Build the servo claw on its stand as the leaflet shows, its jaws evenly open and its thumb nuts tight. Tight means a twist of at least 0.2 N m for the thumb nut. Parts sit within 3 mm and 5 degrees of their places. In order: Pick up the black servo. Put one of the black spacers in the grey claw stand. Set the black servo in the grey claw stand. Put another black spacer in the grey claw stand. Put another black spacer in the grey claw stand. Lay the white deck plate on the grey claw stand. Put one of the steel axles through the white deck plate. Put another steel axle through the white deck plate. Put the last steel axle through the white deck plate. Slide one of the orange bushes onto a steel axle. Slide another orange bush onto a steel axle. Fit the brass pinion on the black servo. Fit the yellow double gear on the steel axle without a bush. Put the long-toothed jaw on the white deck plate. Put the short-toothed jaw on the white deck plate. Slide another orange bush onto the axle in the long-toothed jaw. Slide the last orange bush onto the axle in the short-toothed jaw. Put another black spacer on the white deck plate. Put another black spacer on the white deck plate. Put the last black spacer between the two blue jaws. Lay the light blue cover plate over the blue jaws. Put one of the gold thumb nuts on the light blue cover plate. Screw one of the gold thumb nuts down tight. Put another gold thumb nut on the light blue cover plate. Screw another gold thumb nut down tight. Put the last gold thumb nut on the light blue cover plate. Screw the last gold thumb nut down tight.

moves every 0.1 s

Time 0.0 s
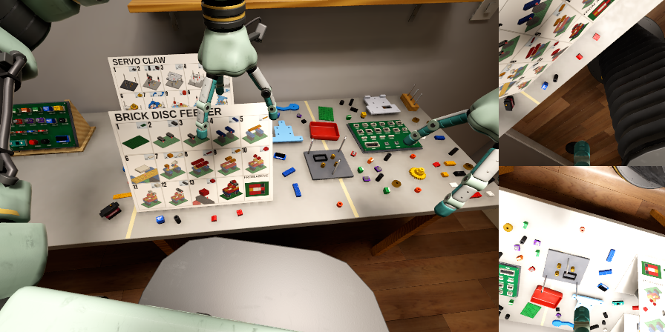C552 R583568301500600500401500514142t500418647i571541647m429541647e636534263 L492565338500600500599500486142t500582647i571459647m429459647e424517324 E508551

R499499499 L499499499
R499496499 L499496499
R499489499e499491502 L499490499e501492501
R499480499e499481502 L499480499e501482501
R498470499e499472502 L499470498e501473500
R498465499e499468502 L498465498e501469499
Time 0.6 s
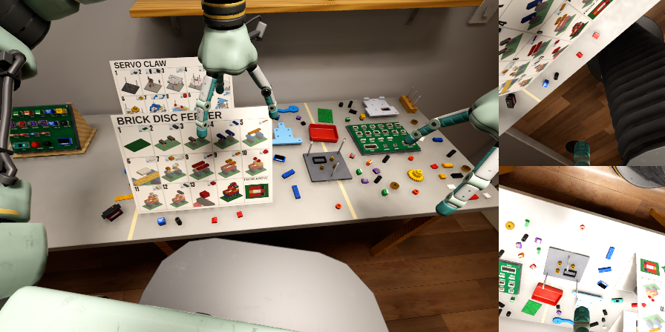C552 R583568301499600500401499514142t500418647i571541647m429541647e636532263 L492564338500600500599500486142t500582647i571459647m429459647e424515324 E508551

R498466498e498469502 L498466498e501470499
R499469499e499471502 L498469499e501472500
R499470499e499472502 L499471499e501472501
R499474499e500474502 L499474499e501474502
R499480499e500479502 L499481499e500480503
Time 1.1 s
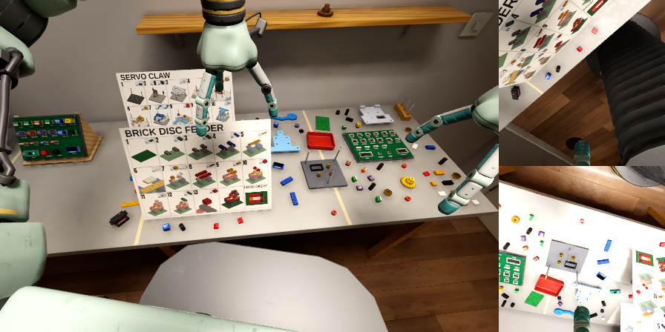C552 R583566301499600499401500514142t500418647i571541647m429541647e636533263 L492563338500600500599500486142t500582647i571459647m429459647e424516324 E508551

hold
hold
hold
L499499499
R498498499
hold
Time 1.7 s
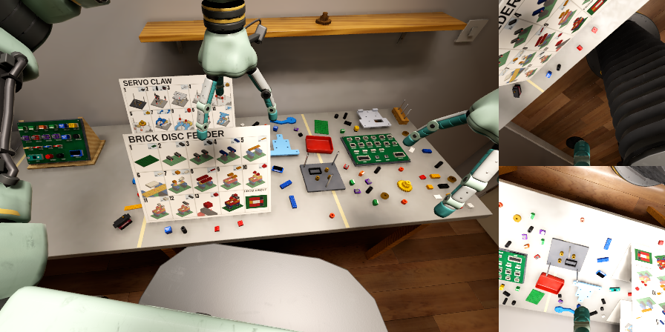C552 R583569301499600500401500514142t500418647i571541647m429541647e636534263 L492565338500600500599500486142t500582647i571459647m429459647e424517324 E508551

hold
B500504502
B501514509
B503528517
B504542525
B505552532
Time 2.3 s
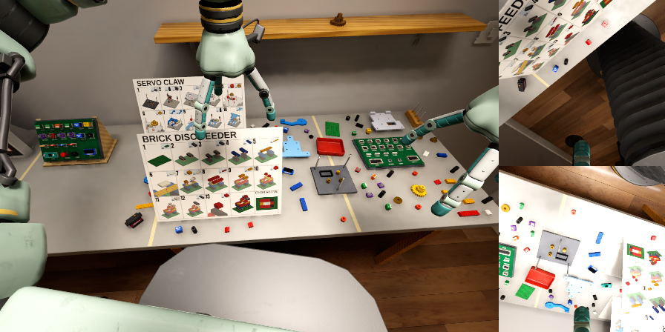C552 R581569301499600500401499514142t500418647i571541647m429541647e629534268 L490565338499600500599501486142t500582647i571459647m429459647e415517325 E508551

B505560537
B505563538
B505562537
B504557535
B504548530
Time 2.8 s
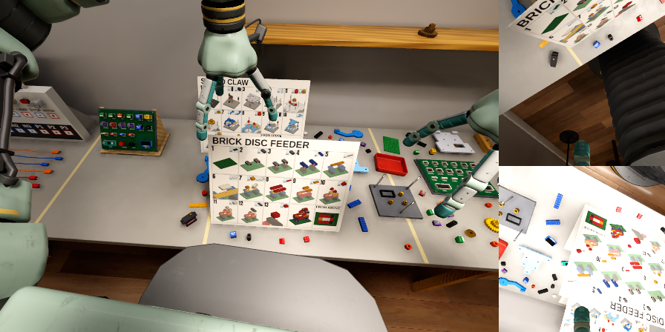C552 R583568300500600499401500514142t500418647i571541647m429541647e638534262 L492565337500600500599500486142t500582647i571459647m429459647e425517323 E508551

B503537523
B502524515
hold
hold
hold
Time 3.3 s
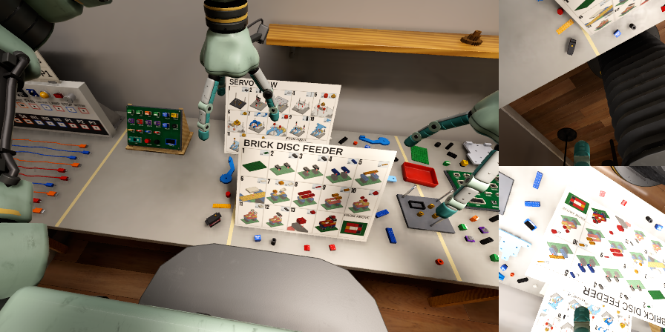C552 R584568300500600499401500514142t500418647i571541647m429541647e639534262 L493565337500600500599500486142t500582647i571459647m429459647e426517324 E508551

hold
hold
hold
hold
hold
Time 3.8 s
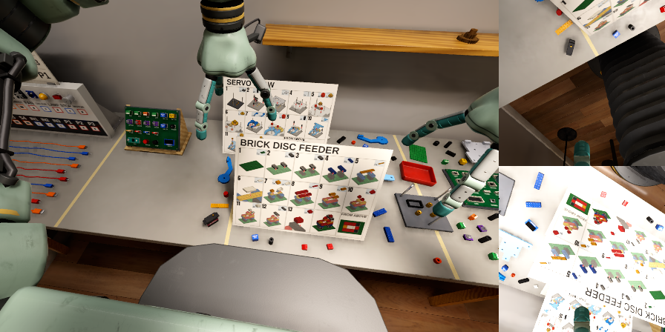C552 R582568301500600500401500514142t500418647i571541647m429541647e636534264 L492565338500600500599500486142t500582647i571459647m429459647e423517324 E508551

hold
R501499498 L501499498500499500500t500499500i499501500m501500500
L498499497500495500500t500491500i492505500m508505500
L493502496500489500500t500488500i490506500m510506500
L489511494500483500500t500489500i490505500m510506500
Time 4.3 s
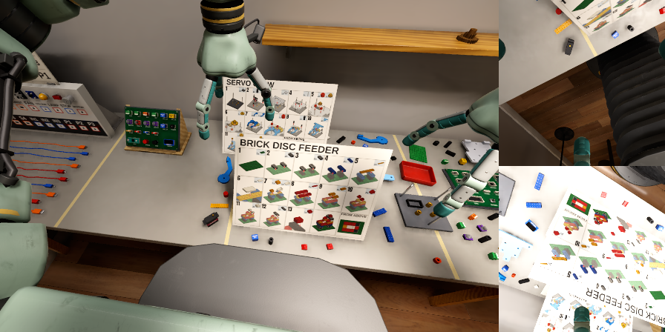C552 R583569301499600500401499514142t500418647i571541647m429541647e636534264 L492565337500600500599500488136t500576647i566462647m434462647e423517324 E508551

L487523493500478500500t500492500i490505500m509505500
L487533492500475500500t500494500i490505500m510505500
L487539492500474500500t500495500i491506500m510505500
L488541491500474500500t500495500i491506500m509506500
L487541492500474500500t500493500i490506500m510506500
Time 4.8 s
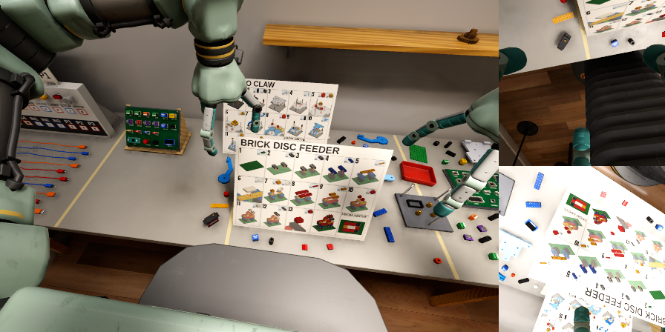C552 R583568301499600500401500514142t500418647i571541647m429541647e636534264 L487577335500600500598500522103t500563647i550471647m451471647e418527326 E508551

L487541491501474500500t500492500i490506500m510506500
L487541492501474500500t500491500i490506500m510506500
L487542491500474500500t500492500i490506500m510506500
L487542492500474500500t500492500i489506500m510506500
L487542492500474500500t500492500i489506500m511506500
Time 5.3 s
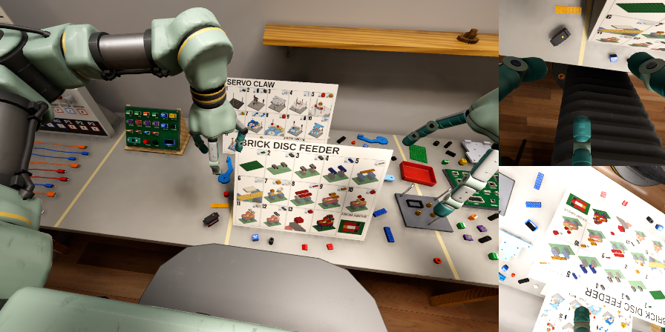C552 R583568301499600500401500514142t500418647i571541647m429541647e636534264 L482594332500600500584500554071t500550647i535480647m465480647e413540327 E508551

L487542491500474500500t500489500i491505500m510505500
L487542491500474500500t500488500m505503500
L487542491500474500500t500487500m503502500
L487542492500474500500t500497499i497501499m503502499
L487542492501474500500t500492498i488507496m512507496
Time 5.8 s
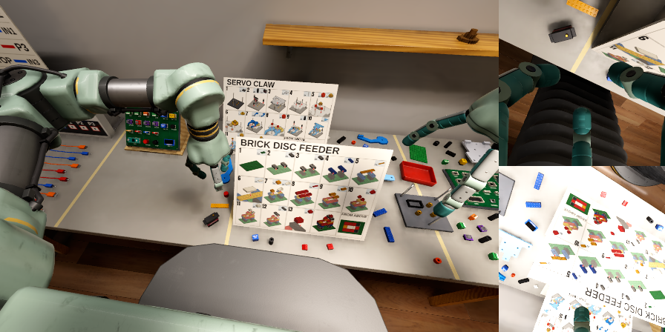C552 R583568301499600500401500514142t500418647i571541647m429541647e636534264 L478611329500600499560501580046t500534647i526485647m474485647e408553325 E508551

L488542492501474500500t500496500i499500500m501500500
L488541491501474500500t500493499i494504498m506504498e490538490
L487541491500474500500t500498501i506497502m495497502
L487541491500474500500
L487542492500474500500
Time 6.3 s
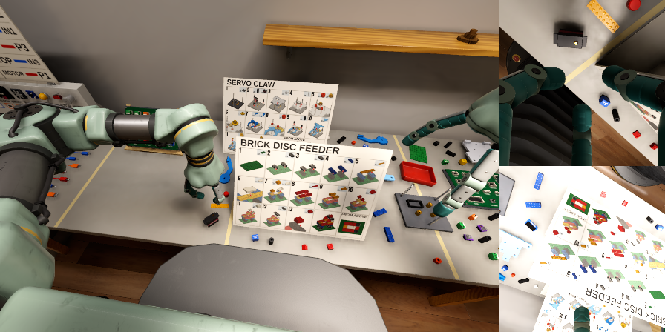C552 R583568301499600500401500514142t500418647i571541647m429541647e636534264 L473627327500600500529500596038t500528647i523487646m477487646e403568321 E508551

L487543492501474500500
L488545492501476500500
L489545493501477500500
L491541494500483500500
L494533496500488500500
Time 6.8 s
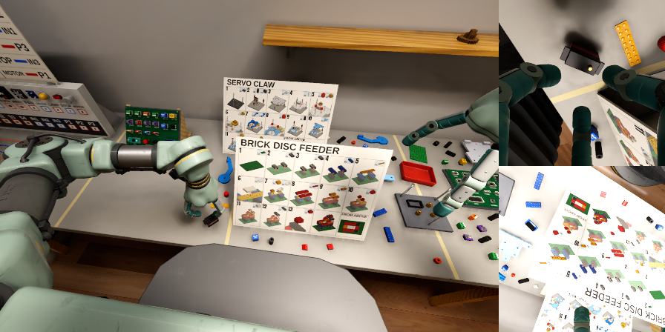C552 R583568301499600500401500514142t500418647i571541647m429541647e636534264 L469643324499600500499500600041t500529647i525486647m476486647e400581315 E508551

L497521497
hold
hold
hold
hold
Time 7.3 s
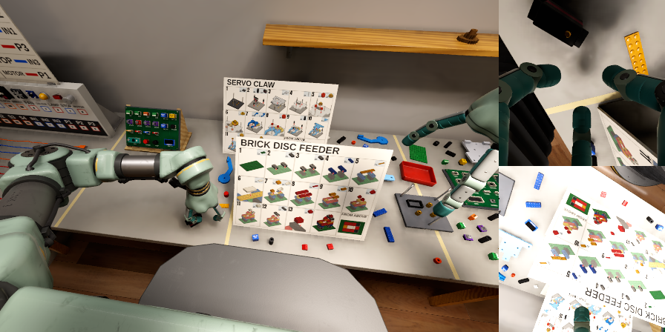C552 R583568301499600500401500514142t500418647i571541647m429541647e636534264 L468650324499600500492500600041t500529647i525486647m476486647e399584313 E508551

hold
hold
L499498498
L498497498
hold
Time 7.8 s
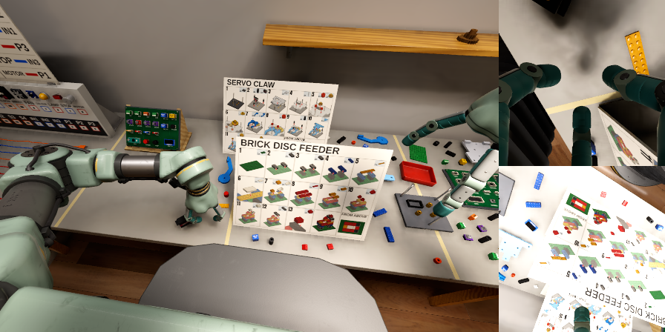C552 R583568301499600500401500514142t500418647i571541647m429541647e636534264 L468650324499600500492500600041t500529647i525486647m476486647e399584313 E508551

hold
hold
hold
L496490499
L489482499
L472481499
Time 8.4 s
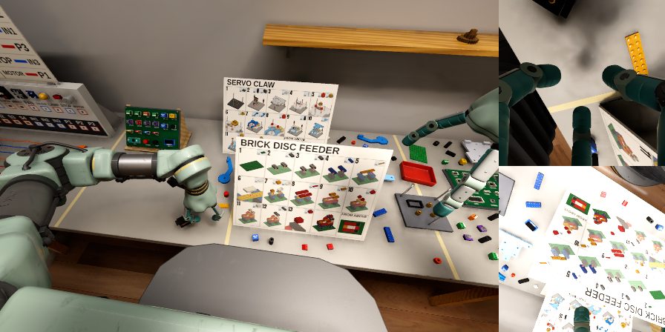C552 R583568301499600500401500514142t500418647i571541647m429541647e636534264 L467648323499600500492500600041t500529647i525486647m476486647e398583313 E508551

L455487499
L444496499500501499500
L442503498
L456510498
L473515499
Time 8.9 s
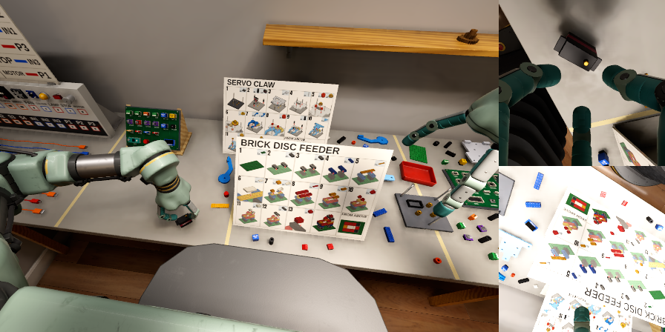C552 R583568301500600500401500514142t500418647i571541647m429541647e637534264 L449646324500600500492500600041t500529647i525486647m476486647e383577302 E508551

L488514499
hold
hold
L499500499
hold
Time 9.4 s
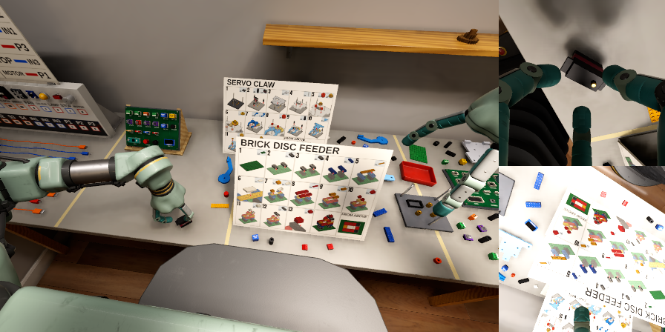C552 R583569301499600499401500514142t500418647i571541647m429541647e636534264 L446650324500600500493500600042t500529647i525486647m476486647e381578300 E508551

hold
L498506496500501500500
L497513494500502500500
L496520493
L497522495501502500500
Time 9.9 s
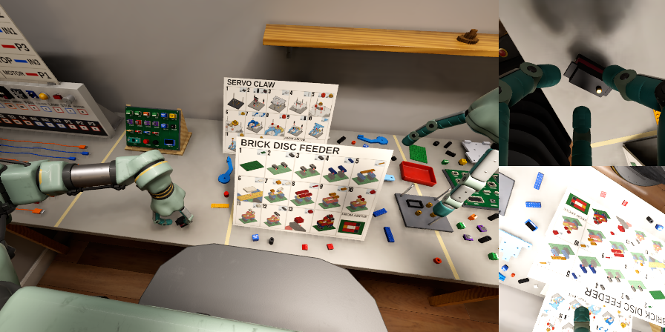C552 R583568301500600500401500514142t500418647i571541647m429541647e637534264 L445653323500600500494500600042t500529647i525486647m476486647e380579299 E508551

L498520497
L500516499
L500510499
hold
hold
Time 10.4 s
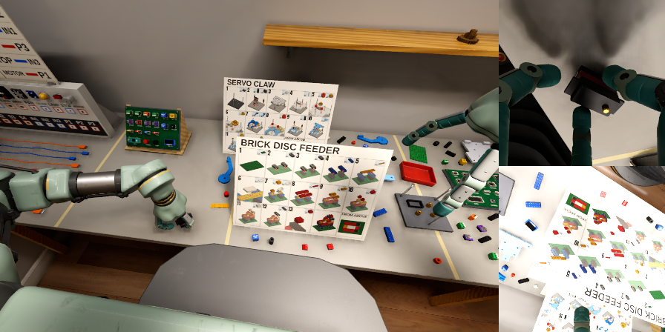C552 R583568301500600500401500514142t500418647i571541647m429541647e637534264 L445660322500600500495500600042t500529647i525486647m476486647e381582298 E508551

hold
hold
Rt500508500i493496500m507496500 Lt500494500i495503500m505503500
Rt500512500i490494500m510494500
Rt500511500i490495500m510495500 Lt500494500i495503500m505503500
Rt500508499i491495499m509495499 Lt500494500i495503500m505503500
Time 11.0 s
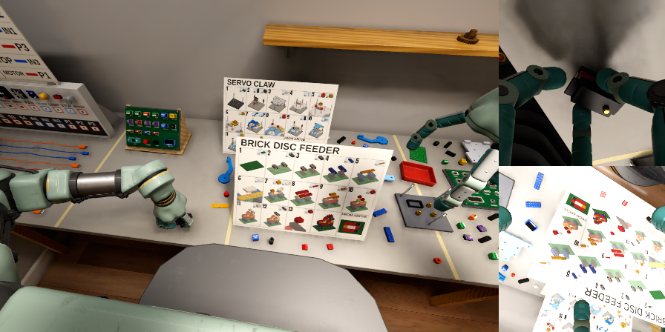C552 R583568301500600500401500514125t500429647i561535647m439535647e637534264 L445660322500600501495499600031t500523647i521488647m480488647e381582298 E508551

Rt500506500i491495500m509495500 Lt500494500i495503500m505503500
Rt500505500i491494500m509494500 Lt500494500i495503500m505503500
Rt500506500i490494500m510494500 Lt500499499m501501499
Rt500507500i490494500m510494500 Lt500495498i494504497m506504497
Rt500508500i490494500m510494500 Lt500491496i489506494m512507494
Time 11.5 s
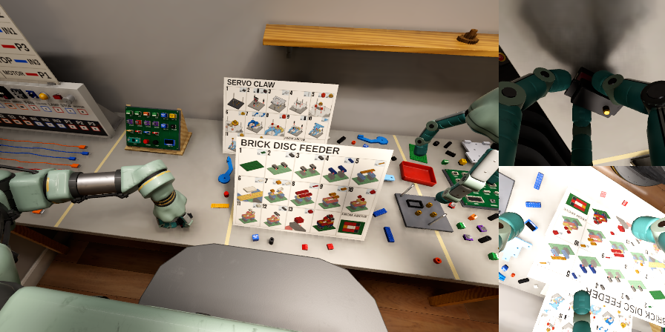C552 R583568301500600500401500514094t500440647i545526647m455526647e637534264 L445660322500600501495499600022t500518647i516491647m483490647e381582298 E508551

Rt500508500i490494500m510494500 Lt500488495i486508492m515509492
Rt500508500i490494500m510494500 Li487507493
Rt500508500i490494500m511494500
Rt500508500i489494500m511494500
Rt500511500i489494500m511494500
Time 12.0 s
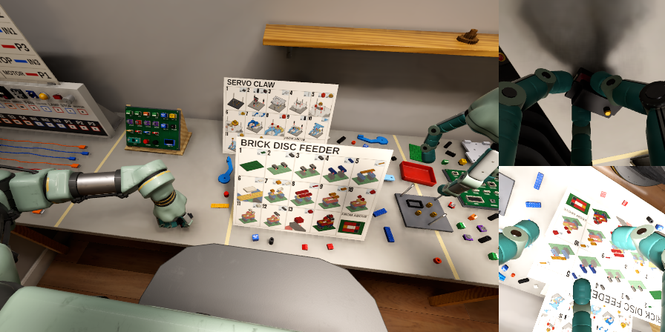C552 R583568301500600500401500514062t500453647i530517647m470517647e637534264 L445660322500600501495499600019t500517647i515492646m484490646e381582298 E508551

Rt500512500i489494500m511494500
Rt500512500i490494500m510494500
Rt500512500i495497500m505497500
Rt500513500i496498500m504498500
Rt500512500 Lt500489495m513510493
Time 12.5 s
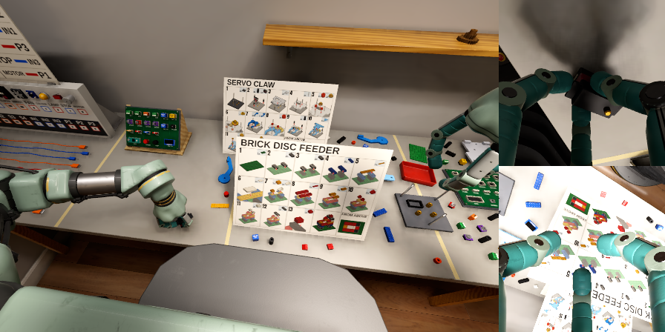C552 R583568301500600500401500514032t500473647i520511647m481511647e637534264 L445660322500600501495499600019t500517647i515492646m484490646e381582298 E508551

Rt500502499i494496498m506496498
Rt500503500i499499500m501499500
Rt500503500
R496499499500499500500 L500494499
R489500500500498500500i501501500m499501500 L500485499
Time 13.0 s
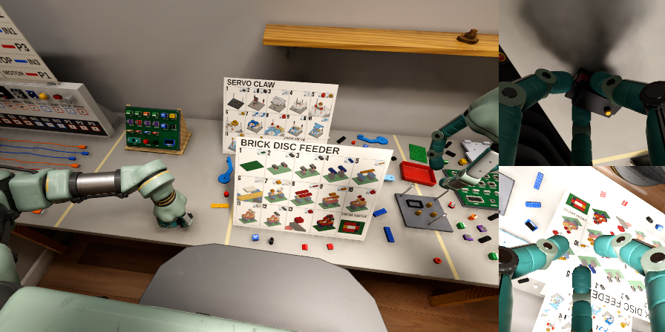C552 R582568301499600500401500514025t500479647i518510647m482510647e636534264 L445659322500600501495499600018t500517646i514492646m484490646e381582298 E508551

R480509501500496500500 L500471499
R470523502500494500500 L499457500t500491496i496502498m510511494
R463538502500492500500 L494447502t500493496i500499500m508511494
R459549502500491500500 L487442504
R457554502500490500500 L479444507t500492496
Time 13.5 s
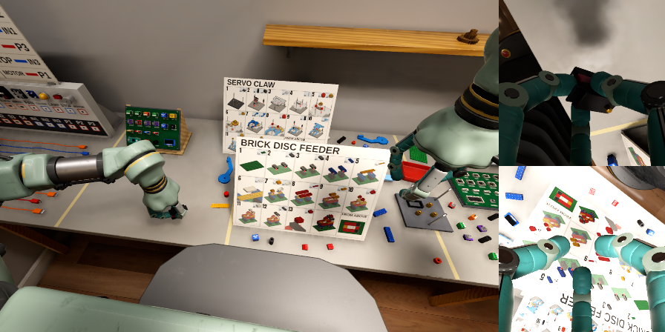C552 R570580303500600499400500505026t500479647i518511647m482511647e632539274 L443642323500600501495499600017t500517646i512493645m485490646e378575298 E508551

R456557503501490500500 L472450510m507511495
R455557502501490501500 L472465510
R455557502501491501500 L478485507
R455557502500491501500 L487499504
R456557503500491501500 Li500500501m508512494
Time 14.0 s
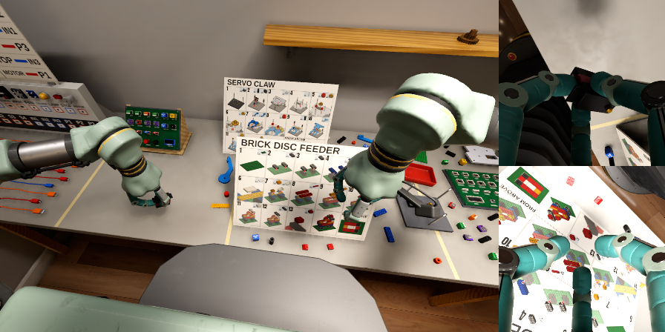C552 R555601304500600500400500493026t500479647i518511647m482511647e622554289 L434633326500600501495499600017t500517646i512493645m485490646e372566293 E508551

R456558503500490501500 L498502500
R456558503501490500500
R456557503501490500500
R456557502501490500500 Li494503496m509510494
R456557503501491501500 Lt500494498i498501498m506507497
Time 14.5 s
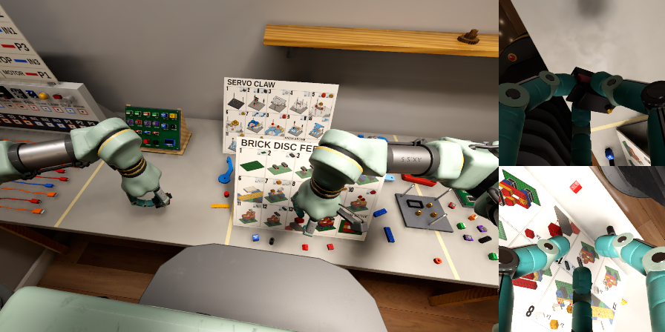C552 R536626306500600499402500479026t500479647i518511647m482511647e607570300 L434634326500600501495500600016t500517646i511493645m485490646e372566292 E508551

R457558502501491501500 Lm506508496
R460556502501491501500 Lt500492497i499501499m507509495
R464554502501492500500 Li498502499m508510495
R472547501501494500500
R481539501500496500500 Li498501499
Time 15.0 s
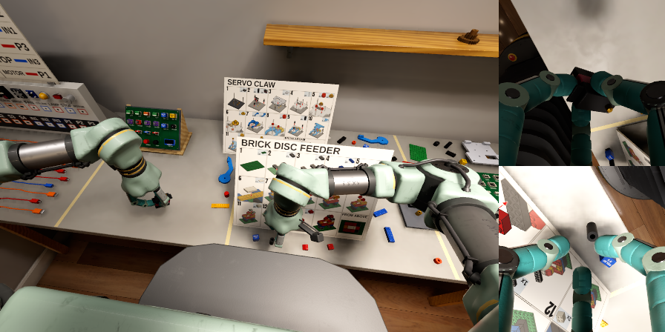C552 R522646307500600500405500469026t500479647i518511647m482511647e592585304 L434634326500600500495500600017t500517646i511494644m485490646e373566292 E508551

R490527500 Lt500491496
R496515499
R499506499501499501500
hold
hold
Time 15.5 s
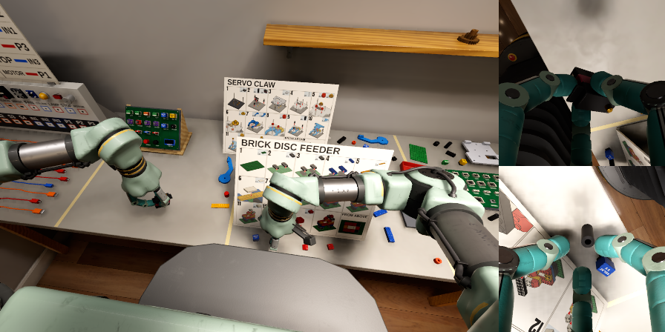C552 R519653307500600500406500467026t500479647i518511647m482511647e589589303 L434634326500600501495499600017t500517646i511493644m485490646e372566293 E508551

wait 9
R501498498 L502498499
hold
hold
R501498499
Li499500500m508511495
hold
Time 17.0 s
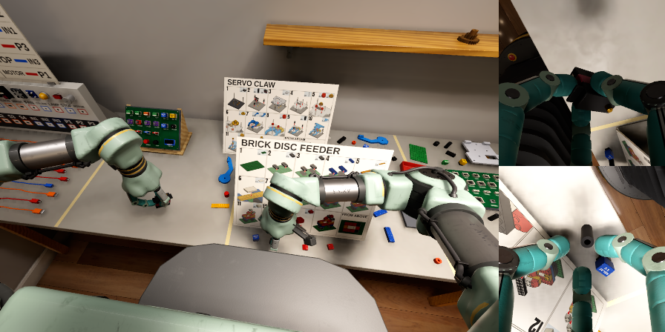C552 R519653307500600500406500467026t500479647i518511647m482511647e589589303 L434634326500600500495500600017t500517646i511493645m485490646e373566293 E508551

hold
R499506497e497498502
R498513495e495499503
R498519495e494501502
R499519497e496507498
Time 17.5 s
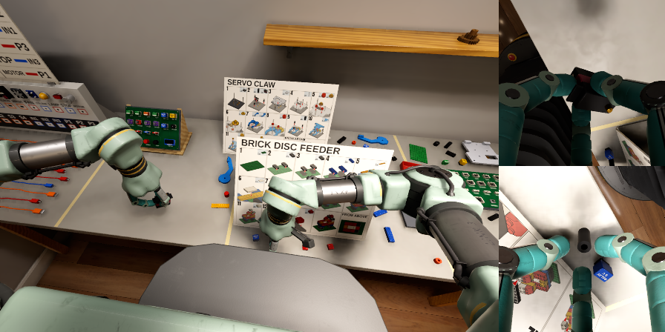C552 R519655307500600500406500467026t500479647i518511647m482511647e588589303 L434633326500600501495499600017t500517646i512493645m485490646e373567293 E508551

R500517498
R501514498500500500500
R501509498
hold
hold
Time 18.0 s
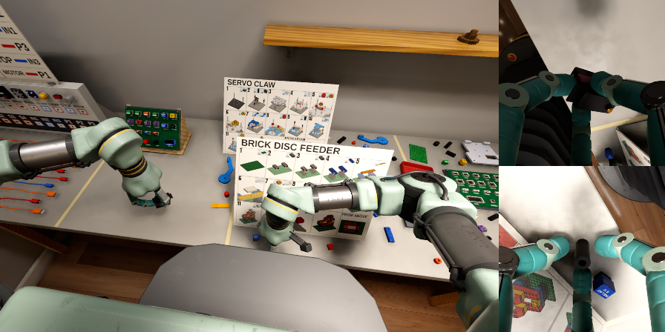C552 R519661306500600500406500467026t500479647i518511647m482511647e588592302 L434634326500600501495499600017t500517646i512493645m485490646e373566293 E508551

hold
hold
Rt500505500i496497500m504497500
hold
Rt500505500i495497500m505497500
Rt500505500i495497500m505497500
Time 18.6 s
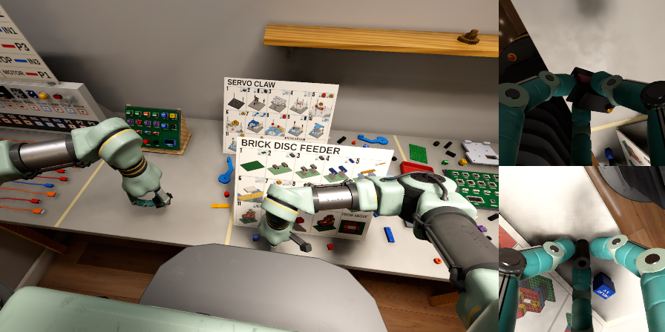C552 R519661306500600500406500467016t500485647i514508647m486508647e588592302 L434634326500600500495500600017t500517646i512493645m485490646e373566293 E508551

Rt500505500i495497500m505497500
Rt500505500i495497500m505497500
Rt500503498i495498497m505498497
Rt500509495i488493492m512493492
Rt500514491i481489487m519489487
Rt500516491i480489486m520489486
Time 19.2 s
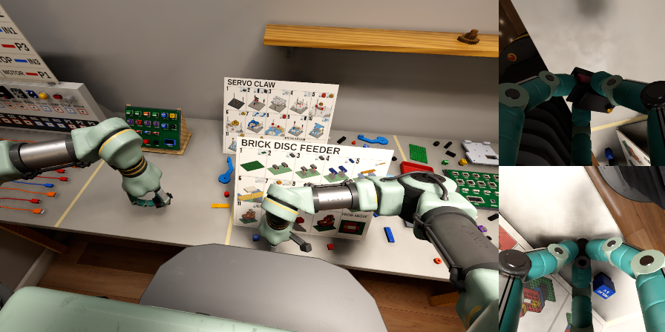C552 R519661306500600500406500467009t500488646i511506646m489506646e588592302 L434634326500600500495500600017t500517646i512493645m485490646e373566293 E508551

Rt500515492i480489487
hold
hold
R501491499 L501492498
R501482499 L501487498
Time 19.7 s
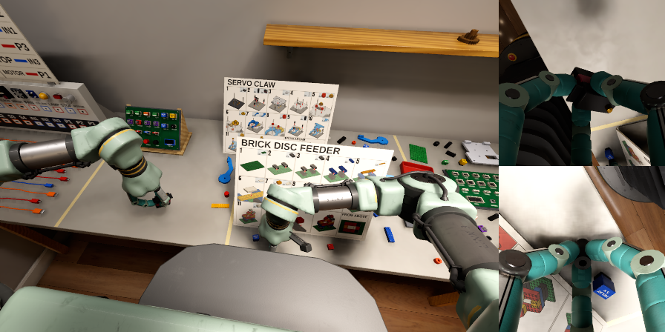C552 R519661306500600500406500467008t500489646i511506646m489506646e588592302 L434633326500600500495500600017t500517646i512493645m485490646e373566293 E508551

R501470499 L501483499
R501462499 L501483499
R501458499
R500458499
R500464499 L501496499
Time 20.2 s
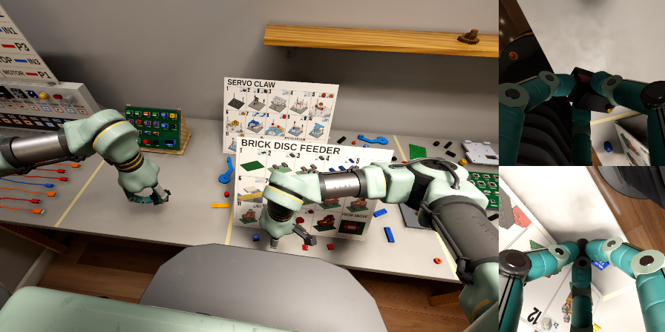C552 R519648306500600500406500467008t500489646i511506646m489506646e589584306 L434629326500600500495500600017t500517646i512493645m485490647e372564293 E508551

R500472498
R501482499
hold
hold
hold
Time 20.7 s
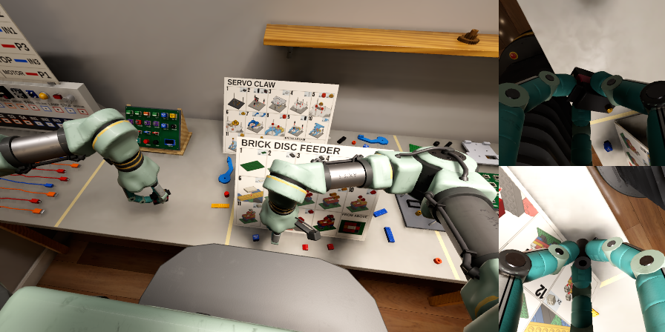C552 R519641306500600500406500467008t500489646i511506646m489506646e589579307 L434628326500600500495500600017t500517646i512493645m485490647e372564293 E508551

hold
hold
B500496500
B500487500
B500477500
L505497498500500501500 B500468500
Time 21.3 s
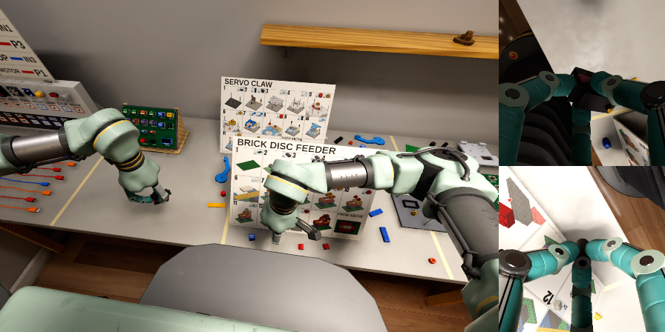C552 R520641306500600500406500467008t500489646i511506646m489506646e592579307 L436629326501600500495500600017t500517646i512493645m485490646e375564293 E508551

L506497498 B500459500
B500451500
B500444500
B500439500
B500434500
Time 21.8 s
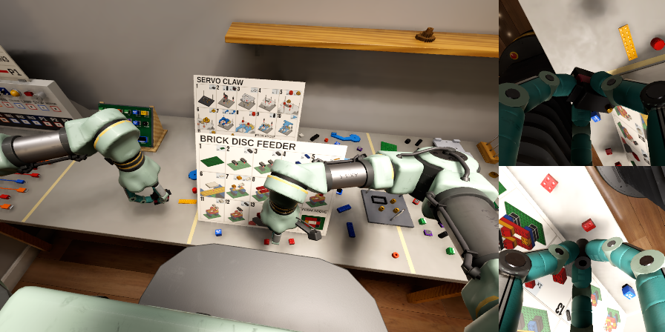C552 R519641306500600500406500467008t500489646i511506646m489506646e586579307 L435628326500600500495500600017t500517646i512493645m485490647e370564294 E508551

B500430500
B500427500
B500427500
B500427500
B500428500
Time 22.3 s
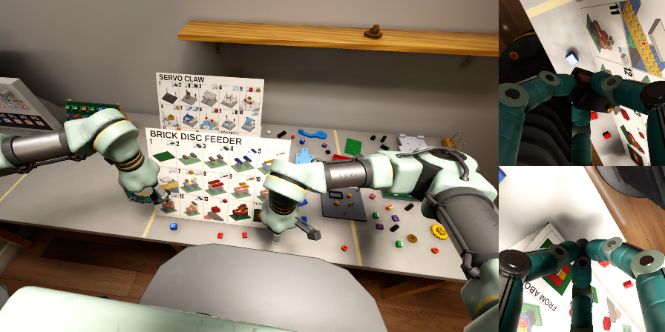C552 R519641306500600500406500467008t500489646i511506646m489506646e585579308 L434628326500600500495500600017t500517646i512493645m485490647e368564294 E508551

B500431500
B500436500
B500441500
B500448500
B500455500
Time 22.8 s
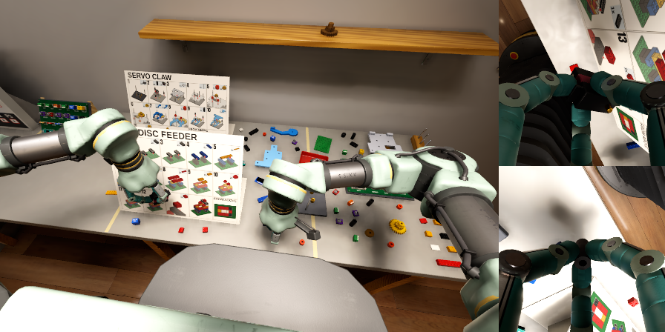C552 R518641306500600500406500467008t500489646i511506646m489506646e585579308 L434628326500600500495500600017t500517646i512493645m485490647e369564294 E508551

B500463500
B500472500
B500482500
B500491500
hold
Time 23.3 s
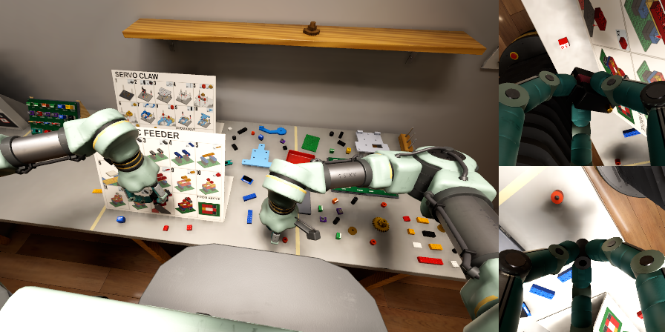C552 R518641306499600500406500467008t500489646i511506646m489506646e587579307 L434628326500600500495500600017t500517646i512493645m485490647e371564293 E508551

hold
hold
hold
hold
R503490503
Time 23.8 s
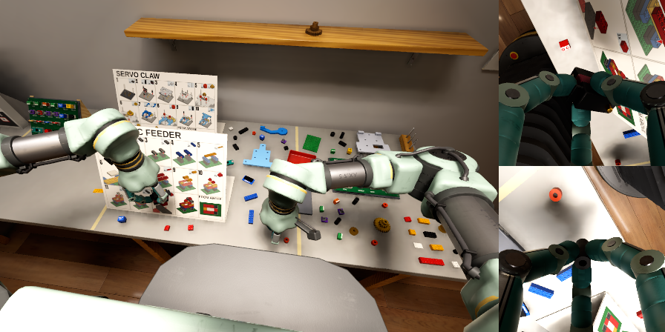C552 R519641306500600500406500467008t500489646i511506646m489506646e589579307 L434628326500600500495500600017t500517646i512493645m485490647e373564293 E508551

R503482511
R505479527
R507481543500499500500
R510485557
R512487565
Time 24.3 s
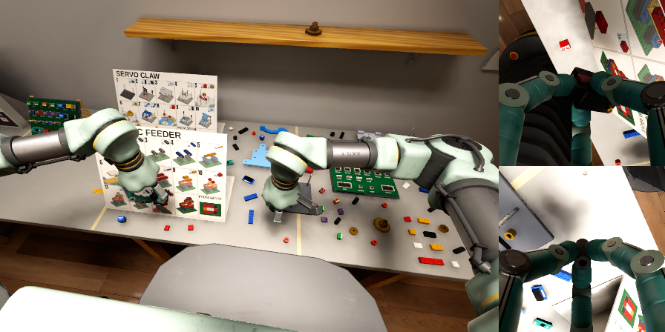C552 R521634320500600500406500466008t500489646i511506646m489506646e590573309 L434628326500600500495500600017t500517646i512493645m485490647e373564293 E508551

R514489568500499500500
R513489569
R513489570501498500500
R512490569
R512493565
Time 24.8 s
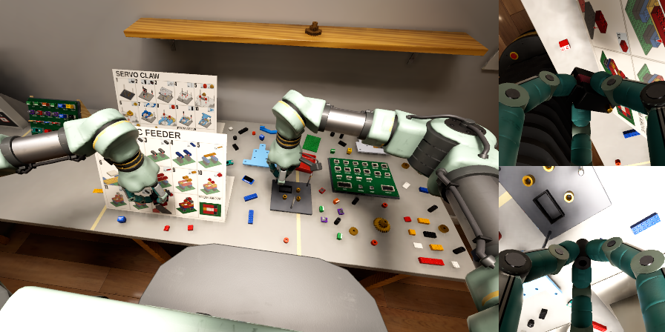C552 R526631347500600499406500465008t500489646i511506646m489506646e587566311 L434628326500600500495500600017t500517646i512493645m485490647e372564293 E508551

R511497558501499500500
R509505544
R507511528
R504511513
hold
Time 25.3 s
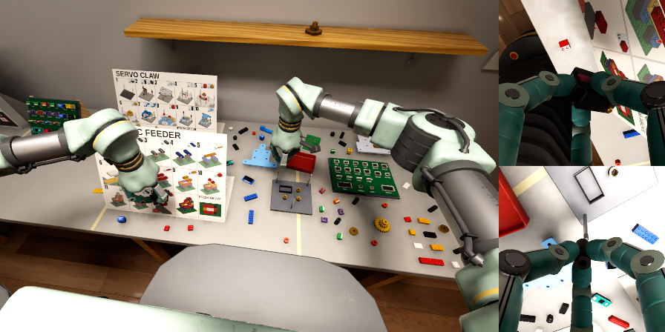C552 R529634362500600500407500464008t500489646i511506646m489506646e580565314 L434628326500600500495500600017t500517646i512493645m485490647e373564293 E508551

hold
hold
hold
R497505499500500502500
R494510499501500503500
R494513498
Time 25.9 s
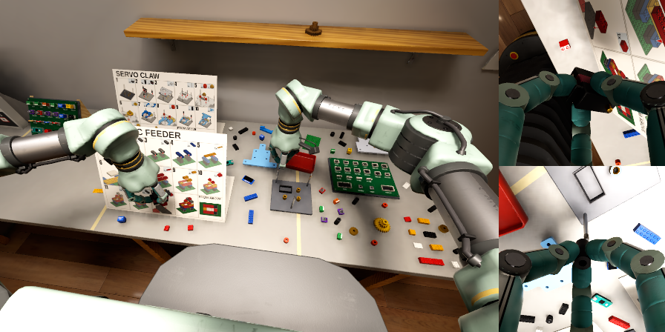C552 R528635362499600500407499464008t500489646i511506646m489506646e579567314 L434628326500600500495500600017t500517646i512493645m485490647e373564293 E508551

R497512498501500502500
R499510498
R501508499500500501500
R501505499
R501503498i479490487m520490488
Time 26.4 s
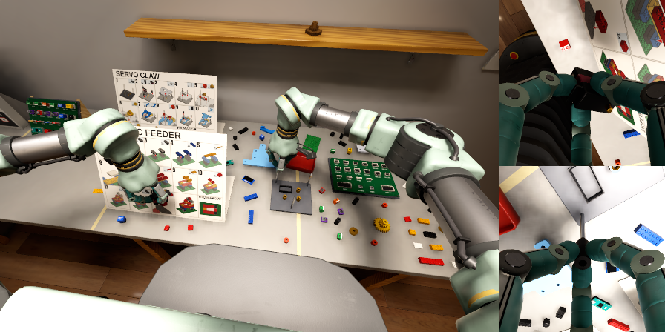C552 R527640362497600501407497464008t500489646i511506646m489506646e579571313 L434628326500600500495500600017t500517646i512493645m485490647e372564293 E508551

hold
hold
hold
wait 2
R501506499
R501515499
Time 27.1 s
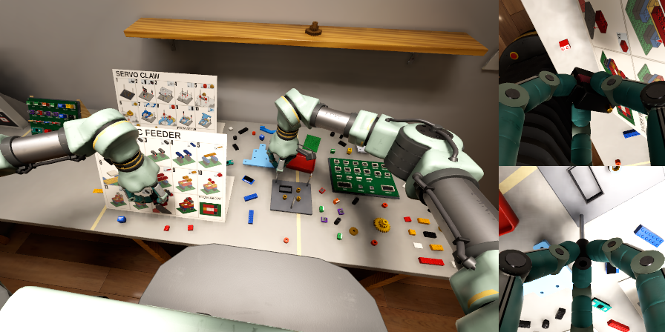C552 R527641362497600501407497464008t500489646i511506646m489506646e579571313 L434628326500600500495500600017t500517646i512493645m485490647e373564293 E508551

R501523499
R501527499 Lt499491496i499502499
R501529499
R500529499
R500526498
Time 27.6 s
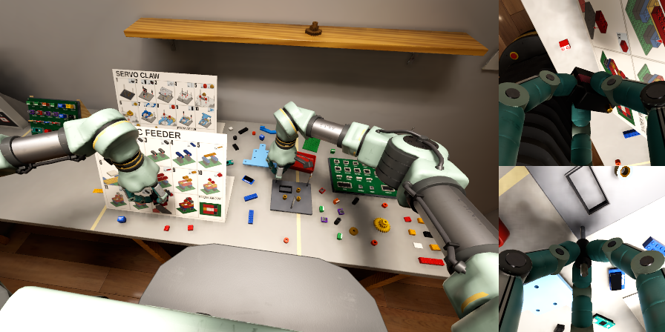C552 R527651362497600500407497464008t500489646i511507646m489506646e576577312 L434628326500600500495500600017t500517646i512494645m485490646e373564293 E508551

R500523498
R501518498
R501513499
R501507499
hold
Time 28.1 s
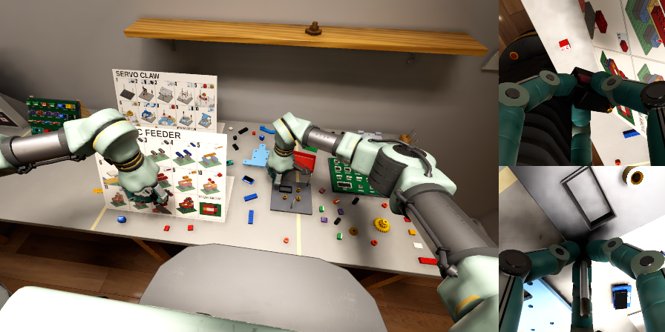C552 R527659362497600500407497464008t500489646i511507646m489506646e574582311 L434628326500600500495500600017t500517646i512494645m485490646e373564293 E508551

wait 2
Rt500507496i489494494m511495494
Rt500499500i499500500m501500500
Rt500498500i501501500m499501500
Rt500498500i502501500m498501500 Lt499491496i499500499
Rt500497500i503502500m497502500
Rt500494500i505503500m495503500
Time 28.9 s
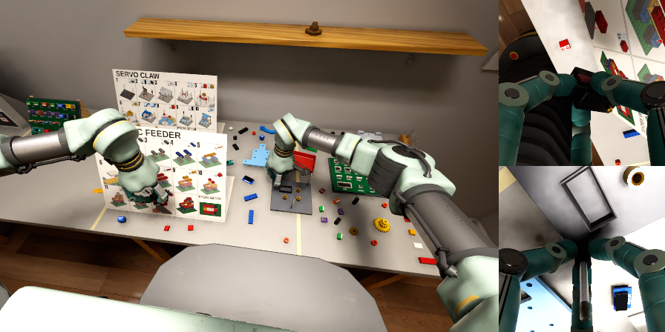C552 R527659362497600501407497464014t500486646i513508647m487508647e574582311 L434628326500600500495500600017t500517646i512493645m485490646e373564293 E508551

Ri504502500
hold
hold
Rt500499501
R501492499 L505496500
R501482499 L514491502500502500500
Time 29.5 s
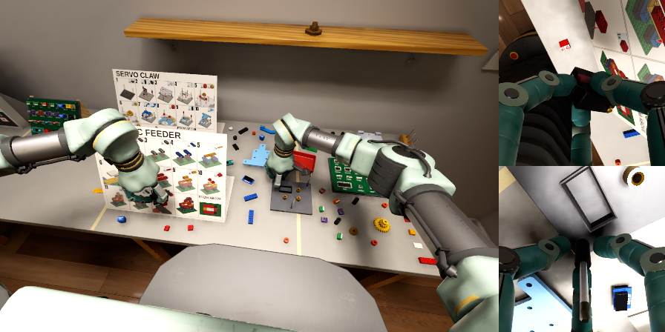C552 R527659362497600501407497464024t500480647i517510647m482510647e574582311 L434628326500600500495500600017t500517646i512493645m485490646e373564293 E508551

R501465499 L527486505500504500500
R501449498 L542481507500506500500
R508441493 L553478509500508500500
R520444483 L562475511500509500500
R535455471 L566474512500509500500
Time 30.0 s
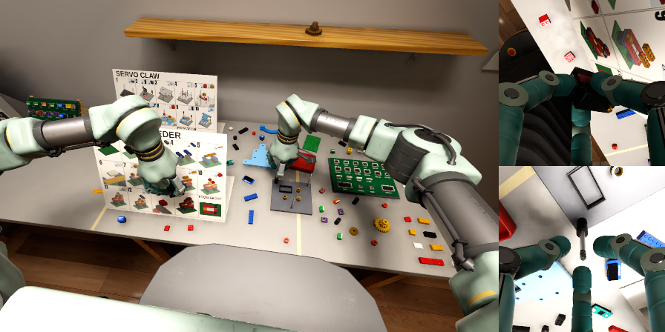C552 R528642361497600501407497464024t500480647i517510647m482510647e581572312 L450622329500600500503500600017t500517646i512493644m485490646e384564306 E508551

R548469461499500499500 L568474513500509500500
R556480455 L568475513500510500500
R559487452 L569475513501510500500
R560490451499500499500 L568476512501511500500
R560490451499500498500 L569478513501511500500
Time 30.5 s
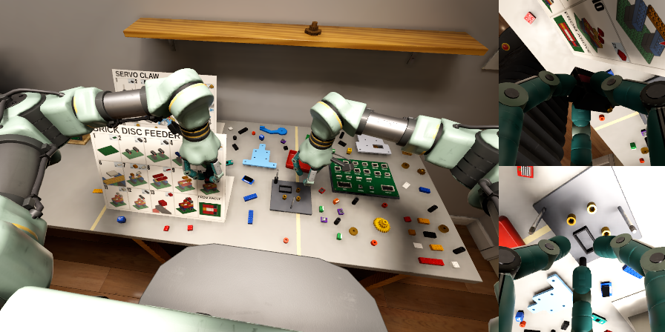C552 R546633347498600501407498464024t500480647i517510647m482510647e605566302 L473614334500600500515500599017t500517646i512493644m485490646e406560324 E508551

R559491452 L567487515500513500500
R556494454 L566502519500515500500
R546501462 L564515522500517499500
R532509472 L562523524501518499500t499491496m509511494
R518512484 L561526525501518499500t499490495i497501499m511512493
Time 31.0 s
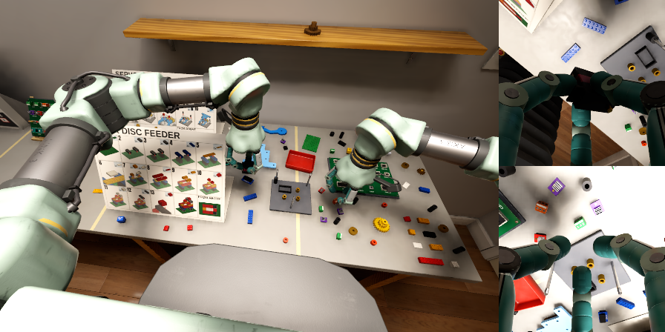C552 R568632329499600501407499464024t500480647i517510647m482510647e623564286 L501614342500600500535500594017t500517646i512493644m485490646e431559332 E508551

R508509492 L559528526501518499500t499488494i496502498m512513492
R503504497500500499500 L557532525501517500500t499488494i495503498m512514491
L553538523501516500500t499489495m511513492
R499499498 L545544519501514499500t499489495i496502498
L535548515501511499500t499489495
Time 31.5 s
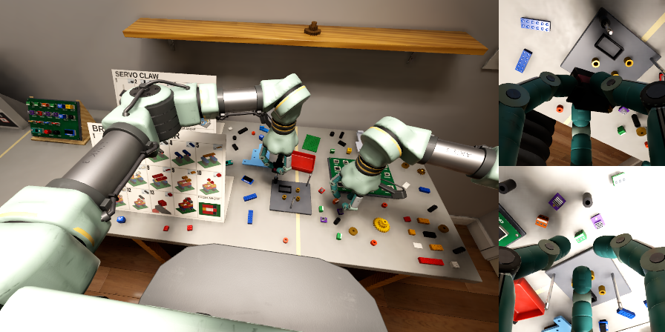C552 R570635327500600500407500464024t500480647i517510647m482510647e624565283 L523627352499600500555501583016t500517646i511493644m485490646e456564332 E508551

L523546510501508499500
L512539506
L505528503
L501515501
Lt499493497i501500501m507510495
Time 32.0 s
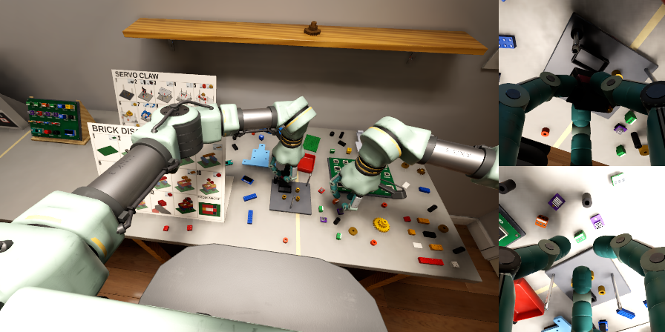C552 R570635327500600500407500464024t500480647i517510647m482510647e624565283 L530641355500600500561500579016t500517646i511493644m485490646e464572329 E508551

Lt499493497
Lt499492496i501500500m508511494
Lt499491496i500500499m509511494
hold
hold
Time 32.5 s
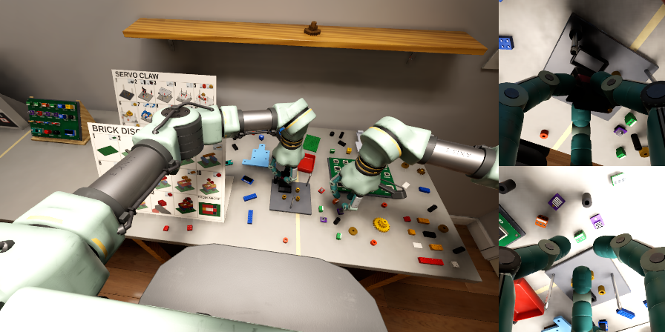C552 R570635327500600500407500464024t500480647i517510647m482510647e624565283 L530642355500600500561500579017t500517646i512493645m485490646e464573329 E508551

hold
R497498499 L497498499
L496498499
hold
hold
hold
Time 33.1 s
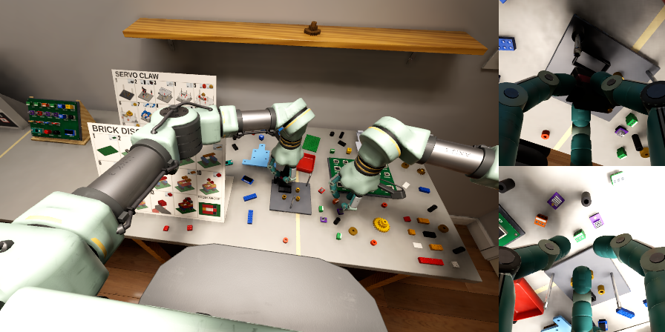C552 R570635327500600500407500464024t500480647i517510647m482510647e624565284 L529642355500600500561500579017t500517646i512493645m485490646e463573330 E508551

R499499499
hold
L499499498
L498501498498501494500
L497503498496502487500e478520498
L496505498494502481500
L495507499493502478500
L495513499494502480500
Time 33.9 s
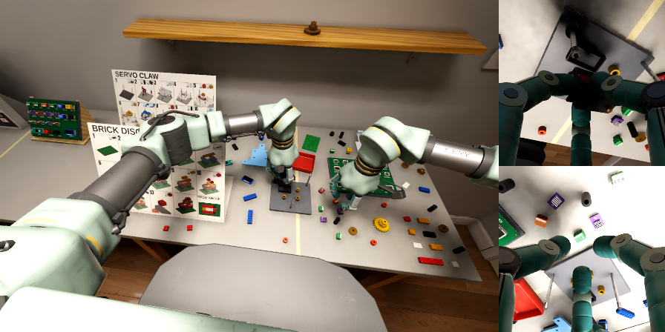C552 R569635327500600500407500464024t500480647i517510647m482510647e624565284 L529643355513599496562495578017t500517646i512493645m485490646e455579329 E508551

L496519499496501484500
L497524498
L499525498499500495500
L499518499
L499510499
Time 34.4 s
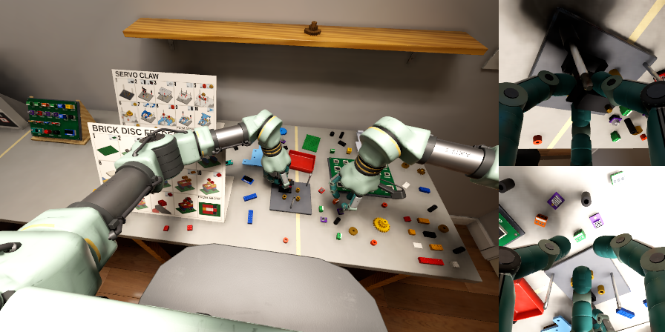C552 R570635327500600500407500464024t500480647i517510647m482510647e624565284 L529651354529595491562489578017t500517646i512493645m485490646e450588326 E508551

hold
L498500499
hold
hold
L498502501500500499500
L498506502
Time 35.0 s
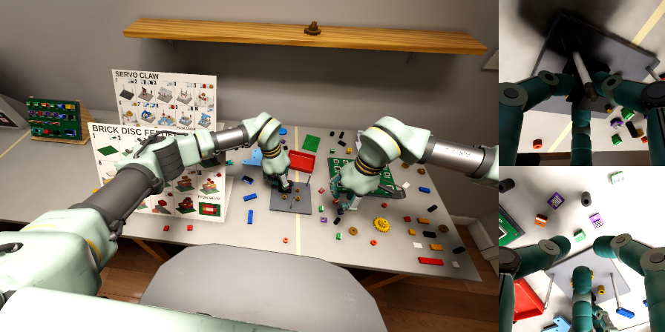C552 R570635327500600500407500464024t500480647i517510647m482510647e624565284 L529653355530595491562488578017t500517646i512493645m485490646e450589326 E508551

L498508502
L499508501501500499500
L499507500
L499507499t500493497i498501499m506509496
L498507499t500493497i497502499m507510496
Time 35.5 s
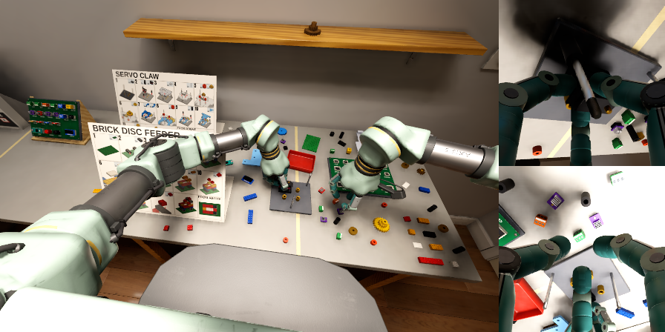C552 R570635327500600500407500464024t500480647i517510647m482510647e624565284 L529656356531595491562487578017t500516646i512493644m485490646e450591325 E508551

Lt499492497i495503498m508511495
Lt499491496i495503497m511513493
Lt499490495i494503497
L499504499
hold
L499503499t499490496m511513493
L499499499
L499494499
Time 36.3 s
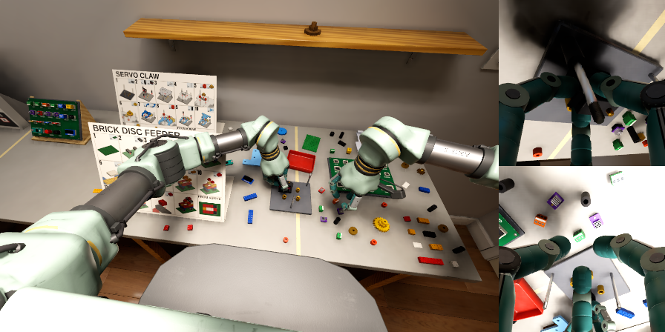C552 R570635327500600500407500464024t500480647i517510647m482510647e624565284 L529656356531595491562487578015t500516646i510494643m484490646e451591325 E508551

L499490499
L499488499
L499489499t499493497i500499500m508510495
Lt499493497
Lt499492496m509510494
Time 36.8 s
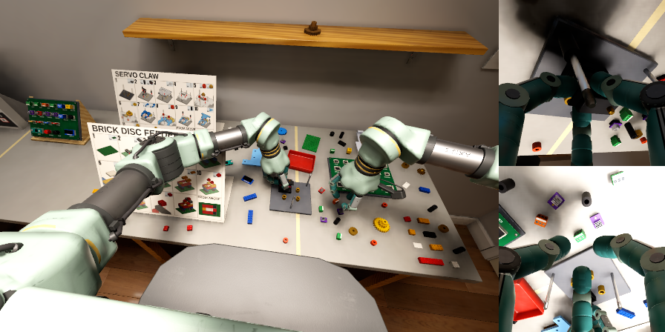C552 R570635327500600500407500464024t500480647i517510647m482510647e624565283 L529654355531595491562487578016t500517646i510493644m484491646e450589325 E508551

Lt499492496i499500500m510511494
hold
hold
L498502500500502500500
L496505501500504500500
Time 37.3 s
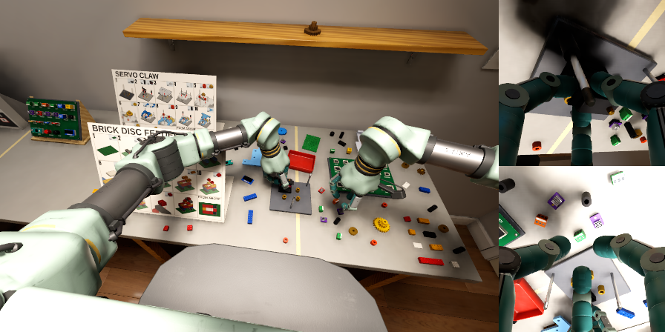C552 R570635327500600500407500464024t500480647i517510647m482510647e624565283 L529653356531595491562487577016t500517646i510493644m484491646e450589325 E508551

L496508501499504500500
L497508500
L498508499500502500500
L499507499
Lt499492496i498502498m509511494
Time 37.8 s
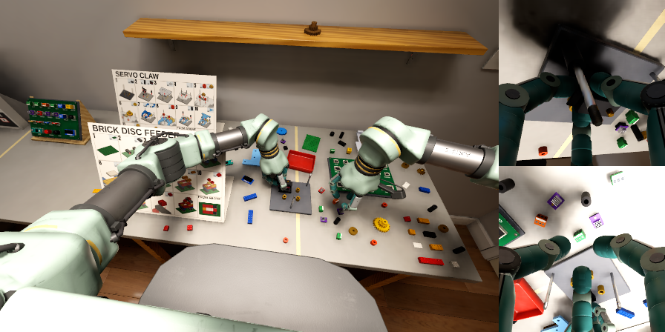C552 R570635327500600500407500464024t500480647i517510647m482510647e624565284 L528656356530595490565487575016t500516646i510493644m484490646e451590325 E508551

Lt499491496i496503498m510512494
Lt499490496i495503497m512512493
Lt499491496
Lt499491496
Lt499491496i497503498m512513493
hold
L499499498
L499494498
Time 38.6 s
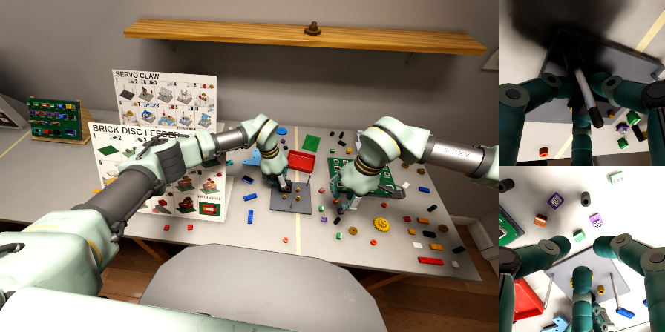C552 R570635327500600500407500464024t500480647i517510647m482510647e624565284 L528656357530595490565487575015t500516645i509494643m484491646e451590325 E508551

L499491499
L499488499
L499489499t499493498i500499501m508510495
Lt499493498
Lt499492497m510510494
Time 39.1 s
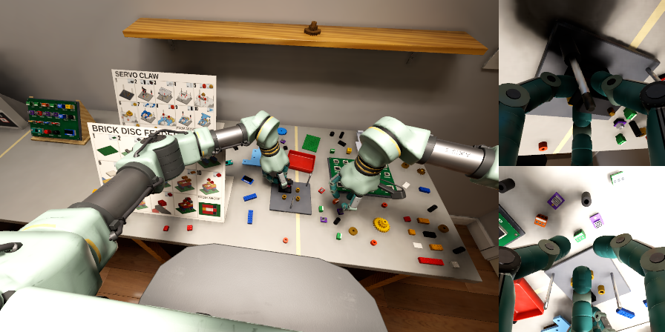C552 R570635327500600500407500464024t500480647i517510647m482510647e624565284 L528654356530595490565487575016t500517647i510494644m484491646e450588326 E508551

Lt499492496
hold
hold
L498501498500495500500
L497503497500491499500
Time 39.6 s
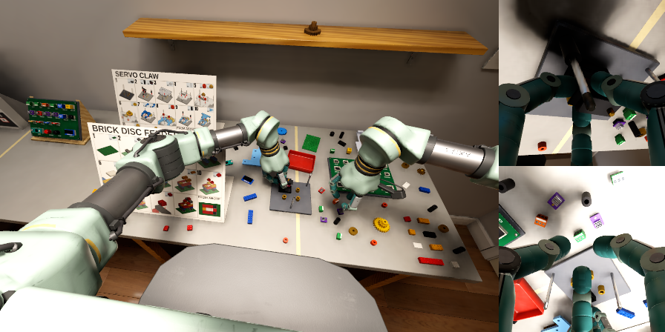C552 R570635327500600500407500464024t500480647i517510647m482510647e624565283 L528654356530595490565488575016t500517646i510493644m484491646e450588326 E508551

L497507497
L497508498
L498509498500498500500
L499508499t499492496i499501499m509510494
L499506499
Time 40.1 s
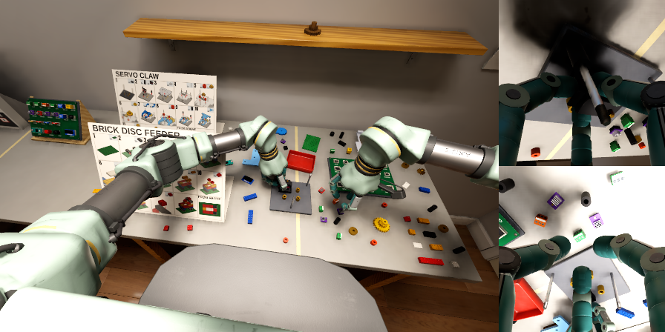C552 R570635327500600500407500464024t500480647i517510647m482510647e624565284 L528656356531595492559487580016t500517646i510493644m484490646e449591325 E508551

Lt499491496i498502498
Lt499491496i497503498m510512494
Lt499490496i496504497m511513493
Lt499490496i496503498
Lt499491496
L499503498t499491496
L499499498
L499494498
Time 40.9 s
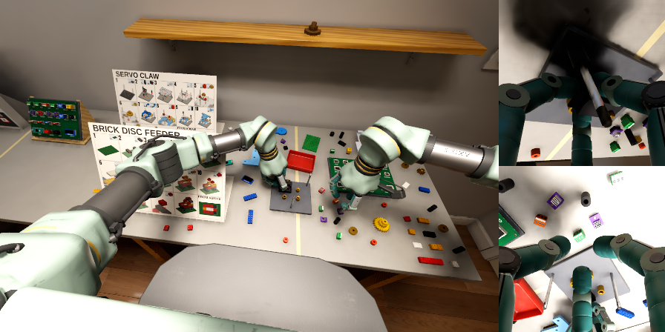C552 R570635327500600500407500464024t500480647i517510647m482510647e624565284 L528657356531595492559487580015t500517646i509494643m484491646e449591325 E508551

L499490499
L499488499
L499489499t499493497i501500500m508509495
Lt499493497
Lt499492497m509510495
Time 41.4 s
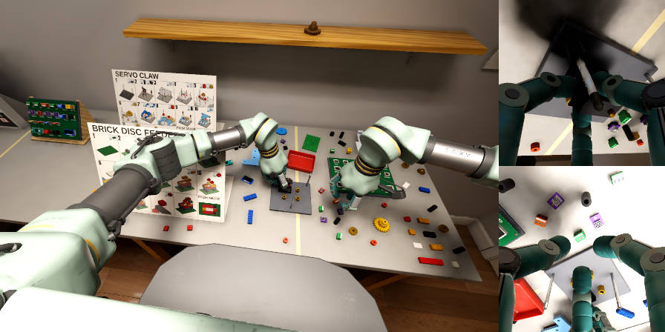C552 R570635327500600500407500464024t500480647i517510647m482510647e624565284 L528654356531595492559487580016t500517646i510494643m484491646e448589325 E508551

Lt499492497
hold
Lt499491496i497502499m511509494
Lt500494498i500500501m507506497
L499502499501501500500i501499501m506507497
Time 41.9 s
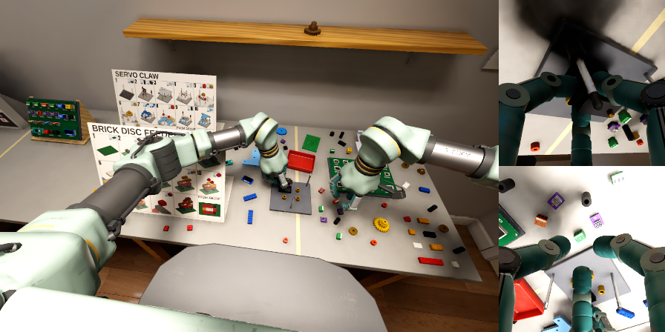C552 R570635327500600500407500464024t500480647i517510647m482510647e624565283 L528654356531595492559488580016t500517646i510494644m484490646e448589325 E508551

L499506499501502500500t500493497i499500500m507508496
L499509499t500492496i497502498m509509494
L499508499t500494497i500500499m507507496
L499507499i501500500m507508496
L499506499t500493497i499501500m508509495
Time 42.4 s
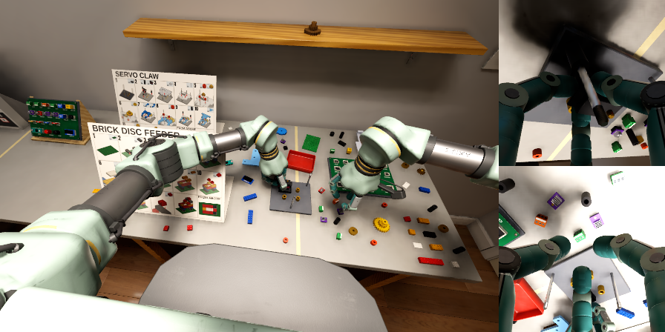C552 R570635327500600500407500464024t500480647i517510647m482510647e624565284 L528656356531595492560487579016t500517646i511494643m484490646e449590325 E508551

L498506499t500492497i497502499m509510495
Lt500491496i495503498m510511494
Lt499490496i494503497m511512493
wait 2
L499499499
L499494499
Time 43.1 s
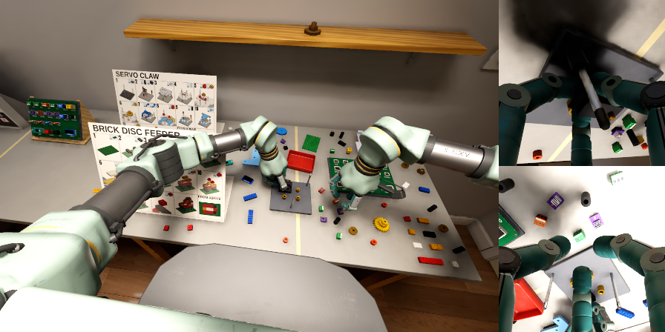C552 R570635327500600500407500464024t500480647i517510647m482510647e624565284 L528657357531595492560486579014t500516646i509494643m484490646e450591325 E508551

L499490499500500500500
L499488499
L498489498t499492497i499500500m508510496
L498492498
Lm509510495
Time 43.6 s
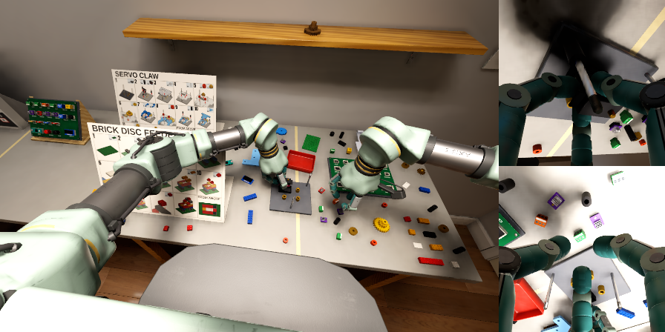C552 R570635327500600500407500464024t500480647i517510647m482510647e624565283 L528654356531595492560487579016t500517647i509494644m484490647e448589325 E508551

hold
hold
hold
L499503499499500500500
L498507499
L498509498
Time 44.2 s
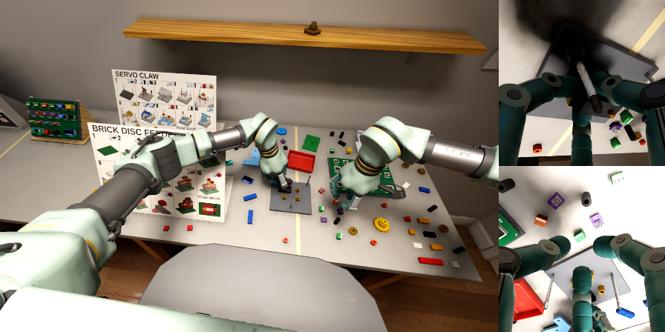C552 R570635327500600500407500464024t500480647i517510647m482510647e624565284 L528655356531595492560487579016t500517647i509494644m484490647e449589325 E508551

L498509499
L499507499
L499506499
L498506499t499491495i498501498m510511493
Li496502497m511512493
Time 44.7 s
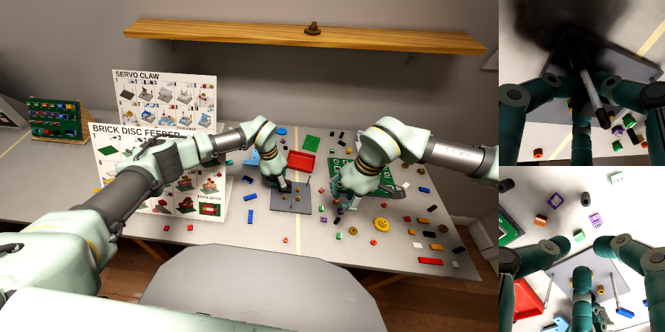C552 R570635327500600500407500464024t500480647i517510647m482510647e625565284 L528657357531595492560487579015t500517646i509494643m484490646e450591325 E508551

Lt499490495i495502497
Lt499490496
Lt499491496i496502498
Lt499491496
L498503498
L498499498500499501500
L498494498
L498491499
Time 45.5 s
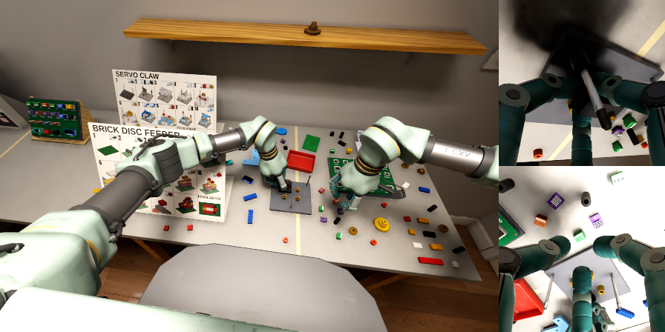C552 R570635327500600500407500464024t500480647i517510647m482510647e624565284 L528657356531595491560487579015t500517646i509494643m484491646e449590325 E508551

L499488499
L499489499t499493497i501499501m509510495
Lt499493497
Lt499492497m510511494
Lt499492497
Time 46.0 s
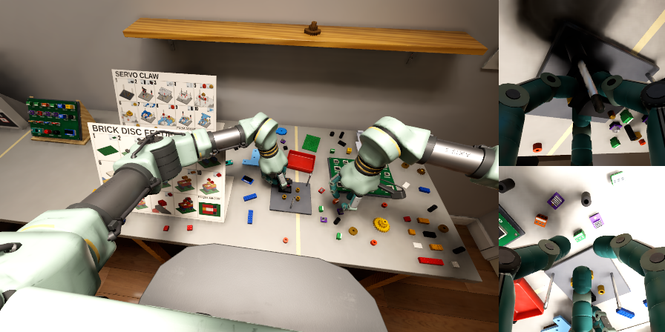C552 R570635327500600500407500464024t500480647i517510647m482510647e624565284 L528654356531595492560488579016t500517646i510493644m484491647e449589326 E508551

L499498499
hold
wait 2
L499502498500499500500
L500506498t499492496i499501499m509510494e506508496
L500509498
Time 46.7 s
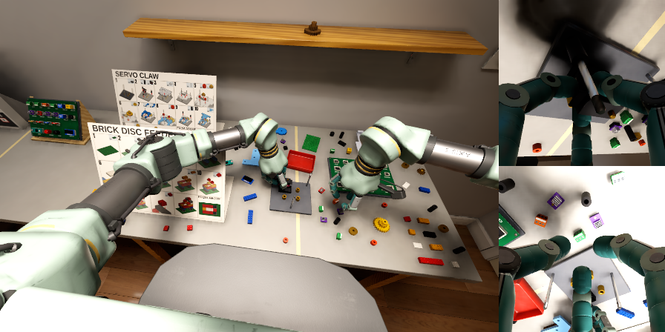C552 R570635327500600500407500464024t500480647i517510647m482510647e624565284 L528655356531595492559488579016t500517646i510494644m484491646e449589325 E508551

L500508499500499500500
L499508499
L498506499
L498505499
L498505499t499491496i497502499m510511494
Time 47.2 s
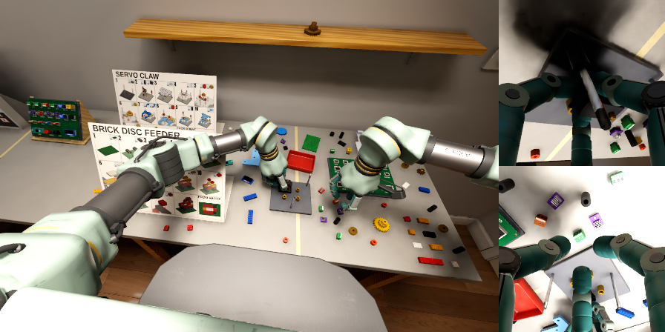C552 R570635327500600500407500464024t500480647i517510647m482510647e624565284 L528657356531595492559487580015t500517646i509494643m484491646e450592325 E508551

Lt499490495i496502498m511512493
Lt499490496i496503498
Lt499490496
Lt499491496
L498503498t499490496
L498499499
L498494499
L498491499
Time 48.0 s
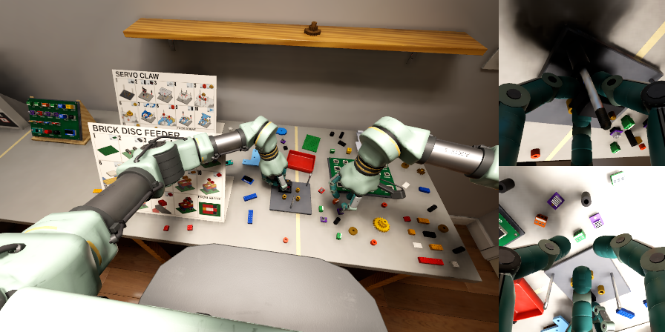C552 R570635327500600500407500464024t500480647i517510647m482510647e624565284 L528657356531595492559488580015t500517646i509495643m484491646e450591324 E508551

L498488499
L499489498t499493497i500499500m508510495
Lt499493497
L499496498t499492497m509510495
Lt499492497
hold
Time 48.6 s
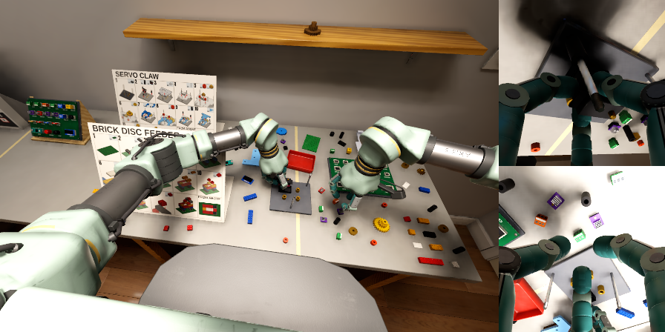C552 R570635327500600500407500464024t500480647i517510647m482510647e624565284 L528654356531595492559488580016t500517646i510494643m484491646e449590325 E508551

hold
L501500497
L503501496
L504503495
L503504496
hold
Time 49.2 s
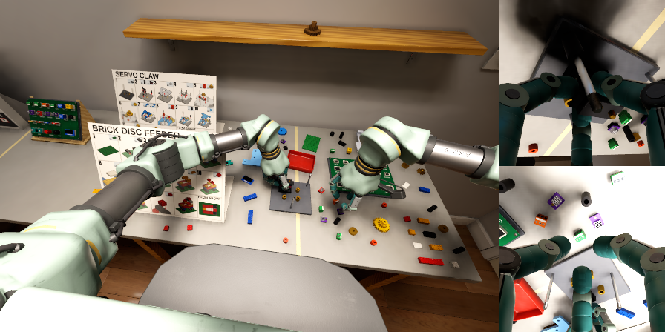C552 R570635327500600500407500464024t500480647i517510647m482510647e624565284 L529655355531595492559488580016t500517646i510494643m484491646e450591325 E508551

hold
hold
hold
L498501498501500500500
L498503498501500501500
L498505498
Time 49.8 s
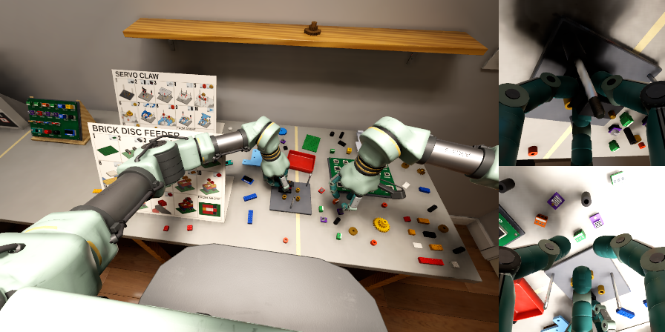C552 R570635327500600500407500464024t500480647i517510647m482510647e624565284 L529656355531595492559488580016t500517646i510494643m484491646e450591324 E508551

L498506498
hold
Lt499492496i500501500
Lt499491496i498502499m510509494
L499499499t500494498i501500501m506506497
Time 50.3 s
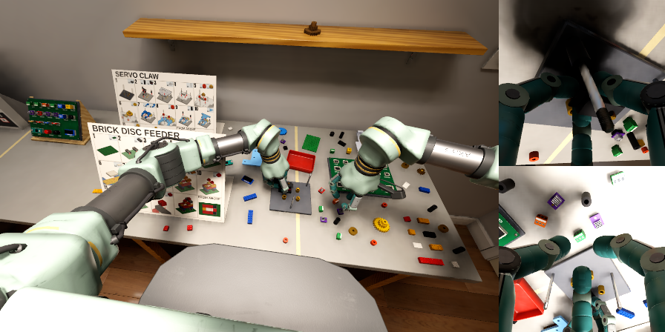C552 R570635327500600500407500464024t500480647i517510647m482510647e624565284 L529658354530595493559488580016t500517646i509494643m484491646e450592324 E508551

Li502499501m506507497
Lt500493497i500501500m507508496
Lt500494497i501500500m507506496
L499501499
L499503499
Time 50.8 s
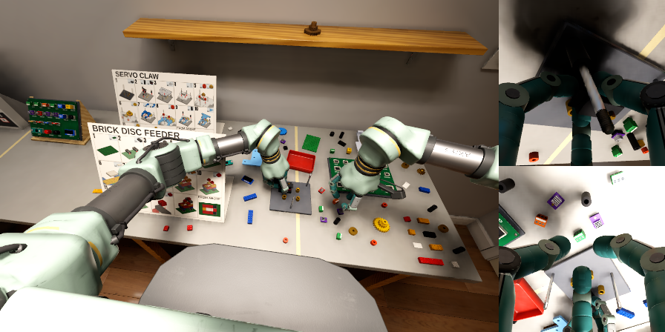C552 R570635327500600500407500464024t500480647i517510647m482510647e624565284 L529659355530595493559488580016t500517646i510494644m484490647e450592324 E508551

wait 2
Lm506508496
Lt500493497i499500500m508509495
Li497501499m509509495
hold
Rt500499500i501501500 Lt500494497i498501499m507507496
Lt500498499i499500500m502502499
Lt500501500i501499500m499500500
Lt500502500i503499500m498499500
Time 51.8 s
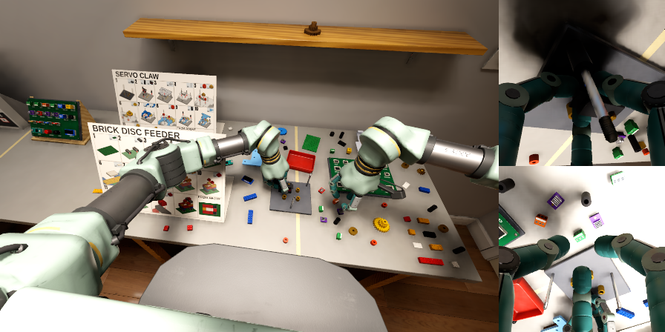C552 R570635327500600500407500464026t500479647i518511647m482510647e624565284 L529660355530595493559488580017t500518646i510494643m483490647e451593324 E508551

Lt500503500i504498501m497499500
Lt500504500i505497501m497498500
Lt500505500i506496502m497498500
Li506496502m498499500
Li505497502
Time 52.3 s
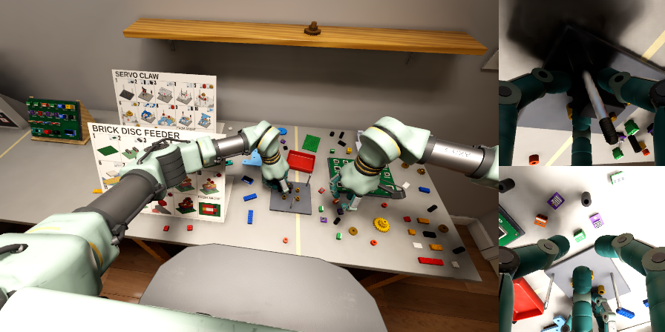C552 R570635327500600500407500464026t500479647i518511647m482510647e624565284 L529660355530595493559488580028t500523646i516490645m479488647e451593324 E508551

hold
L499497499i502499501
R502499496 L499489499
R505502492500501500500 L499477499
R509513487500502500500 L499460499
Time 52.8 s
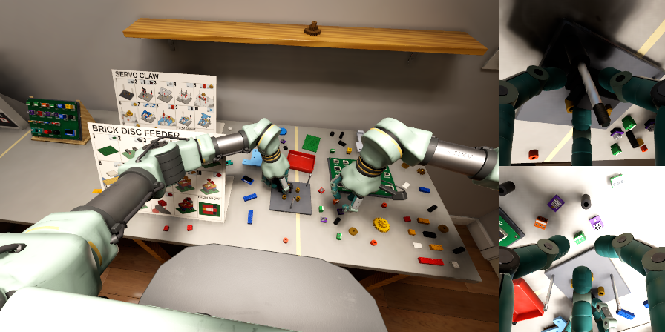C552 R571635326500600500407500464026t500479647i518511647m482510647e625565283 L529656354530595493559488580033t500525646i520488647m479488647e450591324 E508551

R511526484500503500500 L498447498i501500500
R510536487500503500500 L497438495
R506540491 L494435489
R502535496 L487443474500501502500
R500528498 L478456459500501503500
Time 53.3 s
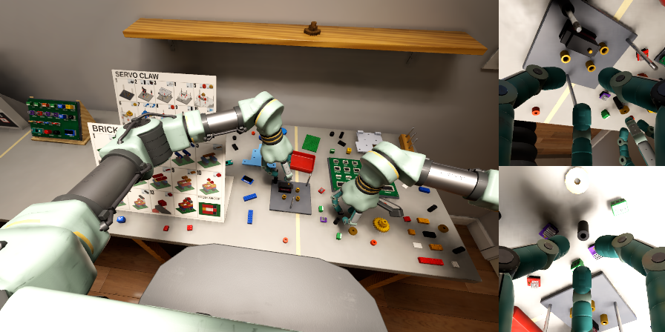C552 R574648322499600500406499467026t500479647i518511647m482510647e626572278 L528636352530595493559487580033t500525646i521488647m479488647e445580329 E508551

R499516499 L471471446501501505500e469490501
L466482440501500506500
L461489441501500507500
L455492445501500508500
R499499499 L447491456502500510500
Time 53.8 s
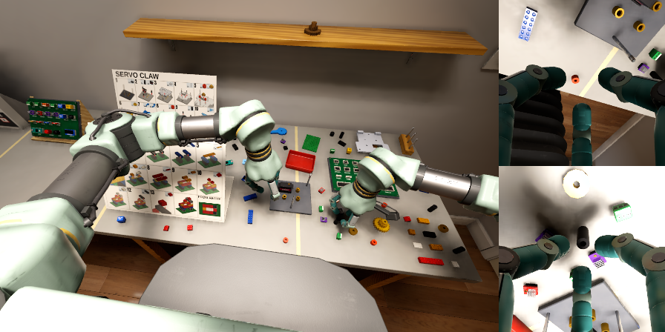C552 R574652322499600500406500467026t500479647i518511647m482510647e626575278 L515628331522597495560490579033t500525646i521488647m479488647e432576329 E508551

L439490467502500512500
L434489476502500514500
L433491481502500514500
L441502483502500513500
L452514486502500510500
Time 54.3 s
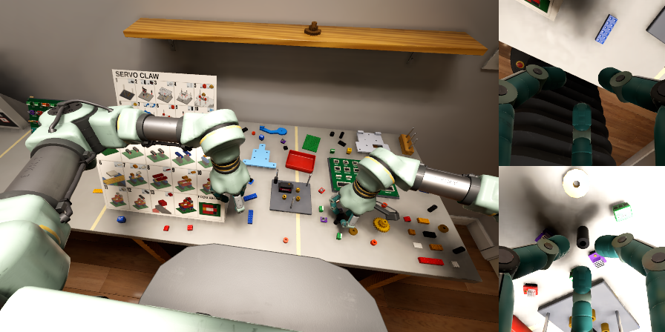C552 R574652322500600500406500467026t500479647i518511647m482510647e626575278 L489626321505600499561498579033t500525646i521488647m479488647e417569327 E508551

L469523490501500507500
L483524494
L493517497
hold
hold
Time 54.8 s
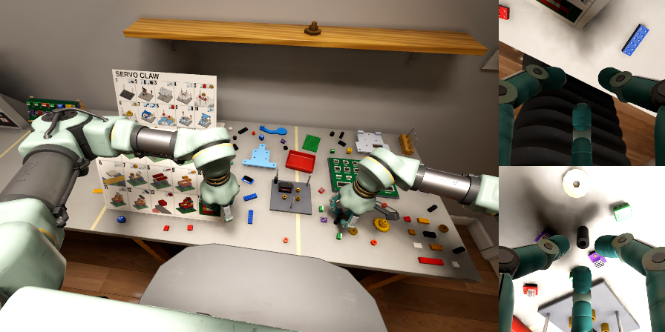C552 R574652322500600500406500467026t500479647i518511647m482510647e626575278 L483633319500600500561500579033t500525646i521488647m479488647e413571325 E508551

hold
hold
hold
hold
L500499499
L501500499
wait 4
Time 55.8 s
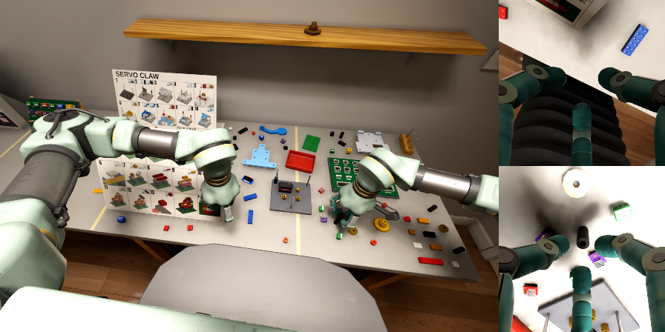C552 R574652322500600500406500467026t500479647i518511647m482510647e626575278 L483633319500600500561500579033t500525646i521488647m479488647e413572325 E508551

R499506500
R498513501
R498519501
R498520500
R498517499
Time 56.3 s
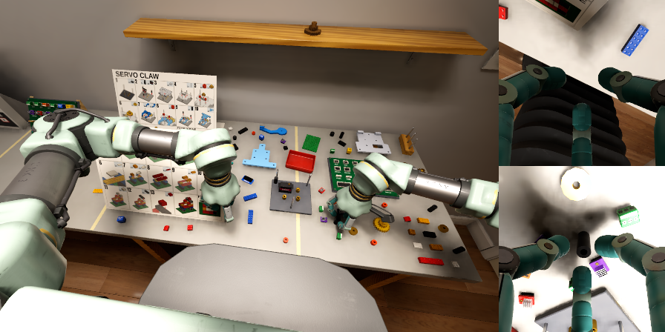C552 R574658323500600500406500467026t500479647i518511647m482510647e625578279 L483633319500600500561500579033t500525646i521488647m479488647e413572325 E508551

R499514499
hold
R500504499
hold
hold
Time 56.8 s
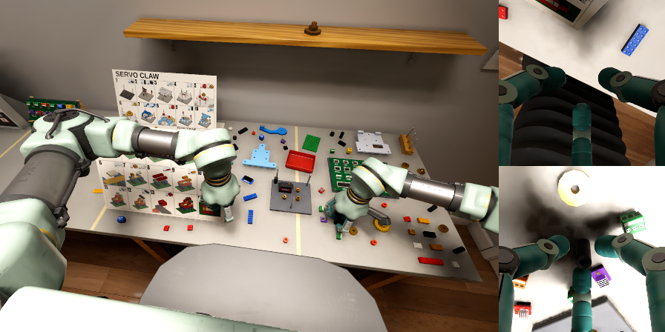C552 R574661323500600500406500467026t500479647i518511647m482510647e624580278 L483633319500600500561500579033t500525646i521488647m479488647e413572325 E508551

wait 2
Rt500506500i496497500m505497500
hold
Rt500506500i496497500m505497500
Rt500506500i495497500m505497500
Rt500506500i495497500m505497500
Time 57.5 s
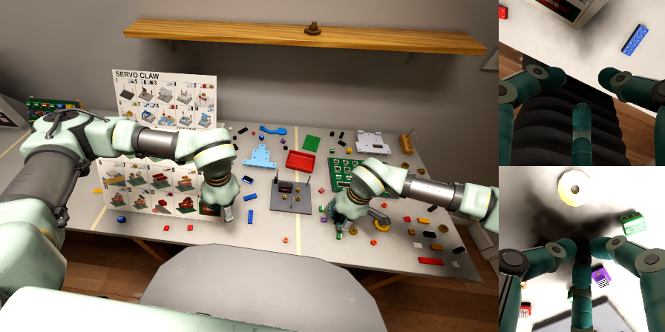C552 R574661323500600500406500467013t500487647i514508647m488507647e624580278 L483633319500600500561500579033t500525646i521488647m479488647e413572325 E508551

Rt500506500i495497500m505497500
Rt500504497i494497496m506496496
Rt500510493i487492491m514492490
Rt500516490i480489486m520488485
Rt500516491i480489487m521489486
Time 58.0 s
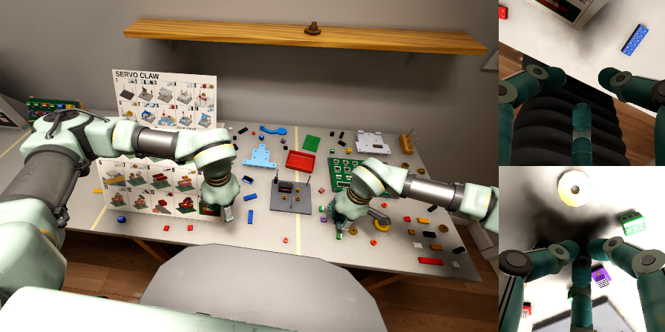C552 R574661323500600500406500467008t500489646i512506646m490506646e624580278 L483633319500600500561500579033t500525646i521488647m479488647e413572325 E508551

R499493499
R499483499
R499468500
R498454502
R494447510
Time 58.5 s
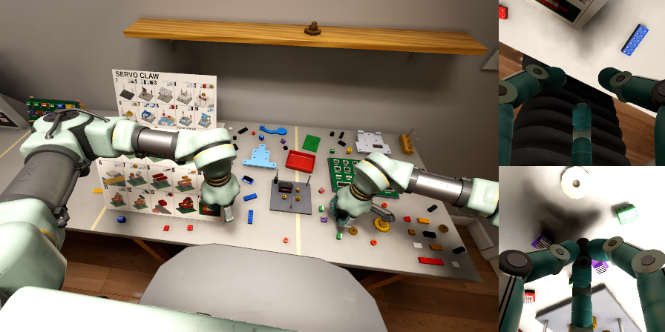C552 R573656323500600500406500467008t500489646i512506646m490506646e625576279 L483633319500600500561500579033t500525646i521488647m479488647e413572325 E508551

R487448522499499500500
R479455536499498500500
R472463548
R468470555500497500500
R467473558
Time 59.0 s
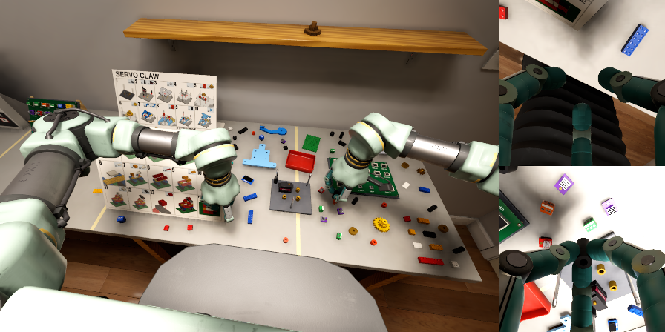C552 R566637337499600500406499466008t500489646i512506646m490506646e618568290 L483633319500600500561500579033t500525646i521488647m479488647e413572325 E508551

R468477556501497500500
R470481552
R475490543501498500500
R483501530
R490508517
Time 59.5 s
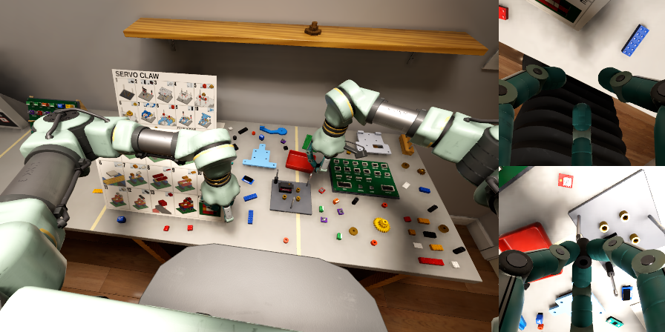C552 R556632356499600500407499463008t500489646i512506646m490506646e602564304 L483633319500600500561500579033t500525646i521488647m479488647e414571325 E508551

hold
hold
hold
hold
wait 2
R501499498
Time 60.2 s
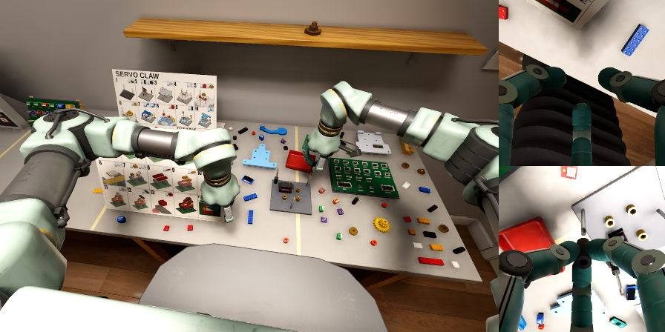C552 R555634358499600500407499462008t500489646i512506646m490506646e600565305 L483633319500600500561500579033t500525646i521488647m479488647e413571325 E508551

hold
hold
hold
hold
R500505499
R500510499
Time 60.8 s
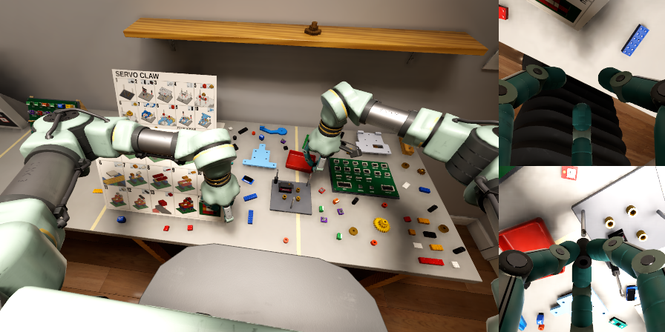C552 R555634358499600500407499463008t500489646i512506646m490506646e600566304 L483633319500600500561500579033t500525646i521488647m479488647e413572325 E508551

R500513498
R500511498
R500509498
R500507499
R500505499
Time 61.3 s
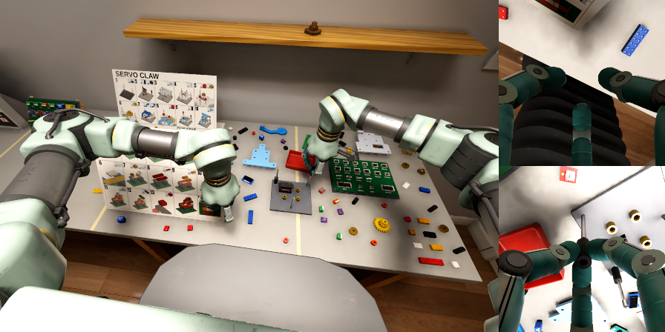C552 R555639358499600500407499463008t500489646i512506646m490506646e600568304 L483633319500600500561500579033t500525646i521488647m479488647e413572325 E508551

hold
Ri479490487
hold
hold
R500506499
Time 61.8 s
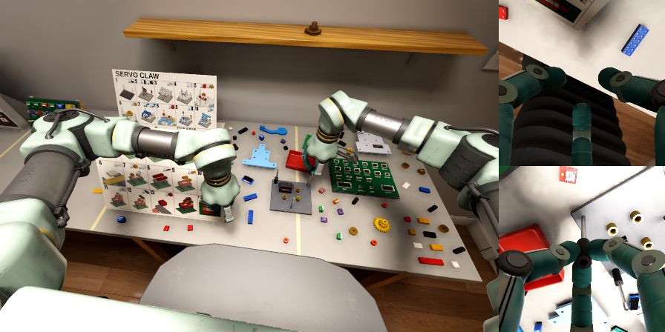C552 R555640358499600500407499463008t500489646i511507646m490506646e600569304 L483633319500600500561500579033t500525646i521488647m479488647e413571325 E508551

R500515499
R500523498
R500527498
R500529499
R500529499
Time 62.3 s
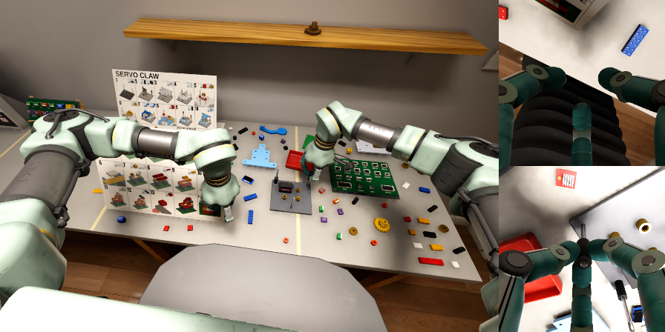C552 R555648358499600500407499463008t500489646i511507646m490506646e598574304 L483633319500600500561500579033t500525646i521488647m479488647e413572325 E508551

R500526499
R500523499
R500517499
R500513499
R500507499
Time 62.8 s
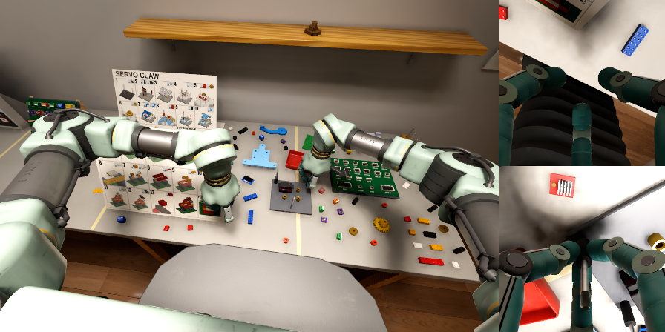C552 R555657358499600500407499463008t500489646i511507646m490506646e596580303 L483633319500600500561500579033t500525646i521488647m479488647e413572325 E508551

Rm521490486
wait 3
Rt500507496i489494494m511495494
Rt500499500i499500500m501500500
Rt500498500i501501500m499501500
Rt500498500i502501500m498501500
Rt500497500i503502500m497502500
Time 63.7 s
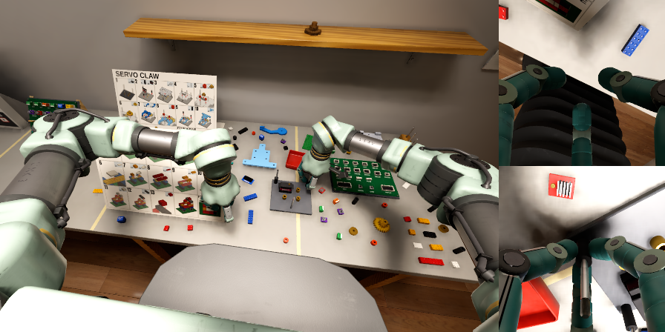C552 R555658358499600500407499463013t500487646i513508647m488507647e596580303 L483633319500600500561500579033t500525646i521488647m479488647e413572325 E508551

Rt500494500i505503500m495503500
Rt500494500
Ri502501500
hold
hold
R500493498
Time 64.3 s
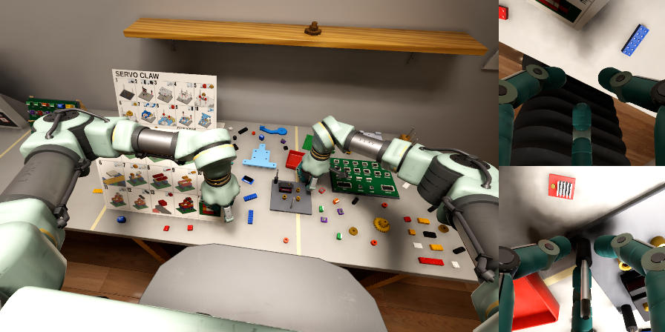C552 R555659358499600500407499463024t500480646i518510647m483510647e596580303 L483633319500600500561500579033t500525646i521488647m479488647e413572325 E508551

R500484498
R500470499
R500456499
R504447497
R511445493
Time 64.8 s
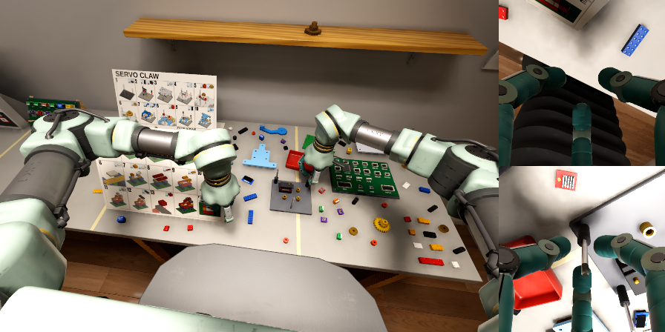C552 R555650358499600501407500463024t500480646i518510647m483510647e599574304 L483633319500600500561500579033t500525646i521488647m479488647e413572325 E508551

R524457488
R540478482499501500500
R552499477499502500500
R560511473
R562516472500502500500
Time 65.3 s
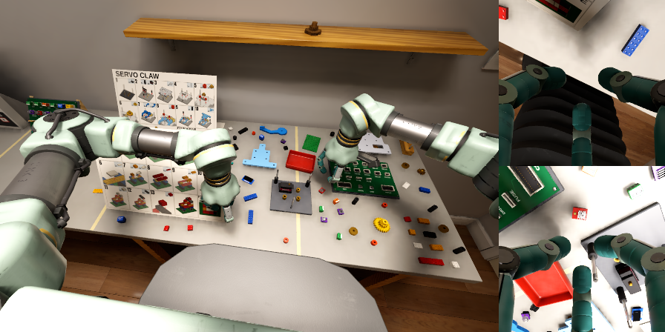C552 R570639352499600500407499464024t500480646i518510647m483510647e612568296 L483633319500600500561500579033t500525646i521488647m479488647e413572325 E508551

R562517472500502500500
R558519474500503499500
R553520476
R541522481
R528521487
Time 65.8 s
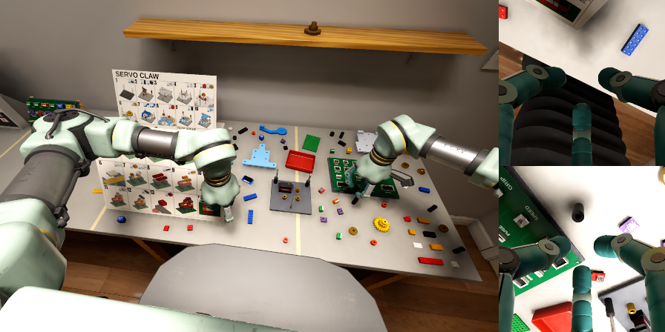C552 R592647342500600500406500467024t500480646i518510647m483510647e624570282 L483633319500600500561500579033t500525646i521488647m479488647e413572325 E508551

R514518493
R506511496
hold
hold
hold
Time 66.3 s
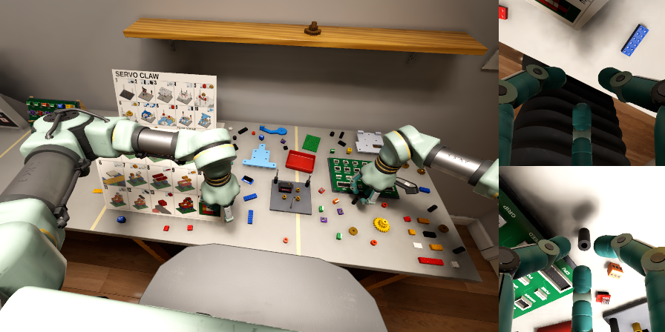C552 R595652341500600500406500467024t500480646i518510647m483510647e625573280 L483633319500600500561500579033t500525646i521488647m479488647e413572325 E508551

hold
hold
R497505500500501500500t500499500i501500500m499500500
R496513501
R495518502
R497520501
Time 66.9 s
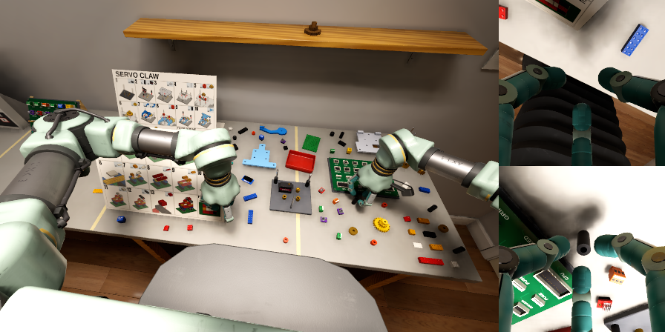C552 R595656341500600500405500467026t500480646i518510647m482510647e624575281 L483633319500600500561500579033t500525646i521488647m479488647e413572325 E508551

R498517500
R499514499
hold
R499503499
hold
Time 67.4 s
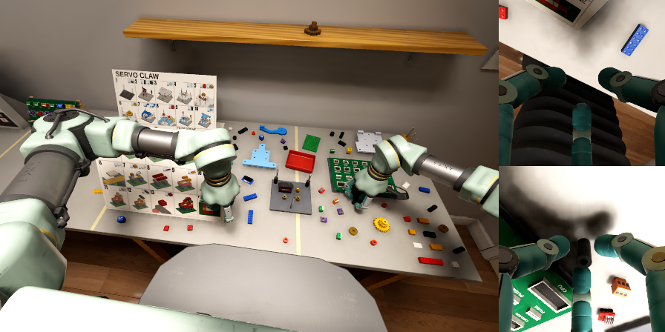C552 R594661341500600500405500467026t500479646i518510647m482510647e623578281 L483633319500600500561500579033t500525646i521488647m479488647e413572325 E508551

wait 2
Rt500504500i495498500m505497500
hold
Rt500504501i495497500m505497500
Rt500504500i495497499m506497499
Rt500505500i495497500m506497500
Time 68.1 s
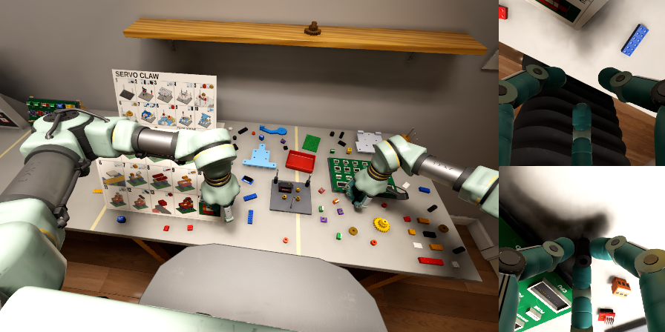C552 R594661341500600500405500467014t500484647i513508647m488507647e623578281 L483633319500600500561500579033t500525646i521488647m479488647e413572325 E508551

Rt500506500i495497500
Rt500503500i500500499m500500499
Rt500506497i491495495m509495494
Rt500511493i484491490m517490489
Rt500515491i478488486m522487485
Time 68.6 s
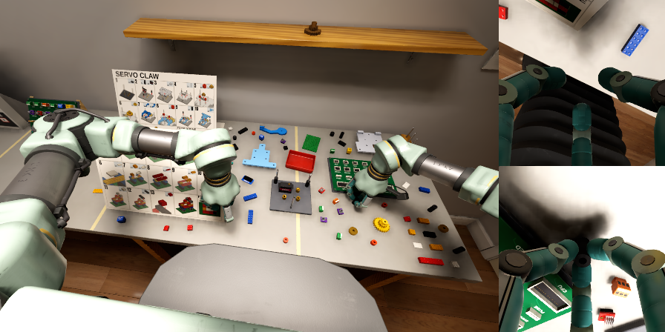C552 R594661341500600500405500467009t500488647i512506647m490506647e623578281 L483633319500600500561500579033t500525646i521488647m479488647e413572325 E508551

R499493499m521488486
R499482499m521489486
R498466499
R494451498
R482445497
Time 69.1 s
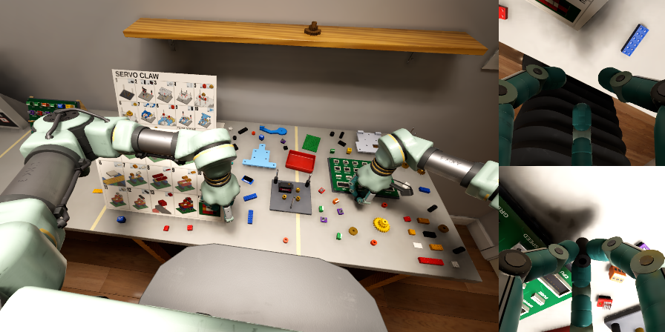C552 R594655341500600500405500468008t500488646i511506646m490505646e624574281 L483633319500600500561500579033t500525646i521488647m479488647e413572325 E508551

R464449495500499500500
R448459493e488480521
R436469492e480488527
R430476492499499500500
R427480492500498500500
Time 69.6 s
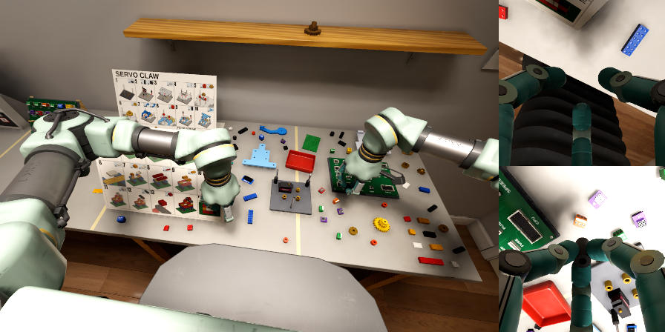C552 R576638340500600500406500467008t500488646i511506646m490505646e621566287 L483633319500600500561500579033t500525646i521488647m479488647e413571325 E508551

R426481491
R426481491
R428483491500499500500
R432486492
R443494492499498501500
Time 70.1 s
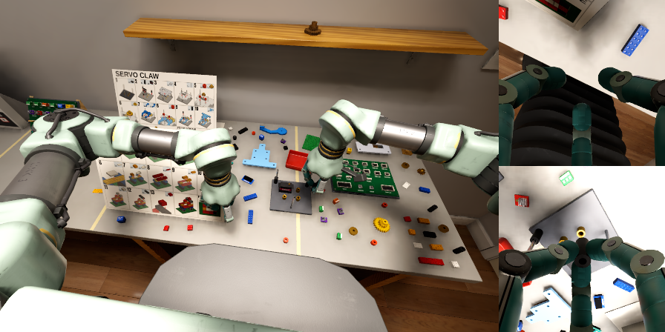C552 R548631337500600500406500465008t500488646i511506646m490505646e607566300 L483633319500600500561500579033t500525646i521488647m479488647e413571325 E508551

R459504494
R476509496
hold
R496504498i479490486m521490487
R499501499501500500500
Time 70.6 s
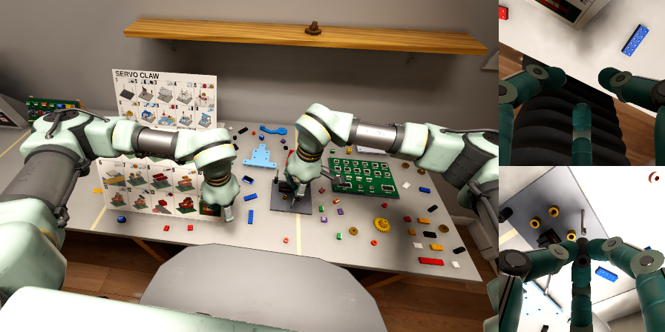C552 R537633336500600499407500464008t500488646i511506646m490505646e600568305 L483633319500600500561500579033t500525646i521488647m479488647e414571325 E508551

hold
R500499499
hold
R500502498
R501508498
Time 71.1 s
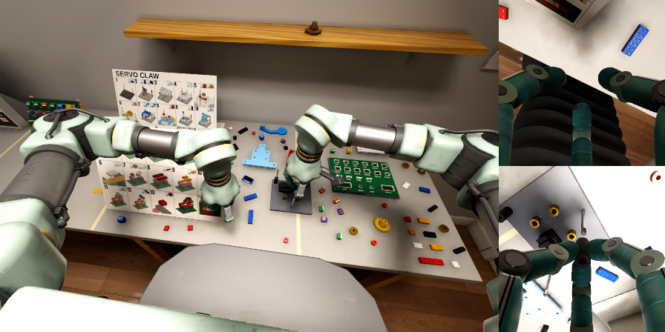C552 R537634336500600500407500464008t500488646i511506646m490505647e599569305 L483633319500600500561500579033t500525646i521488647m479488647e414571325 E508551

R501512497
R501513498
R500510498
R500508499
R500506499
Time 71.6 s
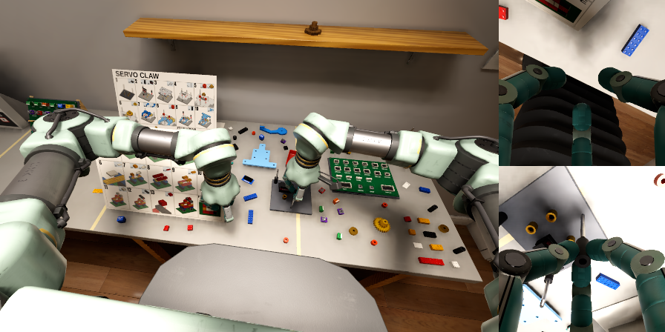C552 R537639335500600500407500464008t500488646i511506646m490505647e599571304 L483633319500600500561500579033t500525646i521488647m479488647e413571325 E508551

hold
hold
hold
hold
R500507498i478490486m522491486
R500515499
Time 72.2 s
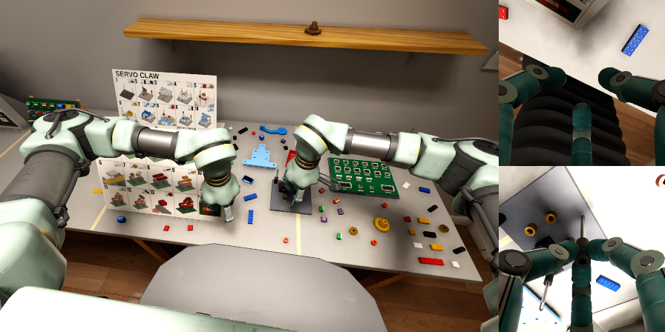C552 R537640335500600500407500464008t500489646i511506646m490506647e599572304 L483633319500600500561500579033t500525646i521488647m479488647e414571325 E508551

R500524499
R500527499
R500529499
R500529499
R500527499
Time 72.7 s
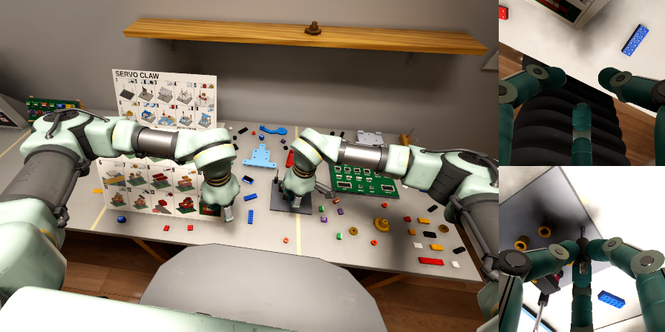C552 R537651335500600500407500464008t500489646i511506646m490506647e598579302 L483633319500600500561500579033t500525646i521488647m479488647e414571325 E508551

R500523499
R500518498
R500512499
R500507499
R500503499
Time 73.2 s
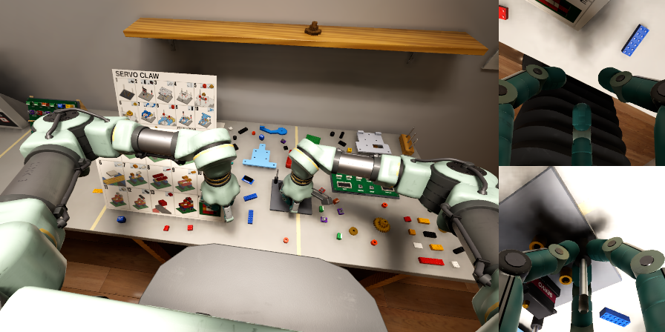C552 R537658335500600500407500464008t500489646i511506646m490506647e597584301 L483633319500600500561500579033t500525646i521488647m479488647e414571325 E508551

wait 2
Rt500511494i483493490m516493491
Rt500504498i494498497m506498497
Rt500499500i501500500m499500500
Rt500498500i502501500m498501500
Rt500497500i502501500m498501500
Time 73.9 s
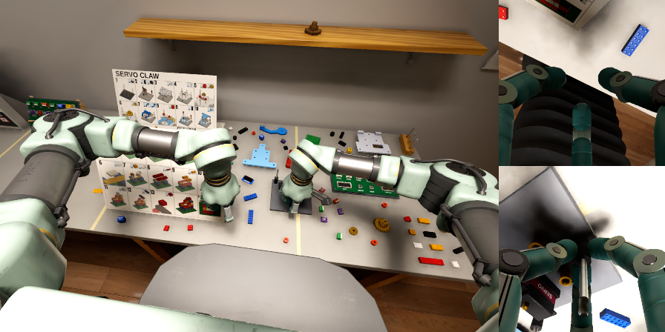C552 R537658335500600500407500464013t500486646i513507647m488507647e596584301 L483633319500600500561500579033t500525646i521488647m479488647e414571325 E508551

Rt500496500i503502500m497502500
Rt500494500i504503500m495504500
Ri503502500m496503500
hold
hold
R500497499
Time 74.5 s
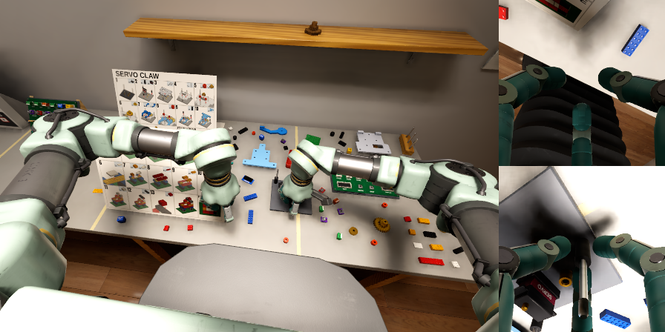C552 R537658335500600500407500464023t500480646i517510647m483510647e596584301 L483633319500600500561500579033t500525646i521488647m479488647e414571325 E508551

R500487499
R500475499
R500457499
R503445498500501500500
R515443494500504500500
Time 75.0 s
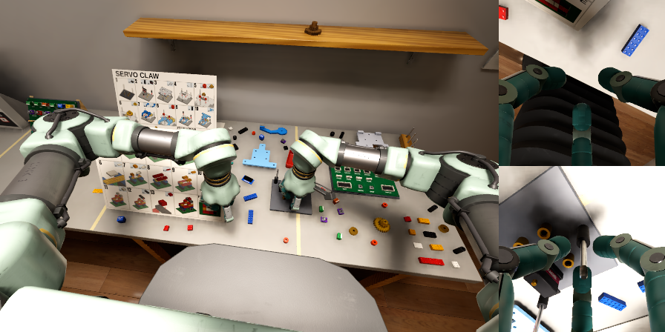C552 R537651335500600500407500464024t500480646i517510647m483510647e598578302 L483633319500600500561500579033t500525646i521488647m479488647e414571325 E508551

R532452489500509500500
R550470484499514500500
R563486481500517500500
R570498478499518500500
R573503477500519500500
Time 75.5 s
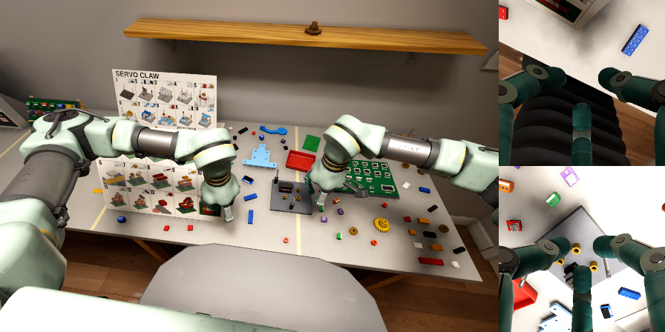C552 R555637330500600500402500480024t500480646i517510647m483510647e614571293 L483633319500600500561500579033t500525646i521488647m479488647e413571325 E508551

R573505477500519500500
R573506477500520500500
R573506478500520500500
R573506478500520500500e535492447
R573506478500519499500
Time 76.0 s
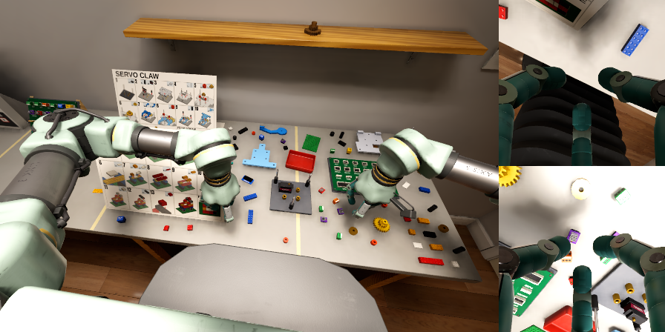C552 R583639322499600500400499506024t500480646i517510647m483510647e632570272 L483633319500600500561500579033t500525646i521488647m479488647e413571325 E508551

R573506478500519499500
R573506477499520500500
R573506477500520500500
R573505478500520500500
R573505478500519499500
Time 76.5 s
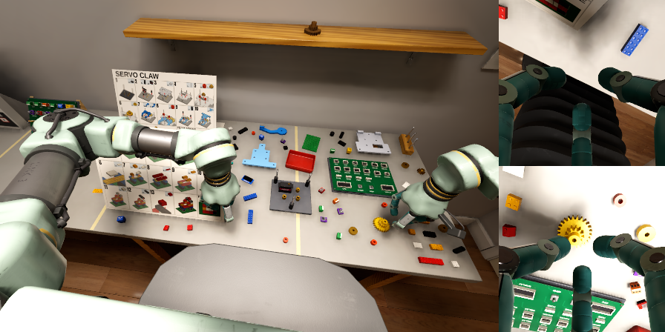C552 R609642314499600500405499530024t500480646i517510647m483510647e641566251 L483633319500600500561500579033t500525646i521488647m479488647e413571325 E508551

R573505478500519499500
R571506478500519499500
R567509479500518500500
R560512481500517500500
R546515485500513500500
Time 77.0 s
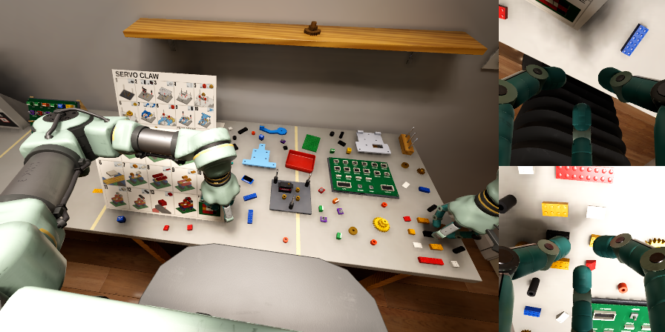C552 R639646306499600500416500555024t500480646i517510647m483510647e644563239 L483633320500600500561500579033t500525646i521488647m479488647e413571325 E508551

R531516490
R516512494501504499500
hold
hold
hold
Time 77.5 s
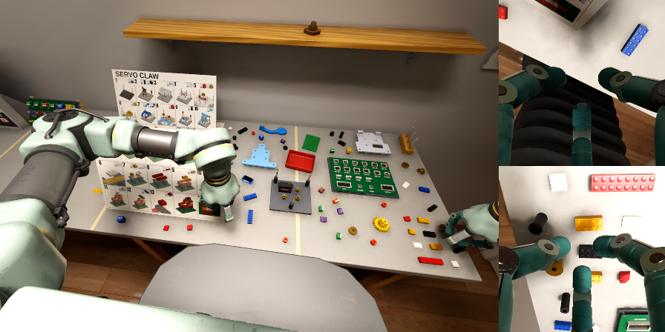C552 R647650303500600500421500561024t500480646i517510647m483510647e644564238 L483633320500600500561500579033t500525646i521488647m479488647e413571325 E508551

hold
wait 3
R498498500
hold
hold
B499498502
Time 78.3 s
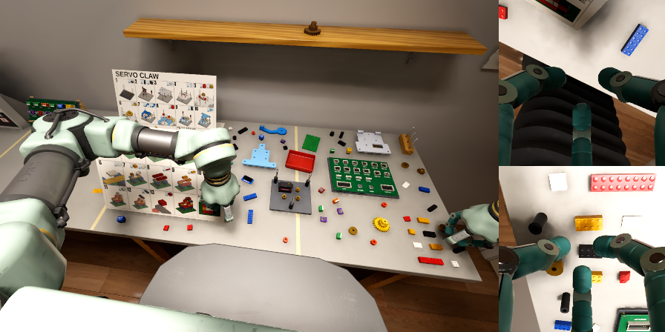C552 R647650303500600500421500561024t500480646i517510647m483510647e644564238 L483633320500600500561500579033t500525646i521488647m479488647e413571325 E508551

B497494508
B494486518
L500498498 B491478528
B489471538
B486464546
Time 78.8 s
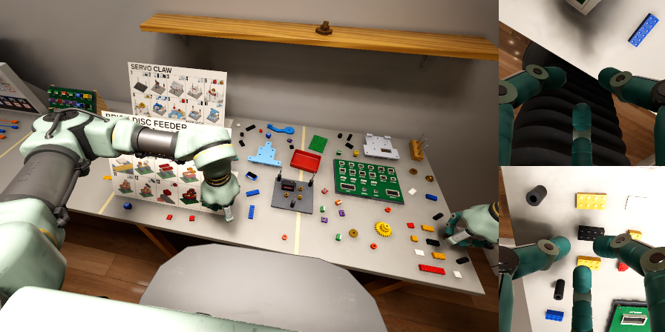C552 R648650303500600500421500561024t500480646i517510647m483510647e645564237 L483633319500600500561500579033t500525646i521488647m479488647e414571325 E508551

B484457554
B482451562
B480446569
B478441574
B478437578
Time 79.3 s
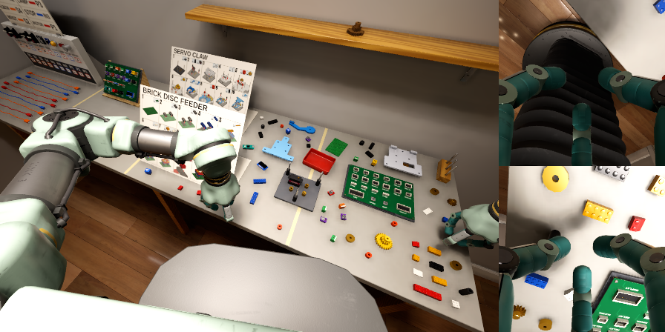C552 R647650303500600500421500561024t500480646i517510647m483510647e642564236 L483633320500600500561500579033t500525646i521488647m479488647e414571330 E508551

B477435582
B477433585
B476432586
R499499500 B477431586
B477433584
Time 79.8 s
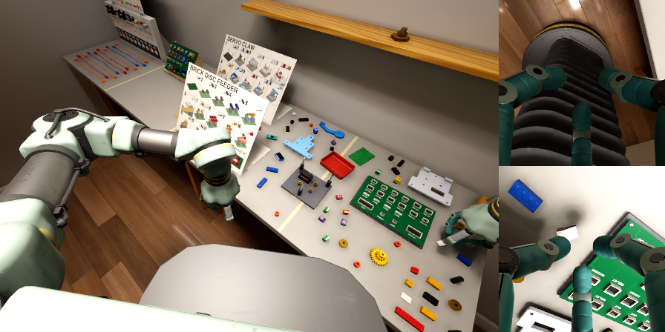C552 R647650304500600500421500561024t500480646i517510647m483510647e641564236 L483633320500600500561500579033t500525646i521488647m479488647e413571331 E508551

B477434582
B477437579
B479441575
B481446569
B482451562
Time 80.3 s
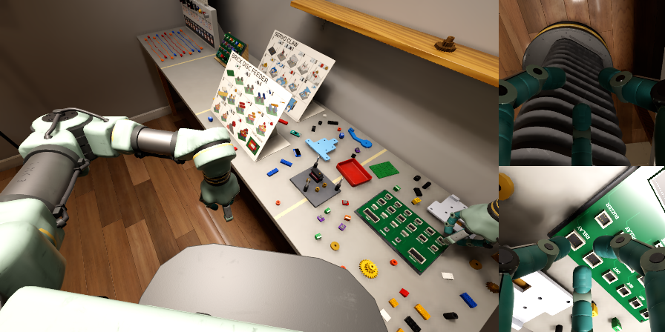C552 R647651304500600500421500561024t500480646i517510647m483510647e641564237 L482633320500600500561500579033t500525646i521488647m479488647e412571329 E508551

B484457555
B486464546
B488470538
B491478528
B494485519
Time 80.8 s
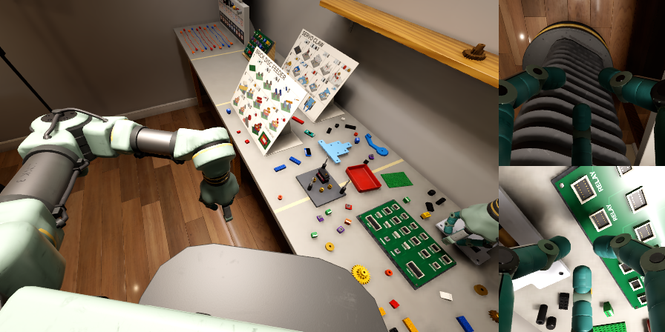C552 R646651304500600500421500561024t500480646i517510647m483510647e642564238 L482633320500600500561500579033t500525646i521488647m479488647e411571327 E508551

B497493509
hold
hold
hold
hold
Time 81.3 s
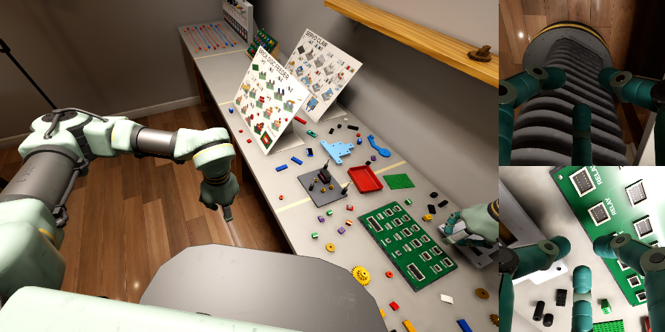C552 R647650303500600500421500561024t500480646i517510647m483510647e644564238 L483633320500600500561500579033t500525646i521488647m479488647e413571325 E508551

hold
E495499
E474497
R498498500 E443493
E409489
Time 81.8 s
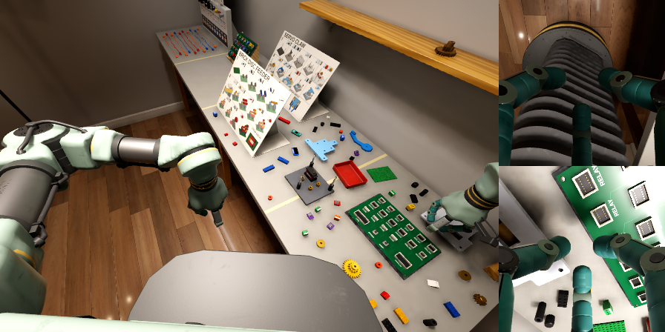C551 R637651321500600500414500550024t500480646i517510647m483510647e642564256 L472633316500600500551500586033t500525646i521488647m479488647e402572313 E501550

E384486
L499499499 E376485
E386486
E413489
hold
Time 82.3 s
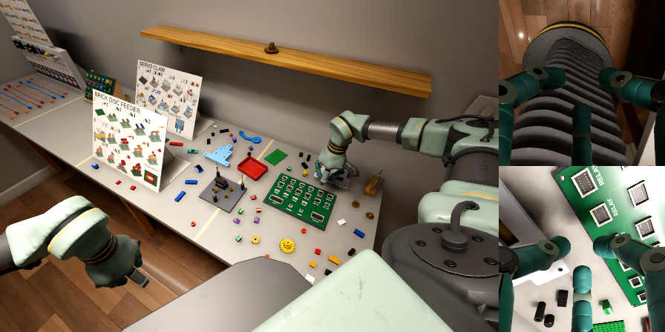C547 R567652379500600500400500496024t500480646i517510647m483510647e606566327 L430635287500600500496500600033t500525646i521488647m479488647e373573247 E468546

hold
hold
hold
hold
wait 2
R502490500t500493501i506504500m494503500
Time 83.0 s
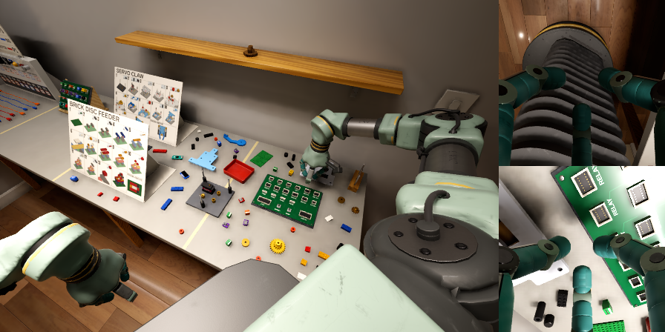C546 R559652382500600500400500491024t500480646i517510647m483510647e601566332 L427635283500600500491500600033t500525646i521488647m479488647e372573240 E465546

R505483504t500485501i513508500m487507500
R514482515t500478500i520511500m480511500
R524488527t500475500i523513500m477513500
R533496538t500474500i524514500m476514500
R538501544t500474500i524514500m476514500
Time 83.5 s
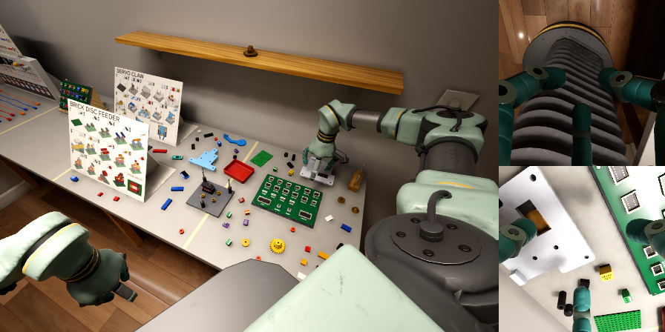C546 R567648391500600500400500491092t500445647i547527647m454527648e601565333 L427635283500600500491500600033t500525646i521488647m479488647e372573240 E465546

R536506543t500476499i523513499m477513499
R532509537t500484499m484509499
R522513524t500491499
R513514513t500496500
R506511505i501501500
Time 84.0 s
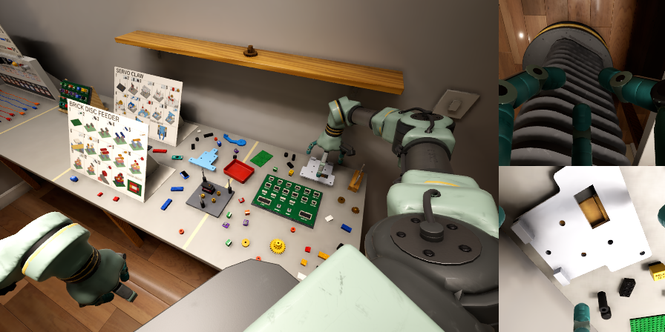C546 R577653403499600500400499491135t500424646i565537646m434538647e593570338 L427635283500600500491500600033t500525646i521488647m479488647e372573240 E465546

R502506501t500500501
Rt500501500
hold
hold
hold
R498506497500501500500
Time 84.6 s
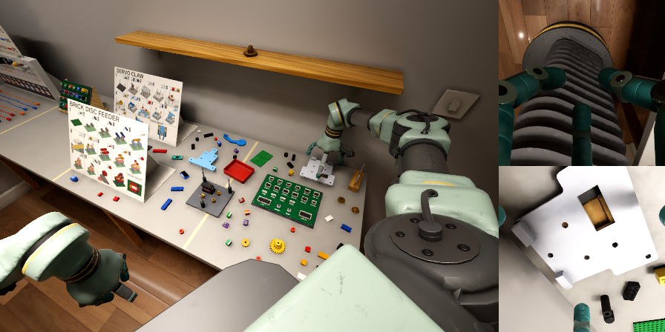C546 R577655404500600500400500491136t500424647i566538646m434538647e592571338 L427635283500600500491500600033t500525646i521488647m479488647e372573240 E465546

R497514496500502500500
R496520496
R498521497
R499519497
R499515498
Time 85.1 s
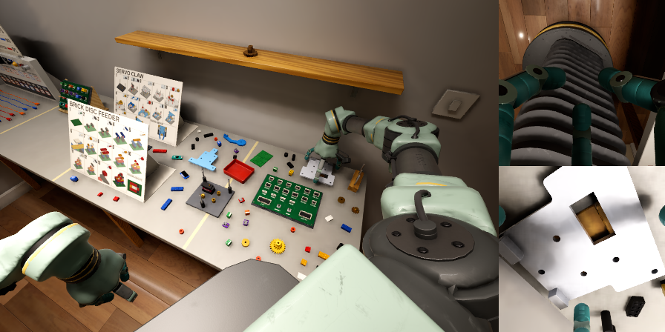C546 R577662403500600500400500493136t500424647i566538646m434538647e589575339 L427635283500600500491500600033t500525646i521488647m479488647e372573240 E465546

R500509498
hold
hold
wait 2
Rt500505500i495497500m504498500
hold
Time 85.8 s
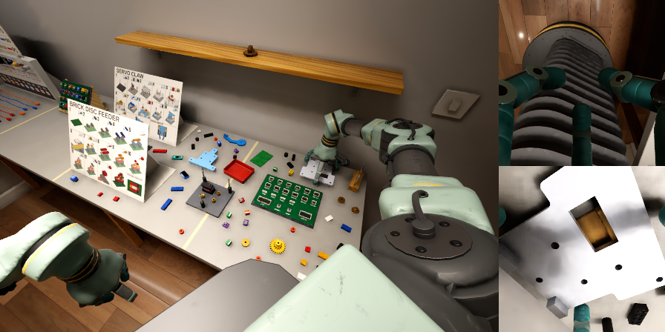C546 R577664403500600500400500493134t500426647i565537647m435537647e588576339 L427635283500600500491500600033t500525646i521488647m479488647e372573240 E465546

Rm504498500
Rt500502500i496498500m503498500
Rt500502500i496497500m503498500
Rt500502500i496497500m504498500
Rt500503500i496497500m504498500
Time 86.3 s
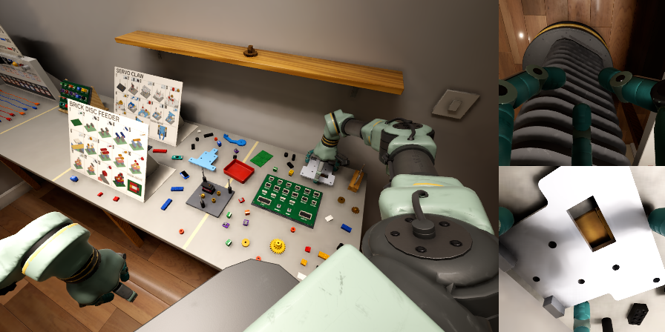C546 R577664403500600500400500493120t500431647i558533646m441534647e588576339 L427635283500600500491500600033t500525646i521488647m479488647e372573240 E465546

Rt500503500i499500500m504498500
Rt500502501i496498501
Rt500507501i488494501m510494501
Rt500513502i481489501m517489502
Rt500514501i481489500m518488501
R500494498t500514501i484491500
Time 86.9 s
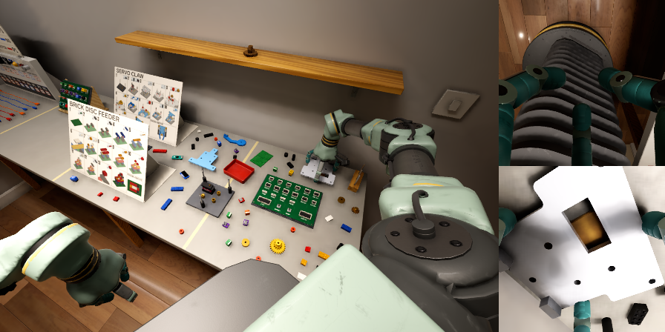C546 R577664403500600500400500493113t500433647i553530647m444533647e588576339 L427635283500600500491500600033t500525646i521488647m479488647e372573240 E465546

R500486498
R500479498i485492500
R500475498
R500478498
hold
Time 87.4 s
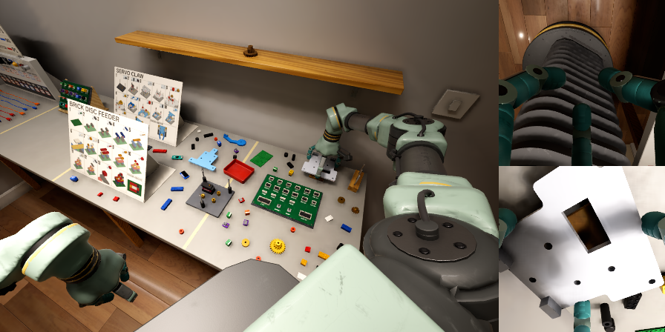C546 R577658403500600500400500493113t500433647i553530647m444533647e591573338 L427635283500600500491500600033t500525646i521488647m479488647e372573240 E465546

Rm517487501
hold
hold
R495489496500497500500
R490480494500493500500
R481473490500486500500
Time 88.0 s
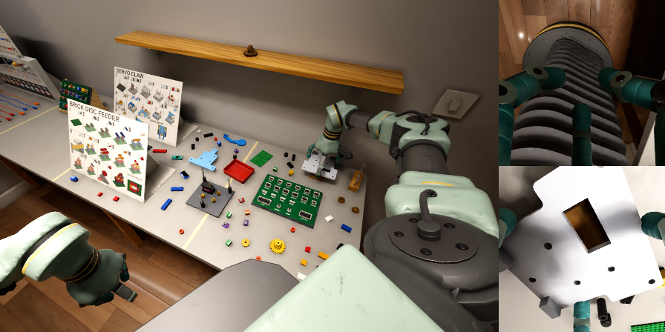C546 R576655402500600500400500490113t500433647i553530647m443533647e592571338 L427635283500600500491500600033t500525646i521488647m479488647e372573240 E465546

R473471487500480500500
R467474484500476500500
R464476483500474500500i486491500m517486501
R464479483500474500500
R464481483500474500500
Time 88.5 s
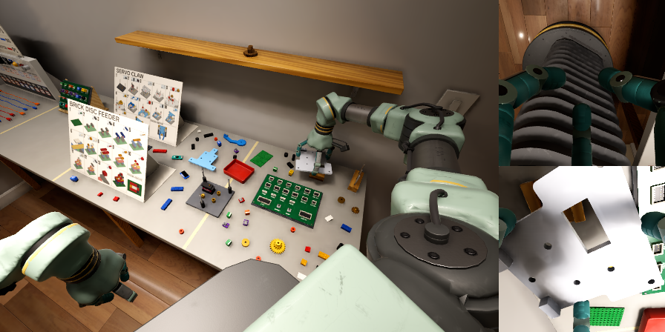C546 R564646397500600500408500461113t500433647i553530647m443532647e595566337 L427635283500600500491500600033t500525646i521488647m479488647e372573240 E465546

R465483484500474500500
R465484484500473500500
R465484485500473500500
R465485486500473500500
R465486487500474500500
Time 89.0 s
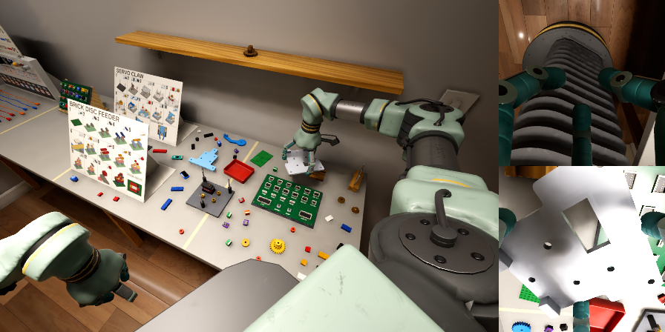C546 R550640392500600500427500431113t500433647i553530647m443532647e593565338 L427635283500600500491500600033t500525646i521488647m479488647e372573240 E465546

R465486488500474500500
R465487489500474500500
R465487490500473500500
R466488490499473500500t499514501i487491500m516486501
R466488490500473500500e480494512
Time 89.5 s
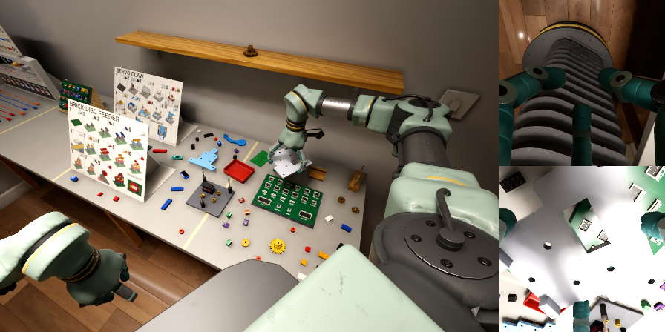C546 R537636388500600500456500410113t500433647i553530647m443532647e588564342 L428635283500600500491500600033t500525646i521488647m479488647e372573240 E465546

R467489490500474500500
R467490490500474500500
R468491490500474500500
R469493489500473500500
R470494489500473500500t499515501i488492501m517486501
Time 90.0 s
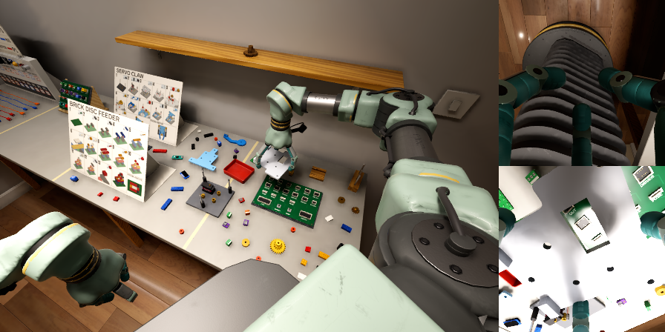C546 R524633385500600499491499400113t500432647i553530647m443532647e581562346 L428635283500600500491500600033t500525646i521488647m479488647e372573240 E465546

R471495488500474500500
R471496488500474500500
R472497487500474500500
R472498487500473500500
R473499486500473500500
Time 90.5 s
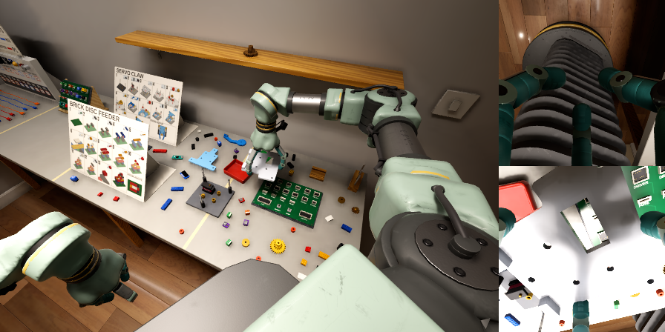C546 R513632381500600499526499403113t500432647i553530647m443532647e574561349 L428635283500600500491500600033t500525646i521488647m479488647e372573240 E465546

R474500485500473500500t499515501i489492500
R475501485500474501500t499515501
R475501485500474501500t499515501
R476502485500474500500t499515501m517485501
R476503484500473500500t499515501
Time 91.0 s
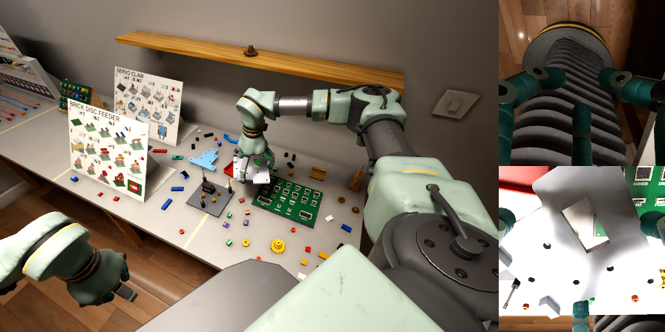C546 R503633376500600499559499419113t500432647i553529647m443531647e568562351 L428635283500600500491500600033t500525646i521488647m479488647e372573240 E465546

R476503483500473500500t499515501
R476504483500474500500t499515501i490493500
R477504483500474500500t499515501
R477505484500474500500t499515501
R478505484500473501500t499515501
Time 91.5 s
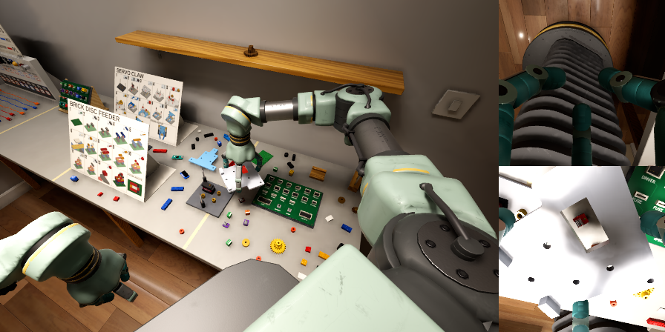C546 R494636370501600499583499445113t500432647i553529647m443531647e561562353 L428635283500600500491500600033t500525646i521488647m479488647e373573240 E465546

R477505483500473501500t498515501
R478506483500473500500t498515501
R477506483500474500500t498516501
R478506483500474500500t498516501i491493500
R478506483500474500500t498515501
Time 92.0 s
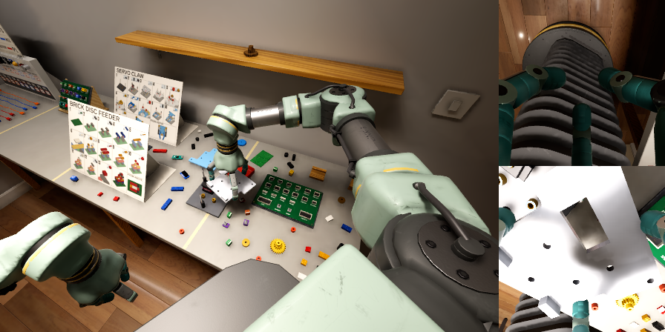C546 R485639364500600499597499478113t500432647i553529647m443531647e553563354 L428635283500600500491500600033t500525646i521488647m479488647e373573240 E465546

R478507483500474500500t498515501m518485500
R480507485500477501500t498515501
R484507487500481501500t498515501
R490505491500487500500t498515501m517485500
R495502495500493500500t498515501
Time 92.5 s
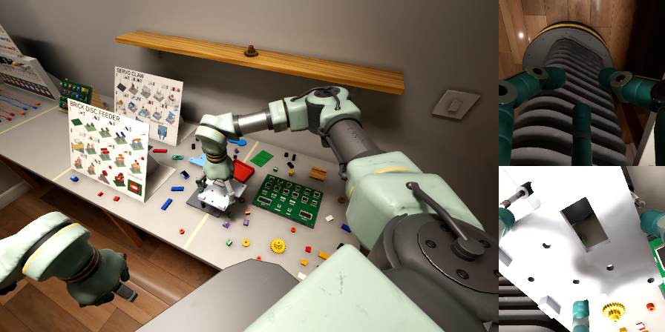C546 R478642359500600499600500506113t500432647i554529647m444531647e546564354 L428635283500600500491500600033t500525646i521488647m479488647e373573240 E465546

Rt498516501
Rt498516501i491494500m517484500
Rt498516501
Rt498515501m516484500
R499498500t498515501
R493498506t498515501
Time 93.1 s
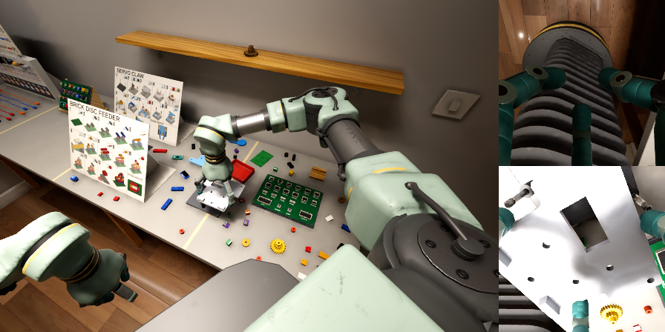C546 R477642359500600499600500510113t500431647i554529647m443531647e545564354 L428635283500600500491500600033t500525646i521488647m479488647e373573240 E465546

R485498513t498516501
R476498522t498516502
R471498527500501500500t498515502
R472499526t498515502
R477499521t498516501
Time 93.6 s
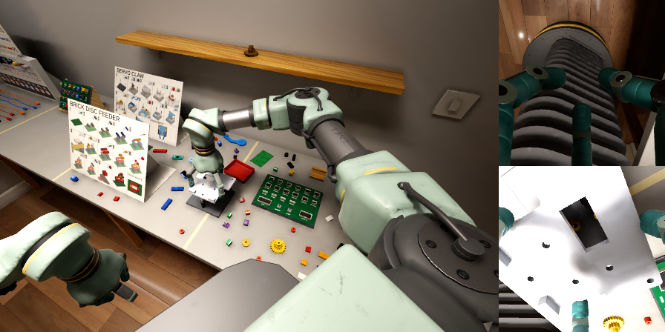C546 R468642368501600499600500509113t500431647i554528647m443530647e536564354 L428635283500600500491500600033t500525646i521488647m479488647e373573240 E465546

R486501513t498517501
R493503506t498516501
R498505502t498515501
R501506500t498515501
R501506499501500500500t498516501
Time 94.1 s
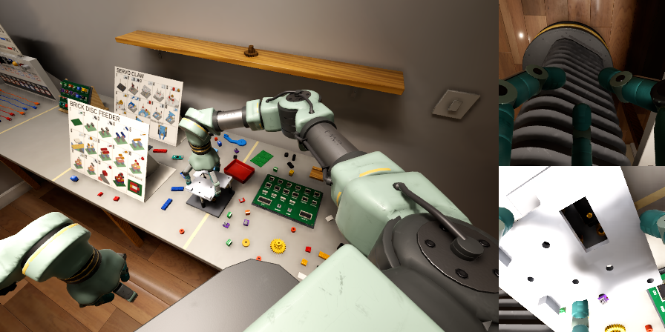C546 R465644371500600499600500509113t500431647i554528647m443530647e531565353 L428635283500600500491500600033t500525646i521488647m479488647e373573240 E465546

R501506499t498516501
R500504499t498516501
Rt498515501
Rt498515501
Rt498516501
Rt498516501
Rt498516502
R501500498t498516502
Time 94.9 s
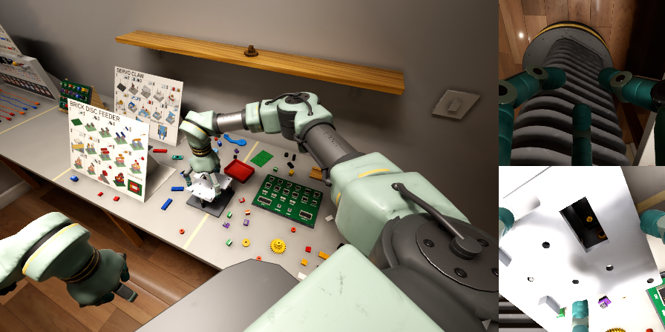C546 R465646371500600500600500509113t500431647i554528647m443531647e531567353 L428635283500600500491500600033t500525646i521488647m479488647e373573240 E465546

R501508498t498516502
R501517498t498516501
R501524499t498516501
R500525499t498516501
R500522499t498515501
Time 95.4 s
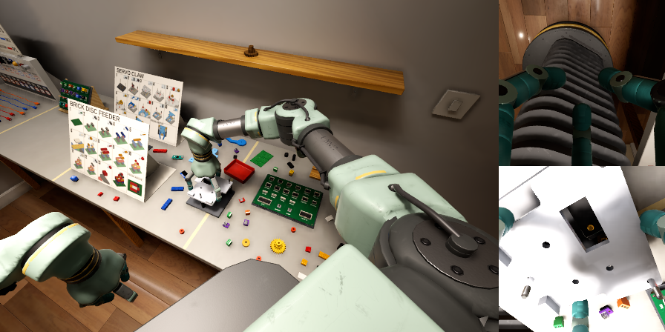C546 R466652371501600499600499509113t500431647i554528647m443531647e529571352 L428635283500600500491500600033t500525646i521488647m479488647e373573240 E465546

R501516499t498515501
R501509499t498516501
Rt498516501
Rt498516501
Rt498516502
Rt498516501
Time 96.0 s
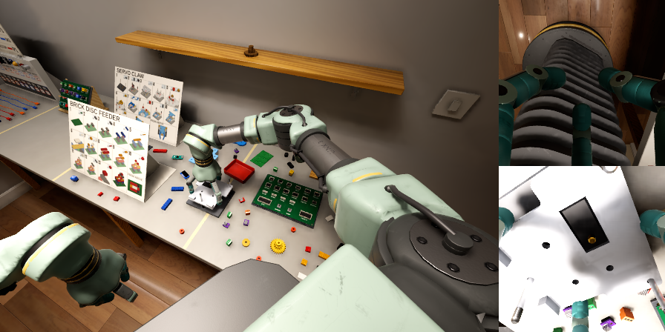C546 R465657371500600499600500509113t500431647i554528647m443531647e529573351 L428635283500600500491500600033t500525646i521488647m479488647e373573240 E465546

Rt498516501
Rt499512501i494496500m513489501
Rt500504501i498499500m504496501
Rt500499500i501500500m499500500
Rt500498500i502501500m498501500
Rt500497500i503502500m497501500
Rt500496500i504502500m497502500
Rt500495500i509506500m494505500
Rt500498500i507506500m496504500
hold
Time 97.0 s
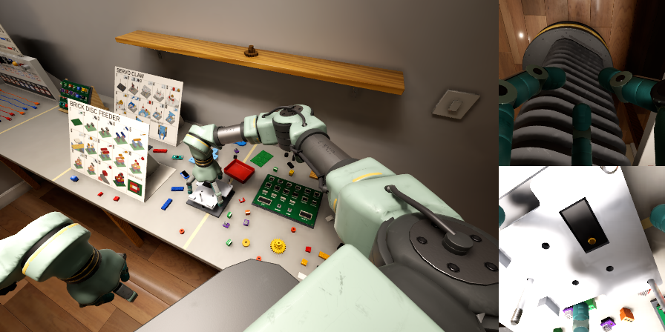C546 R466657371501600500600500509132t500424646i563535647m436536647e529573351 L428635283500600500491500600033t500525646i521488647m479488647e373573240 E465546

Rt500502500
R500497499
R501489499
R501479499
R501467499
R501460499
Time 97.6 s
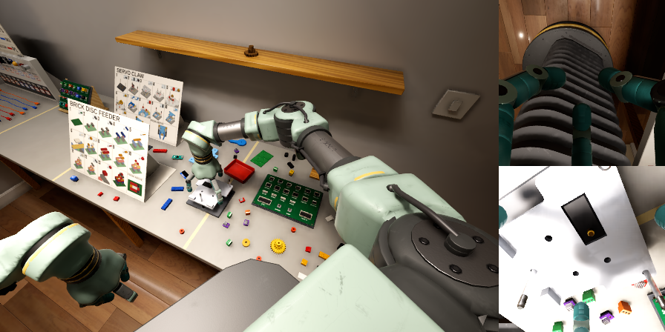C546 R466654371500600500600500509132t500426646i564536647m436536647e530570352 L428635283500600500491500600033t500525646i521488647m479488647e373573240 E465546

R501461498
R500468498
R500479498
hold
R501495499
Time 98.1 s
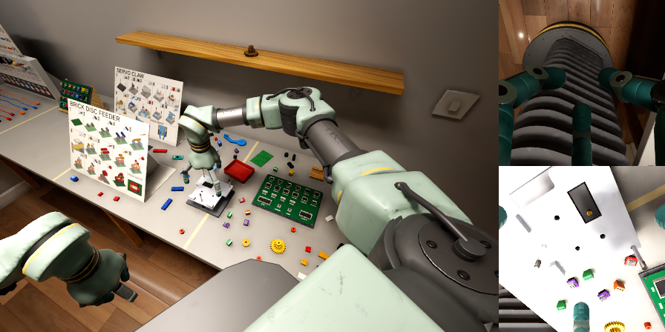C546 R465642371500600500600500509132t500426646i564536647m436536647e531564354 L428635283500600500491500600033t500525646i521488647m479488647e373573240 E465546

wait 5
R502499499
hold
hold
R501498499
hold
R500498499
R502498499t500505500i497499499m503499499
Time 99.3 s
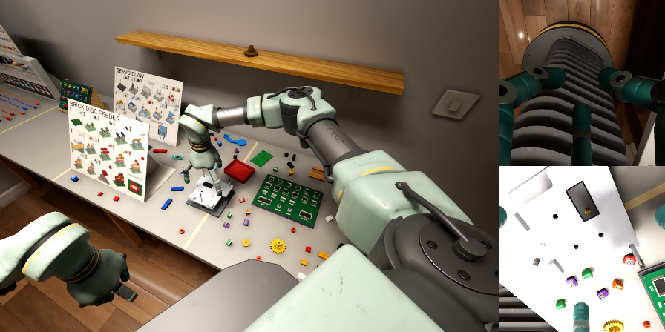C546 R466641371500600500600500509132t500426646i564536647m436536647e532563354 L428635283500600500491500600033t500525646i521488647m479488647e373573240 E465546

R511498499t500513500i490495499m510495499
R523498500500499500500i490495500m510495500
R540497501500498500500t500508500i489494500m511494500
R554497501t500504500i489494500m511494500
R565497502500497500500t500504500i489494500m510494500
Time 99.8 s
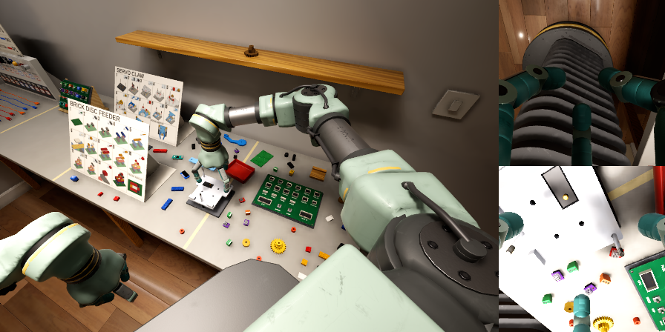C546 R473641371501600500600500510105t500439647i551530647m448530647e541562354 L428635283500600500491500600033t500525646i521488647m479488647e373573240 E465546

R571497502500497500500t500505500i489494500m510494500
R574497502500497500500t500507500i489494500m511494500
R574497501500497500500t500509500i490494500m510494500
R574498501500497500500t500509500i490494500m510494500
R574499501499496500500t500509500i490494500m510494500
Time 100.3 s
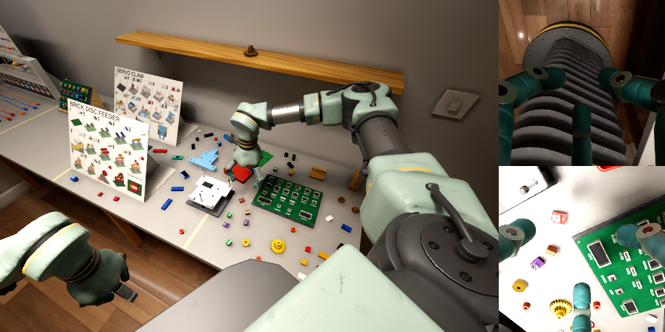C546 R500640372500600500599500514074t500449647i535521647m464521647e567560351 L428635283500600500491500600033t500525646i521488647m479488647e372573240 E465546

R575500501t500512500i490494500m510494500
R575501501499496500500t500512500i490494500m511494500
R574503500500497499500t500512500i490494500m511494500
R574505499500496499500t500512500i494496500m510495500
R573508499t500512500i496497500m505497500
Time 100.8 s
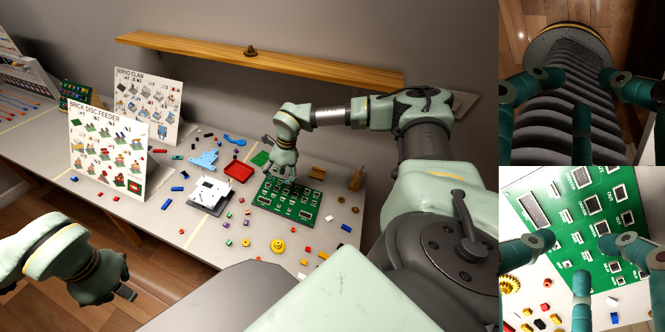C546 R532642373500600500598500519036t500468647i520512647m480512647e590558341 L428635283500600500491500600033t500525646i521488647m479488647e372573240 E465546

R573511498500496500500t500512500i497498500m503498500
R572514498500496500500t500502499i495497498m504497498
R572517498500496500500t500505498i489494496m510494496
R572515500501496500500t500502499i499499499m502499499
R572511503501496500500t500507499i496498498m505497498
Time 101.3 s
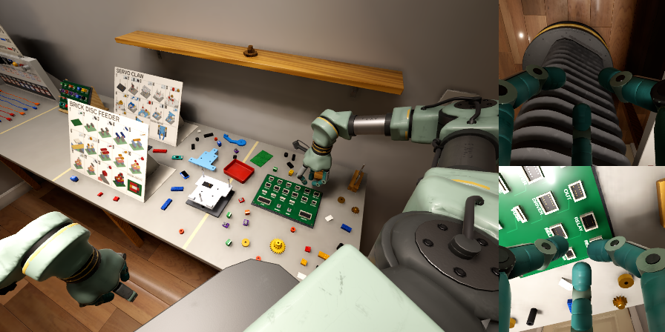C546 R560648373500600499597500524016t500479645i512507644m488507644e606558329 L427635283500600500491500600033t500525646i521488647m479488647e372573240 E465546

R573504507501495500500t500510497i492496496m508495496
R572499510500495500500t500498501i502502502m497502502
R572493514500495500500t500497502i506504503m493504503
R571490515500495500500
R567488515500495500500
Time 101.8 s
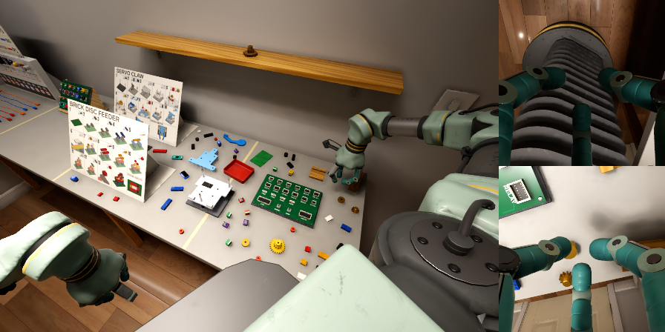C546 R585648377500600500596500530018t500481646i514508646m486508646e614556320 L427635283500600500491500600033t500525646i521488647m479488647e372573240 E465546

R561488514500495500500
R549489512501495499500
R537491509
R522493505
R511496501500499500500
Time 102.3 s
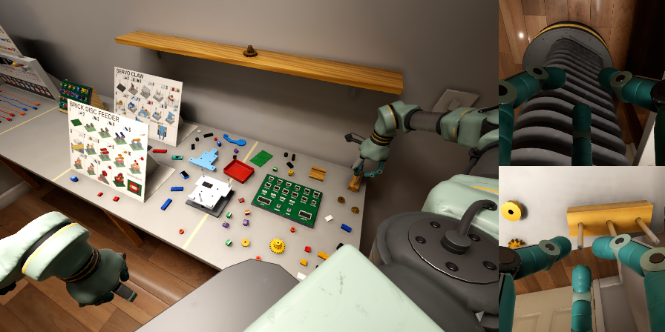C546 R607645382500600500594500535022t500481647i516510646m484509646e615556318 L427635283500600500491500600033t500525646i521488647m479488647e372573240 E465546

hold
R501498499
hold
hold
R495503497
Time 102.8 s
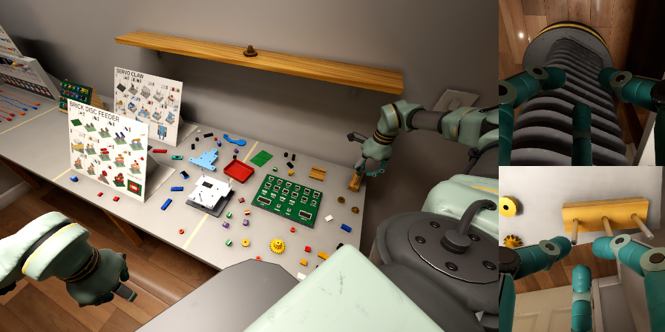C546 R608644382500600500593500536022t500481647i516510646m484509646e615556319 L427635283500600500491500600033t500525646i521488647m479488647e372573240 E465546

R492508496
R491514496
R494516497
R497516498
R500513498
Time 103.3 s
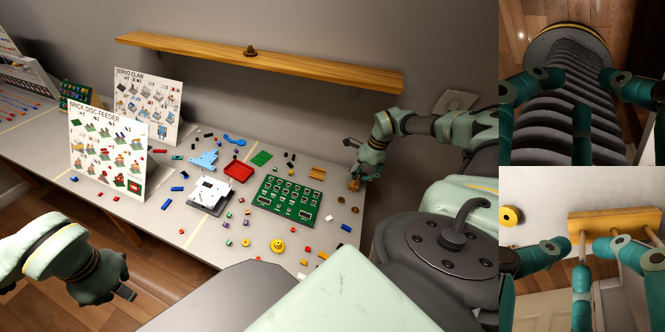C546 R606650382500600500593500536022t500481647i516510646m484509646e614557320 L427635283500600500491500600033t500525646i521488647m479488647e372573240 E465546

R500508499
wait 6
R499498498
hold
hold
hold
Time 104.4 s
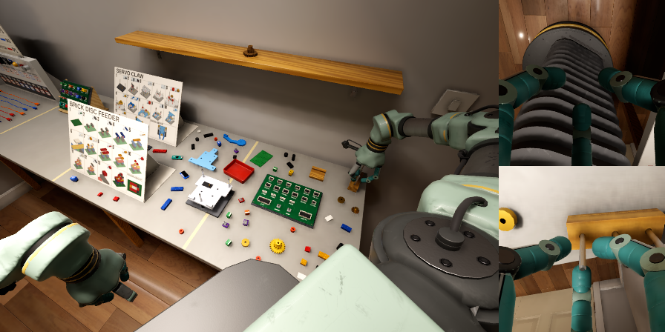C546 R606652382500600500593500536022t500481647i516510646m484509646e613557321 L427635283500600500491500600033t500525646i521488647m479488647e372573240 E465546

Rt500504500i497498500m503498500
Rt500505500m504498500
Rt500505500i497498500
Rt500505500i497498500m504498500
Rt500505500i497498500m504498500
Rt500505500i496498500m504498500
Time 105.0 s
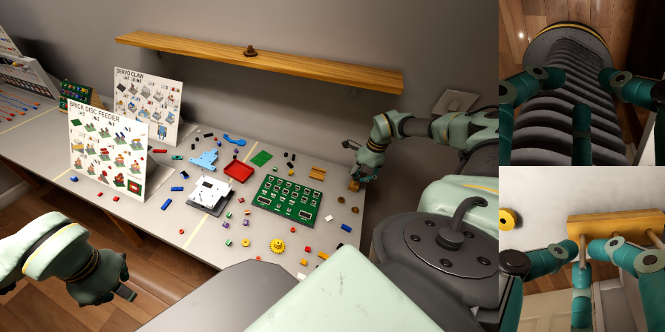C546 R606652382500600500593500536011t500488647i512507646m488507646e613557321 L427635283500600500491500600033t500525646i521488647m479488647e372573240 E465546

Rt500505500i496498500m504498500
Rt500505500i496498500m504497500
Rt500503500i498499500m502499500
Rt500507496i491494494m510494494
Rt500514490i481489486m519489485
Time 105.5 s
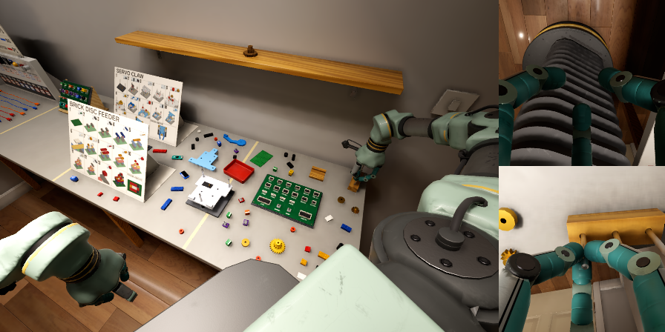C546 R606652382500600500593500536001t500494647i509505646m492504647e613557321 L427635283500600500491500600033t500525646i521488647m479488647e372573240 E465546

Rt500520486i475485479m526485478
R499497499t500519487i475486481m525487480
R499492499t500515490i478488483m523490483
R499486498i480487484
R500481498t500498502i502499502m500501502
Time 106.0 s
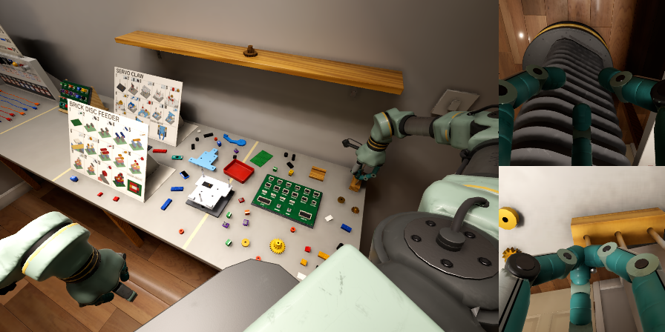C546 R606650382500600500593500536000t500496644i505505644m493502645e614557320 L427635283500600500491500600033t500525646i521488647m479488647e372573240 E465546

R500481498t500500503i500498503m502500502
R500485499i499498502m504500501
Rt500501499i497497499m505499498
Rt500505497i494496496m509497496
hold
Ri494496497m509497496
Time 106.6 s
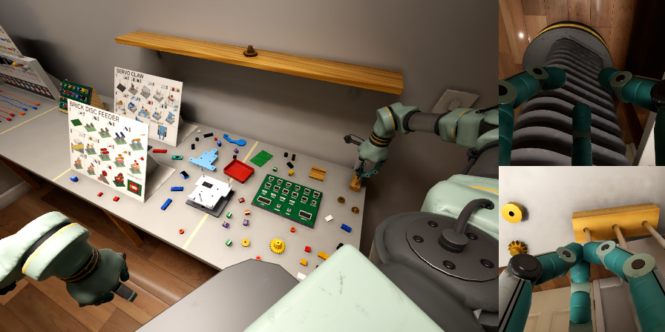C546 R606646382500600500593500536000t500494647i507505647m492503648e615556319 L427635283500600500491500600033t500525646i521488647m479488647e372573240 E465546

Ri494496497
R499498499500501499500
R499498499500506499500t500500498i498498497m504500497
R499498499500511500500t500492499i505503499m496504498
R500495499500514500500t500487500i510505500m491507499
R501492498501514500500t500488500i509505500
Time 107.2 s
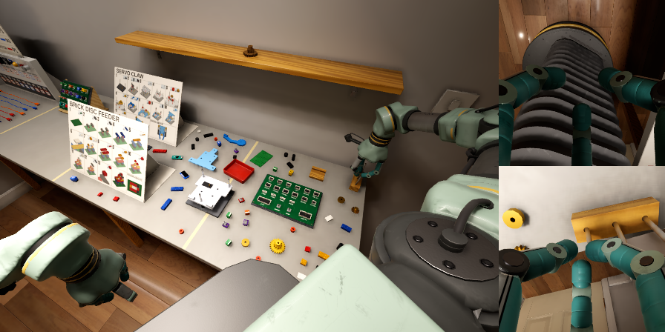C546 R606646382500600500597500526014t500485647i512507646m487507646e615556319 L427635283500600500491500600033t500525646i521488647m479488647e372573240 E465546

R501492498501510500500
Rt500498500m498501500
hold
hold
hold
R504503500
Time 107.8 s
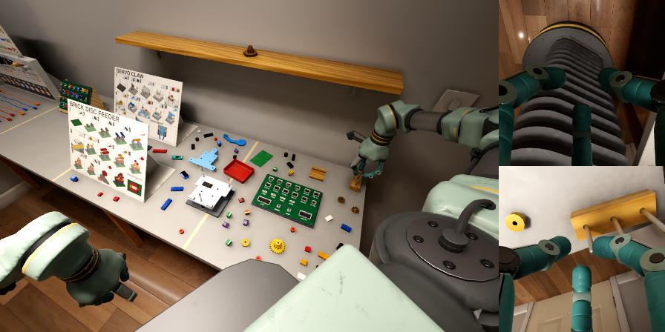C546 R606644382500600500598500519022t500481646i516510646m484509647e616555318 L427635283500600500491500600033t500525646i521488647m479488647e372573240 E465546

R508508501
R509513500
R505516500
R502516499500500500500
R500513499
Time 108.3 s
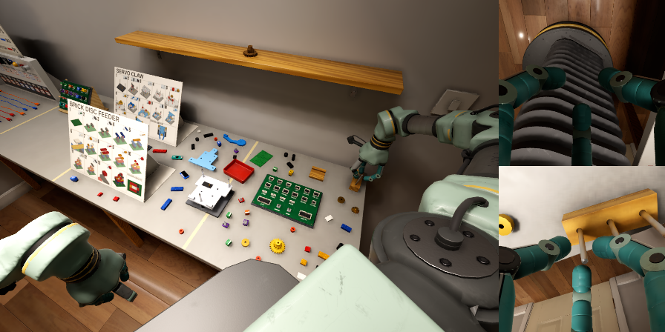C546 R608650382500600500598500519022t500481646i516510646m484509647e614557320 L427635283500600500491500600033t500525646i521488647m479488647e372573240 E465546

R500508499
hold
R500500498
hold
hold
Rt500505500i496498500m504498500
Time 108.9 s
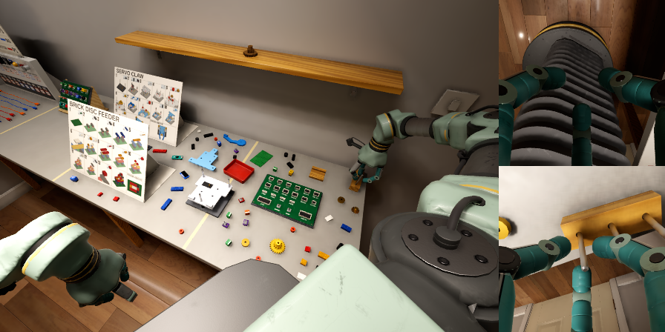C546 R608652382500600500598500519022t500481646i517510646m484509647e613557321 L427635283500600500491500600033t500525646i521488647m479488647e372573240 E465546

hold
Rt500505500i496498500m504497500
Rt500505500i496498500m504497500
Rt500505500i496498500m504497500
Rt500505500i496498500m505498500
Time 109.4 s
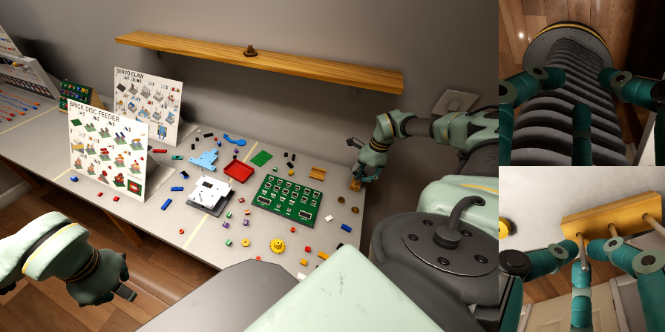C546 R608652382500600500598500519010t500488647i512507647m489506647e613557321 L427635283500600500491500600033t500525646i521488647m479488647e372573240 E465546

Rt500505500i496497500m505498500
Rt500505500i496497500m505497500
Rt500503498i495497497m505497497
Rt500511493i485492490m515491489
Rt500518488i477487482m523487481
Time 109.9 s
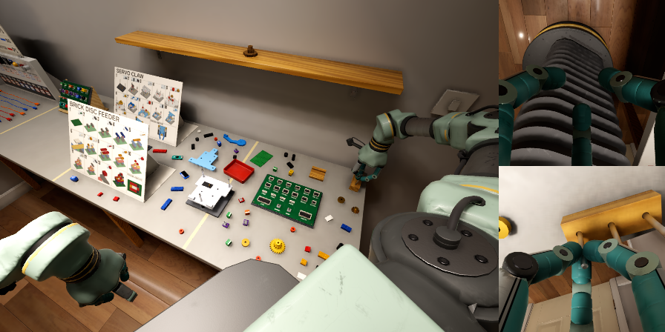C546 R608652382500600500598500519001t500492646i508504647m493504647e613557321 L427635283500600500491500600033t500525646i521488647m479488647e372573240 E465546

Rt500520487i475486480m525486479
R500495499m524487480
R500489499m524487481
R500483499
R499480498
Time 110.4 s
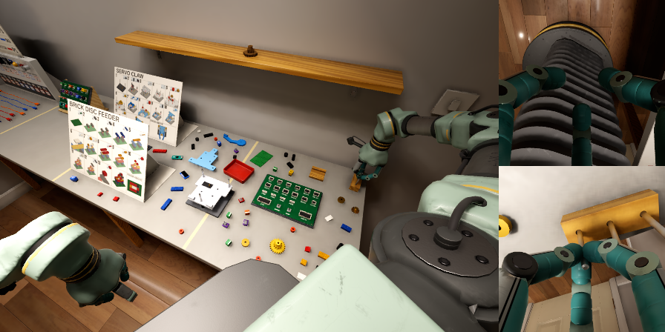C546 R608651382500600500598500519000t500493646i508504646m494503646e614557320 L427635283500600500491500600033t500525646i521488647m479488647e372573240 E465546

R499483498
R499488498
hold
hold
R500498499
hold
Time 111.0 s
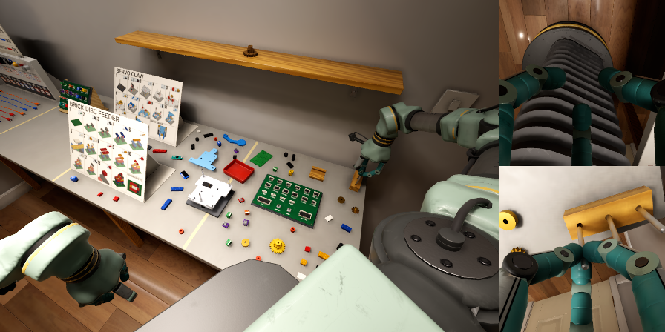C546 R608646382500600500598500519000t500493646i508504646m494503646e615556319 L427635283500600500491500600033t500525646i521488647m479488647e372573240 E465546

hold
R504492493500502500500
R509486486500505500500
R514480473500511500500
R514477464500516500500
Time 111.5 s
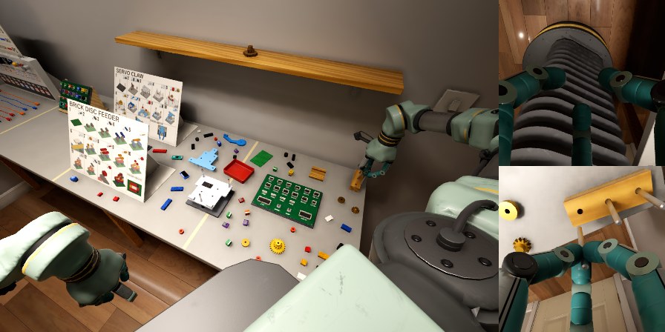C546 R611642378500600500599500513000t500493646i508504646m494503646e618554315 L427635283500600500491500600033t500525646i521488647m479488647e372573240 E465546

R495475461500519500500
R471473465500519500500
R448473473500517500500e508495486
R436474480500515500500e501500498
R430475485500513500500i474486480m524488482e496504508
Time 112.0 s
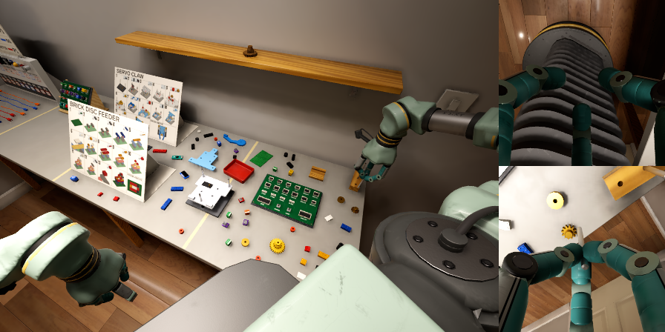C546 R597633367500600500599500489000t500493646i508504646m494503646e623550306 L427635284500600500491500600033t500525646i521488647m479488647e372573240 E465546

R429476489500511500500
R428477491
R428478494500505500500
R427478496500502500500
R427478498500500500500
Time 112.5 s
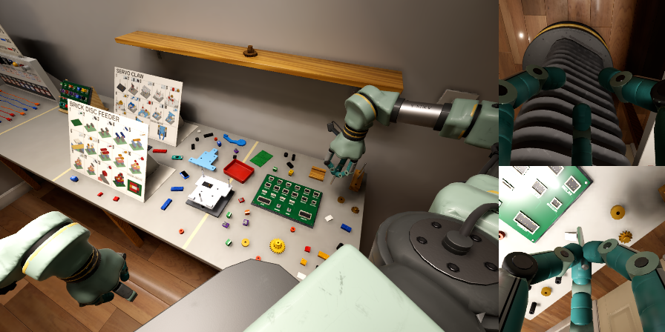C546 R569625365501600500598499481000t500493646i508504646m494503646e619552314 L427635283500600500491500600033t500525646i521488647m479488647e372573240 E465546

R427478499500498501500
R427479500500496501500
R427479501500495501500
R427479502500493500500
R427479503500492500500e446502546
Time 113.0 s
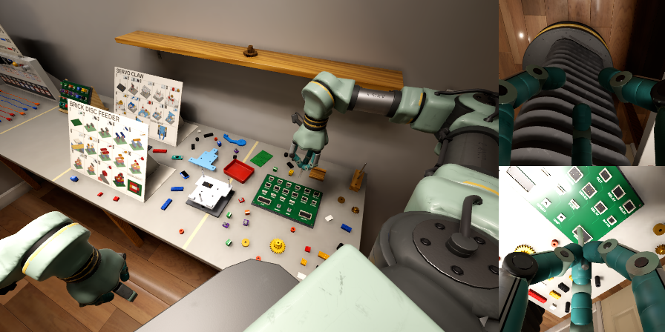C546 R541617366500600500599500487000t500493645i508504646m494503646e605556330 L427635283500600500491500600033t500525646i521488647m479488647e372573240 E465546

R427479504500491500500
R427480504500491500500
R427480504500490500500
R427482505500490500500
R426485505501489500500
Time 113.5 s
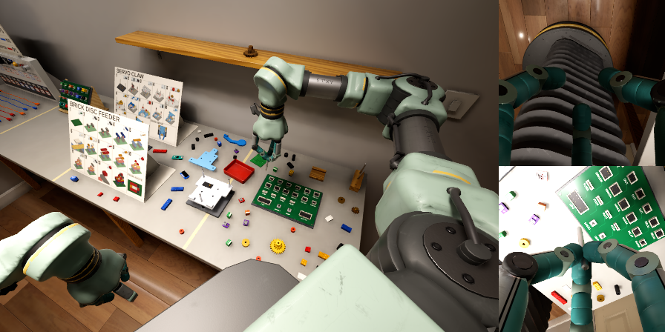C546 R516611368500600500600500498000t500493645i508504646m494503646e582555346 L428635283500600500491500600033t500525646i521488647m479488647e372573240 E465546

R425490506501489500500
R426497505501488500500
R427507506500489500500i474486479m524489482
R430518505500489501500
R438533504500491501500
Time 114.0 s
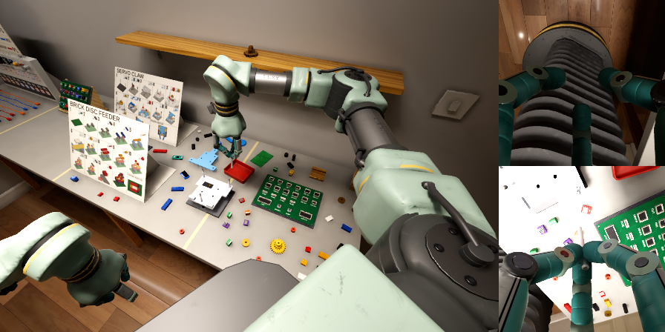C546 R487611371501600499599499513000t500493645i508504646m494504646e555555354 L428635283500600500491500600033t500525646i521488647m479488647e373573240 E465546

R448545503501492501500
R462554502501494501500
R475556501
R487549500
R495538500501499500500
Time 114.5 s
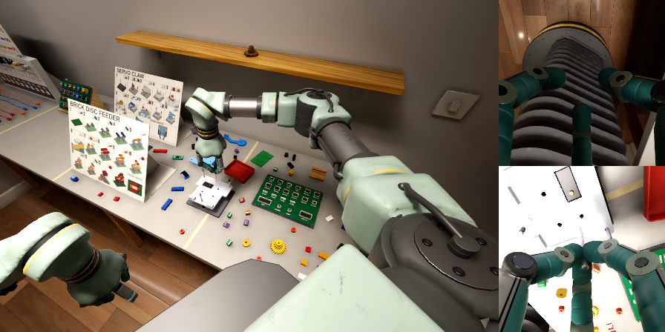C546 R472633372500600500598500521000t500493645i508504646m494504646e540566354 L428635283500600500491500600033t500525646i521488647m479488647e373573240 E465546

R499523499
hold
hold
hold
Ri473487478
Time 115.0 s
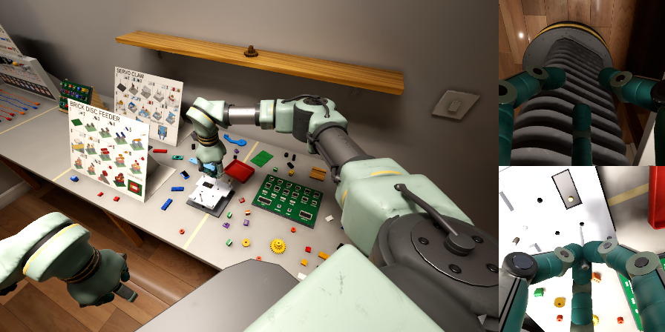C546 R472637373500600500598500522000t500493645i508504646m494504646e539569353 L428635283500600500491500600033t500525646i521488647m479488647e373573240 E465546

hold
Rt501518489
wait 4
R501504498502500497500
R500509496504500494500
R500512496504500494500
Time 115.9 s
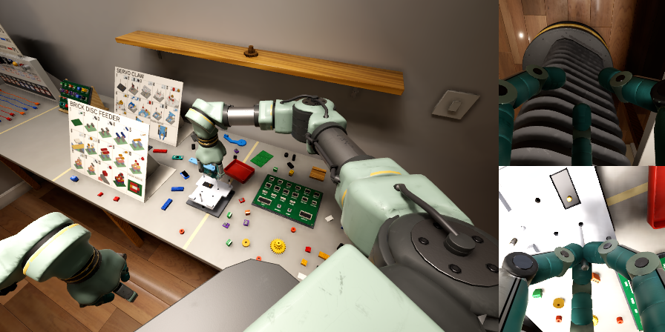C546 R472638372501600501598498521000t500494645i508505646m493504646e538569353 L428635283500600500491500600033t500525646i521488647m479488647e373573240 E465546

R500512497
R501510498
R500509499
hold
R500502499
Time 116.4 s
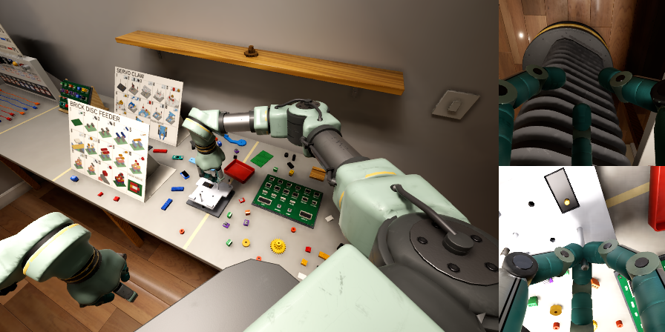C546 R472643372506600504597493521000t500494645i508505646m493504646e536571353 L428635283500600500491500600033t500525646i521488647m479488647e373573240 E465546

hold
hold
R501506499
R501513499
R501517499
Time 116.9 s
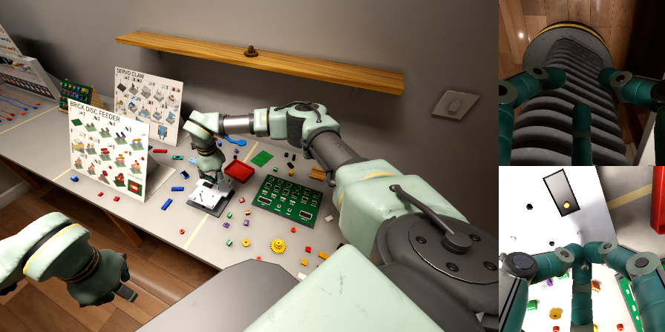C546 R472646372506600504597493521000t500494645i508505646m493504646e536572353 L428635283500600500491500600033t500525646i521488647m479488647e373573240 E465546

R501517498
R501514499
R500511499
hold
hold
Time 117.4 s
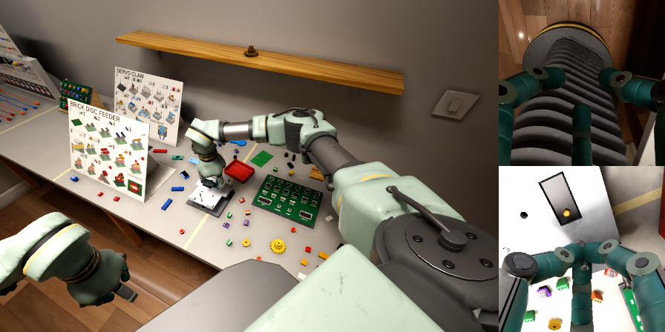C546 R472651372506600504597493521000t500494645i508505646m493504646e535576352 L428635283500600500491500600033t500525646i521488647m479488647e373573240 E465546

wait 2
Rt501513492i479489485m519491488
Rt500505498i492496496m507497497
Rt500499500i501500500m499500500
Rt500498500i502501500m499501500
Rt500497499i502501499m498501499
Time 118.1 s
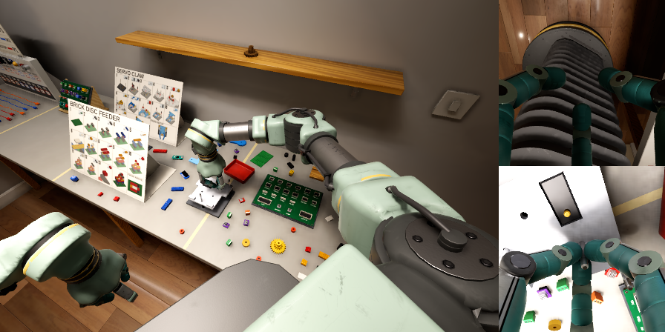C546 R472651372506600504597493521005t500491646i510506646m491505647e535576352 L428635283500600500491500600033t500525646i521488647m479488647e373573240 E465546

R501499499t500496499i503502499m497502499
Rt500493500i505503500m494504500
Rt500494501i504502501
Rm496502501
hold
R501497499
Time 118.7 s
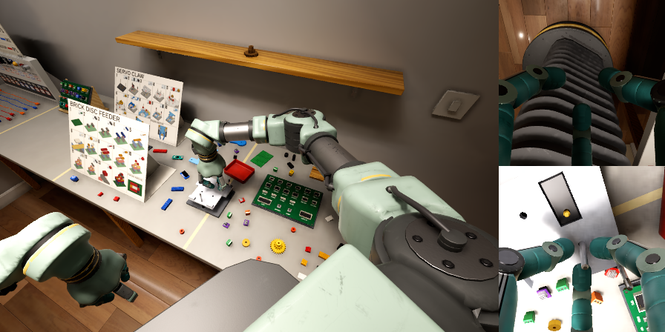C546 R472651372506600504597493521017t500484646i515508647m485508647e535576352 L428635283500600500491500600033t500525646i521488647m479488647e373573240 E465546

R501487499
R503476499
R515470500500499500500
R530471502
R549478505500497500500
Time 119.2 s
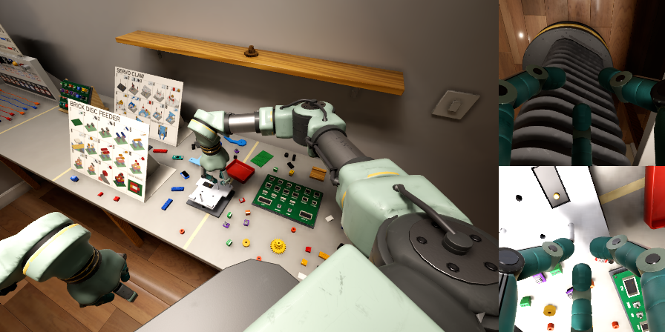C546 R477643372506600504597493522018t500484646i515508647m485508647e539571353 L428635283500600500491500600033t500525646i521488647m479488647e373573240 E465546

R564487507499497500500e557492500
R573493509499496500500e564495496
R576496509499496500500
R576497509499496500500
R576498508499496500500
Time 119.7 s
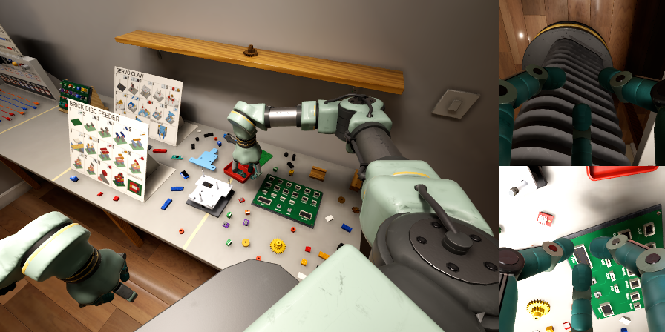C546 R504640376505600504596494527018t500484646i515508647m485508647e564567351 L428634283500600500491500600033t500525646i521488647m479488647e372573240 E465546

R576499507499496500500
R577500507499496500500
R577502507499496500500
R577503507499497501500
R576504507500497501500
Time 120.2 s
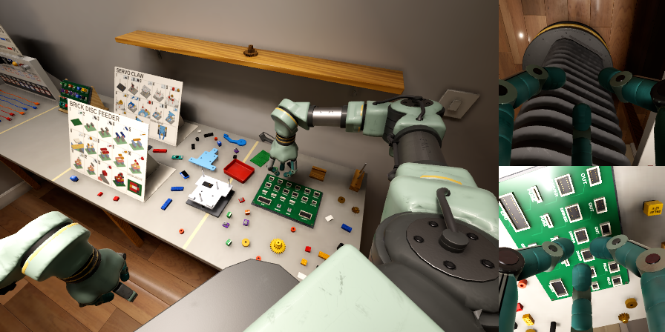C546 R531641379505600503595495532018t500484646i515508647m485508647e587564343 L428634283500600500491500600033t500525646i521488647m479488647e372573240 E465546

R576506507500497501500
R575507506500497501500
R575509506499497500500
R575510506499498501500
R575511506499498501500
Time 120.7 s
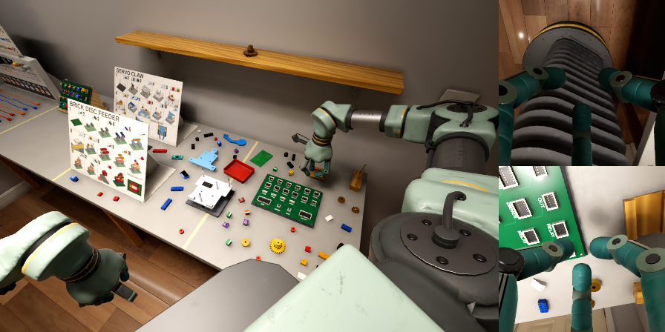C546 R563645382503600502593497536018t500484646i515508647m485508647e603561332 L427634283500600500491500600033t500525646i521488647m479488647e372573240 E465546

R576509506
R576507506500498501500
R576503506500499501500
R576500507499499501500
R572494507499501501500
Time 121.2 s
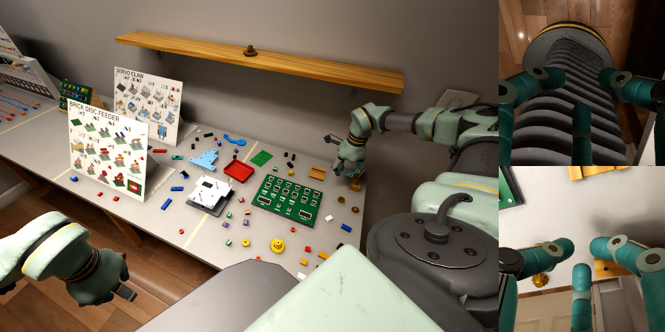C546 R592648385501600500593499537018t500484646i515508647m485508647e611558324 L427634283500600500491500600033t500525646i521488647m479488647e372573240 E465546

R565489508
R553487506
R540489504500501501500
R524492502
hold
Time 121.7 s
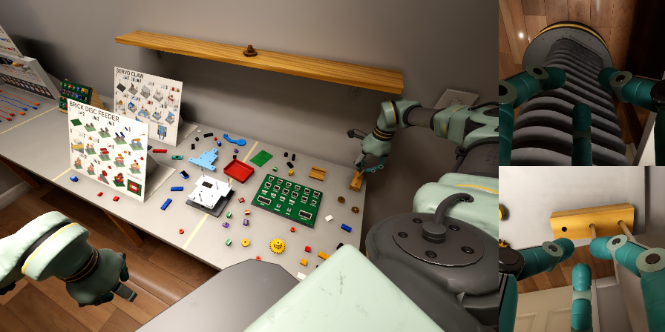C546 R610644388499600500593501536018t500484646i515508647m485508647e612557322 L427634283500600500491500600033t500525646i521488647m479488647e372573240 E465546

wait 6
R499498498
hold
hold
hold
R504503502t500497500i502501500m498501500
R507508504
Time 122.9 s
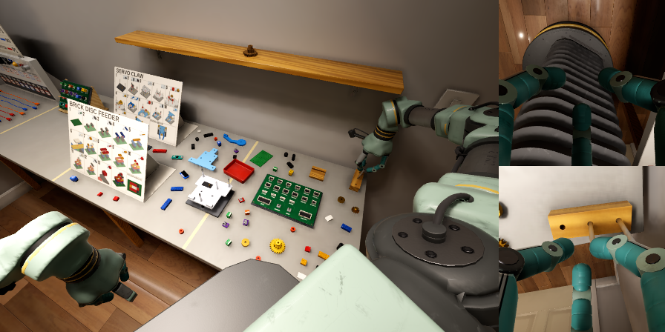C546 R611644388500600500593500536019t500483646i515508647m485509647e612558322 L427635283500600500491500600033t500525646i521488647m479488647e372573240 E465546

R507514504
R505517502
R502516500
R500513499
R500508498
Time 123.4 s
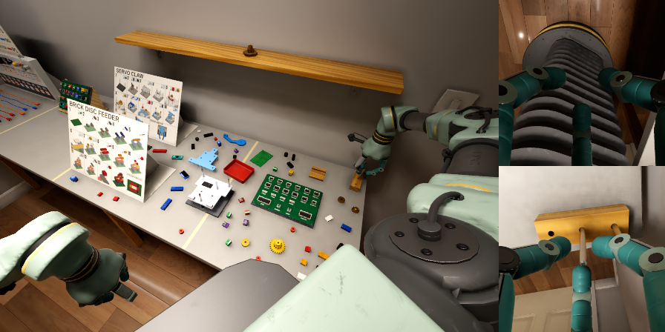C546 R613651389500600500593500536022t500481646i516509647m483509647e609561325 L427635283500600500491500600033t500525646i521488647m479488647e372573240 E465546

hold
hold
hold
hold
Rt500504500i495498500m505497500
hold
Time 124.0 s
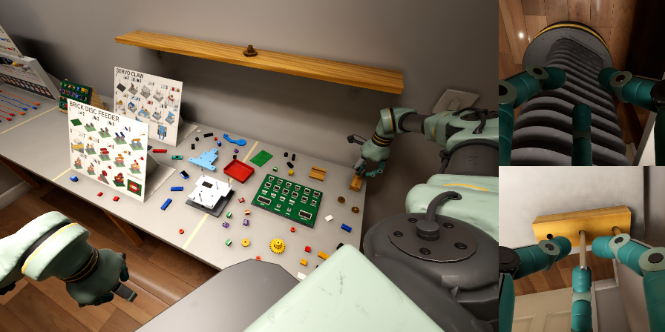C546 R613652389500600500593500536022t500481646i516509647m484509647e609561326 L427635283500600500491500600033t500525646i521488647m479488647e372573240 E465546

Rt500504500i495498500m505497500
Rt500504501i495497500m505497500
Rt500504501i495497500m505497500
Rt500505500i495497500m505497500
Rt500506499i495497499m505497499
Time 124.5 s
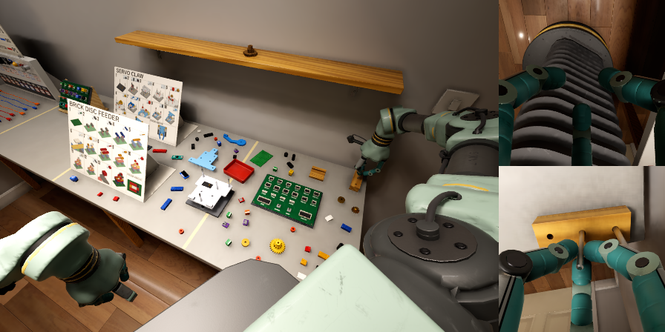C546 R613652389500600500593500536006t500488647i509505647m491505647e609561326 L427635283500600500491500600033t500525646i521488647m479488647e372573240 E465546

Ri495497499m503498499
Rt500508495i490494493m511494493
Rt500515491i481488485m520488485
Rt500521486i474485478m527484477
Ri476485480m526485479
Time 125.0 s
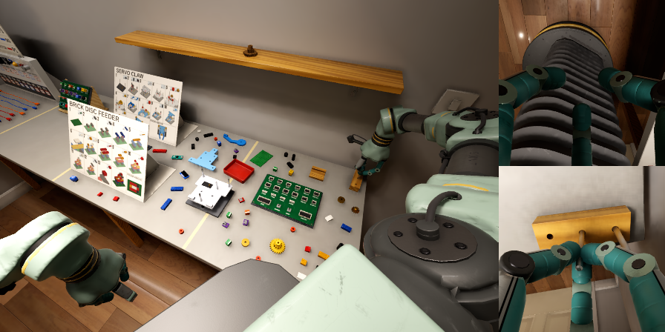C546 R613652389500600500593500536000t500490646i505504646m494504646e609561326 L427635283500600500491500600033t500525646i521488647m479488647e372573240 E465546

R499495499m525485480
R499489499i478484481
R500483499m524485480
R500480498
R500482498
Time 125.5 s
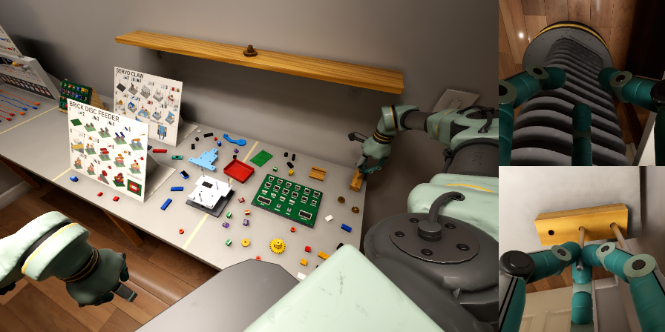C546 R613649389500600500593500536000t500491646i505505646m494504646e610560325 L427635283500600500491500600033t500525646i521488647m479488647e372573240 E465546

hold
hold
hold
hold
R503490493500498499500
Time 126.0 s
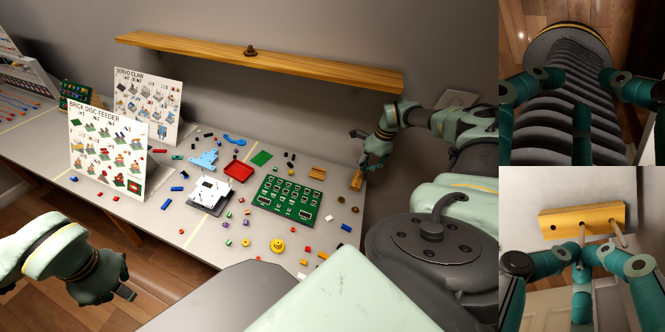C546 R613646389500600500593500536000t500491646i505505646m494504646e610559324 L427635283500600500491500600033t500525646i521488647m479488647e372573240 E465546

R507484485500495499500
R516482469500490500500i479483481
R522485455500485500500
R515489444500480500500
R499491442500478500500e527475457
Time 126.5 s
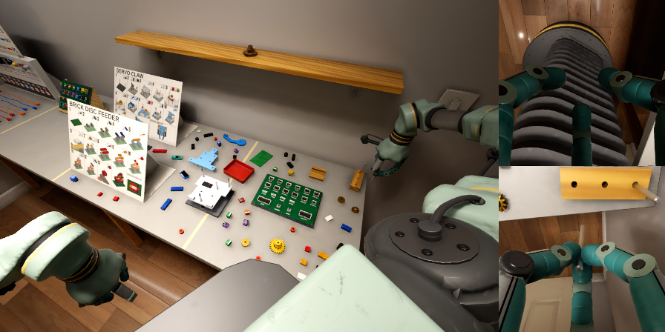C546 R619641376501600500586499551000t500491646i505504646m494504646e618552314 L427634283500600500491500600033t500525646i521488647m479488647e372573240 E465546

R473490450500479500500e520482465
R450488463500482501500
R433487476500486501500
R426486484499489501500
R423486490500491500500
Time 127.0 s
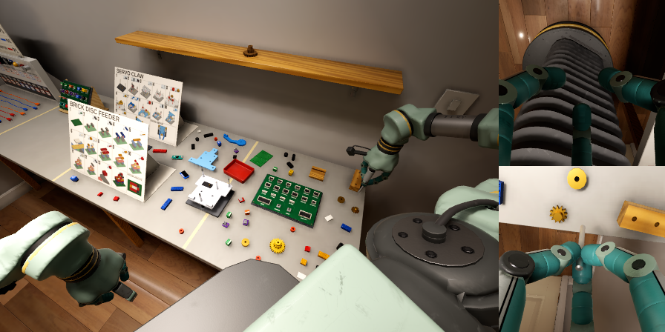C546 R598637364500600500573500569000t500491646i505504646m494504646e623547305 L427635284500600500491500600033t500525646i521488647m479488647e372573240 E465546

R423486493500492500500
R423486495500493500500
R423486497500494500500
R422486498500494500500i479483482m523484480
R422486498500494501500
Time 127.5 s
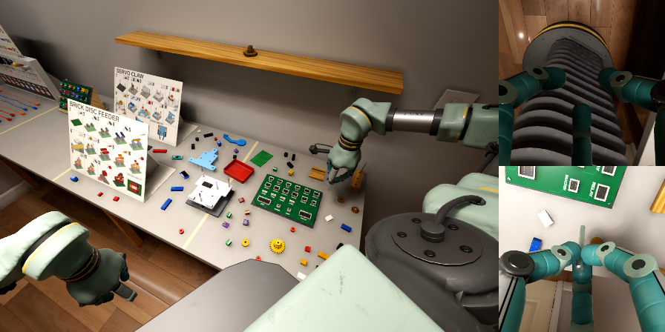C546 R571633363501600500567500575000t500491646i505504646m494504646e618551315 L427635283500600500491500600033t500525646i521488647m479488647e372573240 E465546

R422486499500494501500
R423486498500494501500
R422486499500495500500e455520545
R422485499500495500500
R422485499500494500500
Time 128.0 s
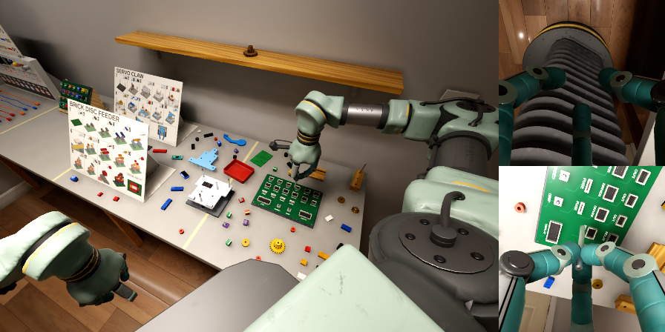C546 R538628363500600500560500580000t500490646i505504646m494503646e603560332 L427635283500600500491500600033t500525646i521488647m479488647e372573240 E465546

R422486498500494500500i480482482
R423486498500494500500
R422487498501494500500
R422486499501495500500
R422487499501495500500
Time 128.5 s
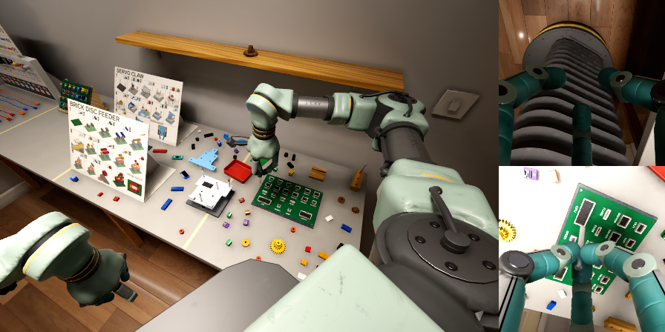C546 R508623363500600500554500584000t500490646i505503646m495503646e579564347 L428635283500600500491500600033t500525646i521488647m479488647e372573240 E465546

R422488499500495500500
R422492499500495500500
R423500499500494500500
R426510499501495501500
R437526499501495501500m522484481
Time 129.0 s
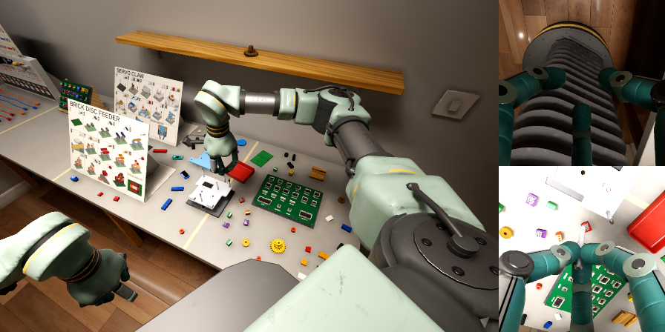C546 R478623364500600499548500588000t500490646i506503646m495503646e550564354 L428635283500600500491500600033t500525646i521488647m479488647e373573240 E465546

R452538499
R470540499
R484535499
R494522499
hold
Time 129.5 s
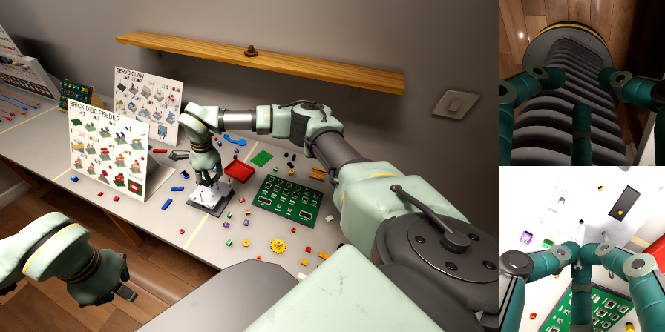C546 R468636364500600500546500589000t500490646i505503646m494503646e538572353 L428635283500600500491500600033t500525646i521488647m479488647e373573240 E465546

hold
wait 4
R501499499
R502499499
hold
hold
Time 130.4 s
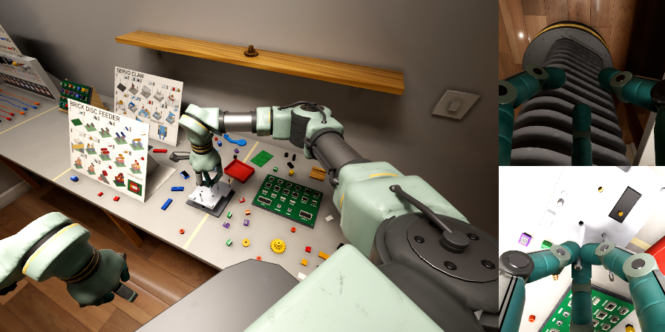C546 R468637364500600500546500589000t500490646i505503646m494503646e538573352 L428635283500600500491500600033t500525646i521488647m479488647e373573240 E465546

hold
R501505499497500498500t500522486i481483483m521484482
R501510500495500498500
R501513500495500498500e490511497
R500512500
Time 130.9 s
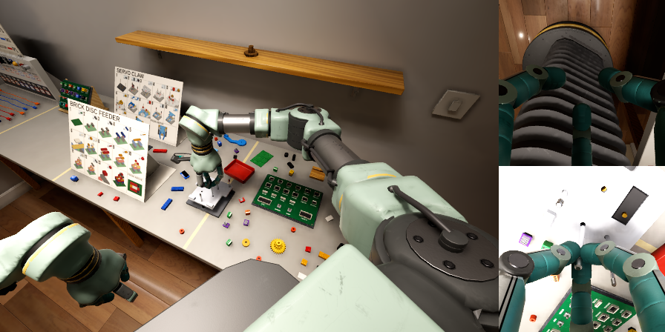C546 R468640364502600496546503589000t500490646i506503646m494503646e536574352 L428635283500600500491500600033t500525646i521488647m479488647e373573240 E465546

R500510499
R501508499
hold
R501502499
hold
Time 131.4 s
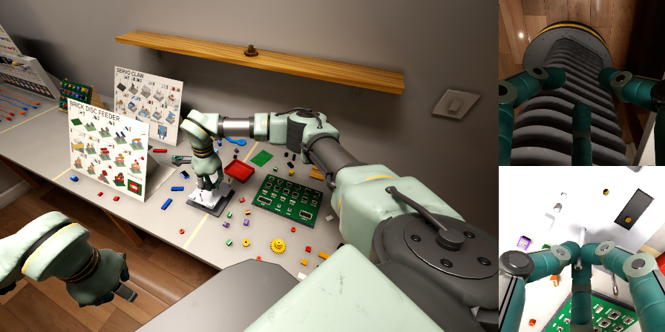C546 R468643364502600495546504589000t500490646i506503646m494503646e536576351 L428634283500600500491500600033t500525646i521488647m479488647e373573240 E465546

hold
hold
R500506499
R500513499
R501517499
R501517499
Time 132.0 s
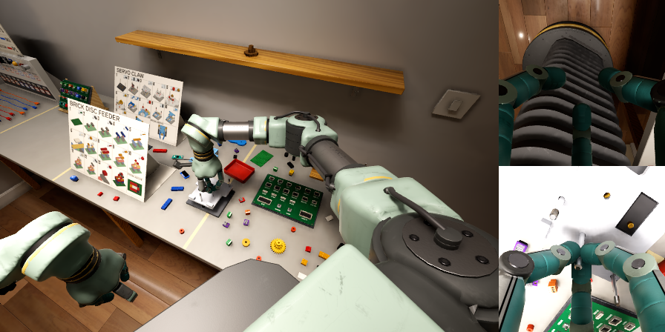C546 R468647364502600495546504589000t500490646i506503646m494503646e535578351 L428634283500600500491500600033t500525646i521488647m479488647e373573240 E465546

R501514499
R501511498
R500506498
hold
R500500499
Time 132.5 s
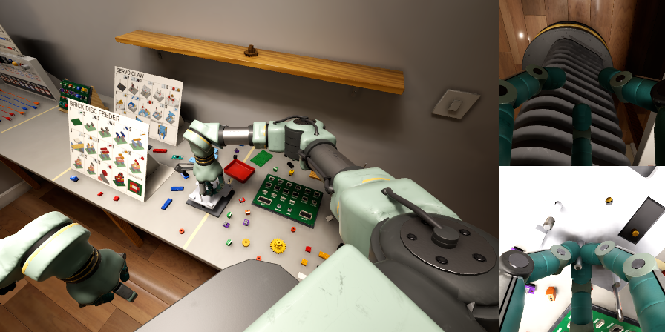C546 R468651364502600495546503589000t500490646i506503646m494503646e535581350 L428634283500600500491500600033t500525646i521488647m479488647e373573240 E465546

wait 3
Rt500512494i490491493m511491493
Rt500501500i499500500m501500500
Rt500499500i501501500m499501500
Rt500498499i502501499m498501499
Rt500497499i503501499m497501499
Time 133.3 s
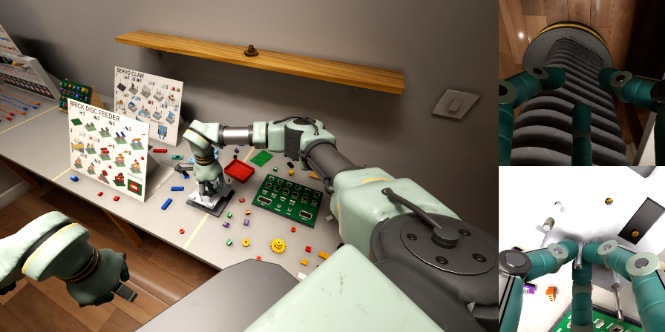C546 R468651364502600495546504589004t500488647i507505646m492504646e535581350 L428634283500600500491500600033t500525646i521488647m479488647e373573240 E465546

Rt500494500i507503500m493504500
Ri507503501
Rt500498500i505503501
hold
hold
R501492499
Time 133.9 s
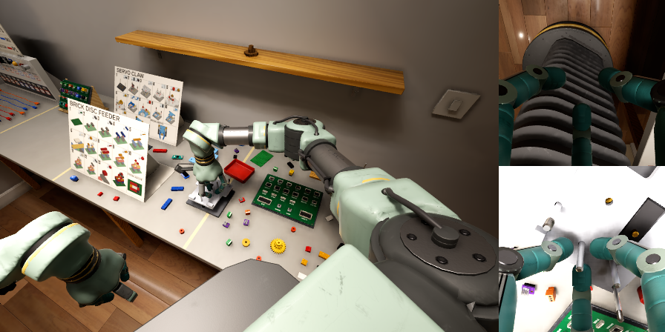C546 R468651364502600495546504589018t500483646i514508646m486508646e535581350 L428634283500600500491500600033t500525646i521488647m479488647e373573240 E465546

R501481499
R506471500500502499500
R515467502500507499500
R528472505501514499500
R539479507501520499500
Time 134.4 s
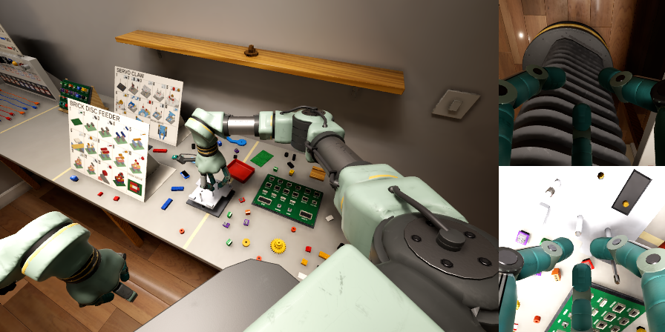C546 R473641365502600496553503585018t500483646i515508646m486508646e539576352 L428634283500600500491500600033t500525646i521488647m479488647e373573240 E465546

R546486509501524499500
R550489510501526499500e543500498
R551491510501527499500
R551492510501527499500
R551492510501526499500
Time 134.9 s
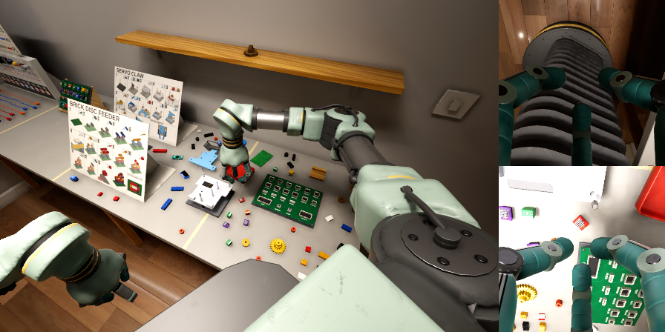C546 R490638369502600496577501564018t500483646i514508646m486508646e556575351 L428635283500600500491500600033t500525646i521488647m479488647e373573240 E465546

R551492510501526498500
R551492510501526498500
R551492509501527498500
R550493509502527499500
R549493508502527499500
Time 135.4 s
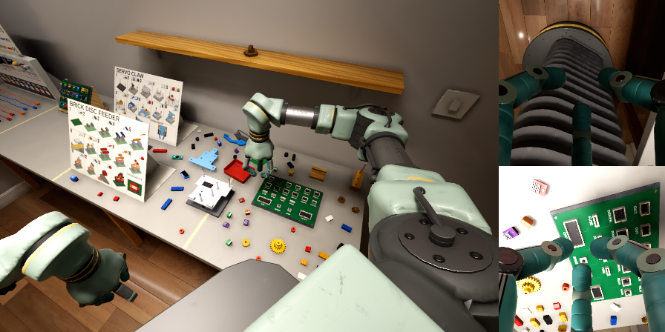C546 R512635374503600497595498530018t500483646i514508646m486508646e573572347 L428635283500600500491500600033t500525646i521488647m479488647e372573240 E465546

R548494507502527499500
R547495506501527499500
R546495505501526499500
R544496504501526499500
R543496503502526499500
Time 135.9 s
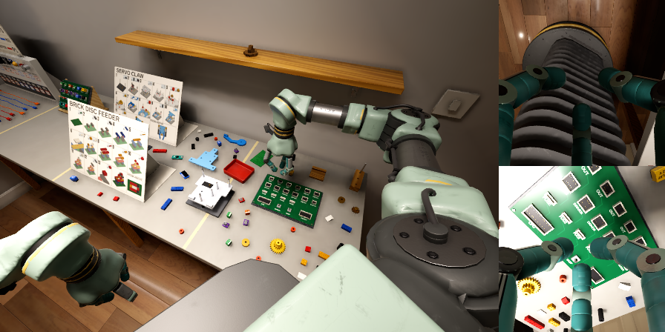C546 R530634377503600498600497494018t500483646i514508646m486508646e587570342 L428635283500600500491500600033t500525646i521488647m479488647e372573240 E465546

R543497503502527499500
R542498502502527500500
R542499501502527500500
R541499500502526500500
R540499499502526499500
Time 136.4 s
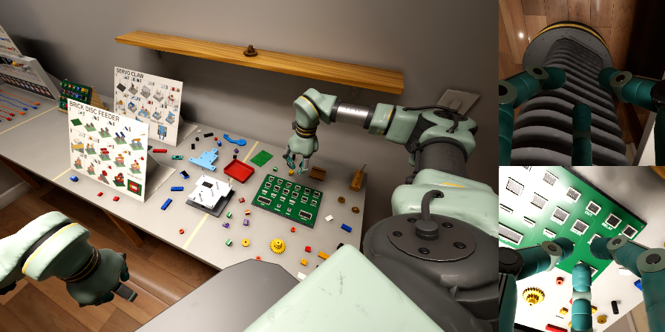C546 R546634378503600499591497459018t500483646i514508646m486508646e598567335 L428635283500600500491500600033t500525646i521488647m479488647e372573240 E465546

R539500498501526499500
R538500498502527500500
R537501497502527500500
R537501497502527500500
R530501497501522500500
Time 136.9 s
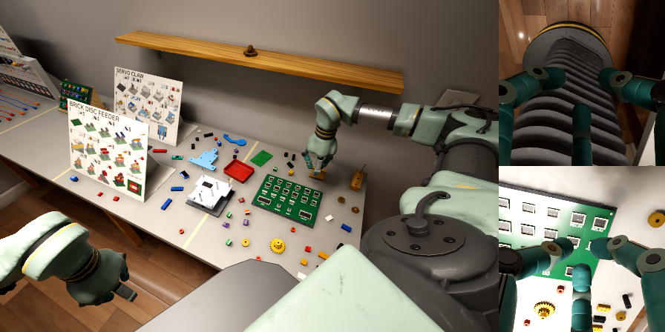C546 R561635377503600500571498429018t500483646i514508646m486508646e607562328 L427635283500600500491500600033t500525646i521488647m479488647e372573240 E465546

R520500498501515500500
hold
hold
hold
hold
hold
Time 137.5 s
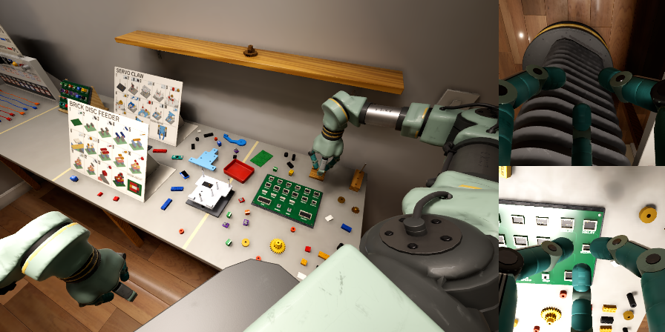C546 R564635377503600501564499423018t500483646i514508646m486508646e609560326 L427635283500600500491500600033t500525646i521488647m479488647e372573240 E465546

hold
hold
R499498498
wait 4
R510500497501508500500
R521501496501516500500
R531503494501523500500
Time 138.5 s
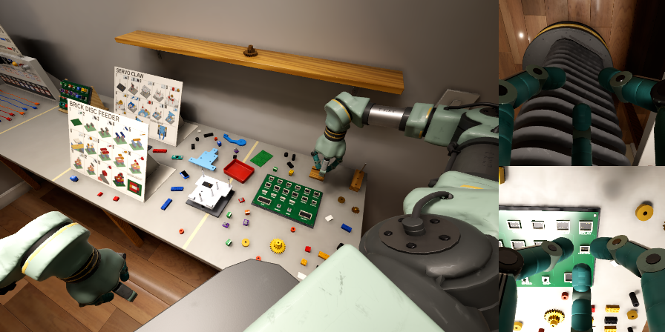C546 R568636377503600501557499418018t500483646i514508646m486508646e610559325 L427635283500600500491500600033t500525646i521488647m479488647e372573240 E465546

R534503494502525500500
R534504493502526500500
R533503493502526500500
R533504493502527500500
R532504493502527500500
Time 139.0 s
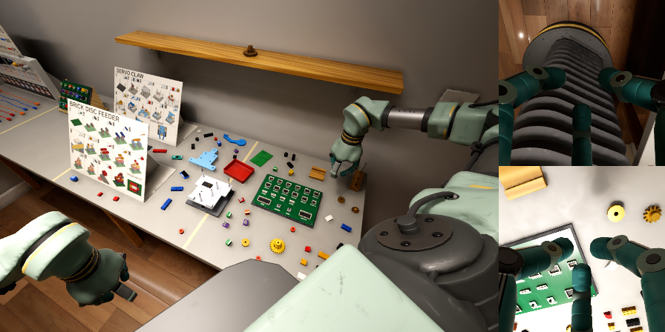C546 R579637375504600502528501404018t500483646i515508646m486508646e615553319 L427635283500600500491500600033t500525646i521488647m479488647e372573240 E465546

R532504493502527501500
R532504494502526501500
R531504494502526501500
R531504495502526500500
R530504495502527500500
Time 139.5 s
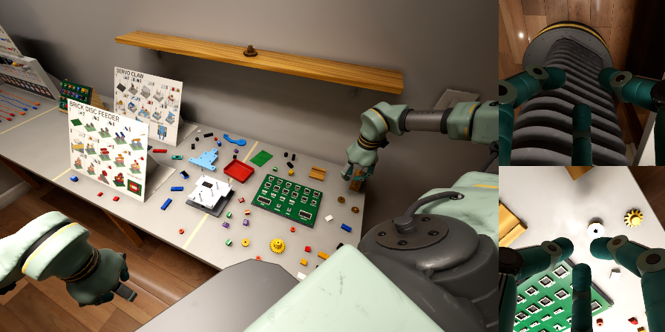C546 R593640373504600503489504401018t500483646i515508646m486508646e618548315 L427635283500600500491500600033t500525646i521488647m479488647e372573240 E465546

R529503496502527501500
R527504497502527501500
R527503498502526501500
R526503499502526501500
R525503500502526501500
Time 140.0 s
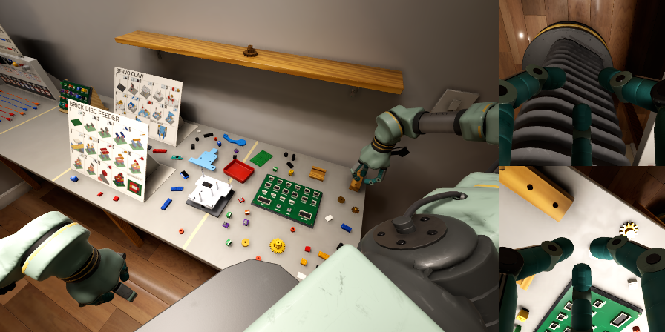C546 R602642372504600504458505410018t500483646i515508646m486508646e619546313 L427635283500600500491500600033t500525646i521488647m479488647e372573240 E465546

R523503501502527501500
R522503503502527501500
R521502505502526501500
R519502507503526501500
R516501510503526501500
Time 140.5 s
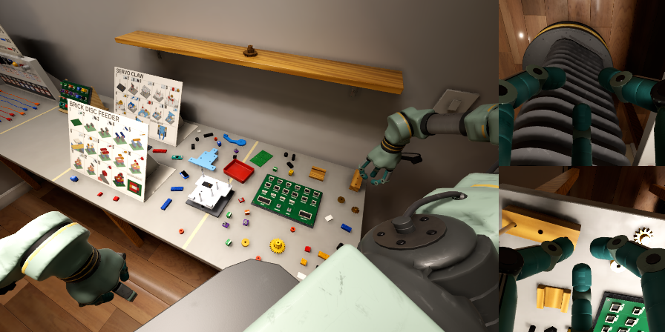C546 R612643375504600506426507433018t500483646i515508646m486508646e619546312 L427635283500600500491500600033t500525646i521488647m479488647e372573240 E465546

R513501513503527501500
R510500517502526501500
R506499520502526501500
R502498524503526502500
R499499527503526502500
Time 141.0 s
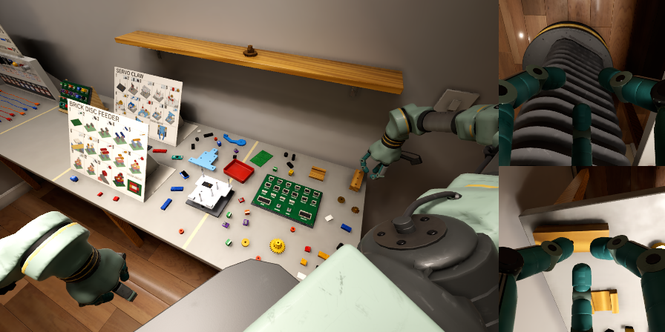C546 R615644381504600507409507460018t500483646i515508646m486508646e617550316 L427635283500600500491500600033t500525646i521488647m479488647e372573240 E465546

R498498529503527502500
R498498529503526501500
R497498526502523501500
R498499522502519501500
R498499514501513501500
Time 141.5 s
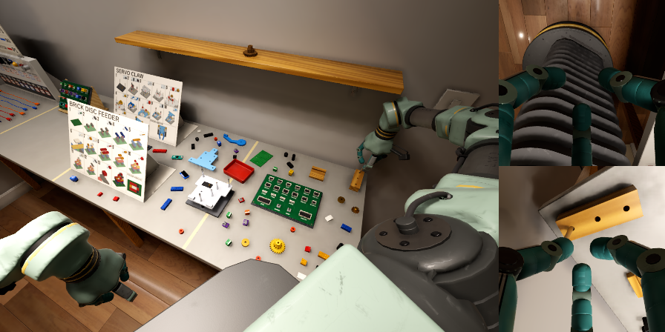C546 R614644393505600509400505494018t500483646i515508646m486508646e613558322 L427635283500600500491500600033t500525646i521488647m479488647e372573240 E465546

hold
R499498501501503500500
hold
R500498498
hold
R501499499t500498500i502501500m498501500
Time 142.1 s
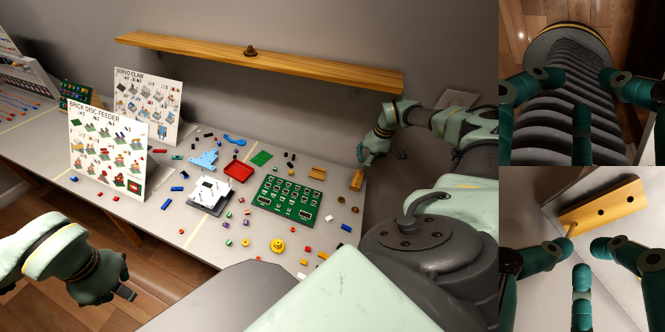C546 R614644394505599509400505498018t500483646i515508646m486508646e611559323 L427635283500600500491500600033t500525646i521488647m479488647e372573240 E465546

R506501504
R511504509
R512511509
R509517507
R505519503
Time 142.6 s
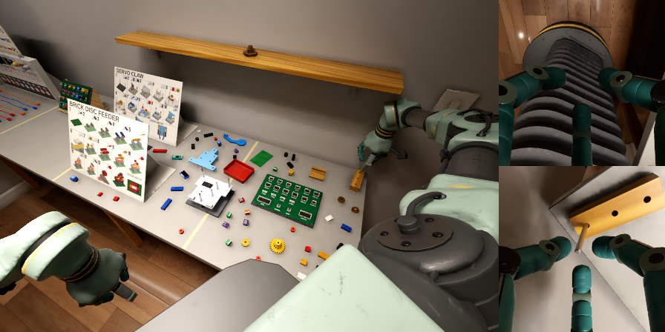C546 R617646397505599509400505499022t500481646i516509646m484509646e608564326 L427635283500600500491500600033t500525646i521488647m479488647e372573240 E465546

R502516501
R500510499
hold
hold
hold
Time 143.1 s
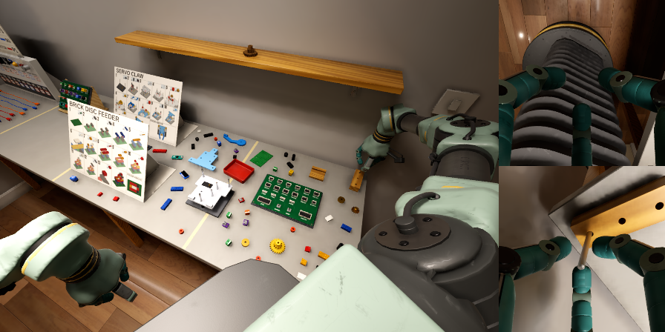C546 R618652398505599509400505499022t500481646i516509646m484509646e606567327 L427635283500600500491500600033t500525646i521488647m479488647e372573240 E465546

hold
Rt500505500i496498500m504498500
hold
Rt500505500i496498500
Rt500505500i496497500m504498500
Rt500505500i496497500m504498500
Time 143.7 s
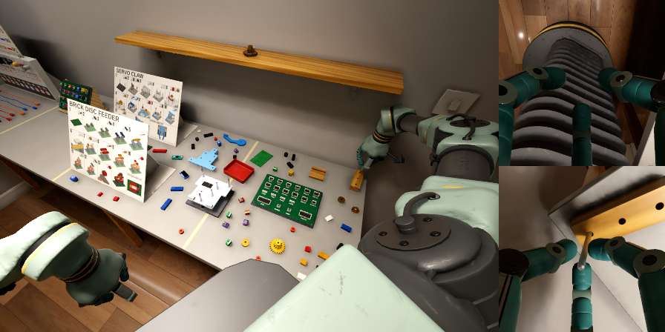C546 R618652398505599509400505498013t500486646i513507647m487507646e606567327 L427635283500600500491500600033t500525646i521488647m479488647e372573240 E465546

Rt500505500i496497500m504498500
Rt500505500i495497500m504498500
Rt500505500i497499500m504498500
Rt500501500i498499499m501499500
Rt500508495i488493492m511494493
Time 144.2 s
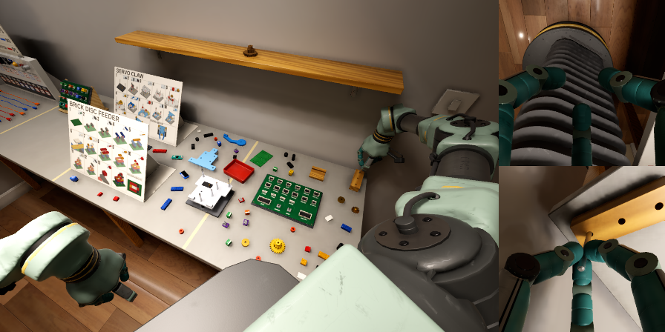C546 R618652398505599509400505498003t500492647i509505648m491506647e606567327 L427635283500600500491500600033t500525646i521488647m479488647e372573240 E465546

Rt500515490i479488485m519488485
Ri480489486m519489486
R500495498t500513492i481489487m518490488
R500489498
R500483498
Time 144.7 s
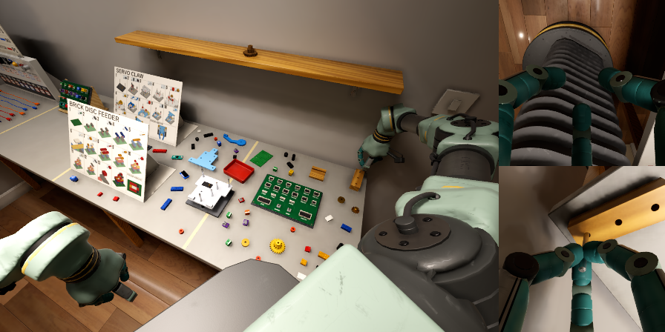C546 R618651398505599509400505498000t500494646i508504646m492504646e607566327 L427635283500600500491500600033t500525646i521488647m479488647e372573240 E465546

R499480498
R499482497
hold
R500493498
hold
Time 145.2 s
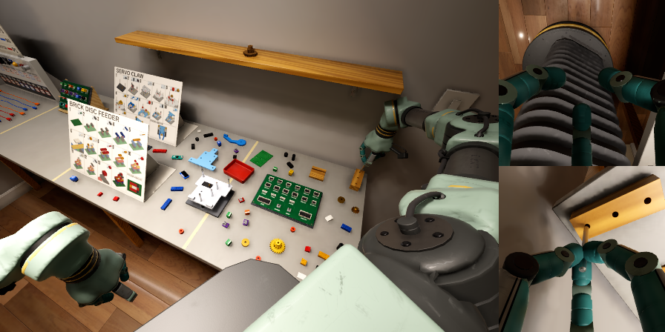C546 R618646398505599509400505498000t500494646i508504646m492504646e608563326 L427635283500600500491500600033t500525646i521488647m479488647e372573240 E465546

hold
hold
hold
R500491492500498500500
R502484484500496500500
R506482467500491499500
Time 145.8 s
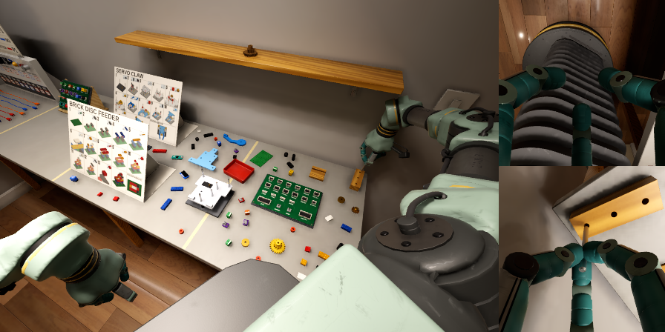C546 R618644396505599509400505497000t500494646i508504646m492504646e610561324 L427635283500600500491500600033t500525646i521488647m479488647e372573240 E465546

R508486451499486499500
R502491438498482499500
R490493435498480499500t500515491i479488485m520489486e524457463
R468493447498482500500t500517489i476487482m522488483e515470475
R448493465498485500500t500515491i478488484m521489485
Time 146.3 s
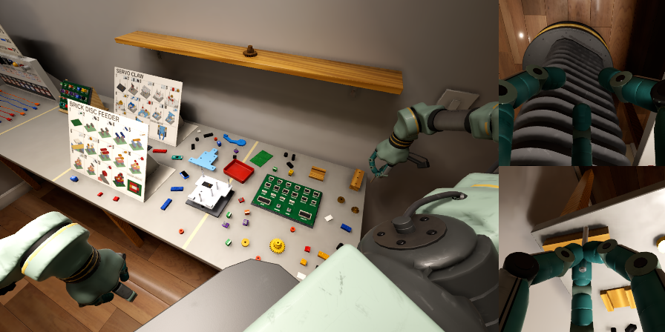C546 R618641379505599509403507478000t500494646i508504646m493504646e620545311 L427635283500600500491500600033t500525646i521488647m479488647e372573240 E465546

R433493484498490500500t500513492i480489486m519490487
R426492499499493500500t500512493i481490487m518491488
R425491508499496500500
R425491513499497501500
R425491515
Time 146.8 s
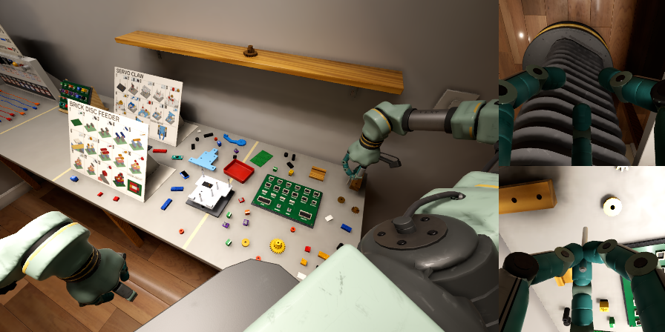C546 R590639375504600507406506465000t500494646i508504646m493504646e618548315 L427635283500600500491500600033t500525646i521488647m479488647e372573240 E465546

R425492516
R425493516500501500500
R424494516500503500500
R424495515500505501500
R424496514500507501500
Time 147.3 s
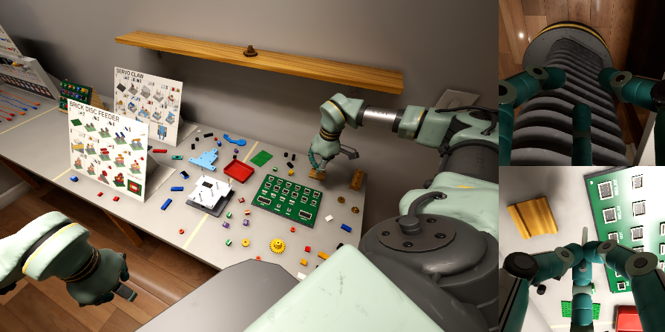C546 R564637381504600506406506466000t500494646i508504646m493504646e606564328 L427635283500600500491500600033t500525646i521488647m479488647e372573240 E465546

R424498512500511501500
R425501511500515501500
R429503508500518501500e444524531
R436505506501519501500
R448504504501516501500
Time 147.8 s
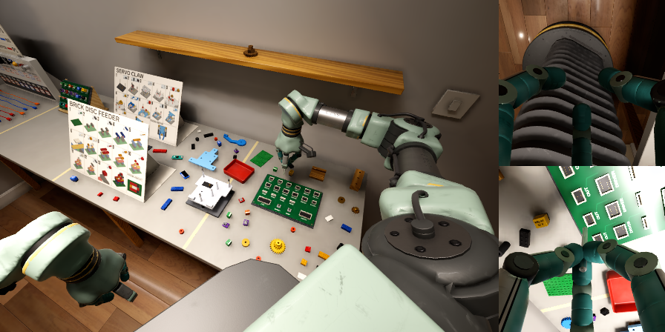C546 R533638387503600505401504485000t500494646i508504646m493504646e587575340 L428635283500600500491500600033t500525646i521488647m479488647e372573240 E465546

R461503502501512501500
R477502501501508501500
hold
hold
hold
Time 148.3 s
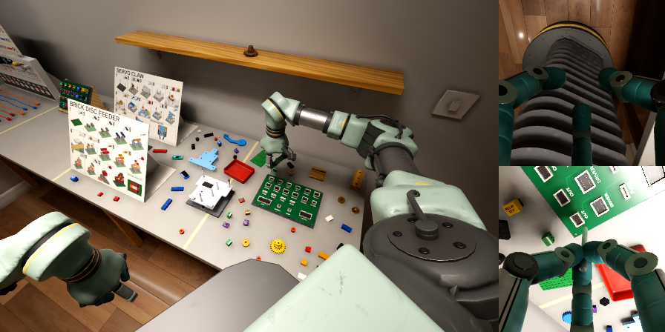C546 R523639388503600506400503497000t500494646i508504646m493504646e579578343 L428635283500600500491500600033t500525646i521488647m479488647e373573240 E465546

hold
hold
B500504500
B501516501
B502533501
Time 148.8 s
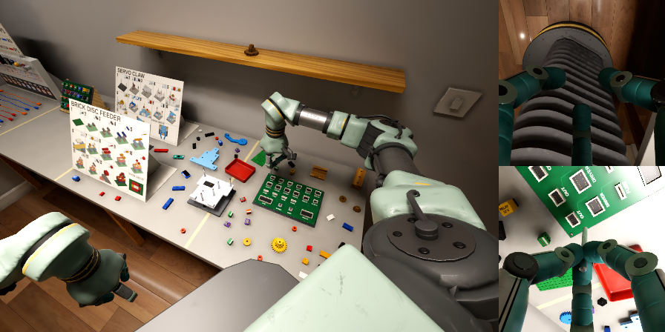C547 R522640387502600506400502497000t500494646i508504646m493504646e577578342 L427634283500600499491501600033t500525646i521488647m479488647e370573239 E465546

B502546502
R493494494500500499500 B502552502
B502549502
R502499499 B502539502
B502522501
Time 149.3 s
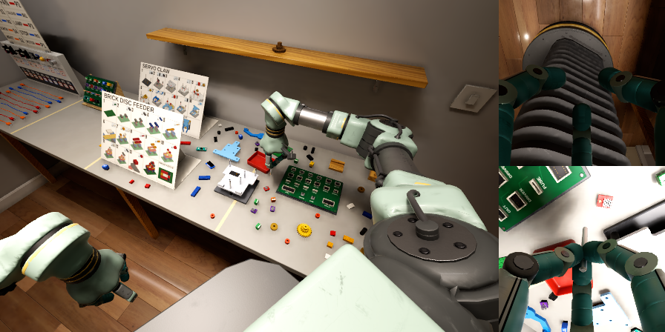C546 R524638388504600506400504497000t500494646i508504646m493504646e584578346 L429635284501600500491500600033t500525646i521488647m479488647e377573243 E465546

hold
hold
hold
hold
hold
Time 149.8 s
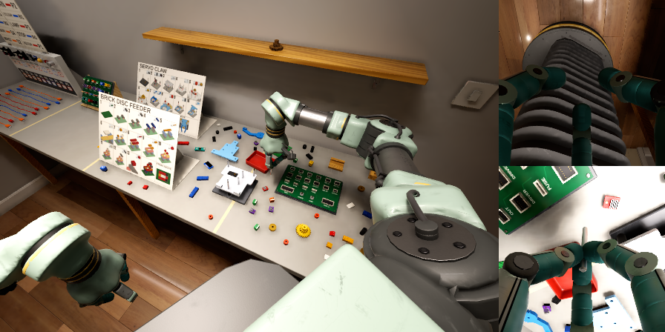C547 R522640387503600505400503497000t500494646i508504646m493504646e578578343 L427635283500600500491500600033t500525646i521488647m479488647e371573239 E465546

hold
hold
hold
hold
hold
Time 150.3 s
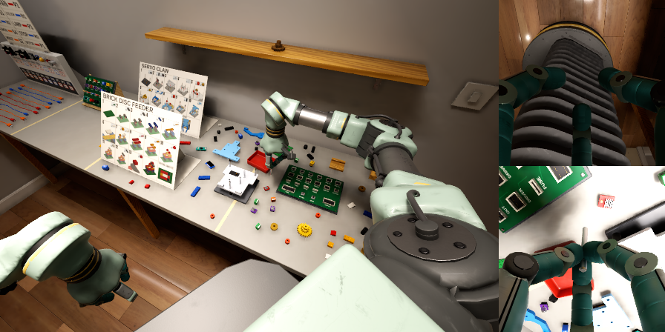C546 R523640388503600505400503497000t500494646i508504646m493504646e579578343 L428635283500600500491500600033t500525646i521488647m479488647e372573240 E465546

hold
hold
R499496498
R498488498
R496478498500502500500
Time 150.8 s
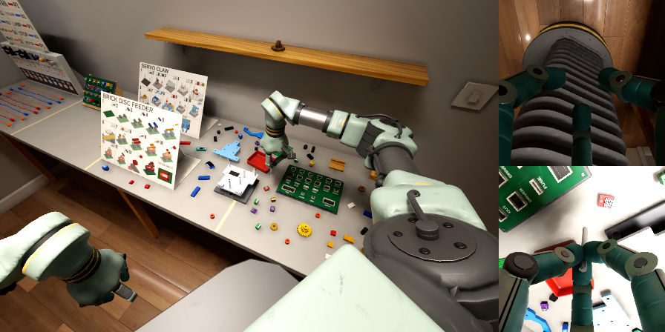C546 R523638388503600505400503497000t500494646i508504646m493504646e579578344 L428635283500600500491500600033t500525646i521488647m479488647e372573240 E465546

R485468497500506500500
R472463495500510501500i480491487
R455465494500511501500
R443471493500510501500e454488518
R435477493500504500500
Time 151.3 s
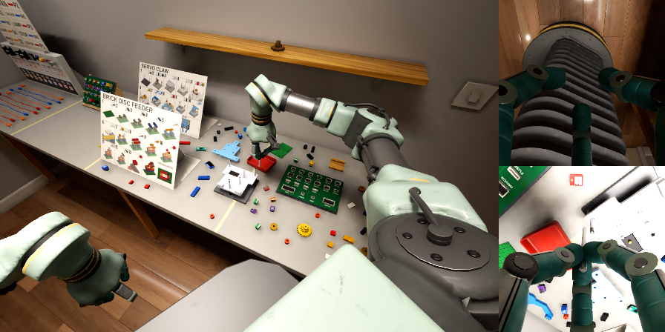C546 R509626386502600505400502508000t500494646i508504646m493504646e571574348 L428635283500600500491500600033t500525646i521488647m479488647e372573240 E465546

R432482493499497500500
R432490492499491500500e439489513
R436501491499489500500e441494509
R450519492500490500500
R466533493500493500500
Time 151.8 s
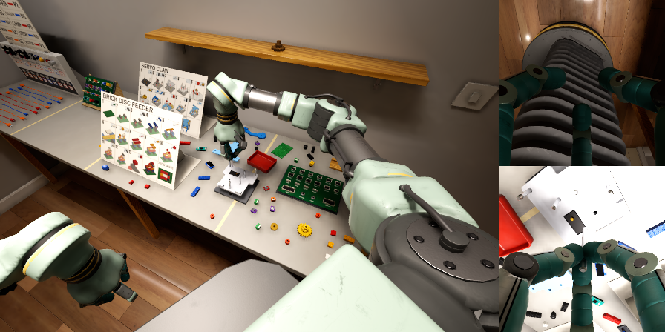C546 R485626384502600504400502498000t500494646i508504646m493504646e550570353 L428635283500600500491500600033t500525646i521488647m479488647e373573240 E465546

R482537495
R492532497
R497520498
Rm519492487
hold
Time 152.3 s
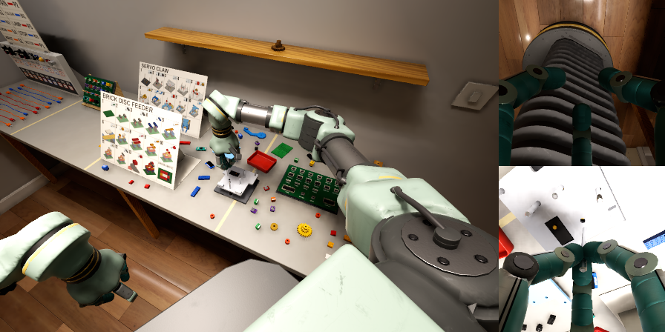C546 R482637383502600504400502496000t500494646i508504646m493505646e545576352 L428635283500600500491500600033t500525646i521488647m479488647e373573240 E465546

hold
hold
R503505499
R505511500
R505514500
R503512500
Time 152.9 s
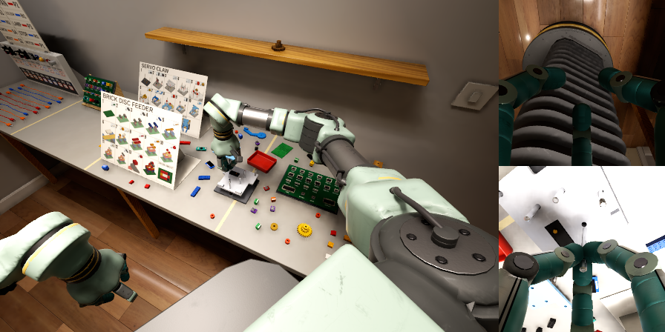C546 R483640383502600504400502496000t500494646i508504646m493505646e545578351 L428635283500600500491500600033t500525646i521488647m479488647e373573240 E465546

R501510499
R500508498
hold
hold
hold
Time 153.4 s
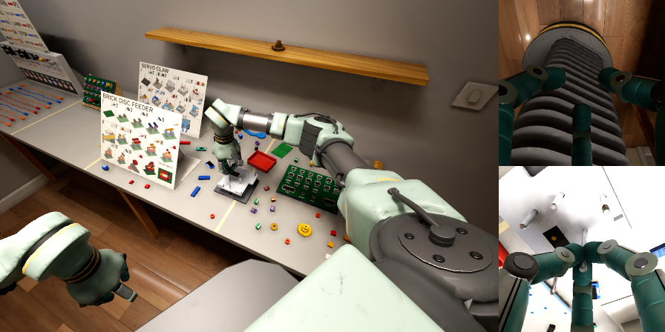C546 R483643383502600504400502496000t500494646i508504646m493505646e545580351 L428635283500600500491500600033t500525646i521488647m479488647e373573240 E465546

hold
R501506499
R501513499
R500517499
R500517499
R500513499
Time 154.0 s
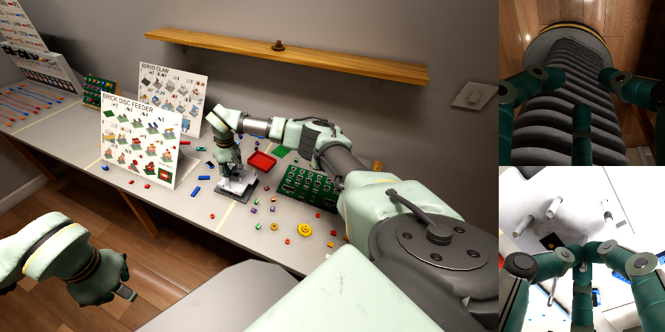C546 R483648383502600504400502496000t500494646i508504646m493505646e545583350 L428635283500600500491500600033t500525646i521488647m479488647e373573240 E465546

R500511499
hold
hold
hold
hold
hold
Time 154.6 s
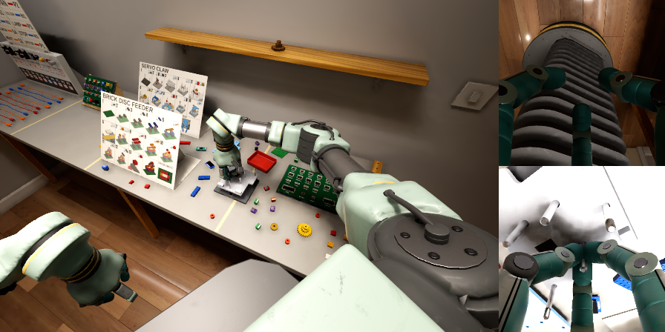C546 R483651384502600504400502496000t500494646i508504646m493505646e544584349 L428635283500600500491500600033t500525646i521488647m479488647e373573240 E465546

hold
hold
R501498499
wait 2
Rt500506497i489495494m510495494
Rt500501500i499500500m501500500
Rt500498500i501501500m499501500
Rt500497500i502501500m498501500
Rt500496499i503501499m497502499
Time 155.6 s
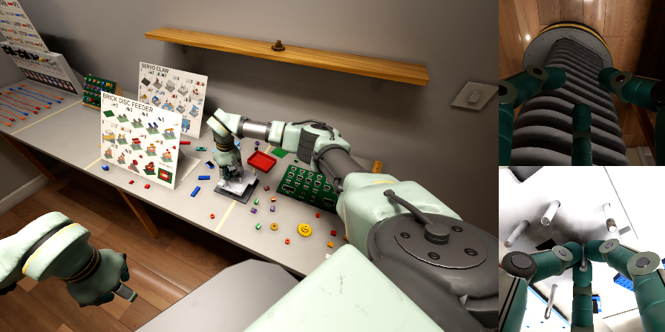C546 R483651384502600504400502496005t500491646i510506647m491506646e544584349 L428635283500600500491500600033t500525646i521488647m479488647e373573240 E465546

Rt500493500i505503499m494503500
hold
Rt500495501m497501501
hold
hold
R501494499
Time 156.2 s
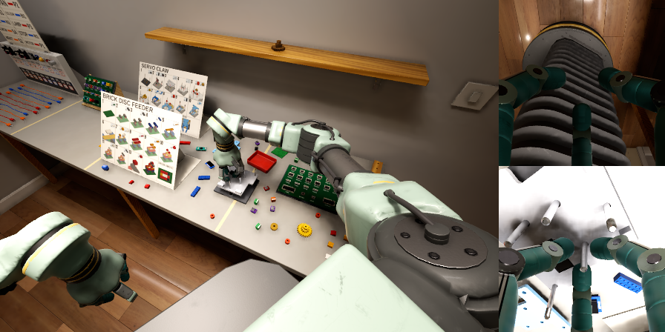C546 R483651384502600504400502496018t500484647i515508646m485508647e544584349 L428635283500600500491500600033t500525646i521488647m479488647e373573240 E465546

R501484499
R500471496500499500500
R497458491500498500500
R492461478500494500500
R485476462499490501500
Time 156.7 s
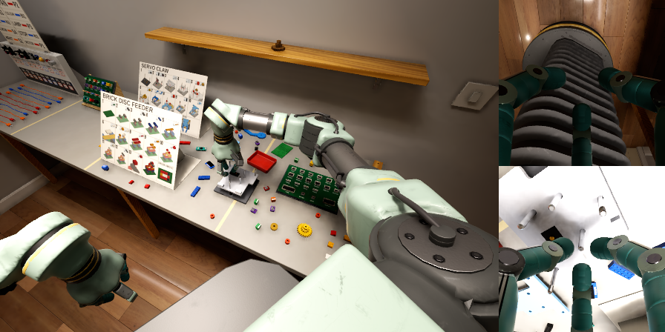C546 R482642383502600504400502495018t500483647i515509646m485508647e546579351 L428635283500600500491500600033t500525646i521488647m479488647e373573240 E465546

R479495448498486500500
R475508439497484500500
R474513437497484500500
R474516437498484501500
R478523445498486501500
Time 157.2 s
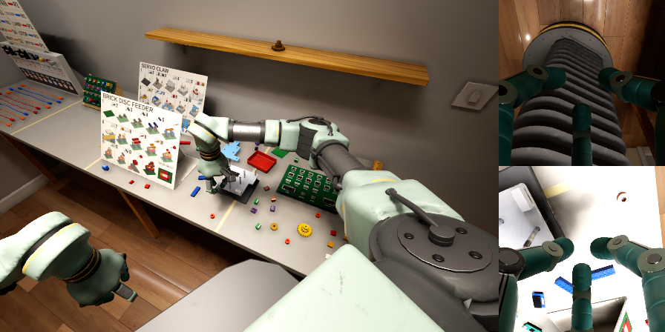C546 R474641363501600502403501477018t500483647i515509646m485508647e542582350 L428635283500600500491500600033t500525646i521488647m479488647e373573240 E465546

R484534459498489501500e484522491
R490538474e488519492
R495536487
R498526494
hold
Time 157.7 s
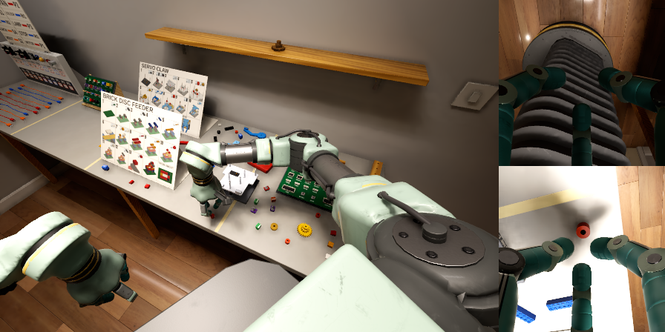C546 R468654350500600500406500465018t500483647i515509646m485508647e538589347 L428635283500600500491500600033t500525646i521488647m479488647e373573240 E465546

hold
hold
hold
hold
R501506499t500495500i504502501m495503500
R502514499
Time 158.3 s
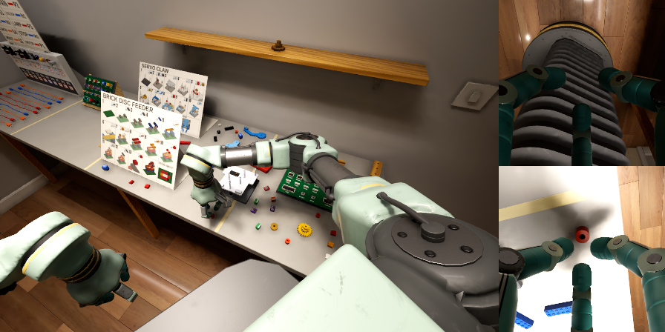C546 R468657350500600500406500465018t500483647i515509646m485508647e538590347 L428635283500600500491500600033t500525646i521488647m479488647e373573240 E465546

R502520499i504502500m496502500
R501520499501499500500
R501517499
R500514499
R501508499
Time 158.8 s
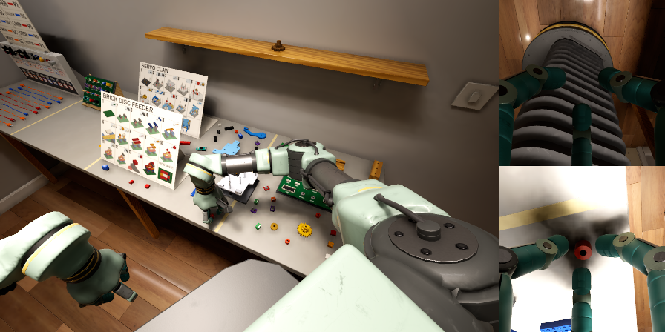C546 R469665350500600500406500465028t500478647i519511646m481511647e538594345 L428635283500600500491500600033t500525646i521488647m479488647e373573240 E465546

R501504499
R501501499
hold
hold
hold
Rt500505500i496498500m505497500
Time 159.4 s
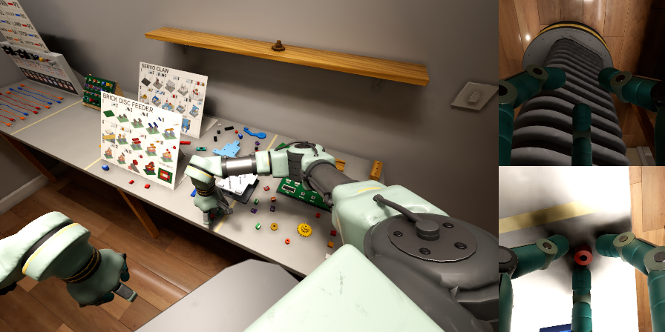C546 R469666350500600501407500465028t500479647i519511646m481511647e538595344 L428635283500600500491500600033t500525646i521488647m479488647e373573240 E465546

hold
Rt500505500i496498500m505497500
Rt500505500i496498500m505497500
Rt500505500i496498500m505497500
Rt500505500i496498500m505497500
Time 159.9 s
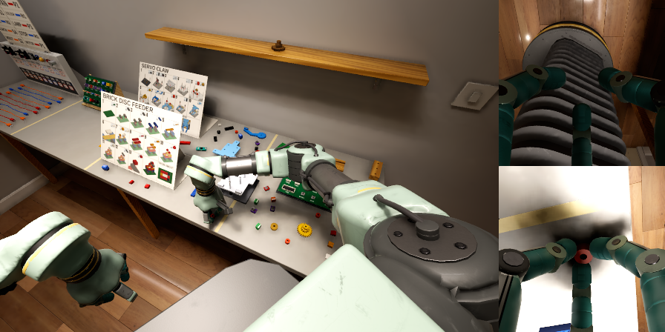C546 R469666350500600501407500465014t500486647i514508647m488507647e538595344 L428635283500600500491500600033t500525646i521488647m479488647e373573240 E465546

Rt500502499i497498499m504498498
Rt500507496i491495495m510495494
Rt500511493i485491491m515491490
Rt500509495i489493493m512494493
R500493499t500508496m511494494
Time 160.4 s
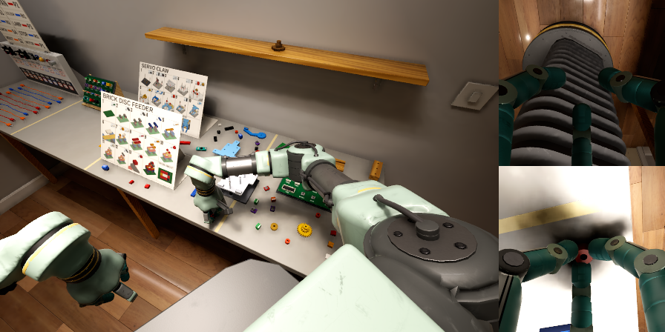C546 R469666350500600501406500465011t500488646i513508646m489506646e538595344 L428635283500600500491500600033t500525646i521488647m479488647e373573240 E465546

R500483499
R501469500500501500500
R503455501
R508447508500504500500
R517448518500509500500
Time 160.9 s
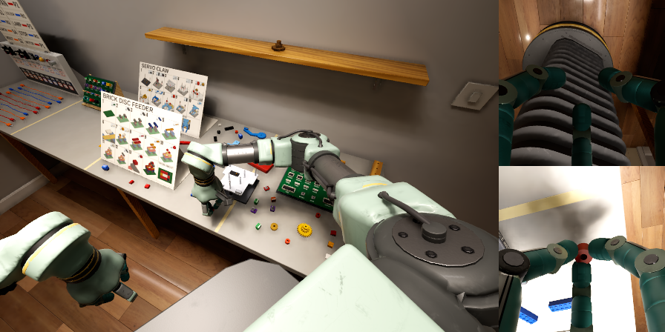C546 R469655350500600501406500466011t500487646i513507646m489506646e539589347 L428635283500600500491500600033t500525646i521488647m479488647e373573240 E465546

R527455530500515500500i488493494
R535464540500520500500
R540471546500523500500m512494493
R542475548500524500500i488493493
R541479547500523500500
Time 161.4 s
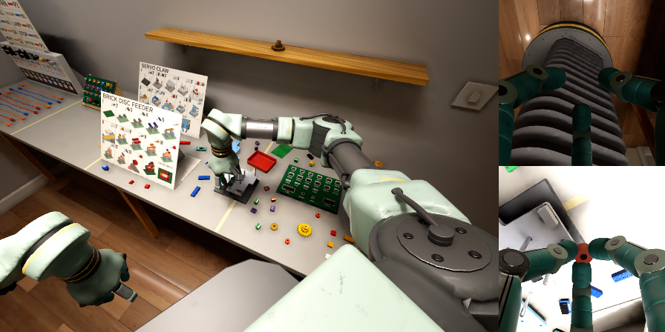C546 R482641365500600501400500490011t500487646i513507646m489506646e551580350 L428635283500600500491500600033t500525646i521488647m479488647e373573240 E465546

R538483543500521500500
R530492534500518500500
R521503523500512500500
R512509512501507500500
hold
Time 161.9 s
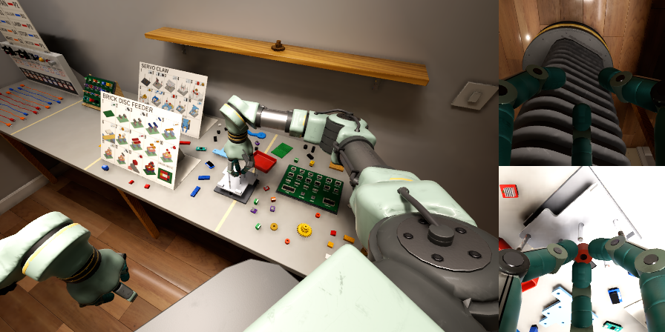C546 R493639378500600500401500513011t500487646i513507646m489506646e558578350 L428635283500600500491500600033t500525646i521488647m479488647e372573240 E465546

hold
R500500500
hold
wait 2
R500505499500500499500
R500511499
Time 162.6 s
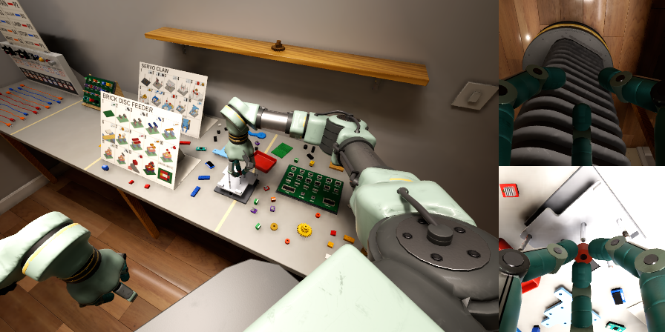C546 R493640379500600501401500513011t500487646i513507646m489506646e558579350 L428635283500600500491500600033t500525646i521488647m479488647e373573240 E465546

R500513498
R500512499
R500509499
R500507499500500500500
hold
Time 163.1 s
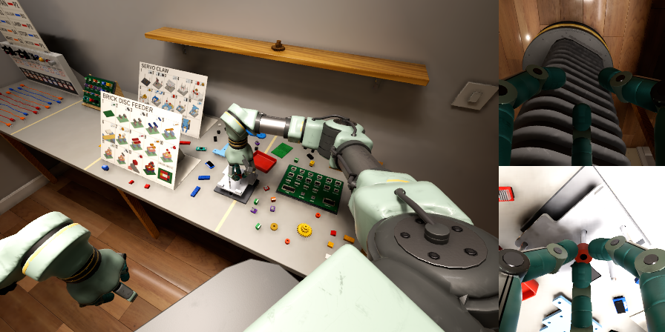C546 R493645379501600501401501513011t500487646i513507646m489506646e557581349 L428635283500600500491500600033t500525646i521488647m479488647e373573240 E465546

hold
hold
hold
R500507498
R500514499
R500520499
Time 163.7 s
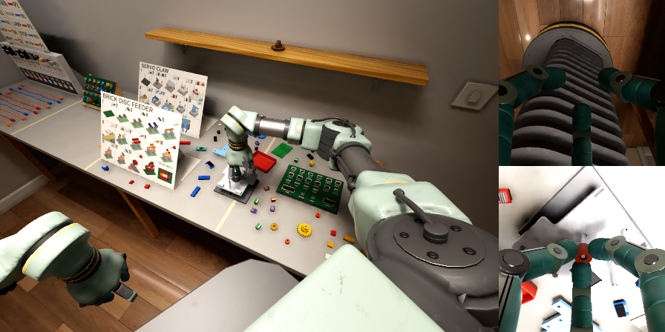C546 R493647379501600501401501513011t500487646i513507646m489506646e556582349 L428635283500600500491500600033t500525646i521488647m479488647e373573240 E465546

R500519499
R500515498
R500512498
hold
R500503499
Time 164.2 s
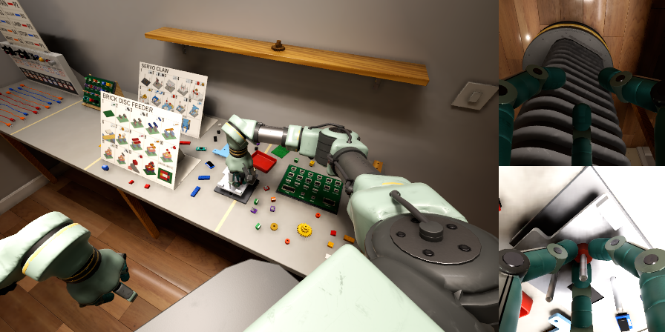C546 R493654379501600501401501513011t500487646i513507646m489506646e556586348 L428635283500600500491500600033t500525646i521488647m479488647e373573240 E465546

Rm511495494
Rt501509496i487493493m512495494
Rt501511494i485492491m513494492
Rt501512494i484491490m515493491
Rt500509496i488493493m511494494
Rt500503499i496498498m504498498
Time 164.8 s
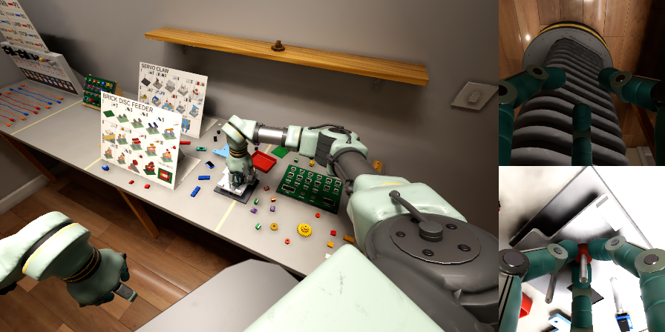C546 R493654379501600501401501513010t500488646i513507646m489506646e555586348 L428635283500600500491500600033t500525646i521488647m479488647e373573240 E465546

Rt500499500i501500500m499500500
Rt500498500i502501500m498501500
Rt500496500i503501500m497502500
Rt500496500i504502500m496502500
Rt500496500
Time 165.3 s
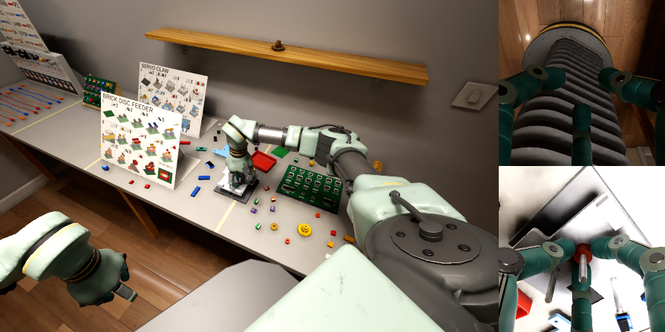C546 R493654379501600501401501513018t500484646i516509645m486508646e555586348 L428635283500600500491500600033t500525646i521488647m479488647e373573240 E465546

Rt500496500m497502500
R501498498i503502501m497502501
R501488498
R501476498t500499501
R502458498i500500501
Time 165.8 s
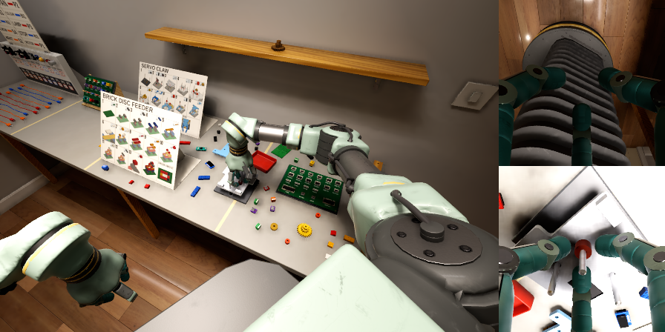C546 R493651379501600501401501513025t500480646i519511646m483509647e556585348 L428635283500600500491500600033t500525646i521488647m479488647e373573240 E465546

R508448496500499500500i498499500
R525456489500497500500
R545471481499494500500
R561489475499492500500
R568499473499491500500
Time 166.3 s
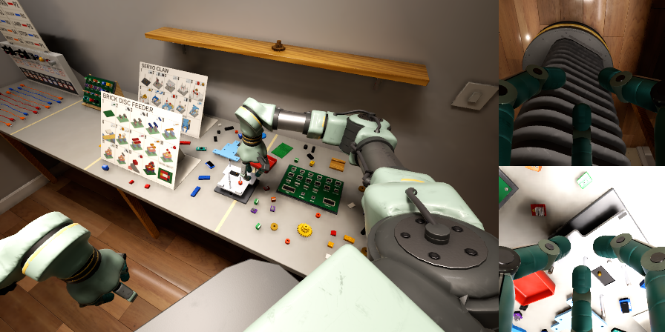C546 R507638373501600501400501507024t500480647i517510646m483510647e569577348 L428635283500600500491500600033t500525646i521488647m479488647e373573240 E465546

R570504472500491500500
R570506471500491500500
R569506471499491500500
R569506471499491500500
R569506471499491500500
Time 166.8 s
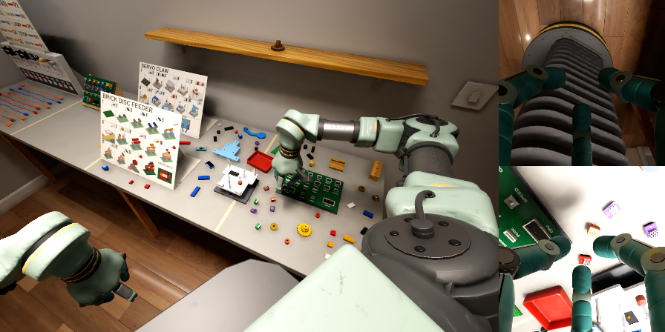C546 R533641363500600500400500495024t500480647i517510646m483510647e594572336 L428635283500600500491500600033t500525646i521488647m479488647e372573240 E465546

R570507471500492500500
R570508471500491500500
R567511472500492500500
R557522476499493500500
R544533481499494500500
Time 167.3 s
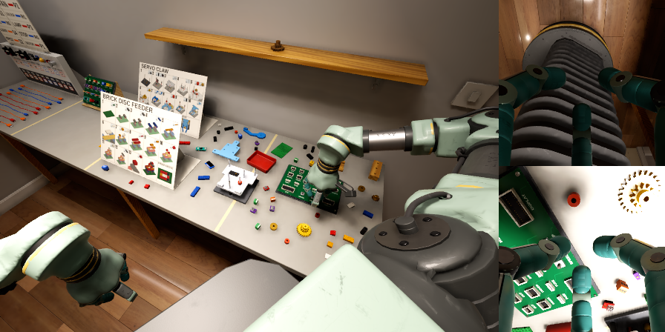C546 R557646354500600500401500485024t500480647i517510646m483510647e613558322 L427635283500600500491500600033t500525646i521488647m479488647e372573240 E465546

R527536488
R515532493
R506520496
hold
hold
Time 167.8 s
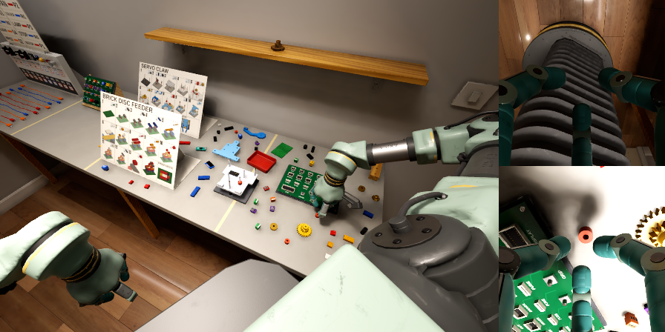C546 R564657351500600500402500481024t500480647i517510646m483510647e614558320 L427635283500600500491500600033t500525646i521488647m479488647e372573240 E465546

R500500498
hold
hold
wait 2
R499505498t500498500i502501500m498501500
R498513498
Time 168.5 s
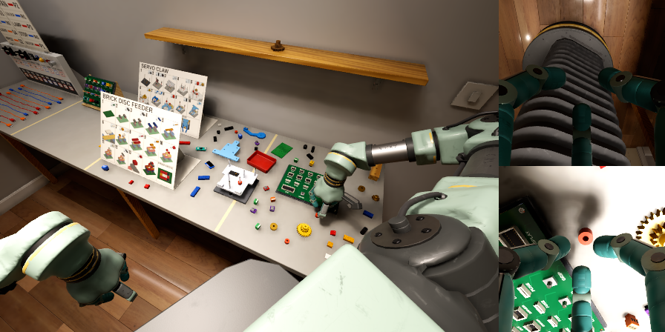C546 R564658351500600500402500482025t500479647i518510646m482510647e614559321 L427635283500600500491500600033t500525646i521488647m479488647e372573240 E465546

R498519497m498501500
R498520498
R499517498
R500513499
R499508498
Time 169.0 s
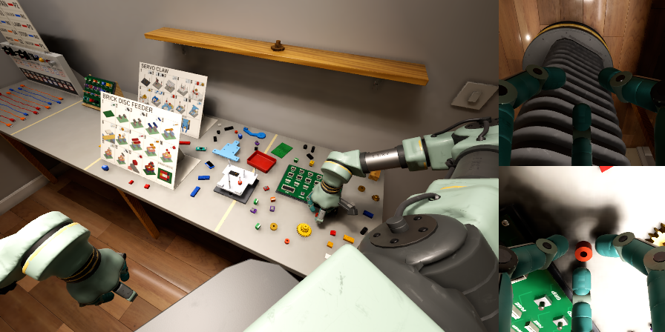C546 R563665350500600500402500482028t500478647i519511646m481511647e612563322 L427635283500600500491500600033t500525646i521488647m479488647e372573240 E465546

hold
hold
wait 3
Rt500505500i496498500m504498500
hold
Rt500505500i496498500m504498500
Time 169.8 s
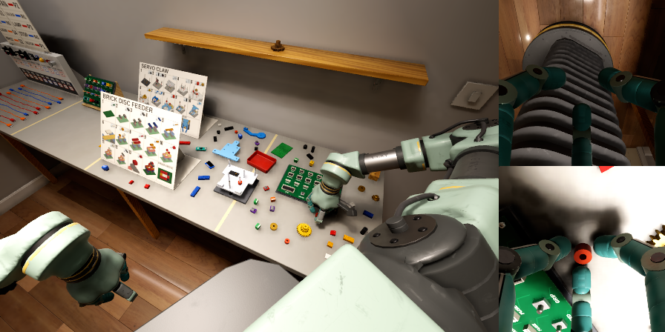C546 R563666350500600500402500482024t500481647i518510646m482510647e612564323 L427635283500600500491500600033t500525646i521488647m479488647e372573240 E465546

Rt500505500i496498500m505498500
R500499499t500505500i496498500m504498500
Rt500505500i496498500m504498500
Ri498499500m502499500
Rt500505498i494496497m506496497
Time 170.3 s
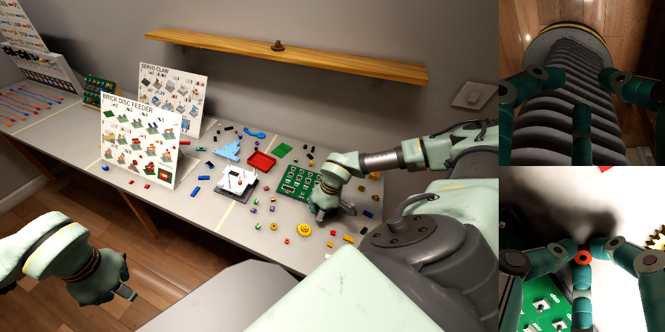C546 R563666350500600500402500482013t500487647i513508647m487508647e612564323 L427635283500600500491500600033t500525646i521488647m479488647e372573240 E465546

Rt500509495i488493493m513493493
Rt500513492i483490489m517490489
R500494499t500512493i484491490
R500483499
R498469500t500511494
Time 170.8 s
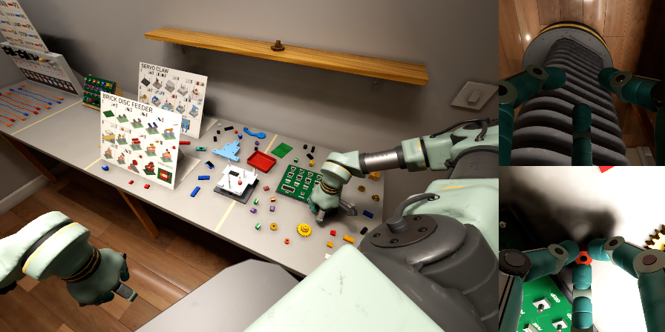C546 R563665350500600500402500482010t500488646i512507646m488507646e612563322 L427635283500600500491500600033t500525646i521488647m479488647e372573240 E465546

R494454501501498500500m515491491
R483449505501495500500
R469451511500490500500
R455461517500486500500
R444472522500482500500e469528529
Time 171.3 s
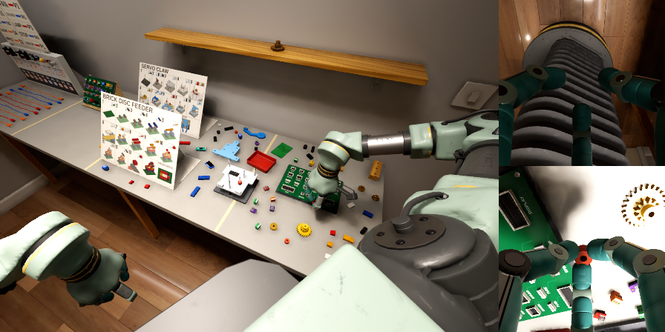C546 R558649353500600500403500476010t500488646i512507646m488507646e612560323 L427635283500600500491500600033t500525646i521488647m479488647e372573240 E465546

R437481524500480500500e460531535
R434486526500480500500
R434487525500479500500
R434487525500479500500
R434487525500479500500
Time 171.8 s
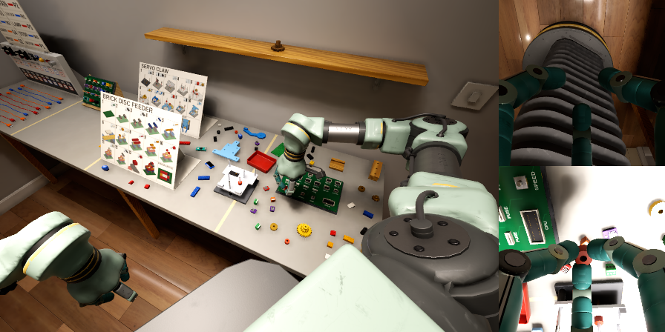C546 R531643364500600500414500449010t500488646i512507646m488507646e595571336 L428635283500600500491500600033t500525646i521488647m479488647e372573240 E465546

R434487525501479500500
R434488525501480500500
R434488525501480500500
R433488525501480500500
R434488526501479500500
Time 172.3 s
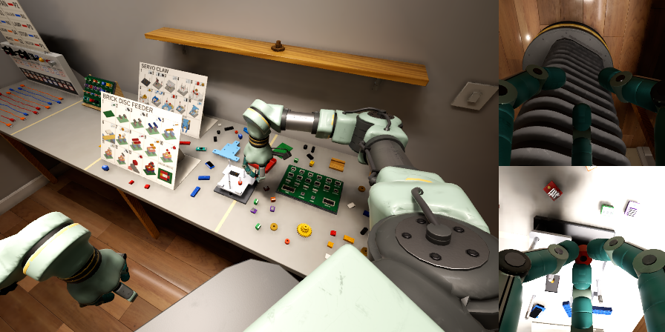C546 R506639374500600500431500427010t500488646i512507646m488507646e571574348 L428635283500600500491500600033t500525646i521488647m479488647e372573240 E465546

R437490524501480500500
R442493522501481500500
R453500517501485500500i484493490
R466507512501489500500
R480510507
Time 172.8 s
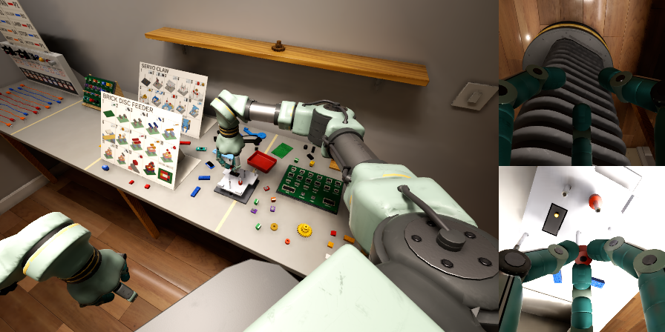C546 R485638383500600500450500413010t500488646i512507646m488507646e549573352 L428635283500600500491500600033t500525646i521488647m479488647e373573240 E465546

hold
hold
hold
hold
hold
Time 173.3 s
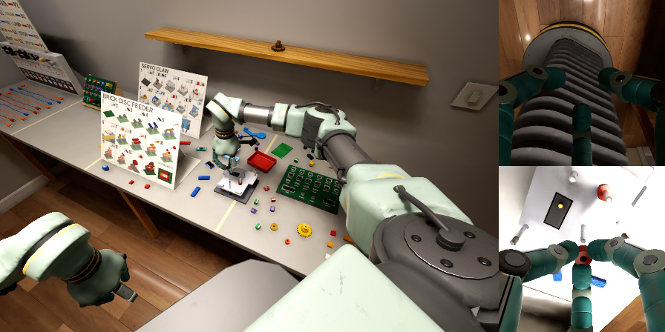C546 R482640384500600500453500412010t500488646i512507646m488507646e545574352 L428635283500600500491500600033t500525646i521488647m479488647e373573240 E465546

R500506498500500501500
R501512499499500501500
R501514499
R501512499
R500509499
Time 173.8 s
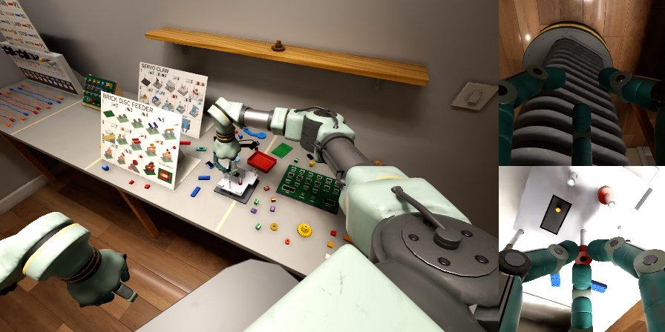C546 R482644384499600499453499412010t500488646i512507646m488507646e545576352 L428635283500600500491500600033t500525646i521488647m479488647e373573240 E465546

R501508499i484492491m516492490
hold
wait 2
R500499498
hold
hold
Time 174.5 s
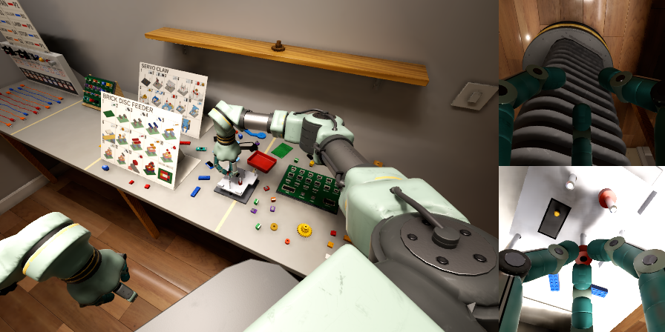C546 R483646384499600499453499412010t500488646i512507646m488507646e545578351 L428635283500600500491500600033t500525646i521488647m479488647e373573240 E465546

R500506499
R500513499
R500519499
R500519498
R500516498
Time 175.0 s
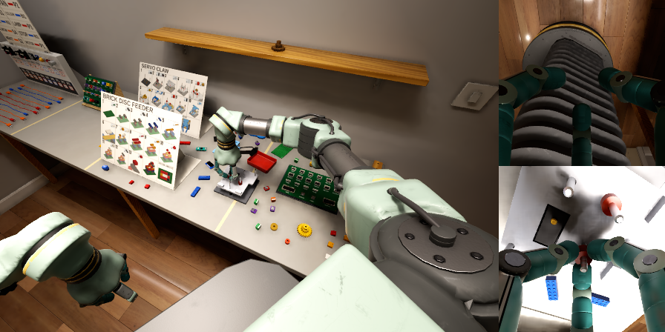C546 R482652384499600499453499412010t500488646i512507646m488507646e544581350 L428635283500600500491500600033t500525646i521488647m479488647e373573240 E465546

R500511498
R500507498
hold
hold
hold
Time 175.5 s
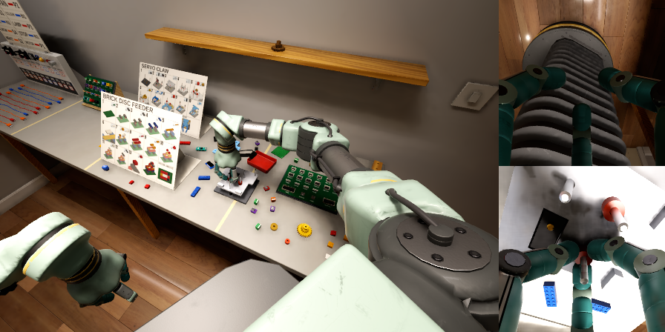C546 R482655384499600500452499412010t500489646i512507646m488507646e543582350 L428635283500600500491500600033t500525646i521488647m479488647e373573240 E465546

hold
Rt500508496i488494493m512494493
Rt500503499i496498498m504498498
Rt500499500i501500500m499500500
Rt500498500i502501500m498501500
Rt500496500i502501500m497501500
Rt500496500i503502500m497502500
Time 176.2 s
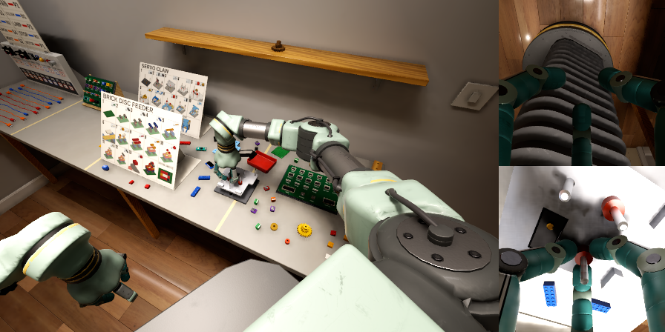C546 R482655384499600499453499412015t500486646i514508646m486508646e543582350 L428635283500600500491500600033t500525646i521488647m479488647e373573240 E465546

R501499499t500496500i503502500
Ri503502500m497502500
R501497499t500497500i503502500
R501488499
R501476499i501500500
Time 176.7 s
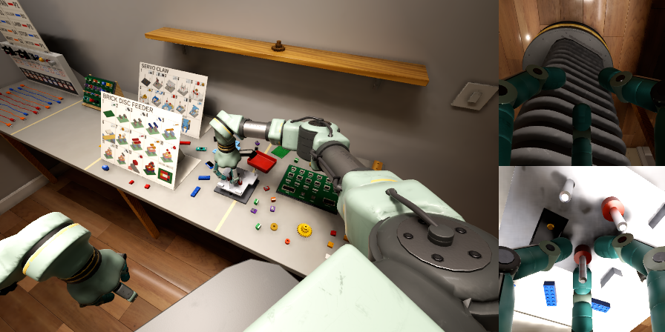C546 R482654384499600499453499412023t500482645i518510646m483510646e544582350 L428635283500600500491500600033t500525646i521488647m479488647e373573240 E465546

R504459499t500499501i499499501m500500501
R511450497t500499501
R529456496500501500500
R549471494500502500500
R566487493
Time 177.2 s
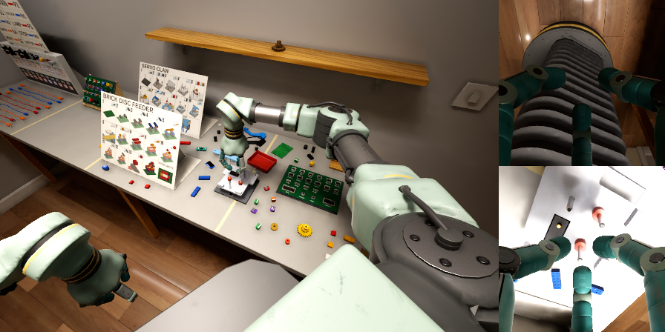C546 R489640383499600500452499412023t500481646i517510647m483510647e553574352 L428635283500600500491500600033t500525646i521488647m479488647e373573240 E465546

R573497493500503500500
R575503492499503500500
R575505492499503500500t500499500i501500500
R575506492500503500500
R575506492500503499500
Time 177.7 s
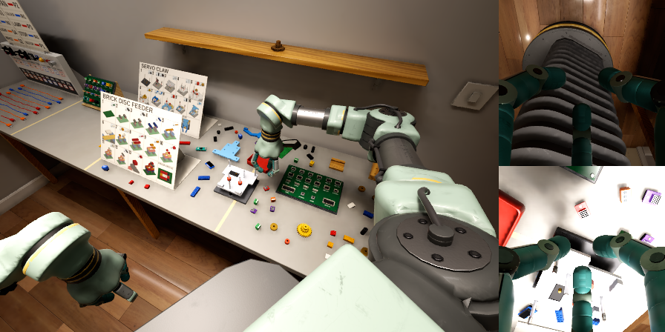C546 R520641381499600500448499414024t500480646i517509647m483510647e578572345 L428635283500600500491500600033t500525646i521488647m479488647e372573240 E465546

R575506491500503499500
R574505492500503500500
R574505492500503500500
R575506492500503500500
R575506492500503500500
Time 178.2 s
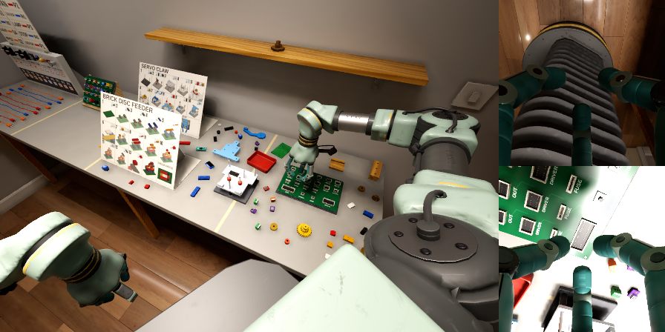C546 R549643378499600500445499417024t500480646i518510647m483510647e599566334 L428635283500600500491500600033t500525646i521488647m479488647e372573240 E465546

R575505492500503499500
R575505492500503499500
R574505492500503499500
R575506492500503500500
R575506492500503500500
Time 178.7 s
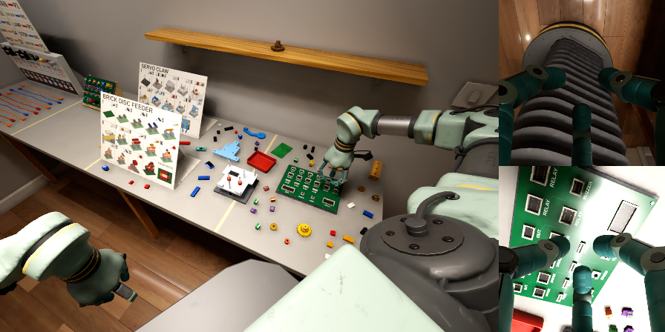C546 R578646375499600499441499419024t500480646i518510647m483510647e612558323 L427635283500600500491500600033t500525646i521488647m479488647e372573240 E465546

R575506492500503500500
R575505492501503500500
R575505492501503500500
R574506492501503499500
R570509492500503499500
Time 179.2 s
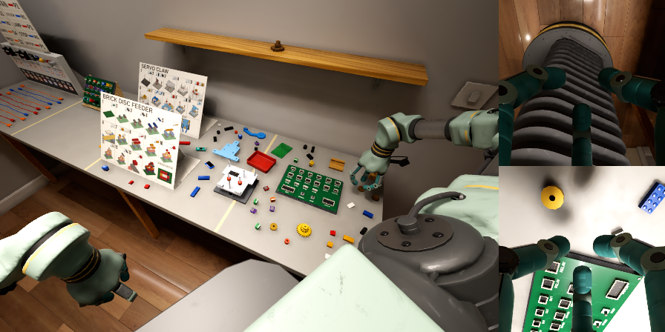C546 R607649373499600500438499421024t500480646i518510647m483510647e618551315 L427635283500600500491500600033t500525646i521488647m479488647e372573240 E465546

R563512493
R549515495
R533516496501501500500
R518512497
hold
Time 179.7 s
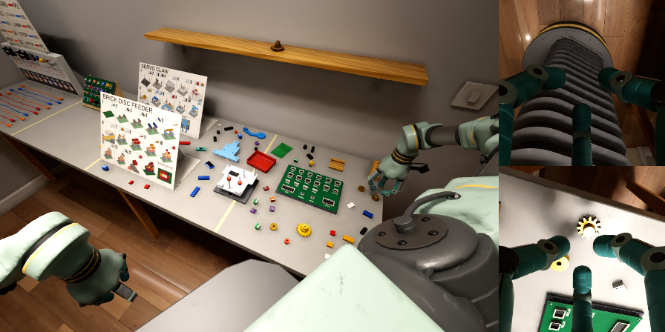C546 R623655371499600500437499422024t500480646i518510647m483510647e617552315 L427635283500600500491500600033t500525646i521488647m479488647e372573240 E465546

hold
hold
hold
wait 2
R500506496500501499500t500499500i501501500m499500500
R500512493500502499500
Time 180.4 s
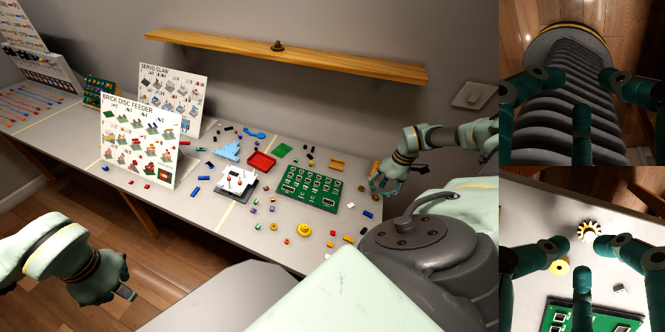C546 R624656371500600500436500423025t500479646i518510647m483510647e617553316 L427635283500600500491500600033t500525646i521488647m479488647e372573240 E465546

R500518492
R500520494
R500518497
R500514498
R500508498
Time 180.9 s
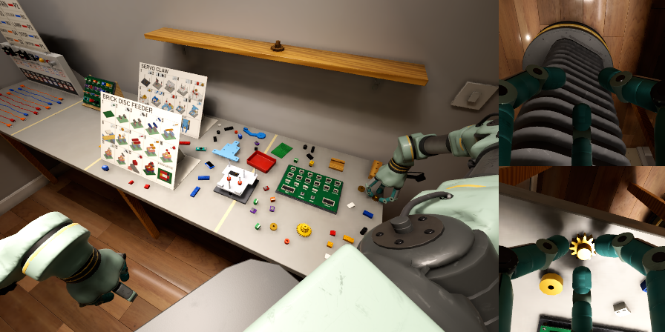C546 R624664369500600500435500424026t500479647i519510647m482510647e616557318 L427635283500600500491500600033t500525646i521488647m479488647e372573240 E465546

hold
hold
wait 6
Rt500505500i495498500m505497500
hold
Rt500505500i495498500m505497500
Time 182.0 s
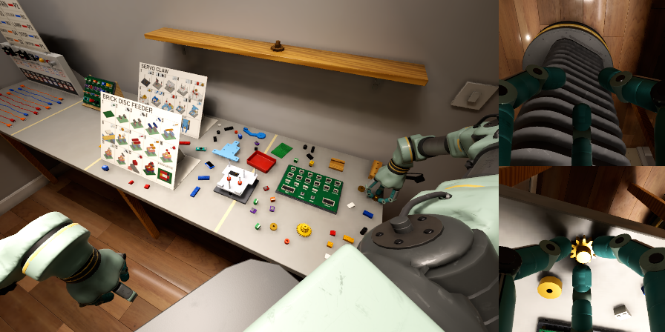C546 R624665369500600500435500424020t500482647i516509647m485509647e616557318 L427635283500600500491500600033t500525646i521488647m479488647e372573240 E465546

Rt500505500i495497500m505497500
Rt500505500i495497500m505497500
R499499499t500505500i495497499m506497499
Rt500501499i497498498m503498498
Rt500506497i489494494m511494494
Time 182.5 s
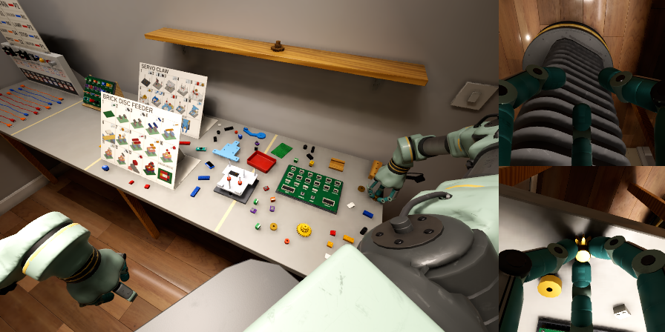C546 R624664369500600500435500424013t500487647i514508648m488507648e616557318 L427635283500600500491500600033t500525646i521488647m479488647e372573240 E465546

Rt500512493i482490489m518490489
Rt500516491i477487485m523488485
R500493499
R500482498
R495467499500501500500
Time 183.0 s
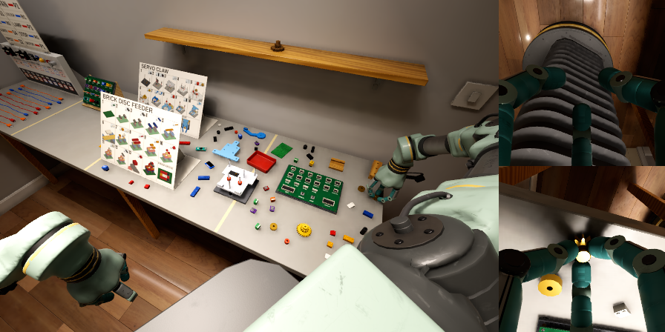C546 R624663369500600500435500424012t500488646i514507648m488507648e616556318 L427635283500600500491500600033t500525646i521488647m479488647e372573240 E465546

R486453499500502500500e512476484
R470450500500504500500e511479484
R453455502500505500500
R439467504500507500500
R430478505500508500500
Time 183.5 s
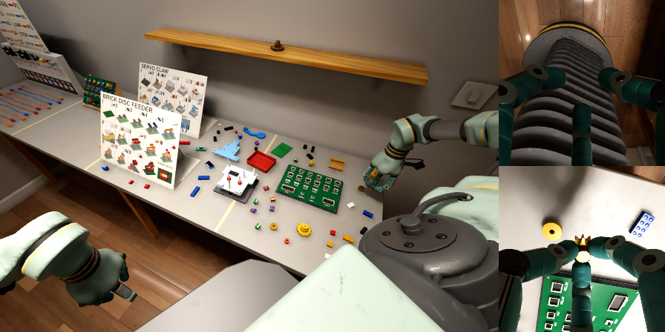C546 R612647370500600500432500427012t500488646i514507648m488507648e619548312 L427635283500600500491500600033t500525646i521488647m479488647e372573240 E465546

R426486506500508500500
R423491506500508500500
R423493506500509500500
R423493506500509500500
R423492506500509500500
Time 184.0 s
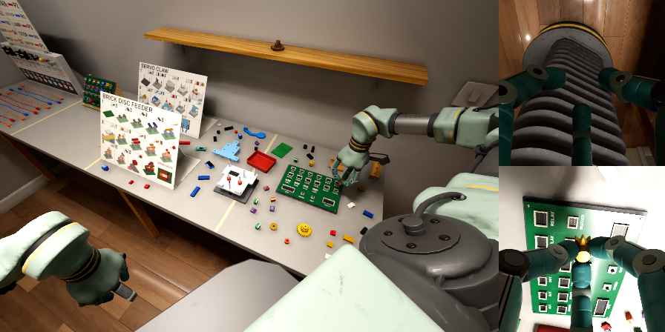C546 R582643373501600499424500435012t500488646i514507648m488507648e615554319 L427635283500600500491500600033t500525646i521488647m479488647e372573240 E465546

R423492506501509500500
R423491507501509500500
R423490508501510500500
R423489508500510501500e456526536
R423489509500510501500e452522536
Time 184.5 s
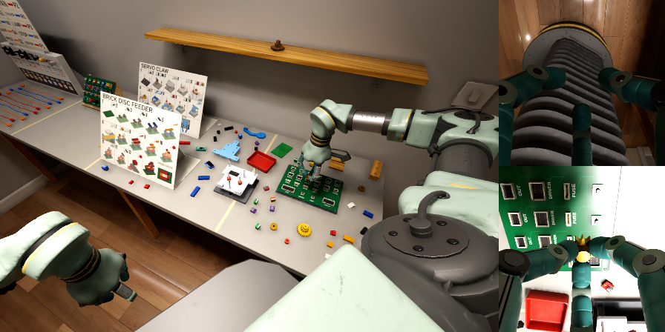C546 R553641377500600500416500445012t500488646i514507648m488507648e603565331 L427635283500600500491500600033t500525646i521488647m479488647e372573240 E465546

R424489510500509500500
R424490511500508500500
R424491512500508500500
R424493513500508500500
R424494515501507500500
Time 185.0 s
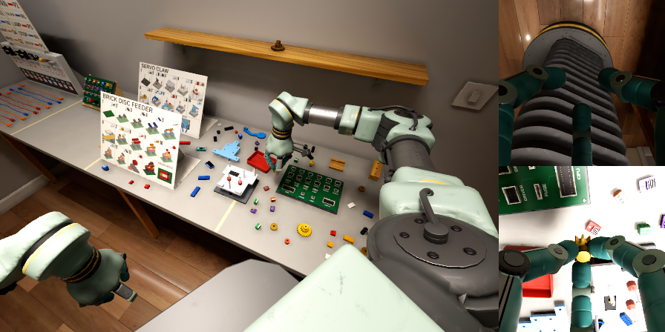C546 R523638382500600499410500456012t500488646i514507648m488507648e582572344 L428635283500600500491500600033t500525646i521488647m479488647e372573240 E465546

R425496517501506500500
R427498517501505500500
R431501517501505500500
R441505514
R456509510501503500500
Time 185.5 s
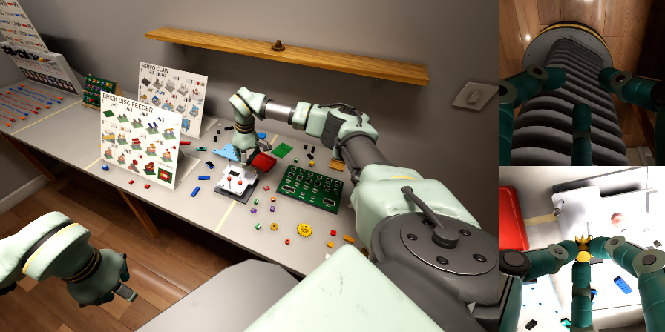C546 R496638389500600499407500462012t500488646i514507648m488507648e555575351 L428635283500600500491500600033t500525646i521488647m479488647e373573240 E465546

R472509506
R486506502
hold
hold
hold
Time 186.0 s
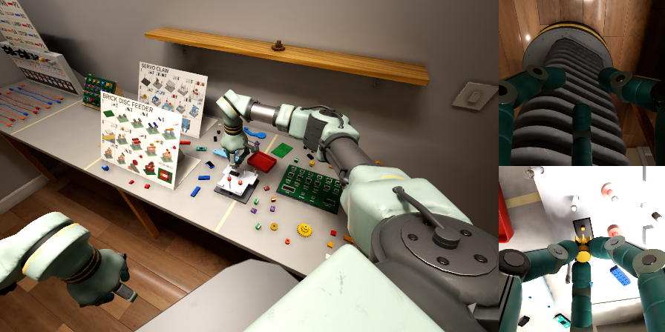C546 R489641391500600500407500464012t500488646i514507648m488507648e548576352 L428635283500600500491500600033t500525646i521488647m479488647e373573240 E465546

R500498499
hold
R500502499500501501500
R501508499499502503500
R502515498499503504500
R502518498
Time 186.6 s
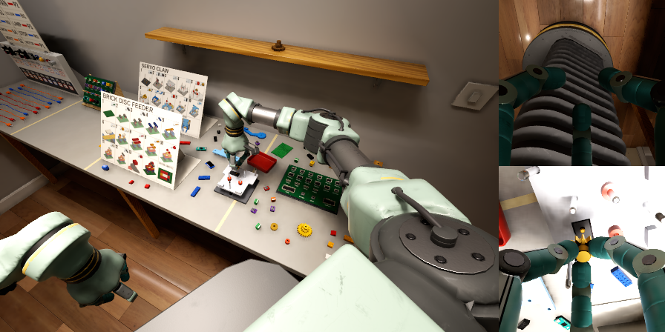C546 R489643391498600499406498465012t500488646i514507648m488507648e548578351 L428635283500600500491500600033t500525646i521488647m479488647e373573240 E465546

R501517498
hold
hold
hold
hold
R500502498500500501500
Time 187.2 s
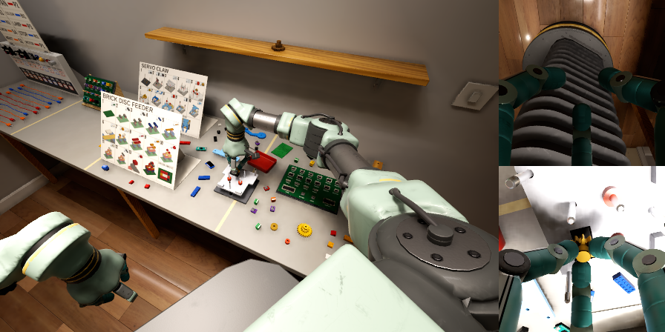C546 R489648391497600499406497466012t500488646i514507648m488507648e548581350 L428635283500600500491500600033t500525646i521488647m479488647e373573240 E465546

R501506498499499501500
R501509498
R500509499500499501500
R500508498
R500506498
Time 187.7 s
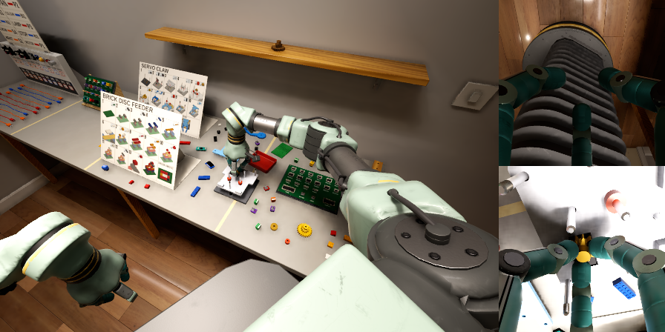C546 R489652391495600499406495466012t500488646i514507648m488507648e548583350 L428635283500600500491500600033t500525646i521488647m479488647e373573240 E465546

hold
R500501499
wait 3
R500502499
R500504499
R500506498
R501508498
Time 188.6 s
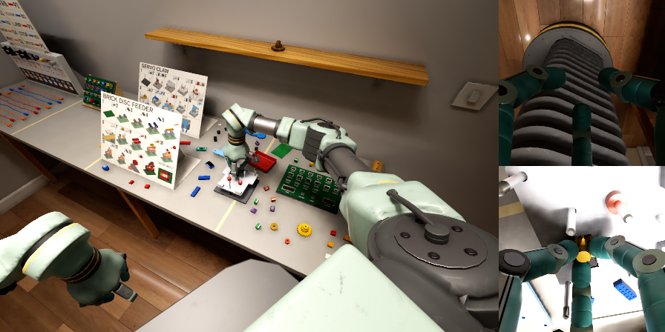C546 R489652391495600499406495466012t500488646i514507648m488507648e548584350 L428635283500600500491500600033t500525646i521488647m479488647e373573240 E465546

R501510498
R501512498
hold
hold
R501508498
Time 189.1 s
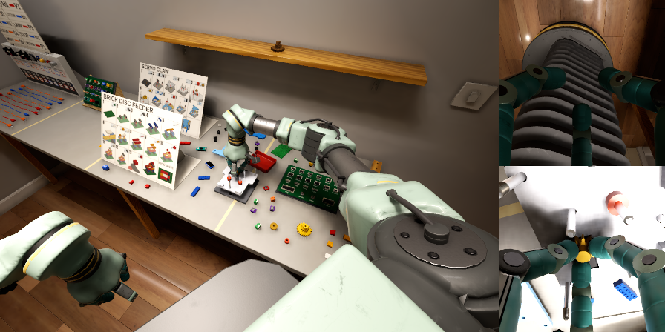C546 R489653392495600499406495466012t500488646i514507648m488507648e547584351 L428635284500600500491500600033t500525646i521488647m479488647e372573241 E465546

R501505498
R501502498
R501500498
R501499498
hold
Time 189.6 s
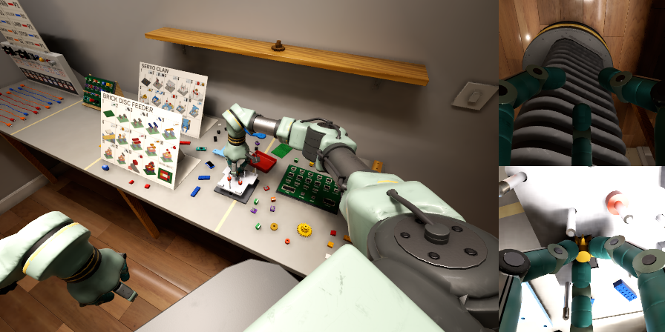C546 R489653391495600499406495466012t500488646i514507648m488506648e548584350 L428635283500600500491500600033t500525646i521488647m479488647e373573240 E465546

hold
hold
Rt500513493i479488487m520489487
Rt500505497i488494493m511494493
Rt500496500i499500498m500501498
Rt500493501i503502499m496503499
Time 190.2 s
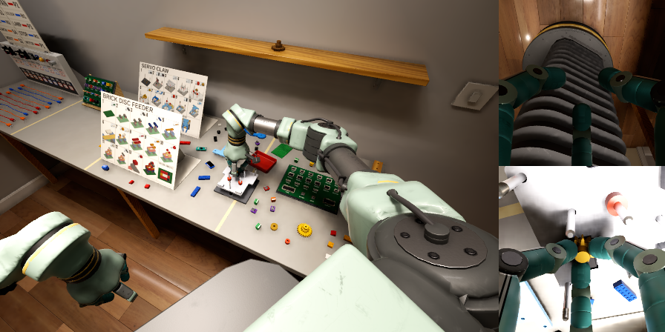C546 R489653391495600499406495465014t500486646i514507647m487506647e548584349 L428635283500600500491500600033t500525646i521488647m479488647e373573240 E465546

R500499499t500493501m496504499
Ri503502500m496503500
Rt500499500m498501500
hold
R500492498
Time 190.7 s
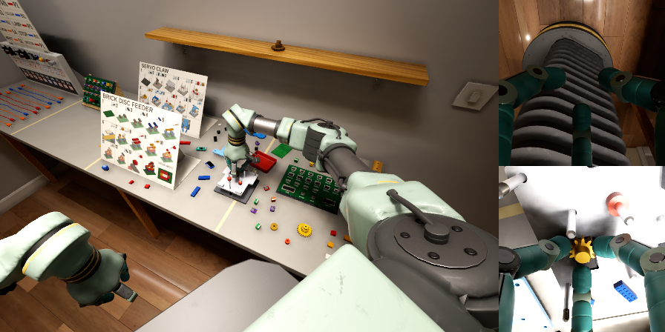C546 R489653391495600499406495466023t500481647i517509646m483510646e548584349 L428635283500600500491500600033t500525646i521488647m479488647e373573240 E465546

R500482498
R502469497
R506456494500499500500
R517457484500497500500
R531469472500495499500
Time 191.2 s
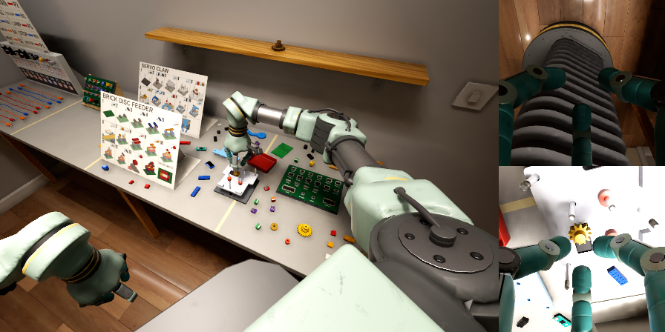C546 R491641388495600499407495464023t500481647i517509646m483510646e552578351 L428635283500600500491500600033t500525646i521488647m479488647e373573240 E465546

R544486460500493499500
R551499453500492499500
R554505450500491499500
R554508450500491499500
R554508450500490498500
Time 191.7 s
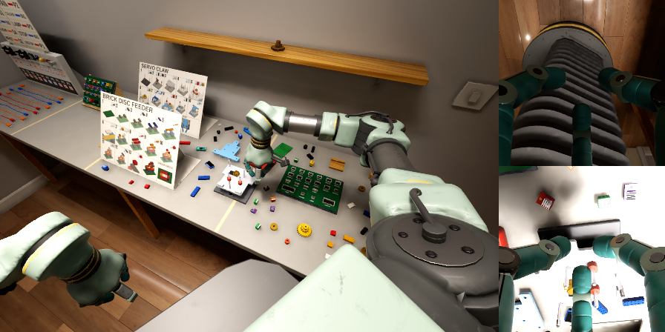C546 R509640373496600500411497455023t500481647i517510646m483510646e575576346 L428635283500600500491500600033t500525646i521488647m479488647e372573240 E465546

R554508450500491498500
R554508450500491498500
R554508450500491499500
R554508450500491499500
R554508450500491499500
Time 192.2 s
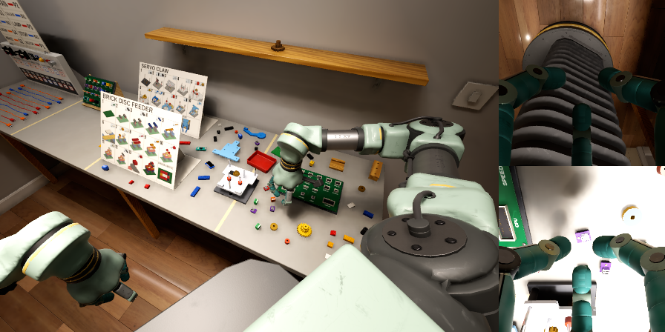C546 R532644352499600500418499443023t500481647i517509646m483510646e597572335 L428635283500600500491500600033t500525646i521488647m479488647e372573240 E465546

R552510451500491499500
R548512455500491499500
R539515463499493499500
R527518474
R515516484
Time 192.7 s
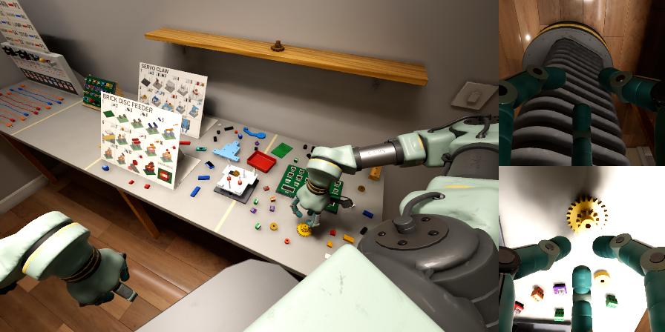C546 R547650338500600500423500436023t500481647i517510646m483510646e610563324 L427635284500600500491500600033t500525646i521488647m479488647e372573240 E465546

R507510492500499500500
hold
hold
hold
hold
R499506498t500497500i502501500m498501500
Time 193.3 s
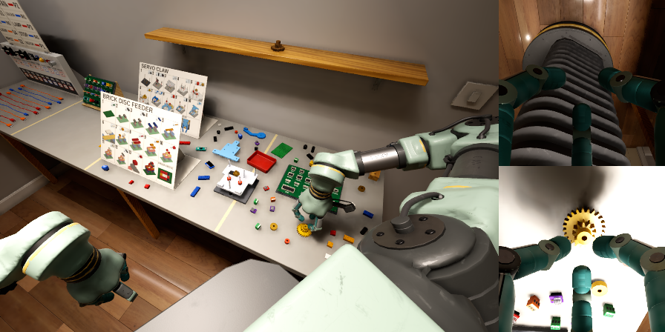C546 R549652337500600500424500435023t500481647i517510646m483510646e611563323 L427635283500600500491500600033t500525646i521488647m479488647e372573240 E465546

R499514498500501499500
R499520497t500498500i502501500
R499521497
R499518498
R499514498
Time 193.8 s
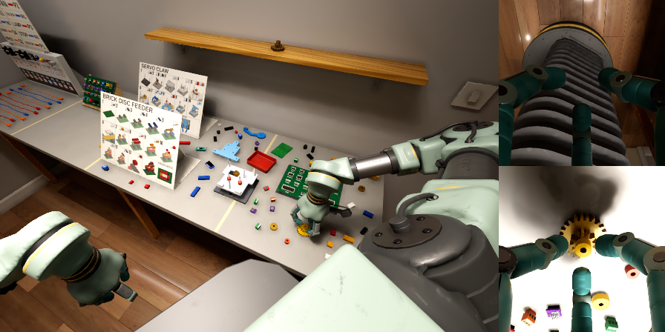C546 R549658336500600500423500436027t500478647i519511646m482511646e609567325 L427635283500600500491500600033t500525646i521488647m479488647e372573240 E465546

R500508498
hold
hold
hold
Rt500504500i497498500m503498500
Rt500505500i496498500m504498500
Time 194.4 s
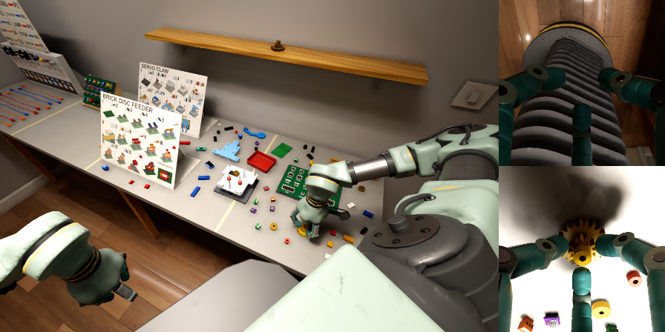C546 R549662336500600500423500436026t500479647i519510646m482510646e609568325 L427635283500600500491500600033t500525646i521488647m479488647e372573240 E465546

Rt500505500i496498500
Rt500505500i496498500m504498500
Rt500505500i496498500m504498500
Rt500505500i496498500m504498500
Rt500503500i496498500m504497500
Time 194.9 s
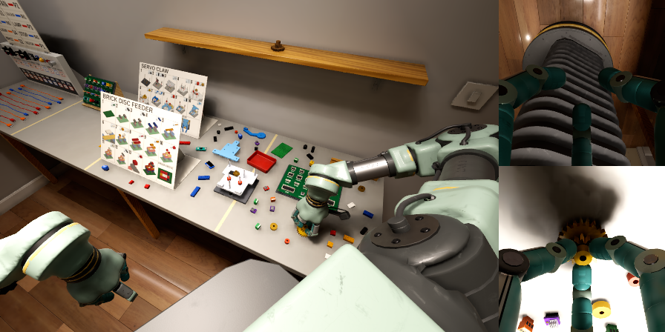C546 R549661336500600500423500436014t500486647i514508647m487508647e609568325 L427635283500600500491500600033t500525646i521488647m479488647e372573240 E465546

Rt500504498i495497497m505497497
Rt500510494i487493492m513493492
Rt500515491i480489487m520489487
R500498499t500516491i480489486m520488486
R500489499t500515492i480489487
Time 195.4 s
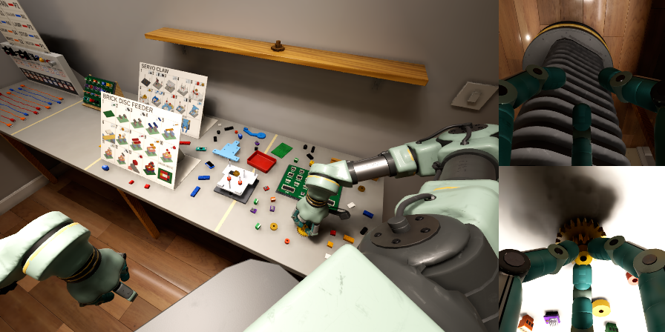C546 R549661336500600500423500436010t500489646i512507646m488507646e609568325 L428635283500600500491500600033t500525646i521488647m479488647e372573240 E465546

R500477500t500514492m520488487
R497458502m518489488
R492446506
R481447518500499500500
R469455530500498500500
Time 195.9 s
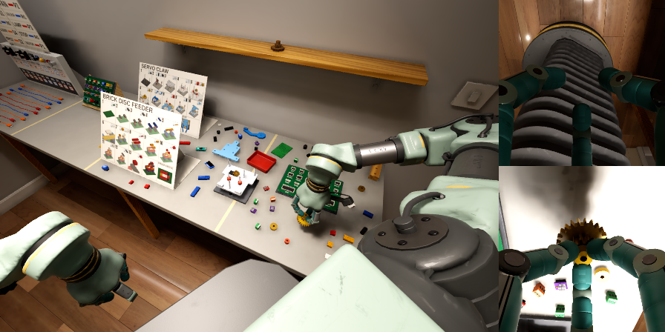C546 R545646340500600500423500436010t500488646i512506646m488507646e610563324 L427635283500600500491500600033t500525646i521488647m479488647e372573240 E465546

R458467541e466518529
R452476548500497500500
R449481551
R448483552500497500500
R448483552500497500500
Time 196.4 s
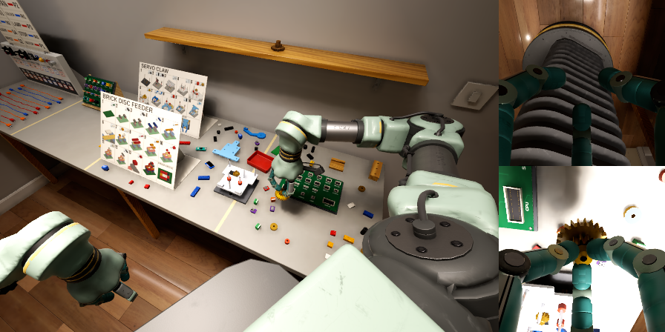C546 R527637359500600499426500433010t500488646i512506646m488507646e596570336 L428635283500600500491500600033t500525646i521488647m479488647e372573240 E465546

R448483551500497500500
R451486549500497499500
R455491545
R466500534501498500500
R477508522
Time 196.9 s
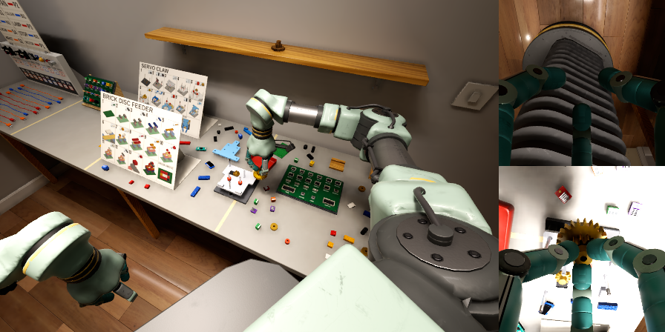C546 R510634377501600499428500431010t500488646i512506646m488507646e575573347 L428635283500600500491500600033t500525646i521488647m479488647e373573240 E465546

R489509510
hold
hold
hold
R499499499
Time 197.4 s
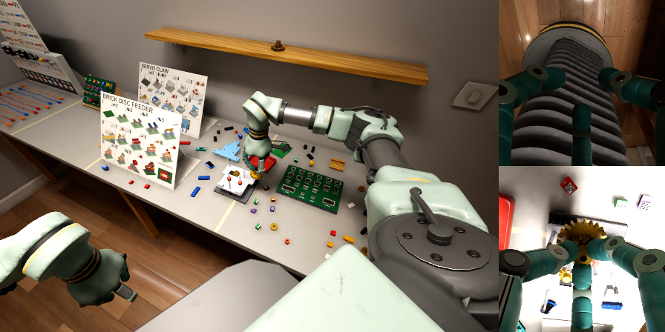C546 R508637379500600499428500430010t500488646i512506646m488507646e571574348 L428635283500600500491500600033t500525646i521488647m479488647e372573240 E465546

hold
R498499500
R492498504500501500500
R485498509499503501500
R476498516499505502500
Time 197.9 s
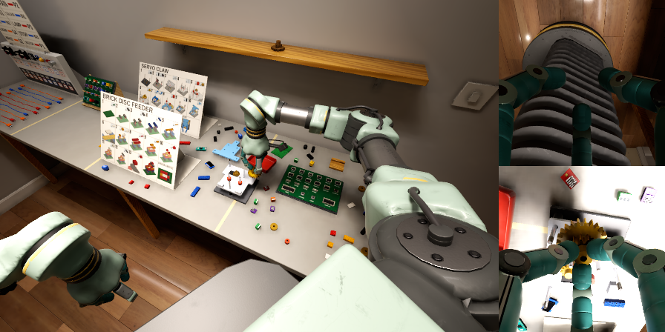C546 R506637381500600499427499431010t500488646i512506646m488507646e569574348 L428635283500600500491500600033t500525646i521488647m479488647e372573240 E465546

R470499520498506503500
R473501518499505503500
R479503513499504503500
R489504506
R495505502
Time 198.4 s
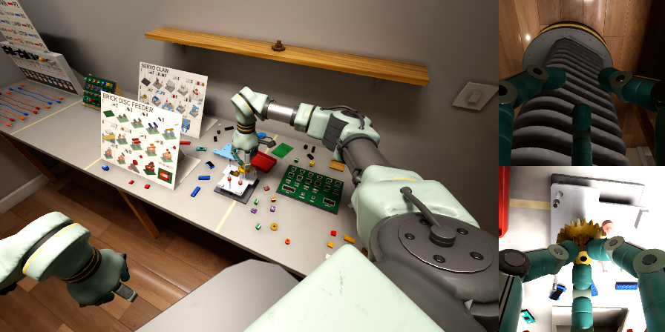C546 R497638387496600497424495436010t500488646i512506646m488507646e559576350 L428635283500600500491500600033t500525646i521488647m479488647e373573240 E465546

R499506500
R500506499t500515491i482489488m518490489
R500507499
R500506499
R500504499
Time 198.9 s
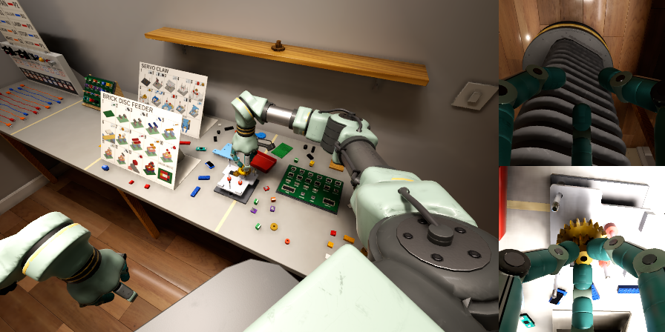C546 R497641387496600497423495436010t500489645i513506646m489507646e559578350 L428635283500600500491500600033t500525646i521488647m479488647e373573240 E465546

hold
R500500498
R500499498
hold
hold
R500506499
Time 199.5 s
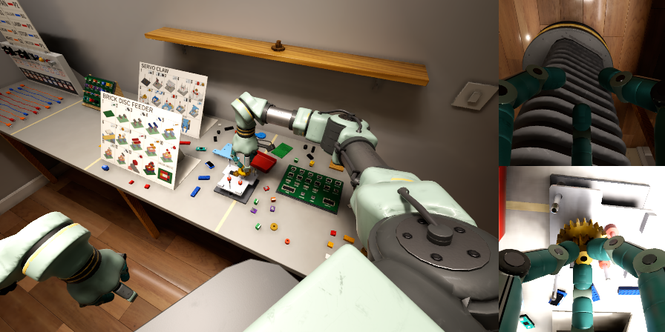C546 R497642387496600497423495436010t500489645i513506646m489507646e558578350 L428635283500600500491500600033t500525646i521488647m479488647e373573240 E465546

R500513499
R500519499
R500519498
R500516498
R500512499
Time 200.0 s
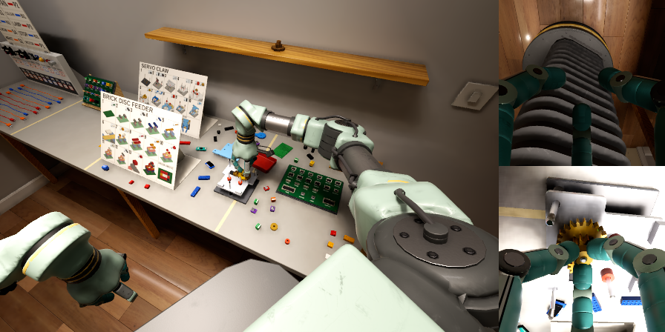C546 R497649387496600497423495436010t500489645i513506646m489507646e557582349 L428635283500600500491500600033t500525646i521488647m479488647e373573240 E465546

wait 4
Rt500508496i490495495m509494495
Rt500501500i499500500m501500500
Rt500499500i501501500m499501500
R500500498t500497500i502501500m498501500
Rt500496499i503502500m497501499
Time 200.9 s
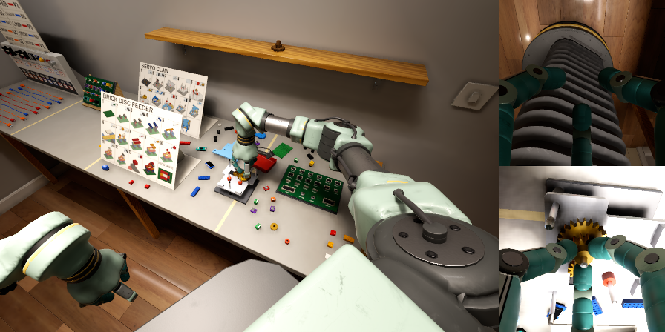C546 R497650387496600497423495436014t500486646i514507646m487509646e557582349 L428635283500600500491500600033t500525646i521488647m479488647e373573240 E465546

Ri503502500
Ri503502501m498501500
Rt500498501
R500492499t500498501i501501501m498501501
R500482499t500498501
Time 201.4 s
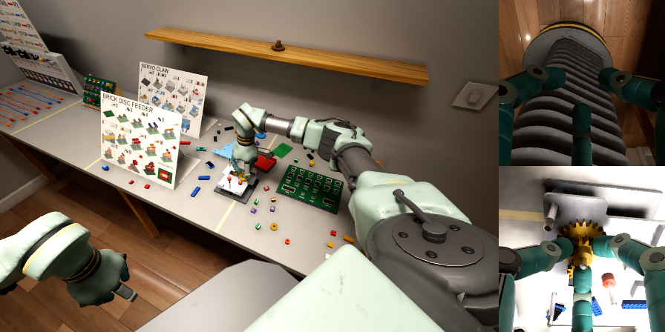C546 R497650387496600497423495436021t500482646i517509646m485510646e557583349 L428635283500600500491500600033t500525646i521488647m479488647e373573240 E465546

R506470497500501500500t500498500i500501500
R517462494500503499500
R533466489500507499500t500499500
R549478485500510499500
R562492481500513499500
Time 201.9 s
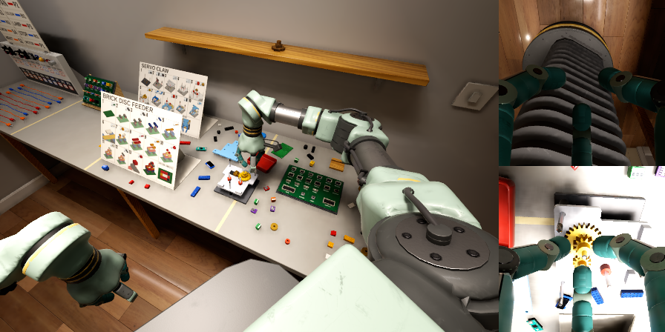C546 R505639385497600498420496440023t500480646i517509646m483510646e567576348 L428635283500600500491500600033t500525646i521488647m479488647e373573240 E465546

R570501479500514499500
R572504478500515499500
R572506478500515499500
R571506478500515499500
R571506478500515499500
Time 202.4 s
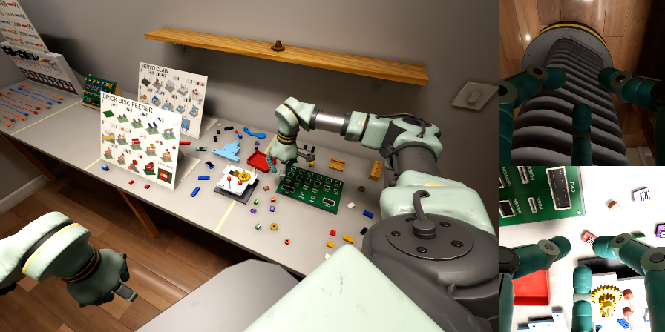C546 R532641377497600499410497457023t500480646i517510646m483510646e591573338 L428635283500600500491500600033t500525646i521488647m479488647e372573240 E465546

R571506478500515499500
R572506479500515499500
R572507478500515499500
R572506479500515498500
R572506478500515498500
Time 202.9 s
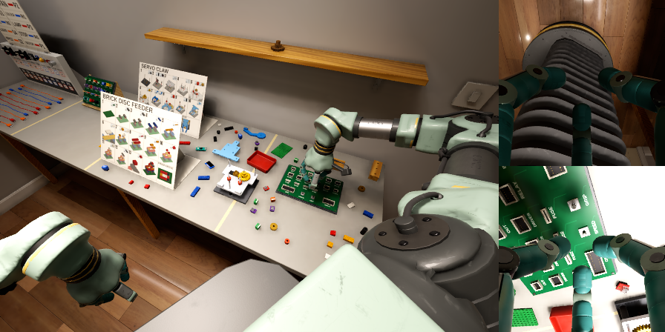C546 R560644369499600499403498476023t500480646i517510646m483510646e610562325 L427635283500600500491500600033t500525646i521488647m479488647e372573240 E465546

R571506478500515499500
R569508479500515499500
R564511480501514499500
R553514484501511499500
R537516488501508499500
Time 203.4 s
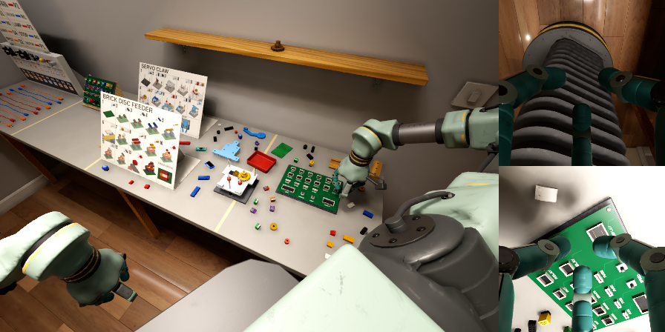C546 R585648362500600500400500495023t500480646i517510646m483510646e618547315 L427635283500600500491500600033t500525646i521488647m479488647e372573240 E465546

R522515493
hold
R504504498500501500500
hold
hold
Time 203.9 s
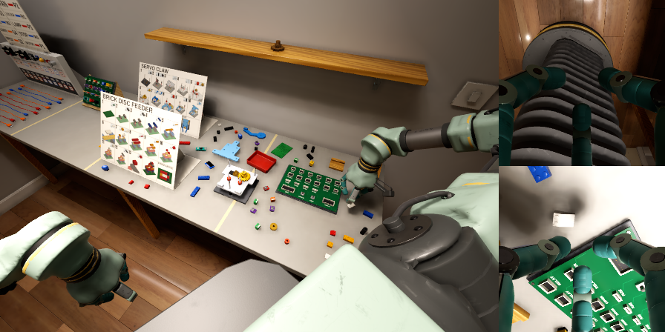C546 R591652360500600500400500499023t500480646i517510646m483510646e618547314 L427635283500600500491500600033t500525646i521488647m479488647e372573240 E465546

hold
hold
B504500501
B510501504
B518501507
B525502511
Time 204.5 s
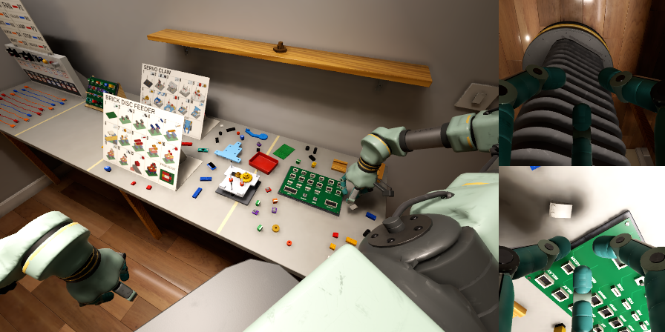C546 R590652361500600500400500499023t500480646i517510646m483510646e617547316 L427635284500600500491500600033t500525646i521488647m479488647e371573241 E465546

B533502513
B539503516
B545503518
B549504520
B553504521
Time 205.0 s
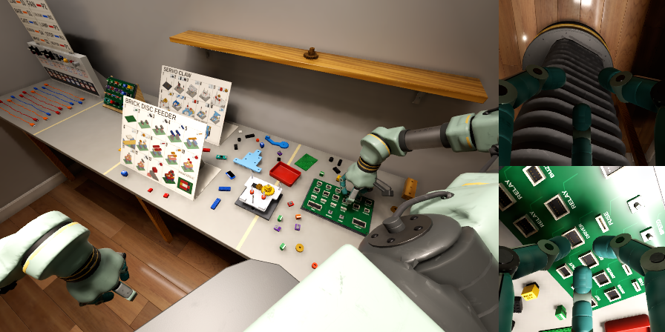C546 R590652361500600500400500499023t500480646i517510646m483510646e615547318 L427635284500600500491500600033t500525646i521488647m479488647e370573242 E465546

B556504523
R500498498 B559505524
B560505524
B560505524
B559505524
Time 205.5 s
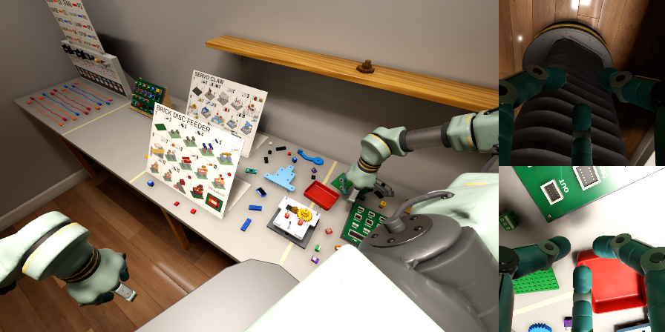C546 R591652360500600500400500499023t500480646i517510646m483510646e618547314 L427635283500600500491500600033t500525646i521488647m479488647e372573240 E465546

B557505523
B554504522
B551503520
B546503519
B540503516
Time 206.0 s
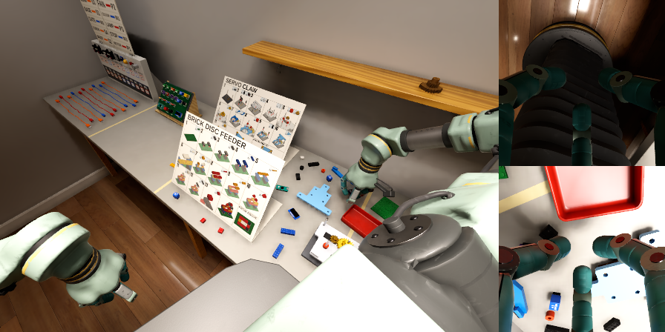C547 R591652360500600500400500500023t500480646i517510646m483510646e619546314 L428635283500600500491500600033t500525646i521488647m479488647e372573239 E465546

B534503514
B527502511
B520501508
B512501505
hold
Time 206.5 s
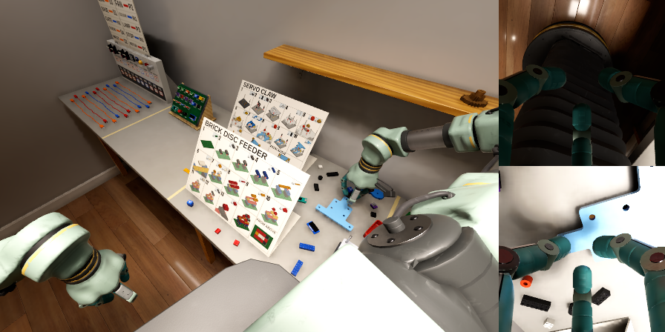C547 R592652359500600500400500500023t500480646i517510646m483510646e619546313 L428635283500600500491500600033t500525646i521488647m479488647e373573239 E465546

hold
hold
hold
hold
R499499500
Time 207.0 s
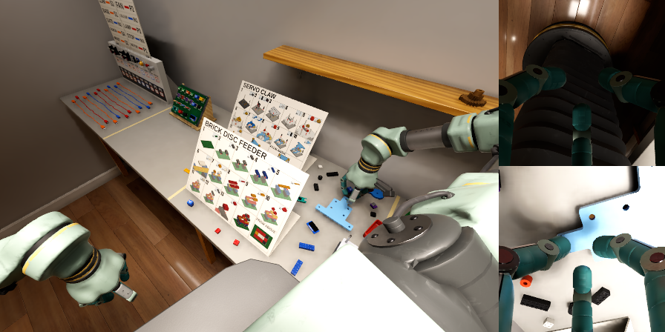C546 R591652360500600500400500500023t500480646i517510646m483510646e618547315 L427635284500600500491500600033t500525646i521488647m479488647e372573241 E465546

E494500
E483500
E475500
R500498498 E479500
hold
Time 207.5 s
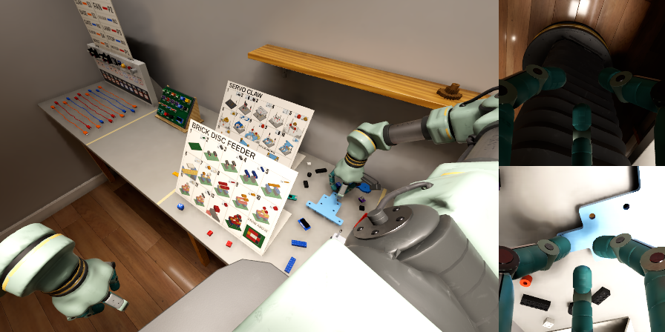C546 R581652367500600500400500492023t500480646i517510646m483510646e611547323 L423635278500600500484500599033t500525646i521488647m479488647e371573230 E461546

hold
hold
hold
hold
hold
R509497498500501500500t500495500i504503500m495502500
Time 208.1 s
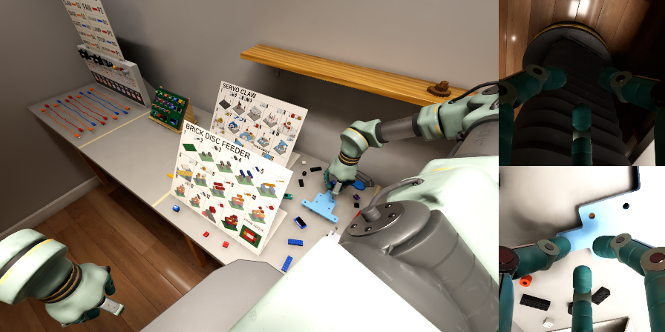C546 R579652368500600500400500490024t500480646i517510646m483510646e610547325 L423635276500600500482500598033t500525646i521488647m479488647e372573228 E460546

R519496498500502500500t500487500i512507500m488506500
R533497503t500485500i514508500m486507500
R543499509500502500500i510506500m490506500
R550500518
R553500526500500500500
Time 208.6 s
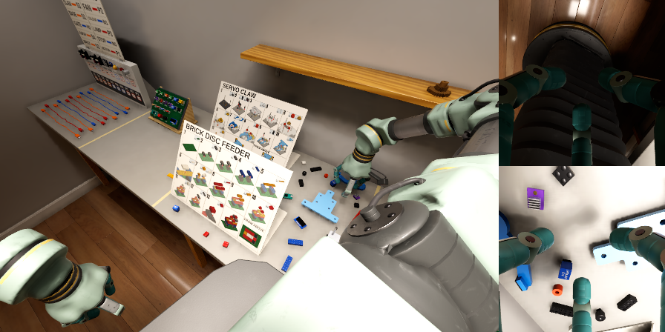C546 R590652371500600500400500493054t500465646i530518646m470517646e611544324 L423635276500600500482500598033t500525646i521488647m479488647e372573228 E460546

R551500529
R545500528500498500500
R536500523
R526499517
R516498509
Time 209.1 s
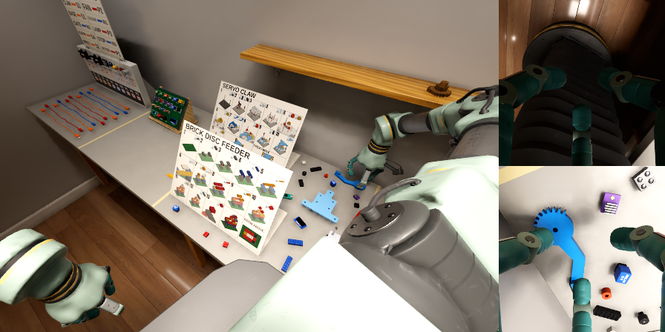C546 R608653381500600499400500491056t500464646i531518646m469518646e609549326 L423635276500600500482500598033t500525646i521488647m479488647e371573228 E460546

R508498504
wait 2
R502498500501500500500
R502498500
hold
R503499500
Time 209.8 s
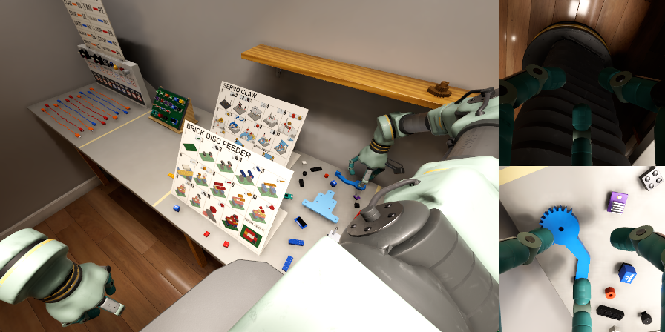C546 R609653382500600500400500490056t500464646i531518646m469518646e609551327 L423635277500600500482500598033t500525646i521488647m479488647e372573229 E460546

R507504502
R512511506501502499500
R516519508
R515525509500502500500
R511525506
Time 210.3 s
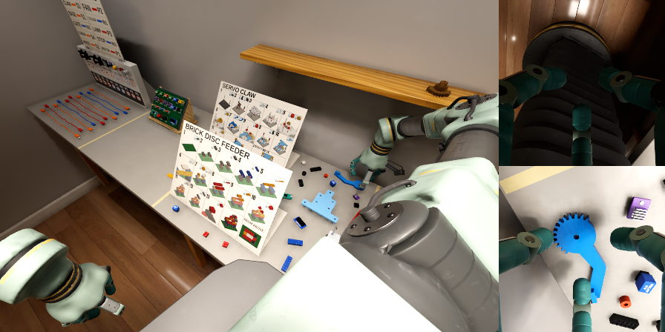C546 R613658385500600500400500492056t500464646i531518646m469518646e606556328 L423635276500600500482500598033t500525646i521488647m479488647e371573228 E460546

R506522503
R502518500
R501514499
R500509498
hold
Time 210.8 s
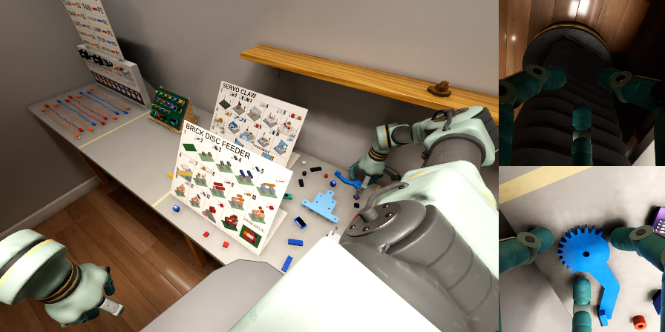C546 R615666386500600500400500493056t500464646i531518646m469518646e604563331 L423635276500600500482500598033t500525646i521488647m479488647e372573228 E460546

hold
hold
Rt500504500i496498500m504498500
hold
Rt500504500i496498500
Rt500504500i496498500m504498500
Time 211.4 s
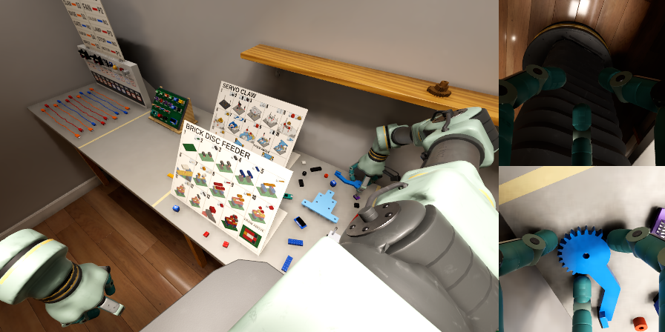C546 R615666386500600500400500493049t500468646i528516646m472517646e604563331 L423635276500600500482500598033t500525646i521488647m479488647e372573228 E460546

Rt500504500i496498500m503498500
Rt500504500i496498500m503498500
Rt500504500i496498500m503498500
R500500499t500499500i501500500m504498500
Rt500504499i495496498m505497498
Rt500513495i483489493m516490493
Rt500522490i473484485m525485486
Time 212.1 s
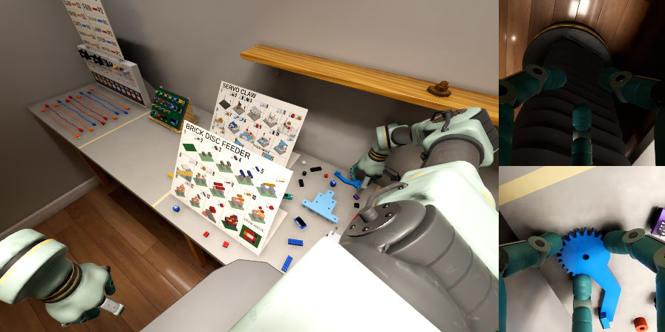C546 R615666386500600500400500493040t500473646i525515646m476514646e604564331 L423635276500600500482500598033t500525646i521488647m479488647e372573228 E460546

Rt500523489i471483484m527484485
R499496498
R499492498500500500500t500514494i478487488m521489489
R499486498t500516493i477486487m522488487
R500481499t500517492i475486486m523487486
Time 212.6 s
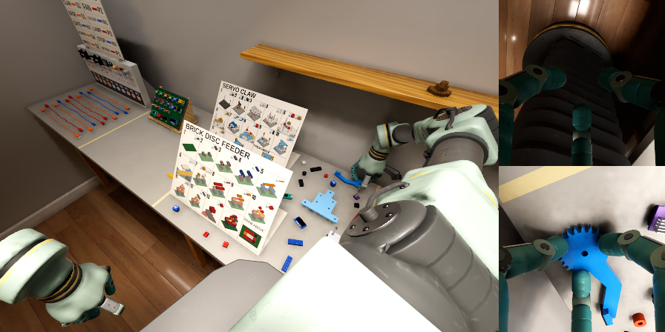C546 R615664386500600500400500493031t500478644i522512645m480511644e604562330 L423635276500600500482500598033t500525646i521488647m479488647e371573228 E460546

R500482498
hold
R499493498
hold
hold
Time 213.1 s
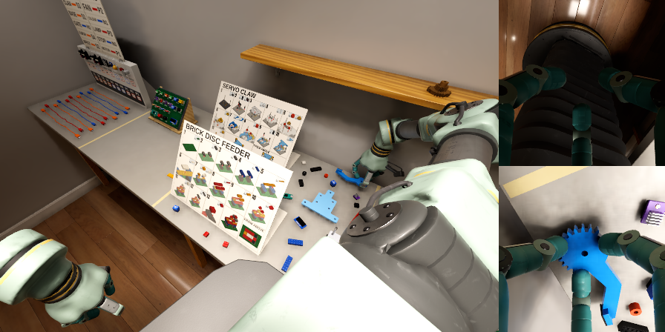C546 R615660386500600500400500493031t500478644i522512645m480511645e606559330 L423635276500600500482500598033t500525646i521488647m479488647e371573228 E460546

R500498499
hold
R498492497 L500494498
R494483496500498500500 L500485498
R483475491500494500500 L500472498
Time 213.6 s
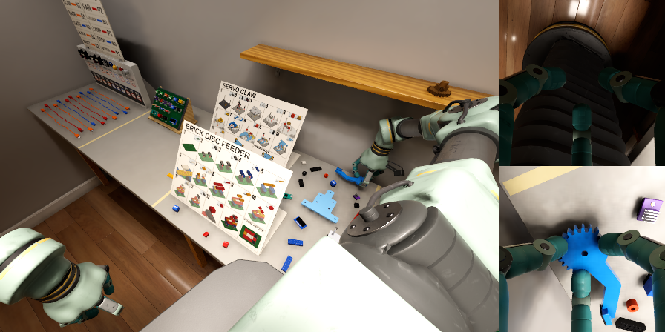C546 R614658385500600500400500492031t500478644i522512645m480511645e606557329 L423633276500600500482500598033t500525646i521488647m479488647e371572228 E460546

R468473485500488500500 L500460498
R452478477500482500500 L500452498
R439485472501478500500 L500449499
R432494469500475500500 L500453499
R429500469500474500500 L500462499
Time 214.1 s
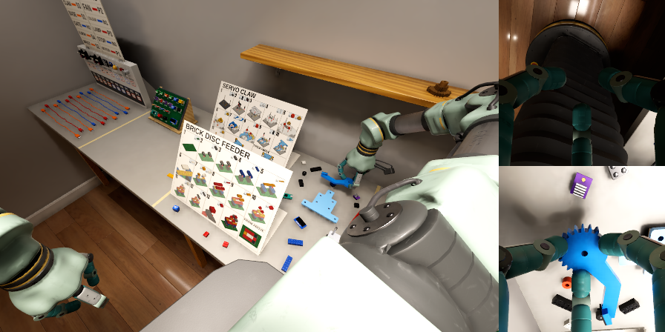C546 R594652377501600500406501467031t500478644i522512645m480511645e609547325 L423615276500600500482500598033t500525646i521488647m479488647e370562230 E460546

R429503470500474500500 L500473499
R429501472500474501500
R429493475500474501500
R430482480500473501500 L500497498
R435468489500475500500
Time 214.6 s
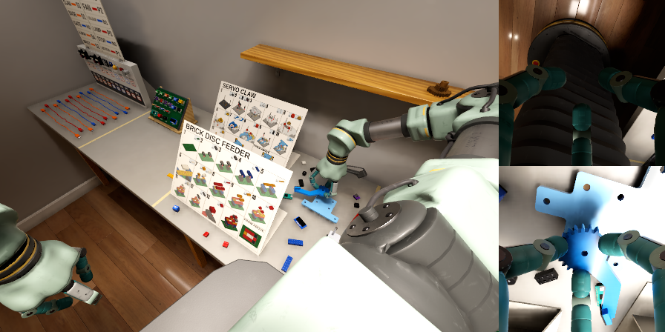C546 R566650367500600500423500436031t500478644i522512645m480511645e608550327 L423610276500600500482500598033t500525646i521488647m479488647e370557230 E460546

R443455498501477500500
R453443507501481500500
R464435514500484500500
R473430519500487500500
R481428522500490500500
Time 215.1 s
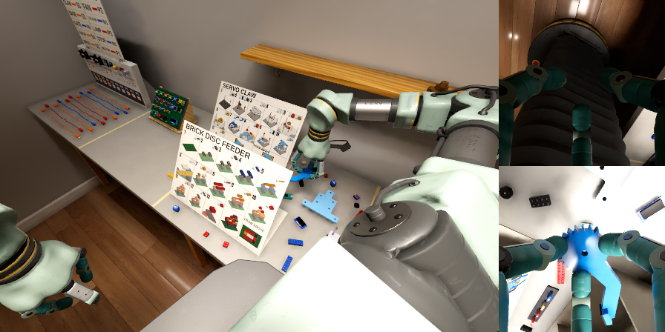C546 R550628372500600501441501419031t500478644i522512645m480511645e605553330 L423610276500600500482500598033t500525646i521488647m479488647e370557230 E460546

R484427523500491500500
R484427522500491500500e480513519
R477429515499488500500e473513525
R468432507499485500500
R457441495500480500500
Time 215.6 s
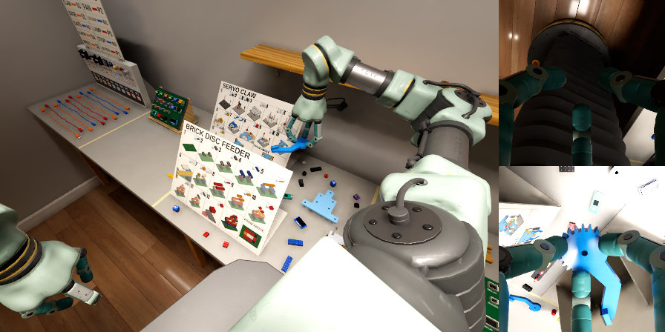C546 R541601379500600501454501411031t500478644i522512645m480511645e598557337 L423610276500600500482500598033t500525646i521488647m479488647e370557230 E460546

R449453483500477500500e461499529
R444468471500475500500e463492526
R443482463500474499500e465489523
R442493457500473499500
R442502453500473499500
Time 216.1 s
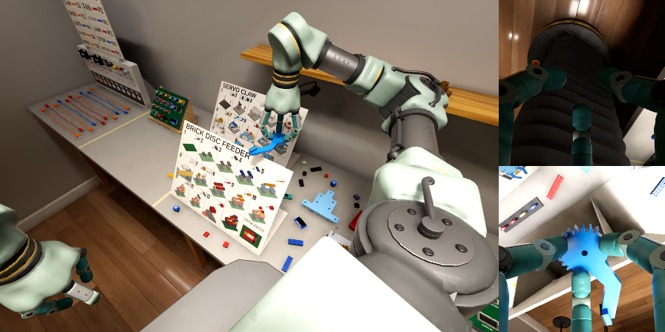C546 R522592370500600501483501401031t500478644i522512645m480511645e584555347 L423610276500600500482500598033t500525646i521488647m479488647e370557230 E460546

R442508451500474500500
R443513449500475500500
R444516448499475500500
R444518448499475500500e442510517
R444519447499475500500e438510515
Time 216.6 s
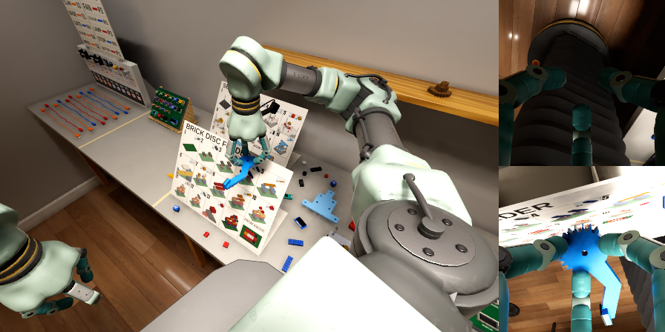C546 R497598349501600501521501402031t500478644i522512645m480511645e566559355 L423611276500600500482500598033t500525646i521488647m479488647e370557230 E460546

R445519447500476500500e434511512
R445520447500476501500
R445520448500476501500
R447519450500476500500
R450518453500478500500
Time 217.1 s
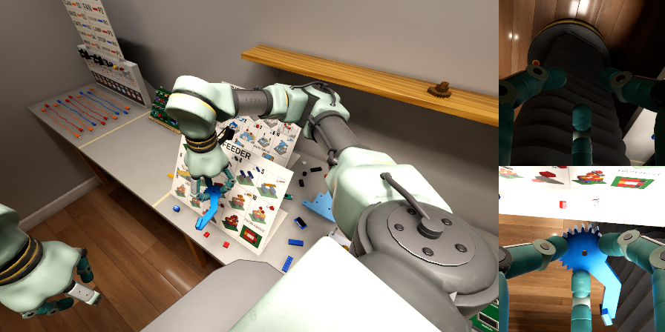C546 R476606330501600501551501414031t500478644i522512645m480511645e540564358 L423611276500600500482500598033t500525646i521488647m479488647e371557230 E460546

R458515460500481500500
R467512468500485501500
R479508478500490501500
R489504487
hold
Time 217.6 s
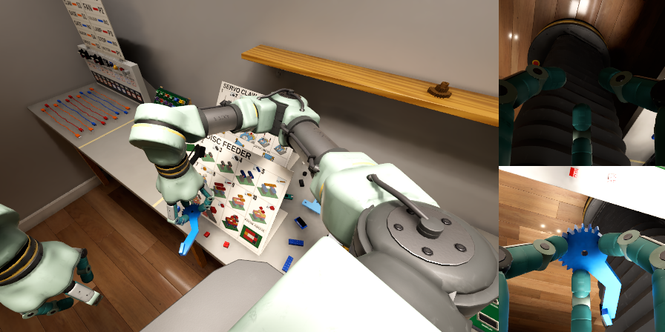C546 R465611320500600501565501424031t500478644i522512645m480511645e523567356 L423611276500600500482500598033t500525646i521488647m479488647e371557230 E460546

hold
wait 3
R501499500
hold
hold
B500500499
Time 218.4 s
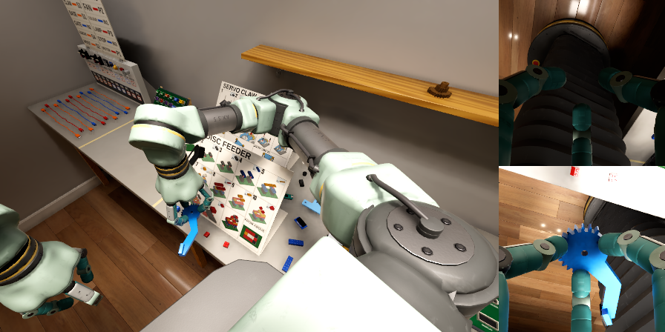C546 R465611320500600501565501424031t500478644i522512645m480511645e522567356 L423611276500600500482500598033t500525646i521488647m479488647e371557230 E460546

B500501494
R501499499 B500503487
B501505479
B501507472
B501509466
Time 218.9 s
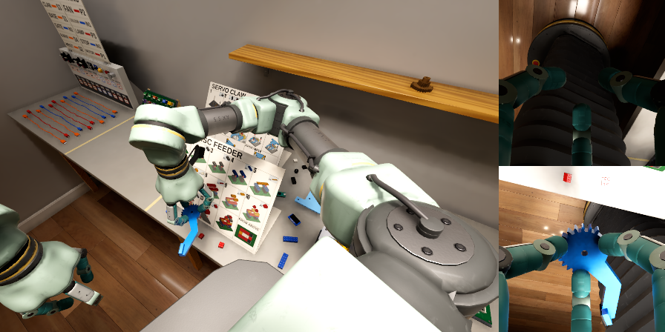C546 R465611320500600501565501424031t500478644i522512645m480511645e521567356 L423611276500600500482500598033t500525646i521488647m479488647e371557229 E460546

B502510459
B502511453
B502513447
B502515441
B503516435
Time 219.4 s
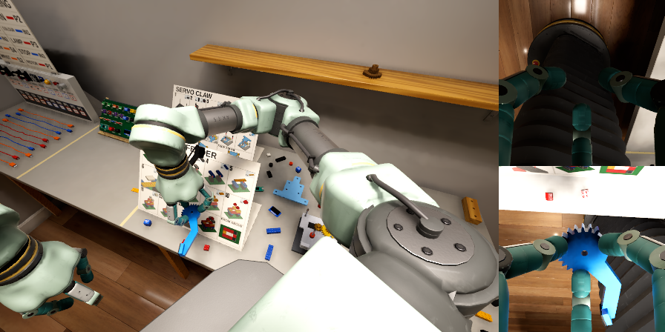C546 R465611320500600501565501424031t500478644i522512645m480511645e522567356 L423611276500600500482500598033t500525646i521488647m479488647e371557230 E460546

B504516431
B504517427
B504519422
B504520419
B504520416
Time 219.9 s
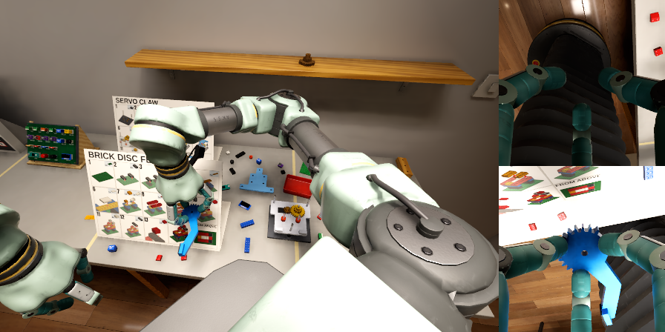C546 R465611320500600501565501424031t500478644i522512645m480511645e519567357 L423611276500600500482500598033t500525646i521488647m479488647e372557227 E460546

B504520414
B504521412
B504522411
B504522411
R501499499500500499500 B505521411
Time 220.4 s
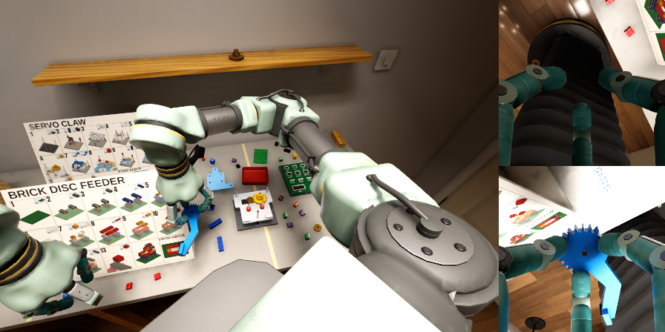C546 R465611320500600501565501424031t500478644i522512645m480511645e519567357 L423611276500600500482500598033t500525646i521488647m479488647e372557227 E460546

B505521412
B505521413
B504521414
B504520417
B504519420
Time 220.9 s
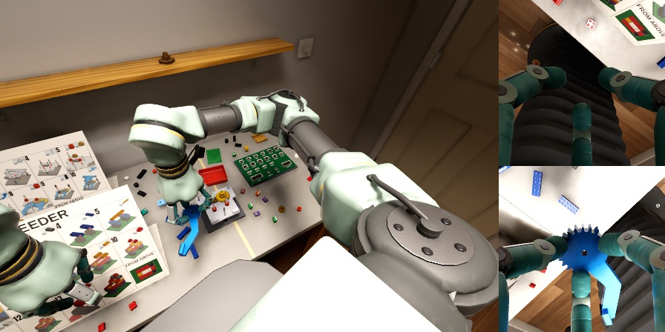C546 R465611320501600501565501424031t500478644i522512645m480511645e519567357 L423611276500600500482500598033t500525646i521488647m479488647e372557227 E460546

B504518424
B503517427
B503516432
B503515437
B503514442
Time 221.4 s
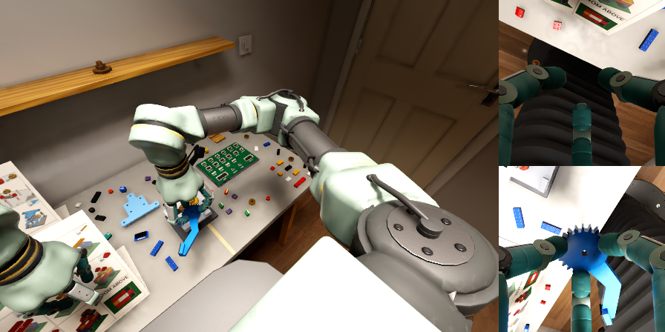C546 R465611320501600501565501424031t500478644i522512645m480511645e520567357 L423611276500600500482500598033t500525646i521488647m479488647e371557228 E460546

B502513448
B502511454
B501509461
B501508467
B501507474
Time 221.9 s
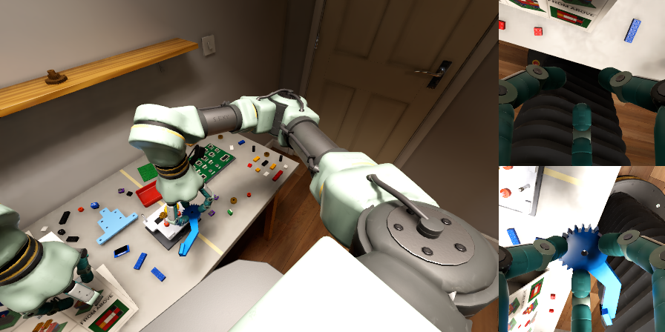C546 R465611320501600501565501424031t500478644i522512645m480511645e521567356 L423611276500600500482500598033t500525646i521488647m479488647e371557229 E460546

B501505481
B500502489
hold
R501498499
hold
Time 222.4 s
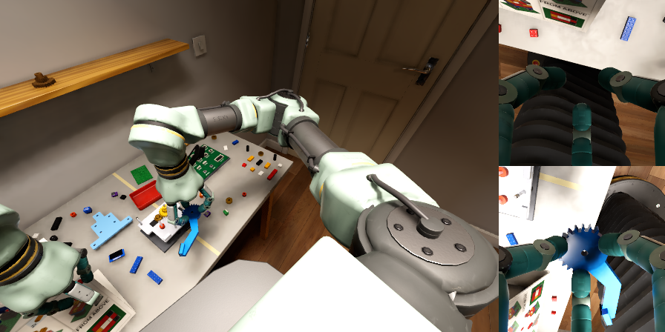C546 R465611320501600501565501424031t500478644i522512645m480511645e522567356 L423611276500600500482500598033t500525646i521488647m479488647e371557230 E460546

hold
hold
R496494502500497500500
R490490505500494500500
R481495511500488500500
R473505516500483500500
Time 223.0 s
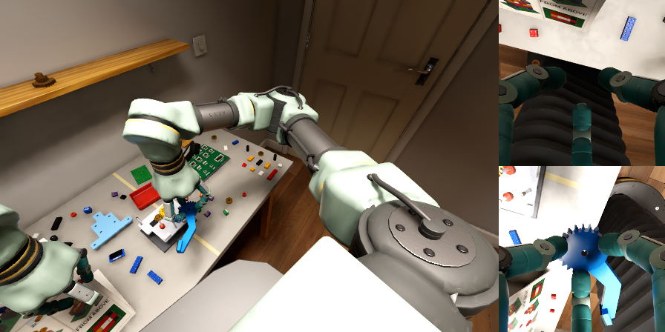C546 R462609321500600501569501427031t500478644i522512645m480511645e520565356 L423611276500600500482500598033t500525646i521488647m479488647e371557230 E460546

R466516520500478500500
R463521522500477500500
R461524523500476500500
R462525523500476500500
R462525523500475500500
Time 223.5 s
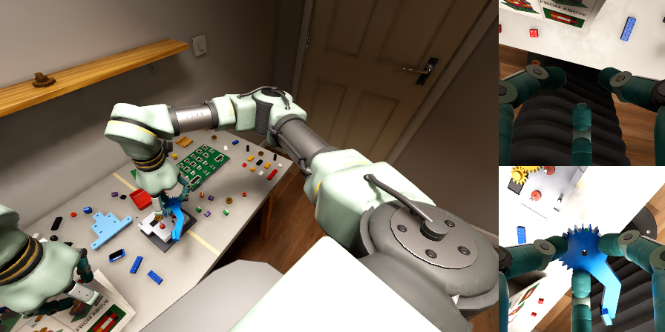C546 R448617330501600501587499451031t500478644i522512645m480511645e513565354 L423611276500600500482500598033t500525646i521488647m479488647e371557230 E460546

R462525523501475501500
R462525523501476501500
R462525523501476501500
R462525523500476501500
R462525523500476500500
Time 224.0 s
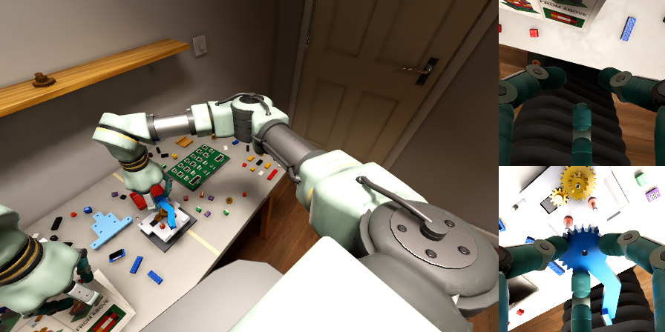C546 R433627339501600501598499482031t500478644i522512645m480511645e502566350 L423611276500600500482500598033t500525646i521488647m479488647e371557230 E460546

R464527521500477500500
R468528519501480501500
R477527513501485501500
R486523508501491501500
R494515504
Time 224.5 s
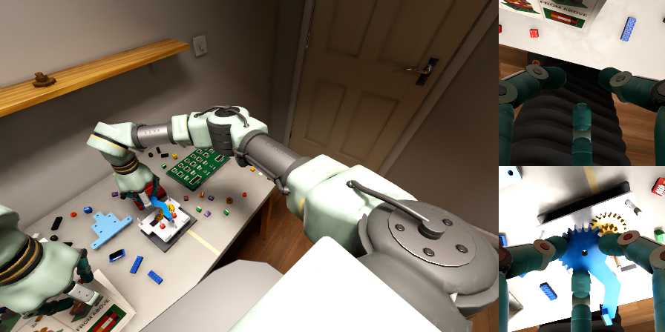C546 R422638346501600501600499507031t500478644i522512645m480511645e492570343 L423611276500600500482500598033t500525646i521488647m479488647e371557230 E460546

R499508501
hold
hold
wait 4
R502498500
hold
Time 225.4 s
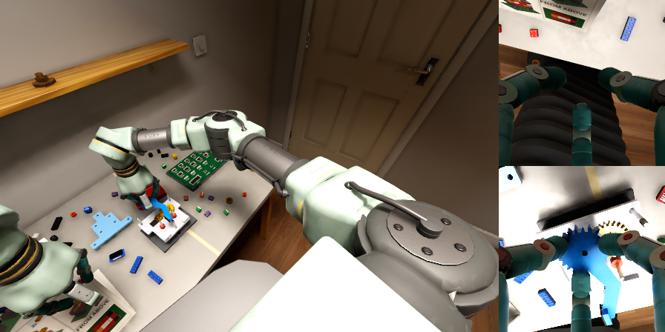C546 R421641347500600501600500509031t500478644i522512645m480511645e491571342 L423611276500600500482500598033t500525646i521488647m479488647e371557230 E460546

hold
hold
R512498497500499500500e509506504
R523498494e519508510
R536499491e533507517
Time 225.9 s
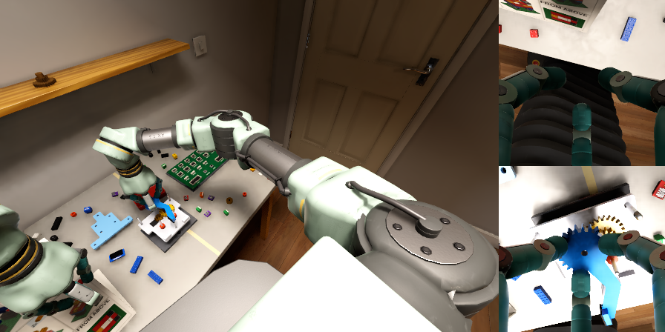C546 R425641346500600501600500509031t500478644i522512645m480511645e494572344 L423611276500600500482500598033t500525646i521488647m479488647e371557230 E460546

R543499489500499500500
R541501490
R534502492
R521504495
R511505497
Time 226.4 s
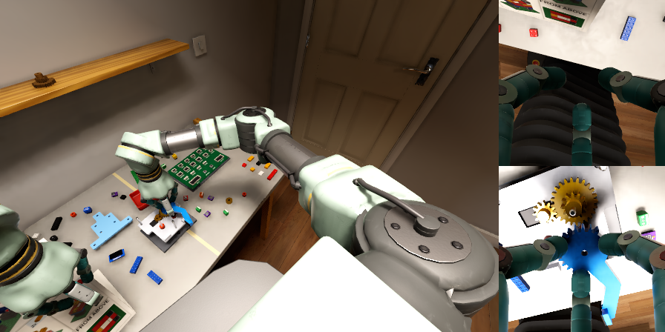C546 R437642343500600501599500510031t500478644i522512645m480511645e506574350 L423611276500600500482500598033t500525646i521488647m479488647e371557230 E460546

R504507498
R502507499
R501507499
R501507499
hold
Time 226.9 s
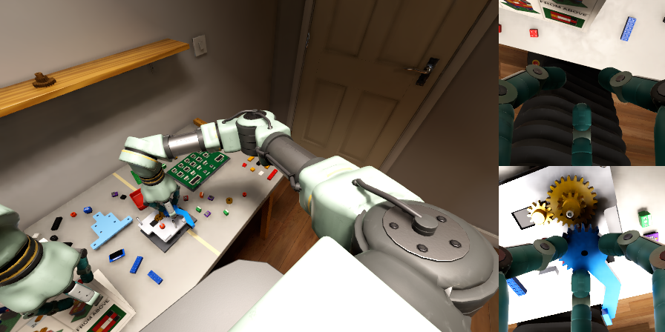C546 R438645343500600501599500510031t500478644i522512645m480511645e507575350 L423611276500600500482500598033t500525646i521488647m479488647e371557230 E460546

hold
hold
hold
R501507499
R501514499
R501517499
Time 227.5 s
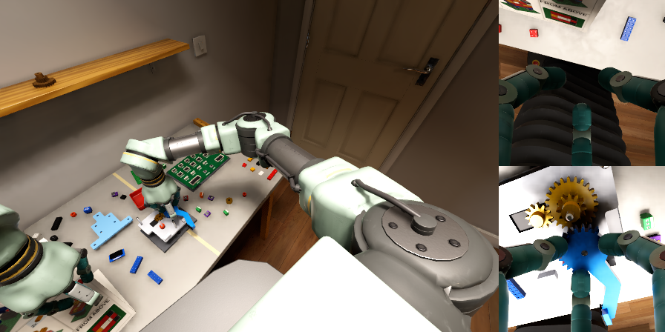C546 R438646343500600501599500510031t500478644i522512645m480511645e507577349 L423611276500600500482500598033t500525646i521488647m479488647e371557230 E460546

R501515499
R501509499
hold
hold
hold
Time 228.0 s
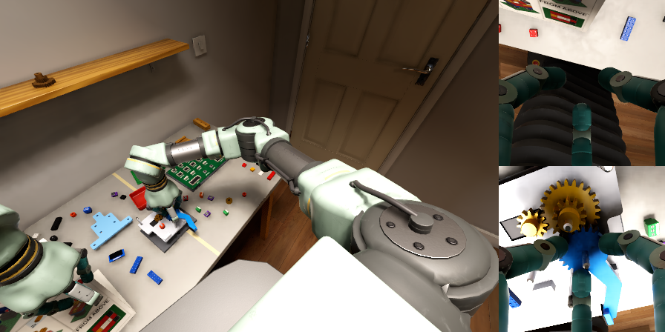C546 R438651343500600501599500510031t500478644i522512646m480511645e507579348 L423611276500600500482500598033t500525646i521488647m479488647e371557230 E460546

E502500
E517500
E546500
E581500
E612500
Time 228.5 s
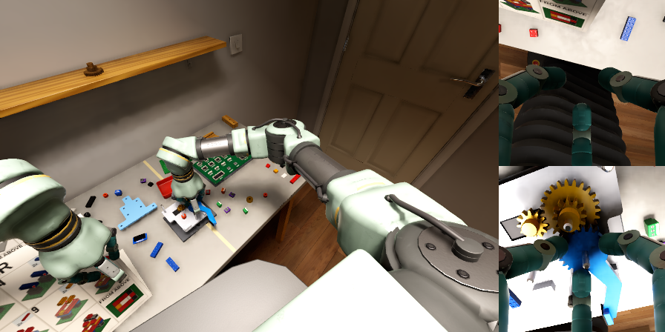C546 R454651351500600501600500496031t500478644i522512646m480511645e523579346 L431611287500600500496500600033t500525646i521488647m479488647e372557249 E468546

E632500
E636500
E625500
E598500
E561500
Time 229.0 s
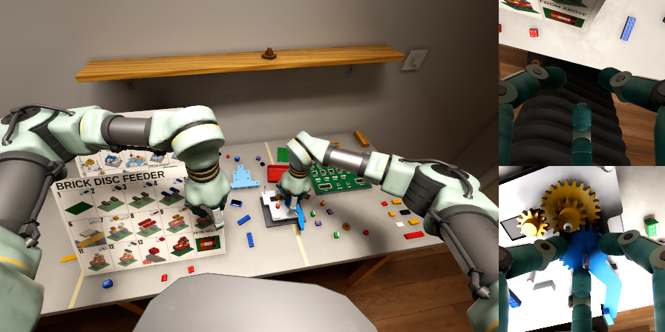C546 R537651354501600501577500436031t500478644i522512646m480511645e589579308 L479611317500600500558500582033t500525646i521488647m479488647e410557323 E505546

hold
hold
hold
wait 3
Rt500517492i475486485m522487486 Lt500504500i504498500m496498500
Rt500511495i481490490m516491491 Lt500511500i510494500m490494500
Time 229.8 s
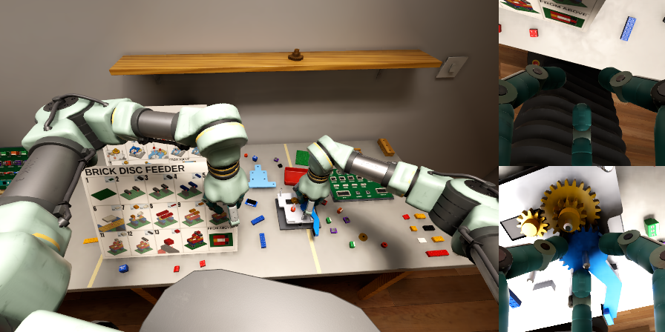C546 R550651349501600501570500429031t500478644i522512645m480511645e597579299 L488611319500600500566500575035t500526646i522488647m478487647e420557332 E512546

Rt500499500i495498498m503499499
Rt500491502i505503501m493504502
Rt500489502i506504501m491505502
Rt500488502i508505501m489505502 Lt500501500
Rt500495501i505504501m491504501
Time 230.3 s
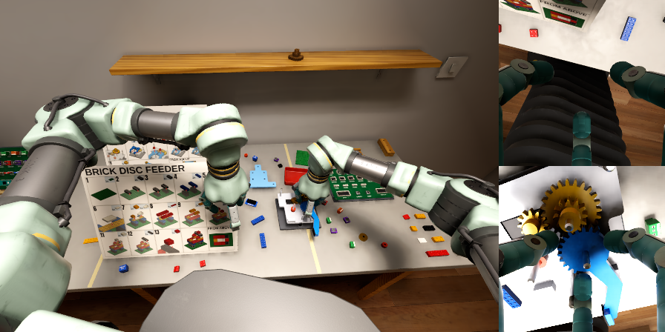C546 R550651349501600500570500428047t500468646i527515646m474516646e597579298 L489611319500600500566500575056t500536646i531482647m469482647e420557331 E512546

Rt500500501i501501501m494502501
R500497498t500502500 L499497499
R500488498i499499500m497499500 L495490503
R500476498m499498500 L488480508500501500500
R500461494 L479467516500502500500
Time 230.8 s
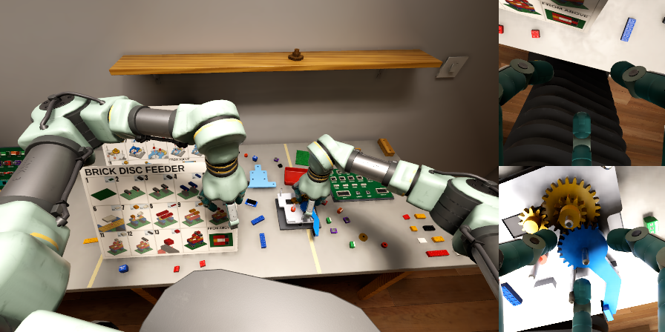C546 R550649349501600500570500428052t500468647i528516647m468519647e597578299 L487609320500600500566500575056t500536646i531482647m469482647e419556331 E512546

R500451487m501498500 L471457522
R502454469500500501500m501498500 L465450527500502500500
R504463451m503499500 L460448530
R505475441e532496479 L455453534500499500500
R506485441e528501479 L450461537500496500500
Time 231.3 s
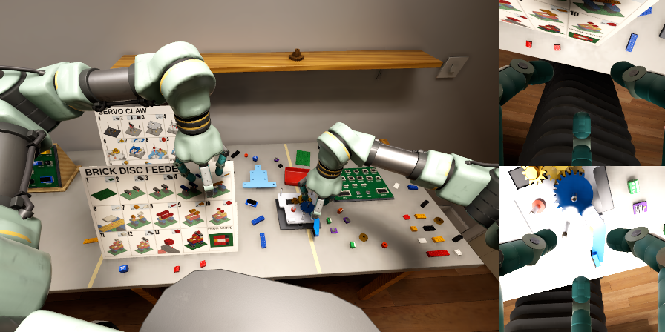C546 R551634337500600501570501428050t500468647i528516647m471516647e607570295 L474591331500600500568500574056t500536646i531482647m469482647e405542325 E512546

R505498455 L444474539500491500500
R503508471 L440485541501487500500
R501511486 L437496541501483500500
R500507494499500500500 L436504542501480501500
L437511541500478501500
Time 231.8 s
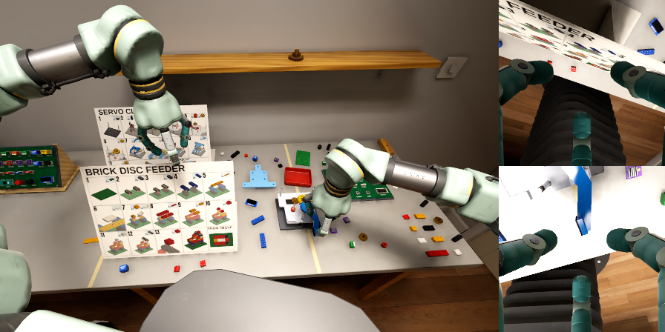C546 R552635326500600501570500428049t500468647i528516647m471516647e612572290 L452586347501600500554500584056t500536646i531482647m469482647e390539314 E512546

L438515540500477501500
L439519538501477501500
L439522537501476501500
R500499499 L439525536501476501500
L439527536501475501500
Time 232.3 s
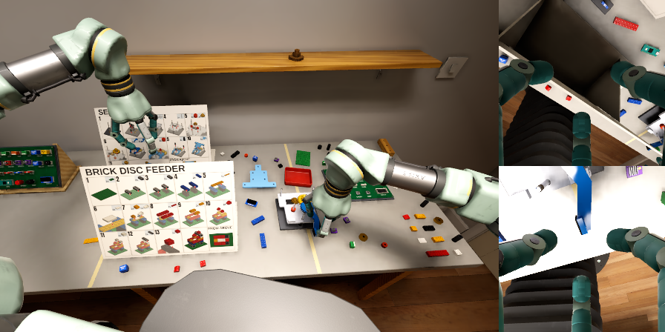C546 R552635326500600500570500428049t500468647i528516647m471516647e612573290 L428593363500600500525500597056t500536646i531482647m469482647e383543309 E512546

L439529534501475501500
L439530532501475501500
L439532529501476500500
L439534525501477500500
L439537519501478500500
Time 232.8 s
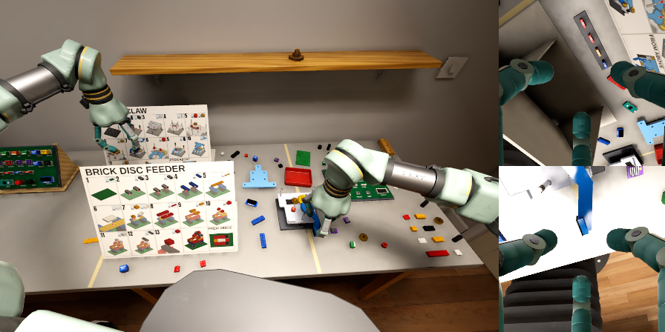C546 R552635326500600500570500428049t500468647i528516647m471516647e612573290 L404606376501600500492500600056t500536646i531482647m469482647e383549308 E512546

L440540512500479501500
L442544502500481501500
L447546491501484501500
L454548475
L461549463
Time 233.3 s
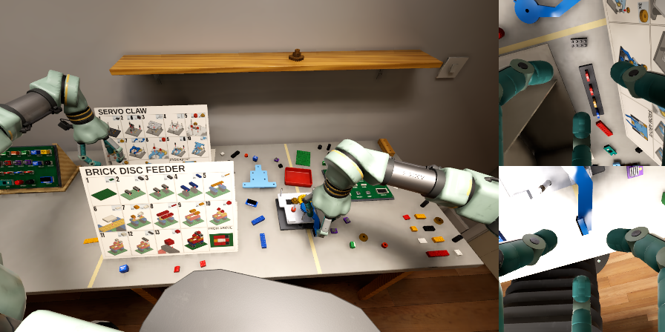C547 R552635326500600500570500428049t500468647i528516647m471516647e612573290 L382624377500600499469501595056t500536646i531482647m469482647e381558306 E512546

L469549454
L474550451
L479550455500501500500
L483549461
L489543472
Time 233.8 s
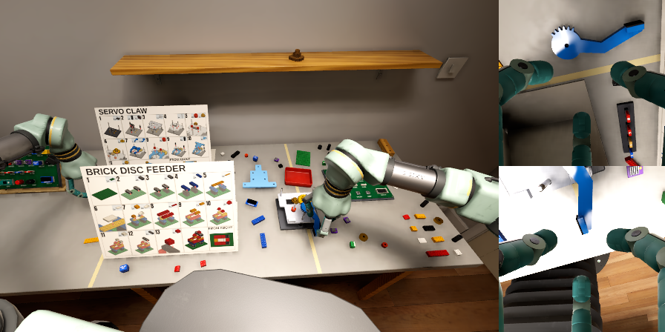C546 R552635326500600500570500428049t500468647i528516647m471516647e613573291 L371644361500600500468500595056t500536646i531482647m469482647e372564293 E512546

L493534482
L497521491
hold
hold
L501499498
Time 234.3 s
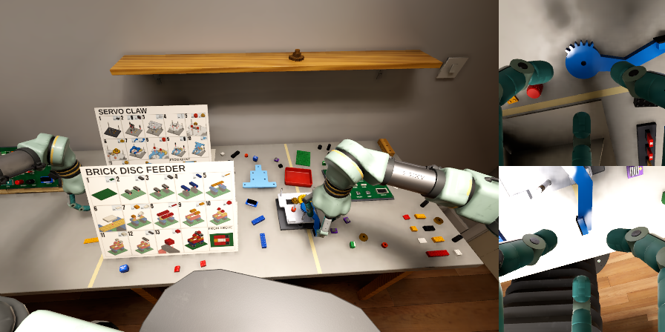C546 R552635326500600500570500428049t500468647i528516647m471516647e613573290 L369653357500600500468500595056t500536646i531482647m469482647e371567291 E512546

hold
hold
hold
R501499499
L502498498
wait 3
L501498499
hold
hold
L501505500
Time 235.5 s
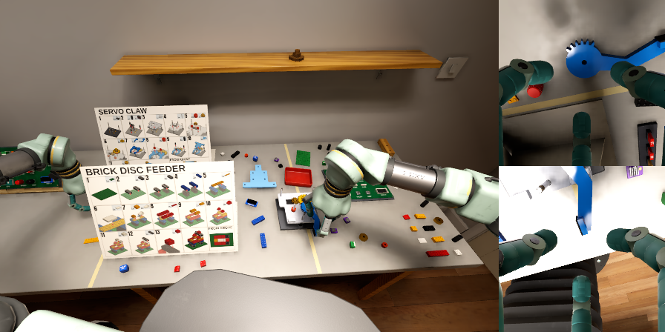C546 R552635326500600500570500428049t500468647i528516647m471516647e613573290 L369653357500600500468500595056t500536646i531482647m469482647e371567291 E512546

L501513501500501500500
L500521501
L500525501
L500524500
L501522500
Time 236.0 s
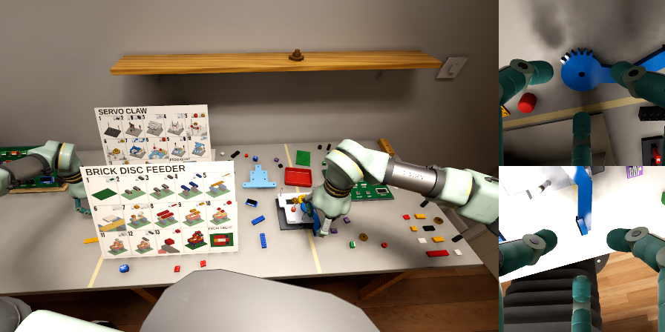C546 R552635326500600500570500428049t500468647i528516647m471516647e613573290 L369660357500600499469501595056t500536646i531482647m469482647e373571294 E512546

L500517499
L501513499
L500508498
hold
hold
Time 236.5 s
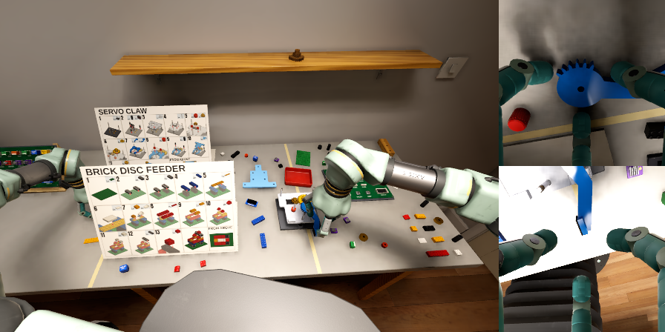C546 R552635326500600500570500428049t500468647i528516647m471516647e612573290 L369666358500600500469501595056t500536646i531482647m469482647e375574295 E512546

hold
L501500499
hold
Lt500496500i497502500m504502500
Lt500495500i496502500m504503500
hold
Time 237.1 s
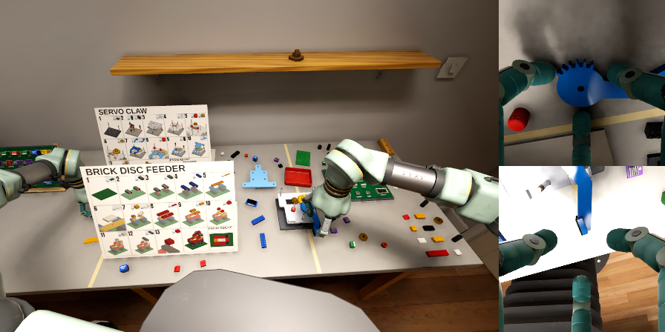C546 R552635326500600500570500428049t500468647i528516647m471516647e612573291 L369667358501600500469501595052t500533646i530483646m470483647e375575295 E512546

Lt500495500i496502500m504503500
Lt500495500i496502500m504503500
Lt500495500i496502500m504502500
Lt500495500i496502500m504502500
Lt500501500i501500500m504502500
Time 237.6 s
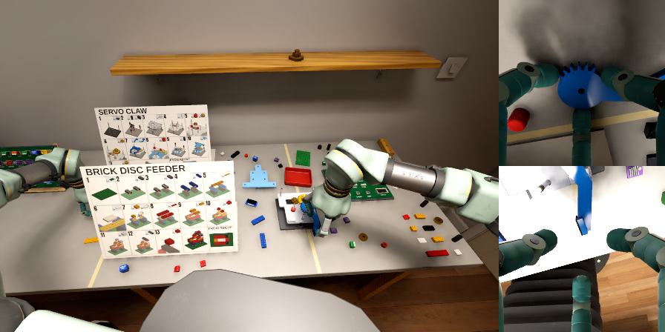C546 R552635326500600500570500428049t500468647i528516647m471516647e612573291 L369666358500600500469500595043t500527647i526484647m474485647e375575295 E512546

Lt500496499i495503499m505503499
Lt500487495i484510493m516509493
Lt500478490i473515486m525515486
Lt500476488i473516484m526516484
L500498498t500477489i474516485
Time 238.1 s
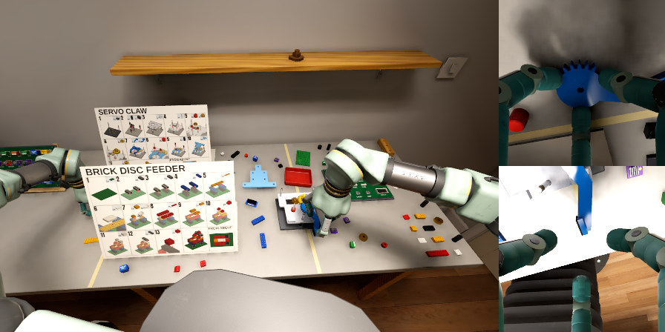C546 R552635326500600500570500428049t500468647i528516647m471516647e612573291 L369666358500600500469500595035t500524645i522486645m479487645e375575295 E512546

L500493498i475516486
L501488498t500485493i481513489m520512489
L501483498i480513488m521512488
L501481499t500483492i479514487m522513487
L501485498
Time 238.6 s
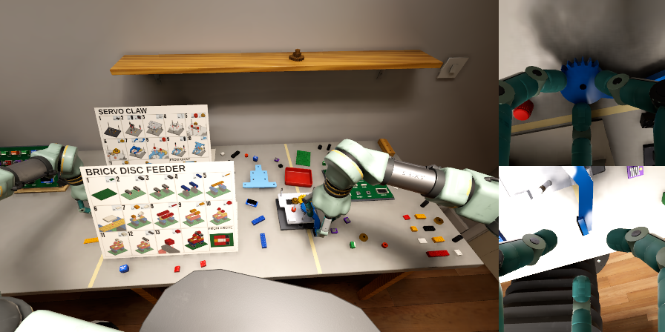C546 R552635326500600500570500428049t500468647i528516647m471516647e613573290 L369662358500600500469500595028t500521644i520488644m481489644e374572294 E512546

hold
hold
hold
hold
hold
R503490496 L501486498
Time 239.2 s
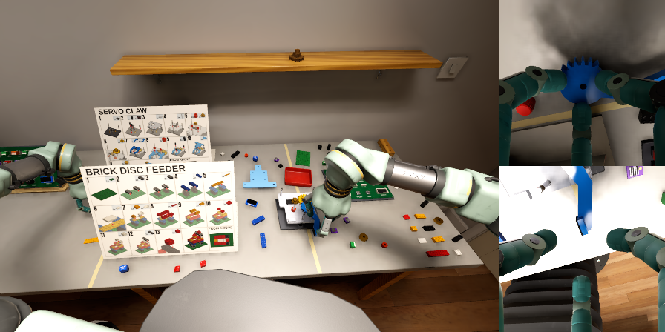C546 R552635326500600500570500428049t500468647i528516647m471516647e613573290 L369661358500600500469500595028t500521645i520488644m481489644e374571294 E512546

R507483491 L500473497501502500500
R518481479 L498455496501504500500
R528486465 L495442493500508500500
R538493454 L493432491500512500500
R543497449 L490427489500515500500
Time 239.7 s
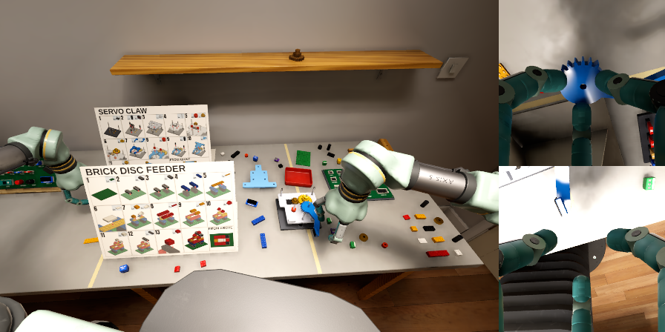C546 R559631318500600501570500428049t500468647i528516647m471516647e621569283 L368645356500600500476500597028t500522645i520488644m481489644e369564288 E512546

R542502450 L488425487500519500500
R537505455 L488425486499521500500
R527511467 L494427487499524500500
R516515479 L502430490499525500500
R508513490 L513434493500526500500
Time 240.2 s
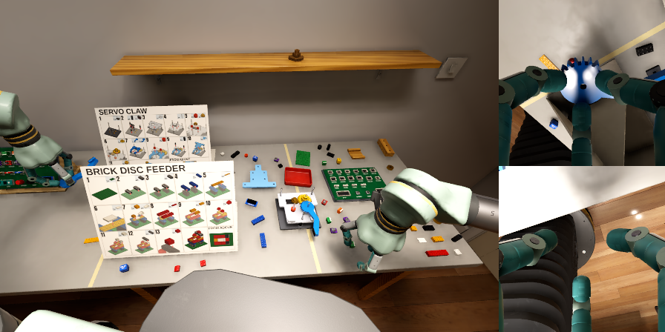C546 R571633303500600501570500428049t500468647i528516647m471516647e632570268 L364617353500600500504500600028t500522645i520488644m481489645e364555282 E512546

L523438496500527500500
R502503498 L532442498500527500500
L539444499499527500500
L545447501499526500500
L550449502499526500500
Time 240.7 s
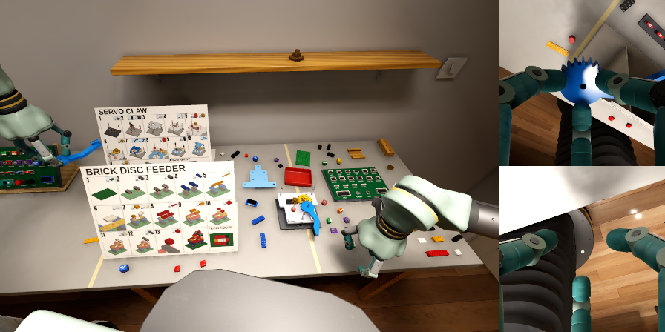C546 R572636302500600500570500428049t500468647i528516647m471516647e633571266 L375595352500600500539500592028t500522645i520488644m481489645e365550283 E512546

L554451503500526500500
L557453504500527500500
L560455505500527500500e519473528
L562458505499527500500e522469529
L563462505499526500500
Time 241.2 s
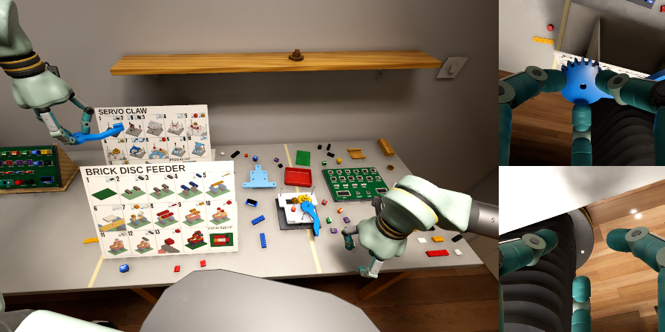C546 R572635301500600500570500428049t500468647i528516647m471516647e633571266 L397577354500600500569500572029t500522645i520488644m481489645e371542293 E512546

L564467504499526500500
L564473503500526500500e527473528
L564478502500526500500e529477529
L564483501500527500500
L564488501500527500500
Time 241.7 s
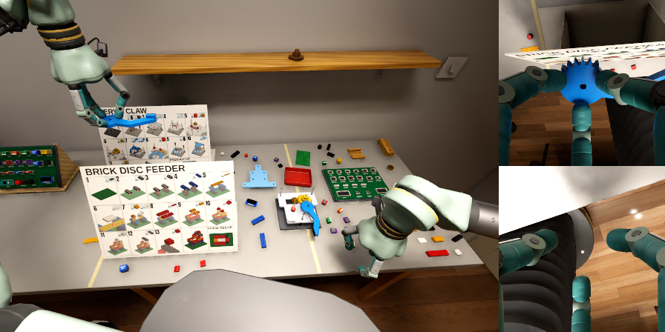C546 R572635301500600500570500428049t500468647i528516647m471516647e633570266 L419567355499600499588501547029t500522645i520488644m481489645e381532303 E512546

L564493500500527499500
L564497500500527499500
L564501498500526499500
L565504498500526499500
L565508497500526500500
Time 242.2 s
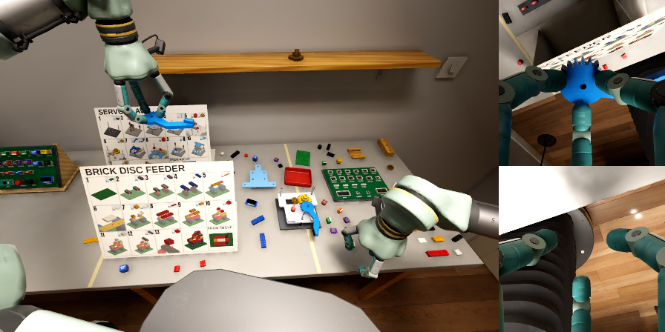C546 R572635301500600500570500428049t500468647i528516647m471516647e632571266 L446566356499600500600501509028t500522645i520488644m481489645e394528314 E512546

L565512497500527500500
L565516496500527499500
L564519496500527499500
L564522495499526499500e547514527
L564524494500526499500
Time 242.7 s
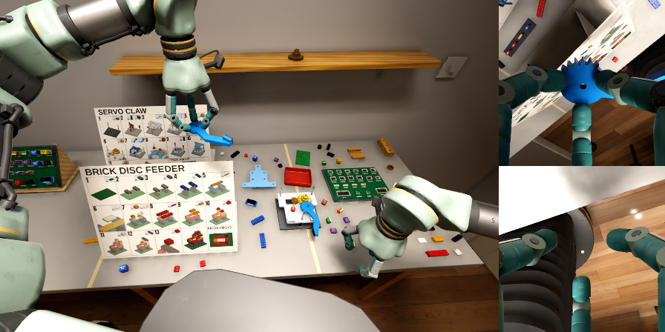C546 R572635301500600500570500428049t500468647i528516647m471516647e632571266 L471572355499600499596501473029t500522645i520488644m481489645e410530325 E512546

L565528494500526499500
L565531494500527499500
L565534494500527499500
L564537494500526500500
L562541494500526500500
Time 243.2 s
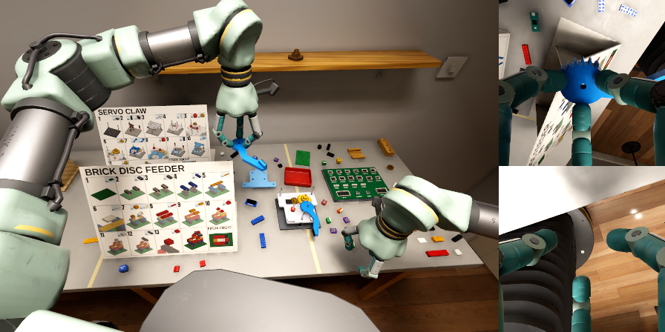C546 R572635301500600500570500428049t500468647i528516647m471516647e632571266 L494583353499600499583500444029t500522645i520488644m481489645e430536333 E512546

L560544494500525499500e556529511
L557549494500524499500e554534508
L554552494500522499500
L549557495500520499500
L543560495500519499500
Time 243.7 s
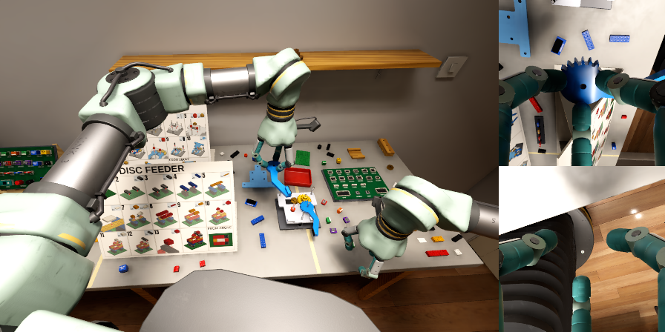C546 R572636301500600500570500428049t500468647i528516647m471516647e632571266 L517602351499600499560500420029t500522645i520488644m481489645e451548336 E512546

L536565496500516499500
L530567497501513499500
L522567497501510499500
L515563497501507499500e521545492
L508553498
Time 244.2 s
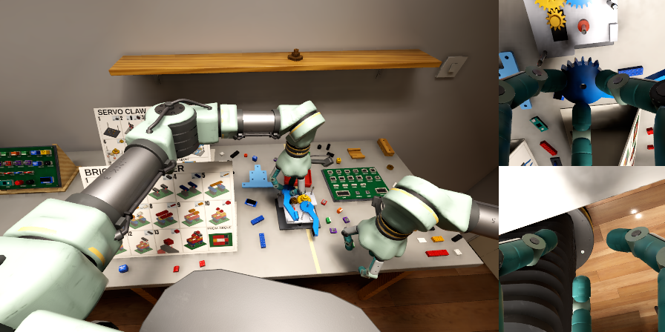C546 R572636301500600500570500428049t500468647i528516647m471516647e632571266 L531630350499600499543500410029t500522645i520488644m481489645e463564334 E512546

L504540498
L501524499500501500500
hold
hold
hold
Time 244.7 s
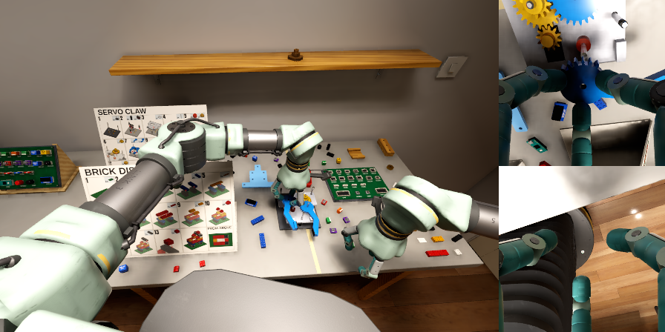C546 R572636301500600500570500428049t500468647i528516647m471516647e632571266 L533641350499600499541499409029t500522645i520488644m481489645e466571332 E512546

hold
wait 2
L497498499
R498499500 L496499499
hold
R497499500
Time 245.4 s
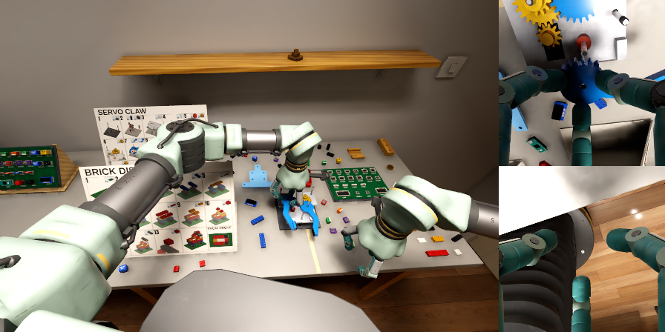C546 R571636301500600500570500428049t500468647i528516647m471516647e632571266 L532641350499600499541499409029t500522645i520488644m481489645e465571332 E512546

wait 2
L499498499
hold
L502498499
L509498497
L515499496
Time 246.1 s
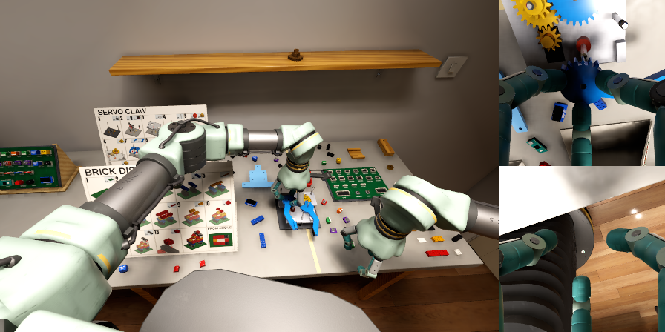C546 R571636301500600500570500428049t500468647i528516647m471516647e632571267 L533641350499600499541499409029t500522645i520488644m481489645e466571332 E512546

L516500496
L513502497
L507503498
L503505498
L500505499
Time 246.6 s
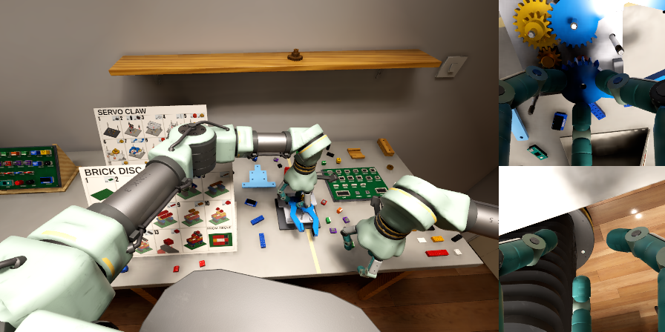C546 R571636301500600500570500428049t500468647i528516647m471516647e631571267 L538642349499600499541499409029t500522645i520488644m481489645e471572331 E512546

L499506499
L498506499
L498506499
hold
L499501499
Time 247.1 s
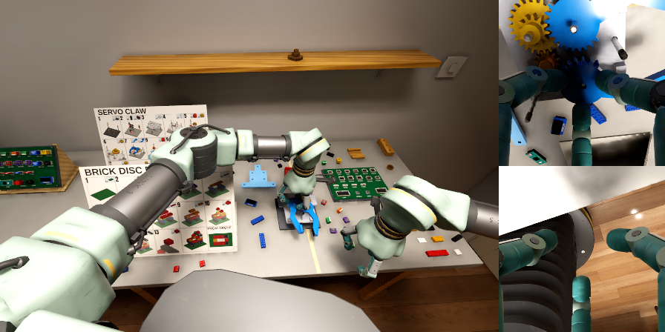C546 R571636301500600500570500428049t500468647i528516647m471516647e631571267 L538645349499600499541499409029t500522645i520488644m481489645e471573330 E512546

hold
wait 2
L499506499
L499513499
L498517499
L498515499
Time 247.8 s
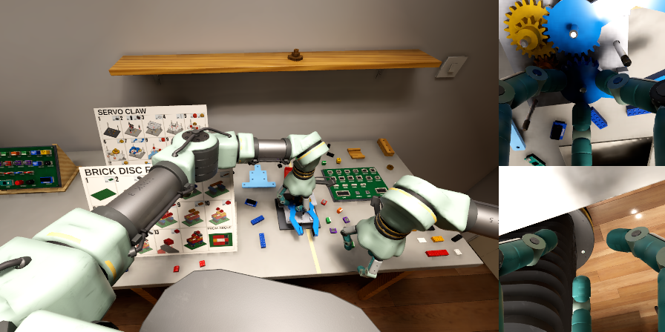C546 R571636301500600500570500428049t500468647i528516647m471516647e631571267 L538648349499600499541499409029t500522645i520488644m481489645e472576330 E512546

hold
L499504498
hold
hold
hold
hold
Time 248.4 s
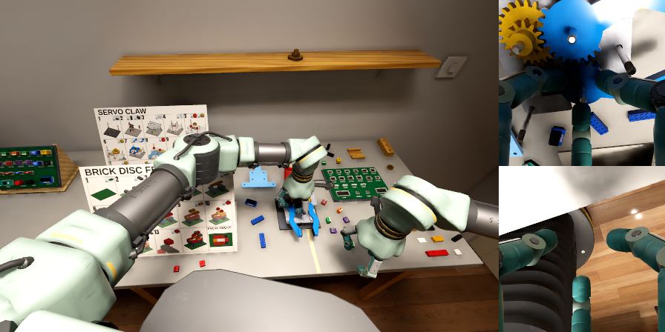C546 R571636301500600500570500428049t500468647i528516647m471516647e631571267 L538651349499600499541499409029t500522645i520488644m481489645e472577329 E512546

Rt500505500i495497500m505497500 Lt500482491i478513487
Rt500510500 Lt500489495i485509493m514509492
Rt500505500i495497500m506497500 Lt500502499i499501499m500501499
Rt500505500i495497500m506497500 Lt500510502i508496502m491495502
Rt500501500i499499499m502499499 Lt500511502i509495502m490494502
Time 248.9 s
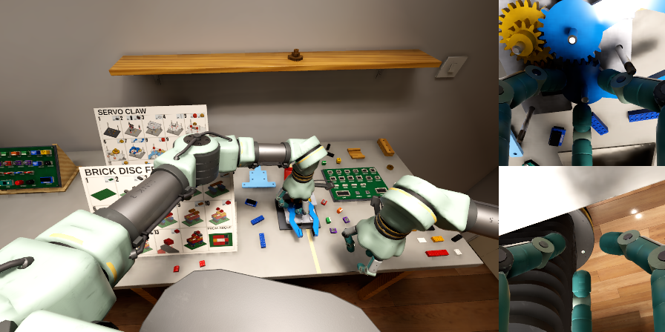C546 R571636302500600500570500428034t500476647i522512647m478512647e631571267 L538651349499600499541499409036t500525645i523487645m478487645e472577329 E512546

Rt500508497i491495496m509495496 Lt500512503i510494503m489493503
Rt500501500i499499500m502499500 Lt500511502i504498501m495497501
Rt500507497i490495496m510494496 Lt500509502i503498501m499500500
Rt500512495i484491492m516491492 Lt500505501
Rt500498501i501501501m499501501
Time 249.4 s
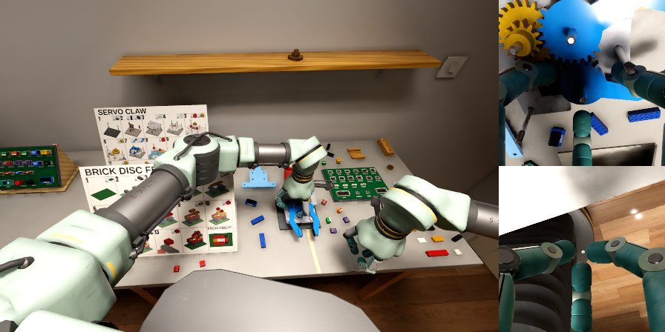C546 R571636302500600500570500428011t500485643i512507642m489506643e632571267 L538651349499600499541499409053t500537647i528484646m471483647e472577329 E512546

R500497500i508504504m492505504 L499496500t500501500
R506492503 L499487500t500499499
R515490508500499500500i505503502 L498475499t500498499
R529499515500498500500 L494459498t500497499i499500500e492478508
R542512522500497500500 L487448496t500497500e482473510
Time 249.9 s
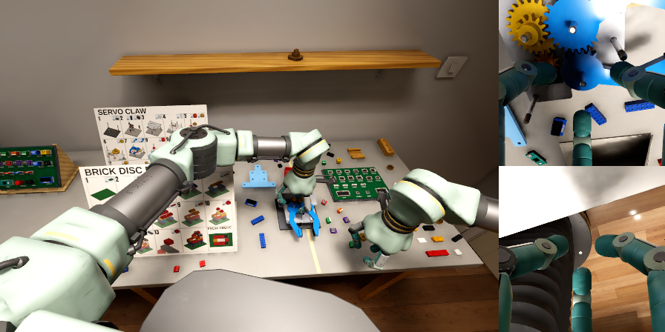C546 R575634304500600500570500429027t500478646i519511646m482511646e633569265 L538646349499600499541499409052t500536647i529483647m471484647e471574330 E512546

R552523528500496500500 L473444493t500497500e469469513
R557529531500496500500 L460445489
R559531532500495500500 L450448487500500500500
R559532532500495500500 L445451486
R556532530501496499500 L444451485500500500500
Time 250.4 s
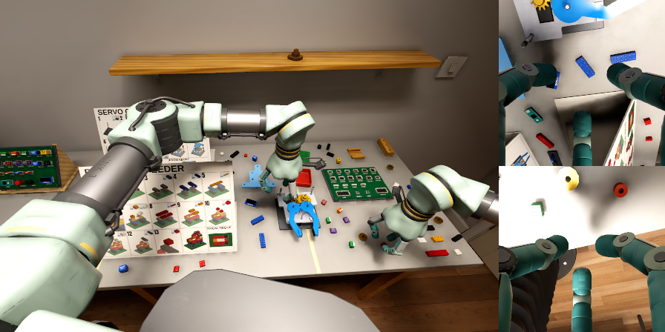C546 R597645316499600499574500433028t500478646i519511646m481511646e635570259 L524625346499600500541500409050t500533647i528484647m471484647e454561335 E512546

R549533526501496499500 L444452485
R536531518 L444452485500500500500
R522527510 L444453485e445473494
R510517504 L446456485e450476492
L451463486
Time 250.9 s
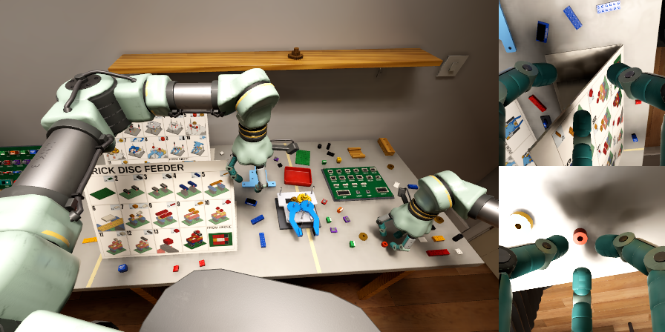C546 R611656323500600500577500436028t500478646i519511646m481511646e634574260 L503606341500600501541501409050t500533647i528484647m471484647e432549335 E512546

L462478489
L473493493
L484503495
L492503498500500500500
L497501499
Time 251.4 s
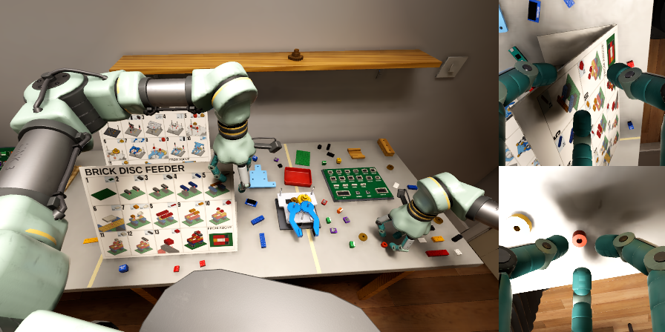C546 R611658323500600500577500436028t500478646i519511646m481511646e634575260 L492603338500600500541500409050t500533647i528484647m471484647e422547332 E512546

hold
hold
hold
R499500499
R497506499
R495513498
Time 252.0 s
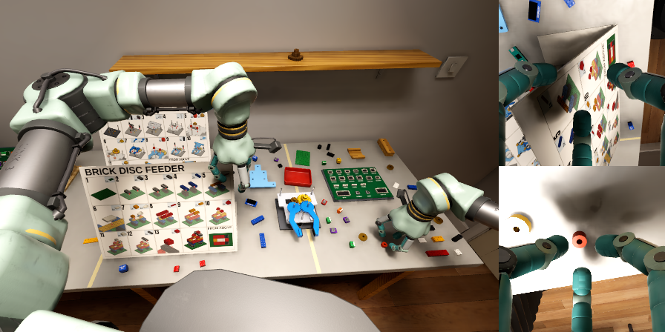C546 R611659323500600500577500436028t500478646i519511646m481511646e634575260 L492603338500600500541500409050t500533647i528484647m471484647e422547332 E512546

R495518498
R496519497
R498517498
R498513499
R498508499
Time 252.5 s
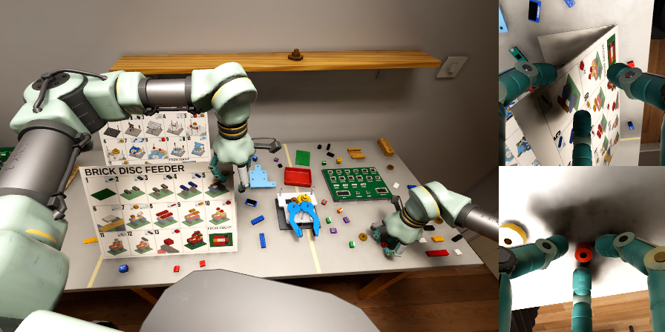C546 R610666322500600500577500436028t500478646i519511646m481511646e632579261 L492603338500600500541500409050t500533647i528484647m471484647e422547332 E512546

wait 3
R500499499
hold
Rt500503500i497498500m503498500
Rt500504500m504498500
Rt500504500i496498500m504498500
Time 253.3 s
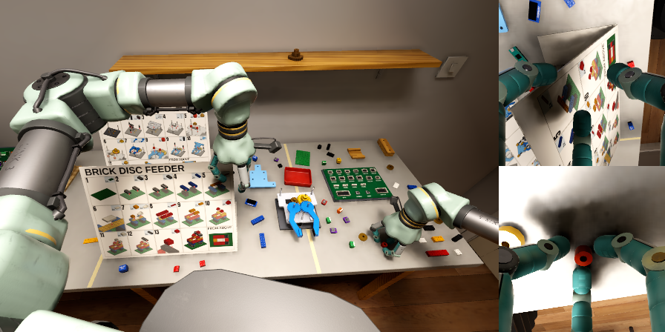C546 R610667323500600500577500436025t500480646i518510646m482510646e632580261 L492603338500600500541500409050t500533647i528484647m471484647e422547332 E512546

Rt500504500i496498500m504498500
Rt500504500i496498500m504497500
Rt500504500i496498500m504497500
Rt500504500i496498500m504497500
Rt500500499i499499499m501499499
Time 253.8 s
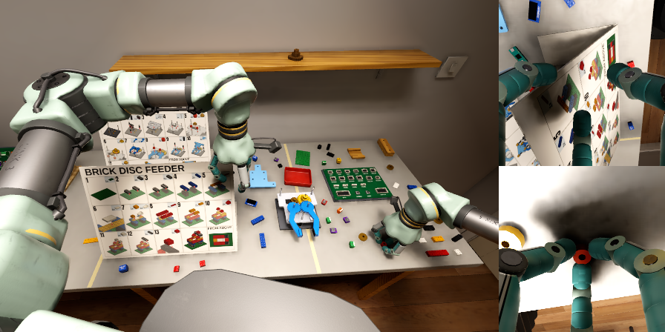C546 R610666323500600500577500436014t500486647i513508647m487507647e632580261 L492603338500600500541500409050t500533647i528484647m471484647e422547332 E512546

Rt500505497i493496496m507496496
Rt500510495i487492492m513492492
R498497499t500513494i484491490m516491490
R498488499t500512494i485491491
R498476499
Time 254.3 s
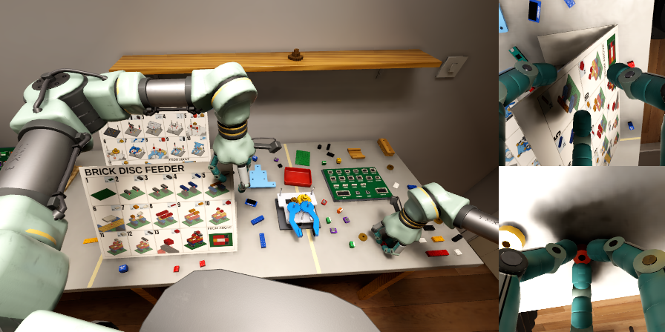C546 R610666322500600500577500436011t500487646i512507646m489506646e632579261 L492603338500600500541500409050t500533647i528484647m471484647e422547332 E512546

R496460501
R491449503500499500500
R478448509500498500500
R463454515500496500500
R449466521499495500500
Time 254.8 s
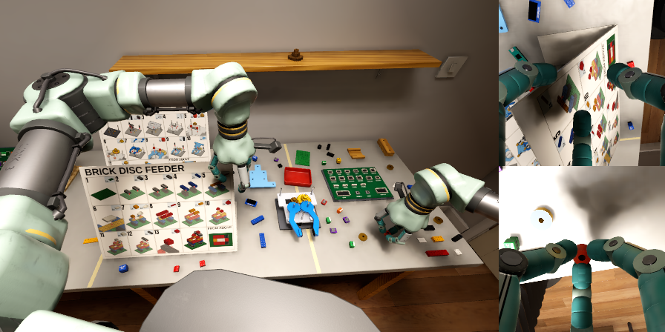C546 R605650325500600501578500437011t500487646i512507646m489506646e633572263 L492603338500600500541500409050t500533647i528484647m471484647e422547333 E512546

R441475525499494500500
R436481527499494500500
R435484528500493500500
R434485528500493500500
R434485528500493500500
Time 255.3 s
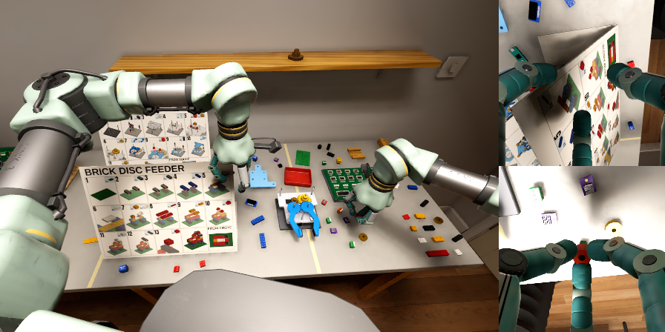C546 R582642336500600500583500444011t500487646i512507646m489506646e623570280 L492603338500600500541500409050t500533647i528484647m471484647e422547332 E512546

R434485528500494500500
R435485528501494500500
R438489526501494500500
R444493524501494500500
R458502517
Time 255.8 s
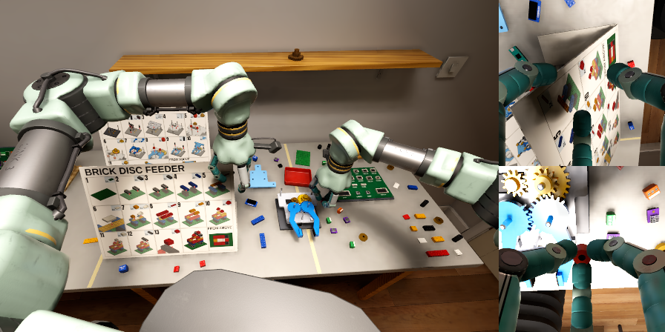C546 R557638347500600500587500451011t500487646i512507646m489506646e606568296 L492603338500600500541500409050t500533647i528484647m471484647e422547332 E512546

R473508511
R486509505
hold
R498502499
hold
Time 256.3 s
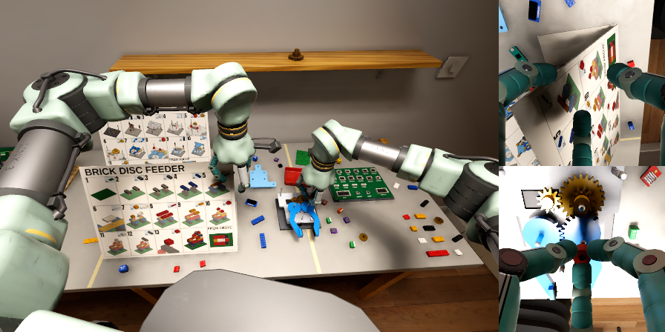C546 R550640350500600500588500453011t500487646i512507646m489506646e599570300 L492603338500600500541500409050t500533647i528484647m471484647e422547332 E512546

R500499498500499500500
hold
hold
hold
hold
Ri486490491m514492492
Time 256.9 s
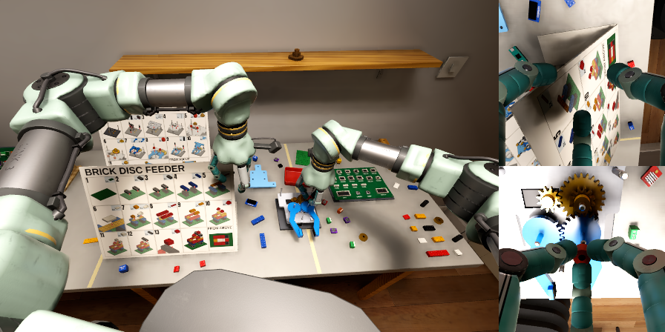C546 R550640350500600500589500453011t500487646i512507646m489506646e599570300 L492603338500600500541500409050t500533647i528484647m471484647e422547332 E512546

R501498499
hold
R502498499
hold
hold
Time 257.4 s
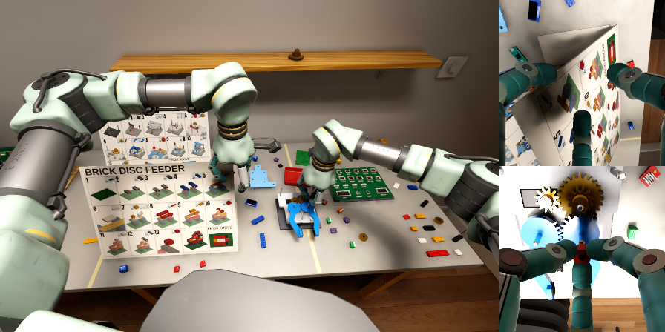C546 R551640350500600500589500453011t500487646i512506646m489506646e599570300 L492603338500600500541500409050t500533647i528484647m471484647e422547332 E512546

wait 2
R499506497
R499512496
R499515496
R500512497
R500509498
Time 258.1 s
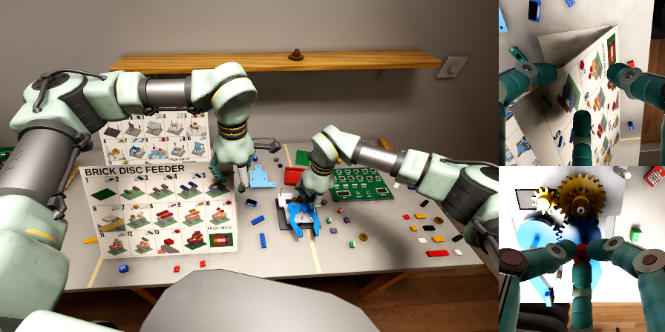C546 R551644349500600500588500453011t500487646i512506646m489506646e599572299 L492603338500600500541500409050t500533647i528484647m471484647e422547332 E512546

R500508498
hold
hold
hold
R500499499
hold
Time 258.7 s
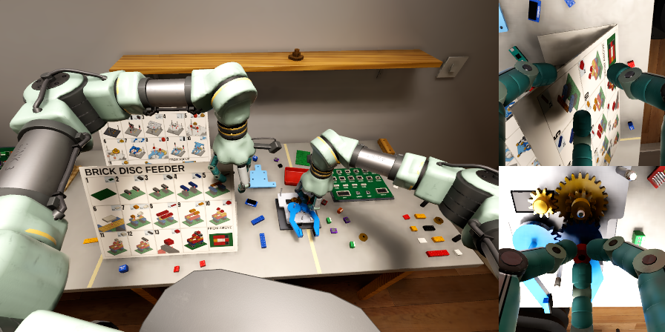C546 R551647349500600500589500453011t500487646i512506646m489506646e599574299 L492603338500600500541500409050t500533647i528484647m471484647e422547332 E512546

hold
R499503499i485491491m513491492
R499508498
R499510498e495512499
R499510498
R499506499
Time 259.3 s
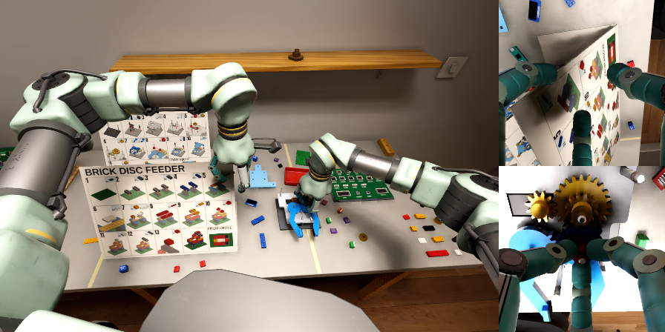C546 R550650349500600500588500453010t500487646i512507646m489506646e598576299 L492603338500600500541500409050t500533647i528484647m471484647e422547332 E512546

hold
hold
hold
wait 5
Rt500508496i490493494m509494495 Lt500495500i496503500m504502500
Rt500502499i497498499m503498499 Lt500492500i493504500m507504500
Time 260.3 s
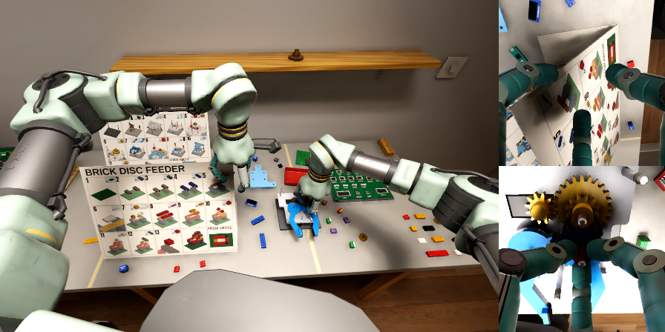C546 R550651349500600500588500453011t500486646i512507646m489506646e598577299 L492603338500600500541500409045t500530647i526485647m473485647e422547332 E512546

Rt500499500i501500500m499500500 Lt500493498i491505497m509505497
Rt500498500i502501500m498501500 Lt500497500i497502500m503501500
Rt500497500i503502500m497502500 Lt500496500i497502500m503502500
Rt500497500 Lt500497501
Rm497501500 Lt500499500i499501500m501501500
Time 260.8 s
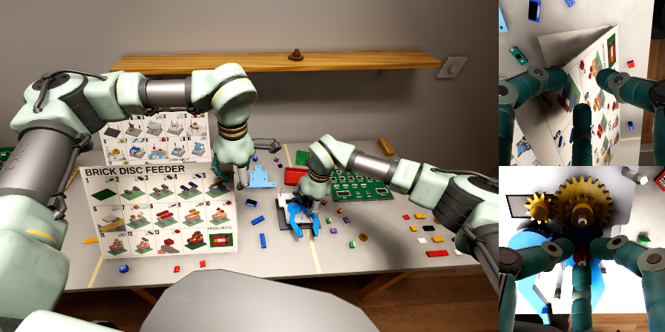C546 R550651349500600500589500453017t500483646i514508646m486508646e598577299 L492603338500600500541500409030t500523646i520489646m479489646e422547332 E512546

Rt500498500i502501500m498501500 Lt500490496i487507494m513507494
R500497499t500498500i502501500m498501500 L499497498500499500500t500499500i499500500m501500500
R500487499t500498500 L496490499500495500500t500495499i494503498m506503498
R500473499 L491482499500490500500t500505502i506497503m495497503
R500457499m499501500 L484478499500484500500t500503501
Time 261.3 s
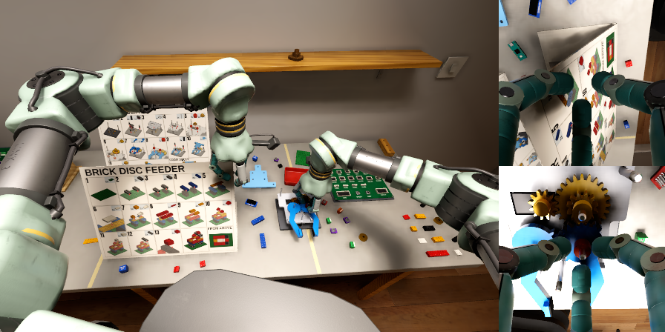C547 R550647349500600500589500453021t500481646i516509646m484509646e598576299 L491600338500600500547500411022t500520646i516491645m484491645e421546332 E512546

R500448498t500500501i501500501m499501501 L479478499500479500500
R500451498m499501501 L476481499500475500500
R500460498t500500501i501501501 L475484500500474500500
R500475499 L475486500500473500500
Rt500499500 L474487500500473500500
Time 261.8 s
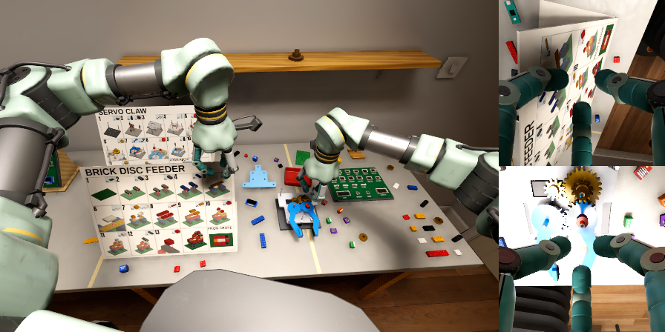C546 R550631349500600500589500453023t500481647i517510647m483510647e601565300 L482594339500600500573500431028t500521646i519489646m481489646e414544329 E512546

L475488500500473500500
L475488500500474500500
R500498498 L475488500500474500500
L475488499500474500500e481502490
L474489499500473500500
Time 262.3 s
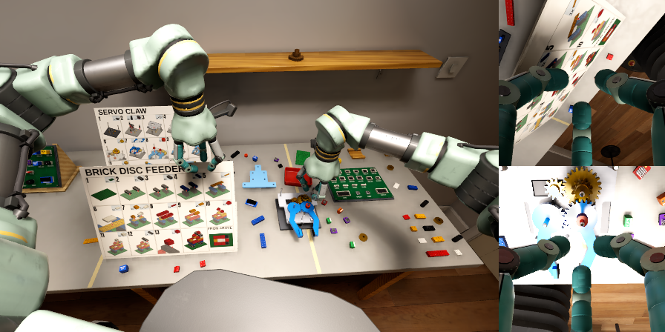C546 R550630349500600500589500453024t500480647i517510647m483510647e601564300 L472589339500600500592500461028t500521646i519489646m481489646e405543324 E512546

L474489499500473500500
L475489500500473501500
L475488500500473500500
L475488500500473500500
L475488500500474500500
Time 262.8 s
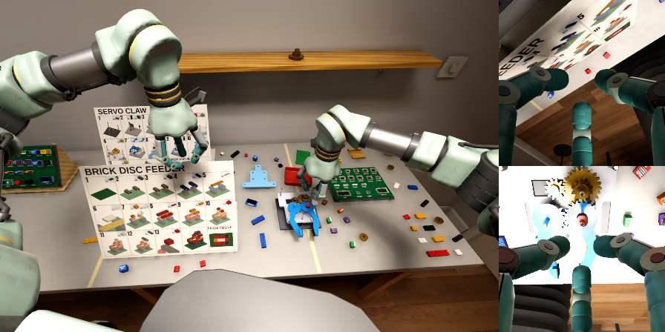C546 R550630349500600500589500453024t500480647i517510647m483510647e601564300 L462585340501600500600499497028t500521646i519489646m481489646e397543320 E512546

L475488500500474501500
L475488500500474501500
L475488499500473500500
L475488499500473500500
L475488499500473500500
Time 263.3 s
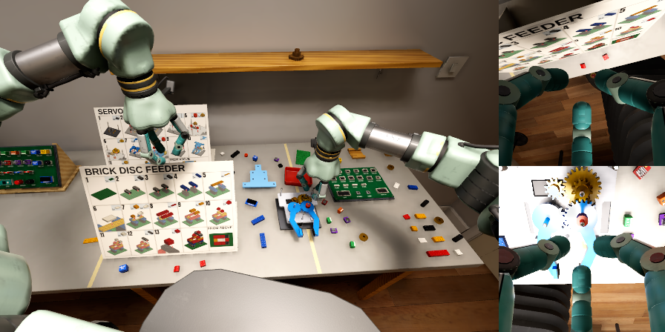C546 R550630349500600500589500453024t500480647i517510647m483510647e601564300 L452581340500600500595500532028t500521646i519489646m481489646e390542314 E512546

L476488500500474500500
L476488500500474500500
L476488500500474500500
L475489499500473501500
L475489500500473501500
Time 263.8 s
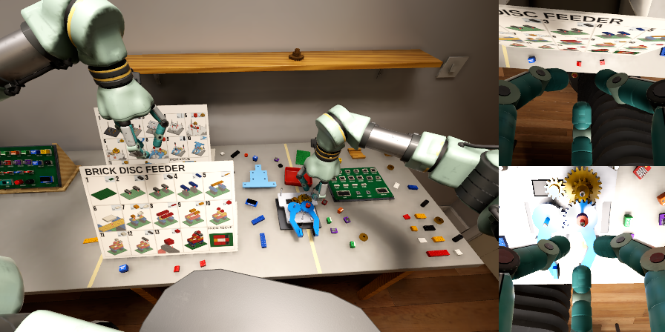C546 R550630349500600500589500453024t500480647i517510647m483510647e601564300 L442577341500600500577500564028t500521646i519489646m481489646e384541309 E512546

L475489499500473501500
L476488500500474500500
L476488499500474500500
L476488500500474500500
L475488499500473500500
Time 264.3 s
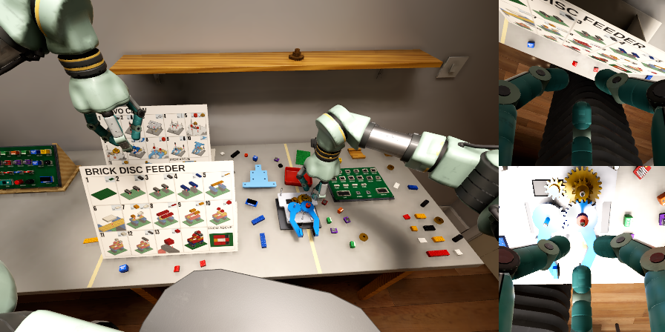C546 R550630349500600500589500453024t500480647i517510647m483510647e601564300 L433574341500600500553500585028t500521646i519489646m481489646e379540303 E512546

L475488500500473500500
L475488499500473500500e491493487
L476488500500474501500e492490487
L476489499500474501500
L476490500500474501500
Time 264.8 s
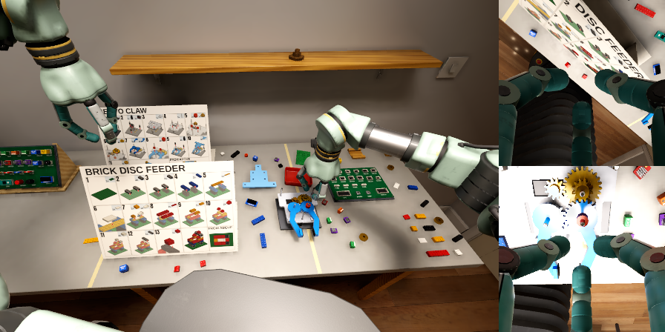C546 R551630349500600500589500453024t500480647i517510647m483510647e601564300 L422569342500600500516500599028t500521646i519489646m481489646e375538297 E512546

L475492499500473500500e493494488
L476496500500474500500
L480502499500478500500
L485507499500483500500
hold
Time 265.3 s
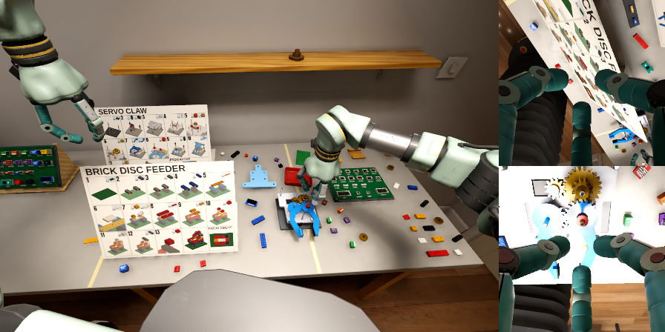C546 R551630349500600500589500453024t500480647i517510647m483510647e601564300 L414570342501600500486500599028t500521646i519489646m481489646e372538293 E512546

L496503499
hold
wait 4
L502499498
L503499498
hold
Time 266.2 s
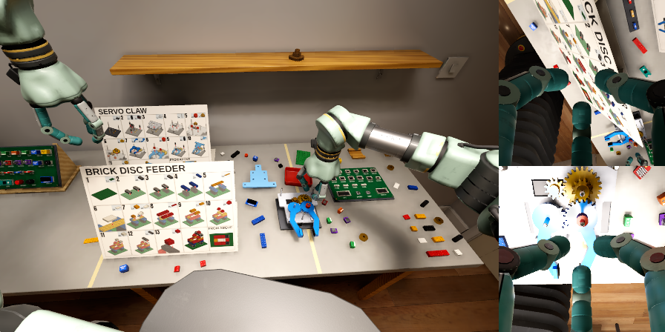C546 R551630349500600500589500453024t500480647i517510647m483510647e601564300 L413571342500600500483500599028t500521646i519489646m481489646e371538292 E512546

L503498498
hold
hold
hold
hold
B501500495
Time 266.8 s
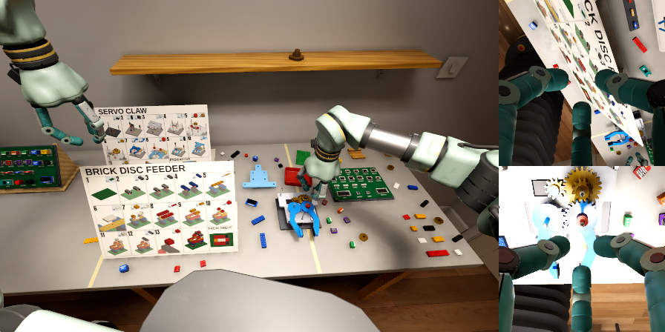C546 R551630349500600500589500453024t500480647i517510647m483510647e601564300 L414571342500600500483500599028t500521646i519489646m481489646e372538292 E512546

B502501485
B503502473
B504503461
B505503450
B506504441
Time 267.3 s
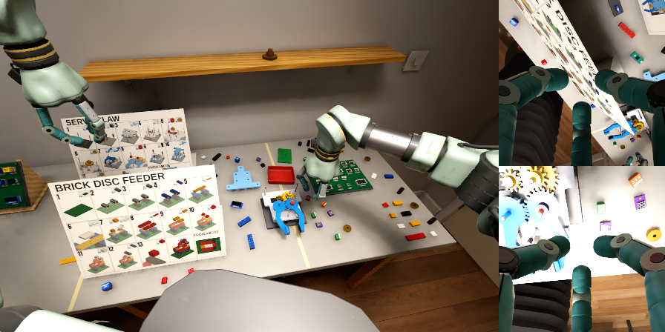C546 R551630349500600500589500453024t500480647i517510647m483510647e600564302 L414571342501600500483500599028t500521646i519489646m481489646e371538289 E512546

B507504433
B508505426
B508505421
B508505418
B509505417
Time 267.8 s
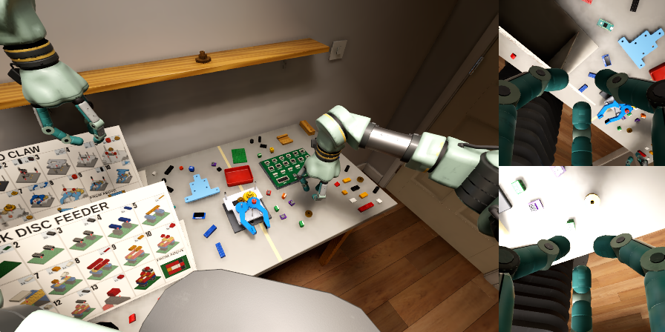C546 R551630349500600500589500453024t500480647i517510647m483510647e601564300 L414571342500600500483501599028t500521646i519489646m481489646e372538292 E512546

B509505418
B509505421
B508505425
B507505431
B506504438
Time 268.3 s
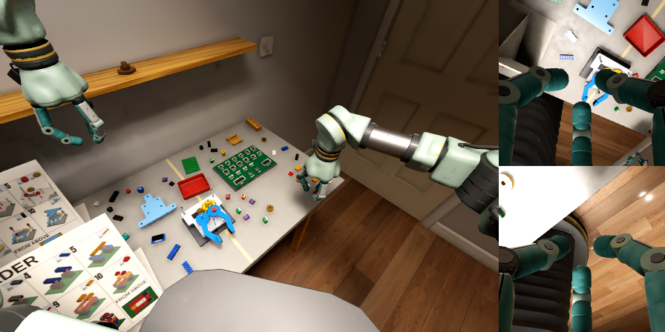C547 R551630349500600500589500453024t500480647i517510647m483510647e600564302 L414571342500600499483501599028t500521646i519489646m481489646e370538288 E512546

B505503448
B504503458
B503502470
B502501481
hold
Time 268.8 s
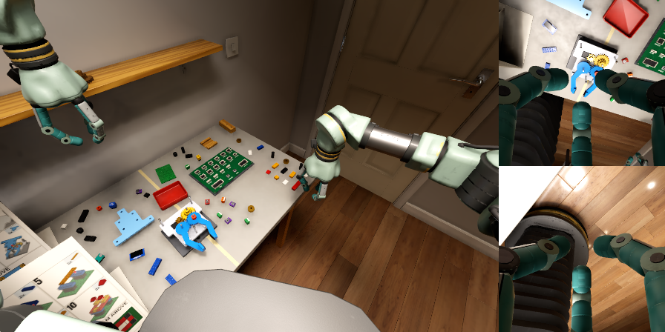C546 R550630349500600500589500453024t500480647i517510647m483510647e601564300 L413571342500600500483500599028t500521646i519489646m481489646e371538291 E512546

hold
hold
hold
hold
hold
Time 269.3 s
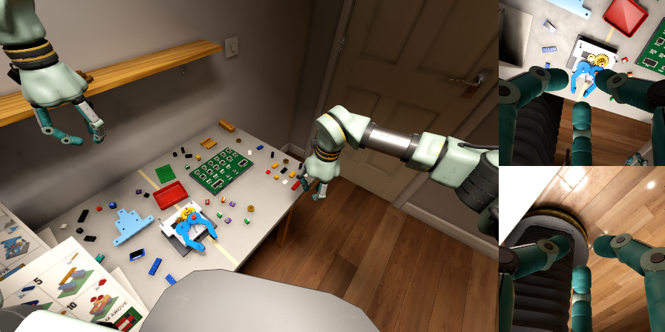C546 R551630349500600500589500453024t500480647i517510647m483510647e601564300 L414571342500600500483500599028t500521646i519489646m481489646e372538292 E512546

E504500
E523500
E552500
E578500
E586500
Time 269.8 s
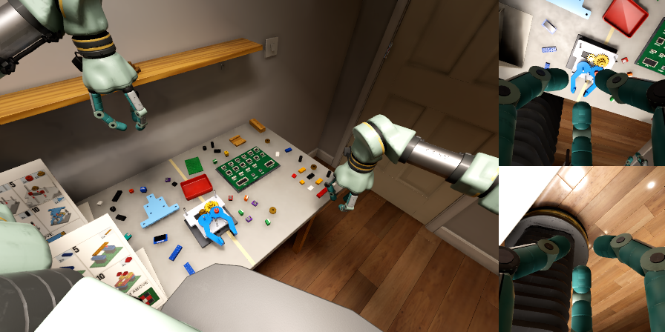C546 R574630336500600500577500436024t500480647i517510647m483510647e613564278 L439571358500600500504500600028t500521646i519489646m481489646e387538317 E523546

E570500
hold
hold
hold
hold
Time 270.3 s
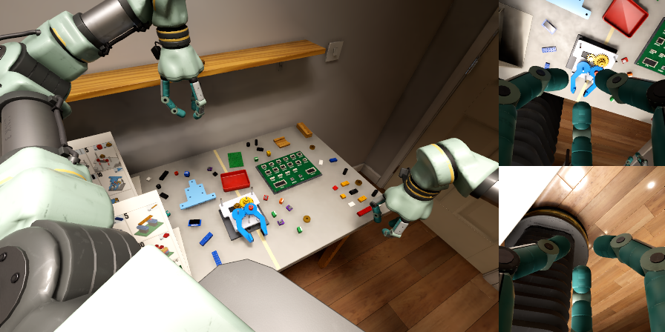C546 R593630320500600500563500423024t500480647i517510647m483510647e620564255 L464571367500600500523500597028t500521646i519489646m481489646e406538337 E535546

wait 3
L497507498500495500500
L495516498500489500500
L492528497500482500500
L490537498500478500500
L489544499500476500500
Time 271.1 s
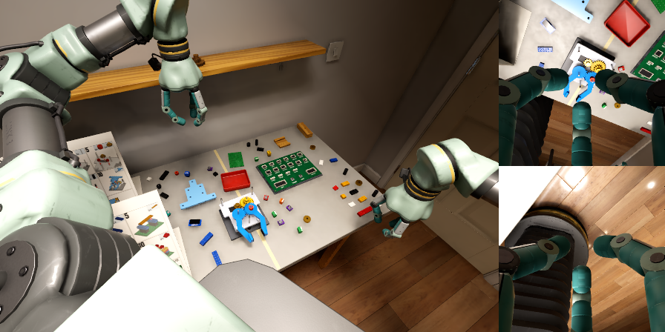C546 R593630320500600500563500422024t500480647i517510647m483510647e620564255 L463578367500600499509501600028t500521646i519489646m481489646e404543336 E535546

L489549501500474500500
L491555506500474500500
L494560513501474500500
L497564520501476500500
L499566525501477500500
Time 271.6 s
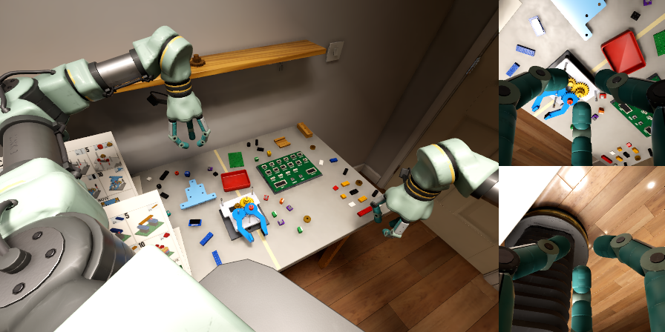C546 R593630320500600500563500422024t500480647i517510647m483510647e621564255 L459600371500600499474501597028t500521646i519489646m481489646e400551334 E535546

L502566530501480500500
L502566533501481500500
L500565535501482500500
L495563536501482500500
L485560536501481500500
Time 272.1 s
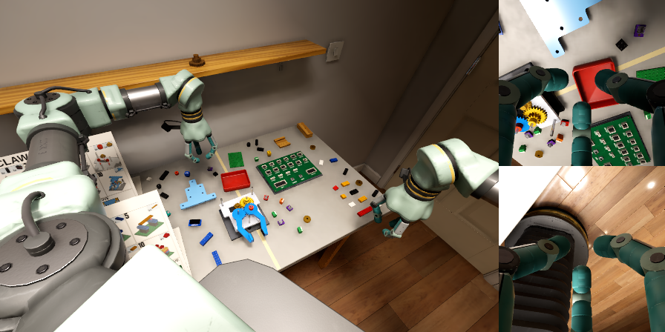C546 R593630320500600500563500422024t500480647i517510647m483510647e621564255 L460626384500600499450501587028t500521646i519489646m481489646e406559338 E535546

L474556534501480500500
L459548530501479500500
L447540526501479500500
L437531522501480500500
L433525518501481500500
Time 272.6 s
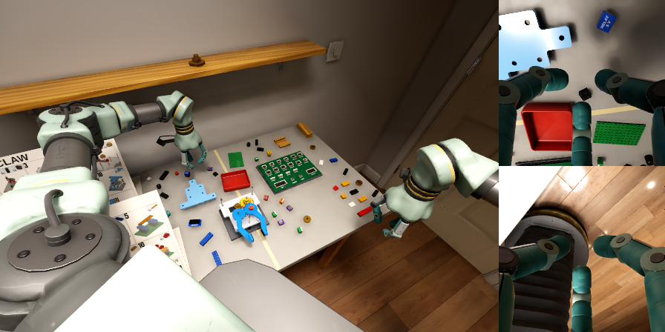C546 R593630320500600500563500422024t500480647i517510647m483510647e621564255 L444645396500600499428501570028t500521646i519489646m481489646e408567339 E535546

L435523514501483500500
L442523511501485500500
L457524507501488501500
L472522504
L486515501501496501500
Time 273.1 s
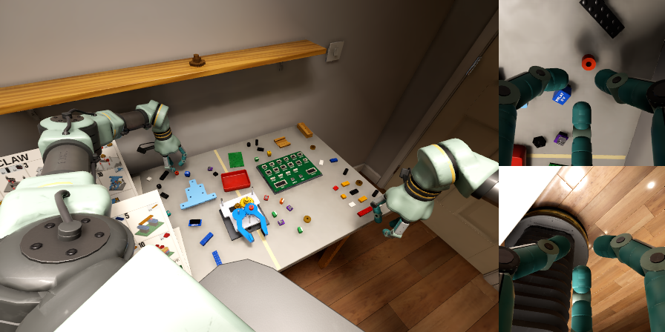C546 R594630320500600500563500422024t500480647i517510647m483510647e621564255 L424655401500600500416500555028t500521646i519489646m481489646e407570337 E535546

hold
L498501499
hold
L500498498500500500500
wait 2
L502505500
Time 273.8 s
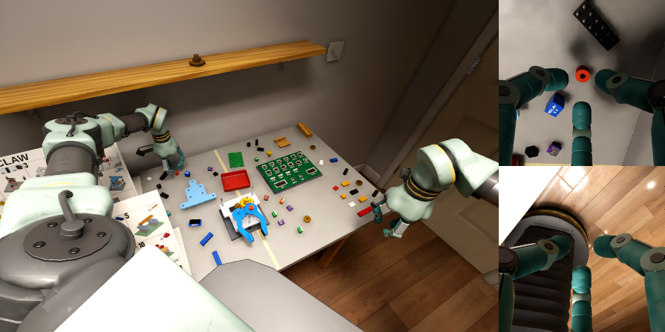C546 R594630320500600500563500422024t500480647i517510647m483510647e621564255 L422658402500600500416500554028t500521646i519489646m481489646e407572337 E535546

L504513502
L504519502e518512508
L503520501
L501517500
L501513498
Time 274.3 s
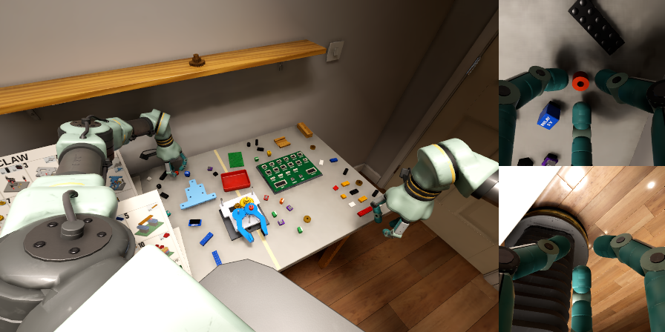C546 R593630320500600500563500422024t500480647i517510647m483510647e621564255 L423664403500600500416500554028t500521646i519489646m481489646e412575339 E535546

hold
hold
hold
hold
L501499499t500496500i496502500m504502500
hold
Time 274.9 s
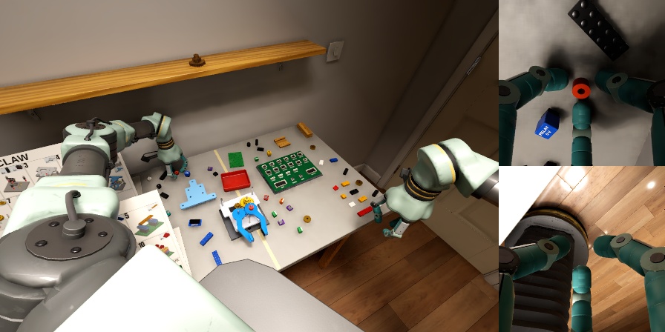C546 R594630320500600500563500422024t500480647i517510647m483510647e621564255 L423666403500600500416500554027t500521646i519490646m482489646e413576339 E535546

Lt500496500
L500499498t500496500i496502500m504502500
Lt500496500i496502500m504502500
Lt500496500i496502500m504502500
Lt500496500i496502500m504502500
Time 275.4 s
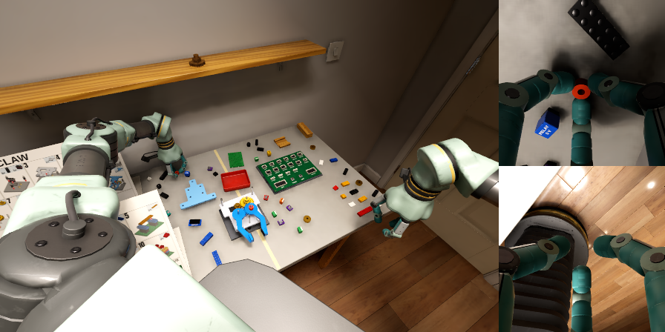C546 R593630320500600500563500422024t500480647i517510647m483510647e621564255 L423666403500600500416500554015t500515646i514492646m487492646e413576339 E535546

Lt500499499i498501499m502501499
Lt500494497i492505495m508505495
Lt500490494i486508491m514508491
L500493498t500488494i485509491m515509491
L500483498
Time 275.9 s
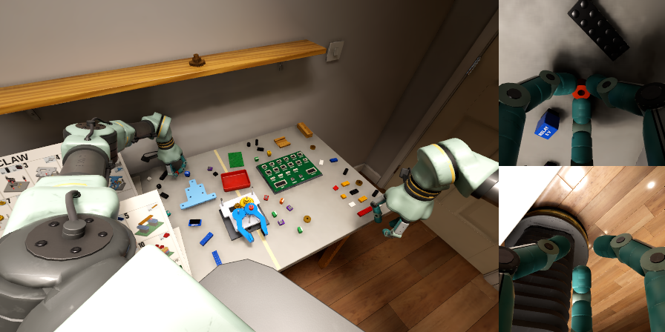C546 R593630320500600500563500422024t500480647i517510647m483510647e621564255 L423666403500600500416500554011t500513646i512494646m488493646e413576339 E535546

L502468497
L505454493
L512448484500501500500
L522449472500503500500
L532459461500504500500
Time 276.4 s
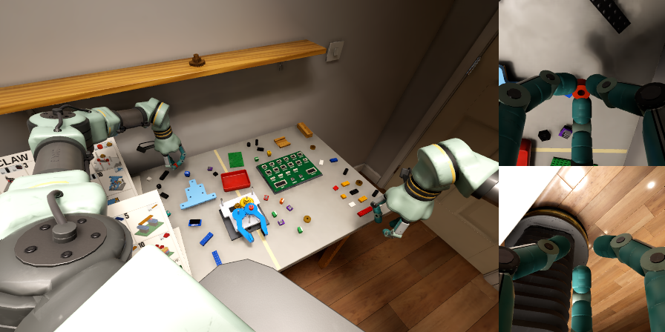C546 R594630320500600500563500422024t500480647i517510647m483510647e621564255 L427650398500600500416500555011t500513646i512494646m488493646e404567336 E535546

L539473452500505500500
L544484447500505500500
L547492445499506499500
L549494446499508499500
L551494447499510499500
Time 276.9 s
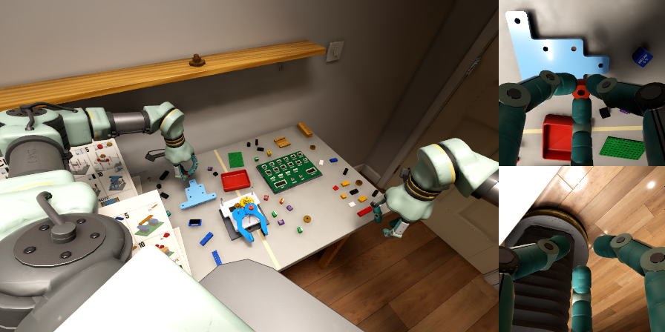C546 R594630320500600500563500422024t500480647i517510647m483510647e621564255 L444644378500600500421500562011t500513646i512494646m488493646e397562331 E535546

L553493449500513500500
L556491452500516500500
L557490455500518500500
L559490457499518500500e526510520
L559491458499517500500e532510523
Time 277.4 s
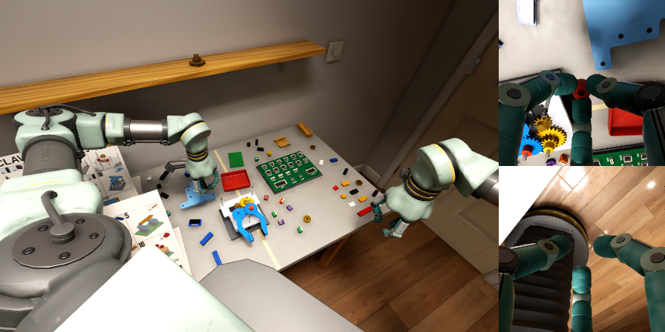C546 R593630320500600500563500422024t500480647i517510647m483510647e621564255 L466641361500600500436500577011t500513646i512494646m488493646e401564334 E535546

L559493458499515500500e538512525
L557494459500513500500e542513525
L554496461500510500500
L546497467500508499500
L536498473500506499500
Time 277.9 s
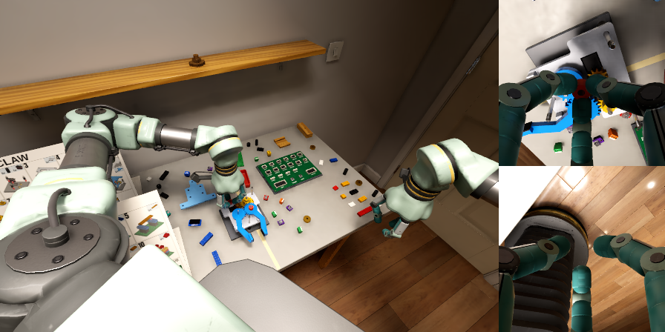C546 R593630320500600500563500422024t500480647i517510647m483510647e620564255 L485640347500600500448500586011t500513646i512494646m488493646e416569343 E535546

L524499481
L513499489500503500500
hold
hold
hold
L501505499
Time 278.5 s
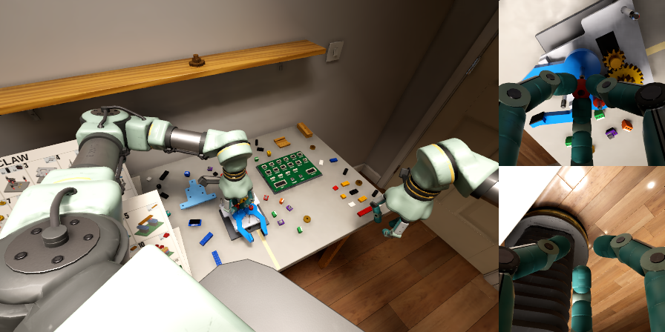C546 R593630320500600500563500422024t500480647i517510647m483510647e620564255 L491640343500600500452500588011t500513646i512494646m488493646e421571346 E535546

L502510499i485507492m515507492
L502513499
L502512499
L501509499
L500507499
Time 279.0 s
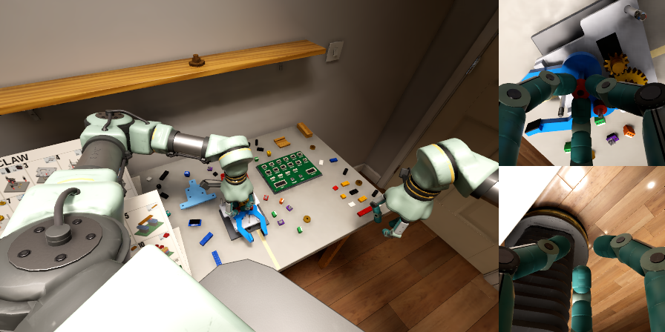C546 R593630320500600500563500422024t500480647i517510647m483510647e620564255 L492644343500600500452500588011t500512645i512493646m488493646e422574345 E535546

hold
L500502498
hold
hold
hold
L500503499
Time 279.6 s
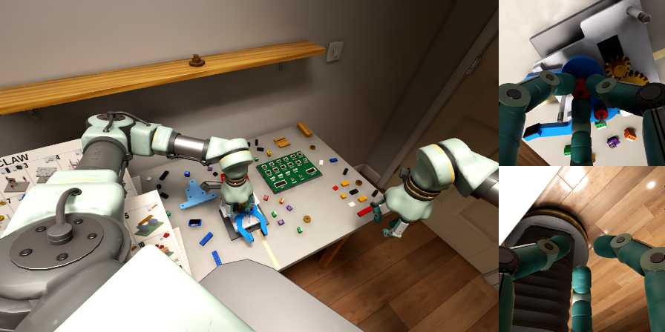C546 R593630320500600500563500422024t500480647i517510647m483510647e620564255 L492646343500600500452500588011t500512645i512493646m488493646e422574345 E535546

L499508499
L499510499
L499510499
L500506499
hold
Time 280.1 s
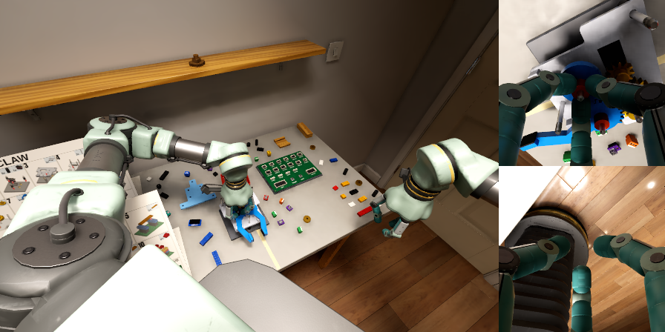C546 R593630320500600500563500422024t500480647i517510647m483510647e620564255 L491650343500600500452500588011t500512645i512493646m488493646e422576345 E535546

hold
hold
Lt500495498i492504496m508504496
Lt500499500i499500500m501500500
Lt500501500i501499500m499499500
Lt500503500i502499500m498499500
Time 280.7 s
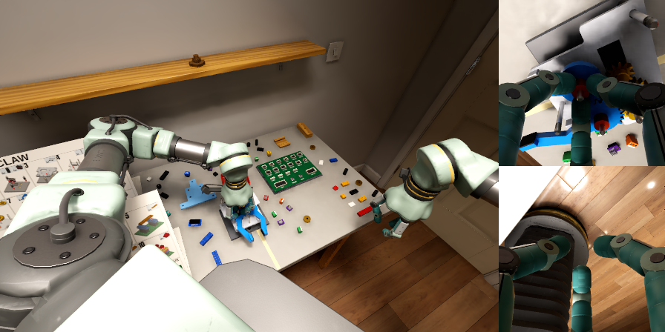C546 R593630320500600500563500422024t500480647i517510647m483510647e620564255 L491650343500600500452500588013t500513646i513493646m488492646e423576345 E535546

Lt500504500i503498500m497498500
Lt500503500
Lt500503500i503498500m497498500
hold
L500494499t500502500
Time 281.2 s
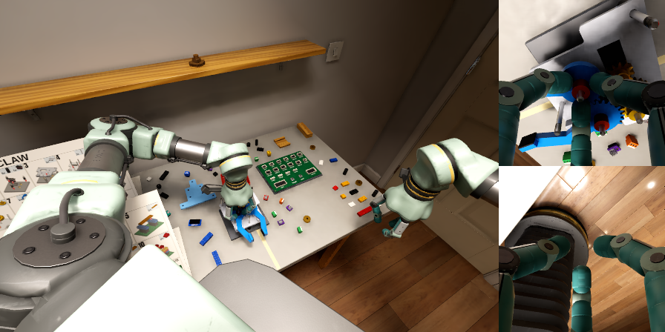C546 R593630320500600500563500422024t500480647i517510647m483510647e620564255 L491650343500600500452500588019t500517645i515491645m485491645e423576345 E535546

L500483499i502499501m498499501
L494471502500497500500
L482462508500491500500t500501501
L468460514500485500500t500502501
L454464519500479500500
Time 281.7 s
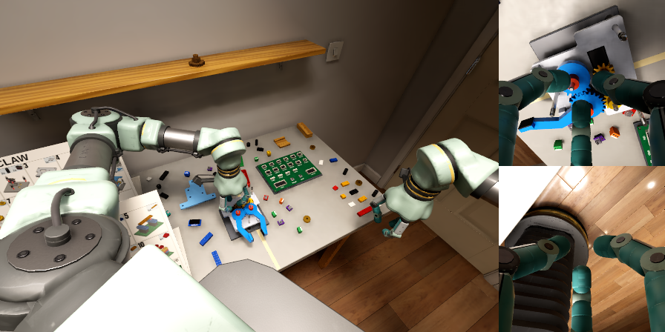C546 R593630320500600500563500422024t500480647i517510647m483510647e620564255 L485639346500600500443500583023t500519646i517490646m483490646e417571344 E535546

L446471520500476500500
L440481519500474500500
L437490517500474500500
L436497514500474500500
L435504512500474501500
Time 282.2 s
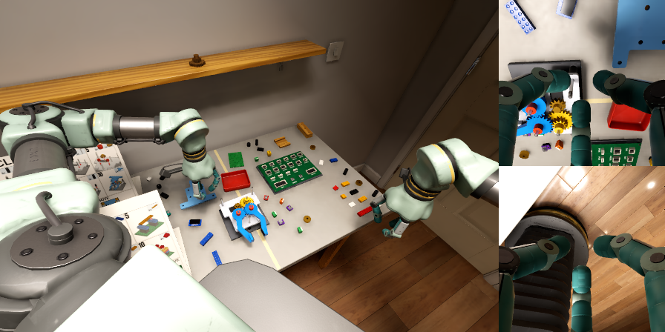C546 R593630320500600500563500422024t500480647i517510647m483510647e621564255 L462634354500600500419501559024t500520646i517490646m483490646e398562332 E535546

L434508510500473501500
L436513506500474501500
L439517503501476500500
L448519501501480500500
L460517500501484500500
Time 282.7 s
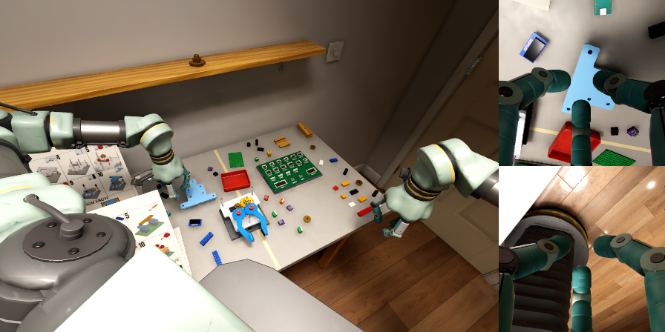C546 R594630320500600500563500422024t500480647i517510647m483510647e621564255 L441639357500600500405500532024t500520646i517490646m483490646e386554320 E535546

L473513499500489500500
hold
hold
hold
hold
B501500500
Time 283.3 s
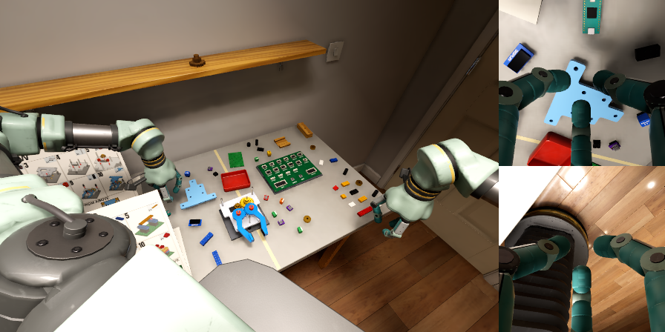C546 R594630320500600500563500422024t500480647i517510647m483510647e621564255 L434643357500600500403500523024t500520646i517490646m483490646e384552317 E535546

B506497497
B515492493
B526485489
B535480485
B543476482
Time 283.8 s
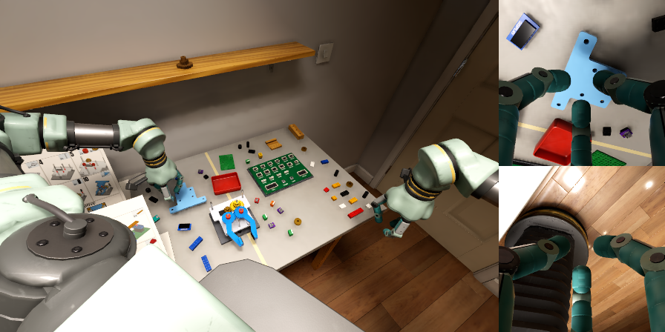C546 R595630321501600500563500422024t500480647i517510647m483510647e626565256 L436643357501600500403501523024t500520646i517490646m483490646e390553321 E535546

B548473480
B551471479
B550472478
B547474479
B541477482
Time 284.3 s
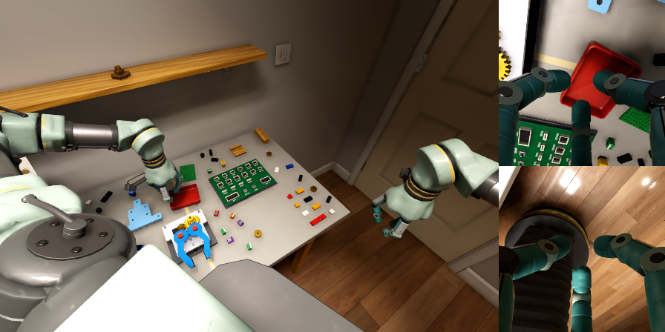C547 R593631320500600500563500422024t500480647i517510647m483510647e620564254 L434643356500600500403500523024t500520646i517490646m483490646e383552317 E535546

B533481486
B524487490
B513493495
B507497497
B510498496
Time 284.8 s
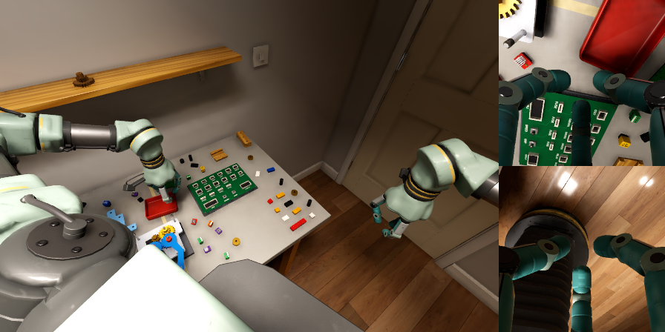C547 R592631319499600500563500422024t500480647i517510647m483510647e619564254 L433643356500600500403500523024t500520646i517490646m483490646e382552316 E535546

B519497493
B529495489
L507500504 B539493486
B546491483
B550490482
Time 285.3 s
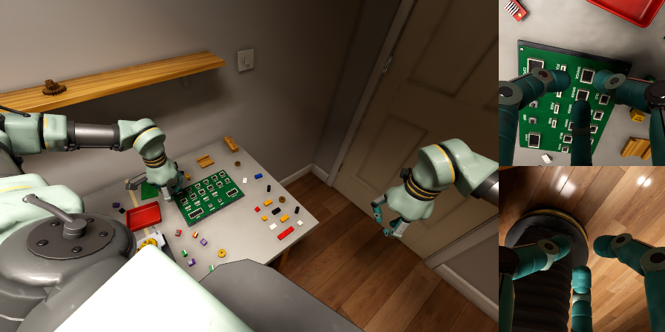C546 R594631320500600500563500422024t500480647i517510647m483510647e621565256 L435643357500600500403500523024t500520646i517490646m483490646e385553318 E535546

B552490480
B552490481
B549490482
B544491483
B538493485
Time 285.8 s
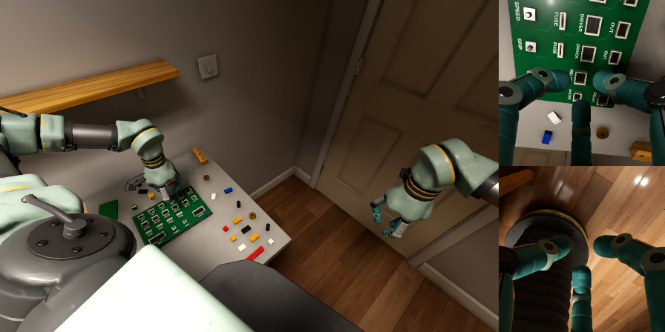C547 R593630320500600500563500422024t500480647i517510647m483510647e620564254 L434643356500600500403500523024t500520646i517490646m483490646e384552316 E535546

B530495489
B520496493
B510498496
hold
hold
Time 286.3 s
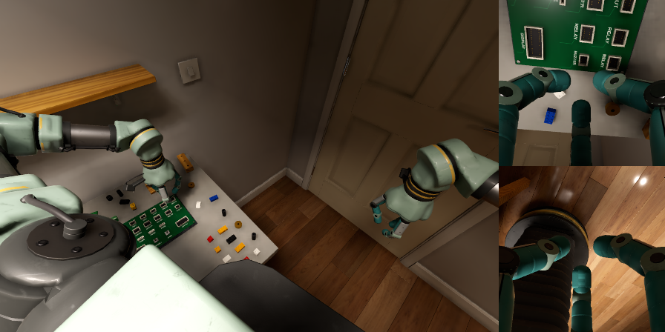C547 R593630319500600500563500422024t500480647i517510647m483510647e620564254 L433643356500600500403500523024t500520646i517490646m483490646e383552316 E535546

hold
hold
hold
hold
hold
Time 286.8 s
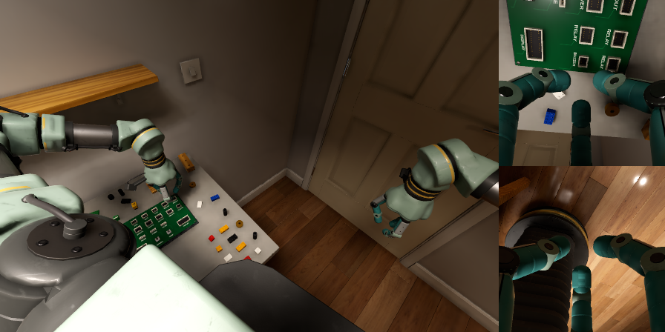C546 R594631320500600500563500422024t500480647i517510647m483510647e621564255 L434643357500600500403500523024t500520646i517490646m483490646e384553317 E535546

hold
hold
hold
hold
hold
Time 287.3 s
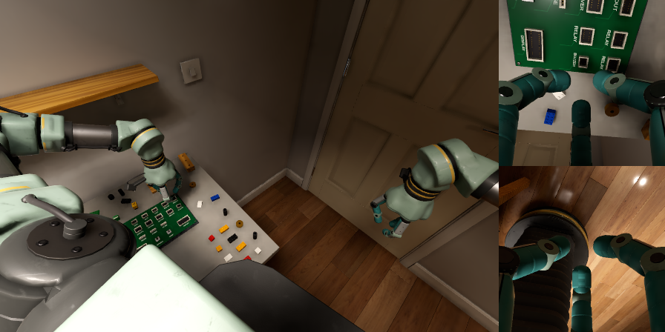C546 R594630320500600500563500422024t500480647i517510647m483510647e621564255 L434643357500600500403500523024t500520646i517490646m483490646e384552317 E535546

hold
E503500
E514500
E524500
E524500
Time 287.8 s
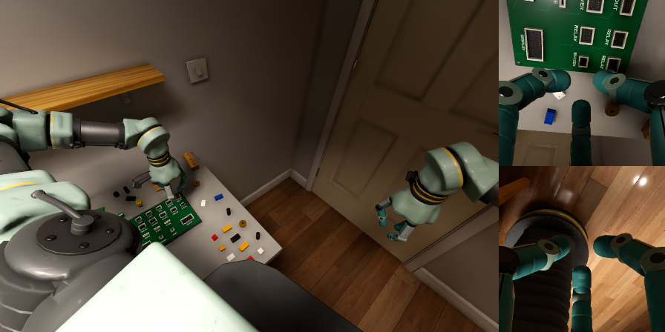C546 R597630316500600500560500420024t500480647i517510647m483510647e622564250 L439643359500600500404500527024t500520646i517490646m483490646e388552322 E537546

hold
hold
hold
hold
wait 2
L490498500500497500500t500501500i501499500m498500500
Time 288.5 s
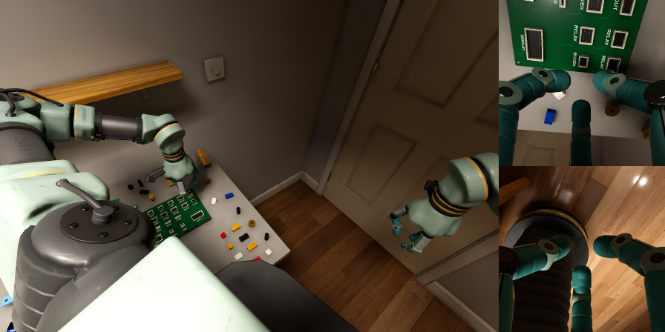C546 R602630310500600500555500417024t500480647i517510647m483510647e623564243 L447643362500600500405500532024t500520646i517490646m483490646e393552328 E540546

L479498502500494500500
L462499506500490500500
L450501509500487500500
L442507516500483500500
L440515522501481500500
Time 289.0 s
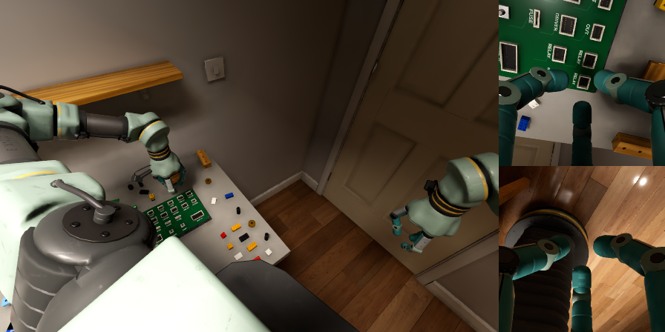C546 R602630310500600500555500417024t500480647i517510647m483510647e623564243 L435643365500600499402500522026t500521646i518489646m482490646e389548323 E540546

L443523529501480500500
L446527533501482501500
L444524533501486501500
L440516530501491501500
L437509524
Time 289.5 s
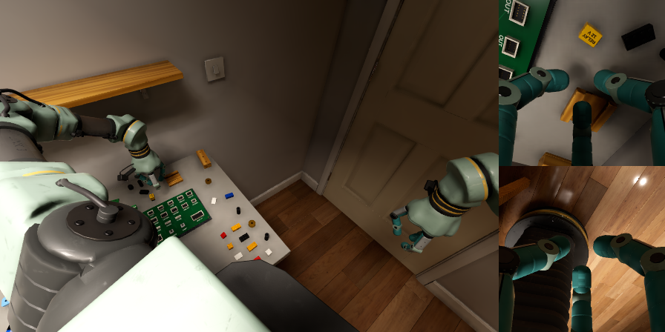C546 R602630310500600500555500417024t500480647i517510647m483510647e623564243 L413653377500600499400500498026t500521646i518489646m481490646e391551325 E540546

L440502519
L450500513
L463499509
L478499505
hold
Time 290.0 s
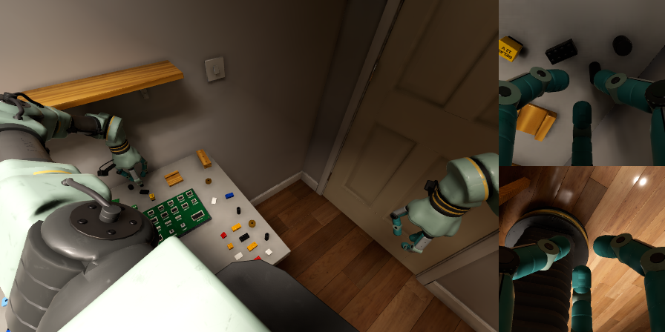C546 R602630310500600500555500417024t500480647i517510647m483510647e623564243 L393655384500600500400500496026t500521646i518489646m481490646e392553327 E540546

hold
hold
hold
L498504503
L496511507
L496517507
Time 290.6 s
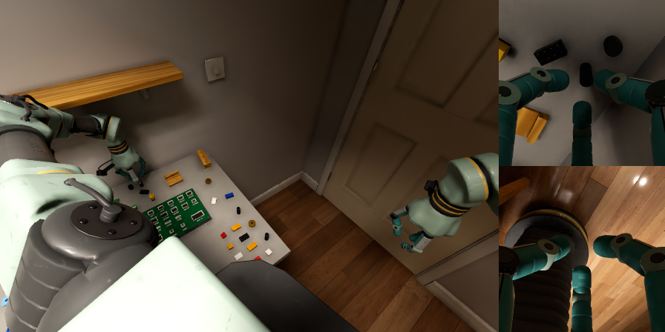C546 R602630310500600500555500417024t500480647i517510647m483510647e623564243 L391656385500600500400500496026t500521646i518489646m481490646e393554328 E540546

L497520505
L498518501
L499514499
L500508498
hold
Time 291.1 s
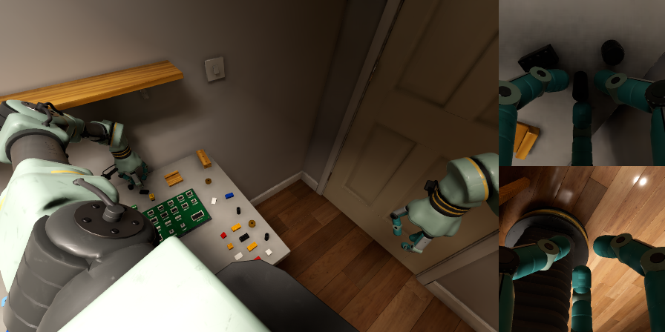C546 R602630310500600500555500417024t500480647i517510647m483510647e623564243 L390663387500600500400500496026t500521646i518489646m481490646e397560331 E540546

hold
L501499499
hold
hold
hold
Lt500496500i497502500m503501500
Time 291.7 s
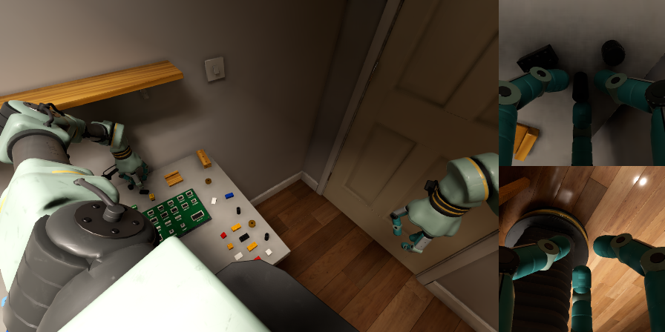C546 R602630310500600500555500417024t500480647i517510647m483510647e623564243 L390663387500600500400500496026t500521646i518489646m481490646e397560331 E540546

Lm504502500
Lt500496500i497502500
Lt500496500i496502500m504502500
Lt500496500i496502500m504502500
Lt500496500i496502500m504502500
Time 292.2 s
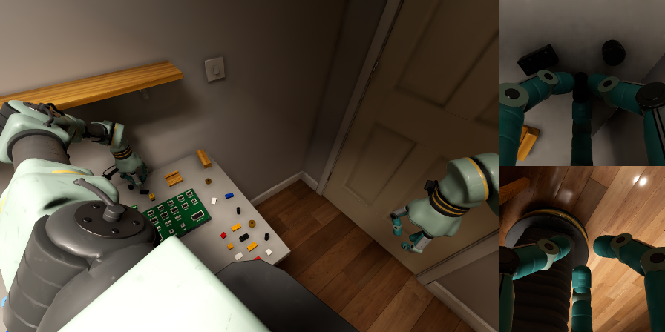C546 R602630310500600500555500417024t500480647i517510647m483510647e623564243 L390663387500600500400500496014t500514646i513492646m487492646e397560331 E540546

Lt500496500i496502500m504502500
Lt500499500i500501500m501500500
Lt500494497i492505496m508505496
Lt500489493i485509490m515509490
L500497498t500485491i480511486m519512486
L500487498i481511487m519511487
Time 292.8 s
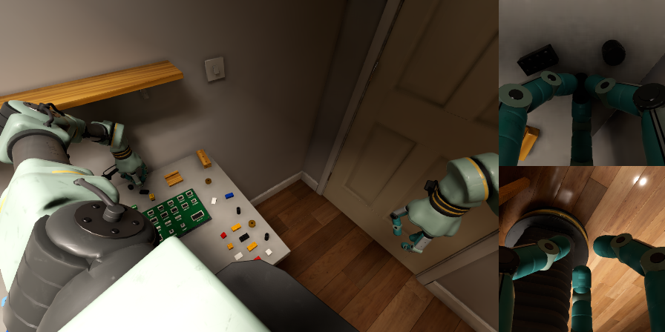C546 R602630310500600500555500417024t500480647i517510647m483510647e623564243 L390663387500600500400500496008t500511646i511494646m489494646e397560331 E540546

L502476497i482510488m518511488
L513466490500502500500
L526463481500503500500
L542470471500505500500e481476479
L553480463500506500500
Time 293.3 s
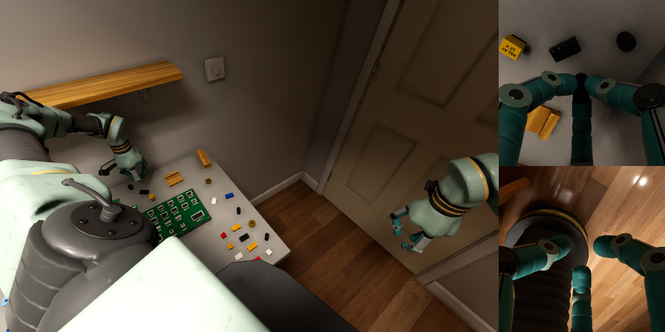C546 R602630310500600500555500417024t500480647i517510647m483510647e623564243 L396653383500600500400500498008t500511646i511494646m489494646e391551326 E540546

L561491459500507500500
L564498458500507500500
L567499462500507499500
L569497468500506499500
L566488486
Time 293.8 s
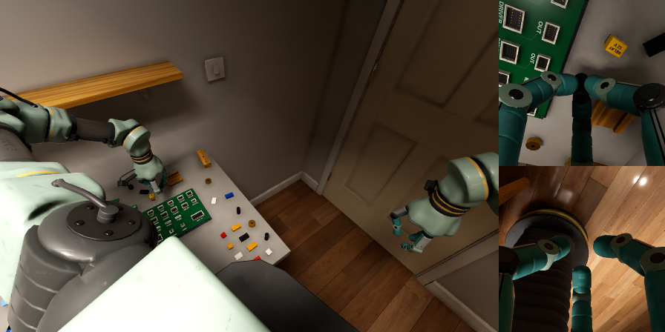C546 R602630311500600500555500417024t500480647i517510647m483510647e623564243 L421651368499600500400499508008t500511646i511494646m489494646e389548323 E540546

L561478505
L550469523500498500500
L539464531500495500500
L526465528500494500500
L515469520500494500500
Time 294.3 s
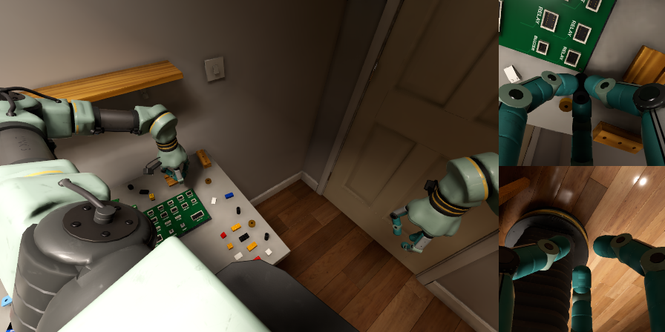C546 R602630310500600500555500417024t500480647i517510647m483510647e622564243 L440641375499600500400499505008t500511646i511494646m489494646e394553329 E540546

L508479510
L503488504500497500500i481509488
hold
hold
hold
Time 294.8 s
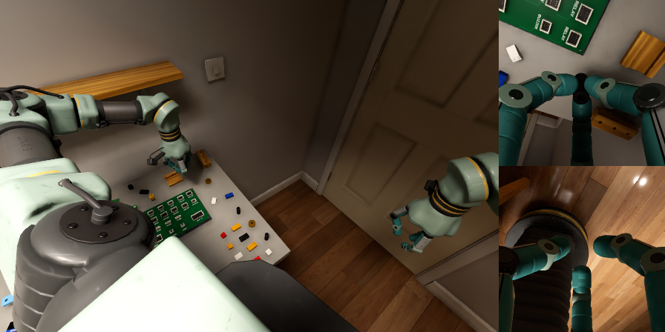C546 R602630310500600500555500417024t500480647i517510647m483510647e623564243 L442636378499600500400499501008t500511645i511494646m489494646e395553330 E540546

hold
hold
L500498498 B500499503
B500498510
B500495522
B500492534
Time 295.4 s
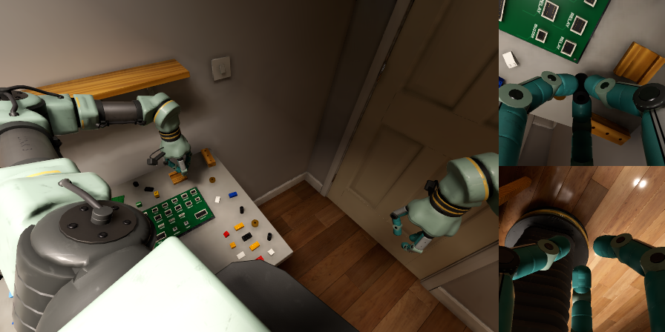C546 R602630310500600500555500417024t500480647i517510647m483510647e623564241 L442636377499600500400499501008t500511645i511494646m489494646e396553331 E540546

B500489545
B500487555
B500485563
B500484571
B501482577
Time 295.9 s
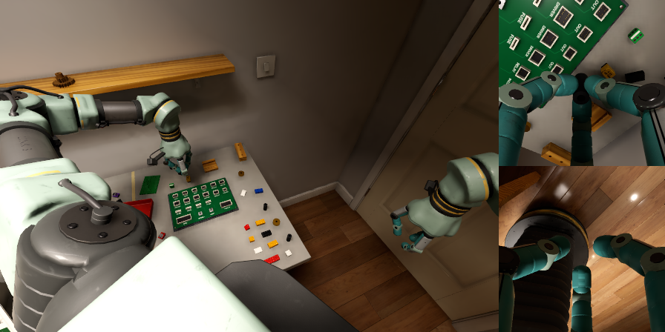C546 R602630310500600500555500417024t500480647i517510647m483510647e623564240 L442636377499600500400499501008t500511645i511494646m489494646e397553333 E540546

B501481581
B501481582
B501481583
B501481582
B500481579
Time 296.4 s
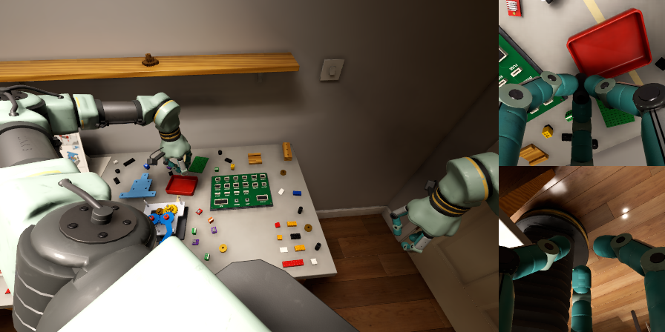C546 R602630310500600500555500417024t500480647i517510647m483510647e622564240 L442636378500600500400500501008t500511645i511494646m489494646e397553334 E540546

B500483573
B500485566
B501487558
B500488549
B500491538
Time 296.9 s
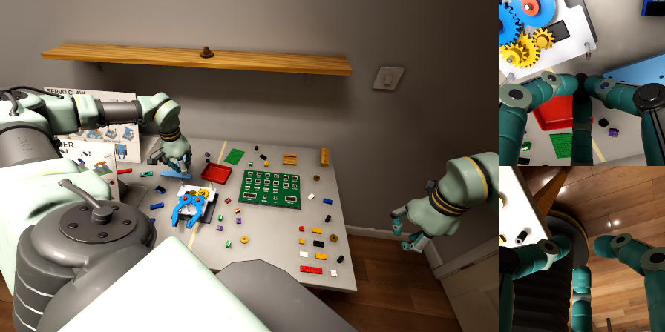C546 R602630311500600500555500417024t500480647i517510647m483510647e622564242 L442636378500600500400500501008t500511645i511494646m489494646e396553332 E540546

B500494526
Li481508489 B500497514
hold
hold
hold
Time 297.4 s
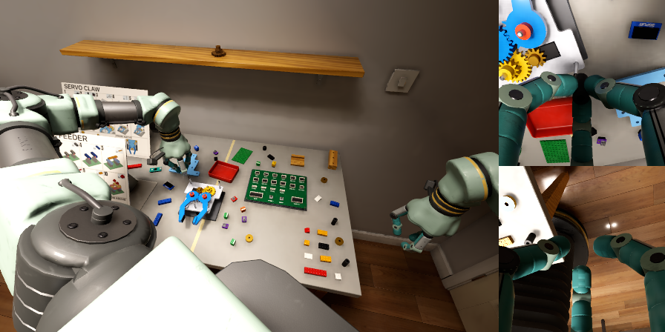C546 R602630310500600500555500417024t500480647i517510647m483510647e623564243 L442636378500600500400500501008t500511645i511494646m489494646e395553330 E540546

hold
hold
L503496500
L506495503
L507496504500501500500
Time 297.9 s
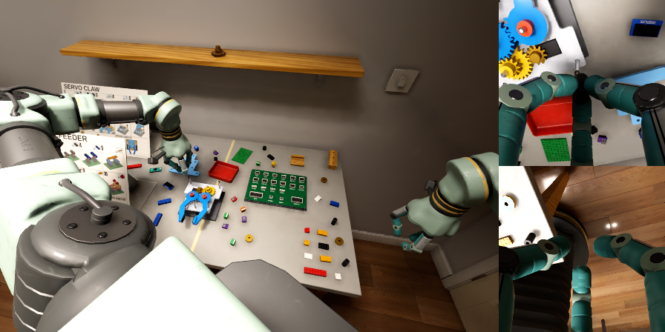C546 R602630310500600500555500417024t500480647i517510647m483510647e623564243 L442636378500600500400500501008t500511645i511494646m489494646e395553330 E540546

L507499504
L505501502
hold
hold
hold
L500505498501500499500
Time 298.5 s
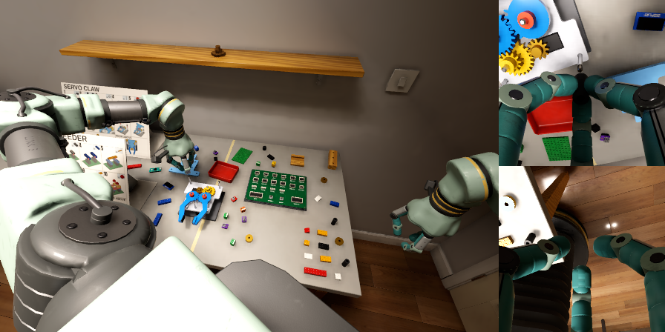C546 R602630310500600500555500417024t500480647i517510647m483510647e623564243 L444636379499600500400499502008t500511645i511494646m489494646e397555332 E540546

L501511498
L501513498
L501511498
L500509498
L500507498
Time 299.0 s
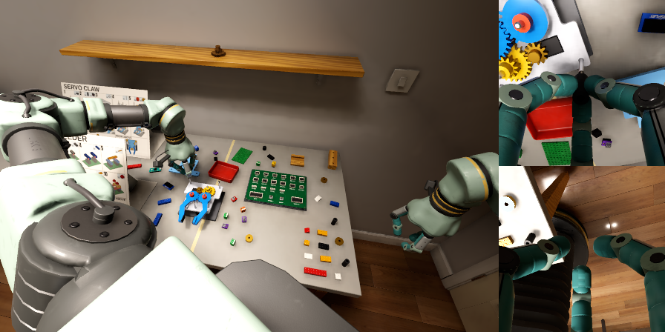C546 R602630310500600500555500417024t500480647i517510647m483510647e623564243 L444641379500600500400500502008t500511645i511494646m489494646e397556332 E540546

hold
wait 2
L500499499
hold
hold
L500507499
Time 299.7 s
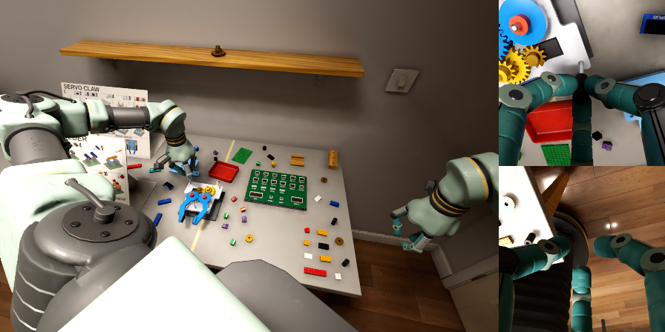C546 R602630310500600500555500417024t500480647i517510647m483510647e623564243 L444642379500600501400500502008t500511645i511494646m489494646e397556333 E540546

L500515499
L500521498
L500522498
L500518498
L500514499
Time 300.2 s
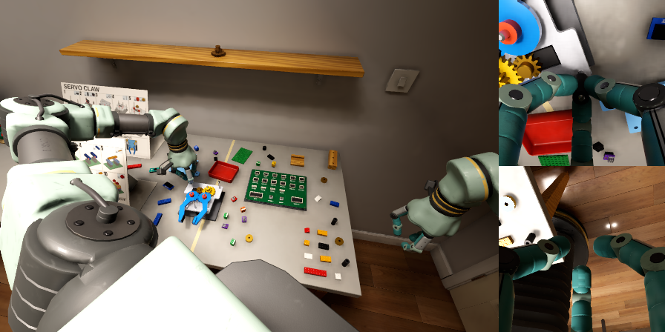C546 R602630310500600500555500417024t500480647i517510647m483510647e623564243 L445649379500600500400500502008t500511645i511494646m489494646e399559334 E540546

hold
hold
L500500498
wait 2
Lt500490495i485507491m514508491
Lt500497499i495502498m505503498
Lt500501500i501500500m499500500
Lt500502500i502499500m498499500
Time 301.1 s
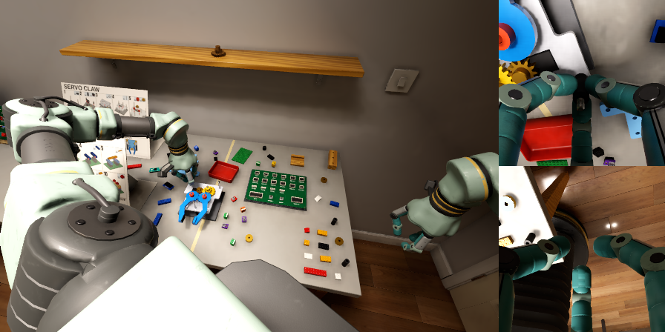C546 R602630310500600500555500417024t500480647i517510647m483510647e623564243 L444651379500600501400500502010t500512646i511493646m488493646e399559334 E540546

Lt500503500i503498500m498499500
Lt500504500i503498500m497498500
Li503498500
Lt500503500m497498500
Lt500503500i502499500
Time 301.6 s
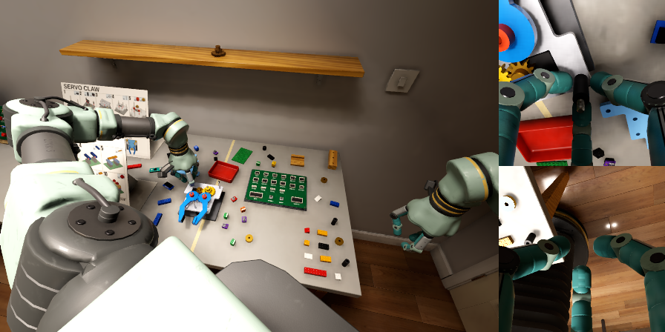C546 R602630310500600500555500417024t500480647i517510647m483510647e623564243 L444652379500600500400500502019t500517646i515491646m484491646e400560334 E540546

hold
R500497498 L500496499i501499501
R501490493 L500487499t500501501
R503484485 L502476498
R507486467 L509464494500502500500
R512494449 L519458488500503500500
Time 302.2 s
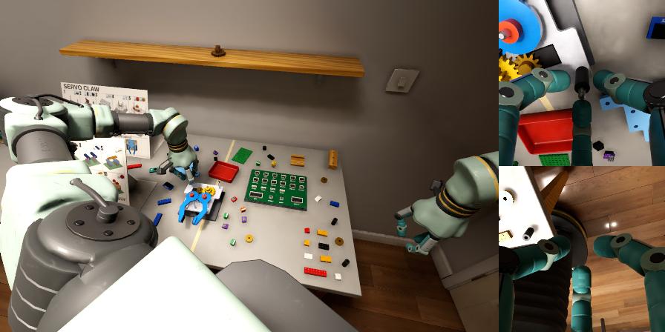C546 R602628308500600500555500417024t500480647i517510647m483510647e625562240 L445648379500600501400500502024t500520647i517490647m483490646e398558333 E540546

R515502435 L536466478500506500500
R517508429 L551479471500508500500
R516511430 L561493466500510500500
R514514436 L566500464500511500500
R510517453 L566504464500511500500
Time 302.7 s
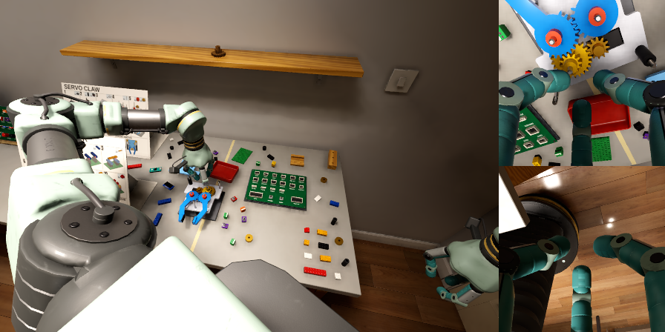C546 R608629285500600500555500417024t500480647i517510647m483510647e633563217 L460639371500600501401500511024t500520647i517490647m483490646e403560337 E540546

R506519470 L566505463500511500500e541525527
R502515484 L566505463500511500500
R501509493 L567505463500511500500
L567504463500511500500
L567504462500511500500
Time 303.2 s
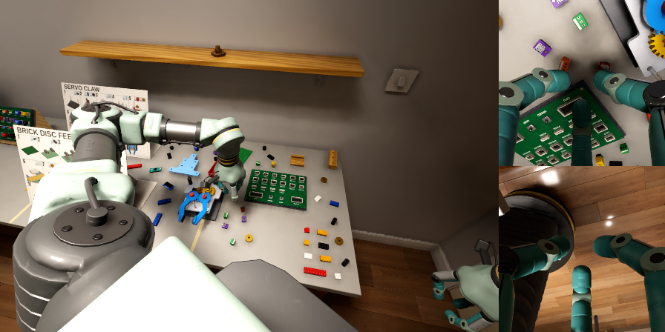C546 R610635275500600500555500417024t500480647i517510647m483510647e634566209 L489641355500600500404500528024t500520647i517490647m483490646e420570347 E540546

L566504462500511500500
L566505462500511500500
L566505462500511500500
L566505462500511500500
L567505463500511499500
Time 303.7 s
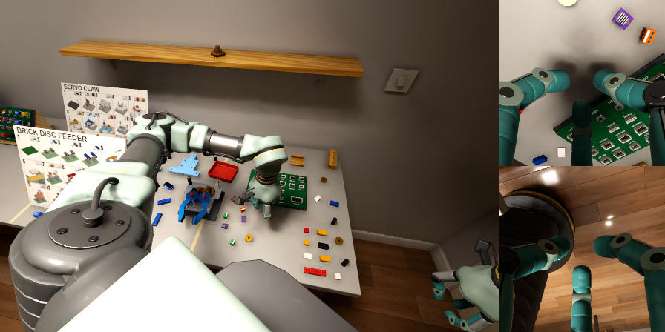C546 R610635275500600500555500417024t500480647i517510647m483510647e634566209 L514644341500600500409500542024t500520647i517490647m483490646e446580354 E540546

L567505463500511499500
L566505463500511499500e577511497
L566505463500511500500
L566504463500511500500
L566504463500511500500
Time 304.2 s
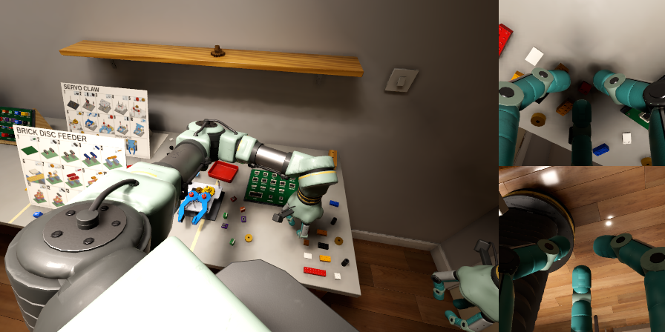C546 R609635275500600500555500417024t500480647i517510647m483510647e633566209 L540646327500600500416500555024t500520647i517490647m483490646e475584353 E540546

L566505463500511500500
L564506463500511500500
L561509465500511499500
L555512468500510499500
L542515476500507499500
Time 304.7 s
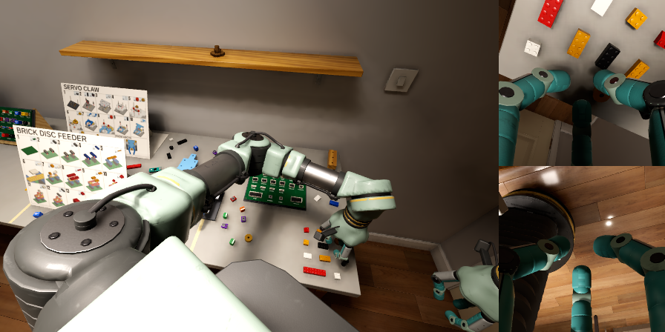C546 R609635275500600500555500417024t500480647i517510647m483510647e633566209 L565649313500600500425500566024t500520647i517490647m483490646e501587343 E540546

L527516483500505499500e529505480
L514512491
hold
hold
hold
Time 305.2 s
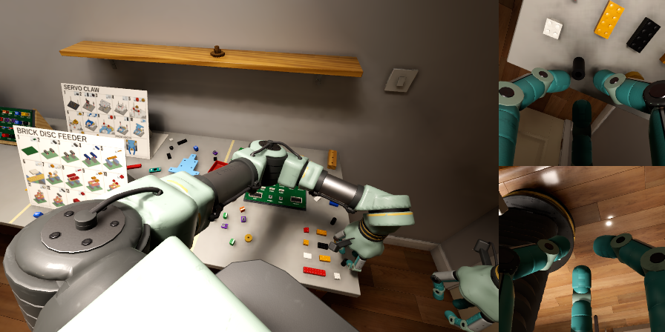C546 R609635275500600500555500417024t500480647i517510647m483510647e633566210 L572654309500600500428500569024t500520647i517490647m483490646e508588338 E540546

hold
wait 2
R498499500 L498499501
R497499501 L497499501
hold
hold
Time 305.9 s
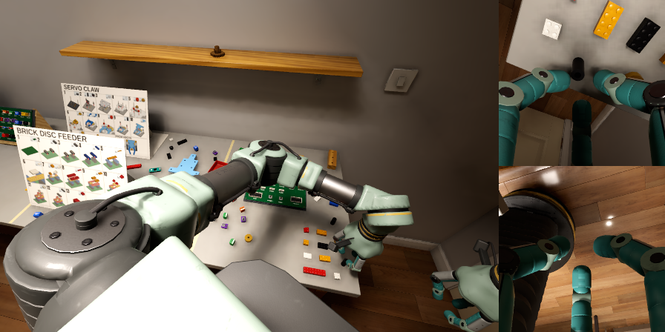C546 R609635275500600500555500417024t500480647i517510647m483510647e633566210 L572654309500600500428500569024t500520647i517490647m483490646e508588338 E540546

hold
hold
L499506498t500501500i501500500m499499501
L500513497
L500519496
L500520498m499500500
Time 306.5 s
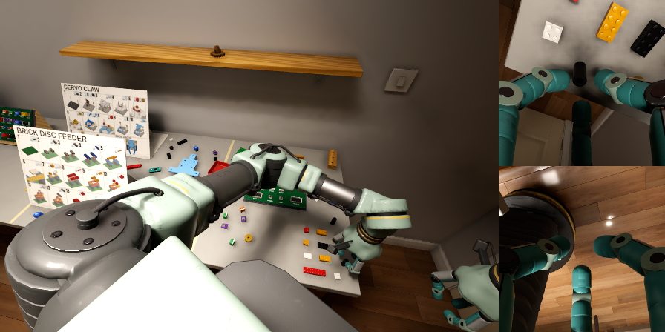C546 R609636275500600500555500417024t500480647i517510647m483510647e633566210 L572657309500600500428500570025t500521647i518490647m482490647e508590337 E540546

L499517499
L499514500
L498508500
hold
hold
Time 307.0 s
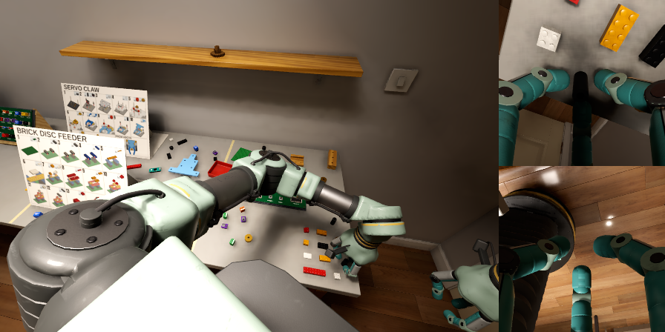C546 R609636275500600500555500417024t500480647i517510647m483510647e633566210 L573663308500600500428500569026t500521647i518490647m482490647e508594335 E540546

hold
hold
Lt500494500i495503500m505503500
hold
Lt500494500i495503500m505503500
Lt500494500i495503500m505503500
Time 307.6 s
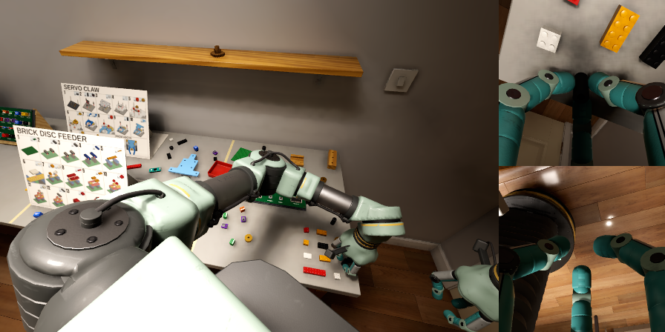C546 R609635275500600500555500417024t500480647i517510647m483510647e633566210 L572663308500600500428500569014t500514647i513492647m486492647e508594335 E540546

Lt500494500i495503500m505503500
Lt500496499i497502499m503502499
Lt500494496i491505495m509505495
Lt500488492i484509489m516509489
Lt500484490i479512485m521512485
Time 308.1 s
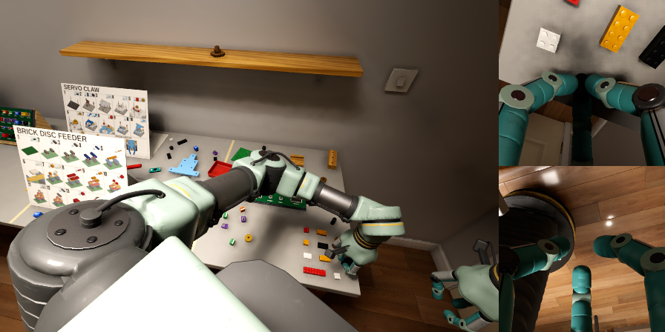C546 R609636275500600500555500417024t500480647i517510647m483510647e633566210 L572663308500600500428500569009t500512646i510494647m489494647e508594335 E540546

Lm520511486
L499493499i481511487
L499482499t500485492
L496467502
L490453506
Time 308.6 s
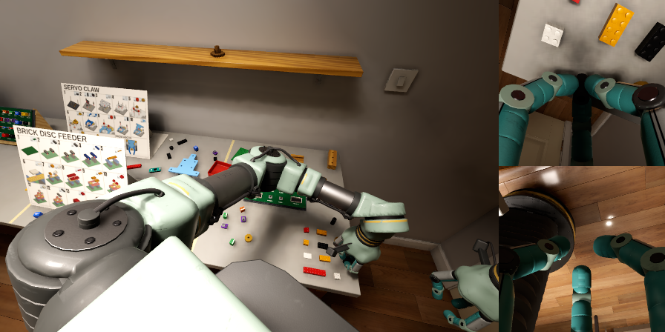C546 R609636275500600500555500417024t500480647i517510647m483510647e633566210 L572659308500600500428500570008t500511646i510494646m489494646e508591336 E540546

L479448513
L464453522500499500500
L450464531
L441476536500499501500
L437483539
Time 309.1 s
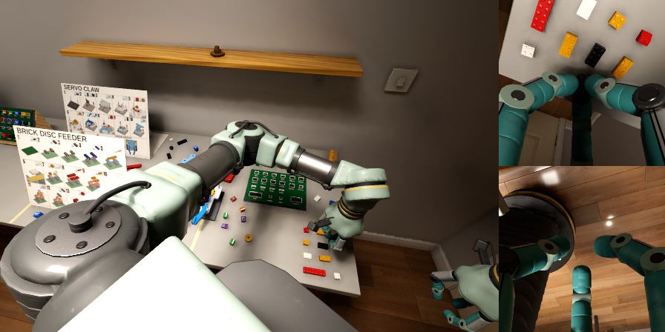C546 R609635275500600500555500417024t500480647i517510647m483510647e633566210 L557643318501600500427500569008t500511646i510494646m489494646e496581348 E540546

L436488539500499501500
L436489540
L436490540
L435490540500499500500
L435491540
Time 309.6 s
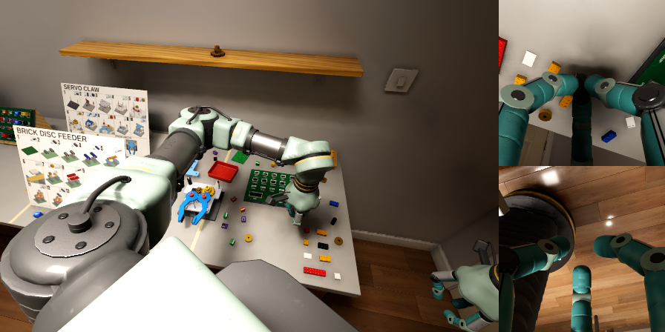C546 R609635275500600500555500417024t500480647i517510647m483510647e633566210 L533639334500600500427500568008t500511646i510494646m489494646e469576356 E540546

L435491540
L436490540
L436490540
L436490540500499501500
L436490540m519512487
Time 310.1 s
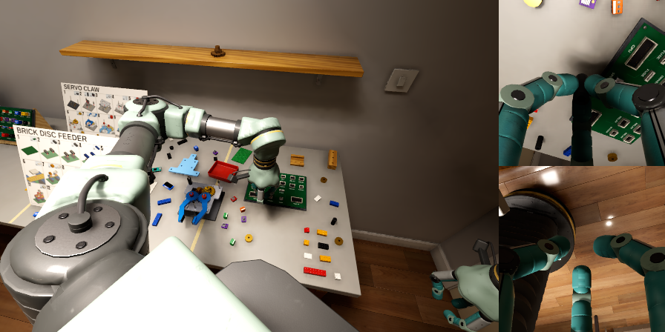C546 R609635275500600500555500417024t500480647i517510647m483510647e634566210 L508636350500600500426500567008t500511646i510494646m489494646e441570355 E540546

L436490539
L436490540
L436491539500499500500
L438493538
L441496536
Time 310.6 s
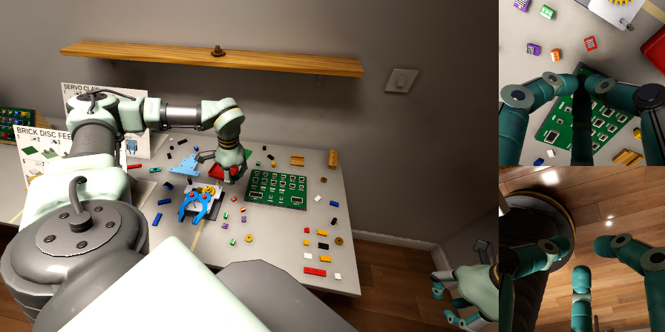C546 R609635275500600500555500417024t500480647i517510647m483510647e634566210 L484633366500600500425500567008t500511646i510494646m489494646e419563348 E540546

L450501531501499500500
L463508522
L477510513
hold
hold
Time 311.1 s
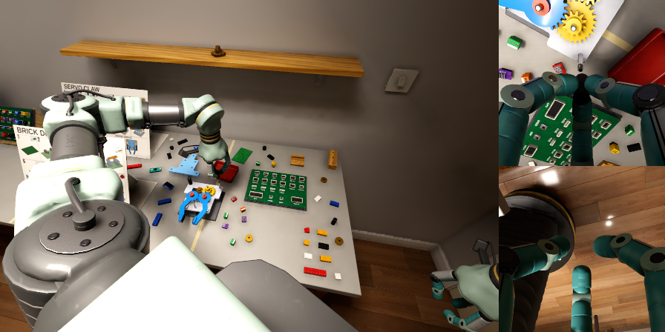C546 R609635275500600500555500417024t500480647i517510647m483510647e634566210 L472636374500600500425500566008t500512646i510494646m489494646e410561343 E540546

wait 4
L501498498
hold
hold
L501498498
hold
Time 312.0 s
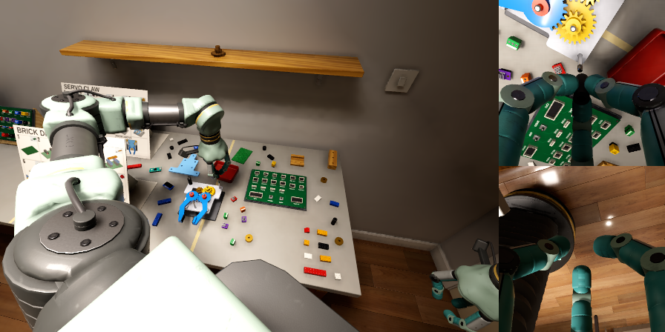C546 R609635275500600500555500417024t500480647i517510647m483510647e634566210 L472636374500600500425500566008t500511646i510494646m489494646e410561343 E540546

hold
L501505498
L501511497499500499500
L501514497
L500513498
L500510498
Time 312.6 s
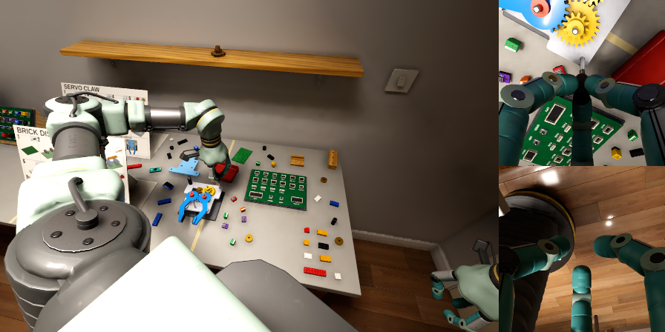C546 R609635275500600500555500417024t500480647i517510647m483510647e634566210 L473640374501600499425501566008t500512646i510494646m489494646e411563343 E540546

L500508498
hold
hold
hold
hold
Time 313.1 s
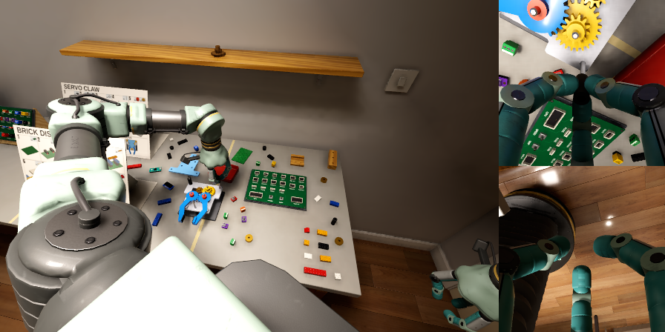C546 R609635275500600500555500417024t500480647i517510647m483510647e634566210 L473642373501600499425501566008t500512646i510494646m489494646e411563343 E540546

L500507499
L500515499e507504504
L500521499
L500522499
L500518499
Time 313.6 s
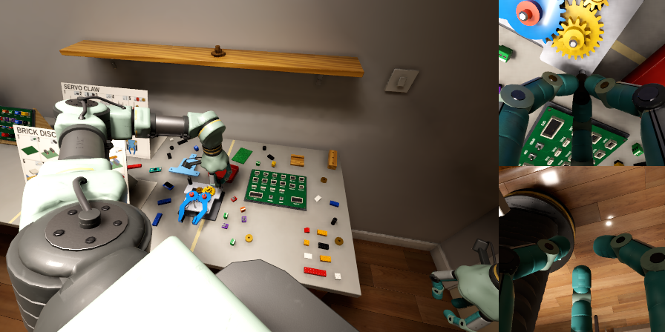C546 R609635275500600500555500417024t500480647i517510647m483510647e634566210 L473649373501600499425501566008t500512646i510494646m489494646e412565344 E540546

L500514498
L500508498i481512486m519512487
hold
hold
hold
Lt500489494i485509491m515509491
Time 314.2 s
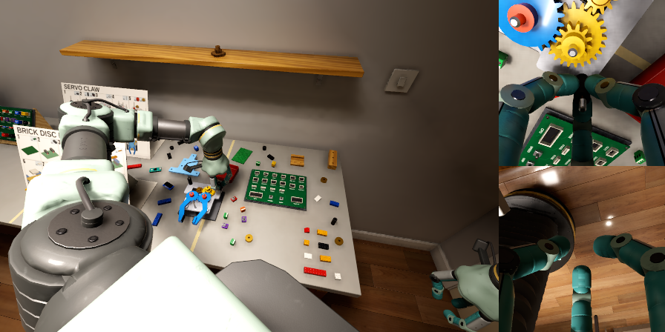C546 R609635275500600500555500417024t500480647i517510647m483510647e634566210 L473652373501600499425501566008t500512646i510494646m489494646e413566344 E540546

Lt500496498i495503497m505503497
Lt500501500i501500500m499500500
Lt500502500i502499500m498499500
Lt500503500i502498500m498498500
Lt500504500i503498500m497498500
Lt500505500i505497500m496497500
hold
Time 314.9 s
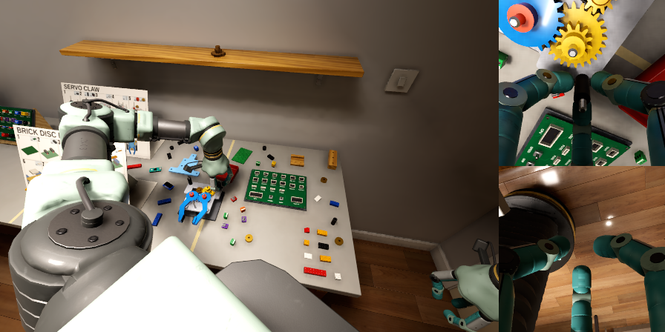C546 R609635275500600500555500417024t500480647i517510647m483510647e634566210 L473652373501600499425501566020t500518646i515491646m484491646e413566344 E540546

hold
hold
L500496499
L500488499
L501476499
L508464497500501500500
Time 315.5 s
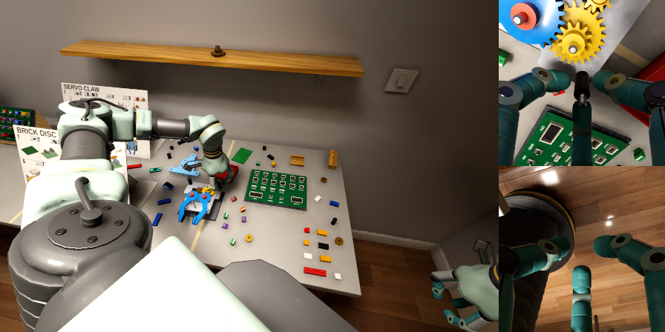C546 R609635275500600500555500417024t500480647i517510647m483510647e634566210 L473649373501600499425501566024t500520646i517490646m483490647e413565344 E540546

L518458493500502500500
L536466488500504500500
L552480483500506501500
L564493480500507501500
R501499499 L570501479500507501500
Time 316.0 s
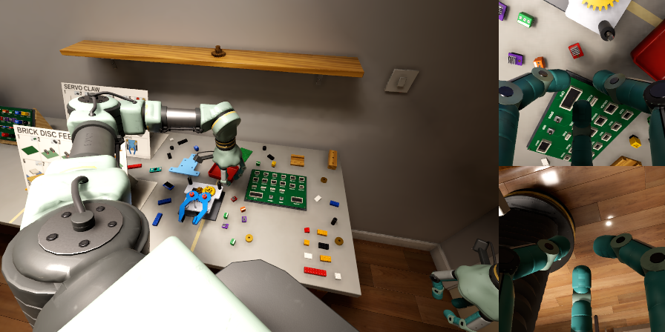C546 R609635275500600500555500417024t500480647i517510647m483510647e634566210 L484639370501600499428501569024t500520646i517490646m483490647e420565349 E540546

L571504479501507500500e562514523
L571505478501507500500
L570505478501508500500
L570506477500508500500
L571506478500508500500
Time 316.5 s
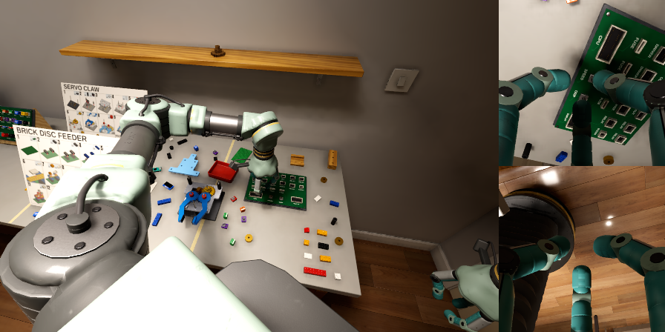C546 R609635275500600500555500417024t500480647i517510647m483510647e634566210 L514641361500600500436500577024t500520646i517490646m483490647e444570356 E540546

L571506478500508500500
L571506478500508500500
L571506478501508499500
L571506478501508499500
L570506478501508499500
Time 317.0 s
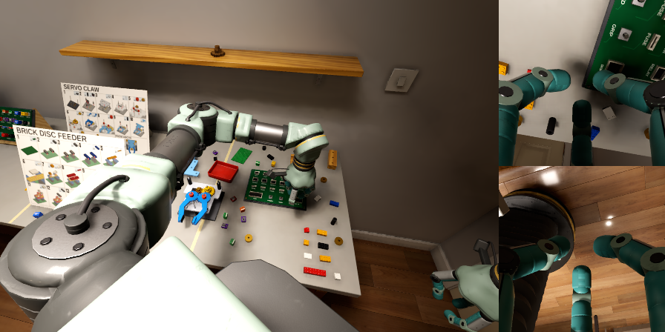C546 R609635275500600500555500417024t500480647i517510647m483510647e633566210 L541644353500600500445500583024t500520646i517490646m483490647e471575356 E540546

L570506478500508500500
L569506478500507500500
L565509480500507500500
L558512482501506499500
L543516486501505499500
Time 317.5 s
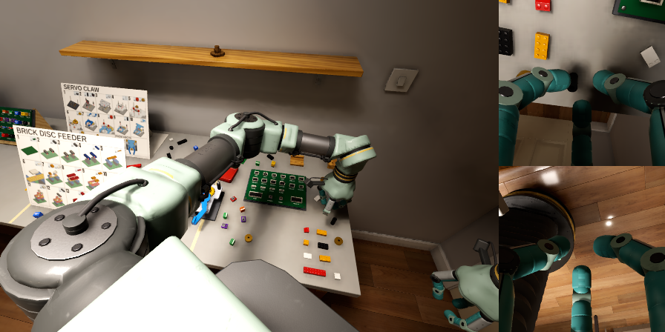C546 R609635275500600500555500417024t500480647i517510647m483510647e633566210 L568648345499600500453500588024t500520646i517490646m483490647e498577348 E540546

L528517490
L514513495
hold
hold
hold
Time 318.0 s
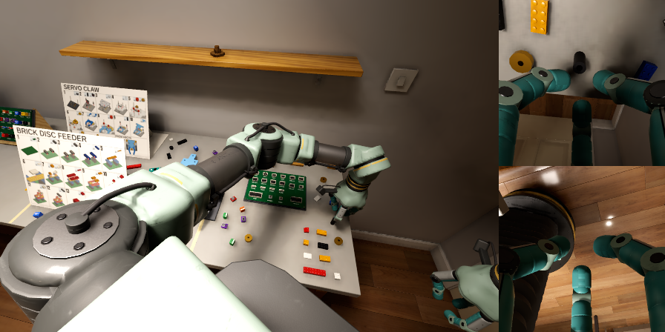C546 R609635275500600500555500417024t500480647i517510647m483510647e633566210 L575653343500600500455500590024t500520646i517490646m483490647e506580343 E540546

hold
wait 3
L497499500
hold
hold
hold
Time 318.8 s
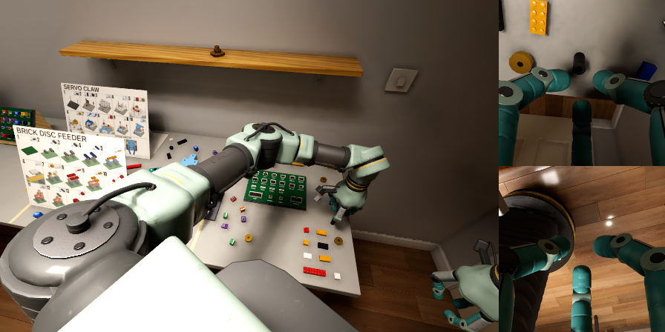C546 R609635275500600500555500417024t500480647i517510647m483510647e633566210 L575653343500600500455500590024t500520646i517490646m483490647e505580343 E540546

L498498500
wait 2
L497506499500501500500t500501500i501499500m499499500
L496513498
L495519498t500501500
L496520498
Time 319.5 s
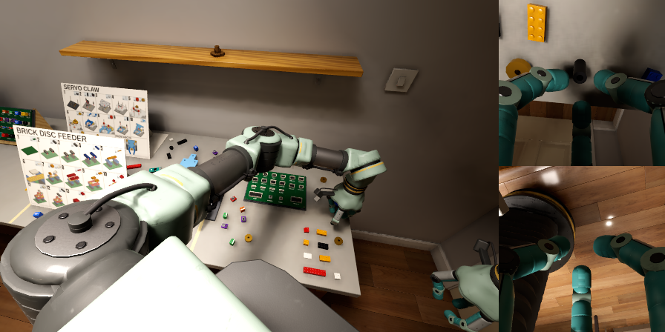C546 R609635275500600500555500417024t500480647i517510647m483510647e633566210 L574657343500600500456500590026t500521646i518489646m482489647e505582343 E540546

L497517499
L498514499
L498508499
hold
hold
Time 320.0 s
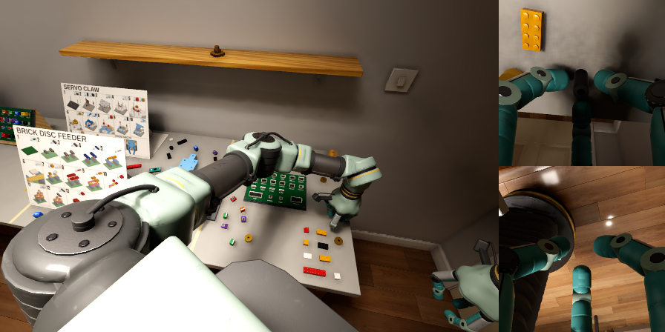C546 R609635275500600500555500417024t500480647i517510647m483510647e633566210 L574661343500600500456500590026t500521646i518489647m482489647e505585341 E540546

hold
L499499500
hold
L499499500
Lt500496500i497502500m503502500
Lt500495500i496502500m504503500
Lt500495500i496502500m504503500
Lt500495500i496503500m504503500
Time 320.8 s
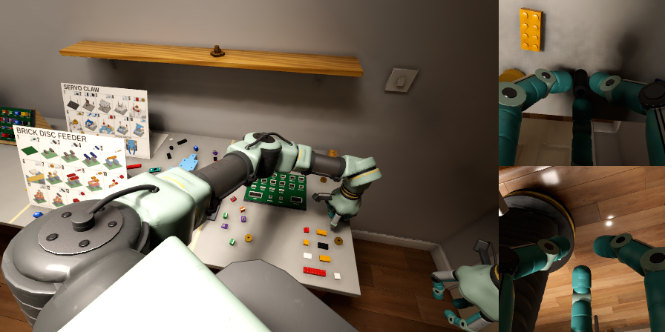C546 R609635275500600500555500417024t500480647i517510647m483510647e633566210 L574662343500600500456500590018t500516646i515491647m485492647e505585341 E540546

Lt500495500i496503500m505502500
Lt500495500i496503500m505502500
Lt500495500i495502500m505503500
Lt500495497i492504496m507505496
Lt500490493i485508490m514509490
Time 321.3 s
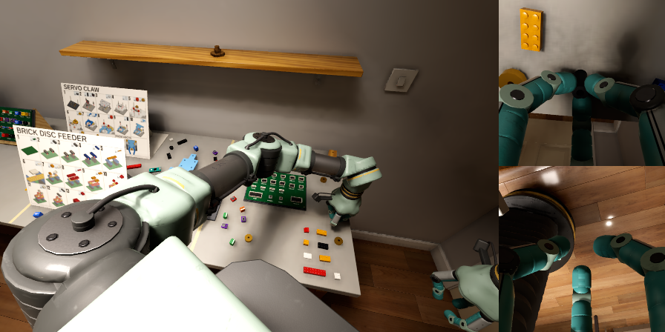C546 R609635275500600500555500417024t500480647i517510647m483510647e633566210 L574661343500600500456500590010t500512647i512493647m489494647e505585341 E540546

Lt500485490i479512485m520512485
L498497499i481511486
L498487499i481510487m519510487
L497475500t500486492
L492459500500501500500i481510488
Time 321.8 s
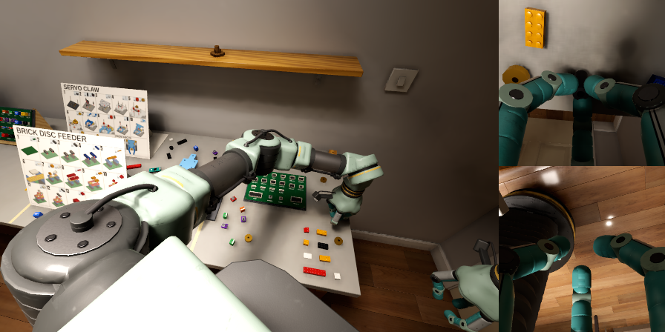C546 R609635275500600500555500417024t500480647i517510647m483510647e633566210 L574659343500600500456500590008t500511646i511494646m489495646e505584342 E540546

L483449501500502500500
L465450502500505500500
L448457504499508500500
L434470504499510500500
L427480505499511500500
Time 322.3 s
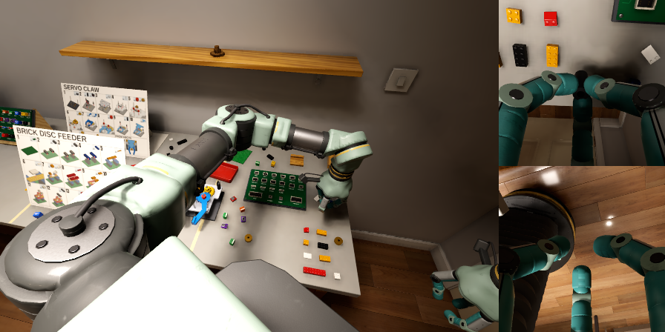C546 R609635275500600500555500417024t500480647i517510647m483510647e633566210 L558641344501600500464500593008t500511646i511494646m489495646e491573352 E540546

L423487504500512501500
L423489505500512501500
L423490504500512501500
L423490505500512500500
L423491504499512500500
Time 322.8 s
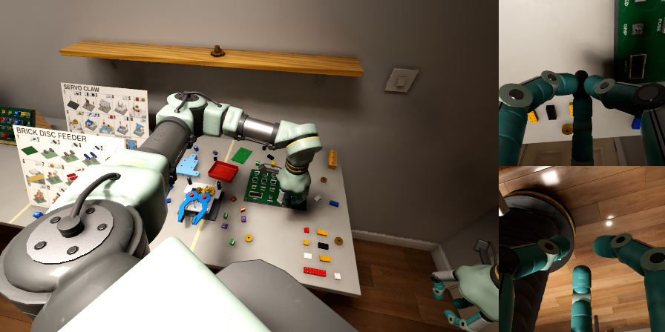C546 R609635275500600500555500417024t500480647i517510647m483510647e633566210 L532638346500600501478499598008t500511646i511494646m489495646e463569358 E540546

L423491504499512501500
L423491504499512501500
L424490504500512501500
L424490504500512500500
L424490504500512500500
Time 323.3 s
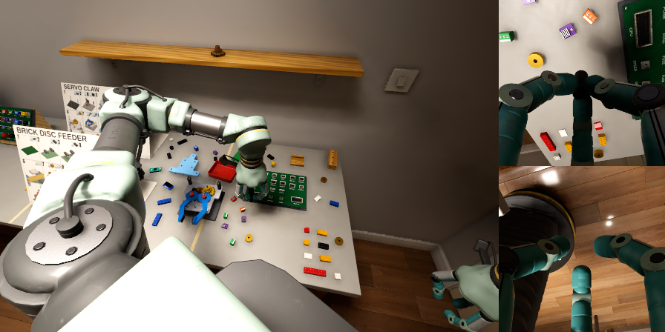C546 R609635275500600500555500417024t500480647i517510647m483510647e634566210 L499634349500600500496500600008t500511646i511494646m489495646e433563354 E540546

L424490504500512500500
L424490504500512501500
L424490504500512501500
L425491504500512501500
L428494504500511500500
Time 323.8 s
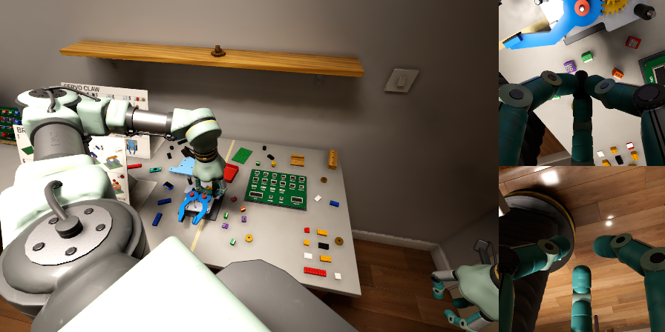C546 R610635275500600500555500417024t500480647i517510647m483510647e634566210 L473631351500600500510500599008t500511646i511494646m489495646e405557340 E540546

L435499503500510500500
L449505502500508500500m520509487
L465510501
L481509500500503501500
hold
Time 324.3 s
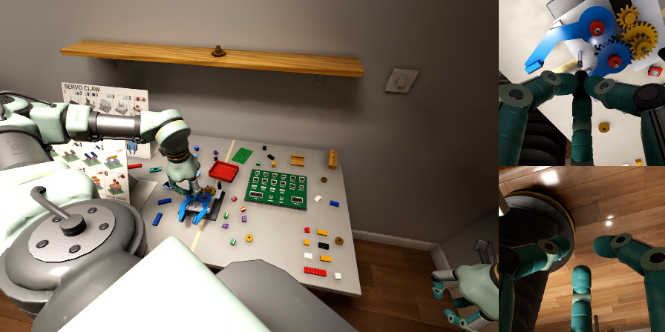C546 R610635275500600500555500417024t500480647i517510647m483510647e634566210 L454634353500600500520500598008t500511645i511494646m489494646e392553327 E540546

hold
hold
hold
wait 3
L502499498
hold
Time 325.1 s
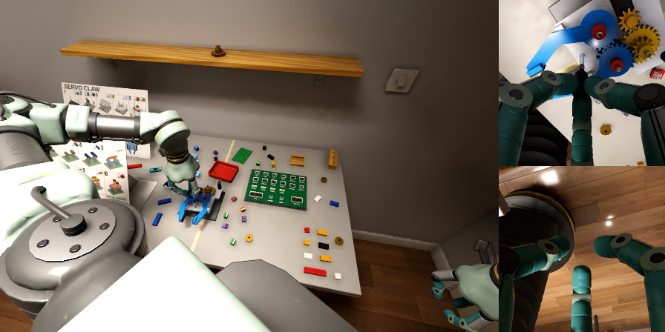C546 R610635275500600500555500417024t500480647i517510647m483510647e634566210 L453634353500600500521500598008t500511645i511494646m489494646e392553327 E540546

hold
hold
hold
L500504499499500499500
L501510499498500499500
L500513499
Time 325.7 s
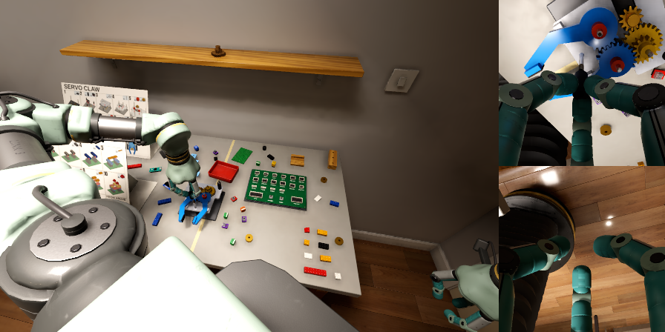C546 R610635275500600500555500417024t500480647i517510647m483510647e634566210 L454636353500600499521501598008t500511645i511494646m489494646e392554327 E540546

L501512498
L500510498
L500508498
hold
hold
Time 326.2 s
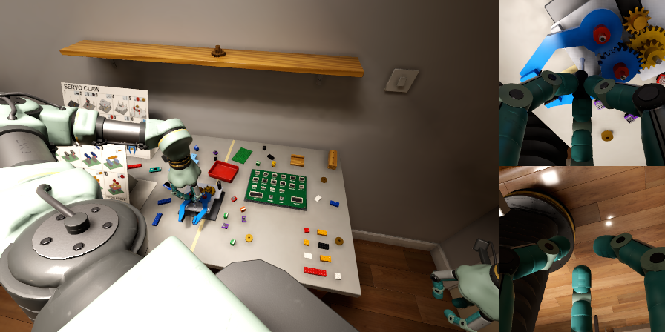C546 R610635275500600500555500417024t500480647i517510647m483510647e634566210 L454640352500600498521502598008t500511645i511494646m489494646e393554328 E540546

hold
hold
L500506499
L500513499
L500519499
L500521498
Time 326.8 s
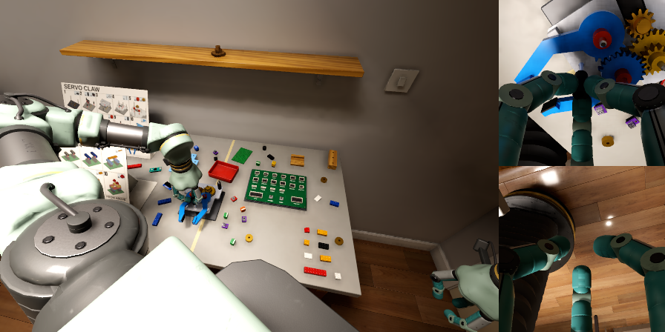C546 R610635275500600500555500417024t500480647i517510647m483510647e634566210 L454644353501600498521502598008t500511645i511494646m489494646e394555330 E540546

L500518498
L500514498
hold
L500503499
hold
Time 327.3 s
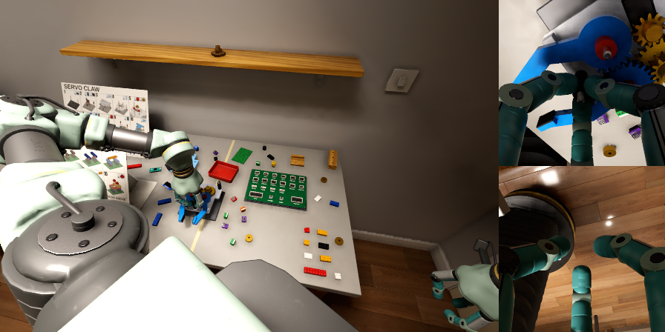C546 R610635275500600500555500417024t500480647i517510647m483510647e634566210 L454649352501600498521502598008t500511645i511494646m489494646e396556331 E540546

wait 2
Lt500493497i490505494m510505494
Lt500501500i499500500m501500500
Lt500502500i501499500m499499500
Lt500503500i502499500m498499500
Lt500503499i503498499m497498499
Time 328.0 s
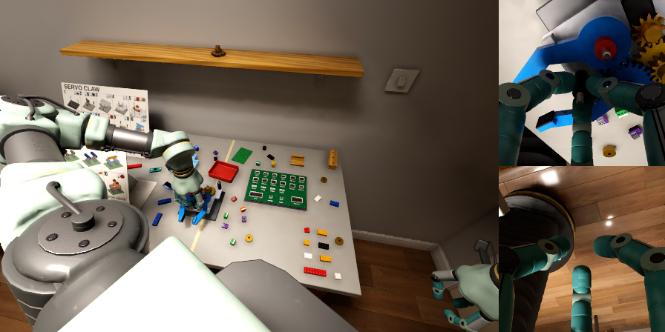C546 R610635275500600500555500417024t500480647i517510647m483510647e634566210 L454649353501600498521502598013t500513646i513493647m487493647e396556331 E540546

Lt500502500
Lt500502500m498499500
Lt500502501i501499501m498499501
L500494498t500502501
L500485498t500502501
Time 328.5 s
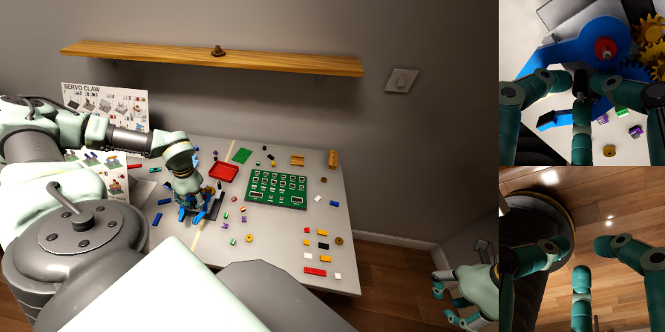C546 R610635275500600500555500417024t500480647i517510647m483510647e634566210 L454649352501600498521502598019t500517646i516491646m485491646e396556331 E540546

L500478499
L500476499
L500480499
L500487498
hold
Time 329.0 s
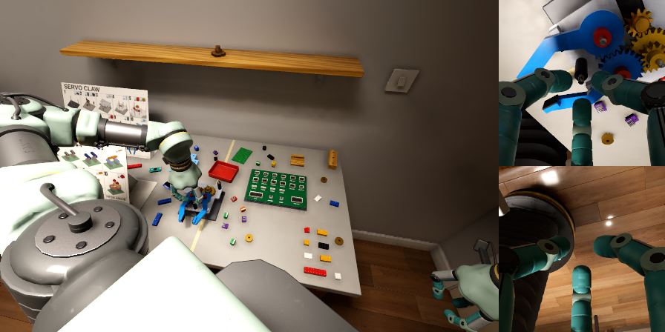C546 R610635275500600500555500417024t500480647i517510647m483510647e634566210 L454642352501600498521502598020t500518647i516491647m484491647e394555329 E540546

hold
hold
hold
L498491503500498500500t500508500i507496500m493496500
L496485510500495500500t500517500i514492500m486492500
L492484522500488500500t500523500i520488500m480488500
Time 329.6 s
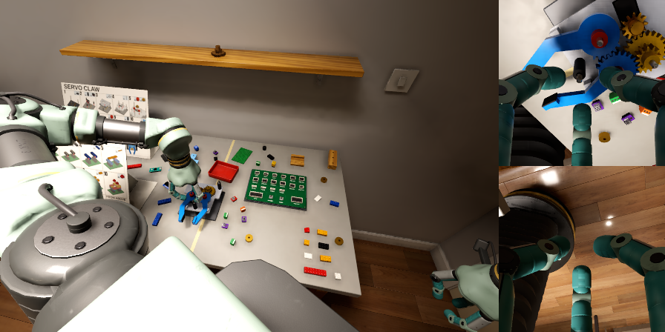C546 R610635275500600500555500417024t500480647i517510647m483510647e634566210 L453639354501600498518502598041t500530647i524486647m476486647e393554328 E540546

L488489532501483500500t500526500i523486500m477486500
L485496540501479501500t500526500i524486500m476486500
L484500544501477501500
L483502546500476501500
L483503546500475500500
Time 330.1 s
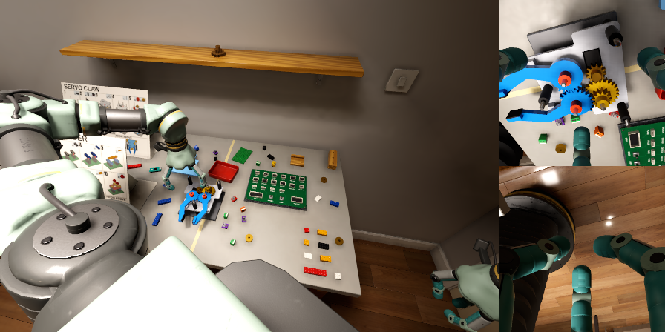C546 R610635275500600500555500417024t500480647i517510647m483510647e634566210 L447639370500600498489502599102t500559647i551471647m449471647e395554330 E540546

L483503546501475500500
L483504546501475500500
L483503546501475501500
L483503546501476501500e520506519
L483503546501476501500e522504520
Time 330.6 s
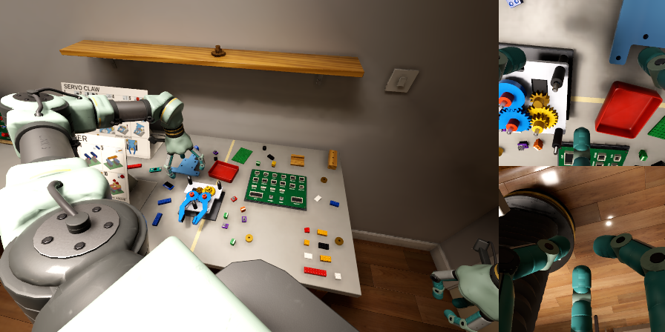C546 R610635275500600500555500417024t500480647i517510647m483510647e634566210 L441641389501600498457502590103t500560647i551470647m449470647e400557335 E540546

L482504546501476501500
L483506546502475501500
L483510544502476501500
L486521537502480500500
L489531529501484500500
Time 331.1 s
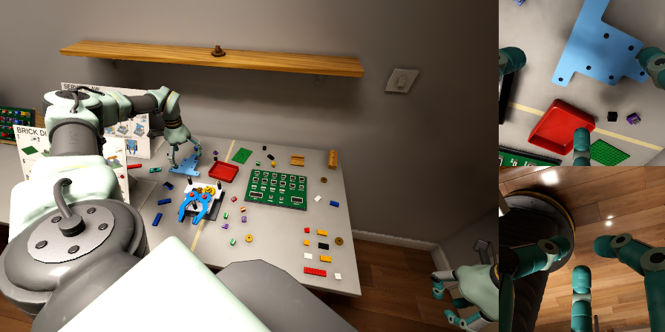C546 R610635275500600500555500417024t500480647i517510647m483510647e634566210 L435645405500600500433501574103t500560647i551470647m449470647e411560343 E540546

L493534518
L496529509
L498518503501498501500
hold
L500502498
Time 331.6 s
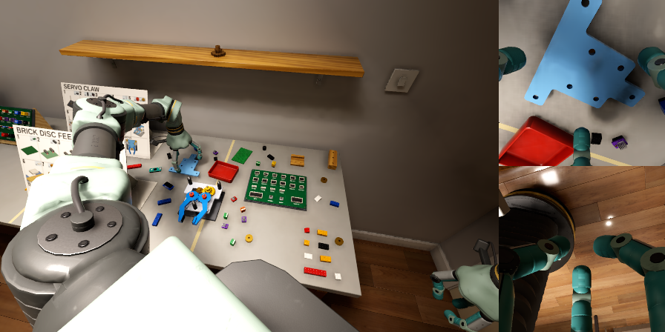C546 R610635275500600500555500417024t500480647i517510647m483510647e634566209 L433655410500600500427500568103t500560647i551470647m449470647e418566347 E540546

hold
hold
hold
L500506499
L500513499
L500519499
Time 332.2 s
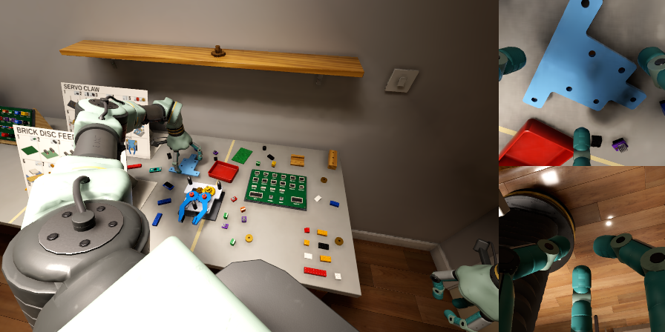C546 R610635275500600500555500417024t500480647i517510647m483510647e634566210 L433657410500600500427500568103t500560647i551470647m449470647e419567348 E540546

L500519498
L500517498
L500513498
L500508498
hold
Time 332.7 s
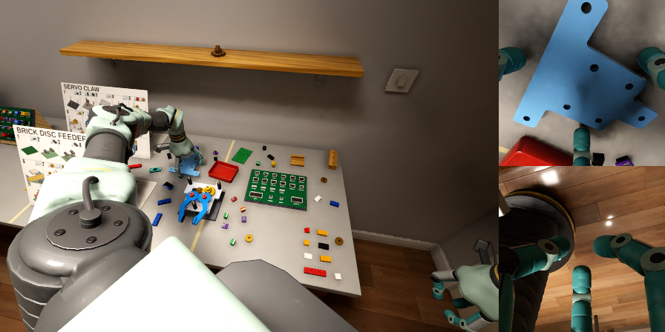C546 R610635275500600500555500417024t500480647i517510647m483510647e634566209 L433664410500600500427500568103t500560647i551470647m449470647e422572348 E540546

hold
hold
hold
Lt500493500i496502500m504502500
hold
Lm504502500
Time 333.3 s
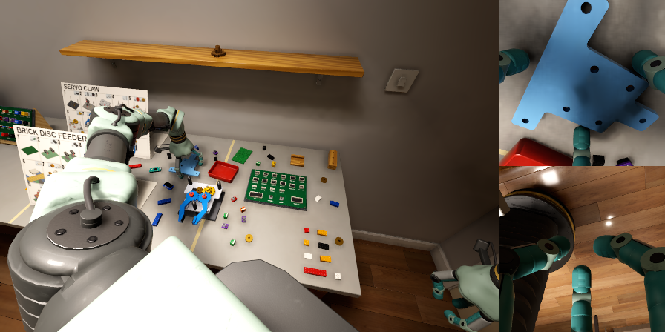C546 R610635275500600500555500417024t500480647i517510647m483510647e634566209 L433665410500600500427500568094t500553647i548472647m452472647e423572348 E540546

Lt500499500i496502500m504502500
Li496502500m504502500
Lt500499500i496502500m504502500
Lt500498500i496502500m504503500
Lt500497500i496503500m504503500
Lt500496500i496503500m504503500
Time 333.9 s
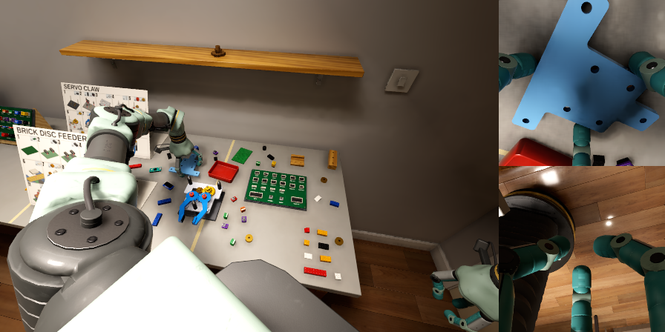C546 R610635275500600500555500417024t500480647i517510647m483510647e634566209 L433665410500600500427500568084t500552647i543475647m458475647e423572348 E540546

Lt500496500i496503500m504502500
Lt500498499i497502499
Lt500493499i491505498m509505498
Lt500488498i485508497m515509497
Lt500487498i485508497m516510496
L500493498m515510497
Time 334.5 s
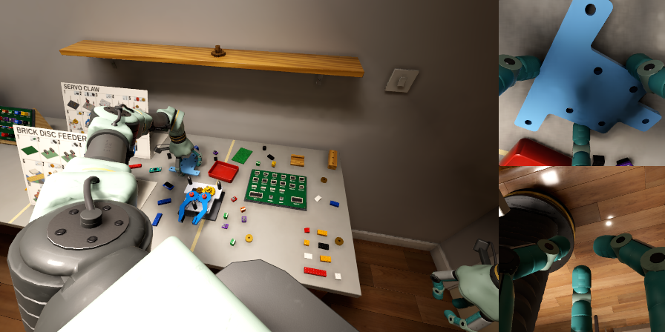C546 R610635275500600500555500417024t500480647i517510647m483510647e634566209 L433665410500600500427500568079t500549646i540477646m460476646e423572348 E540546

L500485498
L500478498
L500476499
L500479499
L500486498500500499500
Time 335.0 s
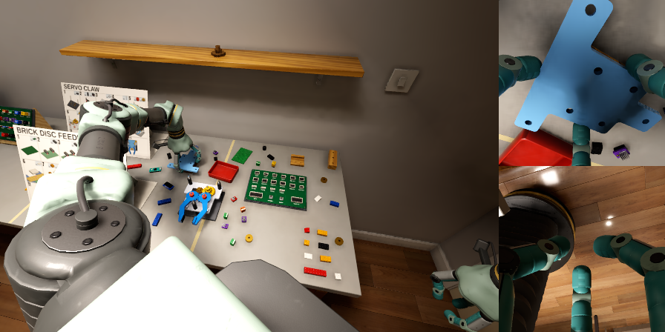C546 R610635275500600500555500417024t500480647i517510647m483510647e634566209 L433659410500600500427500568078t500549646i539477646m460476646e420568348 E540546

hold
hold
Lm514511497
hold
hold
L501487498500501500500
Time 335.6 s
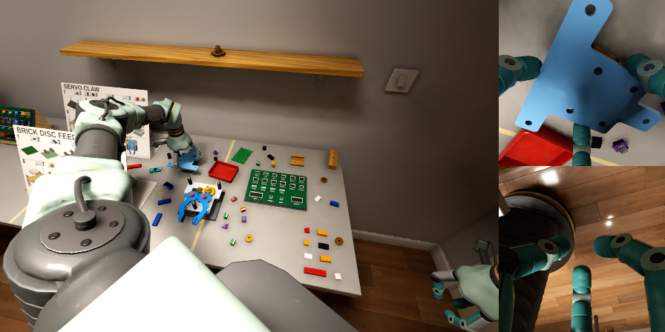C546 R610635275500600500555500417024t500480647i517510647m483510647e634566209 L433657410501600500427500568078t500549646i539477646m460477646e419567347 E540546

L502476497500504500500
L503466495500510500500
L505464492500516500500
L506468490500521500500
L508475490500524500500
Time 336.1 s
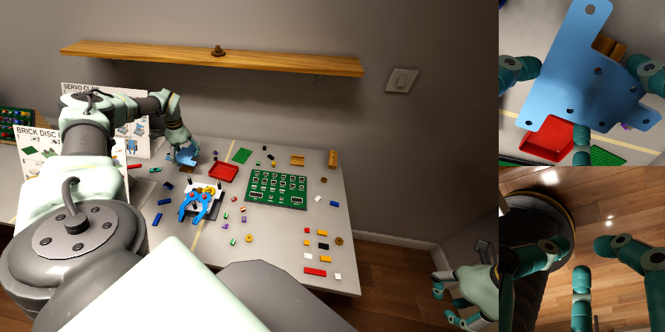C546 R610635275500600500555500417024t500480647i517510647m483510647e634566209 L434647408501600500437500578078t500549646i539477646m460477646e414562345 E540546

L508483489500526500500
L509488490500526500500i487507498m514512497
L509491489500526500500
L509493489500526500500
L508493489500526500500
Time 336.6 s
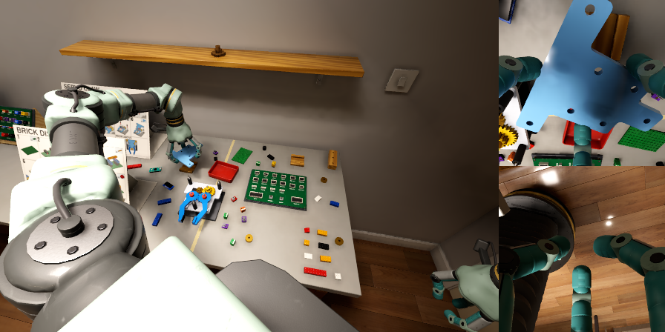C546 R610635275500600500555500417024t500480647i517510647m483510647e634566209 L437643405500600500464500593078t500549646i538477646m459477646e411559343 E540546

L508494489500526500500
L508494489500526500500
L508494489500526500500
L508494489500526500500
L508494489500526500500
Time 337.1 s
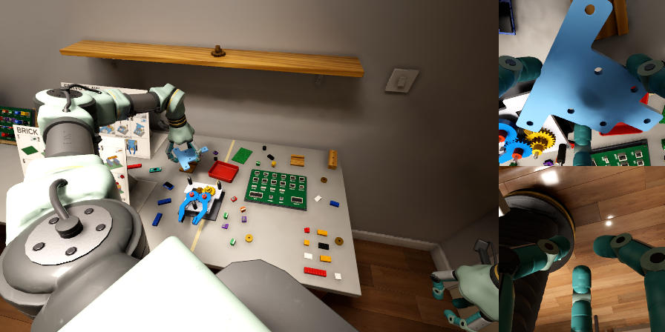C546 R610635275500600500555500417024t500480647i517510647m483510647e634566209 L440641402500600500499500600078t500549646i538477646m459478646e409558342 E540546

L509494489500526500500t500488499i489508498
L509494489500526500500
L509494490500526500500
L508494489500526500500
L508494489500526500500
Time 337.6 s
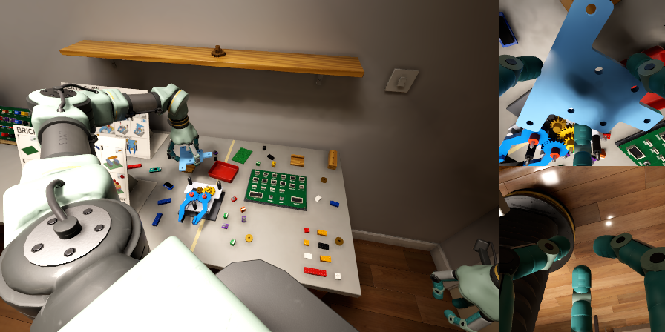C546 R610635275500600500555500417024t500480647i517510647m483510647e634566210 L444639398500600500537500593078t500550646i539478646m459478646e407558341 E540546

L508494489500526499500
L508494489500526499500
L508493490500526500500
L508493489500526500500
L508493490500526500500
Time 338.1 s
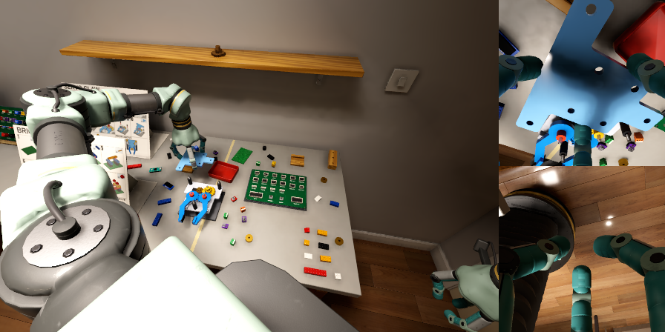C546 R610635275500600500555500417024t500480647i517510647m483510647e634566210 L447638394500600500564500577078t500550646i539478646m459478646e406557340 E540546

L508494489500526500500e500497501
L509494489500526500500e501497501
L509494489500526500500e501497501
L508494489500526500500e501497502
L508494489500526500500
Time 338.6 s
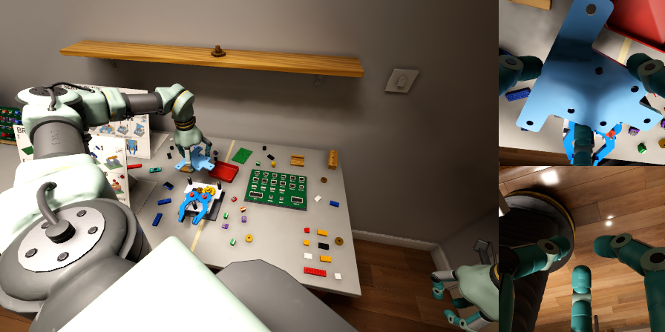C546 R610635275500600500555500417024t500480647i517510647m483510647e634566210 L450636390500600500588500547078t500550646i539478646m459478646e405556340 E540546

L508494489500526500500
L508494489500525500500
L508494489500526500500
L508494490500526499500
L509494490500526499500
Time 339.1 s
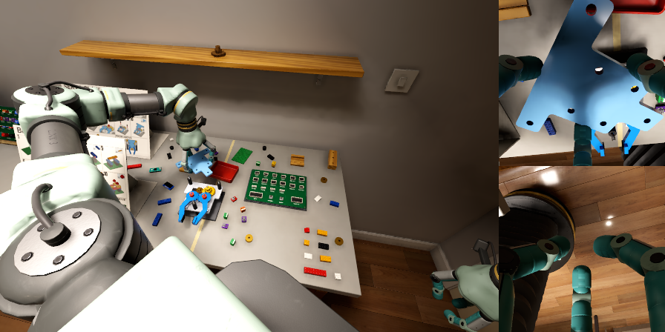C546 R610635275500600500555500417024t500480647i517510647m483510647e634566210 L453634387500600500599500513078t500550646i539478646m459478646e405555339 E540546

L508494490500526500500i490507499m515512497
L508494489500526500500
L508494489500526500500
L508494489500526500500
L509495489500526500500
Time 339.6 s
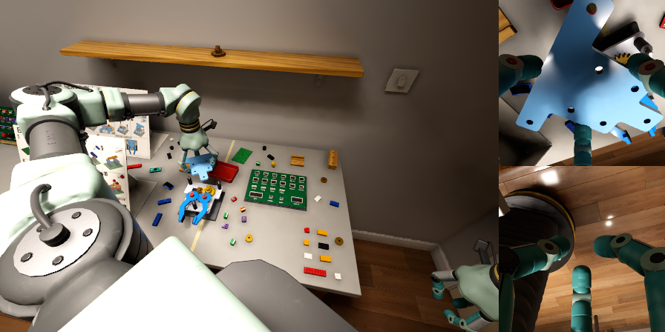C546 R610635275500600500555500417024t500480647i517510647m483510647e634566210 L456633383500600499598500478078t500550646i539478647m460478646e404555339 E540546

L508496489500526500500
L508499489500526500500
L508504489500525500500
L508513490500524500500
L507522490500522499500
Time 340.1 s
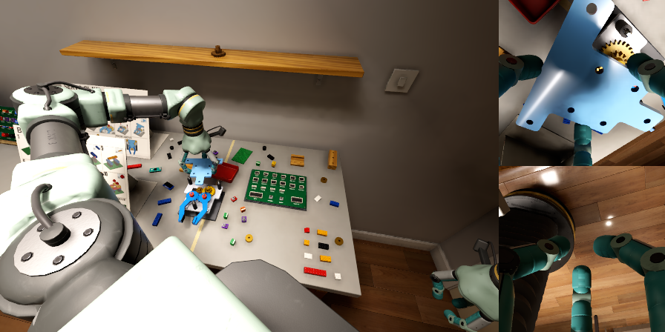C546 R610635275500600500555500417024t500480647i517510647m483510647e634566210 L459633380500600499586500449078t500550646i539478647m460478646e405555339 E540546

L506526493500517499500
L504525494500511500500
L502517497
L500509498500502500500
Lt499486498i490506498
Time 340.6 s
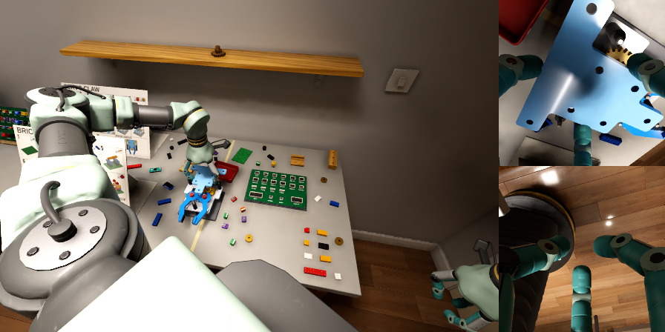C546 R610635275500600500555500417024t500480647i517510647m483510647e634566210 L461643378500600499575499434078t500550646i539478647m460478646e407557341 E540546

hold
hold
hold
L497498490
L493498483
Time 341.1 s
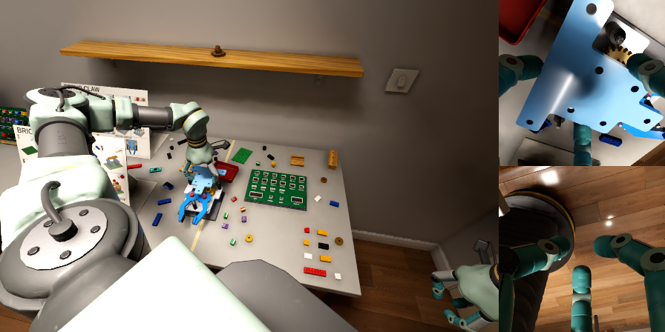C546 R610635275500600500555500417024t500480647i517510647m483510647e634566210 L461643378500600499575499434078t500550646i539478647m460478646e406557341 E540546

L489498476500501500500
L488498475
L491500481
L495503488
L498505494
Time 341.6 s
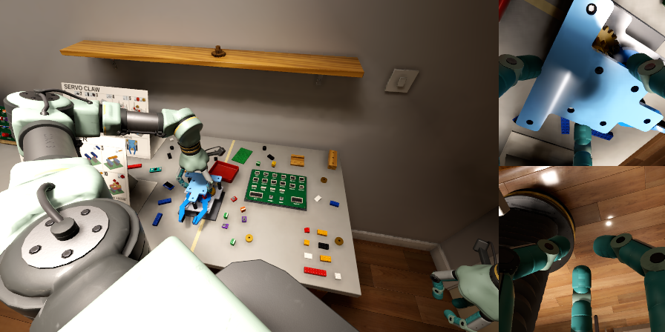C546 R610635275500600500555500417024t500480647i517510647m483510647e634566210 L457644370500600499574499433078t500550646i539478647m460478646e401557337 E540546

L500506497
L501506499
L500505499i491506498m515513496
L500503499
L500501498t499487498
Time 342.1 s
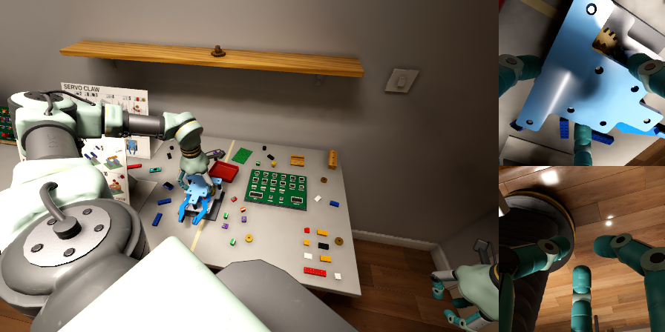C546 R610635275500600500555500417024t500480647i517510647m483510647e634566210 L457646370500600499574499433078t500550646i539478646m460478646e402557337 E540546

hold
hold
hold
L500500499
L500502499
L500504499
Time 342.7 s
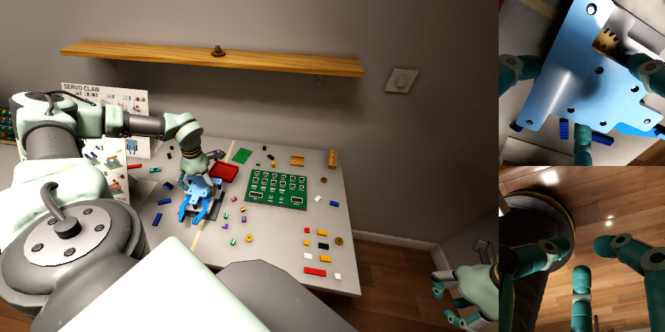C546 R610635275500600500555500417024t500480647i517510647m483510647e634566210 L457647370500600499574499433078t500550646i539478646m460478646e402557337 E540546

L500505498
hold
hold
hold
L500499499
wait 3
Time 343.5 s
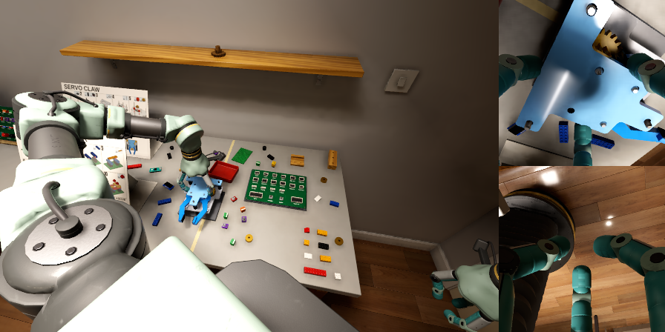C546 R610635275500600500555500417024t500480647i517510647m483510647e634566210 L457649370500600499574499433078t500550646i539478646m460478646e403558338 E540546

hold
Lt499488499i492504499m513511497
Lt500495500i496502500m506506499
Lt500501500i501500500m499500500
Lt500502500i502499500m499499500
Lt500503500i503499500m498499500
Lt500503500i503498500m497498500
Lt500507500i508495500m492495500
Lt500504500
Lt500501500i505496500m495497500
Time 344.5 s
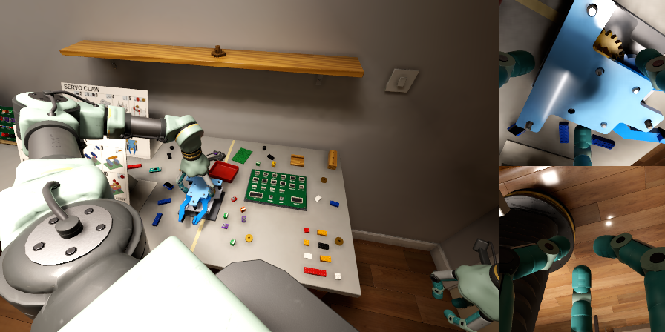C546 R610635275500600500555500417024t500480647i517510647m483510647e634566210 L457649370500600499574499433095t500558646i547474647m452473646e403558338 E540546

hold
Li501499500m500499500
L500493499
L500486499
L500480499
L500478498
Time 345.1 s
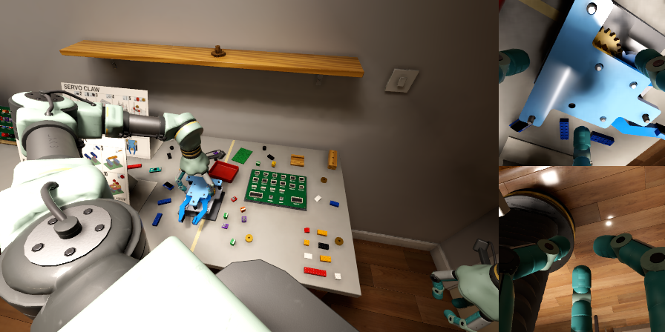C546 R610635275500600500555500417024t500480647i517510647m483510647e634566210 L457646370500600499574499433098t500557646i549472647m451472646e402557337 E540546

L500482498
hold
hold
hold
hold
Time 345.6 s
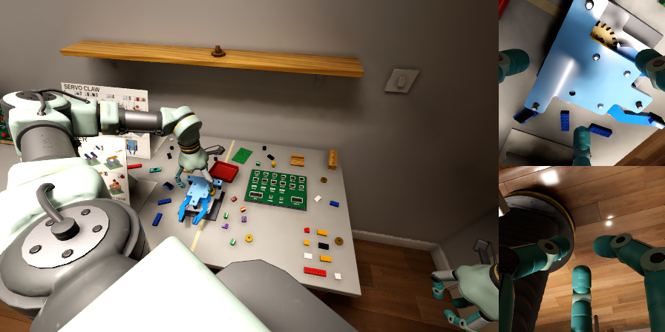C546 R610635275500600500555500417024t500480647i517510647m483510647e634566210 L457642370500600499574499433098t500557646i549472647m451472646e401557336 E540546

L507492496500498500500t500494500i495503500m505503500
L516486493501494500500t500488500i489506500m511506500
L532485487501489500500m511506500
L546488482500483500500t500489500i490506500m511506500e527499523
L558494477500479500500t500489500i490506500m510506500
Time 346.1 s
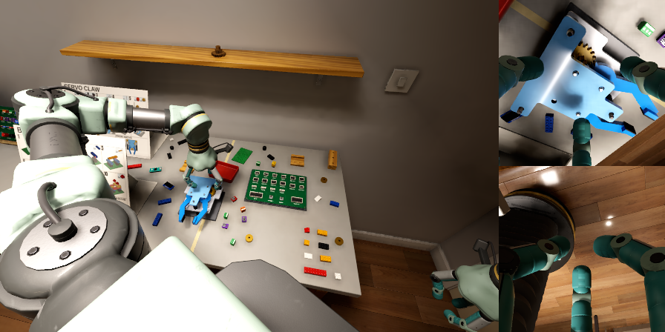C546 R610635275500600500555500417024t500480647i517510647m483510647e634566210 L467638366501600499582499443069t500543646i537479647m463479646e404557339 E540546

L566498475500476500500t500489500i490506500m510506500
L569501473500475500500t500488500i490506500m510506500
L570503473500474500500t500499500i498501500m502501500
L571503472500474500500t500495499i493504498m507504498
L571503472500474500500t500495500i496502500m504503500
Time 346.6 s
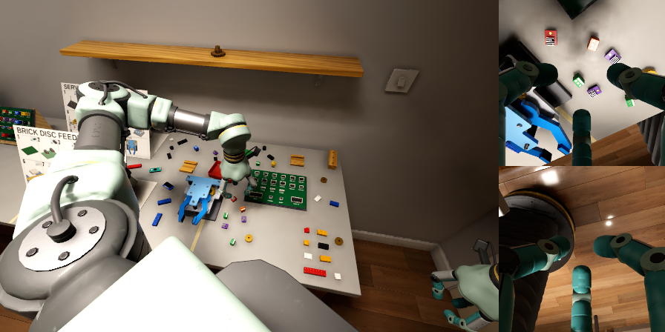C546 R609635275500600500555500417024t500480647i517510647m483510647e634566210 L493639357500600500596500473045t500531646i526485646m474485646e423559351 E540546

L571503472500474500500t500495499i494503499m505503499
L571503472500474500500t500499501i499500501m500500501
L571503472500474500500t500498499i497502499m503501499
L571503472500474500500t500493498i492505497m508505497
L571503473501473500500t500499500i498501500m502501500
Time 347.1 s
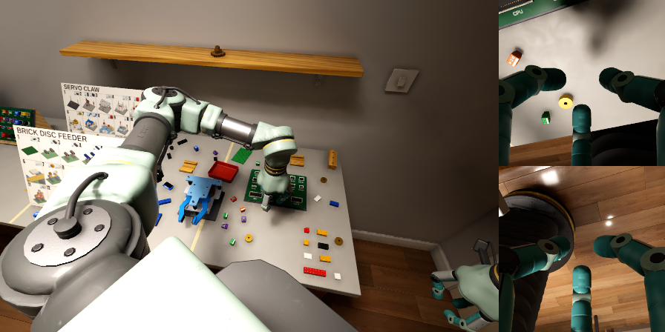C546 R609635275500600500555500417024t500480647i517510647m483510647e633566210 L521641346500600499600501508030t500524645i519489645m481489644e450565358 E540546

L571504472501473499500t500496499i494503498m505503498
L571504472501474499500t500503502i505497502m496497502
L571503472500474499500
L570503472500474500500
L571503473500474499500
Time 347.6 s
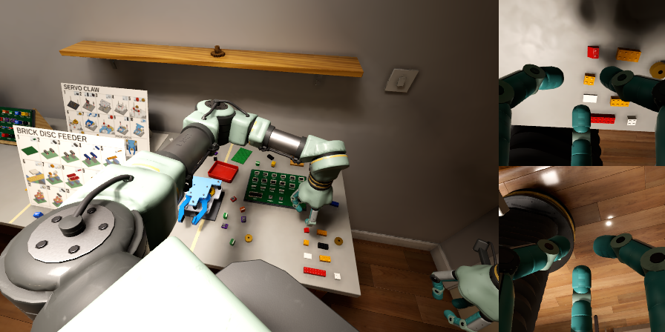C546 R609635275500600500555500417024t500480647i517510647m483510647e633566210 L546643337500600500592500539036t500526647i523487646m478487646e479572356 E540546

L570507473500474500500
L567512474500475499500
L558522477501479500500
L546530482501483499500
L530533488501489499500
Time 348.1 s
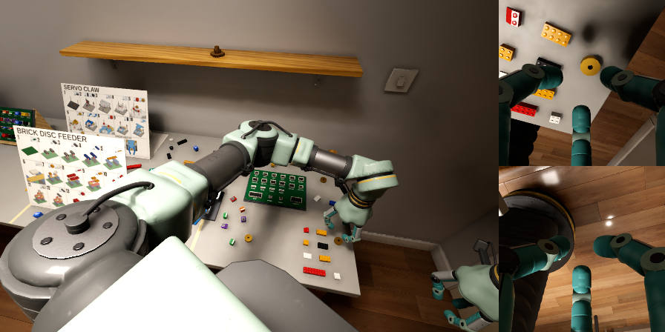C546 R609636275500600500555500417024t500480647i517510647m483510647e633566210 L572651327499600500574501567038t500527647i523486646m477486646e503579345 E540546

L516530493500493499500
L506520497
hold
hold
hold
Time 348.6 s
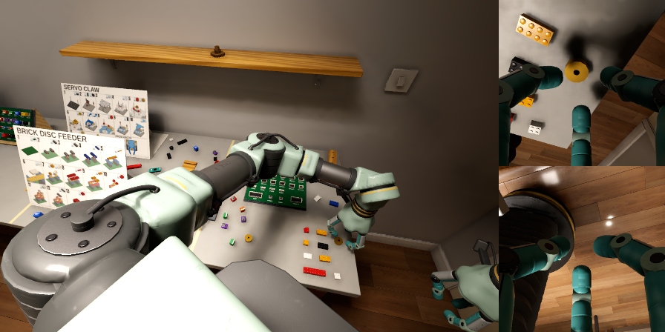C546 R609635275500600500555500417024t500480647i517510647m483510647e633566210 L575657326500600500572500570038t500527647i523486646m477486646e507585340 E540546

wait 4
L497499501
hold
L497499501
hold
hold
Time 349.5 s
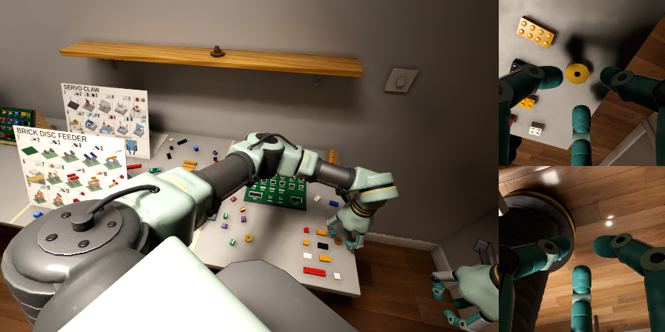C546 R609635275500600500555500417024t500480647i517510647m483510647e633566210 L575657326500600500572500570038t500527647i523486646m477486646e507585341 E540546

hold
L497505499501503500500
L496512498501506500500
L496518497500507500500
L497520498
L497518499
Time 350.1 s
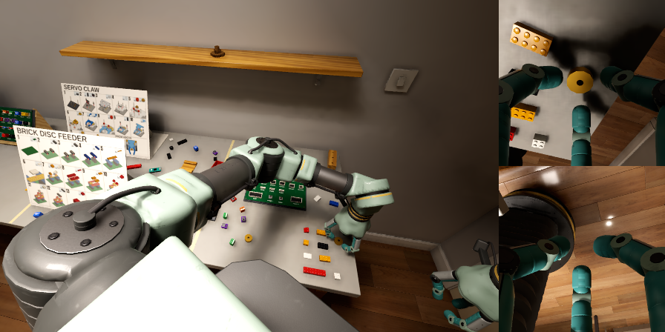C546 R609635275500600500555500417024t500480647i517510647m483510647e633566210 L574663326500600500576500565038t500527647i523486646m477486646e506587340 E540546

L498515499
hold
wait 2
L498499500
hold
hold
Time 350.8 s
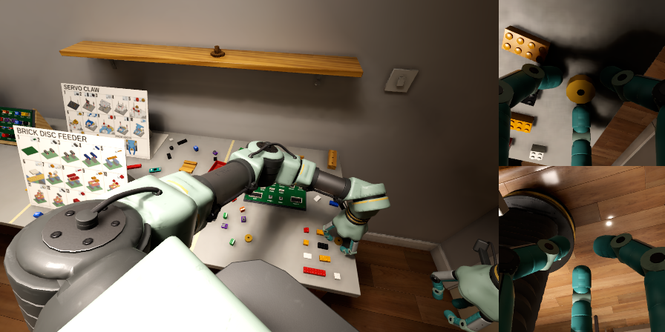C546 R609635275500600500555500417024t500480647i517510647m483510647e633566210 L574666326500600500576500565038t500527647i523486646m477486646e506590338 E540546

Lt500494500i496502500m503503500
hold
Lt500494500i496503500m504502500
Lt500494500i496503500m504502500
Lt500494500i496503500m504502500
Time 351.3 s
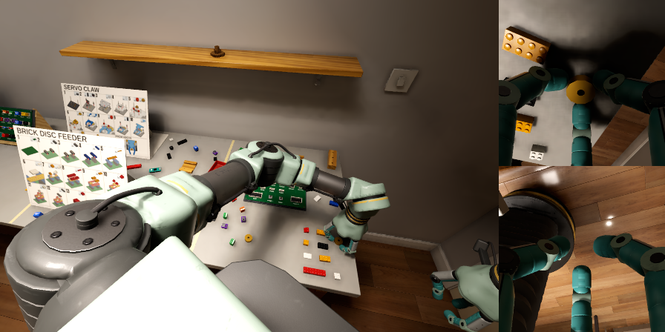C546 R609635275500600500555500417024t500480647i517510647m483510647e633566210 L574666326500600500576500565025t500519647i518489647m482489646e506590338 E540546

Lt500494499i496502500m504502500
Lt500498499i499501500m501500500
Lt500493497i491505496m508505496
Lt500487493i484509491m515509491
Lt500483491i479512487m520512488
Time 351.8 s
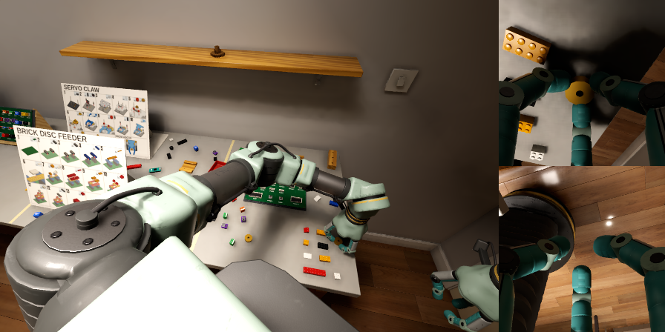C546 R609635275500600500555500417024t500480647i517510647m483510647e633566210 L574666326500600500576500565020t500516646i517490646m484490646e506590338 E540546

L499493500
L499482500t500485492i481511488
L496468501501499500500
L489454503500497500500i481511489
L477450508500492500500
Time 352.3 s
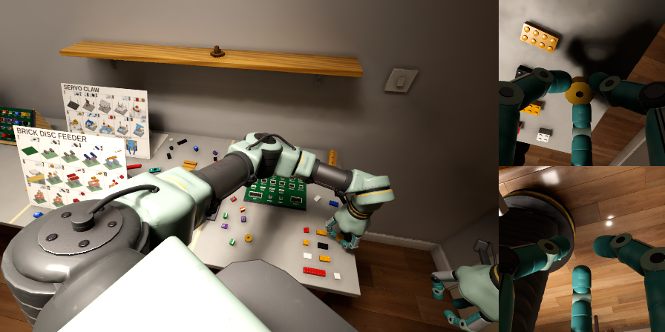C546 R609636275500600500555500417024t500480647i517510647m483510647e633566210 L572657326500600500575500566020t500516646i516491646m484490646e505585341 E540546

L461453515500487500500
L446463521500482500500
L437474525500478500500
L432483526499476500500
L431488527499476500500
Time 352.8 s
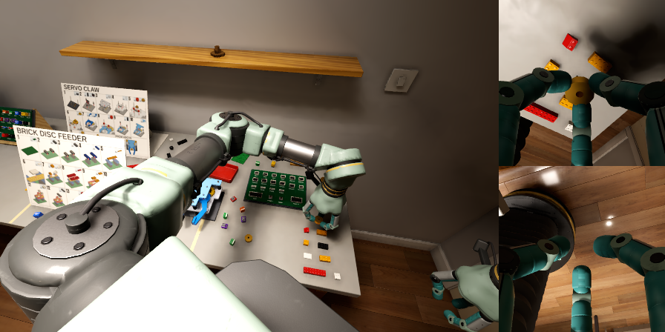C546 R609635275500600500555500417024t500480647i517510647m483510647e633566210 L552645335500600500555499583020t500516646i516491646m484490646e487578352 E540546

L430490527500476500500
L430491527500476500500
L430491527500475500500
L430491527500475500500
L430491527500475501500
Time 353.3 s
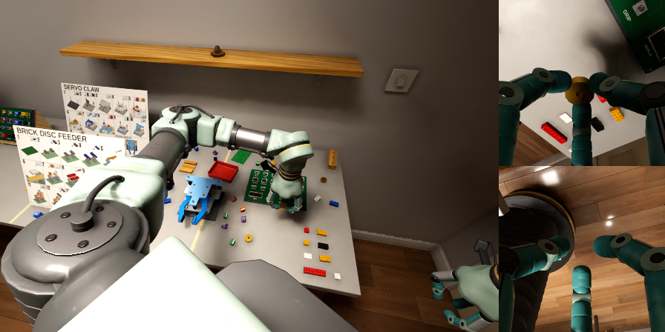C546 R609635275500600500555500417024t500480647i517510647m483510647e633566210 L525642346501600500525499597020t500516646i516491646m484490646e458576356 E540546

L431490527500475501500
L431490527500475501500
L431491527500476500500
L431491527500476500500
L430491526500476500500
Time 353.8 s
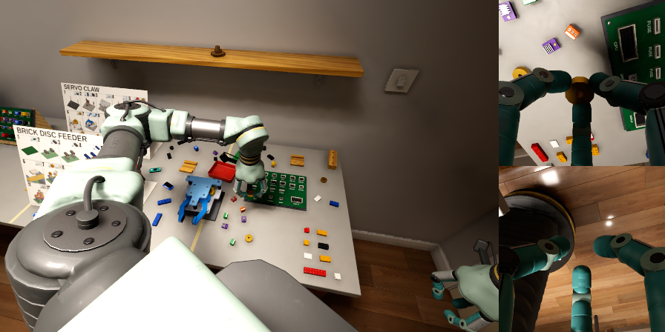C546 R609635275500600500555500417024t500480647i517510647m483510647e634566210 L499639357500600500492500600020t500516646i516491646m484490646e431571352 E540546

L431490527500475500500
L430490526500475500500
L431490527500475500500
L431490526500476501500
L431491526500476501500
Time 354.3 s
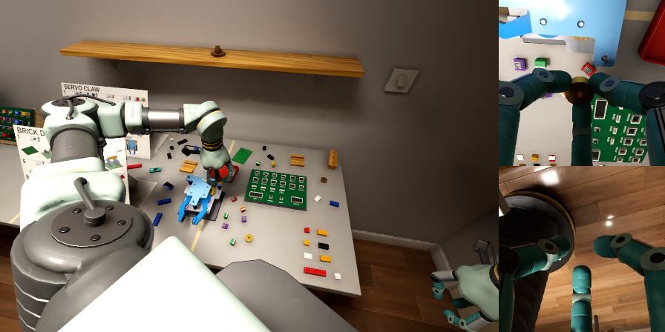C546 R609635275500600500555500417024t500480647i517510647m483510647e634566210 L475636367500600500463500593020t500516646i516491646m484490646e410563342 E540546

L431491527500476500500
L433493526500476500500
L439497524500478500500
L450502519501482500500
L464508513501487500500
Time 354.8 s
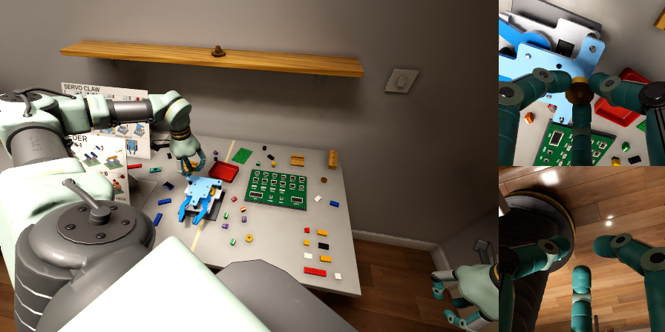C546 R610635275500600500555500417024t500480647i517510647m483510647e634566210 L450635377500600500437500577020t500516646i516491646m484490646e398556333 E540546

L477509507501492501500
hold
hold
L499500499500499500500
hold
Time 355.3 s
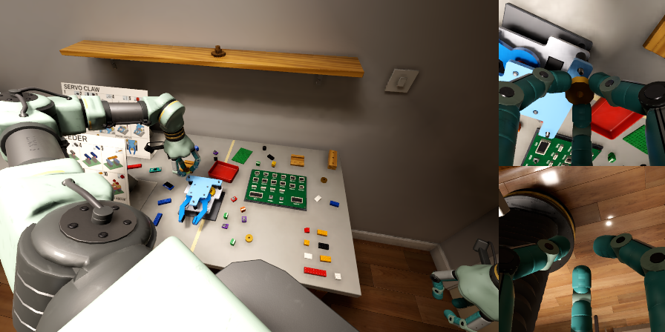C546 R610635275500600500555500417024t500480647i517510647m483510647e634566210 L444637380500600500431500573020t500516646i516491646m484490646e397555332 E540546

Lt500486493i480510489m520510489
hold
L500503499
L500510499
L500516499
L500516499
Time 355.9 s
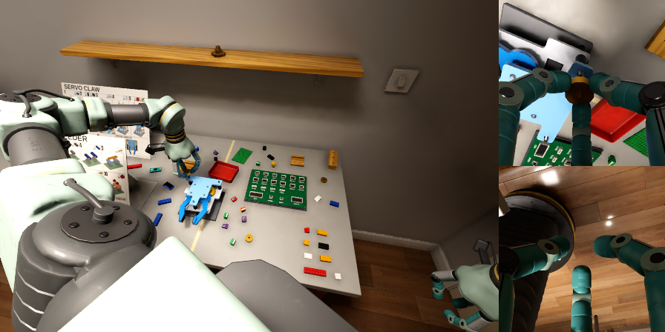C546 R610635275500600500555500417024t500480647i517510647m483510647e634566210 L444640380500600500431500572020t500515646i516490646m484490646e397556333 E540546

L500513499
L500509499
L500506498
L500503498
hold
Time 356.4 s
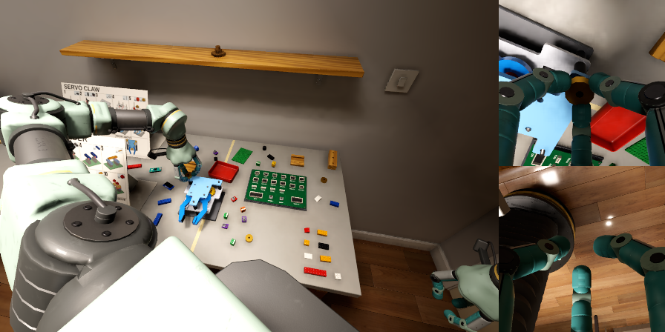C546 R610635275500600500555500417024t500480647i517510647m483510647e634566210 L444645380500600500431500572020t500516646i516490646m484490646e398557334 E540546

hold
L500500498500507500500
L500500498500517500500
L500500498500537500500
L500500498500555500500
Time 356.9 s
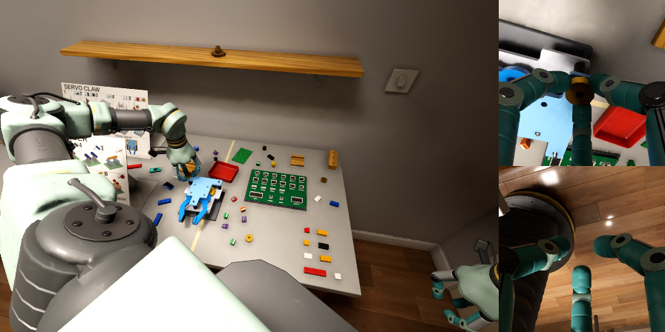C546 R610635275500600500555500417024t500480647i517510647m483510647e634566210 L444645380500600500448500585020t500516646i516490646m483491646e398557334 E540546

L500500498500568500500
L500500498500574500500
L500500498500577500500
L500500498500578500500
L499500498500578500500
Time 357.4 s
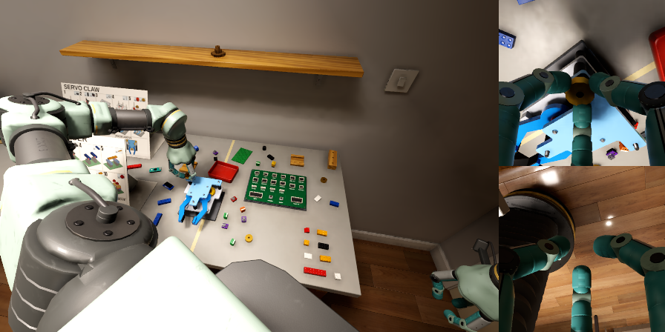C546 R609635275500600500555500417024t500480647i517510647m483510647e634566210 L444645380501600500542500591020t500516646i516490646m483491646e398557334 E540546

L499500498500578500500i481511488m521509488
L498500498500578500500
L498500498500578500500
L498500498501578500500
L498500499501578500500
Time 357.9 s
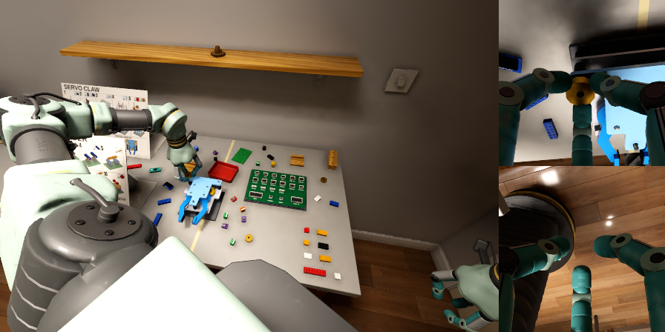C546 R609635275500600500555500417024t500480647i517510647m483510647e634566210 L445645380501600500600499510020t500516646i516491645m484491646e398558334 E540546

L498500499501578500500
L497500500501578500500
L498499500501578500500
L498499500501578500500
L498499500501578501500
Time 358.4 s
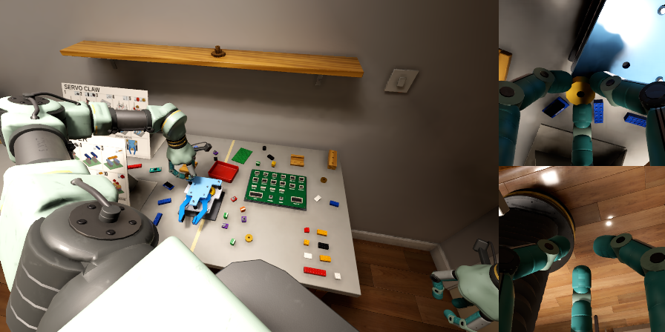C546 R610635275500600500555500417024t500480647i517510647m483510647e634566210 L445645380501600500567499426020t500516646i516491646m484491645e398557334 E540546

L498499501501578501500
L498499501501578501500
L498499501500574500500
L499499501500555500500
L499499501
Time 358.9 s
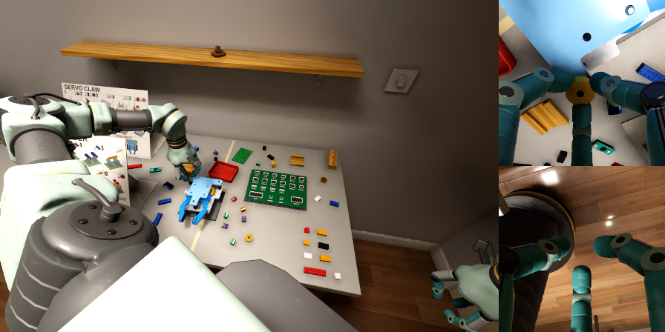C546 R610635275500600500555500417024t500480647i517510647m483510647e634566210 L444645380500600499476499403020t500516646i516491646m484491645e398558334 E540546

L499499501501514500500
hold
hold
hold
L499499501500499500500t500489495i485508492m515507492
L500499501500497500500t500496499i495503498m505502498
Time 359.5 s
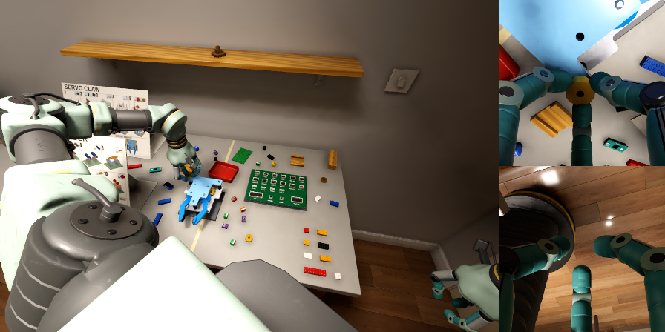C546 R610635275500600500555500417024t500480647i517510647m483510647e634566210 L444645380500600499464500407020t500516646i517491646m484491645e398558334 E540546

L500499501500492500500t500501500i501500500m499500500
L500499501501486500500t500502500i501499500m498499500
L500500501501474500500t500503499i502498500m497498500
L500499500501462500500t500503499i503497500m496498500
L500499499500447500500t500508499i506495500m494497500
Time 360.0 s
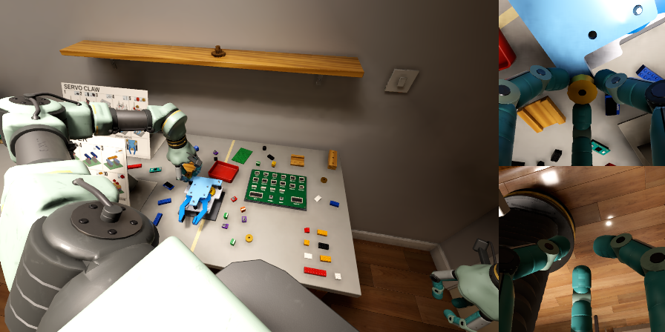C546 R610635275500600500555500417024t500480647i517510647m483510647e634566210 L444645380500600500481500402027t500521647i519490646m482489645e398558334 E540546

L500498498500436500500t500509500i504497501m496497501
L500498498500428500500t500506500m497498501
L500498498500425500500t500501500i501499500
L500498499500424500500
L500498499500424500500
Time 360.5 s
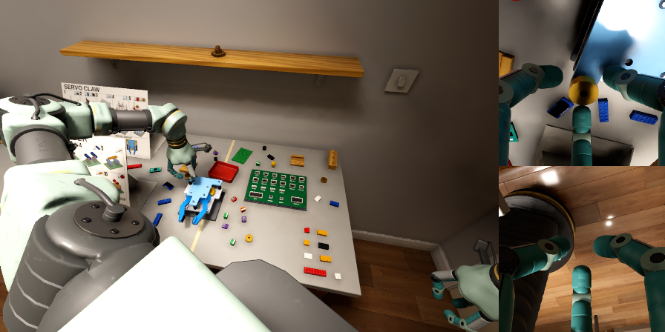C546 R610635275500600500555500417024t500480647i517510647m483510647e634566210 L444645380500600500571500429040t500529646i524486646m477487646e398558334 E540546

L500498499500423500500
L500498498500423500500
L500498498500423500500
L500499498500424500500
L500499498500424500500
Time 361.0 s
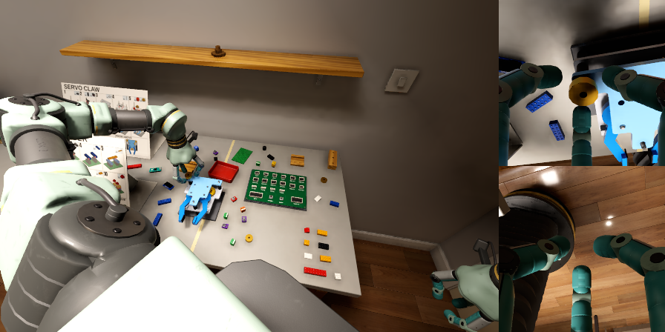C546 R610635275500600500555500417024t500480647i517510647m483510647e634566210 L444645380501600500597500524040t500528646i524486646m477486646e398558334 E540546

L500499499500424500500
L500498499500424500500
L500498499500423500500
L500498498500423500500
L500498498500423500500
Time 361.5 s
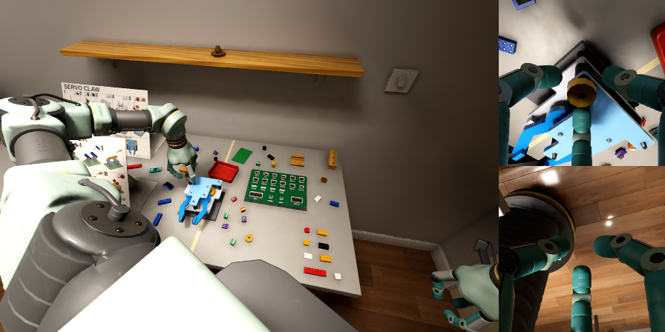C546 R610635275500600500555500417024t500480647i517510647m483510647e634566210 L444645380501600500540500592040t500528646i524486646m477486646e398558333 E540546

L500498499500424500500
L500499499499424500500
L500499499499424500500
L500499498500423500500
L500498498500423500500
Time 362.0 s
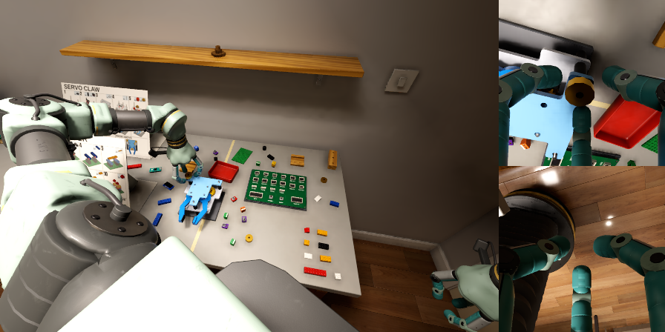C546 R610635275500600500555500417024t500480647i517510647m483510647e634566210 L444645380501600500434501575040t500528646i524486646m477486646e398558334 E540546

L500498498500423500500
L500498498500424500500
L500498499500424500500
L500498499500424500500
L500499499499427500500
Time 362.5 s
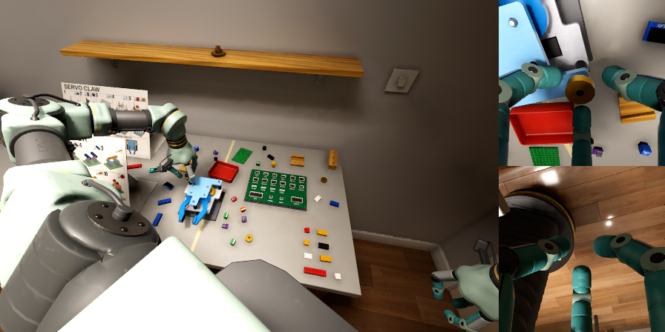C546 R610635275500600500555500417024t500480647i517510647m483510647e634566210 L444645380500600500400501493040t500528646i524486646m477486646e398558333 E540546

L500499498499446500500
L500499498500468500500
hold
L500498499
hold
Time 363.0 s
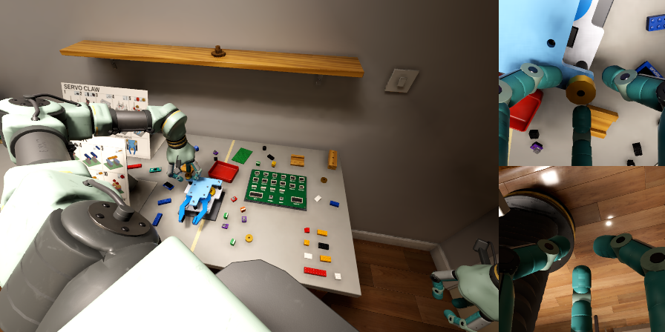C546 R610635275500600500555500417024t500480647i517510647m483510647e634566210 L444645380500600500421500439040t500528646i524486646m477486646e398558333 E540546

hold
hold
hold
L501498498
L502498497
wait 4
Lt500494500i494503500m506503500
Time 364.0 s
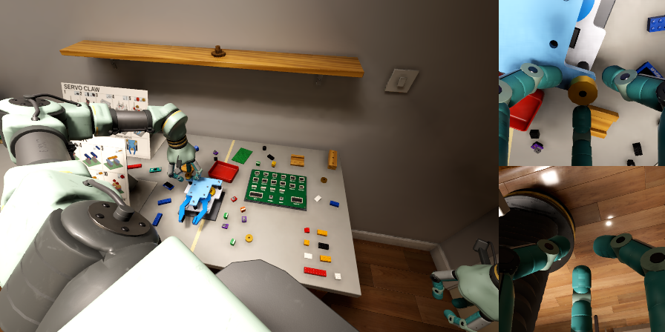C546 R610635275500600500555500417024t500480647i517510647m483510647e634566210 L445645380500600500421500439040t500528646i524486646m477486646e398558333 E540546

Lt500489500i491505500m509505500
Lt500497500i498501500m501501500
Lt500497499i494503498m506503498
Lt500494497i491505495m510506495
Lt500490496i487507494m513508494
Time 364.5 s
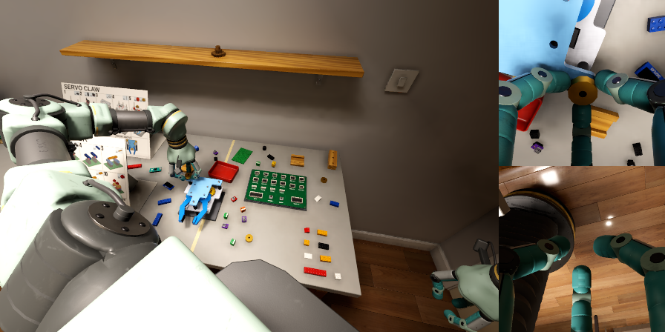C546 R610635275500600500555500417024t500480647i517510647m483510647e634566210 L445645380500600500421500439023t500520645i516491645m484490646e398558333 E540546

Lt500493498i492505497m509506496
hold
L500498498500503500500t500495498i495503498m507504497
L499498498500510500500t500495498
L499499498500524500500
L499499498500542500500
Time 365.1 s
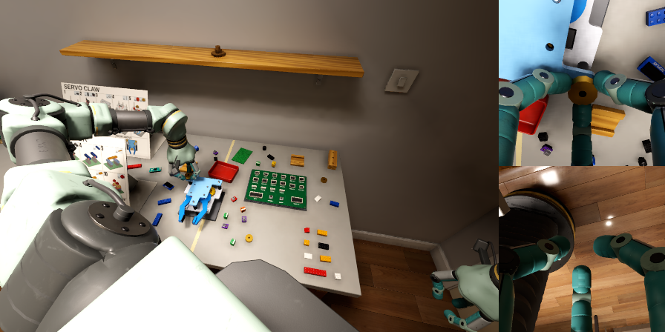C546 R610635275500600500555500417024t500480647i517510647m483510647e634566210 L445645379500600500413500451022t500520646i515490645m484491646e398558333 E540546

L499499498500558500500
L499499498500568500500
L499499498500573500500i494505497m508504496
L500499498501575500500t500494497i493506496m510505495
L500499498501575500500t500493497i492507496m511506495
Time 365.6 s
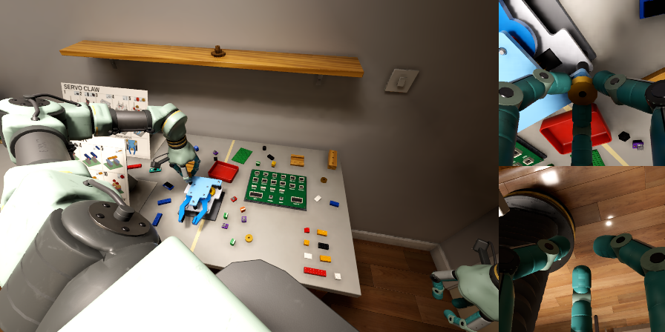C546 R610635275500600500555500417024t500480647i517510647m483510647e634566210 L445645379501600500408501539021t500519645i515490645m484491646e398558333 E540546

L500498498501575500500i491507495
L499498498500575500500
L500498498500575500500
L500498499500575500500
L500498499501575500500
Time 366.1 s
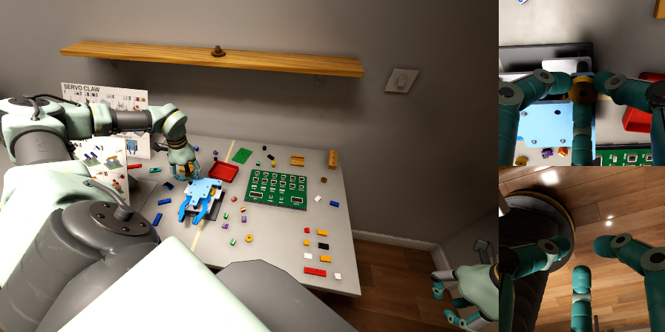C546 R610635275500600500555500417024t500480647i517510647m483510647e634566210 L445645379500600499483501599021t500520646i515491645m484491646e398558333 E540546

L500498499501575500500
L500498499501575500500
L500498499500574500500
L500498499500574500500
L500498498500575500500
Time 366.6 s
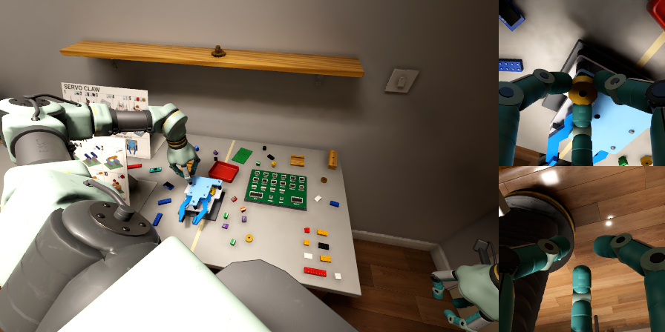C546 R610635275500600500555500417024t500480647i517510647m483510647e634566210 L444645379500600500566500575021t500520646i515491645m484491646e398558333 E540546

L500498498500575500500
L500498498500575500500
L501498498500575500500
L501498498500575499500
L501498498500575499500
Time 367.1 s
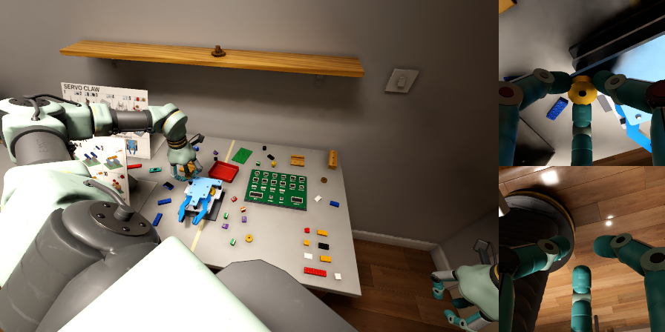C546 R610635275500600500555500417024t500480647i517510647m483510647e634566209 L444645379500600500599500484021t500520646i515491645m485491646e398558333 E540546

L501498498500575499500
L501498498500575500500
L501498498501575500500
L500498497501575500500i492507496m511505495
L500498497500575500500
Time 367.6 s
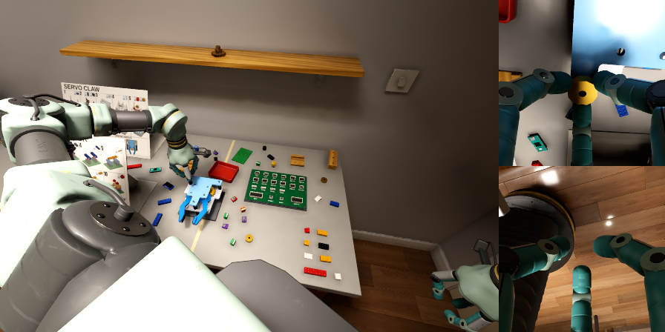C546 R610635275500600500555500417024t500480647i517510647m483510647e634566209 L445645379500600500540500408021t500519646i515491645m484491646e398558333 E540546

L500498497500574500500
L500498498500564500500
L500498498500543500500
L500498497500523500500
hold
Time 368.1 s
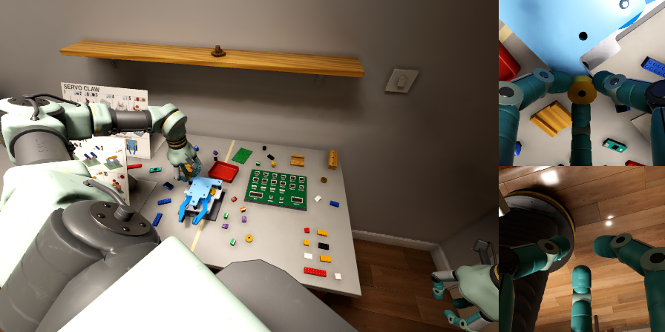C546 R610635275500600500555500417024t500480647i517510647m483510647e634566209 L445645379501600500465500406021t500519645i516491645m485490646e398558333 E540546

hold
hold
hold
L500498497500498500500t500496499i495504498m506504497
L500498497500497500500t500499500i499500500m501500500
L500498497500492500500t500501500i501499500m499499500
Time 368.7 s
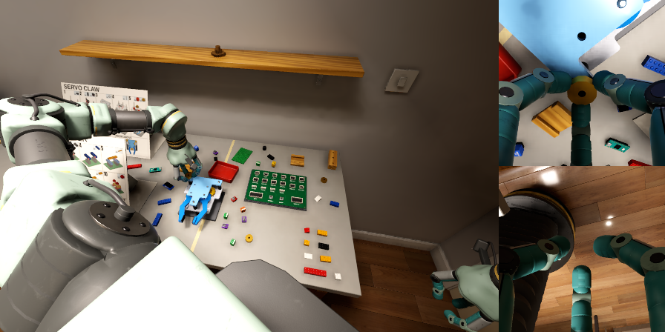C546 R610635275500600500555500417024t500480647i517510647m483510647e634566209 L445645379501600500464500407022t500519646i516490646m484490646e398558333 E540546

L500498497500486500500t500503500i502499500m498499500
L500498498500474500500t500504500i503499500m497499500
L500499498500461500500t500506500i506498500m494498500
L500499499500446500500i506497500m493498499
L500499499500435500500t500504501m495498500
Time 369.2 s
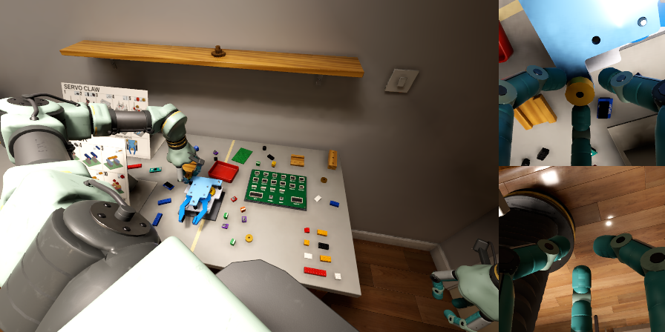C546 R610635275500600500555500417024t500480647i517510647m483510647e634566210 L445645379501600500492500400033t500525646i521488646m479487647e398558333 E540546

L500498499500428500500m498499500
L500498499500425500500
L500498498500423500500
L500498498500423500500
L500498498500423500500i500500501
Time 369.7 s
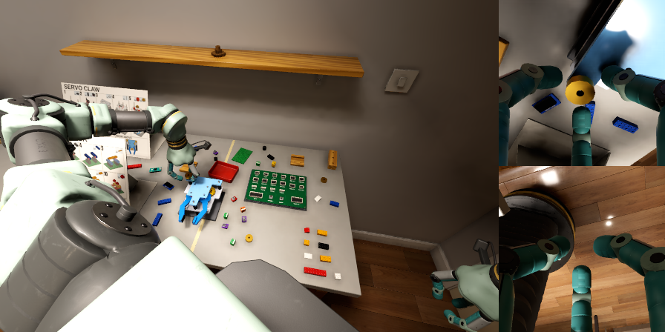C546 R610635275500600500555500417024t500480647i517510647m483510647e634566210 L445645379500600500584500445040t500528647i524486646m476486646e398558333 E540546

L500498499500423500500
L500498499500423500500
L500499499500423500500
L500499498500423500500
L500498498500423500500
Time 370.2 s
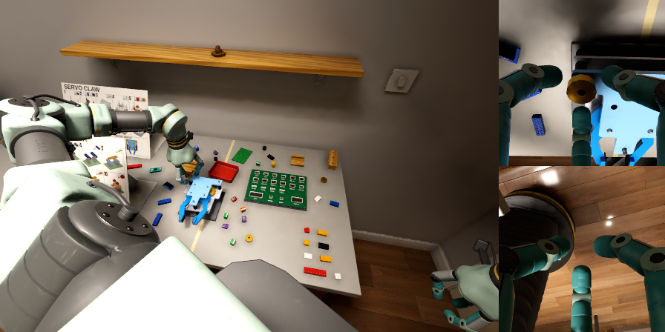C546 R610635275500600500555500417024t500480647i517510647m483510647e634566210 L445645379500600500594500534040t500528647i524486647m476486646e398558333 E540546

L500498498500423500500
L500498499500423500500
L500498499500423500500
L500499499500423500500
L500498498500423500500
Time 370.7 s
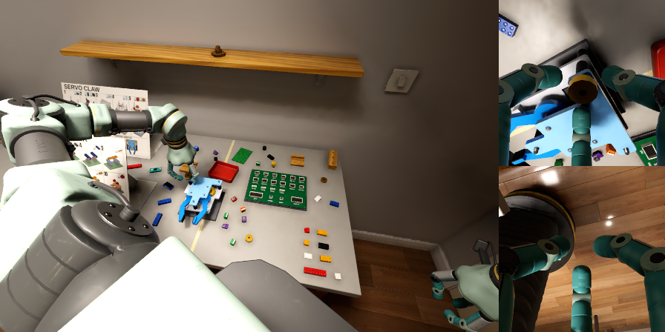C546 R610635275500600500555500417024t500480647i517510647m483510647e634566210 L445645379500600500508500600040t500528647i524486647m476486646e398558333 E540546

L500498498500423500500
L500498498500423500500
L499499498500423500500
L499499498500423500500
L500498499500423500500
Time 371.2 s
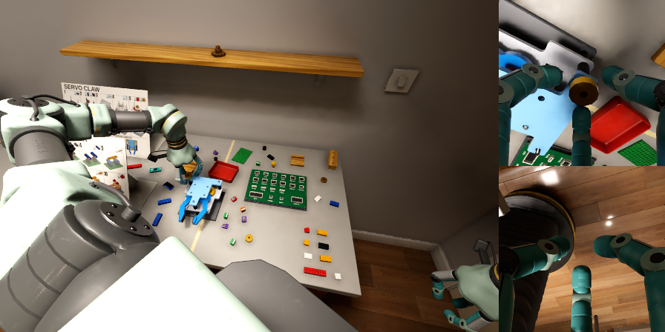C546 R610635275500600500555500417024t500480647i517510647m483510647e634566210 L444645379500600500419500558040t500528647i524486647m476486646e398558333 E540546

L500498499500423500500
L500498499500423500500
L500499498499423500500
L500499498500426500500
L500498498500446500500
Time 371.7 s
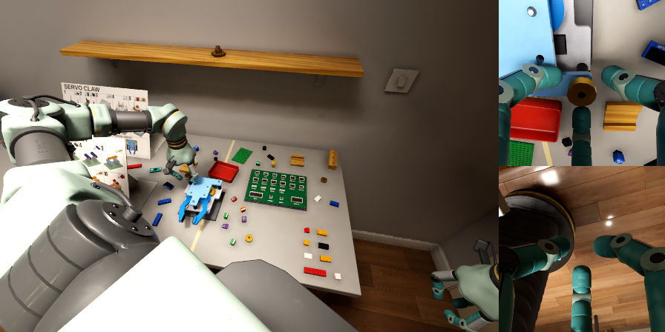C546 R610635275500600500555500417024t500480647i517510647m483510647e634566210 L444645379500600500405500470040t500528647i524486647m476486646e398559333 E540546

L500498499500468500500
hold
hold
hold
hold
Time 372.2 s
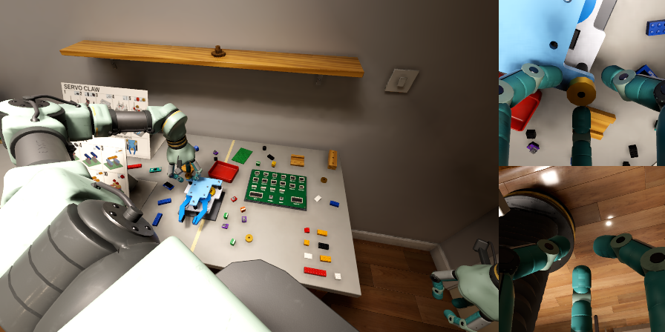C546 R610635275500600500555500417024t500480647i517510647m483510647e634566210 L444645379500600499423500437040t500528647i524486647m476486646e398559333 E540546

Lt500495500i496503500m503502501
Lt500489500i495503500m509506501
Lt500494500i495503500m509505500
Lt500494499i495503499m506503499
Lt500498499i498501499
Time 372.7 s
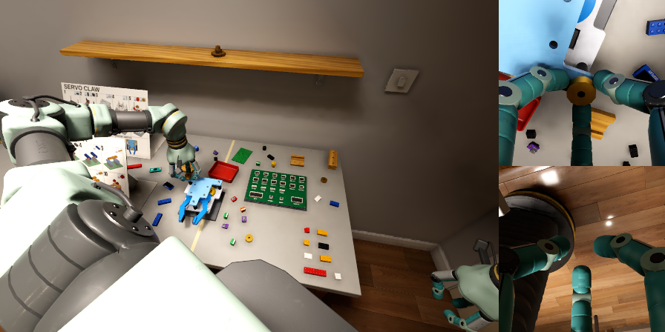C546 R610635275500600500555500417024t500480647i517510647m483510647e634566210 L444645379500600500422500437025t500520647i519490647m482490647e398559333 E540546

Lt500495498i495503498m506504497
L500498498500501500500i495503498m507504497
L500498498500507500500
L500498498500517500500t500495498i494503497m508505496
L500498498501535500500t500494498i493504497m509505496
L500498498501553500500t500493497m510505495
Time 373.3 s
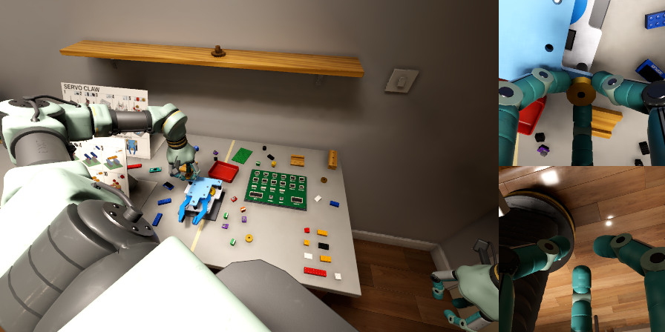C546 R610635275500600500555500417024t500480647i517510647m483510647e634566210 L444645379500600499414500449022t500518646i516490646m483491647e398559333 E540546

L500498498501565500500
L500498498500571500500m511505495
L501498498500574500500i493505496
L501498498500575500500t500492497i492506496m513505494
L501498498500575500500t500491496i491506495m514506493
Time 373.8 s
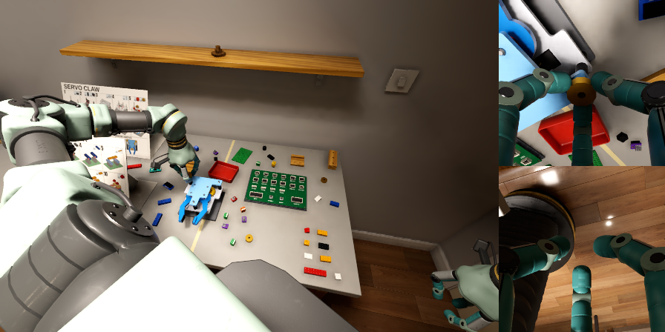C546 R610635275500600500555500417024t500480647i517510647m483510647e634566209 L444645379500600500407500537021t500518646i516490646m482492647e398559333 E540546

L501498497500575500500m515505493
L500498497500575500500i492505496m513505494
L500497497500575500500i491506496m514505494
L500497497500575500500
L500497497500575500500i491506495
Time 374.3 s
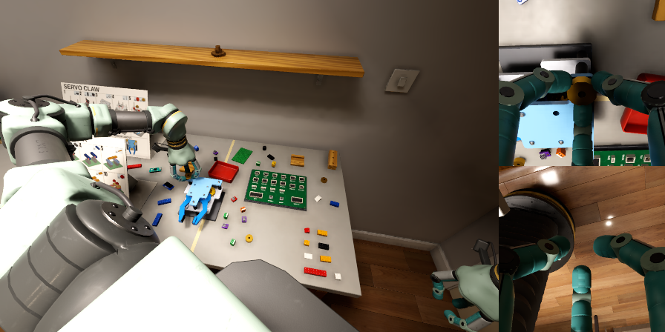C546 R610635275500600500555500417024t500480647i517510647m483510647e634566209 L444645379500600500482500598021t500518646i516491646m483491647e398559333 E540546

L500498497500575500500
L500498497500575500500
L500498497500574500500
L500497497500574500500
L500497497500575500500
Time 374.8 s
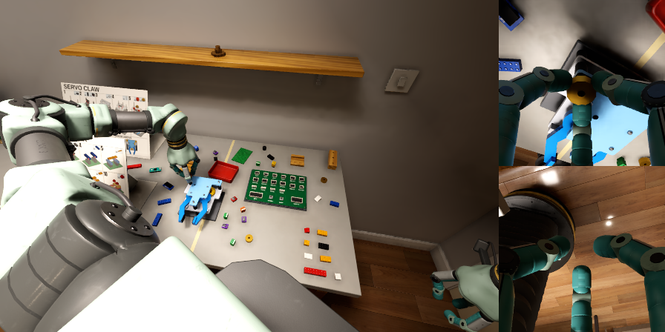C546 R610635275500600500555500417024t500480647i517510647m483510647e634566209 L445645379500600500566500575021t500518646i517492646m484491646e398559333 E540546

L499497497500575500500
L499497497500575500500
L499497498500575500500i488504495m512506494
L499497498500575500500
L499497498500575500500
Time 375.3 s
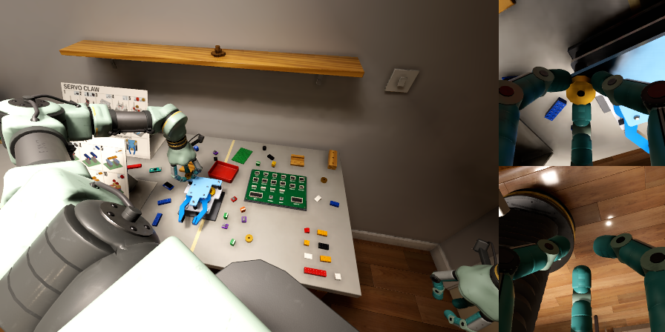C546 R610635275500600500555500417024t500480647i517510647m483510647e634566209 L445645379500600500599500485021t500518646i517491646m485491646e398559333 E540546

L499497498500574500500
L499497498500574500500
L500497498500575500500
L500497498500575500500
L500497498501575500500
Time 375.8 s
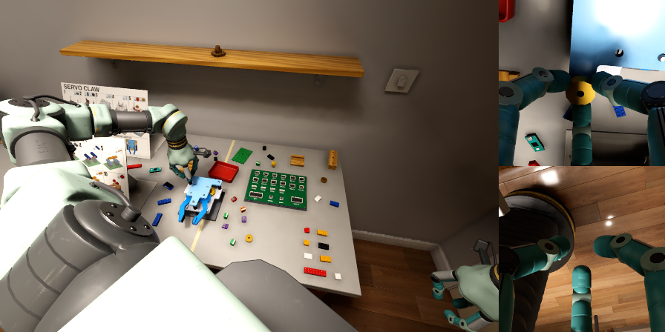C546 R610635275500600500555500417024t500480647i517510647m483510647e634566209 L444645379500600500541500409021t500517646i517490646m484491647e398559333 E540546

L500497498501571499500
L500497498500553499500i489507494
L500497498500531500500
Lt500494498i493505497m510504496
hold
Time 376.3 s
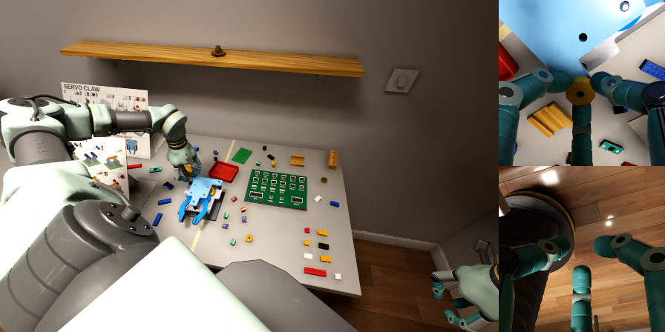C546 R610635275500600500555500417024t500480647i517510647m483510647e634566209 L445645379500600500467500406021t500517646i517490646m484490647e398558333 E540546

R500499498
Lt500494497m510504495
hold
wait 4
L501496498500499500500t500497499i496502498m505502498
L501496498500497500500t500501500i500500501m501500500
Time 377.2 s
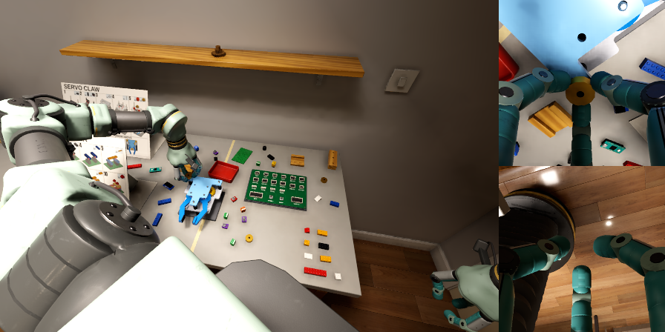C546 R610635275500600500555500417024t500480647i517510647m483510647e634566209 L445645379500600500467500406022t500517646i517490646m483490647e398558333 E540546

L501496498500493500500t500502500i501499500m499499500
L500497498500486500500t500503500i503499500m498499500
L500498498500474500500t500503499i504498499m497498499
L500499499500462500500t500508500i507496500m494497499
L500499499500448500500i505497500
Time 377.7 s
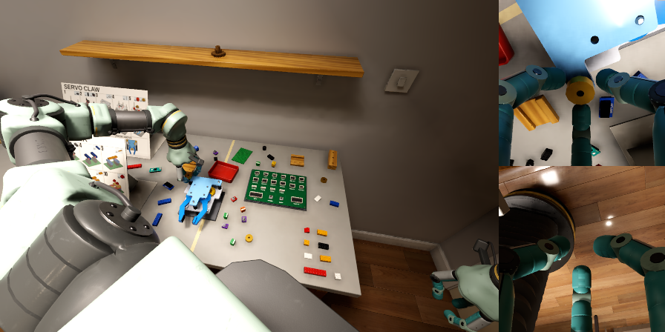C546 R610635275500600500555500417024t500480647i517510647m483510647e634566210 L445645379500600500496500400035t500524646i522487646m478487647e398558333 E540546

L500499499500439500500
L499498499500433500500t500502500
L500498498500430500500
L500498498500429500500
L500498498500429500500
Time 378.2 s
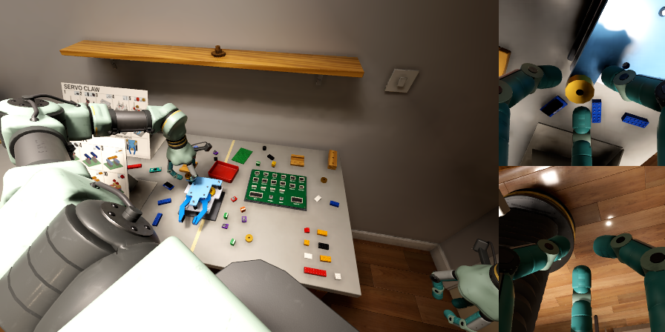C546 R610635275500600500555500417024t500480647i517510647m483510647e634566210 L445645379501600500569499428040t500528646i524486647m475486647e398558333 E540546

L500498498500429500500
L500498499500429500500
L500498499500428500500
L500498499500428500500
L500499498500428500500
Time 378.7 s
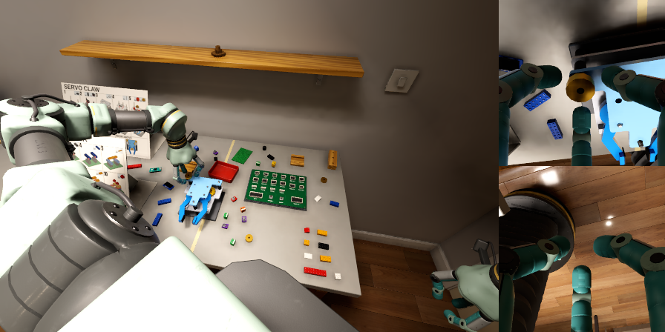C546 R610635275500600500555500417024t500480647i517510647m483510647e634566210 L445645379501600500597499524040t500528646i524486647m475486647e398558333 E540546

L500499498500429500500
L499499498500429500500
L499498498500429500500
L500498498500429500500
L500498498499428500500
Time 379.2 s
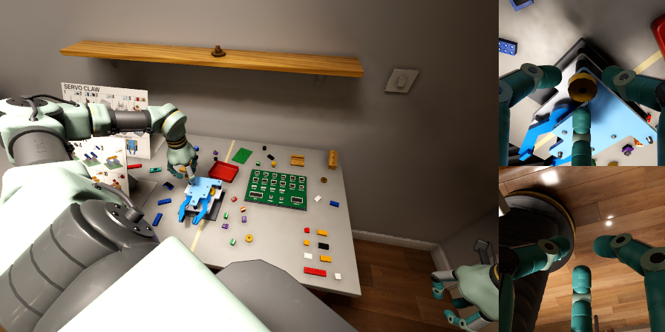C546 R610635275500600500555500417024t500480647i517510647m483510647e634566210 L445645379501600500536500593040t500528646i524486647m475486647e398558333 E540546

L500498499499428500500
L500499499499428500500
L500499499500429500500
L500498498500432501500
L500498498500450501500
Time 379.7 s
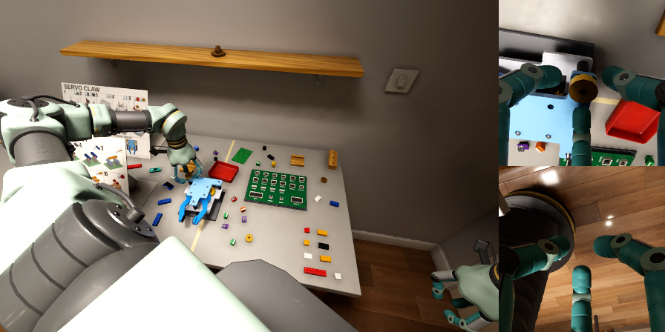C546 R610635275500600500555500417024t500480647i517510647m483510647e634566210 L445645379500600500446500584040t500528646i524486647m475486647e398559333 E540546

hold
L500499498500488500500
hold
hold
hold
Lt500496500i497502500m504502500
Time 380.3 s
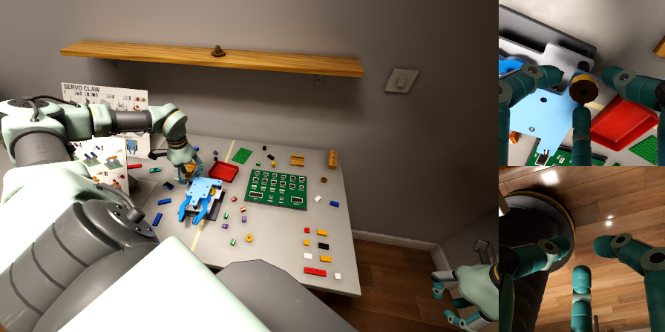C546 R610635275500600500555500417024t500480647i517510647m483510647e634566210 L445645379500600500432500573040t500528646i524486647m475486647e398559333 E540546

Lt500489500i491506500m510506500
Lt500497499i496503498m504503498
Lt500499500i498501500m502501500
Lt500499500i499500500m501501500
Lt500494499i495503499m506503499
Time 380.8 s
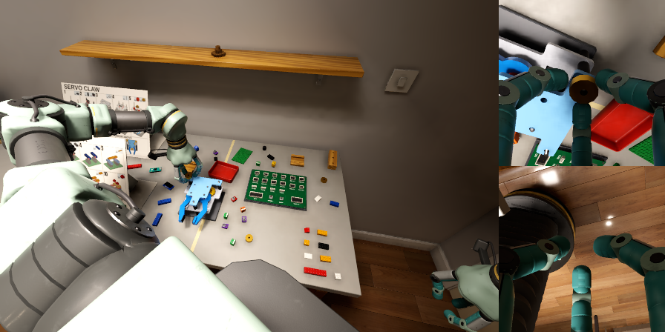C546 R610635275500600500555500417024t500480647i517510647m483510647e634566210 L445645379500600500432500574027t500521646i519489646m482489646e398559333 E540546

Lt500491497i490506496m511506496
Lt500490496i488507494m512507494
L500498498500501500500i491505495
L499498499500507500500t500494498i495503498m506505497
L499498500500517500500
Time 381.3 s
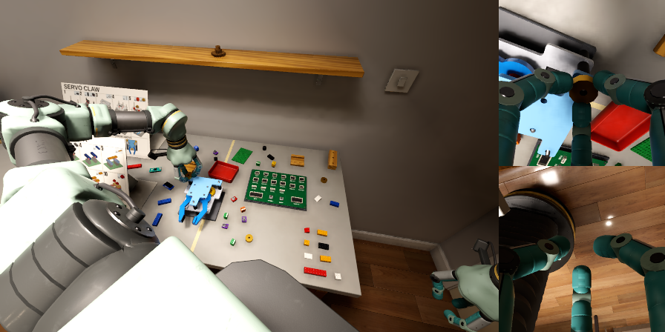C546 R610635275500600500555500417024t500480647i517510647m483510647e634566210 L445645379500600500435501576021t500520646i515491645m484491646e398559333 E540546

L499498500500535500500
L499499500501553500500
L499499499501566500500
L500499499501573500500
L500498499500575500500i495505497m508505496
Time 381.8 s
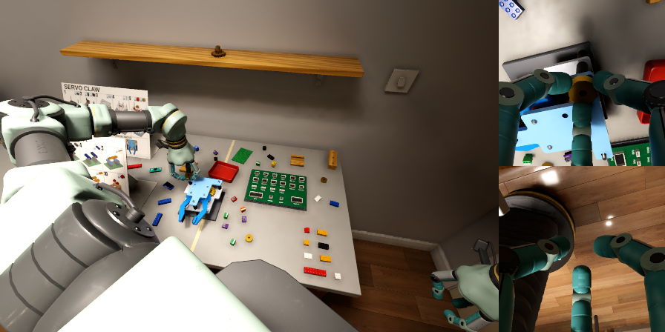C546 R610635275500600500555500417024t500480647i517510647m483510647e634566210 L444645379500600500503500600022t500519646i515490645m483490646e398559333 E540546

L500498499500576500500t500493497i494505496m509506495
L500498499500576500500i492506496m510507495
L500498499500576500500t500492496m511507494
L500498499500576500500
L500498498500576499500
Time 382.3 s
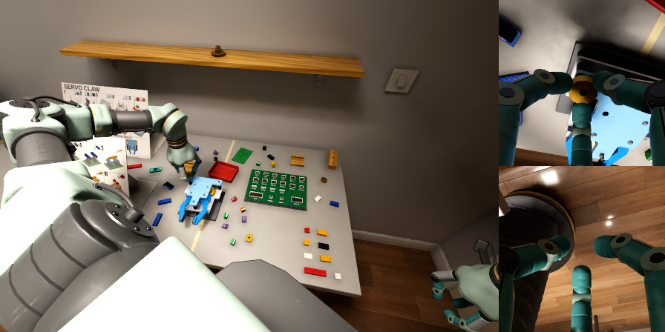C546 R610635275500600500555500417024t500480647i517510647m483510647e634566210 L444645380500600500587500550021t500519646i515491645m484491646e398559333 E540546

L500498498500576499500
L500498498501576499500
L500498498501576500500
L500498498501576500500
L500498498500576500500
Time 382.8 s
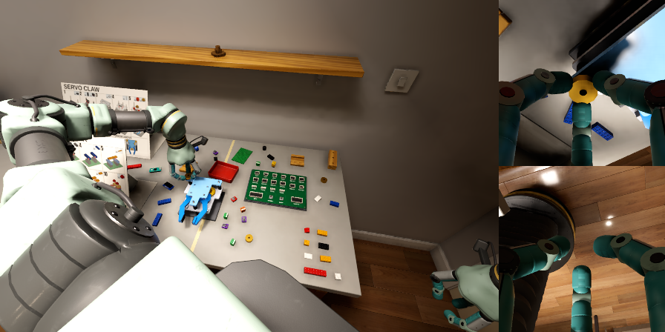C546 R610635275500600500555500417024t500480647i517510647m483510647e634566209 L444645379500600500588500452021t500519646i515491645m484491646e398559333 E540546

L500498498500576500500
L500498498500576500500
L500498498500576500500
L499498498500576500500
L499498498500572500500
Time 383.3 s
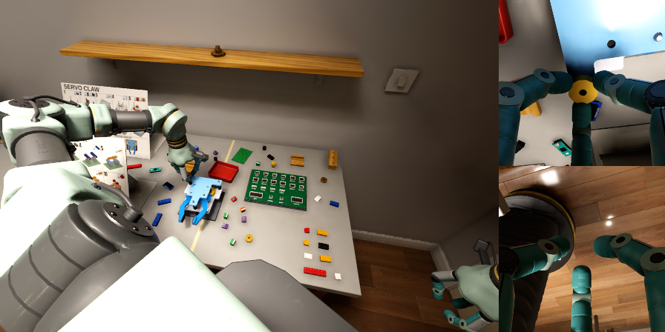C546 R610635275500600500555500417024t500480647i517510647m483510647e634566209 L445645379500600500506500400021t500519646i515491645m484491646e398559333 E540546

L499498498500553500500
L499498498500531500500i492507495m509507495
hold
hold
hold
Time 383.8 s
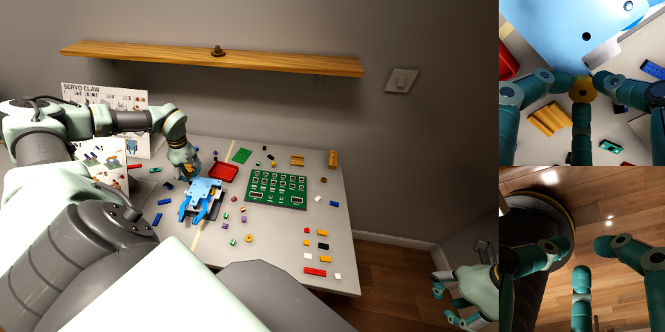C546 R609635275500600500555500417024t500480647i517510647m483510647e634566210 L445645379501600499469500405021t500519646i515491645m484490646e398559333 E540546

hold
L499498498501499500500t500494498i494505497m507506497
L498498497501497500500t500498499i498502499m502502499
L498498497500492500500t500501500i501500500m499500500
L498498497500485500500t500502500i502499500m498499500
L499498497500473500500t500503500i502499500m497499500
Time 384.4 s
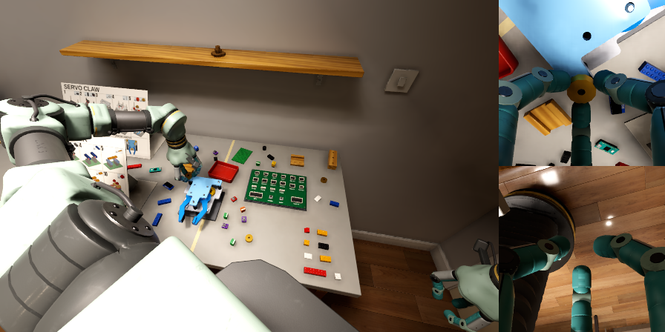C546 R609635275500600500555500417024t500480647i517510647m483510647e634566210 L444645379501600500475500403025t500520646i518490646m483489646e398558333 E540546

L499498498500461500500t500505500i503499500m496498500
L500498498500447500500t500505500i505497500m495497500
L500498499500436500500t500504500i506496500m495498500
L500498499500428500500t500503500i504497500
L500498499500425500500
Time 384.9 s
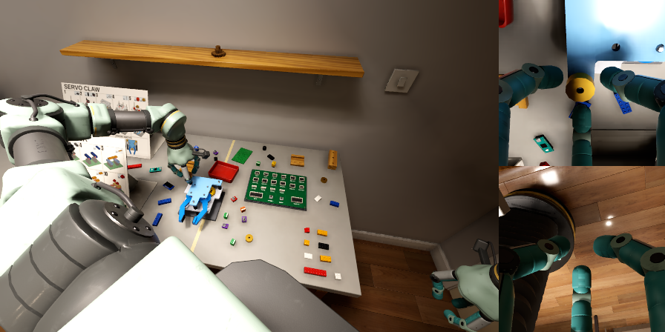C546 R610635275500600500555500417024t500480647i517510647m483510647e634566210 L444645379501600500542500409038t500527646i524486646m477487646e398558333 E540546

L500498498500424500500i500500501
L500499498500423500500
L500499498500423500500m500499500
L500499498500423500500t500500501
L500498498500423500500
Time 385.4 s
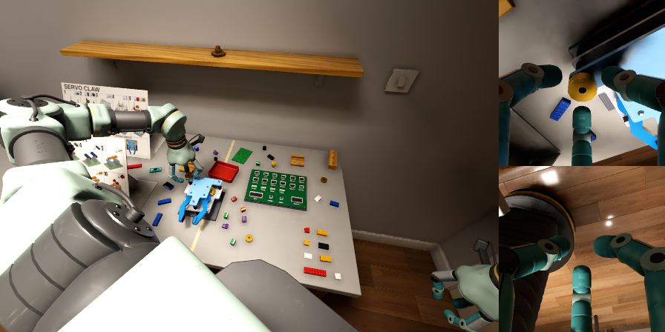C546 R610635275500600500555500417024t500480647i517510647m483510647e634566210 L444645379500600500599500489040t500528646i524486647m476486646e398558333 E540546

L500498498500423500500
L500498499500423500500
L500498499500423500500
L500498499500423500500
L500499498500423500500
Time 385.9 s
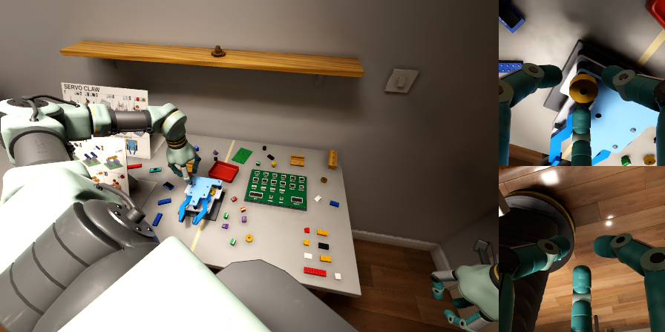C546 R610635275500600500555500417024t500480647i517510647m483510647e634566210 L444645379500600500560500580040t500528647i524486647m476486646e398558333 E540546

L500499498500423500500
L500499498500427500500
L500498498500446500500
hold
hold
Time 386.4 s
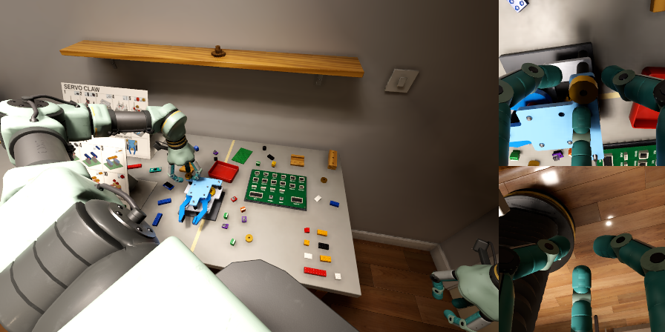C546 R610635275500600500555500417024t500480647i517510647m483510647e634566210 L444645379500600500482500598040t500528647i524486647m476486646e398559333 E540546

L500498499500496500500
hold
hold
Lt500495500i496502500m502502501
Lt500494500i491505500m509506501
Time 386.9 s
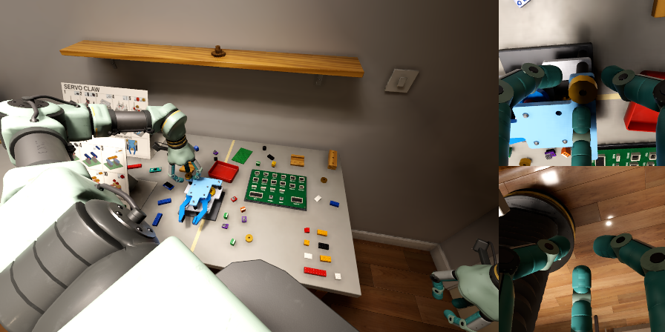C546 R610635275500600500555500417024t500480647i517510647m483510647e634566210 L444645379500600500476500597038t500527647i524487647m477486646e398559333 E540546

Lt500494499i495503499
Lt500494500i495503500m505503500
Lt500498499i497501499m503501498
Lt500496498i494504497m506504496
L499499498500501500500t500496498i493504497m507504496
L500498499500507500500i495503498
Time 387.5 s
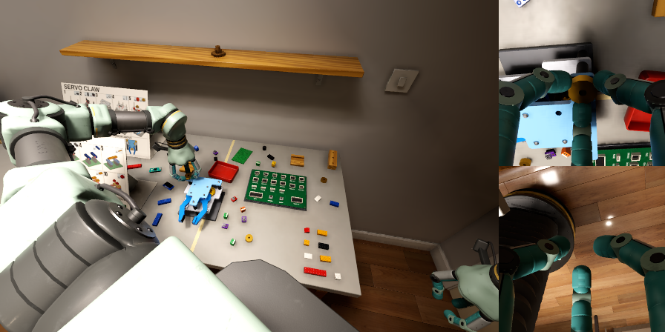C546 R610635275500600500555500417024t500480647i517510647m483510647e634566210 L444645379500600500476500597022t500520646i516491646m483490646e398559333 E540546

L500498500500517500500t500496498i494503497
L501498500500535500500t500495498i493504497m509505496
L500498500501552500500
L500498499501565500500m509504496
L500498499501571500500
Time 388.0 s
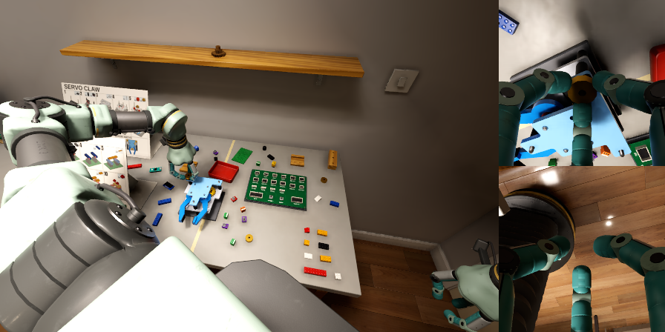C546 R610635275500600500555500417024t500480647i517510647m483510647e634566210 L444645380500600500514500599022t500519646i516490646m483491646e398559333 E540546

L500498499500573500500t500495498i493505496
L500498499500574500500t500494497i492506495m510505495
L500498499500574500500t500493497i490507495m512506494
L500498499500574499500i490507495
L500498499500574499500t500493497
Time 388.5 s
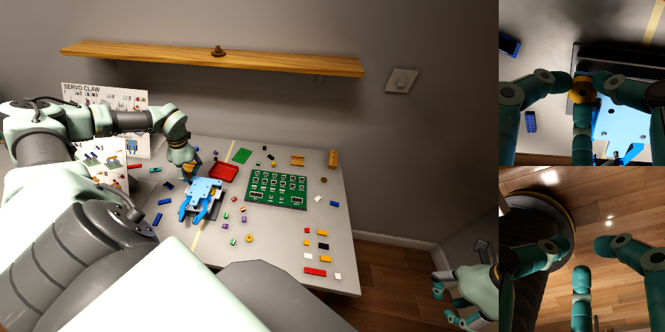C546 R610635275500600500555500417024t500480647i517510647m483510647e634566210 L444645380500600500594500535021t500519646i515491646m483491646e398559333 E540546

L500498498500574500500
L500498498501575500500
L500498498501575500500
L500498498500575500500
L500498498500574500500
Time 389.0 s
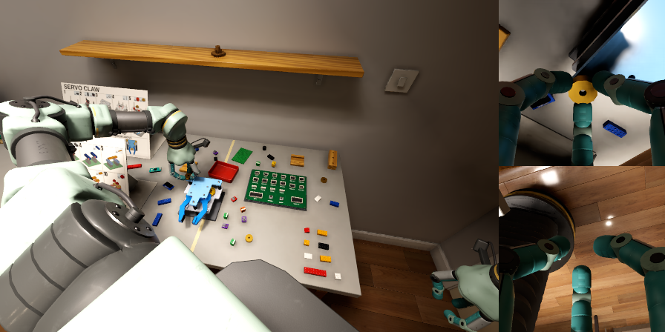C546 R610635275500600500555500417024t500480647i517510647m483510647e634566210 L444645380500600500580500440021t500519646i515491646m483491646e398559333 E540546

L500498498500574500500
L500498498500574500500
L499498498500574500500
L499498499500571500500
L499498499500552500500
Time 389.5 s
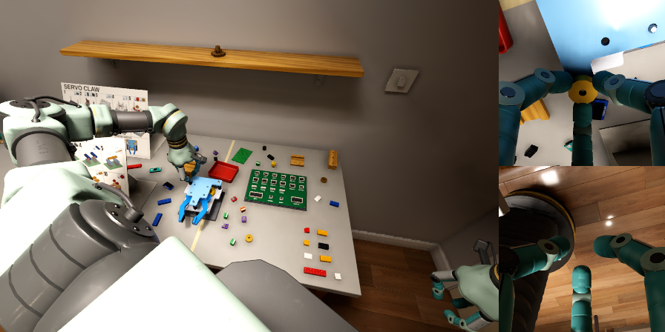C546 R610635275500600500555500417024t500480647i517510647m483510647e634566210 L445645379500600500494500400021t500519646i515491646m484491646e398559333 E540546

L499497499500531500500
hold
hold
hold
hold
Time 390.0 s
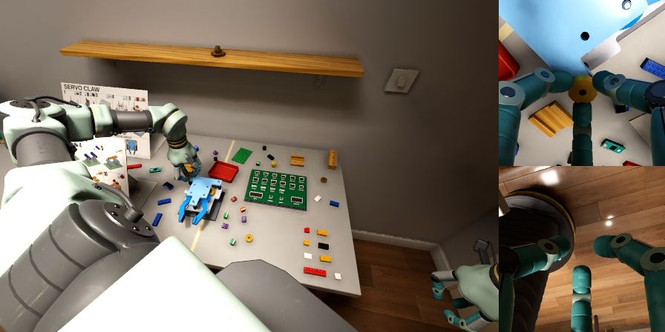C546 R609635275500600500555500417024t500480647i517510647m483510647e634566210 L444645380500600499467499405021t500519646i516491646m484491646e398559333 E540546

L499498498501498500500t500494498i492504496m508504497
L499497498501496500500t500498499i497502499m503501499
L499497498500492500500t500501500i501500500m499500500
L499498498500486500500t500502500i502499500m498499500
L500498498500474500500t500503500i502499500m497499500
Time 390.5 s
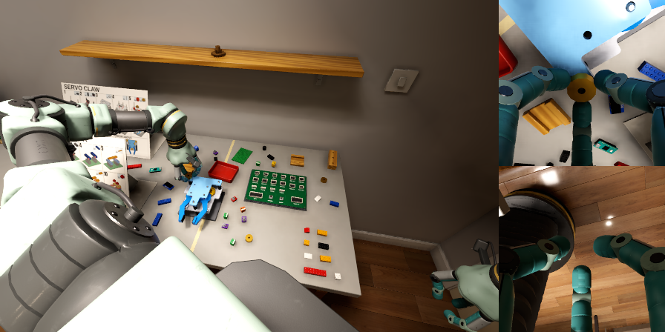C546 R610635275500600500555500417024t500480647i517510647m483510647e634566210 L444645380500600500476500403026t500521646i519490647m483490646e398559333 E540546

L500498498500461500500t500504500i502498500m496498500
L500498498500446500500t500505500i506496500m494497500
L500498498500435500500t500505500i505496500m495497500
L500499498500428500500
L500499498500425500500t500502501
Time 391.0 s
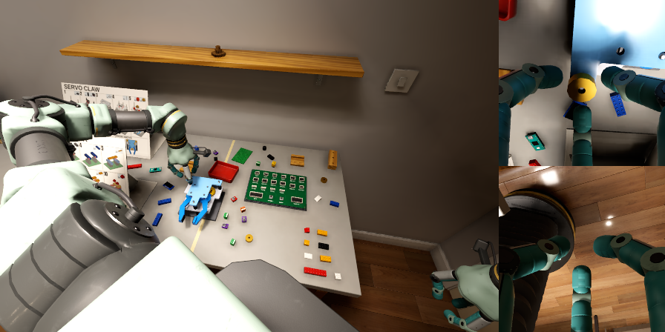C546 R610635275500600500555500417024t500480647i517510647m483510647e634566210 L444645379500600500541500409038t500527646i524486647m477487646e398559333 E540546

L500499498500424500500m499499500
L500498498500424500500
L500498498500423500500
L500498498500423500500
L500498498500423500500
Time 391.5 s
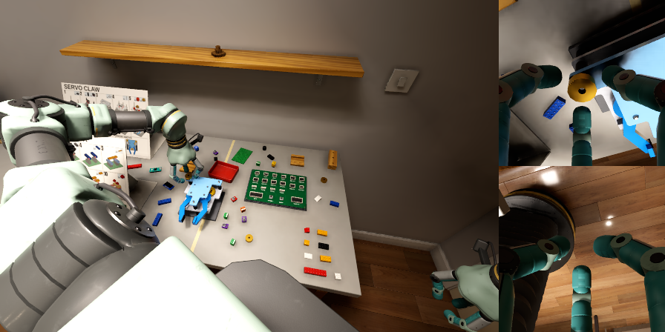C546 R610635275500600500555500417024t500480647i517510647m483510647e634566210 L444645379501600500600499498040t500528647i524486647m476486647e398559333 E540546

L500498499500423500500
L500498499500424500500
L500498499500423500500
L500499498500423500500
L500499498500423500500
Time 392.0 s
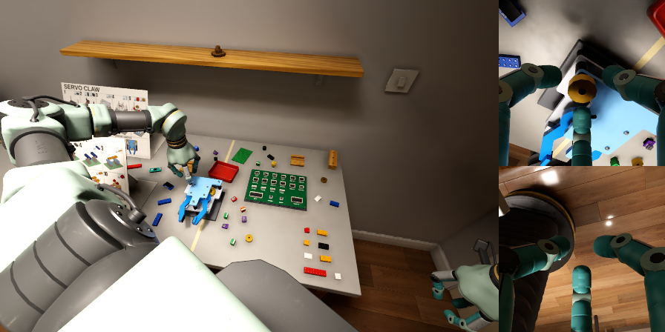C546 R610635275500600500555500417024t500480647i517510647m483510647e634566210 L444645379501600500553500585040t500528647i524486647m476486647e398559333 E540546

L500499498500424500500
L500498498500427500500
L500498498500446500500
hold
hold
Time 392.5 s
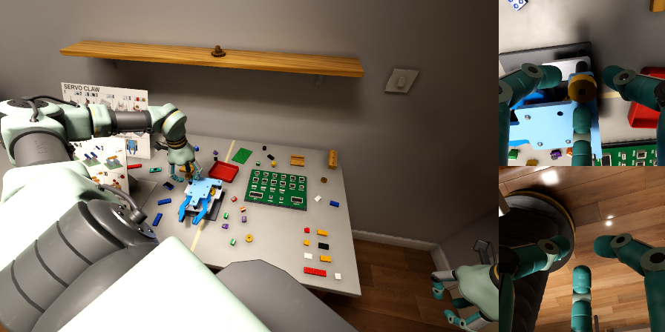C546 R610635275500600500555500417024t500480647i517510647m483510647e634566210 L444645379501600500480500598040t500528647i524486647m476486647e398559333 E540546

hold
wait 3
L500498499500500500500
Lt500491500i493504500m507504500
Lt500497499i498501499m502501499
Lt500494498i493504498m507504498
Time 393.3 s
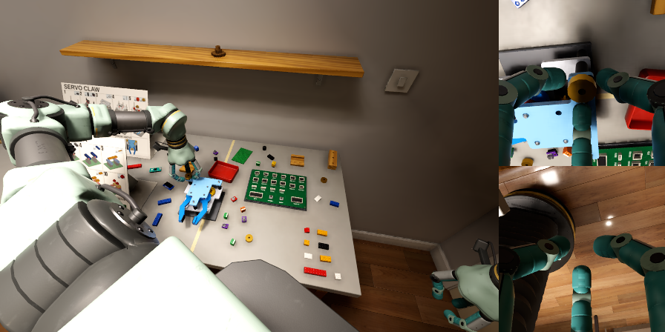C546 R610635275500600500555500417024t500480647i517510647m483510647e634566210 L444645379501600500478500598032t500523646i521488646m479488646e398559333 E540546

Lt500495500i496503500m504502500
Lt500496501i497502501m502501501
Lt500497501i498501501m502501501
Lt500499500i499500500m501500500
Lt500495497i495503497m505503497
Lt500493496i491505495m508505496
Li492505496
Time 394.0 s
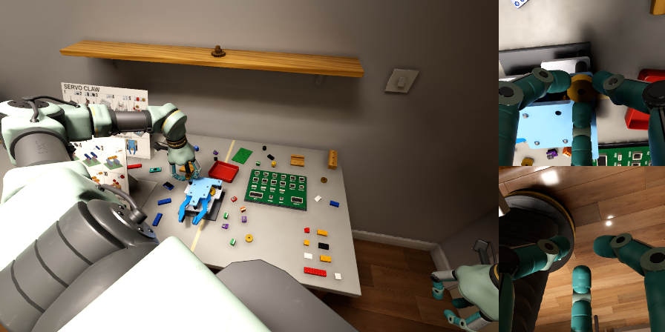C546 R610635275500600500555500417024t500480647i517510647m483510647e634566210 L444645379501600500478500598022t500519646i516491646m483490646e398559333 E540546

L500498498500504500500t500493497i492505496
L500498498500510500500m508505497
L500498499500525500500
L500498499500543500500t500492497i492506496
L500498499500559500500
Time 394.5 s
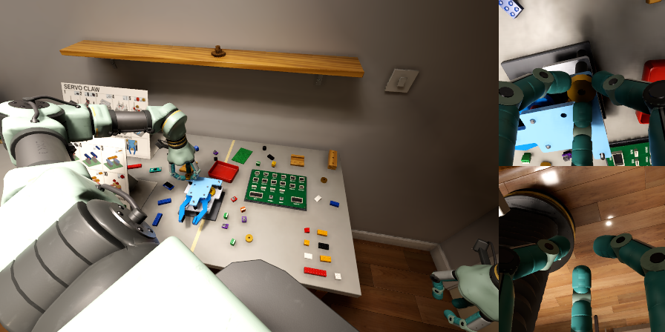C546 R610635275500600500555500417024t500480647i517510647m483510647e634566210 L445645380501600500499500600021t500518646i516490646m483491646e398559333 E540546

L500498499501567500500t500493498i493506497m507503497
L499499499501571500500
L499499498501572500500t500493497i492507496m509504496
L499499498501573500500t500492496i491507495m510505495
L499499498500573500500t500491495i490508494m511506494
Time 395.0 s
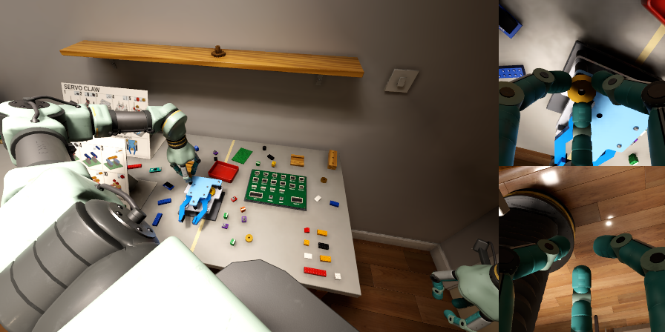C546 R610635275500600500555500417024t500480647i517510647m483510647e634566210 L444645380501600500579500561021t500518646i516491646m484491646e398559333 E540546

L499498499500573500500
L500498499500573500500t500490496m511505495
L500498499501573500500t500493497i494505497m507502497
L500498499501573500500
L500498499501562500500i495506497
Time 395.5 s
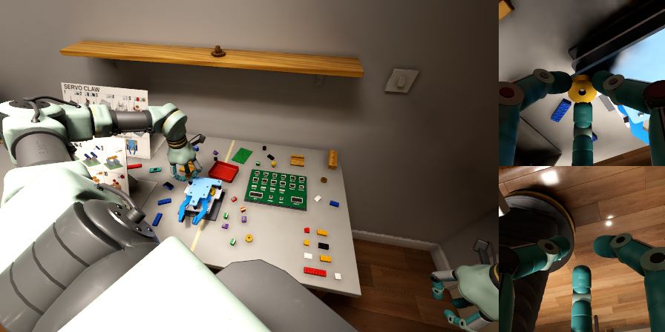C546 R610635275500600500555500417024t500480647i517510647m483510647e634566210 L445645380500600500595499468021t500519646i515490646m483492646e398559333 E540546

L499498498500541500500
hold
hold
Lt500492497i494508496m510501497
Lt500491496i492509495m511502496
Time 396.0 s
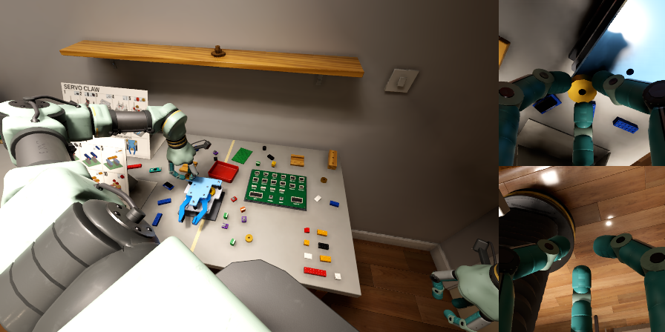C546 R609635275500600500555500417024t500480647i517510647m483510647e634566210 L444645379500600500578499437022t500519646i516490646m483492646e398559333 E540546

Lt500490496i491510495m512502496
L500498499500505500500
L500498499500515500500
L500498499501524500500
L500498499501530500500
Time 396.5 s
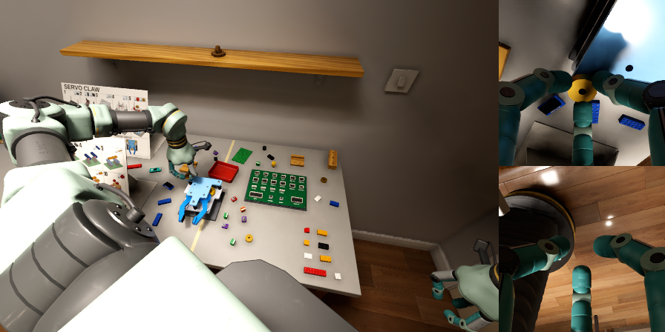C546 R610635275500600500555500417024t500480647i517510647m483510647e634566210 L444645380500600499570499429021t500519646i516491646m484492646e398559333 E540546

L500498499501526500500
L500498499500518500500
hold
hold
Li492510494
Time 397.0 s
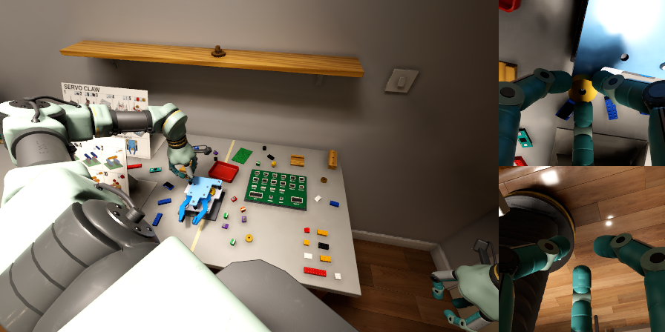C546 R610635275500600500555500417024t500480647i517510647m483510647e634566210 L444645380500600500552499415021t500519646i516491646m483492646e398559333 E540546

hold
hold
L499498498500510500500
L499498498500520500500
L499498499501528500500m512501495
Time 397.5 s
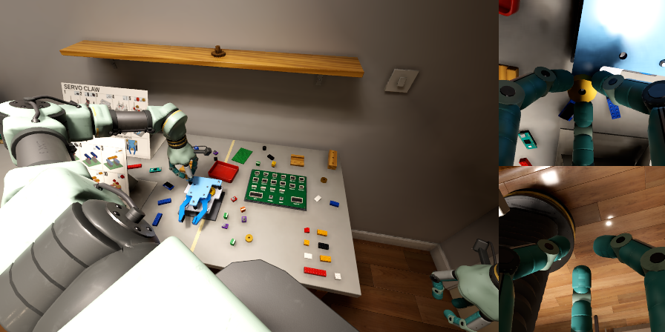C546 R610635275500600500555500417024t500480647i517510647m483510647e634566210 L444645380500600499545499411021t500518646i516492646m483492646e398559333 E540546

L499498499501529500500
L499498499501522500500
L499498499500514500500
hold
hold
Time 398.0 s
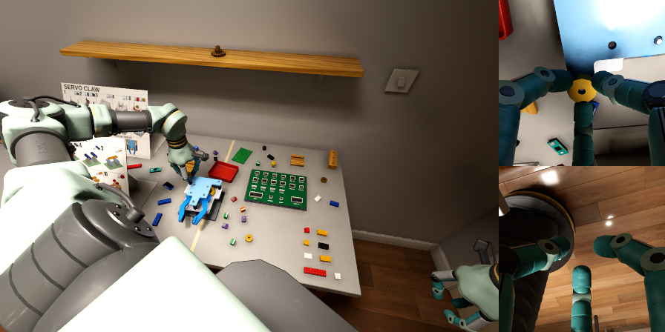C546 R609635275500600500555500417024t500480647i517510647m483510647e634566210 L444645380500600500520500402021t500518646i517492646m483492646e398559333 E540546

hold
hold
Lm513500495
hold
L500498499500502500500
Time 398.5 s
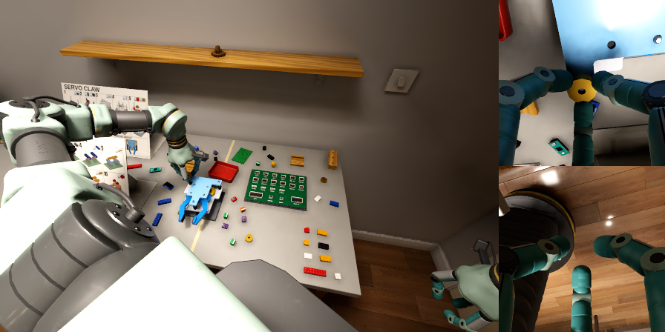C546 R609635275500600500555500417024t500480647i517510647m483510647e634566210 L444645380500600499519499402021t500518646i517492646m483492646e398559333 E540546

L500498499501509500500
L500498499501517500500
L499498499501523500500
L499498499500524500500
L499498499500518500500
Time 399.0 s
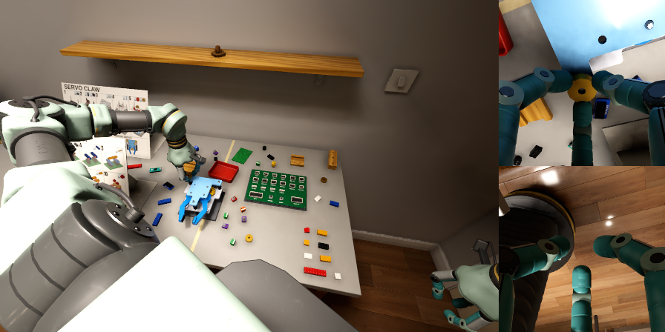C546 R610635275500600500555500417024t500480647i517510647m483510647e634566210 L444645380500600500500500400021t500518646i516491646m484491646e398559333 E540546

L500499499500511500500
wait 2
Lm510503496
hold
Lt500492497i494507497m507502497
L500498498500499500500t500498499i498502499m502501499
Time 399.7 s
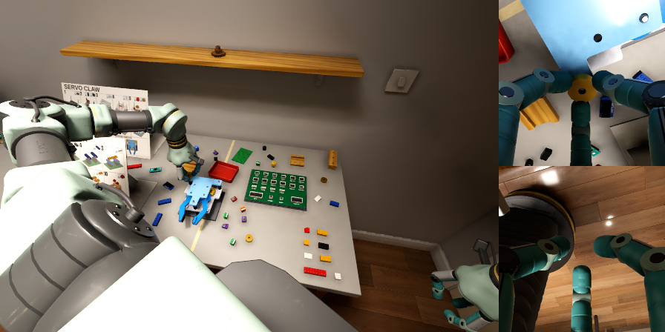C546 R610635275500600500555500417024t500480647i517510647m483510647e634566210 L444645380500600500490500400021t500519647i516491646m485490646e398559333 E540546

L500498498500497500500t500501500i501500500m499499500
L500499498500492500500t500502500i502499500m498499500
L500499498500485500500t500503500i503499500m498498500
L500499498500473500500t500505500i504498500m497497500
L500498498500461500500t500506500i505497500m495497500
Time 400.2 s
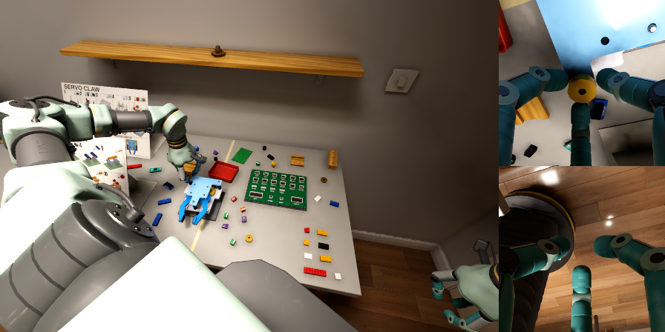C546 R610635275500600500555500417024t500480647i517510647m483510647e634566210 L445645380500600500504500400029t500523647i519489646m482488646e398559333 E540546

L500498498500451500500t500504500
L500498498500445500500m496499501
L500498498500442500500
L500498498500445500500i501500501
L500498498500460500500
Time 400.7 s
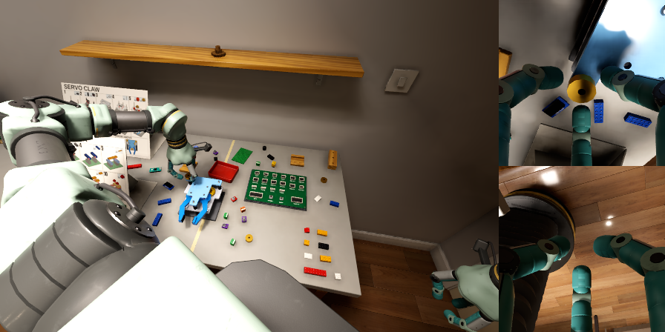C546 R610635275500600500555500417024t500480647i517510647m483510647e634566210 L445645379501600500568499426038t500527647i523487646m477486647e398559333 E540546

hold
hold
hold
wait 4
L499499499
L499500499
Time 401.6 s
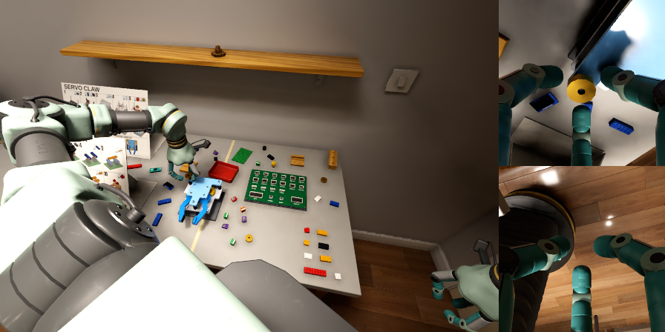C546 R610635275500600500555500417024t500480647i517510647m483510647e634566210 L445645379501600500581499441038t500527647i523487647m477486647e398559333 E540546

hold
hold
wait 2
L500497498500498500500
hold
L501497498500498500500
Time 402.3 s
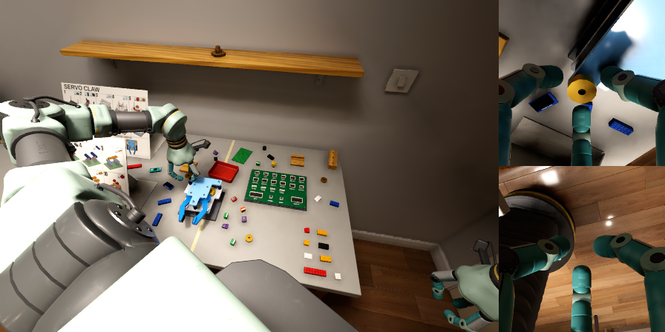C546 R610635275500600500555500417024t500480647i517510647m483510647e634566210 L444645379501600499581499442038t500527647i523487647m477486647e398559333 E540546

hold
hold
hold
hold
Lt500494500i495503500m505503500
hold
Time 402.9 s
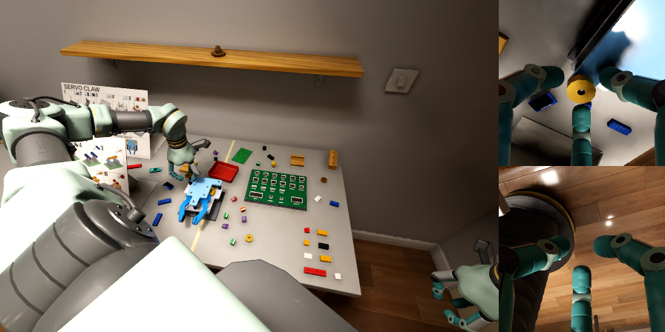C546 R610635275500600500555500417024t500480647i517510647m483510647e634566210 L445645379501600499582499443036t500526647i523487647m478487647e398559333 E540546

Lt500494500i495503500m505503500
Lt500495500i495503500m505503500
Lt500496498i494503497m506504497
Lt500488494i484509491m516510491
Lt500484492i480511488m520512488
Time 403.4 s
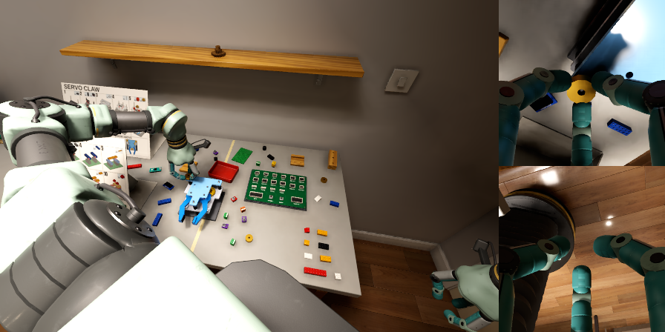C546 R610635275500600500555500417024t500480647i517510647m483510647e634566210 L445645379501600499582499443021t500518646i516491646m484491646e398559333 E540546

Lt500482491i477513486m523513486
Lt500479489i473515482m527515482
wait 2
L499498498501501500500t500481490i474514483m526514483
L499498498501504500500
L499498498501509500500
L500498498500514500500i475514484m525514484
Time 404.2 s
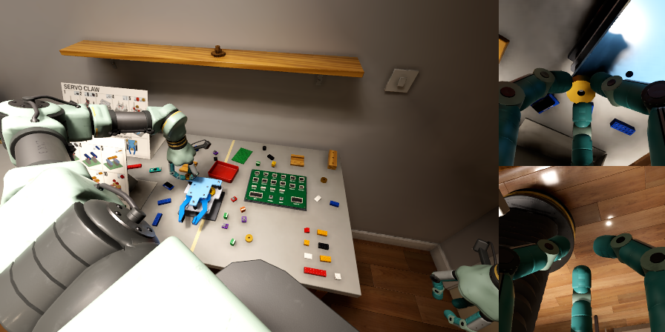C546 R610635275500600500555500417024t500480647i517510647m483510647e634566210 L445645379501600500579499439019t500517645i515491646m484491646e398559333 E540546

L500498498500518500500
L499499498500517500500
L499499498500514500500t500482490i477515485m526511484
L499498498500509500500i479516485m527510484
L499498498500507500500
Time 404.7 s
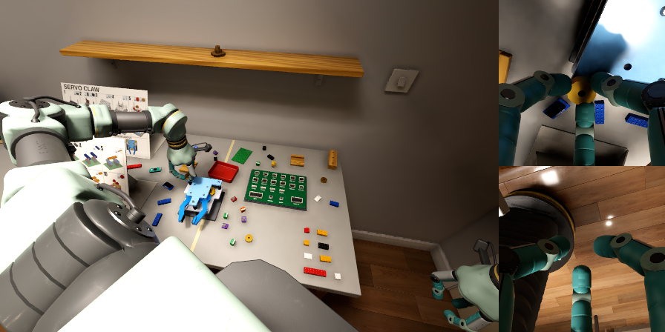C546 R609635275500600500555500417024t500480647i517510647m483510647e634566210 L445645379501600500566499425020t500517645i514489645m482493646e398559333 E540546

L499498498500505500500m528508484
L499498498500505500500i480517485
L499498498500505500500
L499498498501505500500
L499498498501505500500i480518486m528508484
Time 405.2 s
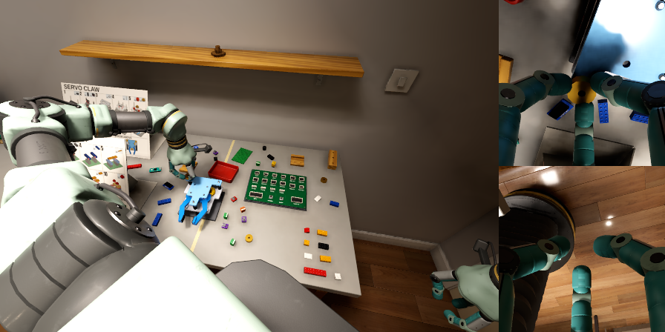C546 R609635275500600500555500417024t500480647i517510647m483510647e634566210 L445645379501600499562499421020t500517645i514490645m483493646e398559333 E540546

L499498498501505500500
L499499498500505501500
L499499498500505501500
L499499498500506500500t499482491i481518485m528507484
L499498498500506500500
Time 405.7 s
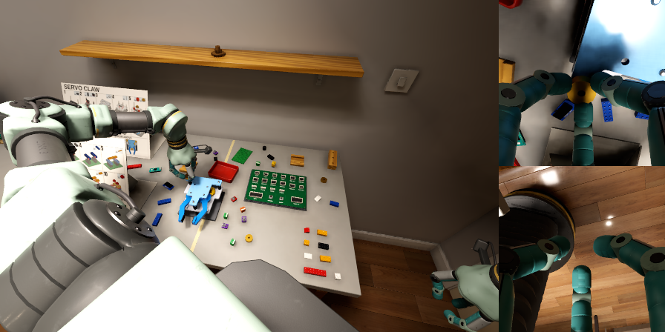C546 R609635275500600500555500417024t500480647i517510647m483510647e634566210 L445645379500600500556500417020t500517646i514490646m483492646e398559333 E540546

hold
L499499498500503500500t499483491i482519486m527507485
Lt499483491
Lt499483491
Lt499483491i483518486
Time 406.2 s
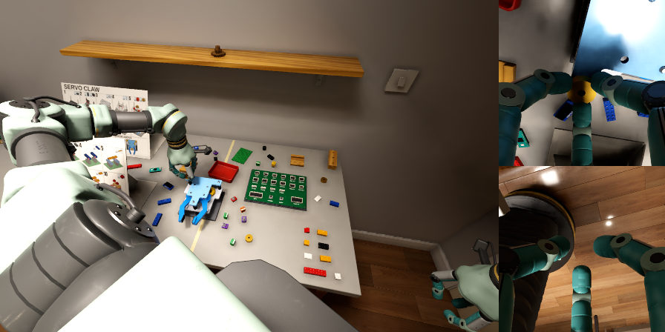C546 R609635275500600500555500417024t500480647i517510647m483510647e634566210 L445645379501600500554499416020t500517646i515491646m484491646e398559333 E540546

Lt499483491m526507485
hold
L499498498500502500500
L499498498500504500500
L499498498500506500500
L499499498500507500500t499482491i482519486m526509485
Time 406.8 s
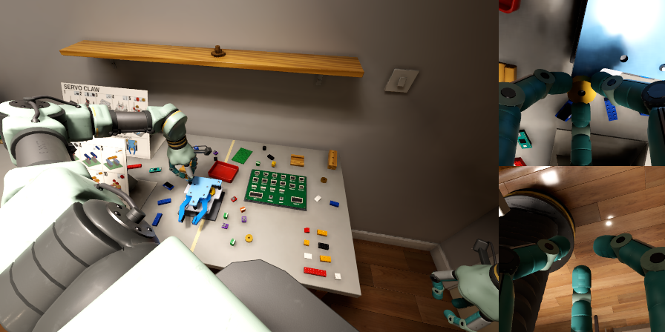C546 R609635275500600500555500417024t500480647i517510647m483510647e634566210 L445645379501600500552499415020t500517646i515491646m485490646e398559333 E540546

L499499498500508500500
L499499498501508500500
L499498498501508500500
L499498498500508500500
L499499498500508500500
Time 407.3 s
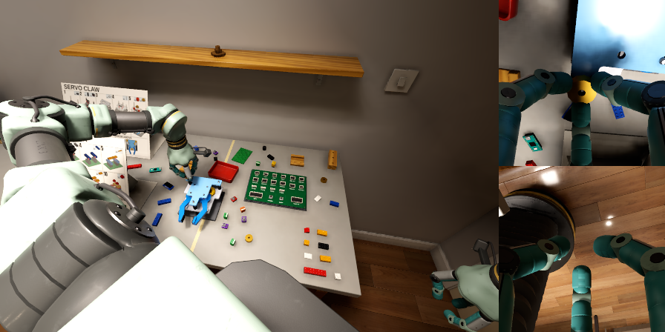C546 R609635275500600500555500417024t500480647i517510647m483510647e634566210 L444645379501600500543499410020t500517646i515491646m485490646e398559333 E540546

L499499498500508500500t499483491i483519487m525509486
L499499498500507500500
hold
hold
hold
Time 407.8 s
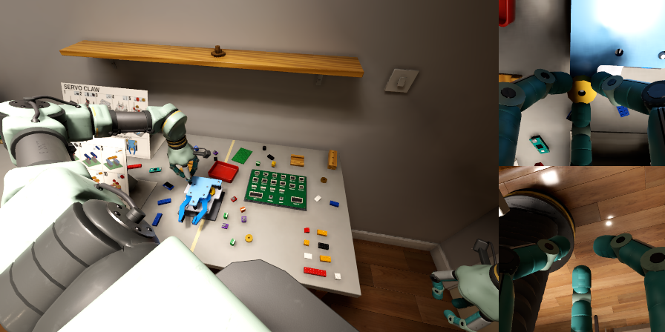C546 R609635275500600500555500417024t500480647i517510647m483510647e634566210 L444645379501600499537499407020t500517646i515491646m485490646e398559333 E540546

hold
L500499498501503500500
L500499498501505500500
L499498498501507500500
L499498498500508500500
L499499498500509500500t499483491i484520487
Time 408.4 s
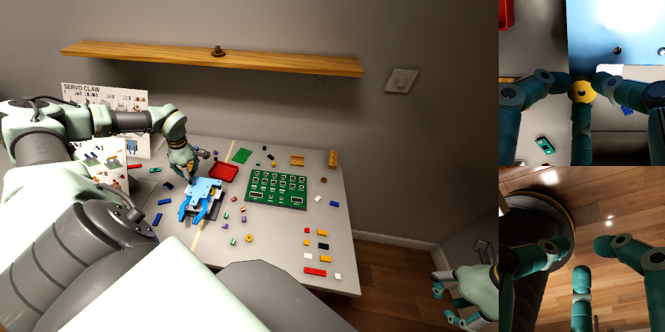C546 R609635275500600500555500417024t500480647i517510647m483510647e634566210 L444645379501600500531500405020t500517646i515490646m485490646e398559333 E540546

L499499498500508501500
L500499498500506500500
L500498498500504500500
Lt499483491m523507487
hold
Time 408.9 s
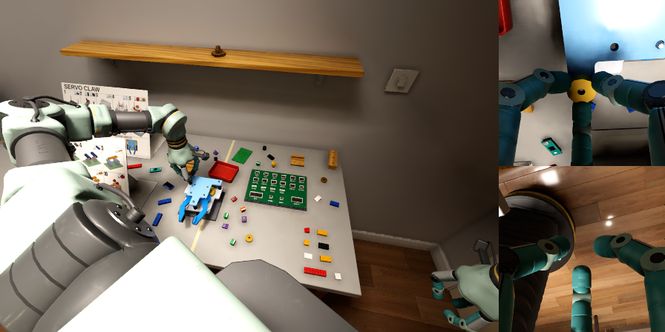C546 R610635275500600500555500417024t500480647i517510647m483510647e634566210 L444645379501600500526499403020t500518646i515490646m485491646e398559333 E540546

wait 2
Lt499487494i485513491m517506491
Lt500495498i496506497m506502497
Lt500501500i501500500m500499500
Lt500502500i502500500m499499500
Lt500503500i503499500m498498500
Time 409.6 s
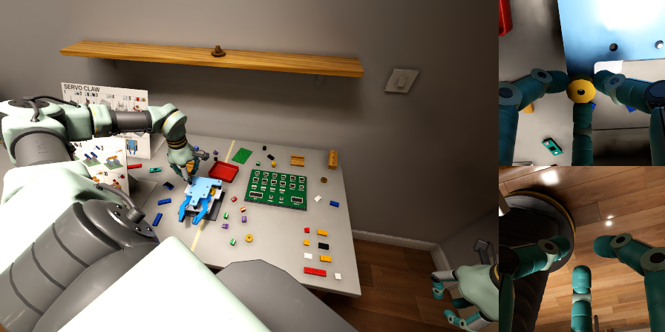C546 R610635275500600500555500417024t500480647i517510647m483510647e634566210 L444645379501600500525499403024t500520646i517488647m483491646e398559333 E540546

Lt500504500i503499500m497498500
Lt500506500i506498500m494496500
Lm495497500
Lt500503500
hold
hold
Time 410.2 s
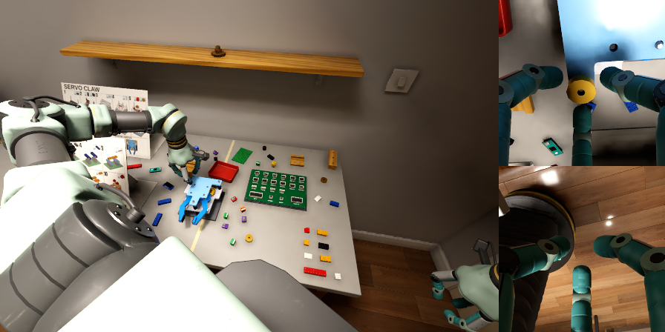C546 R610635275500600500555500417024t500480647i517510647m483510647e634566210 L444645379501600500525499403038t500526646i523486647m477487646e398559333 E540546

hold
L500499499500499500500
L500499499500497500500t500501500
L500498498500492500500
L500498498500486500500
L500498498500474500500
L500498498500462500500
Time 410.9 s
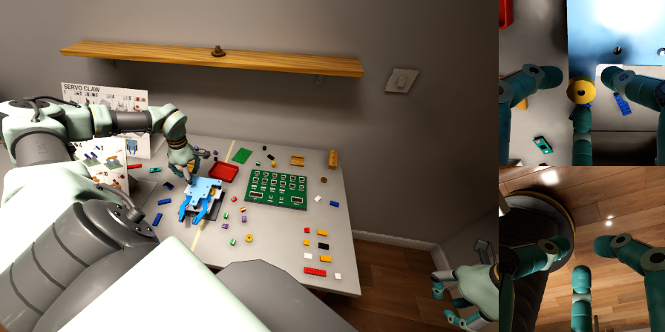C546 R610635275500600500555500417024t500480647i517510647m483510647e634566210 L445645379501600499537499407038t500527646i523486647m477487646e398559333 E540546

L500498499500448500500
L500498499500441501500
L500498499500452501500
hold
hold
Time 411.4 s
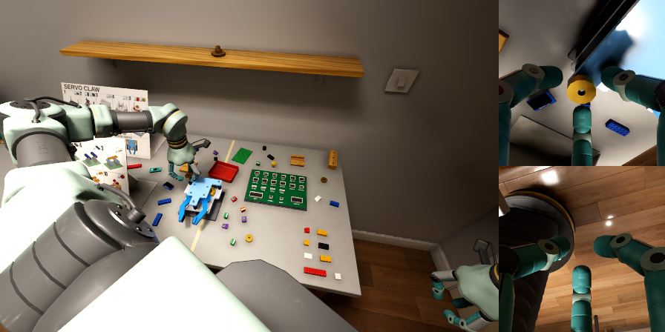C546 R610635275500600500555500417024t500480647i517510647m483510647e634566210 L445645379500600499585499447038t500527646i523486647m477487646e398560333 E540546

hold
hold
hold
Lt500497500i496502500m503501500
Lt500490500i496503500m509505500
L500498498i496503500
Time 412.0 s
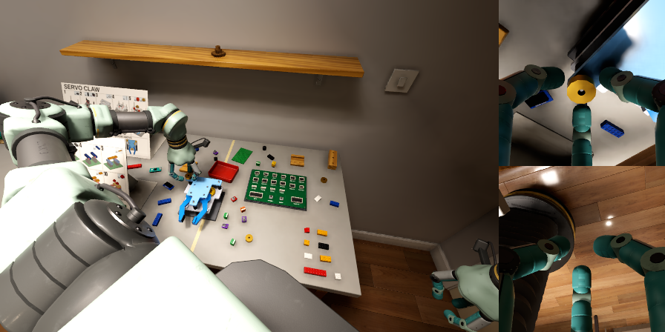C546 R610635275500600500555500417024t500480647i517510647m483510647e634566210 L445645379500600499587500450032t500524646i521488647m479488646e398560333 E540546

Lt500496500i496503500m504502500
Li495503500
Lt500499499i499500499m502501499
Lt500490496i489506494m512507494
Lt500485493i483510489m519511489
Lt500482491i479512487m523513486
Lm522513487
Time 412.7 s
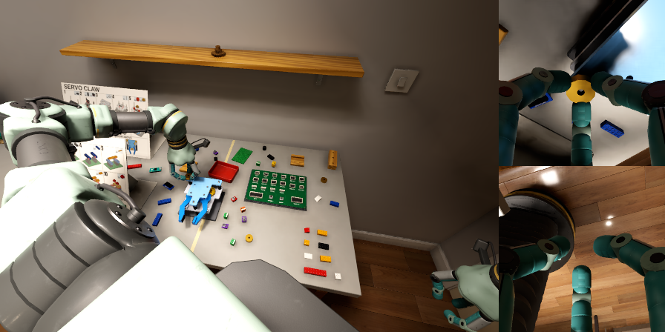C546 R610635275500600500555500417024t500480647i517510647m483510647e634566210 L445645379500600499587500450020t500517646i516491645m485491646e398560333 E540546

Lt500484492i480511488m521512487
L500498499501501500500
L500498499501503500500i481511489
L500498499501507500500
L500498499500511500500
L500498499500515500500
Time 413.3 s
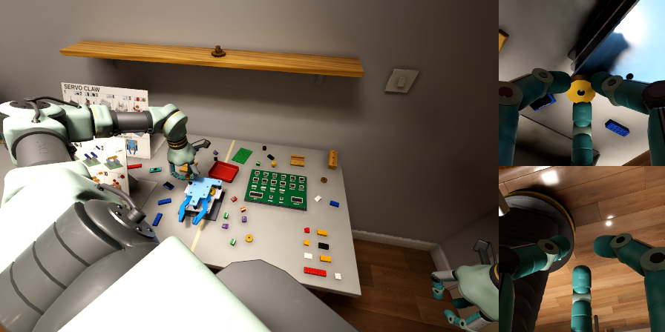C546 R610635275500600500555500417024t500480647i517510647m483510647e634566210 L445645379500600500583500444020t500517646i516490645m484492646e398559333 E540546

L500498498500516500500t500482491i479513487m523512485
L500498498500513500500t500480489i478515485m527513483
Lt500478488i476517483m530513480
L500498498500504500500t500479488
Li478517484m530511481
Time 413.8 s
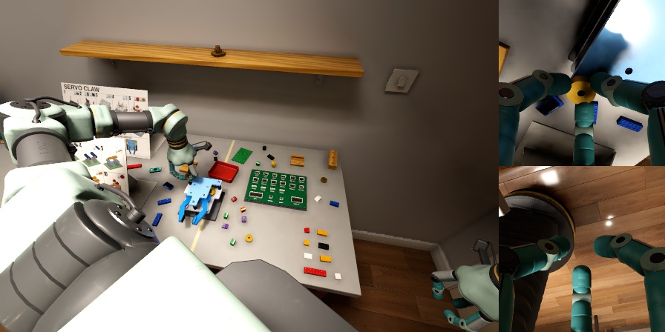C546 R610635275500600500555500417024t500480647i517510647m483510647e634566210 L445645379500600499574500433019t500517645i514489645m483493646e398560333 E540546

Lt500480489i479517485
L499498498501502500500
hold
Lm530510482
hold
L500498498500501500500i480518485m530509482
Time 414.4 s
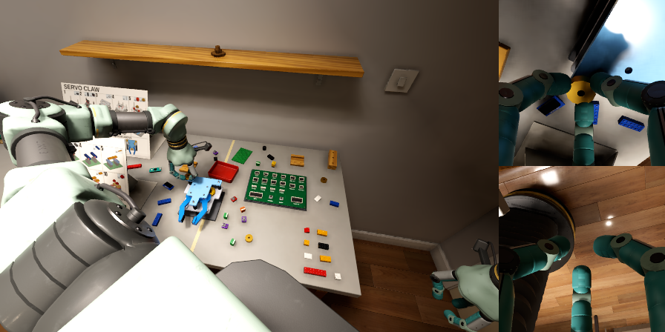C546 R610635275500600500555500417024t500480647i517510647m483510647e634566210 L445645379500600500573500432019t500517645i515489645m483493646e398559333 E540546

L500498498500502500500
hold
hold
Li481519485m531508481
hold
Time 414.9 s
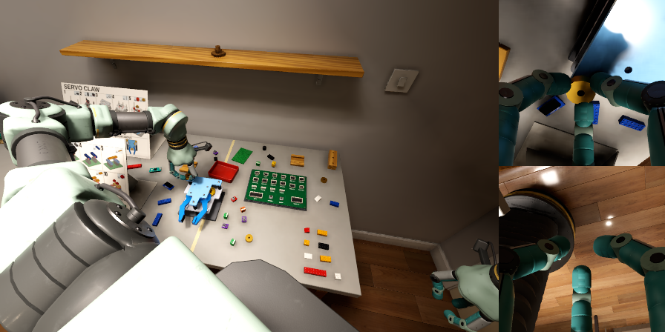C546 R610635275500600500555500417024t500480647i517510647m483510647e634566210 L445645379500600500573500431019t500517645i515489645m484493646e398559333 E540546

hold
hold
hold
L499498499500503500500i481520485m531507481
L499498499500505500500
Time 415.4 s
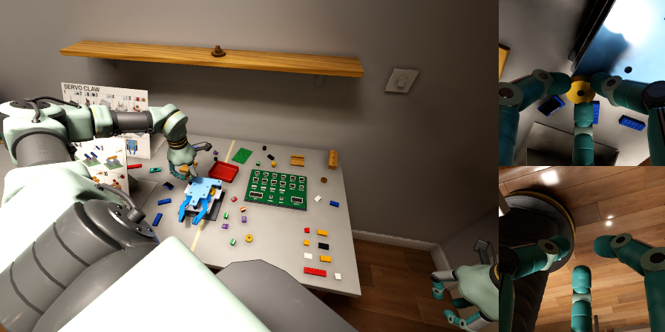C546 R610635275500600500555500417024t500480647i517510647m483510647e634566210 L445645379500600500572500431019t500517645i515490645m484493646e398559333 E540546

L500498499500507500500
L500498498500507500500m532506481
L500498498500506500500
hold
hold
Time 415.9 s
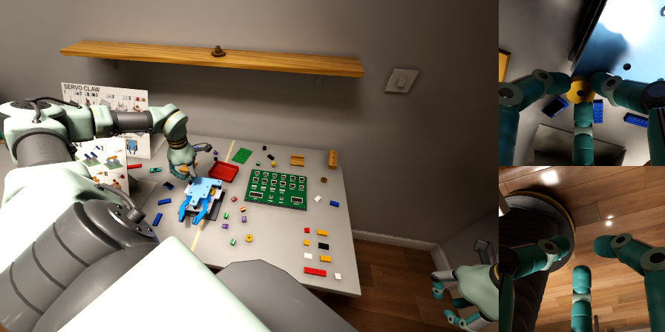C546 R610635275500600500555500417024t500480647i517510647m483510647e634566210 L445645379500600499568500426019t500517645i515490645m484492646e398560333 E540546

Li482521485m532505481
hold
hold
Lt500490495i489510494m516505492
L500498499t500501500i499499500m500501500
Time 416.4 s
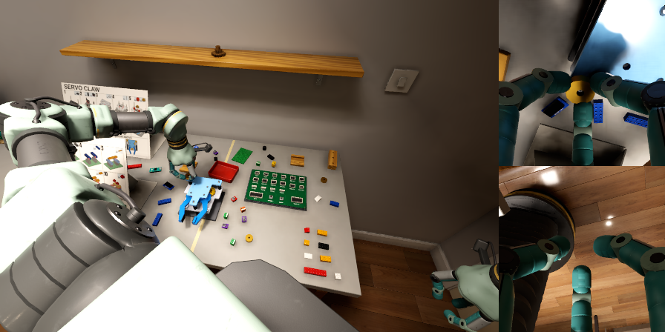C546 R610635275500600500555500417024t500480647i517510647m483510647e634566210 L445645379500600499567500426020t500517645i516490646m483492646e398560333 E540546

Lt500502500i500499500m499500500
Lt500503500i502499500m498499500
Lt500503500i503499500m498498500
Lt500506500i506498500m495496500
Lm496495500
Lt500504501
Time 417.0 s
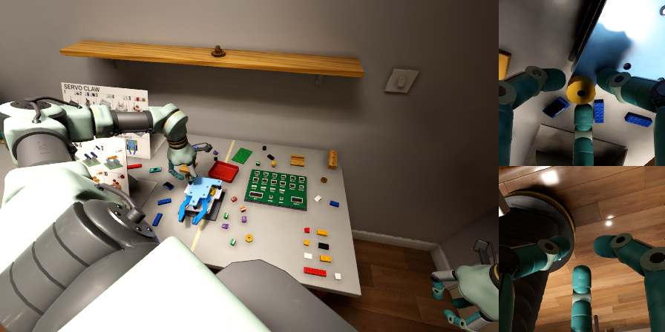C546 R610635275500600500555500417024t500480647i517510647m483510647e634566210 L445645379500600499567500426034t500524646i521487646m478489646e398560333 E540546

Lt500503501i502500501
hold
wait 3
L499497498
L499487498
L499477497501499500500
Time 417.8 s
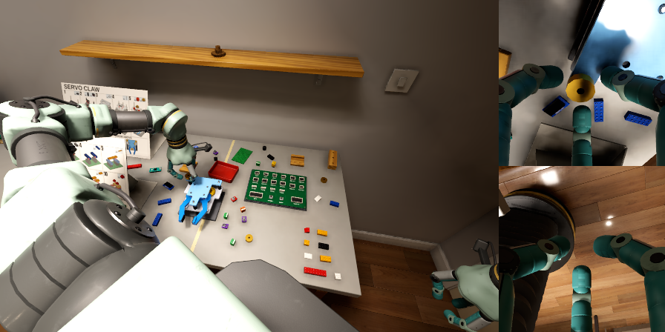C546 R610635275500600500555500417024t500480647i517510647m483510647e634566210 L445644379500600499567500426038t500527647i523487647m477487646e398559333 E540546

L497470491501494499500
L495471484500487499500
L491479476500481500500
L489490472500477500500
L488498469500475500500e492476489
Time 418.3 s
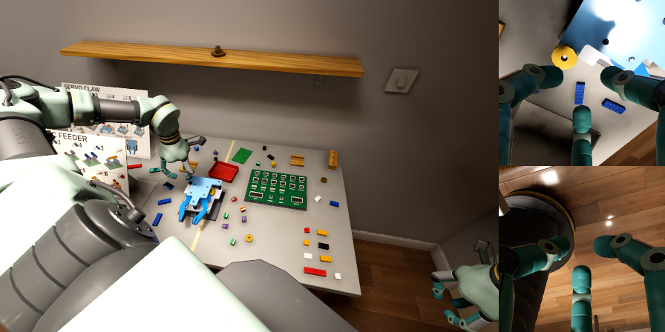C546 R610635275500600500555500417024t500480647i517510647m483510647e634566210 L442636373500600500580500440038t500527647i523487647m477487646e395548330 E540546

L487503469500473500500
L488504469500473500500
L487505469500473500500
L488505468499473500500
L488505468500473500500
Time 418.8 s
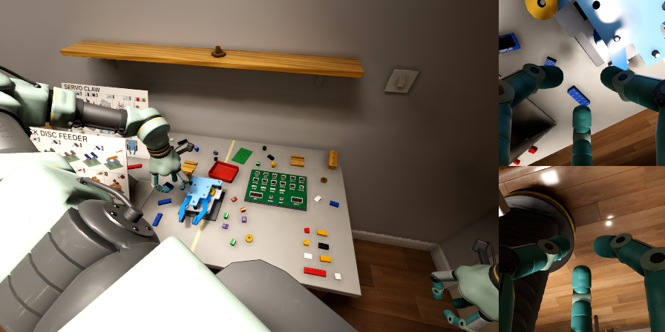C546 R610636275500600500555500417024t500480647i517510647m483510647e634566210 L437639361500600500596500473038t500527647i523487647m477487646e392539326 E540546

L488505468500473500500
L488505469500474500500
L488505469500474500500
L488505469500473499500
L488505468500473500500
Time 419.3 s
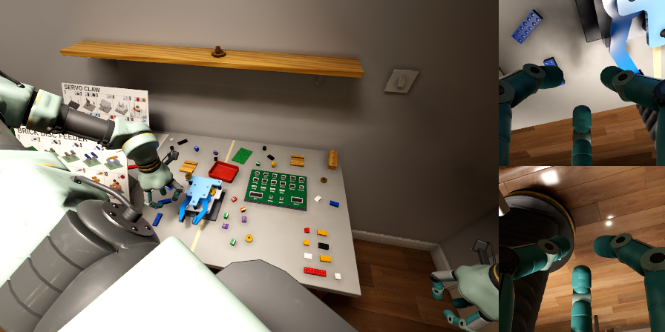C546 R610636275500600500555500417024t500480647i517510647m483510647e634566210 L433641351500600500600500504038t500527647i523487647m477487646e390534322 E540546

L488505468500473500500
L488505468500473500500
L488506469500473500500
L488505469500473500500
L488505469500474500500
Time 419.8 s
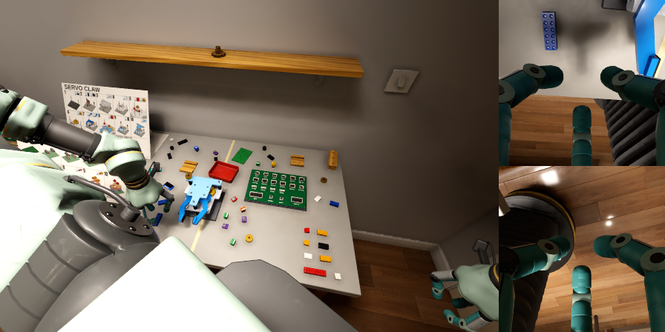C546 R610636275500600500555500417024t500480647i517510647m483510647e634566210 L428644339500600500592500540038t500527647i523487647m477487646e388530318 E540546

L488505468500474500500
L488506469500474500500
L488509468500473500500
L488512470500474500500
L491516475500479500500
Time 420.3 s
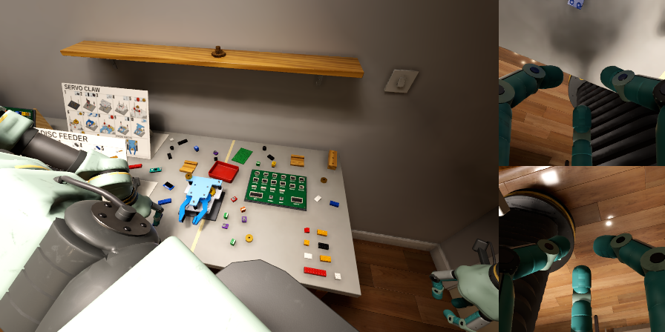C546 R610636275500600500555500417024t500480647i517510647m483510647e634566210 L423648327500600500570500571038t500527647i523487647m477487646e385530313 E540546

L493518482500485500500
L497514489
hold
hold
hold
hold
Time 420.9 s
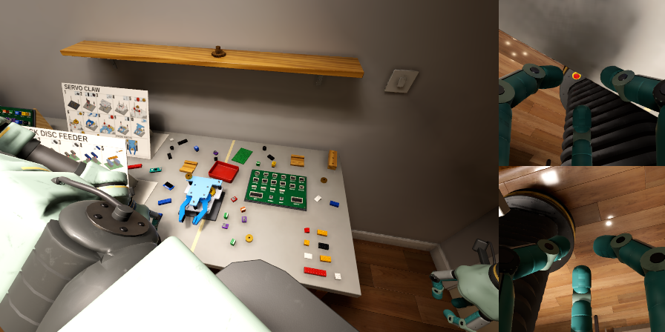C546 R610636275500600500555500417024t500480647i517510647m483510647e634566210 L422652323500600500563500578038t500527647i523487647m477487646e384534313 E540546

hold
L500499499 B503495500
B509486500
L501498499500500500500 B515475500
L505497498 B521465499
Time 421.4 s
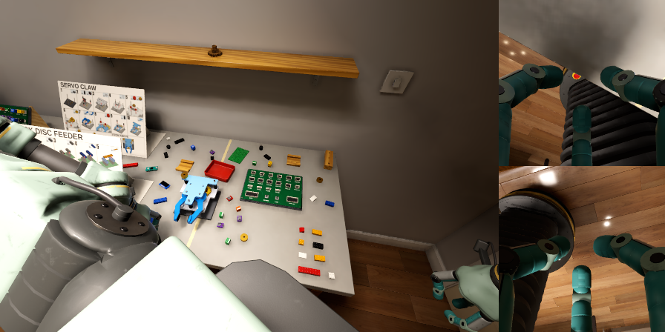C546 R611635275501600500555499417024t500480647i517510647m483510647e635566210 L423653323501600500563500578038t500527647i523487647m477487646e385534313 E540546

B526456499
B530449499
B533444499
B535441498
B535441498
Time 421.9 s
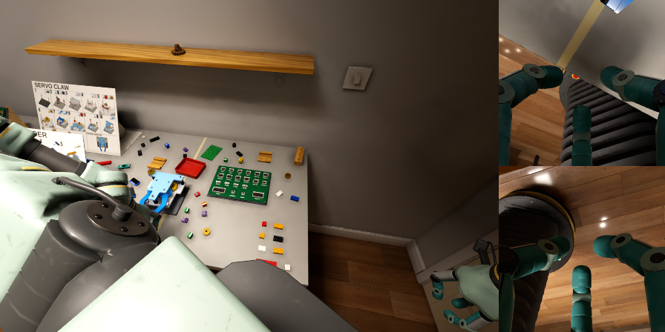C546 R610636275500600500555500417024t500480647i517510647m483510647e630566211 L422652324500600500563500578038t500527647i523487647m477487646e381534314 E540546

B534442499
B532446499
B529451499
B525458499
B520466499
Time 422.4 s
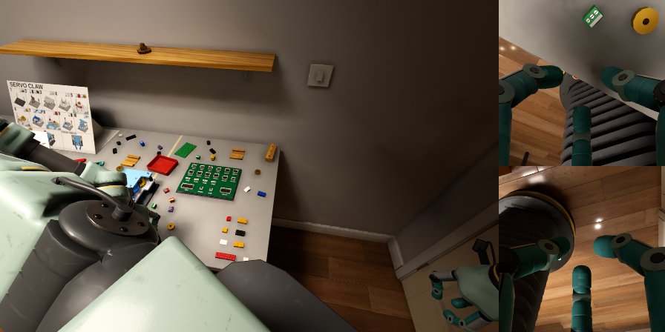C546 R609636275500600500555500417024t500480647i517510647m483510647e630566211 L421652323500600500563500578038t500527647i523487647m477487646e381534314 E540546

B515476499
B508487499
hold
hold
hold
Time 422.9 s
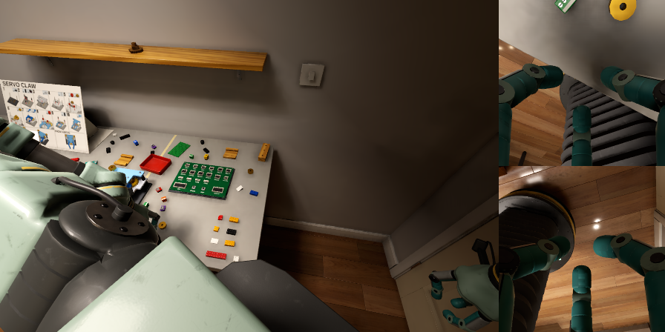C546 R609636275500600500555500417024t500480647i517510647m483510647e633566210 L421652323500600500563500578038t500527647i523487647m477487646e384534313 E540546

hold
hold
hold
hold
hold
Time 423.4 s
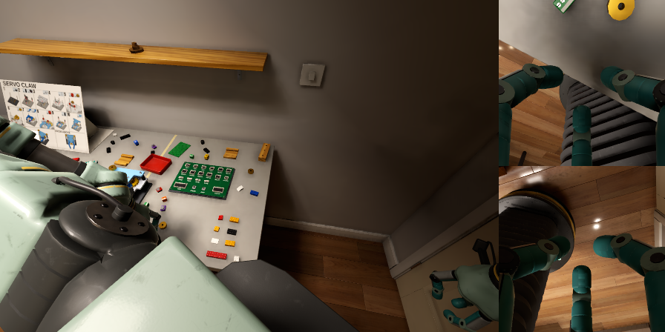C546 R610636275500600500555500417024t500480647i517510647m483510647e633566210 L421652324500600500563500578038t500527647i523487647m477487646e384534313 E540546

hold
L500491501500497500500
L502484504500494500500
L504484510500487500500
L504491514500482500500
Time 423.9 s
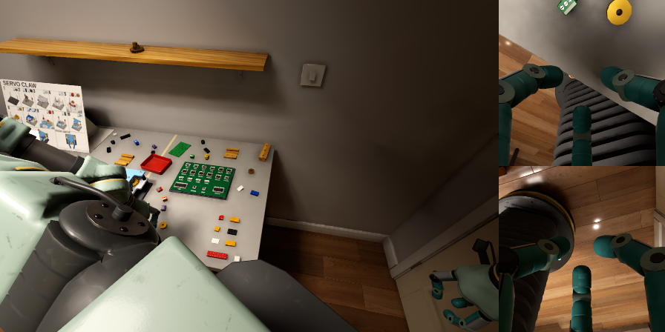C546 R610636275500600500555500417024t500480647i517510647m483510647e634566210 L422649325500600500558500581038t500527647i523487647m477487646e384532312 E540546

L505498518500477500500
L504503519500476500500
L505505520500475500500
L504505520501475500500
L505505520501475500500
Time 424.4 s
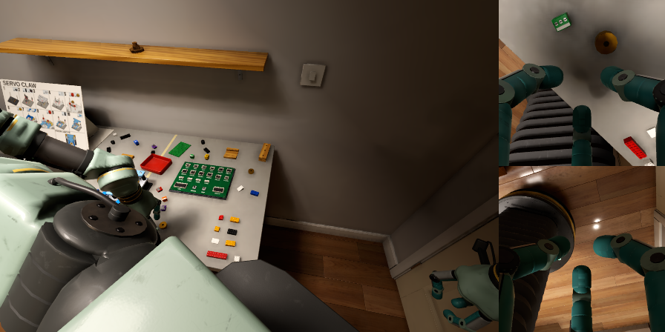C546 R610636275500600500555500417024t500480647i517510647m483510647e634566210 L424650333500600500527500596038t500527647i523487647m477487646e384536314 E540546

L505505519500475500500
L505507519500475500500
L505511518500476500500
L503515514500482500500
L502518509500488500500
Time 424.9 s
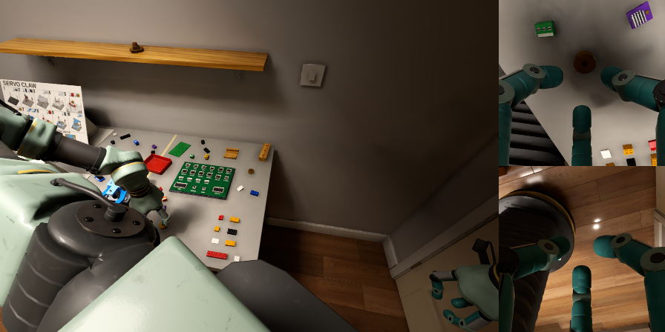C546 R610636275500600500555500417024t500480647i517510647m483510647e634566210 L426655340500600500496500600038t500527647i523487647m477487646e386541317 E540546

L501514504
hold
hold
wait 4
L501499499
hold
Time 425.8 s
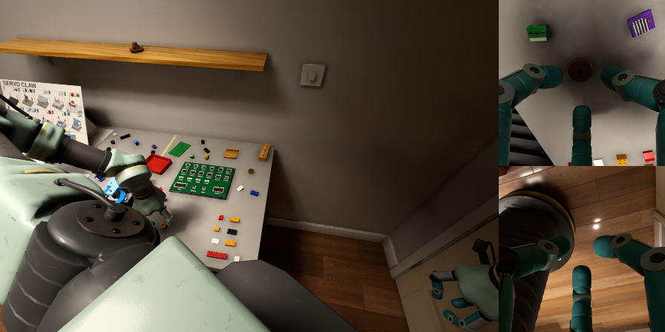C546 R610636275500600500555500417024t500480647i517510647m483510647e634566210 L426658341500600500493500600038t500527647i523487647m477487646e387544320 E540546

hold
hold
L499506498501499500500
L498513498
L498519498
L499519499
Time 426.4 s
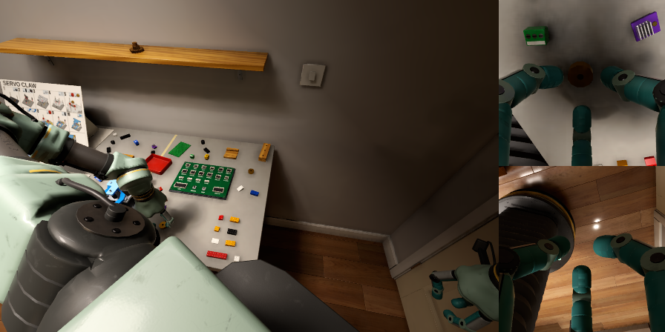C546 R610636275500600500555500417024t500480647i517510647m483510647e634566210 L426661341500600500492500600038t500527647i523487647m477487646e388546321 E540546

L499517499
L500513499
L500508498
hold
hold
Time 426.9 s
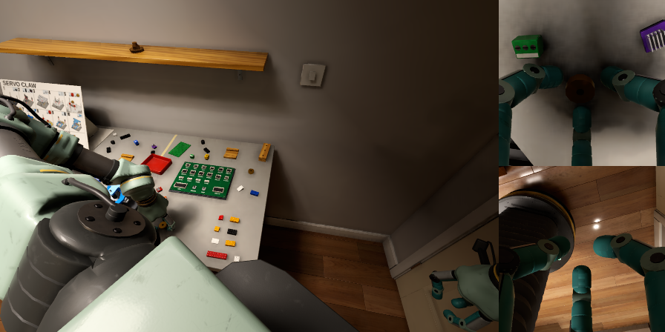C546 R610636275500600500555500417024t500480647i517510647m483510647e634566210 L426666341500600500492500600038t500527647i523487647m477487646e389550323 E540546

hold
Lt500496500i496502500m503502500
Lt500495500i495502500m504502500
Lt500495500m504502500
Lt500495500i495502500m504502500
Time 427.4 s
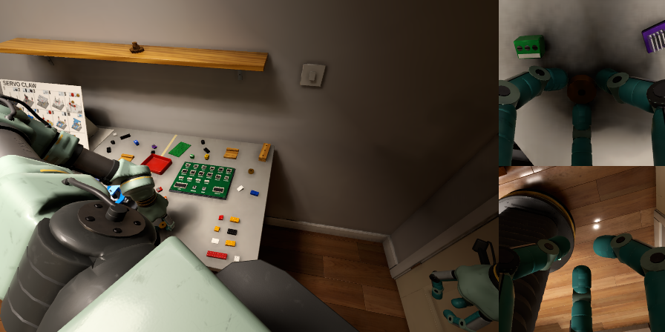C546 R610636275500600500555500417024t500480647i517510647m483510647e634566210 L425667341500600500492500600029t500522647i519489647m480489646e389550324 E540546

Lt500495500i496502500m504502500
Lt500495500i496503500m504502500
Lt500499500i500501500m504503500
Lt500496498i495503498m504503498
Lt500490495i488507493m511507494
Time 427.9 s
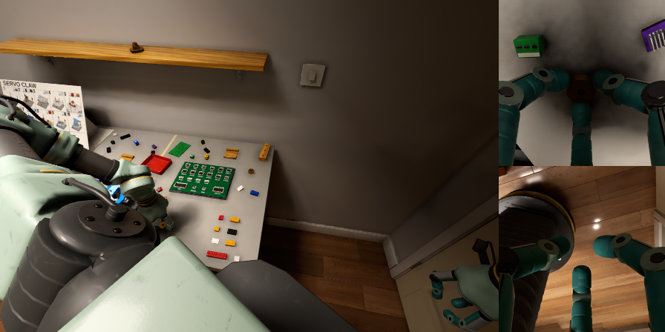C546 R610636275500600500555500417024t500480647i517510647m483510647e634566210 L426666341500600500492500600022t500519647i517490647m484490647e389550324 E540546

Lt500484492i480511489m518510489
L500497499t500483492i479512488m519511488
L500488499t500484492i480512488
L500475499500499500500
L498458502500497500500
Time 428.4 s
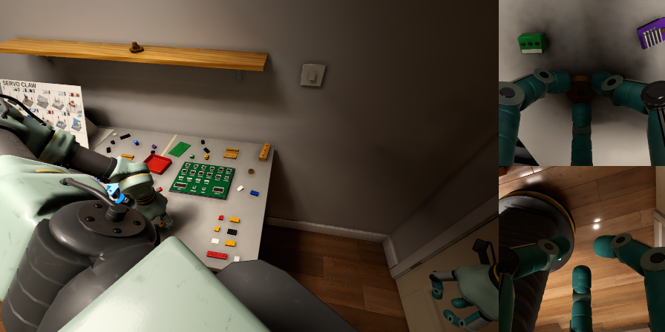C546 R610636275500600500555500417024t500480647i517510647m483510647e634566210 L425663341500600500492500600020t500517646i516490646m485491646e388548322 E540546

L496446506500494500500
L490447514500488500500
L486456521500483500500e490481479
L482469527500478500500
L480478531500475500500
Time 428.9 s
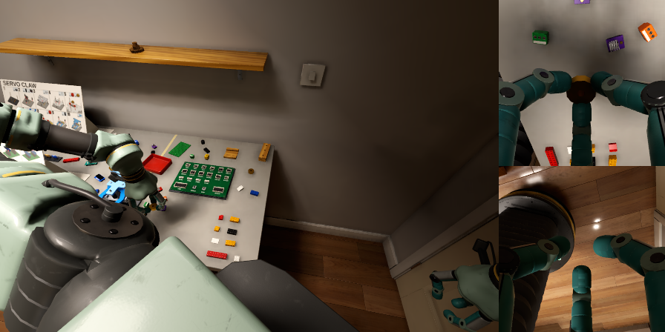C546 R610636275500600500555500417024t500480647i517510647m483510647e634566210 L421646349500600500473500596020t500517646i516490646m484491646e384538314 E540546

R500499499 L479484532500474500500
L479486533500474500500
L479487532500474500500
L480486532501474500500
L480487532501474500500
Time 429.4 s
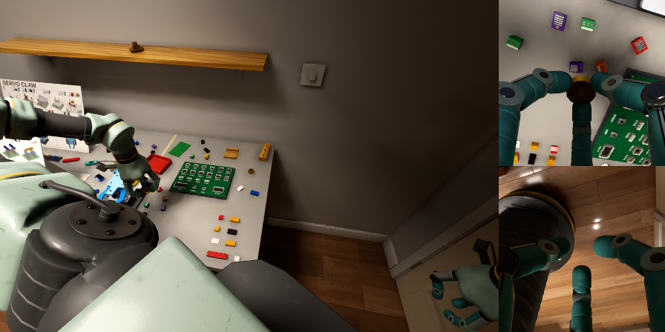C546 R610635275500600500555500417024t500480647i517510647m483510647e634566210 L414641360500600500444500583020t500517646i516490646m484491646e384538313 E540546

L479487532501474500500
L479487532501474500500
L479487532501474500500i481513488m518510489
L479487532500474500500
L479487532500474500500
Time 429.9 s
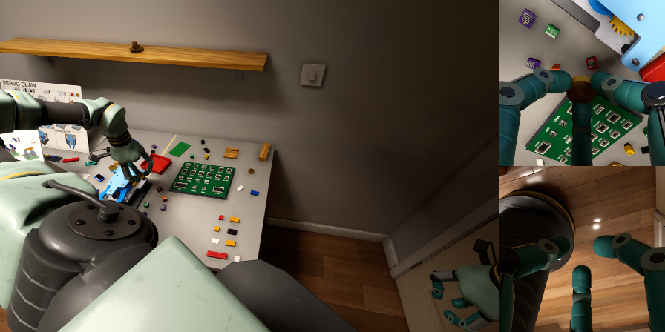C546 R610635275500600500555500417024t500480647i517510647m483510647e634566210 L406637373500600501419500558020t500517646i516491646m485491646e385541316 E540546

L479489532500474500500
L480493530501475500500
L484501524501479500500
L489508517501485500500
L494509509
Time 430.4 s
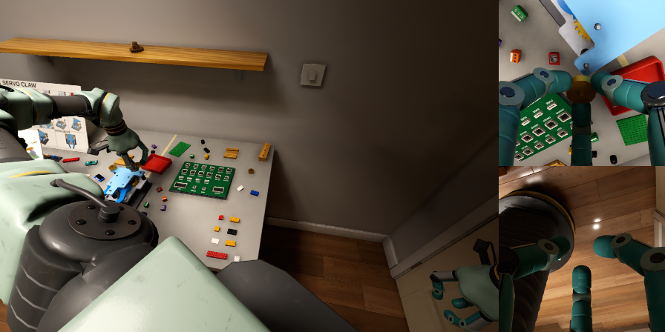C546 R610635275500600500555500417024t500480647i517510647m483510647e634566210 L398636385500600501404500529020t500517646i516491646m485491646e388545322 E540546

hold
hold
hold
hold
L499507498500500501500
L498514498499500501500
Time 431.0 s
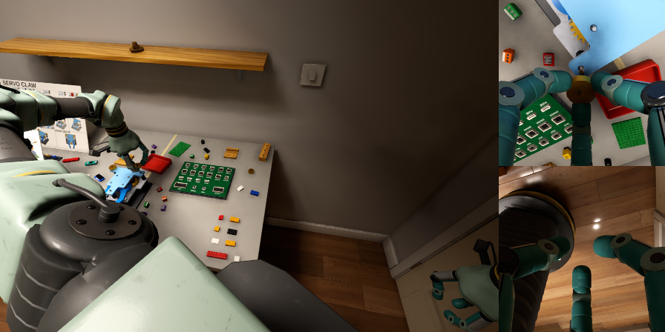C546 R610635275500600500555500417024t500480647i517510647m483510647e634566210 L398638386500600501404500528020t500517646i516491646m485491646e389547323 E540546

L498517498
L499515498
L500511499
L500508498
L500505498
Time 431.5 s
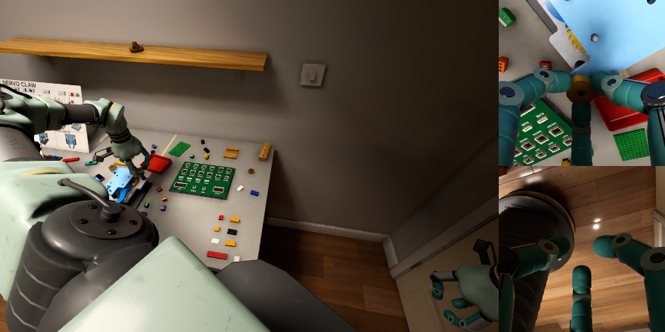C546 R610635275500600500555500417024t500480647i517510647m483510647e634566210 L397645386499600500404499528020t500517646i516491646m485491646e391549325 E540546

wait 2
L500500499
hold
Li481512489m517512490
hold
L500500499500502501500
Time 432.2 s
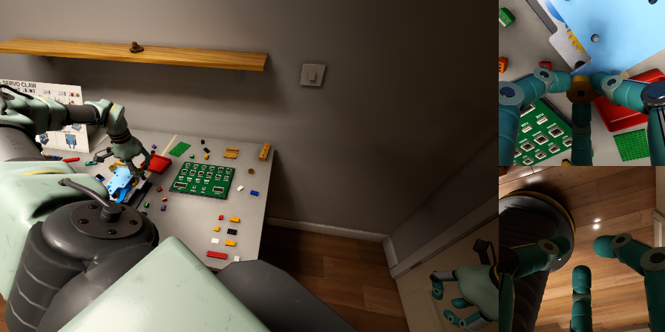C546 R610636275500600500555500417024t500480647i517510647m483510647e634566210 L397645386499600500404499527020t500517646i516491646m485491646e391550326 E540546

L500500499500509501500
L500500499500520500500
L500500499500539500500
L500500499499556500500
L500500499499569500500
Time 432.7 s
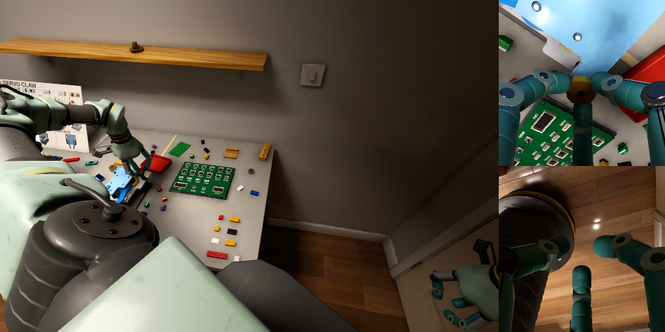C546 R610635275500600500555500417024t500480647i517510647m483510647e634566210 L397645386499600500423499564020t500517646i515490646m484492646e391549326 E540546

L500500499499574500500i482514489m519510490
L500500499499576500500
L500500498499577500500
L500500498499577500500e499503500
L499500498499577500500
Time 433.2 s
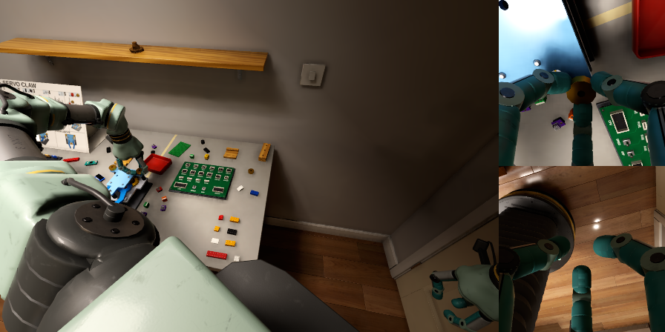C546 R610636275500600500555500417024t500480647i517510647m483510647e634566210 L397645386499600500513500599020t500517646i515490646m484492646e391549326 E540546

L499500498499577500500
L499500498499577500500m519509489
L499500499499577500500
L499500499499577500500
L499500499499577500500i483515489
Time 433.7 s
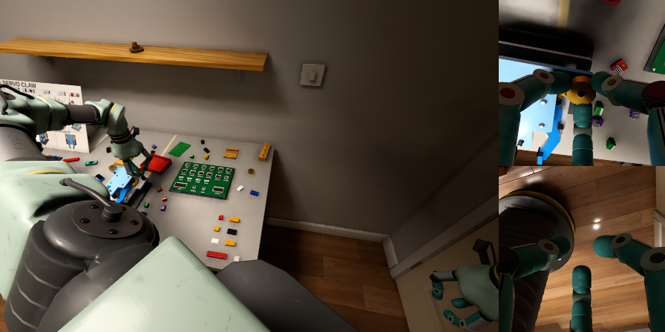C546 R610636275500600500555500417024t500480647i517510647m483510647e634566210 L397645386499600500591501541020t500517646i515490646m484492646e391550326 E540546

L499500499500577500500
L499499499500577500500
L499499499500576500500
L499499499499576501500
Re500500500 L499499499499576501500i483514489m519508490e500505501
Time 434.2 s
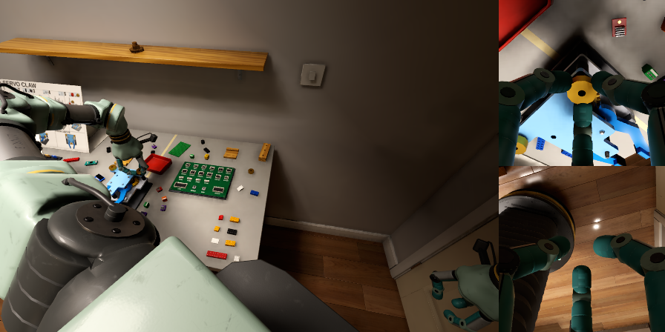C546 R610635275500600500555500417024t500480647i517510647m483510647e634566210 L397645386499600500583501444020t500518646i516491646m484492646e391549326 E540546

L499499499499577501500
L500499499499570500500
L500499499499550500500
L500499499500528500500
hold
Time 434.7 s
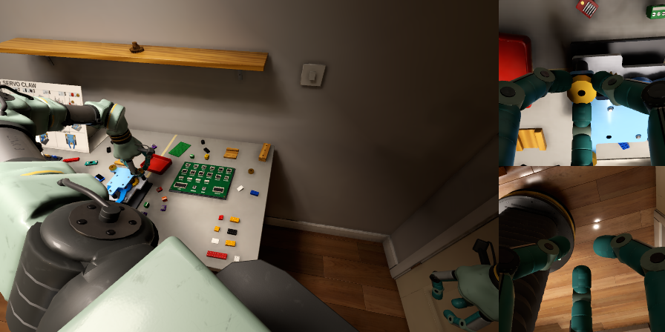C546 R610636275500600500555500417024t500480647i517510647m483510647e634566210 L397645386499600500525500403020t500518646i516491646m485491646e391550325 E540546

hold
hold
hold
L500499499500499500500t500489495i488509493m512506494
L500499499500497500500t500497499i497502499m503502499
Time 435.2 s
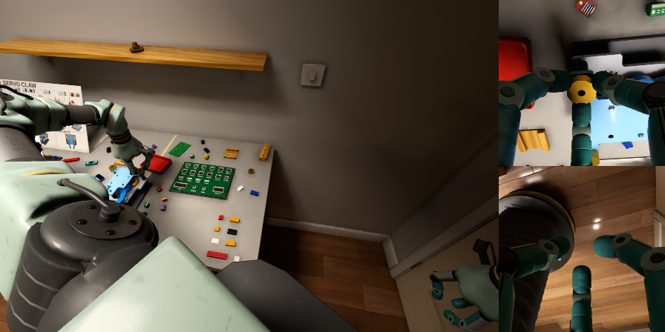C546 R610636275500600500555500417024t500480647i517510647m483510647e634566210 L397645386499600500524500403021t500518646i517492646m485491646e391550325 E540546

L500500499500493500500t500501500i501499500m499500500
L500500499500486500500t500502500i502499500m498499500
L500500499500474500500t500503500i502498500m497498500
L500499499501461500500t500505500i504497500m495497500
L501498498501447500500t500507500i505496500m494497500
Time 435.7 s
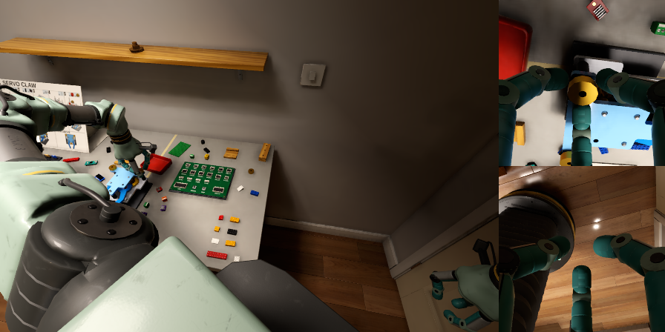C546 R610636275500600500555500417024t500480647i517510647m483510647e634566210 L397645386499600500551500414031t500524647i520489646m480488646e391550325 E540546

L501498498501436500500
L501498498501428500500i503498500
L500498498501425500500m498499501
L500498499501423500500
L500498499501423500500
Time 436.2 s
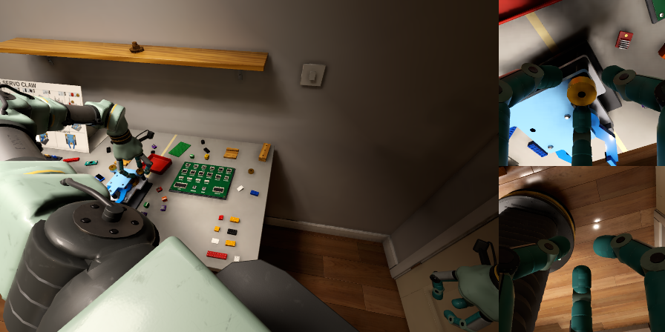C546 R610636275500600500555500417024t500480647i517510647m483510647e634566210 L398645386499600500600501493040t500528647i524486646m476486647e391549326 E540546

L500498499501423500500
L500498498501423500500
L500498498501423500500e499503500
L500498498501423500500
L500498499501423500500
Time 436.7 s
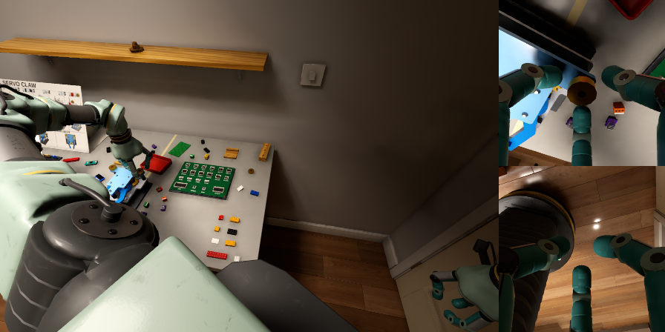C546 R610636275500600500555500417024t500480647i517510647m483510647e634566210 L398645386499600500557500582040t500528647i524486646m476486647e391549325 E540546

L500499498501423501500
L500499499501423501500
L501499498501423500500
L500498499501423500500
L500498498501423500500
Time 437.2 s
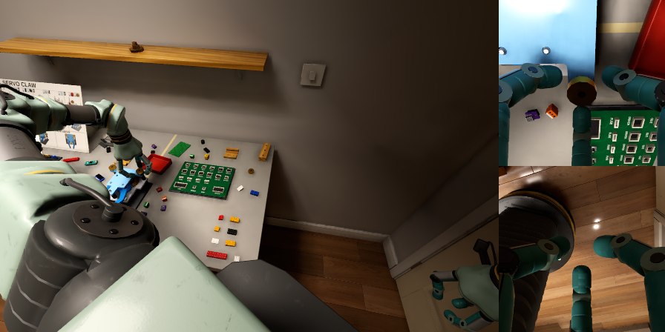C546 R610635275500600500555500417024t500480647i517510647m483510647e634566210 L397645386499600500459500591040t500528647i524486646m476486647e391549325 E540546

L500498499501423500500
L500498498501423500500
L500498499501423500500e499504501
L500498499501423500500
L501498499501423500500
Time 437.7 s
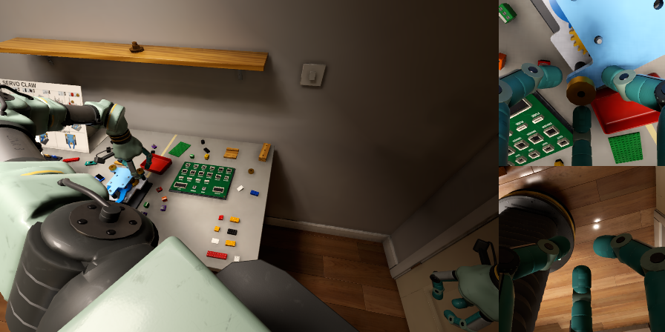C546 R610636275500600500555500417024t500480647i517510647m483510647e634566210 L397645386499600500401499512040t500528647i524486646m476486647e391550325 E540546

L500499498501423500500
L500499498501423500500
L500498498501423500500
L500498499501423500500
L500498499501427500500
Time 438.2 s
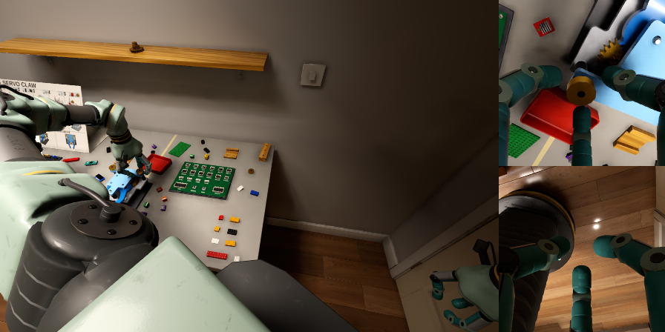C546 R610636275500600500555500417024t500480647i517510647m483510647e634566210 L397645386499600500431499427040t500528647i524486646m476486647e391550325 E540546

L500498499501446500500
L501498499501468500500
hold
L500498498
hold
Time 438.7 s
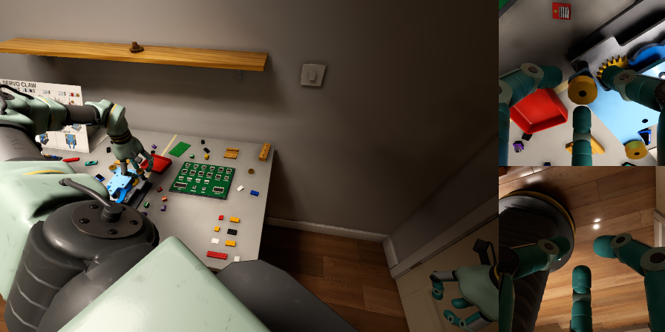C546 R610636275500600500555500417024t500480647i517510647m483510647e634566210 L398645386499600500473500404040t500528647i524486646m476486647e391549325 E540546

hold
Lt500496500i497502500m504502500
Lt500489500i491505500m509505500
Lt500497499i496502499m505503498
Lt500498500i498501500m503502499
Lt500498500i498501500m501501500
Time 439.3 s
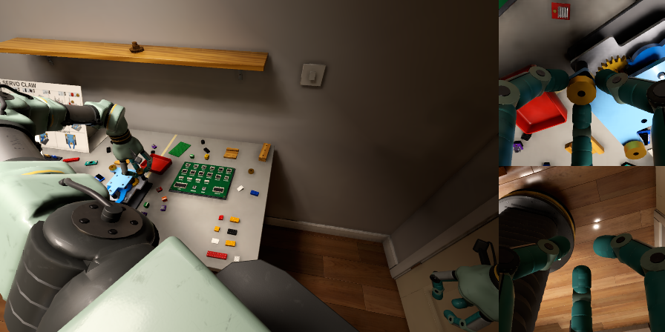C546 R610636275500600500555500417024t500480647i517510647m483510647e634566210 L397645386499600500473500404027t500522646i519489646m482490646e391549325 E540546

Lt500495499i495503499m505503499
Lt500497500i498501500m502501500
Lt500499499i498501499m502501499
Lt500495498i494504497m506503497
Lt500491496i489506495m511506495
L500499499500501500500t500491496i489507494m511506494
L500499498500507500500m510506495
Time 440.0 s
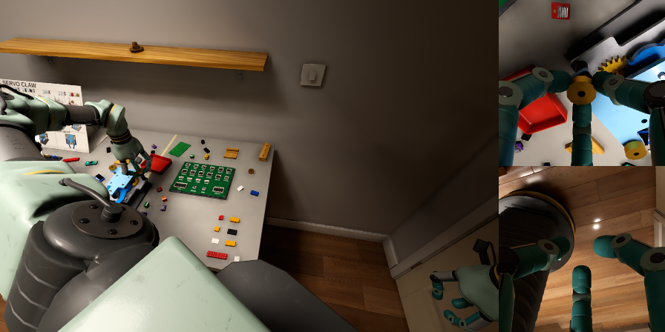C546 R610636275500600500555500417024t500480647i517510647m483510647e634566210 L397645386499600500472500404021t500518646i517491646m484491646e391549325 E540546

L500499498500517500500
L500499498500536500500
L500499498499553500500i490506495
L500499498499566500500e500504501
L500499498499572500500
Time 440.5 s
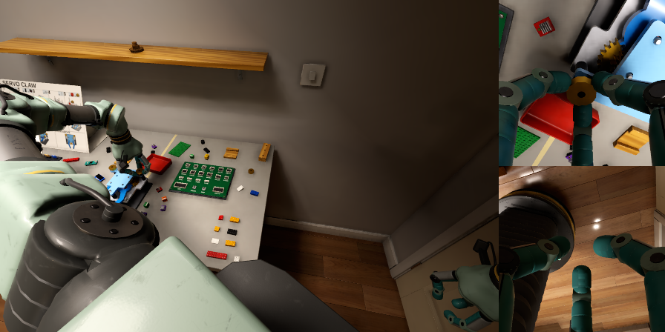C546 R610636275500600500555500417024t500480647i517510647m483510647e634566210 L397645386499600500431499427021t500518646i516490645m484492646e391549325 E540546

L500498498499575500500
L500498498499576500500
L500498498499576500500i491507495m511504495
L500499498499576500500
L500498498500576500500
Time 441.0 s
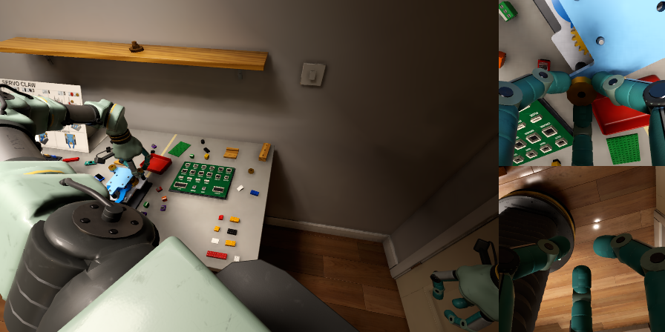C546 R610635275500600500555500417024t500480647i517510647m483510647e634566209 L397645386499600500404499529021t500518646i516490645m484491646e391549325 E540546

L500498498500576500500
L500498498500575500500
L500498498499575501500
L500498498499575501500
L500498498499576500500e499504501
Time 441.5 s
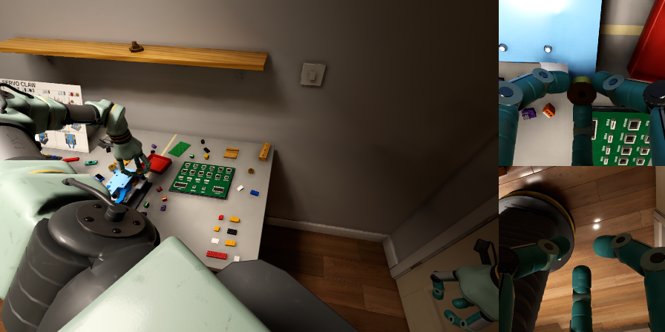C546 R610635275500600500555500417024t500480647i517510647m483510647e634566209 L398645386499600500474500597021t500518646i516490645m484492646e391549325 E540546

L500498498499576500500
L500498498499576500500
L500498498499576500500
L500498498499576500500
L500498498499576500500
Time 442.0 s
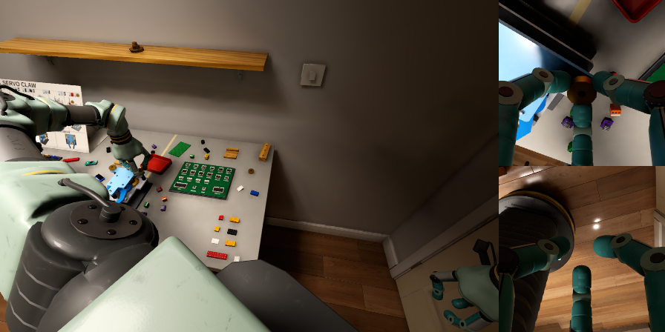C546 R610636275500600500555500417024t500480647i517510647m483510647e634566209 L398645385499600500568501573021t500518646i516491645m484492645e391550325 E540546

L500498498499576500500
L500498498500576500500
L500498498499575500500
L500498498499575500500
L500498498499576500500
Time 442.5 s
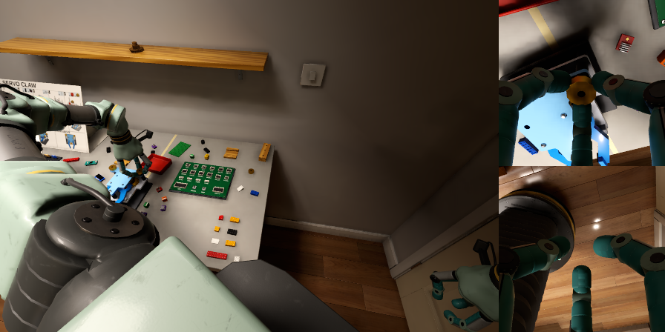C546 R610636275500600500555500417024t500480647i517510647m483510647e634566209 L398646385499600500598501481021t500518646i517491646m484491645e391549325 E540546

L500498498499576500500
L500498498499573500500i490508495m511504495e499503500
L500498498499557500500
L500498498500540500500
L500498498500525500500
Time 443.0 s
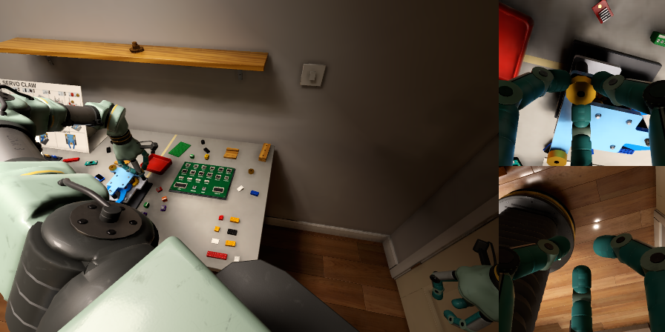C546 R610636275500600500555500417024t500480647i517510647m483510647e634566209 L398646385499600500554501416021t500518646i517491646m485490645e391550325 E540546

L500498498500518500500
L500498499500515500500
L500498499500515500500
L500498499500515500500
L500498498500515500500
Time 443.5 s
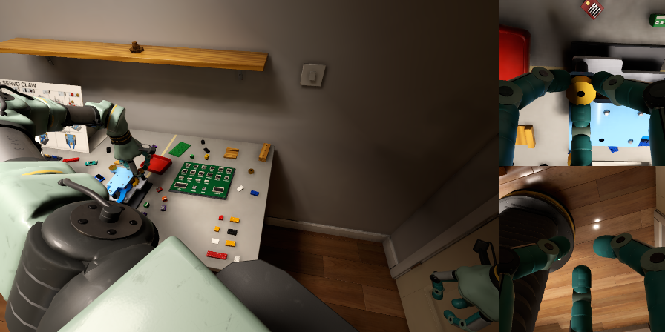C546 R610636275500600500555500417024t500480647i517510647m483510647e634566210 L397646385499600500535501406021t500518646i517491646m485490645e391550325 E540546

L500498498500514500500
Re500499502 L500498498500514500500i489507494m510506495e503497504
L501498498500511500500
hold
hold
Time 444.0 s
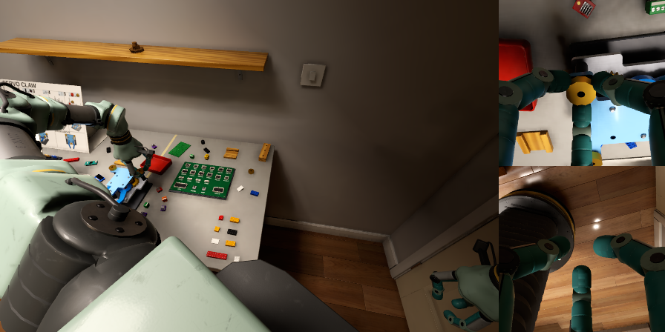C546 R610636275500600500555500417024t500480647i517510647m483510647e634566209 L397646385499600500520500402021t500518646i517491645m484491646e391548326 E540546

hold
L500498498500501500500
hold
hold
Lt500493497i490507495m510505495
L500498498500499500500t500497499i495503498m505502498
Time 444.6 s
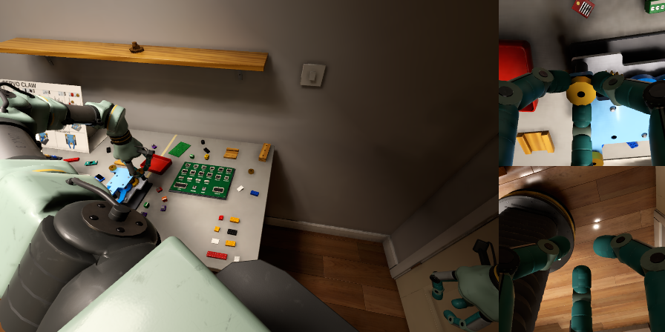C546 R610636275500600500555500417024t500480647i517510647m483510647e634566209 L397646385499600500519500402021t500518646i517491645m484491646e391548326 E540546

L500497498500497500500t500501500i501500500m500500501
L500497498500492500500t500502500i501499500m499499500
L500497499500486500500t500503500i502499500m498499500
L500498499500474500500t500504500i503499500m497499499
L500498499501462500500t500506500i505497500m494497500
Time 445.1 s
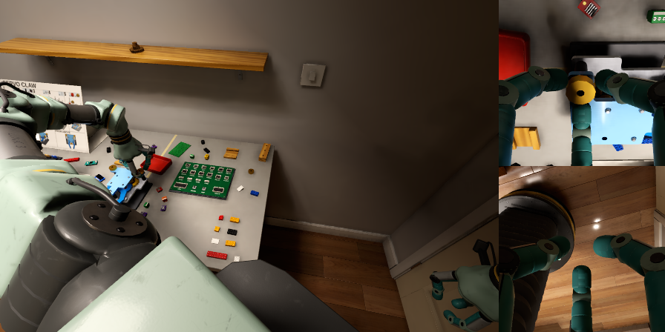C546 R610636275500600500555500417024t500480647i517510647m483510647e634566210 L397645385499600500536500407029t500522646i520489646m481489646e391548326 E540546

L501499499501447500500t500506500
L501498499501436500500t500504501
L500498498501428500500m498499501
L500498498501425500500
L500498498501423500500
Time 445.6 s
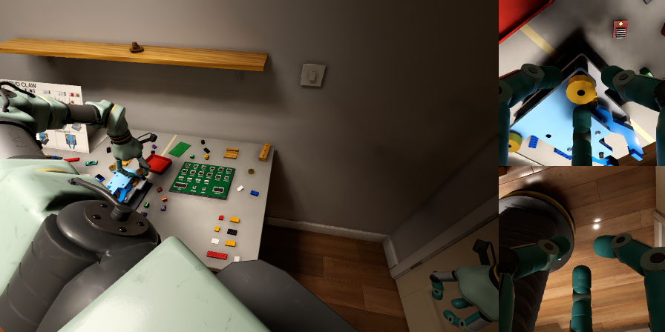C546 R610636275500600500555500417024t500480647i517510647m483510647e634566210 L397645385499600500595501468039t500527647i524486646m476486647e391548326 E540546

L500498499501423500500
L500498499501423500500
L500499499501423500500
L500499498501423500500t500501500
L500499498501423501500
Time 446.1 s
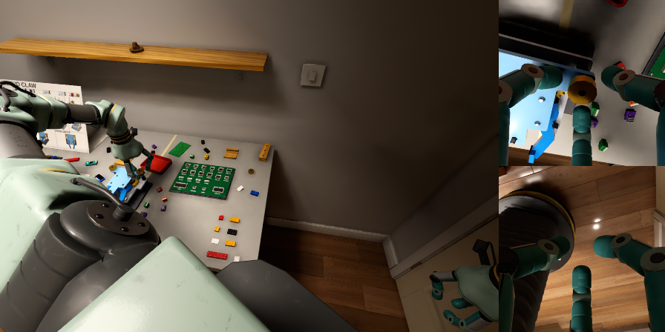C546 R610636275500600500555500417024t500480647i517510647m483510647e634566210 L397646385499600500576501565039t500528647i524486646m476486647e392548326 E540546

L500498498501423501500
L501498499501423501500
L501498498502423500500
L500498498502423500500
L500498498502423500500
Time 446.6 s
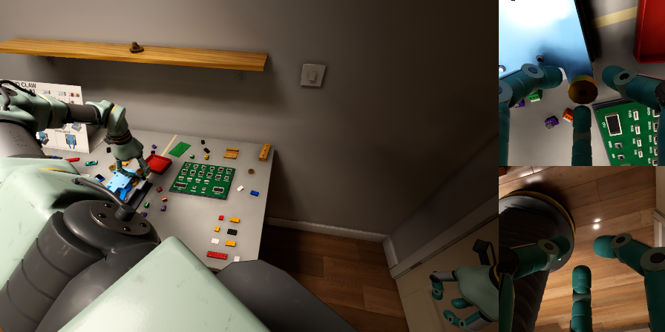C546 R610636275500600500555500417024t500480647i517510647m483510647e634566210 L398645385499600500483500599040t500528647i524486646m476486647e392547326 E540546

L500498499501423500500
L500498499501423500500
L500498499501423500500
L500499499501423500500
L500499498501423500500
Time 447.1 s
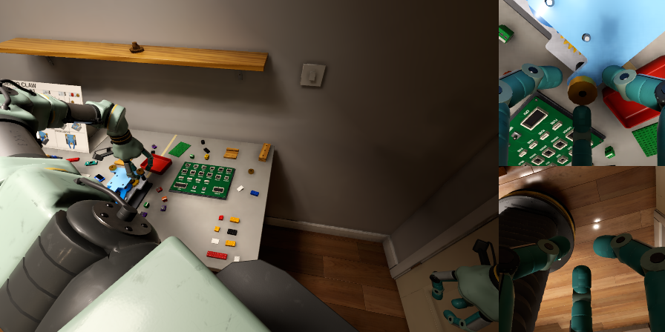C546 R610636275500600500555500417024t500480647i517510647m483510647e634566210 L398645385499600500407499536040t500528647i524486646m476486647e392547327 E540546

L500498498501423500500
L500498498501423500500e499505500
L500498499501423500500
L500498499501423500500
L500498499501423500500
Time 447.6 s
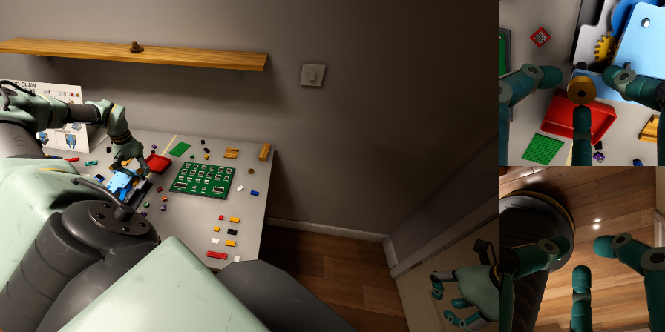C546 R610636275500600500555500417024t500480647i517510647m483510647e634566210 L398645386499600500415499447040t500528647i524486646m476486647e392548326 E540546

L500499498501427500500
L500499498501446500500
L500498498501468500500
hold
hold
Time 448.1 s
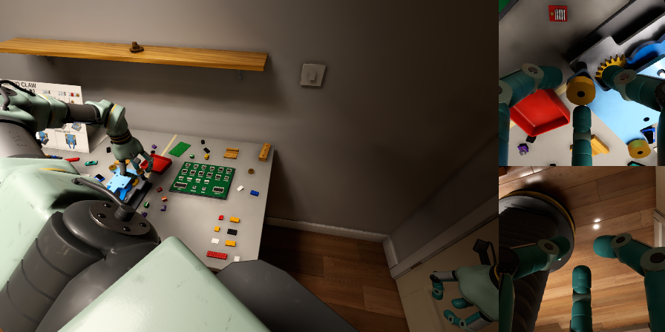C546 R610636275500600500555500417024t500480647i517510647m483510647e634566210 L398645385499600500468500405040t500528647i524486646m476486647e392547326 E540546

hold
hold
Lt500495500i497502501m505503500
Lt500489500i491505501
Lt500492500m505503499
Lt500494500i495503500m505503500
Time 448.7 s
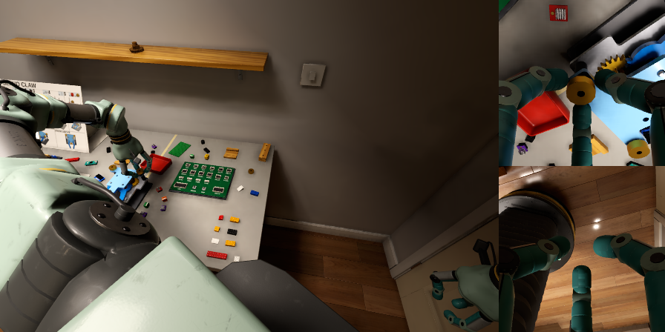C546 R610636275500600500555500417024t500480647i517510647m483510647e634566210 L397645385499600500468500405026t500520647i518490647m481489647e392547326 E540546

Lt500498499i497502498m504502499
Lt500495498i493504496m507504497
L500499499500501500500t500494497i492505495m508504496
L500499499500507500500t500494497i491505496m508505496
L500499498500517500500
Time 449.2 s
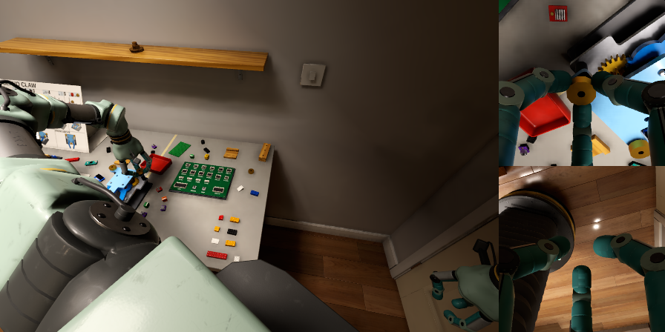C546 R610636275500600500555500417024t500480647i517510647m483510647e634566210 L398645385499600500467500406022t500518646i516491646m483491646e392548326 E540546

L500498498500535500500
L500498498499553500500i492505496m508503496
L500498499499565500500
L500498499499571500500
L500498499499574500500i492506496m509504496
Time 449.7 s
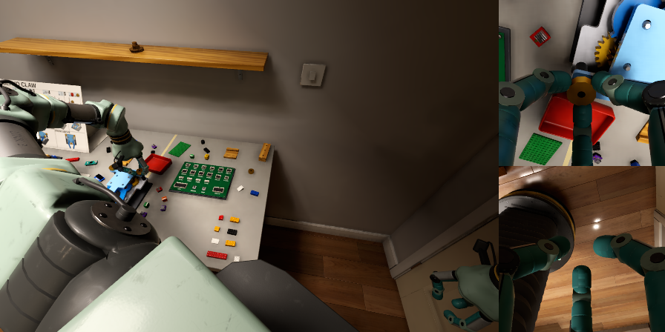C546 R610636275500600500555500417024t500480647i517510647m483510647e634566210 L397645385499600500412499453022t500518646i516490646m483491646e392547326 E540546

L500498498500575500500t500493497i491507495m510504495
L500498498499575500500t500492497i490507495m512505495
L501498498499575500500t500491496i489507494
L501498498499575500500
L501498498499575500500
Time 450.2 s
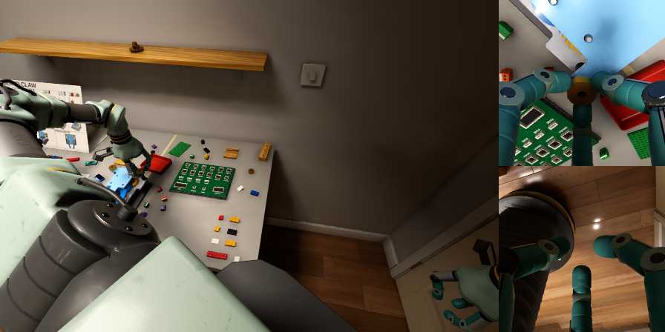C546 R610636275500600500555500417024t500480647i517510647m483510647e634566209 L398645385499600500413499550021t500518646i516491646m483491646e392547327 E540546

L501498498499575500500
L501498498499575500500e499504499
L501498498499575500500
L500498498499575500500
L500498498499575500500
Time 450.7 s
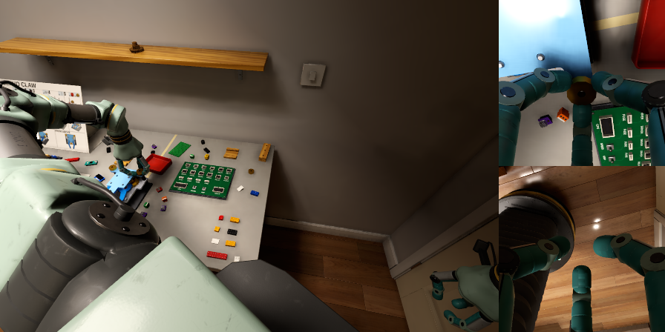C546 R610636275500600500555500417024t500480647i517510647m483510647e634566209 L398646386499600500495500600021t500518646i516491646m483491646e392548326 E540546

L500498497499574500500
L500498497499574500500
L500498497499574500500
L500498498499575500500
L500498498499575500500
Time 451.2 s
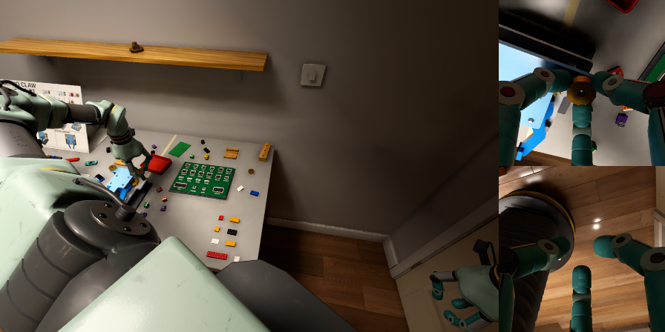C546 R610636275500600500555500417024t500480647i517510647m483510647e634566209 L398646385499600500581501558021t500518646i516491646m484491646e392548326 E540546

L500498498499575500500
L500498498499575500500
L500498498499575500500
L500498498499575500500
L500498498499575500500
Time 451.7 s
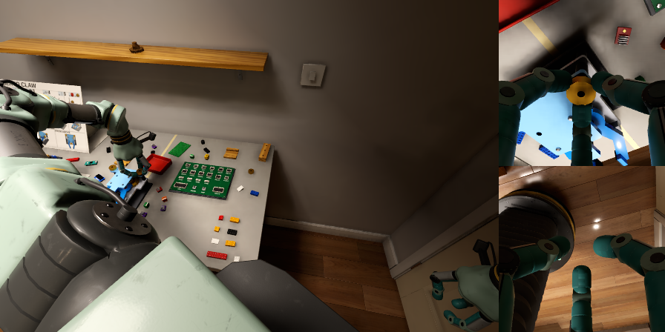C546 R610636275500600500555500417024t500480647i517510647m483510647e634566209 L398646385499600500593501463021t500518646i516491646m484491646e392547327 E540546

L500497498499575500500
L500497498499575500500
L500497498499571500500e499503499
L500498498500552500500
L500498498500531500500
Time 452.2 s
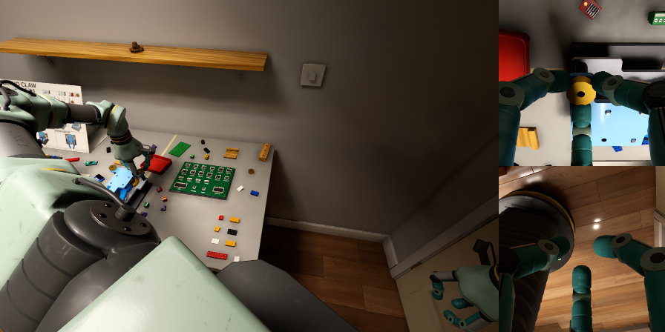C546 R610636275500600500555500417024t500480647i517510647m483510647e634566209 L398646385499600500529500404021t500518646i516491646m484490646e392547326 E540546

Lt500493497i491506496m510505495
Lt500495498i493504497m508504496
hold
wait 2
L500497499500499500500t500496498i495503497m506503497
L500497499500497500500t500499499i498501499m502501499
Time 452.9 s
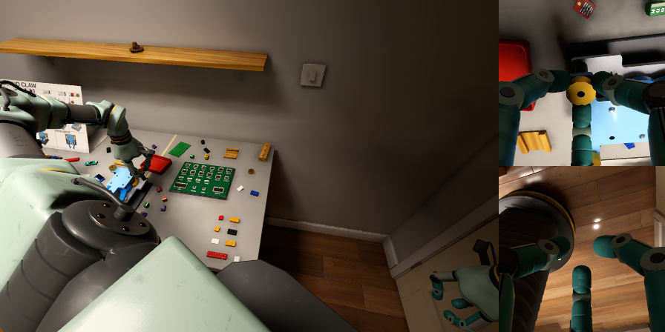C546 R610636275500600500555500417024t500480647i517510647m483510647e634566210 L398646385499600500522500402022t500518646i517490647m483490646e392548326 E540546

L500497499500492500500t500501500i501500500m499500500
L500497498500486500500t500502500i502499500m498499500
L500497498501474500500t500503500i503498500m497498500
L500498498501461500500t500504500i504497500m496498500
L500498498501447500500t500507500i505496500m495497500
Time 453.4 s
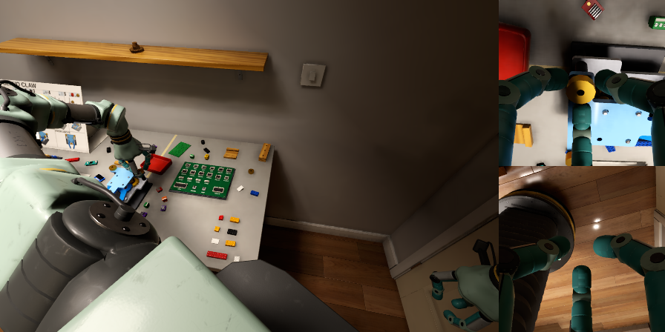C546 R610636275500600500555500417024t500480647i517510647m483510647e634566210 L398645385499600500544501410029t500522646i520489647m480489646e392547326 E540546

L500499499501435500500
L500499499501428500500
L500498499501425500500
L500498499501424500500i501500500
L500498498501423500500
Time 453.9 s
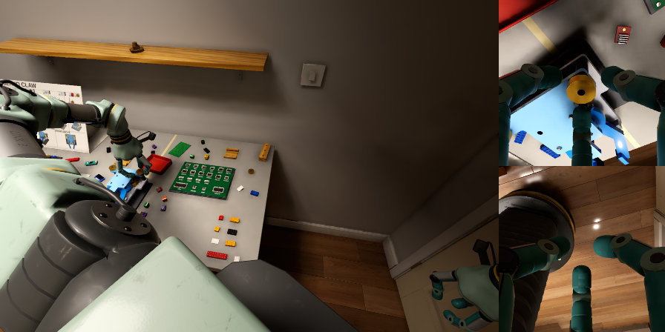C546 R610636275500600500555500417024t500480647i517510647m483510647e634566210 L398645385499600500596501471039t500527646i524486647m476486646e392547327 E540546

L500498498501423500500m499500500
L500498498502423500500
L500498499502423500500
L500498499501423500500e499504499
L500498498501423500500
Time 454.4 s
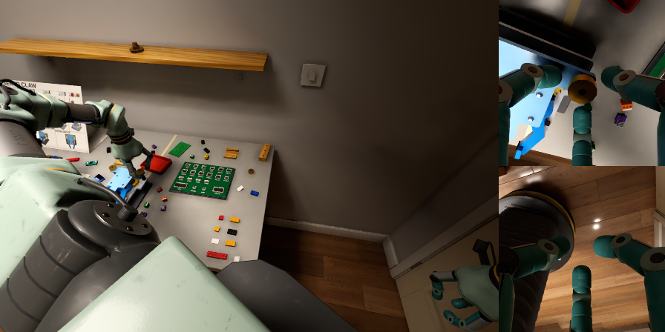C546 R610636275500600500555500417024t500480647i517510647m483510647e634566210 L397645385499600500574501567040t500527646i524486647m476486646e392547327 E540546

L501499498501423500500
L501499498501423500500
L500499498501423500500
L500498499501423500500
L500498499501423500500
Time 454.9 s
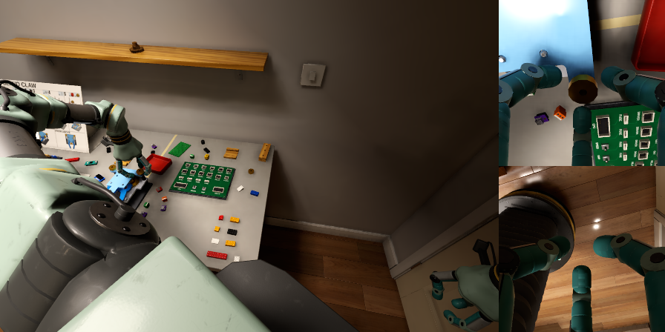C546 R610636275500600500555500417024t500480647i517510647m483510647e634566210 L398645385499600500470500595040t500527646i524486647m476486646e392547326 E540546

L500498499501423500500
L500498499501423500500
L500498499501423500500
L500498498501423500500
L500498498501423500500
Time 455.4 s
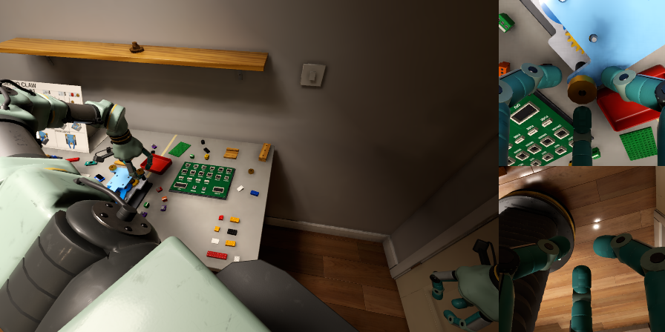C546 R610636275500600500555500417024t500480647i517510647m483510647e634566210 L398645386499600500403499523040t500527646i524486647m476486646e392547327 E540546

L500498498501423500500
L500498498501423500500
L500499498501423500500e500504501
L500499499501423500500
L501499499501427500500
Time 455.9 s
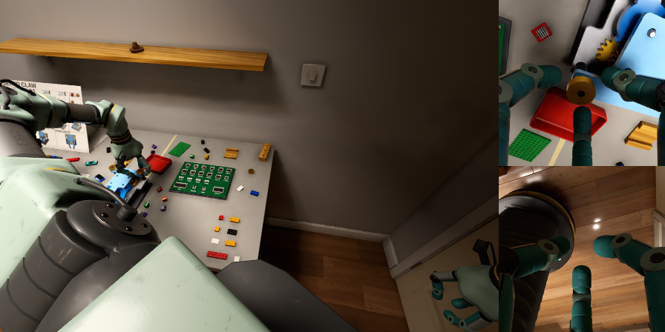C546 R610636275500600500555500417024t500480647i517510647m483510647e634566210 L398645385499600500430499428040t500527646i524486647m476486646e392547326 E540546

L500498499501446500500
hold
L500498498500487500500
hold
hold
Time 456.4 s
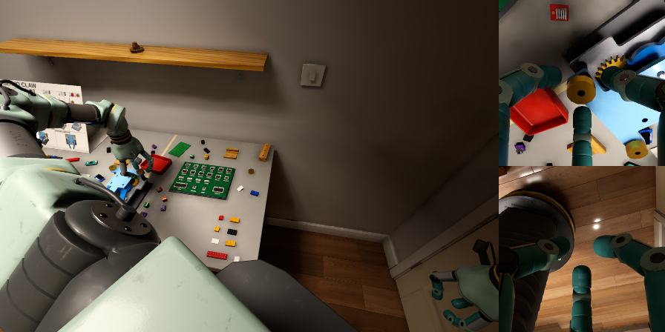C546 R610636275500600500555500417024t500480647i517510647m483510647e634566210 L398645385499600500471499404040t500527646i524486647m476486646e392547327 E540546

hold
Lt500497500i496502500m503501500
Lt500490500i490506500m510505500
Lt500498500i496503499m504502499
Lt500499501i498501500m502501500
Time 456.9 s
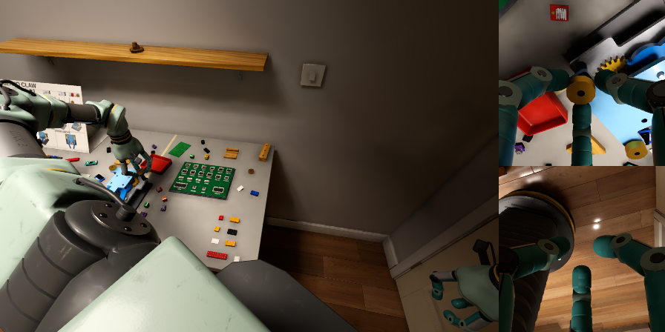C546 R610636275500600500555500417024t500480647i517510647m483510647e634566210 L398645385499600500471499404027t500522646i518490646m481489646e392547327 E540546

Lt500500501i499501500m501500500
Lt500495499i494503498m506503499
Lt500491496i489506495m510506495
Lt500499500i499500500m500501500
Lt500497499i495502498m504502498
Lt500494498i491505496m509505496
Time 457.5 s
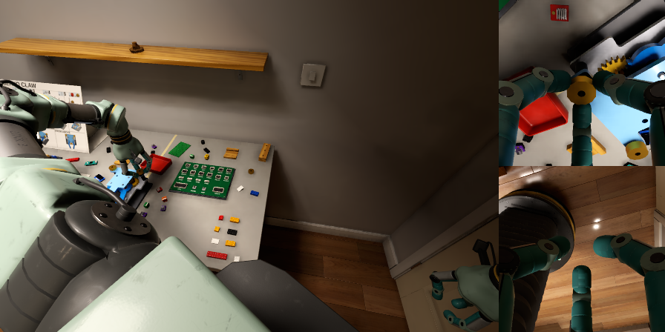C546 R610636275500600500555500417024t500480647i517510647m483510647e634566210 L398645385499600500471499404023t500519646i517490646m483490646e392547326 E540546

L500498498501501500500t500491496i488507494m512507494
L500498499500507500500
L500498499500516500500
L500498499500535500500m511506495
L500498498500553500500
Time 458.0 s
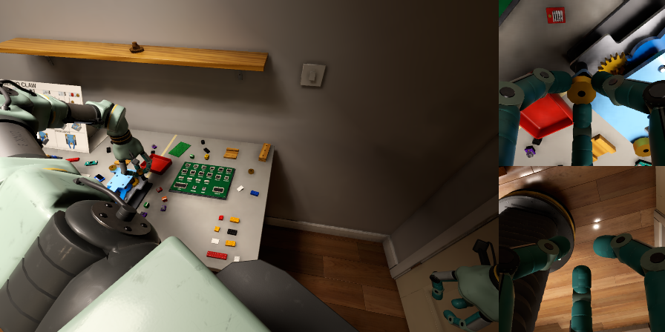C546 R610636275500600500555500417024t500480647i517510647m483510647e634566210 L398646385499600500457499410021t500518646i516491646m483491646e392547327 E540546

L500498498500566500500m511505495
L500498498499572500500
L500498499499575500500
L500498499499576500500
L500498498499576500500e499505500
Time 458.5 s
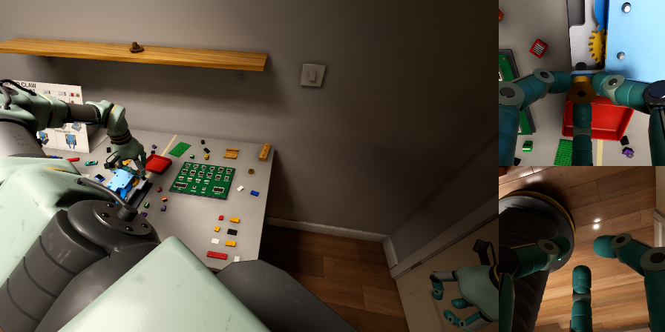C546 R610636275500600500555500417024t500480647i517510647m483510647e634566210 L397646385499600500402499480021t500518646i516491646m483491646e392547327 E540546

L501498498499576500500
L501498498499576500500
L501498498499576500500
L501498498499576500500
L501498498499575500500
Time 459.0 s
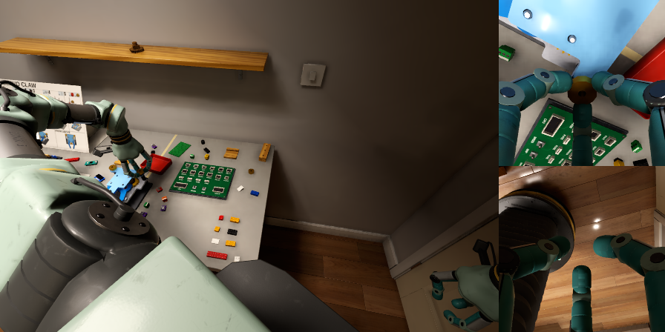C546 R610636275500600500555500417024t500480647i517510647m483510647e634566209 L398645385499600500432499573021t500518646i516491646m483491646e392548326 E540546

L501498498499575500500
L500498498499575500500
L500498498499576500500m512504495
L500498498499576500500
L501498498499576500500
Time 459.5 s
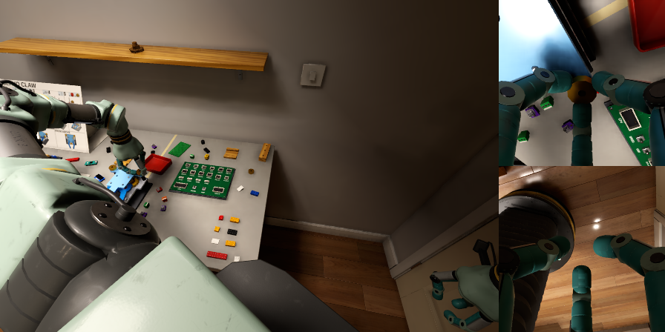C546 R610636275500600500555500417024t500480647i517510647m483510647e634566209 L398646385499600500526501597021t500518646i516491646m484491646e392548326 E540546

L500498498499576500500
L500498498499576500500
L500498498499576500500
L500498498499576500500
L500498498499576500500
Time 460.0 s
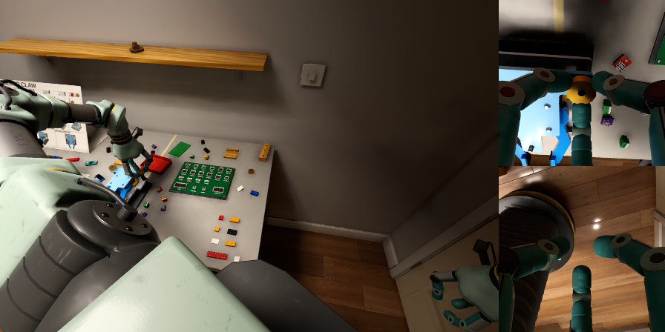C546 R610636275500600500555500417024t500480647i517510647m483510647e634566209 L398646385499600500596501529021t500518646i516491646m484491646e392547327 E540546

L500498498499576500500e499505500
L500498498499576500500
L500498498499575500500
L500498498499575500500
L500498498499575500500
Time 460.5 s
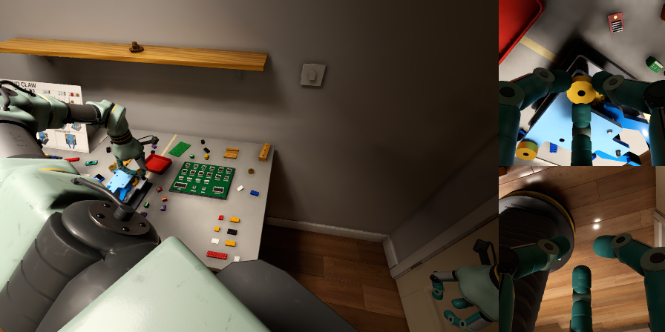C546 R610636275500600500555500417024t500480647i517510647m483510647e634566210 L398645386499600500582501442021t500518646i516491646m484490646e392548326 E540546

L500498497499572500500
L501498497500553500500
L501498497500531500500
hold
hold
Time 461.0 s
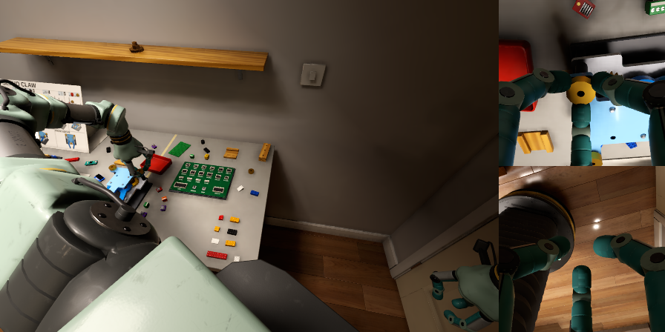C546 R610635275500600500555500417024t500480647i517510647m483510647e634566209 L398645385499600500519501402021t500518645i516490646m484490646e392547326 E540546

hold
hold
L500497498500499500500t500495498i491506495m508504496
L500497499500497500500t500498500i497502499m503501499
L499497499500493500500t500501500i501500500m499500500
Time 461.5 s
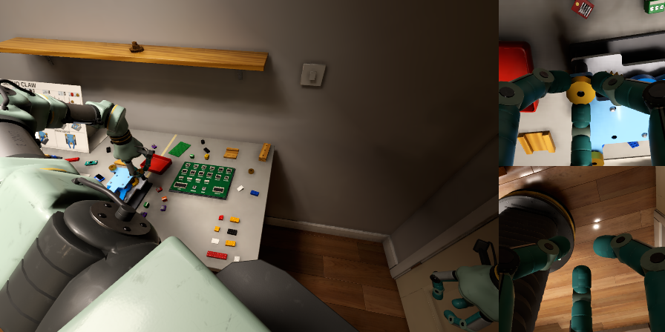C546 R610636275500600500555500417024t500480647i517510647m483510647e634566209 L398645385499600500519501402022t500518646i516490646m483489646e392547326 E540546

L499497499500486500500t500502500i502499500m498499500
L500498499500474500500t500503500i502498500m497499500
L500498499501461500500t500504500i503498500m497498500
L500499499501447500500t500506500i505497500m495497500
L500498499501436500500t500506500
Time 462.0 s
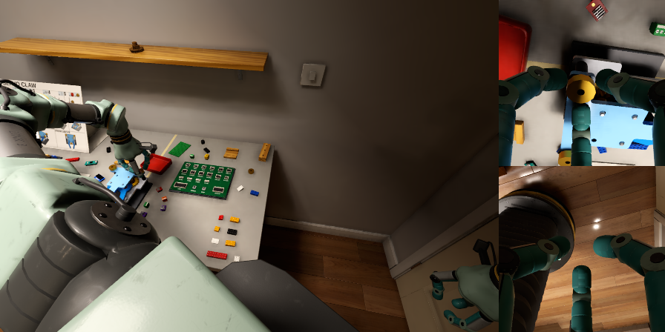C546 R610636275500600500555500417024t500480647i517510647m483510647e634566210 L398645385499600500553501415032t500523646i521488647m479487646e392547326 E540546

L500498498501428500500m497499500
L500498498501425500500i502499500m498500500
L500498498501423500500
L500498499502423500500
L500498499502423500500
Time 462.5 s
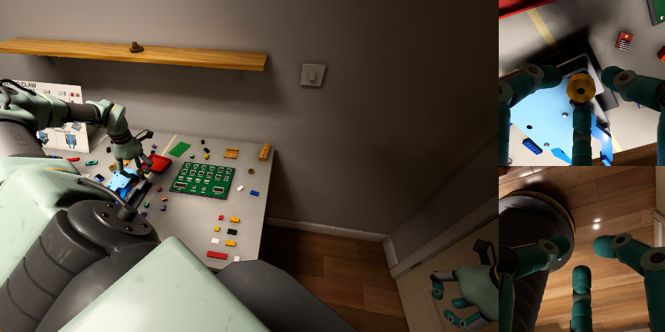C546 R610636275500600500555500417024t500480647i517510647m483510647e634566210 L398645385499600499599501487039t500527646i524486647m476486646e392547327 E540546

L500499499502423500500
L500498498501423500500
L500498498501423500500
L500498498501423500500
L500498498501423500500e499503499
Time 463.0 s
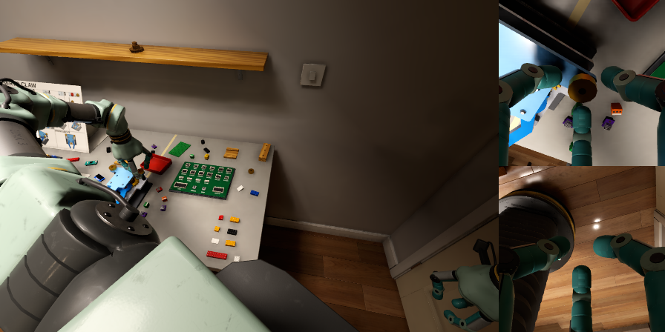C546 R610636275500600500555500417024t500480647i517510647m483510647e634566210 L397645385499600500554501584039t500527646i524486647m476486646e392547327 E540546

L500498498501423500500
L501498499501423500500
L500499499501423500500
L500499499501423500500
L500499499501423500500
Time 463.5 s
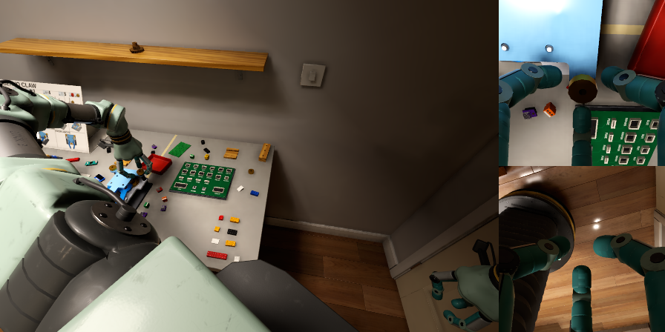C546 R610636275500600500555500417024t500480647i517510647m483510647e634566210 L398645385499600500464500593039t500527646i524486647m476486646e392547327 E540546

L500499498501423500500
L500498498501423500500
L501498498501423500500
L501498498501423500500
L500498498501423500500
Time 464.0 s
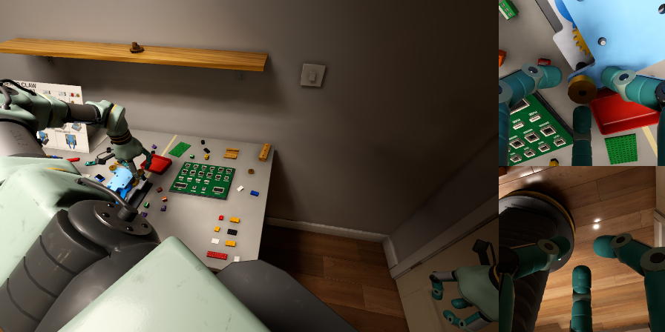C546 R610636275500600500555500417024t500480647i517510647m483510647e634566210 L398645385499600500400499507039t500527646i524486647m476486646e392547327 E540546

L500498499501423500500
L500498499501423500500e500504501
L500498499501423500500
L500499498501427500500
L500498498501446500500
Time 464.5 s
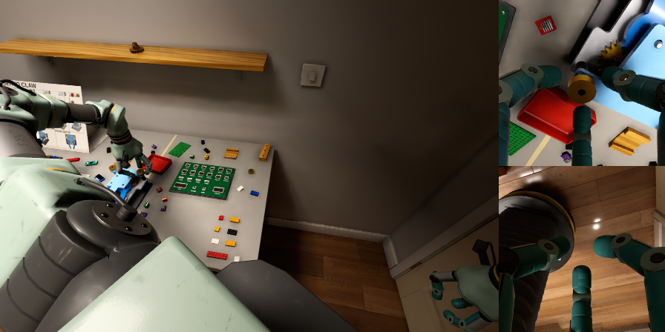C546 R610636275500600500555500417024t500480647i517510647m483510647e634566210 L398645386499600500442499418039t500527646i524486647m476486646e392547327 E540546

L500499498500468500500
hold
hold
hold
hold
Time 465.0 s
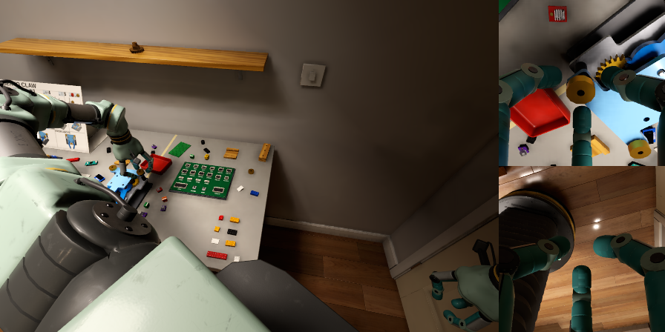C546 R610636275500600500555500417024t500480647i517510647m483510647e634566210 L397646385499600499467499406039t500527646i524486647m476486646e392547327 E540546

Lt500497500i496502500m503502500
Lt500490500i491506500m509505500
Lt500498500i496503499m504502499
Lt500499501i498501500m502501500
Lt500500501i499500500m501500500
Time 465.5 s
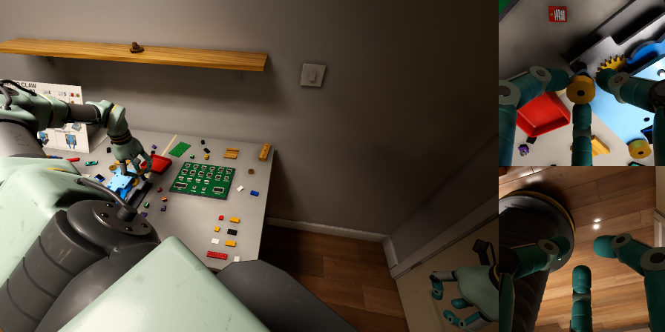C546 R610636275500600500555500417024t500480647i517510647m483510647e634566210 L398646385499600499467499406028t500523647i519489646m481489646e392547327 E540546

Lt500495498i494503498m505503498
Lt500497500i498501500m502501500
Lt500498499i498501499
Lt500496499i494503498m506503498
Lt500492497i489506495m510506495
L500498499501501500500t500492496i488507494m511506494
L500498499501507500500
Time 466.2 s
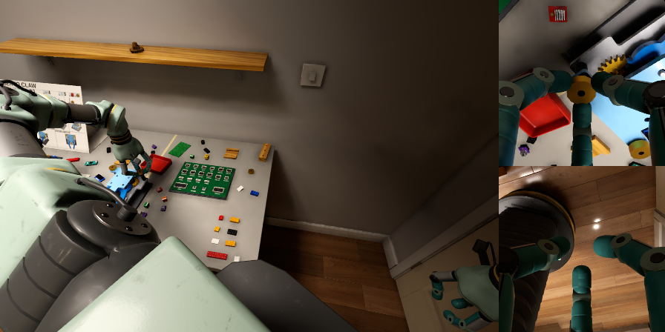C546 R610636275500600500555500417024t500480647i517510647m483510647e634566210 L398646385499600500467499406021t500518645i516491646m483491646e392547327 E540546

L500497499500517500500t500493497
L500497498500535500500
L500497498499552500500
L500497498500565500500
L500497498499571500500
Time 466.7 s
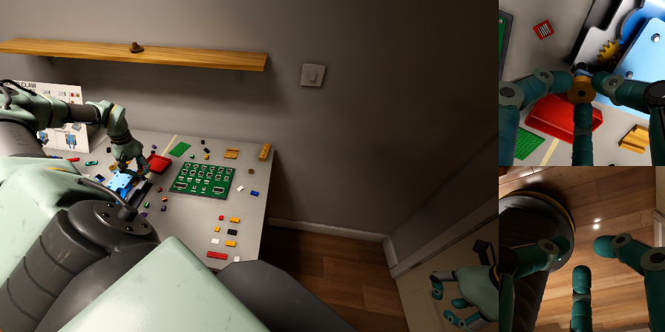C546 R610636275500600500555500417024t500480647i517510647m483510647e634566209 L398646385499600500421499438021t500518645i516491646m483491646e392547327 E540546

L500497499500574500500
L500497499499575500500
L500497499499575500500
L500497498499575500500e499504499
L501497498500575500500i490506495m511504495
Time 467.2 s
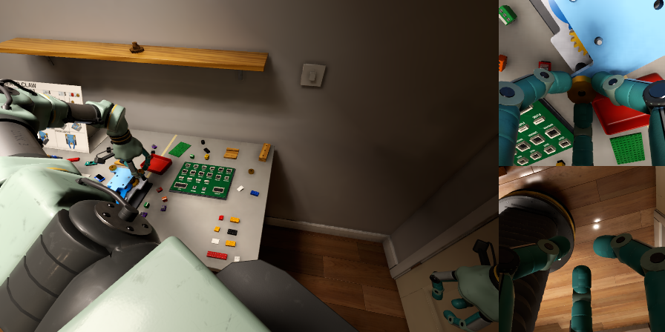C546 R610636275500600500555500417024t500480647i517510647m483510647e634566209 L398646385499600499403499523021t500518646i516491646m483491646e392547327 E540546

L501497498500575500500
L501497498500574500500
L501497498499574500500
L501497498499574500500
L501497498499575500500
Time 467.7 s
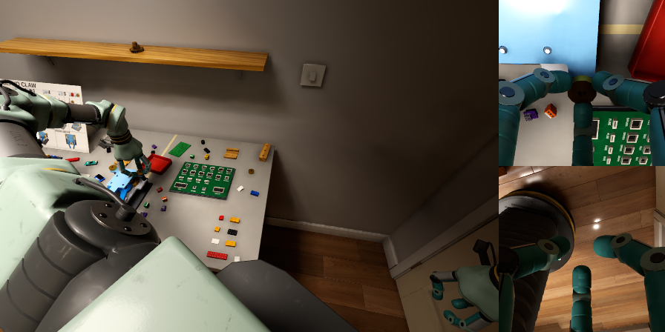C546 R610636275500600500555500417024t500480647i517510647m483510647e634566209 L398646385499600500476500597021t500518646i516491646m483492645e392547326 E540546

L501497498499575500500m511503496
L500497498499575500500
L500497497499575500500
L500497497499575500500
L500497497499575500500
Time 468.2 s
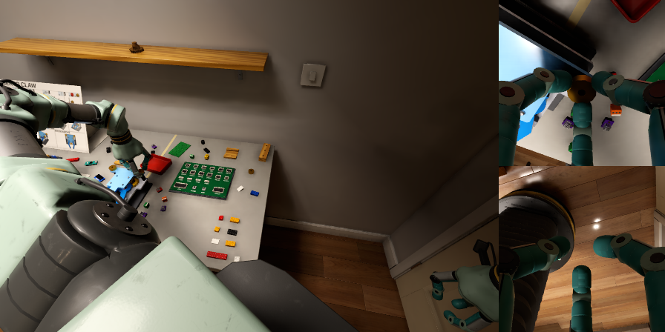C546 R610636275500600500555500417024t500480647i517510647m483510647e634566209 L398646385499600500569501572021t500518646i516491646m483491646e392547326 E540546

L500497497499575500500
L500497498499574500500
L500497498499571500500
L500497498500552500500
L500497497500531500500
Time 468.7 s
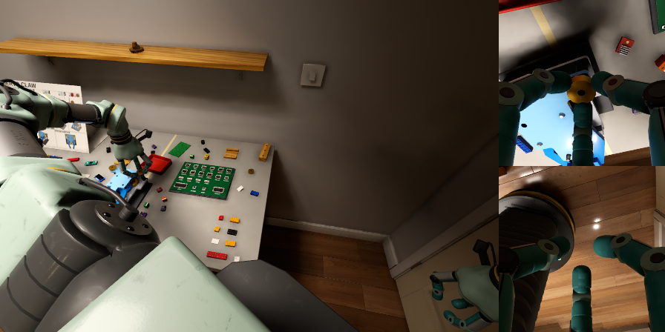C546 R610636275500600500555500417024t500480647i517510647m483510647e634566209 L398646385499600500600501491021t500518646i516490646m483492646e392547327 E540546

Li490508494m512502495
hold
hold
hold
hold
L499497498500510500500
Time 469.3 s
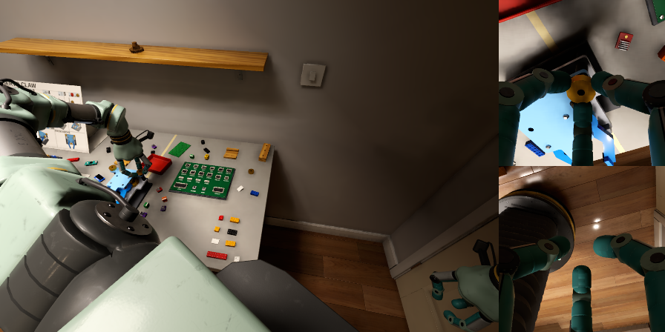C546 R610636275500600500555500417024t500480647i517510647m483510647e634566209 L398646385499600500599501485021t500518646i516490646m483491646e392547326 E540546

L499497498500519500500
L500497498500528500500
L500497498500529500500e499505500
L500497498500523500500
Li490509494m512501495
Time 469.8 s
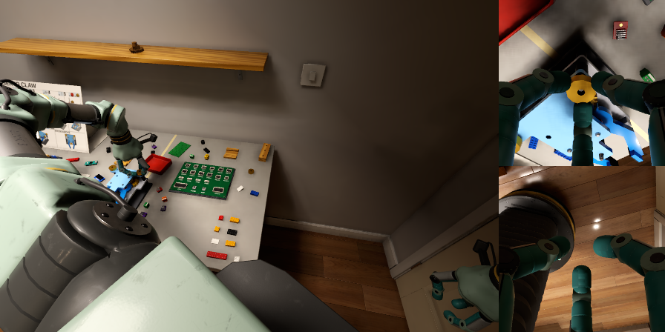C546 R610636275500600500555500417024t500480647i517510647m483510647e634566209 L398646385499600500591501459021t500518646i516490646m483492646e392547326 E540546

hold
hold
hold
Li491510494m513500495
L500497498500502500500
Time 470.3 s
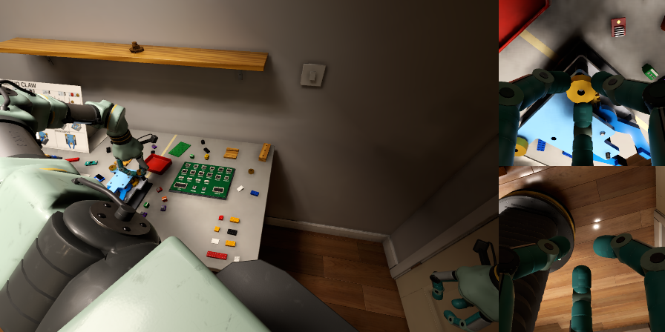C546 R610636275500600500555500417024t500480647i517510647m483510647e634566209 L398646385499600500588501452021t500518646i516490646m483491646e392547326 E540546

L500497498500510500500
L500497498500519500500
L500498498500527500500i491510494m510504495
L500498498500529500500
L500498498500523500500m509505495
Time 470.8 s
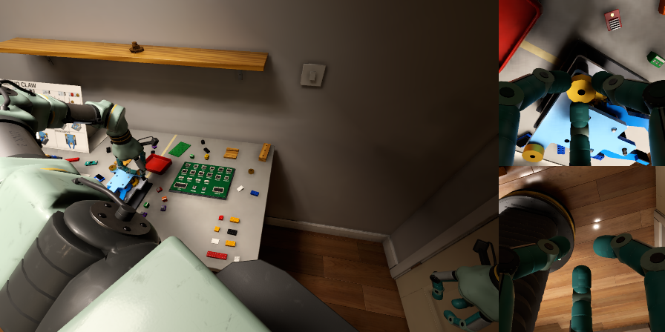C546 R610636275500600500555500417024t500480647i517510647m483510647e634566209 L398645385499600500574501433021t500518646i516490646m485489646e392547326 E540546

hold
hold
hold
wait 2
Li492512494m510502496
Lt500494497i493508495m507502497
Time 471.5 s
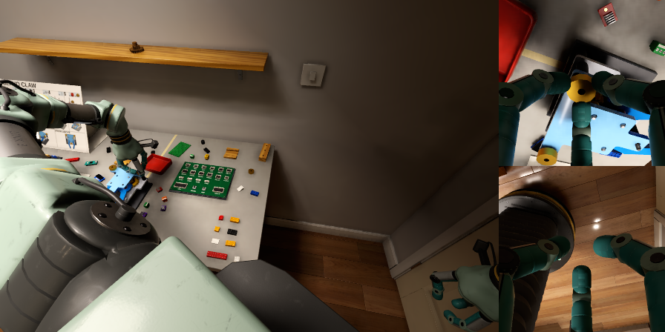C546 R610636275500600500555500417024t500480647i517510647m483510647e634566209 L398646385499600500566500425021t500518646i515489646m484491645e392547326 E540546

L501497498500499500500t500498499i498503499m502501499
L501497498500498500500t500501500i501500500m499500500
L501497498500493500500t500502500i502499500m498499500
L501498498500487500500t500503500i503499500m498498500
L500498498501474500500t500504500i504499500m497498500
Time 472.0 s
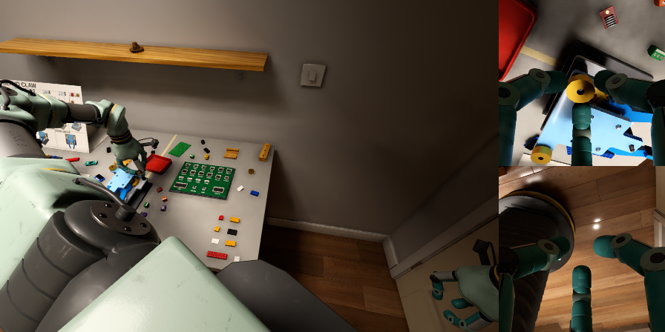C546 R610636275500600500555500417024t500480647i517510647m483510647e634566210 L398645385499600500572500431027t500521646i518487646m482489646e392547326 E540546

L500498498501462501500t500505500i505499500m496497500
L500498499501453501500t500505500
L500498499501448500500t500503501m497499501
L500499499501446500500i502500501
L500499498501448500500i501500500
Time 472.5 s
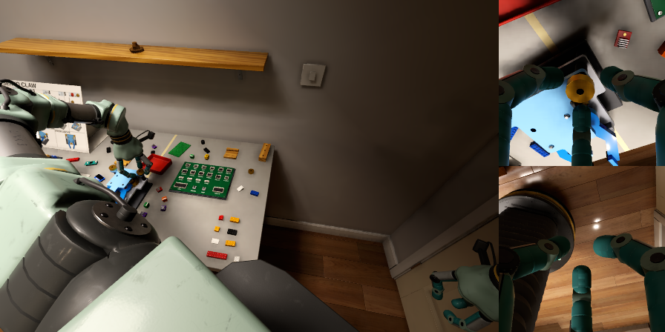C546 R610636275500600500555500417024t500480647i517510647m483510647e634566210 L398645385499600500599501487037t500527647i523487647m477487647e392547327 E540546

L500498498501461500500i501500500
L500498498
hold
L500498499500497500500
hold
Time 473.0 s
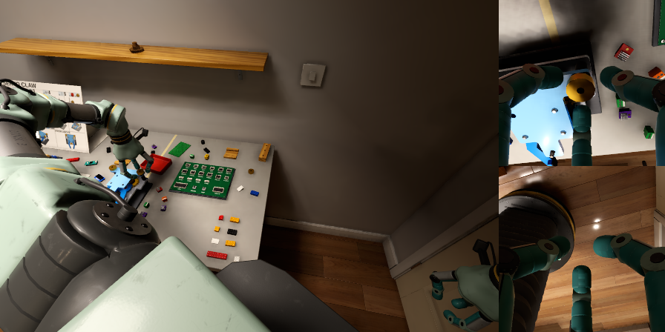C546 R610636275500600500555500417024t500480647i517510647m483510647e634566210 L398645385499600500599501514038t500526647i523487646m477487647e392547327 E540546

hold
hold
Lt500495500i497502500m504502500
Li492505500m505503500
L500499499t500494500i496502500m505503500
Lt500494500i496502500m505503500
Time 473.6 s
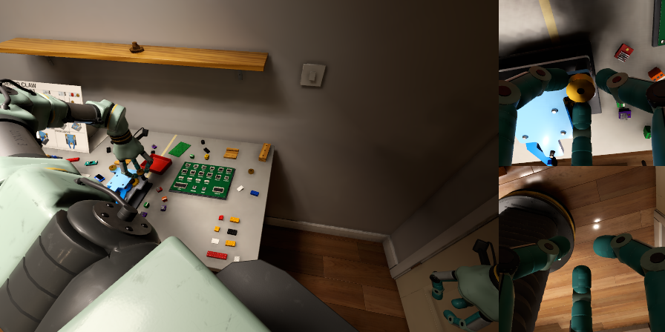C546 R610636275500600500555500417024t500480647i517510647m483510647e634566210 L398645386499600500599501514029t500522647i519489647m480489647e392547327 E540546

Lt500497498i496502498m504502498
Lt500489495i485509493m515508493
Lt500483491i478513487m522512486
Lt500483492i478513487m522513487
Lt500484492i480512488m521512487
Lm520512488
Lt500485493i481511489
L500498498500501500500m519512488
L500498498500503500500
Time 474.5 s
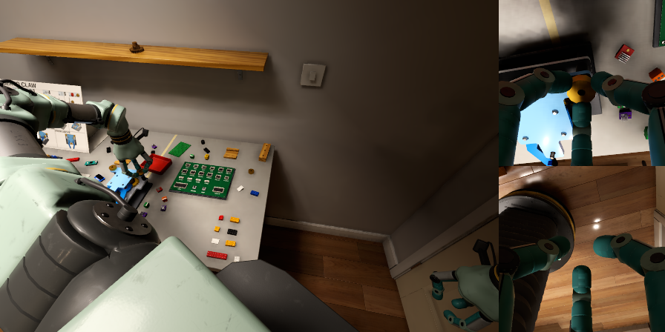C546 R610636275500600500555500417024t500480647i517510647m483510647e634566210 L398646386499600500599501514020t500517646i516491646m484491646e392547327 E540546

L500499498500507500500t500486493m519511489
L501499498500512500500i482511489
L501499498500515500500i482511490
L501499498500517500500m519510489
L500499498500515500500
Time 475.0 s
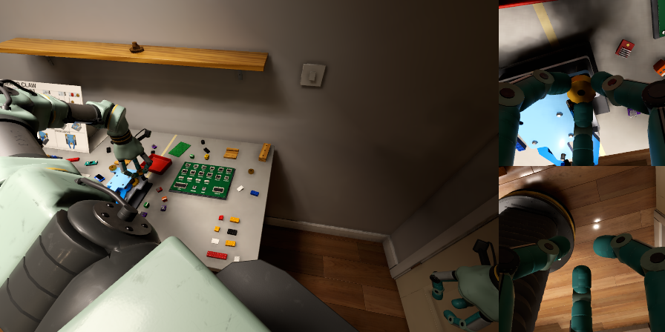C546 R610636275500600500555500417024t500480647i517510647m483510647e634566210 L398646386499600500600501500020t500517646i515489646m483492646e392547327 E540546

L500499498500511500500i483514489m520509489
L500499498500507500500t500484492i481516487m523510487
L500499498500505500500t500482491i479518485m526510485
L500499498500505500500t500480489i478519483m528511482
L500499498500505500500m528510483
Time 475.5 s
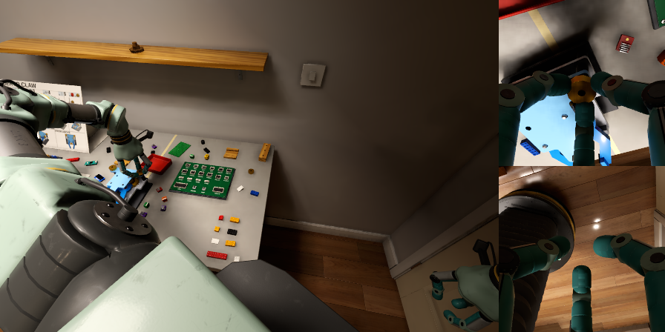C546 R610636275500600500555500417024t500480647i517510647m483510647e634566210 L398646386499600500599501489020t500517646i514489646m483494646e392547327 E540546

L500499498500505500500t500481490i479520484
L500499498500505500500
L500499498500505500500
L501499498500505500500
L501499498500505500500i480521483m528509483
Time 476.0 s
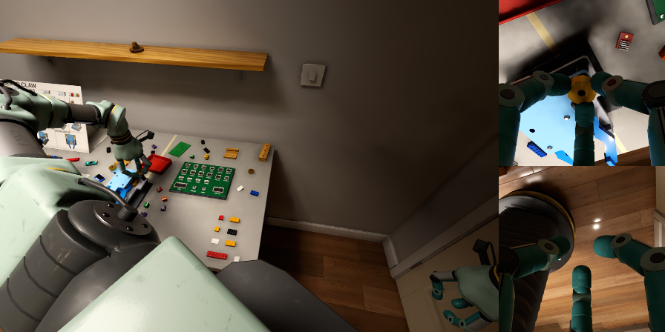C546 R610636275500600500555500417024t500480647i517510647m483510647e634566210 L398646386499600500598501483020t500517646i514489645m483493646e392547327 E540546

L501499498500505500500
L500499498500505500500
L500499498500505500500t499481490i480522483m529508483
hold
hold
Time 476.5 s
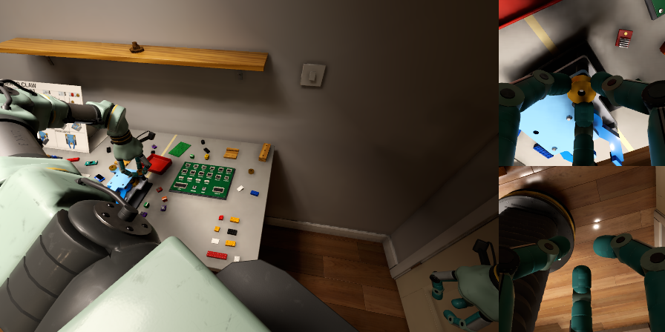C546 R610636275500600500555500417024t500480647i517510647m483510647e634566210 L398646386499600500597501477019t500517646i514489645m484493646e392547327 E540546

hold
L501499498500501500500
hold
Lt499481490i480523483m529507483
L501499498500501500500
L500499498500503500500
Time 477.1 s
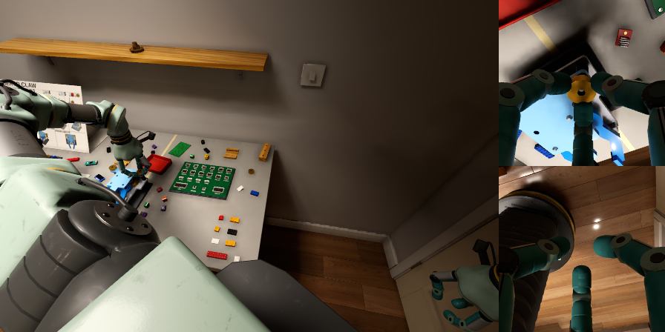C546 R610636275500600500555500417024t500480647i517510647m483510647e634566210 L398646386499600500597501476019t500517646i515490646m484492646e392547327 E540546

L500499498500505500500
L500499498500507500500
L501499499500507500500
L501499499500508500500
L501499499500508500500t499481489i480524482
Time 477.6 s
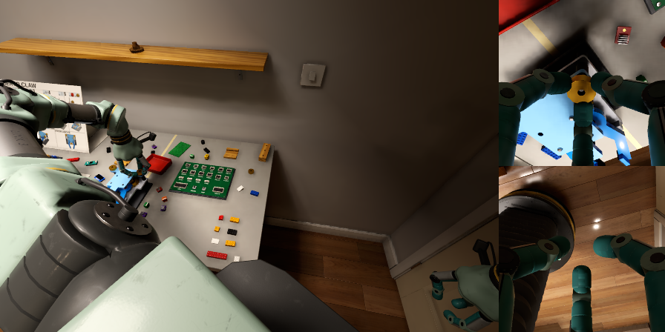C546 R610636275500600500555500417024t500480647i517510647m483510647e634566210 L398646386499600500595501469019t500517646i515490646m484492646e392547327 E540546

L501499498500508500500
L501499498500508500500
L501499498500508500500
L501499499500507500500t499480489i478525481m530508482
L501499499500505500500t499479489i478525480m531508481
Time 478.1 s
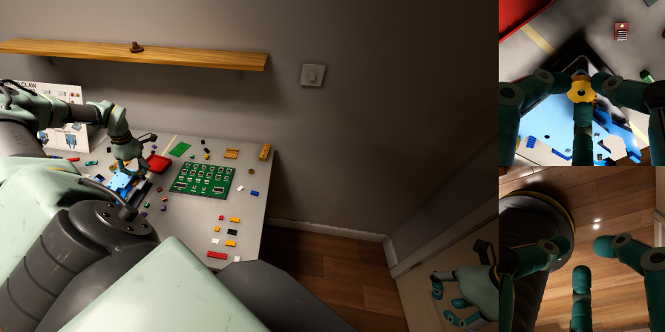C546 R610636275500600500555500417024t500480647i517510647m483510647e634566210 L398646386499600500592501461019t500517645i515490646m484492646e392547327 E540546

Lt499479489
L501499498500502500500t499479489
hold
hold
Lt499480489i479526480m530507482
hold
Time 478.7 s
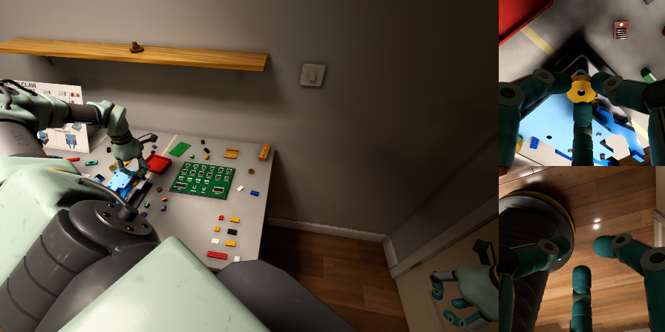C546 R610636275500600500555500417024t500480647i517510647m483510647e634566210 L398646386499600500591501458019t500517645i515490646m484492646e392547327 E540546

L501499499500503500500
L501499499500505500500
L501499499500507500500
L499498500500508500500t499482490i475510484
L498498503501508500500t499488494i482493495m522513485
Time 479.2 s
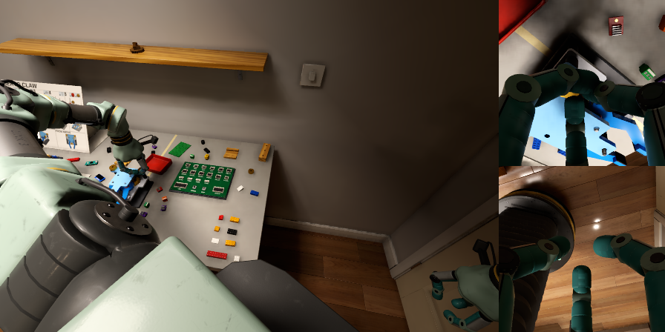C546 R610636275500600500555500417024t500480647i517510647m483510647e634566210 L398646385498600499589501454008t500508641i509512637m495489643e392547327 E540546

L501498503501507499500t500494498i486492498m507508496
L502498503501505500500t500497499i489490500m503510497
Lt500500501i493488503m499507500
Lt500510505i506484508m484498507
Li506484508m483495508
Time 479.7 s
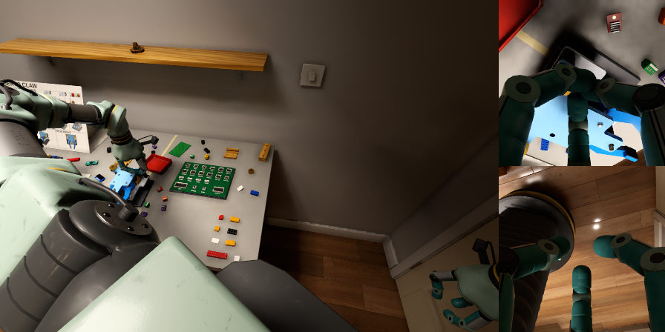C546 R610636276500600500555500417024t500480647i517510647m483510647e634566211 L398646385499600499585501447004t500508643i511510639m495494642e392547328 E540546

Lt500508503m483496507
Lt500506502i506483508m495499502
Li508481509m502501499
Li510479509
L499500500500500500500i512477509
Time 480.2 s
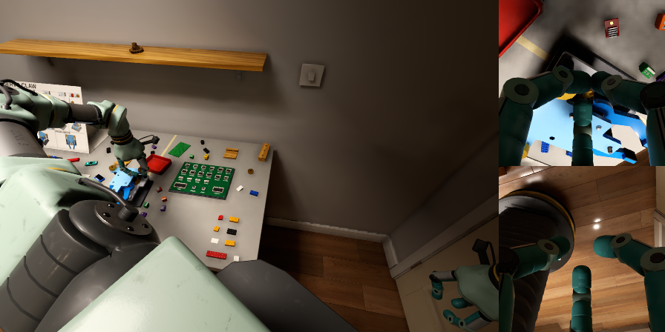C546 R609636275500600500555500417024t500480647i517510647m483510647e633566211 L398645385499600500585500447016t500517647i510506641m483491647e392547328 E540546

L498500500i513475509m502500499
Li515474509
Li516473509
Li516471509
Lt500505500i521467508m496498500
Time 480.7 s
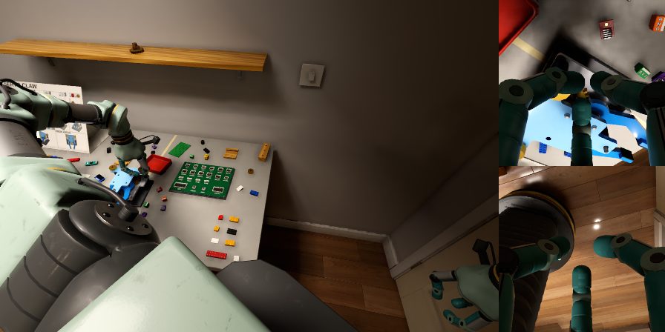C546 R609636275500600500555500417024t500480647i517510647m483510647e633566211 L400645385500600499585500447015t500517647i511500643m485491647e391547328 E540546

Lt500513500i532463505m489494500
Lt500513500i534461503m489494500
Li530462500
Li511481497m496498500
Li490513500m498499500
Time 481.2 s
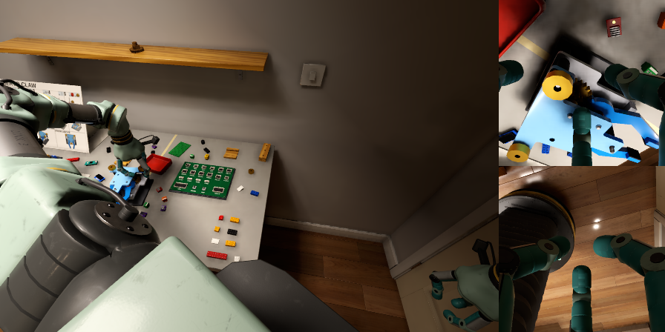C546 R610636275500600500555500417024t500480647i517510647m483510647e634566209 L399646385499600499585500447064t500531647i545459647m475486646e392547327 E540546

Li483523501
Li483520500
Li491512499
Li493508498
Li492508498
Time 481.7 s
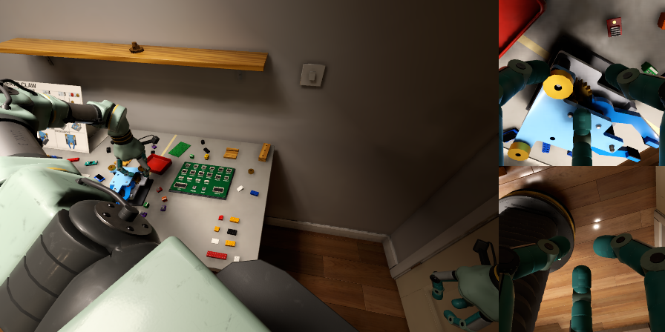C546 R610636275500600500555500417024t500480647i517510647m483510647e634566210 L398646385499600500585501447051t500531647i532480648m473485646e392547327 E540546

Li492507497
Li491507497
Li490507497
Li490508497
Li489508497
Li488508496
Li487508496
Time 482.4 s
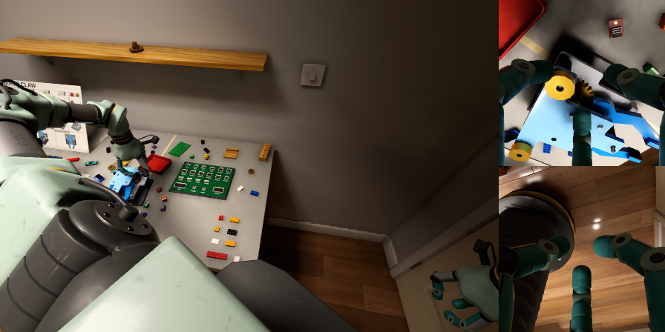C546 R610636275500600500555500417024t500480647i517510647m483510647e634566209 L399646385499600500585501447049t500531647i531483647m473485646e392547326 E540546

L500497496500500499500i487509496
L500495496i486509496
Li486509495
Li486508495
Li486507495
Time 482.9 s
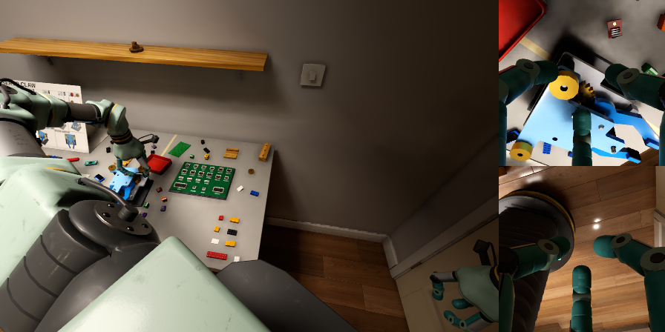C546 R610636275500600500555500417024t500480647i517510647m483510647e634566209 L399645385500600500585500447047t500531647i529486647m473485646e392547326 E540546

Li486506495
L499497496i486505495
hold
Li486504495
L498497499500498500500
L497498502500496500500i486503495
L496498506500491500500
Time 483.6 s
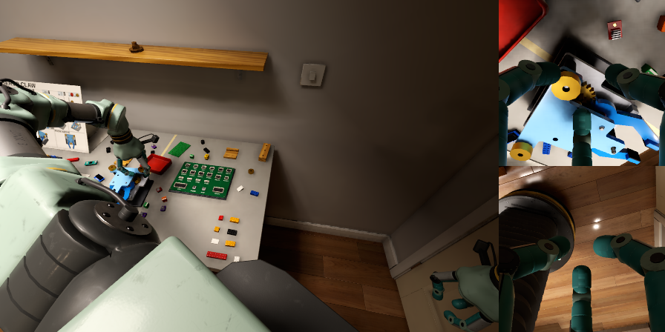C546 R610636275500600500555500417024t500480647i517510647m483510647e634566209 L399645386500600500585500448045t500531647i527487646m473485646e392547326 E540546

L496498507500485500500i487502496
L496498505500473500500i489500497
L497498501500464500500
L499499499500466501500i496499499
L500499498500474501500i499499500
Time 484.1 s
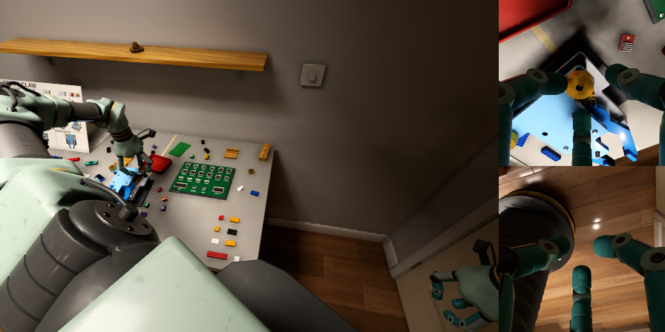C546 R610636275500600500555500417024t500480647i517510647m483510647e634566210 L398645388500600500598499478040t500531647i517487643m473485646e393549328 E540546

Li501498501
Li503498502
Li505498502
Li507499502
Li507499501
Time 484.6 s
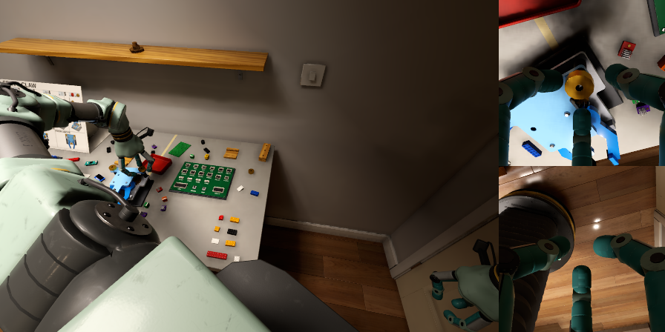C546 R610636275500600500555500417024t500480647i517510647m483510647e634566210 L398645388500600500600500490043t500531647i522485646m473485646e393549328 E540546

hold
hold
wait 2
L501497499
hold
hold
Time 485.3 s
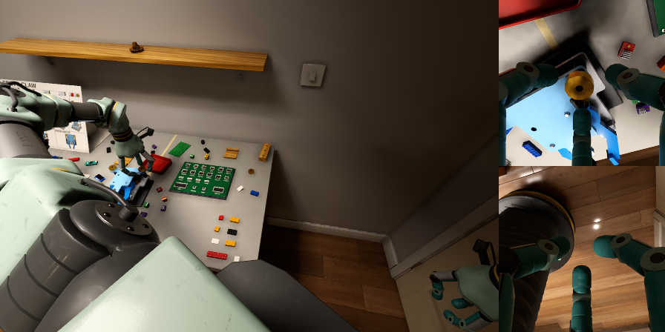C546 R610636275500600500555500417024t500480647i517510647m483510647e634566210 L398645388500600500600500490046t500531647i527484646m473485646e393549328 E540546

hold
hold
L500500500
L500501501
hold
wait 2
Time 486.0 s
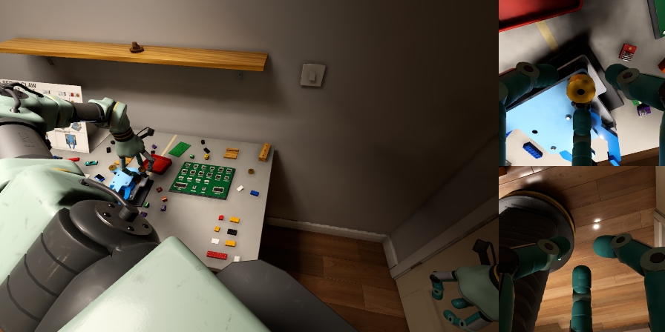C546 R610636275500600500555500417024t500480647i517510647m483510647e634566210 L398646389500600500600500490046t500531647i527484646m473485646e394550329 E540546

hold
Lt500496500i497502500m503502500
Lt500488500i491506500m510506500
Lt500488500i491506500m510506500
Lt500495500m507504500
Lt500492497i490506496m510505496
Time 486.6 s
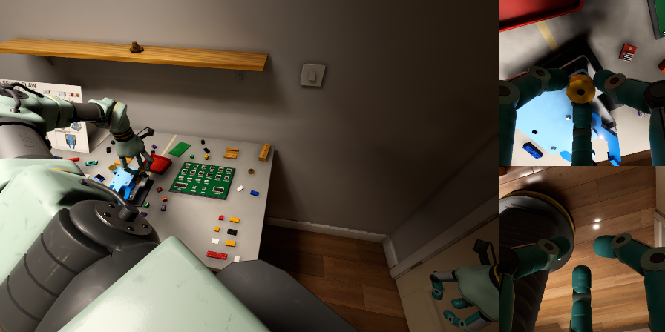C546 R610636275500600500555500417024t500480647i517510647m483510647e634566210 L398646389500600500600500490025t500520647i518489646m482490647e394550329 E540546

Lt500482491i479512488m521512487
Lt500474485i469518478m531518477
Lt500475485i469518477m531518476
Li470517478m531517477
Lt500476486i471517478
Li471517479m530516478
L500497498500501500500t500477487
L500497498500503500500
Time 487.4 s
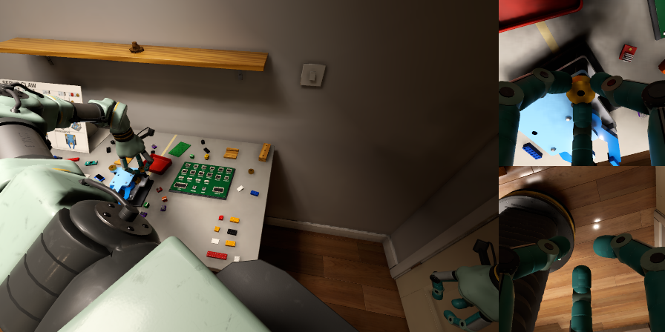C546 R610636275500600500555500417024t500480647i517510647m483510647e634566209 L398646389500600500600500490019t500517645i515491645m484492645e394550328 E540546

L500497498500507500500
L500497498500512500500
L500497498500517500500
L500497498500519500500
L500497498500515500500i473518480m530515479
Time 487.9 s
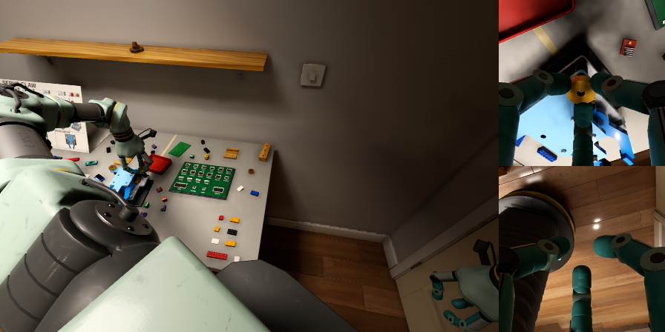C546 R610636275500600500555500417024t500480647i517510647m483510647e634566209 L398646389500600499597500475019t500517645i514489645m484493645e394550328 E540546

hold
L500497498500505500500i475520480m531513479
hold
Lt500478487i476521480m532511479
hold
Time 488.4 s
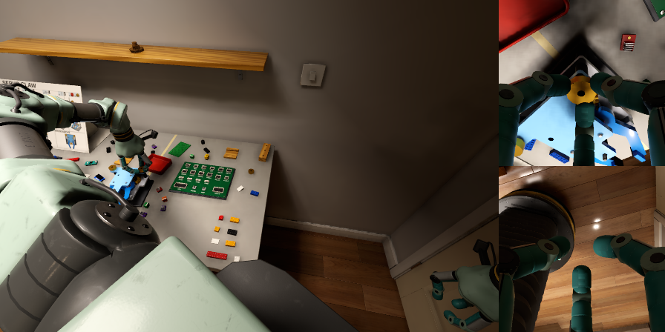C546 R610636275500600500555500417024t500480647i517510647m483510647e634566209 L398646389500600499594500467019t500517645i514488645m483493645e394550328 E540546

L500497498501501500500
hold
Li476522480m533510479
L500497498500502500500
hold
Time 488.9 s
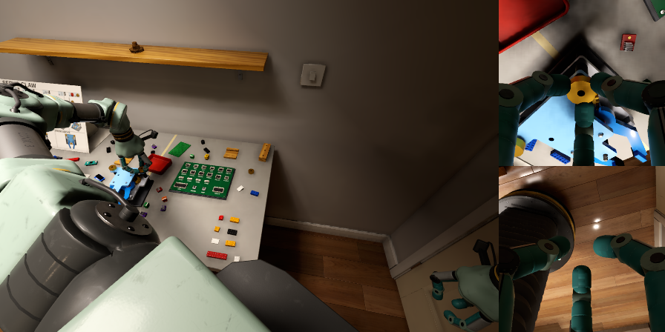C546 R610636275500600500555500417024t500480647i517510647m483510647e634566209 L398646389500600500594500466019t500517645i514488645m484493645e394550328 E540546

Li476523480m533509479
hold
Li477524480
L500497498500501500500
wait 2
Lt499478487i477525479m533508479
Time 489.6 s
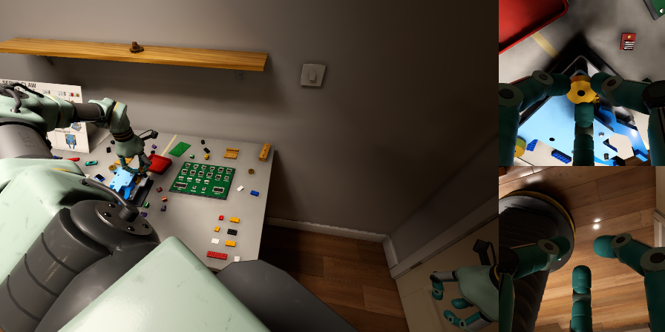C546 R610636275500600500555500417024t500480647i517510647m483510647e634566209 L398646389500600499594500465019t500517645i514489645m484493645e394550328 E540546

hold
hold
Lt499478487i477525479m534507479
hold
hold
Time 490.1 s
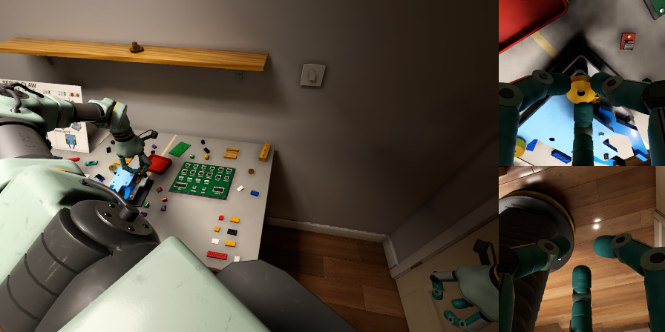C546 R610636275500600500555500417024t500480647i517510647m483510647e634566209 L398646389500600499594500465019t500517645i515489645m484493645e394550328 E540546

L501496498
hold
Lt499478488i477526479m533507479
hold
hold
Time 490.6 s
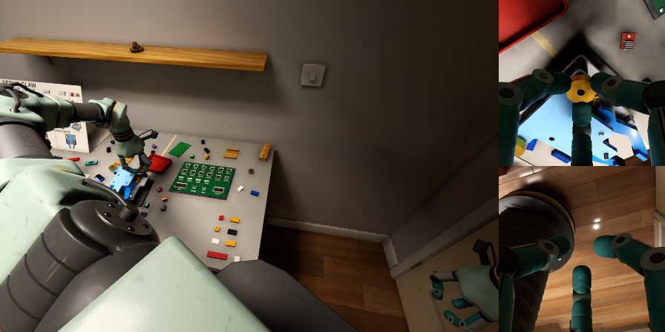C546 R610636275500600500555500417024t500480647i517510647m483510647e634566209 L398646389500600499594500465019t500517645i515490645m485491645e394550328 E540546

Lt500488494i486512491m517506491
Lt500500499i499500500m500501500
Lt500501500i501499500m498500500
Lt500502500i502499500m498499500
Lt500503500i503499499m498499499
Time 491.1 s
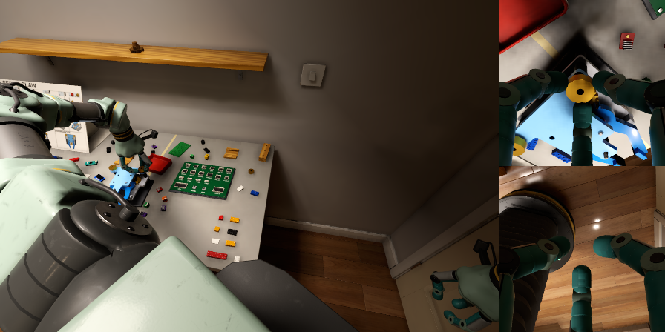C546 R610636275500600500555500417024t500480647i517510647m483510647e634566210 L398645389500600499594500465025t500519646i517487646m482490646e393550328 E540546

Lt500506500i505499500m496497500
Lt500506500i505499500m495497500
Lt500505501m496497501
Li502500501
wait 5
L499500499
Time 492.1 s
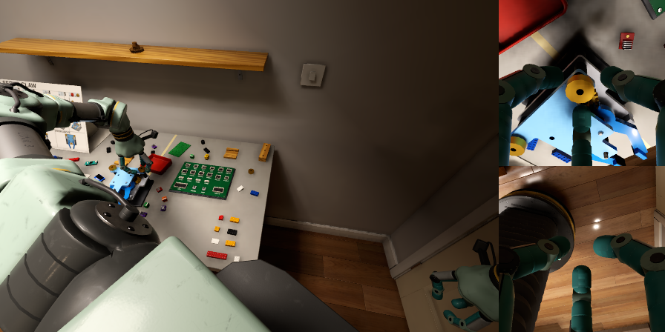C546 R610636275500600500555500417024t500480647i517510647m483510647e634566210 L398645389500600499594500465037t500527647i523487647m477487646e393550329 E540546

hold
hold
hold
L500498498
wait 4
L500498499500499500500
L500497499500498500500
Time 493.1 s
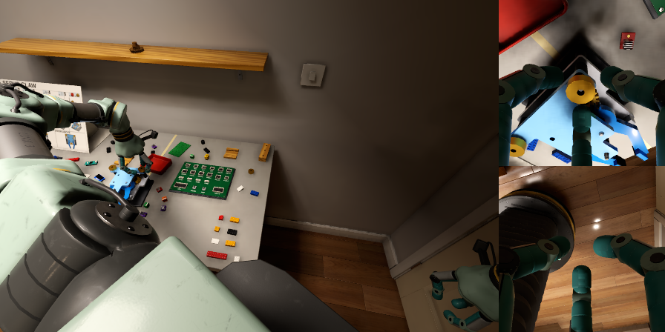C546 R610636275500600500555500417024t500480647i517510647m483510647e634566210 L398646389500600499594500465037t500527647i523487647m477487646e394550329 E540546

hold
L500497498501497500500
L500498498501494500500
L500498498501490500500
L501498498500487500500
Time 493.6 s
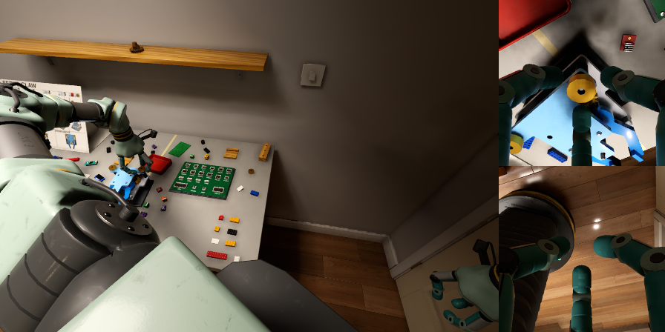C546 R610636275500600500555500417024t500480647i517510647m483510647e634566210 L398645389500600500595500469037t500527647i523487647m477487646e393550328 E540546

L501498498500486500500
hold
L500499498500494500500
hold
hold
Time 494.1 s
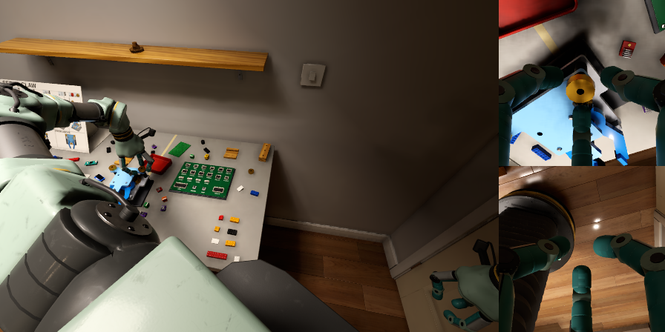C546 R610636275500600500555500417024t500480647i517510647m483510647e634566210 L398645389500600500598500482037t500527647i523487647m477487646e393550328 E540546

hold
Lt500496500i496503500m503502500
Lt500495500i495503500m504502500
L500499499t500495500i495503500m504502500
Lt500495500i495503500m504503500
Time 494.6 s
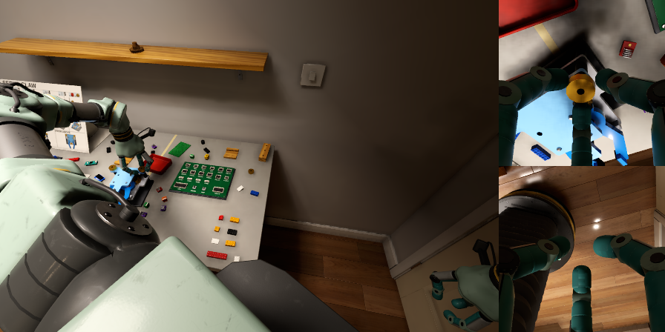C546 R610636275500600500555500417024t500480647i517510647m483510647e634566210 L398645389500600500599500483028t500521647i518489647m481489647e393550328 E540546

Lt500495500m504503500
Lt500498500i498501499m502501500
Lt500493496i489506494m509505495
Lt500487493i481511489m517510490
Lt500486493i480512488m518510489
hold
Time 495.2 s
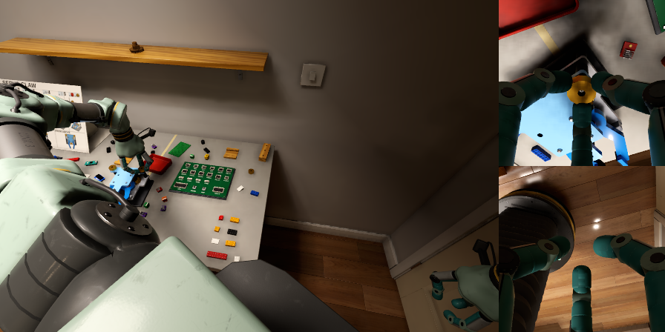C546 R610636275500600500555500417024t500480647i517510647m483510647e634566209 L398646389500600500599500483020t500518646i515491646m484491646e394550328 E540546

Lt500486493i480512488m519511489
L501498498500501500500
L501498498500503500500
L501498498500507500500
L500498498500512500500
L500498498500516500500
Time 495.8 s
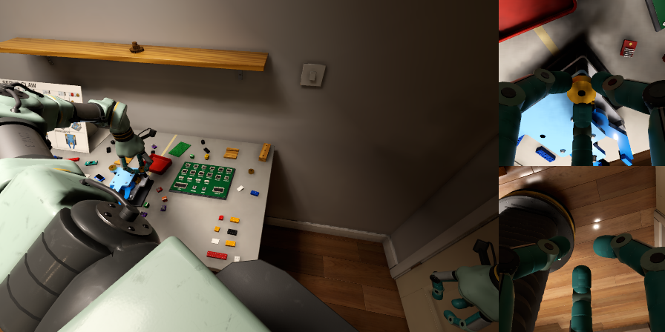C546 R610636275500600500555500417024t500480647i517510647m483510647e634566209 L398646389500600500597500477020t500518645i515491646m484491645e394550329 E540546

L500498498500518500500t500483491i478514485m522511486
L500498498500514500500t500481490i476517483m525512484
Lt500479488i474519480m528513482
L500498498500504500500i474520480m529512481
Li475521480
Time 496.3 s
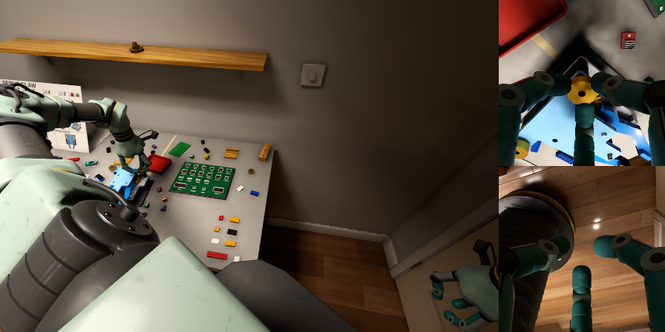C546 R610636275500600500555500417024t500480647i517510647m483510647e634566209 L398646389500600500592500462019t500517645i513489646m483493645e394550329 E540546

L500498498500502500500
hold
Lt500479488i475522480m530510481
hold
L500498497500501500500
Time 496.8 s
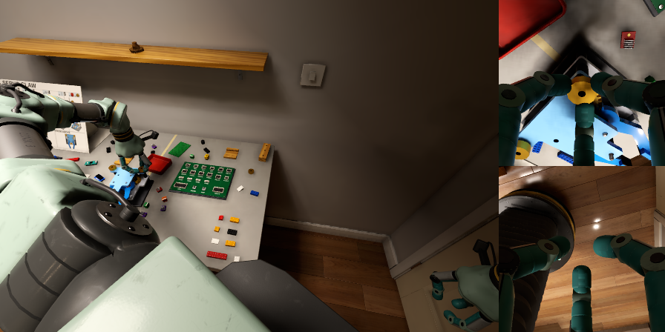C546 R610636275500600500555500417024t500480647i517510647m483510647e634566209 L398646389500600499592500460019t500517645i513489646m483493645e394550329 E540546

Li476523480m531510481
L500498497500502500500
hold
Li477524480m531509481
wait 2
Lt500482490i479521483m527508484
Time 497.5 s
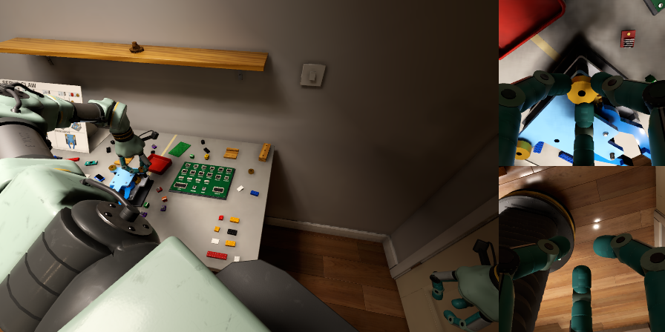C546 R610636275500600500555500417024t500480647i517510647m483510647e634566209 L398646389500600499591500459020t500518645i514489646m483493645e394550328 E540546

Lt500492497i491509495m512503495
Lt500501500i501500500m499500500
Lt500502500i501499500m499499500
L501498498500501500500t500503500i502499500m498498500
Lt500503500i503499500m497498500
Lt500506500i506498499m495496500
Lt500505501i507499500m496496501
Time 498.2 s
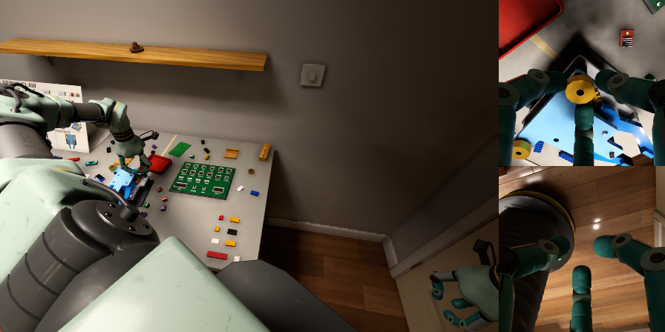C546 R610636275500600500555500417024t500480647i517510647m483510647e634566210 L398646389500600499591500459030t500523646i518486646m479491646e394550329 E540546

L500498499t500504501i505500500
Lm499498501
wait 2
Lm500499500
L500497498
L500488498
L502477499501499500500
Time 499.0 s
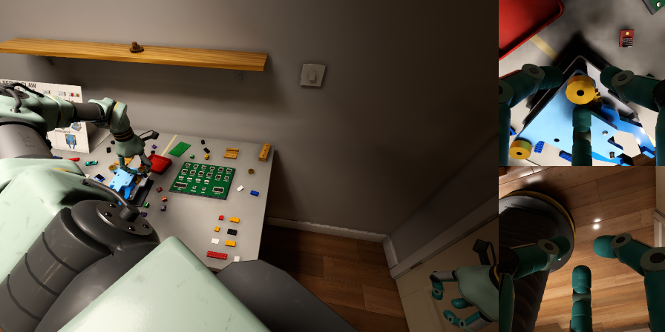C546 R610636275500600500555500417024t500480647i517510647m483510647e634566210 L398646389500600499591500458037t500526647i523486646m477487647e394550329 E540546

L511470501501494500500
L522469502500488500500
L534477503500482500500
L541487505500478500500
L546496506500476500500
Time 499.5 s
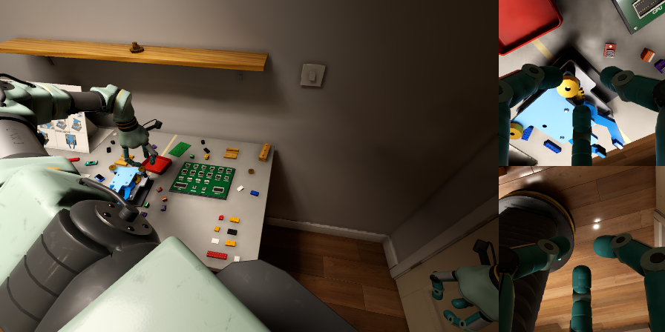C546 R610636275500600500555500417024t500480647i517510647m483510647e634566210 L407636391500600500596500473037t500526647i523486646m477487647e393547328 E540546

L547501506500475500500
L547502506500474500500
L547502506500474500500
L547502506501474500500
L547503506501474500500
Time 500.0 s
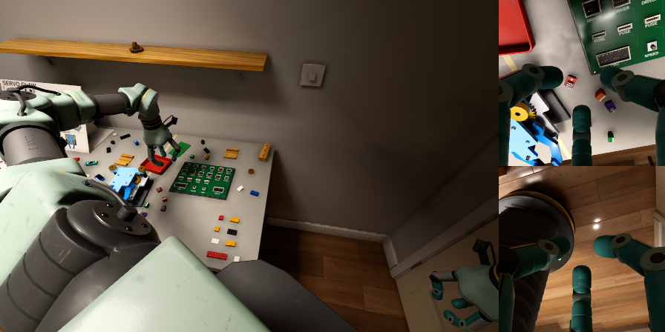C546 R610636275500600500555500417024t500480647i517510647m483510647e634566210 L423637393500600499600500504037t500526647i523486646m477487647e397555332 E540546

L548503506501474500500
L548503505500474500500
L548503506500474500500
L547503506500474500500e527525518
L547503506500474500500
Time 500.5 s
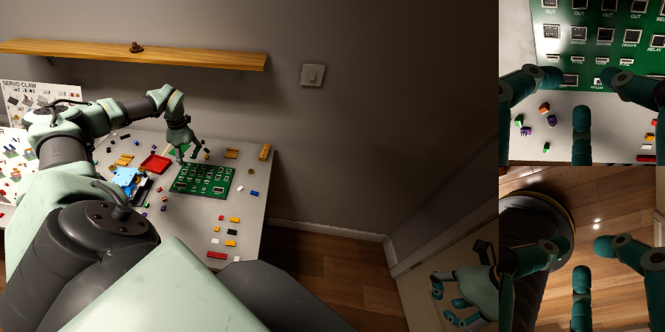C546 R610636275500600500555500417024t500480647i517510647m483510647e634566210 L443639396500600499591500541037t500526647i523486646m477487647e405566338 E540546

L547502506501475500500
L548502506501475500500
L548503506501475500500
L548503506500474500500
L547503505500474500500
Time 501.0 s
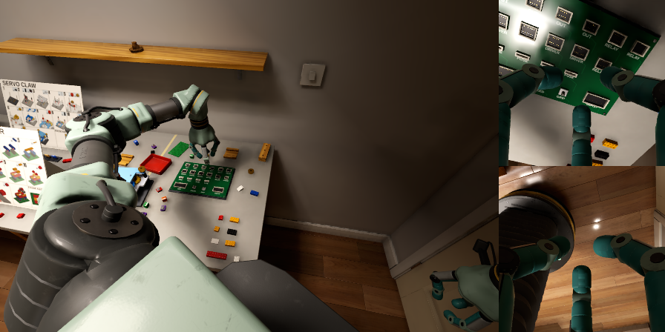C546 R610636275500600500555500417024t500480647i517510647m483510647e634566210 L460640399500600500574500567037t500526647i523486646m477487647e416573345 E540546

L547503506500474500500
L547503506500475500500
L547503506501475500500
L547502505501474500500
L548503505501474500500
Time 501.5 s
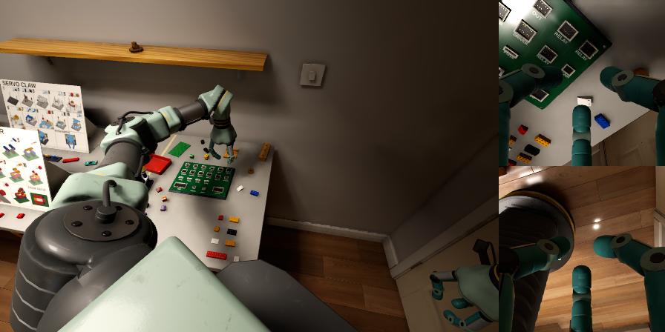C546 R609636275500600500555500417024t500480647i517510647m483510647e634566209 L480642402500600500544500590037t500526647i523486646m477487647e431580350 E540546

L547504505500474500500e548507512
L548507506500475500500e550505511
L546511506500475500500e551503510
L542521505501477500500e550508507
L536530504501481500500e546510503
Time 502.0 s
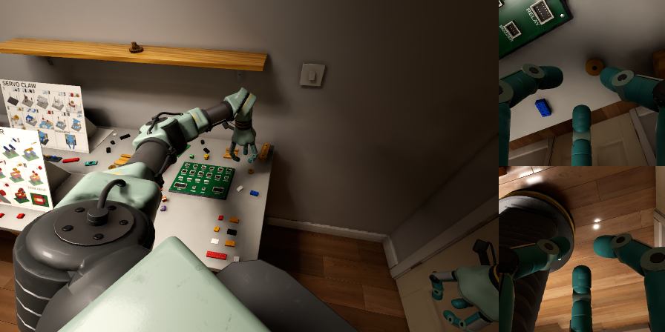C546 R609636275500600500555500417024t500480647i517510647m483510647e634566209 L498647404500600499511501599037t500526647i523486646m477487647e449582353 E540546

L524532502501487500500
L514529501501492500500
L506519499
hold
hold
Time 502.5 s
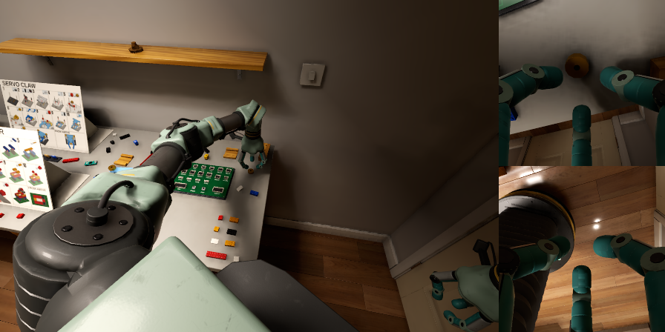C546 R609636275500600500555500417024t500480647i517510647m483510647e633566209 L504657405500600500499500600037t500526647i523486646m477487647e457586353 E540546

hold
hold
L497506498500500500500
L495513497
L494519497
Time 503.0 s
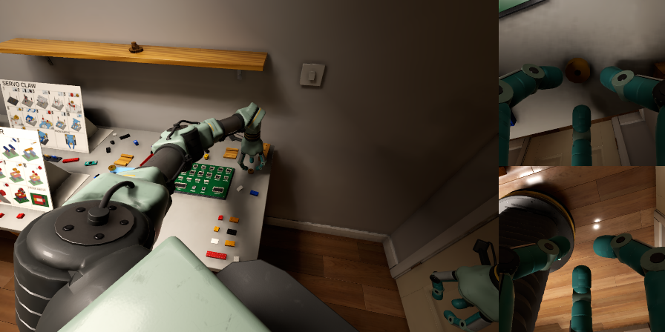C546 R609636275500600500555500417024t500480647i517510647m483510647e633566209 L503660405500600500498500600037t500526647i523486646m477487647e457587352 E540546

L496520497
L498518497
L499514498
L499508498
hold
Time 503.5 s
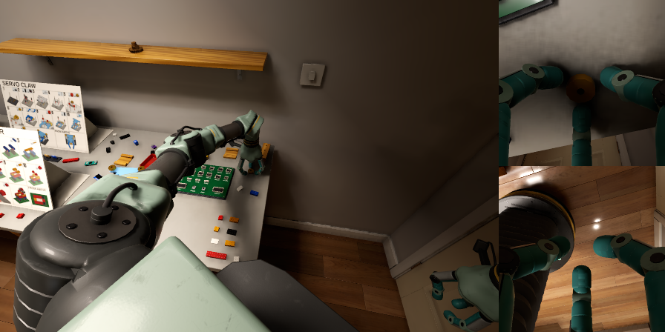C546 R609636275500600500555500417024t500480647i517510647m483510647e634566209 L503666405500600500498500600037t500526647i523486646m477487647e459590351 E540546

hold
hold
Lt500496500i497502500m503502500
Lt500495500m504503500
Lt500495500i496502500
Lt500495500i496502500m504502500
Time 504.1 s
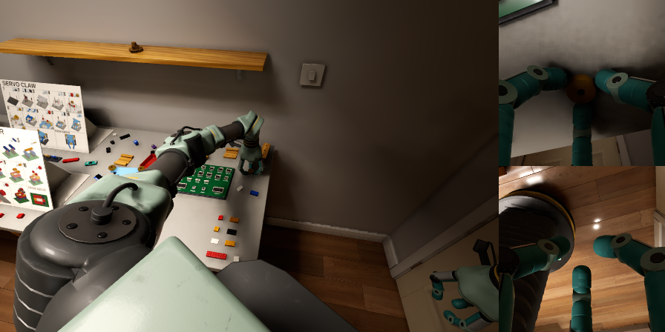C546 R609636275500600500555500417024t500480647i517510647m483510647e634566209 L503666405500600500498500600029t500521647i520488646m481489647e459591351 E540546

Lt500495500i496502500m504502500
Lt500495500i496502500m504502500
Lt500499500i499501500m504502500
Lt500496498i496503498m504502498
Lt500490495i489507494m512507493
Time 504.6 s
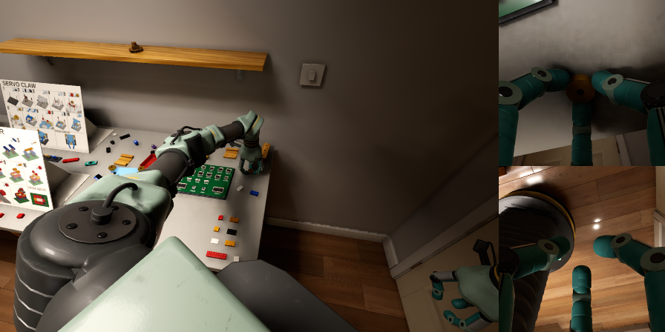C546 R609636275500600500555500417024t500480647i517510647m483510647e634566210 L503666405500600500498500600023t500518647i518489647m483490647e459590351 E540546

Lt500484492i481511489m518511489
L500497498t500484492i480512488m519511488
L500487498
L498475498500499500500i481511489
L493459497500497500500
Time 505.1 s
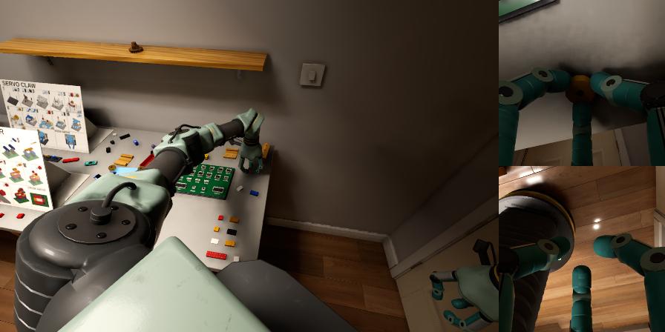C546 R609636275500600500555500417024t500480647i517510647m483510647e633566209 L503663404500600500498500600020t500517646i517490646m485491646e458589351 E540546

L484450494500495500500
L468450489500490500500
L453457484500485500500
L439469480499480500500
L433479477499478500500
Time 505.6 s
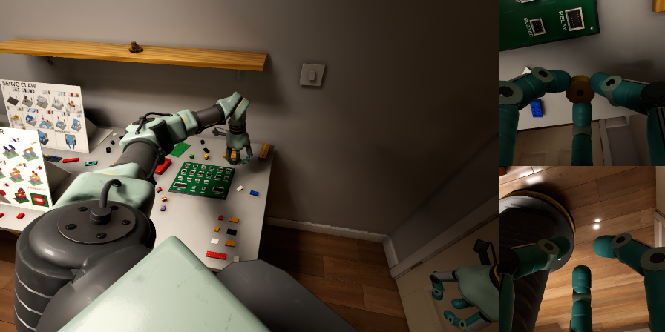C546 R609636275500600500555500417024t500480647i517510647m483510647e633566209 L490647401500600500484500599020t500517646i517490646m485491646e439581352 E540546

L430485477499476500500
L429488476500476500500
L429489476500476500500
L429489476500476500500
L429489476499476500500
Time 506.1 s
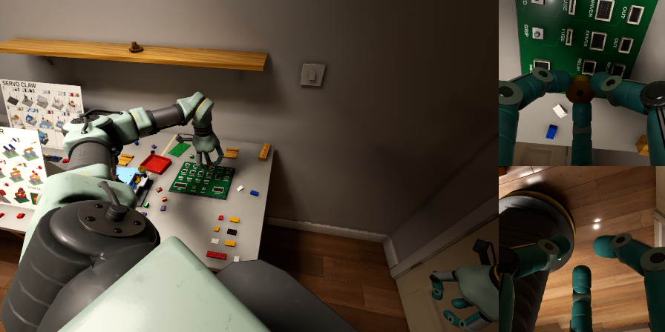C546 R609636275500600500555500417024t500480647i517510647m483510647e634566209 L463643393500600500453500588020t500517646i517490646m485491646e413574343 E540546

L429489476499476500500
L429489476500476500500
L429488477500476500500
L429488477500476500500
L429488477500477500500
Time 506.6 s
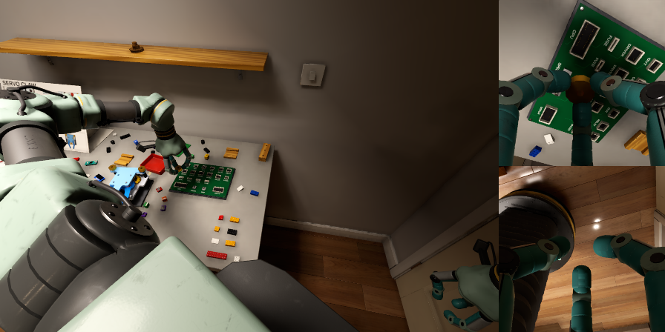C546 R610636275500600500555500417024t500480647i517510647m483510647e634566210 L433639383500600500425500567020t500517646i517490646m485491646e396554332 E540546

L429488476500476500500
L429489476500476500500
L429489476500476500500
L428489476500476500500
L428489476500476500500
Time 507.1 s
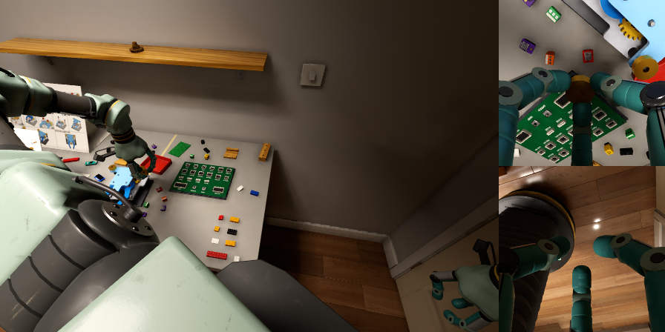C546 R610636275500600500555500417024t500480647i517510647m483510647e634566210 L405636375500600500408501540020t500517646i517490646m485491646e391534322 E540546

L428490477500476500500
L434494478500478501500
L441498480500480501500
L455505484500485501500
L469509489500490500500
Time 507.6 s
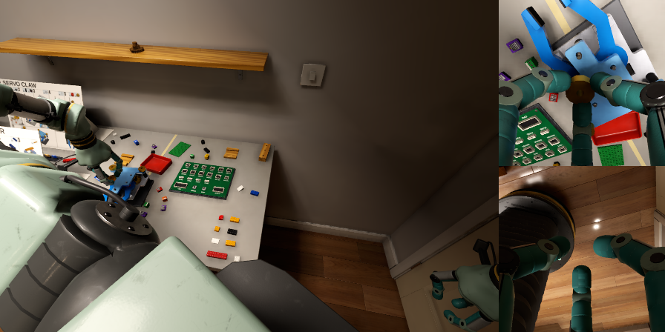C546 R610636275500600500555500417024t500480647i517510647m483510647e634566210 L383635368500600500401500515020t500517646i517490646m485491646e388529316 E540546

L483508493500494500500
hold
hold
L499499498
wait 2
L505501496
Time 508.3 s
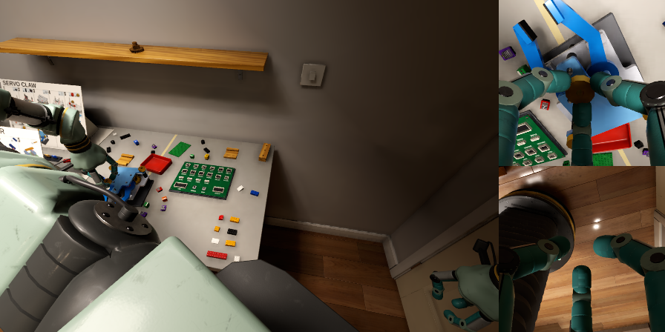C546 R610636275500600500555500417024t500480647i517510647m483510647e634566210 L379638367500600500400500510020t500517646i517490646m485491646e387531316 E540546

L510504494500500501500i480510489m519510489
L510509494
L507512495
L503511497
L501509498
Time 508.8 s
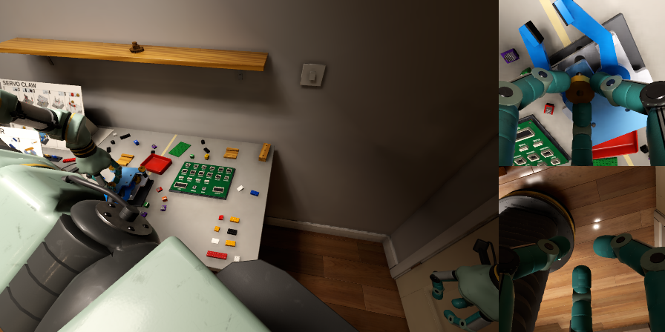C546 R610636275500600500555500417024t500480647i517510647m483510647e634566210 L381641366499600500400499510020t500517646i517490646m485491646e387532317 E540546

L500507499
L500506499
L500506499
L500506498
hold
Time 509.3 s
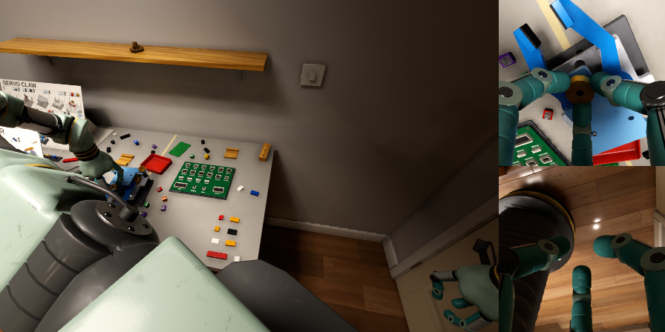C546 R610636275500600500555500417024t500480647i517510647m483510647e634566210 L381645366499600499400500510020t500517646i517490646m485491646e388534318 E540546

hold
hold
hold
L500500499500508500500
L500500499500517500500
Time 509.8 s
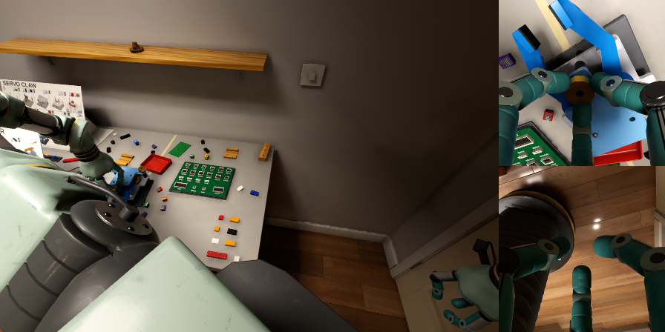C546 R610636275500600500555500417024t500480647i517510647m483510647e634566210 L381645366499600500401499513020t500516646i516490646m484491646e388534318 E540546

L500500499500537500500
L500500499499554500500e497506498
L500500499499568500500
L500500498499575500500i481512489m520509490
L500500498500577499500
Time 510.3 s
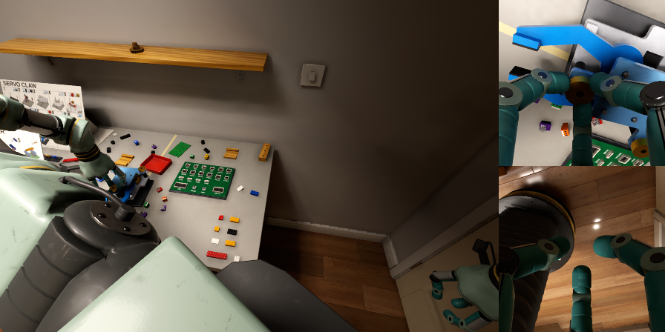C546 R610636275500600500555500417024t500480647i517510647m483510647e634566210 L381645366499600499429500570020t500516646i516489646m484491646e386535317 E540546

L500500498500578499500
L500500498500578500500e496506496
L500500498500578500500
L499500498499578500500
L499500498499578500500i482512489m521508489
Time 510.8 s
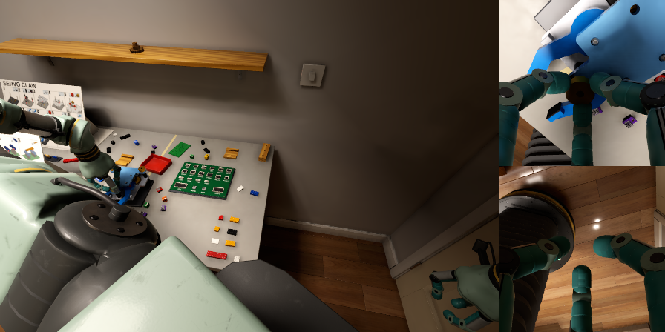C546 R610636275500600500555500417024t500480647i517510647m483510647e634566210 L382645366500600500524500597020t500516646i516490646m484491646e385537315 E540546

L499500498499578500500
L498500498500578500500
L498500498500578500500e497505496
L498500498500578500500
L498500499500578500500
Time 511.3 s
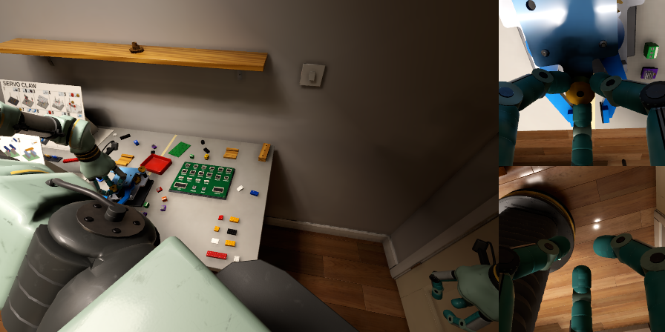C546 R610636275500600500555500417024t500480647i517510647m483510647e634566210 L382645366500600499598500519020t500516646i516490645m484491646e384538314 E540546

L498499499500578500500
L498499499500578500500
L498499500500578500500
L498500500500578500500
L498499500500575500500e498505499
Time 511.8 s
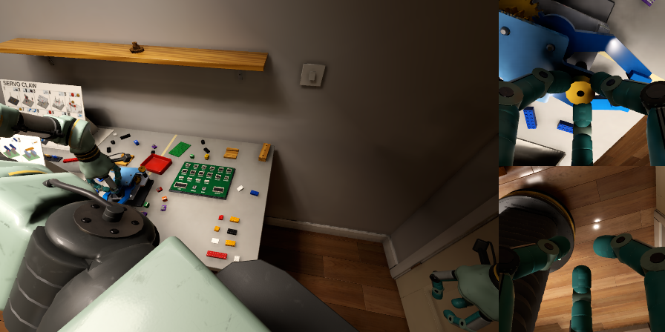C546 R610636275500600500555500417024t500480647i517510647m483510647e634566210 L382645366500600499567500426020t500517646i516490645m484491646e384538314 E540546

L498499500500556500500
hold
hold
hold
hold
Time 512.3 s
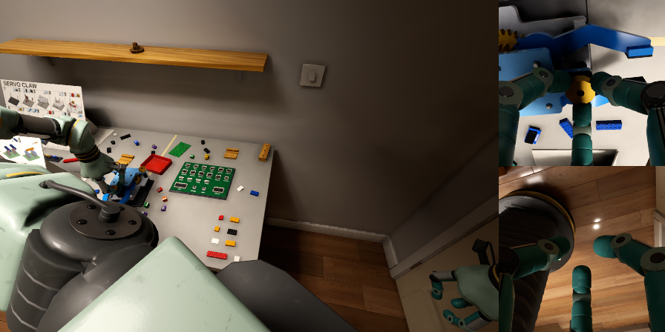C546 R610636275500600500555500417024t500480647i517510647m483510647e634566210 L382645365500600499534499406020t500517646i516491646m485491646e383539313 E540546

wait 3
Lt500490496i487507494m514505494
L499500501500498500500t500498499i497502499m503501499
L499500501500493500500t500501500i501500500m499500500
L500500500500486500500t500502500i502499500m498499500
L500500500500474500500t500502500i502498500m497498500
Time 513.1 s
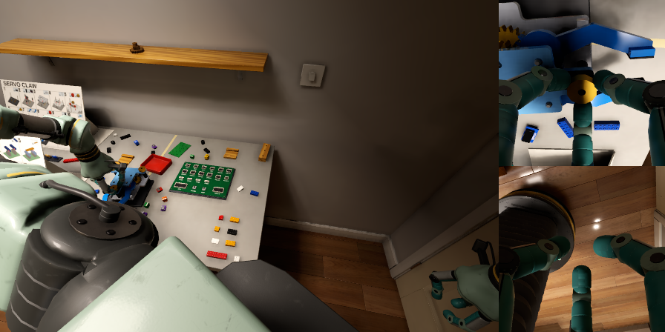C546 R610636275500600500555500417024t500480647i517510647m483510647e634566210 L381645366500600499539499408024t500520647i518490646m483491646e383540313 E540546

L500499499501461500500t500505499i504497500m495496500
L501498499501447501500t500508499i506496500m494496500
L501498498501437501500t500508499i504497500
L500498498500431501500t500504500m497498500e501501502
L500498498501428500500
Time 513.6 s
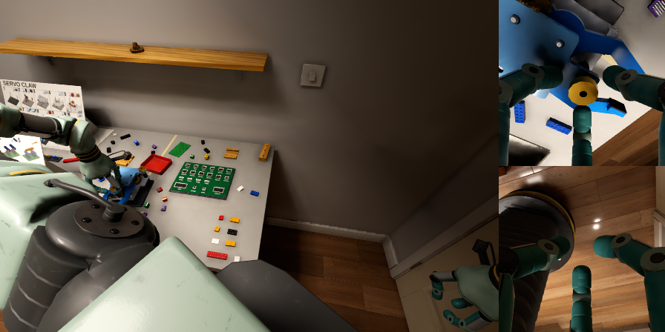C546 R610636275500600500555500417024t500480647i517510647m483510647e634566210 L382646366499600499588500453040t500529646i524486646m477487646e384539314 E540546

L500498499501427500500t500499500
L500498499501427500500
L500498499500426500500
L500499499500426500500
L500499498500426501500
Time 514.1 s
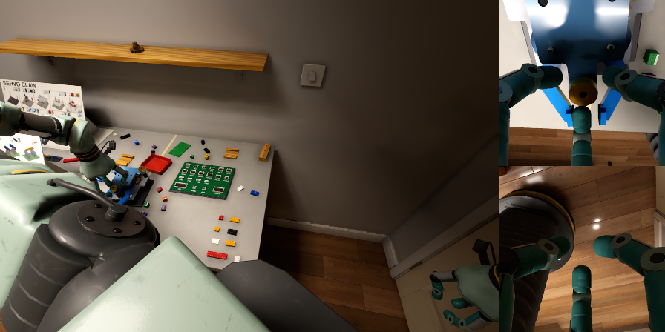C546 R610636275500600500555500417024t500480647i517510647m483510647e634566210 L382645366500600499588500548040t500528646i524486646m476486646e385538315 E540546

L500499499501426501500e502499503
L500498498501426501500
L500498498501426501500
L500498498501427500500
L500498499501427500500
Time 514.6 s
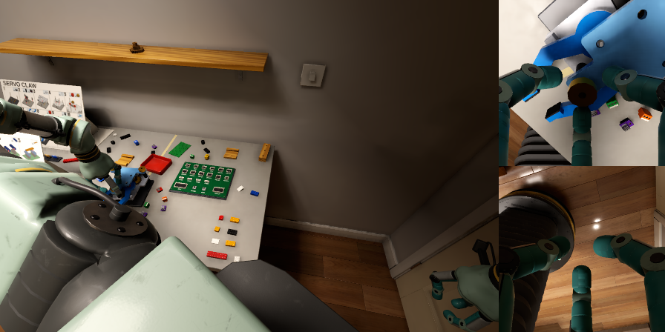C546 R610636275500600500555500417024t500480647i517510647m483510647e634566210 L382646366499600499509501600040t500528646i524486646m476486646e386537316 E540546

L501498499501427500500e502500504
L500498499500426500500
L500499499500426500500
L500499499500426500500
L500499499500426501500
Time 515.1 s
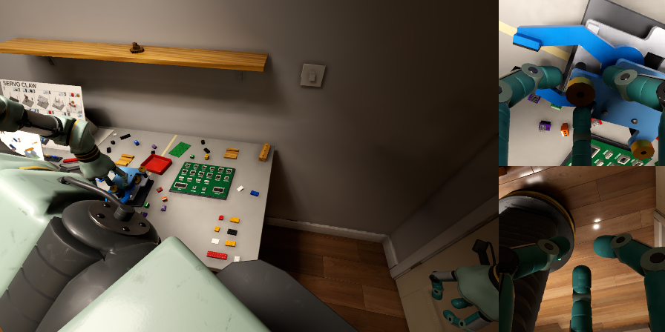C546 R610636275500600500555500417024t500480647i517510647m483510647e634566210 L382646366500600499422500562040t500528646i524486646m476486646e387536317 E540546

L500498498500426501500
L500498498500426501500e503499504
L500498498501430500500
L500498499501448500500
hold
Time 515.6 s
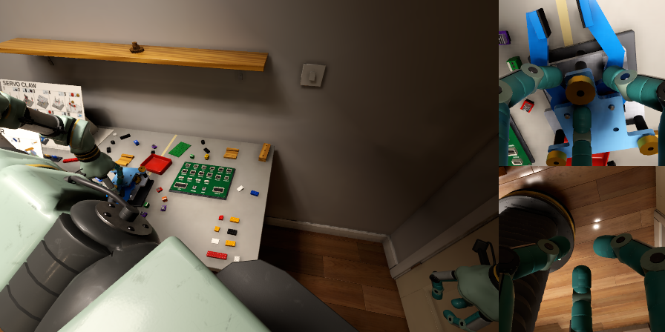C546 R610636275500600500555500417024t500480647i517510647m483510647e634566210 L382645366500600499404500473040t500528646i524486646m476486646e388534318 E540546

hold
hold
hold
hold
Lt500497500i497502500m503502500
Lt500490500i491505500m509505500
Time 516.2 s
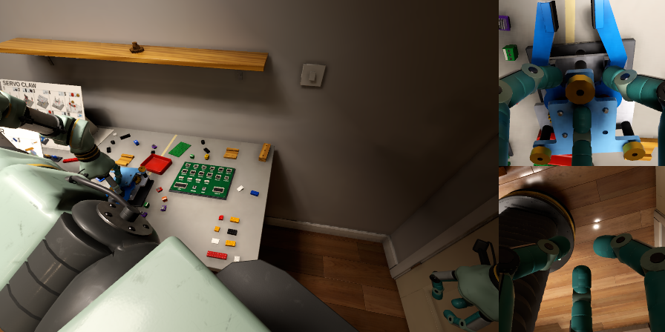C546 R610636275500600500555500417024t500480647i517510647m483510647e634566210 L382645366500600499407500463039t500528646i523486646m477487646e388534318 E540546

Lt500490501
Lt500498500i497502499m504502499
Lt500497498i493504497m506504497
Lt500497497i493504496m507504496
L500499499500501500500t500497498i494503497m505503497
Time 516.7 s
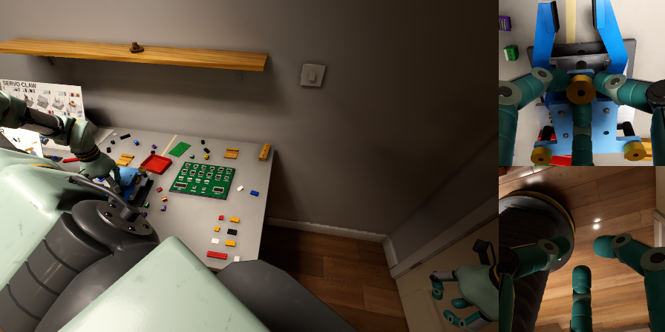C546 R610636275500600500555500417024t500480647i517510647m483510647e634566210 L382645366500600499407500463022t500519645i517490646m484491645e388534318 E540546

L500499498500507500500i493504497m505503498
L500499497500517500500
L500498497500536500500m505502498
L500498497500554500500t500497499i494504497
L500498498500567500500m507501497
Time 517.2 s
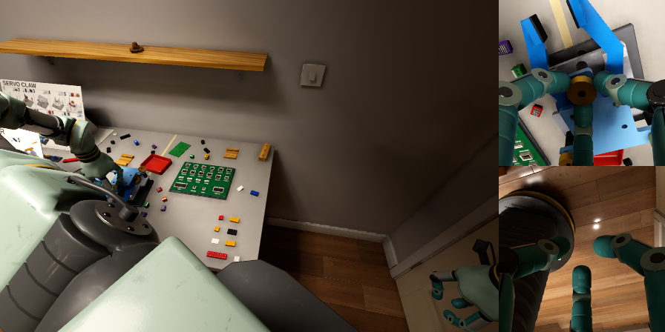C546 R610636275500600500555500417024t500480647i517510647m483510647e634566210 L382646365500600499400500501022t500519645i516490646m483492645e388535318 E540546

L500499498500573500500i495504497
L500498498500576500500i495505497
L500498498500577500500t500496498i493505496m509502496e495507495
L500498498500577500500t500495498i492506496m510503496
L499498498499578500500
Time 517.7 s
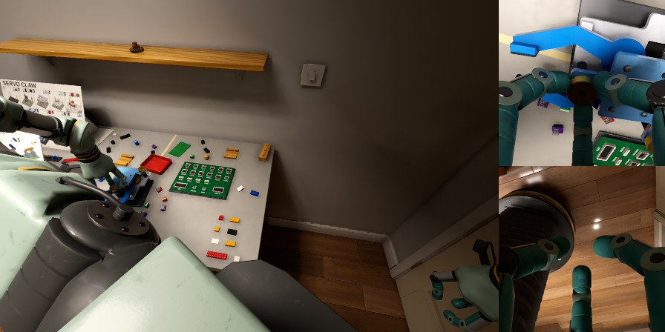C546 R610636275500600500555500417024t500480647i517510647m483510647e634566210 L382646365500600500440500580022t500519645i516490645m484492645e386536316 E540546

L499498498499578500500m510503495
L499498498499578500500
L499498499500577499500i492506496m511503495
L499498499500577499500
L500498499500577499500
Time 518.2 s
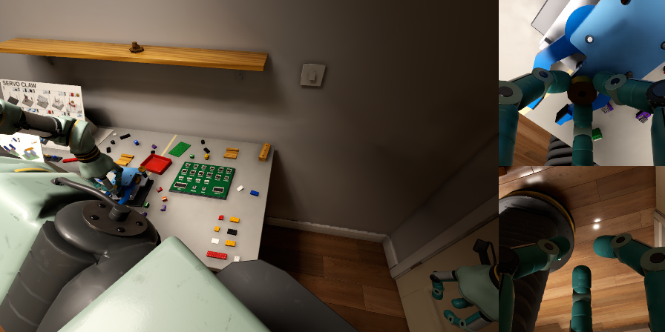C546 R610636275500600500555500417024t500480647i517510647m483510647e634566210 L382646365500600499547501588021t500519645i516491645m484492645e385537315 E540546

L500498499500577500500e497505497
L500498499500577500500
L500498499500577500500
L500498499500578500500
L500498499500578500500
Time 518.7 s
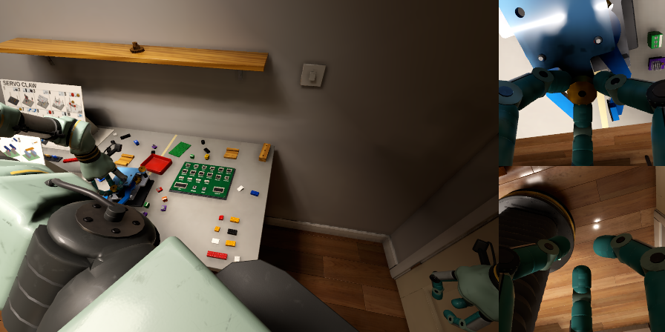C546 R610636275500600500555500417024t500480647i517510647m483510647e634566210 L382646365499600500600501504021t500519645i517491645m484492645e384538314 E540546

L500498499499578500500
L500498499499577499500e498505497
L501498499499577499500
L501498499500574499500
L501498498500555500500
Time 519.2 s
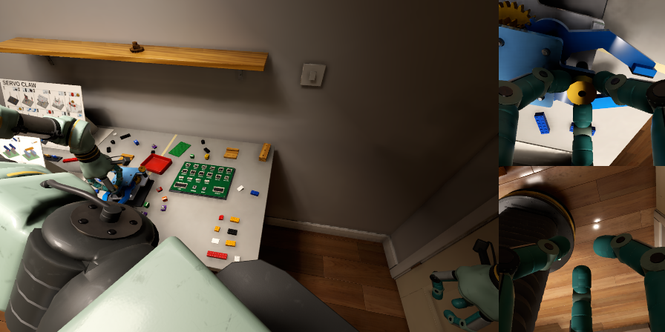C546 R610636275500600500555500417024t500480647i517510647m483510647e634566210 L382646365500600500556500417021t500519645i517491645m484492645e384539313 E540546

hold
Lt500496499i493505497m508502497
Lt500497499i494504497m507501497
Li493505497m508502497
Li494504497m507502497
hold
Lt500498499i496503498m505501498
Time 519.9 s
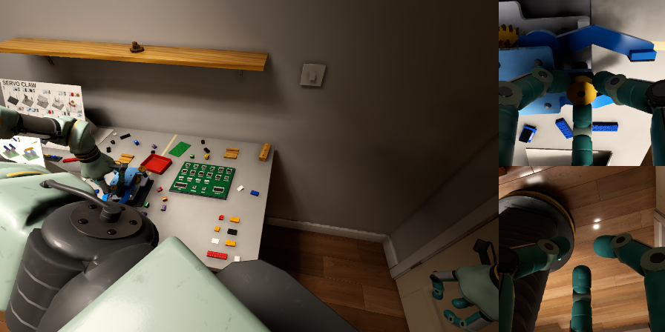C546 R610636275500600500555500417024t500480647i517510647m483510647e634566210 L382645365499600500540500408022t500519645i517490646m484491645e384539313 E540546

L500498498500499500500t500499500i499501500m501500500
L501498498500497500500t500501500i501500500m499500500
L501498498500492500500t500503500i502499500m498499500
L501498499500484500500t500504500i503499500m497498500
L500498499500471500500t500505500i504498500m496497500
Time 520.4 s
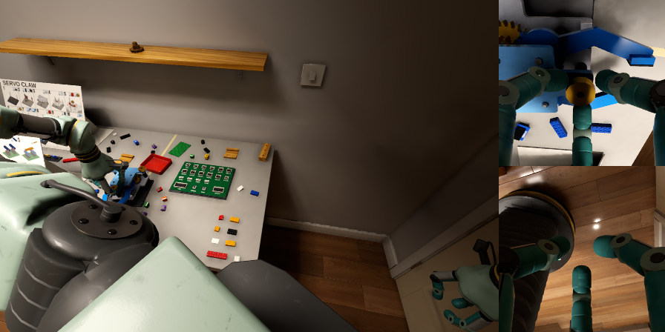C546 R610636275500600500555500417024t500480647i517510647m483510647e634566210 L382645365500600499546500411027t500522645i519489646m481490646e384539313 E540546

L500498499500458500500t500505501i504498500m495497500
L500498499501445500500i504498500
L500498499501436501500t500503501m497498501e501500502
L500498499501430501500
L500498498500428500500
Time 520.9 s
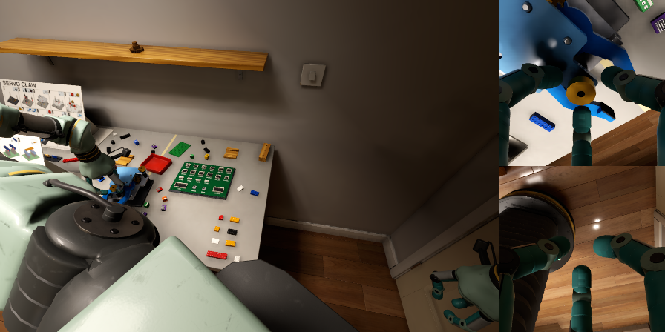C546 R610636275500600500555500417024t500480647i517510647m483510647e634566210 L382645365499600499593500462039t500527646i524487646m476486646e384538314 E540546

L500498498501427500500
L500499498501426500500
L500499499501426501500e502500504
L500499499500426501500
L500498499500426500500
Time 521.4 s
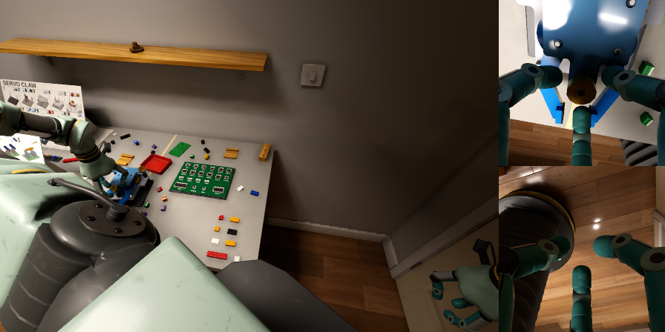C546 R610636275500600500555500417024t500480647i517510647m483510647e634566210 L382645365499600499577501564039t500528646i524486646m476486647e385537314 E540546

L500498499501426500500
L500498498501426500500
L500498498501426501500e501500502
L500498498500426501500
L500498499500426500500
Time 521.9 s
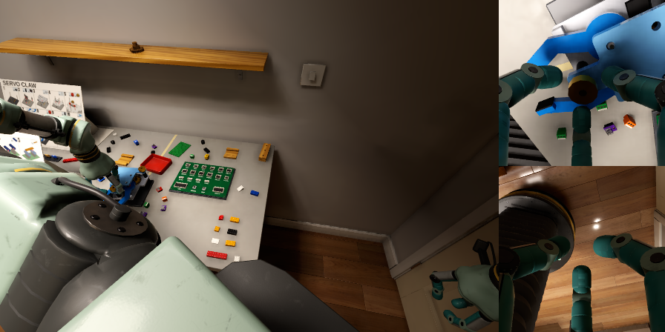C546 R610636275500600500555500417024t500480647i517510647m483510647e634566210 L382645365499600499488501599039t500528646i524486646m476486647e385536315 E540546

L500498499501426500500
L500499499501426500500
L500499499500426501500
L500499498500427501500
L501498499500427500500e503499505
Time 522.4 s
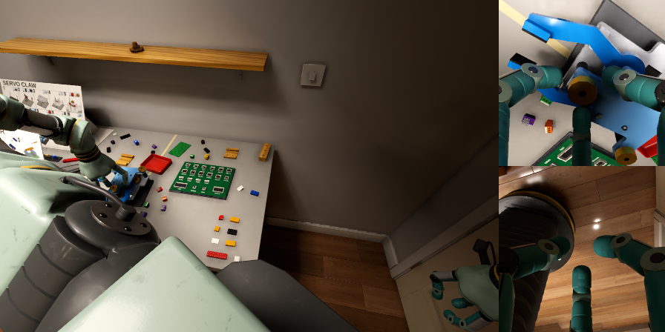C546 R610636275500600500555500417024t500480647i517510647m483510647e634566210 L382645365499600499410500545039t500528646i524486646m476486647e387535317 E540546

L500498498501426500500
L500498499501426500500
L500499499501432501500
L500499499500453501500
L501499498500474500500
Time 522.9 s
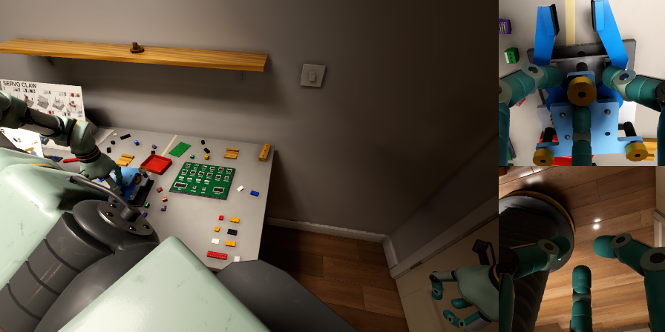C546 R610636275500600500555500417024t500480647i517510647m483510647e634566210 L382646365499600499407499465039t500528646i524486646m476486647e388534319 E540546

hold
L500498498
hold
hold
L500498499t500495500i496502500m505503500
Lt500494501
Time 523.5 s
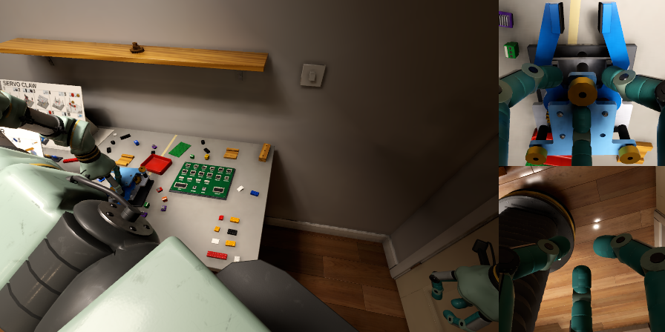C546 R610636275500600500555500417024t500480647i517510647m483510647e634566210 L382646365500600499410500457038t500527646i523487646m477486647e388534319 E540546

Lt500497499i496502499m505503498
Lt500497500i497501501m504502500
Lt500495500i497502501m504502500
Lt500496501i497502501
Lt500496500i496503500m499500500
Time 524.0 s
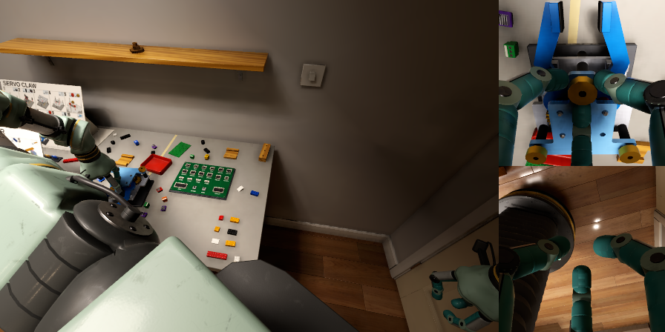C546 R610636275500600500555500417024t500480647i517510647m483510647e634566210 L382646365500600499410500457026t500520647i519489647m482490647e388534319 E540546

Lt500498498i496502498m504503498
Lt500496497i494503496m507505496
Lt500495497i494503496m509505496
L500498499500502500500t500494497i494503497
L499497499500508500500t500494498
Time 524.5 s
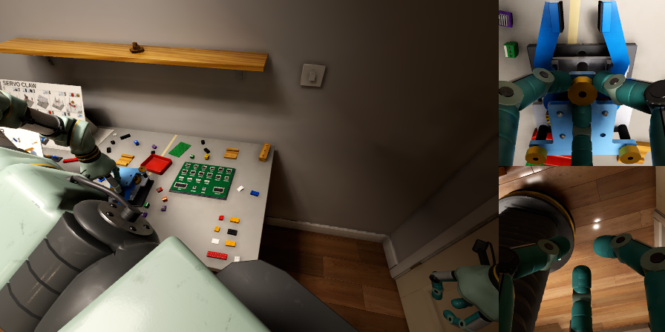C546 R610636275500600500555500417024t500480647i517510647m483510647e634566210 L382646365500600499410500457022t500519646i516491646m484491646e388534319 E540546

L499497499500519500500
L499497499500538500500
L499498499500554500500t500495498i494504497e496505495
L500498499500566500500
L500498498500571500500
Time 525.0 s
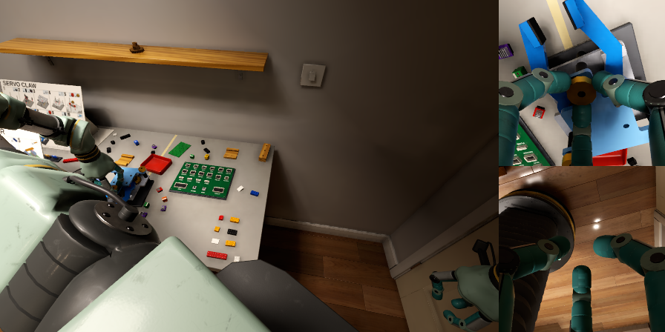C546 R610636275500600500555500417024t500480647i517510647m483510647e634566210 L382646365500600499400500505022t500518646i516490646m483491646e387535318 E540546

L500497498500573500500
L500498498500573500500t500494497i492505496m510505495
L500498498500573500500t500493497i491506496m511506495
L500498498499573500500t500492496i491506495m512506494
L500497498499573500500e496506496
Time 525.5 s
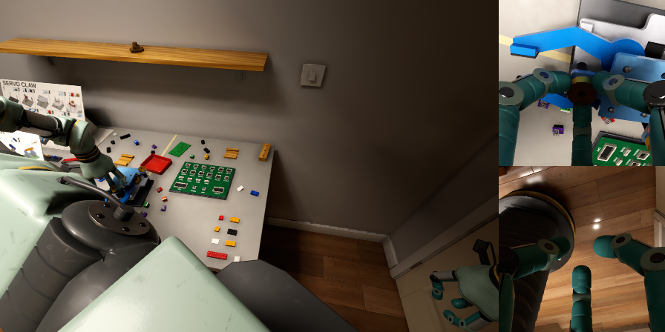C546 R610636275500600500555500417024t500480647i517510647m483510647e634566210 L382646365499600500440500580021t500518646i516491646m483491646e386536316 E540546

L500497498499573500500
L500497498500573499500
L500497498500573499500
L500497498500573499500
L500497498500573500500
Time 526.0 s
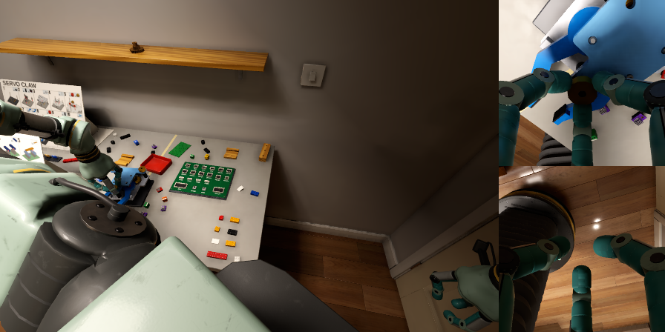C546 R610636275500600500555500417024t500480647i517510647m483510647e634566210 L382646365500600500542501591021t500519646i516491646m484491646e385537314 E540546

L500497498500573500500
L500497498500573500500
L500497498499573500500e498505498
L500497498499573500500
L500497498499573500500
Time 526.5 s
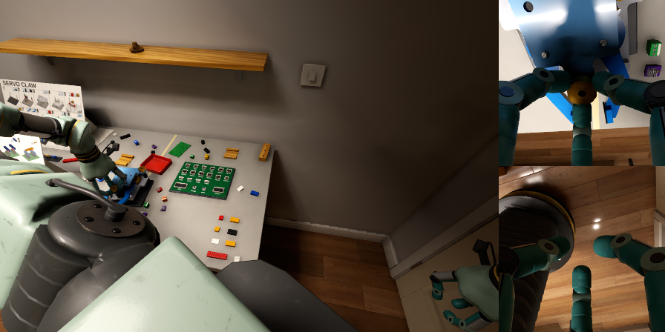C546 R610636275500600500555500417024t500480647i517510647m483510647e634566209 L382646365500600499597501525021t500519646i516491646m484491646e384538314 E540546

L500497498500573499500
L500497498500573499500
L500497498500573499500
L500497498500573500500e498504498
L500497498500567500500
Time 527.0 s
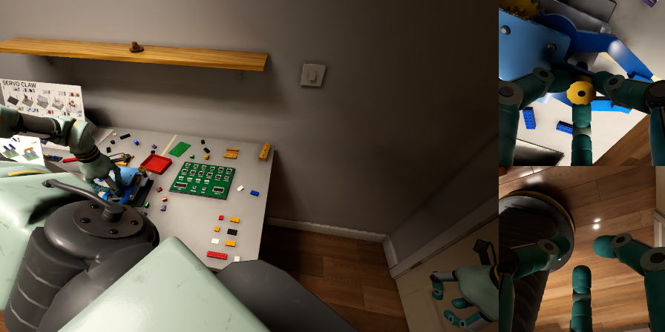C546 R610636275500600500555500417024t500480647i517510647m483510647e634566209 L382646365500600500568500427021t500518646i517491646m484491646e384539313 E540546

L500497498500547500500
L500497498500526500500
Lt500493497i491505496m511505495
hold
Li490506495m511506494
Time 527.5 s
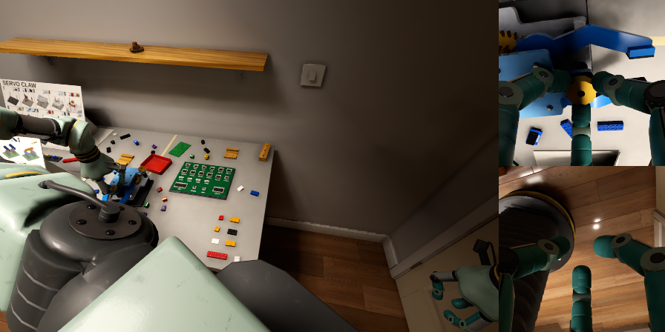C546 R610636275500600500555500417024t500480647i517510647m483510647e634566209 L382646365500600500533500406021t500518645i517491646m484490646e383539312 E540546

Lt500495498i493504497m509505496
Lt500497499i496503498m505503498
L500497499500499500500t500499500i499501500m501501500
L500497499500496500500t500501500i501500500m499499500
L500497499500492500500t500502500i502499500m498499500
L500498499500484500500t500503499i502498499m497498499
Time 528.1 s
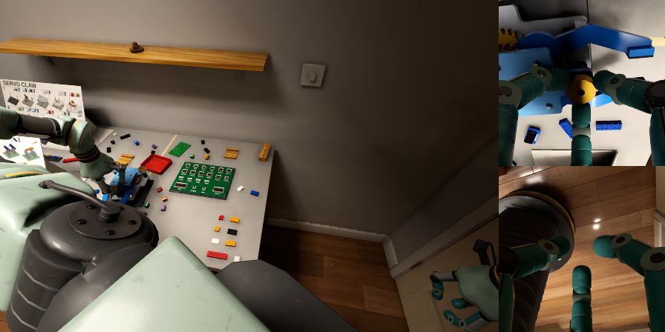C546 R610636275500600500555500417024t500480647i517510647m483510647e634566210 L382645365500600499535500406025t500520646i518490647m483490646e383539313 E540546

L500498499500472500500t500505500i504497500m495497500
L500499499500459500500t500506500i505497500m494497500
L501499499501445500500t500505501
L501499498501436501500e501500502
L500498498501430501500
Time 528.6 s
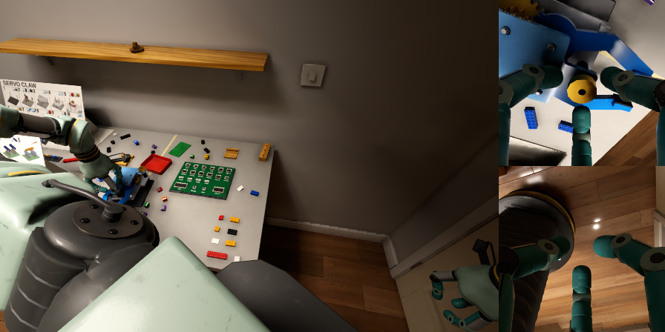C546 R610636275500600500555500417024t500480647i517510647m483510647e634566210 L382645365500600499580500439038t500527646i524486646m477486646e384539313 E540546

L500498498500427501500t500501500
L500498498500426500500
L500498499501426500500
L500498499501426500500e501500502
L500498499501427501500
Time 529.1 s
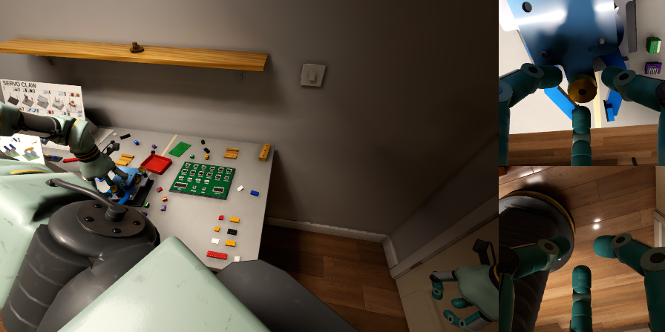C546 R610636275500600500555500417024t500480647i517510647m483510647e634566210 L382645365500600499597500523039t500528646i524486646m476486646e384538314 E540546

L500498499501427500500
L500499498500427501500
L500499498501426500500
L501499499500426500500
L500498499501426500500e502499503
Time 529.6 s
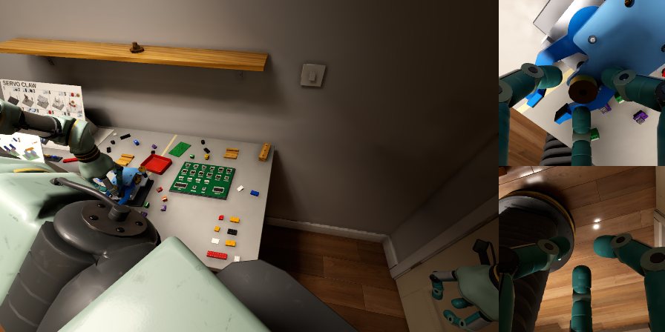C546 R610636275500600500555500417024t500480647i517510647m483510647e634566210 L382645365500600499535501594039t500528646i524486646m476486646e385537315 E540546

L500498499500426501500
L500498499501426501500
L500498498500426501500
L501498498501426500500e502499504
L500498498501426500500
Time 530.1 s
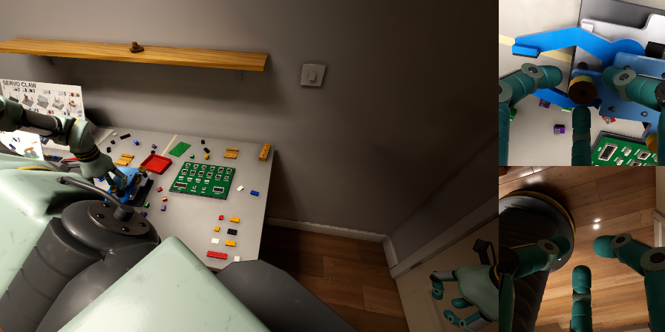C546 R610636275500600500555500417024t500480647i517510647m483510647e634566210 L382645365499600499433500574039t500528646i524486646m476486646e386535316 E540546

L500498499501426500500
L500499499500426500500
L500499499500426500500
L500499499500433500500e503499503
L500498499500453501500
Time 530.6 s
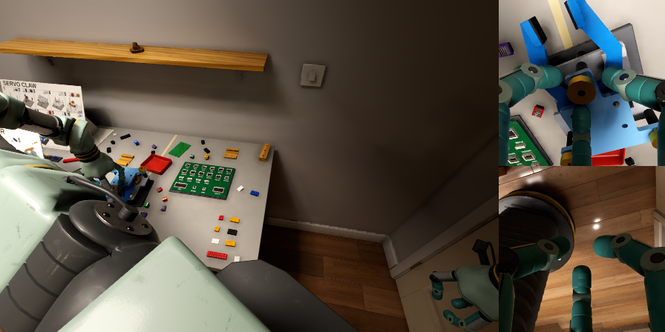C546 R610636275500600500555500417024t500480647i517510647m483510647e634566210 L382645365500600499401500485039t500528646i524486646m476486646e388534318 E540546

hold
hold
L500498498501497500500
hold
hold
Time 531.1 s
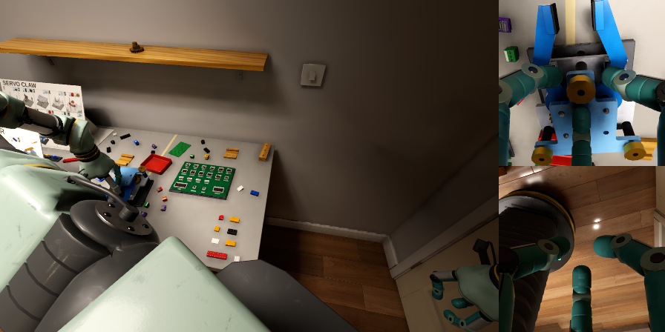C546 R610636275500600500555500417024t500480647i517510647m483510647e634566210 L382645365500600500407499463039t500528646i524486646m476486646e388534318 E540546

L500499499500500500500
hold
hold
hold
Lt500495500i496503500m504503500
L500498498t500494500i495503500
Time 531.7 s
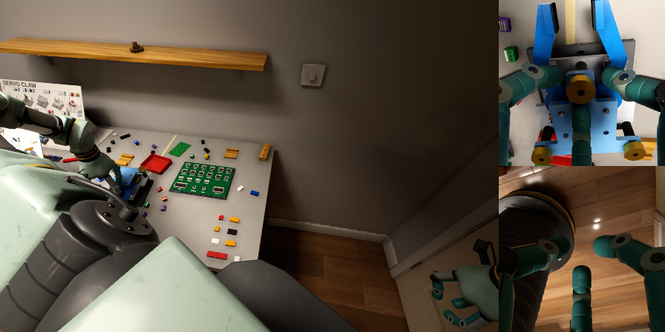C546 R610636275500600500555500417024t500480647i517510647m483510647e634566210 L382645365500600499407499463038t500527646i523487646m477486646e388534318 E540546

Lt500497499i495503499m504503499
Lt500497500i497501500m503501500
Lt500496501i496502501m503502501
Lt500497501
Lt500496500i496502500m504502500
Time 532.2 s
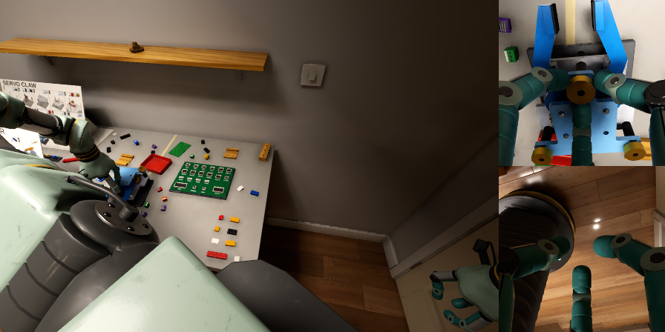C546 R610636275500600500555500417024t500480647i517510647m483510647e634566210 L382645365500600499407499463025t500520647i518490647m482490647e388534318 E540546

Lt500498499i497502498m503502498
Lt500495497i493504496m507504496
Lt500494497i491505495m508505496
L500498499500502500500m508504496
L500498499500508500500
L500499499500520500500
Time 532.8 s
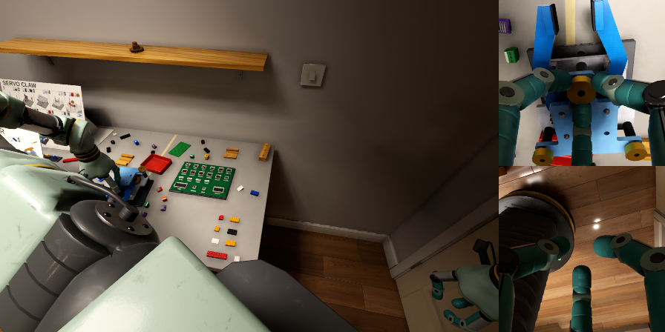C546 R610636275500600500555500417024t500480647i517510647m483510647e634566210 L382645365500600499407499464022t500518646i516491646m483491646e388534318 E540546

L500499499500538500500
L500499499500554500500
L500498499500565500500
L500498498500569499500
L500498498500571499500t500494498m509503496
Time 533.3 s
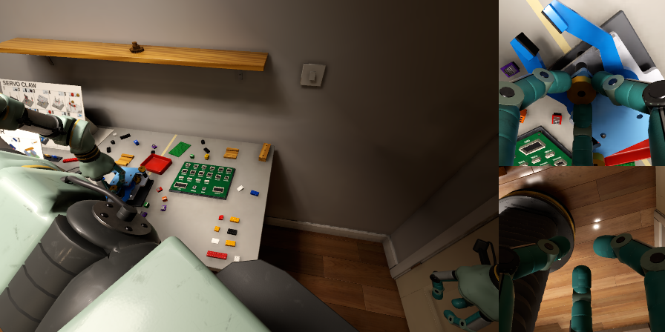C546 R610636275500600500555500417024t500480647i517510647m483510647e634566210 L382645365499600499405500531022t500518646i516491646m483491646e387535317 E540546

L500498498500572499500t500493497i491506495m510504495e496506497
L500498498500572500500t500492497i489507495m512505495
L501498498500572500500
L501498498500572500500
L500498498499572500500t500492496
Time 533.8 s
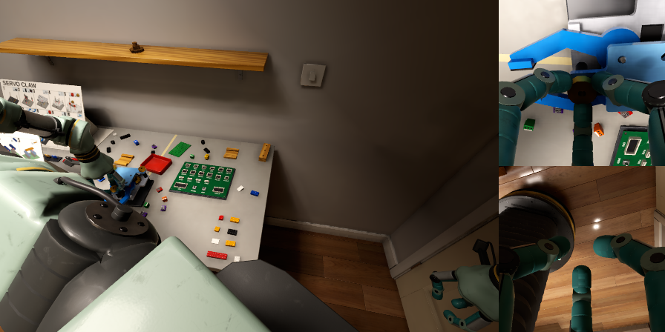C546 R610636275500600500555500417024t500480647i517510647m483510647e634566210 L382645365500600500471500596021t500518646i516491646m483492646e386536316 E540546

L500498498499572500500m512504495e497506497
L500499498499572500500
L500498498500572500500
L500498498500572499500
L500498498500572499500
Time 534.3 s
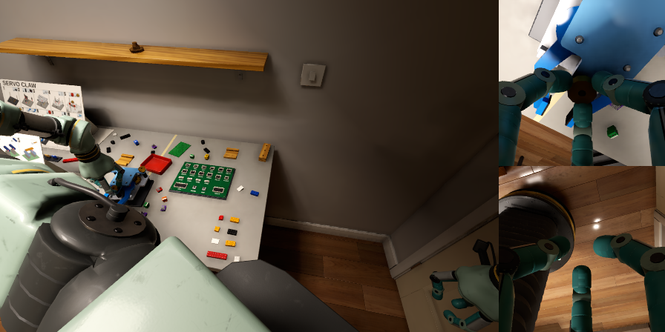C546 R610636275500600500555500417024t500480647i517510647m483510647e634566210 L382645365499600499562501578021t500518646i516491646m483492646e385537314 E540546

L500498498500572500500
L500498498500572500500
L500498498500572500500e498504498
L500498498499572500500
L500498498499572500500
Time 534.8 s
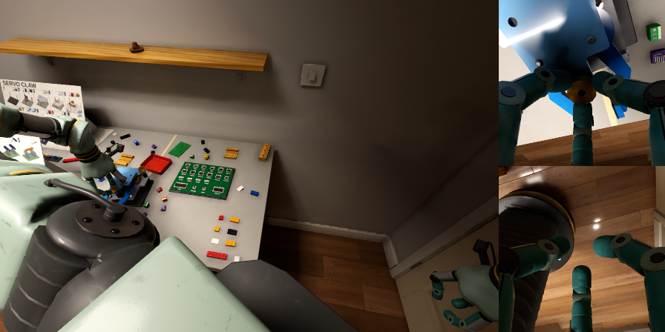C546 R610636275500600500555500417024t500480647i517510647m483510647e634566210 L382645365500600500600500494021t500518646i516491646m484491646e384538313 E540546

L499498498499572500500
L499498498500572499500
L499498498500572499500e498505498
L499498498500565499500
L499498498500546500500
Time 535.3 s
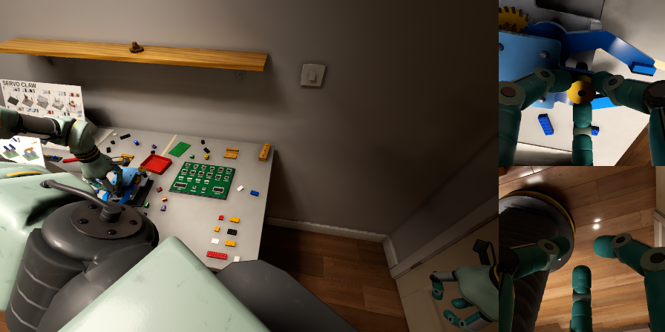C546 R610636275500600500555500417024t500480647i517510647m483510647e634566210 L382645365500600500553500415021t500518646i516491646m484491646e383539313 E540546

hold
hold
hold
L500498499500501500500
hold
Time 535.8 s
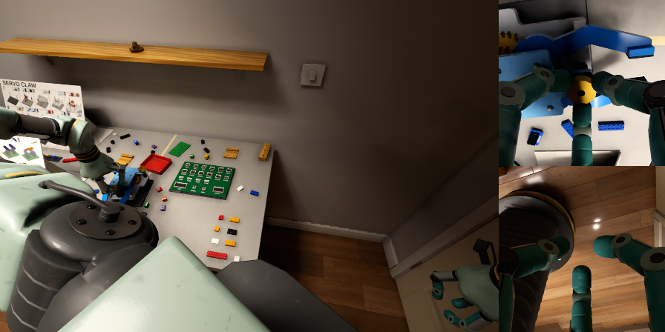C546 R610635275500600500555500417024t500480647i517510647m483510647e634566210 L382645365500600500532500405021t500518646i516491646m484491646e383539312 E540546

hold
hold
L499498498500499500500t500495498i492504496m507503497
L499498498500497501500t500499499i498501499m502501499
L499498498500492501500t500501500i501500500m499499500
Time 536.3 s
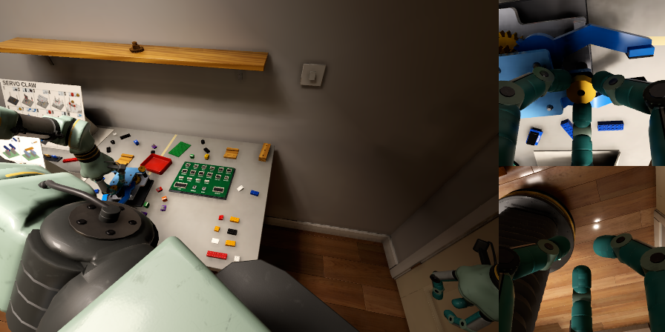C546 R610635275500600500555500417024t500480647i517510647m483510647e634566210 L382645365500600499534500406023t500519646i517491647m483491646e383539313 E540546

L500498499500486501500t500502500i502499500m498499500
L500498499500474500500t500503500i502498500m497498500
L500498499501462500500t500505500i504496500m495497500
L500499499501448500500t500506500i505496499m494497500
L501499499501437500500t500505501i504497500e501500502
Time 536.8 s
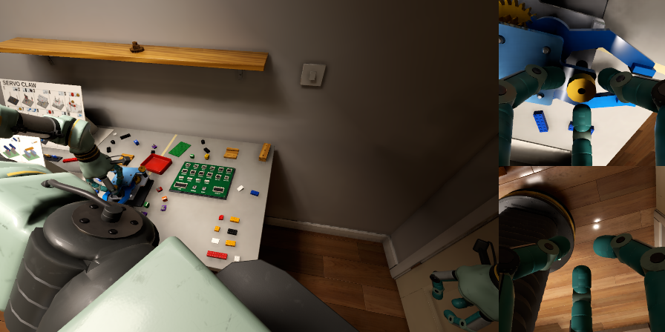C546 R610635275500600500555500417024t500480647i517510647m483510647e634566210 L382645365499600500565500424034t500524646i522488647m479488646e384539313 E540546

L501498498500431500500
L501498499500428500500t500502500
L500498498500427500500t500501500
L500499499501426501500e501501502
L500499499501426501500
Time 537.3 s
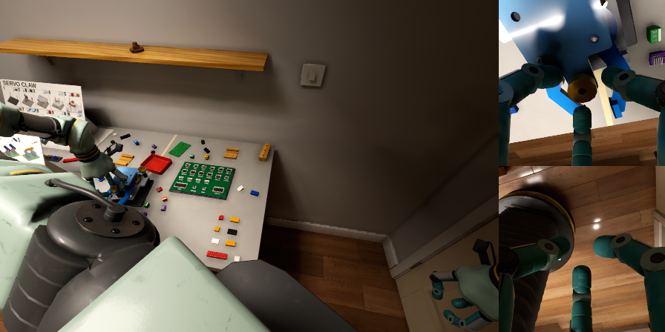C546 R610636275500600500555500417024t500480647i517510647m483510647e634566210 L382645365500600499600500508039t500528646i524486647m476487646e384538314 E540546

L500498499501426501500
L500498498501427500500
L500498498501427500500
L500498498501427500500
L501498499500426500500
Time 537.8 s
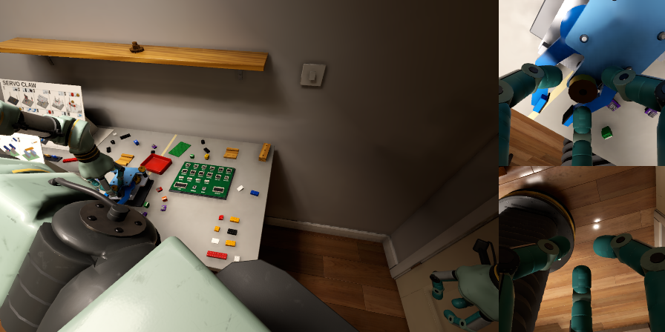C546 R610636275500600500555500417024t500480647i517510647m483510647e634566210 L382645365500600500548500588039t500528646i524486647m476487646e385537315 E540546

L500498499500426500500e502500504
L500499499500426501500
L500499499500426501500
L500499499501427501500
L500498499501427501500
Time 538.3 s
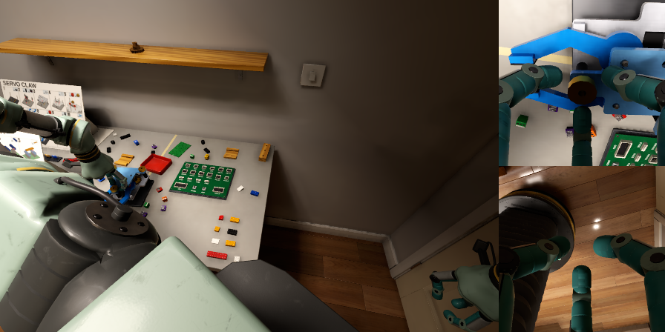C546 R610636275500600500555500417024t500480647i517510647m483510647e634566210 L382646365499600499445500583039t500528646i524486647m476487646e386536316 E540546

L500498498501427500500
L500498498501426500500e502499503
L500498498501426500500
L500498499500426500500
L500498499500430500500
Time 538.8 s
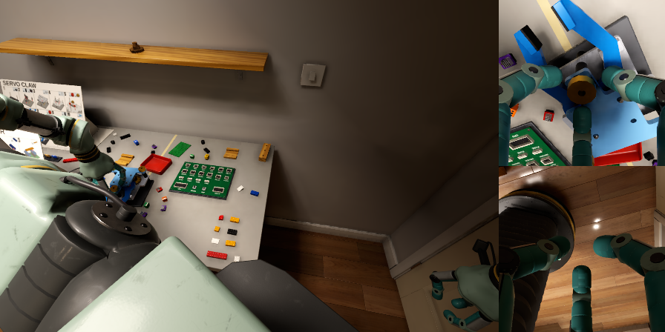C546 R610636275500600500555500417024t500480647i517510647m483510647e634566210 L382645365500600499400500500039t500528646i524486647m476487646e387535317 E540546

L500499499500448500500
hold
hold
hold
hold
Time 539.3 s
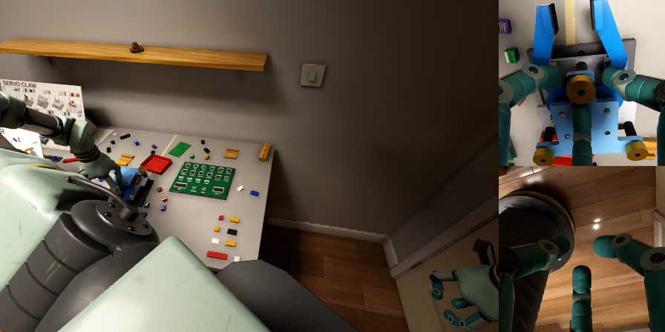C546 R610636275500600500555500417024t500480647i517510647m483510647e634566210 L382645365500600499406500465039t500528646i524486647m476487646e388534318 E540546

hold
Lt500496500i496502500m503501500
Lt500489500i491505500m509505500
Lt500497499i495503498m504502499
Lt500498500i498502500m501501500
Lt500497500i497502500m503502500
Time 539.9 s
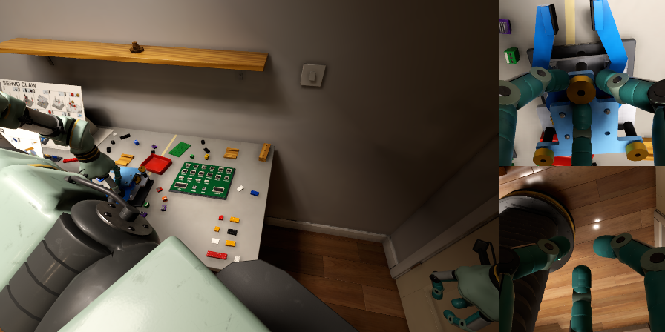C546 R610636275500600500555500417024t500480647i517510647m483510647e634566210 L382645365500600499406500465027t500522646i518490646m481489646e388534318 E540546

Lt500496501m503501501
Lt500496500m503502500
Lt500499499i497502498m502501499
Lt500495497i492504496m507504496
Lt500492496i489506494m510506495
L500498499500501500500
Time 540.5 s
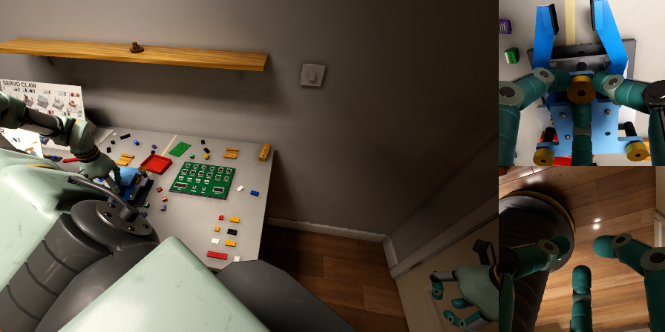C546 R610636275500600500555500417024t500480647i517510647m483510647e634566210 L382646365500600499406500465022t500518646i516491646m483491646e388534318 E540546

L500498498500507500500t500495498i491505496m507504497
L500498498500516500500
L500498498500535500500
L500498499500554500500e496505495
L500498499500568500500
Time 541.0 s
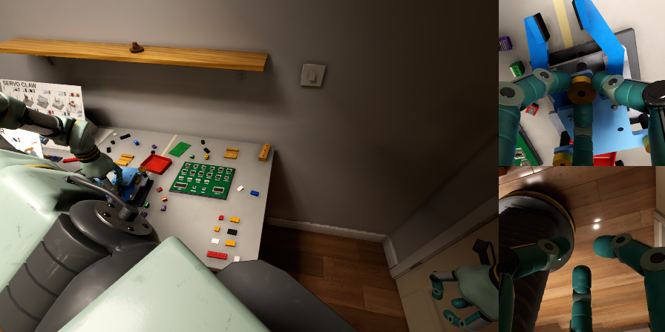C546 R610636275500600500555500417024t500480647i517510647m483510647e634566210 L382646365500600499401500486021t500518646i516491646m483491646e387535318 E540546

L500498499500574500500
L500498499500576500500t500494497i492506496m510503496
L500498499500577500500t500493497i491507495m511504495
L500498499500577500500t500492496i489507494m513504494
L500498498500578499500
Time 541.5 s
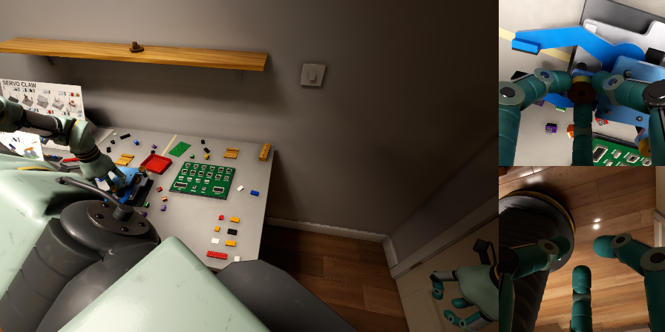C546 R610636275500600500555500417024t500480647i517510647m483510647e634566210 L382645365499600500441500581021t500518646i516491646m483491646e386536316 E540546

L500497498499577499500
L500497498499577500500e497504496
L500497498500577500500
L500497498500578500500
L500497498500578500500
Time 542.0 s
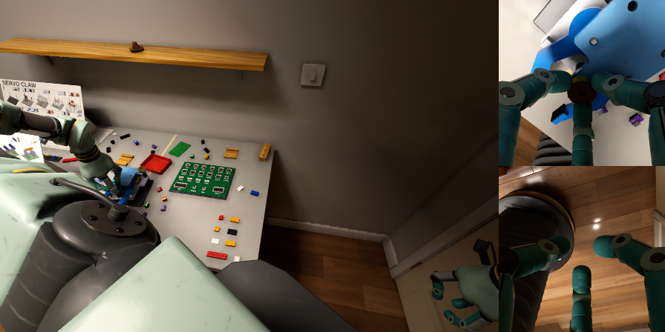C546 R610636275500600500555500417024t500480647i517510647m483510647e634566209 L382645365500600500540501592021t500518646i516491646m483491646e385537314 E540546

L500497498500578500500
L500497498499577500500
L500497498499577500500e497506497
L500497498499577500500
L500497498500577499500
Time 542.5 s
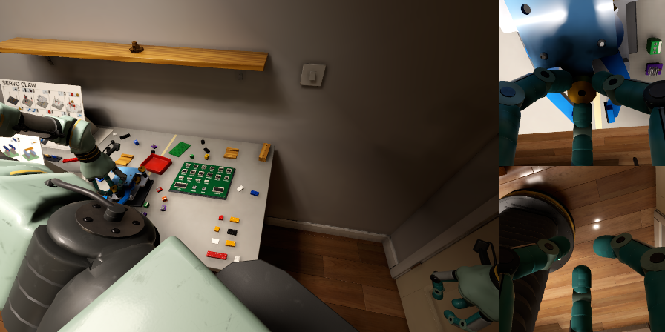C546 R610636275500600500555500417024t500480647i517510647m483510647e634566209 L382645365499600499597501522021t500518646i516491646m483491646e384538313 E540546

L499497498500577499500
L499497498500577499500
L499497498499578500500
L500497498500574500500
L500497498500555500500
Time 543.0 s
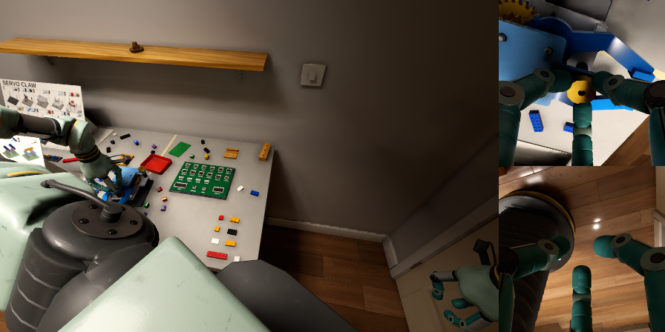C546 R610636275500600500555500417024t500480647i517510647m483510647e634566210 L382646365500600499561500421021t500518646i516491646m484491646e384539313 E540546

L500497498500532500500
Lt500493498i491506496m510503496
Lt500494498i492505496m508503496
Lt500493497i490506495m509504495
Lt500495497i492505496m508503496
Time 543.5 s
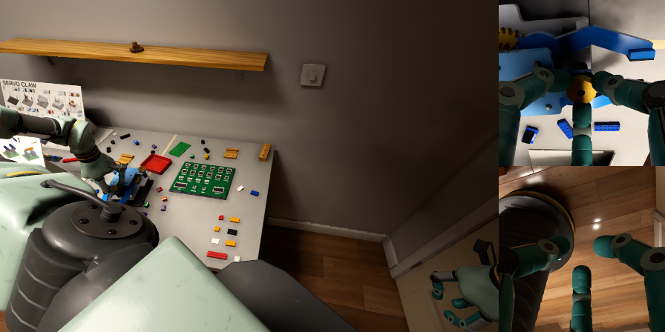C546 R610636275500600500555500417024t500480647i517510647m483510647e634566210 L382645365500600499537500407022t500518646i517491646m484491646e384539313 E540546

Lt500496498i494504497m506502497
L499497498500499500500t500499499i498501499m502501499
L500497498500497500500t500501500i501500500m499500500
L500497499500492500500t500502500i502499500m498499500
L500498499500486500500t500503500i502499500m497498500
L500498499500474500500t500504500i503498499m496498500e499503499
L500499499500462500500t500507501i505496500m495497501
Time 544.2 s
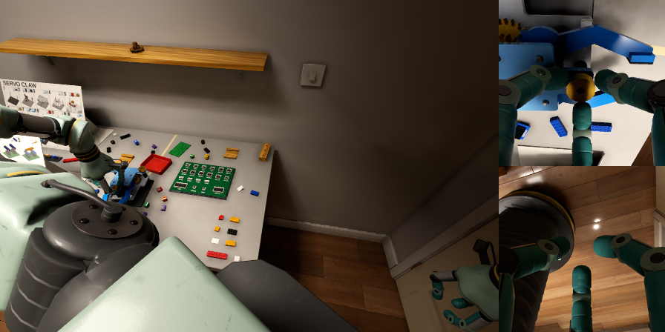C546 R610636275500600500555500417024t500480647i517510647m483510647e634566210 L382645365500600499549499413029t500522646i520490647m481489646e384539313 E540546

L500499499501449500500
L501499499501439501500m497498500
L501499498501433501500m498499500
L501498499501430501500t500501500
L500498498501429500500
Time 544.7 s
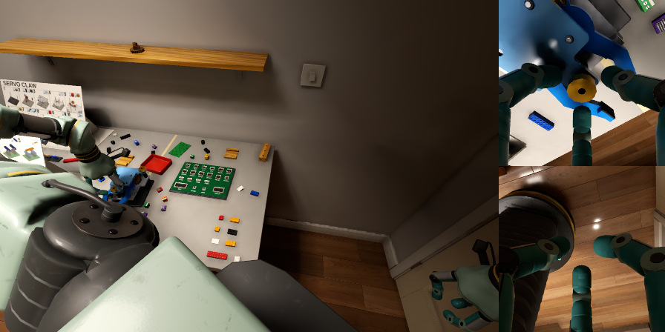C546 R610636275500600500555500417024t500480647i517510647m483510647e634566210 L382646365499600500593500464039t500527647i524486647m476487646e384539313 E540546

L500498499501429500500e501501502
L500498499501429500500
L500498499500429500500
L500498498500429500500
L500498498500429500500
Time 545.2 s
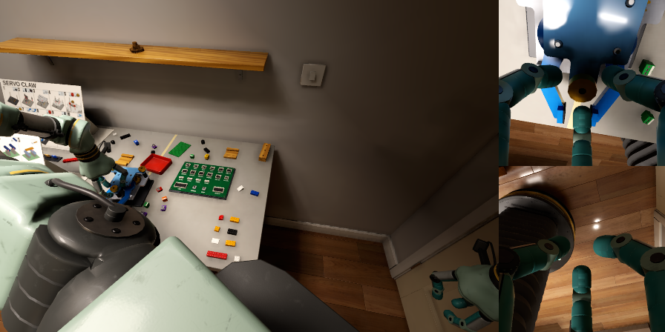C546 R610636275500600500555500417024t500480647i517510647m483510647e634566210 L382645365500600499578501563040t500528647i524486647m476486646e384538314 E540546

L500499499501430501500
L501499499501429501500e502499503
L500499499501429501500
L500498498501429500500
L500498498500429500500
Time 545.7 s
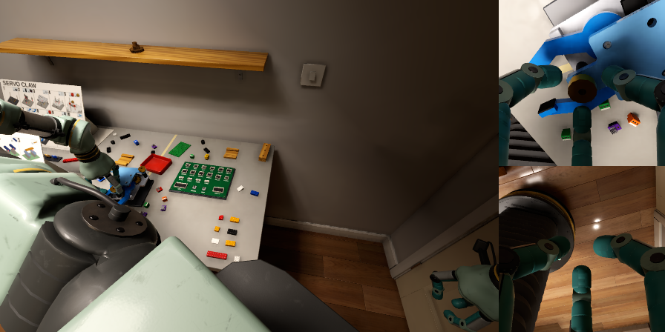C546 R610636275500600500555500417024t500480647i517510647m483510647e634566210 L382645365499600500494500600040t500528647i524486647m476486646e385537315 E540546

L500498498500429500500
L500498499500429500500
L500499499501429501500e502499503
L500499499501429501500
L501498499501433501500
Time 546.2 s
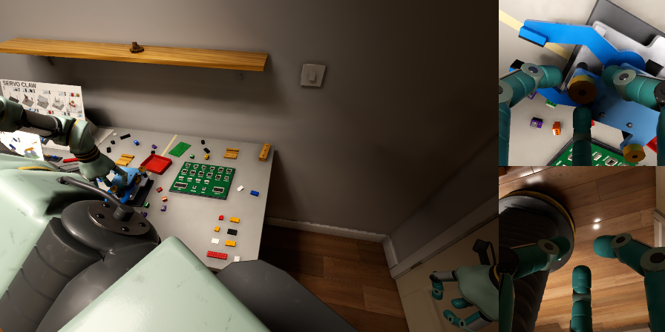C546 R610636275500600500555500417024t500480647i517510647m483510647e634566210 L382645365499600499415500553040t500528647i524486647m476486646e386536316 E540546

L500498499500450500500
hold
hold
hold
hold
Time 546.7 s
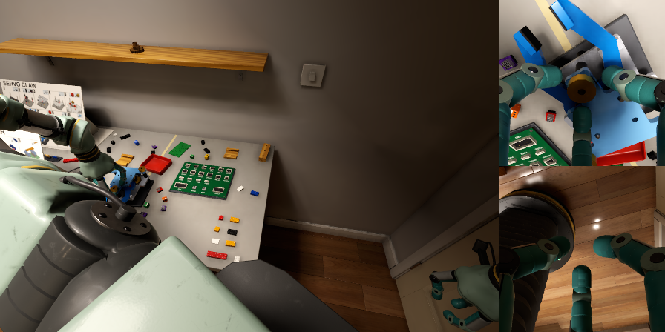C546 R610636275500600500555500417024t500480647i517510647m483510647e634566210 L382645365500600499401500512040t500528647i524486647m476486646e387535317 E540546

hold
Lt500495500i496502500m503502500
Lt500491500i493504500m507504500
Lt500496498i495503498m505502498
Lt500497500i497501500m502501500
Lt500496500i496502500m503502500
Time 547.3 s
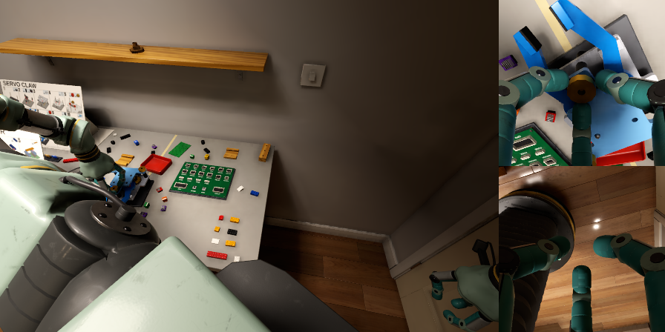C546 R610636275500600500555500417024t500480647i517510647m483510647e634566210 L382645365500600499401500512027t500522646i519489646m481489645e387535317 E540546

Lt500497501m502501501
Lt500497500m503502500
Lt500498499i498502499m502501499
Lt500494497i493504496m507504496
Lt500491496i488507494m511506494
L500499498501501500500t500490496i488507494m511507494
L500498498501507500500t500491496
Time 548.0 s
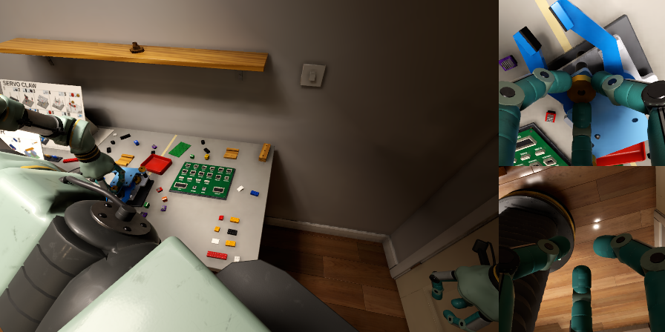C546 R610636275500600500555500417024t500480647i517510647m483510647e634566210 L382646365500600499401500512021t500518646i516491646m483490646e387535317 E540546

L500499498500516500500m511506495
L500499499500535500500
L500499499500553500500
L501499499500566500500
L501499498500572500500e497505497
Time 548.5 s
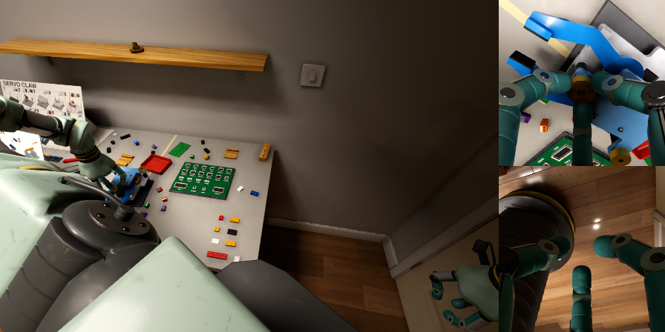C546 R610636275500600500555500417024t500480647i517510647m483510647e634566210 L382646365499600500417500556021t500518646i515491646m483491646e386536317 E540546

L501498498499574500500
L501498498499575500500
L500498498499575499500
L500499498499575499500
L500499498500575499500e497506497
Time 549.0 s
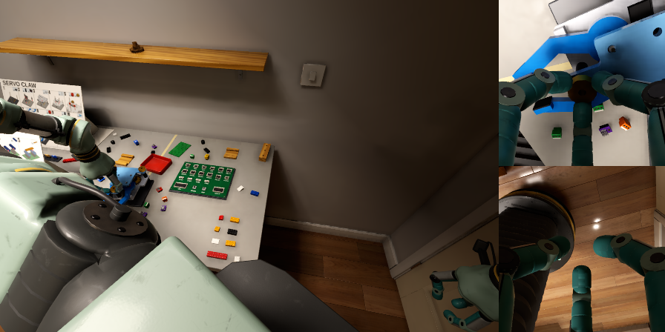C546 R610636275500600500555500417024t500480647i517510647m483510647e634566210 L382645365499600499493501600021t500518646i515491646m483491646e385537315 E540546

L500498498500575500500
L500498498500575500500
L500498498500575500500
L500498498499575500500
L500498498499572500500
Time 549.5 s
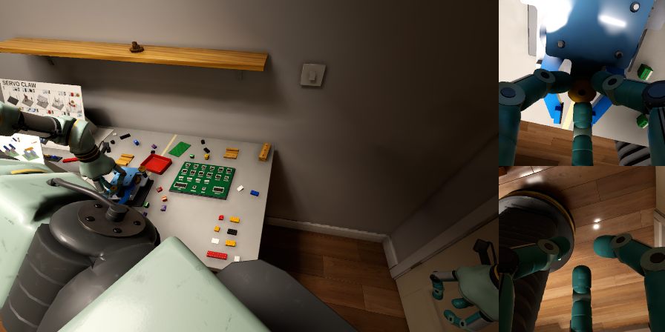C546 R610636275500600500555500417024t500480647i517510647m483510647e634566210 L382645365499600500586501551021t500518646i515491646m483491646e384537314 E540546

L500498498499553500500
L500498497500531500500i491507495m512505495e498503498
hold
hold
hold
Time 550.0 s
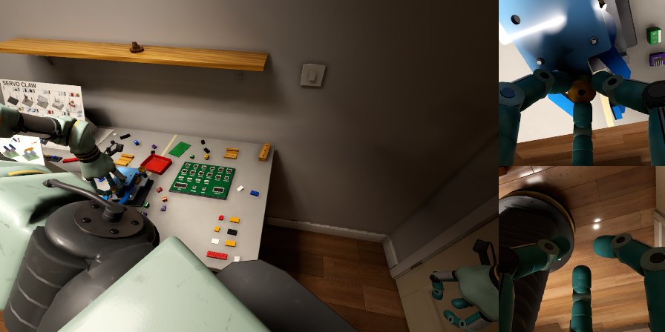C546 R610636275500600500555500417024t500480647i517510647m483510647e634566209 L382645365499600500600501508021t500518646i515490646m483491646e384538313 E540546

hold
hold
Li491509495m512504495
hold
hold
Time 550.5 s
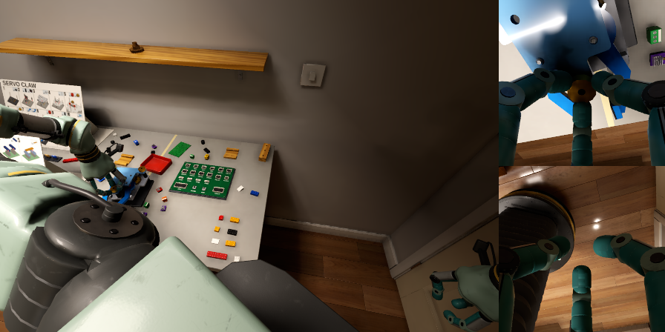C546 R610636275500600500555500417024t500480647i517510647m483510647e634566210 L382645365499600500600501507021t500518646i516491646m484491646e384538313 E540546

L499498498500510500500
L499498498500519500500
L500499498500527500500
L500499498500529500500
L500498498500522500500
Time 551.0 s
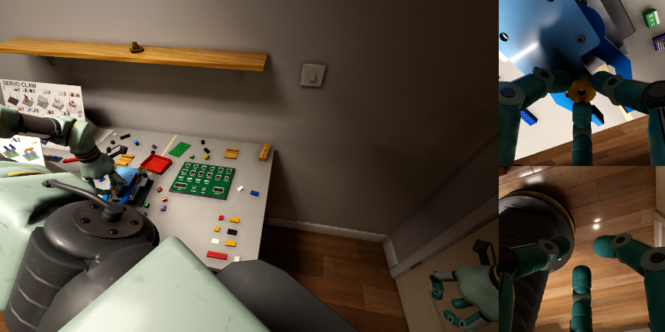C546 R610636275500600500555500417024t500480647i517510647m483510647e634566210 L382646365499600500598500480021t500518646i516491646m484491646e384538313 E540546

hold
L499498498499506500500
hold
hold
hold
hold
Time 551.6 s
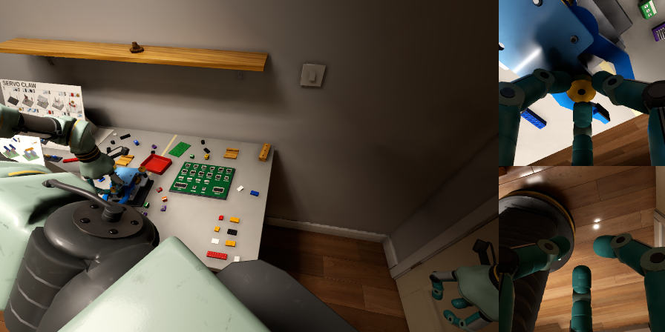C546 R610636275500600500555500417024t500480647i517510647m483510647e634566210 L382645365500600499596500472021t500518646i516490646m483491646e384539313 E540546

L499498498500510500500
L500498498500519500500
L500498498500528500500
L500499498500529500500i491511494m511502495
L500499498500523500500
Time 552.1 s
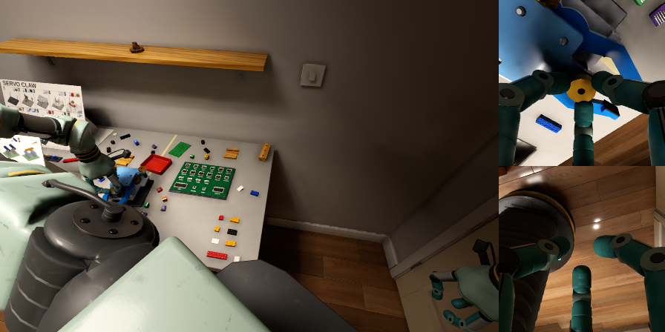C546 R610636275500600500555500417024t500480647i517510647m483510647e634566210 L382645365500600499587500451021t500518646i515489646m484493646e384539313 E540546

Li492513494
hold
hold
Li493514494m512500496
hold
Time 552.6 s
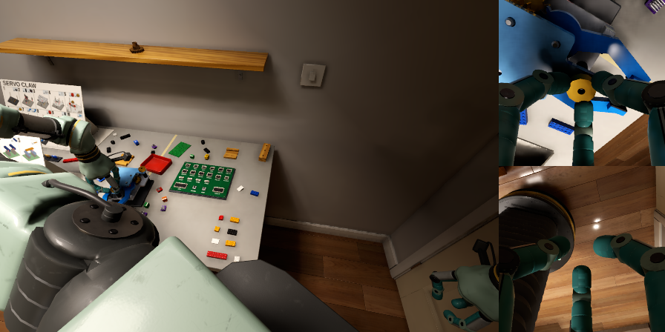C546 R610636275500600500555500417024t500480647i517510647m483510647e634566210 L382646365499600499581500442021t500518646i515489646m484493646e384539313 E540546

hold
L500498499500499500500t500493497i493508496m508501497
L500498499500497500500t500498499i498503499m502501499
L501498499500493500500t500501500i501500500m499500500
L501499499501487500500t500502500i502499500m498499500
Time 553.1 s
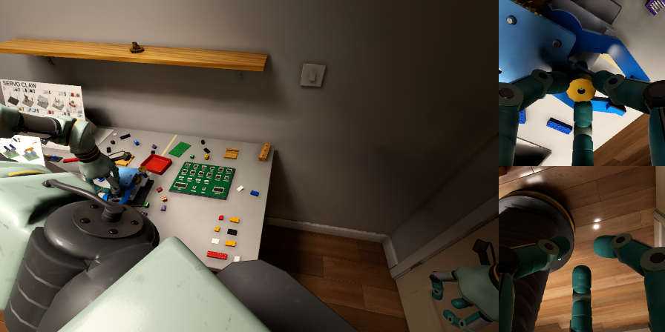C546 R610636275500600500555500417024t500480647i517510647m483510647e634566210 L382645365499600499582500443022t500519646i516489647m483492646e384539313 E540546

L501499499501475500500t500503500i503499500m497498500e499503499
L501499499501463500500t500504500i504498500m496498500
L500498499500455500500t500506500i505498500m495496500
L500498498500453500500
L500498498500453500500i503500500
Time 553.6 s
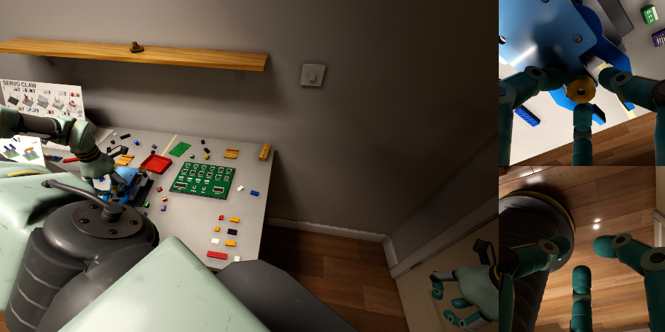C546 R610636275500600500555500417024t500480647i517510647m483510647e634566210 L382645365500600499599500486035t500526646i521486647m478488646e384539313 E540546

L500498499501455501500
L500498499501467500500
hold
L500499498500492500500
hold
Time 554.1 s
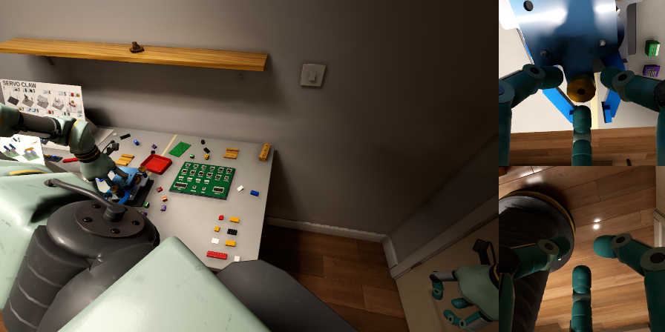C546 R610636275500600500555500417024t500480647i517510647m483510647e634566210 L382645365500600500596500526037t500527646i523486647m477487646e384538314 E540546

hold
L500498499
Lt500496500i496502500m503501500
L501498499i496503500m508505500
L501498500t500495500i496503500
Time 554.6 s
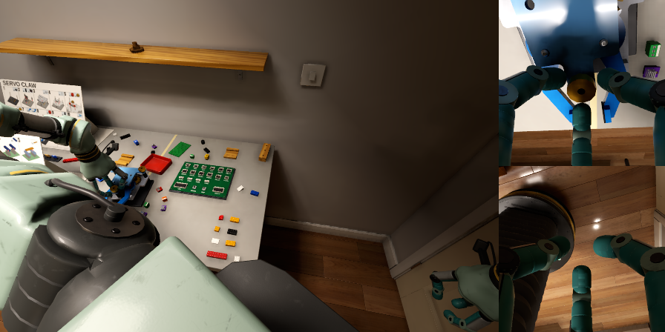C546 R610636275500600500555500417024t500480647i517510647m483510647e634566210 L382645365500600499596501528032t500524646i521488647m479488646e384538314 E540546

Lt500495500i495503500m504502500
Lt500496500i495503500m503501500
L500499499500501500500t500500499i499501500m501501500
L500499499500503500500t500495497i491505495m510506495
L500499498500507500500t500488494i484509490m518510490
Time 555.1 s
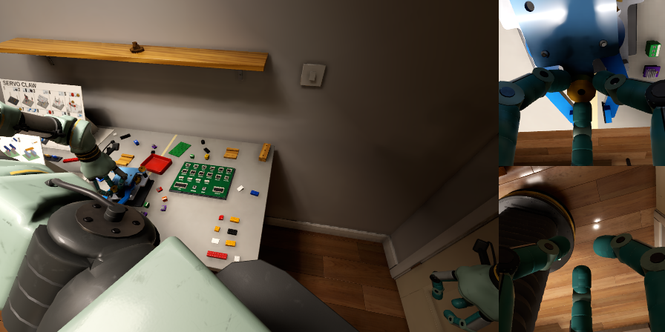C546 R610636275500600500555500417024t500480647i517510647m483510647e634566210 L382645366499600499597501526022t500519645i516491646m483491646e384538314 E540546

L501499499500512500500t500484492i478512486m523512486
L501499499500516500500t500482491i476514484m525513484
L501499499500518500500t500482491i476515484m526513483
L501498498500516500500i476516483m528513482
L500498498501511500500t500480489i474518480m531514479
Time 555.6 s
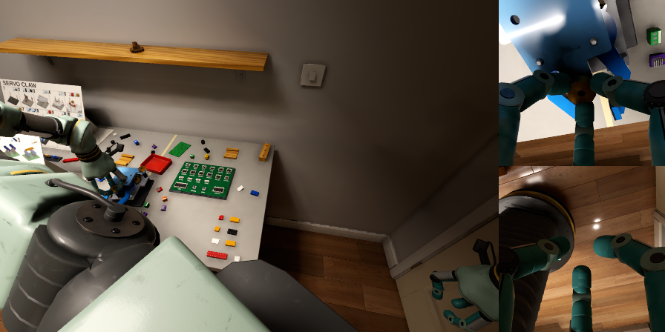C546 R610636275500600500555500417024t500480647i517510647m483510647e634566210 L382646366499600499600501506020t500517645i514489645m483493646e384538314 E540546

L500498498501508500500t500478487i472520477m534515475
L500498498500506500500t500477486i472521476m535514474
L500498498500505500500i473521477m535513475
L500498498500505500500t500478487
L500498498500505500500
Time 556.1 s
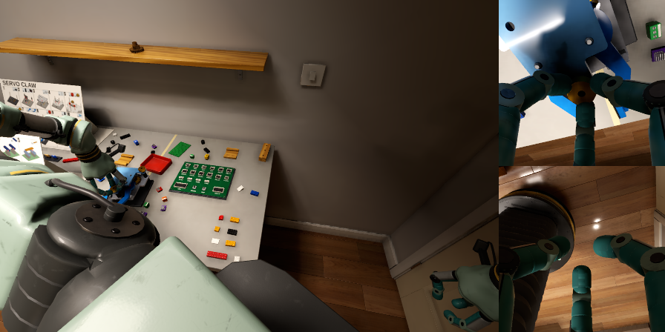C546 R610636275500600500555500417024t500480647i517510647m483510647e634566210 L382646365499600499600501500019t500517644i514489645m483494646e384538314 E540546

L500498498500505500500t500477487m536513475
L500498498500505500500
L500498498500505500500i473522477m537512474
L500498498500505500500
L500498498500505500500
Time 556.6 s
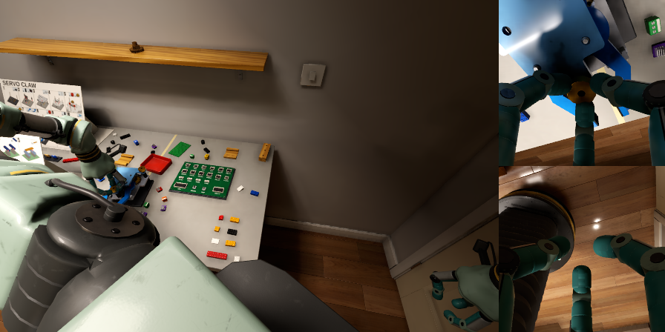C546 R610636275500600500555500417024t500480647i517510647m483510647e634566210 L382646365499600499600501494019t500517645i514490645m483494646e384538314 E540546

L500498498501505500500t500478487m536511475
L500498498501505500500
Li474522478m537511475
hold
Li473523477m537511474
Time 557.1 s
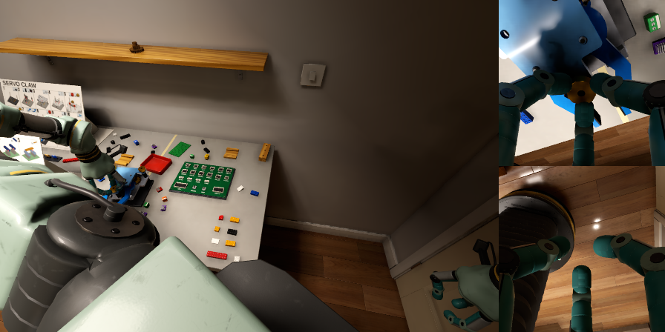C546 R610636275500600500555500417024t500480647i517510647m483510647e634566210 L382646365499600500599501489019t500517645i514490645m483493646e384538314 E540546

hold
L500498499500501500500
hold
hold
Lt499477486i474523477m537510474
hold
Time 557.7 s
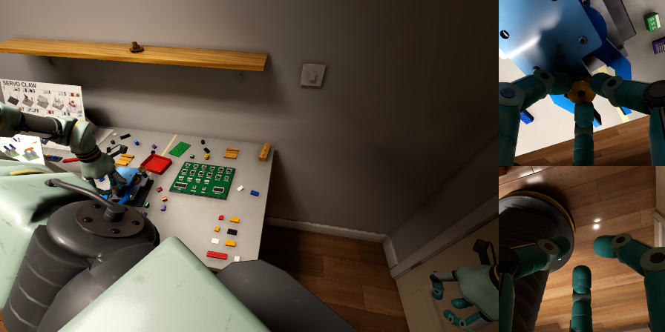C546 R610636275500600500555500417024t500480647i517510647m483510647e634566210 L382646365499600499599501488019t500517644i515490645m483493646e384538314 E540546

L500498498500503500500
L500498498500505500500
L500498499500507500500t499477486i473523477m538510474
L500498499500508500500
L500498499500508500500
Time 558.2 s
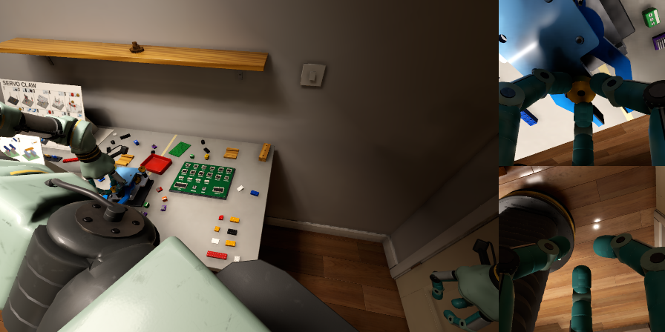C546 R610636275500600500555500417024t500480647i517510647m483510647e634566210 L382646365499600499598501482019t500517644i515491645m484492646e384538314 E540546

L500498499500508500500
L500498499500508499500
L500498499500508499500
L500498499501508500500
L500498499501507500500t499477486m538509473
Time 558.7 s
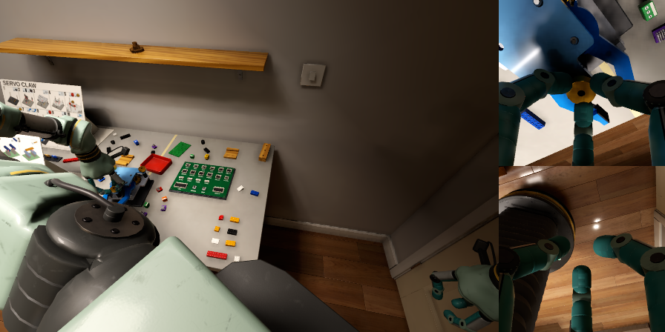C546 R610636275500600500555500417024t500480647i517510647m483510647e634566210 L382646366500600499596500474019t500517644i515491645m484492646e384539314 E540546

hold
hold
L500498499500502500500
hold
hold
hold
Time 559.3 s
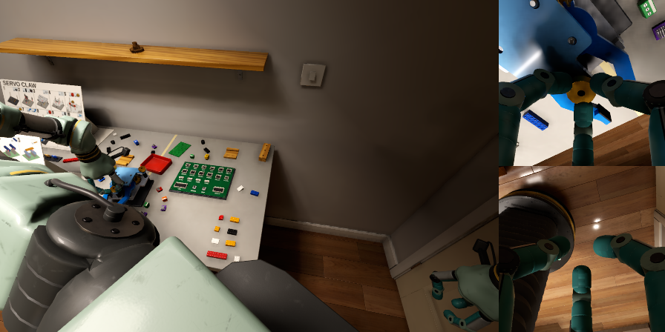C546 R610636275500600500555500417024t500480647i517510647m483510647e634566210 L382646366499600499595500470019t500517644i515491645m484492646e384538314 E540546

L500498499500503500500t499477486m539508473e499503499
L500498499500505500500
L500498499500506500500
L500498499500507500500
L500498499500507500500
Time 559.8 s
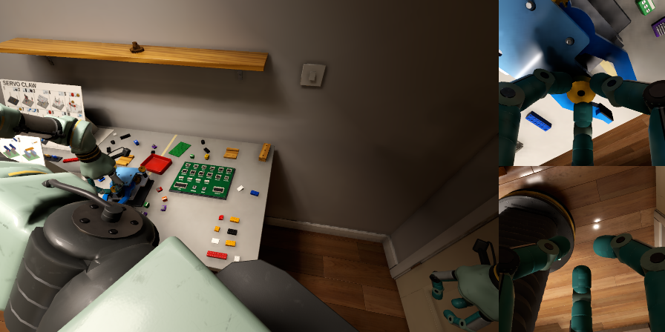C546 R610636275500600500555500417024t500480647i517510647m483510647e634566210 L382646366499600499594500465019t500516644i515491645m484492646e384539314 E540546

L500498499500507500500
L500498499501506500500
hold
hold
hold
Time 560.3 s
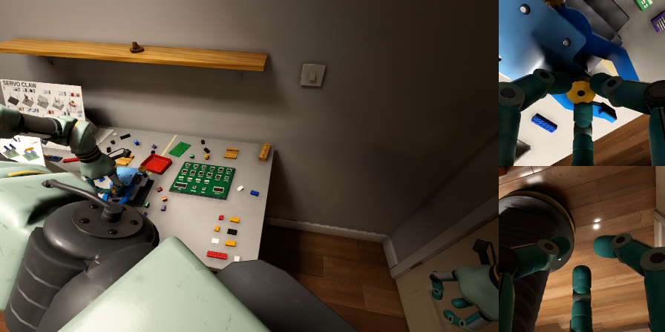C546 R610636275500600500555500417024t500480647i517510647m483510647e634566210 L382646366499600500592501460019t500516644i515491645m484492646e384539314 E540546

hold
hold
hold
L500498499500502500500
L500498499500504500500t499477487i473524477m539507473
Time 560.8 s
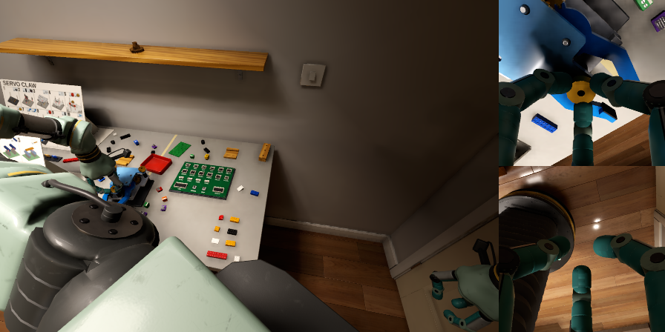C546 R610636275500600500555500417024t500480647i517510647m483510647e634566210 L382646366499600500591501459019t500516644i515491645m484492646e384539313 E540546

L500498499500505500500t499477487
L500498499500506499500t499477487
Lt499478487
hold
L500498499500502500500
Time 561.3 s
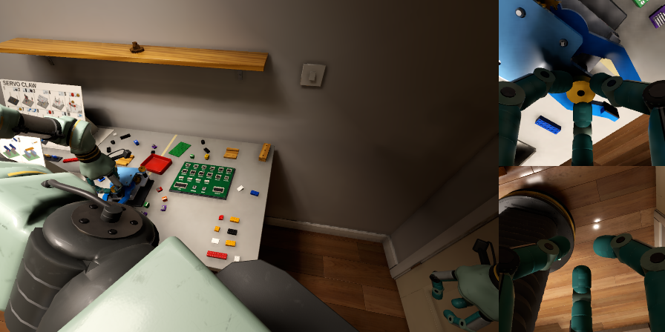C546 R610636275500600500555500417024t500480647i517510647m483510647e634566210 L382646365500600499589500455019t500516644i515491646m484492646e384539313 E540546

Lt499478487i473523478m539507474
Lt499478487
Lt499479487i473522478
Lt499484491i478516485m531509480
Lt500494498i492506496m511503496
Lt500501500i501500500m499500500
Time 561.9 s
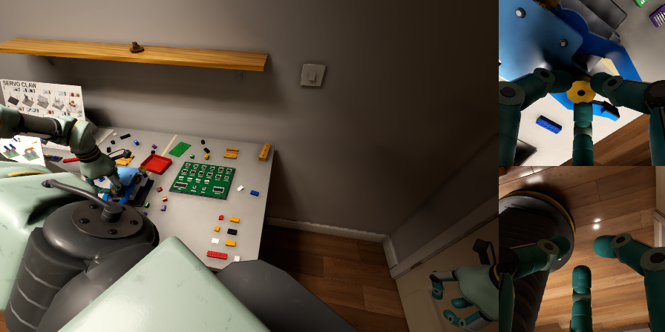C546 R610636275500600500555500417024t500480647i517510647m483510647e634566210 L382645366500600500589500455021t500517645i516491646m483492646e384539313 E540546

Lt500502500i502499500m499498500
Lt500503500i503499500m499498500
Lt500503500i503498500m498497500
Lt500506500i505497500m495496499
Lt500505501m496496500
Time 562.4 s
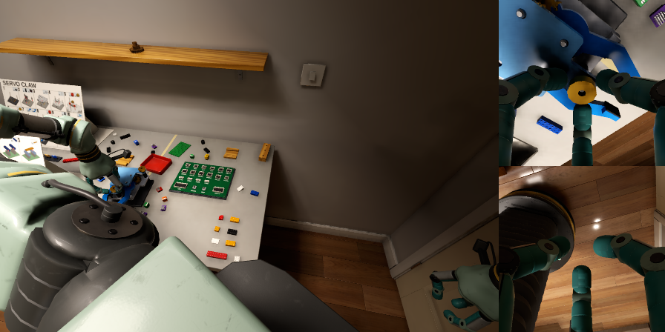C546 R610636275500600500555500417024t500480647i517510647m483510647e634566210 L382646366500600499589500454030t500522645i520489646m480489646e384539313 E540546

Lt500504501m497498500
hold
Li501499501
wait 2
L500498499500499500500
L500498499500497500500
L500498499500492500500
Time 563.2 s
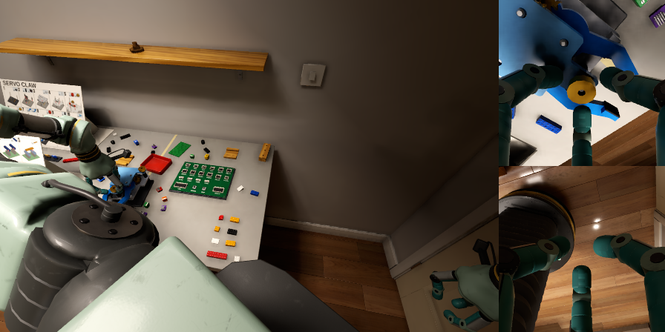C546 R610636275500600500555500417024t500480647i517510647m483510647e634566210 L382645366500600499590500455037t500526646i523487647m477487646e384539313 E540546

L500498499500486500500
L500498499500474500500
L500498499501463500500
L501499499501452501500
L501499498501449501500e500501501
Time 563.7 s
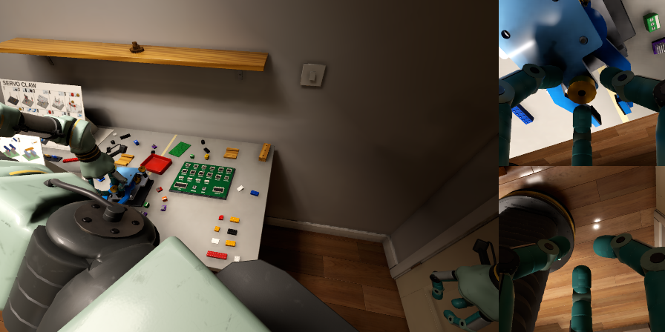C546 R610636275500600500555500417024t500480647i517510647m483510647e634566210 L382645366500600499599500489037t500526646i523486647m477487646e384538314 E540546

L500498498500461500500
L500498498500477500500
L500498499500490500500
hold
hold
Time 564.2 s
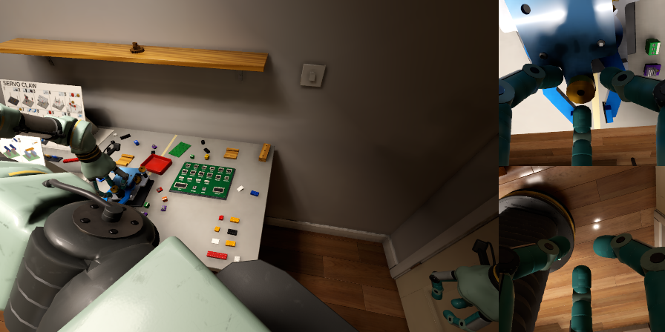C546 R610636275500600500555500417024t500480647i517510647m483510647e634566210 L382646366500600499597501524037t500526646i523486647m477487646e384539314 E540546

hold
Lt500497501i496503500m503501501
L500499498t500491501i495503500m508505501
Lt500495500i495503499m504502500
Lt500494500i495503500m505503500
Lt500496498i495503498m505503498
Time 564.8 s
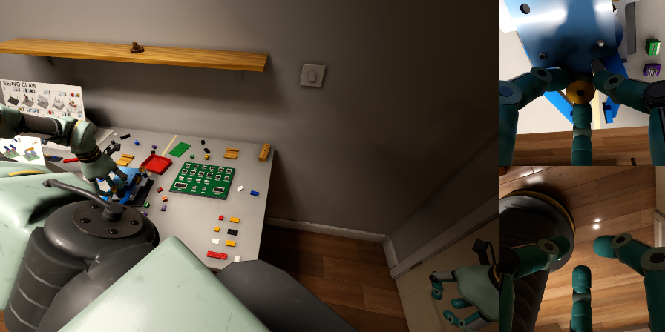C546 R610636275500600500555500417024t500480647i517510647m483510647e634566210 L382646365500600499597501524024t500519647i518490647m482490647e384539314 E540546

Lt500489495i486508493m514508493
Lt500483491i478512486m522513486
Li479512487
hold
L500498499500501500500t500484492m522511487
L500498499500503500500t500483491i478513487m523512486
L500498499500507500500i478513486m524512485
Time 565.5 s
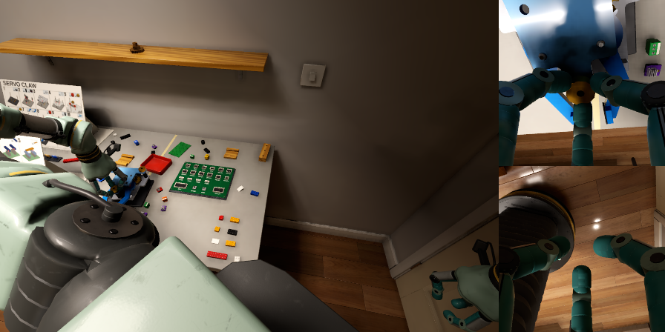C546 R610636275500600500555500417024t500480647i517510647m483510647e634566210 L382646365500600499597501523020t500517646i516491646m484491646e384539314 E540546

L500498499500512500500t500482490i477514485m525513484
L500498498500516500500
L500498498500518500500
L500498498501514500500m526511484
L500498499501509500500i478516485
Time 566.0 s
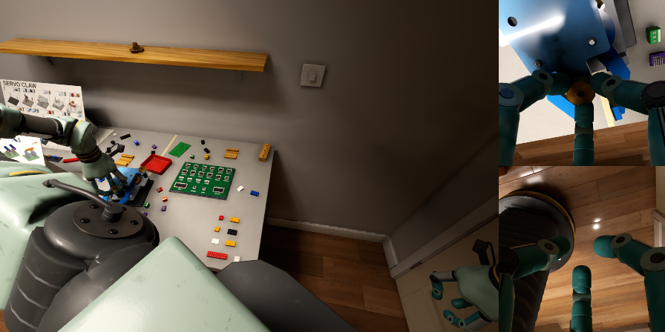C546 R610636275500600500555500417024t500480647i517510647m483510647e634566210 L382646365500600499600501505020t500516645i514489645m483493646e384539314 E540546

Li479517485m527510484
L500498498500502500500i480518485
L500498498500502500500
Li480519485m528509484
hold
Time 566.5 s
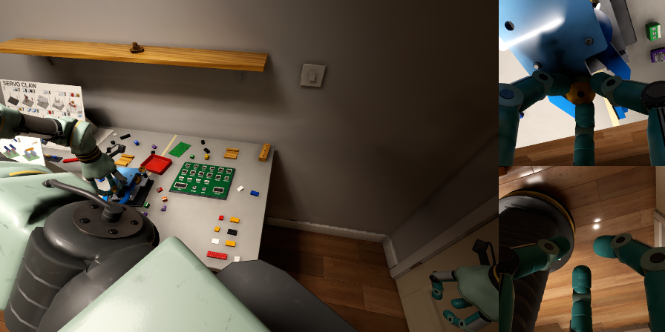C546 R610636275500600500555500417024t500480647i517510647m483510647e634566210 L382646365500600500600500501020t500516645i514489645m483493646e384539314 E540546

L500498498500501500500
Li481520485m528507484
L500498499500502500500
hold
hold
Li482521485m529506484
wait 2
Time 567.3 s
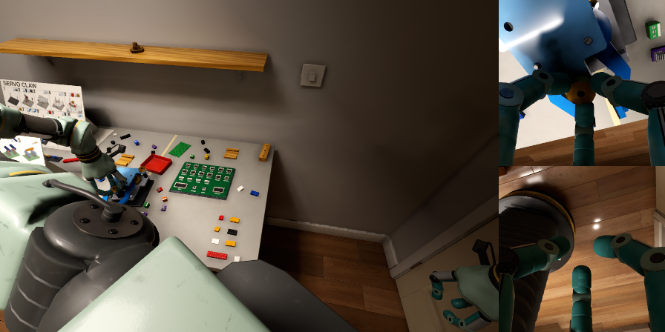C546 R610636275500600500555500417024t500480647i517510647m483510647e634566210 L382646366500600499600500499020t500517645i515489646m483493646e384539314 E540546

Lt500491496i489510494m515505493
Lt500499500i499500500m501500500
L500498498500502500500t500501500i501499500m499499500
Lt500502500i503499500m498498500
L500499498500501500500t500503499i503499499m498498499
Lt500507500i506498500m496496500
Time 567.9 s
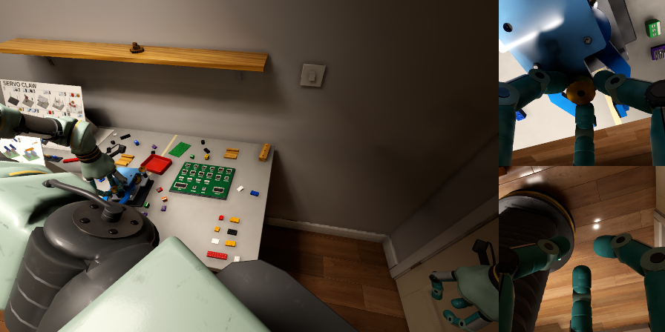C546 R610636275500600500555500417024t500480647i517510647m483510647e634566210 L382646365500600499600500498027t500520646i518487646m480492646e384539314 E540546

Lt500507500i505499500m496496500
Lt500505501i504500501m497496501
Li503500501
Li503500501
Lm500499500
Li503500501
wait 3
L500497499i503499501
L500487499
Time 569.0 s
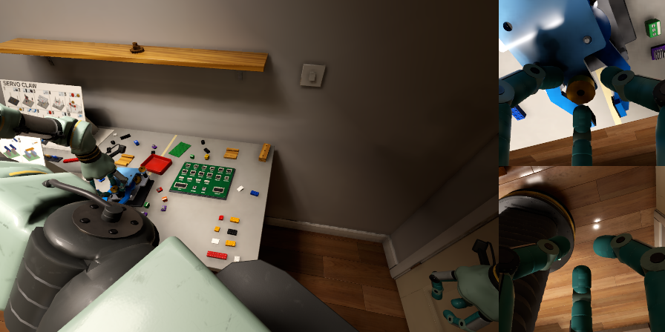C546 R610636275500600500555500417024t500480647i517510647m483510647e634566210 L382646365500600499600500498038t500527647i523487646m477487647e384539314 E540546

L498476499
L487464495500498500500i499500500
L473458490500496500500
L455461485501494500500
L441467481501493500500
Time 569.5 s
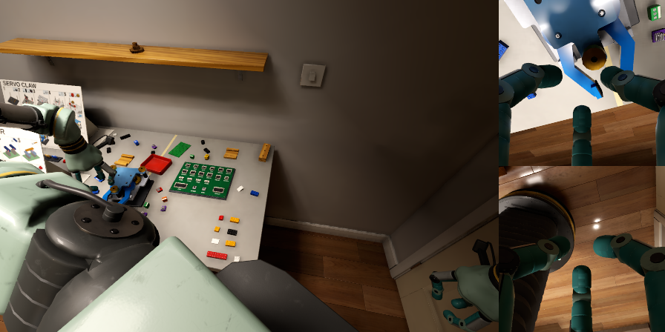C546 R610636275500600500555500417024t500480647i517510647m483510647e634566210 L377636364499600499600501500039t500527647i524486647m477487647e382533308 E540546

L432474479501492500500
L429477478500492499500e492506485
L432480479500492500500
L438484480500492500500
L453495484500494500500
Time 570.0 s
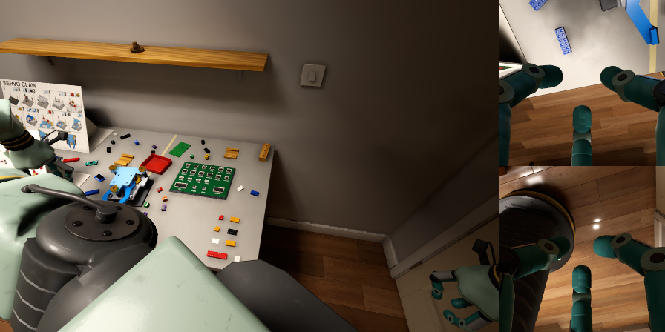C546 R610636275500600500555500417024t500480647i517510647m483510647e634566210 L350626356500600500599500512038t500527647i524486647m477487647e379533302 E540546

L469506489500496500500
L484509495
hold
hold
hold
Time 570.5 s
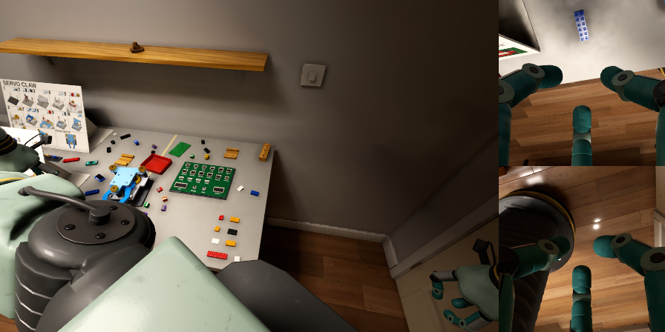C546 R610636275500600500555500417024t500480647i517510647m483510647e634566210 L342628354500600500599500515038t500527647i524486647m477487647e379538303 E540546

hold
hold
L500499498
hold
hold
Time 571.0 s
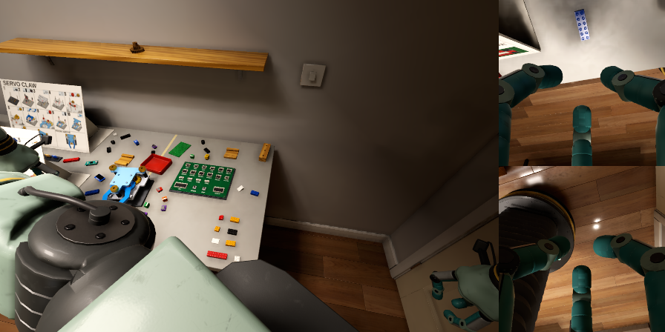C546 R610636275500600500555500417024t500480647i517510647m483510647e634566210 L341628354500600500599500515038t500527647i524486647m477487647e379538303 E540546

hold
hold
hold
hold
hold
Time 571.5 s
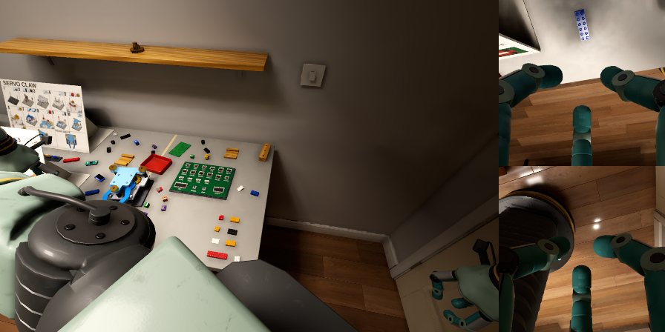C546 R610636275500600500555500417024t500480647i517510647m483510647e634566210 L341628354500600500599500515038t500527647i524486647m477487647e379538303 E540546

done
